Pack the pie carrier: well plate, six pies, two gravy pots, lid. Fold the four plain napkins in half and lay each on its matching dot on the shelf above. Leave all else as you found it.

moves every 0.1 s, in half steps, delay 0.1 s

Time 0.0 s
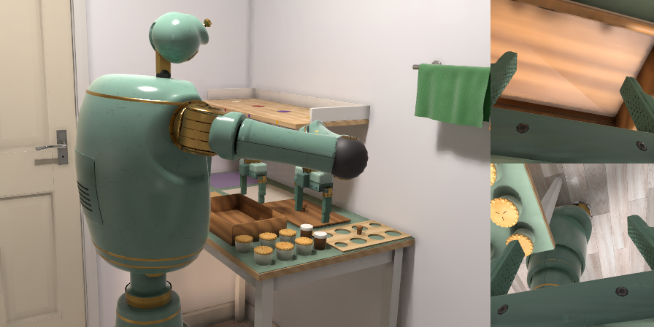C512 R548613603501600499551499414110e554556531 L508630702500600500550500414110e438581718

hold
R499498489500502500500 L508500494501502499500
R500498473500506500500 L525500487503506494500
R502498450500512500500 L546500476504510490500
R504498430500516500500 L562500470505512486500
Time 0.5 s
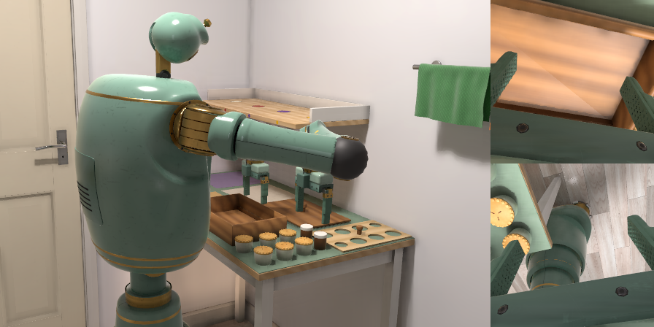C512 R548612600501600499548499412110e554556529 L512630700503600501548500412110e440582717

R503496416500518500500 L577500462506516481500
R500496408500520500500 L586500459507518480500
R500496405499522501500 L590502457507518477500
R501496404499522501500 L591502456507518477500
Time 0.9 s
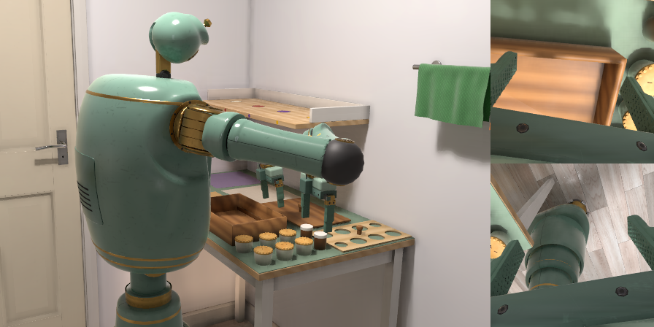C512 R548612582501600499535499406110e548554512 L529630692516599504537498407110e450585710

R504496404500522500500 L591500456507520477500
R504496404500522500500 L591498459507520477500
R503496411499520501500 L587498463507518480500
R502496418497518500500 L580498465507516480500
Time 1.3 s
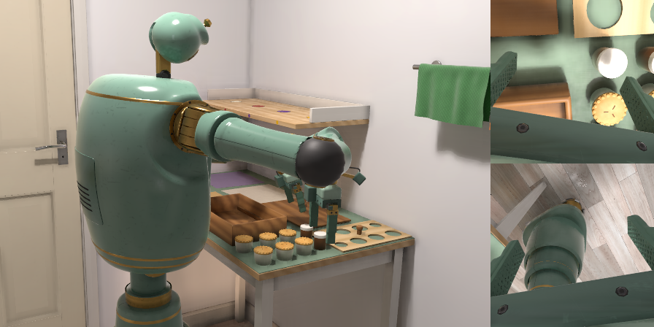C512 R549611561500600500519500402110e535550492 L548631683531595506523498403110e461588701

R501496433497514500500 L565498470505512483500
R500496452500510500500 L544498478504510487500
R500498473500506500500 L526498486502506491500
R501498490
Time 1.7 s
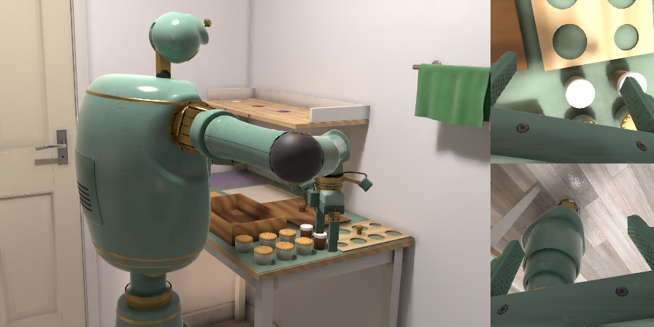C512 R549610548500600499510499401110e523546482 L560631678541591506515500401110e468587694

hold
L500500503501500499500
hold
R499500499
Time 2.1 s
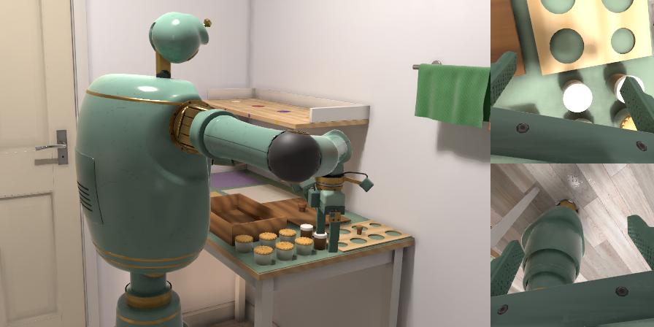C512 R549610548500600499510499400110e522546481 L561631677542591506514500401110e469587693

hold
R500504500 L500498500
R500508500e501508501 Le501508501
R500510500e501512501
R500514500e500514500 L499498499e503514506
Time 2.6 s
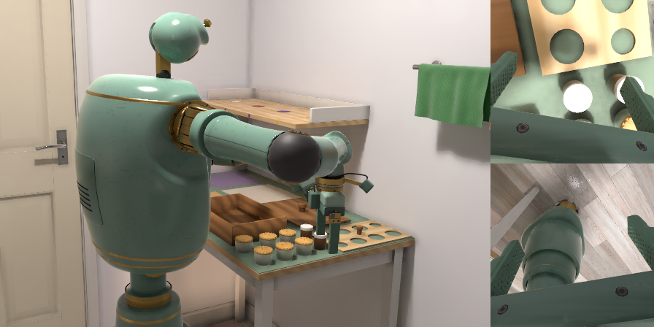C512 R550611548500600499510499400110e522546481 L561631677542590506514500401110e469588693

R500516500e501516501 Le503514508
R497520500e501518501 Le505518510
R499524499e501522501 L500498500e508518510
R499528499e501524501 Le508520510
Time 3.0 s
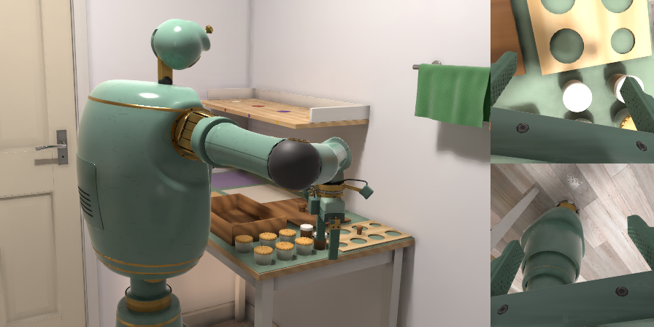C512 R550615548500600499510499400110e522550482 L561631677542590506514500401110e470591695

R500530500e501526501 Le509522511
R497534500e503528503 Le509524511
R500536500e503530503 Le511526512
R500536500500502500500e503530503 L499496501e512528514
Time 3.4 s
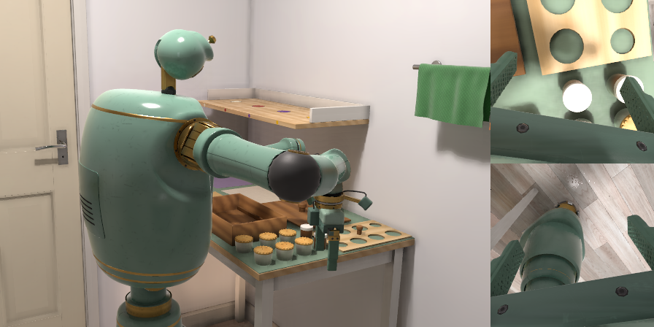C512 R549622548500600499510499400110e522555482 L561631677542590506514500401110e471596697

R499540499e503532503 Le513530515
R500540500e503532503 Le516528515
R500544500e503532503 Le518528513
R500544500e503530503 Le518526513
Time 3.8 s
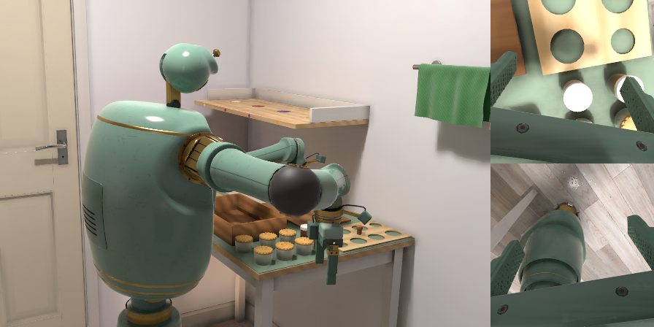C512 R550631548500600499509499400110e523562482 L561630677542590506514500401110e474602700

R499544499e503530503 Le519524515
R497544500e504528504 Le519524515
R497546500e504526504 Le519522515
R500546500e506524505 Le519520515
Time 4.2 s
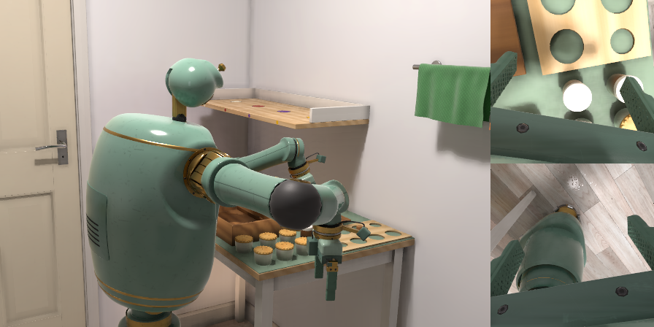C512 R550641548500600498509498400110e524568483 L561630677542590506514500401110e478608703

R501542499e505518507 Le519520515
R500540497e506508508 Le521518516
R500540500499500501500e509500514 L500500500e519516517
R500544503499500504500e516512515 Le519516517
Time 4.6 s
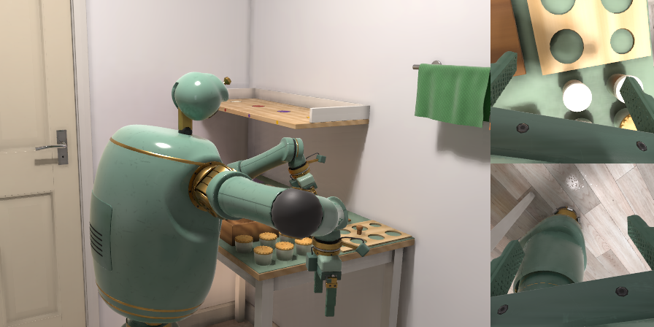C512 R550650547500600498509498400110e525572484 L561630677542590506514500401110e482612706

R503550503499500504500e518530513 Le521514516
R504548501499500504500e516538509 Le521512516
R503546500497500506500e516538509 Le519510517
R501546501496500504500e518538510 Le519510517
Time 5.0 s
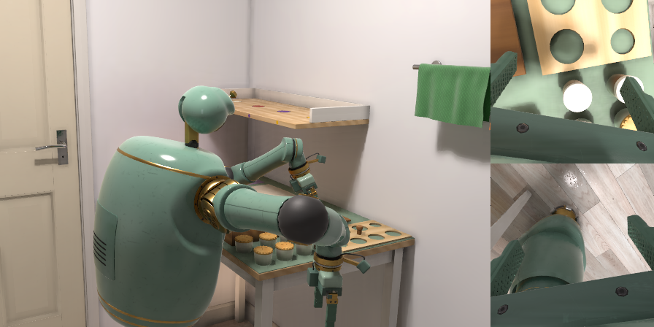C512 R550660548497600497509498400110e528577487 L561630677542590506514500401110e486615710

R501544501496500504500e515536511 Le519508517
R501538501e510532509 L500500500e519506517
R501534501499500504500e509528508 Le516506515
R501532501e512526508 Le513504512
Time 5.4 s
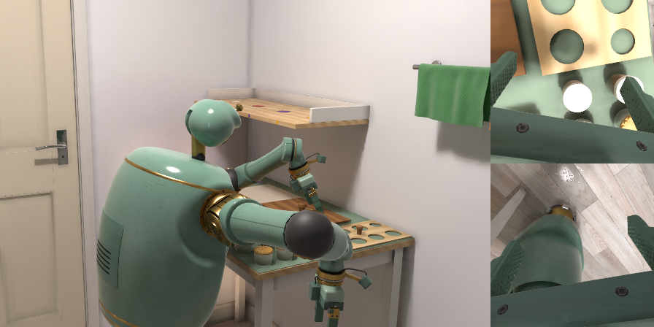C512 R551670548494600495509496401110e531585489 L561631677542590506514500401110e490617714

R501528501497500503500e510524507 L499500499e510502509
R500524500e510522507 L499502499e509504508
R500520500499500501500e509518505 Le506504505
R500516500e506512503
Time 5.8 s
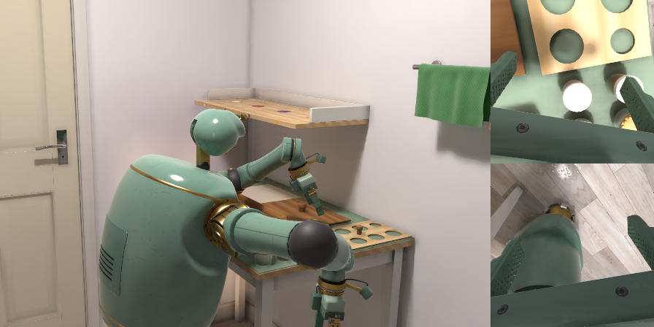C512 R551676548491599494509494401110e533590490 L561631677542590506514500401110e493618716

R497512500499500501500e506510503
hold
R500502500
hold
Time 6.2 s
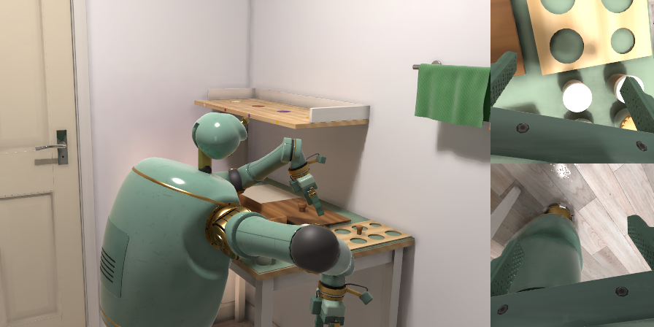C512 R551679549490599493509494401110e534592491 L561631677542591506514500401110e493618717

hold
hold
hold
Le493482507
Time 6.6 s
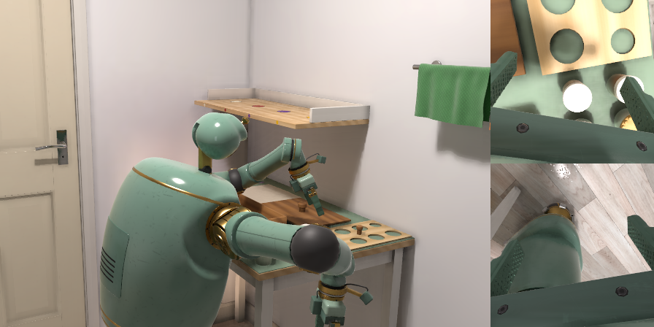C512 R551679548490599493509494401110e534592491 L561631677542591506514500401110e493618717

Le487462518
Le484452521
Le483450519
Le485458513
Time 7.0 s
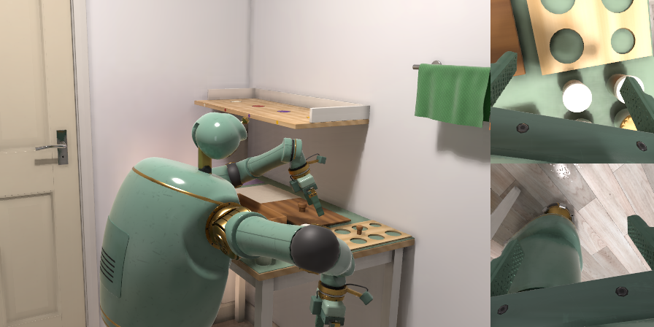C512 R551679548490599493509494401110e534592491 L561631677542591506514500401110e491612719

hold
hold
L501500501499500501460
L513502504500500500460
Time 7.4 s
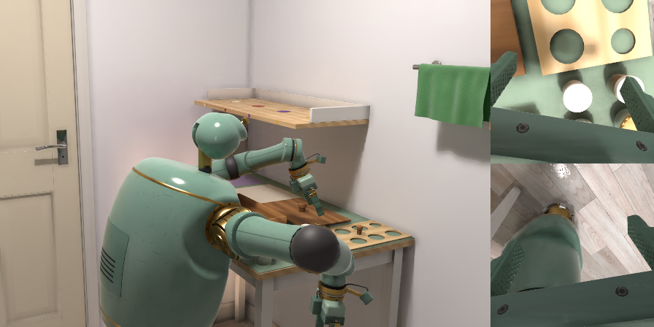C512 R551679548490599493509494401110e534592491 L561631677542591506514500401110e490606721

L530504506500500500463
L551506509
L567508512
L577508516
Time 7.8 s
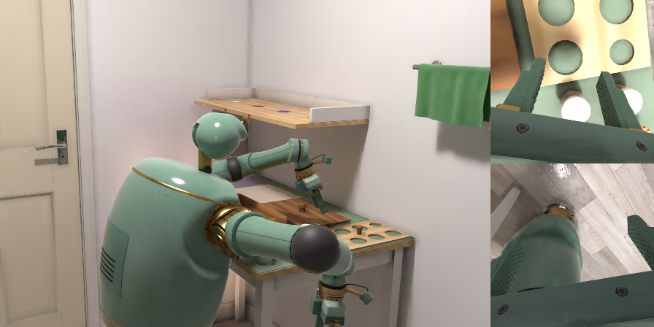C512 R551679548490599493509494401110e534592491 L567632679541591506514500401055e493607718

L584510517
L589514515500500497500
L584520514
L567532512
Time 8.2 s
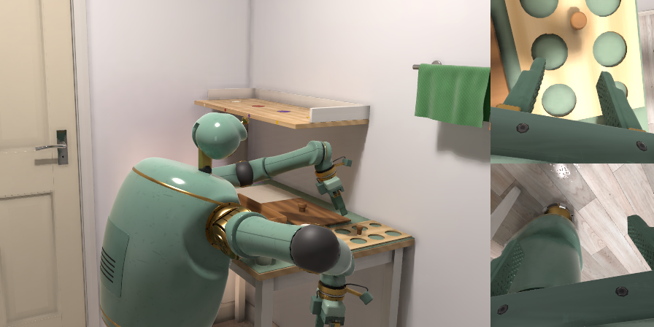C512 R551679548490599493509494401110e534592491 L585634682541591506514500401055e502609707

L549542509
L531538504
L518530500
L507516501
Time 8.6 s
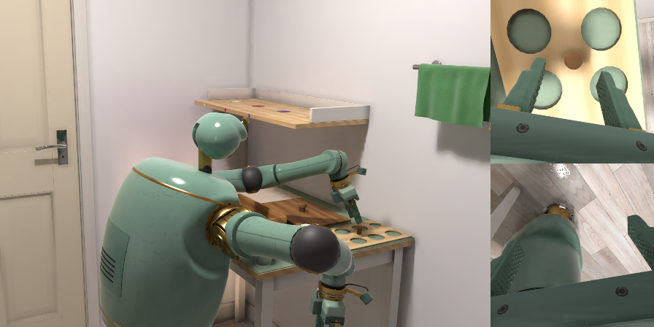C512 R551679549490599493509494401110e534592491 L597642684541591505514499401055e507612699

hold
hold
hold
hold
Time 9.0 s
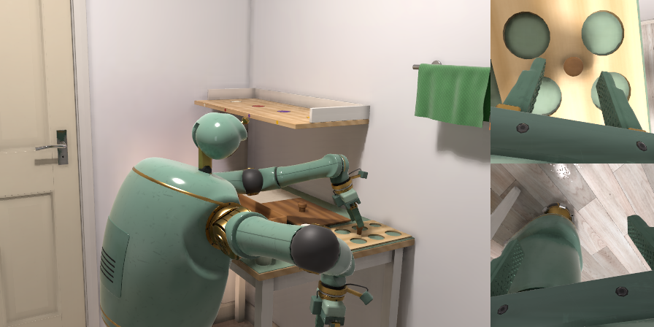C512 R551679548490599493509494401110e534592491 L598645684542591506514500401055e507613698

hold
hold
L499498499
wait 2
L504508501
L510518501
L514528502
L514528502
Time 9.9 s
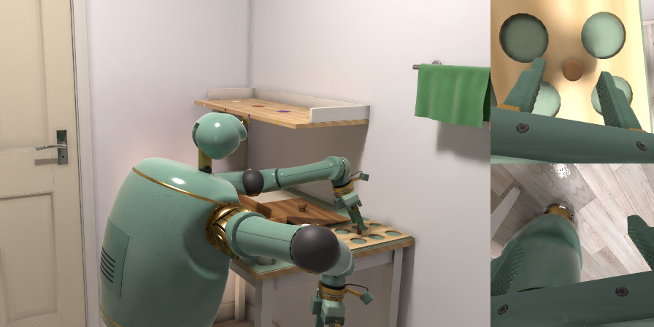C512 R551679548490599493509494401110e534592491 L599647684542591506514500401055e508614697

L511524502
L509518502
L504512501
hold
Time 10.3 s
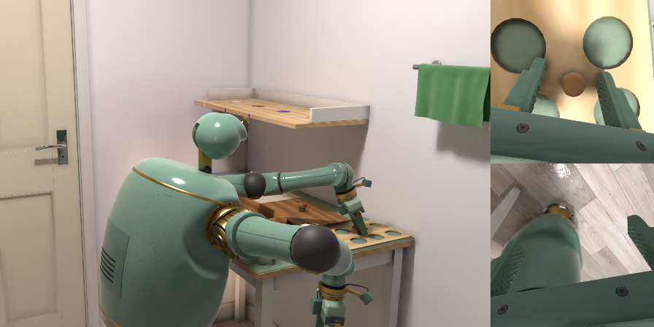C512 R551679548490599493509494401110e534592491 L602652685542591506514500401055e509616694

L499498499500502500500
hold
hold
L500500500500500500460
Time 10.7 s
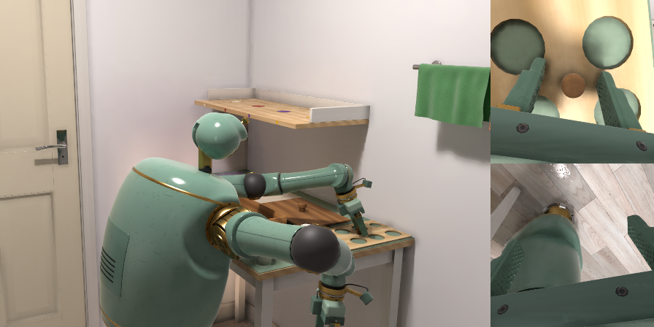C512 R551679548490599493509494401110e534592491 L602653685542591505514500401055e509616694

L500500500500500500460
L499498499501500499460
L497498500501500499477
hold
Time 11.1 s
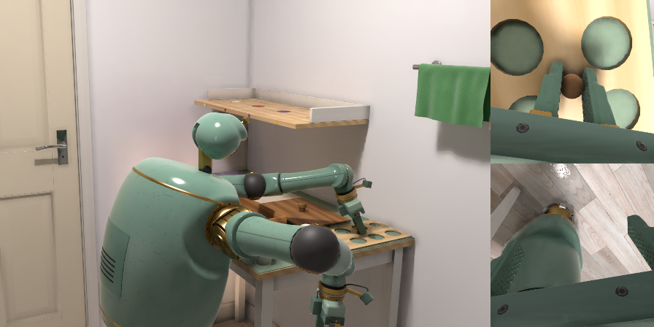C512 R551679548490599493509494401110e534592491 L602653685542590506514500401021e509616694

hold
hold
L497482497
L494464497
L490448496500498500500
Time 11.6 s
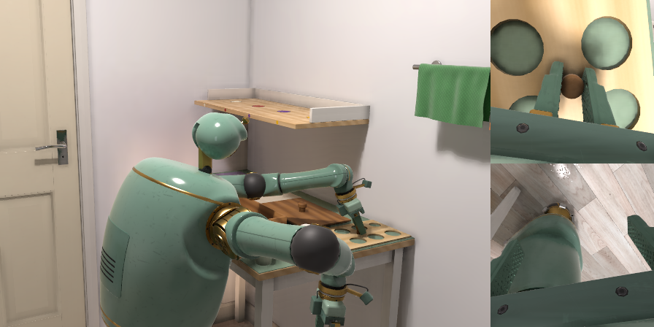C512 R551679549490599493509494401110e534592491 L602652685542590506514500401021e509616694

L484440494
L478430491
L471428487
L461438484500506503500
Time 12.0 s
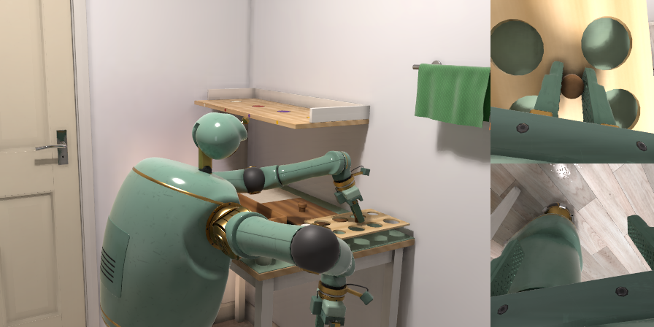C512 R551679548490599493509494401110e534592491 L599640683542590506515500401021e508610696

L451452480500512503500
L442468477500520500500
L436480475500528500500
L431492472499532501500
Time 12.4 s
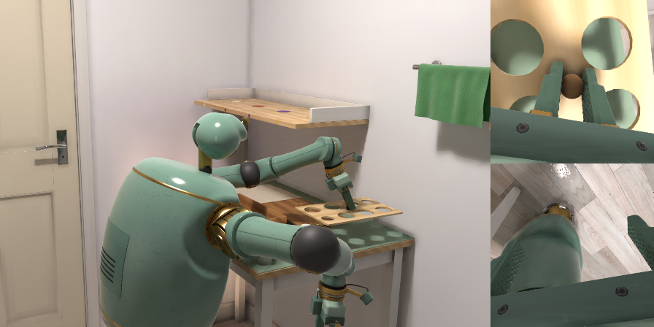C512 R551679548490599493509494401110e534592491 L589629679543590503506500400021e504608703

L428496470499532501500
L426496468499532501500
L426496468500532503500
L425498470500532503500
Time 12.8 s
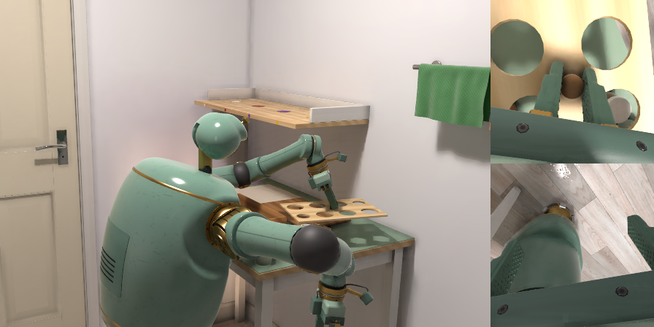C512 R551679549490599493509494401110e534592491 L574628673543590493483500401021e498611713

L425496470499534501500
L431496472499532501500
L436496475500528503500
L450498481500520503500
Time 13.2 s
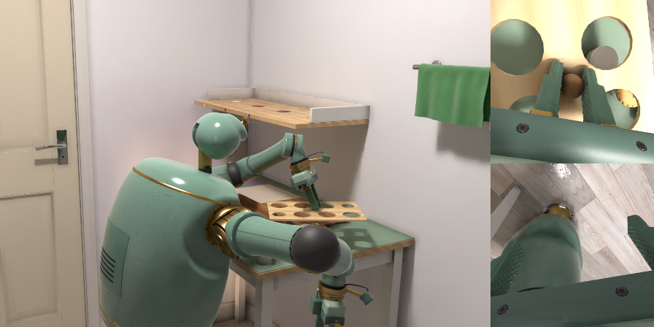C512 R551679549490599493509494401110e534592491 L559627667540590483460500408021e491612719

L464498486499514501500
L481498494
L494498497500504500500
L499498499
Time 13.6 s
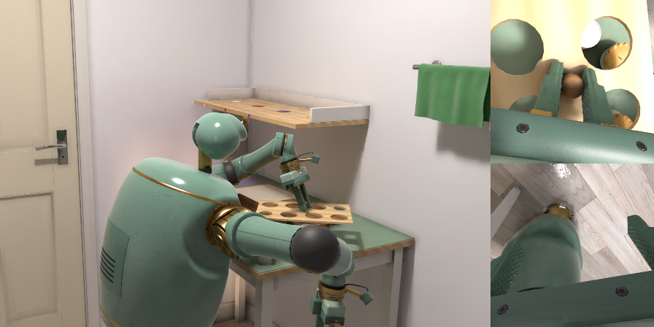C512 R551679549490599493509494401110e534592491 L551627665537591479451500413021e488612722

L499498499500500500500
hold
R500496500
R500492500e501486501 L500500500e498504496
R499486499e500478503 Le495504493
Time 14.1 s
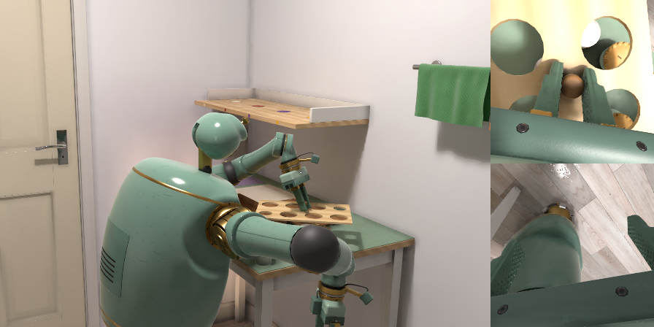C512 R551678549490599493509494401110e534592491 L551627665536591479450500413021e488612722

R499480499e500478500 Le493500493
R500476500e499478499 Le490498493
R499474501e497476497 L499500499e488496492
R497470500e497474497 Le487494491
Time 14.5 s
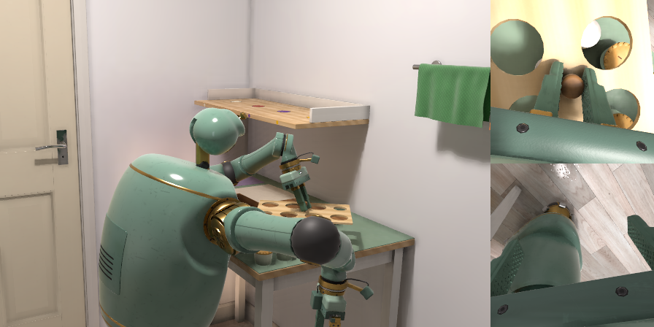C512 R552675548490599493509494401110e535587491 L551627665536591479450500413021e487612721

R497466500501500499500e496472496 Le482494490
R499462499e495472493 Le481492488
R499460499e495474493 Le480492487
R500458500e497474494 Le481490485
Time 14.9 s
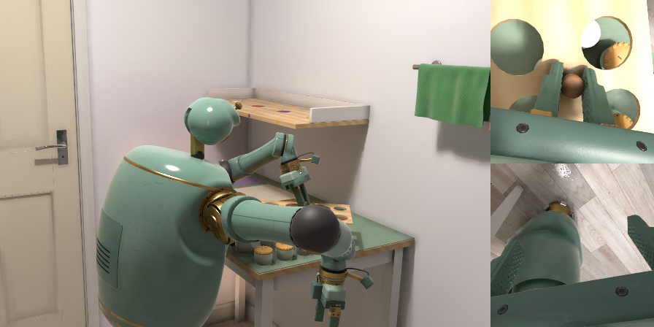C512 R551667549491599493509494401110e534581490 L551627664536591479450500413021e484611718

R500456500e495474493 Le481490485
R499454499e494474495 Le481488485
R500454500e494476495 Le480486487
R500456500e494478495 Le481486485
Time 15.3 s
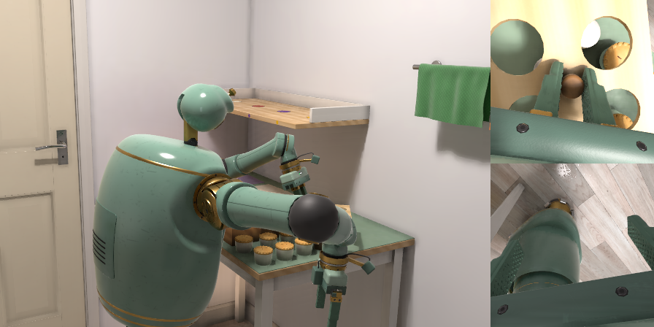C512 R551658549491599494509494401110e533575489 L551627664536591479450500413021e480609715

R500456500e494478495 Le481486485
R497456500e494480495 Le481486485
R497458500e494484495 Le481484485
R499462499e493492493 Le482482484
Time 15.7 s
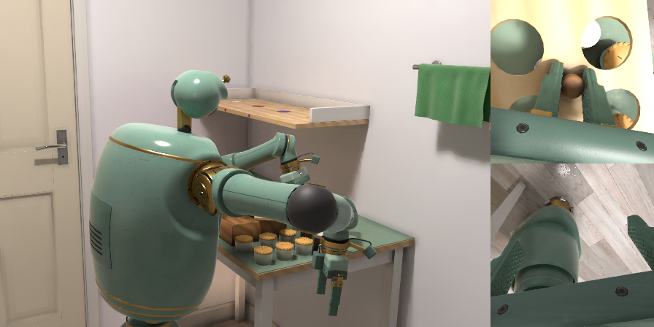C512 R551649549491599493509494401110e531571488 L551628664536591479450500413021e476606712

R499464499e493500493 Le482482484
R500466500e493506493 Le482482484
R500470500e493506496 L497496500e485484487
R499476499e494504497 Le490486491
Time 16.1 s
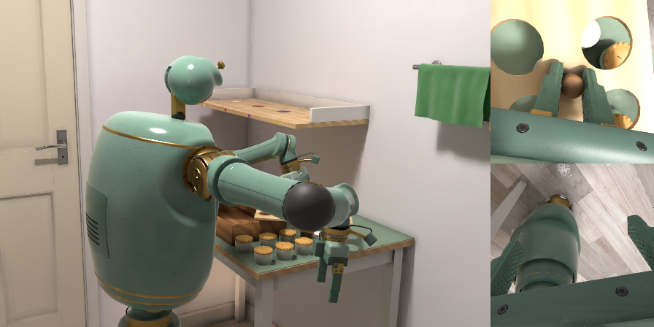C512 R551641549491599494509494401110e530570486 L551628664536591479450500413021e472602709

R499480499499500501500e496502499 Le493490493
R499486499e499502501
R501486501 L500494500
hold
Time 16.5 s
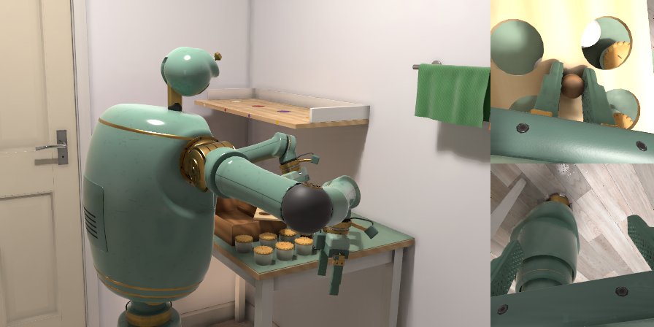C512 R551637549490599493509494401110e529570486 L551627665536591479450500413021e470600707

hold
R500498500
hold
hold
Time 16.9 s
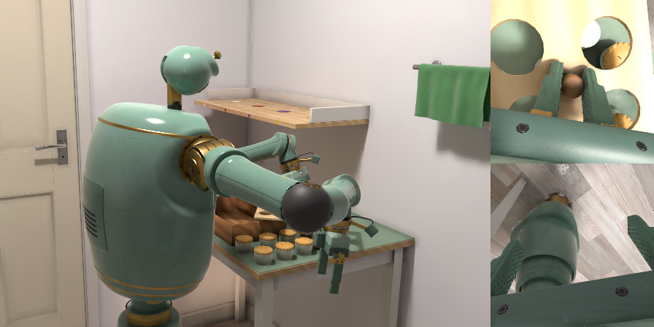C512 R551636548490599493509494401110e529570486 L551627665536591479450500413021e470599707

L487498502500506500500
L475498507500512500500
L460498515500520500500
L449498518500526500500
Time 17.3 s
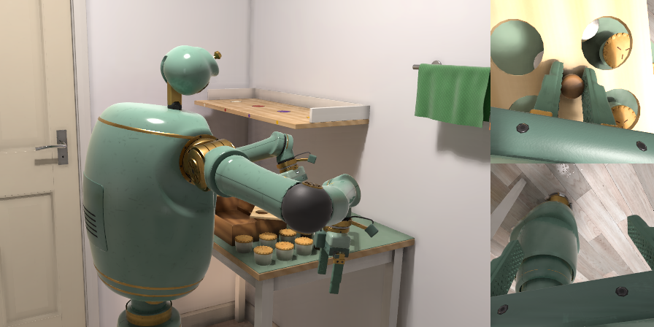C512 R551636548490599493509494401110e529570486 L548627666535591477445500416021e468599708

L442498520500530500500
L442498520500532500500
L439498523499532501500
L439498526499532501500
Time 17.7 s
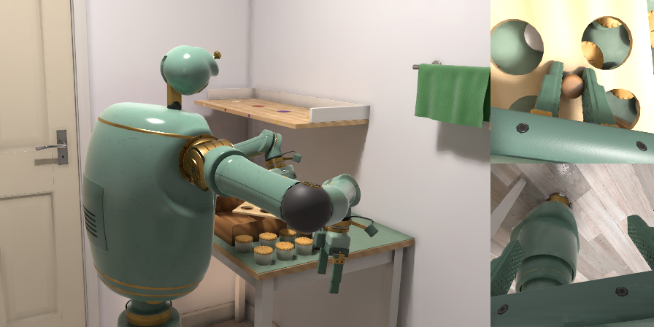C512 R551636548490599493509494401110e529570486 L536627670530591470428500431021e459600714

L439500529500534500500
L441500530500532500500
L438500536500530500500
L435500539500528500500
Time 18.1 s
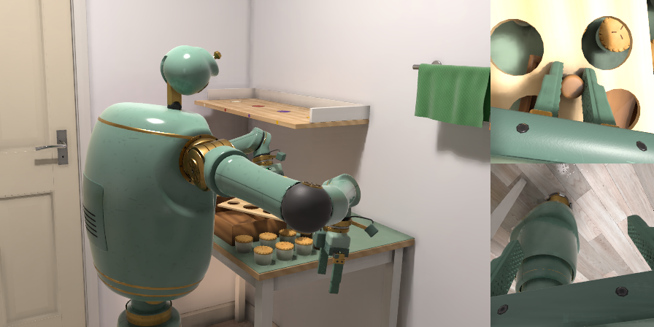C512 R551636548490599493509494401110e529570486 L523627676522590463414500450021e448599720

L434500546500528500500e443494518
L436502550499526501500
L439502553499524501500
L439502555501524501500
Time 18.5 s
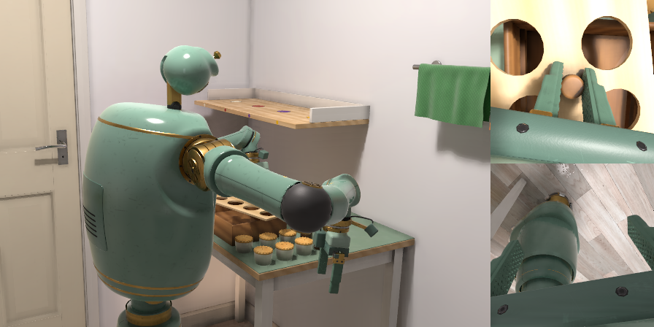C512 R551636548490599493509494401110e529570486 L510628686514590459405500468021e436598724

L442502552501524501500
L446502551500522500500
L458510540500516500500
L473516527501508501500
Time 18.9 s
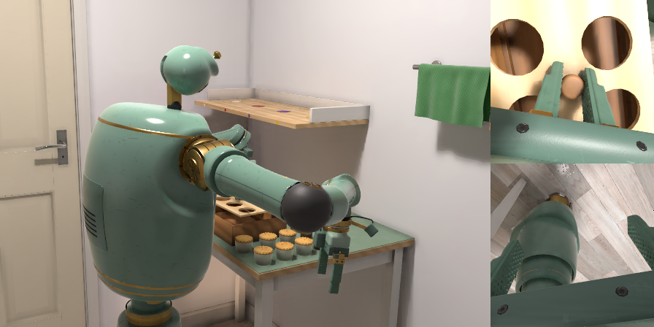C512 R551636549490599493509494401110e529570486 L498629697508590458401501484021e425594727

R500500500 L482520516
L489520512500502500500
L493514507
hold
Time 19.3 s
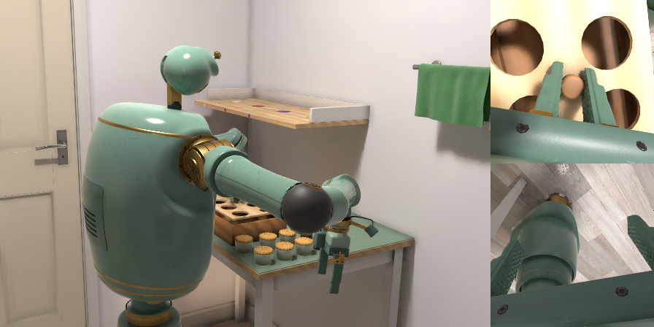C512 R551636549490599493509494401110e529570486 L495633701506590457401500487021e420594727

hold
hold
L501500493501500501500
L504504487
L504508490
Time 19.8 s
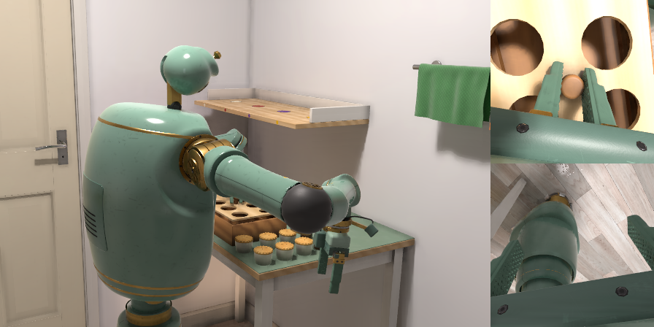C512 R551636549490599493509494401110e529570486 L495634701506591458401500487021e420595727

L501510496
L499510499
L499510499
L499508499
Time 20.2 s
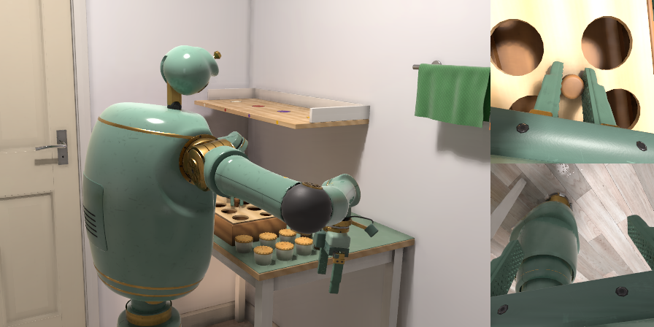C512 R551636549490599493509494401110e529570486 L495636699505591458401500487021e421596726

L500508500
hold
hold
hold
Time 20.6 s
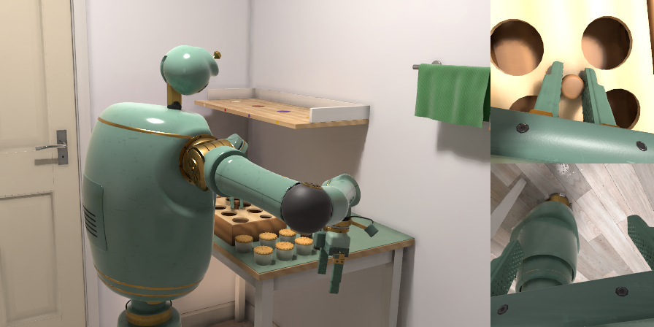C512 R551636549490599493509494401110e529570486 L495638699505591458401500487021e421597726

L500510500
L500522500e500518492
L497526500500498500500
L499524501
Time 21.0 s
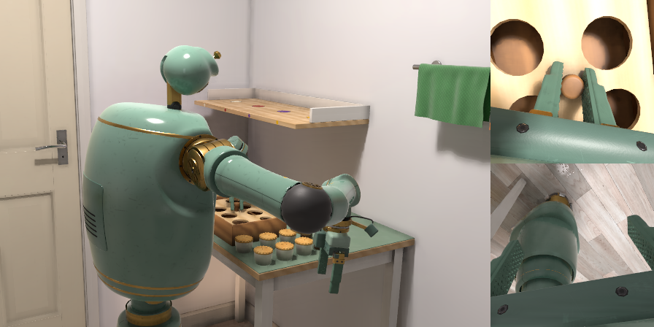C512 R551636549490599493509494401110e529570486 L495640699505591458401500487021e421599725

L499522501
L499518501
L500514500
L500510500
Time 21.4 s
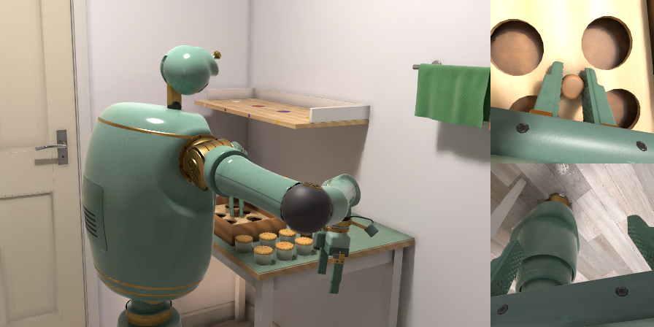C512 R551636549490599493509494401110e529570486 L495646700506591458401500486021e420601723

L499508499
L499508499
hold
hold
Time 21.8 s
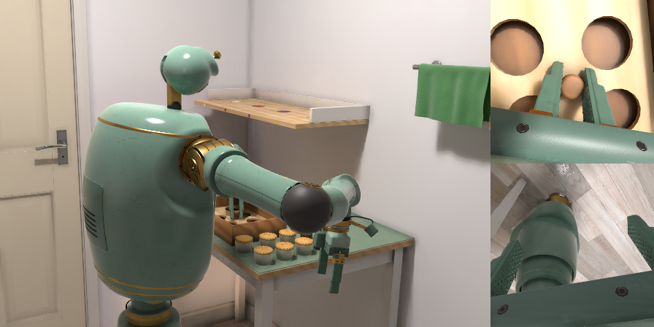C512 R551636549490599493509494401110e529570486 L495647700506591458401500486021e420602723

hold
L499504499501500501540
L499502499501500501540
L500500500500500500540
L500498500500500500513
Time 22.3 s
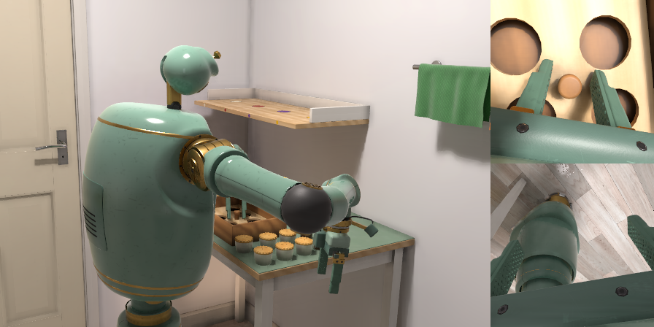C512 R551636549490599493509494401110e529571486 L495647699505591459401499486057e420602723

hold
hold
L499498501
hold
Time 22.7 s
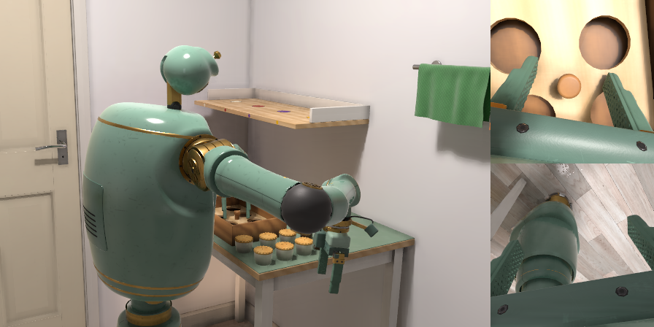C512 R551636549490599493509494401110e529570486 L495647699505591459401499486070e420602723

hold
hold
L499484499
L501466499
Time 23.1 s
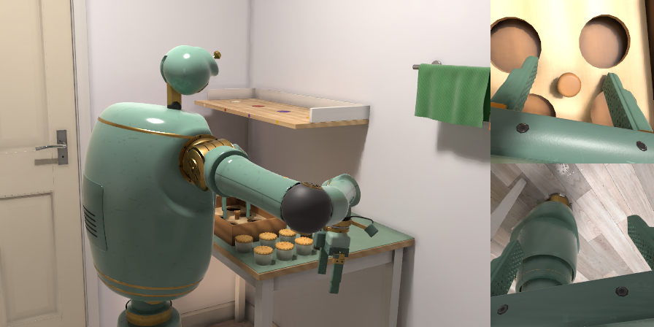C512 R551636549490599493509494401110e529570486 L495647700505591459401499486070e420602723

L503446497
L505438494
L511448488501492501500
L519464482504484501500
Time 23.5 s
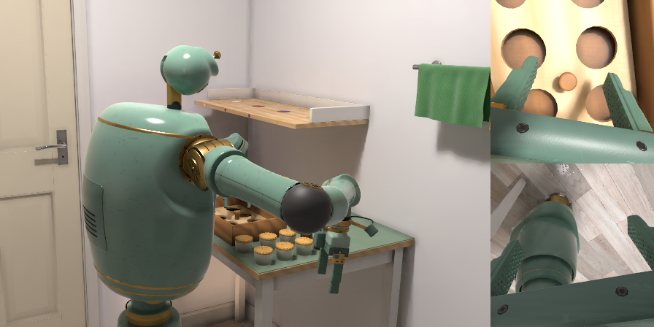C512 R551636549490599493509494401110e529570486 L496636699506591459401499485070e421597726

L523480478507476504500
L524488476509472505500
L527494476509470505500
L530496473510470507500
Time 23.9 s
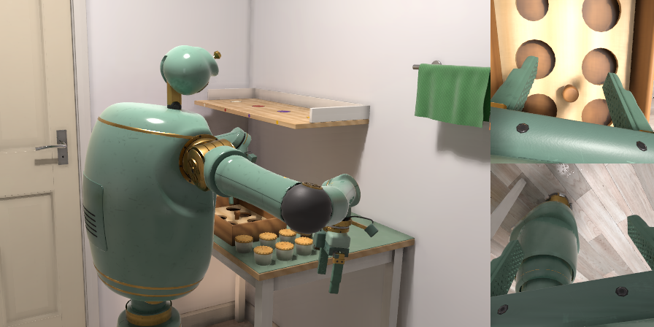C512 R551636549490599493509494401110e529571486 L501632694510593466405498468070e426595726

L530498473509470508500
L530498473510472507500
L528498475509472505500
L530496473509470505500
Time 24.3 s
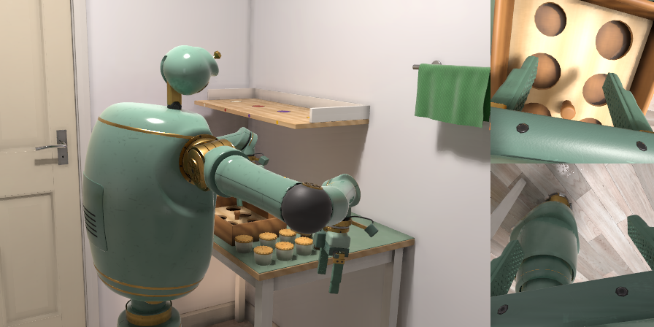C512 R551636549490599493509494401110e529571486 L507632688511596475415496447070e434595726

L528496475509470505500
L528498475510470507500e549498488
L527500476510470507500
L527500476510472507500
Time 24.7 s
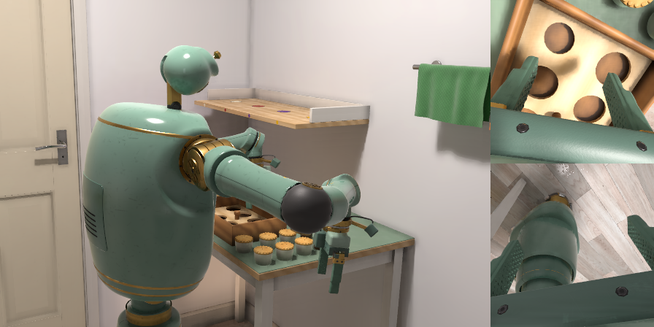C512 R551636549490599493509494401110e529571486 L513631683511598485429497429070e444594724

L526498477509472505500
L527500476509472505500
L531502472509472505500
L537506466507476507500
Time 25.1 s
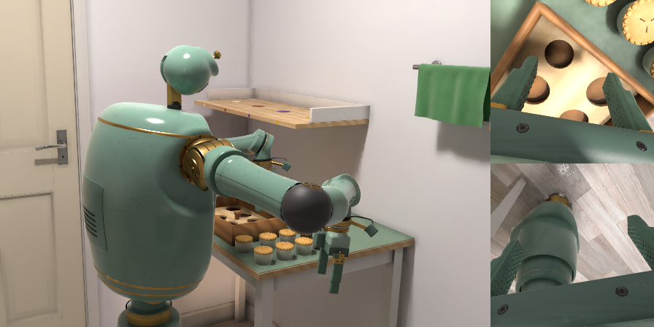C512 R551636549490599493509494401110e529571486 L519632678509599493446499416070e454591721

L543510458505478507500
L547514454505480507500
L549516452503480506500
L546516455502482507500e556504450
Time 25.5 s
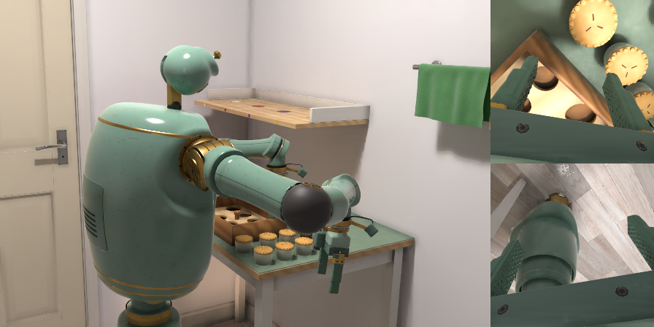C512 R551636549490599493509494401110e529571486 L529634669504600499460500408070e468589713

L537512466502486504500
L526510475500490503500
L512504487
hold
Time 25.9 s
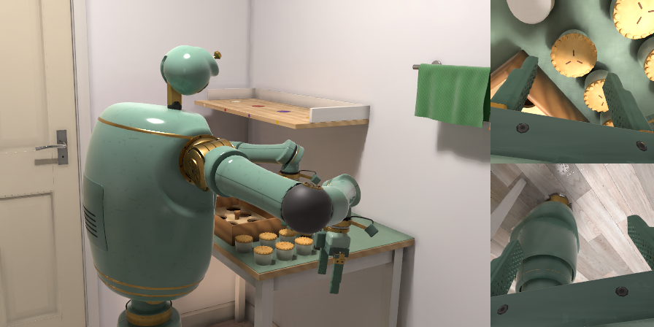C512 R551636549490599493509494401110e529571486 L536637662500600500469500405070e478589704

hold
hold
L500516500
L500530500
L499538499
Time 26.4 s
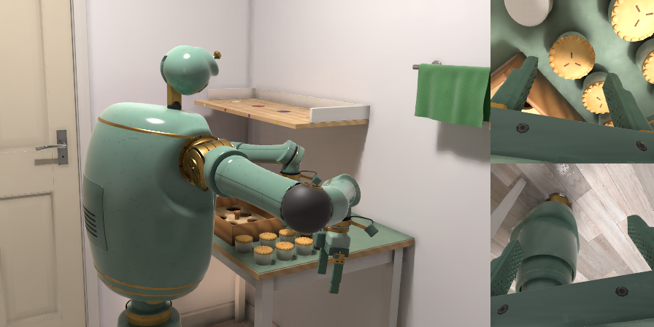C512 R551636549490599493509494401110e529570486 L536638662501600500469500405070e478590704

L499540499
L500538500
L500532500503500500500
L500516500
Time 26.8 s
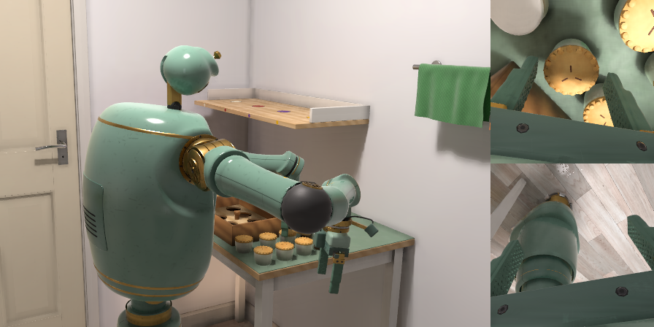C512 R551636549490599493509494401110e529570486 L536647662500600500469500405070e477595702

L500504500500500500500
L499500501
hold
hold
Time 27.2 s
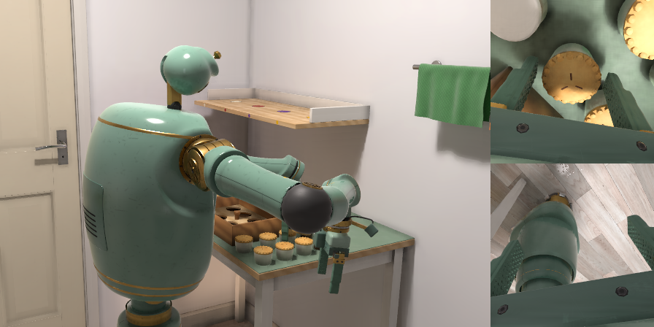C512 R551636549490599493509494401110e529570486 L537649662500600500469500405070e477596701

hold
L499498499500500500497
L499498499500500500496
hold
L500500500500500500497
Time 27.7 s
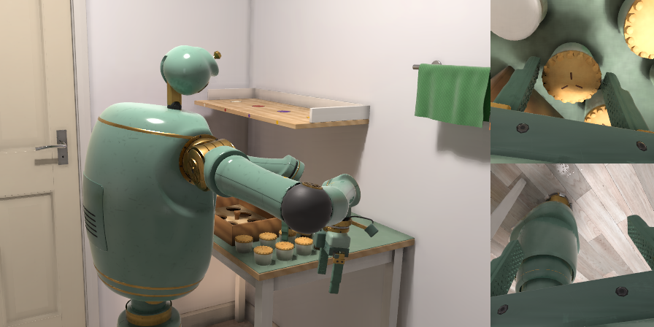C512 R551636549490599493509494401110e529570486 L536649662500600500469500405066e477596702

hold
L500500500500500500497
hold
L497498500500500500497
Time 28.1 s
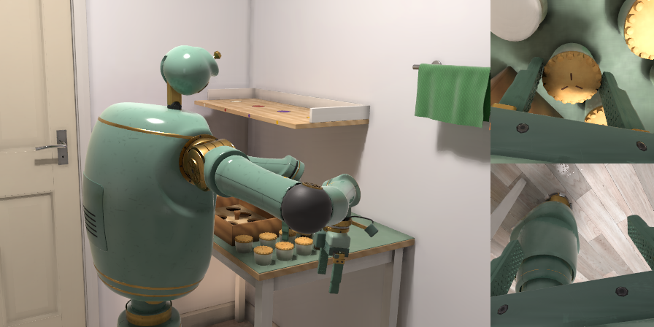C512 R551636549490599493509494401110e529570486 L537649662500600500469500405060e477596701

hold
L500500500500500500497
L500500500
hold
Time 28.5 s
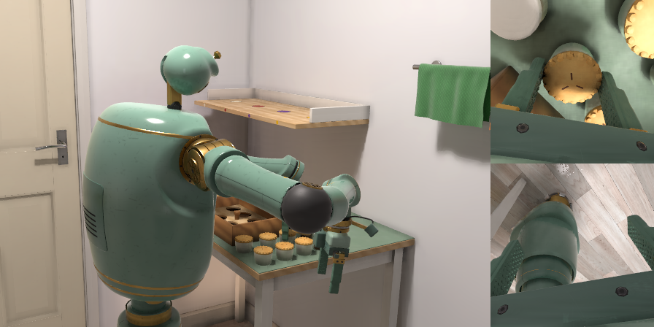C512 R551636549490599493509494401110e529570486 L536649662500600500469500405057e477596702

hold
hold
L500484500
L500466500
L500448500
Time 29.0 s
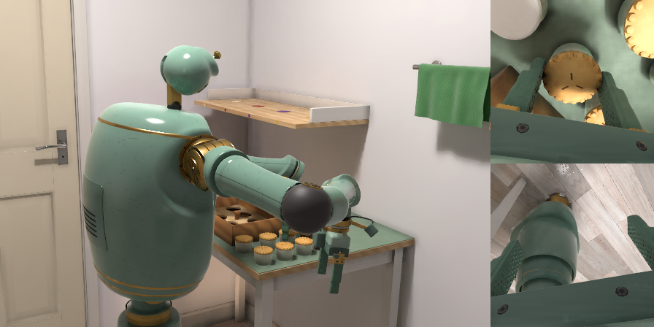C512 R551636549490599493509494401110e529571486 L536648662500600500469500405056e477596702

L499436499
L499432501e508462510
L496432504
L487442518
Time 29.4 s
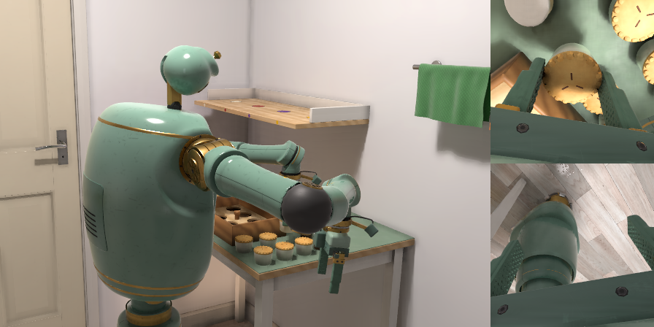C512 R551636549490599493509494401110e529570486 L536635662500600500469500405056e479588704

L476452535500502500500
L463472556500504500500
L454488572500506500500
L450500576500506500500
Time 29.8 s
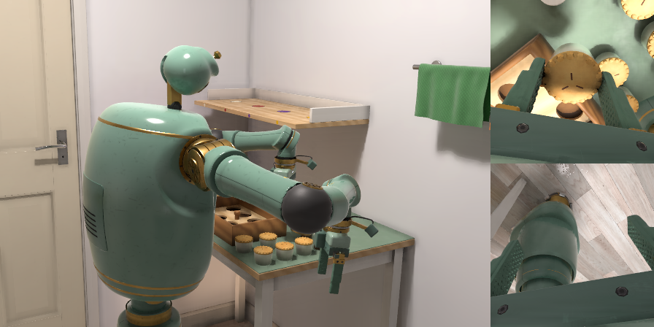C512 R551636549490599493509494401110e529570486 L532626669501600500468501405056e474581711

L449502578500506500500e431510546
L449500578500506500500e431510540
L447500579500506503500e430506536
L449500578500504503500
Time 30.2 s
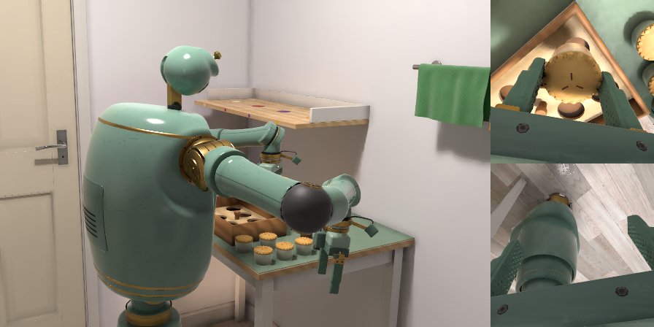C512 R551636549490599493509494401110e529570486 L521626685501600500464500407056e459583721

L449500578500504500500
L449500578500506500500
L449500578501506501500
L450498579501506501500
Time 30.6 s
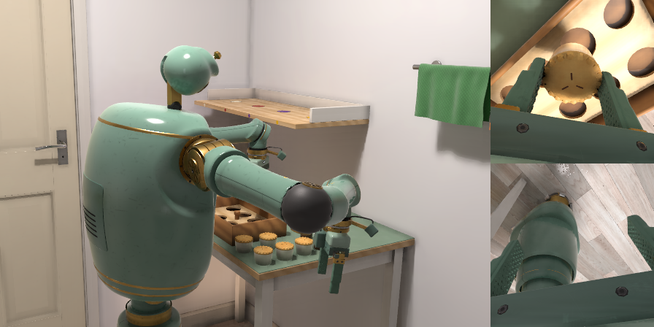C512 R551636549490599493509494401110e529570486 L510626702501600500460500408056e444583727

L449498580500506500500
L450498579500506500500
L451500577
L459506566501504501500
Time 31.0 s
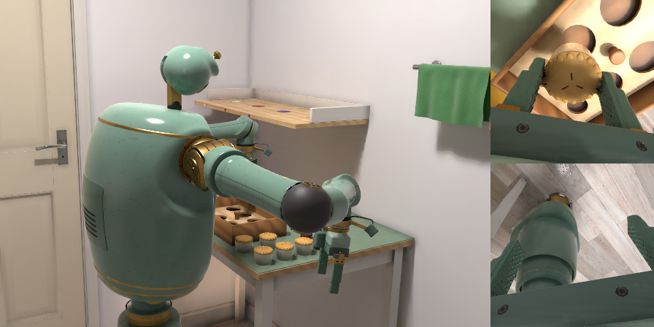C512 R551636549490599493509494401110e529570486 L500626719501600499456500410056e429581730

L468516550501504501500
L479526532
L484534521e483520495
L492540509
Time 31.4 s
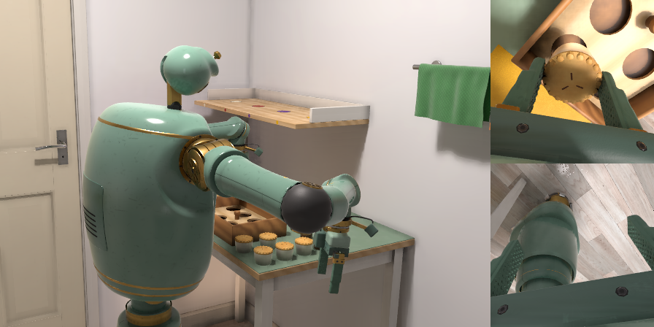C512 R551636549490599493509494401110e529570486 L493629731500600500454500411056e421582731

L497540503
L500536500
L499530499
L499516499
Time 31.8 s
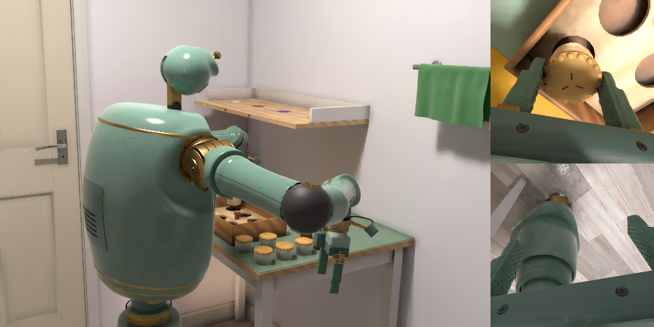C512 R551636549490599493509494401110e529570486 L492638732500600500454500411056e420586729

hold
hold
L499506499
L497516497
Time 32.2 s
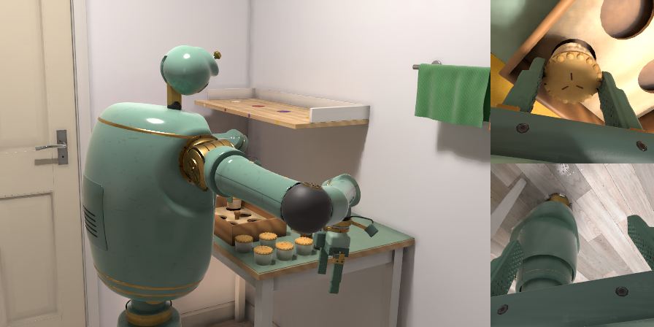C512 R551636549490599493509494401110e529570486 L492640732500600500454500411056e420587729

L498518496499502499500
L500514497
L499514499
L499514499
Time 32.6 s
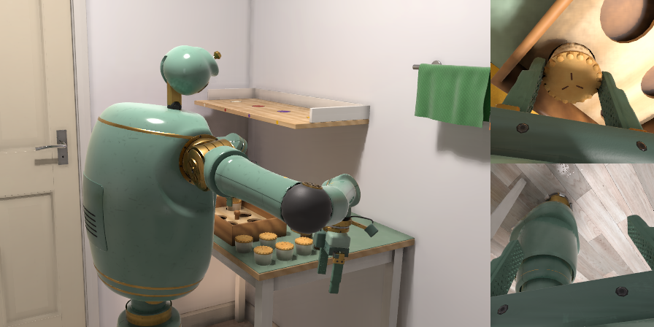C512 R551636549490599493509494401110e529570486 L492644731501600500453500412056e420588729

L500514500
L500512500
L500508500
hold
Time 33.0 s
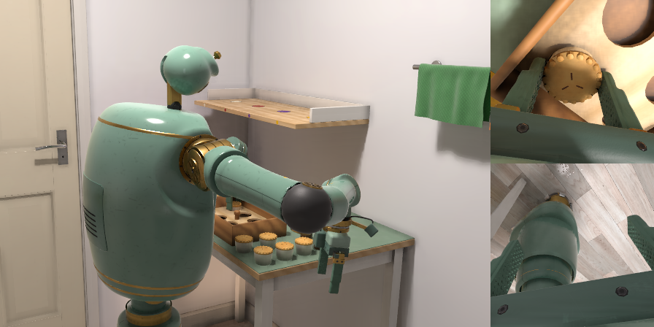C512 R551636549490599493509494401110e529570486 L492647731501600500453500412056e420590728

hold
hold
L499502499500500500509
hold
hold
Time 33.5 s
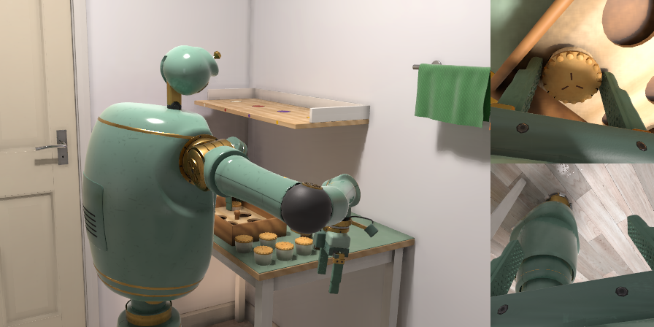C512 R551636549490599493509494401110e529570486 L492647731501600499453500412065e420590728

L499500501
hold
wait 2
L499484499
L499466499
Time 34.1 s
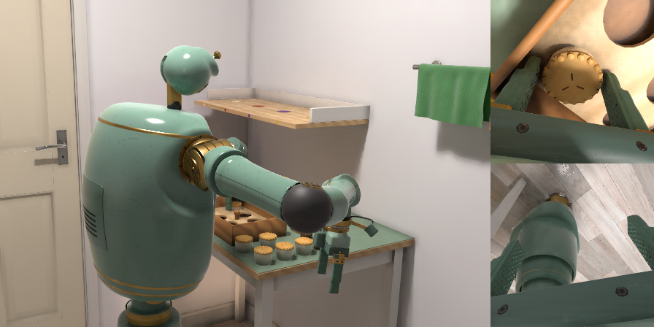C512 R551636549490599493509494401110e529570486 L492647732501600499453500412065e420590728

L501448499
L503438497
L508440483501498501500
L512450463
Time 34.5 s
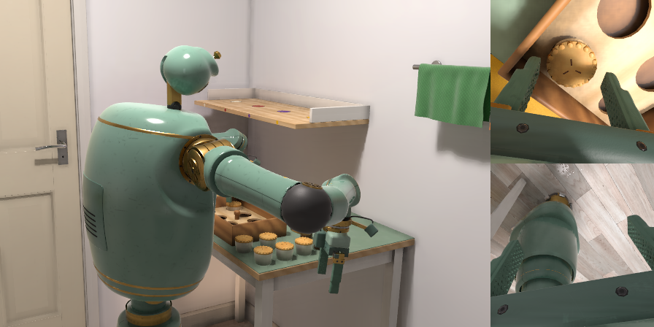C512 R551636549490599493509494401110e529570486 L492638731501600500453500412065e420586730

L521472438500496500500
L527490422499494499500
L531498415500494500500
L532500411499494501500
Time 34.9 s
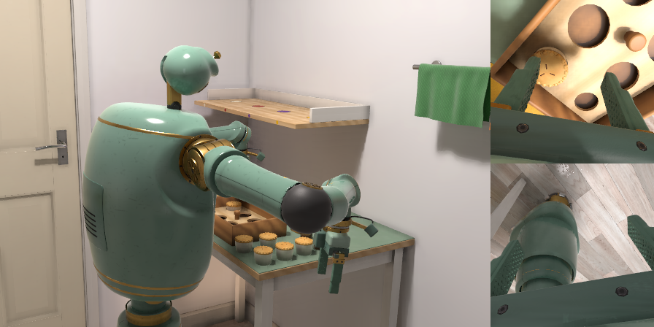C512 R551636549490599493509494401110e529571486 L496631720501600500456501410065e425584730

L531500412
L530500414499496499500
L528500415500494500500
L530500414500494500500
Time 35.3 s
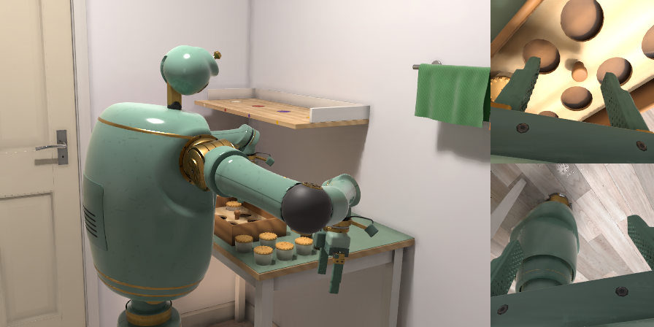C512 R551636549490599493509494401110e529571486 L503631701501600500459501409065e437585728

L532502413499494499500e567510477
L530502414499496499500e568512473
L530500414500496500500e569504468
L530500414500494500500e572500465
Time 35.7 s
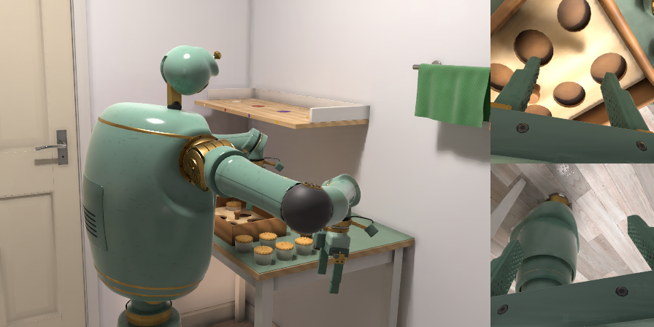C512 R551636549490599493509494401110e529571486 L509632682501600500463501407065e452587724

L530500414497494500500e570500461
L531500415497496500500e567500458
L529502421499496499500e561500453
L523510429501494499500e550506456
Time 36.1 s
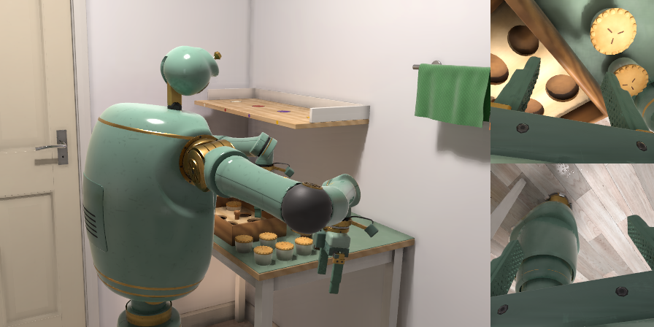C512 R551636549490599493509494401110e529570486 L516632664500600500467500406065e467586715

L516526450
L509542473
L504544490
L499542499
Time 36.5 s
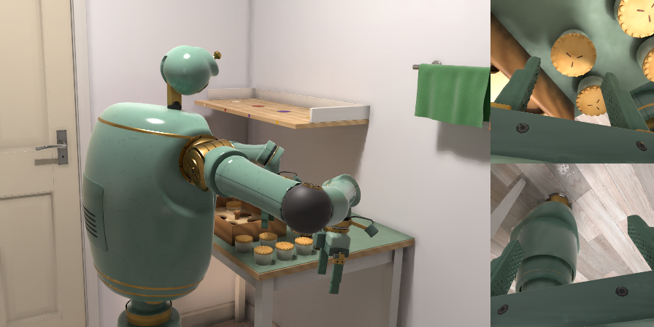C512 R551636548490599493509494401110e529571486 L520637652500600501470501405065e475590707

L497536500
L499532499499500499500
L500528500
L499526501
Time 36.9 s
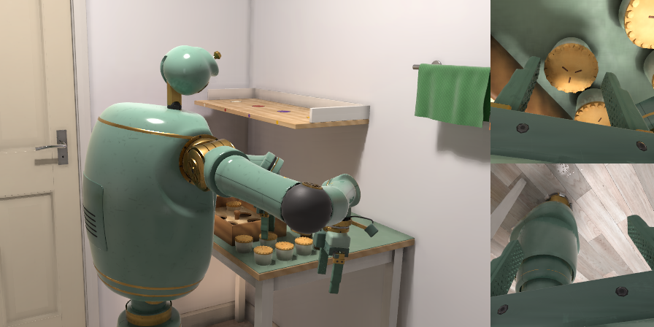C512 R551636549490599493509494401110e529570486 L520645652501600500469500405065e473596706

hold
L499504499
L500500500
hold
L499498501500500500497
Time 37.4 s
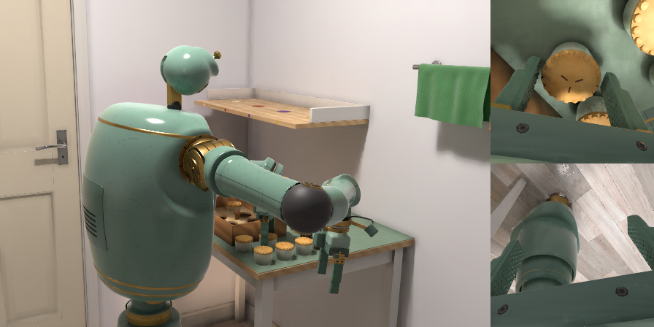C512 R551636549490599493509494401110e529570486 L520649652501600500469500405065e472598706

L499498499500500500496
L499500499500500500497
L500500500
L500500500500500500497
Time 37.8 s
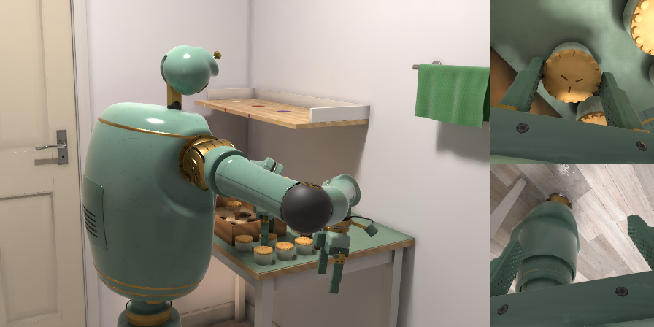C512 R551636549490599493509494401110e529570486 L520649652501600500469500405059e472598706

hold
L499498499500500500497
hold
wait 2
L500484500e501496501
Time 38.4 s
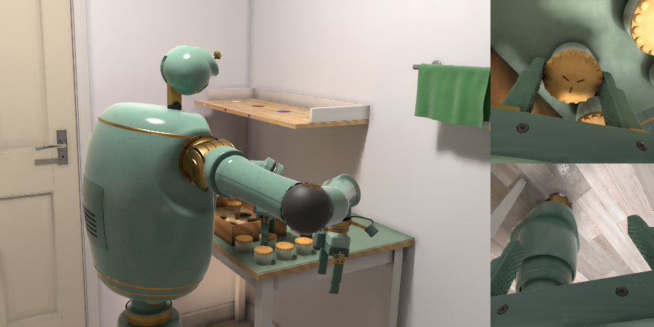C512 R551636549490599493509494401110e529570486 L520649652501600500470500405056e472598706

L500466500
L500448500
L500436503
L499432501
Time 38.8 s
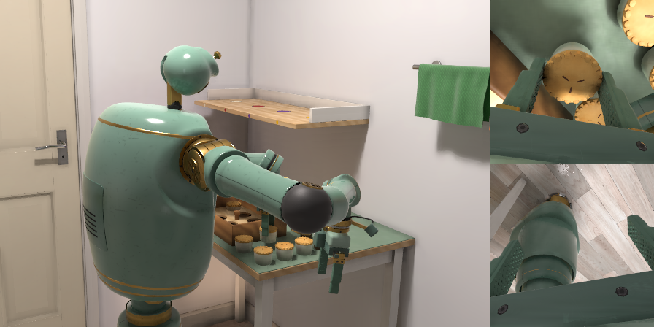C512 R551636549490599493509494401110e529570486 L520641652501600500470500405056e473594707

L496434504
L485442519e494460522
L471452535500502500500
L457472553
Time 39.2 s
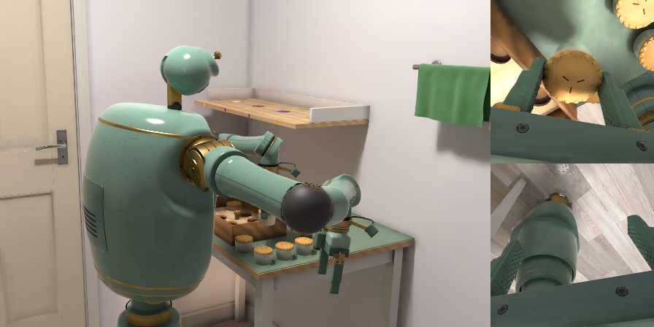C512 R551636548490599493509494401110e529570486 L518628655501600500469500405056e474584710

L448490566501502501500
L443500572500504503500
L441500574e413508545
L441500574500502500500
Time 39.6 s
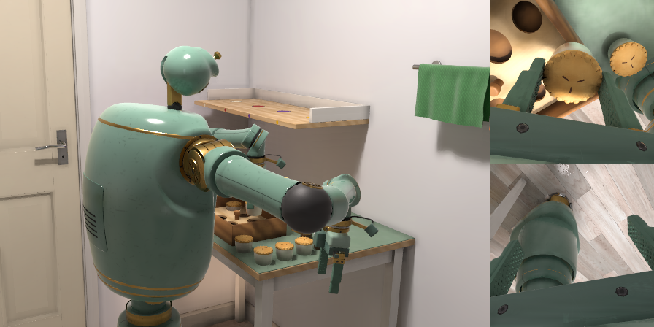C512 R551636549490599493509494401110e529570486 L507626669501600500467500406056e461581721

L440500575500502500500
L443502575501504501500
L444502576
L444502574501502501500
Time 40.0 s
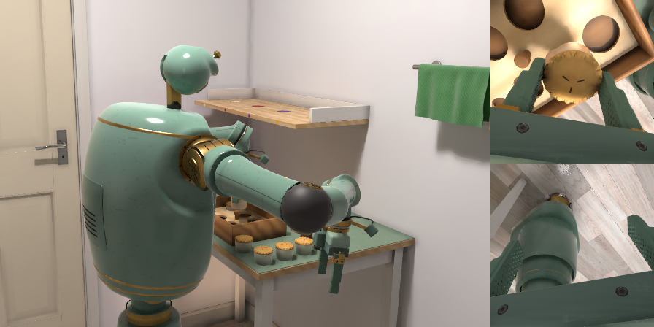C512 R551636549490599493509494401110e529570486 L495626685501600500465500406056e441581728

L441500571499502501500
L443502569499502501500
L449508562501502501500
L463520547
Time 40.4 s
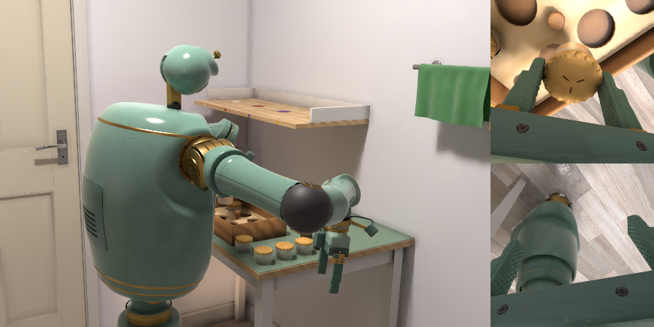C512 R551636549490599493509494401110e529570486 L483626700501600499464500407056e421579731

L476532530501502501500
L489540515
L497544506500500500500
L500540500
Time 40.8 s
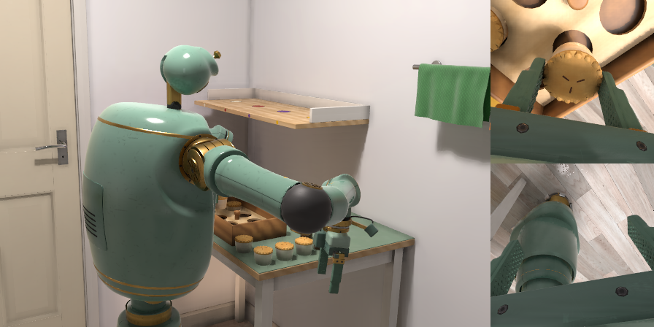C512 R551636549490599493509494401110e529570486 L479634706500600500463500407056e412579730

L499534499
L499524499
L499518499e498516496
L500516497
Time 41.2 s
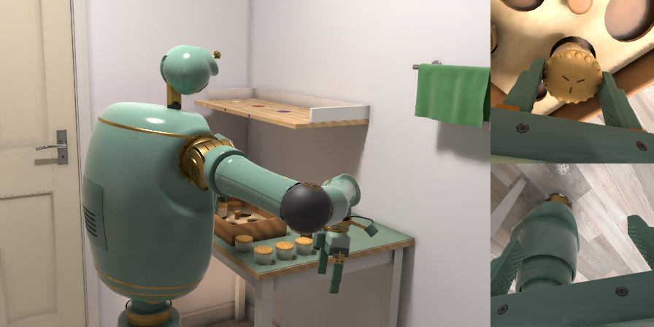C512 R551636549490599493509494401110e529570486 L479641706500600500463500407056e411582730

L500516500
L500516500
L500516500
L499516499
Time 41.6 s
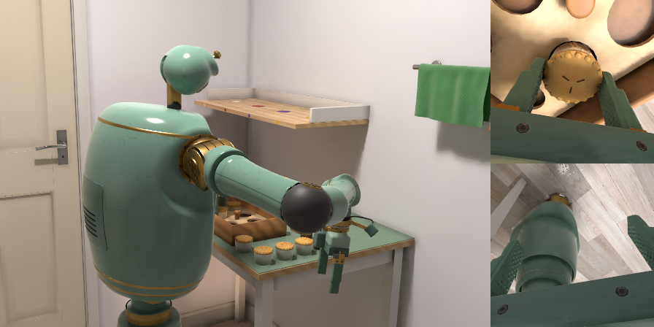C512 R551636549490599493509494401110e529571486 L479645706500600500463500407056e411585729

L499514499
hold
L500500500
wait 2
L500502500500500500509
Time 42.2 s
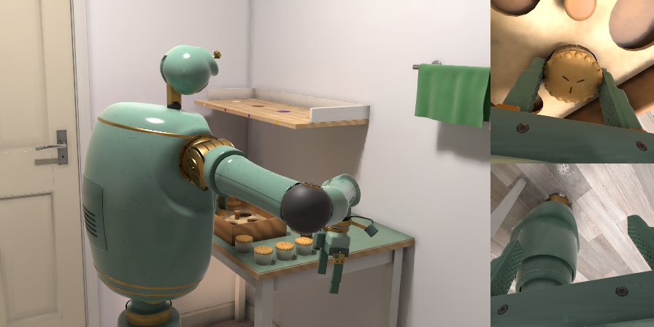C512 R551636549490599493509494401110e529571486 L479647706500600500463500407056e411586729

hold
hold
hold
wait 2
L500482500
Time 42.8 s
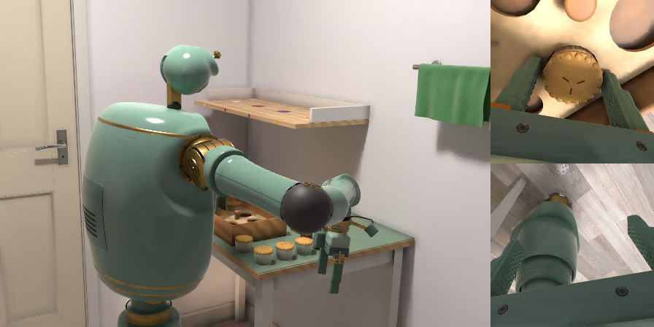C512 R551636549490599493509494401110e529571486 L479647706500600500463500407065e411586729

L500464500
L499450499
L498442496
L505444483
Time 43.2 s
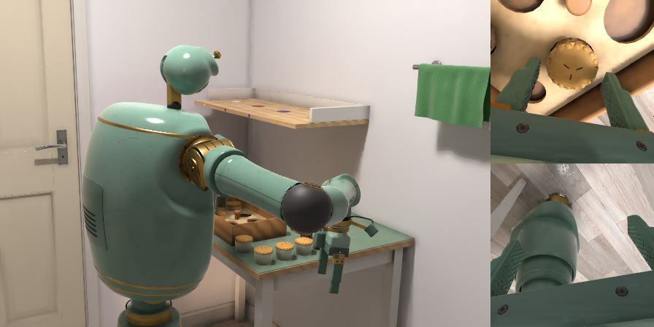C512 R551636549490599493509494401110e529571486 L479639706500600500463500407065e411583729

L514454464500502500500
L522474439500504500500
L529492421500504500500
L530500414500504500500
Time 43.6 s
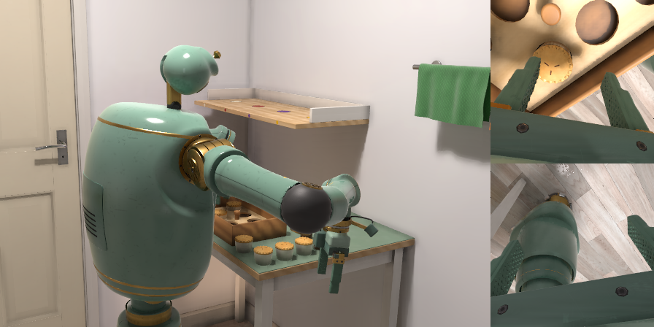C512 R551636549490599493509494401110e529571486 L483631696501600500461500408065e418582730

L531498412500504500500
L531498412499504501500
L532500413499504501500
L531502412499504499500
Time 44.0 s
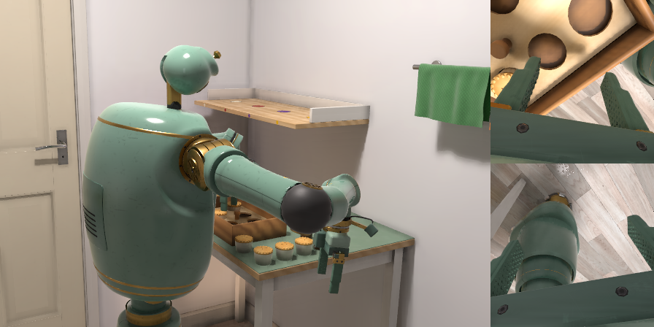C512 R551636549490599493509494401110e529571486 L489631677500600500459500409065e437585728

L531502412499506499500
L531500412e593510457
L531500415500504500500e588510453
L527504422499506499500
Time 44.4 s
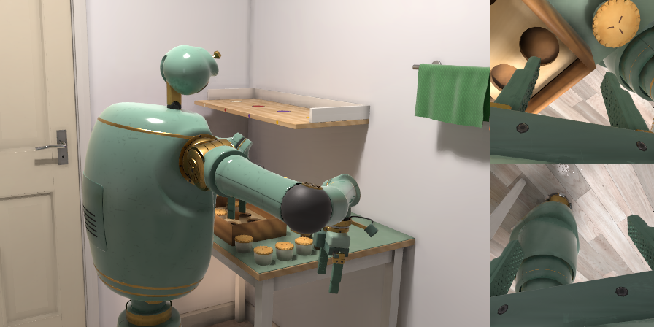C512 R551636549490599493509494401110e529571486 L496632659500600500456500410065e457587721

L522512431
L515526451499502499500
L509540473
L502546491
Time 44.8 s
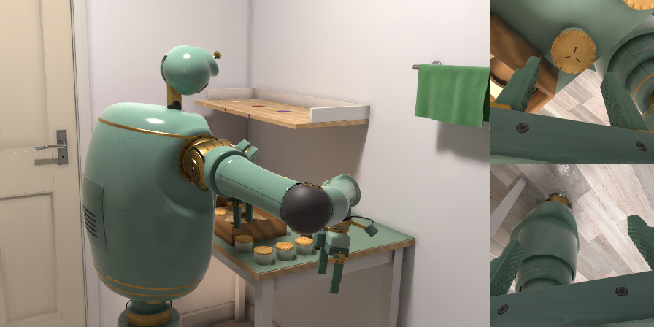C512 R551636548490599493509494401110e529570486 L501636646500600500453500412065e471589711

L500542500e484544491
L499536501
L500530500
L500528500
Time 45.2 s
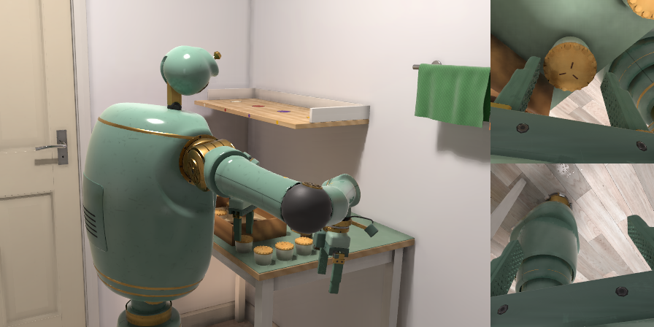C512 R551636549490599493509494401110e529570486 L501645645500600500453500412065e468598709

L499524501
L497514500
hold
L500500500
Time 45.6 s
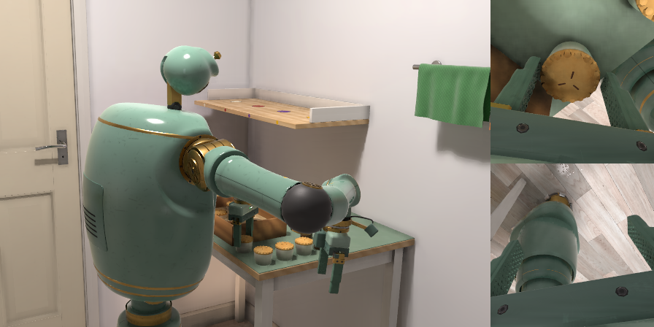C512 R551636549490599493509494401110e529570486 L501649646501600500453500412065e466601708

hold
L500500500500500500497
hold
L499498499500500500497
hold
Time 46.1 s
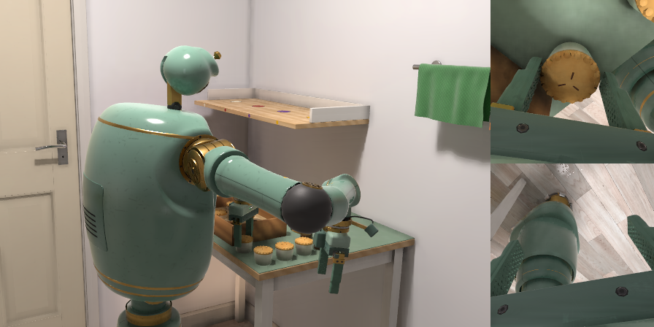C512 R551636549490599493509494401110e529570486 L501649646501600500453500412059e466601708

L499500501500500500497
hold
L500500500500500500497
hold
hold
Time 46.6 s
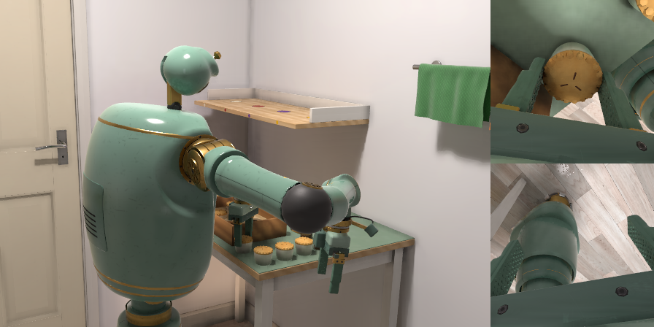C512 R551636549490599493509494401110e529570486 L501649646500600500453500412056e466601708

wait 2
L500482500
L500464500
L500448500e519462506
L500438500e522454506
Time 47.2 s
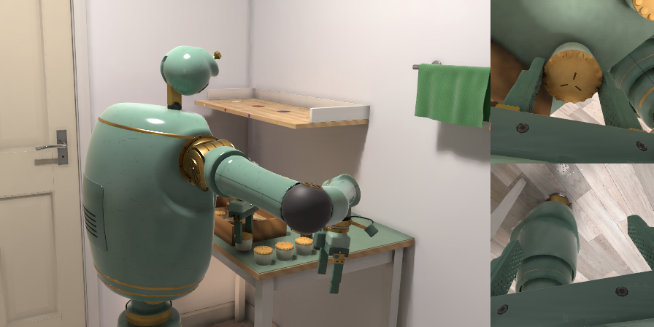C512 R551636549490599493509494401110e529570486 L501645646501600500453500412056e468598709

L500430500e522444509
L500432506
L500444524
L498456547
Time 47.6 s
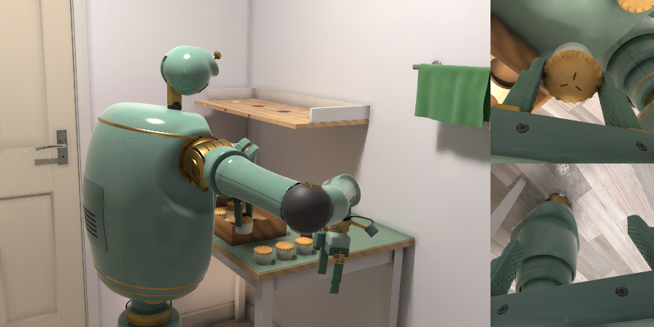C512 R551636549490599493509494401110e529570486 L501632646501600500453500412056e472587711

L499474569500498500500
L500492586500496500500e436502541
L500500592e430510539
L499500594501498501500e431506535
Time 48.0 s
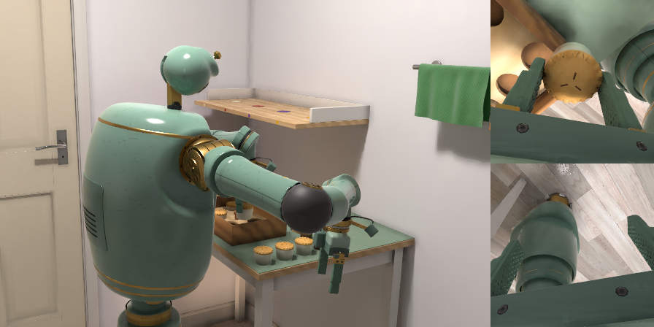C512 R551636549490599493509494401110e529570486 L501626660501600499455500411056e462583719

L500500595501496501500
L499500594
L499500594
L499498594501498499500
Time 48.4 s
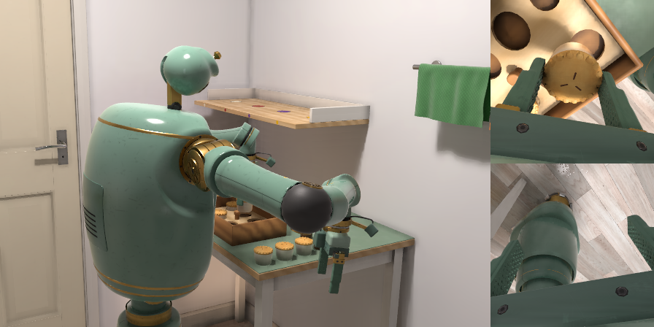C512 R551636549490599493509494401110e529570486 L501626680500600499456499410056e448584726

L499498594501496499500
L499498591
L500500589501496501500e466504505
L500504581
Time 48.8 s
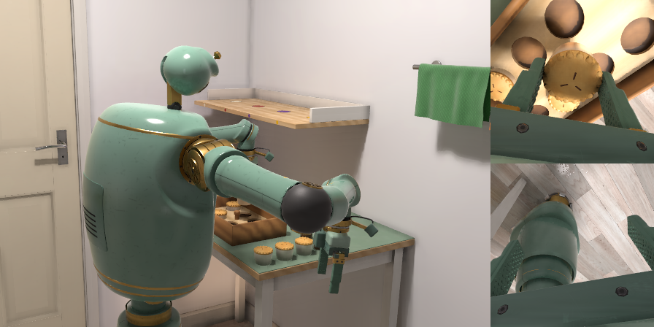C512 R551636549490599493509494401110e529570486 L501626700501600499458500409056e437583729

L500516562
L498530541501498499500
L498540520
L499544507
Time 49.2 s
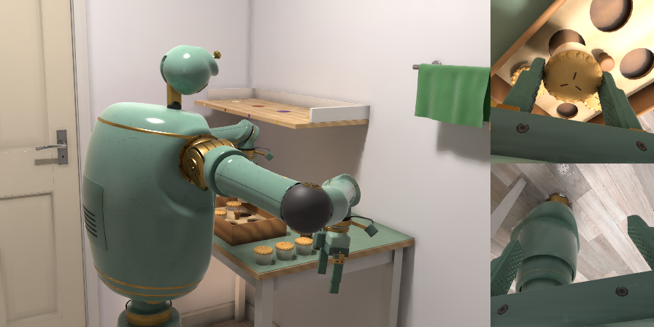C512 R551636549490599493509494401110e529571486 L501630714500600499460499409056e432585729

L500542500
L500536500
L499528499
L499520499
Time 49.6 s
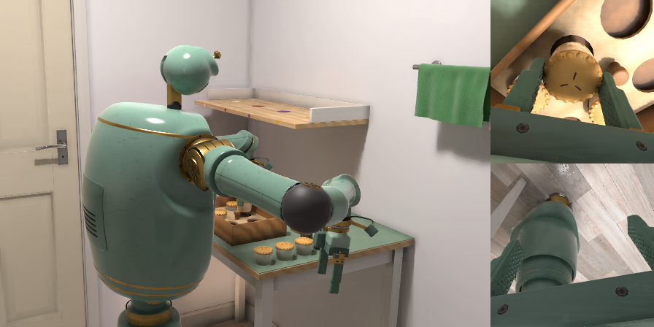C512 R551636549490599493509494401110e529570486 L501639715500600500460500408056e431590728

L500516500
L500516500
L499516499
L499514499
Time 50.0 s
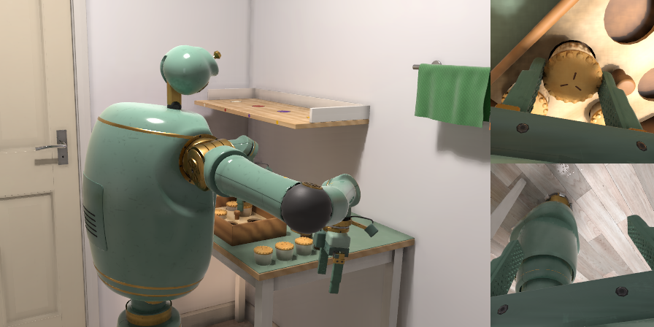C512 R551636549490599493509494401110e529570486 L501643715500600500460500408056e431592727

L500514500
L500514500
L499510499
hold
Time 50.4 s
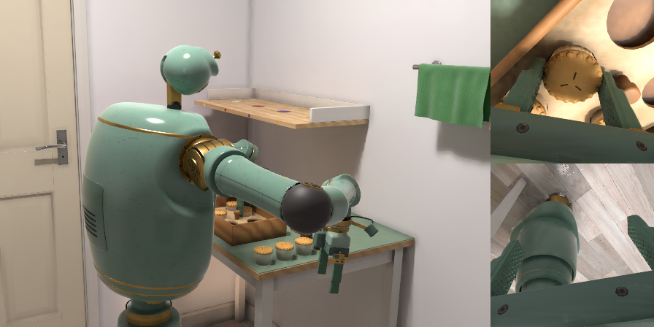C512 R551636549490599493509494401110e529570486 L501647715500600500460500408056e430594726

hold
L500502500500500500507
hold
hold
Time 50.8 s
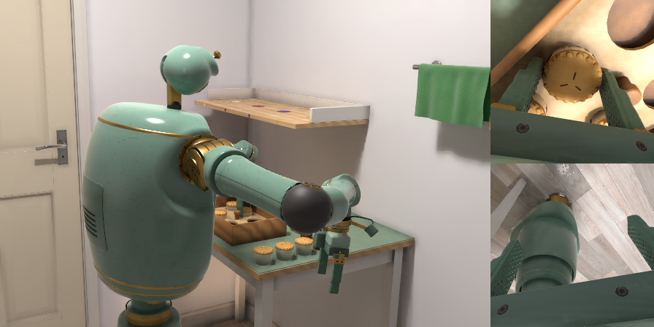C512 R551636549490599493509494401110e529571486 L501647715500600500460500408063e430594726

L499498499
hold
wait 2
L500482500
L500466500
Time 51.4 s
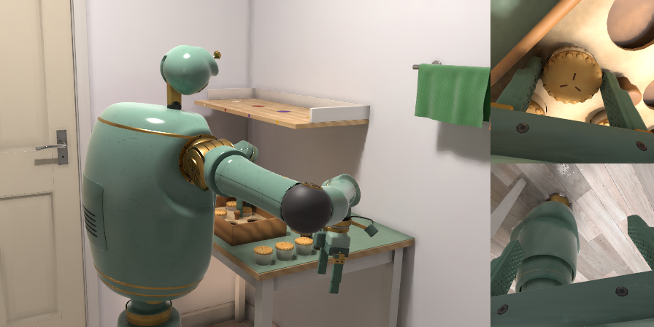C512 R551636549490599493509494401110e529571486 L501647715500600500460500408063e430594726

L499448499
L500440497
L509442484
L521452465
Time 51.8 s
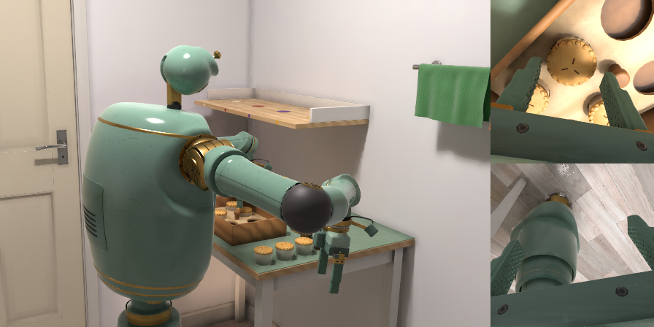C512 R551636549490599493509494401110e529570486 L501637714501600500460500408063e431589728

L537472444499498501500e555496493
L547492430e569508484
L550502424500496500500e573508479
L550500421e571504475
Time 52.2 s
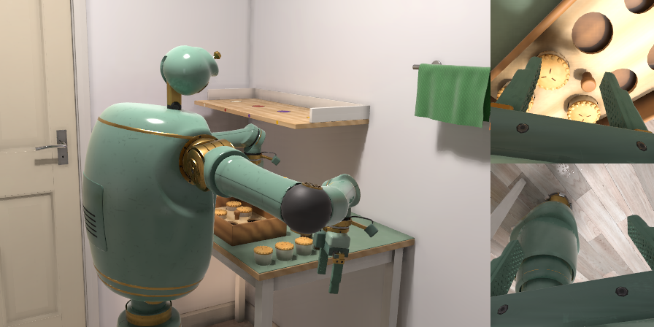C512 R551636549490599493509494401110e529571486 L508631704500600500461500408063e441588727

L550500418500496500500e574502469
L551500420e573502467
L551500422500498500500e572502462
L550498424499496499500e569500460
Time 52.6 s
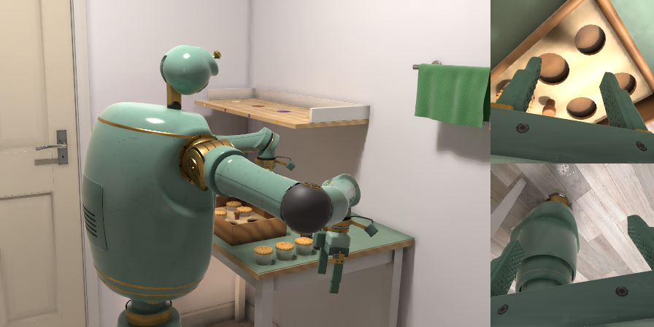C512 R551636548490599493509494401110e529571486 L519631687500600500463500407063e457588720

L549498423500496497500e566498454
L548498420e565498449
L551500420500498500500e565498443
L550502421499496499500e561500439
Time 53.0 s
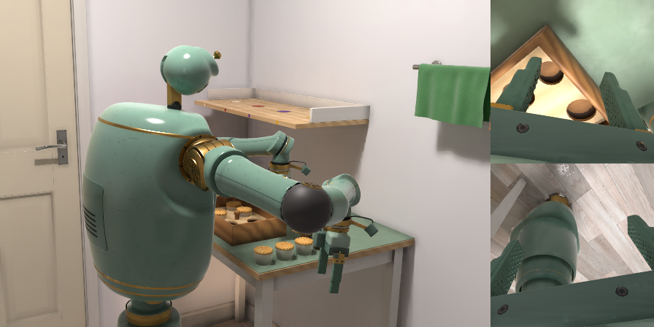C512 R551636549490599493509494401110e529570486 L530631670500600500465500406063e472587711

L549500423499496499500e556498438
L549498423499496499500e553498432
L546504428
L541510437500498497500
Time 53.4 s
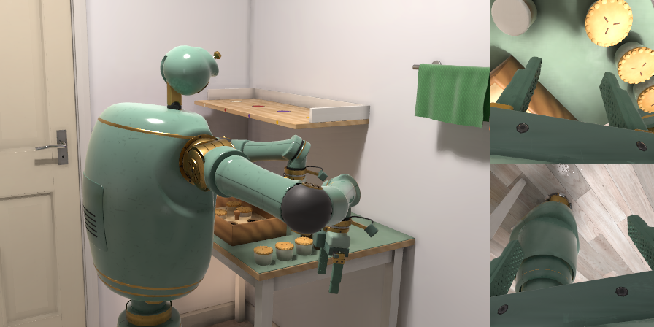C512 R551636549490599493509494401110e529571486 L541632653499600500468500405063e485587697

L528526458
L516542477
L507546493
L501544499
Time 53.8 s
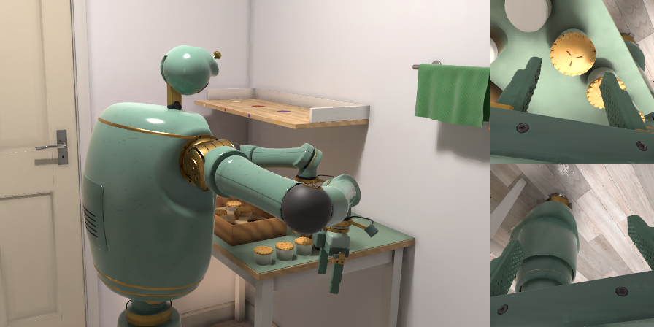C512 R551636548490599493509494401110e529571486 L547637643500600500469500405063e490589686

L497538500
L497534500
L499528501
L500524500
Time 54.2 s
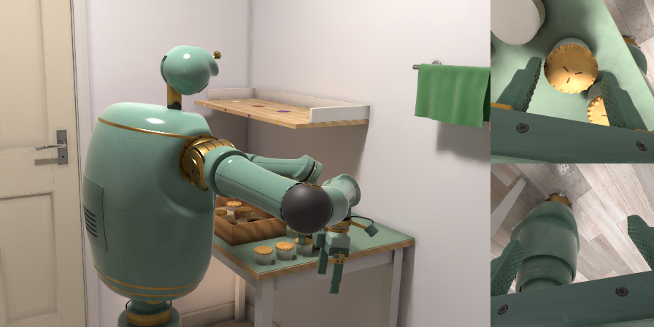C512 R551636549490599493509494401110e529570486 L547645643500600500469500405063e489595684

L500514500
hold
hold
hold
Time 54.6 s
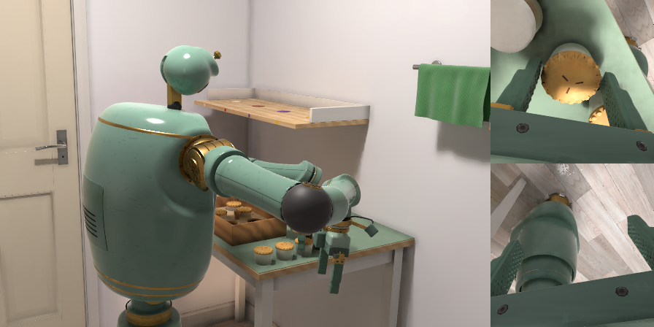C512 R551636549490599493509494401110e529570486 L548649643500600500469500405063e488596684

L499500501500498500497
L497500500500500500496
L499498499500500500497
hold
L500498500500500500497
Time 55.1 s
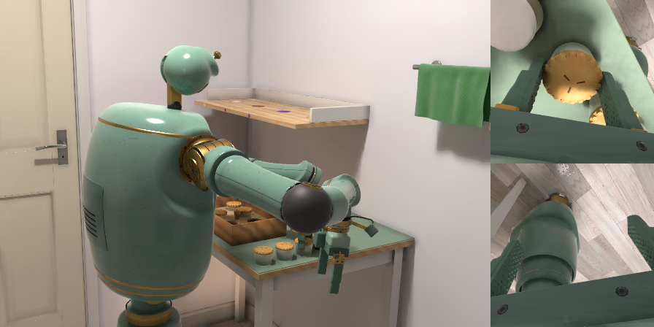C512 R551636549490599493509494401110e529570486 L547649643500600500469500405057e488597684

hold
hold
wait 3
L500482500
L500462500
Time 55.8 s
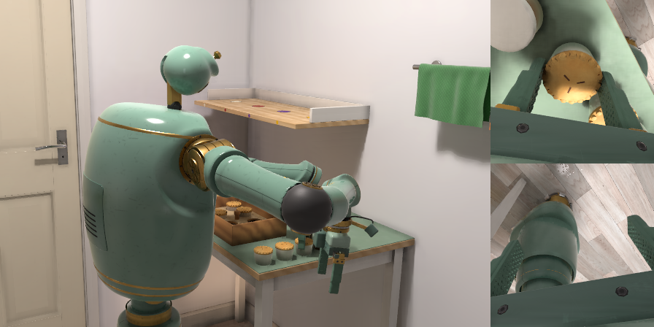C512 R551636549490599493509494401110e529570486 L547649643500600500469500405056e488596684

L499444499
L499434499
L497430503
L493432510e505462515
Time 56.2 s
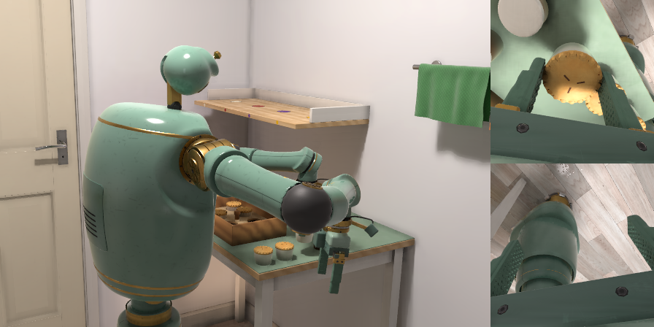C512 R551636549490599493509494401110e529570486 L547637643501600500469500405056e490590686

L483444528
L468460547
L455480565
L447494576501502501500
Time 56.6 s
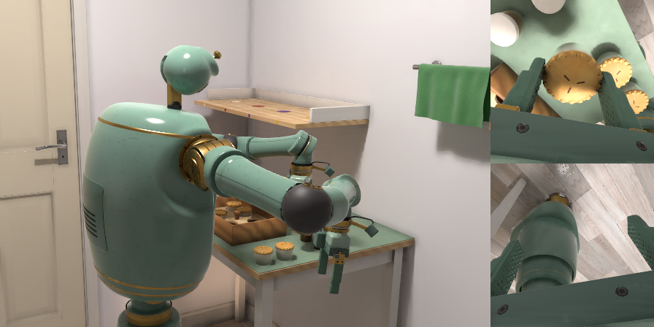C512 R551636549490599493509494401110e529570486 L543626650501600500469500405056e488583693

L445498582e441506571
L445498582499502501500
L442500582
L442502582
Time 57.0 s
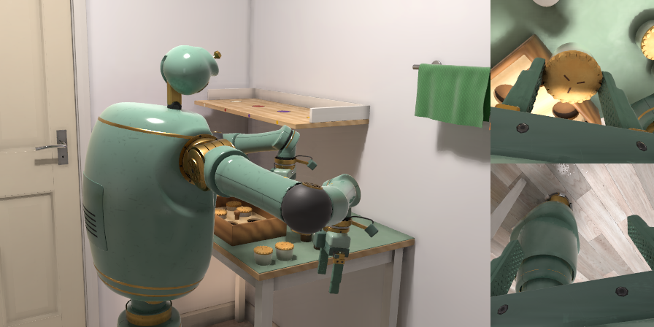C512 R551636549490599493509494401110e529570486 L531626667501600500468500405056e476584708

L445500582501502501500e429504552
L445500582e429506546
L445502582e426504541
L447502579e427502536
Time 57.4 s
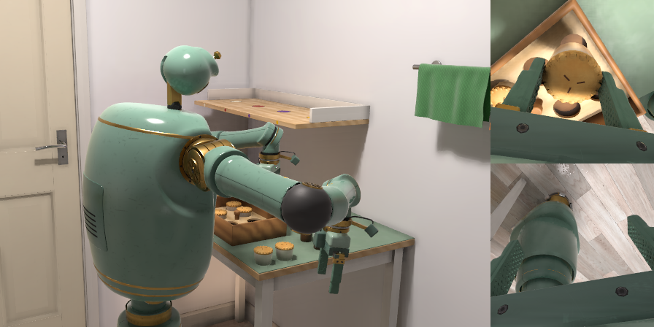C512 R551636549490599493509494401110e529570486 L520626685501600500467500406056e461585720

L457512566
L468526547
L481538526501502501500
L491544513
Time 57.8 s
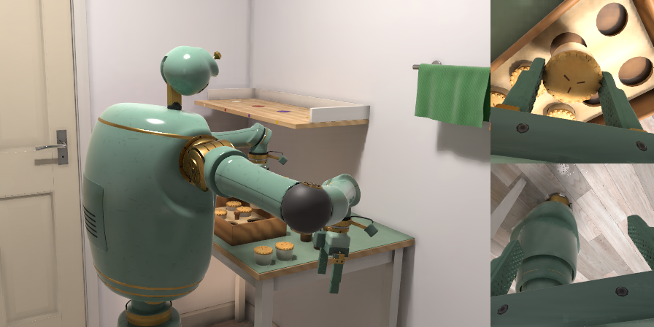C512 R551636549490599493509494401110e529570486 L512630697500600500467500406056e448587725

L496544504500500500500
L500540500
L500532497
L499522499
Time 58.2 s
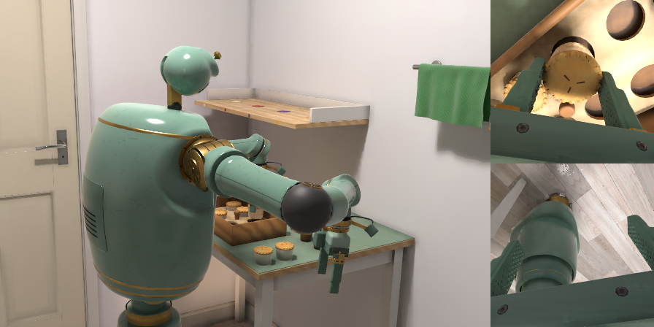C512 R551636549490599493509494401110e529570486 L511639698500600500466500406056e445592724

L499516499
L500516500
L500516500
L497518500
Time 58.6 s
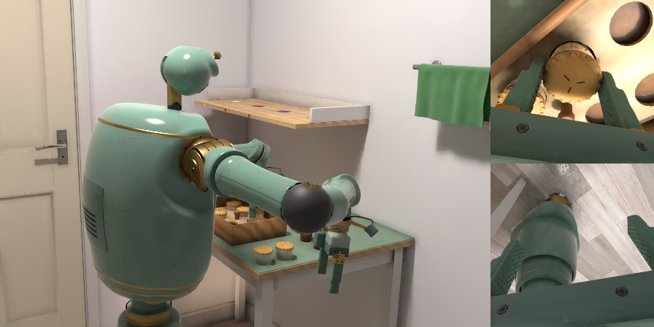C512 R551636549490599493509494401110e529570486 L511643698500600500466500406056e444595723

L499516499
L499514499
L499508499
L500502500
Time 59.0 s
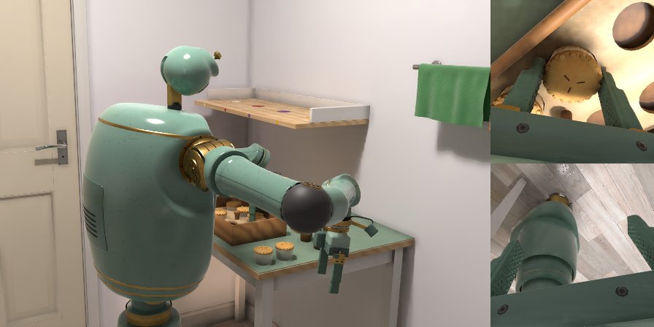C512 R551636549490599493509494401110e529570486 L511647698500600500466500406056e444597723

L500500500
hold
L500502500500500500507
hold
hold
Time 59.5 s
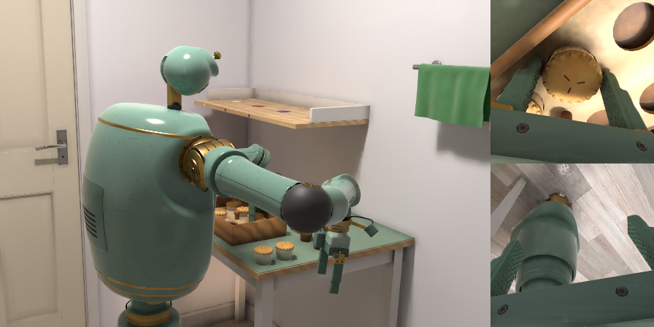C512 R551636549490599493509494401110e529570486 L511647698500600500466500406063e444597722

hold
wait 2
L500482500e503496500
L500462500
L500446497
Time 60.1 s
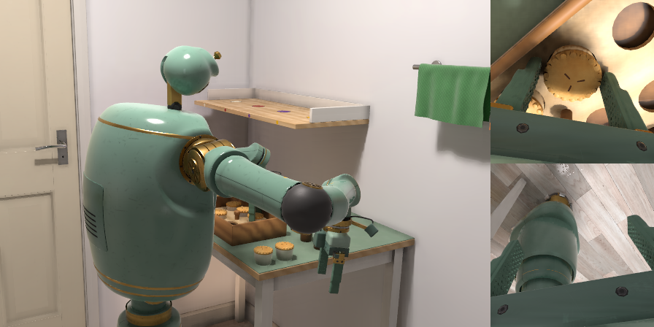C512 R551636549490599493509494401110e529570486 L511645698500600500466500406063e444597722

L500440494
L506444478
L512456457
L519476434
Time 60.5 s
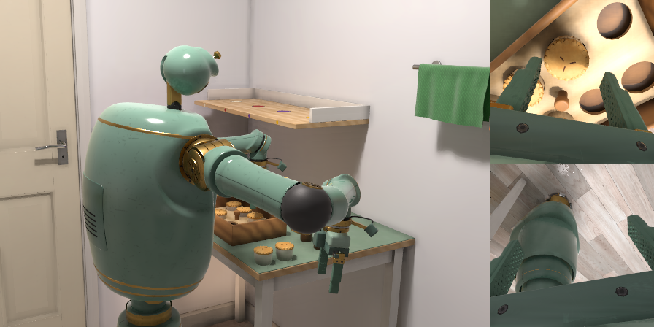C512 R551636549490599493509494401110e529570486 L512633695500600500466500406063e447590724

L526492418500498500500
L528498412e565504467
L528500409e567506461
L529500408500498500500e566502457
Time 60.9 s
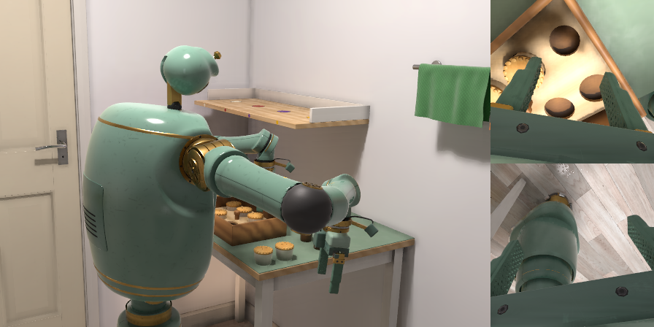C512 R551636549490599493509494401110e529571486 L518631677500600500467500406063e458588720

L528500407e566498454
L527500408e564498450
L527500408e561498445
L528498407499498499500e559498440
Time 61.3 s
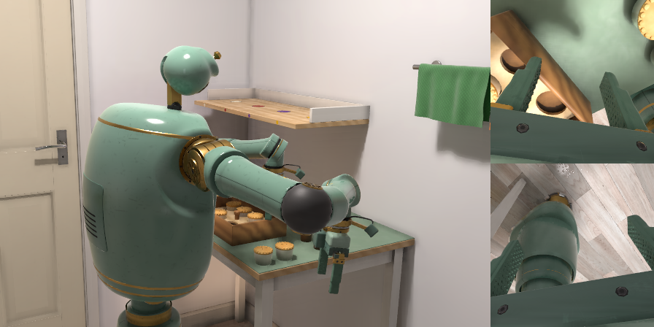C512 R551636549490599493509494401110e529571486 L524632658500600501468501405063e473588710

L527498408e554498438
L524504414e549502437
L524510422e541506437
L518524444
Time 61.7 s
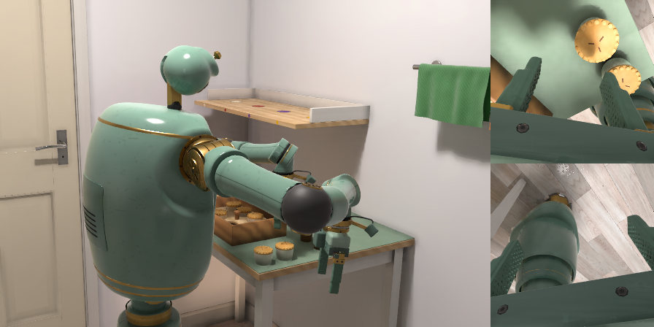C512 R551636548490599493509494401110e529571486 L529632639500600501469501405063e485587696

L511538467
L504546487
L500546497
L499538501
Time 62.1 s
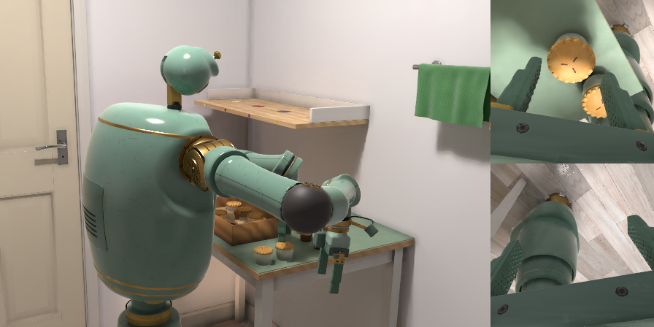C512 R551636549490599493509494401110e529571486 L532640632500600500469500405063e488592688

L499534501500498500500
L500530500
L499526499
Le493518496
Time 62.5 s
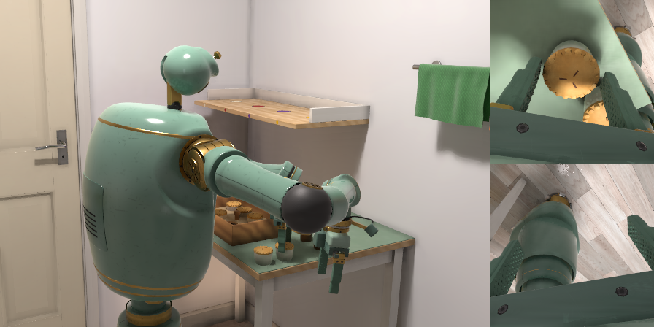C512 R551636549490599493509494401110e529570486 L532648632500600500470500405063e486597687

L499504501
hold
hold
L500498500500500500497
L500498500500500500496
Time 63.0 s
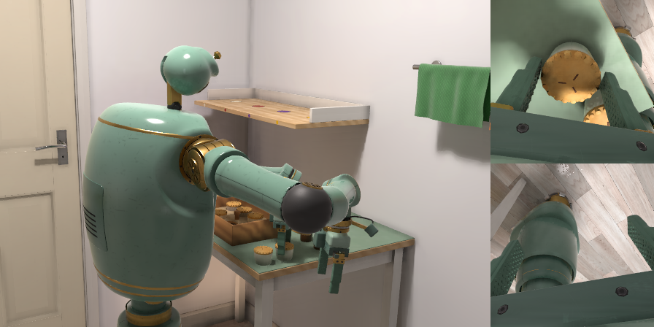C512 R551636549490599493509494401110e529570486 L531649632500600500470500405063e485600687

hold
L500500500500500500497
hold
L499500499500500500497
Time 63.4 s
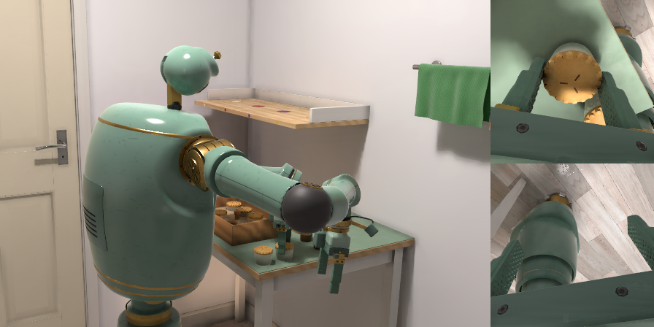C512 R551636549490599493509494401110e529570486 L532649632500600500470500405057e485600687

hold
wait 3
L499482499
L499464499
L500446500
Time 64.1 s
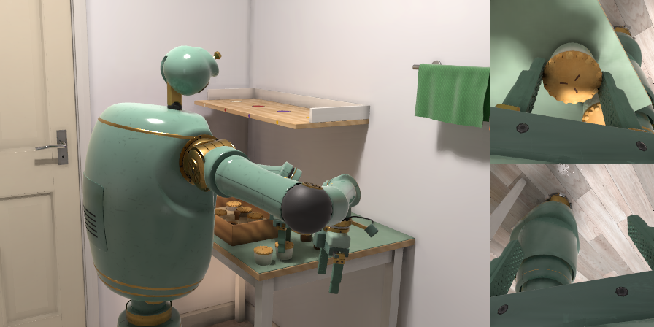C512 R551636549490599493509494401110e529571486 L532647632500600500470500405056e486599687

L499436501
L497432503
L495434506
L484442521500502500500e497462527
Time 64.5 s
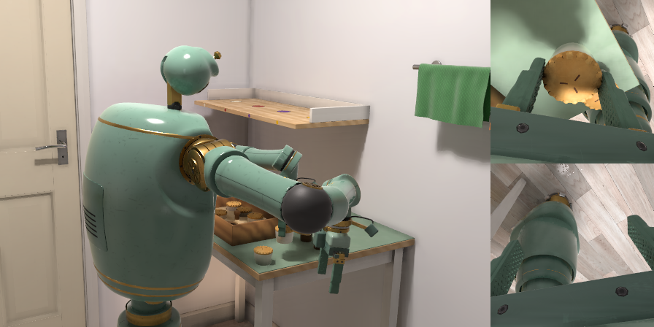C512 R551636549490599493509494401110e529570486 L531634632500600500470500405056e488589689

L469454540500504500500
L456474557500504500500
L447490571500504500500
L443500575499506501500e440508570
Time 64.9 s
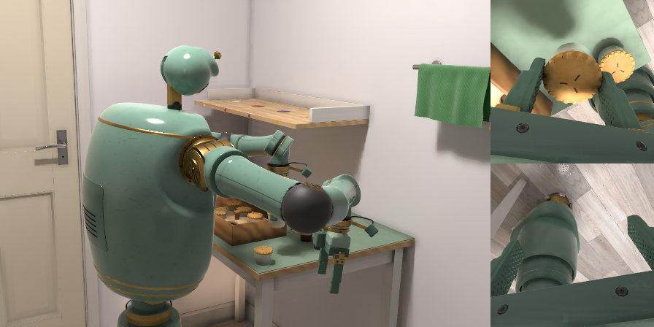C512 R551636549490599493509494401110e529570486 L524626642501600500467500405056e485582698

L442502577500506503500e432510566
L443502575501506501500e431506562
L442500577501506501500e424502560
L439500577e419504556
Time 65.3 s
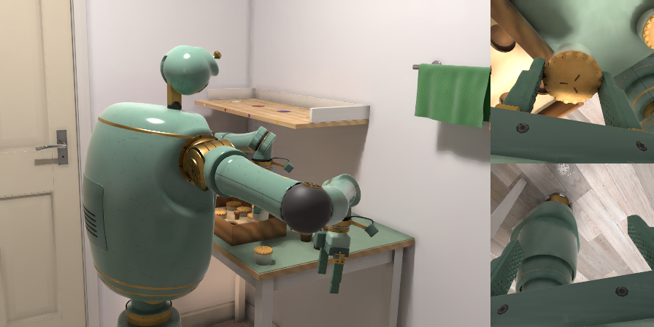C512 R551636549490599493509494401110e529570486 L512626658501600500463500407056e471584713

L442498577500504500500
L443502575500506500500
L443502575501506501500
L444502574500506503500
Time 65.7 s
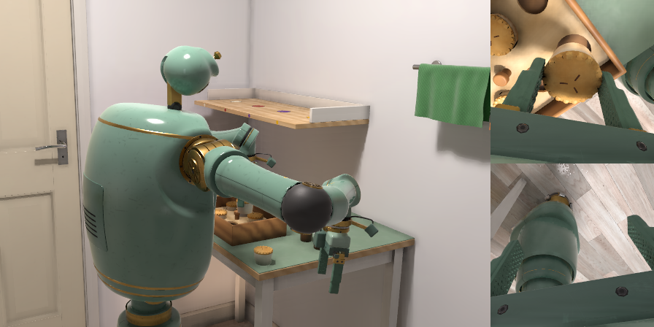C512 R551636549490599493509494401110e529570486 L500626674501600499460500408056e453585724

L448506569500506503500
L459518554501504501500e427512512
L472530537
L485540519
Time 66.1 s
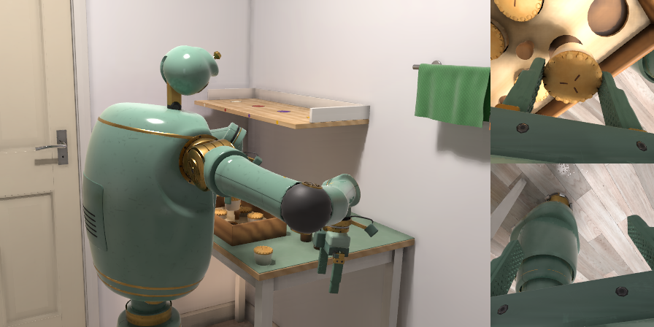C512 R551636549490599493509494401110e529570486 L491628687501600500457500410056e435585729

L493544507
L496542502
L497536500
L500526500
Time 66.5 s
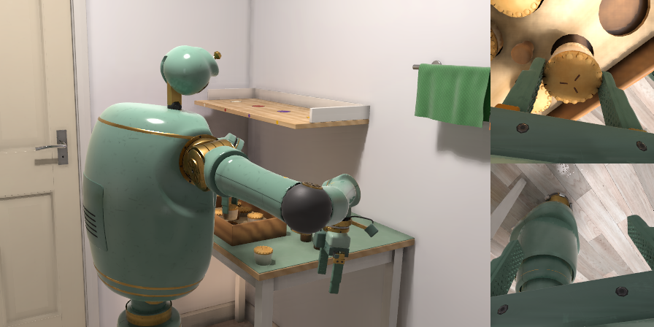C512 R551636549490599493509494401110e529570486 L489638689500600500457500410056e430590728

L500518500
L500516500
L499516499
L499516499
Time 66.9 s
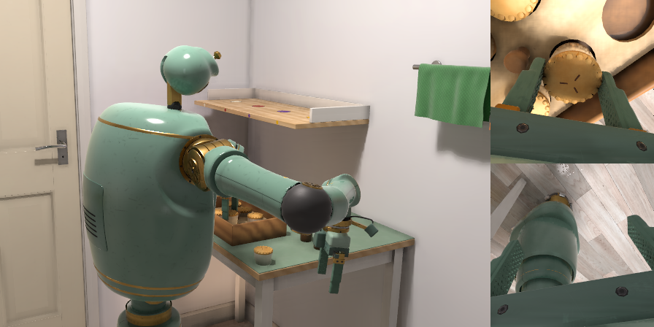C512 R551636549490599493509494401110e529570486 L489642689500600500457500410056e429593727

L500516500
L500516500
L499514499
L500508500
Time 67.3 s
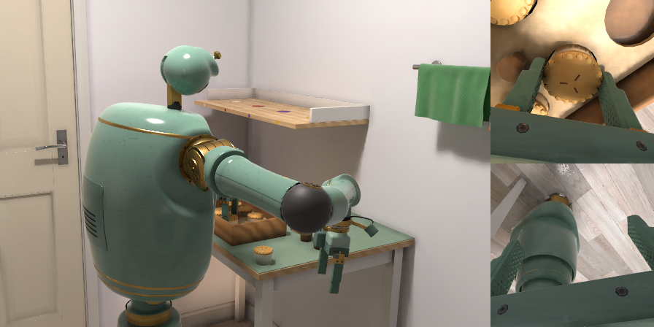C512 R551636549490599493509494401110e529570486 L489646689500600500457500410056e428595726

L500502500
hold
hold
L500500500500500500507
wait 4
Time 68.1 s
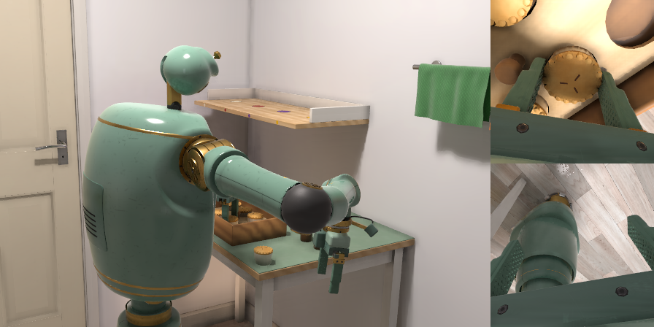C512 R551636549490599493509494401110e529570486 L489647689500600500457500410059e428596726

hold
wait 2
L499482499
L499464499
L499446499
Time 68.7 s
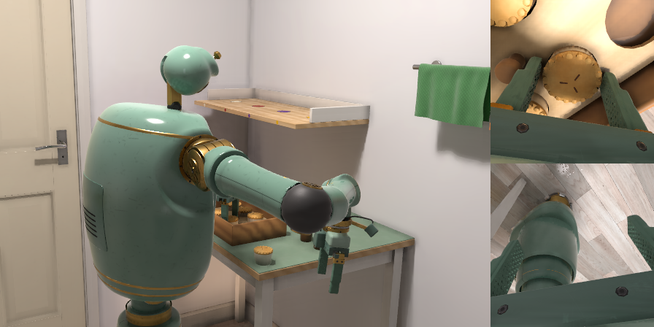C512 R551636549490599493509494401110e529570486 L489646689500600500457500410063e428595726

L501438496
L509444478e531476504
L519456455e554486497
L526476432500498500500e576494488
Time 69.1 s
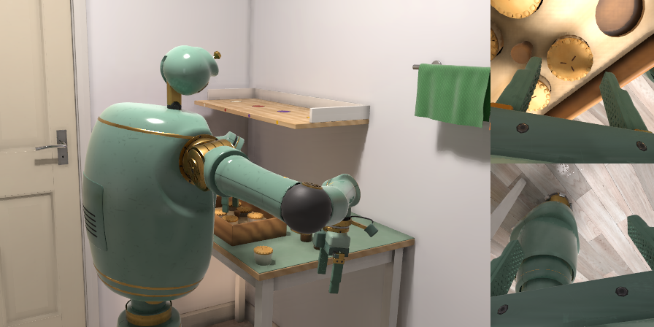C512 R551636549490599493509494401110e529570486 L490634687501600500457500410063e432589728

L531492418e590502479
L535500410499498501500e593504468
L537500409499498501500e596504460
L535500410499496499500
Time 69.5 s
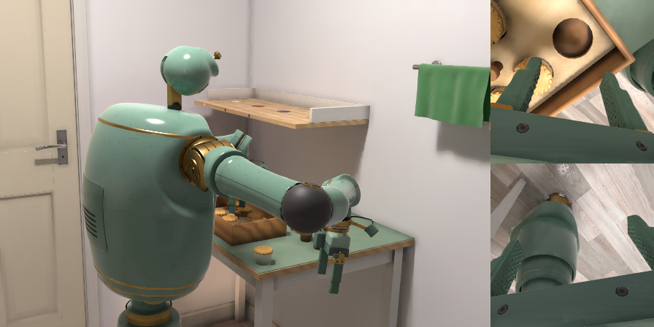C512 R551636549490599493509494401110e529571486 L497631670500600500458500409063e450589724

L535502408
L535500408499498499500
L535500408500498500500e580500435
L536500406499496499500e576504428
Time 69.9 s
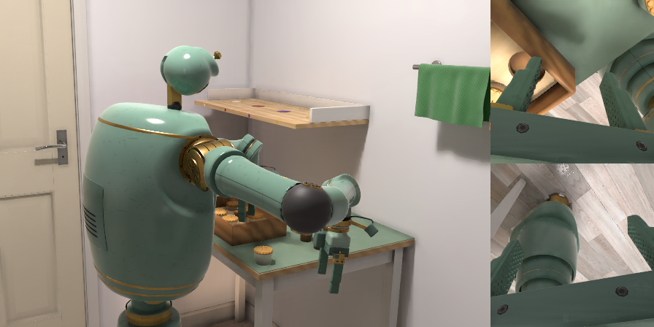C512 R551636549490599493509494401110e529571486 L504631651500600500460500408063e469588713

L537500409e566502427
L535500413499498499500e557500428
L531506421499498499500e545506430
L523522442499498499500e524522446
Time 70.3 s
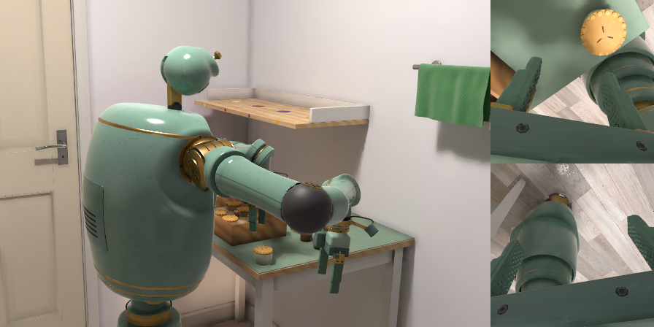C512 R551636549490599493509494401110e529570486 L512632632500600500462500407063e484588697

L512538465
L505546486
L500546497
L499540501
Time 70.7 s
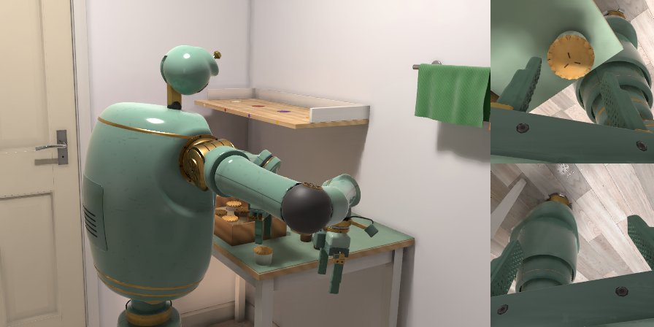C512 R551636549490599493509494401110e529571486 L515639623500600500463500407063e487593688

L499534501
L500530500e488530495
L500526500e488528495
L500514500
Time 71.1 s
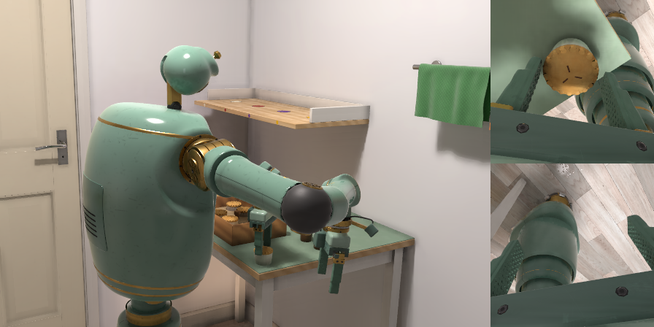C512 R551636549490599493509494401110e529570486 L515647623500600500463500407063e485600688

L499504501
hold
hold
L500498500500500500497
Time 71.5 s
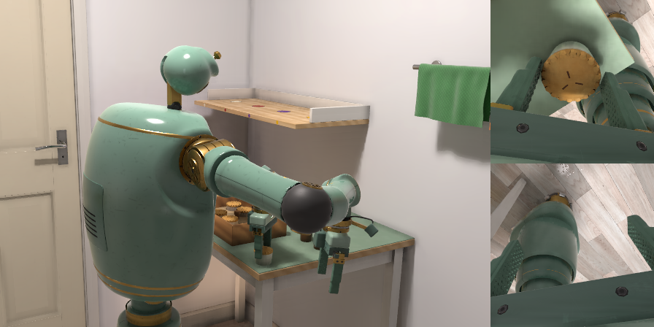C512 R551636549490599493509494401110e529570486 L515649623500600500463500407063e484602687

L500498500500500500508
L499500499500500500497
L499500499
L499500499500500500497
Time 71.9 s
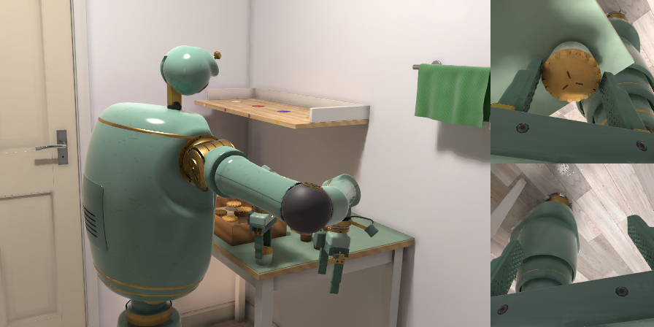C512 R551636549490599493509494401110e529570486 L515649623500600500463500407058e484602687

hold
hold
hold
L500482500
L500464500
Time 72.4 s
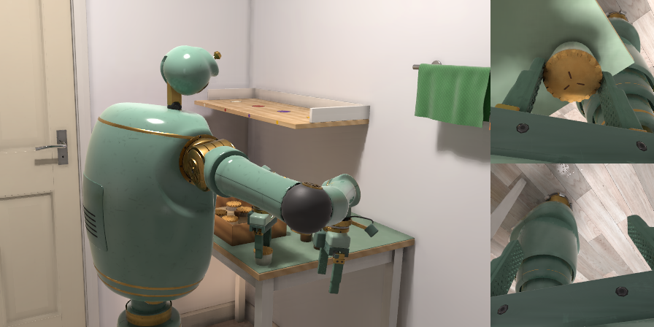C512 R551636549490599493509494401110e529570486 L515648623500600500463500407056e484602687

L500446500
L499436499
L499430501e519448506
L497432506
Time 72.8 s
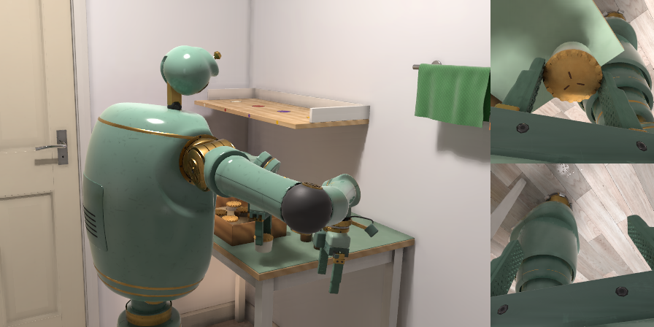C512 R551636549490599493509494401110e529570486 L515637623501600500463500407056e487593689

L491446527500502500500
L484460550500504500500
L475478572499506501500
L472492585500506503500e448502569
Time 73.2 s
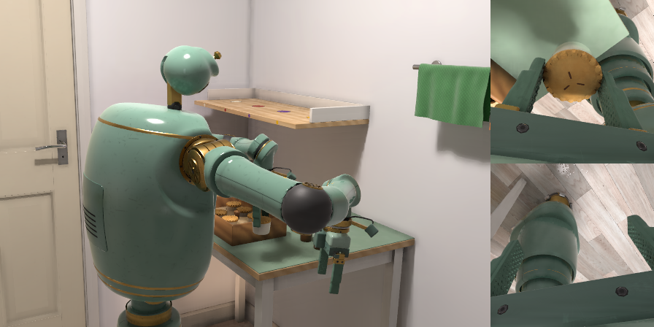C512 R551636549490599493509494401110e529570486 L513626630501600500461500408056e487584695

L469498591501508501500e438512568
L468500589501508501500
L468500589500508500500
L469500591500508500500
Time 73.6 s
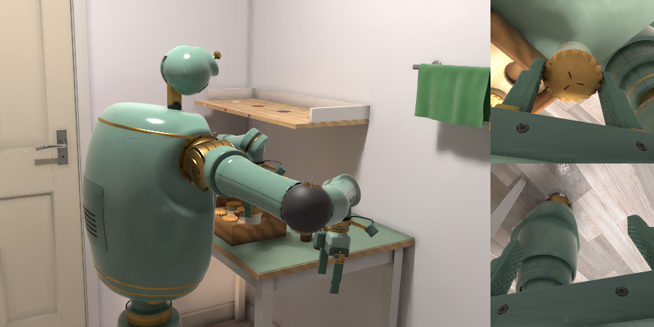C512 R551636549490599493509494401110e529570486 L507626649500600500456500410056e475585709

L470502589501506501500e422508551
L473506583501506501500e426512541
L478516566501506501500e435518527
L482528546e448526515
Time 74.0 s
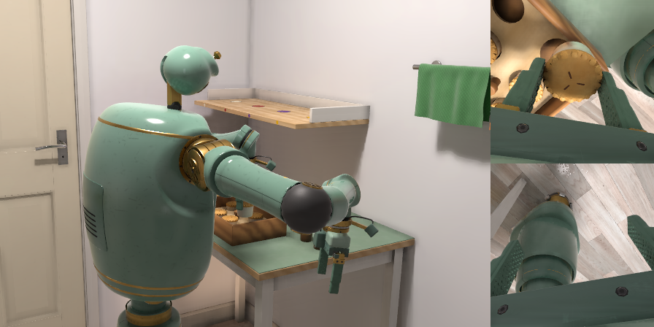C512 R551636549490599493509494401110e529570486 L501626667501600499451500413056e458587721

L488540525
L495546509
L499544501
L499538501
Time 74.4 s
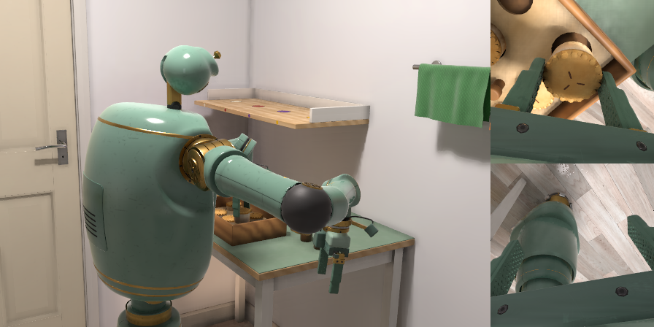C512 R551636549490599493509494401110e529571486 L499635672500600500451500413056e450593722

L499528501
L500520500
L500518497
L499516499
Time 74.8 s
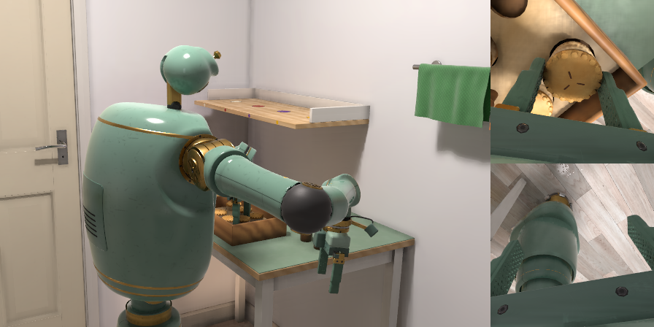C512 R551636549490599493509494401110e529571486 L499641672500600500451500413056e448598721

L499516499
L500516500
L499516499
L499514499
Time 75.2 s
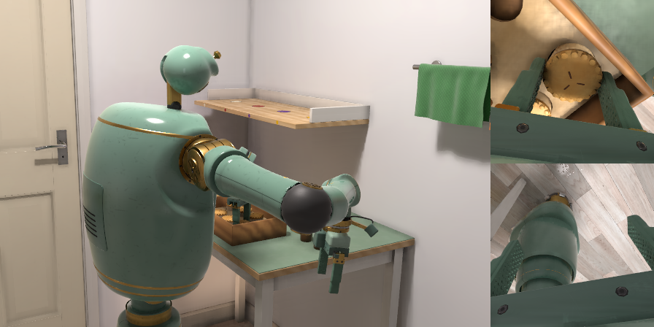C512 R551636549490599493509494401110e529571486 L499645672500600500451500413056e447601720

L500508500
L500502500
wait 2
L500502500500500500507
hold
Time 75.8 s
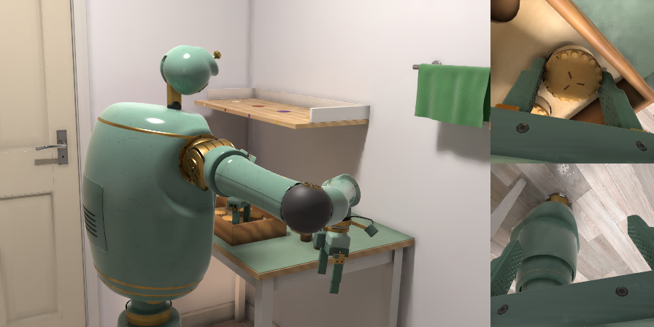C512 R551636549490599493509494401110e529571486 L499647672500600500451500413056e446602719

hold
hold
hold
hold
L497482500e503496503
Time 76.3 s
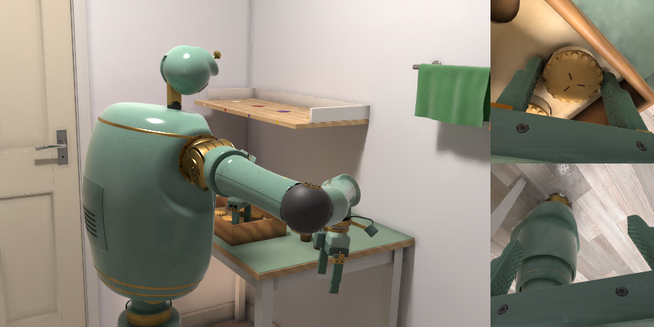C512 R551636549490599493509494401110e529571486 L499647672500600500451500413063e446602719

L497466500
L500450500
L503442500
L517442502500502500500
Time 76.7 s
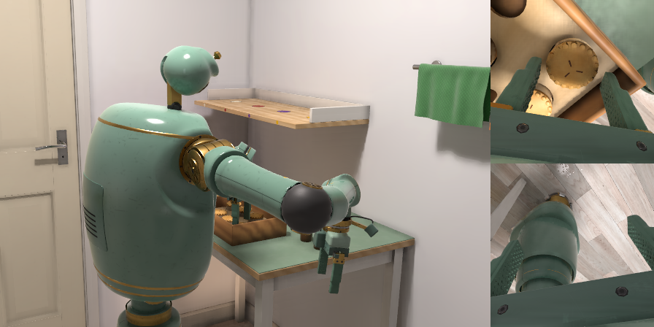C512 R551636549490599493509494401110e529570486 L499639672500600500451500413063e448599720

L537452501500504500500
L562472500500506500500
L582490499500508500500e558502469
L591498498500510500500e562512459
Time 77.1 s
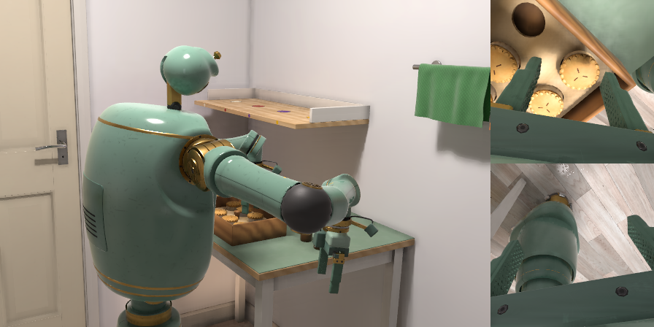C512 R551636549490599493509494401110e529570486 L509631672500600500448500415063e456591720

L593500498500510500500e562510456
L592502500501508499500e559508453
L593502498500508497500e558508448
L593502498500508497500e557506443
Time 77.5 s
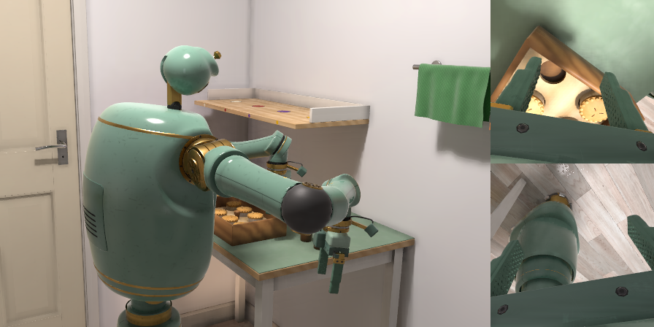C512 R551636549490599493509494401110e529571486 L529631672499600500442499418063e469592711

L592502500501508499500e558504439
L585506501503508497500
L572514501501508496500
L548528500
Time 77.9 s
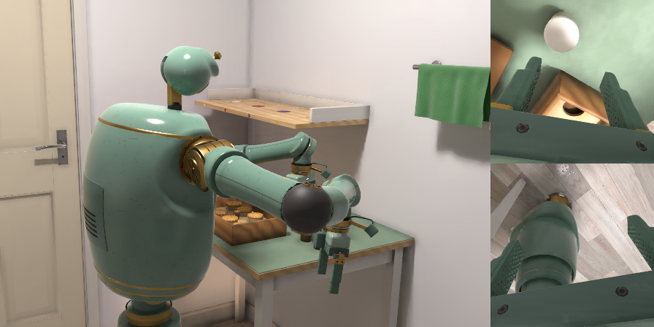C512 R551636549490599493509494401110e529571486 L547632671499600500437499422063e482593698

L527542500
L511546502
L503544500501500499500
L499538499
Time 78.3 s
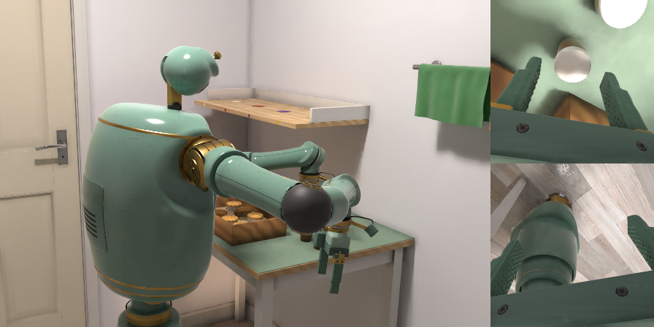C512 R551636549490599493509494401110e529570486 L553640672500600500436499423063e485596691

L497534500
L499530501
L499524501
L500514500
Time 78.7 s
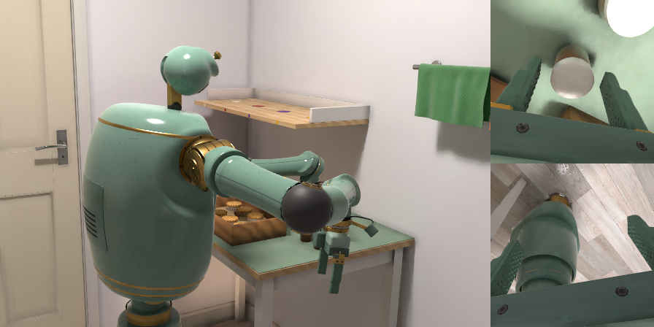C512 R551636549490599493509494401110e529570486 L553648671500600500436500423063e484600689

hold
hold
hold
L497498500500500500497
L497498500500500500496
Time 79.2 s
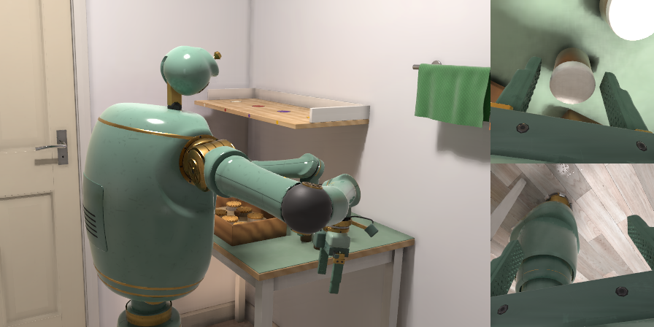C512 R551636549490599493509494401110e529570486 L553649671500600500436500423063e484600689

L500500500500500500497
L500500500
L500498500500500500497
hold
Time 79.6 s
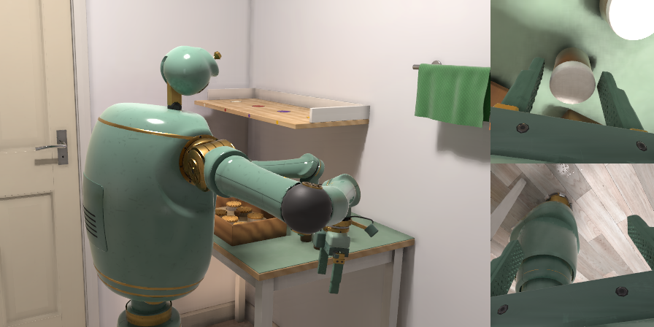C512 R551636549490599493509494401110e529570486 L553649671500600500436500423058e484600689

L500498500500500500497
hold
L499500499500500500497
L497500500
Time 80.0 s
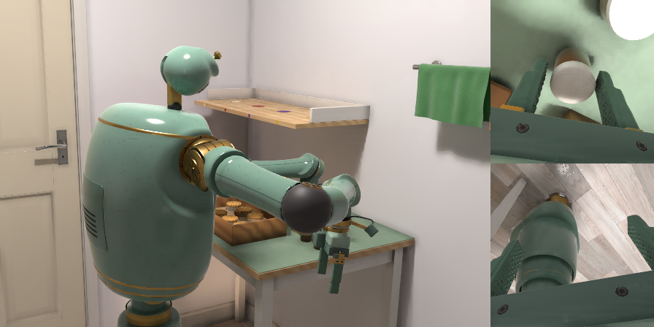C512 R551636549490599493509494401110e529570486 L553649671500600500436500423052e484600689

L497500500500500500497
hold
L500498500500500500497
hold
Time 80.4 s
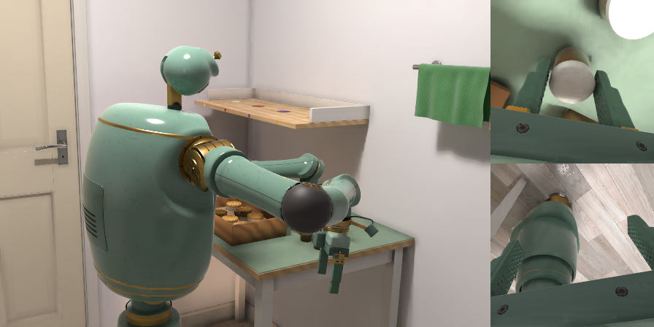C512 R551636549490599493509494401110e529570486 L553649671500600500436500423046e484600689

L500498500500500500497
hold
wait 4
L500482500
L499464499
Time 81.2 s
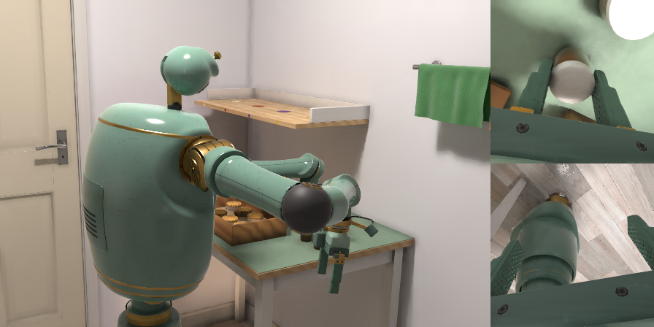C512 R551636549490599493509494401110e529570486 L553649671500600500436500423041e484600689

L499446499
L497436500
L497430500
L493432499
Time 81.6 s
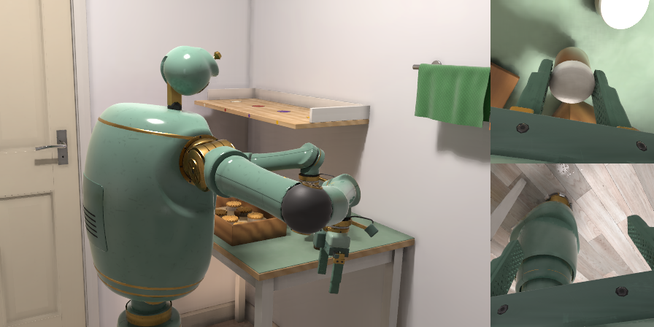C512 R551636549490599493509494401110e529570486 L553639671500600500436500423041e485596691

L470444500
L445458501500500500500
L422478505
L408492509e441504562
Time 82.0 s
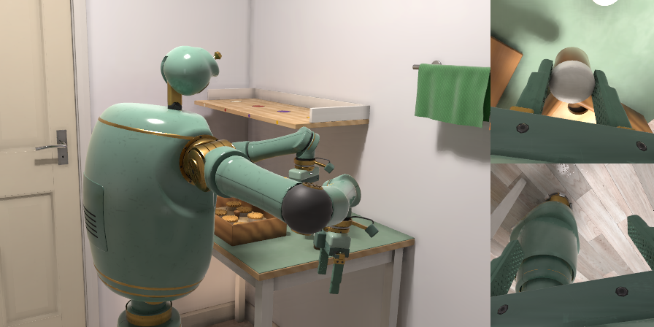C512 R551636549490599493509494401110e529570486 L547627671501600500436501423041e482589699

L405500516e434508561
L405500525
L410502537499504501500
L413502545499506501500
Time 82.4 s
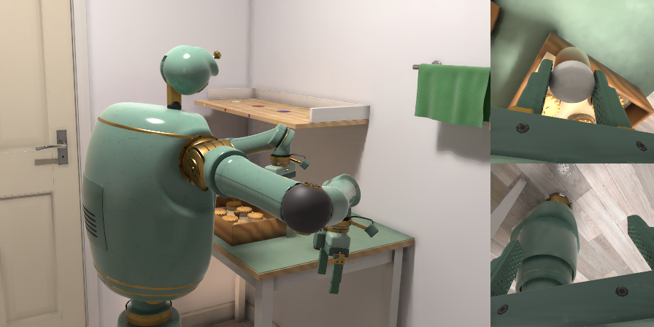C512 R551636549490599493509494401110e529571486 L528626675501600500436501423041e469590712

L416502554499506504500e419502545
L421500561500506503500
L424502563
L425502565499504501500
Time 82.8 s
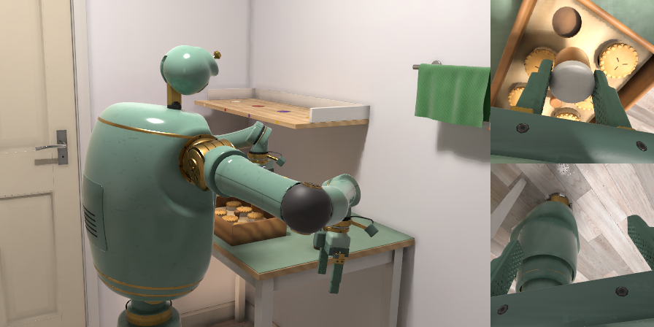C512 R551636549490599493509494401110e529570486 L510626686501600500433501426041e451591722

L425500565500506503500
L427498563500506503500e409494517
L427498563500506500500e406494512
L425498565500506500500e404486508
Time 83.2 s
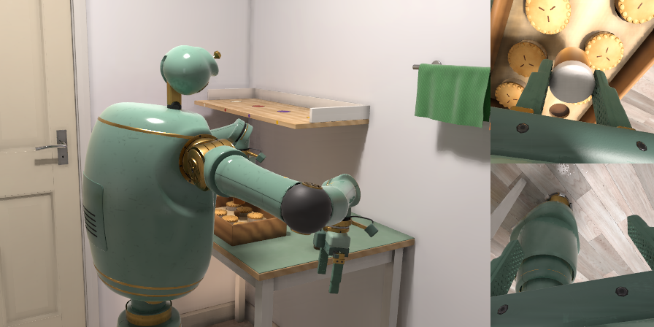C512 R551636549490599493509494401110e529570486 L495626700501600500430500428041e431589728

L428500564
L430500563500504503500
L434506559501506501500
L442512550501506501500
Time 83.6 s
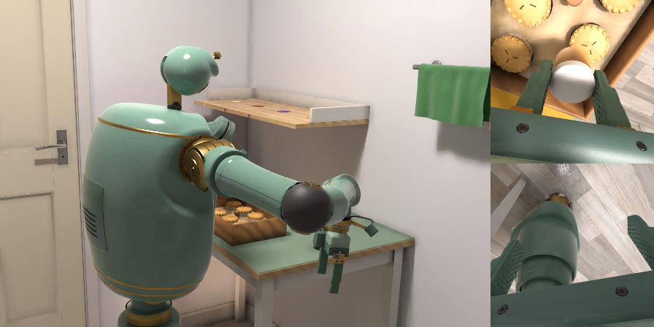C512 R551636549490599493509494401110e529570486 L480626713501600499428500431041e411585729

L459524533
L477534520
L489540509
L496542504
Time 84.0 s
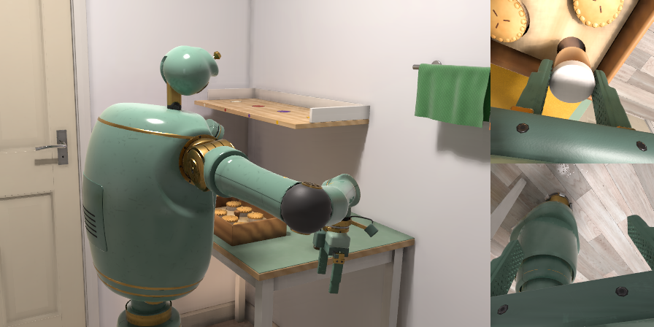C512 R551636549490599493509494401110e529570486 L471631721500600500426500433041e399580727

L500540500
L500534497
L499518499
hold
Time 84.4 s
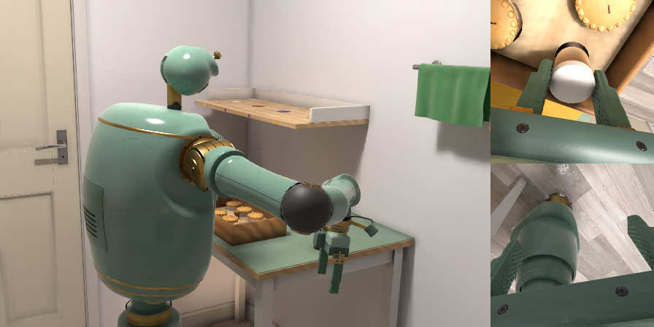C512 R551636549490599493509494401110e529570486 L470639721500600500426500433041e399582727

hold
hold
L500504500
L500510500
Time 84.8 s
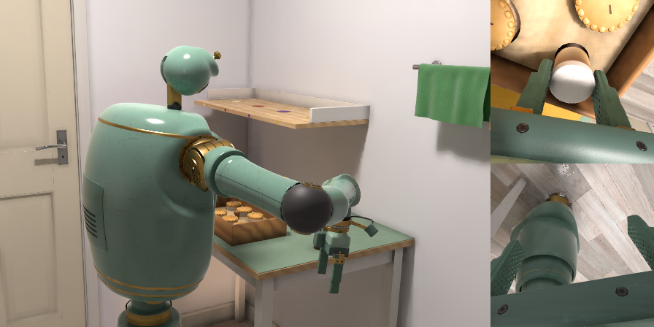C512 R551636549490599493509494401110e529570486 L470640722500600500426500433041e399582727

L500514500
L500516500
L500516500
L500516500
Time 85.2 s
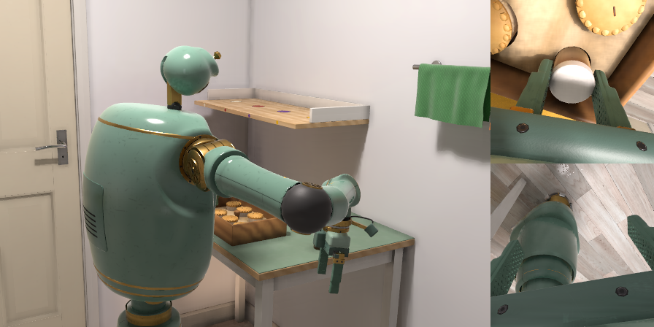C512 R551636549490599493509494401110e529570486 L470644722500600500426500433041e399584726

L500516500
L499514499
L499508499
hold
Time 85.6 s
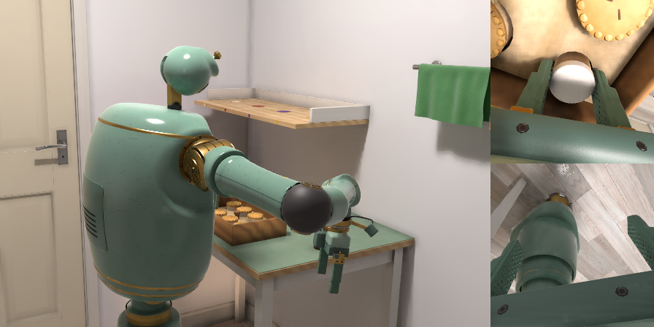C512 R551636549490599493509494401110e529570486 L470647722500600500426500433041e399585726

hold
L500500500500500500510
hold
hold
hold
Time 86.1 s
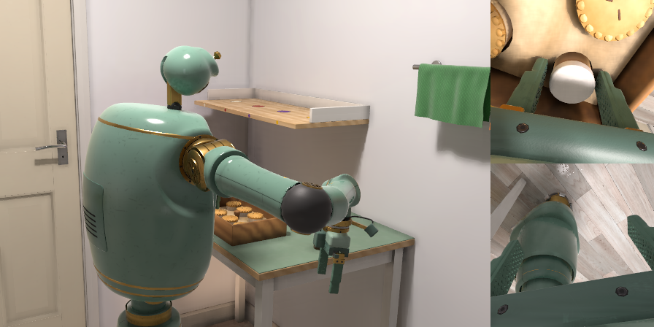C512 R551636549490599493509494401110e529570486 L470647722500600500426500433051e399585726

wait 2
L500482500
L500464500
L499446499
L503436497
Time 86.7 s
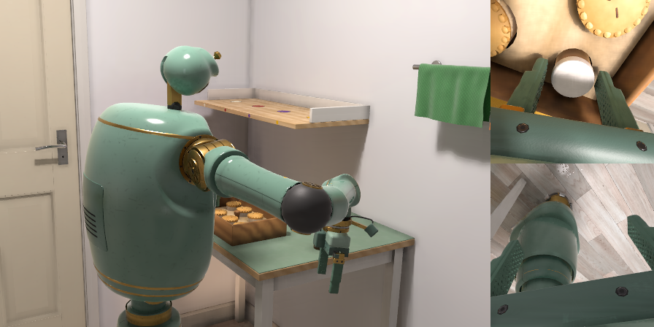C512 R551636549490599493509494401110e529570486 L470643722500600500426500433051e399584726

L518442484500498500500
L537458466500494500500
L556480450500492500500
L565494440500492500500
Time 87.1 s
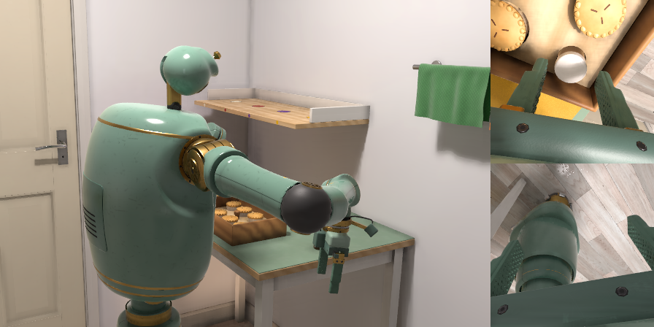C512 R551636549490599493509494401110e529570486 L474632718500600500427500431051e403583728

L570500434500490500500
L573500434500490500500e597534494
L572500436499490499500e596526490
L572500436499490499500e596518487
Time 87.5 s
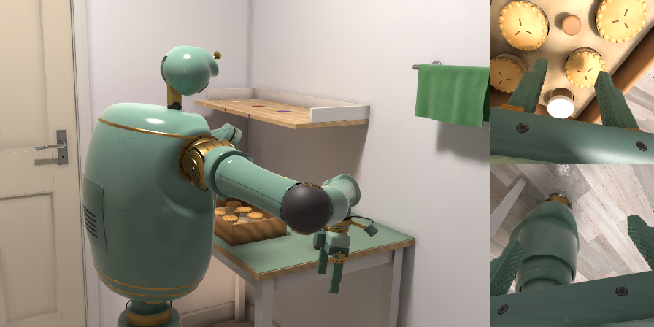C512 R551636549490599493509494401110e529571486 L489631705500600501432500426051e423591728

L572500436500490500500e594512483
L570498434500490500500e592508476
L570500434499490499500
L572500436499490499500
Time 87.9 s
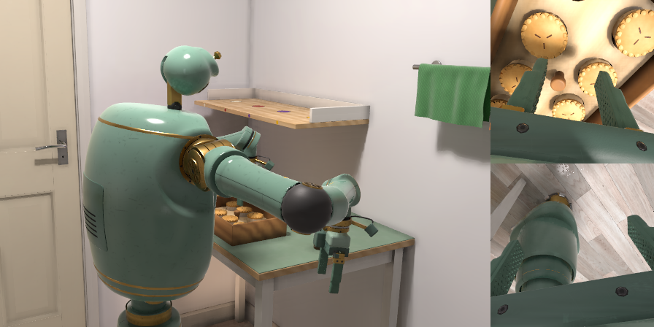C512 R551636549490599493509494401110e529570486 L504631691500600500438500422051e444594724

L573500437500490497500
L575500438500490497500
L576500442499490499500e578506447
L581502444499492499500
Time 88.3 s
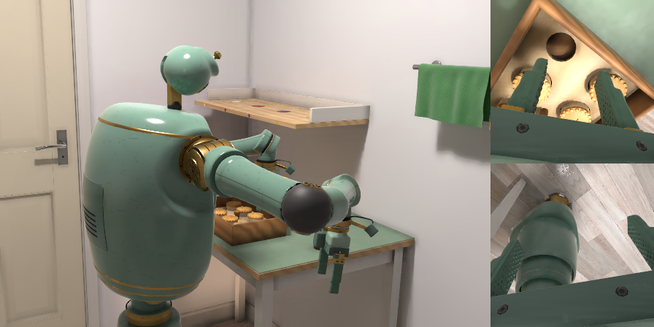C512 R551636549490599493509494401110e529571486 L520631677500600500444500417051e462593716

L582502448
L585502450
L585502453
L583504456500500497500e558500418
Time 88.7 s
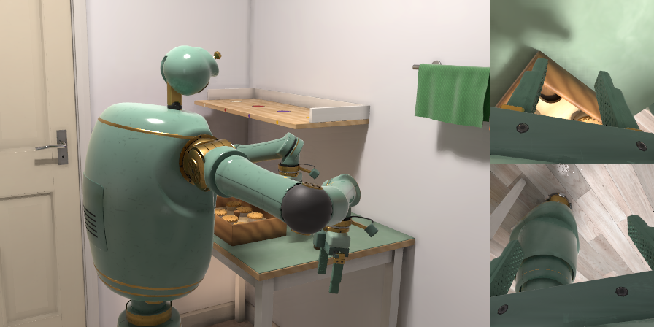C512 R551636549490599493509494401110e529571486 L538632666499600500447500415051e478593702

L583504459e554498414
L580508462
L562520470
L543532479
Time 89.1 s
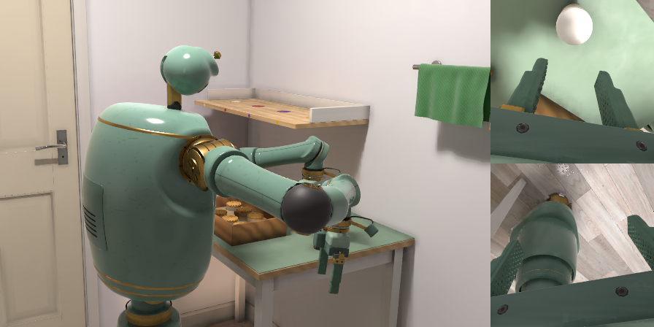C512 R551636548490599493509494401110e529571486 L555633657499600500447500415051e491591683

L521542492
L507546501
L500544503
L500538503
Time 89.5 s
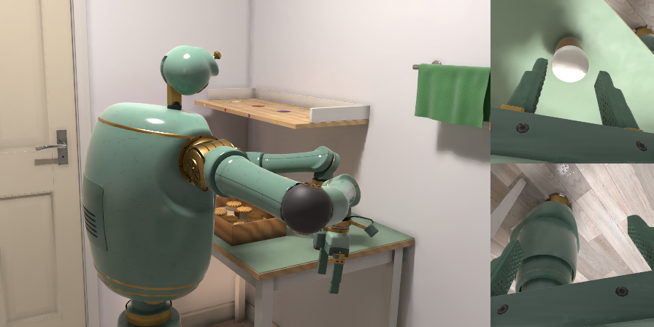C512 R551636549490599493509494401110e529571486 L561641654500600500447500415051e493592675

L499530501
L499526501
L499516501
hold
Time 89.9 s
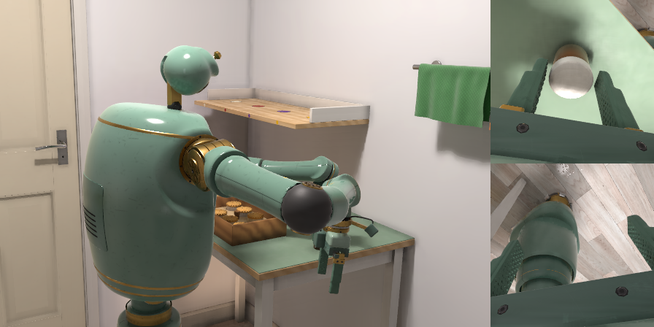C512 R551636549490599493509494401110e529570486 L561648654500600500447500415051e492595674

hold
hold
L499498501500500500497
L499498501500500500496
L499498499500500500497
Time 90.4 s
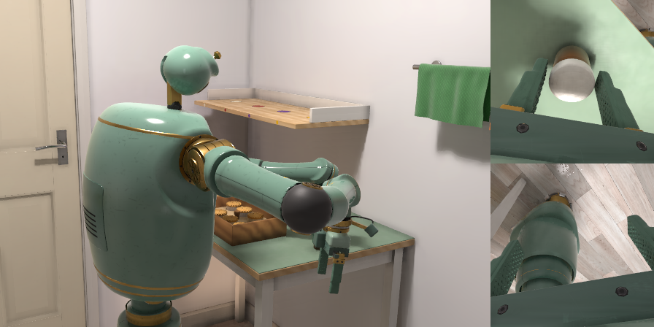C512 R551636549490599493509494401110e529570486 L561649654500600500447500415048e492596674

hold
L500500500500500500497
hold
L500498500500500500497
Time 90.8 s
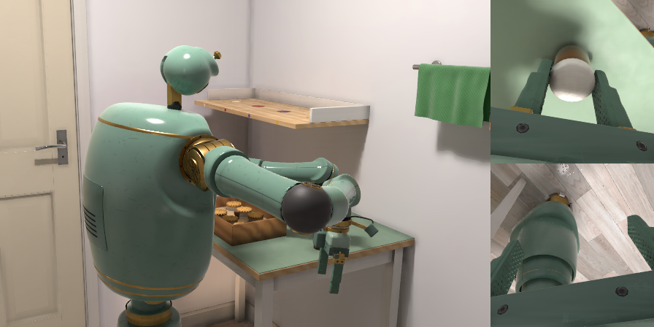C512 R551636549490599493509494401110e529570486 L561649654500600500447500415042e492596674

L499498499
hold
hold
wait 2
L500482500
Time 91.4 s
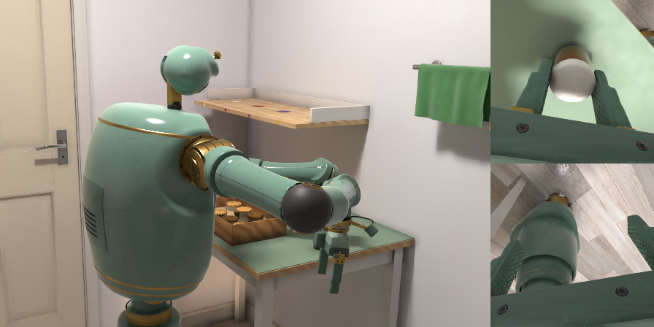C512 R551636549490599493509494401110e529570486 L561649654500600500447500415041e492596674

L500462500
L500444500
L499434501
L496430502
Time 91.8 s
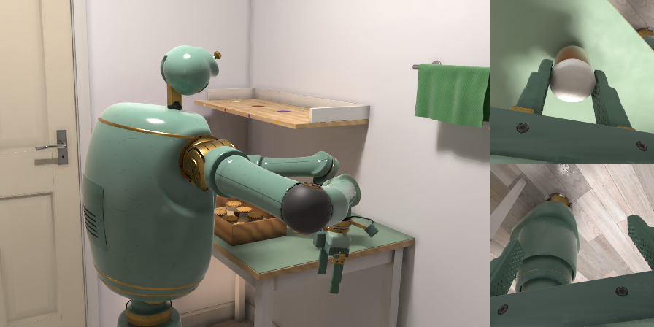C512 R551636549490599493509494401110e529570486 L561642654501600500447500415041e493593675

L490432505
L473444518500504500500
L451462534500510500500
L433480547499514501500
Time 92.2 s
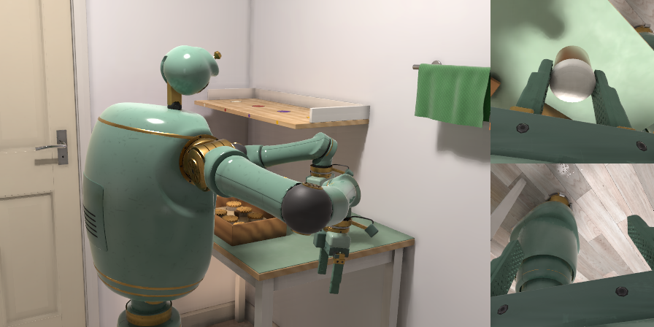C512 R552636548490599493509494401110e529570486 L559628656501600500446501416041e493588681

L422494553500516503500
L418500555500516503500
L416500554500516503500
L415500555500516503500e431510570
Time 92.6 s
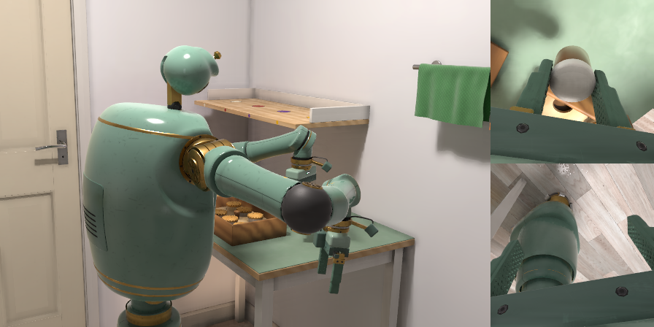C512 R551636549490599493509494401110e529570486 L544625667502600500437501422041e482591699

L416502554500516503500
L423508549499516501500
L436514541499514501500
L452526529500508503500
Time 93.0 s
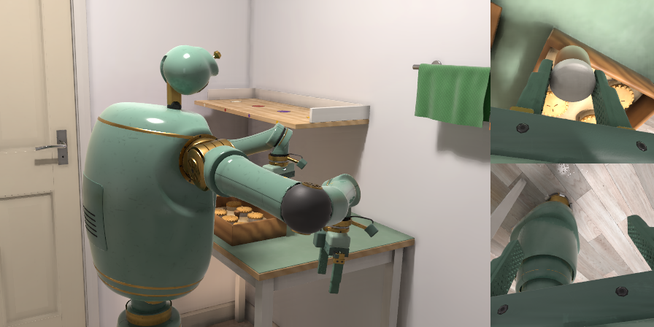C512 R551636549490599493509494401110e529570486 L527626678502600500429501430041e467593712

L471536517500504503500
L488542508e481540491
L496544502
L499542499
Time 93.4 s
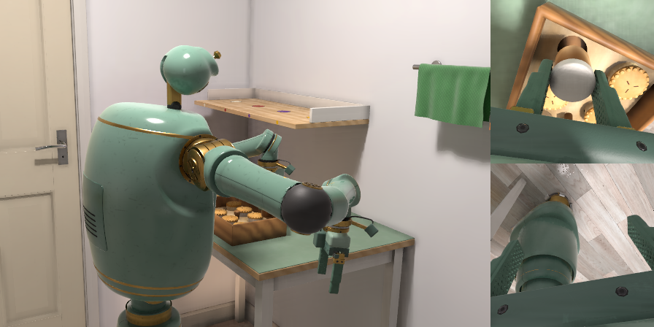C512 R551636549490599493509494401110e529571486 L520633682501600500426501433041e459599715

L499534499
L499518499
hold
hold
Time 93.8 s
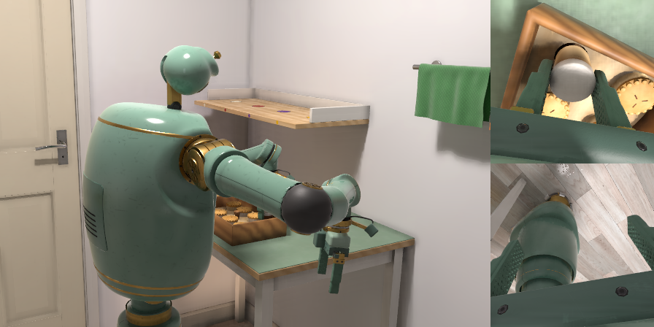C512 R551636549490599493509494401110e529571486 L520640682500600500426500433041e458605712

L499504501
L497510503
L497514503
L499516501
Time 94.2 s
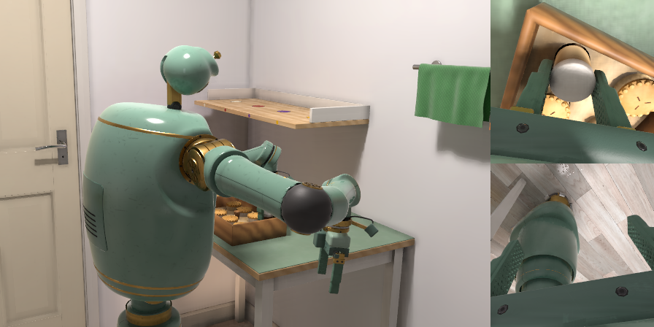C512 R551636549490599493509494401110e529571486 L520642683500600500426500433041e457605712

L499516499
L499516499
L499516499
L500514500
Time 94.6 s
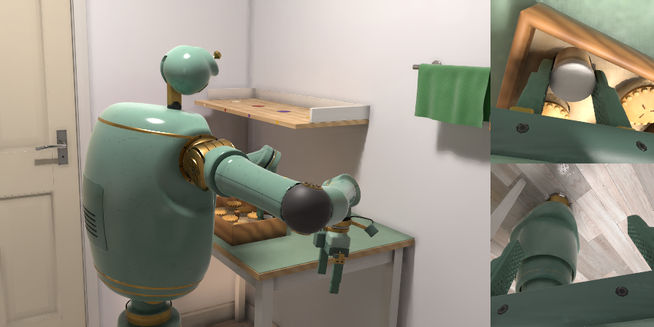C512 R551636549490599493509494401110e529571486 L520645683500600500426500433041e456608711

L500508500
L500502500
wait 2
L499500499500500500510
hold
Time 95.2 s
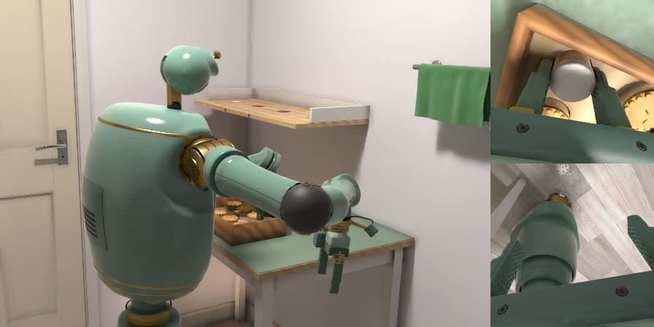C512 R551636549490599493509494401110e529571486 L520647683500600500426500433041e456609710

hold
L500500500
hold
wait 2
L500482500e504494504
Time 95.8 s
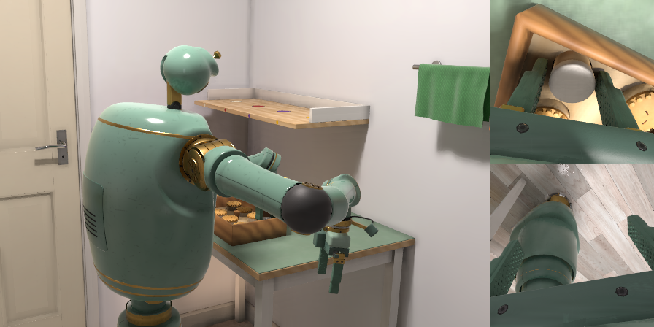C512 R551636549490599493509494401110e529571486 L520647683500600500426500433051e456610710

L500464500e509480511
L500448503e512462519
L500442506500498500500e512454522
L502452513498492496500
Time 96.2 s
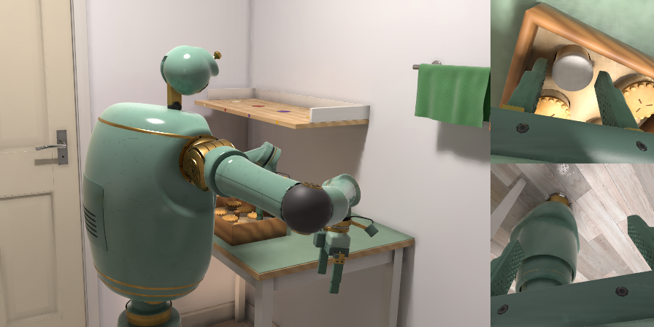C512 R551636549490599493509494401110e529570486 L520641683501600500426500433051e457605712

L507470519497482492500
L511484524494476489500
L513492525494472486500
L513496528495472485500
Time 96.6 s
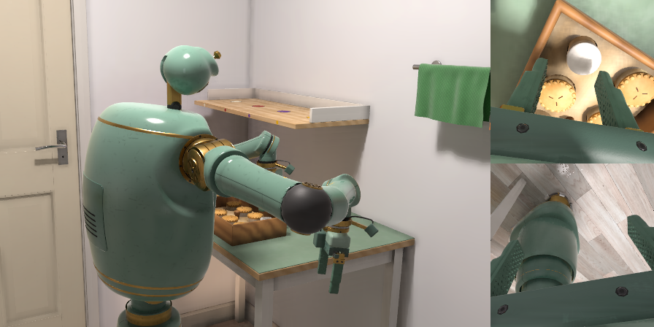C512 R551636549490599493509494401110e529571486 L521633686506600498434502425051e456601715

L514498529495472485500
L516498530494470486500e481520497
L514498532494470486500e483522495
L514498532495472485500
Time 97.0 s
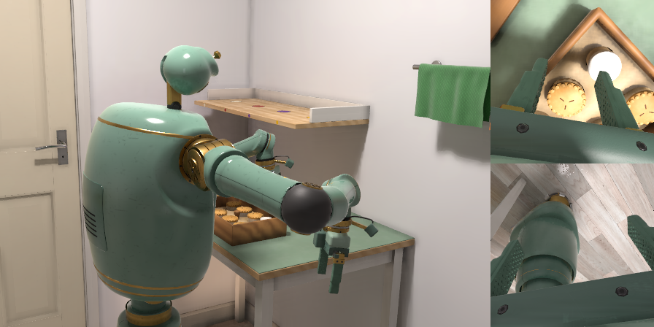C512 R551636549490599493509494401110e529571486 L525633692517598496452505412051e452604715

L514498532495472485500
L513498531495470485500
L514500529495470485500
L516500530495470485500
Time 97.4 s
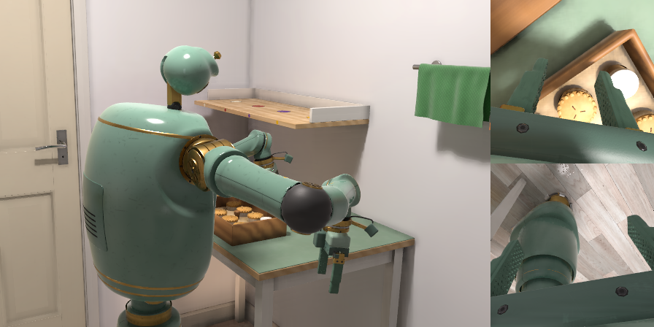C512 R551636549490599493509494401110e529570486 L528633699528596497473505404051e448608715

L517500532495470485500
L517498532495472485500
L516498530495472485500
L519500536496472486500
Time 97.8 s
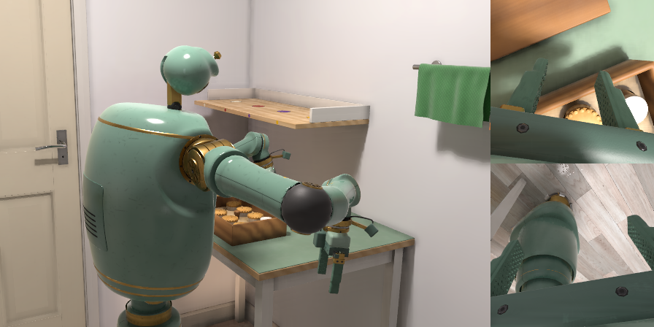C512 R551636549490599493509494401110e529570486 L532633706539592500494503400051e445611714

L523502543497474489500
L531502555500476492500e518504489
L537504566503478494500e526500489
L542506570501478496500
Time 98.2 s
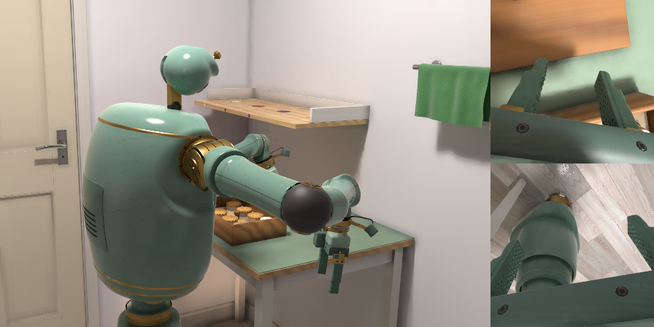C512 R551636549490599493509494401110e529570486 L537633715546589506514500401051e446612713

L542508567501478496500
L543508566501478496500
L541508562504480496500
L536512549503486497500
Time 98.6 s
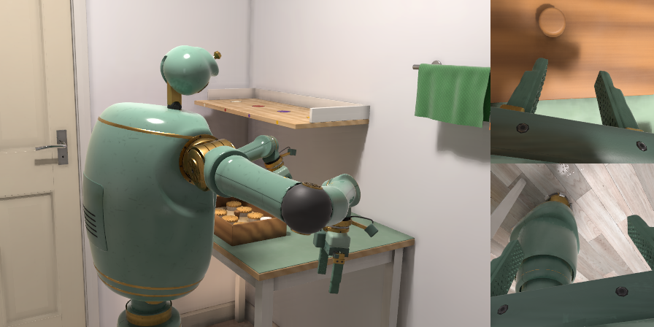C512 R551636549490599493509494401110e529571486 L546635729546588514530499405051e453610711

L529518537503490497500
L521524522
L516524509
L509514502
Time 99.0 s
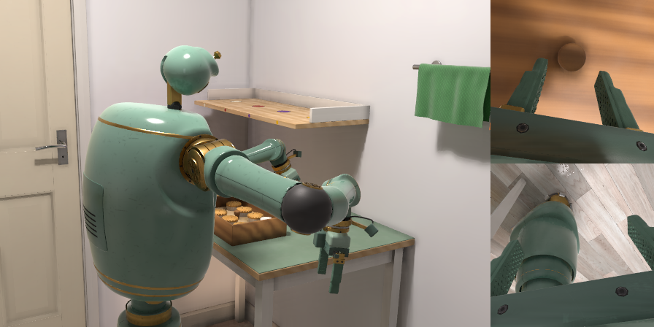C512 R551636549490599493509494401110e529571486 L553639738546587519538500407051e460607709

hold
hold
hold
L506510503
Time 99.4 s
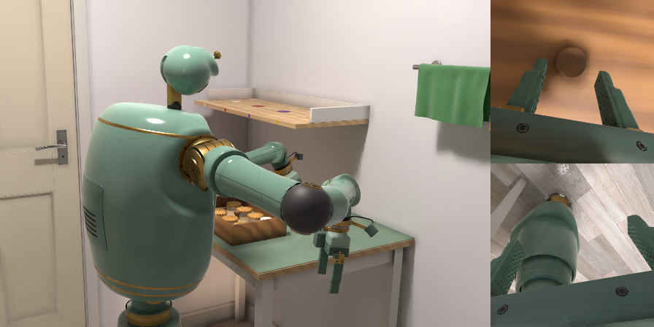C512 R551636549490599493509494401110e529570486 L554641738547586519538500407051e460607708

L512522505
L516528506
L517528508
L513526506
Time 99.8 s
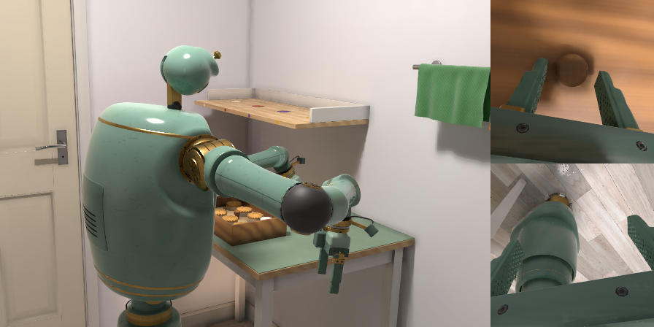C512 R551636549490599493509494401110e529571486 L557646739547586519538500407051e463607707

L510520504
L504510504
hold
hold
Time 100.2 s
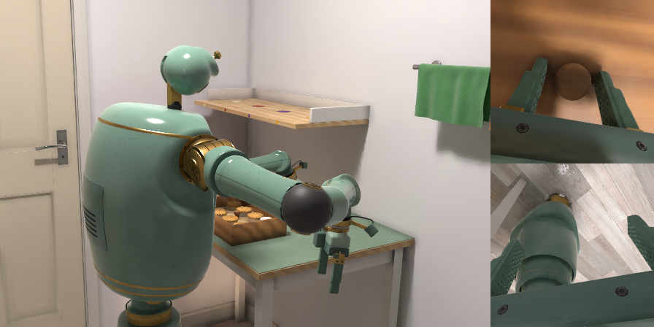C512 R551636549490599493509494401110e529571486 L559650740547586519538500407051e465606705

hold
L500500500500500500460
L500500500500500500460
L499498499500500500460
L499498499500500500490
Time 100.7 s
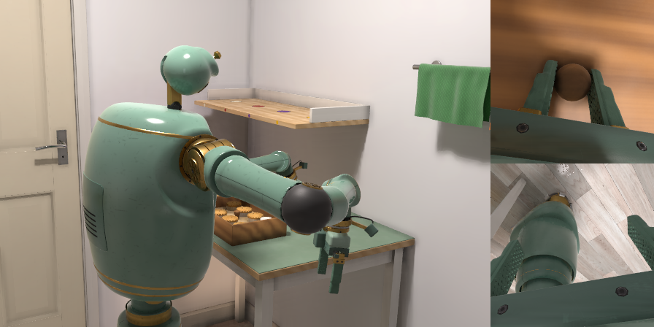C512 R551636549490599493509494401110e529571486 L559650740547586519538500407033e465606705

L499498499500500500490
L499498499500500500490
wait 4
L497484497
L493468493
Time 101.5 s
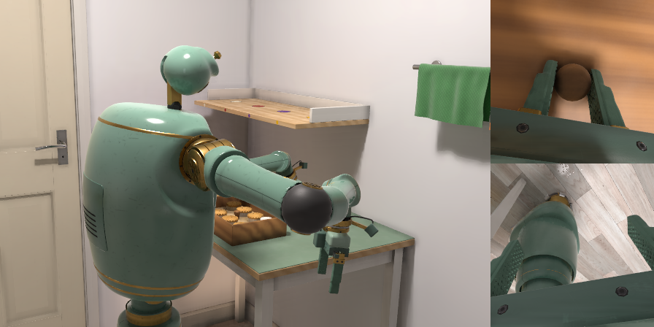C512 R551636549490599493509494401110e529571486 L558650740546587519538500407033e465606705

L485452492
L480444490
L472438486
L464438481
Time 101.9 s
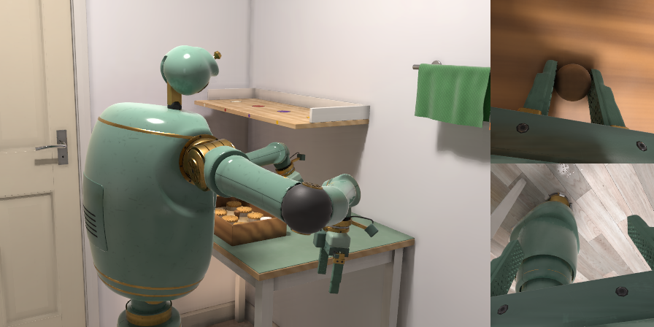C512 R551636549490599493509494401110e529570486 L555640738546586519538500407033e463606707

L455444475
L449450470
L439466463
L430480458
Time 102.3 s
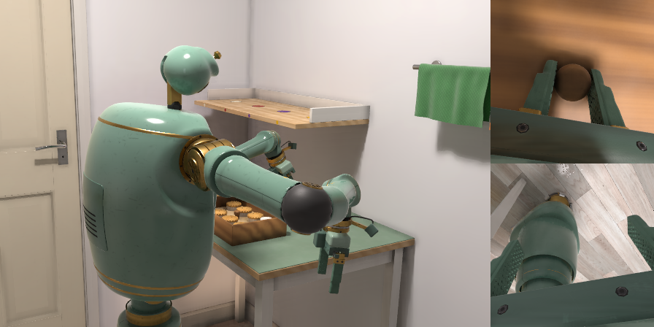C512 R551636549490599493509494401110e529570486 L546629732547586519538500407033e455608711

L425490454
L425494454
L424496453
L424498453499500501500
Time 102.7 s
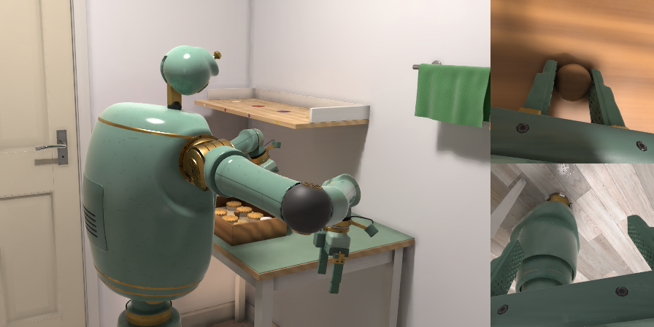C512 R551636549490599493509494401110e529571486 L530628723547586519538500407033e442612714

L424498456
L424498456
L425498454
L427498453e437494505
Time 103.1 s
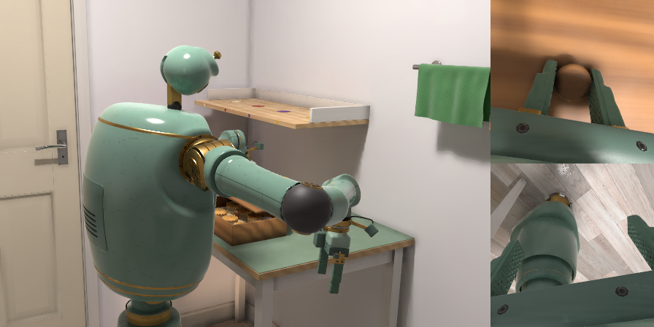C512 R551636549490599493509494401110e529570486 L514628713547586519538500408033e427612717

L431498457e442494501
L436500461500498500500e445490504
L449504470
L465508479
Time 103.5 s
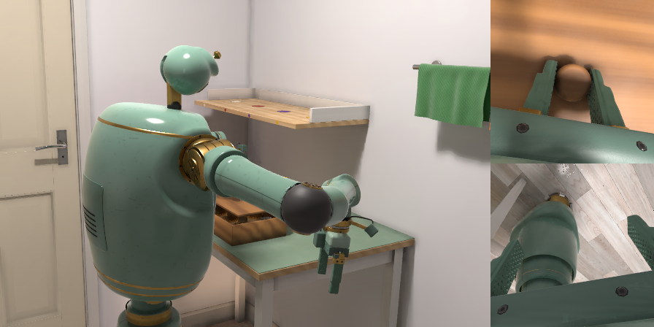C512 R551636549490599493509494401110e529571486 L500628704547586520539500408033e415611717

L481514488
L493518496
L497510500
hold
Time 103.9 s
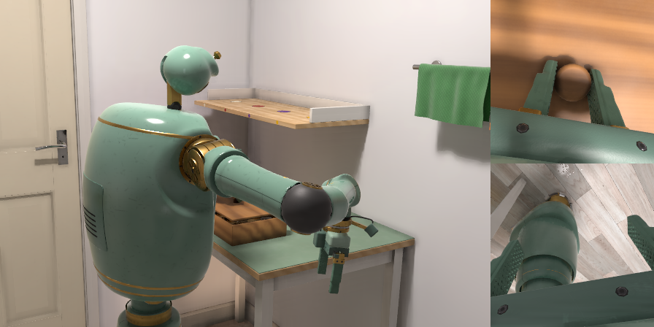C512 R551636549490599493509494401110e529570486 L497631703546586520539500408033e409611716

hold
hold
L500502497
L500506497499502501500
L500506497
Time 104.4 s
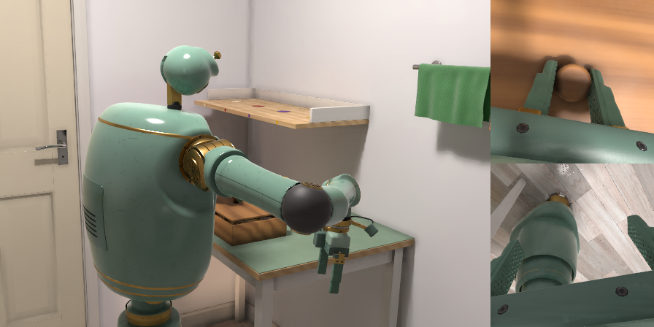C512 R551636549490599493509494401110e529570486 L497632703546586520539500408033e409611716

L499504499500500500500
L499506499
L499506499
L500504500
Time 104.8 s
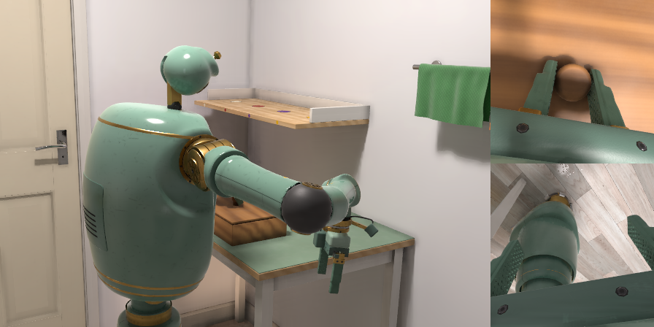C512 R551636549490599493509494401110e529570486 L497634702546587519538500408033e409612715

L499504499
L499506499
L499510499
hold
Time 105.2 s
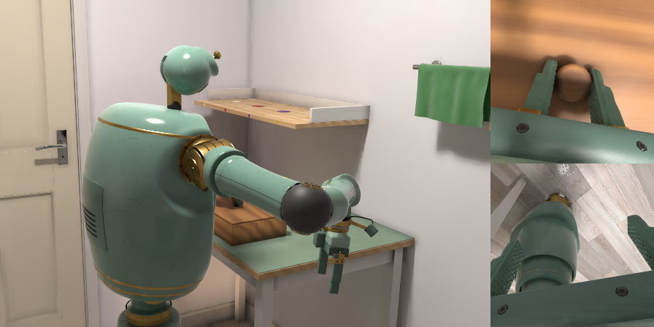C512 R551636548490599493509494401110e529570486 L497634702546586519538500408033e408612715

hold
hold
L499506499
L499500499
hold
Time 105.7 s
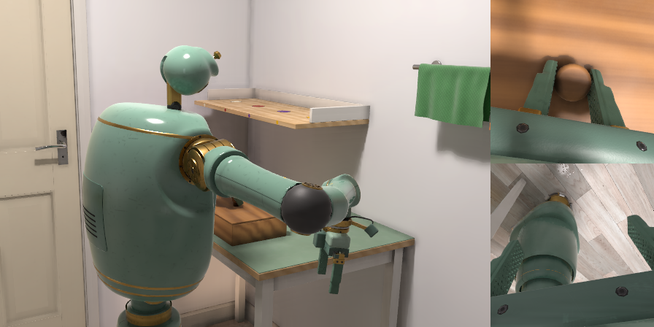C512 R551636548490599493509494401110e529571486 L497634702547586520538500408033e408612715

hold
hold
L500502500500500500527
hold
hold
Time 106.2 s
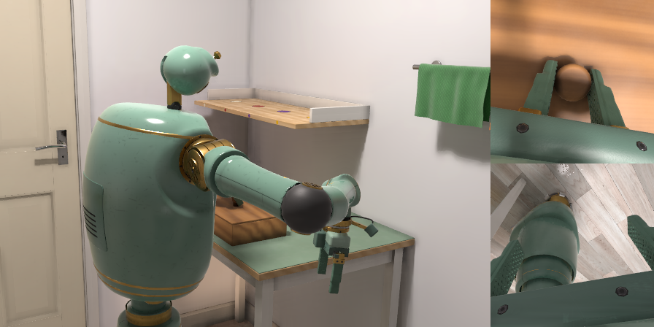C512 R551636549490599493509494401110e529570486 L497634702546586519538500408035e408612715

hold
hold
hold
L499484499500500500540
L500468500500500500540
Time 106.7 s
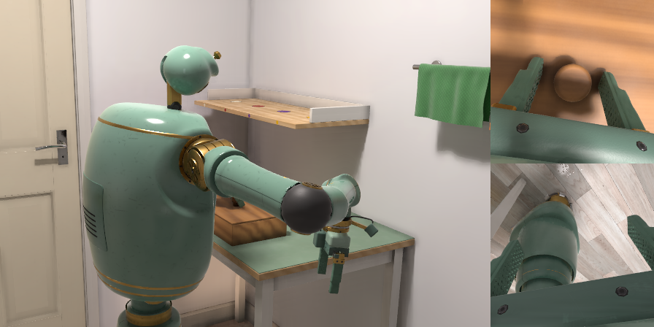C512 R551636549490599493509494401110e529570486 L497634702546587519538500408065e408612715

L501452501500500500529e521478519
L503442503e527472524
L506438508501492499500e531468525
L511442515503484494500e534468525
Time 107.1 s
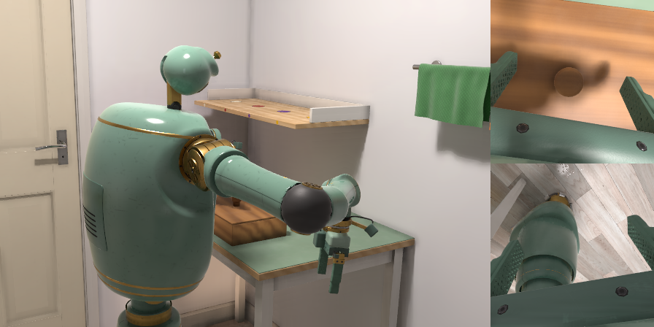C512 R551636549490599493509494401110e529571486 L497624703546586520539500408110e412608719

L517442520505478491500e534468522
L517442526507474490500e538466521
L518442527507474490500e538466518
L517446526507474490500
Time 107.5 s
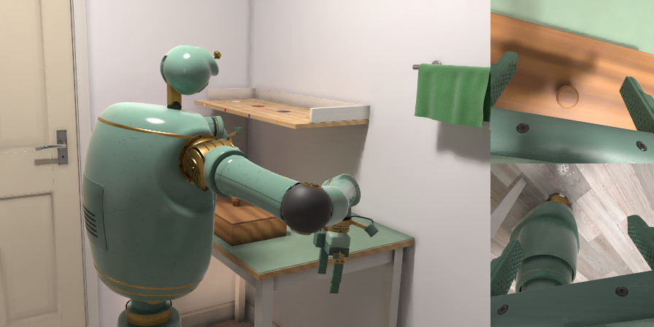C512 R551636549490599493509494401110e529570486 L501611707547582531554501416110e420600724

L515448525507476490500
L512456522505480491500
L508466518504486493500
L506476511504490496500
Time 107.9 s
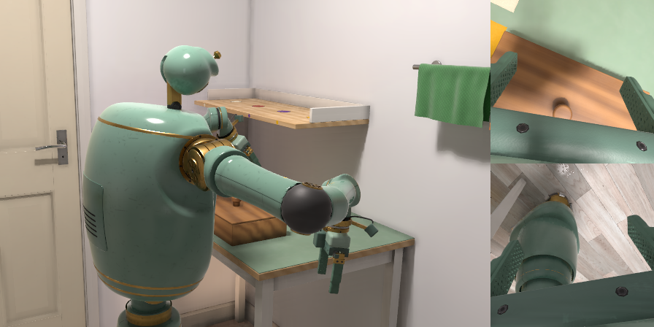C512 R551636549490599493509494401110e529571486 L504601713547578542567500426110e427593727

L503488506
hold
hold
hold
R499494499 L499494499
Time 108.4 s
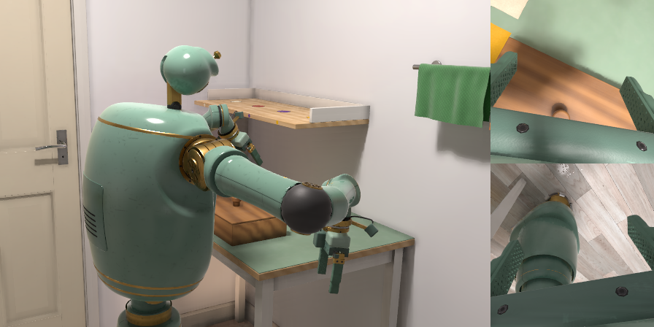C512 R551636549490599493509494401110e529571486 L505599714546576545569500428110e428590728

R499486499e497492497 L499486499e493470505
R500478500e496490499 L499478499e487452505
R500472500e496486499 L499470499e487448502
R500466500e493482499 L497464497499500499500e487446499
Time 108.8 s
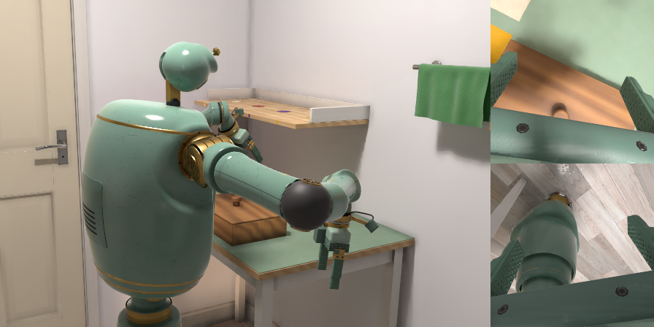C512 R551633548490599493509494401110e528569486 L505596714546576545570500428110e427585729

R500458500e493476499 L499458499e487440499
R499452499e493470499 L499450499e491438498
R497446500501500499500e494464497 L499444499e494438497
R500448500e496464499 L500446500e494440497
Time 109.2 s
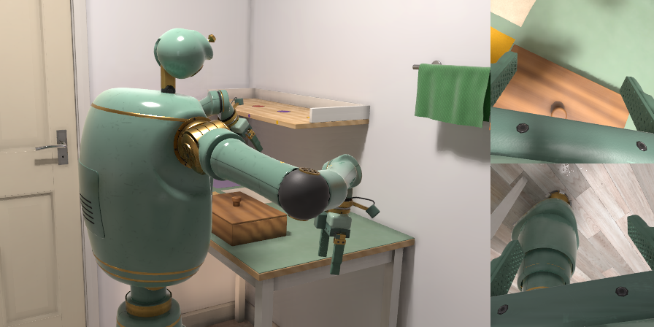C512 R551623548490599493509494401110e527564486 L504586713547576545570500428110e425572729

R500456500e497468500 L499456499500500500500e494450497
R500462500e499472501 L500462500e493458496
R499462499e499470501 L500462500e494458495
R500460500e499468501 L500462500e494456495
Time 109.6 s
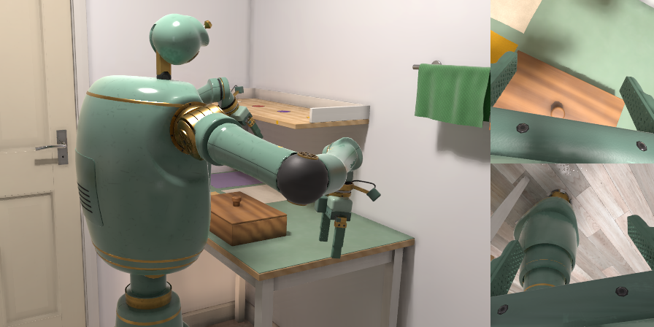C512 R551614548491599494509494401110e526557486 L504576713547576545570500428110e424561728

R500458500e499466501 L499458499e493454496
R499460499e499466501 L499460499e494456495
R499458499e499462501 L500456500e496454496
R499460501e499462501 L500458500e496456496
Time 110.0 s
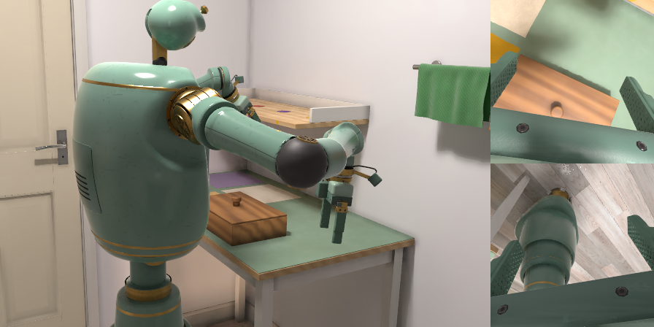C512 R551605548491599493509494401110e526549486 L504568713547576545570500428110e423551727

R499456501e500460503 L500456500e496452496
R500456500e499460501 L499458499e496454496
R499456499e499460501 L499456499e496454496
R500454500e499458501 L500454500e497450497
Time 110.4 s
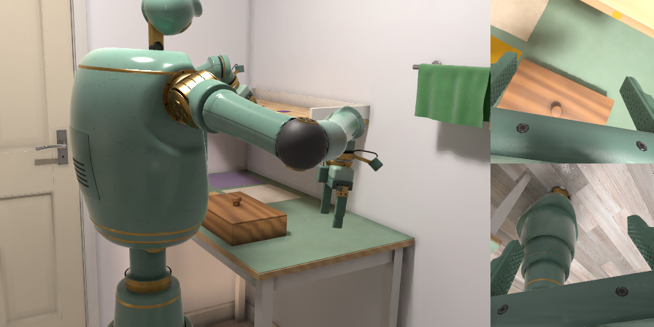C512 R551596549491599494509494401110e525541486 L504559713547576545570500428110e422541726

R500456500e500458503 L500456500e497452497
R500460500e500460503 L500460500e497458497
R500458500e499460501 L500458500e497456497
R499458499e499458501 L500458500e497454497
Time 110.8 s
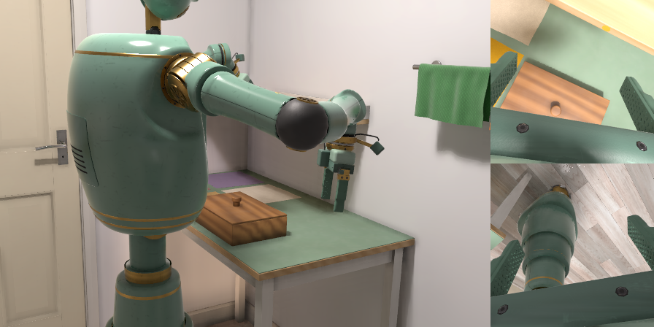C512 R551587549491599494509494401110e525532486 L505549713547576545570500428110e421532726

R499458499499500501500e499458501 L497458500e497454497
R500454500e501456501 L499454499e497452497
R500454500e500454500 L500454500e499452499
R500458500e499456499 L500458500e499456499
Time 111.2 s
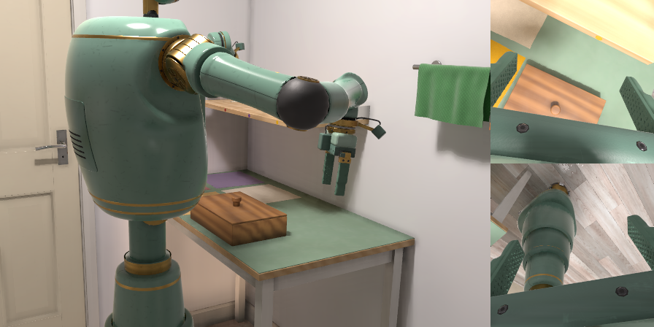C512 R551577549490599493509494401110e525523487 L505540713547576545570500428110e420522725

R500462500e499460499 L500462500e499458499
R500462500e499460499 L500462500e499458499
R500462500e499460499 L500462500e499458499
R500458500e499458499 L499460499e499456499
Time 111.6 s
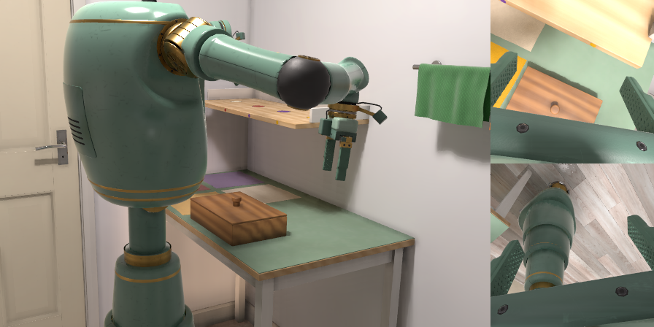C512 R551569549490599493509494401110e525514487 L505532713547576545570500428110e420512725

R499458499e499456499 L497458500e499456499
R499460499e500458500 L499460501e499458499
R500464500e500460500 L500464500e499460499
R500468500e500460500 L500468500e499460499
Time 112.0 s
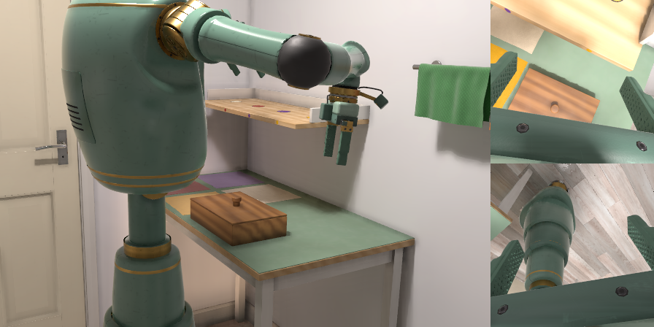C512 R551561548490599493509494401110e525505487 L505523714547576545570500428110e420503725

R499476501e500466500 L499476499e497466500
R499484501e500478500 L499484499e497478500
R500490500 L500492500
R499496499
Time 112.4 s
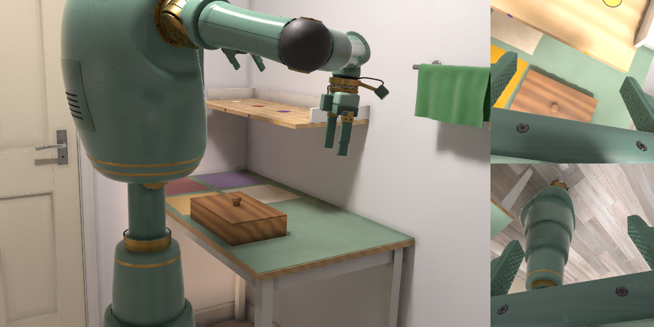C512 R551556549490599493509494401110e525498487 L505519713547576545570500428110e419496725

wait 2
R500498500
L497498500
L486506501497500503500
L472516501495498506500
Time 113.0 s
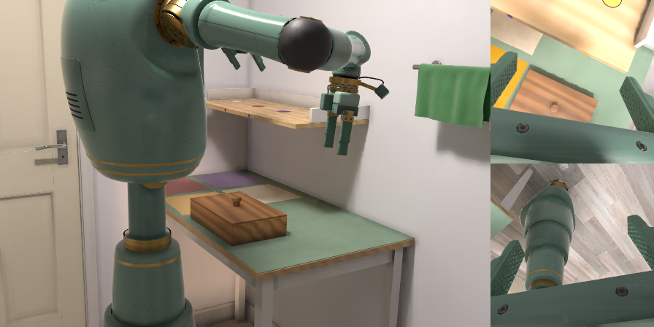C512 R551556549490599493509494401110e525498487 L505519714547576545570499428110e419496725

L453528504493498507500
L437538505489498509500
L422546505486498512500
L417550506485498513500
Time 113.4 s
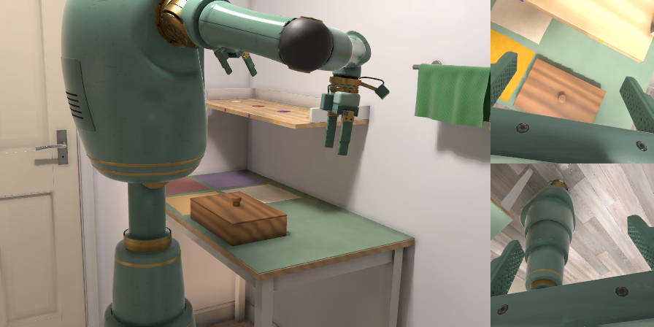C512 R552556549490599493509494401110e525498487 L496525714542581541570499429110e410496725

L415550504485498513500
L415550504484496515500
L418550504485496516500
L418550504487496515500
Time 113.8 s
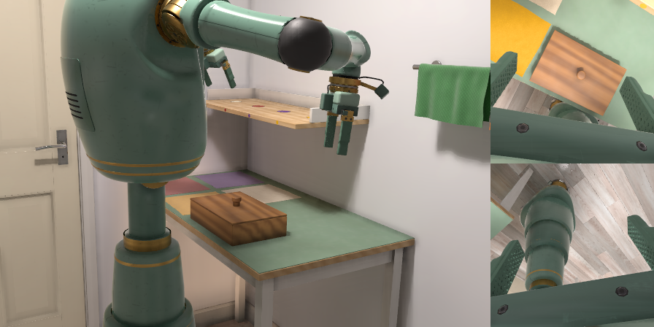C512 R551556549490599493509494401110e525498487 L478536715533589533572499431110e392492723

L415550504485496513500
L414552506484498515500
L415550507484498515500
L417548506485496513500
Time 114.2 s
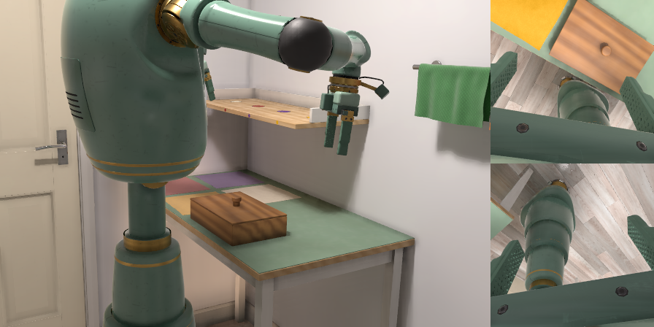C512 R551556549490599493509494401110e525498487 L460547716523595523574499432110e377485718

L418548504485496513500
L418548504485498513500
L417548506485498513500
L417548506487496515500
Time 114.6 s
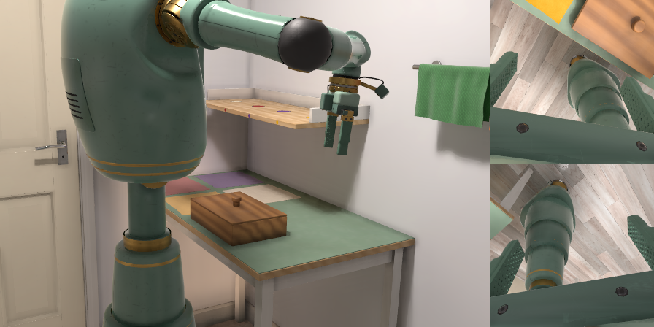C512 R551556549490599493509494401110e525498487 L442557717513598513575499434110e368477712

L422546505487496515500
L432540503486498512500
L446532503489498509500
L460522502495498506500e493500493
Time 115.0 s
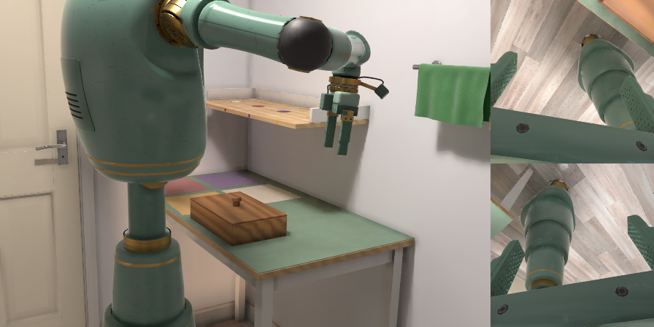C512 R551556549490599493509494401110e525498487 L426567719503600503576500435110e364473709

L477510501
L492502500499500501500
hold
hold
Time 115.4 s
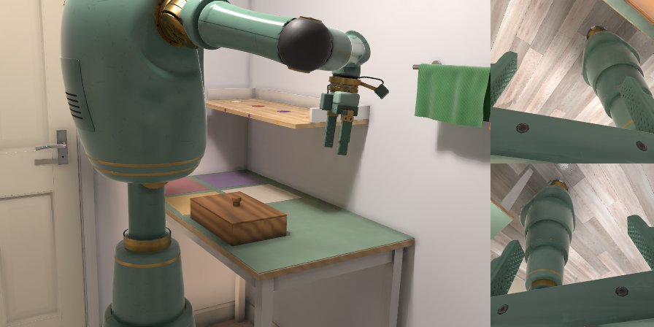C512 R551556549490599493509494401110e525498487 L420570719500600500577500436110e363472708

hold
hold
B500501499
B501507495
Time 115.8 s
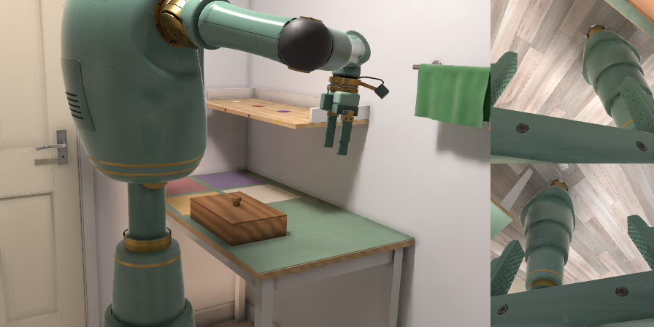C512 R551556549490599493509494401110e525498487 L421570719500600500577500436110e363473708

B503515488
B505523481
B507531475
B508539470
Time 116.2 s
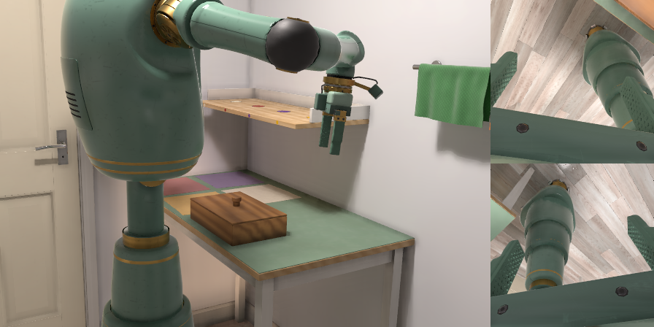C512 R547556551490599494505494400110e520498490 L424570726500600500574500433110e365472716

B509545465
B510549462
B511551460
B512553458
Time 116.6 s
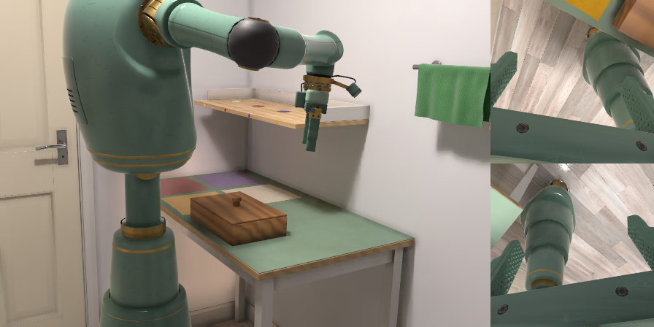C512 R536556559489599495495494400110e503498500 L432570746500600500567500425110e372473741

B512552459
B511550461
B510546464
B509542467
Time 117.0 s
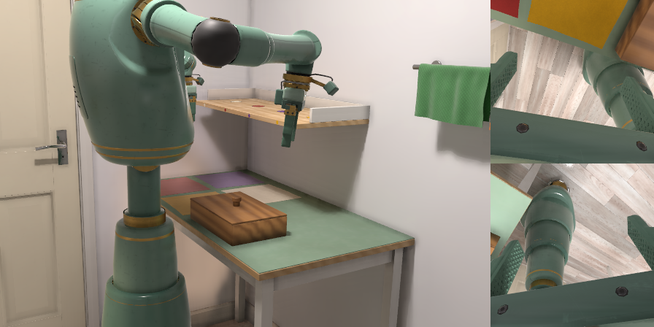C512 R525556569489599496483494402110e486498514 L444570768500600500557500418110e384473769

B507535472
B505528478
B504519485
B502510493
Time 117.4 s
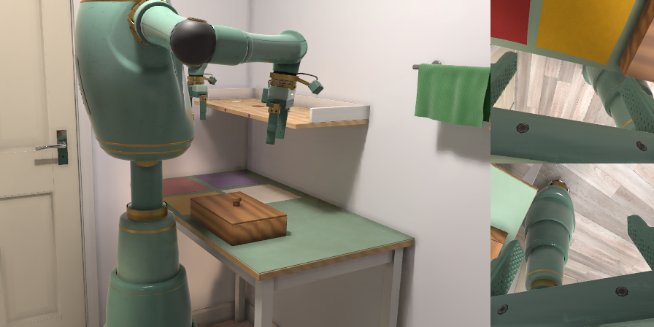C512 R519556576488599496475494403110e474498525 L453571780500600500551500414110e395473788

hold
hold
hold
hold
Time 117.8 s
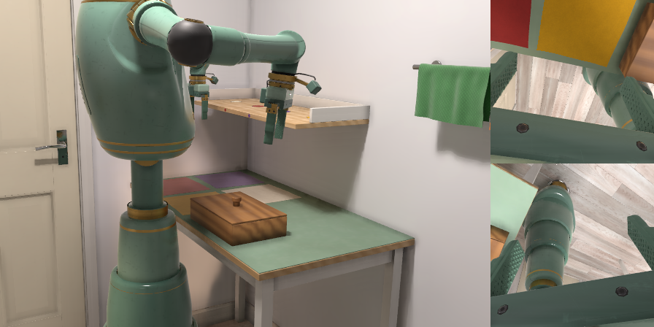C512 R518556576488599497474494403110e472498527 L454570781500600500550500413110e397473791

hold
hold
hold
hold
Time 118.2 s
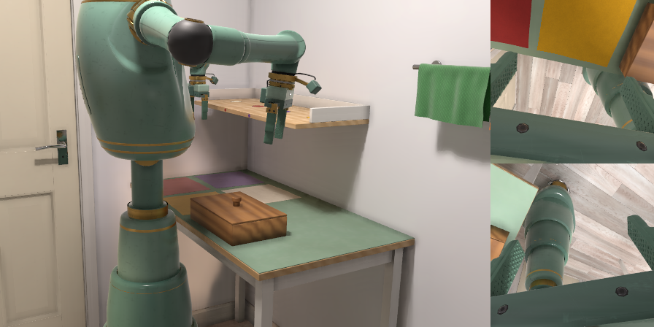C512 R518556576488599497475494403110e472498527 L454570781500600500550500414110e397473791

R500502500 L500502500
R500510500e500508500 L500512500e507500501
R500522500e501520499 L500522500e513506501
R500534500e501530499 L500532500e511516499
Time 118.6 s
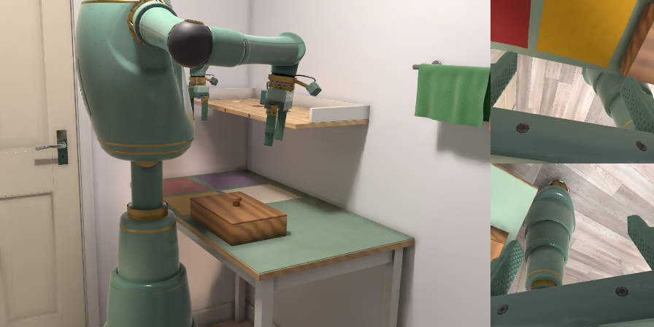C512 R518558576488599497474494404110e472498527 L454572781500600500550500414110e397473791

R500542500e501540499 L500540500e511526499
R500550500e500544500 L500550500e514534502
R500552500e500544500 L500554500e516536503
R500546500e501538499 L500546500e513532501
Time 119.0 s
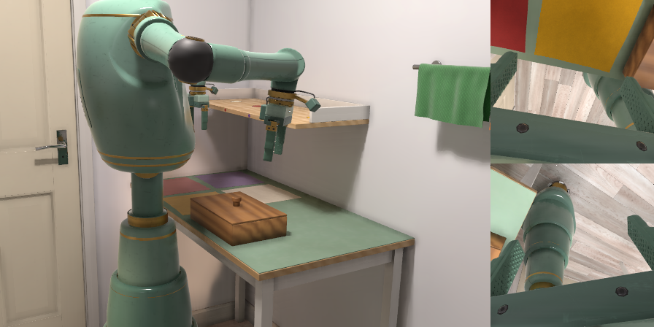C512 R518568576488599497475494403110e473507527 L454582781500600500550500413110e400478791

R500544500e501540499 L500544500e511534499
R499548499e501544499 L499546499e510536501
R500542500e500542500 L500542500e508534500
R500538500e501538499 L500538500e508530500
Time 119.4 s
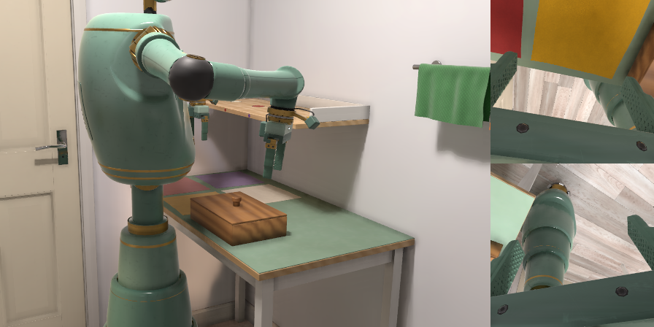C512 R518578576488599497475494403110e473515527 L454592781500600500550500414110e403486791

R499540501e501538499 L499540501e508530500
R499540501e501538499 L499538499e508530500
R500540500e501538499 L499540499e511530499
R499540499e501538499 L500540500e511532499
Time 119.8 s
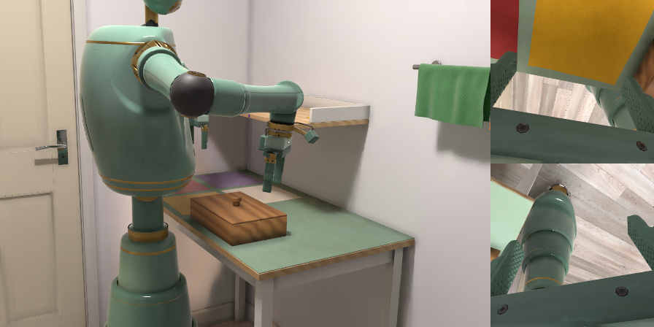C512 R518586576488599497475494403110e473524527 L454600781500600500550500414110e405492791

R499540499e501540499 L500542500e511532499
R500540500e503540500 L500540500e513532498
R500542500e503540500 L500542500e514530499
R500540500e503538500 L500540500e514528499
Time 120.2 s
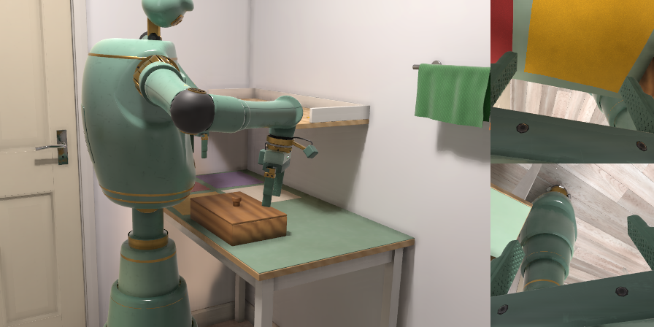C512 R518595576488599497475494403110e474532527 L454610781500600500550500414110e407499791

R500538500e503536500 L500538500e514526499
R500536500e501534499 L499536501e515524498
R499532499e501532499 L499532501e515520495
R499524499e501530499 L500524500e515512492
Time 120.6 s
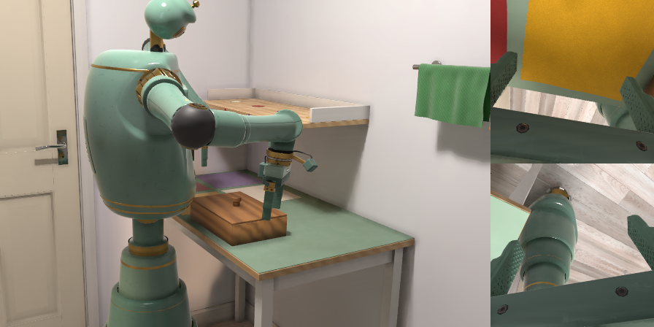C512 R518604576488599497475494403110e474540526 L454618781500600500550500414110e411505791

R500514500e501520499 L500514497e517502494
R500504500 L499504499e511496497
hold
hold
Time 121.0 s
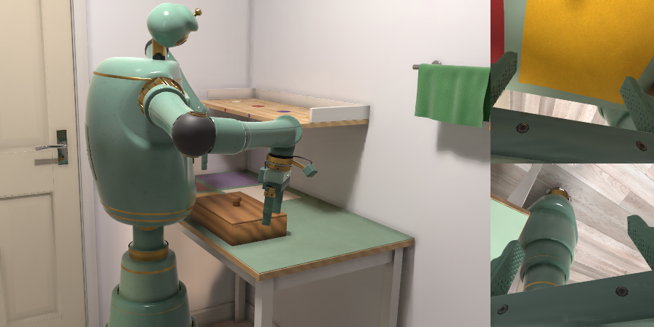C512 R518606576488599497475494403110e474544526 L454620781500600500550500413110e414506789

hold
hold
L496512504500500500460
L492528512500500500460
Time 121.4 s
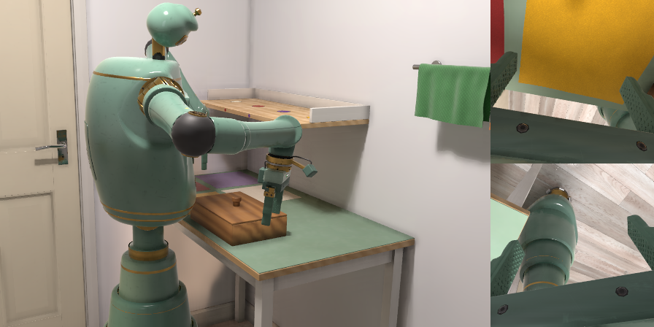C512 R518606576488599497475494403110e474544526 L454620781500600500550500414110e414506789

L488546519500500500460
L483558525500498500469
L480566528
L479572529
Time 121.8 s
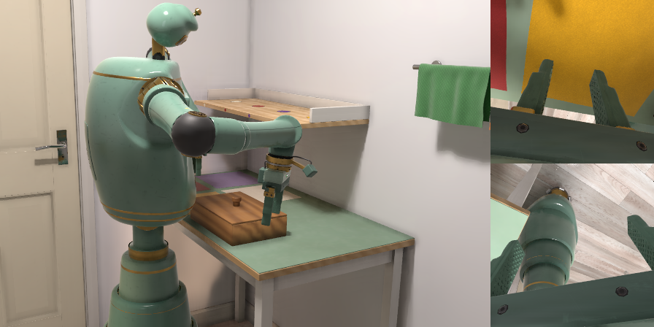C512 R518606576488599497475494403110e474544526 L451631786500600500551500414040e414513792

L482568529
L483558525
L487546518
L493536510
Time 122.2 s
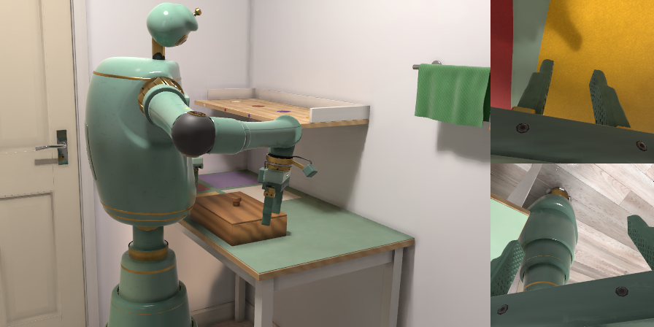C512 R518606576488599497475494403110e474544526 L447645791500600499551500414040e415524795

L497532506
L499530501
L500524500
L500518500
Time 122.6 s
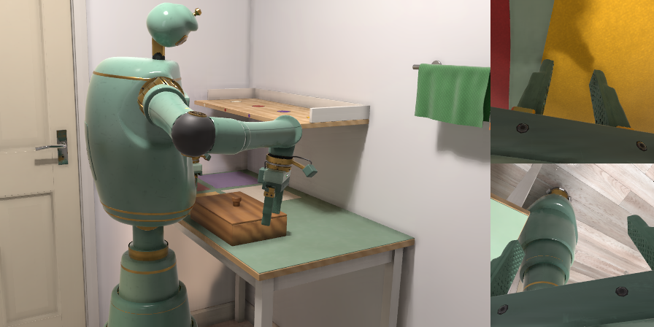C512 R518606576488599497475494403110e474544526 L447652792500600500551500414040e415531796

L500512500
L500510500
L500508500
L499508499
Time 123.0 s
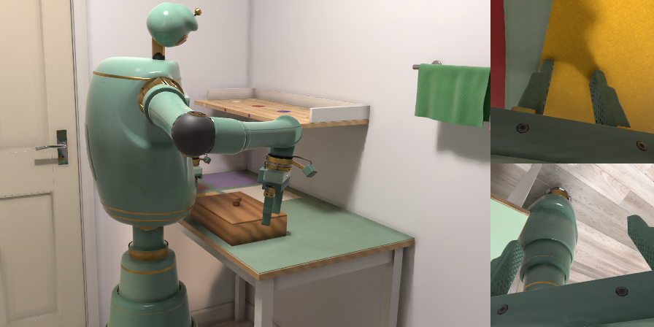C512 R518606576488599497475494403110e474544526 L447655792500600500551500414040e415534796

hold
L499504499500498500500
hold
hold
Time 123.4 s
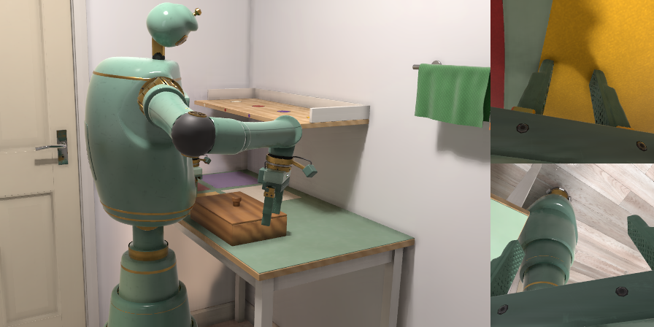C512 R518606576488599497475494403110e474544526 L447655792500600500551500414040e415535796

L499504499500500500497
hold
L499504499500500500497
hold
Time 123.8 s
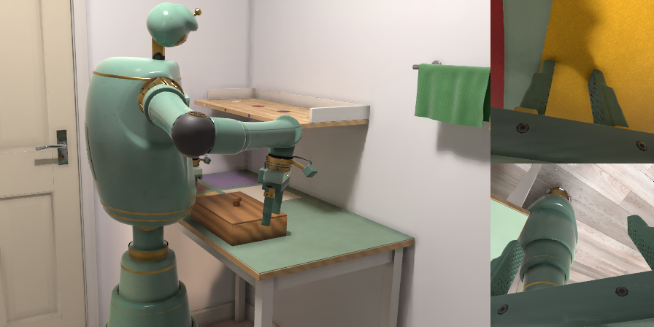C512 R518606576488599497475494403110e474544526 L447655792500600501551500414035e415535796

L499504501499500501497
hold
L500504500500500500497
hold
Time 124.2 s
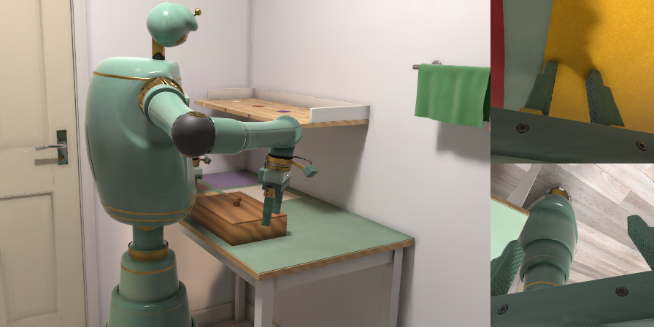C512 R518606576488599497475494403110e474544526 L447655792500600500551500414030e415535796

L499504499499500499497
hold
L499504499500500500497
hold
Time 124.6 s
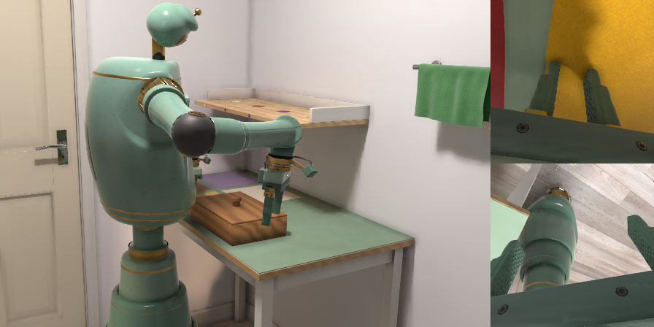C512 R518606576488599497475494403110e474544526 L447655792500600500551500414024e415535796

L500504497500500500497
hold
L500504500497500500497
hold
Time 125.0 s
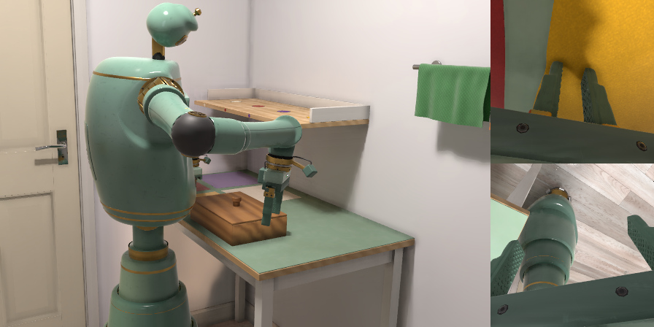C512 R518606576488599497475494403110e474544526 L447655792500600501551500414019e415535796

L500504500500500500497
hold
L500504497500500500497
hold
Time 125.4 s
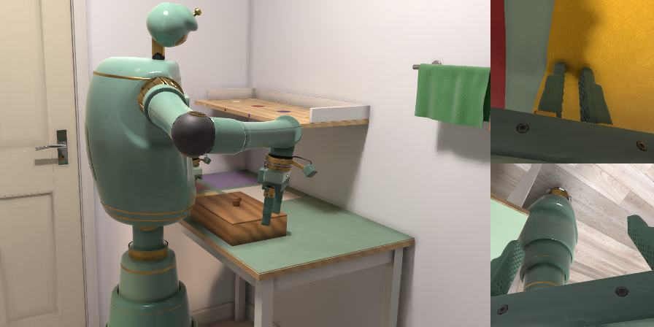C512 R518606576488599497475494403110e474544526 L447655792500600501551500414014e415535796

L499504499499500499497
hold
L499504499500500500497
hold
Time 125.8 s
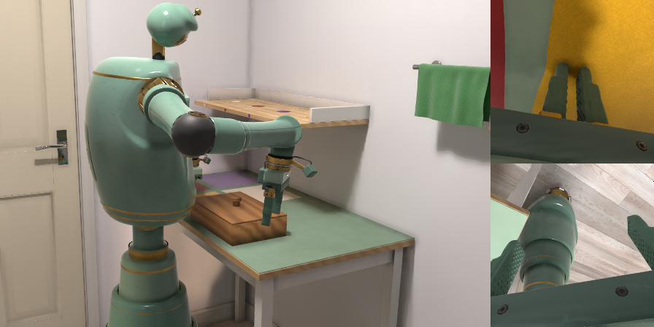C512 R518606576488599497475494403110e474544526 L447655792500600500551500414006e415535796

L501504499499500501497
hold
hold
hold
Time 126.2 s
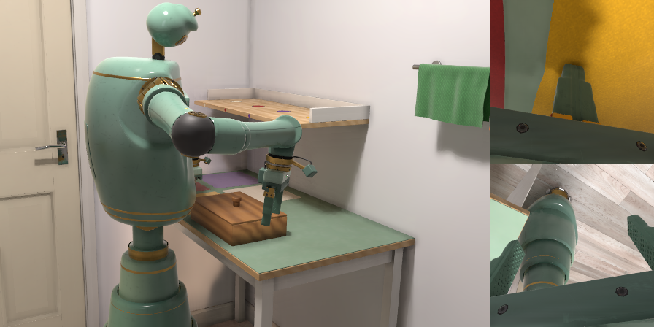C512 R518606576488599497475494403110e474544526 L447655792500600500551500414000e415535796

L500498500
L500494500
L500490500
L499490499
hold
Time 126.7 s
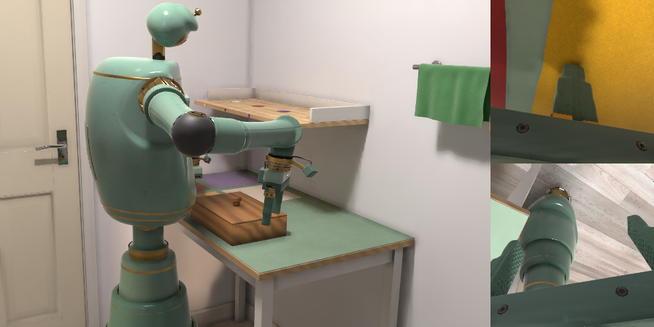C512 R518606576488599497475494403110e474544526 L447654792500600500551500414000e415534796

hold
L500498500
hold
L500498500501500499540
L503500497501500499540
L504500493500498500540
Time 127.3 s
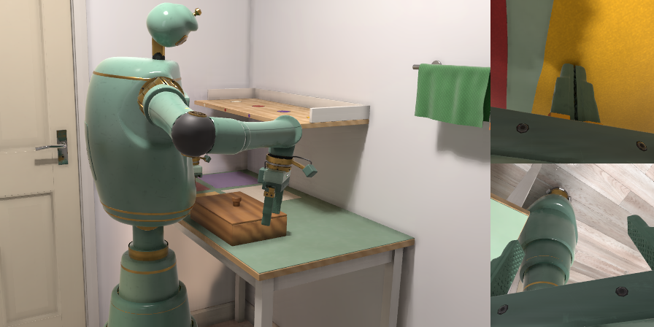C512 R518606576488599497475494403110e474544526 L447653792500600500551500414016e415533796

L505500491500500500530
L505500491500500500500
L504502493
L501504496
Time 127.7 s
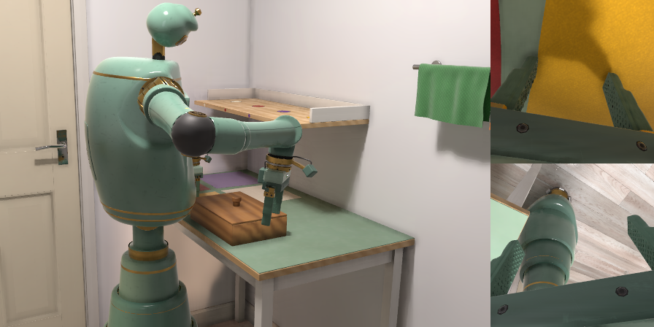C512 R518606576488599497475494403110e474544526 L448653790500600501551500414070e415534796

L501506499
L500506500
L500506500
L500506500
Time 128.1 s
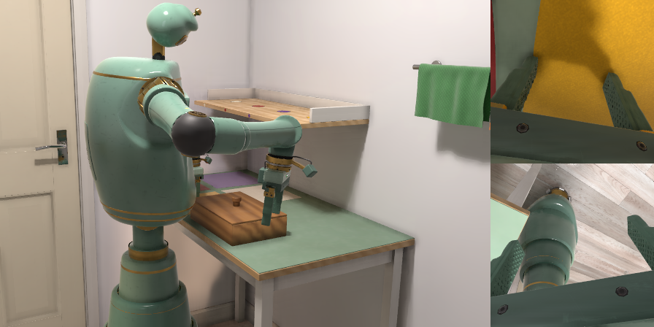C512 R518606576488599497475494403110e474544526 L448654790500600500552500414070e415535796

hold
hold
L500502500500500500497
hold
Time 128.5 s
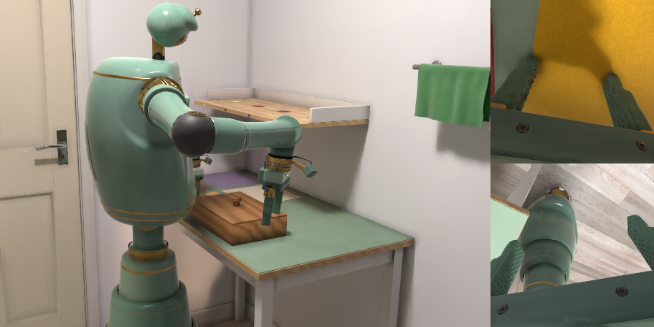C512 R518606576488599497475494403110e474544526 L448655790500600500552500414070e415536796

L500502500500500500497
hold
L499502501500500500497
hold
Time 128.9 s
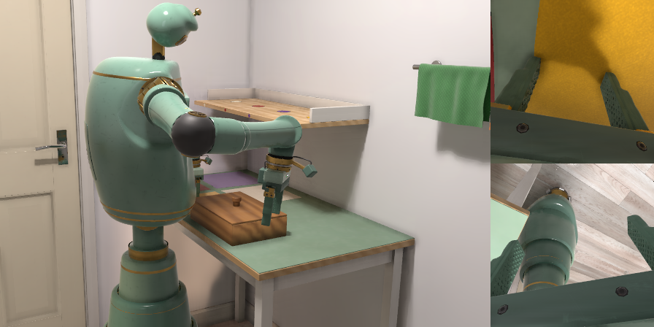C512 R518606576488599497475494403110e474544526 L448655790500600500552500414062e415536796

L500502500500500500497
hold
L500502500500500500497
hold
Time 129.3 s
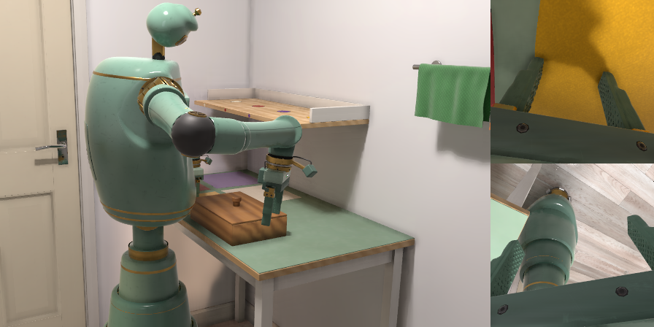C512 R518606576488599497475494403110e474544526 L448655790500600500552500414057e415536796

L499502499500500500497
hold
L499502501500500500497
hold
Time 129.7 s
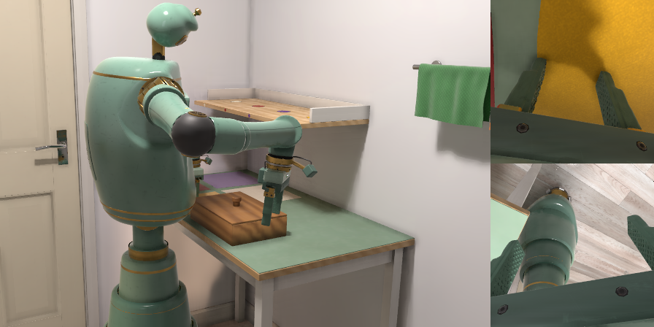C512 R518606576488599497475494403110e474544526 L448655790500600500552500414052e415536796

L499502501500500500497
hold
L499502499500500500497
hold
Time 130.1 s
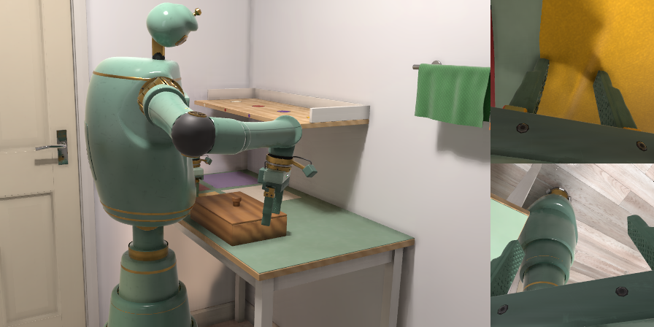C512 R518606576488599497475494403110e474544526 L448655790500600500552500414046e415536796

L500502500500500500497
hold
L500502500500500500497
hold
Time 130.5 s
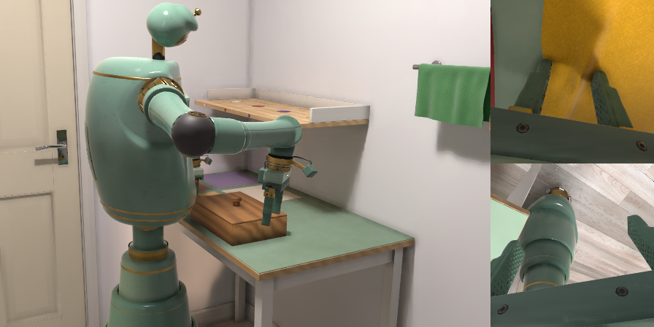C512 R518606576488599497475494403110e474544526 L448655790500600501552500414041e415536796

L500502500500500500497
hold
L499502501500500500497
hold
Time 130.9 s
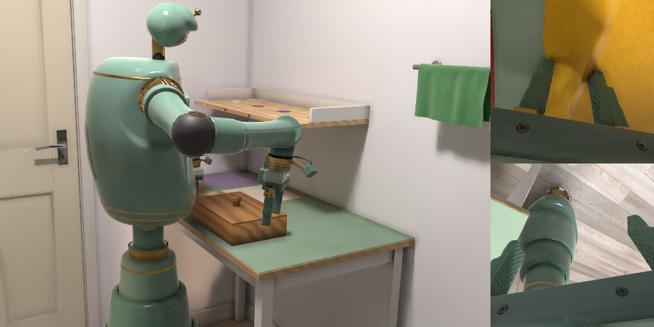C512 R518606576488599497475494403110e474544526 L448655790500600501552500414035e415536796

L499502501500500500497
hold
L499502499500500500497
hold
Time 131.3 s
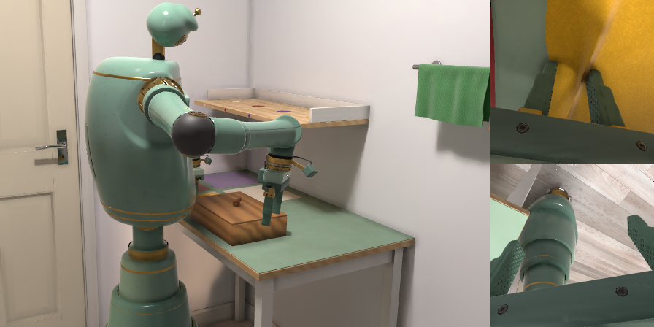C512 R518606576488599497475494403110e474544526 L448655790500600501552500414030e415536796

L499502499500500500497
hold
L500502500499500499497
hold
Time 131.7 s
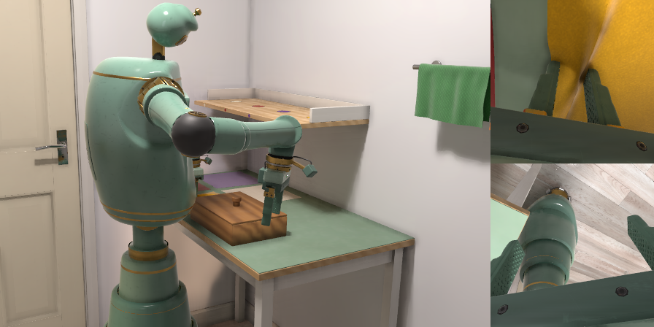C512 R518606576488599497475494403110e474544526 L448655790500600501552500414025e415536796

L500502500500500500497
hold
L499502499500500500497
hold
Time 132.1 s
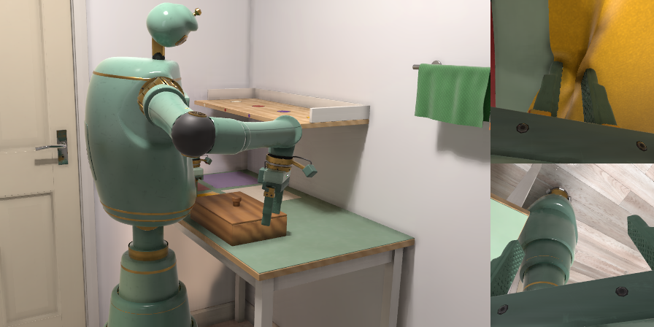C512 R518606576488599497475494403110e474544526 L448655790500600501552500414019e415536796

L499502499499500501497
hold
L501502499499500499497
hold
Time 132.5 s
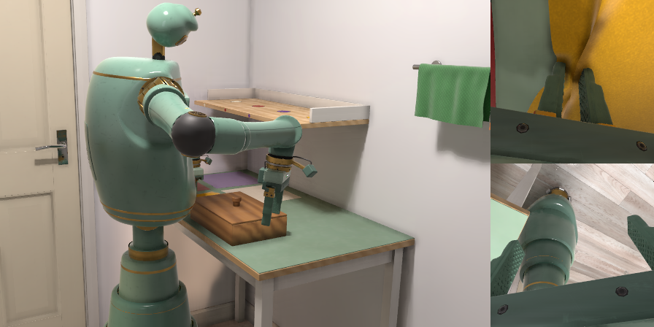C512 R518606576488599497475494403110e474544526 L448655790500600500552500414014e415536796

L500502500500500500497
hold
L500502497500500500497
hold
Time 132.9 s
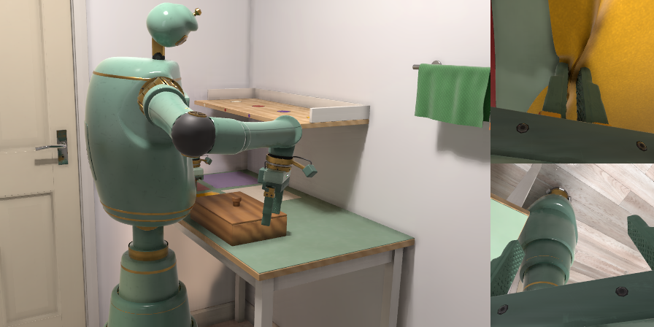C512 R518606576488599497475494403110e474544526 L448655790500600501552500414006e415536796

L499502499499500499497
hold
hold
hold
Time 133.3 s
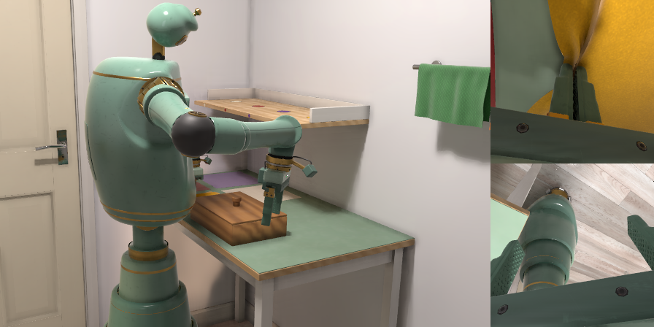C512 R518606576488599497475494403110e474544526 L448655790501600500552500414003e415535796

hold
L500502500500500500507
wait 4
L500486497500500500505
L501470496
L503458494
L504456493
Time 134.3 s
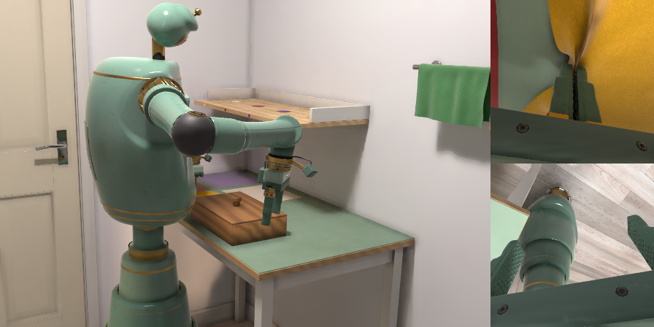C512 R518606576488599497475494403110e474544526 L448651790501600500552500414002e415533796

L507456490
L508458485
L510460482
L513462480
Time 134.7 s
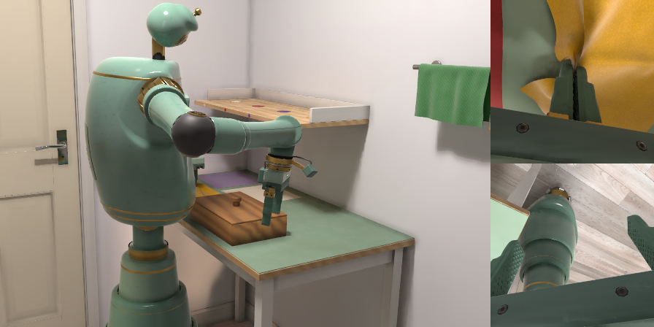C512 R518606576488599497475494403110e474544526 L450642787501600500552500414002e415524795

L513464477
L513466474
L516464474
L516466474
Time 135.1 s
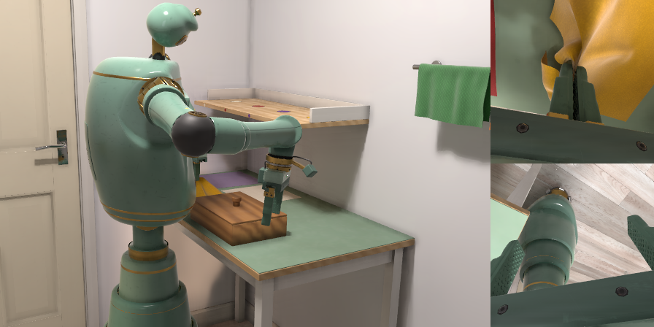C512 R518606576488599497475494403110e474544526 L453634782501600500552500414002e415519794

L513470477
L512476481e494492497
L507484490e493498499
Le497500500
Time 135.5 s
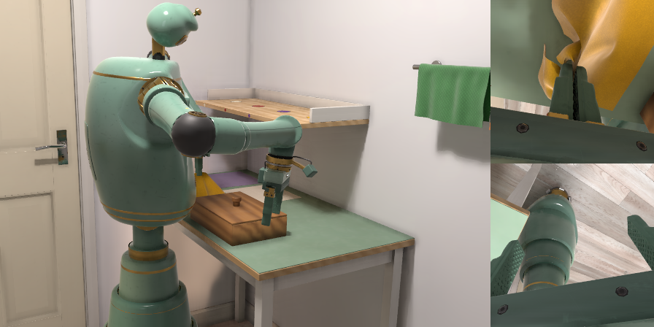C512 R518606576488599497475494403110e474544526 L456628777501600500552500414002e414515793

hold
hold
hold
hold
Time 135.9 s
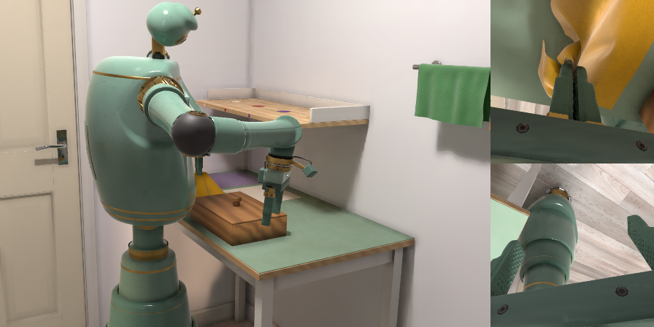C512 R518606576488599497475494403110e474544526 L456628777501600500552500414002e414515793

hold
hold
hold
hold
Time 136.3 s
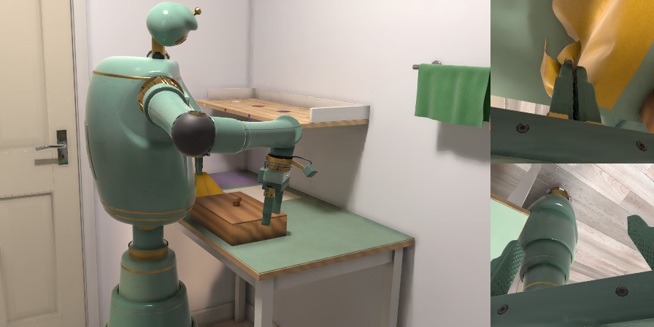C512 R518606576488599497475494403110e474544526 L456628777501600500552500414002e414515793

hold
hold
hold
hold
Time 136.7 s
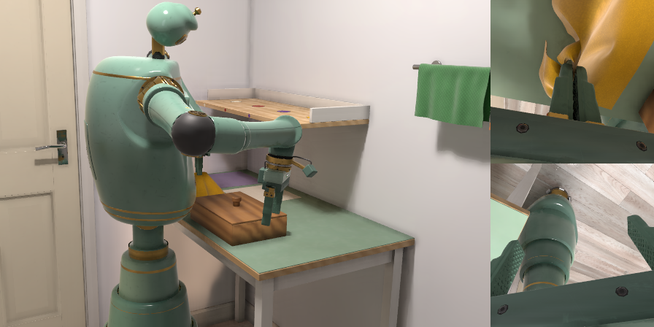C512 R518606576488599497475494403110e474544526 L456628777500600500552500414002e414515793

hold
hold
L496510507
L489524515
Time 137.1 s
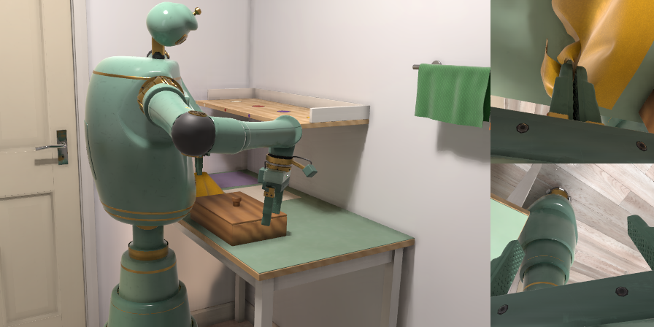C512 R518606576488599497475494403110e474544526 L455628778501600500552500414002e414515793

L486534522
L484538526
L484540529
L484540526
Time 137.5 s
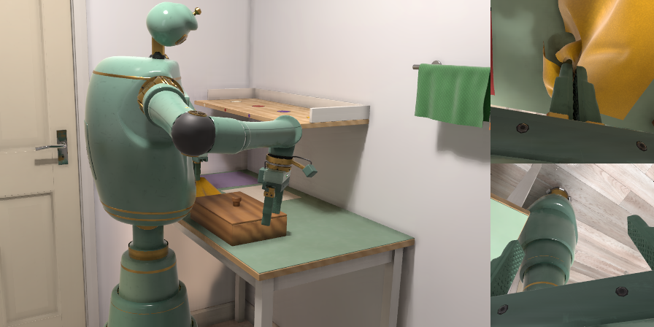C512 R518606576488599497475494403110e474544526 L453636782500600500552500414002e414519794

L487538523
L490538518
L492536515
L492534512
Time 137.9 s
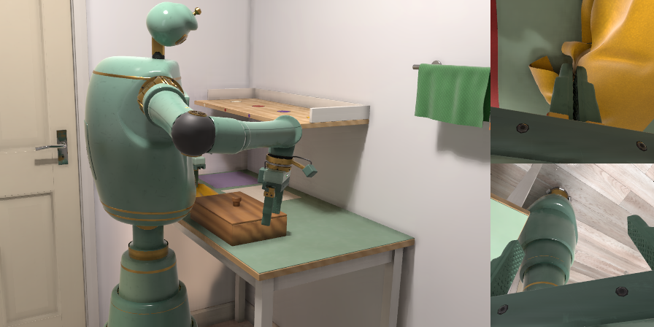C512 R518606576488599497475494403110e474544526 L450644787501600500552500414002e415525795

L492534509
L493534507
L495530506
L497526506
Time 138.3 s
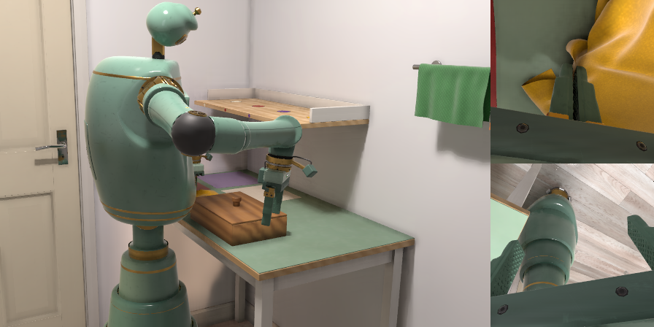C512 R518606576488599497475494403110e474544526 L449652789500600500552500414002e415532796

L499514504
hold
L498508496499500501500
L498508493
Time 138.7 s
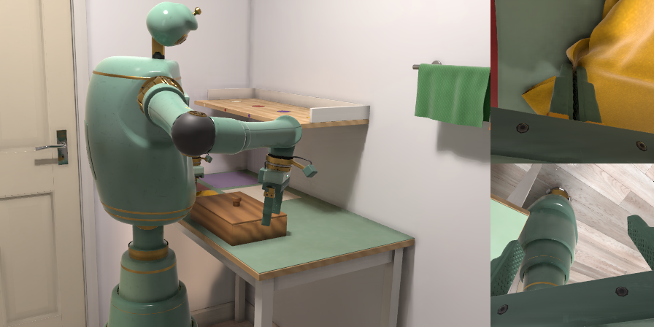C512 R518606576488599497475494403110e474544526 L448653790500600501552501414002e415534796

hold
hold
hold
L500500500500500500528
hold
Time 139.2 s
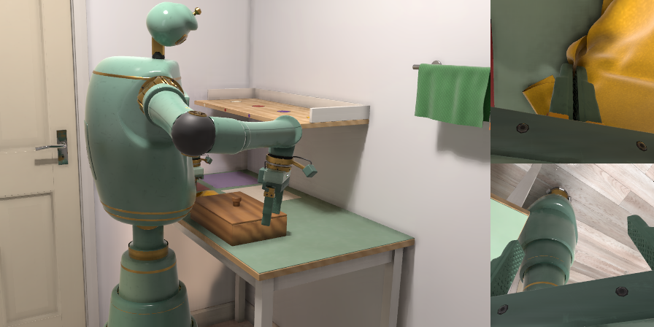C512 R518606576488599497475494403110e474544526 L448654789500600500552500414002e415535796

hold
hold
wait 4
L500500503
hold
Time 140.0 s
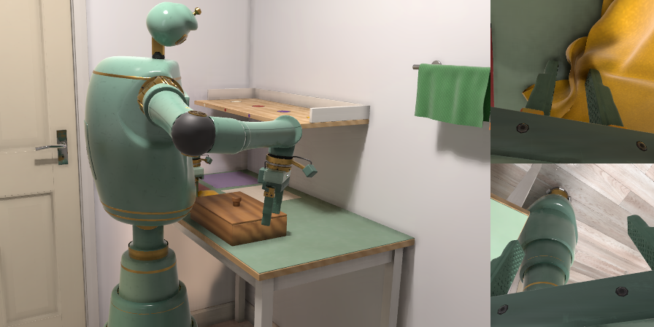C512 R518606576488599497475494403110e474544526 L448654789500600500552500414030e415535796

hold
hold
L501482499500500500540
L501462499500500500540
L498446496500500500540
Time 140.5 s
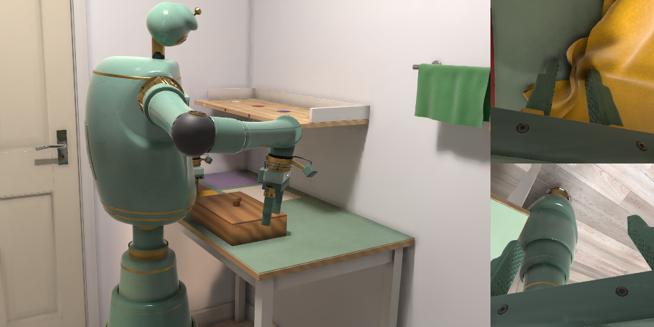C512 R518606576488599497475494403110e474544526 L449653790500600500551500414042e415534796

L494438489500500500539
L486432477497502503500
L477430460495504506500
L472428448495504509500
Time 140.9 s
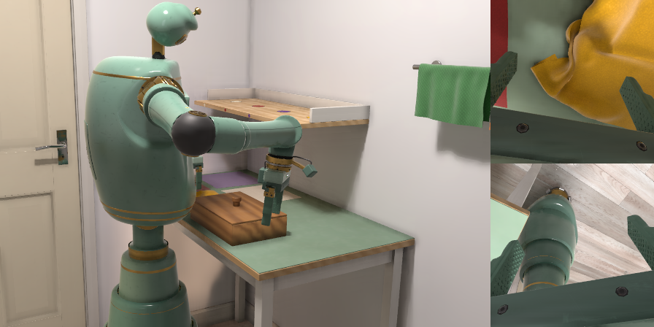C512 R518606576488599497475494403110e474544526 L447640787499600500551500414110e415521794

L469428442495504509500
L470432443495504506500
L472440448495504506500e492442474
L478454459495504506500
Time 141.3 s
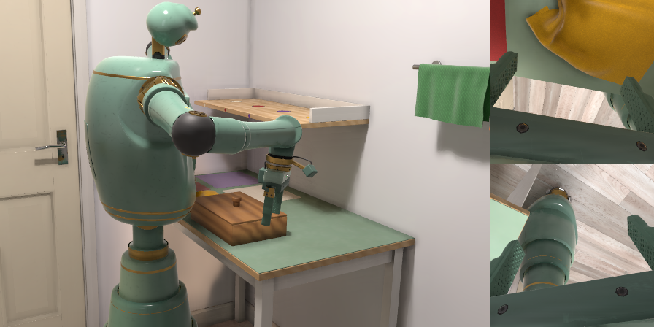C512 R518606576488599497475494403110e474544526 L441625776494600497548500412110e414505789

L486470474496502504500
L494486486
hold
L499500499
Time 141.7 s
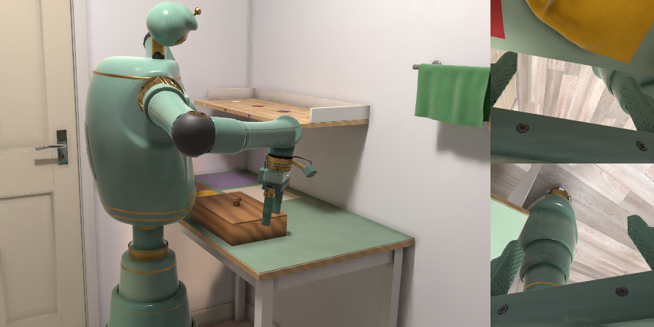C512 R518606576488599497475494403110e474544526 L438618770491600495547500412110e413498786

hold
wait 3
R499500504503502500500
R499500513506506500500
R498500523510508501500
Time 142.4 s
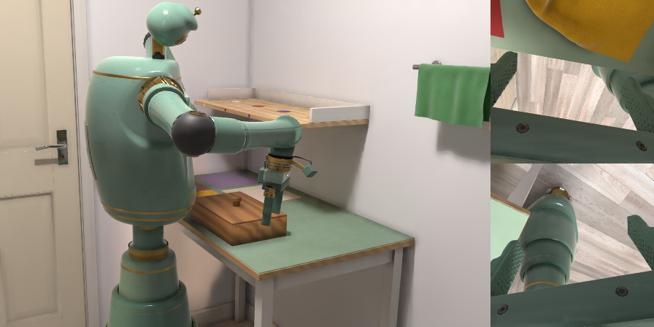C512 R518606577488599498474495404110e474544526 L438618770491599495547500412110e413498786

R497500533514512502500
R496500543519518503500
R496496553523522505500
R495492563526528507500
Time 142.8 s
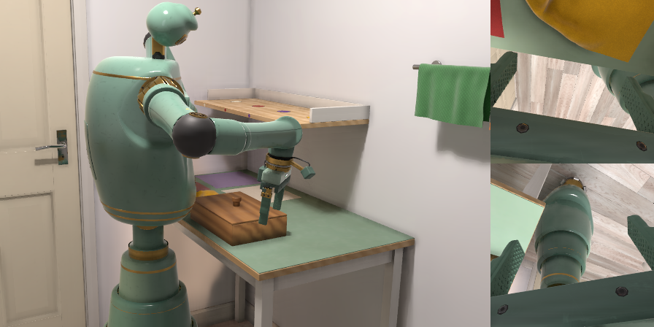C512 R518606583487599508465504406110e474545526 L438618770491599495547500412110e413498786

R497488572532532510500e506500503
R496482582536538514500e507498501
R497472589539544519500e506500503
R498462595542550525500e506504503
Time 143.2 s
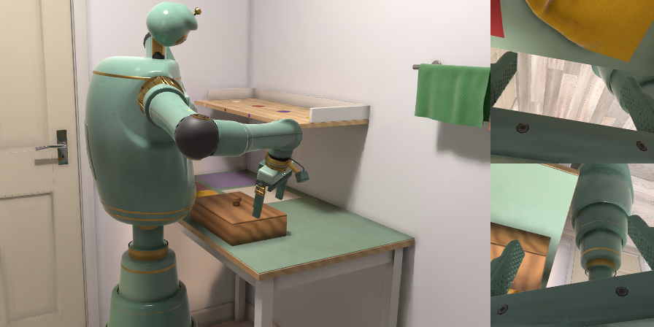C512 R517604598485593533444519420110e476546527 L438618770491599495547500412110e413498786

R501450598546556533500e506504503
R506442597549560541500e506508503
R516428595551564551500e507504504
R524420589553568561500e507504504
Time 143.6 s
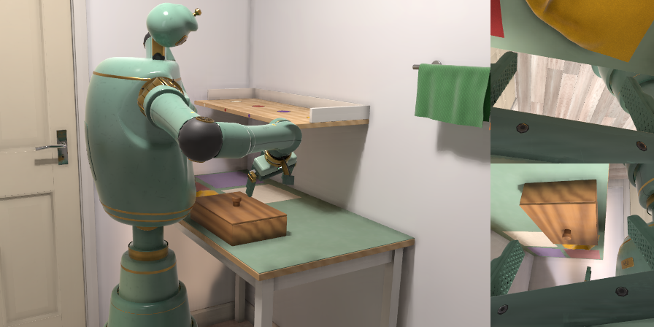C512 R517594619485574566413522456110e478547528 L438618770491599495547500412110e413498786

R535412580553570570500e507506504
R547408567555570579500e509506505
R562412551555570588500e509506505
R574418535556570596500e509506505
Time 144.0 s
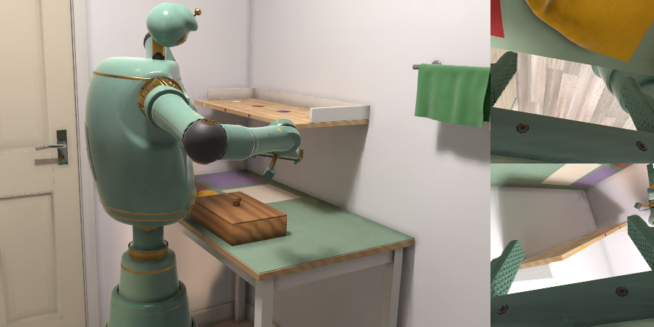C512 R524576636498539592402480506110e480548529 L438618770491599495547500412110e413498786

R583432519558568603500e510508507
R592450502558568609500
R594474488558566612500
R592496476558566615500
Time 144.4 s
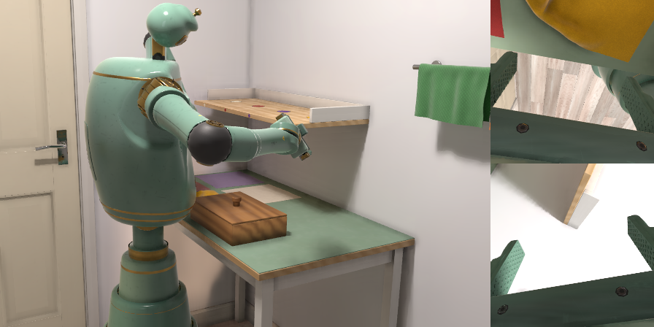C512 R542562641530509595455414522110e482549531 L438618770491599495547500412110e414498786

R586520465557566616500
R573544458555566612500
R557564455552566609500e513506509
R539576451548566605500e513500509
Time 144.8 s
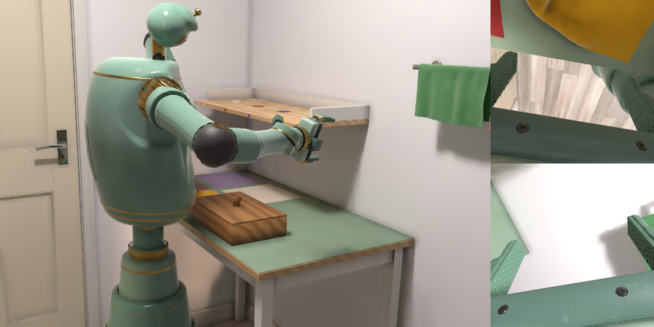C512 R560565634564513576539409483110e485551532 L438618770491599495547500412110e414498786

R519582452540566599500e515498511
R499588453534566593500e516500509
R481584456528566588500e518500510
R465578461521562581500e518498510
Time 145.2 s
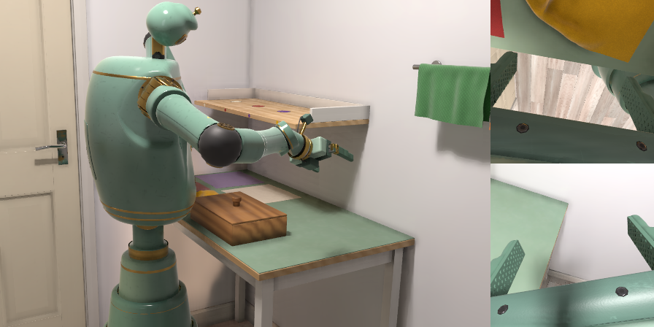C512 R565582624574545550566465434110e488551534 L438618770491599495547500412110e413498786

R454568464513558572500e518496510
R446558464506554565500e518496510
R442548466501550558500e516496512
R439538469496546553500
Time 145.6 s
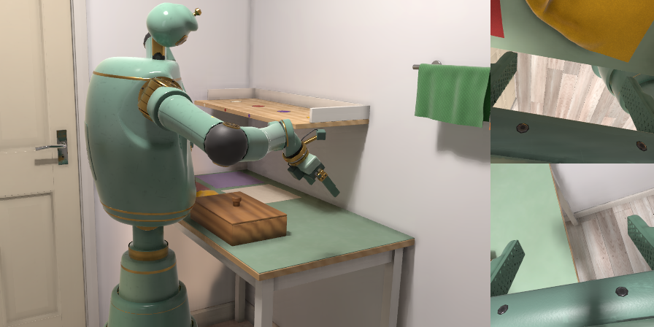C512 R556597616558576529539505408110e491551536 L438618770491599495547500412110e414498786

R440528470494540546500
R442520472491536540500
R448514474490530534500
R454508480490524529500
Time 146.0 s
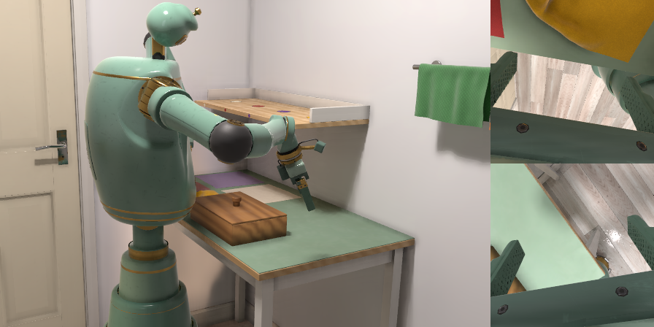C512 R544604610535593511506510401110e493550538 L438618770491599495547500412110e413498786

R461504481490520523500
R467502483490516520500
R474500487491514516500e507502507
R481500491493510510500e504504504
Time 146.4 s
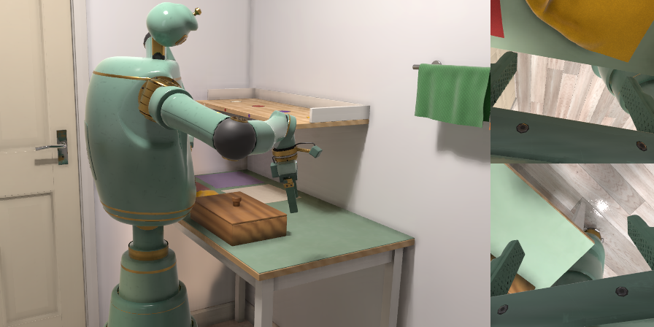C512 R535605606519598501489503401110e495548539 L438618770491599495547500412110e413498786

R487500494495506506500e503502503
hold
hold
hold
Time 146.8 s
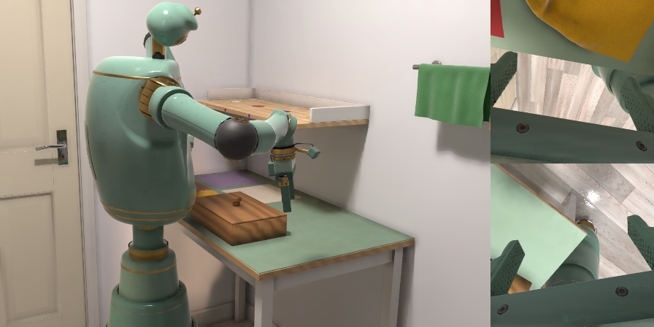C512 R532605604514599496484499401110e496549539 L438618770491599495547500412110e413498786

L504500498 B500501501
L511500494500502500500 B499503504
R500498500 L518500489500504500500 B498505508
L526500486500506500500 B497507512
L533500481500506500500 B496508516
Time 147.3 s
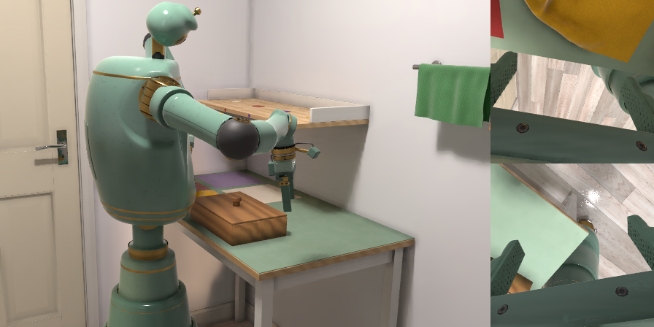C512 R533606607514599497485499401110e497549541 L438618769491599495547500412110e412500788

L540500477500506500500 B496510518
L544500475500508500500 B495511520
L547500475500508500500 B495512521
L544500475500508500500 B495512521
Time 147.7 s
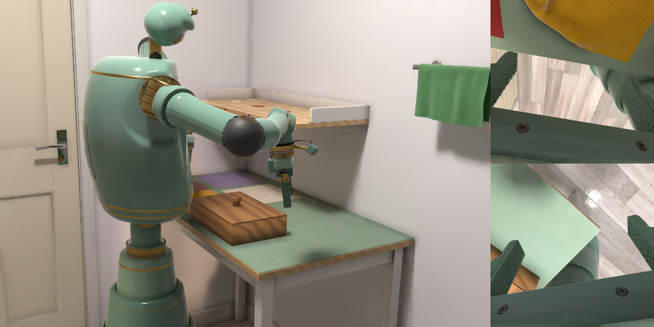C512 R533605616514599497490499400110e500548549 L439618769491599495547500412110e405506794

L540500477500508500500 B495511519
L536500478499508499500 B496510517
L532498480 B497508515
L523500486500504500500 B498506511
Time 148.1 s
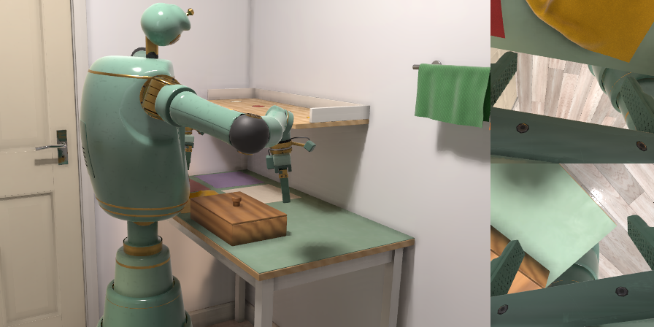C512 R532605626514599498496498400110e503549558 L438618770491599495546500411110e396516801

L514500491 B498504506
hold
hold
hold
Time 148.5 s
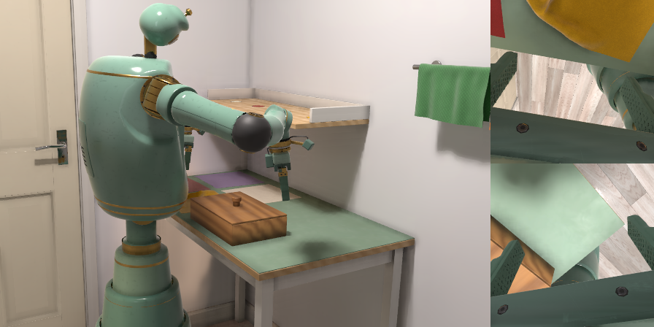C512 R531605630514599498498498400110e504549561 L438618770491599495547500412110e393521803

hold
hold
hold
hold
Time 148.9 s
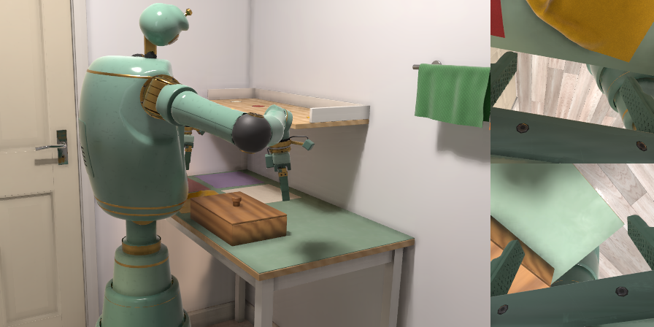C512 R531605630514599498498499400110e504549561 L438618770491599495547500412110e393521803

L504512501501500499500
L510528501503500494500
L514544502505500491500
L519554503507500490500
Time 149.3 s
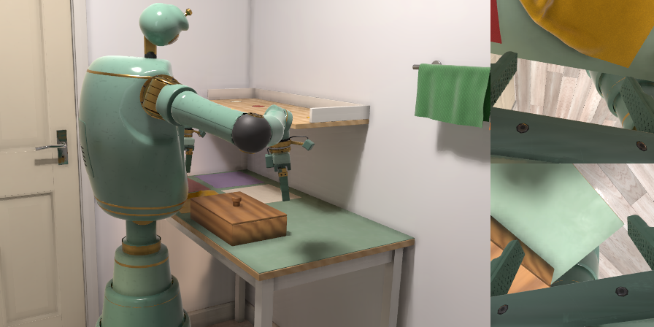C512 R531605630514599498498499400110e504548561 L439622770493600496547500412110e392525803

L521556503506500487500
L517552502506500487500
L513542501505500491500
L510528501504500493500
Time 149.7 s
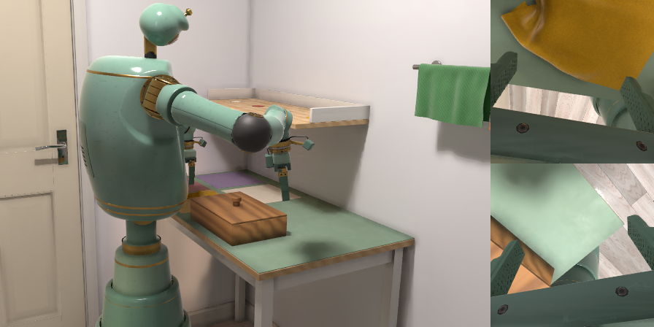C512 R531605630514599498498499400110e504548561 L443634771501600501547500412110e391540804

L504514501
L500504500
hold
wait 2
L504500498500502500500 B500501501
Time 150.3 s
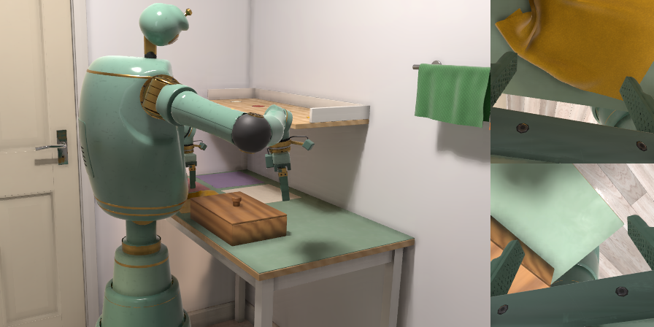C512 R531605630514599498498499400110e504548561 L444637771504600502547500412110e390544803

L507500495 B499502503
L510500495500502500500 B499502505
L512498492500502500500 B499503506
L517498491500502500500 B498504507
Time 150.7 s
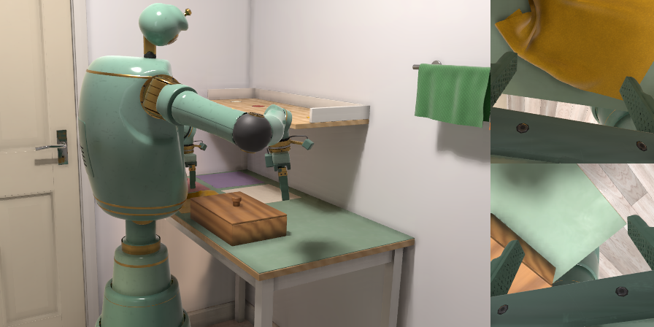C512 R531605632514599498499499400110e505549562 L444637771504600502546500411110e388547803

L521500489500504500500 B498505508
L521500486500504500500 B498506510
L525500485500504500500 B497507512
L528500484500504500500 B497507513
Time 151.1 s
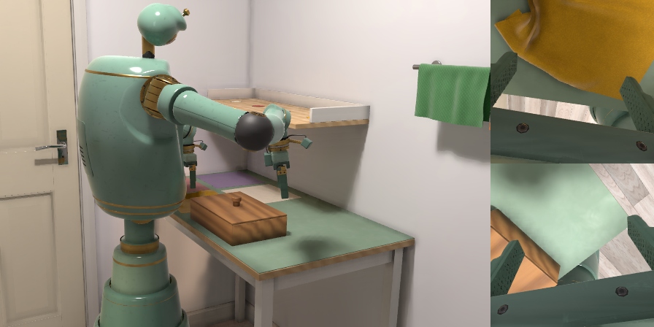C512 R530605637514599499502499400110e506548566 L444636771503600502547500411110e384554802

L530500481500506500500 B497508514
L534500477500506500500 B496509515
L537500477500506500500 B496509516
L537498477501508499500 B496510517
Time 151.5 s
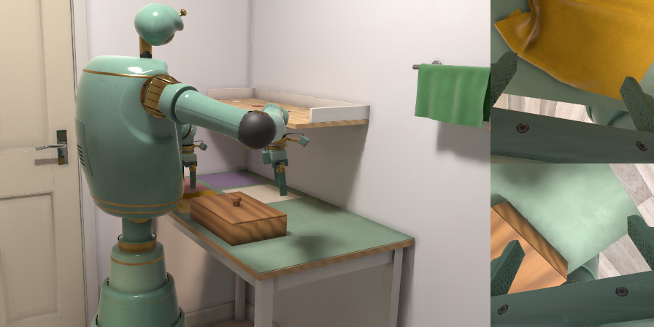C512 R529605645514599499506498400110e508548572 L445637771503600502547500412110e380565801

L541498475500508500500 B495511519
L543500474500508500500 B495511520
L544500472500508500500 B495511520
L548500471500508500500 B495512521
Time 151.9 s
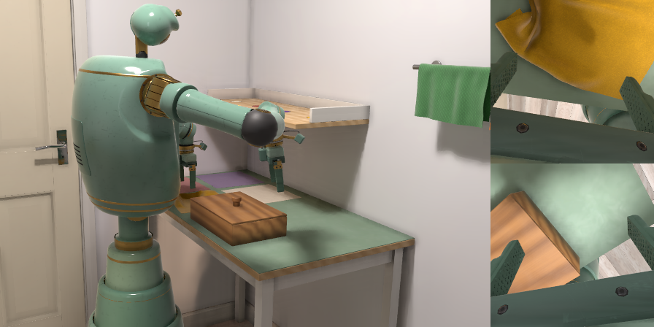C512 R527605655514599500512498401110e509548581 L444637771503600502546500411110e377575799

L549500469500508500500 B495513522
L549500469501508499500 B494513523
L549498469501510499500 B494513523
L552498466500510500500e558534477 B494514524
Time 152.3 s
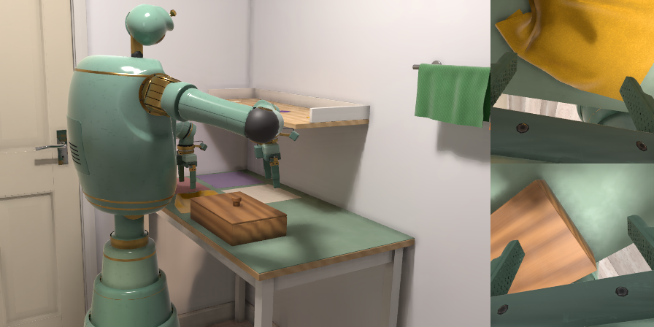C512 R523605666514599501518498402110e511548591 L444637771503600502547501412110e376584798

L554498468499510499500 B494514524
L554500468499510499500 B494514524
L555498466500510500500 B494514525
L555498466500510500500 B494514525
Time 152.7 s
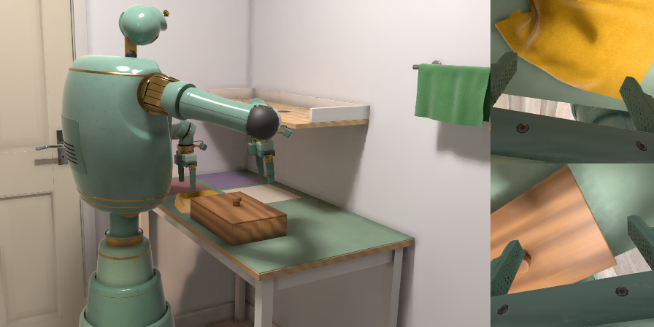C512 R519605679514599502525498403110e512548603 L444637771503600502546500411110e376590795

L555498466501510499500 B494514525
L555500466501510499500 B494514525
L555500466500510500500e558514474 B494515526
L553498465499510499500e557512473 B494515525
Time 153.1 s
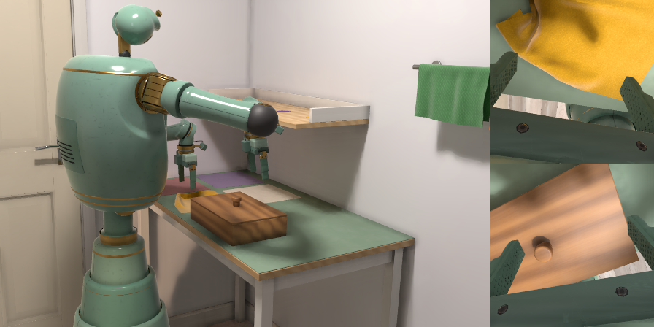C512 R513605691514599503533498405110e512549615 L445637771503600502546501411110e376592793

L553498465499510499500e555508475 B494514525
L552498466500508500500e554504476 B494513524
L554498468501508499500 B494514524
L552498469501510499500 B494514523
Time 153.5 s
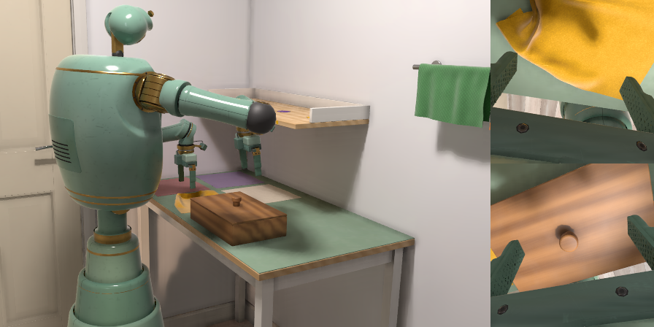C512 R507605703514599504539498408110e511548627 L444637771503600502547500412110e375594790

L548498471500510500500 B494513523
L547498469499508499500 B495512522
L547498469500508497500 B495512521
L547500472501508499500 B495512521
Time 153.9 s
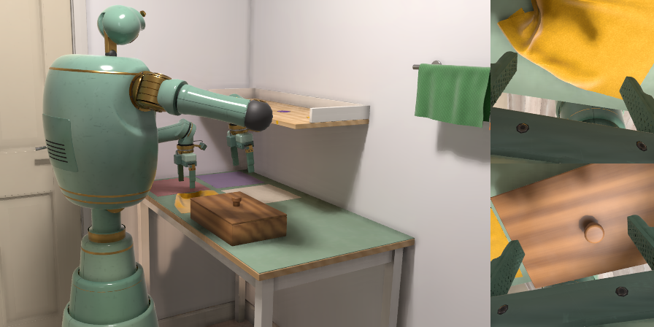C512 R500605713513599505545498411110e509548638 L444636771503600502547500412110e374594787

L541500475500508500500 B495511520
L540498477500508500500 B495511518
L538498475501506499500 B496510517
L536498476500506497500 B496509516
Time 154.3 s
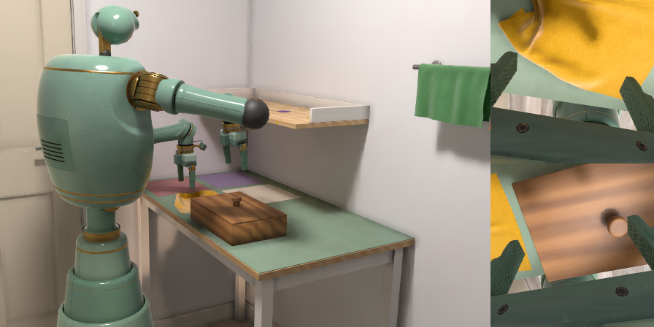C512 R494605722513599506550498414110e507548647 L444637771503600502547501412110e373592784

L532498480499506499500 B496508515
L529498483500506500500 B497508514
L529498483 B497507513
L525500485500504500500 B497507511
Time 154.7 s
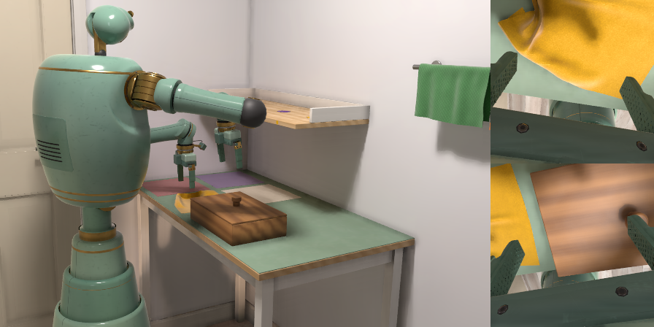C512 R489605728513599506554498416110e506548654 L444636771503600502547500412110e372591781

L521500486501504499500 B498506510
L518498489501504499500 B498505509
L517498491 B498504507
L512500492500502500500 B499503505
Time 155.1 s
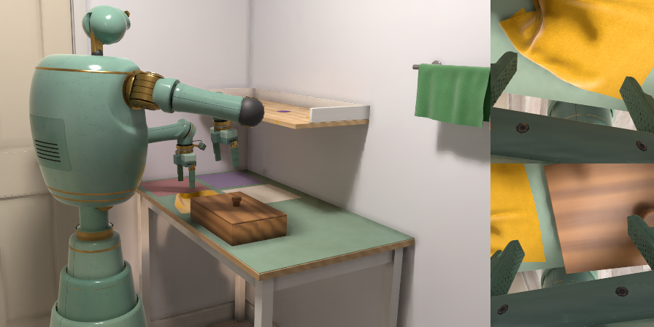C512 R485605732512599507557498418110e504548659 L444636771503600502547501412110e371589779

L508500494 B499502504
L506498497 B499502503
hold
hold
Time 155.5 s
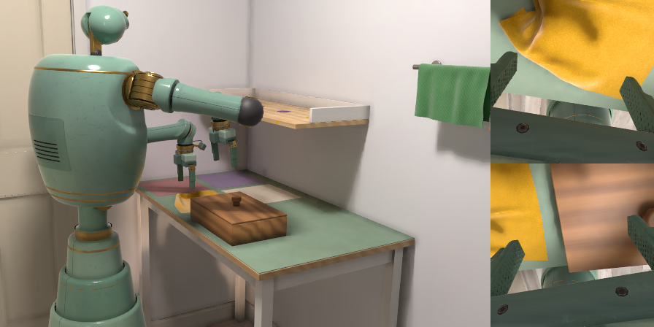C512 R484605733512599507558499418110e503548661 L444636771503600502548501412110e371589778

L500500500
hold
hold
hold
R502508513500500500460 L498500490501500499495
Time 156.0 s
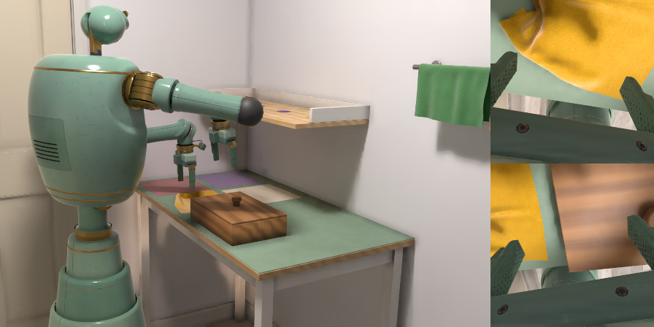C512 R484605733512599507558499418110e503548661 L444637772503600502548501412110e371588778

R506520529499502501500 L498504482
R507532549497502503500 L496506472501502496500
R510540566497502503500 L497506462501502496495
R511548575499502504500 L496508456503502494500
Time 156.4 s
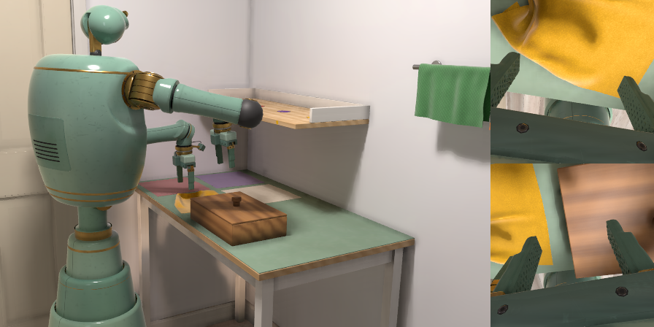C512 R485609739511599506557498418070e503551667 L443637768505600503547501412105e370590777

R511554577499502504500 L496510453503502494495
R509560573500502503500 L498512455503502494500
R503564568500502503500 L502514459501500496495
R496572555 L507516463501500496500
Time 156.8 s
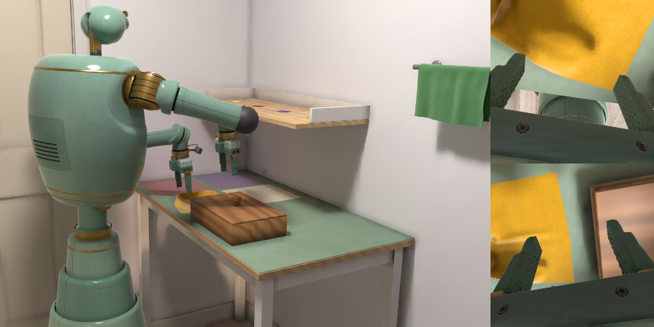C512 R488621755508600503555498417070e500559682 L443640759509599505546500411095e368593774

R492576547500500500500 L510518466501500496495
R492576539499500501500 L508518470501500496500
R492572536500500503500 L507518477501500496495
R494558527 L506518484
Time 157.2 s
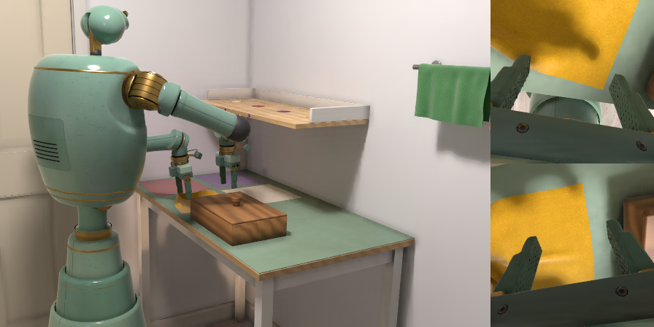C512 R487637766506600501555498417070e493568694 L444643751512599506546500411085e369595769

R495546517 L504520487500500500495
R498536509 L502526491
R499532501 L501530493500500500495
R499528501 L500528497
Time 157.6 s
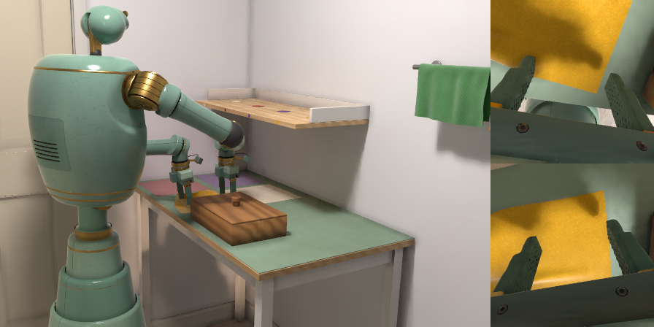C512 R486648770505600502555499416070e488573699 L446648749512599506546500411075e370596767

R500526500500500500500 L500524500
R499518501 L500518500
R497510500 L499512499
R499508499 L499508499
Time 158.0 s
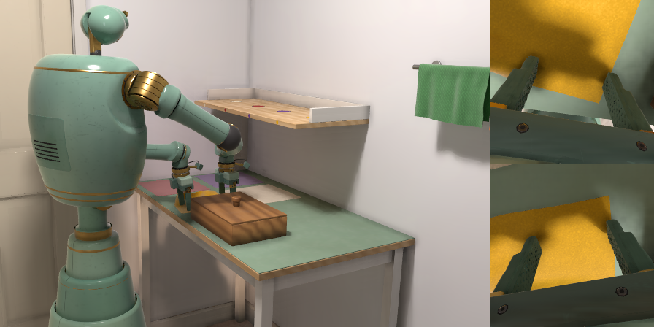C512 R486654770505600502555499417070e486576700 L446654748512599506546500411070e370596766

R500508497 L500506500
L500504500
hold
hold
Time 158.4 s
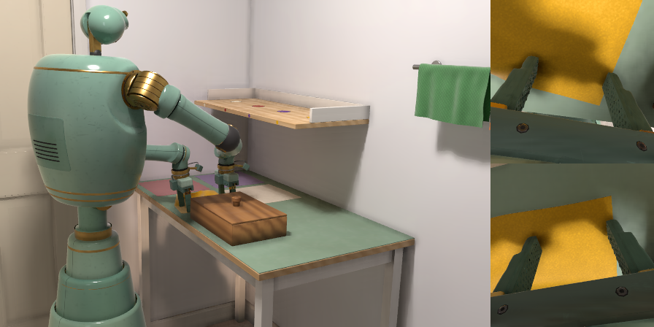C512 R485655770505600502555499417070e486576700 L446655748512599506546500411070e370596766

R500502500500500500497 L500504500500500500497
hold
R500502500500500500497 L500504500501500499497
hold
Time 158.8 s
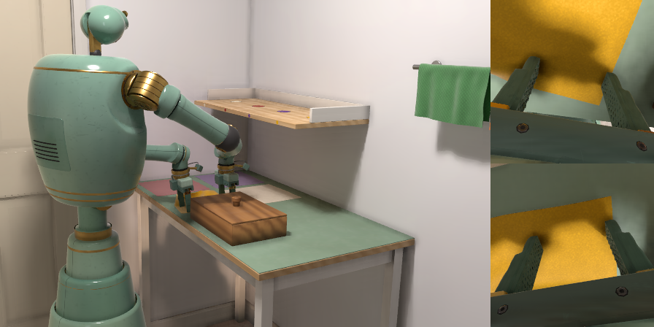C512 R486655770505600502555499417065e486576700 L446655748513599506546500411065e370596766

R500502500500500500497 L499504501500500500497
hold
R500502500500500500497 L499504501500500500497
hold
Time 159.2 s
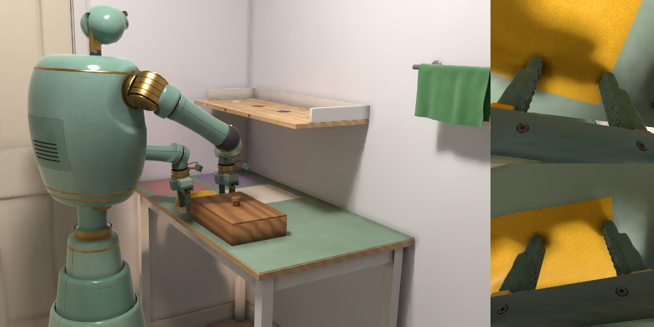C512 R486655770505600502555499417059e486576700 L446655748513599507546500411059e370596766

R500502500500500500497 L500504500500500500497
hold
R499502499500500500497 L500504500500500500497
hold
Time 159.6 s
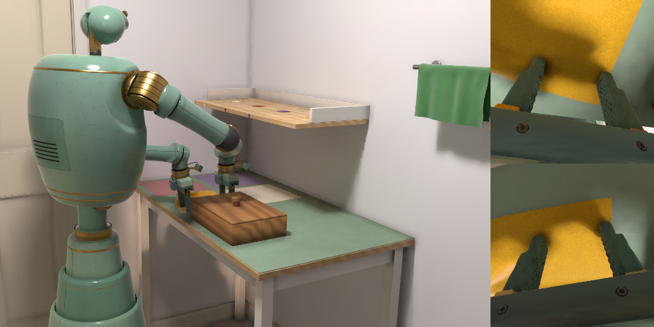C512 R485655770505600502555499417054e486576700 L446655748513599507546500411054e370596766

R501502499500500500497 L500504500500500500497
hold
R500502500500500500497 L499504501500500500497
hold
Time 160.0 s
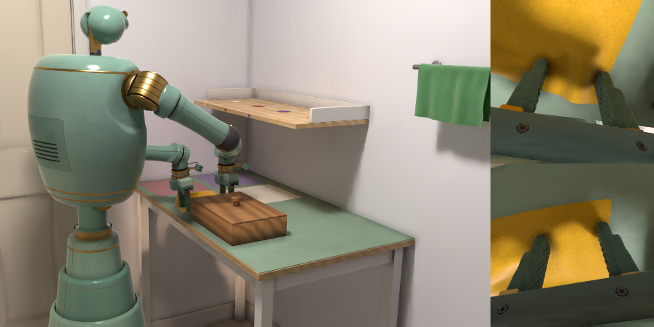C512 R486655770505600502555499417049e486576700 L446655748513599507546500411049e370596766

R500502500500500500497 L500504500500500500497
hold
R499502499500500500497 L499504499500500500497
hold
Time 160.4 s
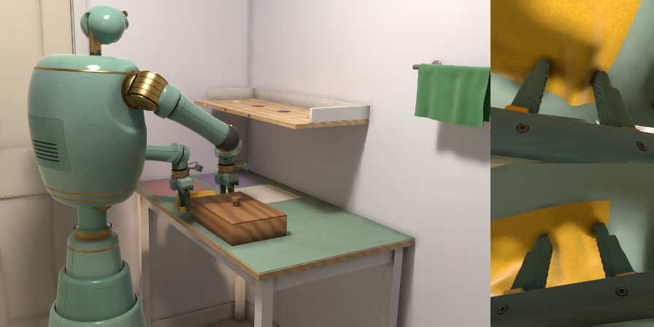C512 R485655770505600502555499417043e486576700 L446655748513599507546500411044e370596766

R500502500500500500497 L499504501500500500497
hold
R500502500500500500497 L499504501500500500497
hold
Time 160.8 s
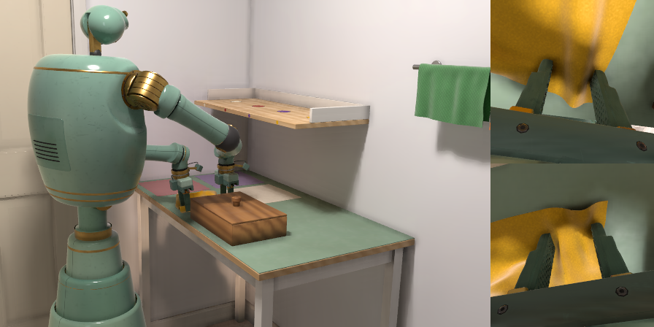C512 R485655770505600502555498416038e486576700 L446655748513599507546500411039e370596766

R500502500500500500497 L499504499500500500497
hold
R500502497500500500497 L499504499500500500497
hold
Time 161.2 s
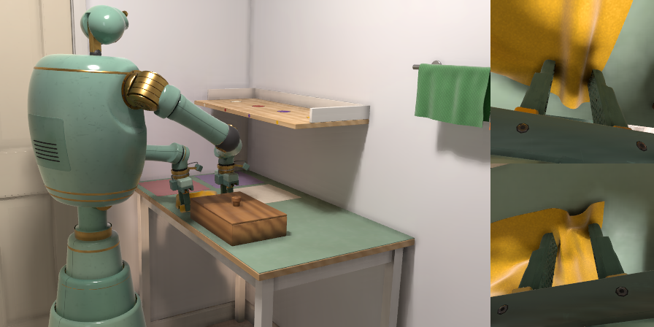C512 R485655770506600502555498417033e486576700 L446655748513599507546500411034e370596766

R500502500500500500497 L499504501499500501497
hold
R500502500500500500497 L500504500500500500497
hold
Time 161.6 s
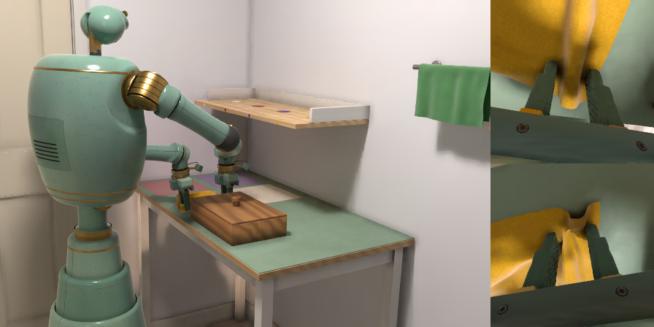C512 R486655770506600502555498417027e486576700 L446655748513599506546500411029e370596766

R500502500500500500497 L499504499500500500497
hold
R500502500500500500497 L499504499500500500497
hold
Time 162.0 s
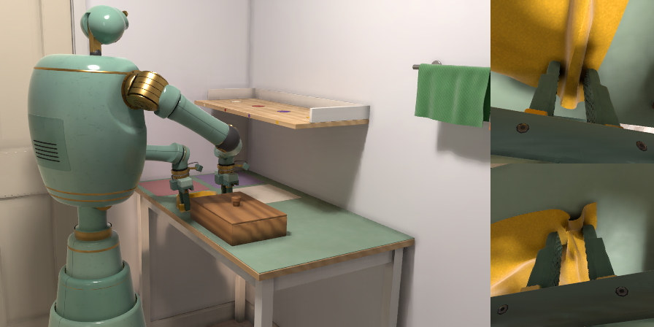C512 R486655770506600502555498417022e486576700 L446655748513599507546500411024e370596766

R499502499501500501497 L499504501500500500497
hold
R500502500500500500497 L499504501500500500497
hold
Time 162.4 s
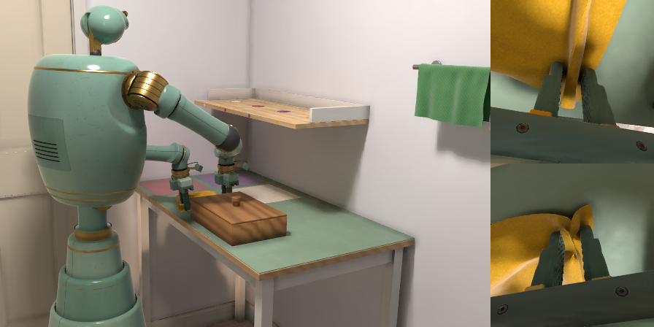C512 R485655770505600502555499417016e486576700 L446655748513599507546500411019e370596766

R500502500500500500497 L499504499500500500497
hold
R501502499499500501497 L499504499500500500497
hold
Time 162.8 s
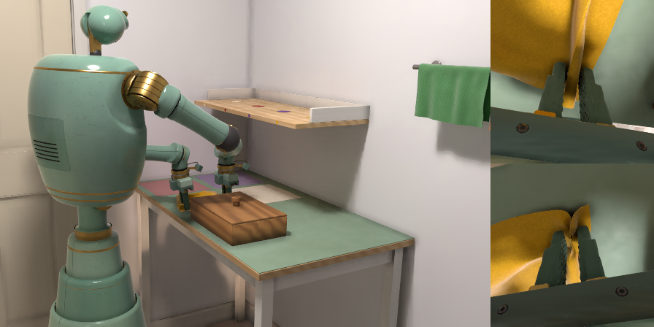C512 R485655770505600502555499417011e486576700 L446655748513599507546500411013e370596766

R500502497500500500497 L499504501499500501497
hold
R500504500500500500497 L500504500500500500497
hold
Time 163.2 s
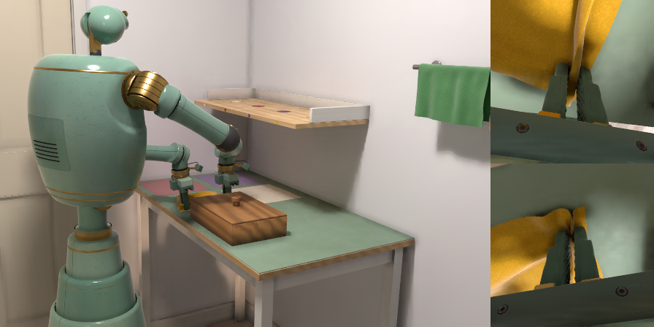C512 R486655770505600502555499417003e486576700 L446655748513599506546500411010e370596766

hold
hold
R499504499500500500497 L500504500500500500497
R499502499 L497502500
R499488499501498499500 L497488500501500499497
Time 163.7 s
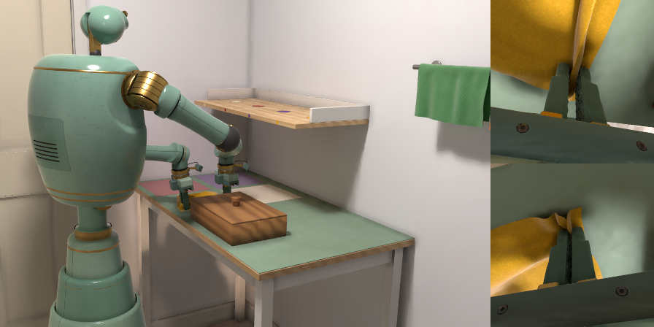C512 R486655770505600502555499417003e486576700 L446655748513599506546500411009e370596766

R497470500503498494504 L497468500504502496500
R497450503504498493500 L497450500505504491500
R497438503505496491500 L496440502504504490500
R496432504507496490500 L497434503504504490500e493496520
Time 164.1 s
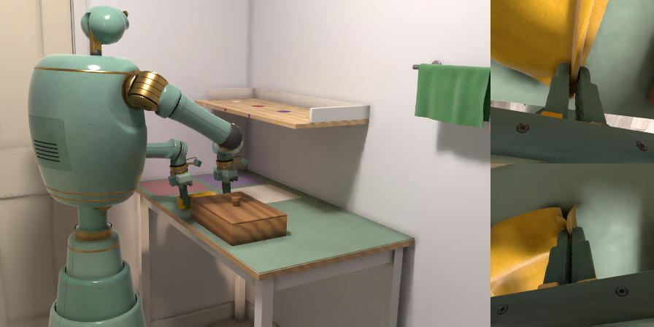C512 R485649770509600504556499417003e488574698 L445649748517598508544500410008e368597767

R495432506507496490500 L497434503507504490500e495494520
R493432510507496490500 L495434506507504490500
R492434515507496490500 L491434510504504490500
R490436518507496493500 L488436516504504490500
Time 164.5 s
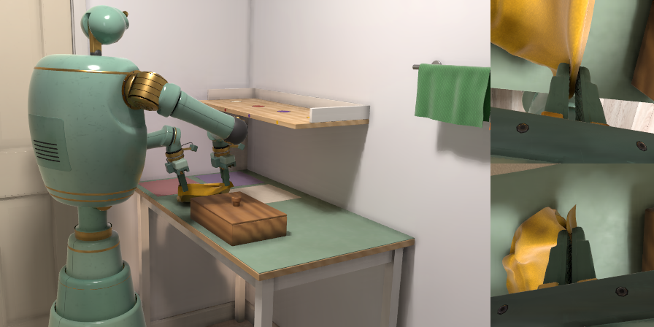C512 R484634771516598510559499419003e492568696 L445635749525596511542500409008e366596771

R487438520505496494500 L488438519505504491500
R484438523504496493500 L486440522504502493500
R483438528505496491500 L483438525504502493500
R482440529507496493500 L481440526504504493500
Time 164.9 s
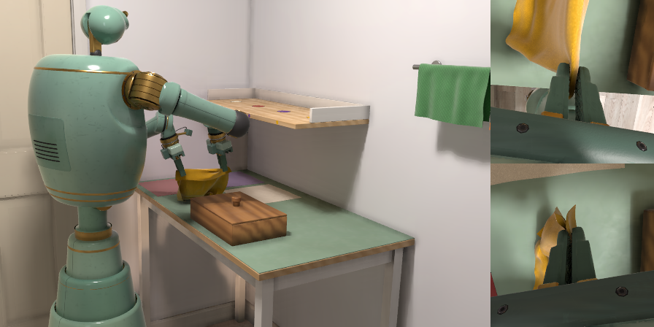C512 R482621776521597515561499421003e494563699 L442621753532594513539500408008e364595776

R482440529507498493500 L480442528504504493500
R482440529505498491500 L480442528504504493500
R482444532505496491500 L479444529504504493500
R478448537505496494500 L478448534504504493500
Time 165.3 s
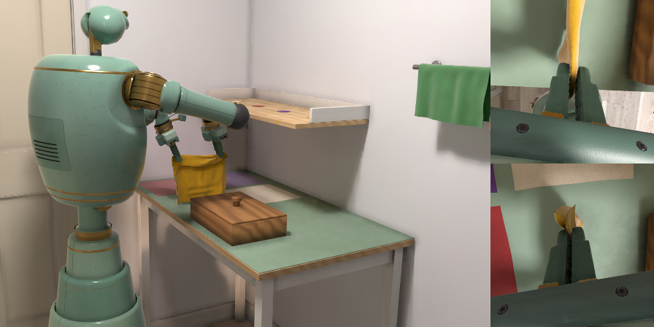C512 R478608782526595519563499422003e493557705 L438608759538591515537500407008e362593782

R477454541505496494500 L478454537503502494500
R474462544 L475462539
R474472544 L474472541
R473480545501500499500 L472480542500500500500
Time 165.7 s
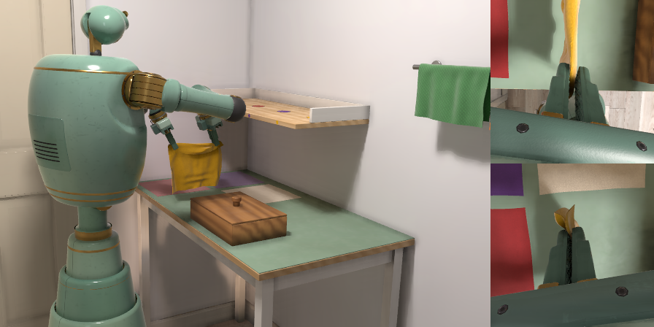C512 R472598790529593523565499424003e490552713 L433599767543589516535500406008e358588789

R474484547 L471486544
R474486547 L470488545e463498517
R474486547 L473488545
R478488539 L476490538
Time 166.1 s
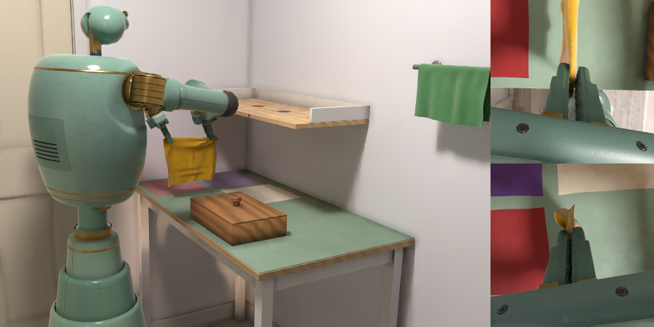C512 R467595800529593523565498424003e483549722 L428595777543589516535500406008e351586795

R483492528 L482492529
R491496516 L489496515
hold
L500498497
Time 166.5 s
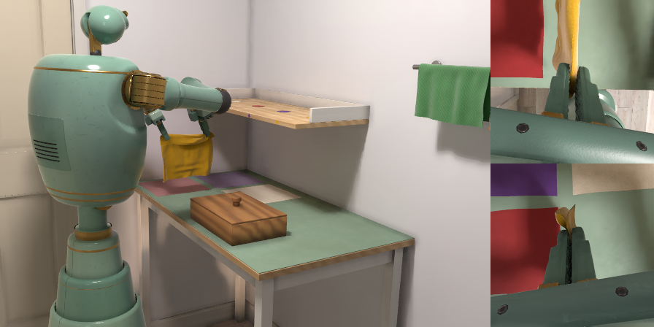C512 R463593807529593523565499424003e477548728 L424593784543589516535500406008e346585797

hold
hold
hold
hold
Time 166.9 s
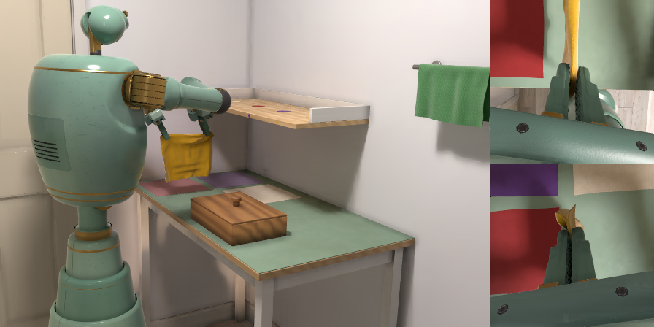C512 R463593807529593523565499424003e477548728 L424593784543589516535500406008e346585798

hold
hold
hold
hold
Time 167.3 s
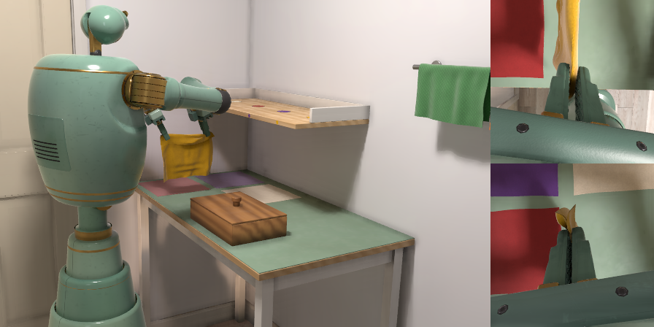C512 R463593807529593523565499424003e477548728 L424593784543589516535500406008e346585798

hold
hold
hold
hold
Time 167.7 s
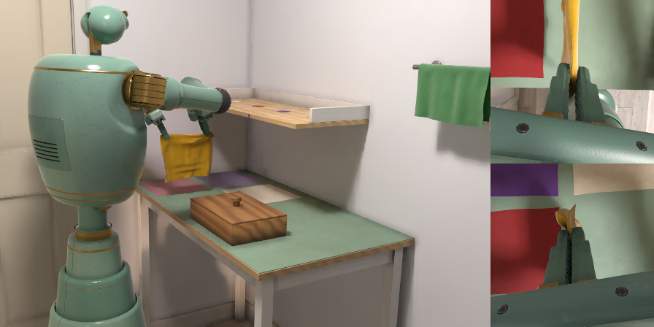C512 R463593807529593523565499424003e477548728 L424593784543589516535500406008e346585798

hold
hold
hold
hold
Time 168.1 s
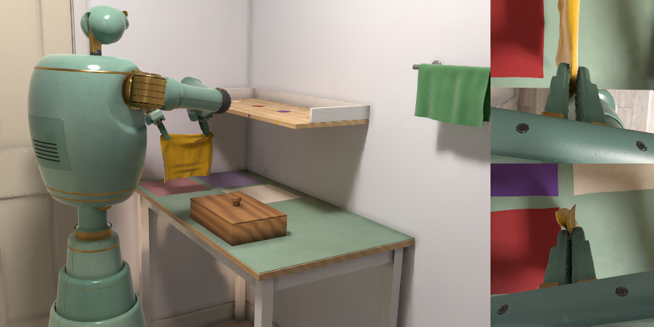C512 R463593807529593523565499424003e477548728 L424593784543589516535500406008e346585798

hold
hold
hold
hold
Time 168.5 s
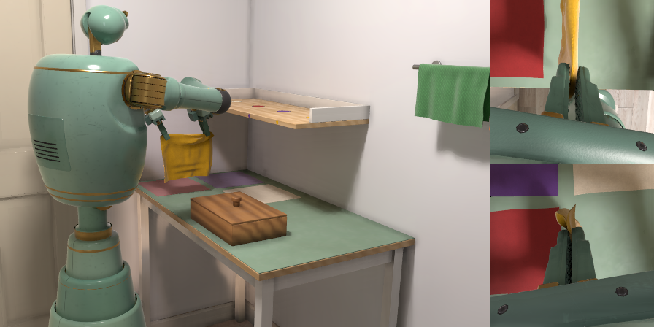C512 R463593807529593523565499424003e477548728 L424593784543589516535500406008e346585798

hold
hold
hold
hold
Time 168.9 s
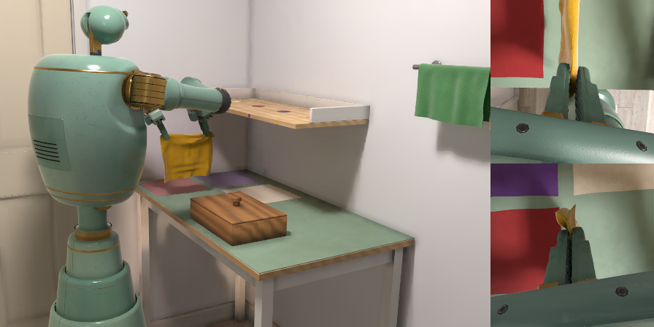C512 R463593807529593523565499424003e477548728 L424593784543589516535500406008e346585798

hold
hold
hold
hold
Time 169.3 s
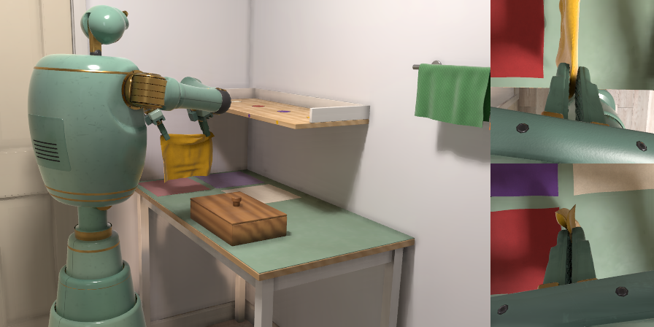C512 R463593807529593523565499424003e477548728 L424593784543589516535500406008e346585798

hold
hold
hold
hold
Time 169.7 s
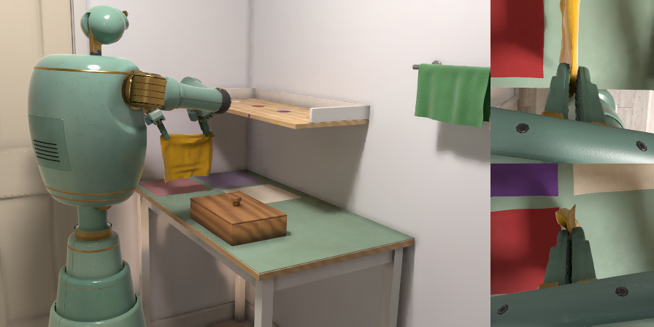C512 R463593807529593523565499424003e477548728 L424593784543589516535500406008e346585798

R500516500 L497516500
R500534503499500501500 L497534503499500501500
R500548506 L497548506e483536471
R499554507499500501500 L497554506499500504500e481538467
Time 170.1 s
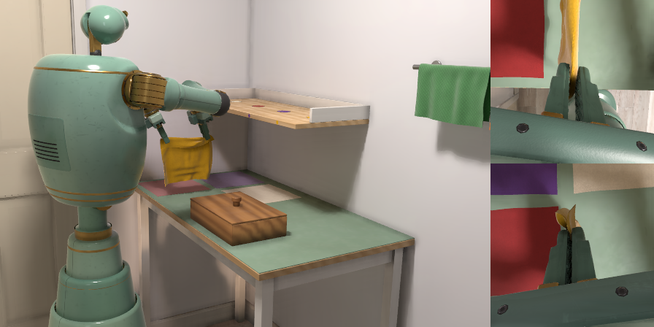C512 R463597807528593522565499424003e476550728 L424598784542589516535500406008e344588796

R502558504499500501500 L500556503e484534467
R507556498499500501500 L503554497499500504500e489528471
R512552487497502503500 L508552485497500506500
R517546475497502506500 L513548474497498506500
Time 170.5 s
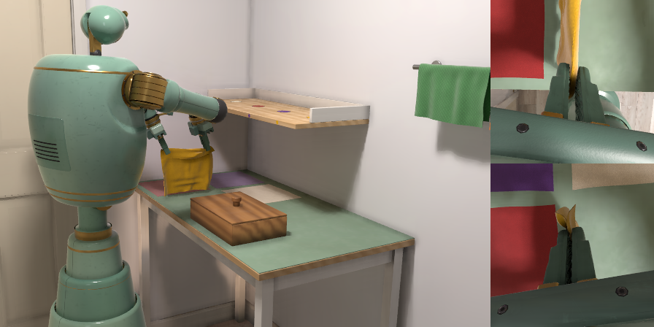C512 R463610808527594520565498424003e474556728 L424610785539591515535500406008e341595789

R521542471497504506500 L518546465497496506500
R522540466495504506500 L521544462499496507500
R521540465495504506500 L519544464498496509500
R521540465496504504500 L521542465496496507500
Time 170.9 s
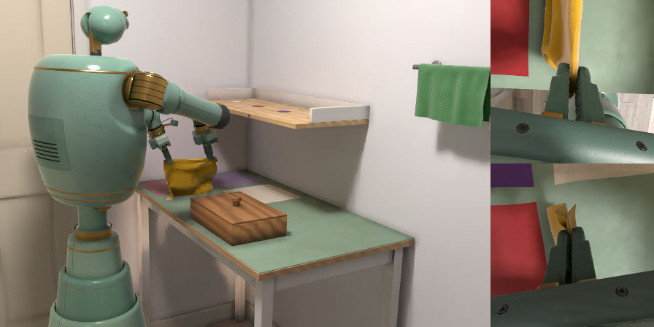C512 R467619801523596517563499422003e477561724 L428619778534593514537500407008e344598784

R521540465496504504500 L522542463496498507500
R521540465495502506500 L521542462497498506500
R521538465495502506500 L519540461497496506500
R520536466496504507500 L519538461496496507500
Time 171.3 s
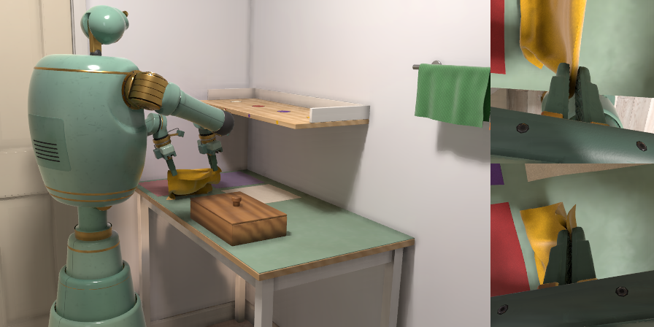C512 R472628794519597513561498421003e480565718 L432628771529595512540500408008e349600779

R521536465496504507500 L521536462496498507500
R521532465496504504500 L519534464497498506500
R520528466496502504500 L519530464497498506500
R521526468496502504500 L519526464497498506500
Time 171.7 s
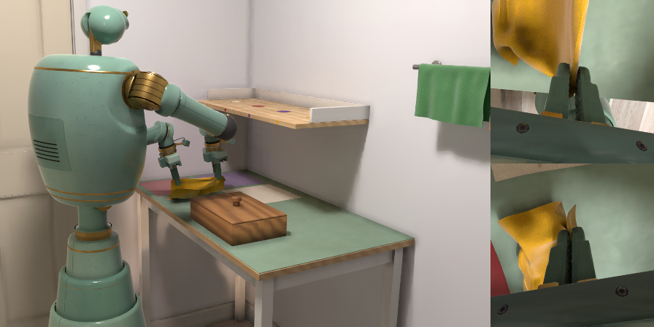C512 R476635787515598509559499419003e483569712 L437636764524596511542500409008e355601773

R521524468496502507500 L521524465497496506500
R521524465496502507500 L521524465497496506500
R520522466496504504500 L518524465497498506500
R520522466496504504500 L518524465497498506500
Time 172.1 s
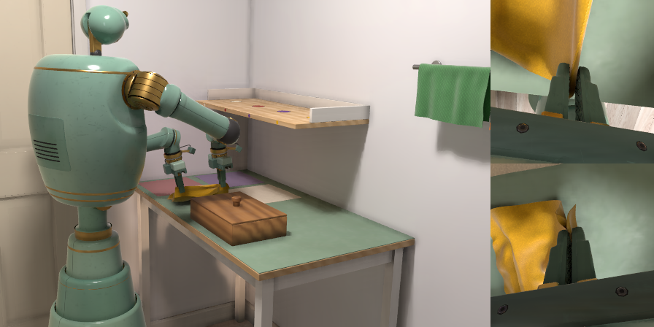C512 R481641780511599506558499418003e486571706 L441641757519598509544500410008e361601768

R520522466496502504500 L518522465497498506500
R520522466496502504500 L520522466497498506500
R517524469496502504500 L518522468497498506500
R514526475497502506500 L517524472496498504500
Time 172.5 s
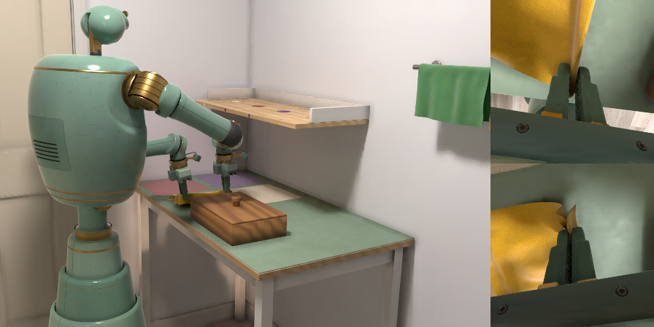C512 R485646772508600503556498417003e488573701 L445646750514599508545500411008e367600762

R510526482 L510524482
R505524488 L505524491
R503524494 L503524494e503496503
R501522499 L501522496e505494507
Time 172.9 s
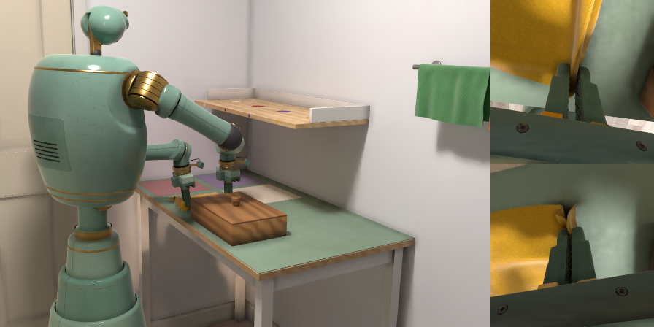C512 R487651769505600502555499417003e488575698 L447652746513599507546500411008e370599759

R501514499 L500514497e502496507
R500506497
hold
L500498500
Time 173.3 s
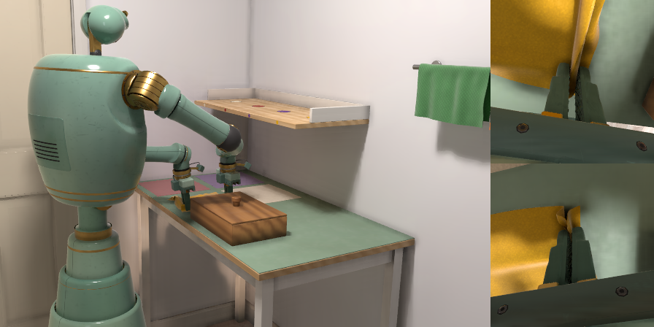C512 R487654769505600502555499417003e487576698 L447654746513599507546500411008e371598760

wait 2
R500504500 L500502500
R499508499 L500504500
R499508499
R499508499 L500502500
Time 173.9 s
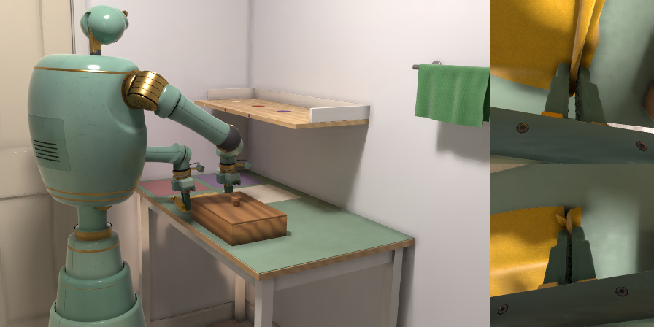C512 R487654769505600502555499417003e487576698 L447655746513599506546500411008e371598760

hold
hold
R501506496497502500540 L501502496500500500540
R505506491497502500540 L504502493500500500540
R505506488500500500540 L505502488500500500540
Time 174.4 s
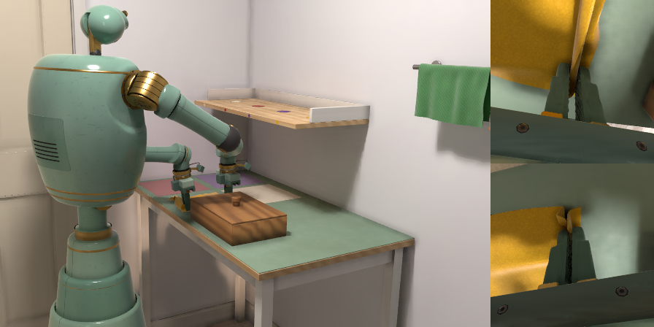C512 R487654769505600502555499417008e486576699 L448655746513599507546500411011e371598760

R504500490503500500522 L507502490501500501519e511492502
R507500490500500500500 L505502488e513490506
R505500491 L507502490e510490507
R504500493 Le506494503
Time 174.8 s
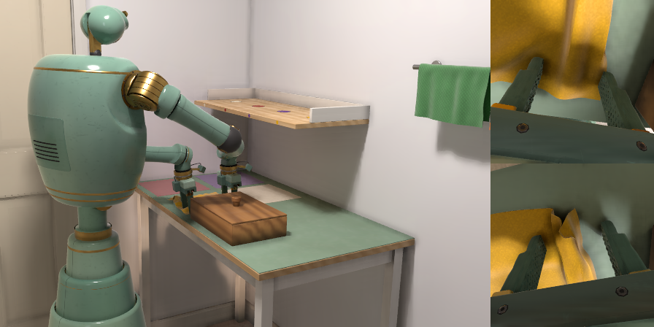C512 R488655767505600502555499416060e487576696 L449655744513599507546500411060e373596760

L503502494
hold
R501500499
hold
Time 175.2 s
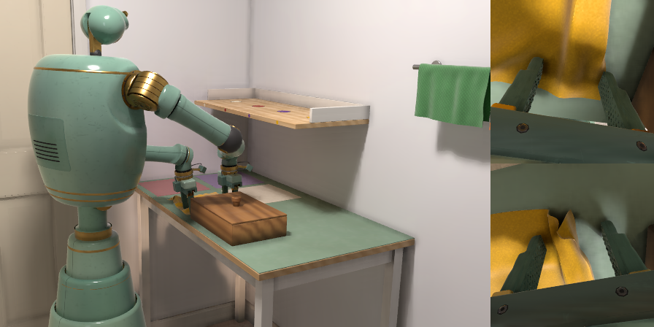C512 R489655766505600502555499417060e488576696 L449655743513599507546500411060e374596760

R501494499500500500520 L499498499500500500520
R500482500 L499484499
R497468503 L499468501
R496452504e516474501 L496452504
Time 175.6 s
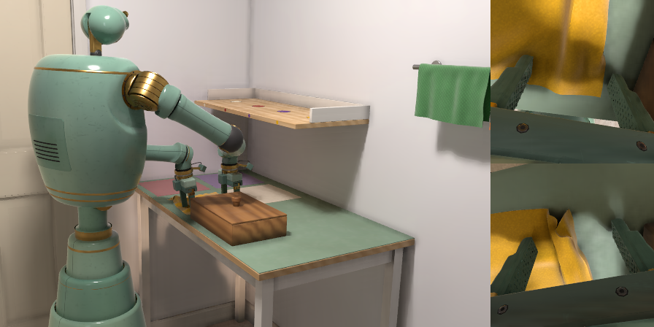C512 R489653766505600502555499416080e488576695 L449653743513599507546500411080e374596761

R493444510 L492446509
R488442519 L488444519
R479444532 L479446532
R470446545 L471448547
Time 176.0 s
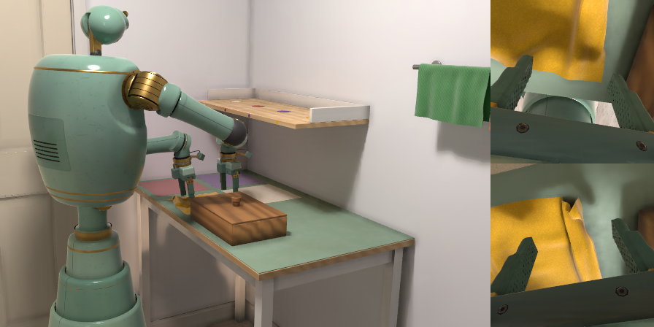C512 R487641769505600502555499416080e491570696 L447641746513599507546500411080e372596763

R467448551 L467450551
R470454548 L470456548
R476462538 L477464541e483494533
R483472528 L483472531
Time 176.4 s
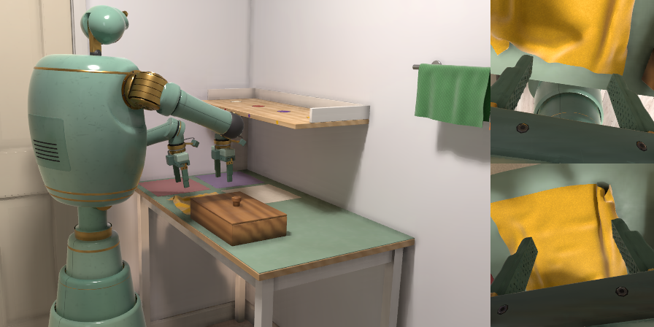C512 R481631779505600502555499416080e489566705 L441631756513599507546500411080e367596770

R490482518 L488482519
R493492507
L499498501
hold
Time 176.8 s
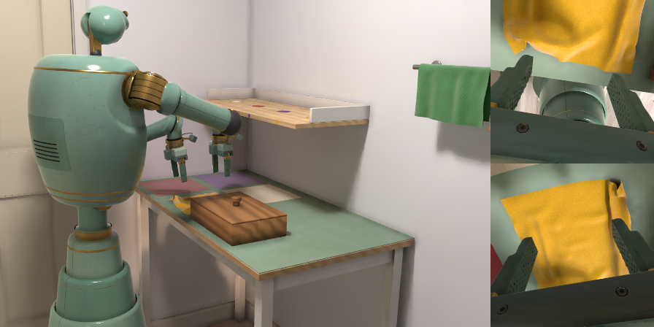C512 R479628782505600502555499416080e487564710 L439628759513599507546500411080e366595774

hold
R500514497500500500497 L501514499500500500497
R501532496 L504530498
R504550493500500500497 L507548498
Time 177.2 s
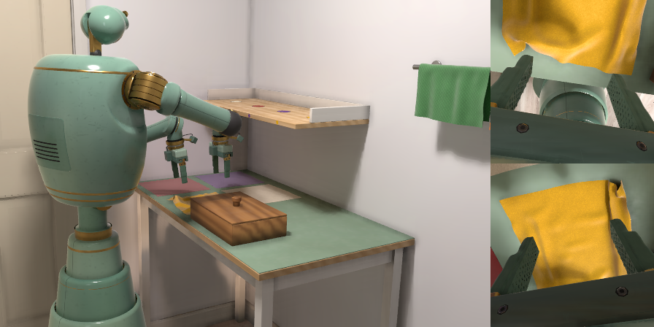C512 R479630782505600502555499417077e487565710 L439630759512599507546500411077e366595773

R507562490 L508560500499500499497
R505562491501500499497 L507560501
R503554494 L504552501500500500497
R501544496 L503542500
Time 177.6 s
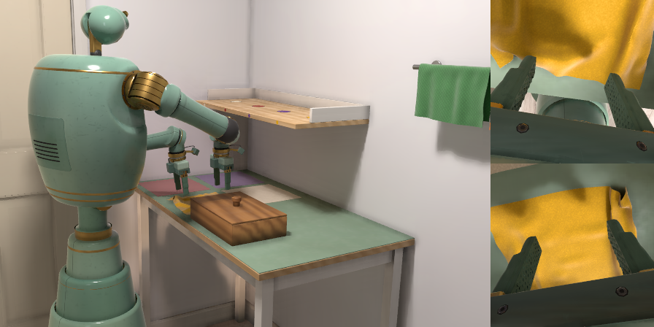C512 R480643780505600502555498417071e484570709 L441642760512599506546500411071e365597772

R501534496 L503534500
R500530497 L501532499
R500528500 L500530500
R499524501 L500524500
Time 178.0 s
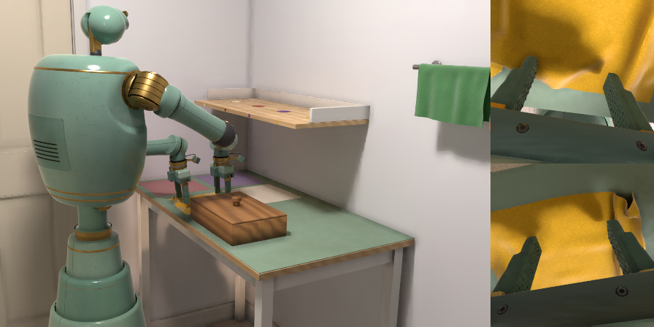C512 R480650780505600502555499417071e482574709 L442650759512599506546500411071e365598770

R499516501 L499518501
R500512500 L499512499
R500508497 L499508499
R500508497 L499506499
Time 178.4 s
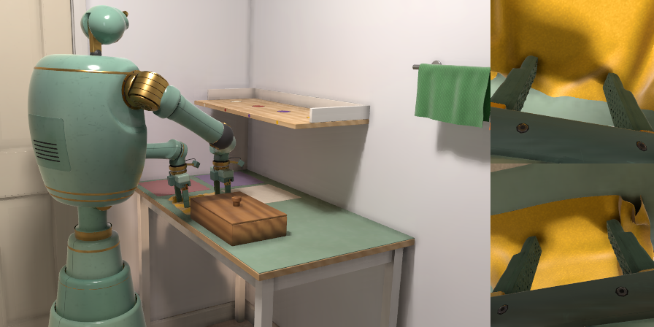C512 R480654780505600502555499416071e480576710 L442654759512599506546500411071e364598770

R499508499 L500506500
L500504500
R499502499500500500497 L500502500500500500497
hold
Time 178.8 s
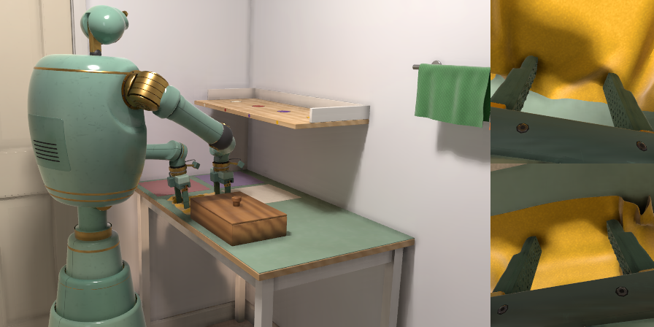C512 R480655780505600502555499416069e479577710 L442655759512599506546500411071e364598769

hold
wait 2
R500502500500500500497 L500502500501498499497
hold
R500502500500500500497 L499502501500500500497
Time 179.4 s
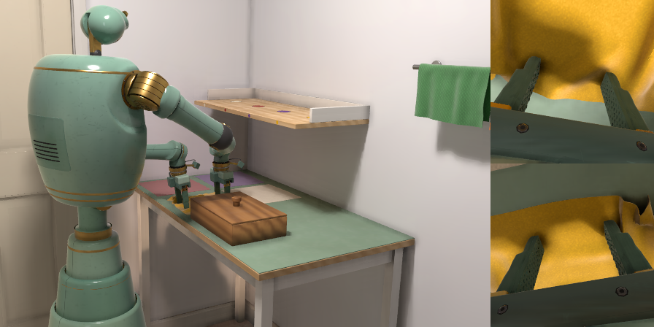C512 R480655780505600502555499416065e479577710 L442655759513599507546500411065e364598769

hold
R500502500500500500497 L499502501500500500497
hold
R500502500500500500497 L500502500500500500497
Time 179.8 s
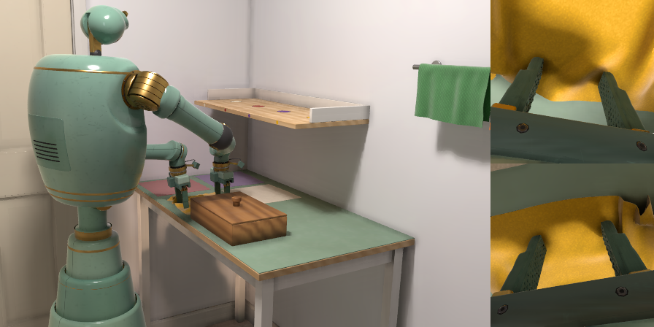C512 R480655780505600502555499416060e479577710 L442655759513599507546500411060e364598769

hold
R499502499500500500497 L500502500500500500497
hold
R500502500500500500497 L500502500500500500497
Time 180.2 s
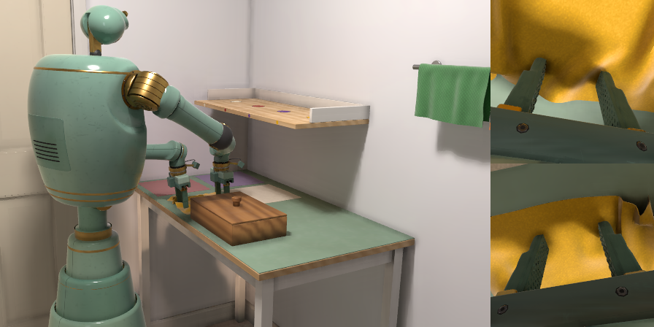C512 R480655780505600502555499416055e479577710 L442655760513599507546500411054e364598769

hold
R500502500500500500497 L500502500500500500497
hold
R499502499500500500497 L499502499500500500497
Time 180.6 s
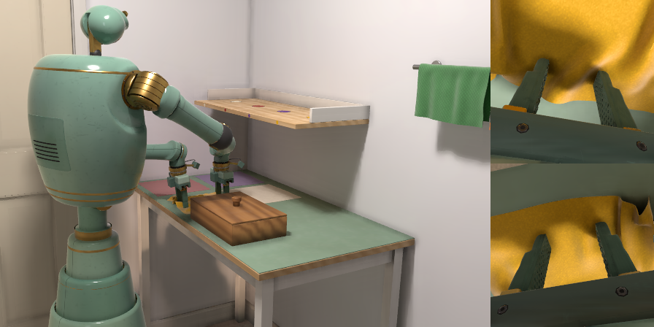C512 R480655780505600502555499416049e479577710 L442655760513599507546500411049e364598769

hold
R500502500500500500497 L500502500500500500497
hold
R500502500500500500497 L499502501500500500497
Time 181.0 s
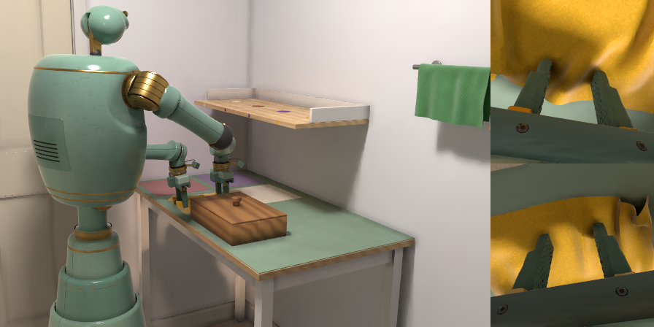C512 R480655780505600502555499416044e479577710 L442655759513599507546500411044e364598769

hold
R499502499500500500497 L499502499500500500497
hold
R499502499500500500497 L499502499500500500497
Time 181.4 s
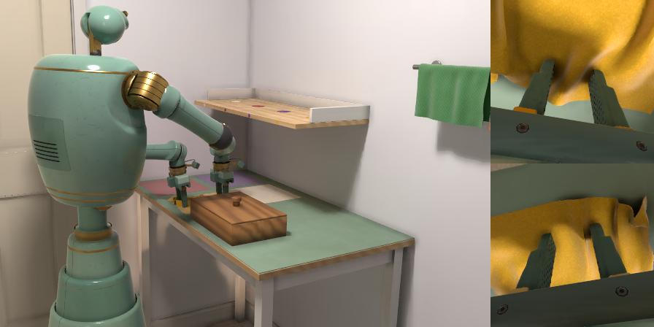C512 R480655780505600502555499416038e479577710 L442655760513599507546500411038e364598769

hold
R500502500500500500497 L500502500500500500497
hold
R500502500500500500497 L500502500499500501497
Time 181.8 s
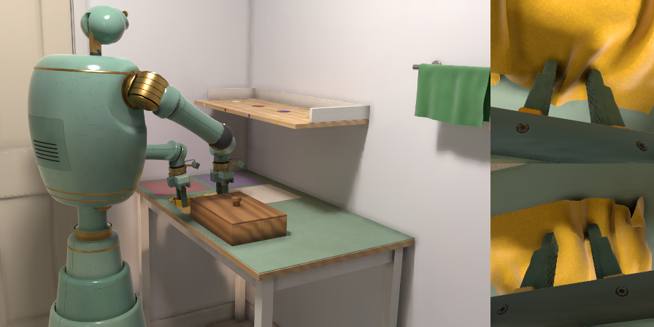C512 R480655780505600502555499417033e479577710 L442655759513599507546500411033e364598769

hold
R499502499500500500497 L500502500500500500497
hold
R500502500500500500497 L497502500500498500497
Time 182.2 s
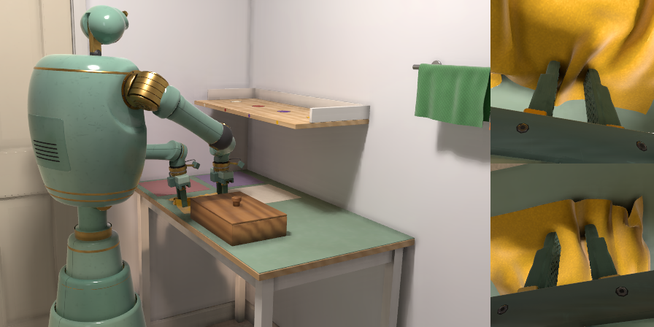C512 R480655780505600502555499417028e479577710 L442655759513599506546500411027e364598769

hold
R500502500500500500497 L500502500500500500497
hold
R499502499500500500497 L500502500500500500497
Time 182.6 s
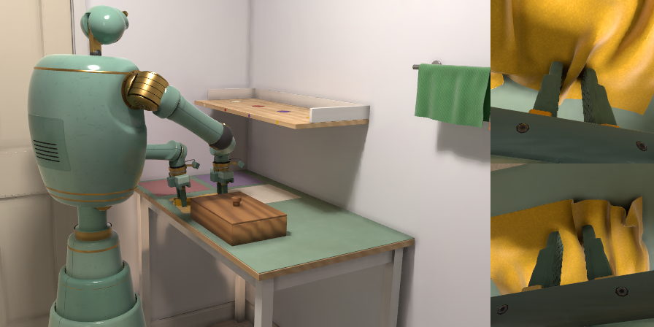C512 R480655780505600502555499417022e479577710 L442655760513599507546500411022e364598769

hold
R500502500500500500497 L499502499500500500497
hold
R500502500500500500497 L500502500500500500497
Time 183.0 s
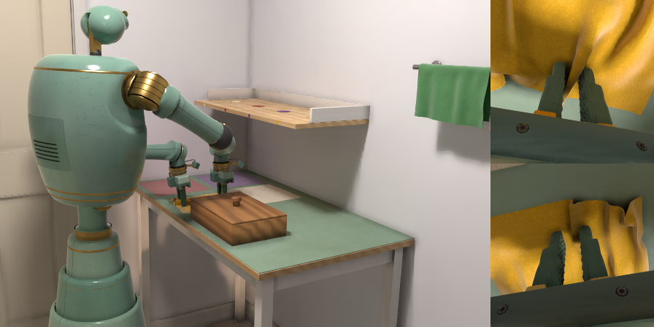C512 R480655780505600502555499417017e479577710 L442655759513599507546500411016e364598769

hold
R500502500500500500497 L500502500500500500497
hold
R499502501500500500497 L499502499500500500497
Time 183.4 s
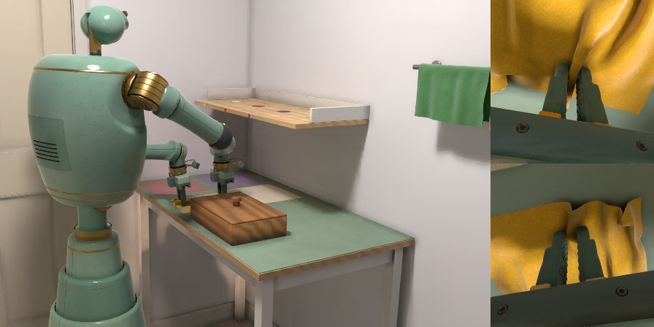C512 R480655780505600502555499417012e479577710 L442655759513599507546500411011e364598769

hold
R497502500500500500497 L499502501500500500497
hold
R499502501500500500497
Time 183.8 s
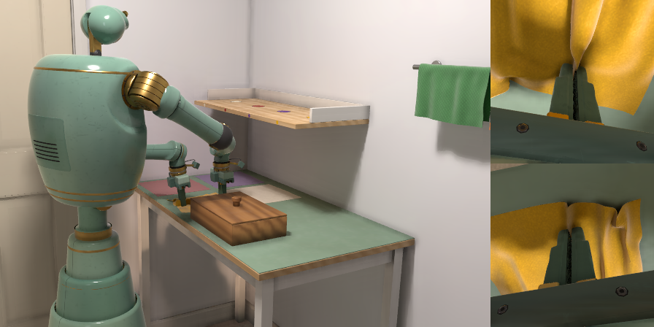C512 R480655780505600501555498417002e479577710 L442655759513599507546500411002e364598769

hold
hold
R497502500501502501507
hold
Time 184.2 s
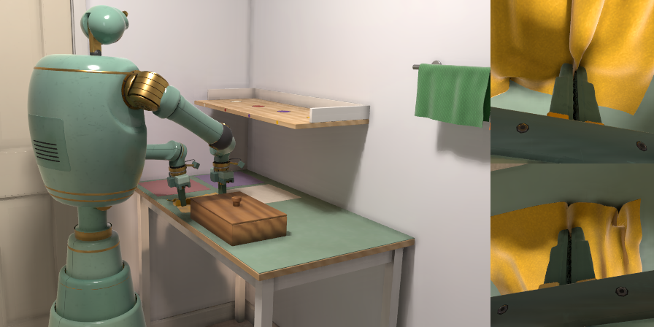C512 R481655780505600501556498417002e479577710 L442655759513599507546500411002e364598769

hold
R499502501500500500500
hold
hold
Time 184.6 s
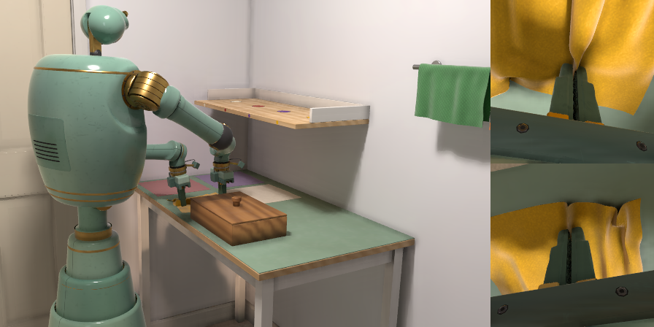C512 R480655780505600502555499416002e479577710 L442655759513599507546500411002e364598769

R497486500504498498504 L497486500500502497497
R496468502506496497500 L497468500500502494500
R499452501507496495500 L497452497502504491500
R499442499508496494500 L497444494504504490504
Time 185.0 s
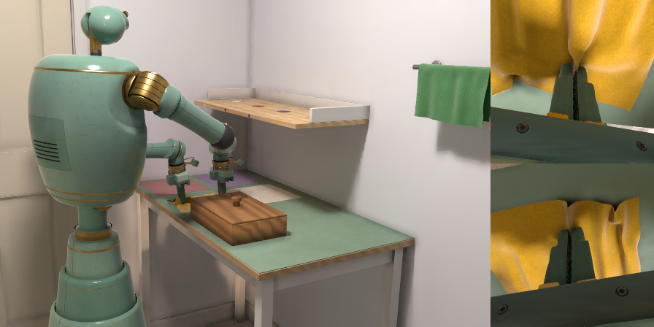C512 R480652780506600504556500417002e481576708 L442652759515599506545499411002e362599770

R500438497511496494500 L497440494502506489500
R500438497510494495500e529470480 L498440496499506489500e490496518
R500438500508494494500 L497440497502506489500e491494519
R500438500508496494500 L497438497502504489500
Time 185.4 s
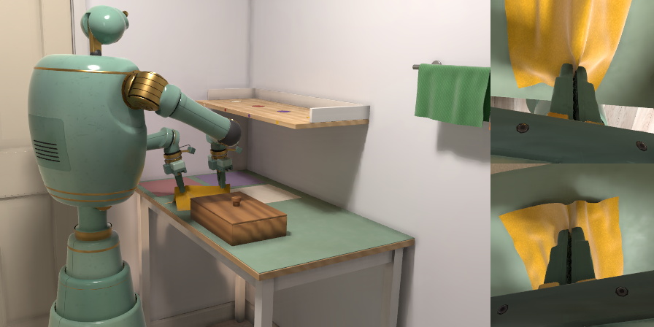C512 R480639780510599512559503419002e488571703 L441639759524597507541496409002e359599773

R499438499508496494500 L498438496501504490500
R500436497510496495500 L500436494501506490500
R500436497508496497500 L498436493501506490500
R500434494506496497500 L498436493500504492500
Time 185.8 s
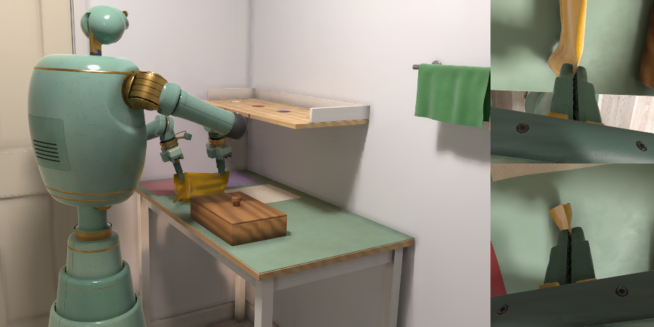C512 R480626780514597519562506422002e492565699 L441626758532594507538494408002e359598776

R501434493506496497500 L501436493500504492500
R501434493506498497500 L501434493500504492500
R501434496507498495500 L500436492500504492500
R501438496507498498500 L500438494500504492500
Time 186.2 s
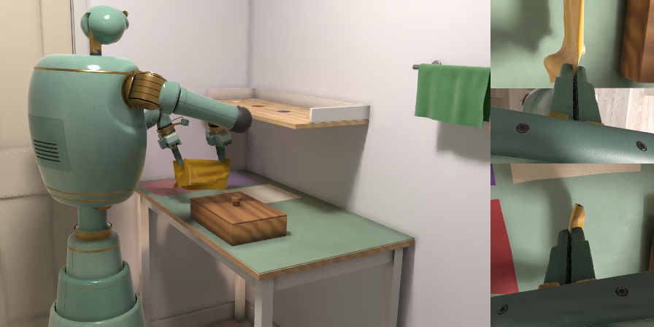C512 R480612778516596524564508424002e496559696 L441612756539592506534492406002e361595778

R501450496504498498500 L500450494500504494500
R501462499504498498500 L500464494500502497500
R501480499 L500480497
L499492499499500499500
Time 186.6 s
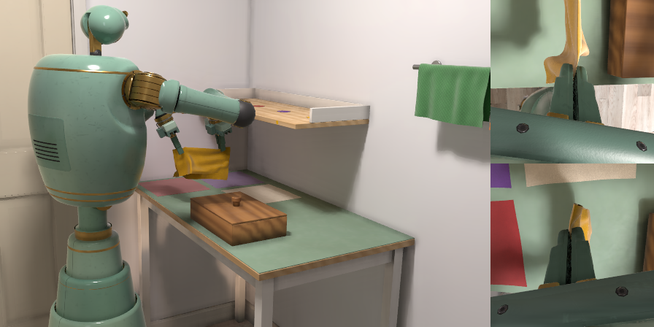C512 R480601777517594528565511425002e498554695 L441601755543590505532490406002e364592781

hold
hold
hold
hold
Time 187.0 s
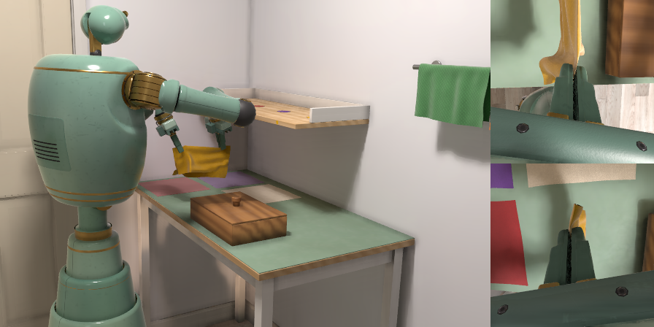C512 R480600777517594528565511425002e498554694 L441600755544590504532489406002e364591781

hold
hold
hold
hold
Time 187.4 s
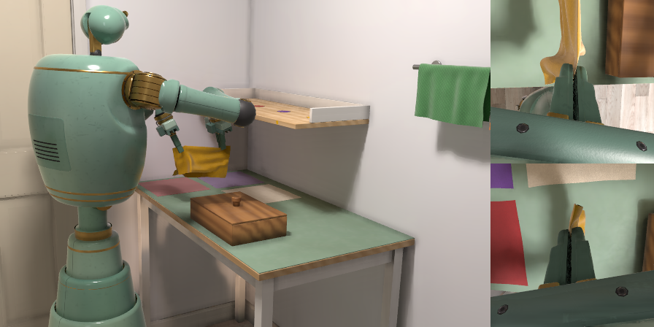C512 R480600777517594528565511425002e498554694 L441600755544590504532489406002e364591781

hold
hold
hold
hold
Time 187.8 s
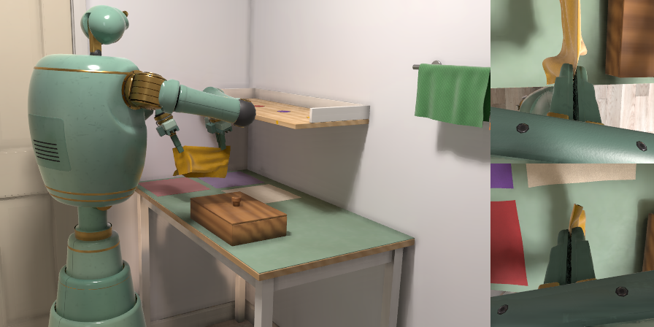C512 R480600777517594528565511425002e498554694 L441600755544590504532489406002e364591781

hold
hold
R501482499501500499500 L499482499501502499500
R501460499 L499462499500502497500
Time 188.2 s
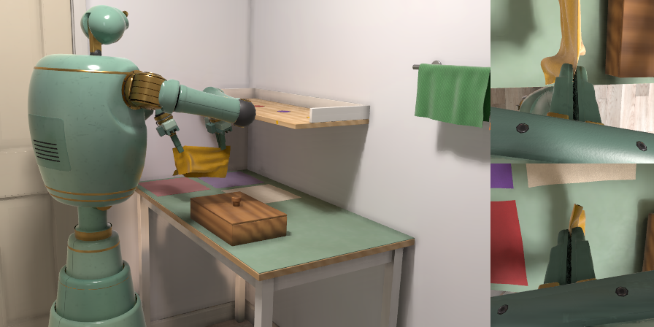C512 R480600777517594528565511425002e498554694 L441600755544590504531489406002e364591781

R501438499504498498500 L500438497500502494500
R501422499506498497500 L500422494500502494500e529434548
R501410496506498497500 L500412494500502494500
R504406496506498497500 L498408496498502493500
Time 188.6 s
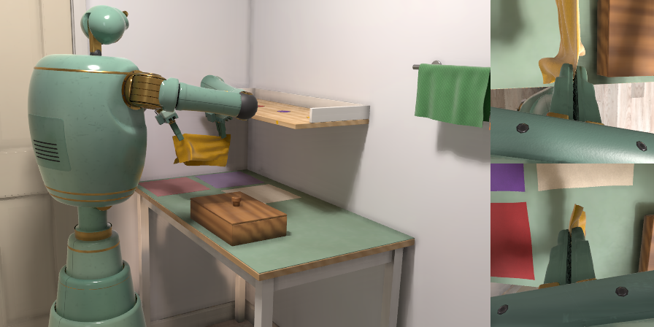C512 R480586777518593532567512426002e500548694 L441586755547588504530489405002e369583787

R504404496507498498500 L498404496498502493500
R501404496 L497404494498504493500e524418530
R501404496504500498500 L498406493500504492500e521422522
R501404496506498497500 L498406496500502492500e518422519
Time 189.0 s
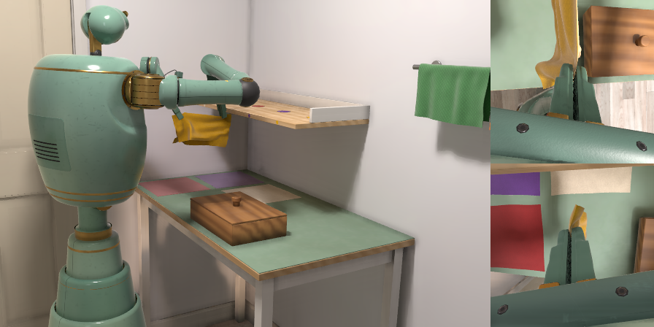C512 R480566776518592535568514428002e501537693 L441566754552585503527486405002e375565796

R503404494507498495500 L498406496500502494500e516420515
R503404494507498495500 L498406493500504494500e512420511
R503404494507498498500 L498406493500504492500e509424508
R501404496507498498500 L500406494500502492500e507426504
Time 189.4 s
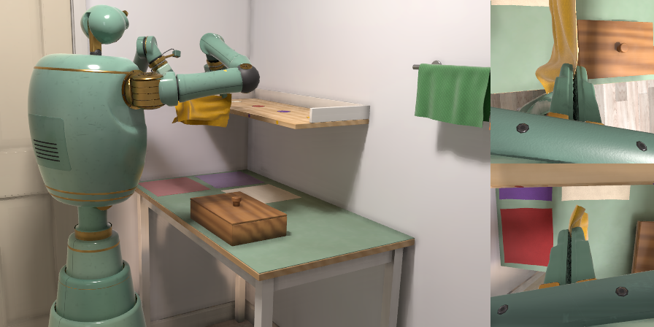C512 R481546775519590540569516430002e501525693 L441546753556583502525485404002e378547799

R503410497506500497500 L501412496500502492500e506432500
R504418498506500497500 L501418496500502492500e506440497
R503438497 L500436497e504456496
R503456497503500497500 L500456497500502497500
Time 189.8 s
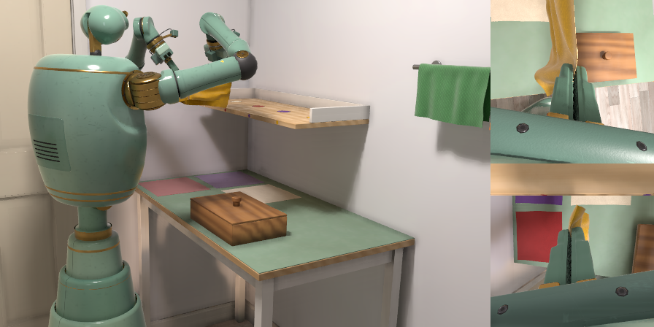C512 R481528774519588543570519431002e499515693 L441529752561579501523484404002e379533799

R503476500 L500476497500502497500
R501494501501500499500
hold
L499500499
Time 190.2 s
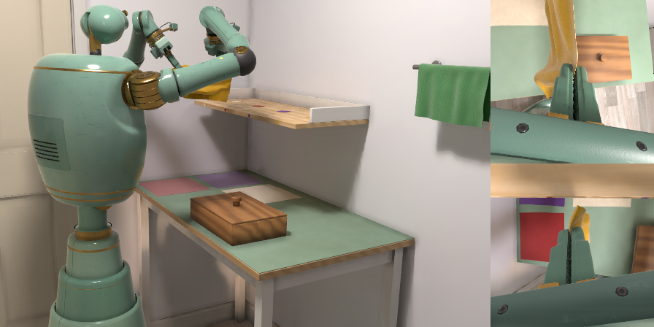C512 R481524774520588544570519431002e498512693 L442524752562579501522483404002e380529799

hold
R501500499
hold
hold
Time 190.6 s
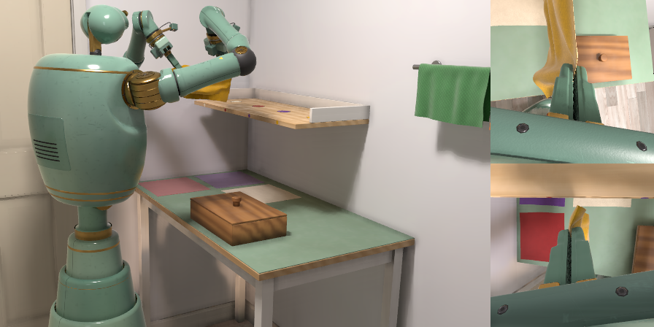C512 R481524774520587544570519431002e498512693 L442524752562579501522483404002e380529799

hold
hold
hold
hold
R506500514501496496500 L508500510501500499500
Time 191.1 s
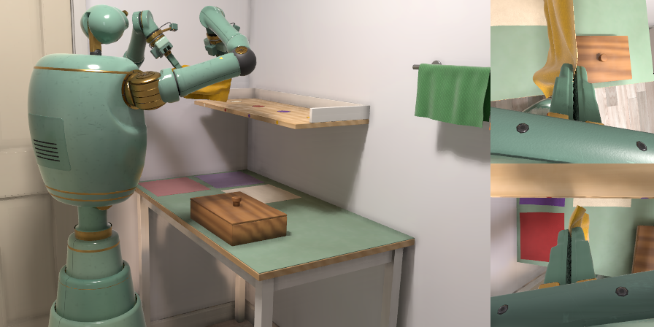C512 R481524774520587544570519431002e498512693 L442524752562579501522483404002e380529799

R512500532501492493500 L515500522504500498500
R519502550501490490500 L524502536506500500500e496508504
R524504563502488489500 L532502545507498498500e497510503
R526502569502484489500 L536502549508498497500
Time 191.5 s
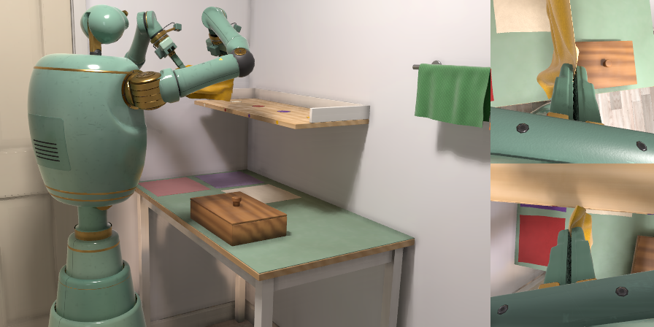C512 R484524781521587545575516436002e496513697 L446525758562578503523486404002e380530799

R528500571502484486500 L538502550510498495500
R528502571502484486500 L539500552510498495500
R526502572503484484500e472524555 L538500553510500495500
R526502572505484486500 L538502553510500495500e508518494
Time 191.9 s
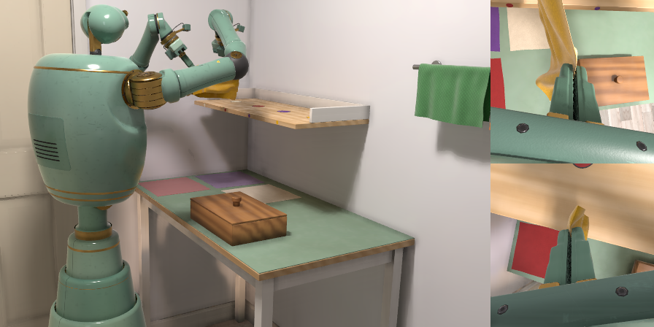C512 R489524796522585548583509446002e492516709 L454525769564576509524492403002e381534797

R526500572505484486500 L539502552510498495500
R525498568504484487500 L536498549510498495500
R523502561504486487500 L532500542508498497500
R518500549504488487500 L524500533508500497500
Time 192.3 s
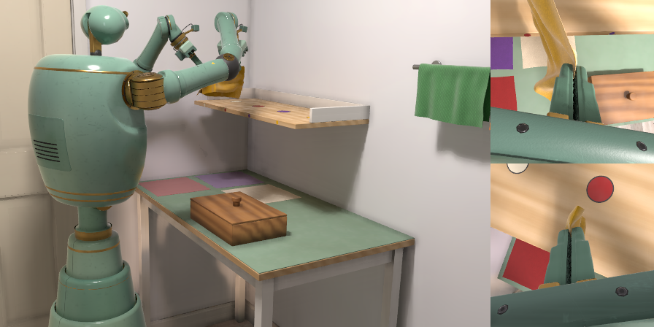C512 R494525811522583551590503456002e484518720 L463525780565574514524497403002e384537795

R514500535504492490500 L517502523
R508500518 L508500510
L500500500501500499500
R501500501
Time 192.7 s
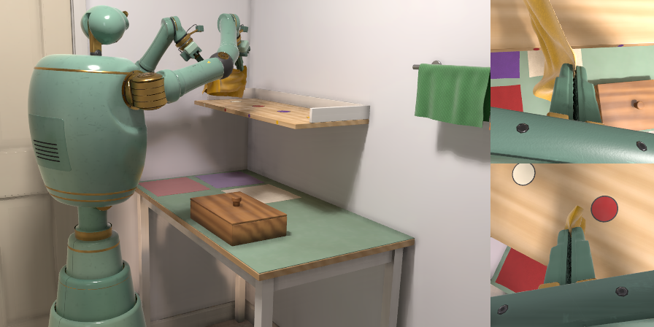C512 R496525817524581553592499461002e479517725 L466525785566573516525499403002e385538794

L498500496
hold
B501498499
B502491494
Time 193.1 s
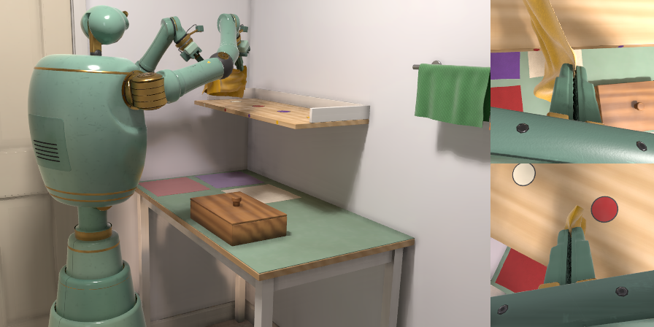C512 R496525817524581553592499461002e479517725 L466525784566573517525500403002e385538794

B505480488
B507468481
B509458475
B511450469
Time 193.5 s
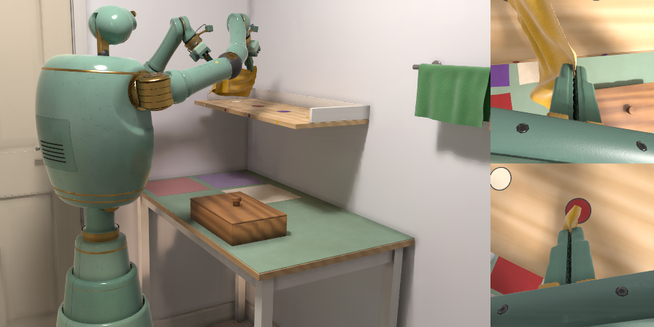C512 R510525808526581552590498457002e487517718 L479525777567573514521499402002e396538790

B513444466
B514440463
B514438462
B513438462
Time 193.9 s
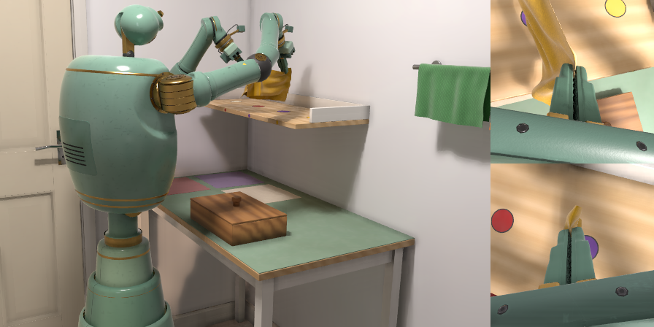C512 R545525782531581549585499448002e510517697 L510525755568573507510499401002e427538778

B513440464
B512445467
B511452471
B509461476
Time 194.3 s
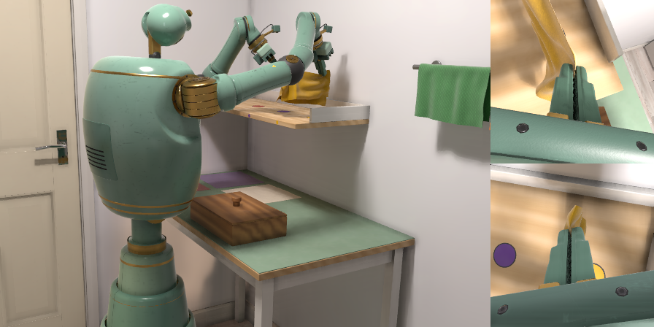C512 R576525753536581546579499439002e533517671 L539525729568573500500500400002e459538760

B507472482
B504482489
hold
hold
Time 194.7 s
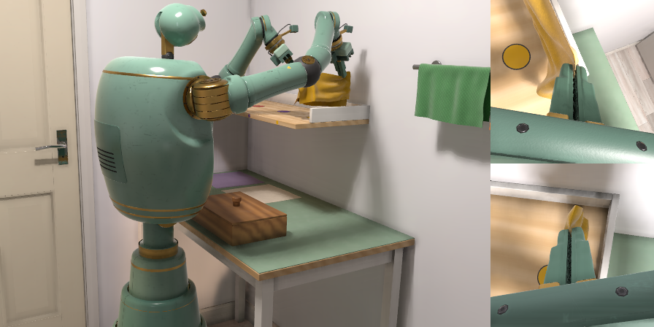C512 R589525739538581544577499436002e544517657 L550526716568573497496500400002e475538750

hold
hold
hold
hold
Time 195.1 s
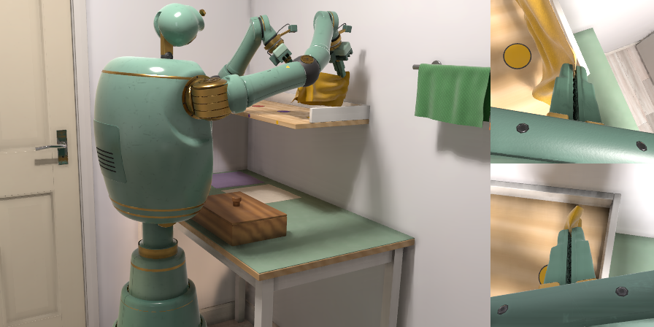C512 R588525740538581544577499436002e544517657 L550525717568573497496500400002e475538750

hold
hold
hold
R503500500
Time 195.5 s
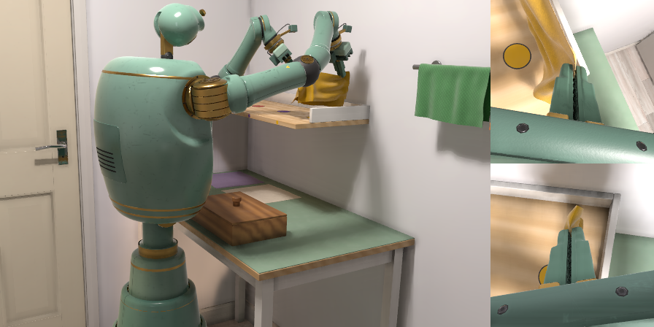C512 R588525740538581544577499436002e544517657 L550525717568573497496500400002e475538750

R499498499500500500500 L499500499500500500500
hold
R500500500
hold
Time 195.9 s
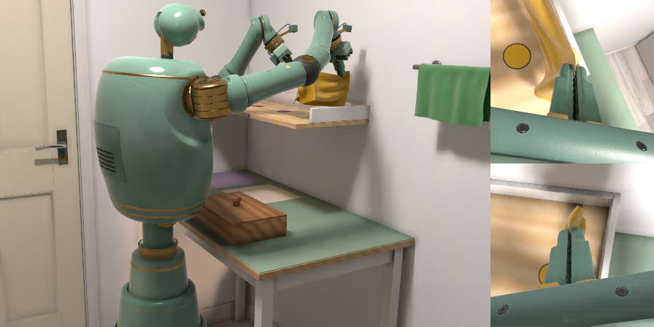C512 R588524739538581544577499436002e544517657 L550525717568573497496499400002e475538750

L499500499
hold
hold
hold
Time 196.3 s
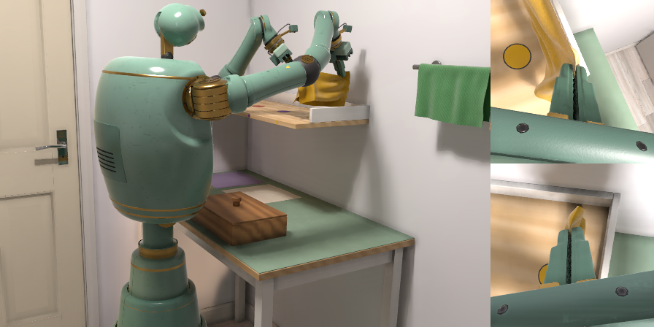C512 R588524739538581544577499436002e544517657 L550525717568573497496499400002e475538750

hold
hold
R501502499 L500500497
R511510494501500499500 L507508490501498501500
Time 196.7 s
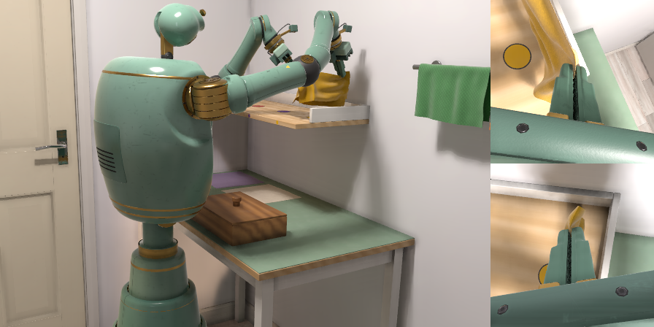C512 R588524739538581544577499436002e544517657 L550525717568573497496499400002e475538750

R518520489 L513516485500494503500
R515528495 L511526491500494503500
R506532505 L501534501501496501500
R497534516501500499500 L489536512501498501500
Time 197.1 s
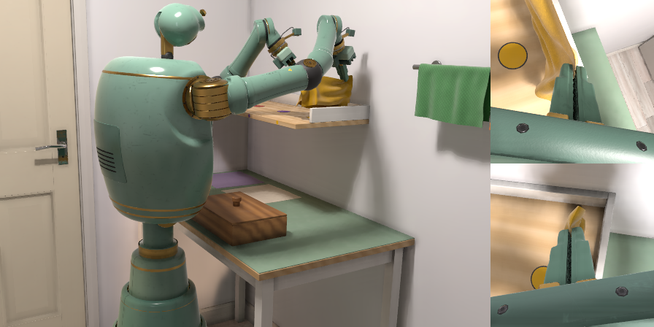C512 R590529738538581544577499436002e546519655 L552529716567574500500500400002e476539748

R490532523 L484532518
R487530523 L484530521500500503500
R488530522 L484530521
R487528523 L481528521500498503500
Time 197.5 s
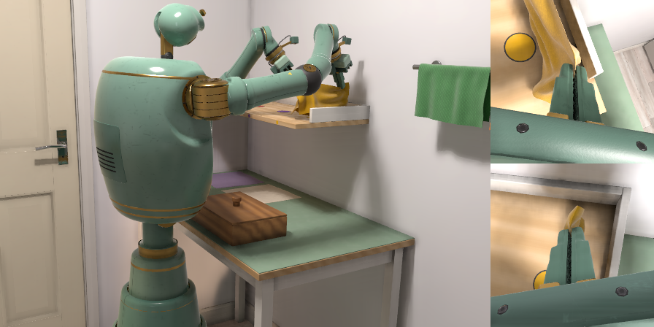C512 R588535742538581544577499436002e546523657 L550536720567575501501500400002e474544751

R486528525500502500500 L481526521500498503500
R486528525 L481528524e487528515
R487528526 L481530524500500503500
R487528526 L483530522500498503500
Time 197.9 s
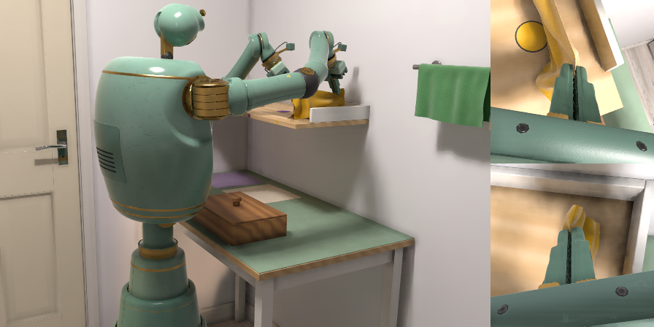C512 R585541747538582544577499436002e544526660 L547542725566576502502500400002e470549755

R487528526501502499500 L483528522500498503500
R486528525 L483528522499498504500
R487528523 L483530522
R487528523 L481530521500498503500
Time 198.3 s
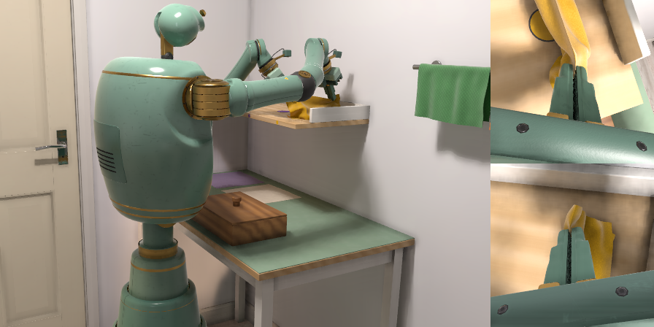C512 R582547753538582544576499435002e542529663 L544547730564577502504499400002e467554759

R487530523500502500500 L481530521502498504500
R488528522 L483530519502498504500
R487528523 L484532521500498503500e482528508
R487526523501502499500 L483530522500498503500e481528507
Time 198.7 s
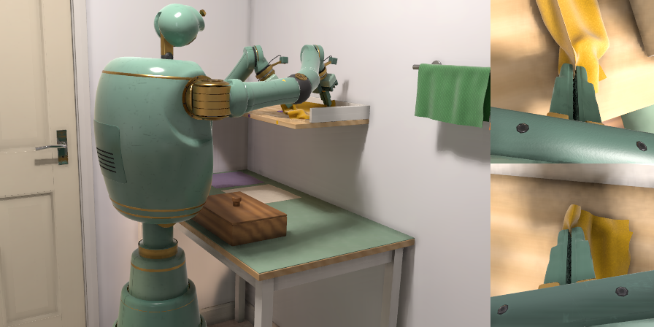C512 R579553758538582543576499435002e540531667 L541553735562578504506500400002e463558762

R487524523 L484526521500498503500
R491520519 L484522518500498503500
R491516516 L487518515
R492512515 L488514513500500503500
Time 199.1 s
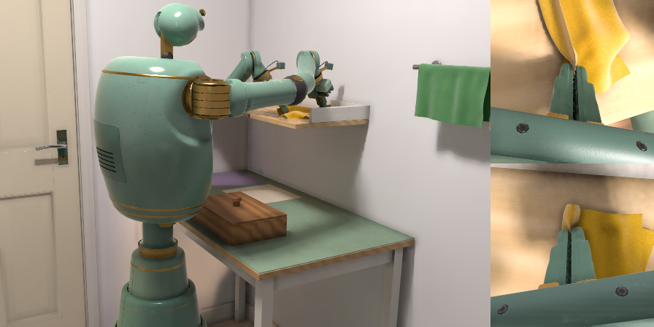C512 R576558762538582543576499434002e537533671 L538558739561579505508500400002e459563764

R492510515501502499500 L489510512
L490506508
L494504503
hold
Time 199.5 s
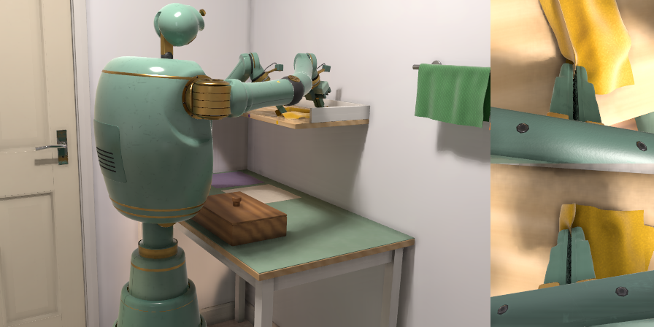C512 R575560764539582542575499434002e535533673 L537560742561579505508500400002e457564765

R503500500
R501500501 L497502500
R496498510504498498500 L490500508500498500500
R490496518508498500500 L487498515
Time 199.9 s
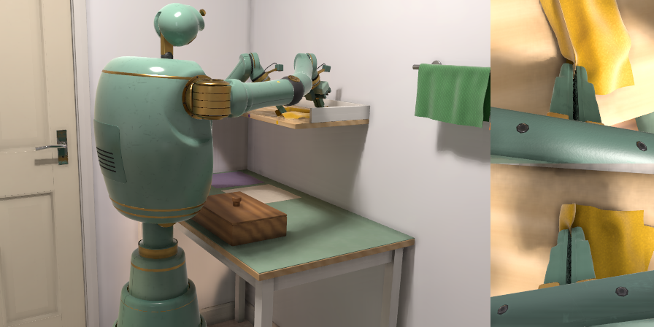C512 R575560764538582543575499434002e535533673 L537560742561579505508500400002e457564766

R486494525513496498500 L481498521
R484494526515494498500 L479496524501498499500
R484494526517494499500 L479496527
R484494526514496499500 L480496525501498499500e481508512
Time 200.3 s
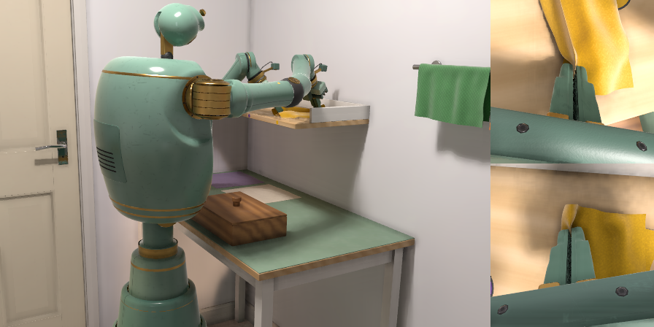C512 R572559769537578551578504437002e535534673 L533559747561579506510500401002e454564769

R484492529514494499500 L477496525
R484492529515494498500 L477498525501498499500
R487494523514496499500 L481498521
R491496516511498499500 L484496515
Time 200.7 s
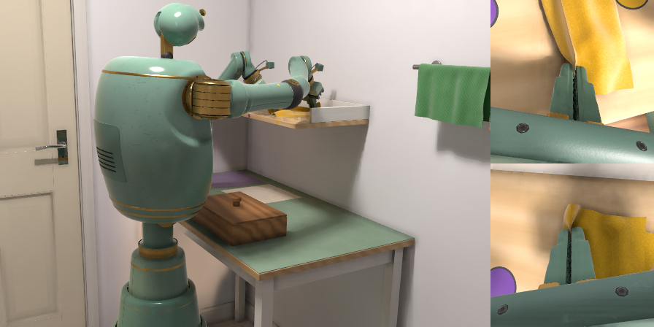C512 R568557775535572560580510441002e534536673 L530558752562578508512500401002e450565771

R496498510507498498500 L488498508500500500500
L493500502
hold
R503500500
R503498500 L497498497
R501484501 L494486500
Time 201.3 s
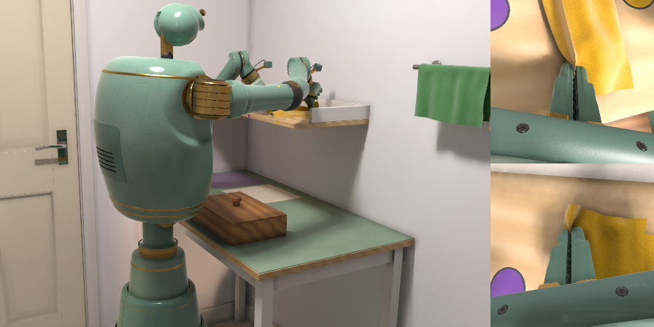C512 R567557777534570563581512443002e534537673 L528558754563578508512500401002e448565773

R500466506503500497500 L493468502503500500500
R498448509504500496500 L490448505e508460512
R496434510505498494500 L489434506504498498500
R496426510507498493500 L489424506504498498500
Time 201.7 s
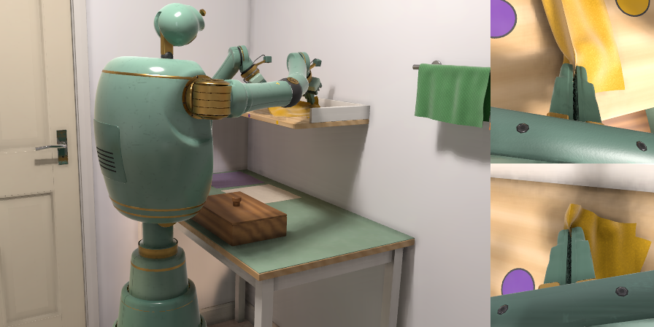C512 R566551778534569564582512444002e533534675 L528551755563577509513501401002e449560775

R496424510507498493500 L489422506506498500500
R496424510505500494500 L489424506506498500500e505434513
R498430509505500494500e476452511 L489432506e505444507
R499444507 L490446505503500500500
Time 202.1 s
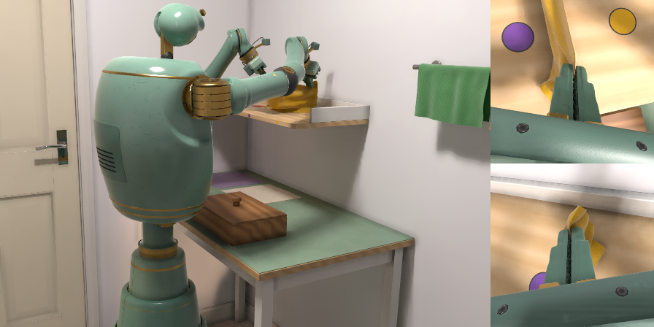C512 R564535780535566567583511446002e529525677 L526536757563576513515505401002e451545778

R500460506504500496500 L492460503503500500500
R503480503 L494478500
R504494501
hold
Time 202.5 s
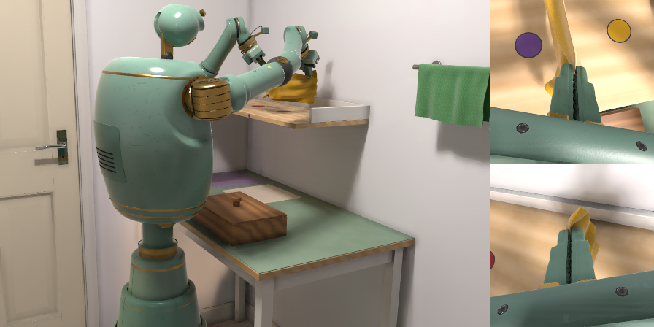C512 R563526781536564568584510447002e526519679 L525527758563576515515506401002e451538778

hold
hold
hold
hold
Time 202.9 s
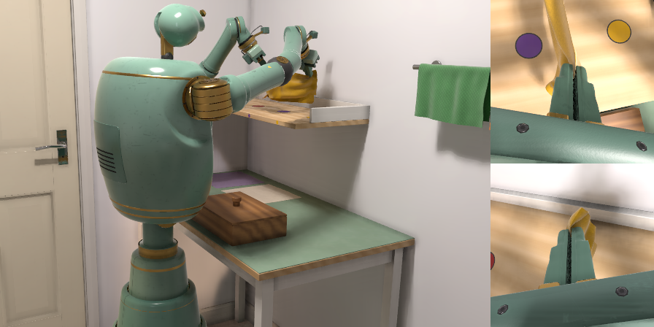C512 R563526781536564568584510447002e526519679 L526527758563576515515506401002e451538778

hold
hold
hold
hold
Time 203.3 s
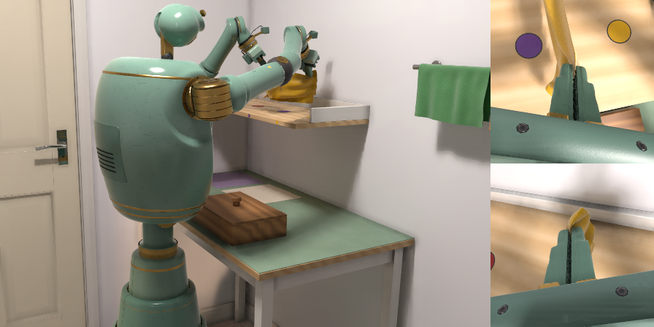C512 R563526781536564568584510447002e526519679 L526527758563576515515506401002e451538778

hold
hold
hold
hold
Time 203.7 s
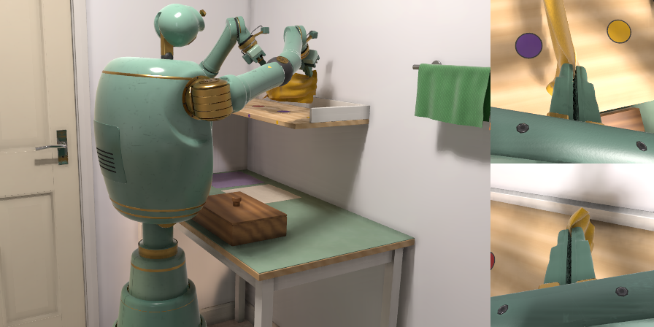C512 R563526781536564568584510447002e526519679 L526527758563576515515506401002e451538778

hold
hold
R510516495499502501500 L501516490
R516534488496504502500 L506532484497502500500
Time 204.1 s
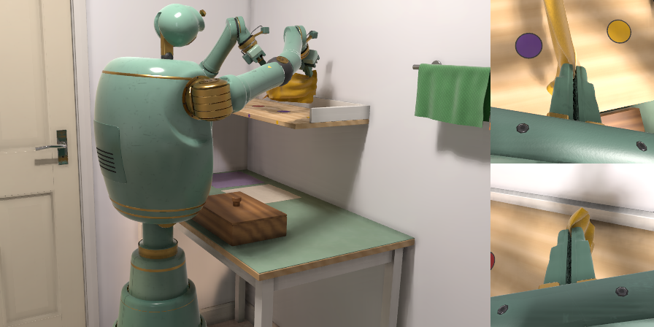C512 R563526781536564568584510447002e526519679 L526527758563576515515506401002e451538778

R523548480493504502500 L514548478496502502500
R530554473489506503500 L520554469494502503500e516544482
R532550462485508505500 L525550458494504503500e524538473
R534540450483508506500 L527540446493504505500e530524470
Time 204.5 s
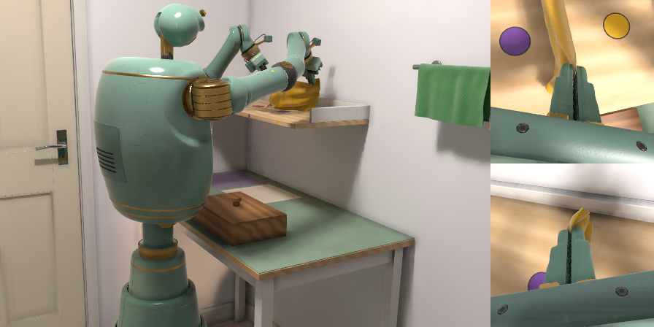C512 R567535777536569563583509444002e530523677 L529536754562577512515504401002e453545776

R536532446482508508500 L528532442492504506500e531514469
R537530444482510508500 L528528442492504506500e531512469
R534528447481510507500 L528526445492504506500e530510467
R533528449481510507500 L527528446493504505500e528512466
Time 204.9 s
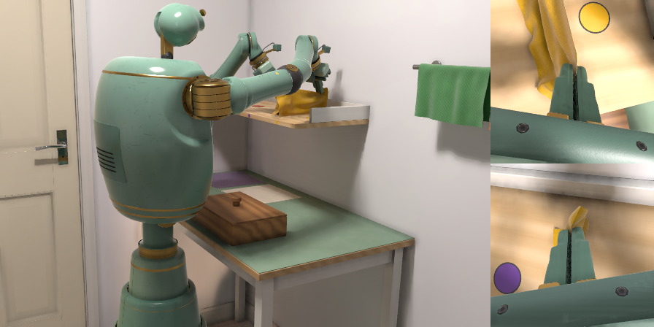C512 R574542767535578552579506439002e534525673 L535543743560580506512499401002e460548769

R529524453483508506500 L525524452494504503500e523512469
R525524458487508505500 L520524456494504503500e520514472
R524524462490506505500 L516526461494502503500e517516475
R522524466492506503500 L517528464496502502500e514518475
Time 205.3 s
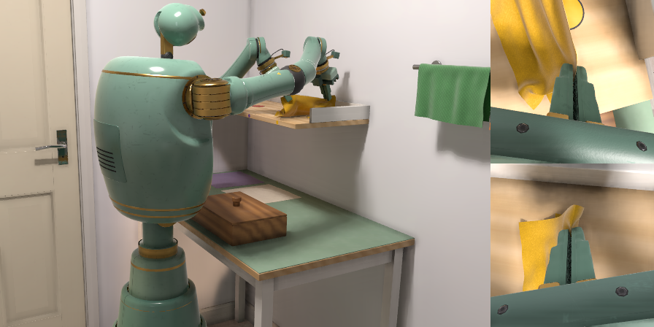C512 R580548757533586540575502434002e536525671 L541548734557582501510495401002e465551763

R520524469492506503500 L515526465497502503500e513518477
R517522472494504503500 L511524470497502503500e512516478
R514522475496504502500 L510522474e508516483
R513520480 L509520478497502500500
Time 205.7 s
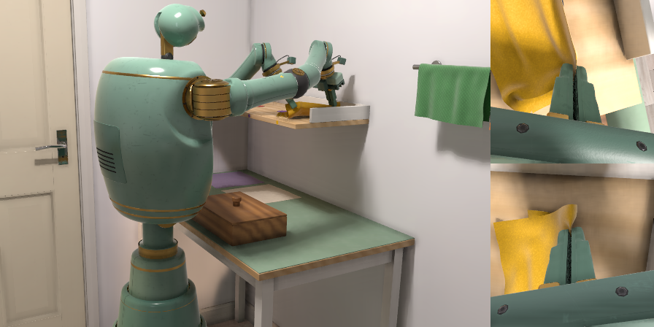C512 R584553750531589534573500432002e538528669 L545553727556583499509492401002e468554758

R512520481497502500500 L507522480
R510518482497502503500 L509522481499502501500
R510518482 L508520483
R509516484497502500500 L506518481
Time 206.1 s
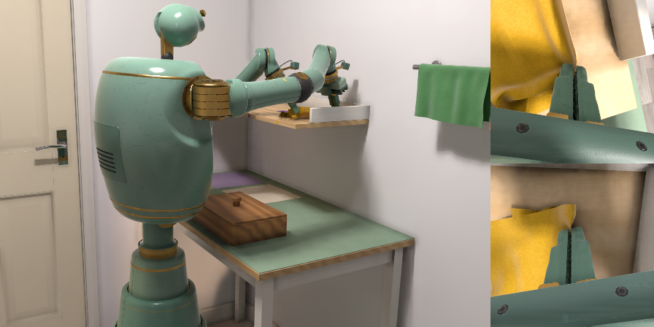C512 R586558746531590531572499431002e541530666 L547557723555583497509491401002e469556755

R507510490 L504512487
hold
L496504499
hold
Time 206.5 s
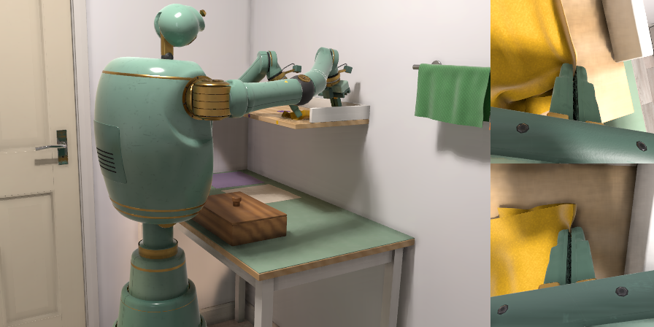C512 R587560744530591529572498430002e542532665 L549560721555583497508491401002e470557753

hold
R501498499501500499514 L497502497500502500515
R500498500501500499510 L497500497500502500510
hold
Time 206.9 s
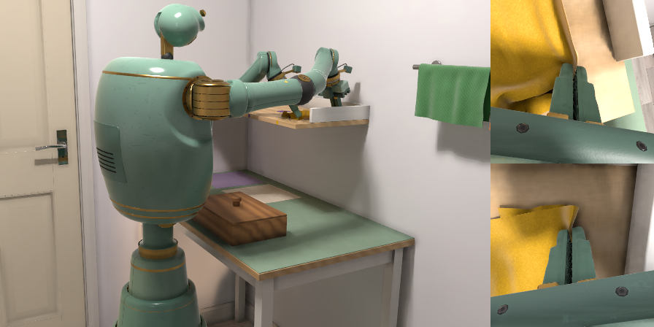C512 R587560744531591529572498430016e542532664 L548560721555583497508491401005e470558753

hold
L499502501
hold
hold
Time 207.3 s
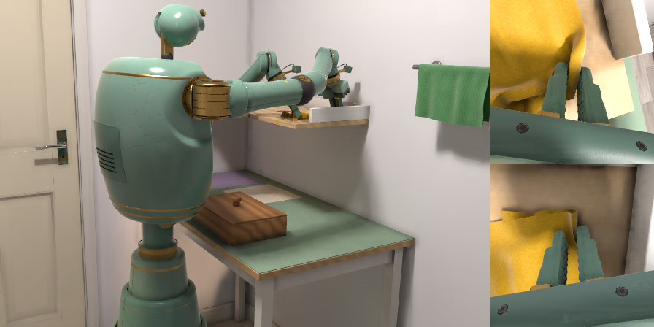C512 R587560744531590530572498430012e542532664 L548560721555583497508491401012e470558753

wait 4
R499498499
hold
hold
R492496509501504501540
R485496516501506501540
R487498515500506500540
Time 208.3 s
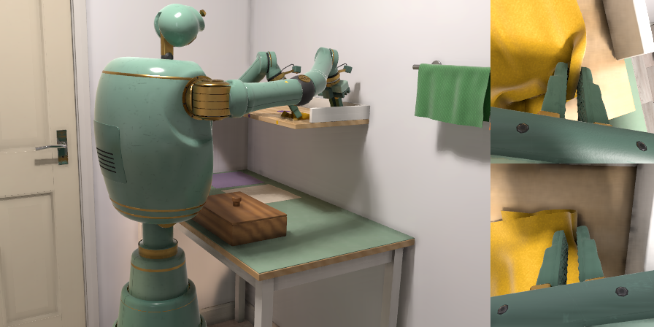C512 R587560744531590530571499429014e541532665 L548560721555583497508491401012e470558753

R491500510
R496504504
R497508500
R499508499
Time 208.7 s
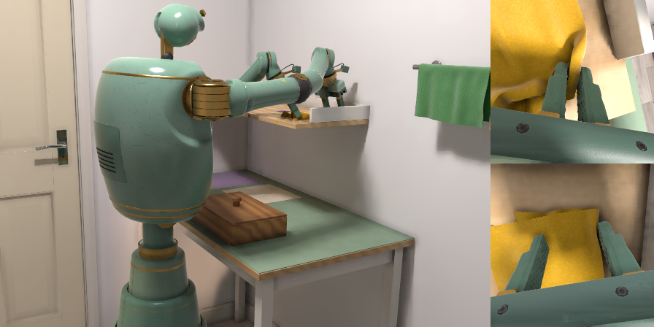C512 R585560747532590529569499428054e540531667 L548560721555583497508491401012e470558753

R500508500
hold
hold
hold
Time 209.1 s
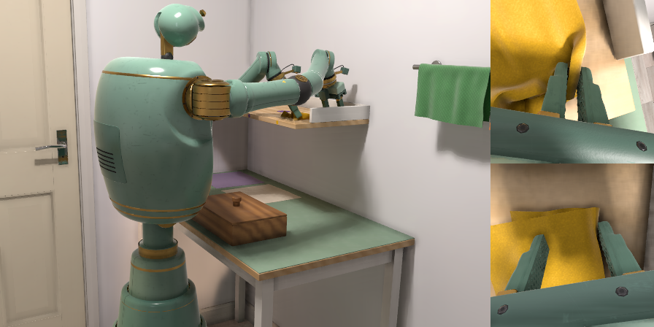C512 R585561747532590529569499428054e540532667 L548560721555583497508491401012e470558753

R500502497
R501504496
R504504493
R508504491
R508504491
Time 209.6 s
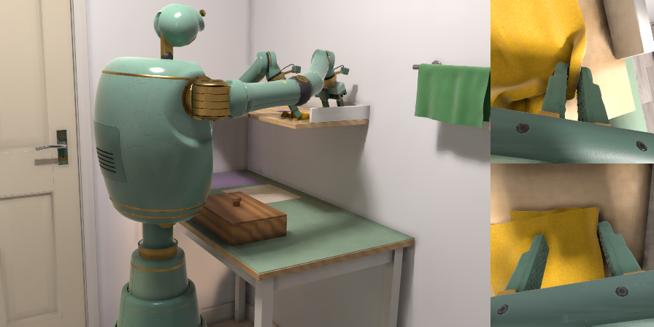C512 R585561747531590529569499428054e541532666 L548560721555583497508491401012e470558753

R508504491
R508504491
R509504490
hold
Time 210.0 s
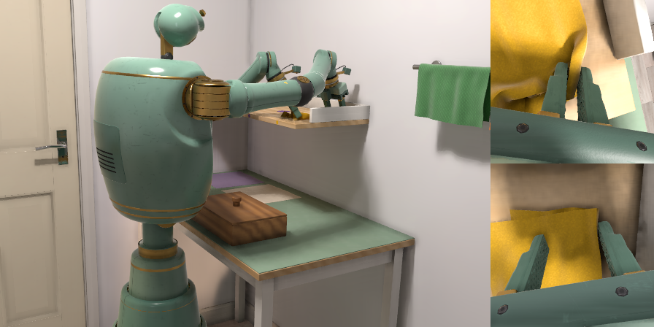C512 R587561745531590529569500428054e541533665 L548560721555583497508491401012e470558753

hold
hold
hold
R501494499500500497494 L496486499
R499486501501498496500 L489474501503502497500
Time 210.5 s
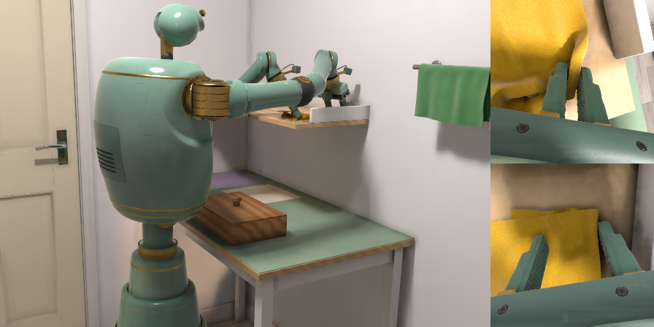C512 R587561744531590529569500428054e542533664 L548560721555583497508491401012e470558753

R496478504503496497497 L483468501504504496500
R489474509503494497500 L477468501504504496500
R481478521504494496500 L474474508506504497500
R475486534505492494500 L468486517506502497500e484498523
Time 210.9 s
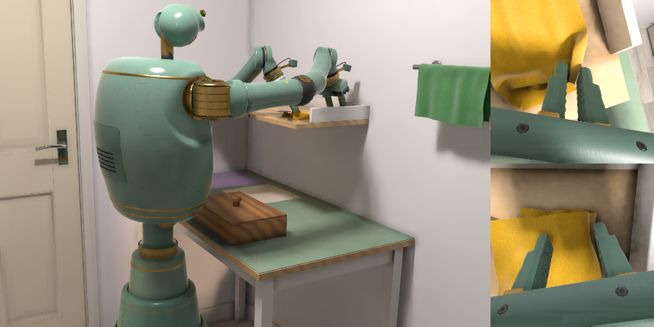C512 R587558745533589532571499430045e542532664 L545554721557582497505493400012e469554756

R471492544505492494500 L464496524504502498500e479506527
R466496550505492494500 L460502529504502498500e473508532
R463498550508492494504 L459504530506502500500e470506533
R464498549508492494500 L463504529e473504530
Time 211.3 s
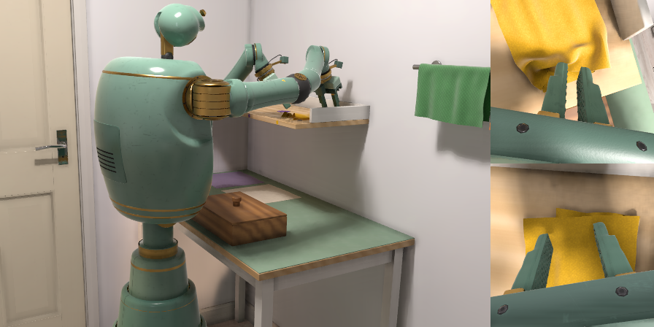C512 R581556754534587537575499434045e538531669 L538553726559581499504497400012e464555762

R471498538507492495497 L473502521504500501500e479502524
R480500525 L479502514503500500500
R489498512501498499500 L489500506
L496500502
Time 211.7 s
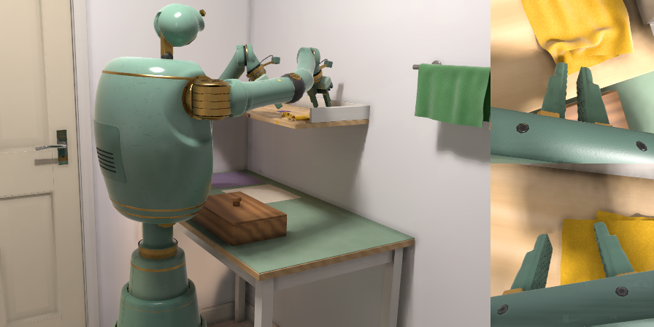C512 R575556763535584542578499437046e535531673 L531553731559581502503500400012e460556767

hold
hold
hold
hold
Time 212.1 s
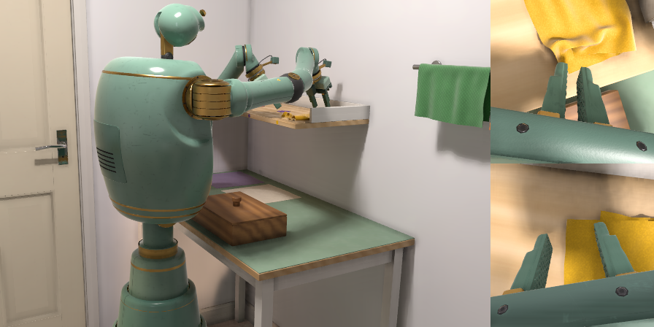C512 R574556763535584542578499438046e535531673 L531553731559581501503499400012e459556768

hold
hold
L500498497
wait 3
R500506503 L503508503500500500528
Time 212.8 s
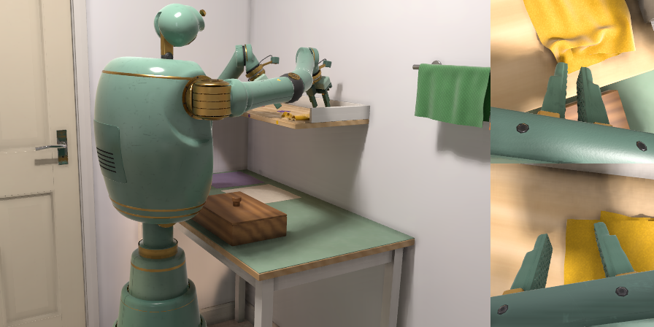C512 R574556763535584542578499438046e535531673 L531553731559581501503499400012e459556767

R502512504 L509518505
R502516504 L513524506
R500516503 L513522506
R500514500 L512516505
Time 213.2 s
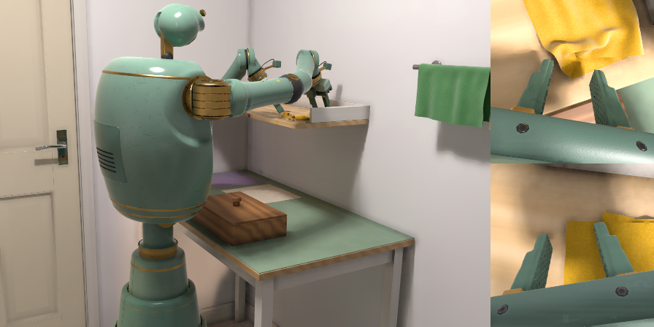C512 R575559764535584542578499438046e534532674 L533557732559581501503499400040e459559766

R501508499 L509510502
R500504500 L508508500
R500504500 L508508500
R499506499 L508508500
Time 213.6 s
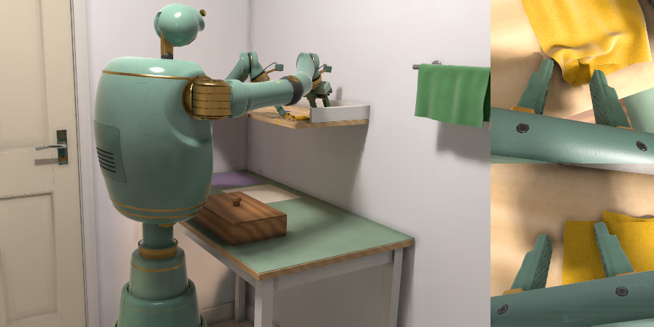C512 R575561764535584542578499438046e534533674 L536560733559581501503499400040e459562765

R499506499 L507506501
hold
hold
L500500500
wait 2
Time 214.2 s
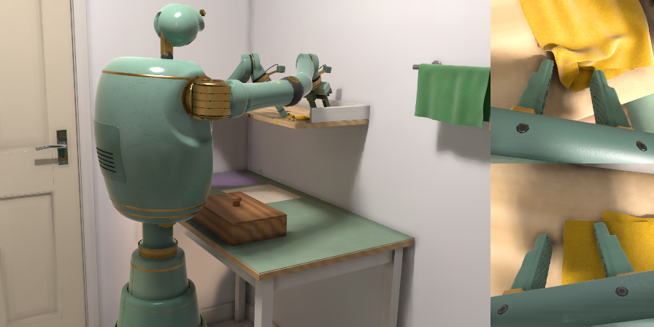C512 R575561764536583542578498438046e534534673 L537561733559581501503499400040e460563764

hold
L504498501
L507498504e505502491
L506498503
hold
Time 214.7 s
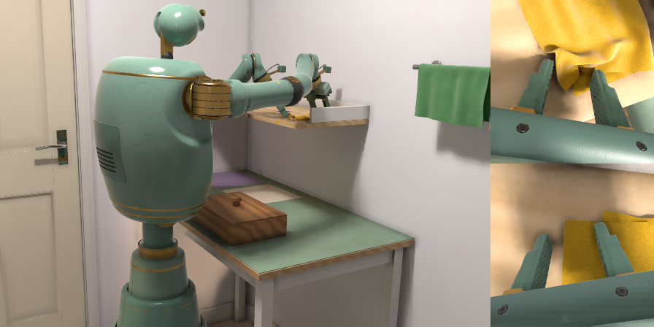C512 R575561764536583542578498438046e534534673 L538561733559581501503499400040e460563763

hold
hold
R500504500500500500497 L500498500501500501497
hold
R499504499500500503497 L500500500500500500497
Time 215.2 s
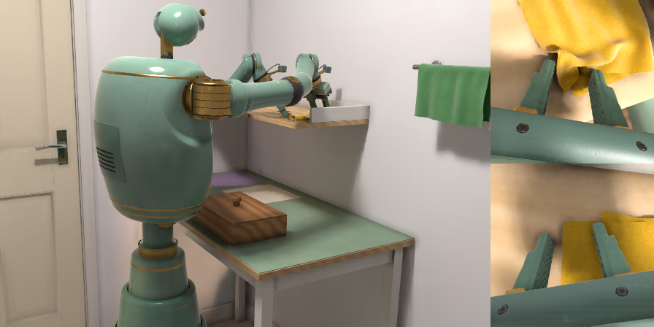C512 R575561764536583542578498438043e534534673 L538561733559581502503500400037e460563763

hold
R500504500499500501497 L499500501500500500497
hold
R497504500500500500497 L500498500500500500497
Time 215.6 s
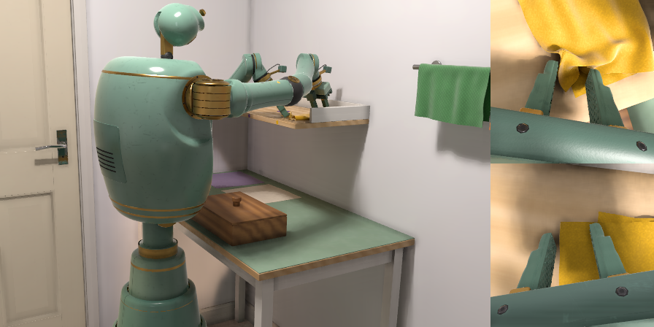C512 R575561764535584542578498438037e534533673 L538561734559581502503500400031e460563763

hold
R499504501501500501497 L501500499500500500497
L499500499
R500504500500500503497 L499500499500500500497
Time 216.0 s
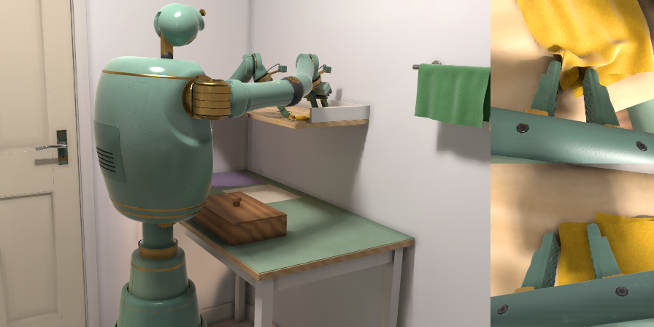C512 R575561764536583543578498438032e535534673 L538561733559581502503500400025e460563763

hold
R499504501500500500497 L500498500500500500497
hold
R499504499499500501497 L499500501500500500497
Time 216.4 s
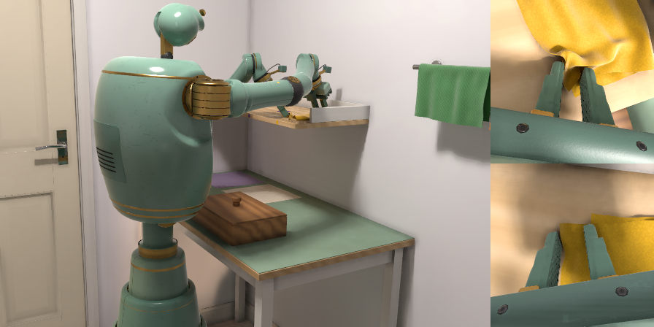C512 R575561764536583543578498438026e534534673 L538561733559581502503500400019e460563763

L499500501
R499504501500500500497 L500500500500500500497
hold
R499504499501500501497 L500500500500500500497
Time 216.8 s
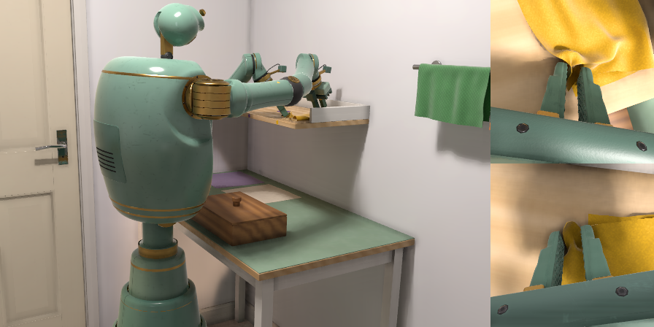C512 R575561764536583542578498438020e534534673 L538561734559581502503500400013e460563763

hold
R499504501499500501497 L500498500500500500497
hold
R499504501499500501497 L499500499501500499497
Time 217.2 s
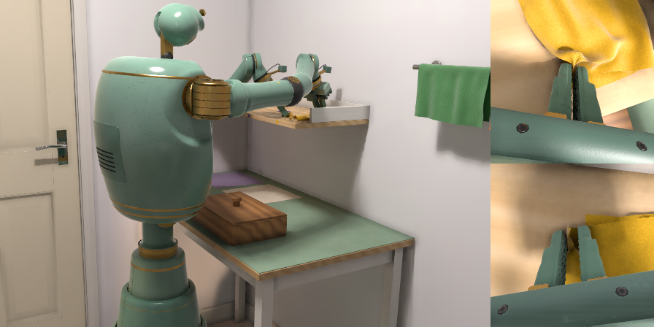C512 R575561764536583542578498438014e535534673 L538561734559581502503500400004e460563763

hold
R499504499501500501497 L500500500
hold
R500504500500500500497
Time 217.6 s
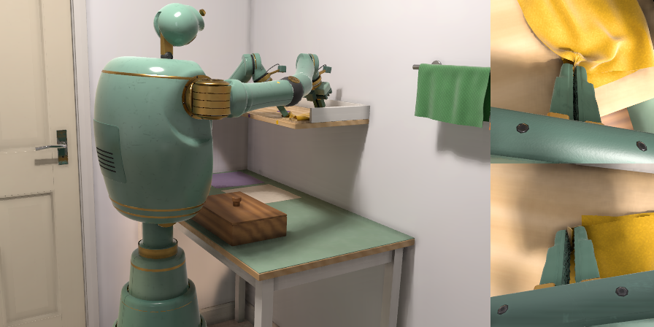C512 R575561764535583543578499438007e534534673 L538561734559581502503500400002e460563763

L500500500500500500507
hold
hold
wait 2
R501494499499500501497 L497490497500500500505
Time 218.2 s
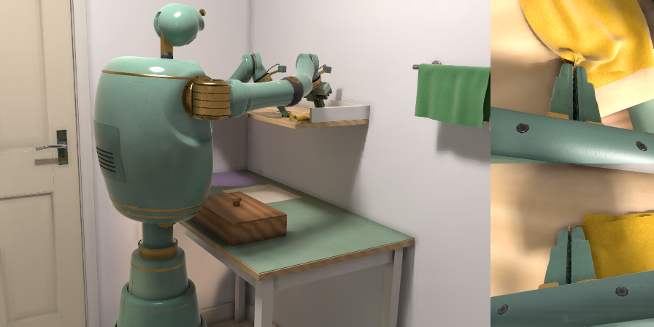C512 R575561764536583543578499438002e535534673 L538561734559581502503500400002e460563763

R506484497 L497482494
R507474495 L498476493
R507470493500500500505 L497476492
R508470491 L497476492
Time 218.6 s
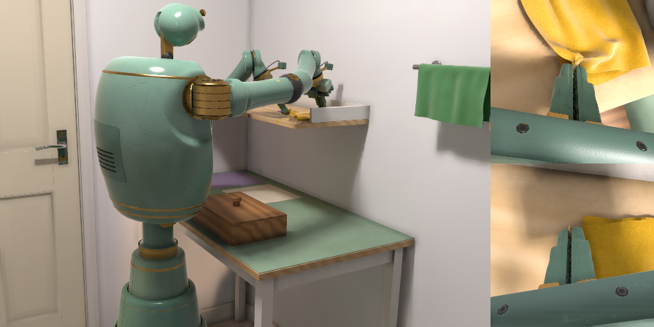C512 R576557763535584542578499438002e534532674 L538557733559581502503500400002e461560763

R511470491 L498474490499500501500
R514468491501502499500 L501470487499498501500
R515468489 L502468486500494503500e517466494
R518466486500504500500 L503468484500494503500
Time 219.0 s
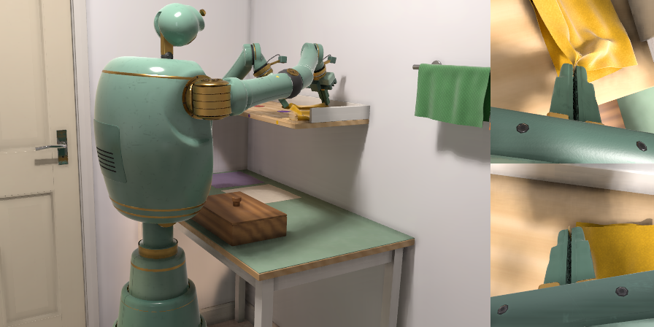C512 R579551761535583542578499437002e533528674 L538551731558581503505500400002e463555764

R518468486500504500500 L503468481500494503500
R515472489 L502472486500494503500
R512478492500502500500 L499476489500496503500
R507486495 L498486493499498501500
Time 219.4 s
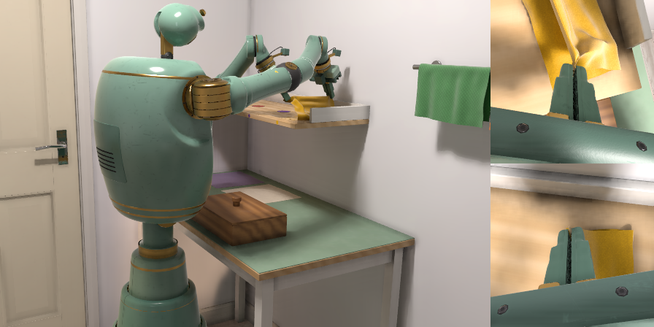C512 R582545759536584541577499436002e532523674 L539546728556582506509500400002e466546762

hold
R503500500
R503500500
hold
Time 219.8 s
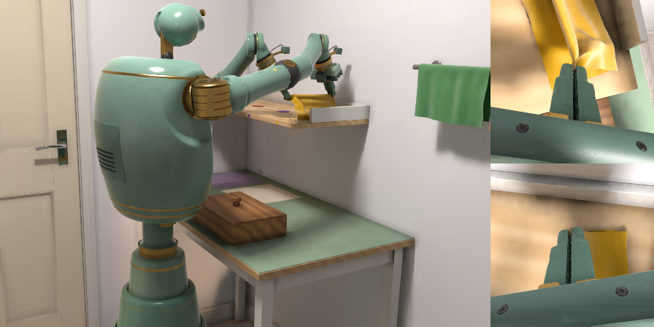C512 R583544758536584541576499435002e531521675 L539544727556583506510500401002e467544762

hold
R507486493 L501488490499504499500
R512474484 L506474481500506497500
R516464477499500499500 L509464475501506496500
R518458471499498499500 L511458473500506494500e516480479
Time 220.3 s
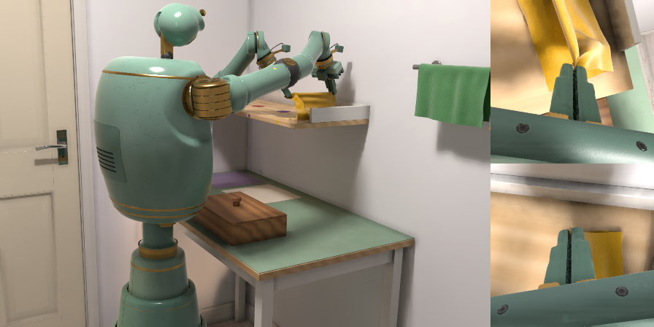C512 R584541757536584541576499435002e531519674 L540542726557582505509500400002e468543761

R521460468 L513460468500506494500e520482472
R525466463500500500500 L517466464500506494500
R528476458 L522476458
R527484455500500500500 L523484454
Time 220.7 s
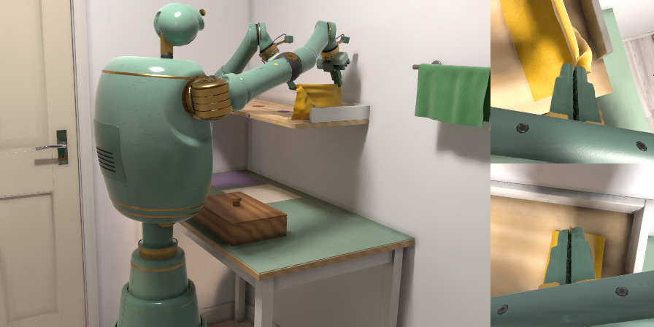C512 R588533750535584541577499436002e532515671 L543534720560580503505500400002e472538756

R526498456499502501500 L522496455500504500500
R524508462499504501500 L518504459500506497500
R520516469497504500500e527516468 L513510468
R514518475497504500500 L509514475500506497500e509520481
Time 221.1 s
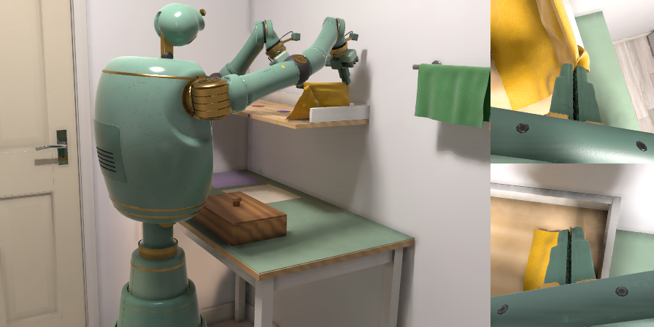C512 R593532741535585540576499435002e539517665 L548533712561579502503500400002e476536749

R508512485e511508485 L502510483
hold
hold
hold
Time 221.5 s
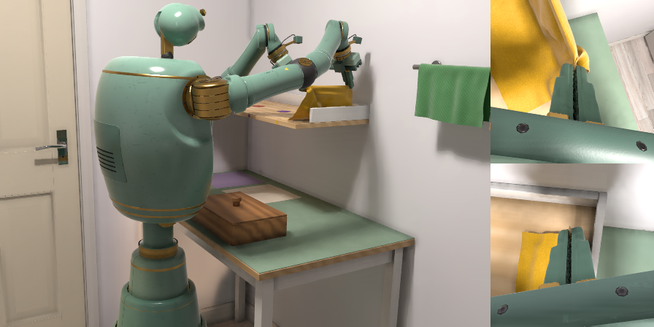C512 R595534738535586538575499434002e542518661 L550535709562579501501501400002e477538746

hold
hold
hold
hold
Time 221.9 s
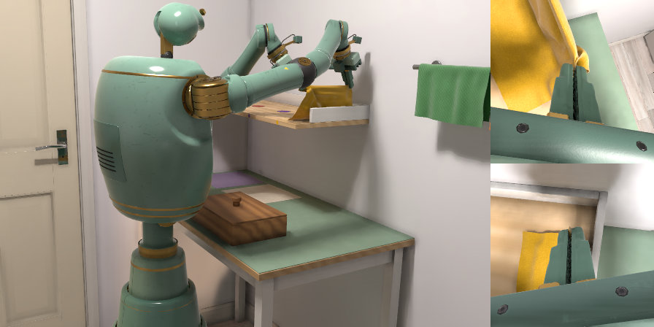C512 R595534738535586538575499434002e542518661 L550535709562579501501501400002e476539746

R499502501 L496500499
R493508510503498497500 L489504509499502499500
R487514520503494497500 L481510521
R482518529503492497500 L475514531498504496500
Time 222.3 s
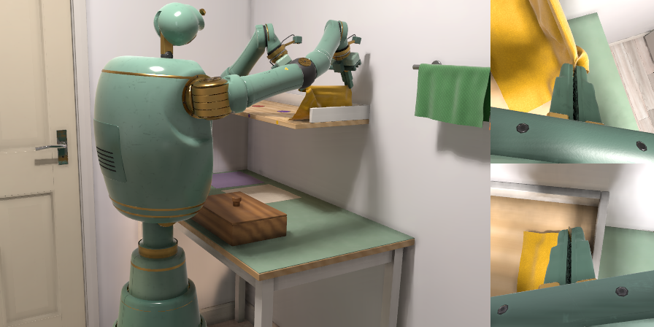C512 R594535739535585539575499434002e542519661 L549535710562578501501500400002e476539747

R478520534504492496500 L472516534
R478524534506492497500 L472522534500502497500e479536532
R480526531504494498500 L475526528e479536527
R483530528503496497500 L476530527e477534525
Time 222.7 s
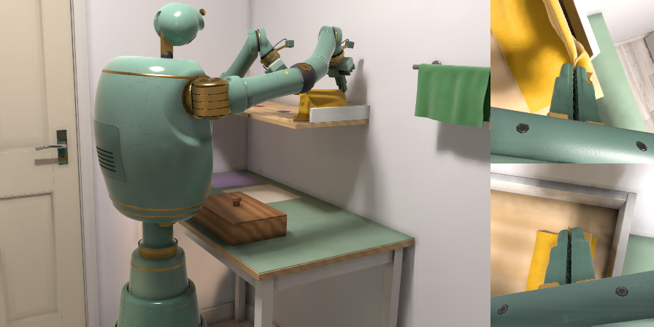C512 R590539745535584543579499439002e542523662 L544539717565576500500500400002e472546754

R481532526504496496500 L477530528499502501500
R483534525 L477532525
R487532523504496498500 L480530522
R488528519 L484528518
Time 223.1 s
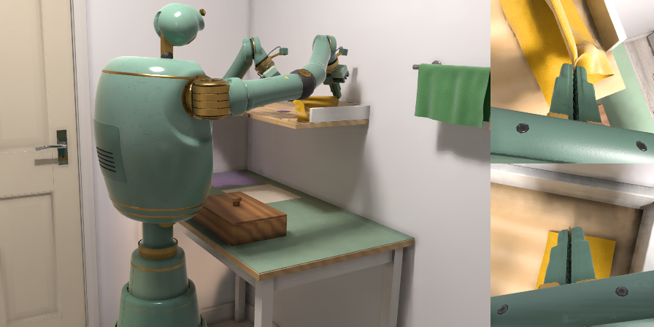C512 R586545751535582545581499441002e542528664 L540546723565576500500500400002e467553759

R491526513 L486526512
R493524510 L488524508
R493526510 L489524509
R494526513 L489524509
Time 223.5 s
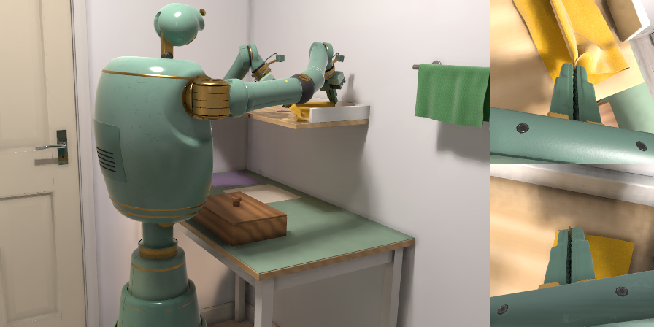C512 R584551754534582547581499442002e542531665 L538551727565576500500500400002e463558762

R494524513 L489524509e487528502
R493522510 L489522509
R496522507 L490520508
R497514506 L492512503
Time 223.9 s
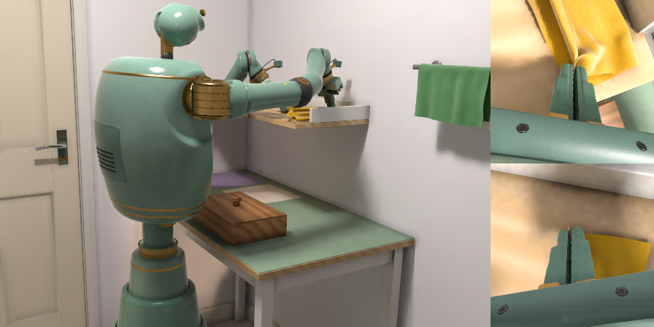C512 R583556757534582546581499442002e541534666 L536556729564576499500500400002e460563762

hold
hold
L497500497
R501502499
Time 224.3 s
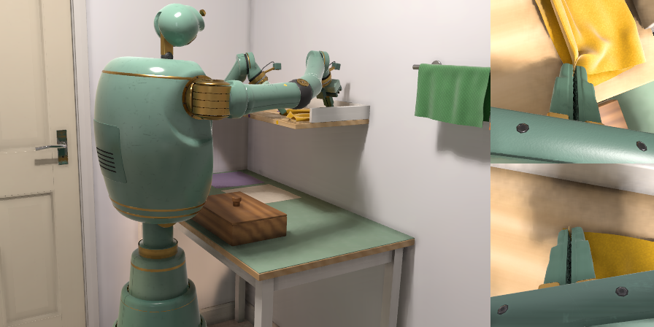C512 R582557757534582547581499442002e541535666 L536558730564577500500500400002e459565763

R500506497 L495504493
R497510494 L494508486
R495512493 L494510483
R495514493 L495510485500502500500
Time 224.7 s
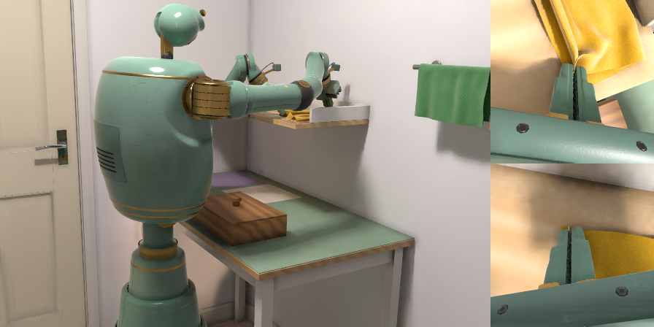C512 R581559757534582547581499442002e541536665 L535559729564576500500500400002e459565763

R500512494499500499500 L497510489
R501510499 L497508494
R502506504 L496506502
R502504507 L493504507
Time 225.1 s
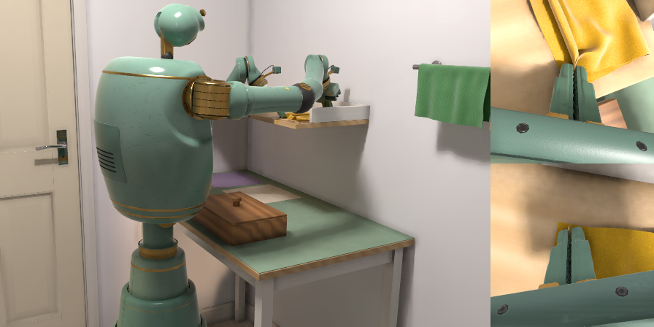C512 R581561756534582546581499442002e542538664 L535561727565576500500500400002e459567762

R501504511 L494502513
R501504514 L494502519
R501504517 L494504519
R501504517 L494504519
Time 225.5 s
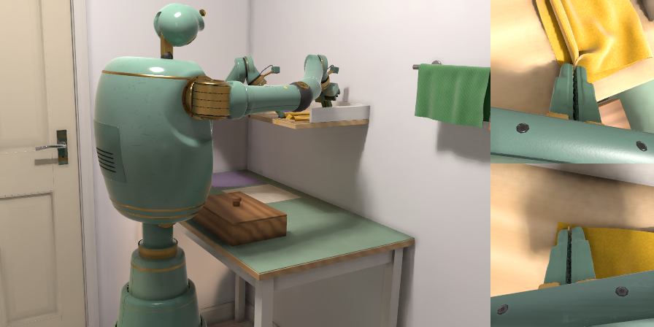C512 R581561758534582546581499442002e541537666 L535561731565576499499500400002e457567763

R502504515 L494502522
R504506517 L494502522e490506505
R502506518 L495502520
R502506515 L495502517
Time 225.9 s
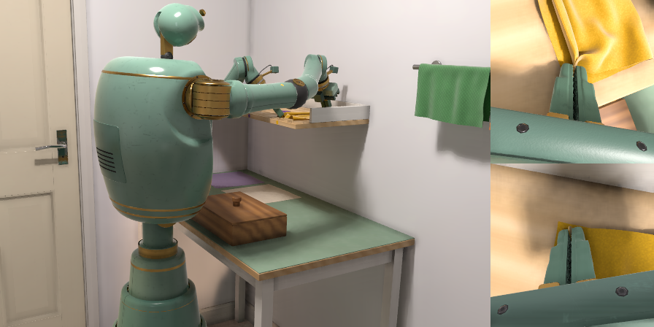C512 R581561761534582546581499442002e538535670 L534561735565576499499500400002e455568765

R502506510
hold
L497502500
hold
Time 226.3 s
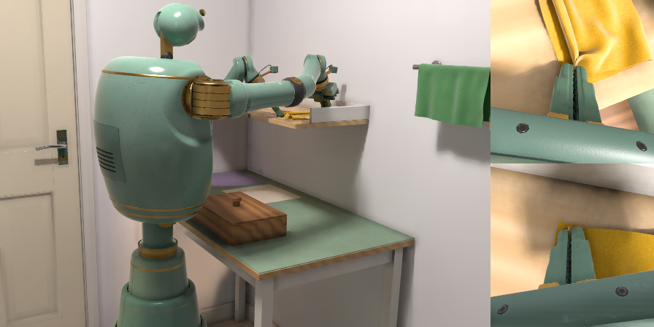C512 R581561763534582546581499442002e536534672 L534561737565576499499500400002e454569765

R504506501500500500515 L497502500500500500515
R503506500500500500510 L499502499500500500510
hold
R500506500
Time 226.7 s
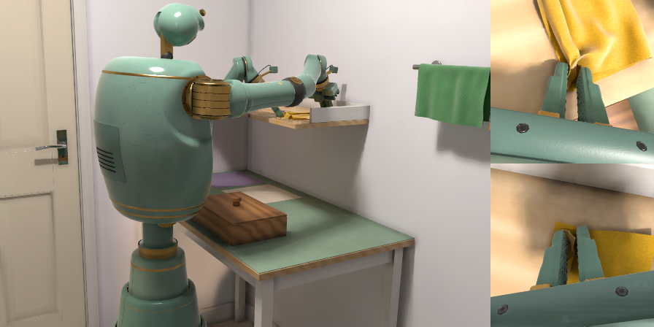C512 R581561763534582547581499442012e536534672 L533561737565576499500500400012e454569766

R500504500 L500500500
R499498501 L499494501
R496492504 L497488503
R491488510 L493486505
R485486511 L488486508
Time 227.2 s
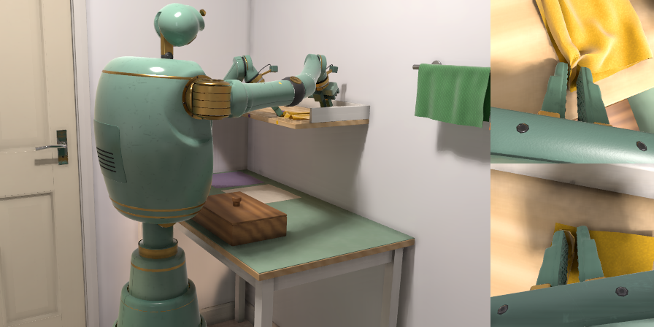C512 R581560763534582546581499442012e535533673 L533560737565576499499500400012e454568766

R483482509 L485482508500500503500
R485476505 L483478504
R484464497 L478466494500500503500
R482454487 L474454487500498506500e507446519
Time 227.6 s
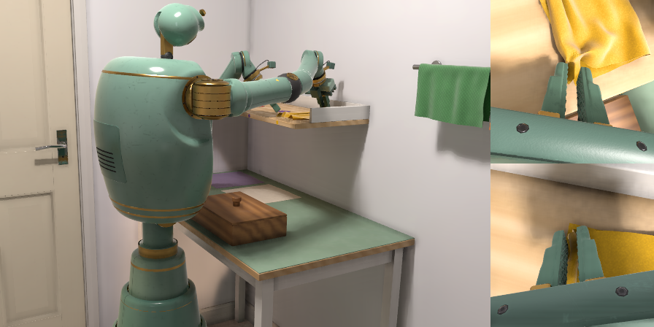C512 R578557765534582546581499442012e533531675 L531557739564577500499500400012e454564769

R484448482 L472448483500498508500
R484448482 L474448481499498507500
R487458488e506478487 L478458488500500506500
R490472491 L483472492499500504500
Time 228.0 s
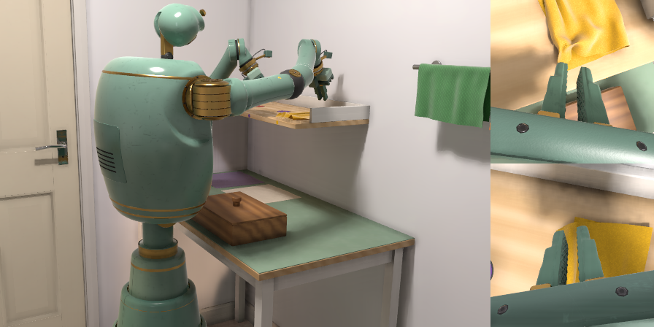C512 R575546762534582547581499442012e535528672 L525546735561580500501500400012e455551773

R497486494 L491486495
hold
hold
hold
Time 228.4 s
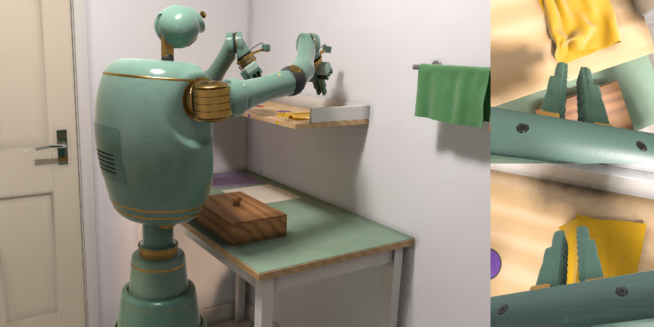C512 R574542761534582546581499442012e536525671 L523543734559581500501499400012e455545775

R497512506501502499528 L503510503501500499524
R496524513503504497500 L507522507501500496500
R497532519503504497500 L512530508501502496500
R495534520504504498500 L512532508500502494500
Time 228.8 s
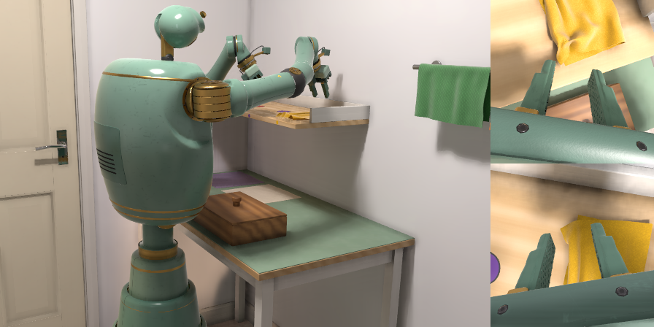C512 R573546763536581547580498441040e536527672 L524546735560580500501500400036e454548775

R497534519504506498500 L512534508500502494500
R497532519503506497500 L512534508500500494500e496554483
R498528517503504497500 L509528508501500496500
R498524514503504497500 L506522508501500496500
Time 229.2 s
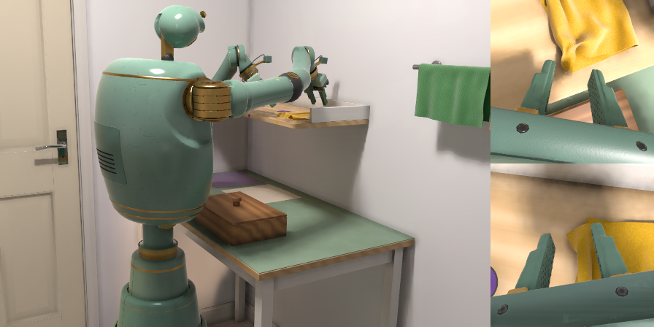C512 R573553768539579547578498437040e534530674 L527553737563577499500499400036e453559772

R499512507 L504512504
R499502501
R499498499 L499500499
hold
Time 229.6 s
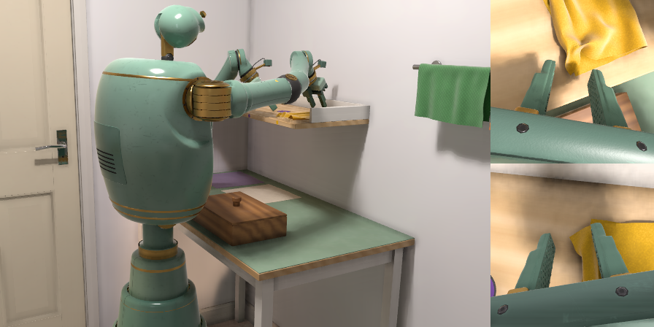C512 R573556769541578547577498436040e533532675 L528555738564577500500500400036e453563771

R499500499 L499502499
R499508501 L504508498
R499516504 L510514498
R497518506 L513516501
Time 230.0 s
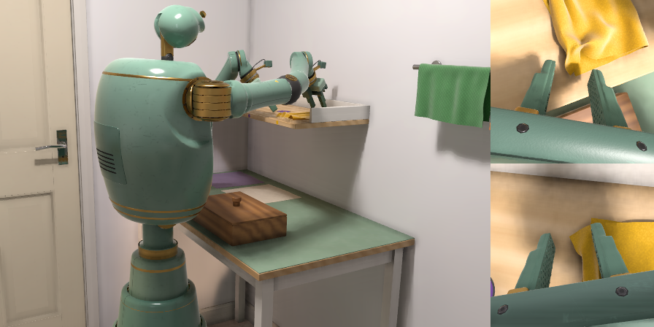C512 R573557769541578547577498436040e533533675 L528557738564577500500500400036e453564771

R497516506499500501500 L511514499
R497512503 L508512500
R497508500 L507510501
R500508497 L506506500
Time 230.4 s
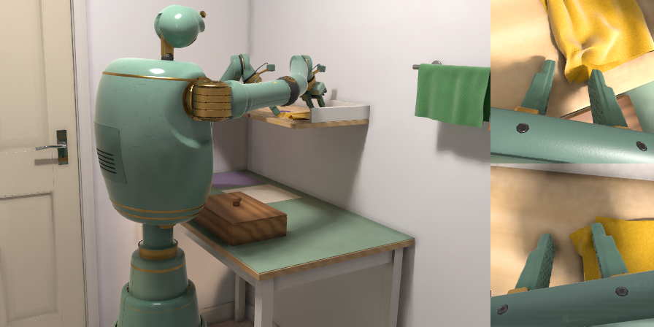C512 R572560770540579547577498436040e532534676 L531560738564577500500500400036e453567769

R501506499 L506506500e504512490
hold
hold
hold
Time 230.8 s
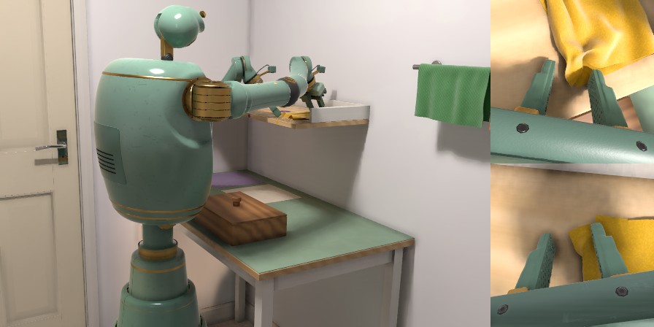C512 R572561770540579547577498436040e532534676 L532561738564577500500500400036e454569767

hold
R500504500501500501497 L500498500500500500497
hold
R501504499499500501497 L500500500500500500497
R500504500499500501497
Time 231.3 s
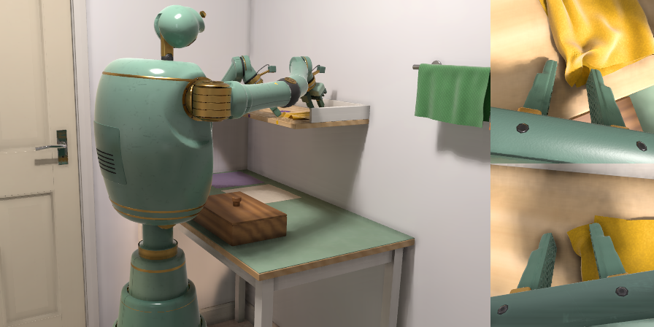C512 R572561770540578547577499436035e532535676 L532561738564577500500500400030e454569767

R500504500500500500497 L500500500500500500497
R500504500501500501497
R500504500500500503497 L501500499500500500497
R499504499499500501497 L500500500
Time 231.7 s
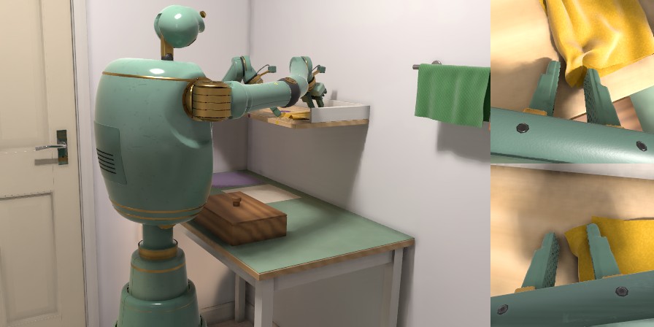C512 R572561770540578547577499436030e532535676 L532561738564577500500500400024e454569767

R497504500500500500497 L499500501500500500497
R499504501500500500497
R500504500499500501497 L499498499500500500497
R500504500499500501497
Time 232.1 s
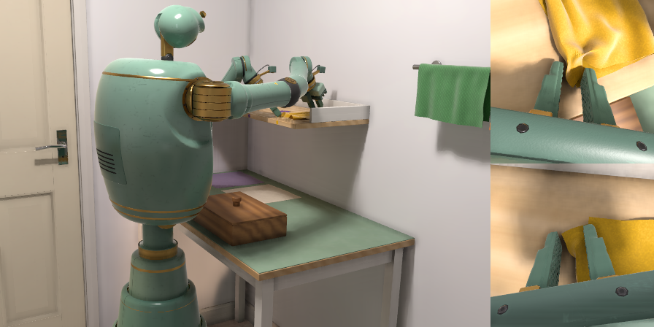C512 R572561770541578547577498436024e532535676 L532561738564577500500500400018e454569767

R499504501501500501497 L500500500500502500497
R499504501501500501497
R500504500499500501497 L500500500500500500497
R497504500499500501497
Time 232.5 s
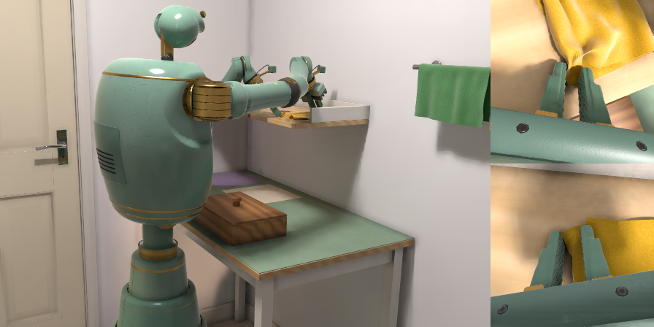C512 R572561770540578547577499436018e532535676 L532561738564577499499500400012e454569767

R497504500500500500497 L500498500500500500497
R500504500500500500497
R500504500499500501497 L500500500500500500497
R500504500500500503497
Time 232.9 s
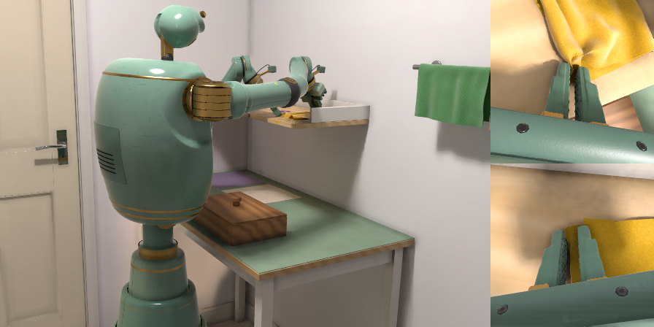C512 R572561770541578547577498436012e532535676 L532561738564577499499500400002e454569767

R499504501501500501497
R499504501500500500500
R500504500499500501497
hold
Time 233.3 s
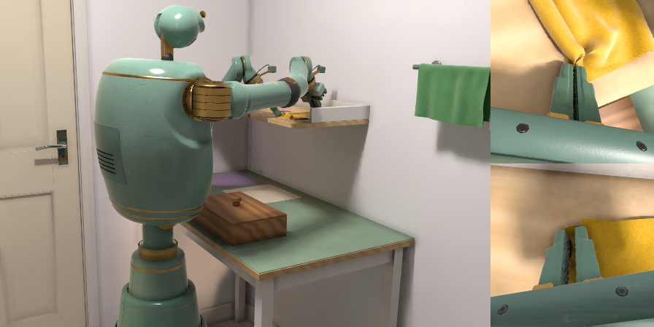C512 R572561770541578547577499436003e532535676 L532561738564577499499500400002e454569767

R500504500500500500497
hold
hold
R500504500499500501507
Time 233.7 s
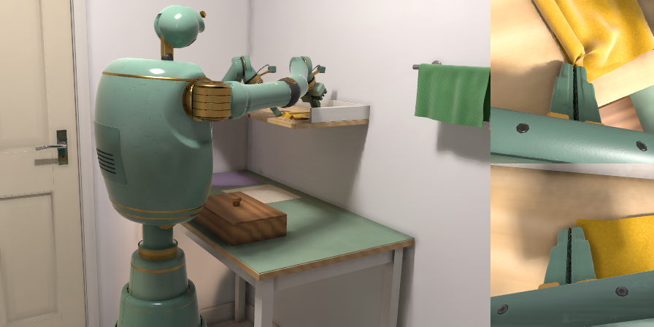C512 R572561770541578547577499436002e532535676 L532561738564577499499500400002e454569767

hold
hold
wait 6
R504490496499498501505 L501488496500500497497
R508476491 L502474491
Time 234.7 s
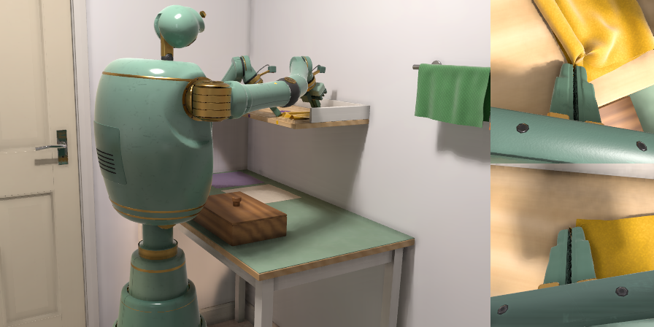C512 R572561770540578547577499436002e532535676 L532561738564577499499500400002e454569767

R512462489 L502464486500502497500
R512458487499498501500 L502460483501502496505
R515456484 L502458480500502497500
R517456481497498500500 L506454476500502497500e524466495
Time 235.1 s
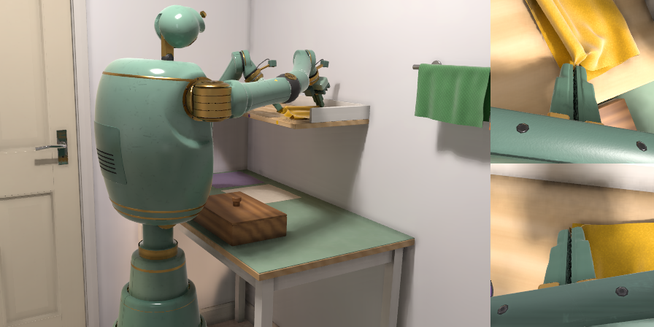C512 R575554768539579547578499437002e532531676 L533555736566575499499500400002e456564768

R521454473497498500500 L511452470e529460489
R524454468499496501500 L515450465e532452486
R527450465499496501500 L515448462e532448483
R528452463497498503500 L515450460e530450479
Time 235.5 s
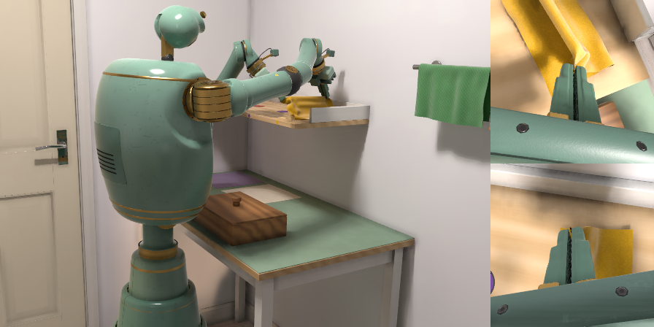C512 R579545763537581546579499439002e533525674 L535545731567574499498500400002e462555766

R528456463497498500500 L518454457
R528466460499498499500 L520462454
R530476457 L523470451
R533482454 L523478451
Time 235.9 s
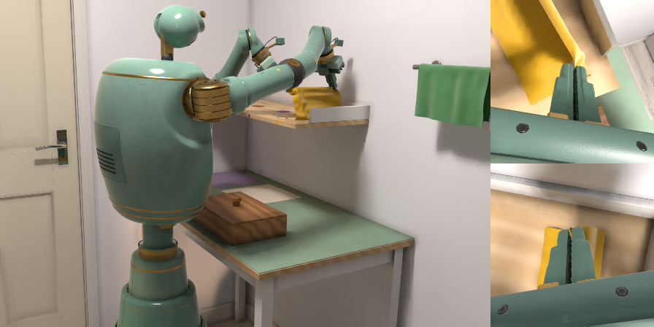C512 R584536755535582546581499441002e535520670 L539535723567574499498501400002e468545761

R529494456 L523490451e526490462
R526504459e532514462 L520500454e524500462
R524512465 L518508459e518506468
R519512474 L513508468
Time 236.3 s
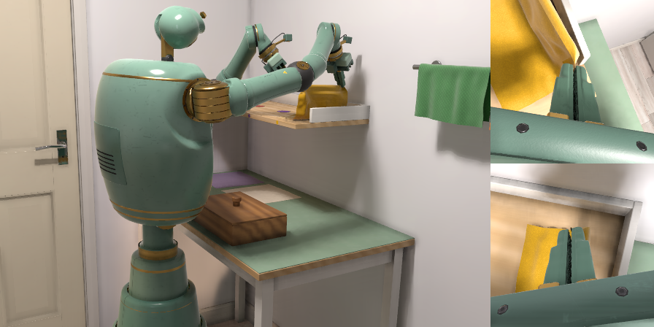C512 R590534746535582546580499441002e542522663 L545533713567574499499501400002e474542753

R509510487 L505506480
hold
R501502501 L496500496
hold
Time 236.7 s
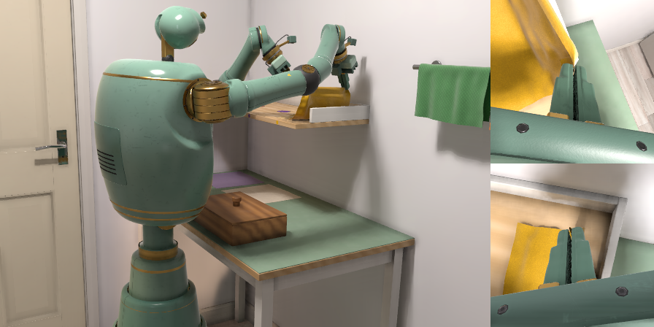C512 R592536742535582546581499441002e544524659 L548535709567574499499501400002e475542750

hold
R504510493 L498508493
R504518490500498500500 L501516493
R501522496 L500518497
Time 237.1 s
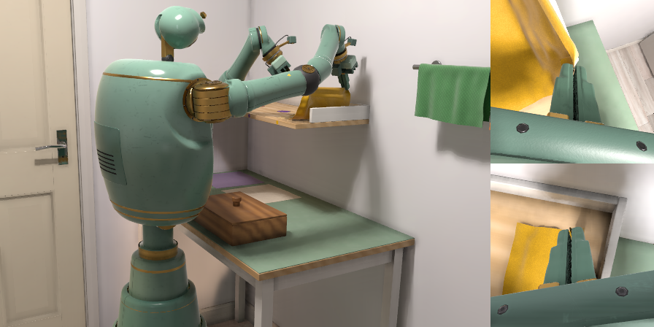C512 R592536742535582546581499441002e545524658 L548535709567574499498500400002e475543750

R496520507501498499500 L495518509
R487518523 L486516522
R479514535 L477514531
R476514538 L475514537
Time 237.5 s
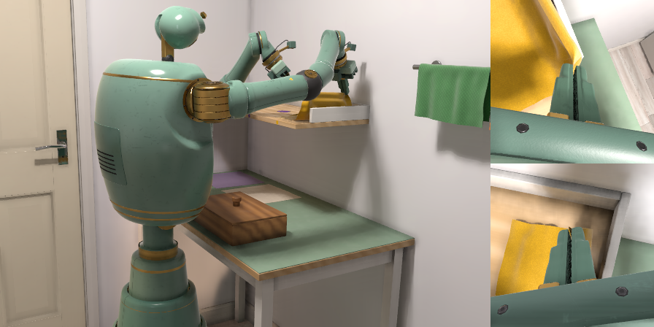C512 R592540743534582546581499442002e546527658 L547539711567574499498500400002e474546752

R478516537 L475518537
R480520534 L476522532e473528524
R480524531 L477526528
R480526528 L477530525
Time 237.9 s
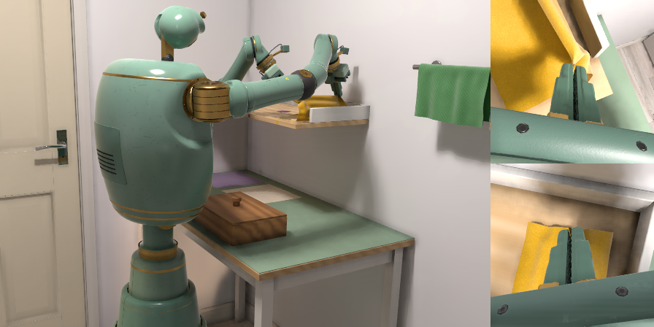C512 R587544750534582546581499442002e542528663 L543543719568574499498500400002e469551758

R483532528 L479534527
R486528525 L481530526
R486526522 L483528522
R490522518 L485526516499500504500
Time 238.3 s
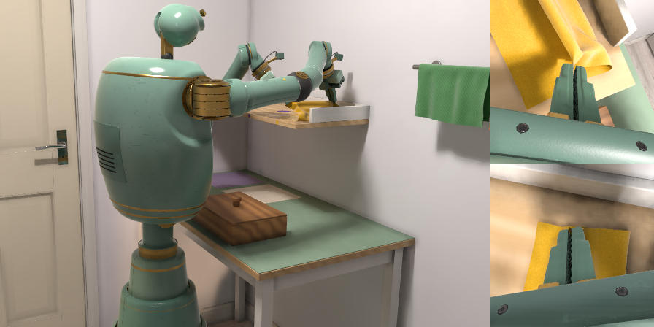C512 R583550756534582546581499442002e540530667 L539549725568574499498500400002e464557762

R489522515 L486524512
R491522513 L489524512499500504500e486520504
R492522512 L489524512500500503500e487522502
R492520512 L489522512500498503500
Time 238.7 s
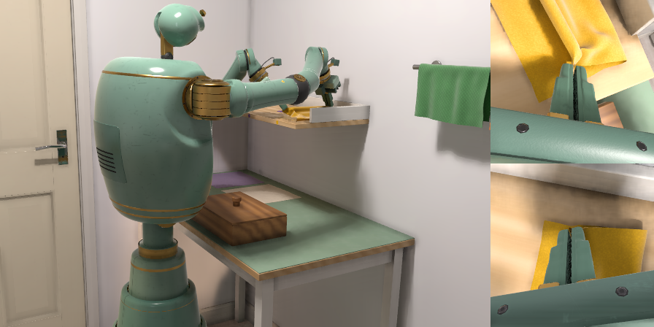C512 R581555759534582546581499442002e538532669 L536555728566575499498500400002e460562764

R493518510 L489520509500498503500
R496510507 L493512505
R499504501
hold
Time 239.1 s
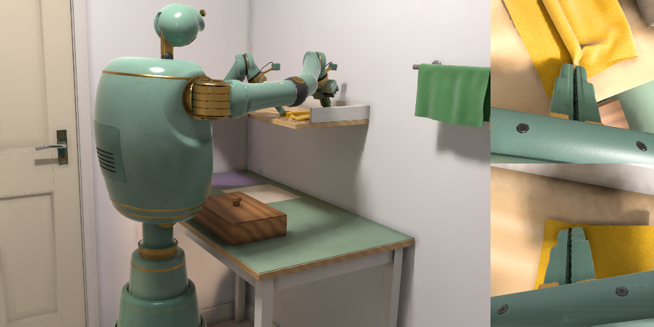C512 R580558762534582546581499442002e537534670 L535559731565576500500500400002e458564765

L497500497
hold
R499500501 L497500500
R496500507501500499500 L493502505
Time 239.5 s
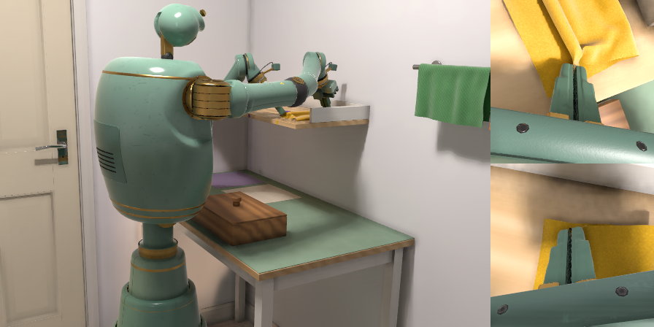C512 R580558761534582546581499442002e537534670 L535559731565576500500500400002e458564765

R491502513503500497500 L488506511
R487504518504500498500 L484508515
R487506518506500497500 L484506515
L489504509
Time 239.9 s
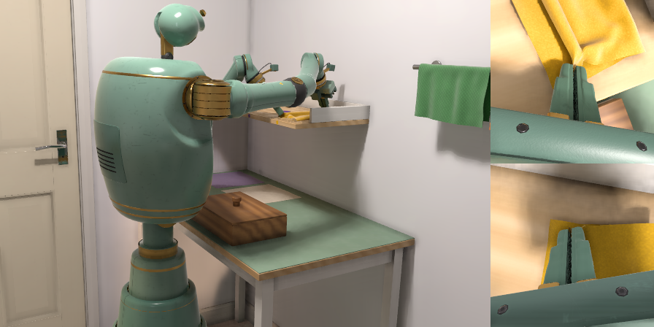C512 R578559764535581547581499442002e536534671 L533560733565576500500500400002e456566766

R497500503
hold
hold
R500500500500500500515 L497500500500502500514
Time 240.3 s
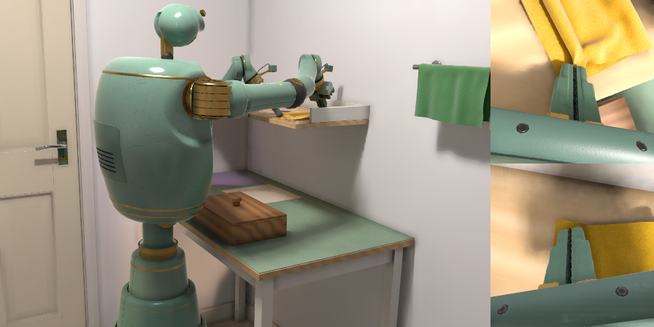C512 R577559765536580549581499442002e536535671 L532560734565576500500500400002e454566767

R500500500500500500512 L497500500500502500512
hold
hold
R500498500 L499498499
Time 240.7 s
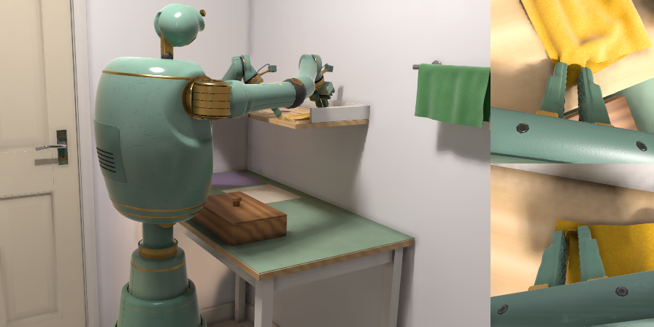C512 R577560765536580549581499442014e536535671 L532560734565576499499500400014e454566767

R499494501 L494492500
R496486504 L492486503
R493482505 L489482503
R493480502499500499500 L486480501500498503500
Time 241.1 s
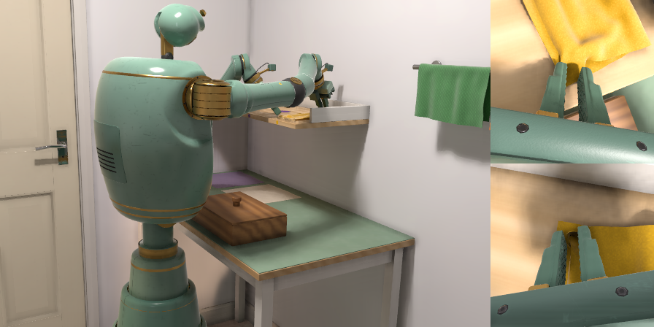C512 R577558766536580549581499442014e535534672 L531559734565576499499500400014e454565768

R493470493 L483472495499498504500e506466511
R489460488 L480460490500498506500e508454512
R489452482 L477452487500498506500
R488446481 L472448486500498508500
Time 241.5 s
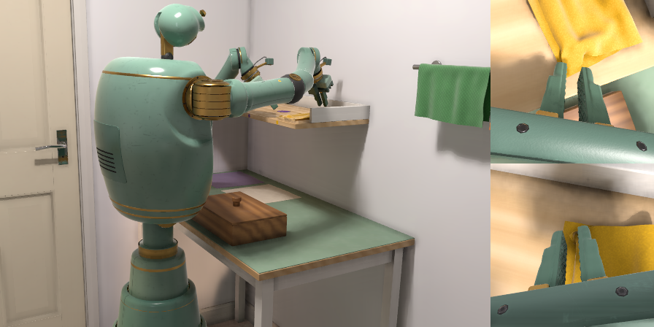C512 R576553765536580548581498442014e535531672 L528553734563578500500500400014e455558771

R489454485 L475456488499500507500
R492470490 L483468492499500504500
R496484496 L491484498
hold
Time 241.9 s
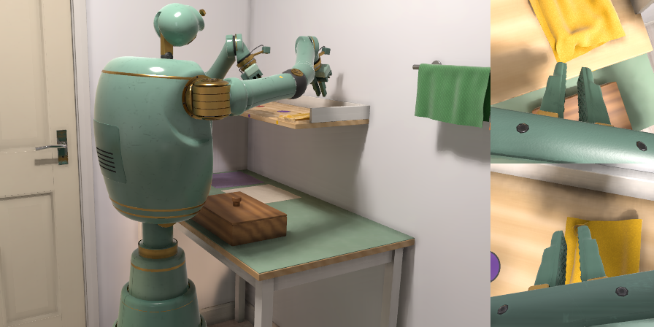C512 R574543762536580548581498442014e537527670 L523544732560580500501500400014e455545774

R499498499
hold
hold
B498502506
B495507517
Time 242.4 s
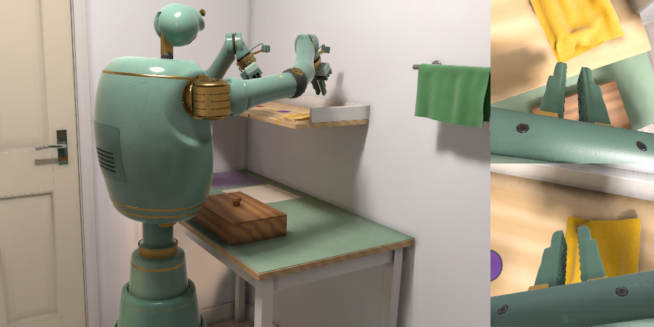C512 R573543762536580548581498442014e537527670 L523543732559581500501500400014e455544775

B491512530
L492496503500500500500 B487517542
B483521553
L496498499 B480525562
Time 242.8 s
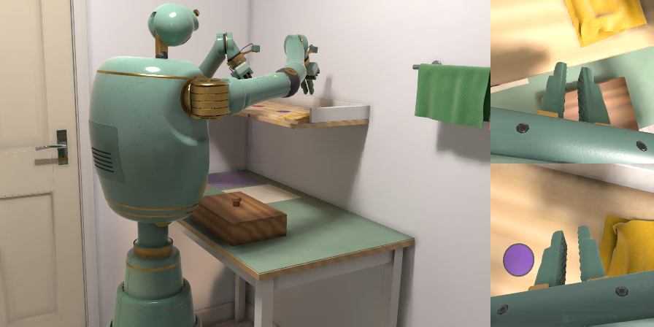C512 R559543774532580551586499449014e530527680 L511543740559581505509500400014e440544777

B478527570
B477529574
B475531578
B475530578
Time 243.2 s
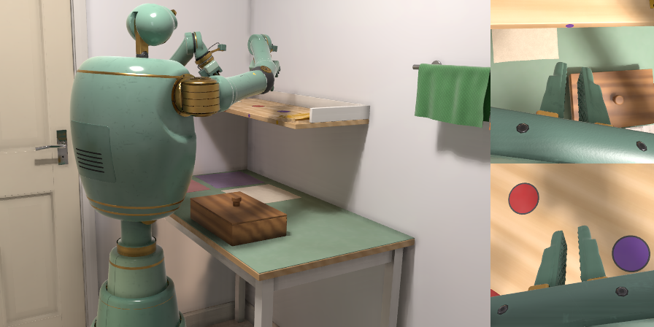C512 R520543800521580556594499467014e510527702 L480543757556581517529500404014e402544779

B476529575
B477528570
B480525563
B483522555
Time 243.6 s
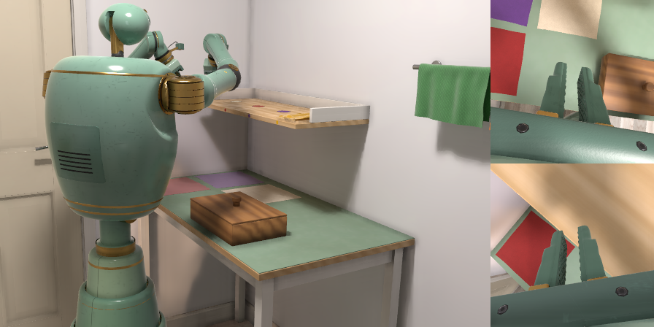C512 R470543819508580560599498488014e482527721 L440543768551581529549500413014e361544773

B486518544
B490513532
B494507519
hold
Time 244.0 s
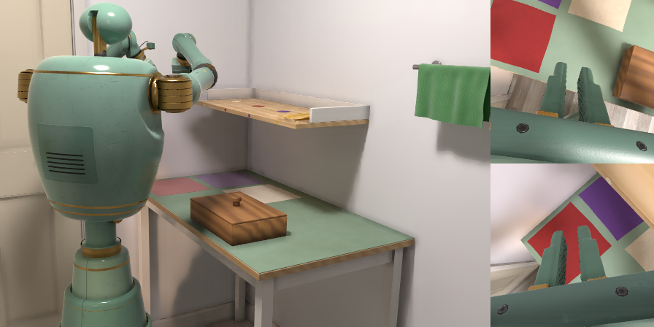C512 R438543825500580560600498502014e464527729 L416543770547581536561500420014e336544764

hold
hold
hold
hold
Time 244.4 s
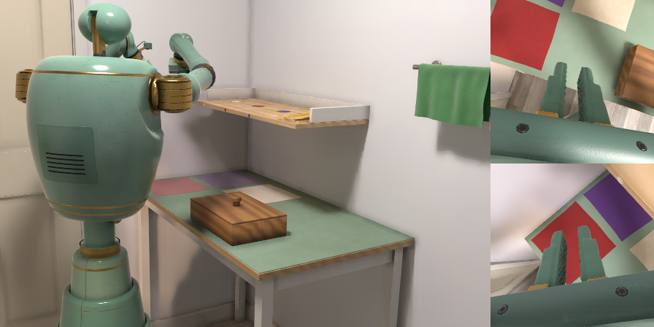C512 R437543825499580560600498503014e463527730 L415543770546581536562500421014e334544763

hold
hold
hold
hold
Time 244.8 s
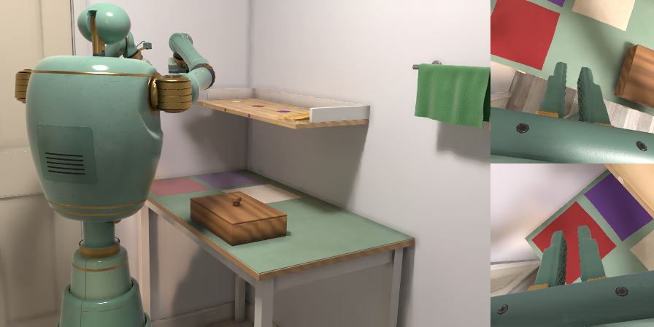C512 R436543825499580560600498503014e463527730 L415543770546581536562500421014e334544763

hold
R504512490500504500540 L497508500500500500540
R510528480499508501540 L497516503499500501540
R520544469496514502538 L496526504499502501540
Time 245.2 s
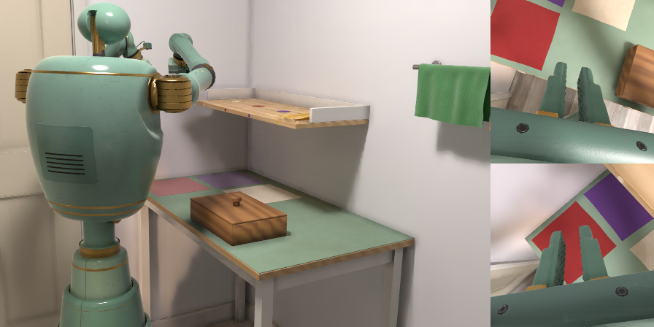C512 R436544824500580560600498502032e464528730 L414544770547581536562500421025e334544763

R525558461494518500500 L493534505499502501516
R526570453494520500500 L492542506499502501500
R526574448494522503500 L490548508499504504500e492548490
R529578448493524502500 L489552509e494552486
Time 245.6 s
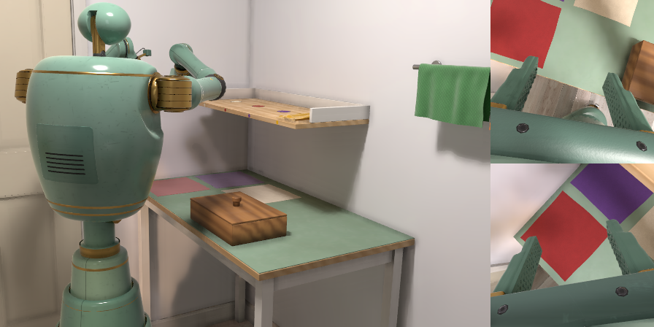C512 R441555816507581558600499490070e474537727 L413551772546582535561500420070e332551762

R531578447493524502500 L491554510497502503500e492552485
R530578446493524502500 L488556511497502503500e491552483
R530576446493524502500 L488558511499504504500
R530576449493522502500 L488556511499504504500
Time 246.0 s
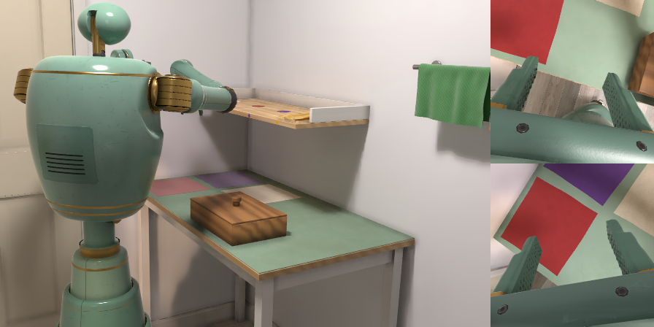C512 R448572805515584553596500473070e483547722 L411563774545584532559500419070e331562759

R530576449493522502500 L488556511497502503500
R529576448493524502500 L488556511497502503500
R530576446493524502500 L489558509499502504500e494548473
R533576449493524502500 L488558511499502504500
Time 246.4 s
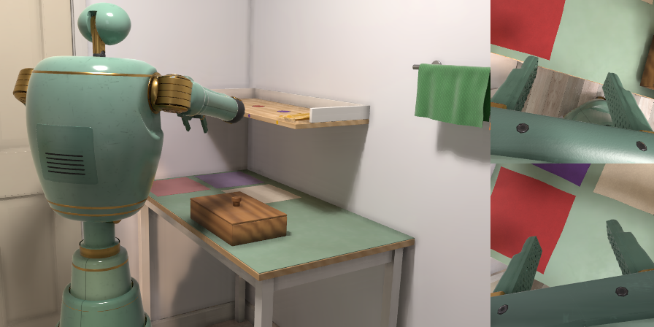C512 R454588794522586546590500457070e490555716 L408575777543585529557500418070e328572755

R536576457493522502500 L491556510497504503500
R542578471496518502500 L489556509497504503500
R550574486497512500500 L489556509
R558572499497506500500 L489556512500502503500
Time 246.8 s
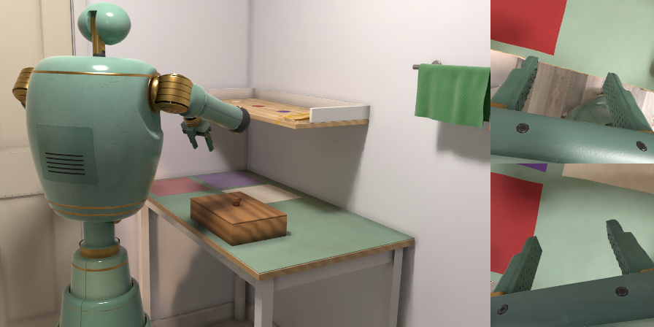C512 R462605786528588539582499443070e495563710 L406588779542587527554500416070e326581749

R561568507499504501500 L489556512499504504500e496532475
R563568511500504500500 L491556510497504503500e496530475
R562568513500504500500 L489556509497502503500e495524476
R562568513500504500500 L488550511499502504500
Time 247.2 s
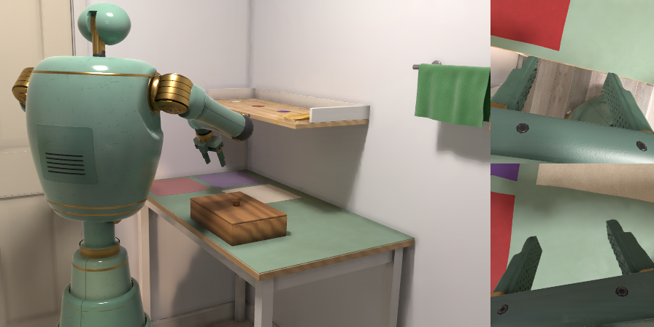C512 R475620787529589536580499440070e497568705 L404600781541588524552500415070e324587744

R562566513500504500500 L489546509
R557560511501504501500 L492540506499502501500
R550554510501504501500 L493534505499502501500
R537540507 L493524505
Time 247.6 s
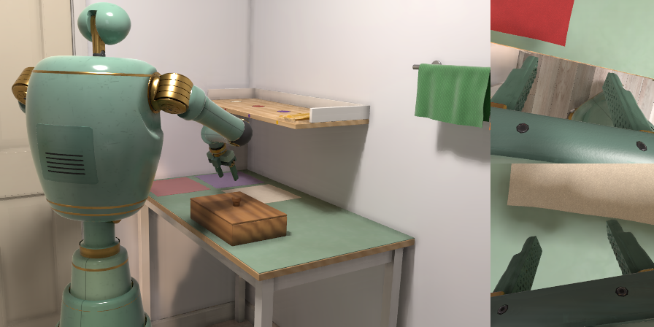C512 R488635789530589534578499437070e496572703 L402610783539589523551500414070e323591740

R523528505 L494516503
R511512502500500500500 L497508503
L500502500
hold
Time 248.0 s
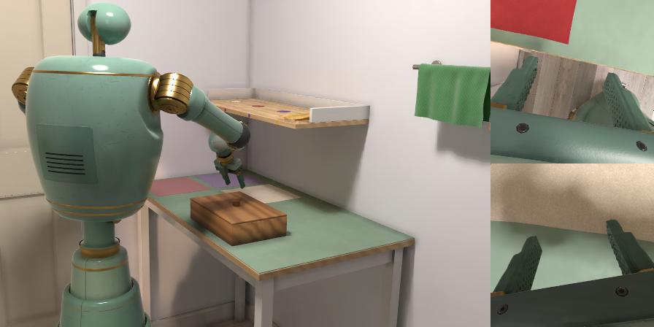C512 R494641790530589534577499436070e495574703 L401614784539589522550500414070e322592739

hold
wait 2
L500498497
hold
hold
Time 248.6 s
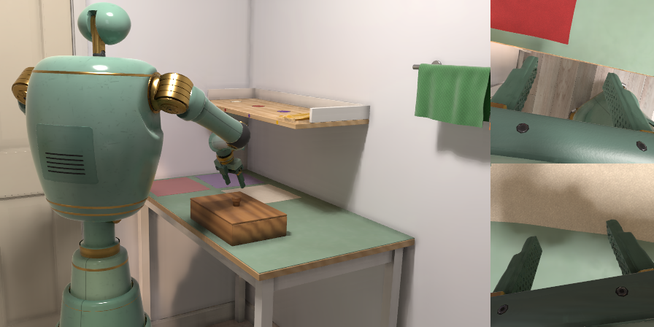C512 R494641790530589534577499436070e495574703 L401614784539589522550500414070e322592739

hold
R507510507
R516522515
R521534522
R524538524
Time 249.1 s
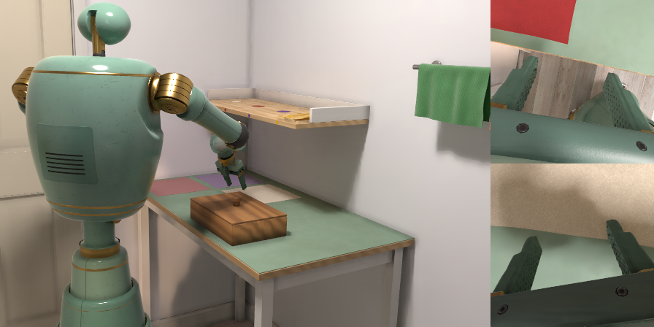C512 R495644792530589534577499436070e493574704 L401614784539589522550500414070e322592739

R519532520
R515522513
R512514511
R509512508
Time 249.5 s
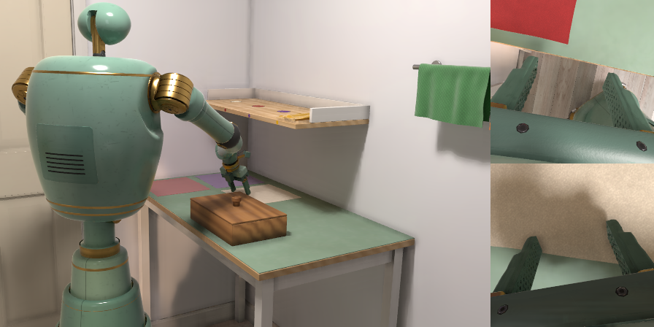C512 R500651796530589534577499436070e485575709 L401614784539589522550500414070e322592739

R504510504
R501508501
R500506500
R500506500
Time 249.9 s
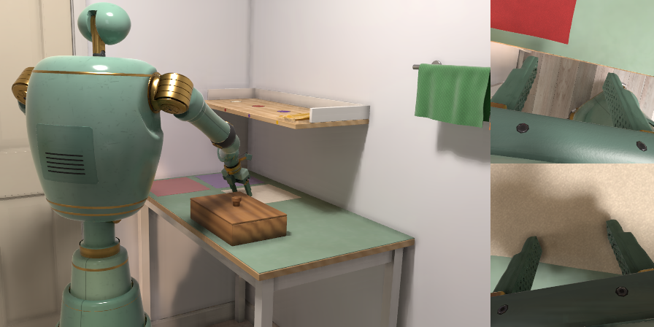C512 R501653797530589534577499436070e482575712 L401614784539589522550500414070e322592739

hold
hold
hold
R485502489
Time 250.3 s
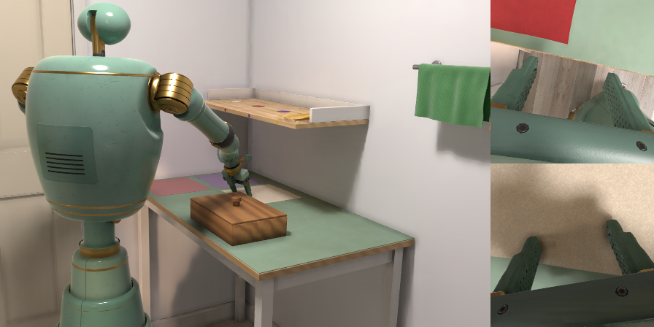C512 R501654797530589534577499436070e481575712 L401614784539589522550500414070e322592739

R469502480
R456502471e531508474
R447502466
R443502465
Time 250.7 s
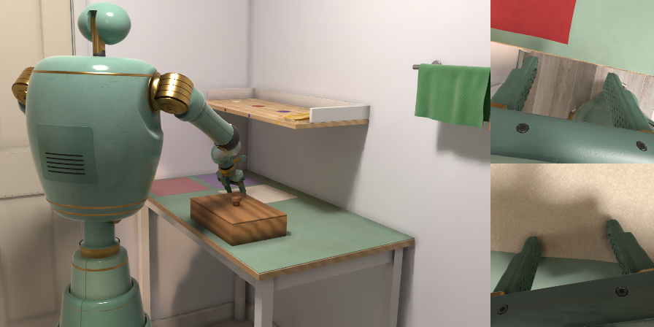C512 R494654793530589535577499436070e485577708 L401614784539589522550500414070e322592739

R443502465
R443502465
R443502465
R440502465
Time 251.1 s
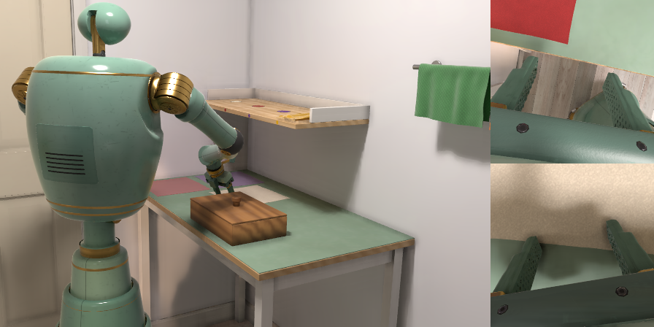C512 R483654786530589535577499436070e489579703 L401614784539589522550500414070e322592739

R440502465
R442502463
R443502465e495512493
R443502465e494510495
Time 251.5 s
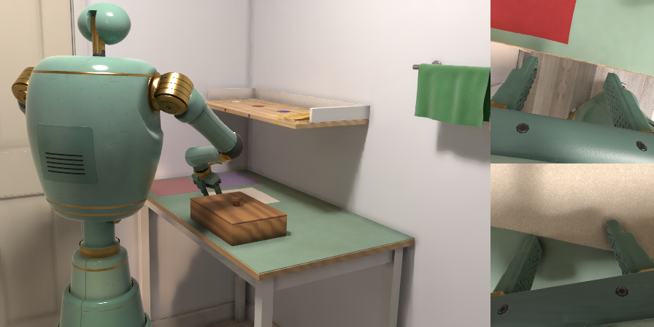C512 R471654779530589535577499436070e489583700 L401614784539589522550500414070e322592739

R442502466
R442502466
R440502465
R440502465
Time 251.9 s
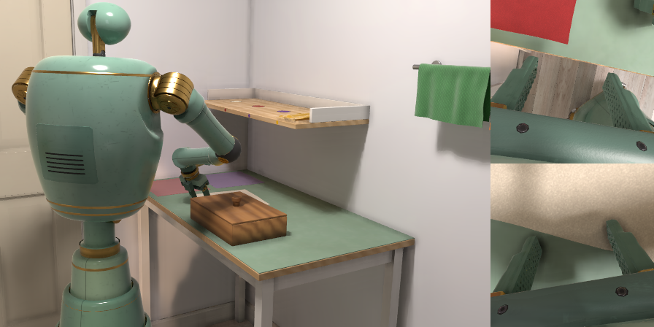C512 R459654772530589535577499436070e487585699 L401614784539589522550500414070e322592739

R443502465
R443502465
R443502465
R452502470e482514500
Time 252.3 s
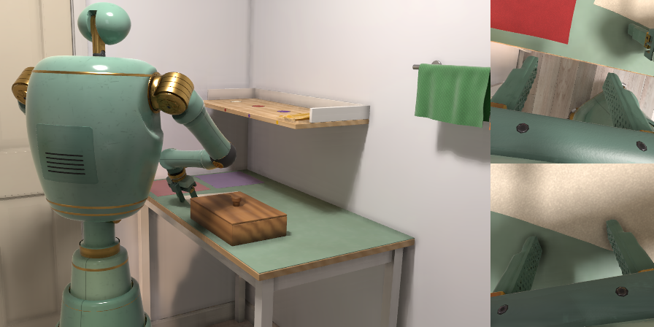C512 R447654765530589534577499436070e483589698 L401614784539589522550500414070e322592739

R463502478e486508501
R480502487
hold
hold
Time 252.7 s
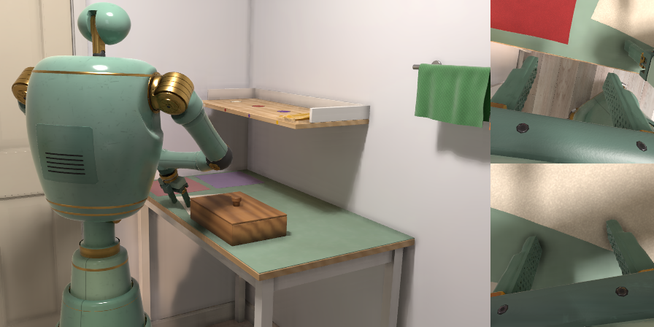C512 R441654762530589534577498436070e480591697 L401614784539589522550500414070e322592739

hold
R499490499 L501500499
R503478500 L504502498499500501500
R517474505500506500500 L508506497499502501500
R536478511499512501500 L511510494
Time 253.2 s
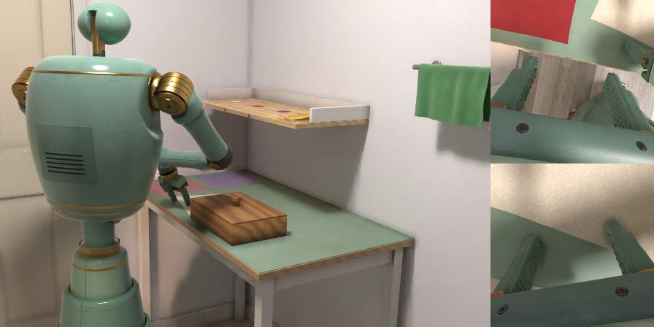C512 R441652762530589534577499436070e481591697 L401615784538590522551500414070e323592739

R555480520497516503500 L517514491500502500500
R571480526497522503500 L521518489500504500500
R581482527497526503500e527476506 L523522486500506500500
R585482528497526503500 L529524483500506500500
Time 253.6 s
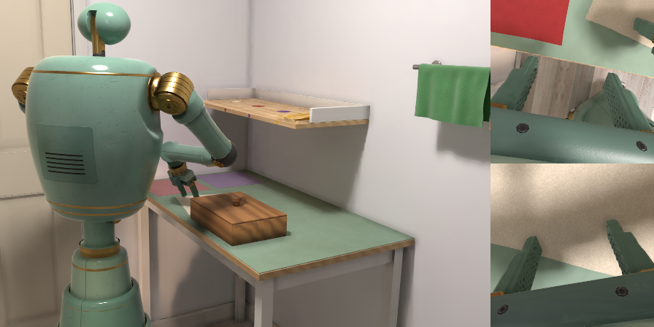C512 R452647766532590529569499428070e484588697 L405618783538590521549499413070e325593738

R581484527497524503500 L540528480501506499500
R573490523496522504500 L551536476501506499500
R563494519499520504500 L562542473501508501500
R557496517499518504500 L571544470501508501500
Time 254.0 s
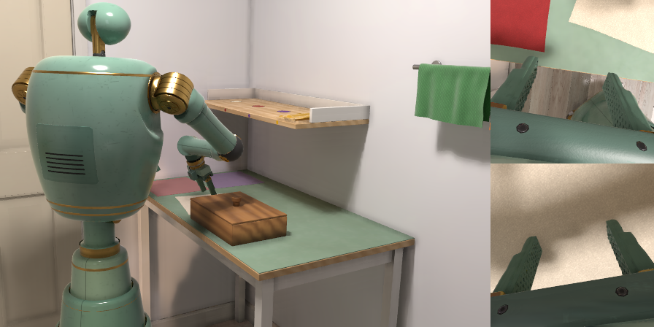C512 R469645771534592521555499416070e489584699 L413624779540590519545499410070e330595736

R552500514499516504500 L575544468500508500500
R548502516497514503500 L575544468500508500500
R548502516499514501500 L575544468501508499500
R548502516500514503500 L572542468501508499500
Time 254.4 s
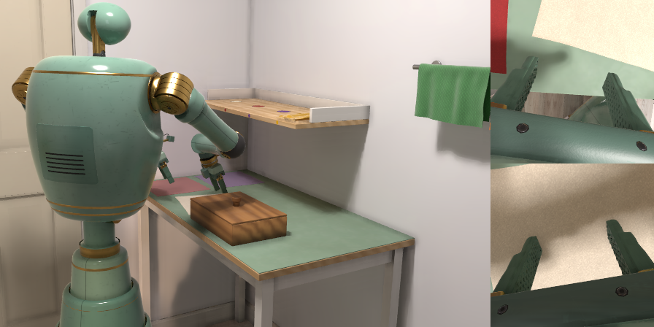C512 R481645775534593515544499410070e490581700 L429634772540590517539500408070e343596733

R545502513500514503500 L567540471501508499500
R539500514499512501500 L558534474501506499500
R530500511499508501500 L546526479500506500500
R519498506499506501500 L531516487
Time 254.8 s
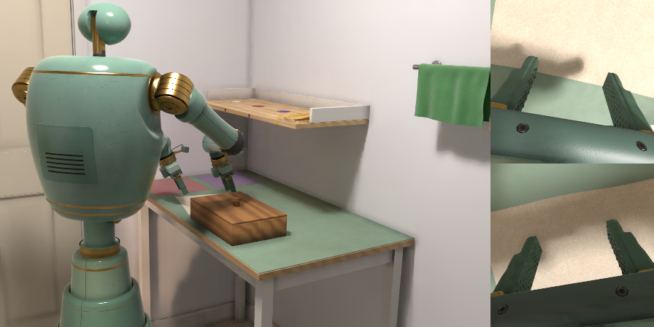C512 R490645778533594511535499406070e490579703 L443643766541590515534500406070e354595730

R509498502 L515508492
hold
hold
hold
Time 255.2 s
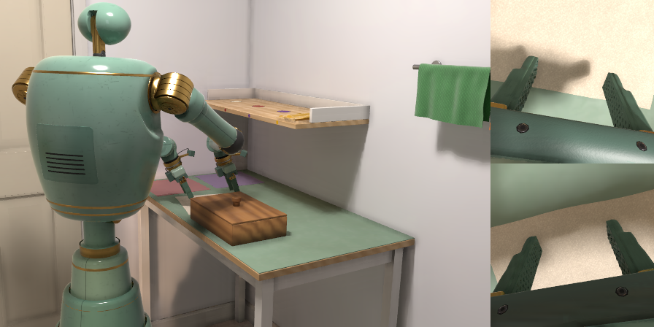C512 R493645779533594509532498405070e489579704 L447646764541590514532500405070e358594729

L500500500
Le494490516
Le488478535
L499498501e485472543
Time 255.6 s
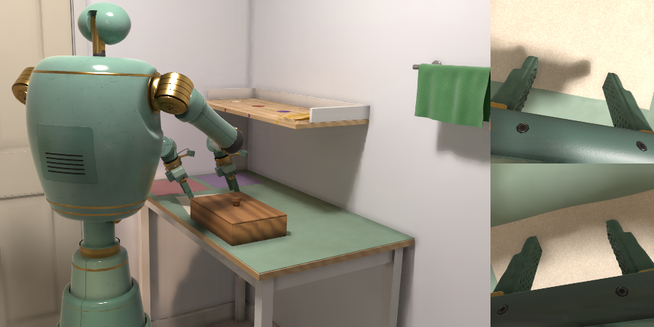C512 R493645779533594510532498405070e489579704 L447646764541590514532500405070e358594730

L500498500e488468543
Le491464540
Le494470530
hold
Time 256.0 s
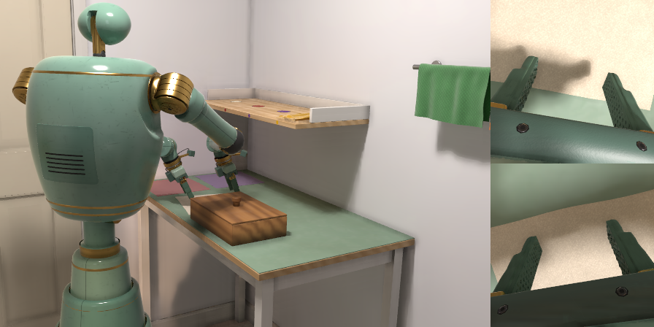C512 R493645779533594509532498405070e489579704 L447646764541590515532500405070e355587739

hold
R500502500 L500502500
R500512503 L500512500
R500524503 L501524501
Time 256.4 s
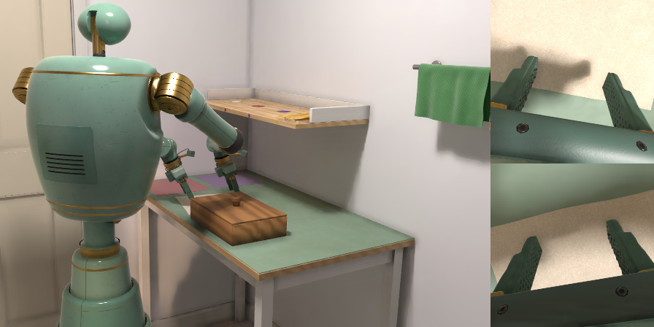C512 R493646779533594509532498405070e489579704 L447646764541590514532500405070e355585740

R500528503501498499500 L501530501
R500528503 L501528501500498500500
R500520503 L501520501
R500512500 L500512500
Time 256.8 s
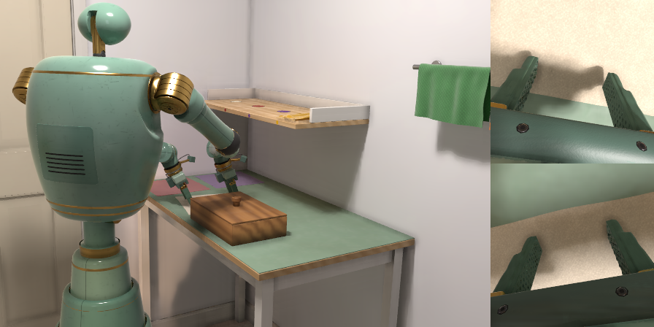C512 R493652780533594510533498406070e486580705 L448652765541590514533500406070e357587738

R500508500 L499508499
R500510500 L499508499
R499508499 L501508499
R499508499 L501506499
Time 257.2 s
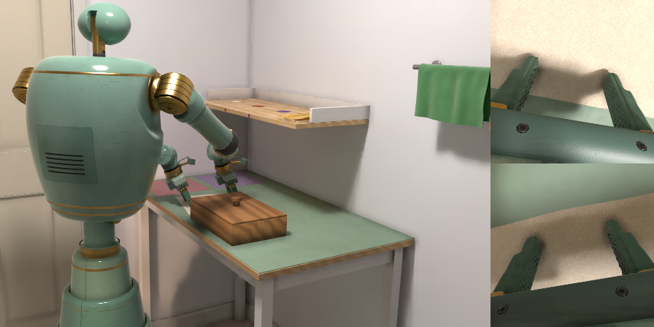C512 R493654780533594510533498406070e485581706 L448654765541590514533500406070e358587737

L500506500
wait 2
R500506500
R500508500 L500508500
hold
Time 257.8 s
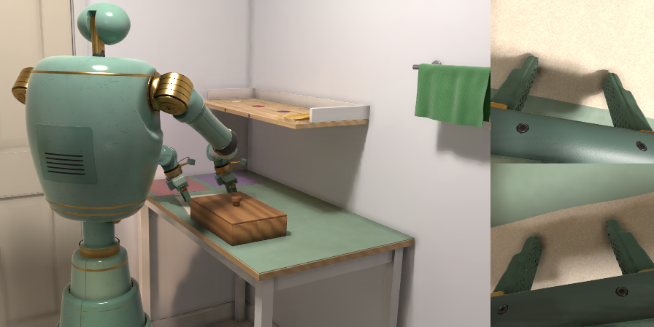C512 R493654780534594510533499406070e484581706 L448654765541590515533500406070e358587737

hold
R500508500500500503497 L500508500500500500497
hold
R501508499499500501497 L500508500500500500497
hold
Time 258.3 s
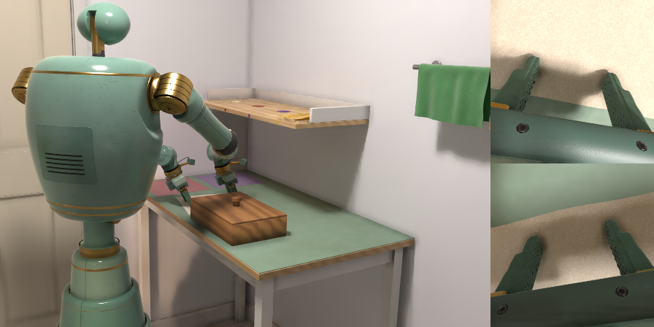C512 R493654780533594510533499406067e484581706 L448654765542590515533500406068e358587737

R500508500500500500497 L499508501499500501497
hold
R500508497500500500497 L500508500499500501497
hold
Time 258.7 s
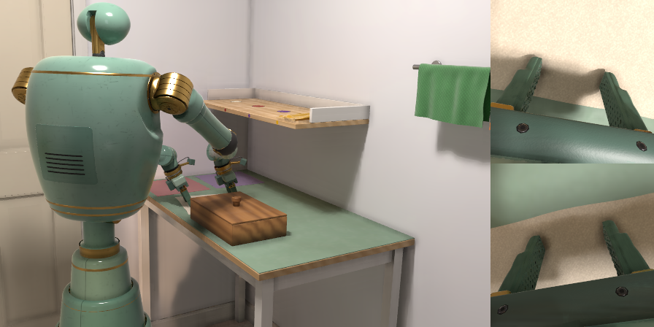C512 R493654780533594510533499406063e484581706 L448654765542590515533500406063e358587737

R501508499499500501497 L500508500500500500497
hold
R501508499500500500497 L500508500499500501497
hold
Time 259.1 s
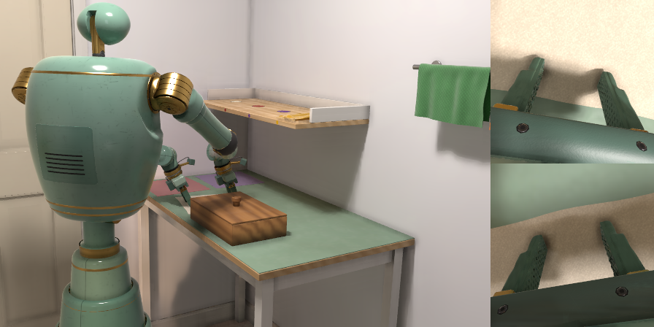C512 R493654780533594510533499406058e484581706 L448654765542589515533500406058e358587737

R501508499499500501497 L500508500500500500497
hold
R501508499500500500497 L497508500499500501497
hold
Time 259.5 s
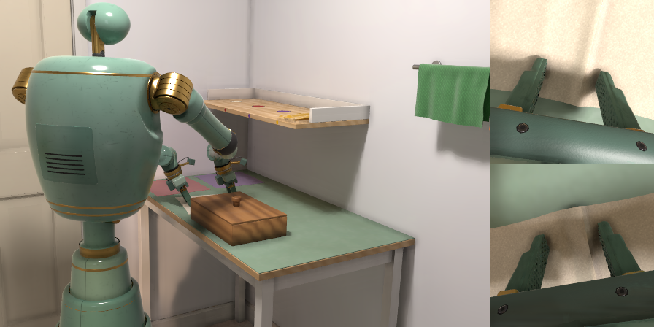C512 R493654781533594510534499406053e484581706 L448654765542589515533500406053e358587737

R500508497499500501497 L500508500499500501497
hold
R501508499500500500497 L499508499500500500497
hold
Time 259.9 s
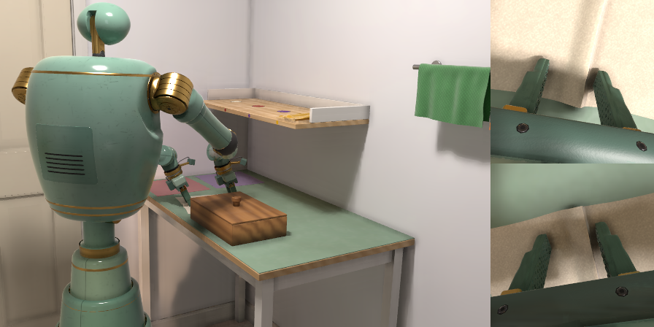C512 R493654780533594510534499406049e484581706 L448654765542590514533500406049e358587737

R501508499500502500497 L500508500499500501497
hold
R501508499499500501497 L499508501499500501497
hold
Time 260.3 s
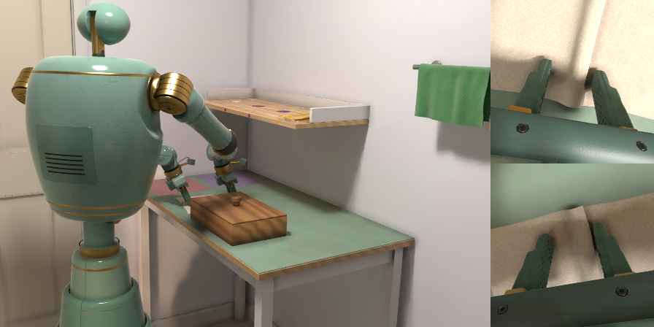C512 R493654780534594511533499406044e484581706 L448654765542590515533500406044e358587737

R501508499500500500497 L497508500500500500497
hold
R501508499499500501497 L499508499499500501497
hold
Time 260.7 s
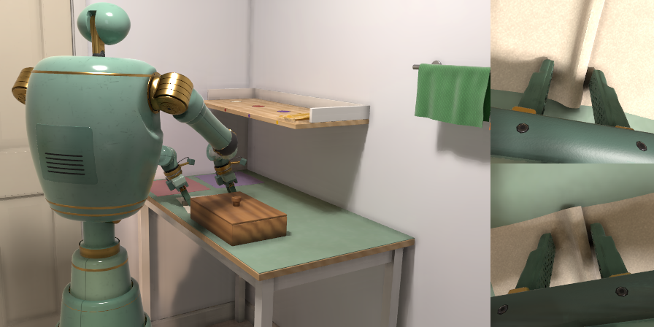C512 R493654780533594511533499406039e484581706 L448654765542589515533500406039e358588737

hold
hold
R501508499500500500497 L499508501499500501497
hold
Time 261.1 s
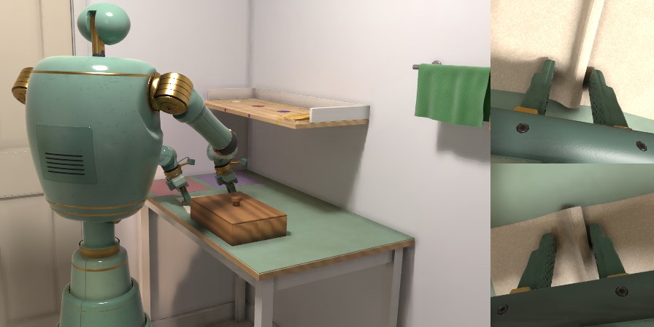C512 R493654781533594510534499406034e484581706 L448654765542590515533500406035e358587737

R501508499500500500497 L499508499499500501497
hold
R500508497500500500497 L499508499500502500497
Re501496501
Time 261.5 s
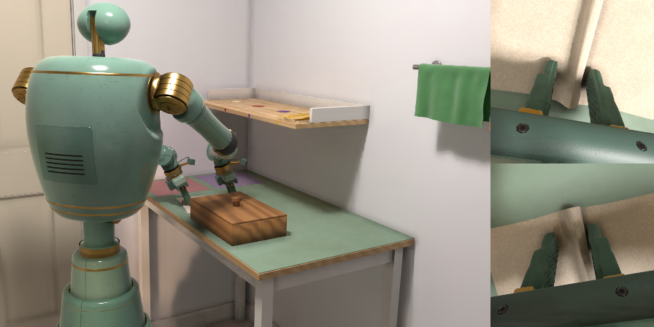C512 R493654780533594511534499406030e484581706 L448654765542590515533500406030e358587737

R501508499499500501497 L499508499499500501497
hold
R501508499500502500497 L499508501499500501497
hold
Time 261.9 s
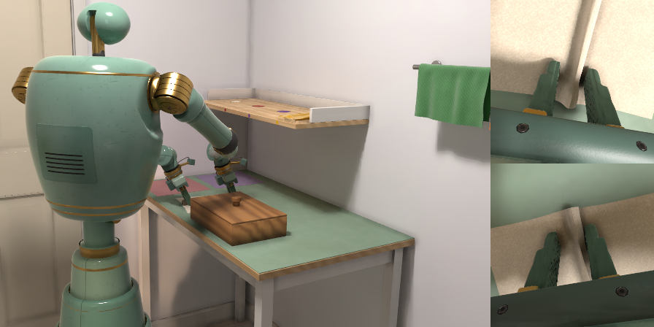C512 R493654780533594510534499406025e484580706 L448654765542590514533500406025e358587737

R501508499500500500497 L499508501499500501497
hold
R500508500499500501497 L499508499500500500497
hold
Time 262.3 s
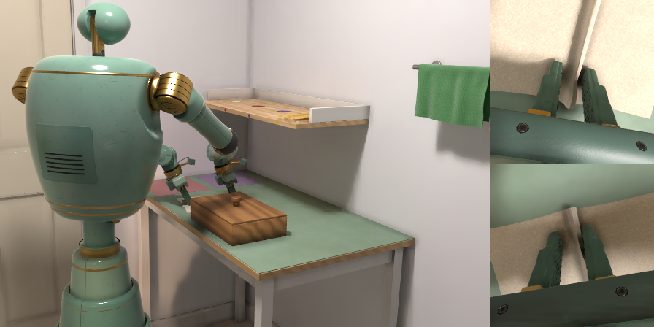C512 R493654780533594511533499406021e484580706 L448654765542590514533500405020e358587737

R501508499500500500497 L499508499499500501497
hold
R501508499500500500497 L499508501499500501497
hold
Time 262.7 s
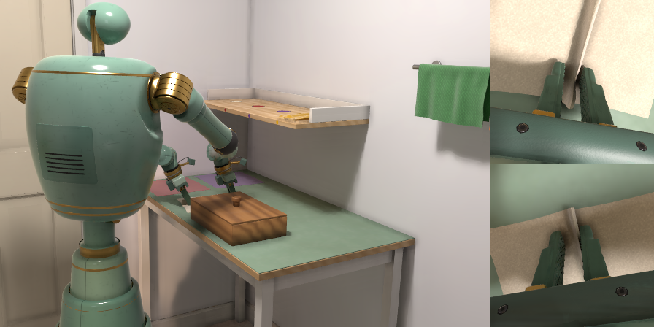C512 R493654780533594511533499406016e484580706 L448654765542590514533500405015e358587737

R501508499499500501497 L499508501499498501497
hold
R501508499500500500497 L499508499500500500497
hold
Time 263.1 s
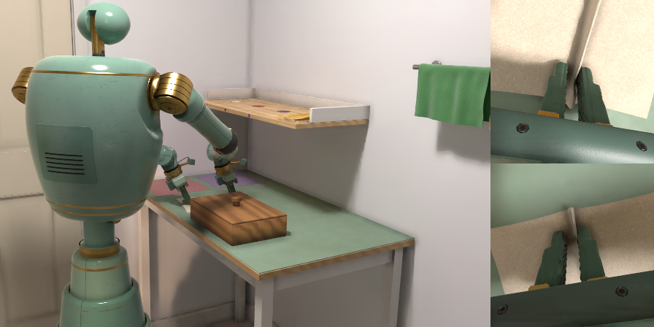C512 R493654781533594510533499406012e484580706 L448654765542590514533500406011e358587737

R501508499500500500497 L499508499499500501497
hold
R501508499499500501497 L500508500499500501497
hold
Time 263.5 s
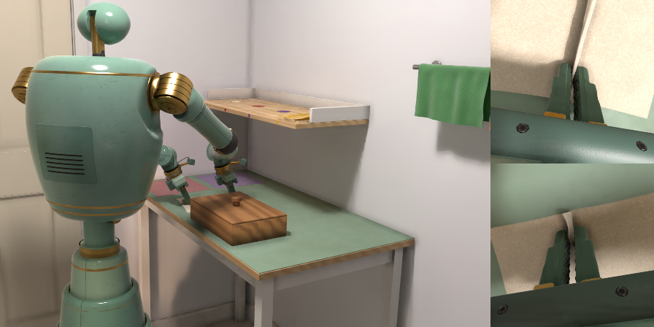C512 R493654781533594511534499406003e484580706 L448654765542590514533500406002e358587737

hold
hold
hold
L499508501500500500507
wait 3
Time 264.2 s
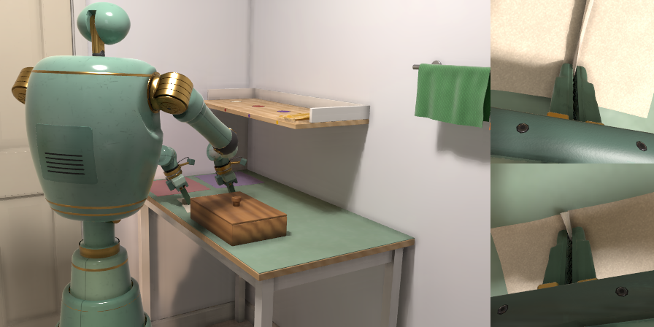C512 R493654781533594511534499406003e484580706 L448654765543589514533499406002e358587737

hold
R501494496500500500497 L497496500500500503504
R500480494 L497482500
R498466496 L500464500
R497458497 L499456499
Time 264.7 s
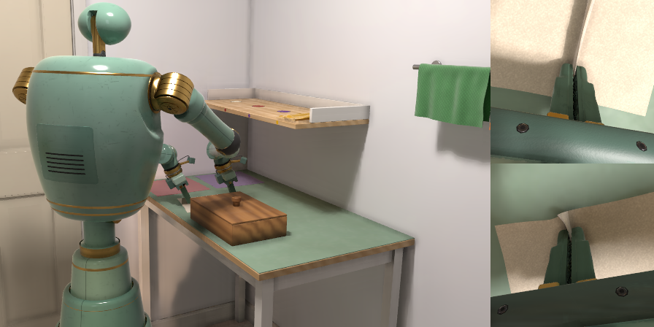C512 R493652780533594511534499406002e486580705 L448652765541590514533500406002e357587738

R496456499 L497458497
R496456499497500500504 L497458497
R496456499 L497456497500498500500e488486519
R493452496500500500500 L496454496
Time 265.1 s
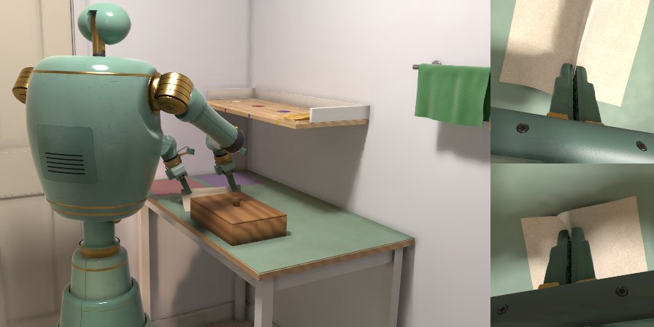C512 R492642780533594510534499406002e489578704 L447642764542590515533500406002e355585740

R488444495500498500500 L494446492499496499500
R487436496500494500500e520478499 L492434488499494499500
R484430497500494500500 L488430486499494501500
R483428498500494500500 L487428485499494501500
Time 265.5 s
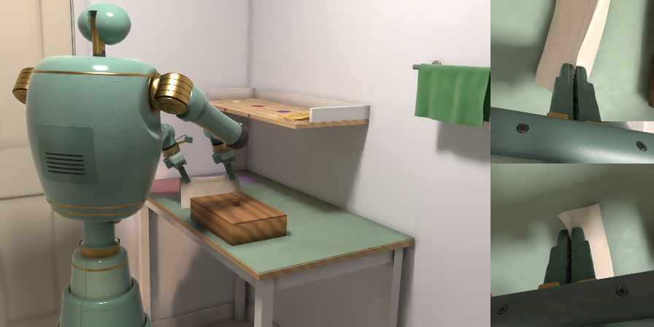C512 R490630779533594512536499407002e493575703 L446630763542590516536500407002e352582744

R480426495500490500500 L486426482500494500500
R477420495501486499500 L482424481501492499500
R474418493503486497500 L482420478501492499500
R471418493504484496500 L482418475501492499500
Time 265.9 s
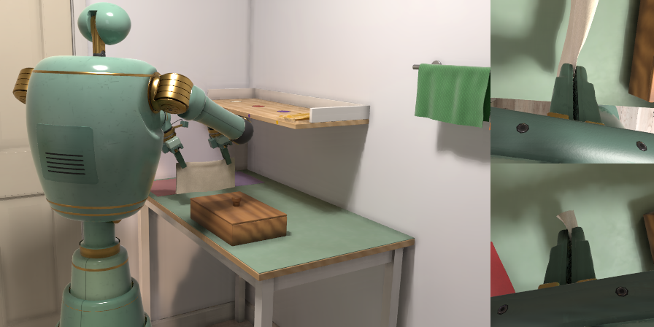C512 R485613778532593516544500410002e497570703 L442614759542589518541500409002e349578748

R473426494504484498500 L482426478500492497500
R476434497503486500500 L485434481500492497500
R481450497501490499500 L488450486
R487468499501494499500 L491466492500496500500
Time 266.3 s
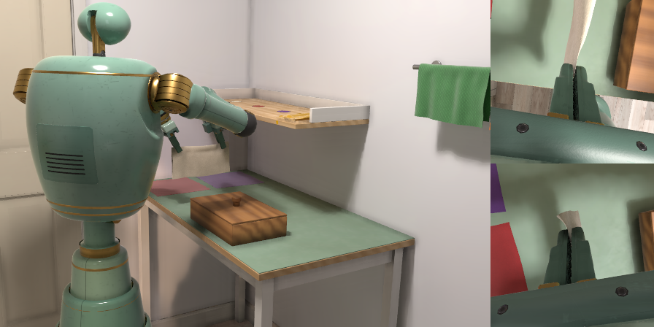C512 R480598777532592522553502415002e500564704 L439599754542588521546499411002e347572752

R493484499 L496482496
R497492500
hold
hold
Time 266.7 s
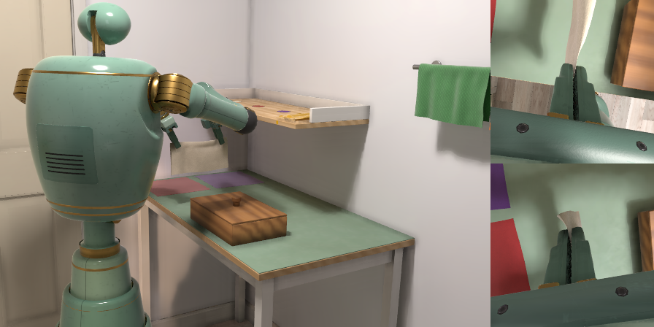C512 R479595777532592523555502416002e500562705 L438596754542588522547499412002e348569754

hold
hold
hold
hold
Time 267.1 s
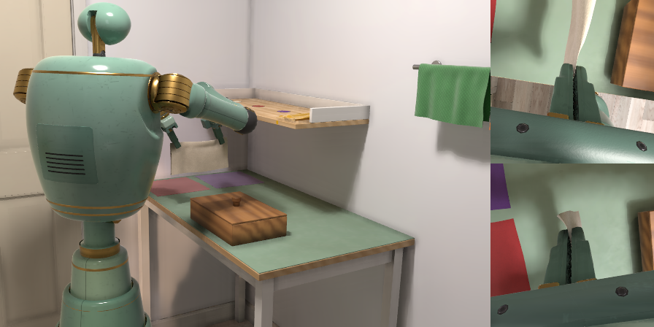C512 R479595777532592523555502416002e500562705 L438596754542588522547499412002e348569754

R499482499501498499500 L499482499
R497462500503498497500 L497462500
R497440500504498498500 L497440500501500499500
R499422501506496497500 L499424501
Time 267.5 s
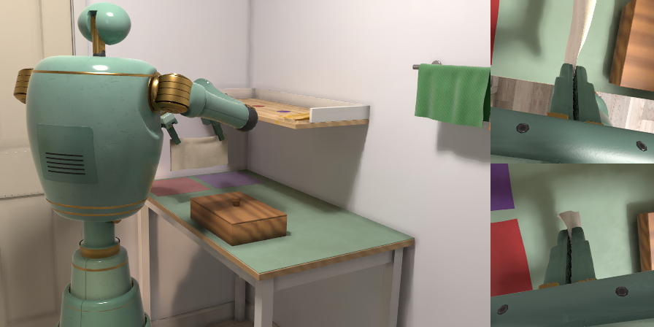C512 R478590778533591525555503417002e500560706 L438590754542588522547499412002e348567755

R499410501506496497500 L499412501503502497500
R497406500506496497500e512426508 L499404501
R496406502507496495500e512422505 L496404502501500499500
R496404502508496497500e509418502 L497404503503500497500
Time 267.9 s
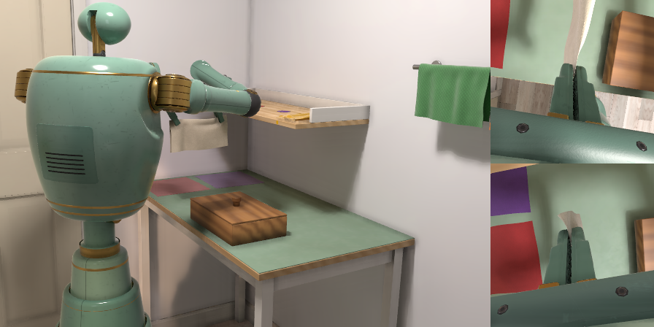C512 R478571778534589530558505419002e503547708 L437571755544587523546500411002e349554759

R499404501507496498500 L499404501
R499402501506496497500e500422497 L497402500503502497500e507430504
R497404500506496497500e496424496 L497404500e506434500
R497404503508494497500 L497406503503500497500e506432497
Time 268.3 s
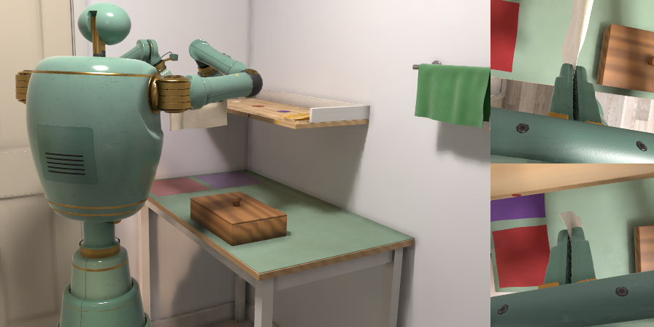C512 R478550779535587535561508421002e504530708 L437551755546586524546501411002e351538761

R498404511508494497500 L499406510503500497500e504434496
R500410521508494497500 L502412521503500497500e507440493
R504430544510490495500 L505432542504498498500e510462492
R507456563511486497500 L509456559506498500500
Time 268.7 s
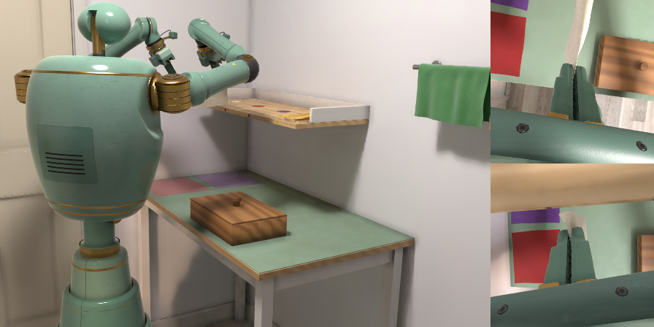C512 R478531782535584542564511424002e501519709 L437531759547584526546501411002e352525760

R508482577510484498500 L512482570506496500500
R510496582510484498500 L512496576506496500500
R510504582510486498500 L511504577506496500500
R510504582510486498500 L511504577507496501500
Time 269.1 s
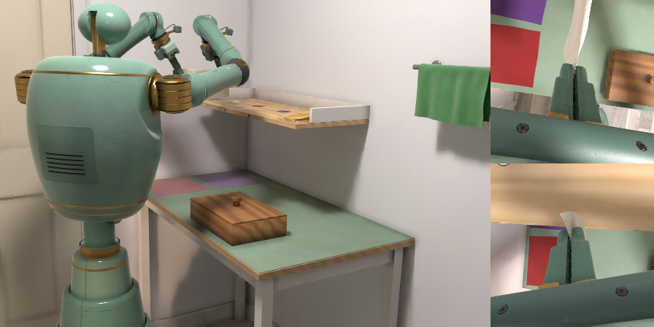C512 R480527798530581550573514433002e493522716 L440528774546584529547504412002e355523759

R510506582510484498500 L512506576
R510506582511484497500 L512506576504496501500
R510504579511486497500 L512506573506496500500
R508502575510488498500 L510504566507496501500
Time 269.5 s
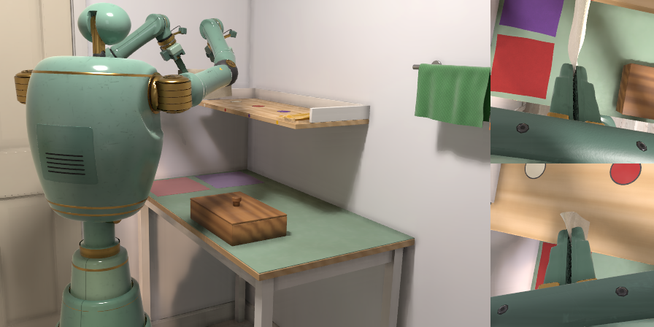C512 R482528816525578557579517442002e483523722 L442529790544584532549507413002e360524757

R506502559508490500500 L507502552
R503502541507492498500 L505500537
R502500521 L504500520503498500500
L502500507503498500500
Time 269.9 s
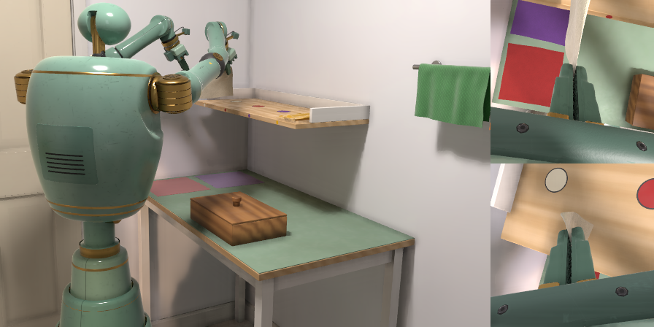C512 R483529827521576562583519448002e471517726 L444530800543583534550509414002e365521755

hold
hold
hold
L500498497
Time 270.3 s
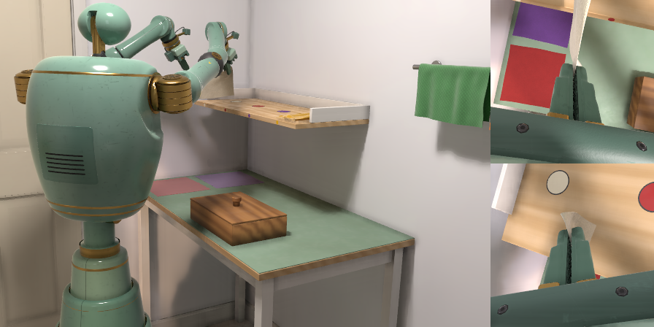C512 R483529827522575563583519448002e470517726 L444530801543583535551510414002e365521754

hold
hold
hold
hold
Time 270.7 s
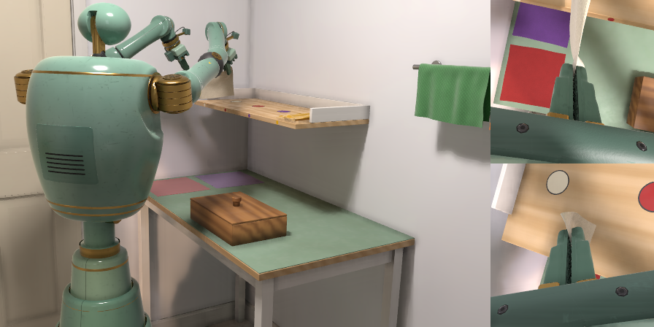C512 R483529827522575562583519448002e470517726 L444529800543583535551510414002e365521754

hold
hold
hold
hold
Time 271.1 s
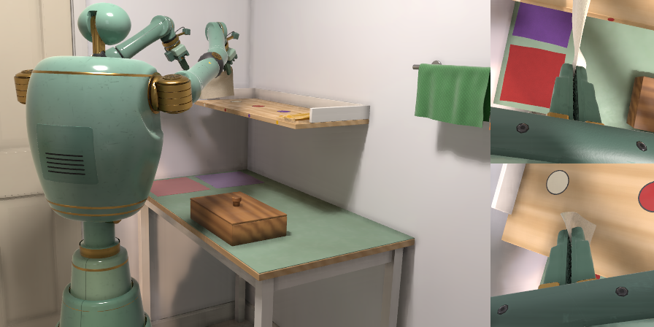C512 R483529827522575562583519448002e470517726 L444529800543583535551510414002e365521754

hold
hold
hold
hold
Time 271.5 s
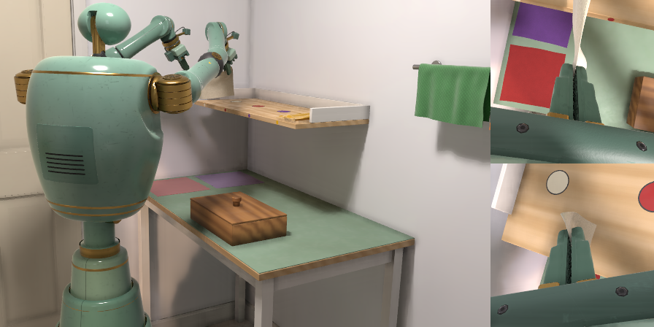C512 R483529827522575562583519448002e470517726 L444529800543583535551510414002e365521754

hold
hold
hold
hold
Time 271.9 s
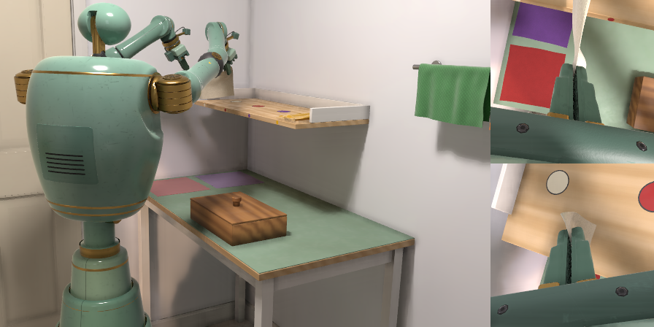C512 R483529827522575562583519448002e470517726 L444529800543583535551510414002e365521754

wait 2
B501500500
B502501500
B504501499
B506501499
L500500500 B508501499
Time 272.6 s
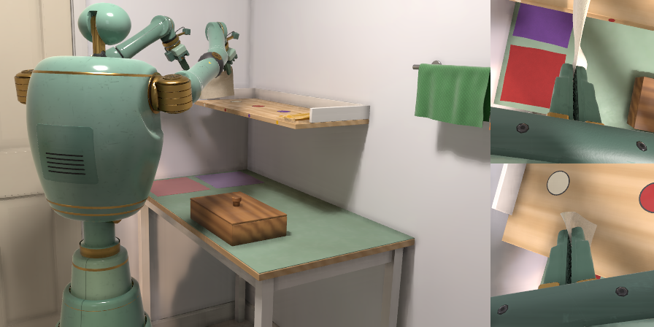C512 R483529828522575562583519448002e470517727 L444529801543583535551510414002e365521755

B510502499
B512503498
B513503498
B514503498
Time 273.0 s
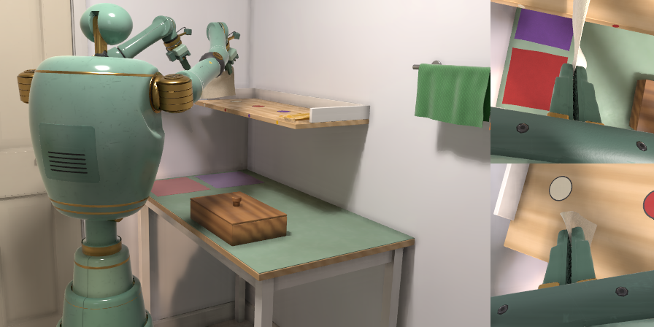C512 R484529832522575562583519448002e471517731 L445530805543583535550510414002e366521760

B516503498
B517503498
B518504498
B520504497
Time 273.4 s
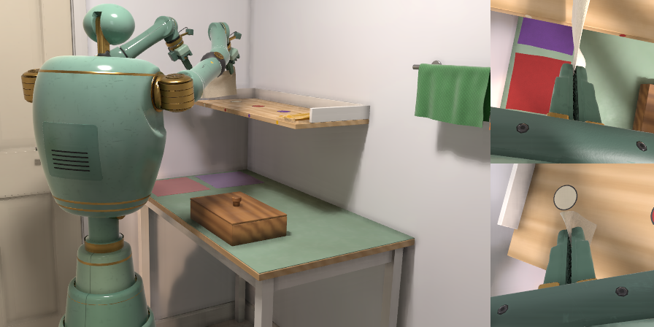C512 R486529838522575562583519447002e472517737 L447530811544583535550510414002e367521766

B521504497
B521504497
B522505497
B523505497
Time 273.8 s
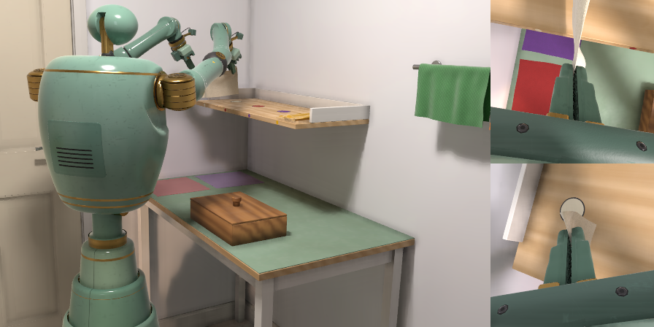C512 R488529846523575562582519446002e473517745 L448530820544583535549510413002e369521775

B524505497
B524505496
B524505496
B524505497
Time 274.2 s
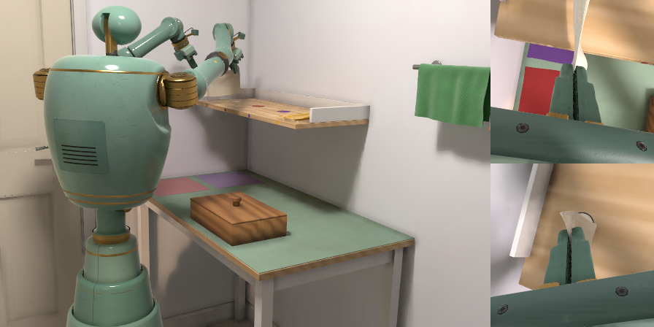C512 R490529856523575562582519446002e474517755 L451530830544583534548510413002e370521786

B524505497
B525505497
B524505497
B523505496
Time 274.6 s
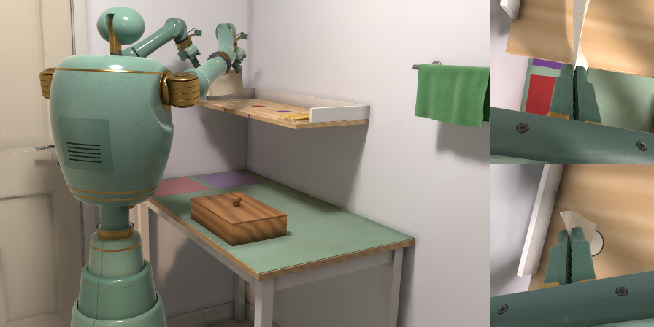C512 R493529865524575562581519445002e476517765 L453529840545583534547510413002e372521797

B523504496
B522504497
B521504497
B520504497
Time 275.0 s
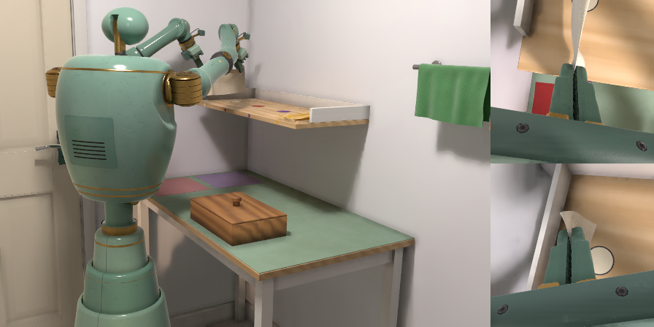C512 R496529874525575561581519444002e478517774 L456530849545583533547510412002e374521807

B520504498
B519504498
B517504498
B515503498
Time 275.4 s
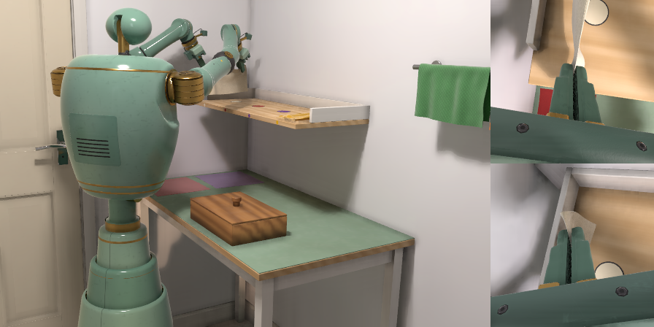C512 R498529882525575561580519444002e479517781 L458530857545583533546510412002e376521815

B513503498
B512503498
B511502498
B510502499
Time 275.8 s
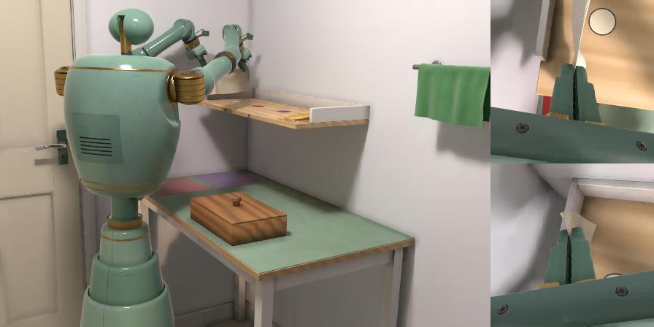C512 R499529887525575561580519443002e480517787 L459530862545583533545510411002e377521822

B508502499
B505501499
B503500499
hold
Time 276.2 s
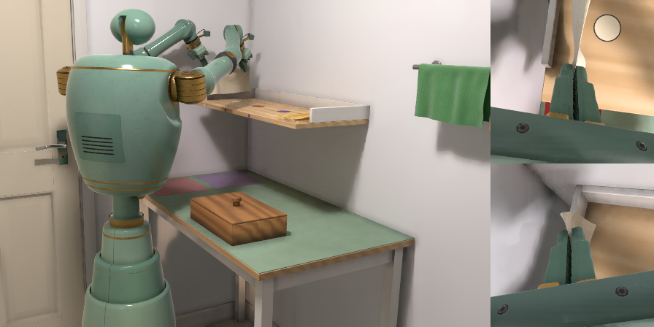C512 R500529890526575561580519443002e481517790 L460530866545583532545510411002e378521825

hold
hold
hold
hold
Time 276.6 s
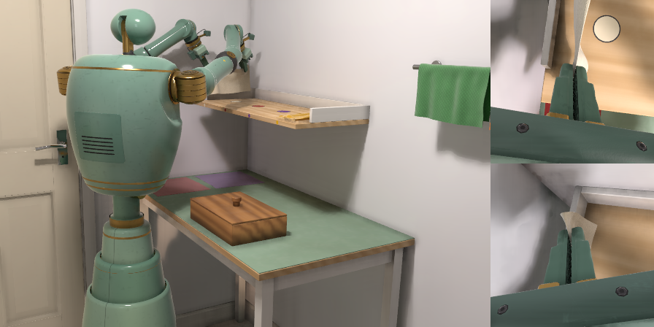C512 R501529890526575561580519443002e481517790 L460530866545583532545510411002e378521825

hold
hold
hold
hold
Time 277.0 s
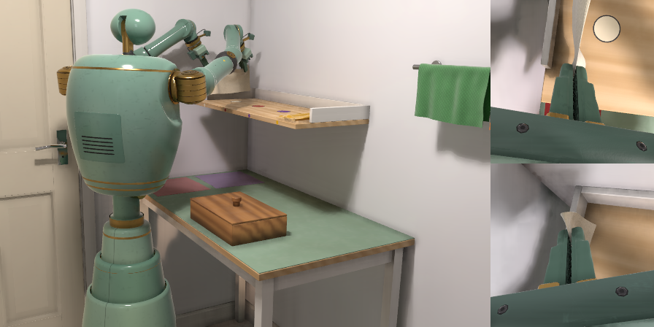C512 R501529890526575561580519443002e481517790 L460530866545583532545510411002e378521825

hold
hold
hold
hold
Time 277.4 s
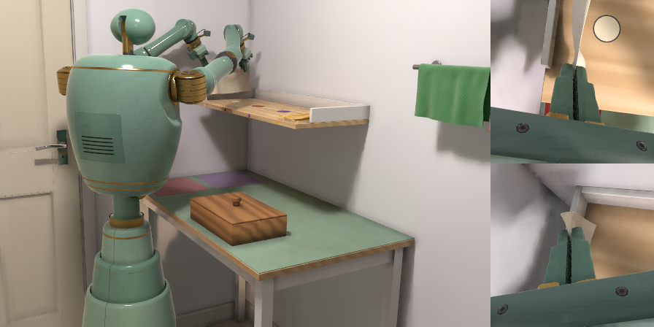C512 R501529890526575561580519443002e481517790 L460530866546583532545510411002e378521825

hold
hold
hold
hold
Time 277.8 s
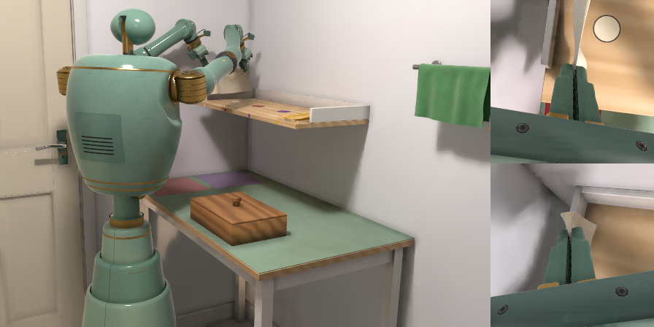C512 R501529890526575561580519443002e481517790 L460530866546583532545510411002e378521825

hold
R500512506504500498500 L499510507
R501524511510500498500 L501524514503500500500
R503534511508502500500 L505534513503502500500
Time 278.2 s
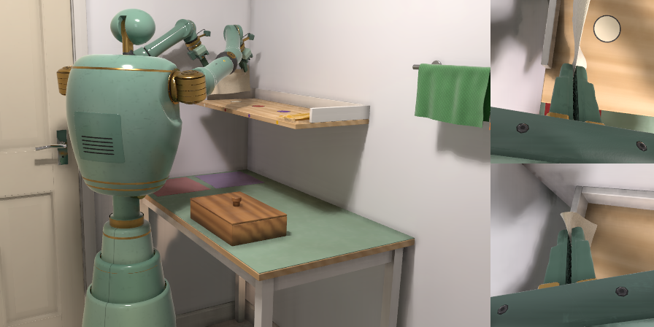C512 R501530891526574562580520443002e482518790 L460530866546583532545510411002e378522825

R509536502 L507536504
R513534485497504500500 L513534485497502500500
R521532468489506501500 L520532469496504499500
R526530459483506504500 L526530459496504499500
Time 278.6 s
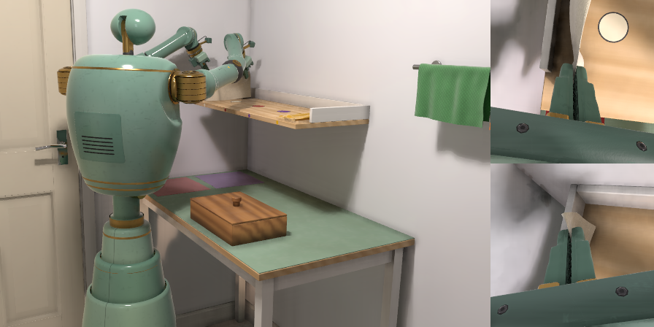C512 R503537891528572563579521442002e488526789 L462538867546583532544510411002e378527826

R528530460482508505500 L526528459493504499500
R522526466483508504500 L524524465493506499500
R517522472485508502500 L518522471493504499500
R514522475486508504500 L514522475494504497500
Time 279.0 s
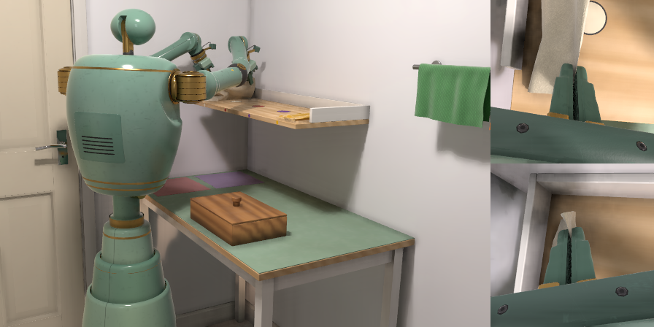C512 R508544883529580553575515436002e492528787 L468544859548584527541506409002e380531825

R514522475486506504500 L514524475494504497500
R514522478487506502500 L516524477494504497500
R513522480489506503500 L514522478496504499500
R512522481490504502500 L510520482
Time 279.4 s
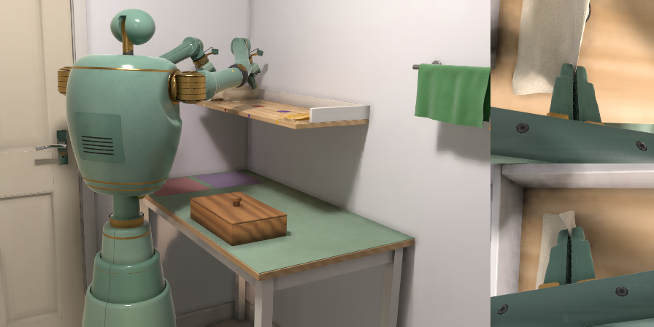C512 R511549878529585543571510431002e492529787 L471549854550584522539501408002e382535825

R510520482493504502500 L509520484497502500500
R509520484493504502500 L509520484496502499500
R510520482493504502500 L509522484
R509522484493504502500 L509522484499502499500
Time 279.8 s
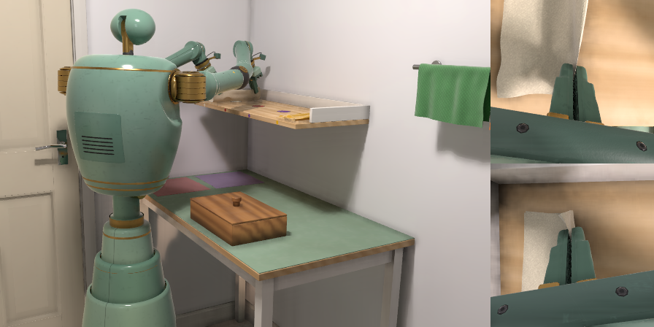C512 R514554875529588537569507428002e493531787 L473554851550584519537499407002e383538824

R509522484493504502500 L509520484499502499500
R508520485494504500500 L509520484496502499500
R506518487494504500500 L508518485
R504510490 L505510491
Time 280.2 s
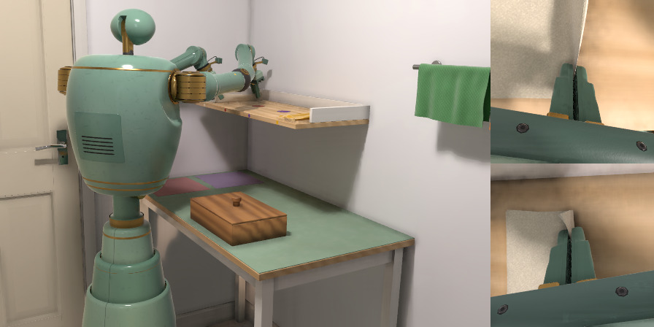C512 R516558872529590532567505426002e495533786 L475559848551584517536497407002e383541823

R501502496
hold
hold
R500500500500500500515 L499500499500500500514
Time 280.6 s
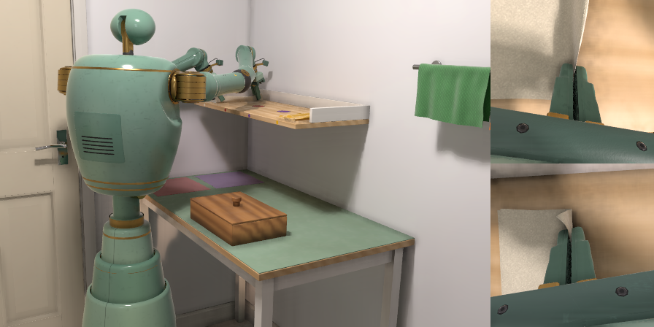C512 R516560871529591530566503425002e495534786 L476560847551584516536497407002e384542823

R501500499500500500512 L499500499500500500512
hold
R499498499
R499496499 L500498497
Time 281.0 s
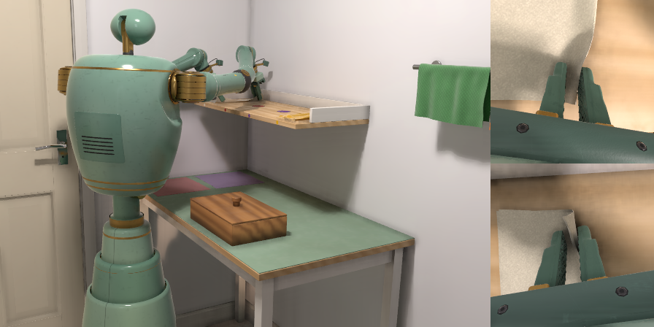C512 R517560871529591530566503425014e495534786 L476560847551584516536496407014e383542823

R502490491 L504492493
R508484485 L506484487
R509480481 L506476481
R505474480 L506472478500502500500
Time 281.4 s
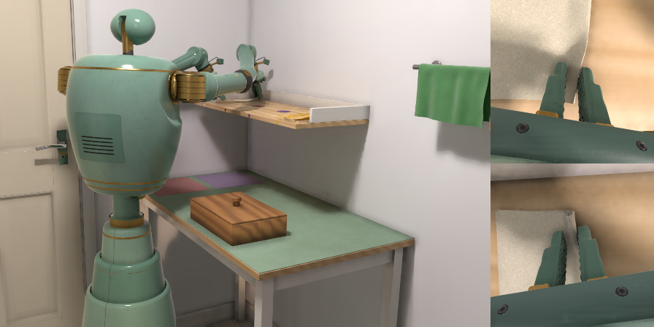C512 R518558869529591530566503425014e497534785 L477558845551584516536497407014e384541823

R502466474 L502466474
R497458470e523486483 L494460471
R493458469501498499500 L483458463
R488460468501496496500 L471460458
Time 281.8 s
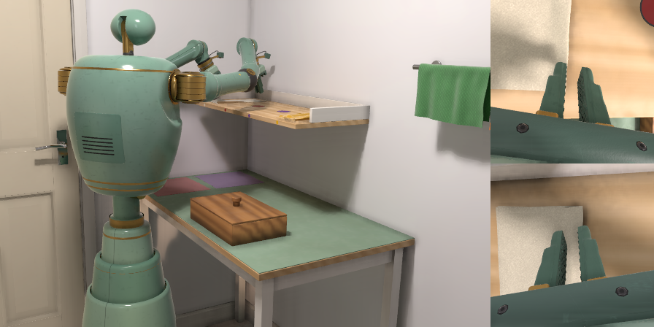C512 R518550864530591531566504425014e501533782 L477551839551584516535496406014e385538822

R483462468501496496500 L461462457
R481466470501498496500 L460468458
R485474475501498496500 L466474466
R491484483 L475482474
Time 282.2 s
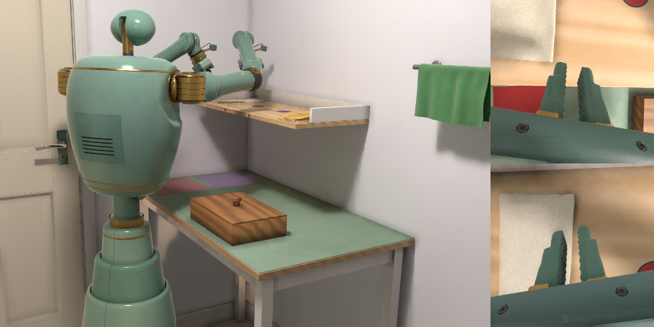C512 R515543857532589533568503427014e506532778 L469543831552584516535497406014e380535826

R495492493 L488492486
L496498496
R499500499
hold
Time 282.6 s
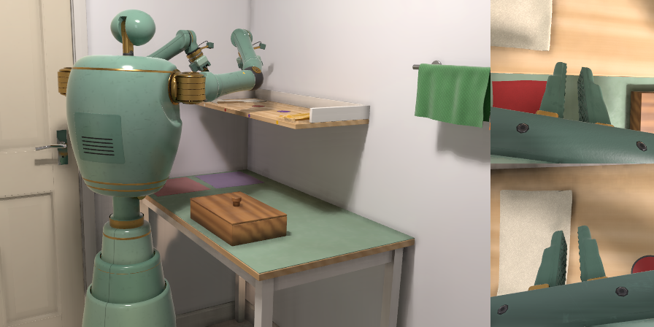C512 R514542856532589533568502427014e507531777 L467542828551584516535496406014e378533827

hold
B499500501
B492503510
B479507526
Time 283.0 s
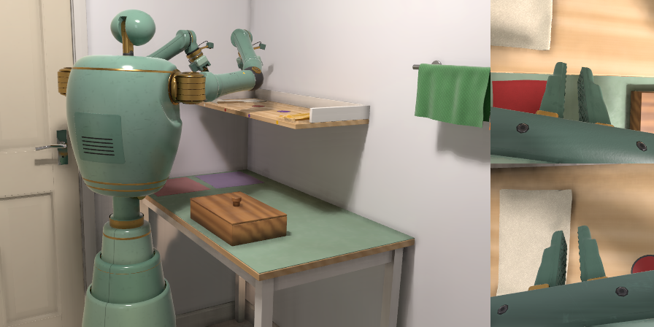C512 R513542856532589533569502427014e507531777 L466542828551584516535496406014e378533827

B465510543
B454512556
B447514563
B447514564
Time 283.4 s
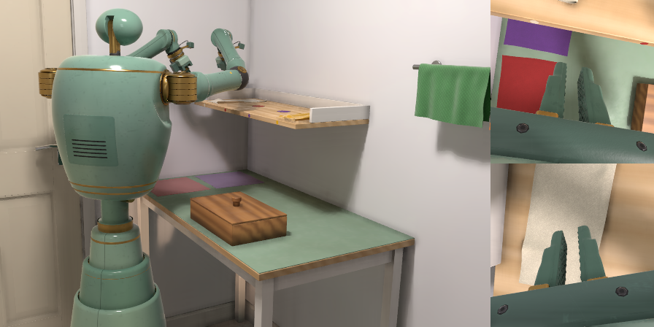C512 R485542857527589537578502437014e493531778 L442542823549584523548496412014e359533813

B454513557
B463511545
B477507528
hold
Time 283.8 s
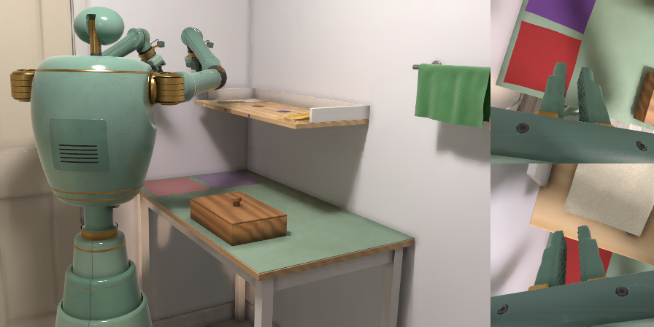C512 R454541853522589541586502450014e472531777 L417542813545584530560496420014e334533789

hold
hold
hold
hold
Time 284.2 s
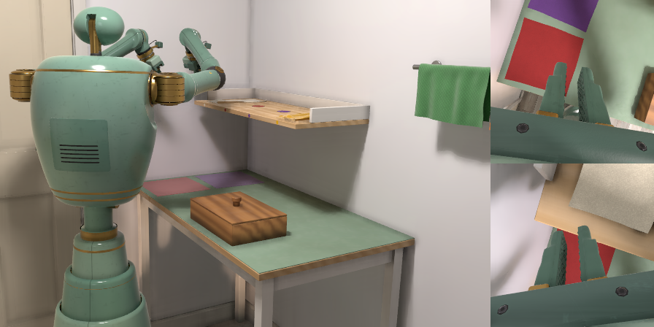C512 R453542854521589541587502451014e470531776 L417542814544585530561496421014e332533786

L498496496
hold
hold
hold
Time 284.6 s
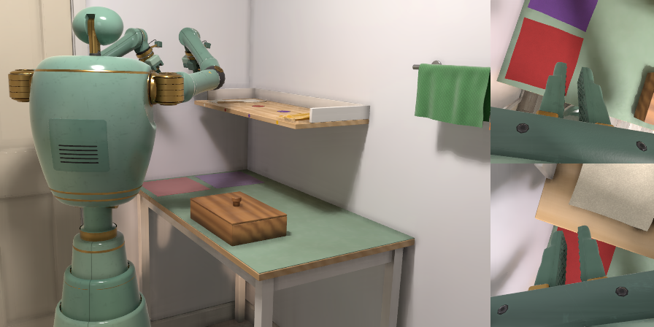C512 R453542854521589541587502451014e470531776 L416542814544584530561496421014e332533786

hold
R497512492500504500540 L495514493500502500540
R495532485499510501540 L491532489500504503540
R492554474499518501538 L485554484499504504540
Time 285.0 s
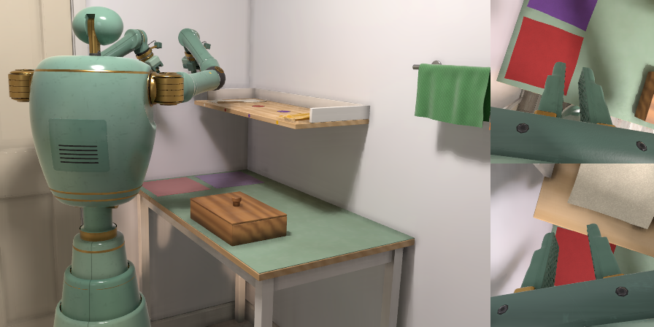C512 R453544853522589540586502449047e470531776 L416544813544584530560497420032e331534786

R490566467499522501500 L480568477499506504523
R488578460499526504500 L476580473497508506500
R486584455499528504500 L475586474499508507500e473562497
R486592455497530503500 L476590476499508507500e474568493
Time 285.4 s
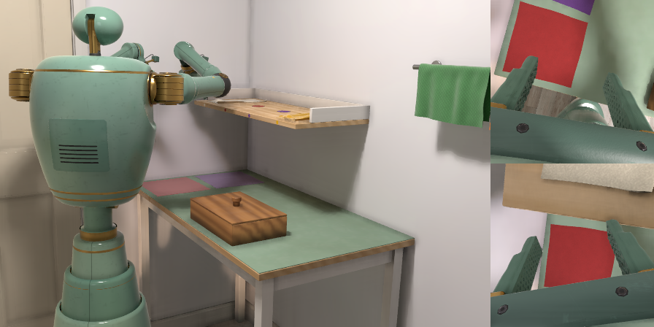C512 R450559846527589536576504435070e476538773 L411559808542586527557498418070e326543787

R487594461496530504500 L479592478497508506500e475566488
R489592471496526504500 L481594485497508506500e478564486
R490594478497522503500 L483596492497508506500e481566483
R492594488497514503500 L485594502499504504500e485566478
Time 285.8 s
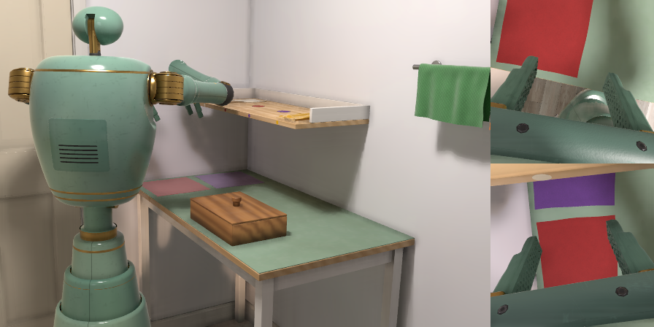C512 R448579838531591528561504421070e479545771 L407579805540588524552500414070e320558785

R493592496496508502500 L491592510
R493590505496504502500 L494592519
R496588510496502502500 L494590524
R498588514497502503500 L496588529500500500500
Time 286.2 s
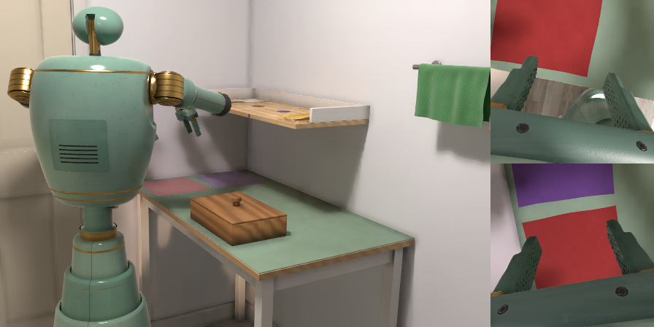C512 R447599838532592523556502417070e476555770 L405599808539589523551500414070e317571779

R497590516499504501500 L497588530
R497588516499504501500 L499588528
R497588516496502502500 L499588528
R497588516496502502500 L497586530501500501500
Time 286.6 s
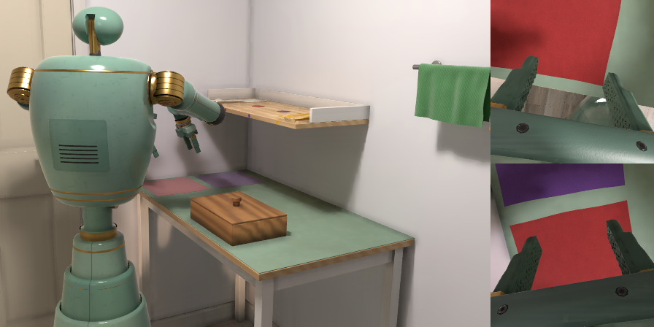C512 R446618841531593520553501415070e471564770 L405619814539589522550500414070e318580774

R497586516499502501500 L497584530
R498578514499502501500 L497578527
R498568511 L497568521500498500500
R498552509500502500500 L498552517
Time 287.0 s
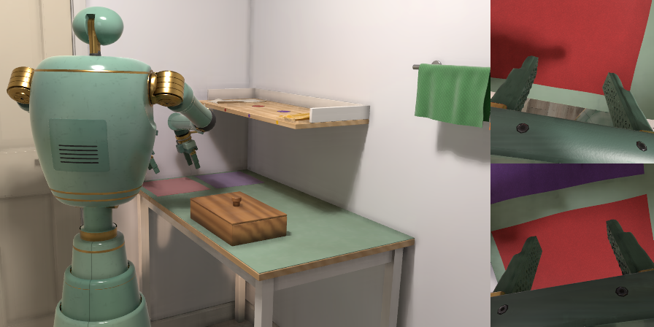C512 R446636845531594517551498414070e462571771 L404637820538590522550500414070e321585771

R499536507 L499536513
R499516504 L499516507
L500504503
hold
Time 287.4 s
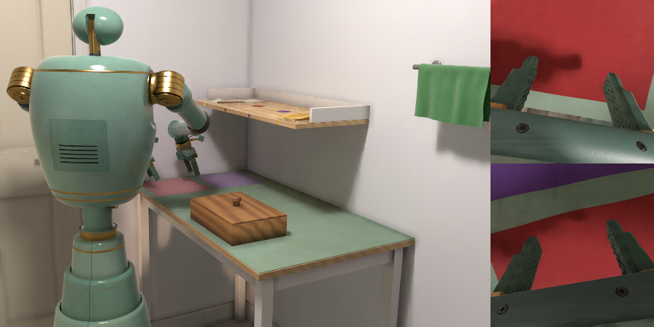C512 R445643846531594516551498414070e456573772 L404643822538590522551500414070e324586769

hold
R499512501 L500510500
R497524503500498500500 L497522500
R496530504 L497530500500498500500
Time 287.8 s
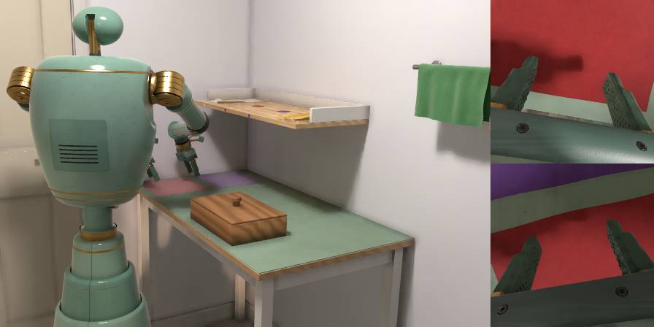C512 R445645846531594516551498414070e455573772 L404645822538590523551500414070e324586769

R497530506500498500500 L497530500
R496528504 L499528499500498500500
R496524504501498501500 L497524500
R497516503 L500518500
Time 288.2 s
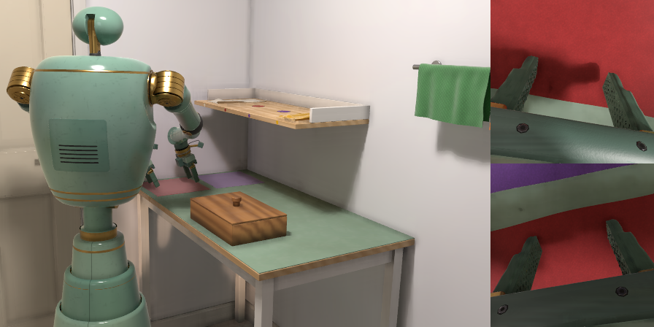C512 R445651847530594517552498415070e449575773 L403651822538590523552500415070e326588768

R499510499 L500510500
R501508499 L500508500
R501510499 L500508500
R499510499 L500508500
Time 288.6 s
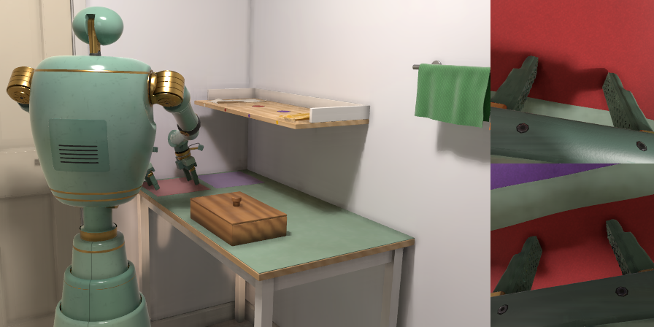C512 R445654848530594517552499415070e447575773 L403654822538590523552500415070e327588767

R497508500 L500508500
R497510500
hold
hold
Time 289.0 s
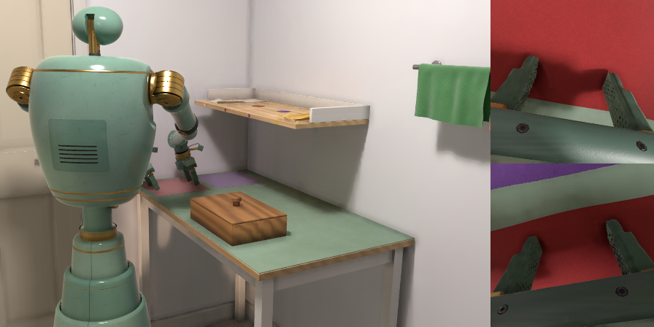C512 R444654848531594517552499415070e444575773 L403654822538590523552500415070e328588767

R499510499499500501497 L500508500500500500497
hold
R499510499499500501497 L500508500499498501497
hold
R500510497500500500497 L499508501499500501497
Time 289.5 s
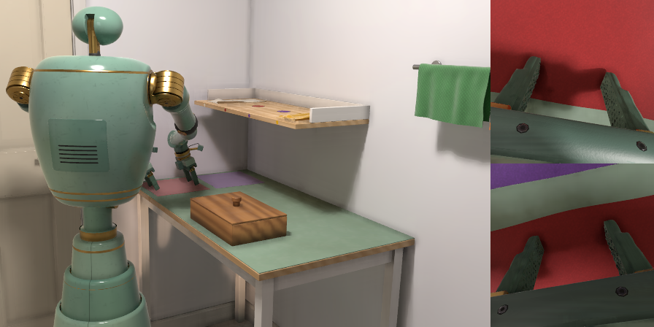C512 R444654848530594517552499415066e444575773 L403654822538589523552500415065e328588767

hold
R500510497499500501497 L499508501500500500497
hold
R500510497499500501497 L500508500500500500497
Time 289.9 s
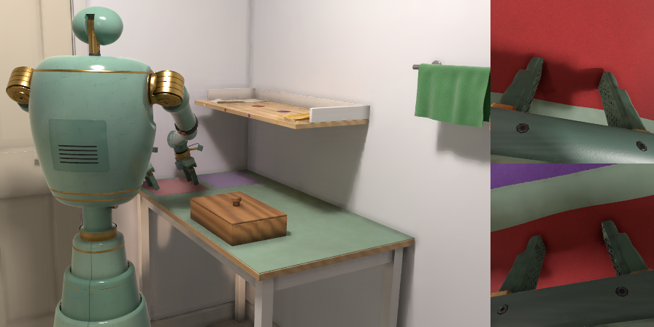C512 R444654848531594517552499415061e444575773 L403654822538589523552500415061e328588767

hold
R500510497499500501497 L499510499499500501497
hold
R501510499500500500497 L499508501499500501497
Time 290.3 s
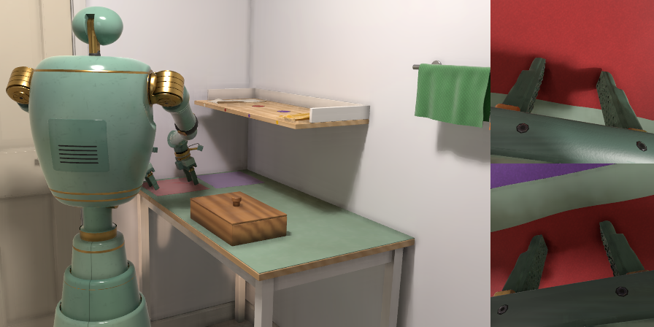C512 R444654848530594517552499415057e444575773 L403654822538589523552500415056e327588767

hold
R501510499499500501497 L497508500499500501497
hold
R500510497499500501497 L497508500500498500497
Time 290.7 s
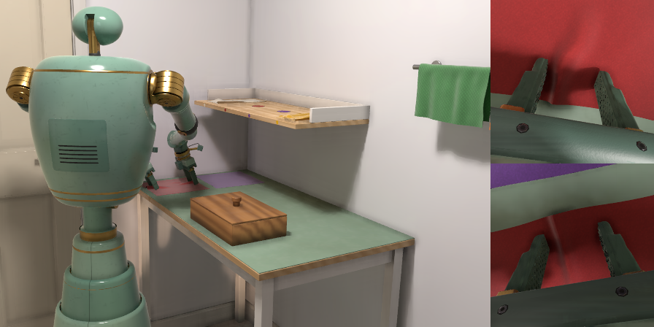C512 R444654848530594517553499415053e444575773 L403654822538589523552500415051e328588767

R500510497500500500500
R501510499500500500497 L499510501499500501497
hold
R501510499499502501497 L499508499500500503497
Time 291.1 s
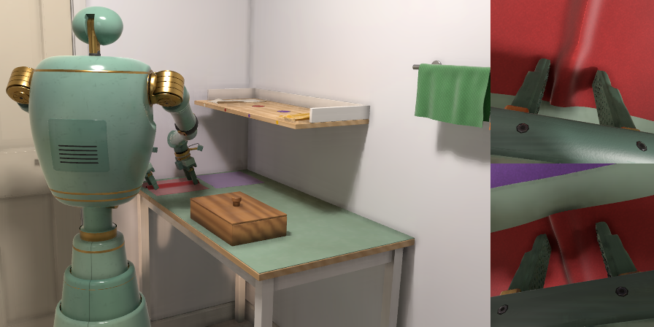C512 R444654848530594518553499415049e444575773 L403654822539589523552500415047e327588767

hold
R500510497500500500497 L499510501499500501497
hold
R501510499499500501497 L497508503500500500497
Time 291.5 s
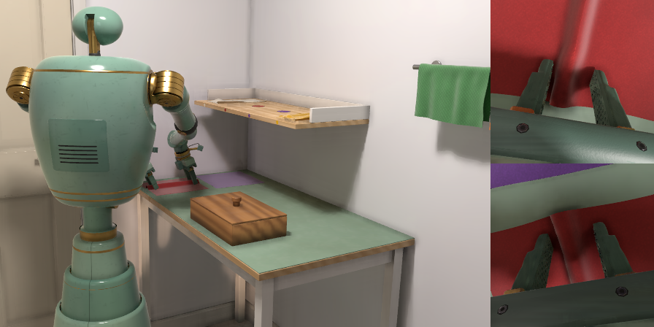C512 R444654848530594517552499415045e444575773 L404654822538589523552500415041e328588767

hold
R501510499500500500497 L496508502500500503497
R501510499500500500500
R503510497499500501497 L499508501499500501497
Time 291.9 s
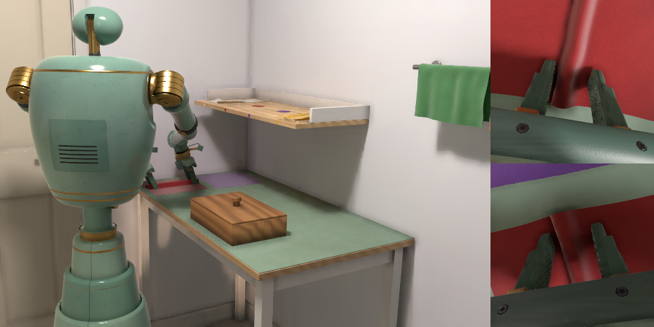C512 R444654848530594517553499415040e444575773 L404654822538589523552500415036e328588767

hold
R501510499500500500497 L497508503501500501497
hold
R501510499500500500497 L497508500499498501497
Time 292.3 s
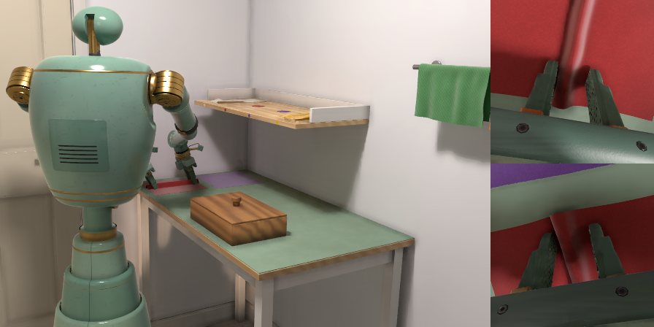C512 R444654848530594517553499415036e444575773 L404654822538589523552500415031e328588767

L496510502499498501500
R501510499499502501497 L497508503500500503497
hold
R501510499500500500497 L496508502499500501497
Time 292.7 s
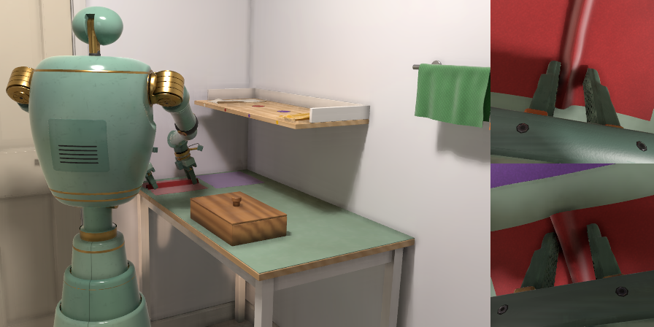C512 R444654848530594517552499415032e444575773 L404654822538589523552500415026e328588767

hold
R501510499500500500497 L497508503501500501497
hold
R501510499499500501497 L496508502499500501497
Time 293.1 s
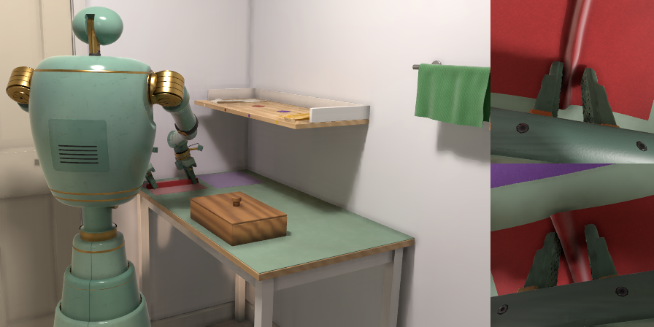C512 R444654848531594518553499415028e444575773 L404654822538589523552500415021e328588767

L496510502499498501500
R501510499499500501497 L497508503500498503497
hold
R501510499500500500497 L497508503501500501497
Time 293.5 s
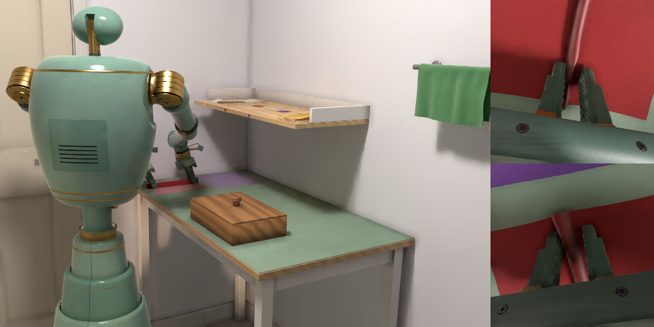C512 R444654848530594517553499415024e444575773 L404654822538589523552500415016e328588767

L497508503500500500500
R501510499500500500497 L496508502499500501497
hold
R501510499499502501497 L497508503500500503497
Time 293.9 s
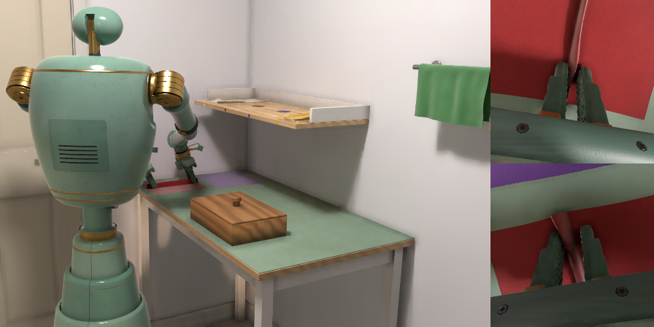C512 R444654848530594518553499415019e444575773 L404654822538589523552499415011e328588767

hold
R501510499500500500497 L497508503500500500497
hold
R500510497500500500497
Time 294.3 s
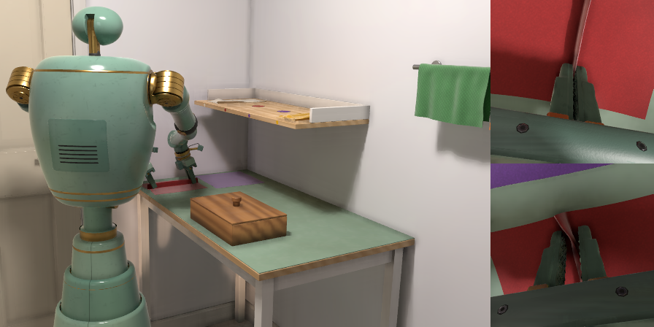C512 R444654848530594517552499415015e444575773 L404654822538589523552500415002e328588767

hold
R501510499499500501497
hold
R501510499499500501497
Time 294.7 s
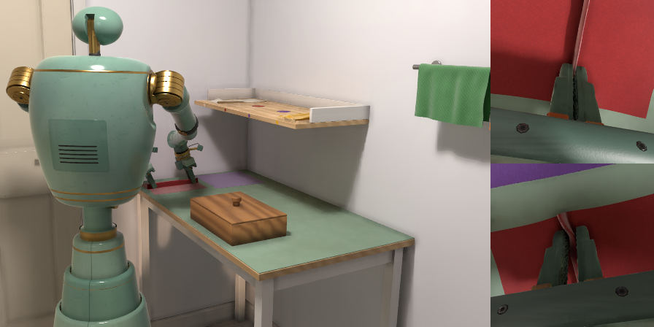C512 R444654848530594518553499415011e444575773 L404654822539589523552500415002e328588767

hold
R503510497500500500497 L497508500500500503497
hold
hold
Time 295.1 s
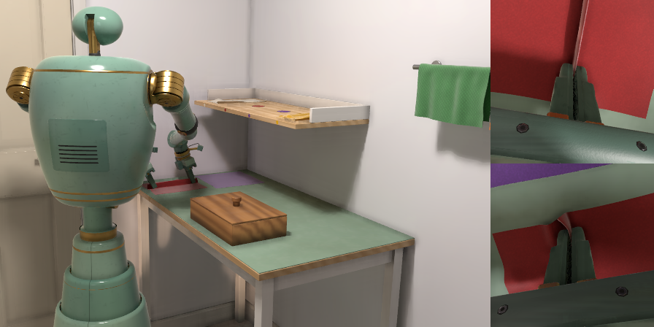C512 R444654848530594518553499415002e444575773 L404654822538589523552500415002e328588767

L497508500500498500504
R504510496497502500497
R503500494 L497500500499500501500
R503484494 L497484500
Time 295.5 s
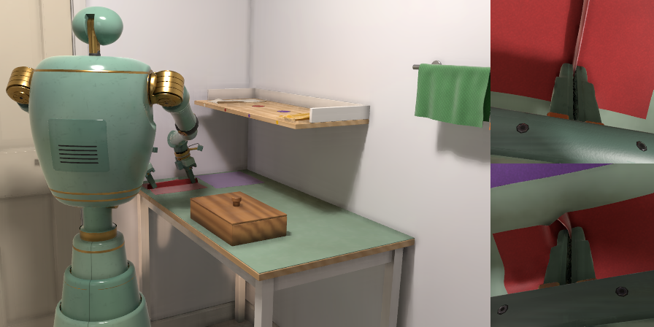C512 R444654848530594518553499415002e444575773 L404654822539589524553500415002e327588766

R504468493500500500504 L499468499
R501456493 L500456497
R498454493 L500454494
R500454494e528484501 L500456497
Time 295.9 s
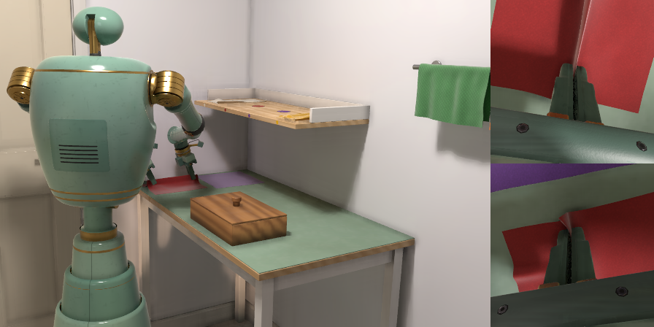C512 R444648847530594518552499415002e452575772 L403649822538590523552500415002e325588768

R500452494499500499500e530482503 L501454496
R500446494499498499500e528482501 L504446493500498500500
R498438493500496500500 L504438490500496500500
R498428493500496500500 L504430487500496500500
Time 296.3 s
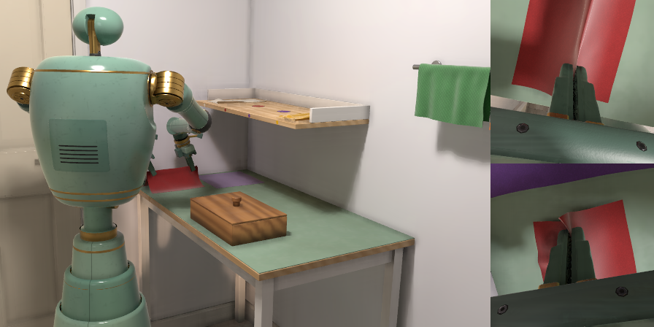C512 R444638846530594518553499415002e458572772 L404638821538590524553500415002e322586770

R498422490500494500500 L503424481500494500500
R499420489500492500500 L505422480500494500500
R501416487500490500500 L509418475500494500500e495472520
R502412486501488499500 L511414473501494499500
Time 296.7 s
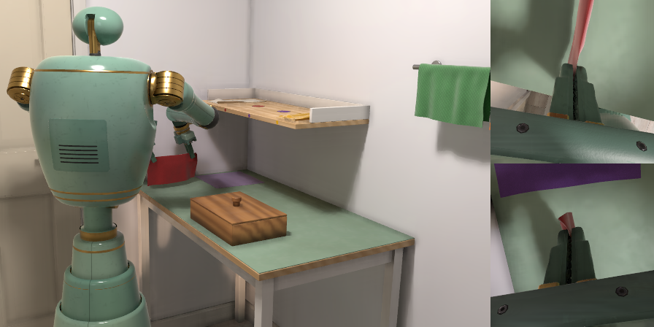C512 R444622844529594520557500418002e466567771 L404622818537589526556500417002e320583772

R503408484506486497500 L516410471501492499500
R503408484506484497500 L517410472500492497500
R504408487504484498500 L517408475500494497500
R504408493504486498500 L514406478501496499500
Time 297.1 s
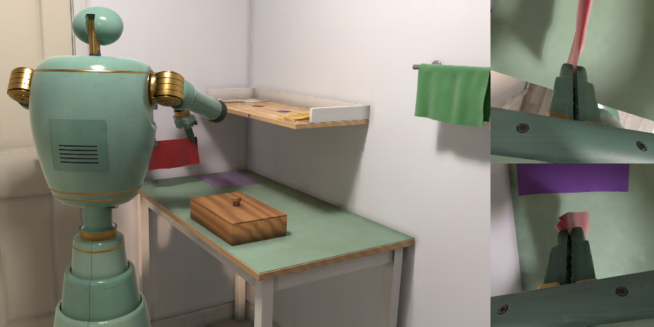C512 R444603841528592526565502424002e473561770 L407604812537588529561500421002e321576777

R503404494506488500500 L512404481501496499500
R503402494506490500500 L509404484501496499500
R501402496506490500500 L506404487501496499500
R500402497504488501500 L506404487501496499500
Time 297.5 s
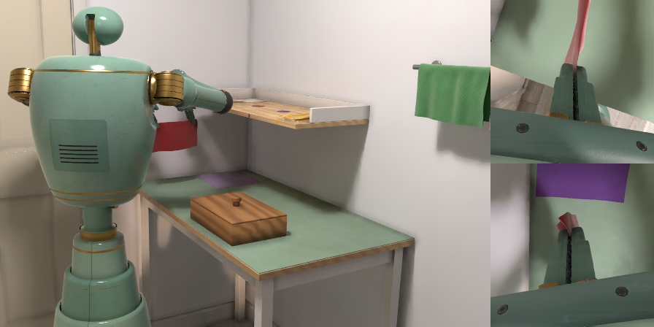C512 R445583840526591533572504431002e478552770 L410584808537588531563500423002e324565782

R500404497504488501500 L506404487503496497500e515434516
R501406496506490500500 L505404488e515434513
R501404496506490500500 L507404490500496497500e515428511
R500406494506490500500 L507406490500496497500e515424508
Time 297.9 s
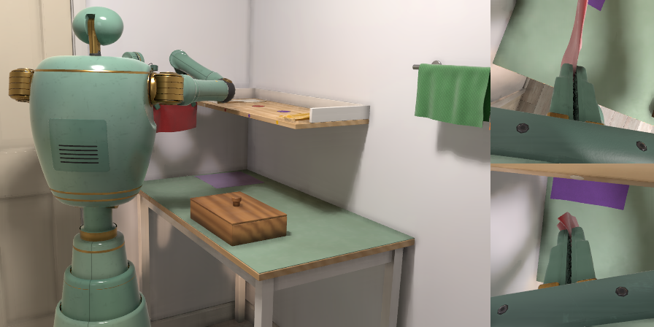C512 R445563839523590538578507437002e480541770 L411563806538586533565501424002e327550786

R500404494507490501500 L507404490503496497500e514422502
R500402494507490501500 L508404488e517422496
R500404494506490500500 L509406490503498497500e517424494
R500418494504490501500 L507418490503496497500e512434492
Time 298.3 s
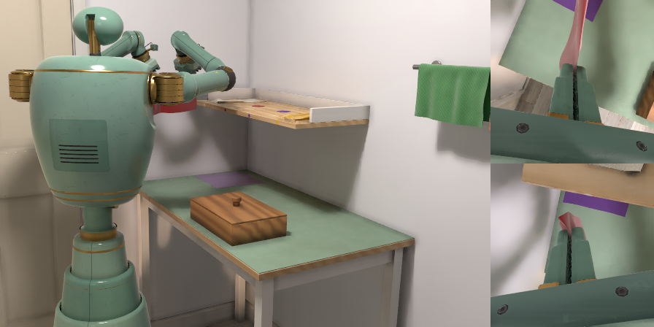C512 R445542838519588544582511444002e480529770 L412542804538586535567500426002e330533786

R500436497504492501500 L504436493e511448491
R500452500503494500500 L504452496e510462492
R500470500e498480496 L503472497
R499492499e501490496 L500490497
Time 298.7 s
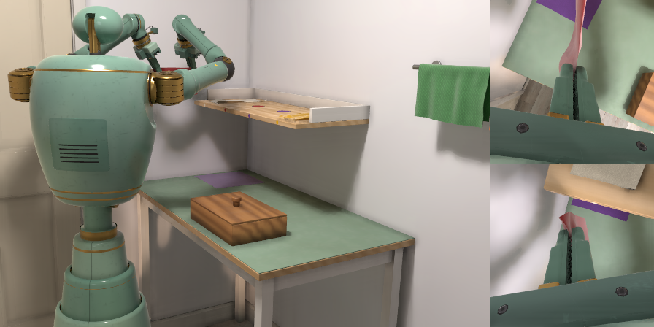C512 R445527838516587548585512449002e479521770 L414528802539585536568500427002e333521784

hold
hold
hold
hold
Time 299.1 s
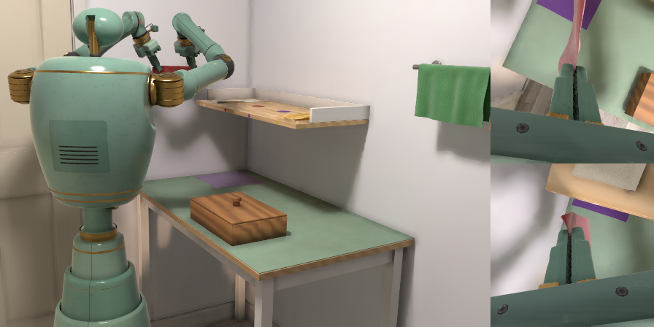C512 R445526838516587548585512449002e479520769 L414527802539585536568500427002e333520784

hold
R499500499 L500502497
hold
R500498497
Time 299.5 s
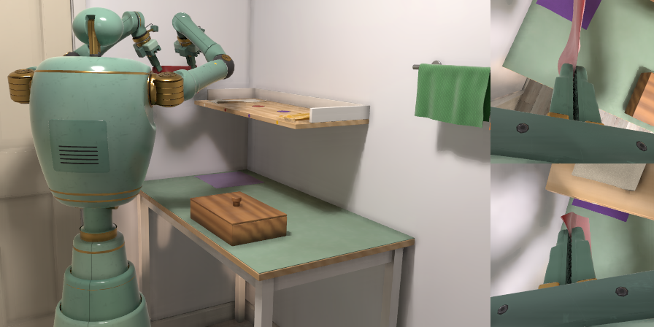C512 R445526838516587548585512449002e479520769 L414527802539585536568500427002e333521784

R500498497
L499498499
hold
hold
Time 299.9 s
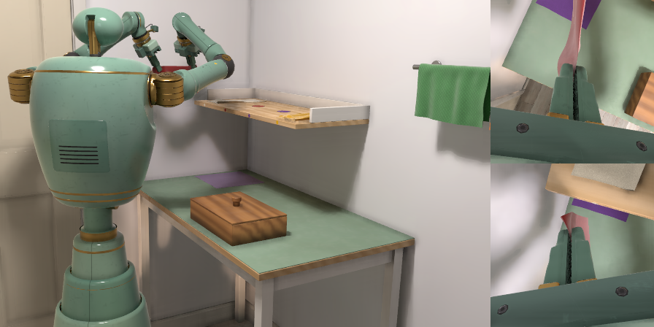C512 R445526838516586548585512449002e479520769 L414527802539585536568500427002e333521784

hold
hold
B502498493
B506493480
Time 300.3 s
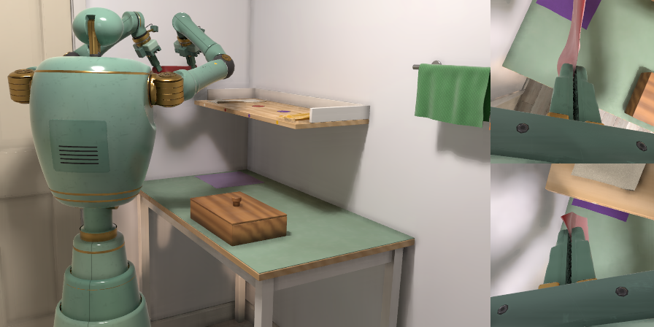C512 R445526838516587548585512449002e479520769 L414527802539585536568500427002e333521784

B511487464
B515482450
B518478440
B520475433
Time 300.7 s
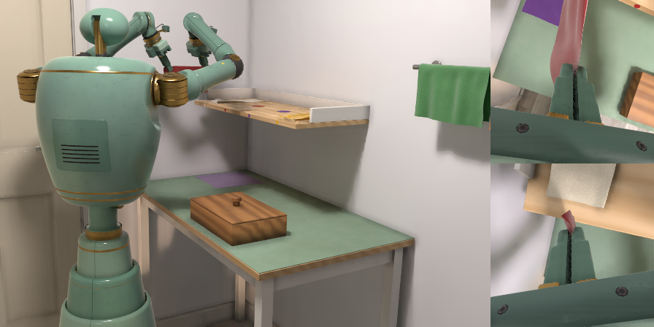C512 R463526834521586546580512441002e491520763 L429527802542585532561500421002e347521792

B521474429
B521474427
B520475431
B518478439
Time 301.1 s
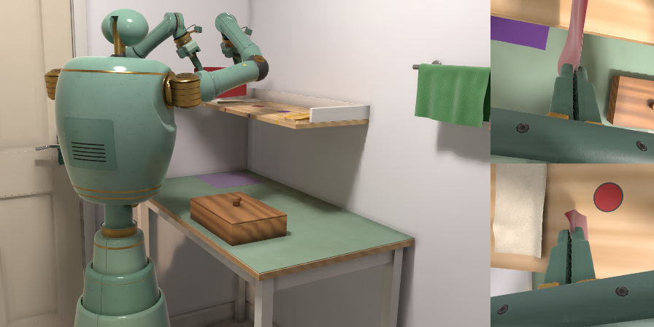C512 R501526821529587541566512426002e513520745 L461527796548585523543500410002e378520804

B515482450
R493496499501500499500 B512486463
B507492479
hold
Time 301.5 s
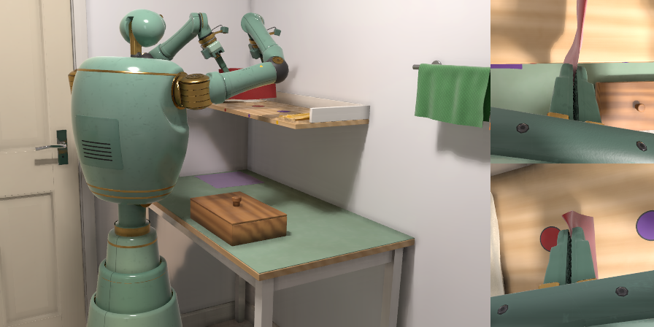C512 R527526806535586536555513417002e528520730 L484527788551585516529500404002e403520808

hold
R493496499
hold
hold
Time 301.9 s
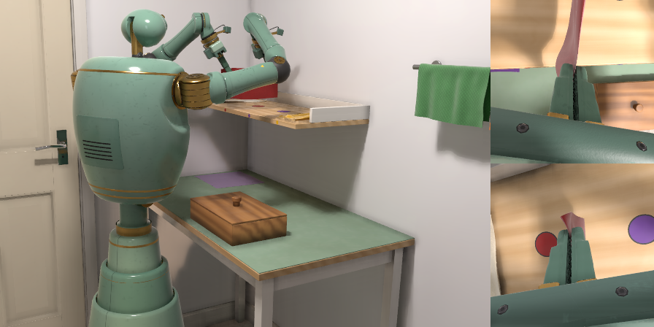C512 R529526805536586536553512416002e529520729 L485527787551585515528500404002e405520808

hold
hold
hold
hold
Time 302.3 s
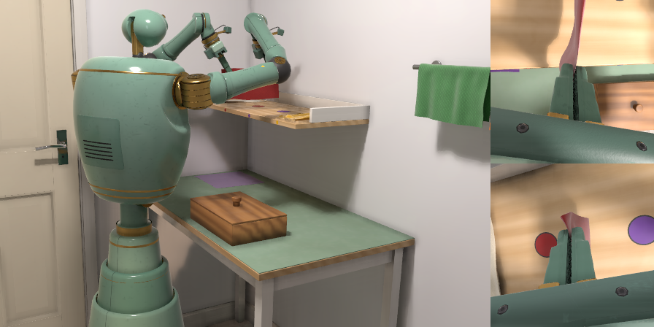C512 R529526805536586536553512416002e529520729 L485527787551585515528500404002e405521808

hold
hold
hold
hold
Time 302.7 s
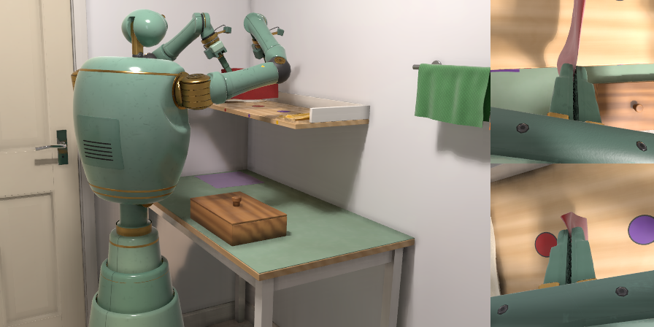C512 R529526805536586536553512416002e529520729 L485527787551585515528500404002e405521808

hold
hold
hold
hold
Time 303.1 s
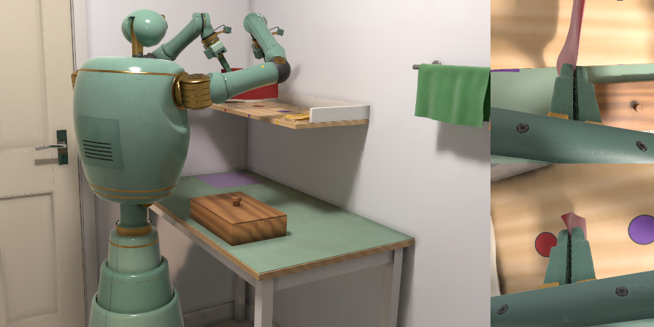C512 R529526805536586536553512416002e529520729 L485527787551585515528500404002e405521808

hold
hold
R498500517501496499500 L498500514
R496502537503494500500 L499502531500498500500
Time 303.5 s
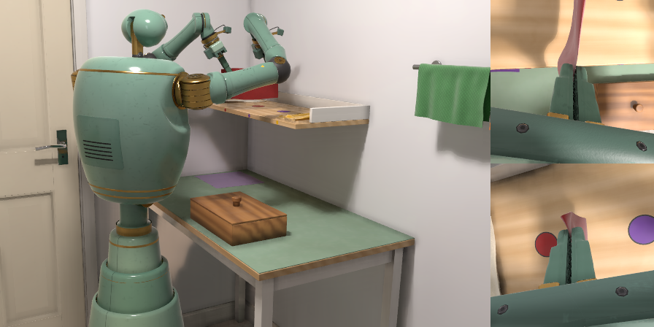C512 R529526805536586536554512417002e529520729 L485527788551585515528500404002e405521808

R492506560504490498500 L497506551500496500500
R490506574506486497500 L496506564503494500500
R490506580507484495500 L496504570503494500500
R491506581508484494500 L496504570503494500500e491518510
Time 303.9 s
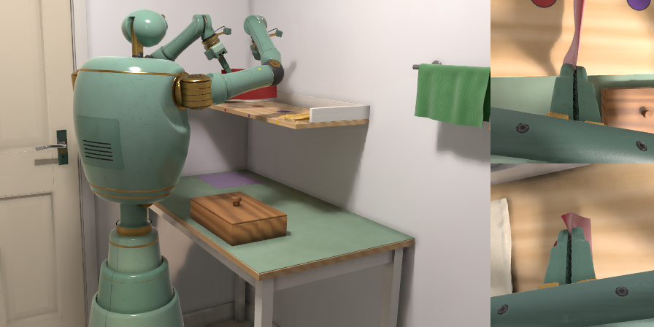C512 R528528819533585541561514422002e524523737 L485528799550585517531501405002e403523811

R491506584508484494500 L496506570503494500500e491520510
R490506585510484495500 L496506570503494500500e492514509
R490506585510484495500 L495504571503494500500e495514506
R488502581510486495500 L496502570504494498500
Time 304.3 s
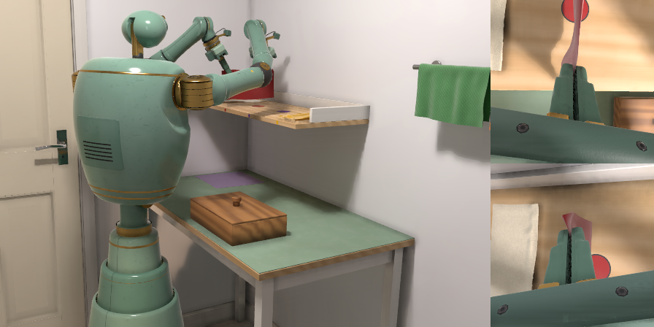C512 R526530837530582548570515430002e514525749 L484530814549585520535502406002e401526813

R489504569507486495500 L496506561504494498500
R492506557507488495500 L494510551501494499500
R495510544 L495512538
R497514530 L496518526
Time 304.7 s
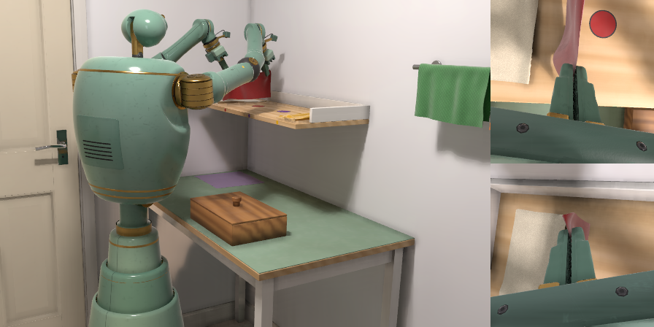C512 R524531851527580554576516437002e503521756 L483531827549584523538503408002e400528814

R499522513 L499524510
R503528500499500501500 L504530498
R515530484496502502500 L513530482
R521528468492502500500 L521530468497500500500
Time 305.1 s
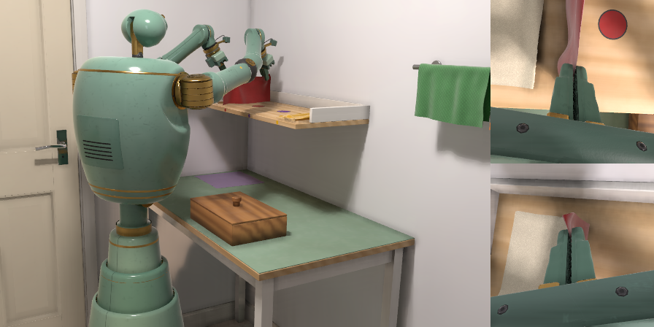C512 R525537853527580554576516437002e500523758 L484537829549584523539503408002e399532815

R528526458490504502500 L525526458497502500500
R527526455489506503500 L526524453497502500500
R525524458487506502500 L523524459497502500500
R521526462487506502500 L522526463496502499500
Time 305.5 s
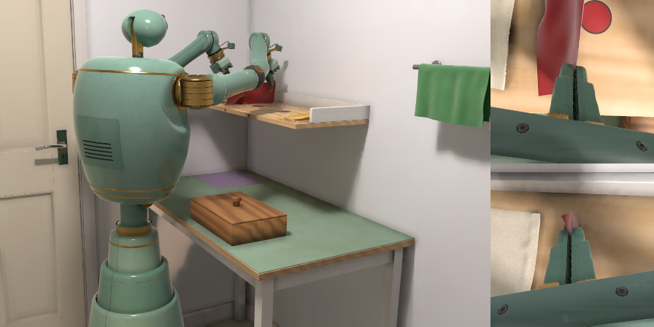C512 R530543845528584547574512433002e507528755 L489543820549584521538501407002e402536813

R520526466487506502500 L521526468496502499500
R521528468487506502500 L520526466497502500500
R518526471489504503500 L517524469497502500500
R513522477492504503500 L513522477
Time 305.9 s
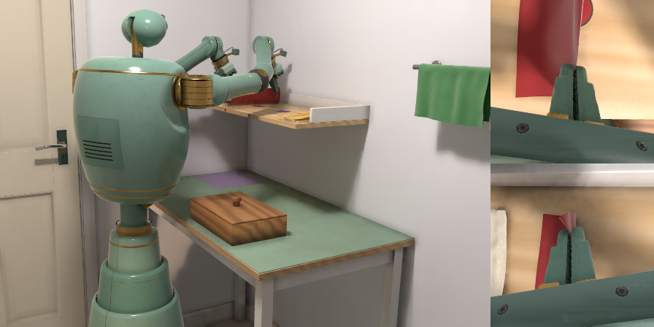C512 R535549838529588538571507430002e511532752 L494549814550585519537499407002e405539810

R512520481493504502500 L509522481
R509520484494504500500 L508520483
R508520483494502500500 L509520484497502500500
R509520484496502502500 L509520484
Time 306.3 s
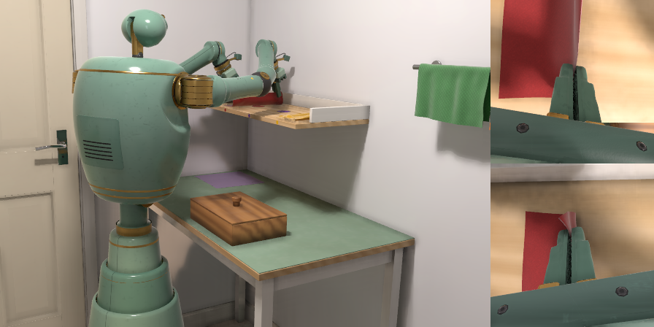C512 R537553834529590533569505427002e513534750 L496553810550585518536498407002e407542809

R509522484496502502500 L509520484
R508522485494502500500 L509520484
R508520485494502500500 L508520485
R506518487496504502500 L506518487499500499500
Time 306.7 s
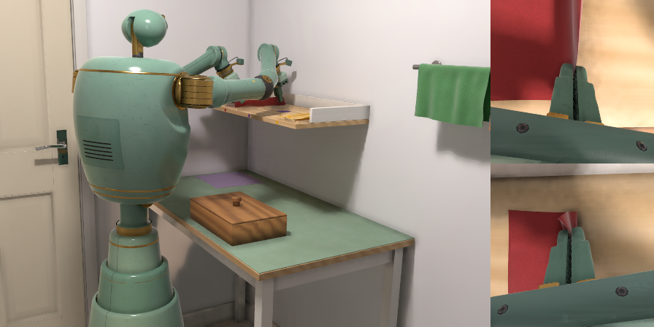C512 R539558831528591529568503426002e515537749 L499558807550585516536497407002e408544807

R505510491 L504512493
hold
L500500500
hold
hold
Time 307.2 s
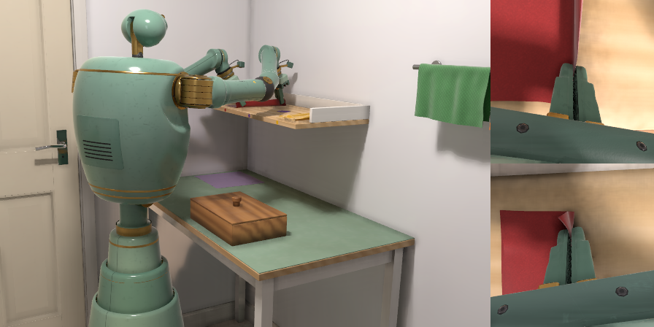C512 R540560829528592528566502425002e516538748 L499560805550585516536496407002e409546807

hold
L501498501
hold
L501498501
hold
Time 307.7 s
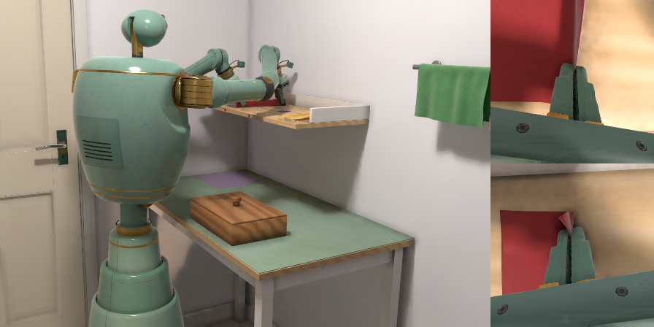C512 R540560829528592528566502425002e516538748 L500560805550585516536496407002e409546806

hold
hold
R500502500500500500514 L500500500500500500514
R500502500500500500512 L500500500500500500512
hold
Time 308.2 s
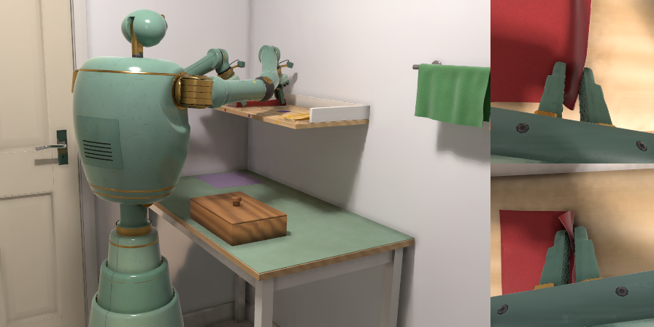C512 R540560829528592528566502425015e516538748 L500560806550585516536496407016e409546806

hold
R500496494 L500496494
R504490487 L505492486
R507486480 L507486480
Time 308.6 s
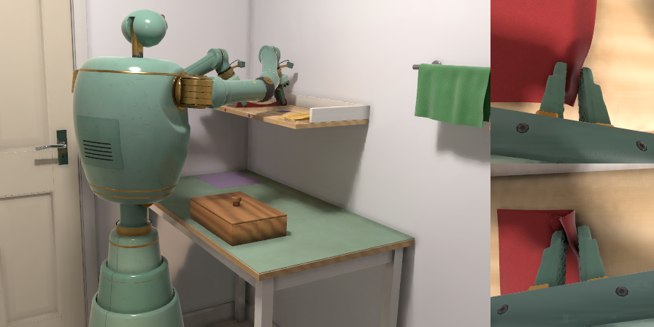C512 R541560829528592528566502425014e516539748 L500560805550585516536496407014e409546806

R509484478 L507482477
R506476476 L504476474
R502462474 L500466473e514482488
R496454472501498499500 L491456468
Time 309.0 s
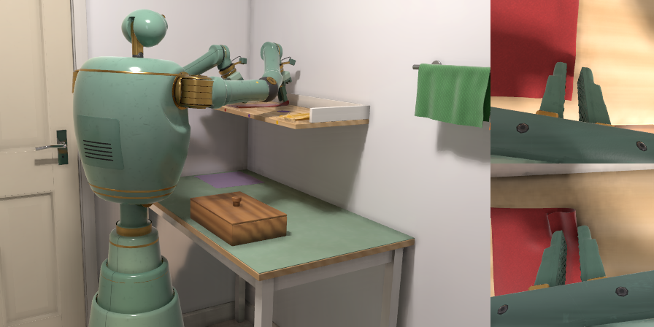C512 R542555824528592528566502425014e519538745 L501556800550585516536496407014e411543804

R489454471503498497500 L475454462
R484458470503498497500 L463456458
R480460471501496496500 L454458458
R480468477501496496500 L460466464
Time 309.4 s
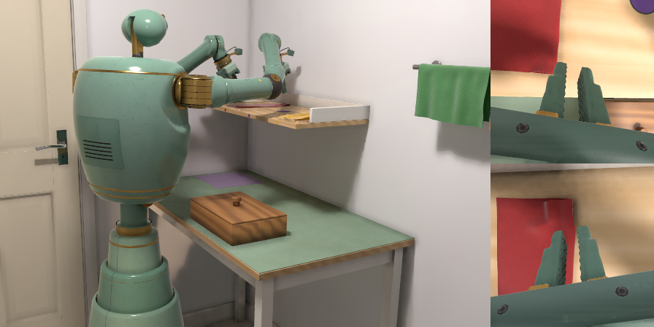C512 R540546818530590531568503426014e523535740 L496546792551585516536497407014e411538805

R486474482503498497500 L469474472
R491484489 L481484483
hold
hold
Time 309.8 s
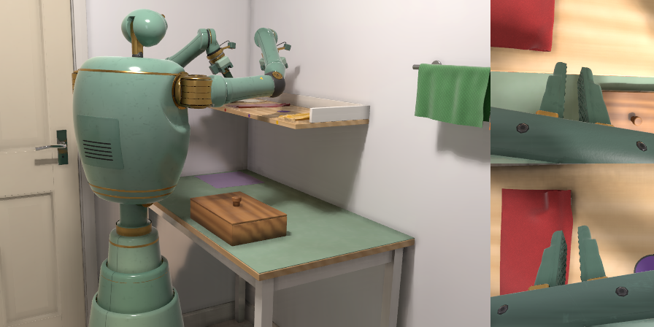C512 R537541815531589532569502428014e525533737 L490541787550585516536496407014e408532807

hold
hold
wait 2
R500498500 L498500496
hold
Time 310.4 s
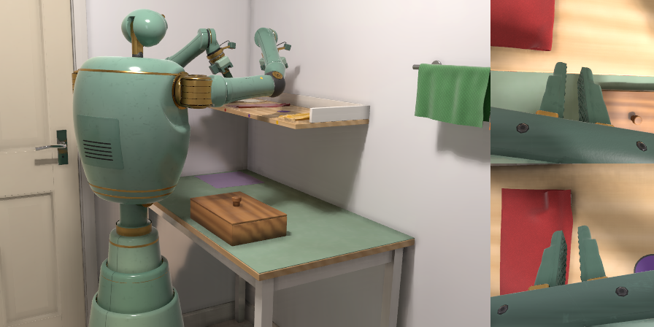C512 R537542815531590532569502428014e525533737 L490542787550585516536496407014e408532807

L499498499
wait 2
B500500501
B498502508
B494507521
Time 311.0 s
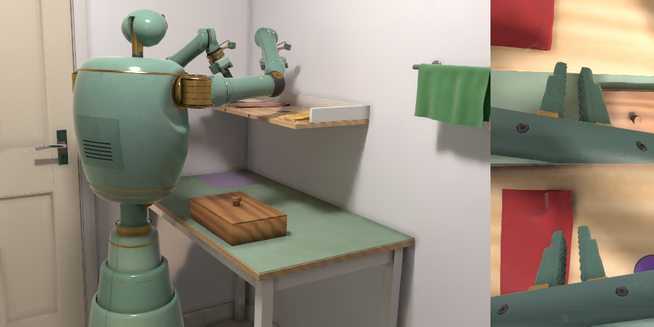C512 R537541815531590532569502428014e525533737 L490541787550585516536496407014e408532807

B490512536
B486515549
B483518560
B480521568
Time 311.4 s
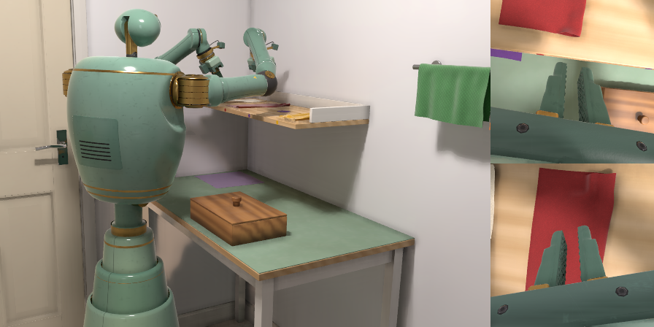C512 R521542827527590535576502435014e516533748 L477542794548585521545496411014e393532806

B479522572
B479522573
B480521570
B482519563
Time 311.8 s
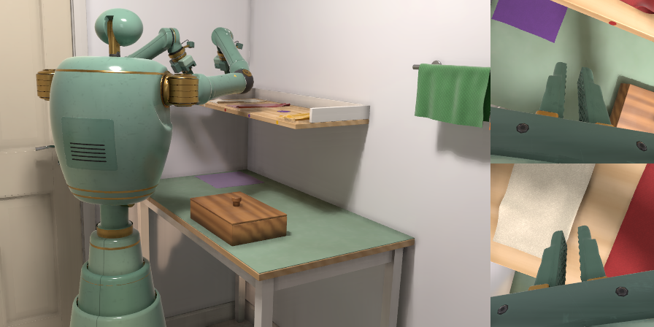C512 R482541845520590540588502452014e494533767 L446541804543585530562496422014e362532798

B485517553
B488513540
B492508525
hold
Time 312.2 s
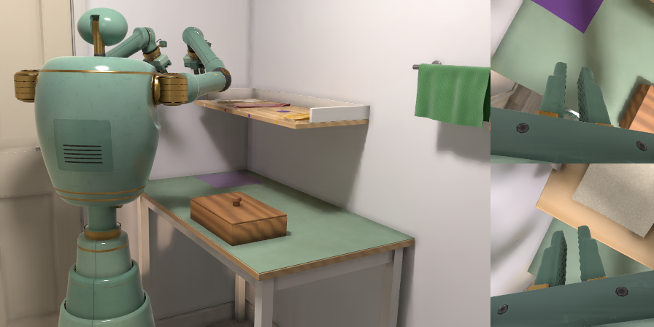C512 R450541853514589543594502466014e475533778 L421541806538585537574496433014e339532788

hold
hold
hold
hold
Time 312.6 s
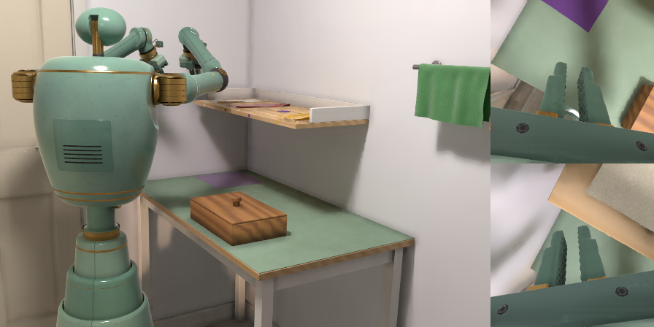C512 R448542853512590543595502468014e473533778 L419542806537585537575496434014e337532786

hold
hold
hold
hold
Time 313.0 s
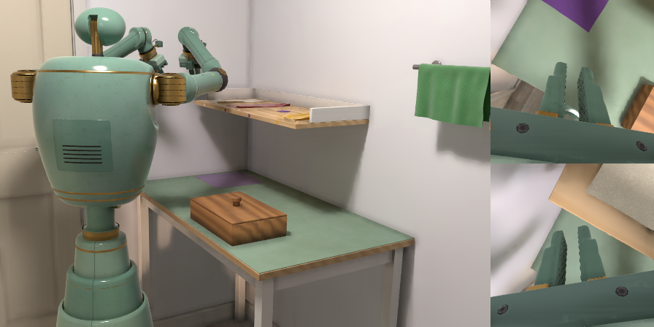C512 R447541853512590543595502468014e473533778 L419541806537585537575496434014e337532786

hold
R494514492500504500540
R491532483499508499540
R486552477499512499540
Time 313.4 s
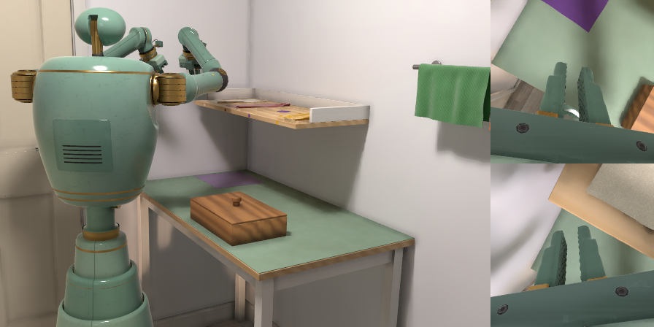C512 R447542853513589543594502467026e473533778 L419541806537585537575496434014e337532786

R480566471500516497516
R480578466498518496500
R480584466497518497500
R484590472499516499500e507546493
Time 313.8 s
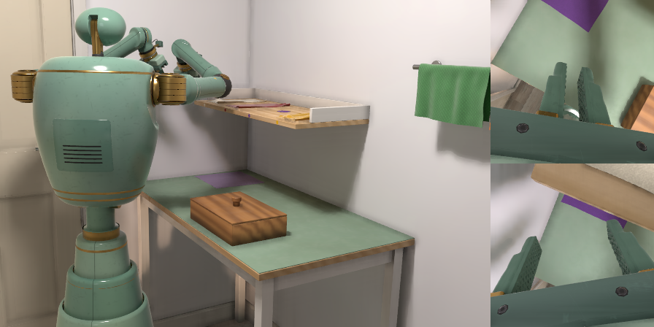C512 R443556847520589541590500457070e477539776 L419541806537585537575496434014e337532786

R489592482499512499500e502556491
R492596490500508500500
R496594496501506499500
R498594496501504499500
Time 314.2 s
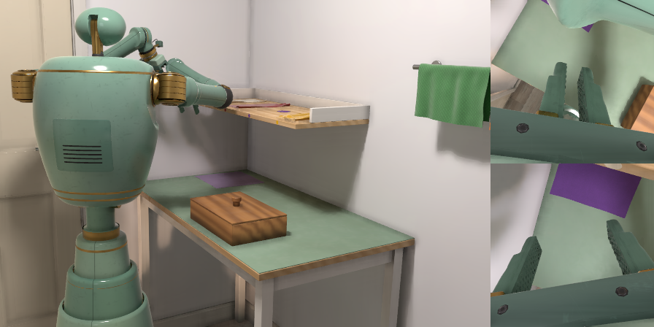C512 R441576843524589538586499448070e478550774 L419541806537585537575496434014e337532786

R498594496501504499500
R501596499503506500500
R501596501503506500500
R504596504501506499500
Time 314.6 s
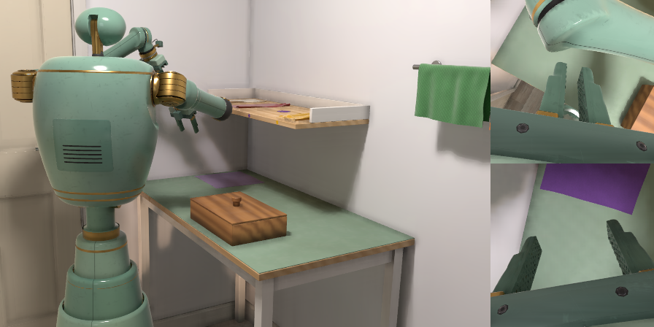C512 R441597843527589538583499445070e477561771 L419541806537585537575496434014e337532786

R510594507501504499500
R522590517503504500500
R534582525503504500500
R540578531503504500500
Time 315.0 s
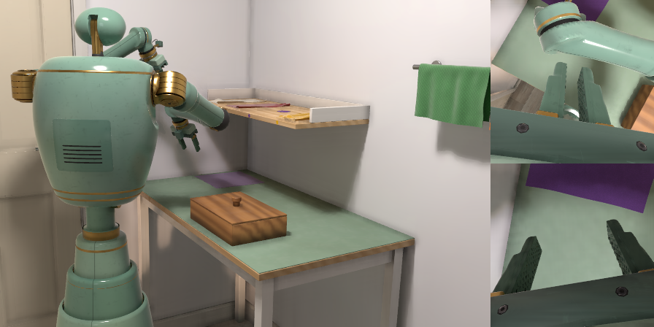C512 R443617845529588537581498441070e475570769 L419541806537585537575496434014e337532786

R543576533503504500500
R541568532503504500500
R537562528
R528546523501502499500
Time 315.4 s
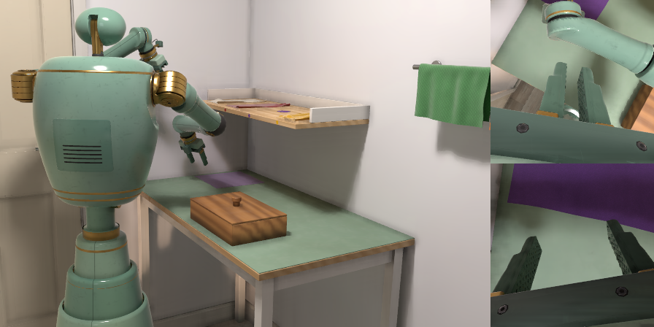C512 R452634851530588537579499439070e471575768 L419541806537585537575496434014e337532786

R521528516
R510512509
hold
R500498500
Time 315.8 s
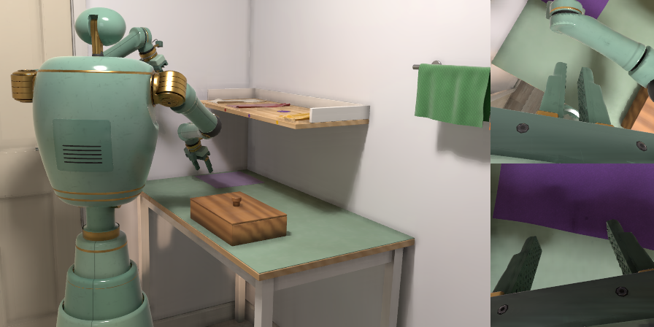C512 R457641855531587537578498438070e467576769 L419541806537585537575496434014e337532786

hold
R503500500
R510510504
R520522510503500500500
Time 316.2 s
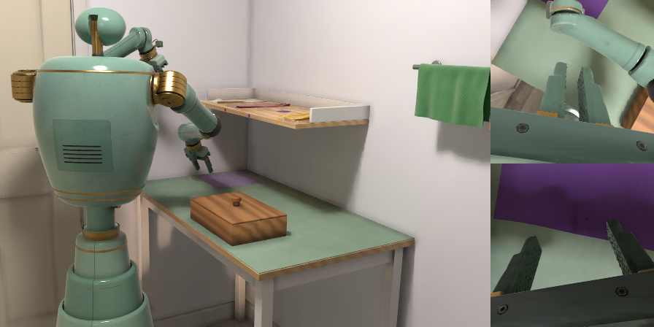C512 R457642855531587537578499438070e467576769 L419541806537585537575496434014e337532786

R528532517503498500500
R532538518501498499500
R528532517501498499500
R519522512
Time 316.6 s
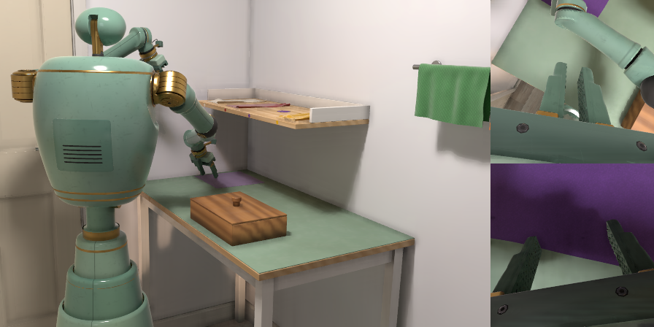C512 R463649859532587538579498439070e463577771 L419541806537585537575496434014e337532786

R515514508
R509512505
R506510503
R500510500
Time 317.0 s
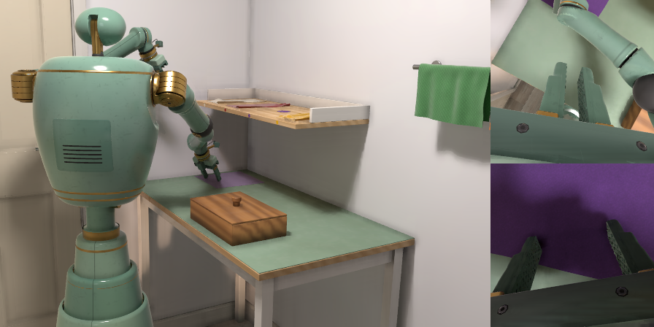C512 R466653860531587539579499439070e459577772 L419541806537585537575496434014e337532786

R501510499
R499510499
hold
R499508499500500500500
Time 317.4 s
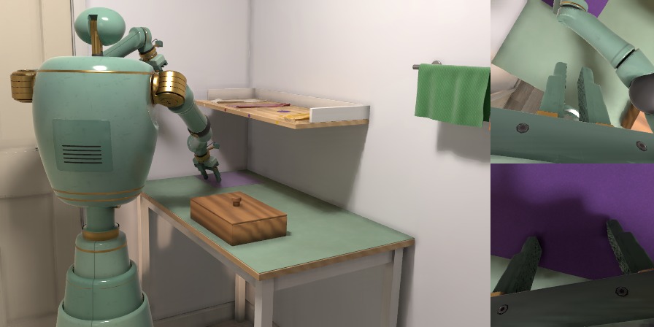C512 R466654861532586539579499439070e456577773 L418541806537585537575496434014e337532786

hold
hold
R485508489
R471510479
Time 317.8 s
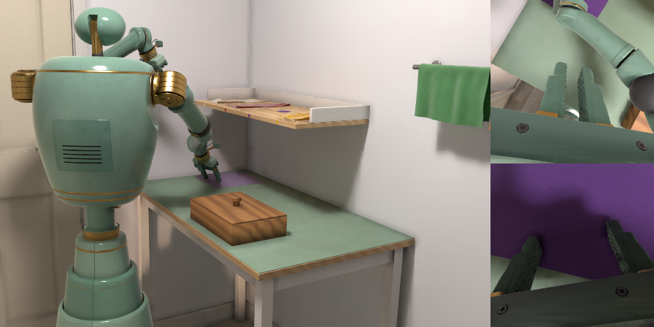C512 R466654860532586540579499439070e457577773 L419541806537585537575496434014e337532786

R455510470
R443510462
R438510458e518514484
R437510459
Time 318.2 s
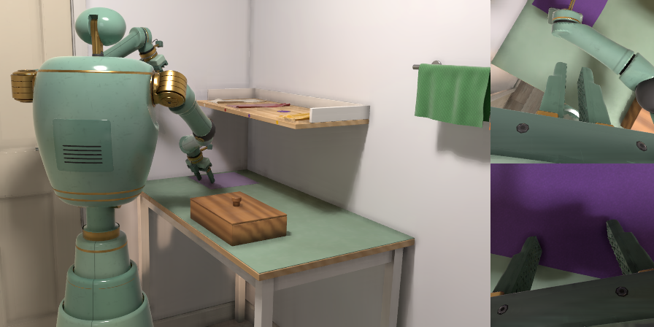C512 R457654855533586540579499439070e461580769 L419541806537585537575496434014e337532786

R440510459
R438508458
R437510456
R436510458
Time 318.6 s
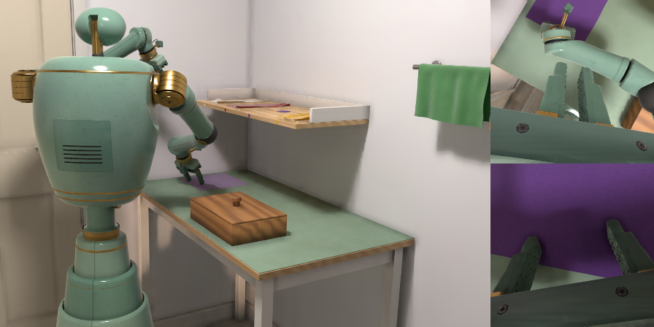C512 R446654847533585540579499439070e463583766 L419541806537585537575496434014e337532786

R437510459
R438510458
R437510456
R436510458e481514494
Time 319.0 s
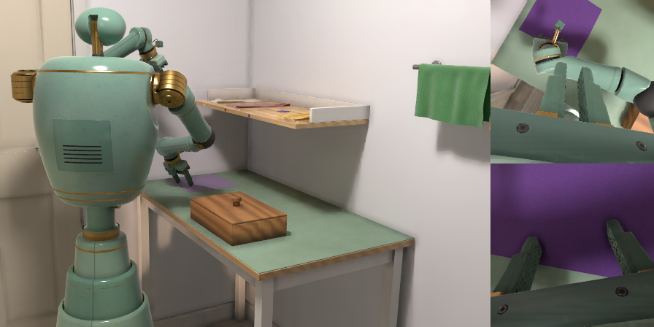C512 R434654840533585540579499439070e461586764 L419541806537585537575496434014e337532786

R436510458
R438510458
R437510456
R437510456
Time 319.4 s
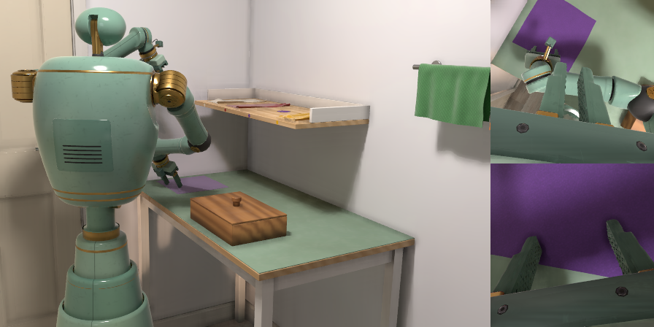C512 R422654833533585541579499439070e458589763 L419541806537585537575496434014e337532786

R438510458
R441510458
R447510463e476512494
R462510471
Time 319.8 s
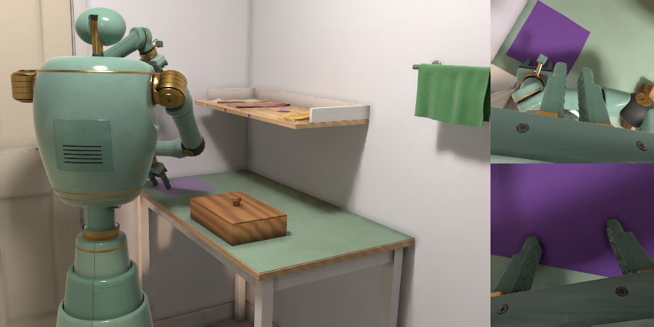C512 R411654825533585541579499439070e452593761 L419541806537585537575496434014e337532786

R476510481
R487510488
hold
hold
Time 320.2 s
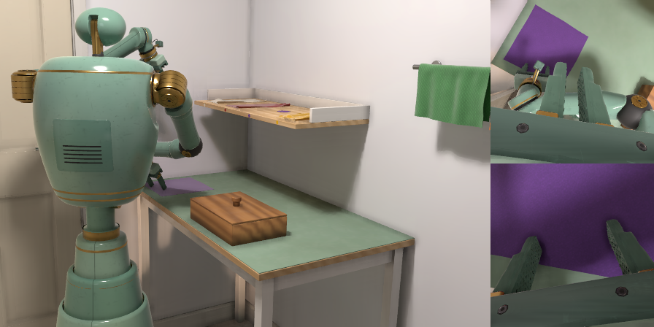C512 R408654823533585540579499439070e449594760 L419541806537585537575496434014e337532786

R493504493 L489504501499504501540
R493500493 L479510502499508504540
R496494496 L473514503499510504538
R498488496 L473514503499510504500
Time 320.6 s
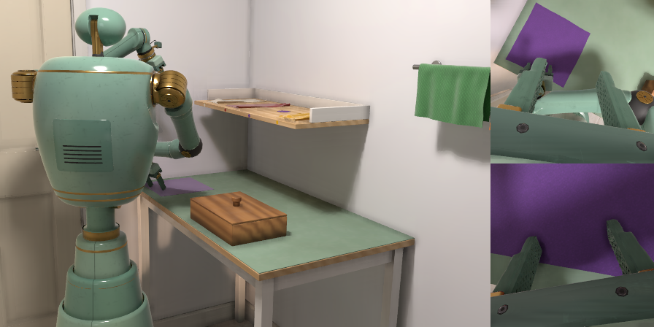C512 R407654823532586540579499439070e449594760 L416543807537586536572498431068e335533787

R501486499 L475512501499510504500
R504488501 L475514501497510506500
R504488504 L475518501497510506500
R510488507499502501500 L477524501499508504500
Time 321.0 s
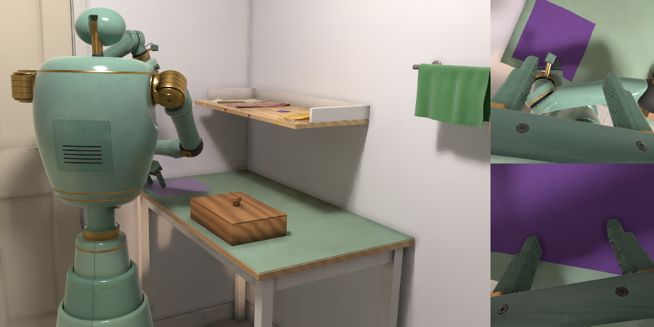C512 R408651823531586539579499439070e450594760 L410546807536588532567499426070e330536788

R522488512497506503500 L484540497500506503500e486540501
R535488518497510503500 L487560494499506501500
R545488525496514504500 L488576492499506501500
R551486530495516506500 L485586492499506501500
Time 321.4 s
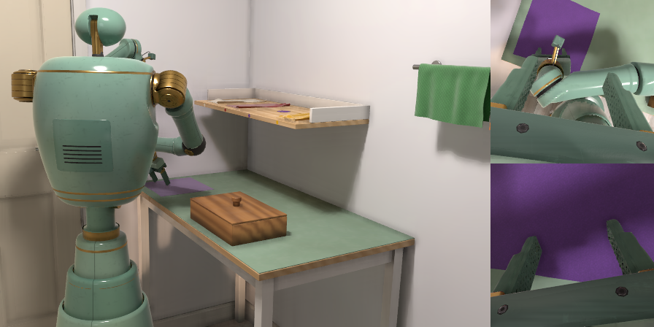C512 R413649826532588536576499435070e453593761 L407556807537588529563500422070e326544788

R553486531495516506500e522478514 L484590491500506500500e479582484
R554486530494514503500 L485592489500506500500e479586478
R555486531494514503500 L485592489499506501500e480580474
R553486531495516506500 L484590491499506501500e480574471
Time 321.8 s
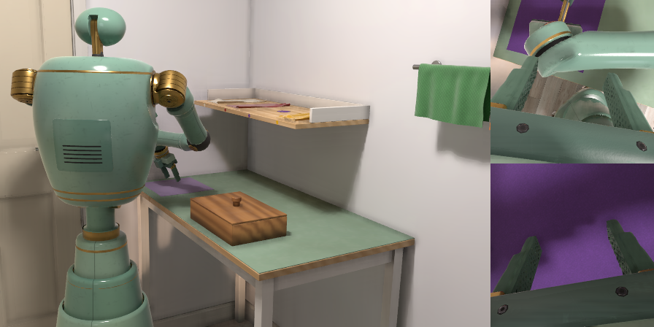C512 R425646832532590529568499427070e457589764 L404576805538588527559500420070e321561785

R551488527495516506500 L487590496499506501500e481572467
R547488526496514504500 L492590500500508500500e487568464
R538492521496512504500 L496590510e493562464
R528494517 L502588518501502501500
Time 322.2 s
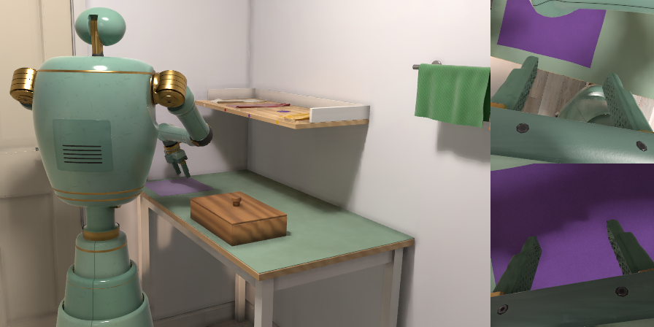C512 R435644839531592522559499420070e459585766 L401596805538589525555499417070e317576778

R523496513499506501500 L507586525500502503500
R523498513501506501500 L509588529499504501500
R522498512501506501500 L507586531
R522498512499504501500 L506584532501502499500
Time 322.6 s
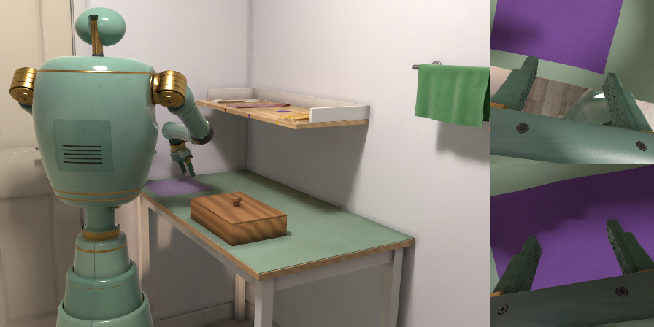C512 R441643842531593520556499417070e460583768 L403615810538590523553500415070e318585772

R522498512499504501500 L507586534
R520500510499506501500 L507584534500502500500
R519500509 L509574529
R516500509500504500500 L508566526501502501500
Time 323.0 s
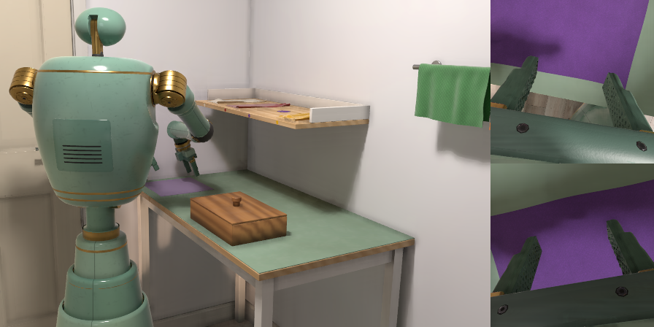C512 R445643844530594517553499415070e460581769 L404633817538590522552499415070e321589768

R512498508500504500500 L507550519
R507498504 L505532513
R504498501 L502514507
hold
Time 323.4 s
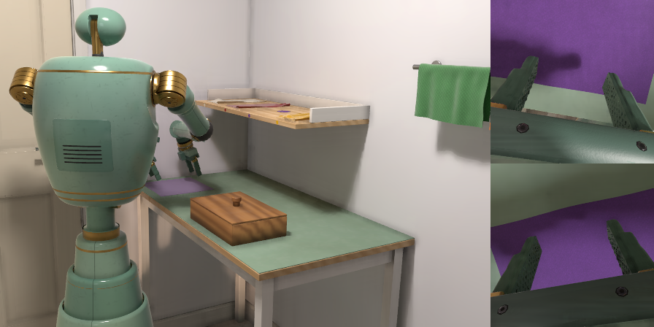C512 R447643846531594517551499414070e459580770 L405643821537590522551500414070e326590767

L501498501
hold
hold
hold
Re507488507
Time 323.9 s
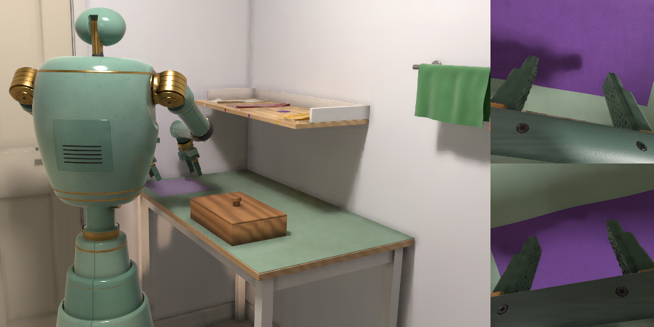C512 R448643846531594517551499414070e459580770 L406643821537590523551500414070e326590767

Re512478511
R500498500e513474512
Re513472512
hold
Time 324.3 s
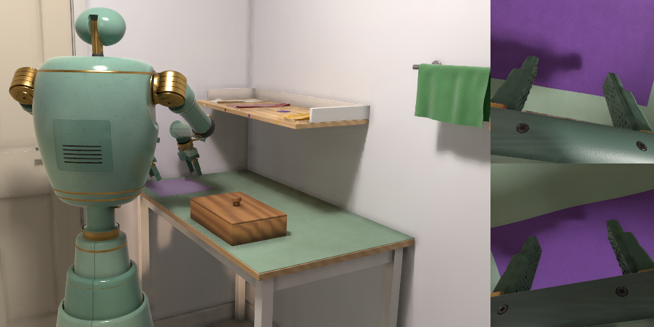C512 R448643846531594517551499414070e461576772 L406643821538590523551500414070e326590767

hold
hold
R500514500 L500514500
R501530501 L501530501
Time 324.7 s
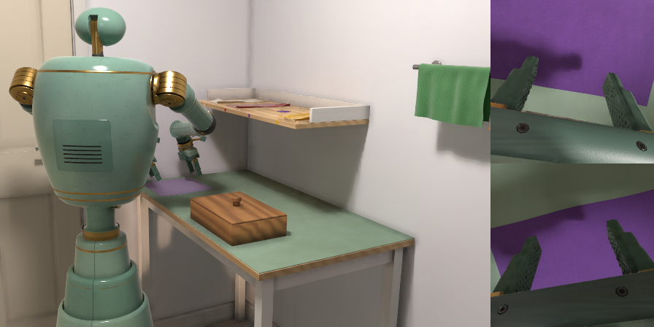C512 R448643846531594517551499414070e462574773 L406643821538590523551500414070e326590767

R500538503 L504538501
R502536504500500503500 L504536501
R501528501 L501528501
R501518501 L500520500
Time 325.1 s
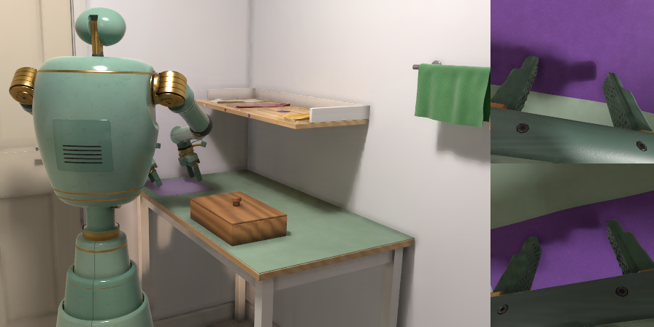C512 R448650846530594516551499414070e458576773 L406651822537590522551500414070e329591766

R500514500 L501514499
R497510500 L500510500
R499510499 L500510500
R500510500 L499510499
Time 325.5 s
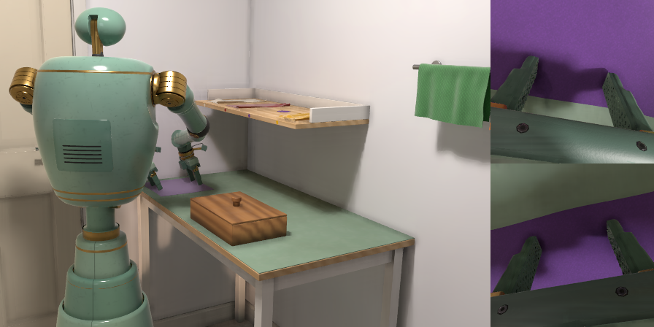C512 R448654847529594516551499414070e455577773 L406654822538590523551500414070e331591765

hold
R500508500500500500500
hold
hold
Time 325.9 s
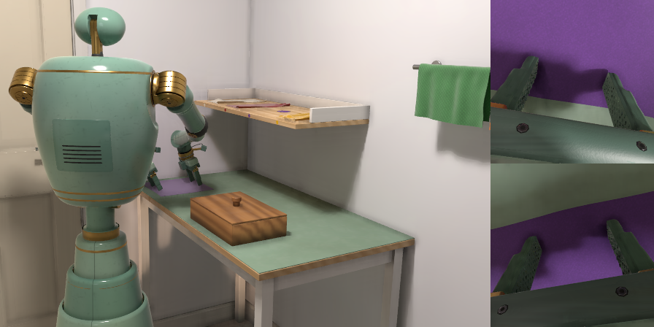C512 R448654847530594517551499414070e454577773 L406654822538590523551500414070e331591765

R501508499500500500497 L499510499499500501497
hold
R501508499499500501497 L499510499499498501497
hold
R500508500500500500497 L499510499499500501497
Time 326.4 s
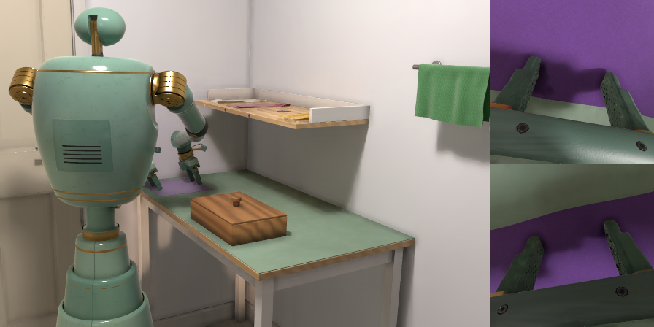C512 R448654847530594516551499414066e454577773 L407654822538590523552500414065e331591765

hold
R501508499500500500497 L499510499499500501497
hold
R500508500499500501497 L499510499500500500497
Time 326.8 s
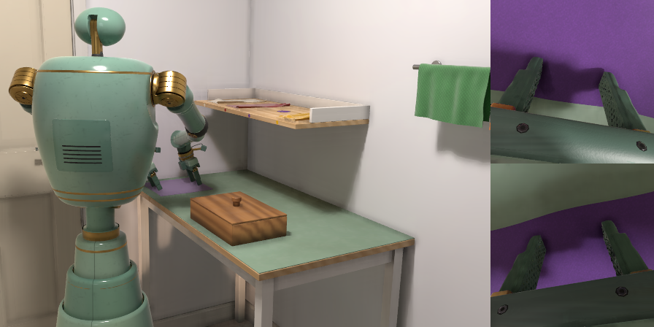C512 R448654847530594517551499414061e454577773 L407654822538590523552500414061e331591765

hold
R500508500500500500497 L497510500499500501497
hold
R501508499500500500497 L497510500499500501497
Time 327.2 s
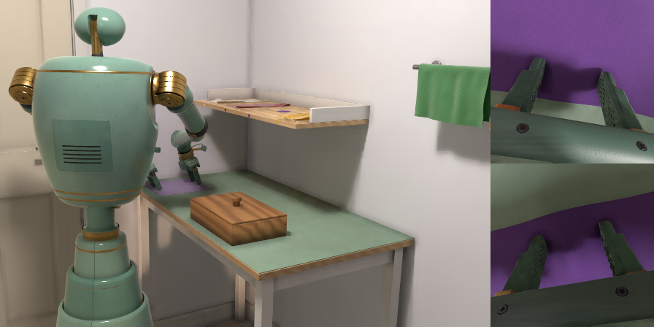C512 R448654847530594517551499414057e454577773 L407654822539589523552500414056e331591765

hold
R501508499499500501497 L497510500499500501497
hold
R500508500500500500497 L497510500499500501497
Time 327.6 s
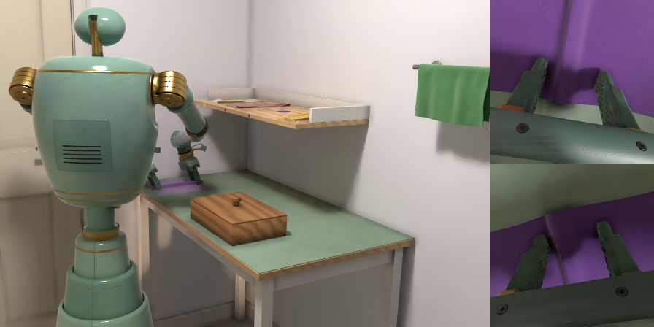C512 R448654847530594517551499414052e454577773 L407654822539589523552500414052e331591765

hold
R501508499500500500497 L497510500499500501497
hold
R501508499499500501497 L499510499499500501497
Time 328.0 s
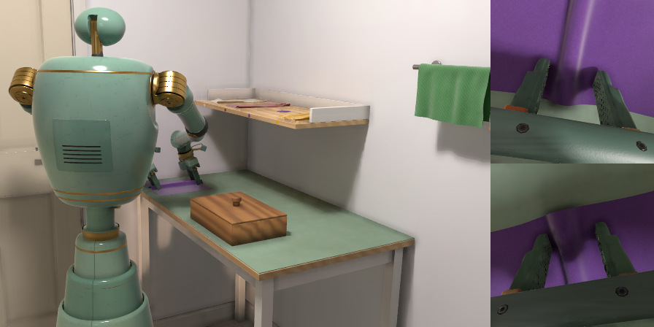C512 R448654847530594517551499414047e454577773 L407654822539589523551500414048e331591765

hold
R500508500500500500497 L499510499499500501497
hold
R500508500500500500497 L497510500499500501497
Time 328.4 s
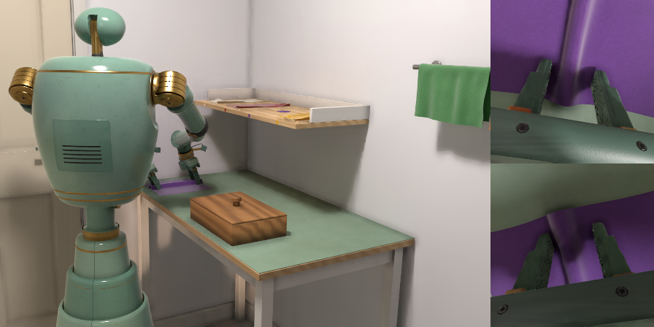C512 R448654847530594517551499414043e454577773 L407654822539589523551500414043e331591765

hold
R501508499499500501497 L497510500499500501497
hold
R500508500500500500497 L497510500499500501497
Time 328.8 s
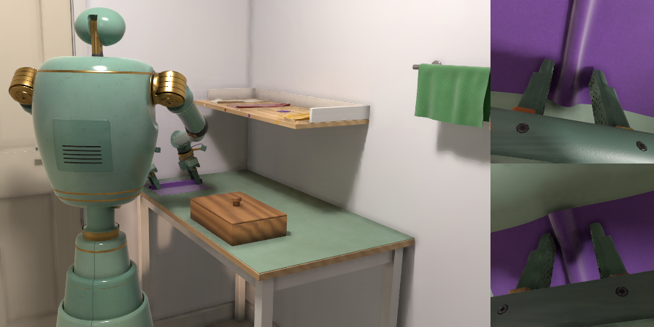C512 R448654847530594517551499414038e454577773 L407654822539589523551500414039e331591765

hold
R500508497499500501497 L497510500499500501497
hold
R500508500500500500497 L497510500499500501497
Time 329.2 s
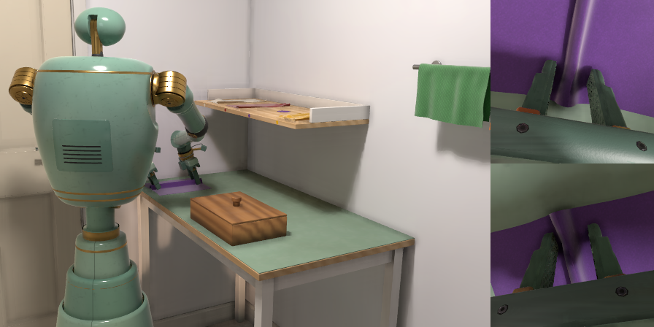C512 R448654847530594517551499414033e454577773 L407654822539589523551500414035e331591765

hold
R500508500500500500497 L499510499499500501497
hold
R501508499499500501497 L499510499499498501497
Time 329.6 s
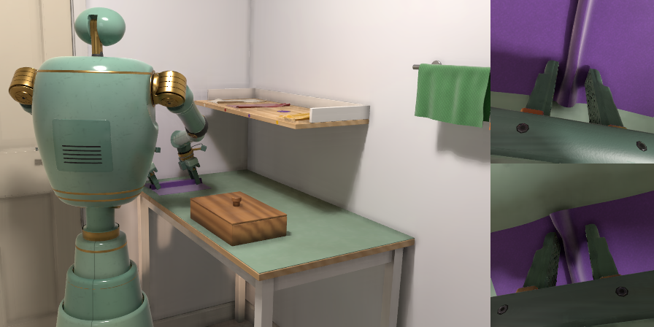C512 R448654847530594517551499414029e454577773 L407654822539589523551500414030e331591765

hold
R501508499500500500497 L497510500499500501497
hold
R500508500499500501497 L497510500499500501497
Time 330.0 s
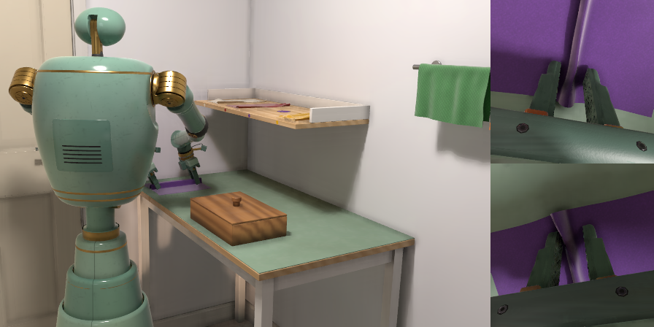C512 R448654847530594517552499414024e454577773 L407654822538589523552500414026e331591765

hold
R500508500500500500497 L499510499499500501497
hold
R500508497500500500497 L499510499499500501497
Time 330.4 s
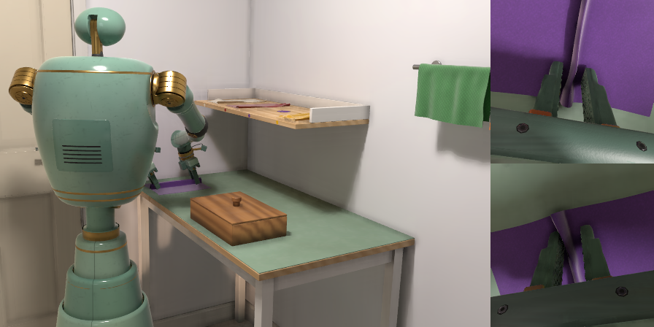C512 R448654847530594517552499414020e454577773 L407654822538589523552500414021e331591765

hold
R500508500499500501497 L497510500499500501497
hold
R500508500500500500497 L497510500499500501497
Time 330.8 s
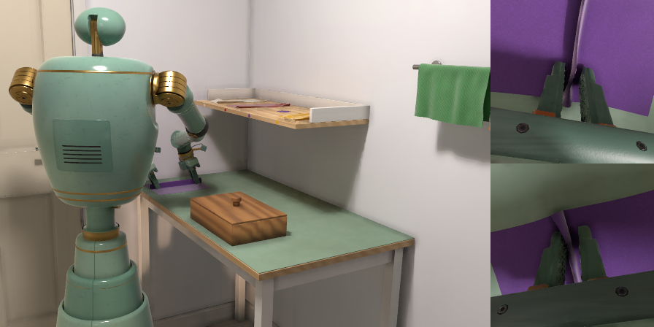C512 R448654847530594517552499414015e454577773 L407654822538590523552500414017e331591765

hold
R501508499500500503497 L497510500499500501497
hold
R500508500500500500497 L499510499499500501497
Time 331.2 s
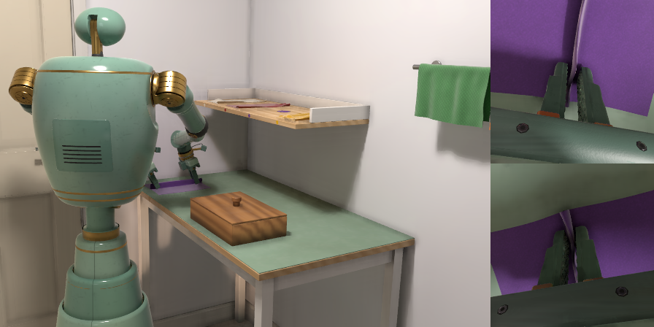C512 R448654847530594517552499414010e455577773 L407654822538590523552500414013e331591765

hold
R499508499500502500497 L497510500500500500497
hold
R500508497499500501500 L497510500500500503497
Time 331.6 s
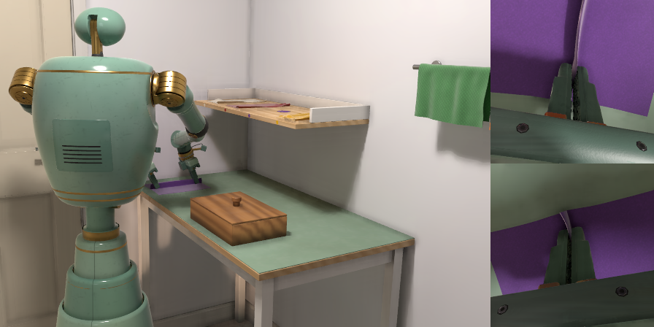C512 R448654847530594517551499414002e454577773 L407654822539589523552500414005e331591765

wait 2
R501508499500500500504
hold
L497510500499500501504
hold
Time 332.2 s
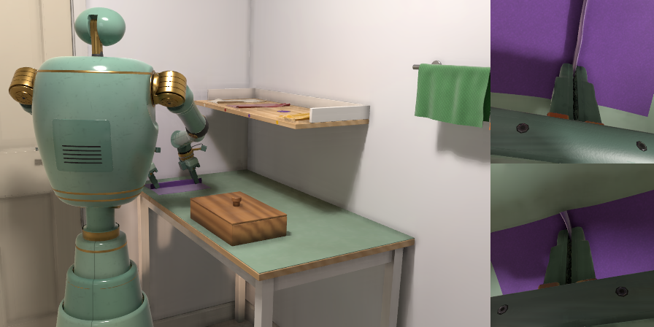C512 R448654847530594517551499414002e455578773 L407654822538589523551500414002e331591765

R500506497 L497506500
R500494497e511492502 L499494499
R500478497 L499478499
R500460497 L500462497
R498454496 L500456497
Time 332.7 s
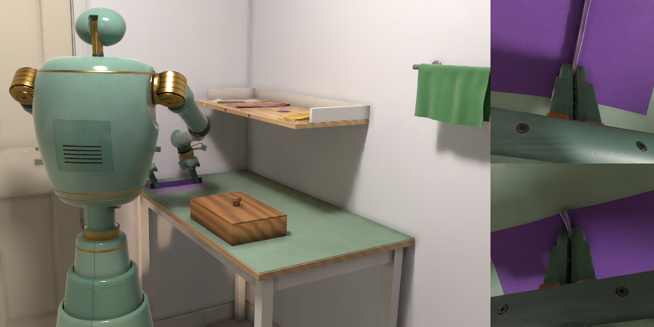C512 R448653847530594517551499414002e457576773 L407652822538590523552500414002e330591766

R500454494 L501454496
R500454494 L501454496
R497450494 L500450494500498500500
R498444496500498500500 L501446493
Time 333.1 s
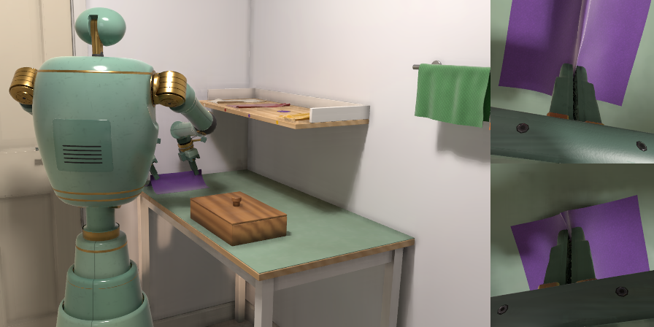C512 R448643846530594517551499414002e463574773 L407643821538590523552500414002e327590767

R497436494499496501500 L502436489500496500500
R500428492497494500500 L503426484500494500500
R498422490499492499500 L503422481500494500500
R497420489501492499500 L505420480500494500500
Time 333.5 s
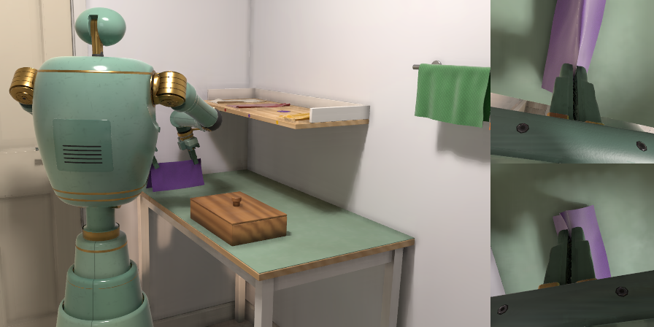C512 R447629845529594518554499416002e469570772 L407629819537590524554500416002e325588769

R494416486503490500500e531464501 L503416476499494499500
R494410486504486498500 L504412471500492497500
R492408485506484497500 L504408469501492499500
R492408485504484498500 L504410469501492499500
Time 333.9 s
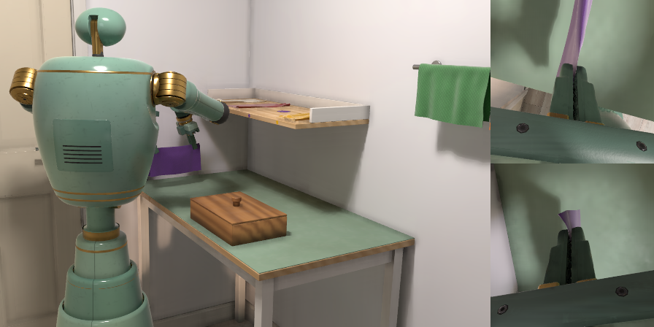C512 R446611842528593523561501420002e476562772 L408611814537589527558500419002e325585772

R495408487504484498500 L504408474501494499500
R497408492504486498500 L506408481501494499500
R497404494506488500500 L509404484501496499500
R498404496506490500500 L509404487500496497500
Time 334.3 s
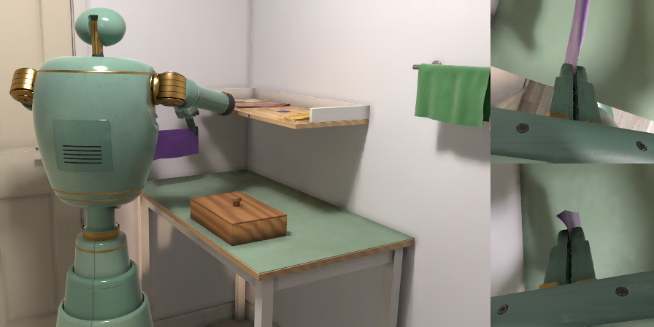C512 R445591840526592530569503428002e481554772 L408592809537588530562500422002e327577777

R497404497504488501500 L507404490500496497500
R499406499504488501500 L507406490501496499500
R499404499506490500500 L507404490503496497500
R499404499506490500500 L507404490
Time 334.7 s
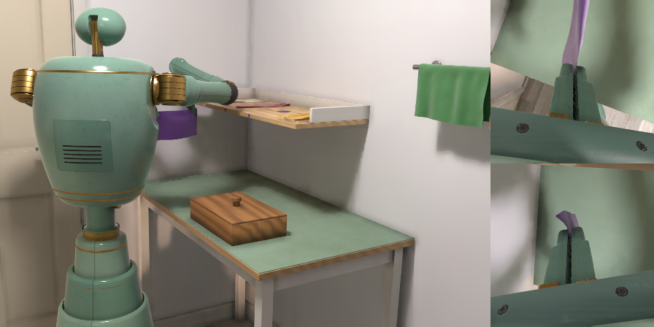C512 R445571839523591536575507435002e483543772 L410571806537587532565500424002e330563783

R499404499506490500500e499454501 L505406491501496499500e513422515
R500402497507488501500e497456500 L505406491501496499500e515422511
R497404497507488501500e496452499 L508404491503496497500e514420505
R497406497506490500500e493450499 L510404492e513418501
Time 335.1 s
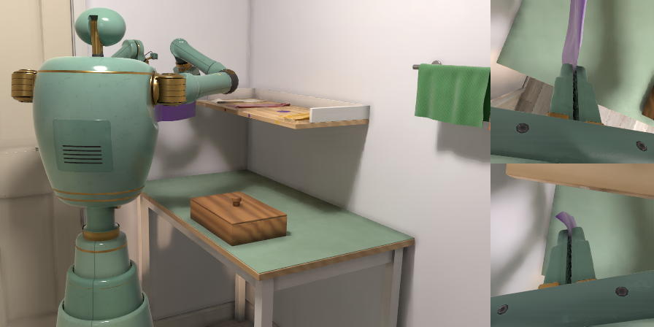C512 R444550839520589542580510441002e483533772 L411551805538586534567500426002e332546787

R497410497506490500500e490452499 L507410493501498499500e514422496
R499420499504492501500e490460499 L504422493501496499500e511434494
R499440499504494501500 L504440496503496497500
R499460499503496500500 L503460497
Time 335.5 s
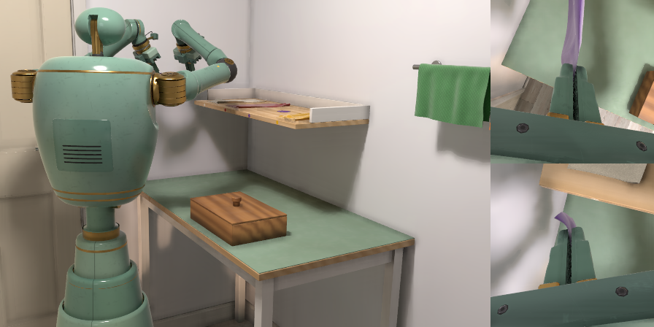C512 R444532839516587546584512447002e481522772 L413532803538585536568500427002e335529786

R500480500 L500478497
hold
hold
hold
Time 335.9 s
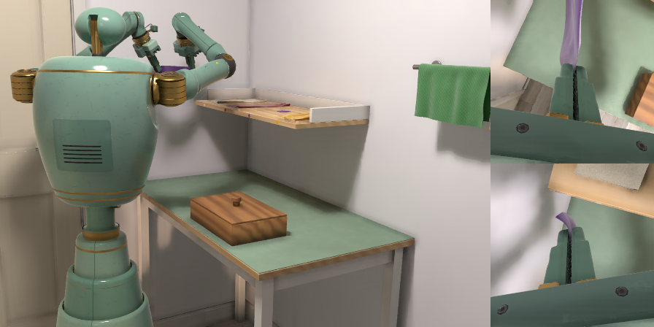C512 R444526839515587547585513449002e480519772 L413527803538585537569500428002e335524786

hold
R500498497500498500500
hold
hold
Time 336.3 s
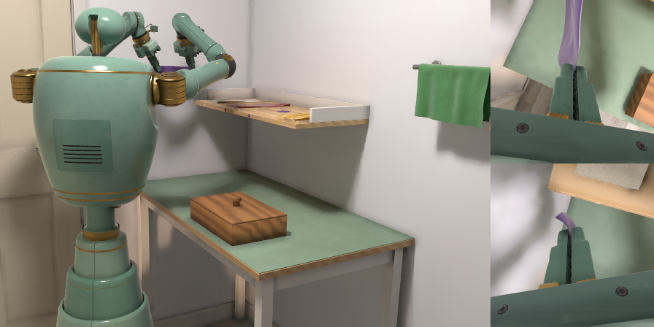C512 R444526839515587547585513449002e480520772 L413527803539585537569500428002e335524786

hold
B500499499
B499494493
B497487483
B495480473
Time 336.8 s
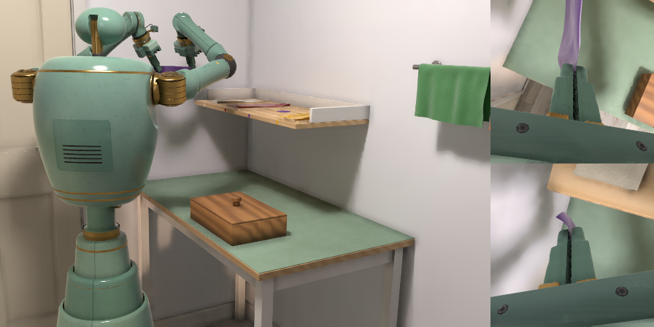C512 R445526838516587547585512449002e482520771 L414527803539585536568500427002e337524786

R508500497501500501500 B493473464
B492467456
B490462450
B489458445
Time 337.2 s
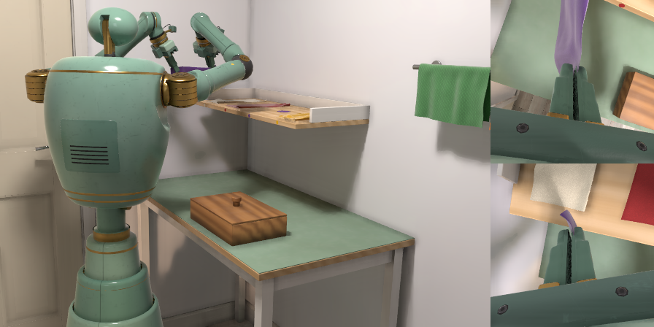C512 R470526827520587546580513441002e499520757 L436527795542585532561500421002e357524787

B489456442
B488455440
R500498497 B488456442
B489458445
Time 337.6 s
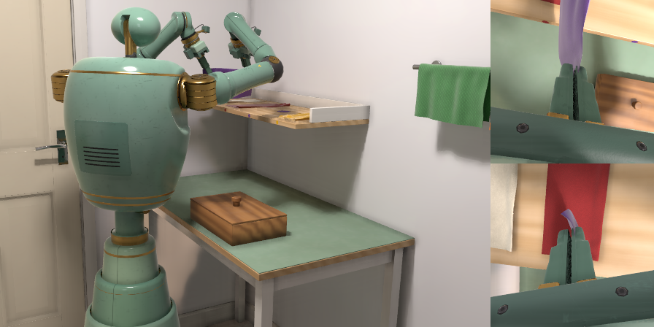C512 R509527804527587542568513428002e526520730 L470527778547585525547500412002e390524783

B490461449
B491466455
B493472463
B495478472
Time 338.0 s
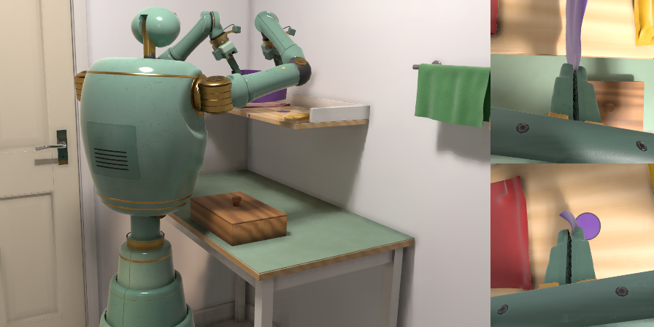C512 R540526777533587537557513419002e545520702 L497527758550585517533500405002e419524775

B497485481
B499494491
hold
hold
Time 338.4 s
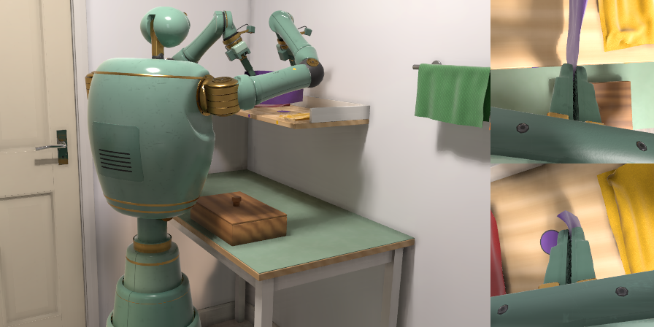C512 R552526765535587535552513415002e552520690 L508527748551585515527500404002e430524771

hold
hold
hold
hold
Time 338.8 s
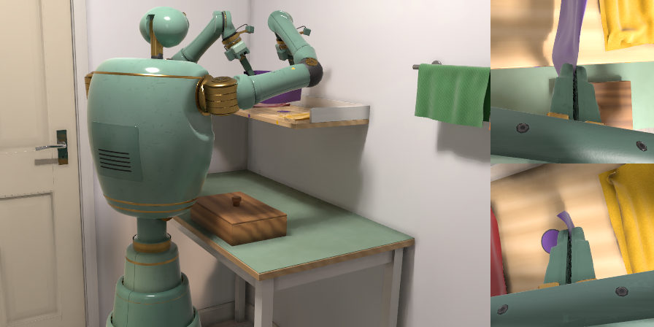C512 R551526766536587535552513415002e551520690 L507527749551585514527500404002e430524771

hold
hold
hold
hold
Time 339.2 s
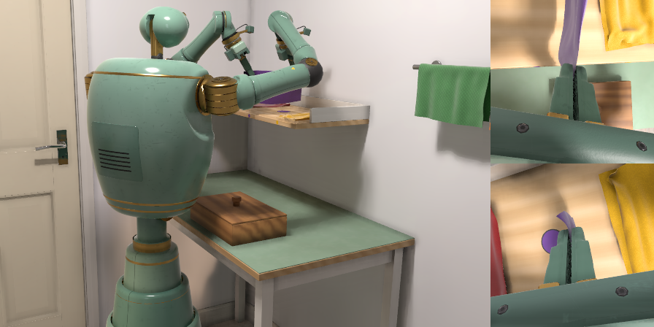C512 R551526766536587535552513415002e551520690 L507527749551585514527500404002e430524771

hold
hold
hold
hold
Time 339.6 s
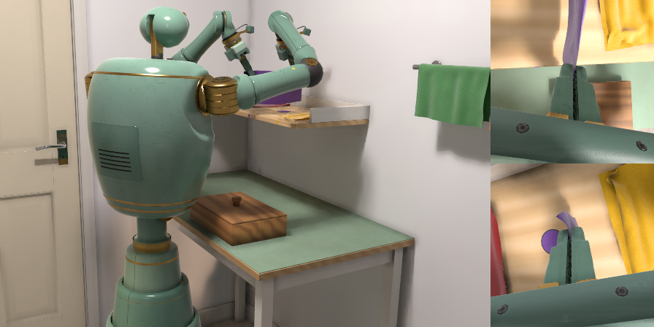C512 R551526766536587535552513415002e551520690 L507527749551585514527500404002e430524771

hold
hold
hold
hold
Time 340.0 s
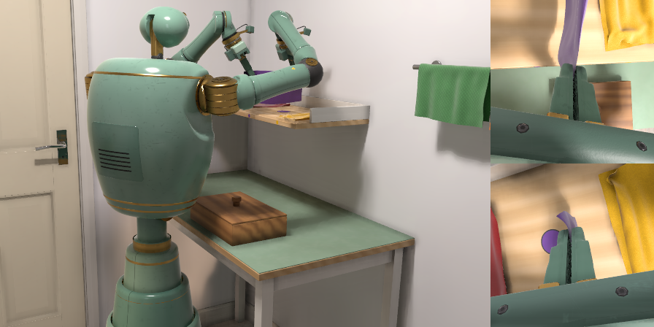C512 R551526766536587535552513415002e551520690 L507527749551585514527500404002e430524771

hold
hold
hold
hold
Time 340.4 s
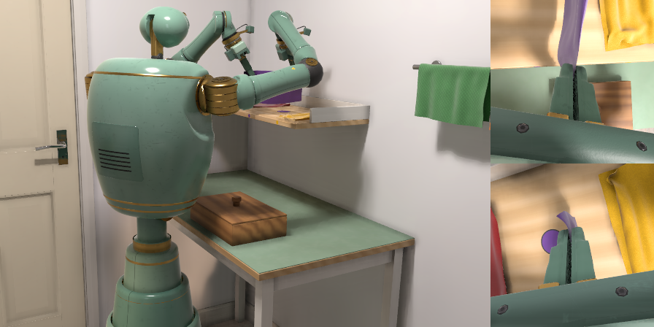C512 R551526766536587535552513415002e551520690 L507527749551585514527500404002e430524771

R498500517501496499500 L499500513500498500500
R496502537503492497500 L500502530
R496506558504488498500 L501504550501496499500
R497506572506484497500 L502506561503492500500
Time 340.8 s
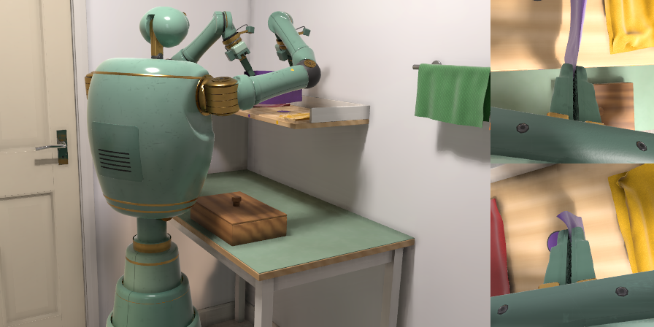C512 R550527771535586537555513418002e550521693 L507527753551585515528500404002e429525771

R495506580507482495500 L502506564503492500500e493516507
R494506581508482494500 L500506565503492500500e497520506
R495506580510482495500 L499506567503492500500
R494508581510482495500 L501508568503492500500
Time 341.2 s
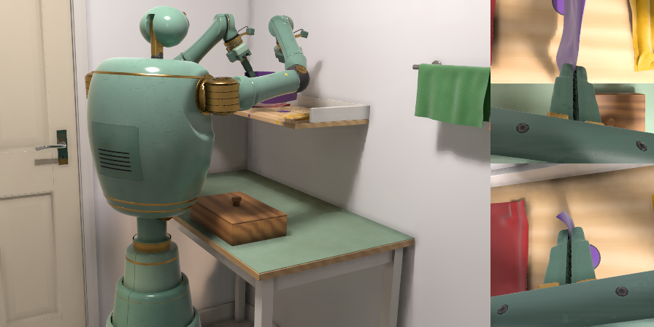C512 R550529788531584545565515426002e543526705 L507529767550585519534502406002e428528773

R495504580510482495500 L502506566503492500500
R494504575508482494500 L502506561503494500500
R495506563508486494500 L500506551503494500500
R494508548507490495500 L499510540
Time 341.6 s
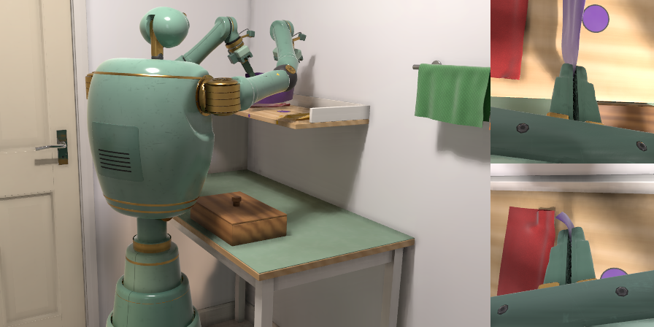C512 R549530805527581552575516436002e533526714 L508531781549584523538503408002e427531774

R495514533 L497516527501498499500
R497518521 L497520519
R502524507500500500500 L500524506
R508528494497502500500 L508530491
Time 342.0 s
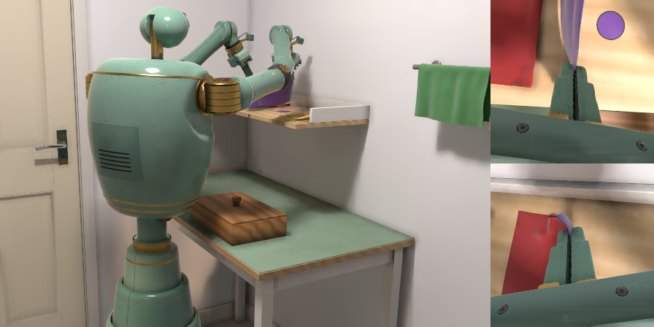C512 R548534811527579555577517438002e528526718 L508534787549584524539503408002e426534775

R517530475493502502500 L517530475e512526489
R524528465490504502500 L522528463497500500500
R528524458490504502500 L525526458497502500500
R525526458490504502500 L525524458497502500500
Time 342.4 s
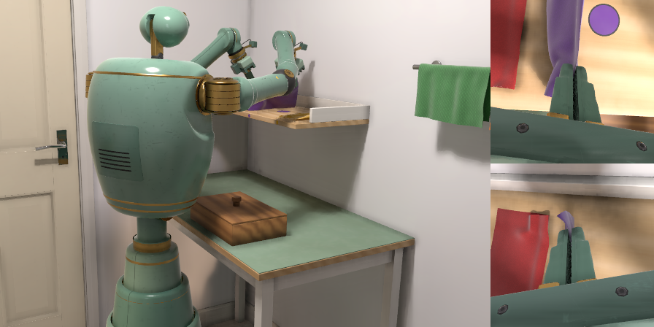C512 R552540806527582550575514436002e532530716 L512541781549584523539502408002e428538774

R522524461487506502500 L524524462497502500500
R521524465487506502500 L521524465496502499500
R518526468487506502500 L520526466496502499500
R518528468489506503500 L518526468
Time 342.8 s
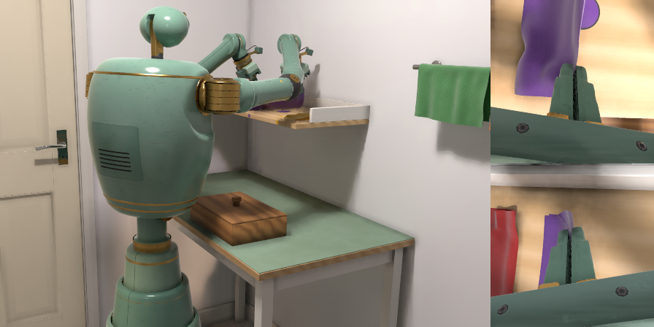C512 R557546798528586542573510432002e537533712 L517546774549585520538500408002e431541770

R516526474490506502500 L516524474497502500500
R513522480493504502500 L513522480
R509518484493502502500 L510522482
R508518483494502500500 L509520484
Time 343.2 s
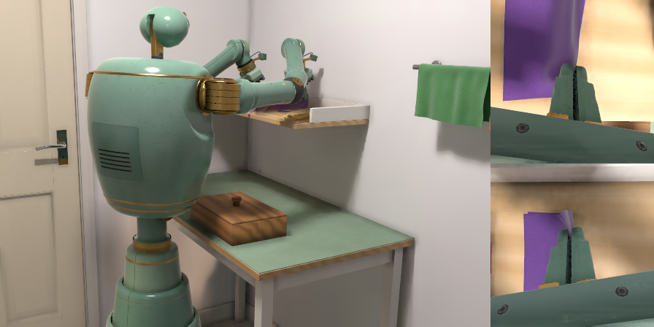C512 R561551793528589536570507429002e539536710 L520552769549585518537498407002e434544768

R508520483494502500500 L508520483499500499500
R509522484496504502500 L508520483
R508520485496504502500 L508520485
R508520485494502500500 L508520485499502501500
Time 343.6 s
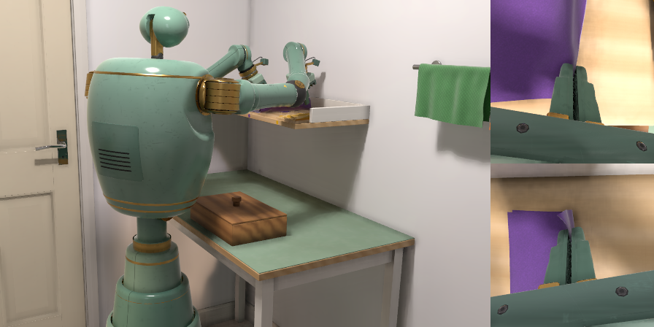C512 R563556790528591532568505427002e541538708 L522556765550585518537498407002e434547767

R508518485494502500500 L508520485
R508516488 L508516488
R504510493 L504510493499500499500
hold
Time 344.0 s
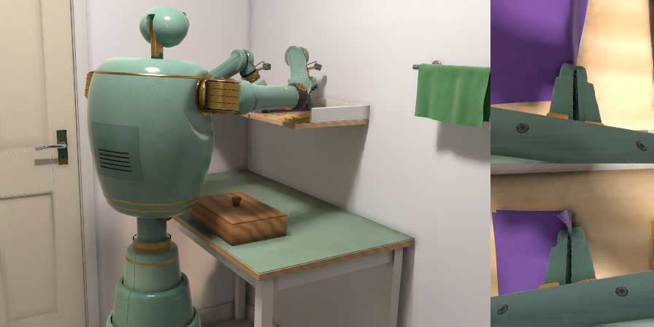C512 R564560787528592529567502426002e542541706 L524560763549585517537497407002e436549765

R499500499499500501500
hold
hold
hold
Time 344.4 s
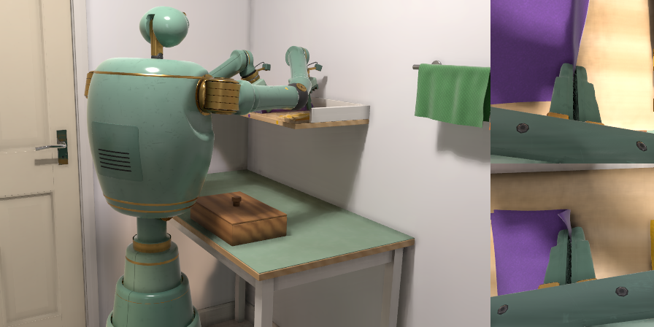C512 R564560787527592528567503426002e542541706 L524561763550585516537496407002e435550765

R497498500500500500515 L499498499500500500515
R497498500500500500512 L499498499500500500512
hold
hold
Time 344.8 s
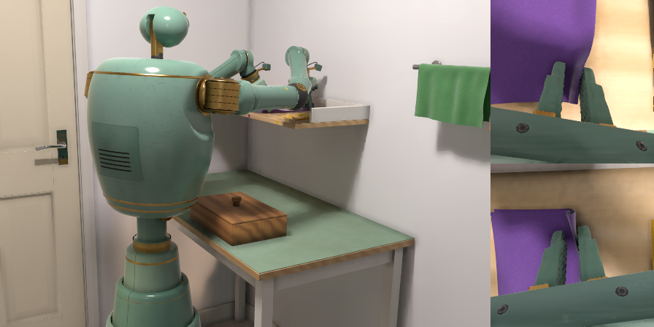C512 R564560787527592528567503426014e542541706 L524561763550585516537496407014e435550765

R503498494 L501496496
R506494487 L504492487
R507488480 L507488480e507482498
R507482477 L507482477e506474500
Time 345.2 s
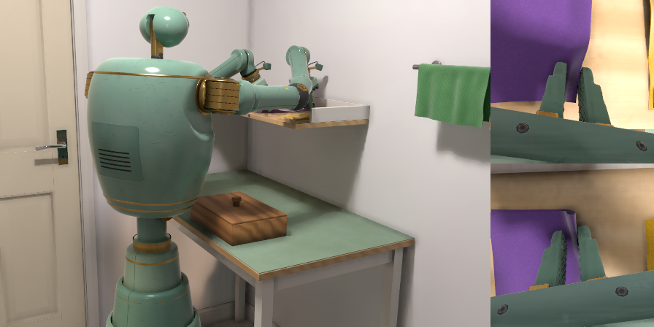C512 R565559786527592528568503426014e543541705 L524560761550585516536496407014e436549764

R505474477 L505476477e506468500
R502462474 L502464474e504456501
R499456472500500497500 L490458469e499454504
R491456471501498496500 L475456462e495462509
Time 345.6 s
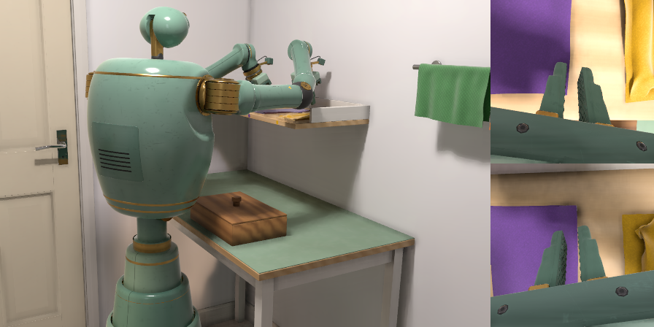C512 R566553780528592529568503426014e546539702 L525554756550585516537497407014e437542764

R486458471504498496500 L464458459
R482462473504496496500 L458460457
R485464475 L461462462
R486472479501498499500 L467474470
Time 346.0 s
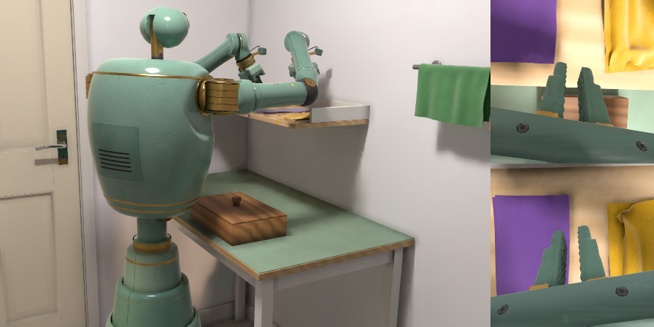C512 R563545775530590532569502428014e549536697 L518545747550585517537497407014e435535767

R489482488 L479484481
hold
R500498500500500500500 L499498499
hold
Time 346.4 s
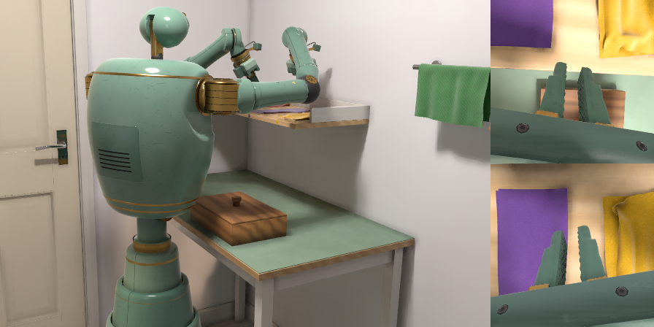C512 R562542772531590532570502428014e551534695 L514542744550585516537497407014e434530768

R499498499
R504500493499500501495
R515502484497502503500
R530504473494502503497
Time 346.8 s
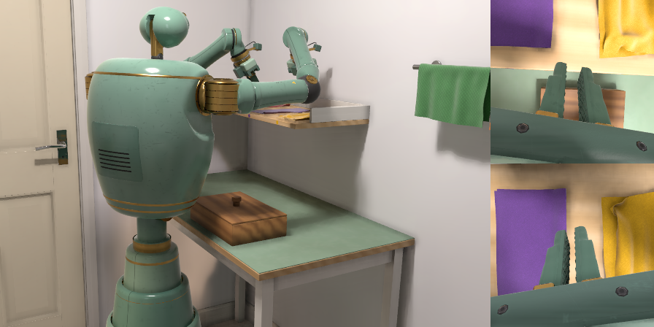C512 R562542772530590532570502428008e551534695 L514542744550585516537496407014e434530768

R545506460493504505500
R553508448490506508500
R559510440489506509500
R562510440489506509500
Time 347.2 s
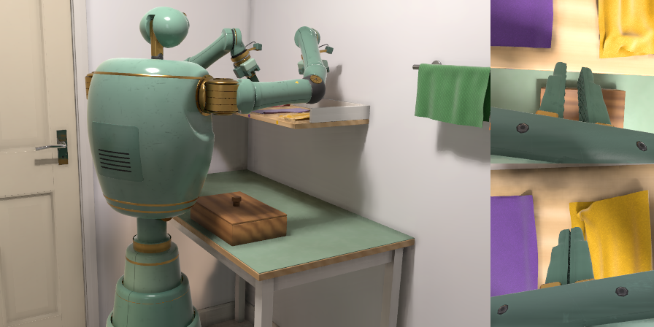C512 R572543763527593526567501426000e554533689 L514542744550585516537496407014e434530768

R561512445489506509500
R553514453489506506500
R542520468
R532526483497502500500
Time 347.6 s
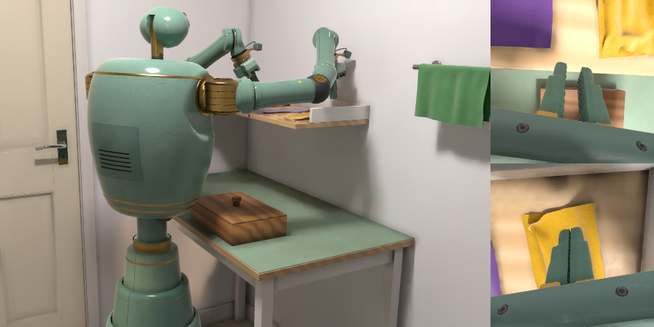C512 R585546752522596518564499423000e557532683 L515542744550585516537496407014e434530768

R526532492
R521532498
R514528499500500500500
R508524500
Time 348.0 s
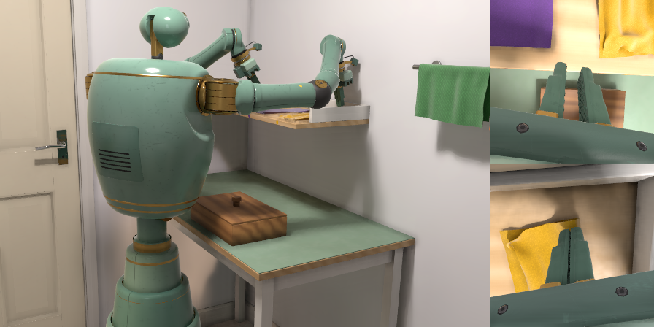C512 R590553750522596517564499423000e557536681 L515542744550585516537496407014e434530768

R504520498
R501518499
R501518499
R501516499
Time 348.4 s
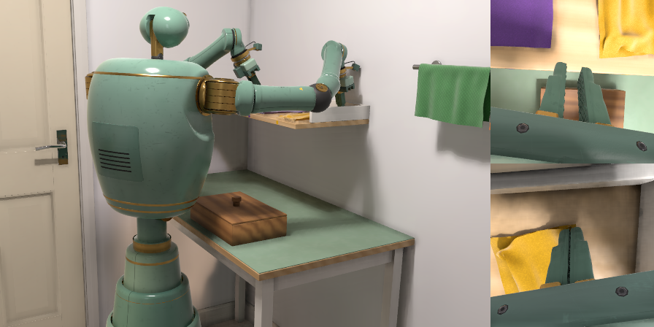C512 R591558750522596517564499423000e558539680 L514542744550585516537496407014e434530768

R501518499
R501514499
hold
hold
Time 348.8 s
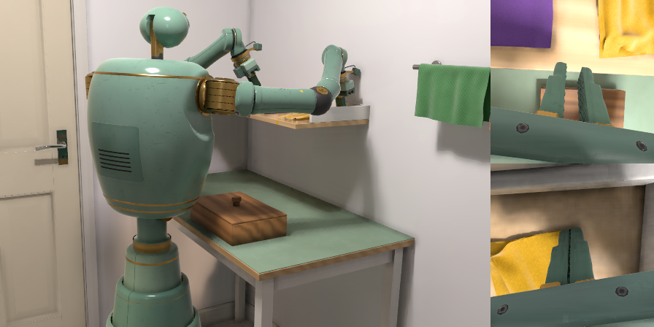C512 R592561750522596517564499423000e558541680 L515542744550585516537496407014e434530768

hold
R499484499
R496468499
R487458499501500499500
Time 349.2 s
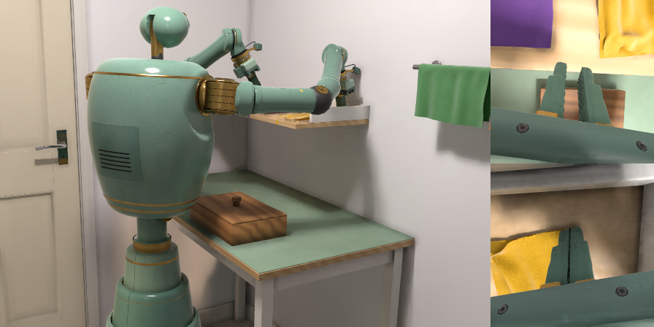C512 R592559750522596517564499423000e558541680 L515542744550585516537496407014e434530768

R477456498503500497500
R460450499507498495500
R445446499510496492500
R436446499511496491500
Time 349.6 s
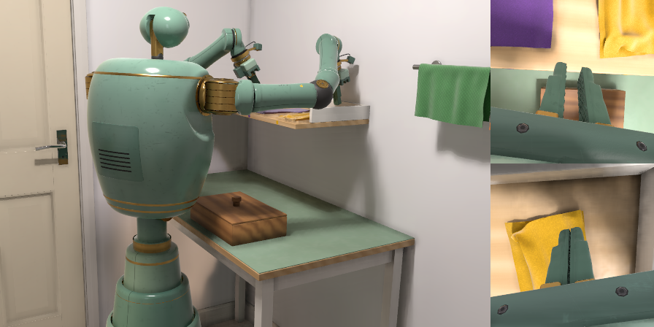C512 R586550750525595520564500423000e558536679 L515542744550585516537496407014e434530768

R436450499508498491500
R450460501507498493500
R467472500506498497500
R484486499
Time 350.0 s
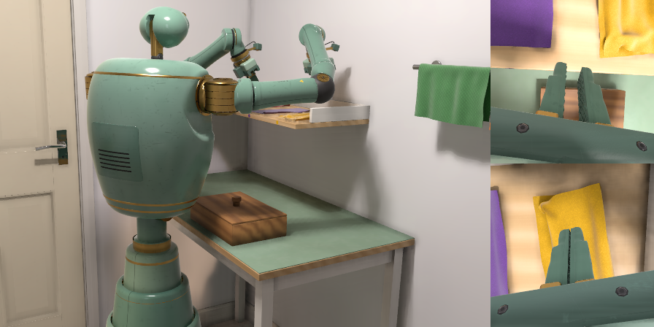C512 R574540750531591527566500425000e559531675 L514542744550585516537496407014e434530768

hold
R497498500500500500500
hold
R497498500500500500540 L497496497500500500540
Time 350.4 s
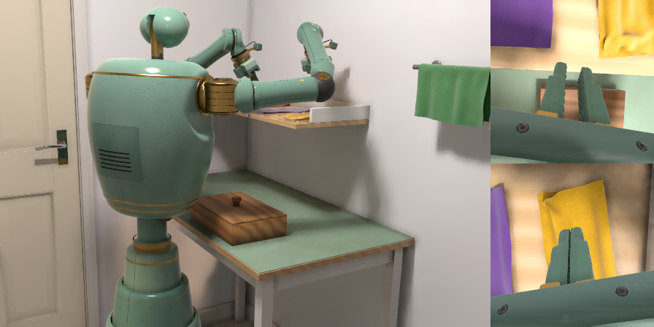C512 R573539750531591527566500425000e559530675 L515542744550585516537496407014e434530768

R490492499500500500540 L491490495500500500540
R482484500500500500540 L485482489500500500540
R473478503500500500540 L478474486500500500540
R470476503500500500540 L477472484500500500540
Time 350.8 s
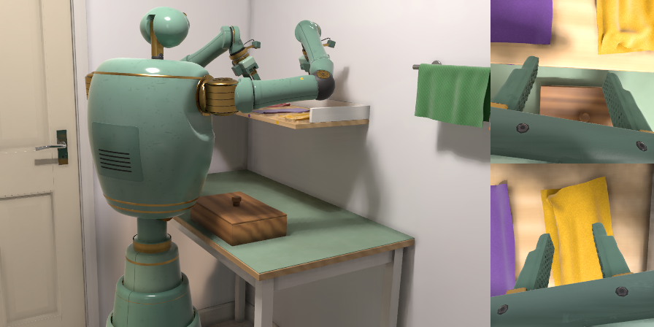C512 R570537750530591527566500425057e559528675 L512540743550585516537496407083e433528769

R473480503500500500538 L478476486500500500515
R479484500 L482480490
R487490499 L491488495e497494500
L497496497e504502498
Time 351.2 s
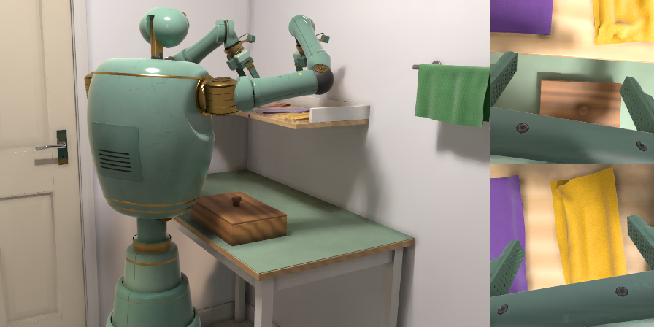C512 R565533751531591527566500425110e558524676 L508535740550585516537496407110e431523769

hold
hold
hold
B496503500
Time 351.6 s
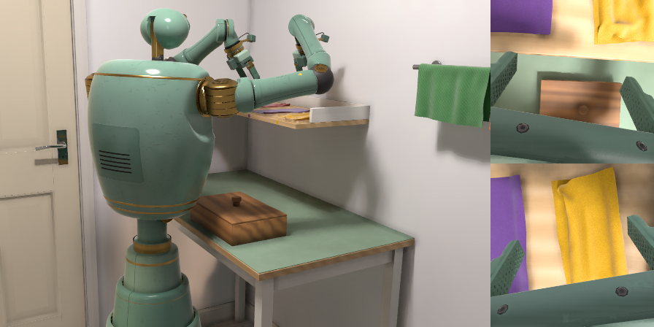C512 R565533751531591527566501425110e558524676 L509535740549585516537496407110e431523769

B488510500
B480517500
B473522500
B467527500
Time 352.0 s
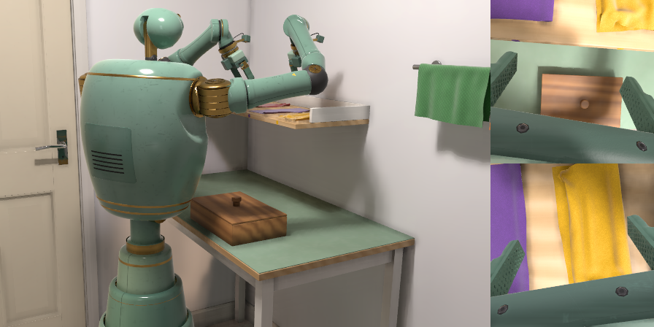C512 R558533748530591527566501425110e552524674 L501535737549586516537496407110e426523767

B462532500
B459534499
B458535499
B459534500
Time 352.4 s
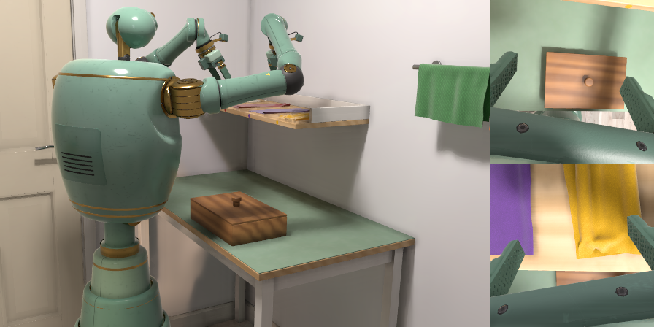C512 R538533740531591527566501425110e533524667 L481535729549585516536496407110e407523760

B461532500
B465528500
B471524500
B479518500
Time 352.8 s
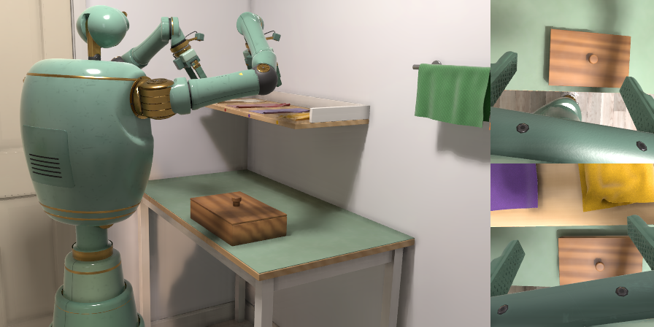C512 R519533732531591527566500425110e514524659 L462535722550585516536496407110e387523752

B487511500
hold
hold
hold
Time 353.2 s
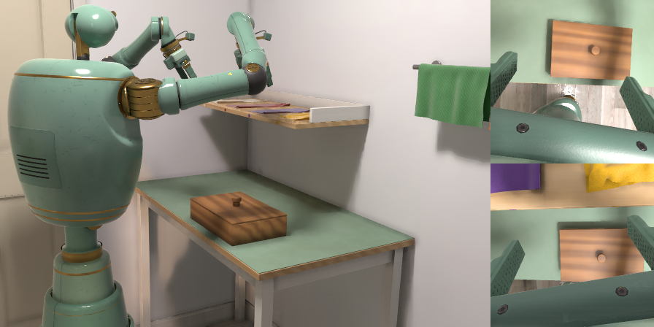C512 R513533730531591527566500425110e506524656 L456535720550585516536496407110e380523749

hold
hold
hold
hold
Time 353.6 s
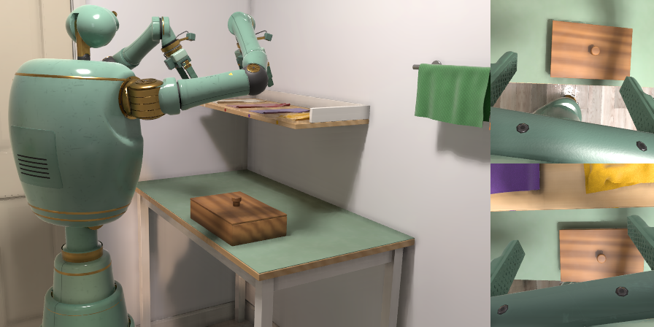C512 R513533730531591527566501425110e506524656 L456535720550585516536496407110e380523749

hold
hold
hold
hold
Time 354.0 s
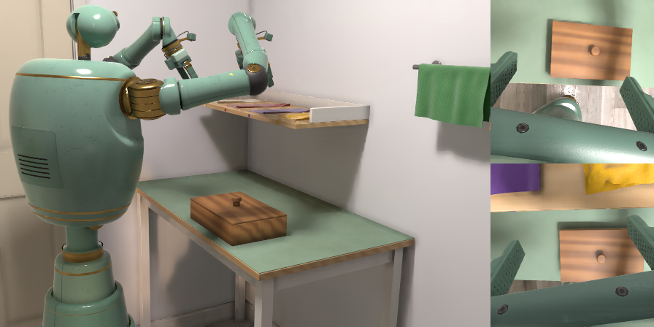C512 R514533730531591527566501425110e506524656 L457535720550585516536496407110e380523749

hold
hold
hold
hold
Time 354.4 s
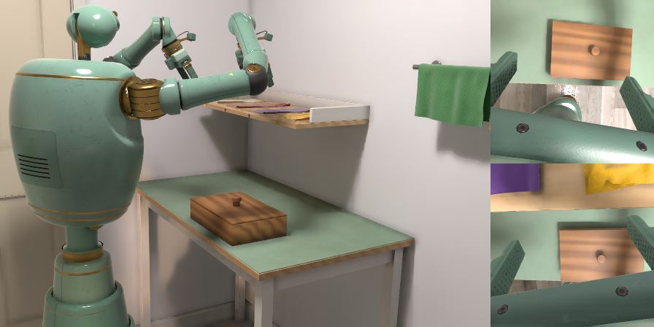C512 R514533730531591527566501425110e506524656 L457535720549585516536496407110e380523749

hold
hold
hold
hold
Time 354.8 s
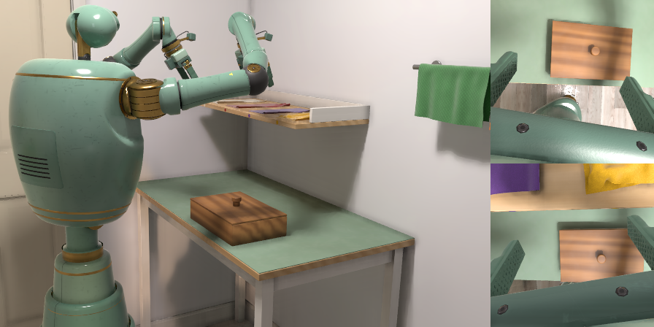C512 R514533730531591527566501425110e506524656 L457535720550585516536496407110e380523749

done
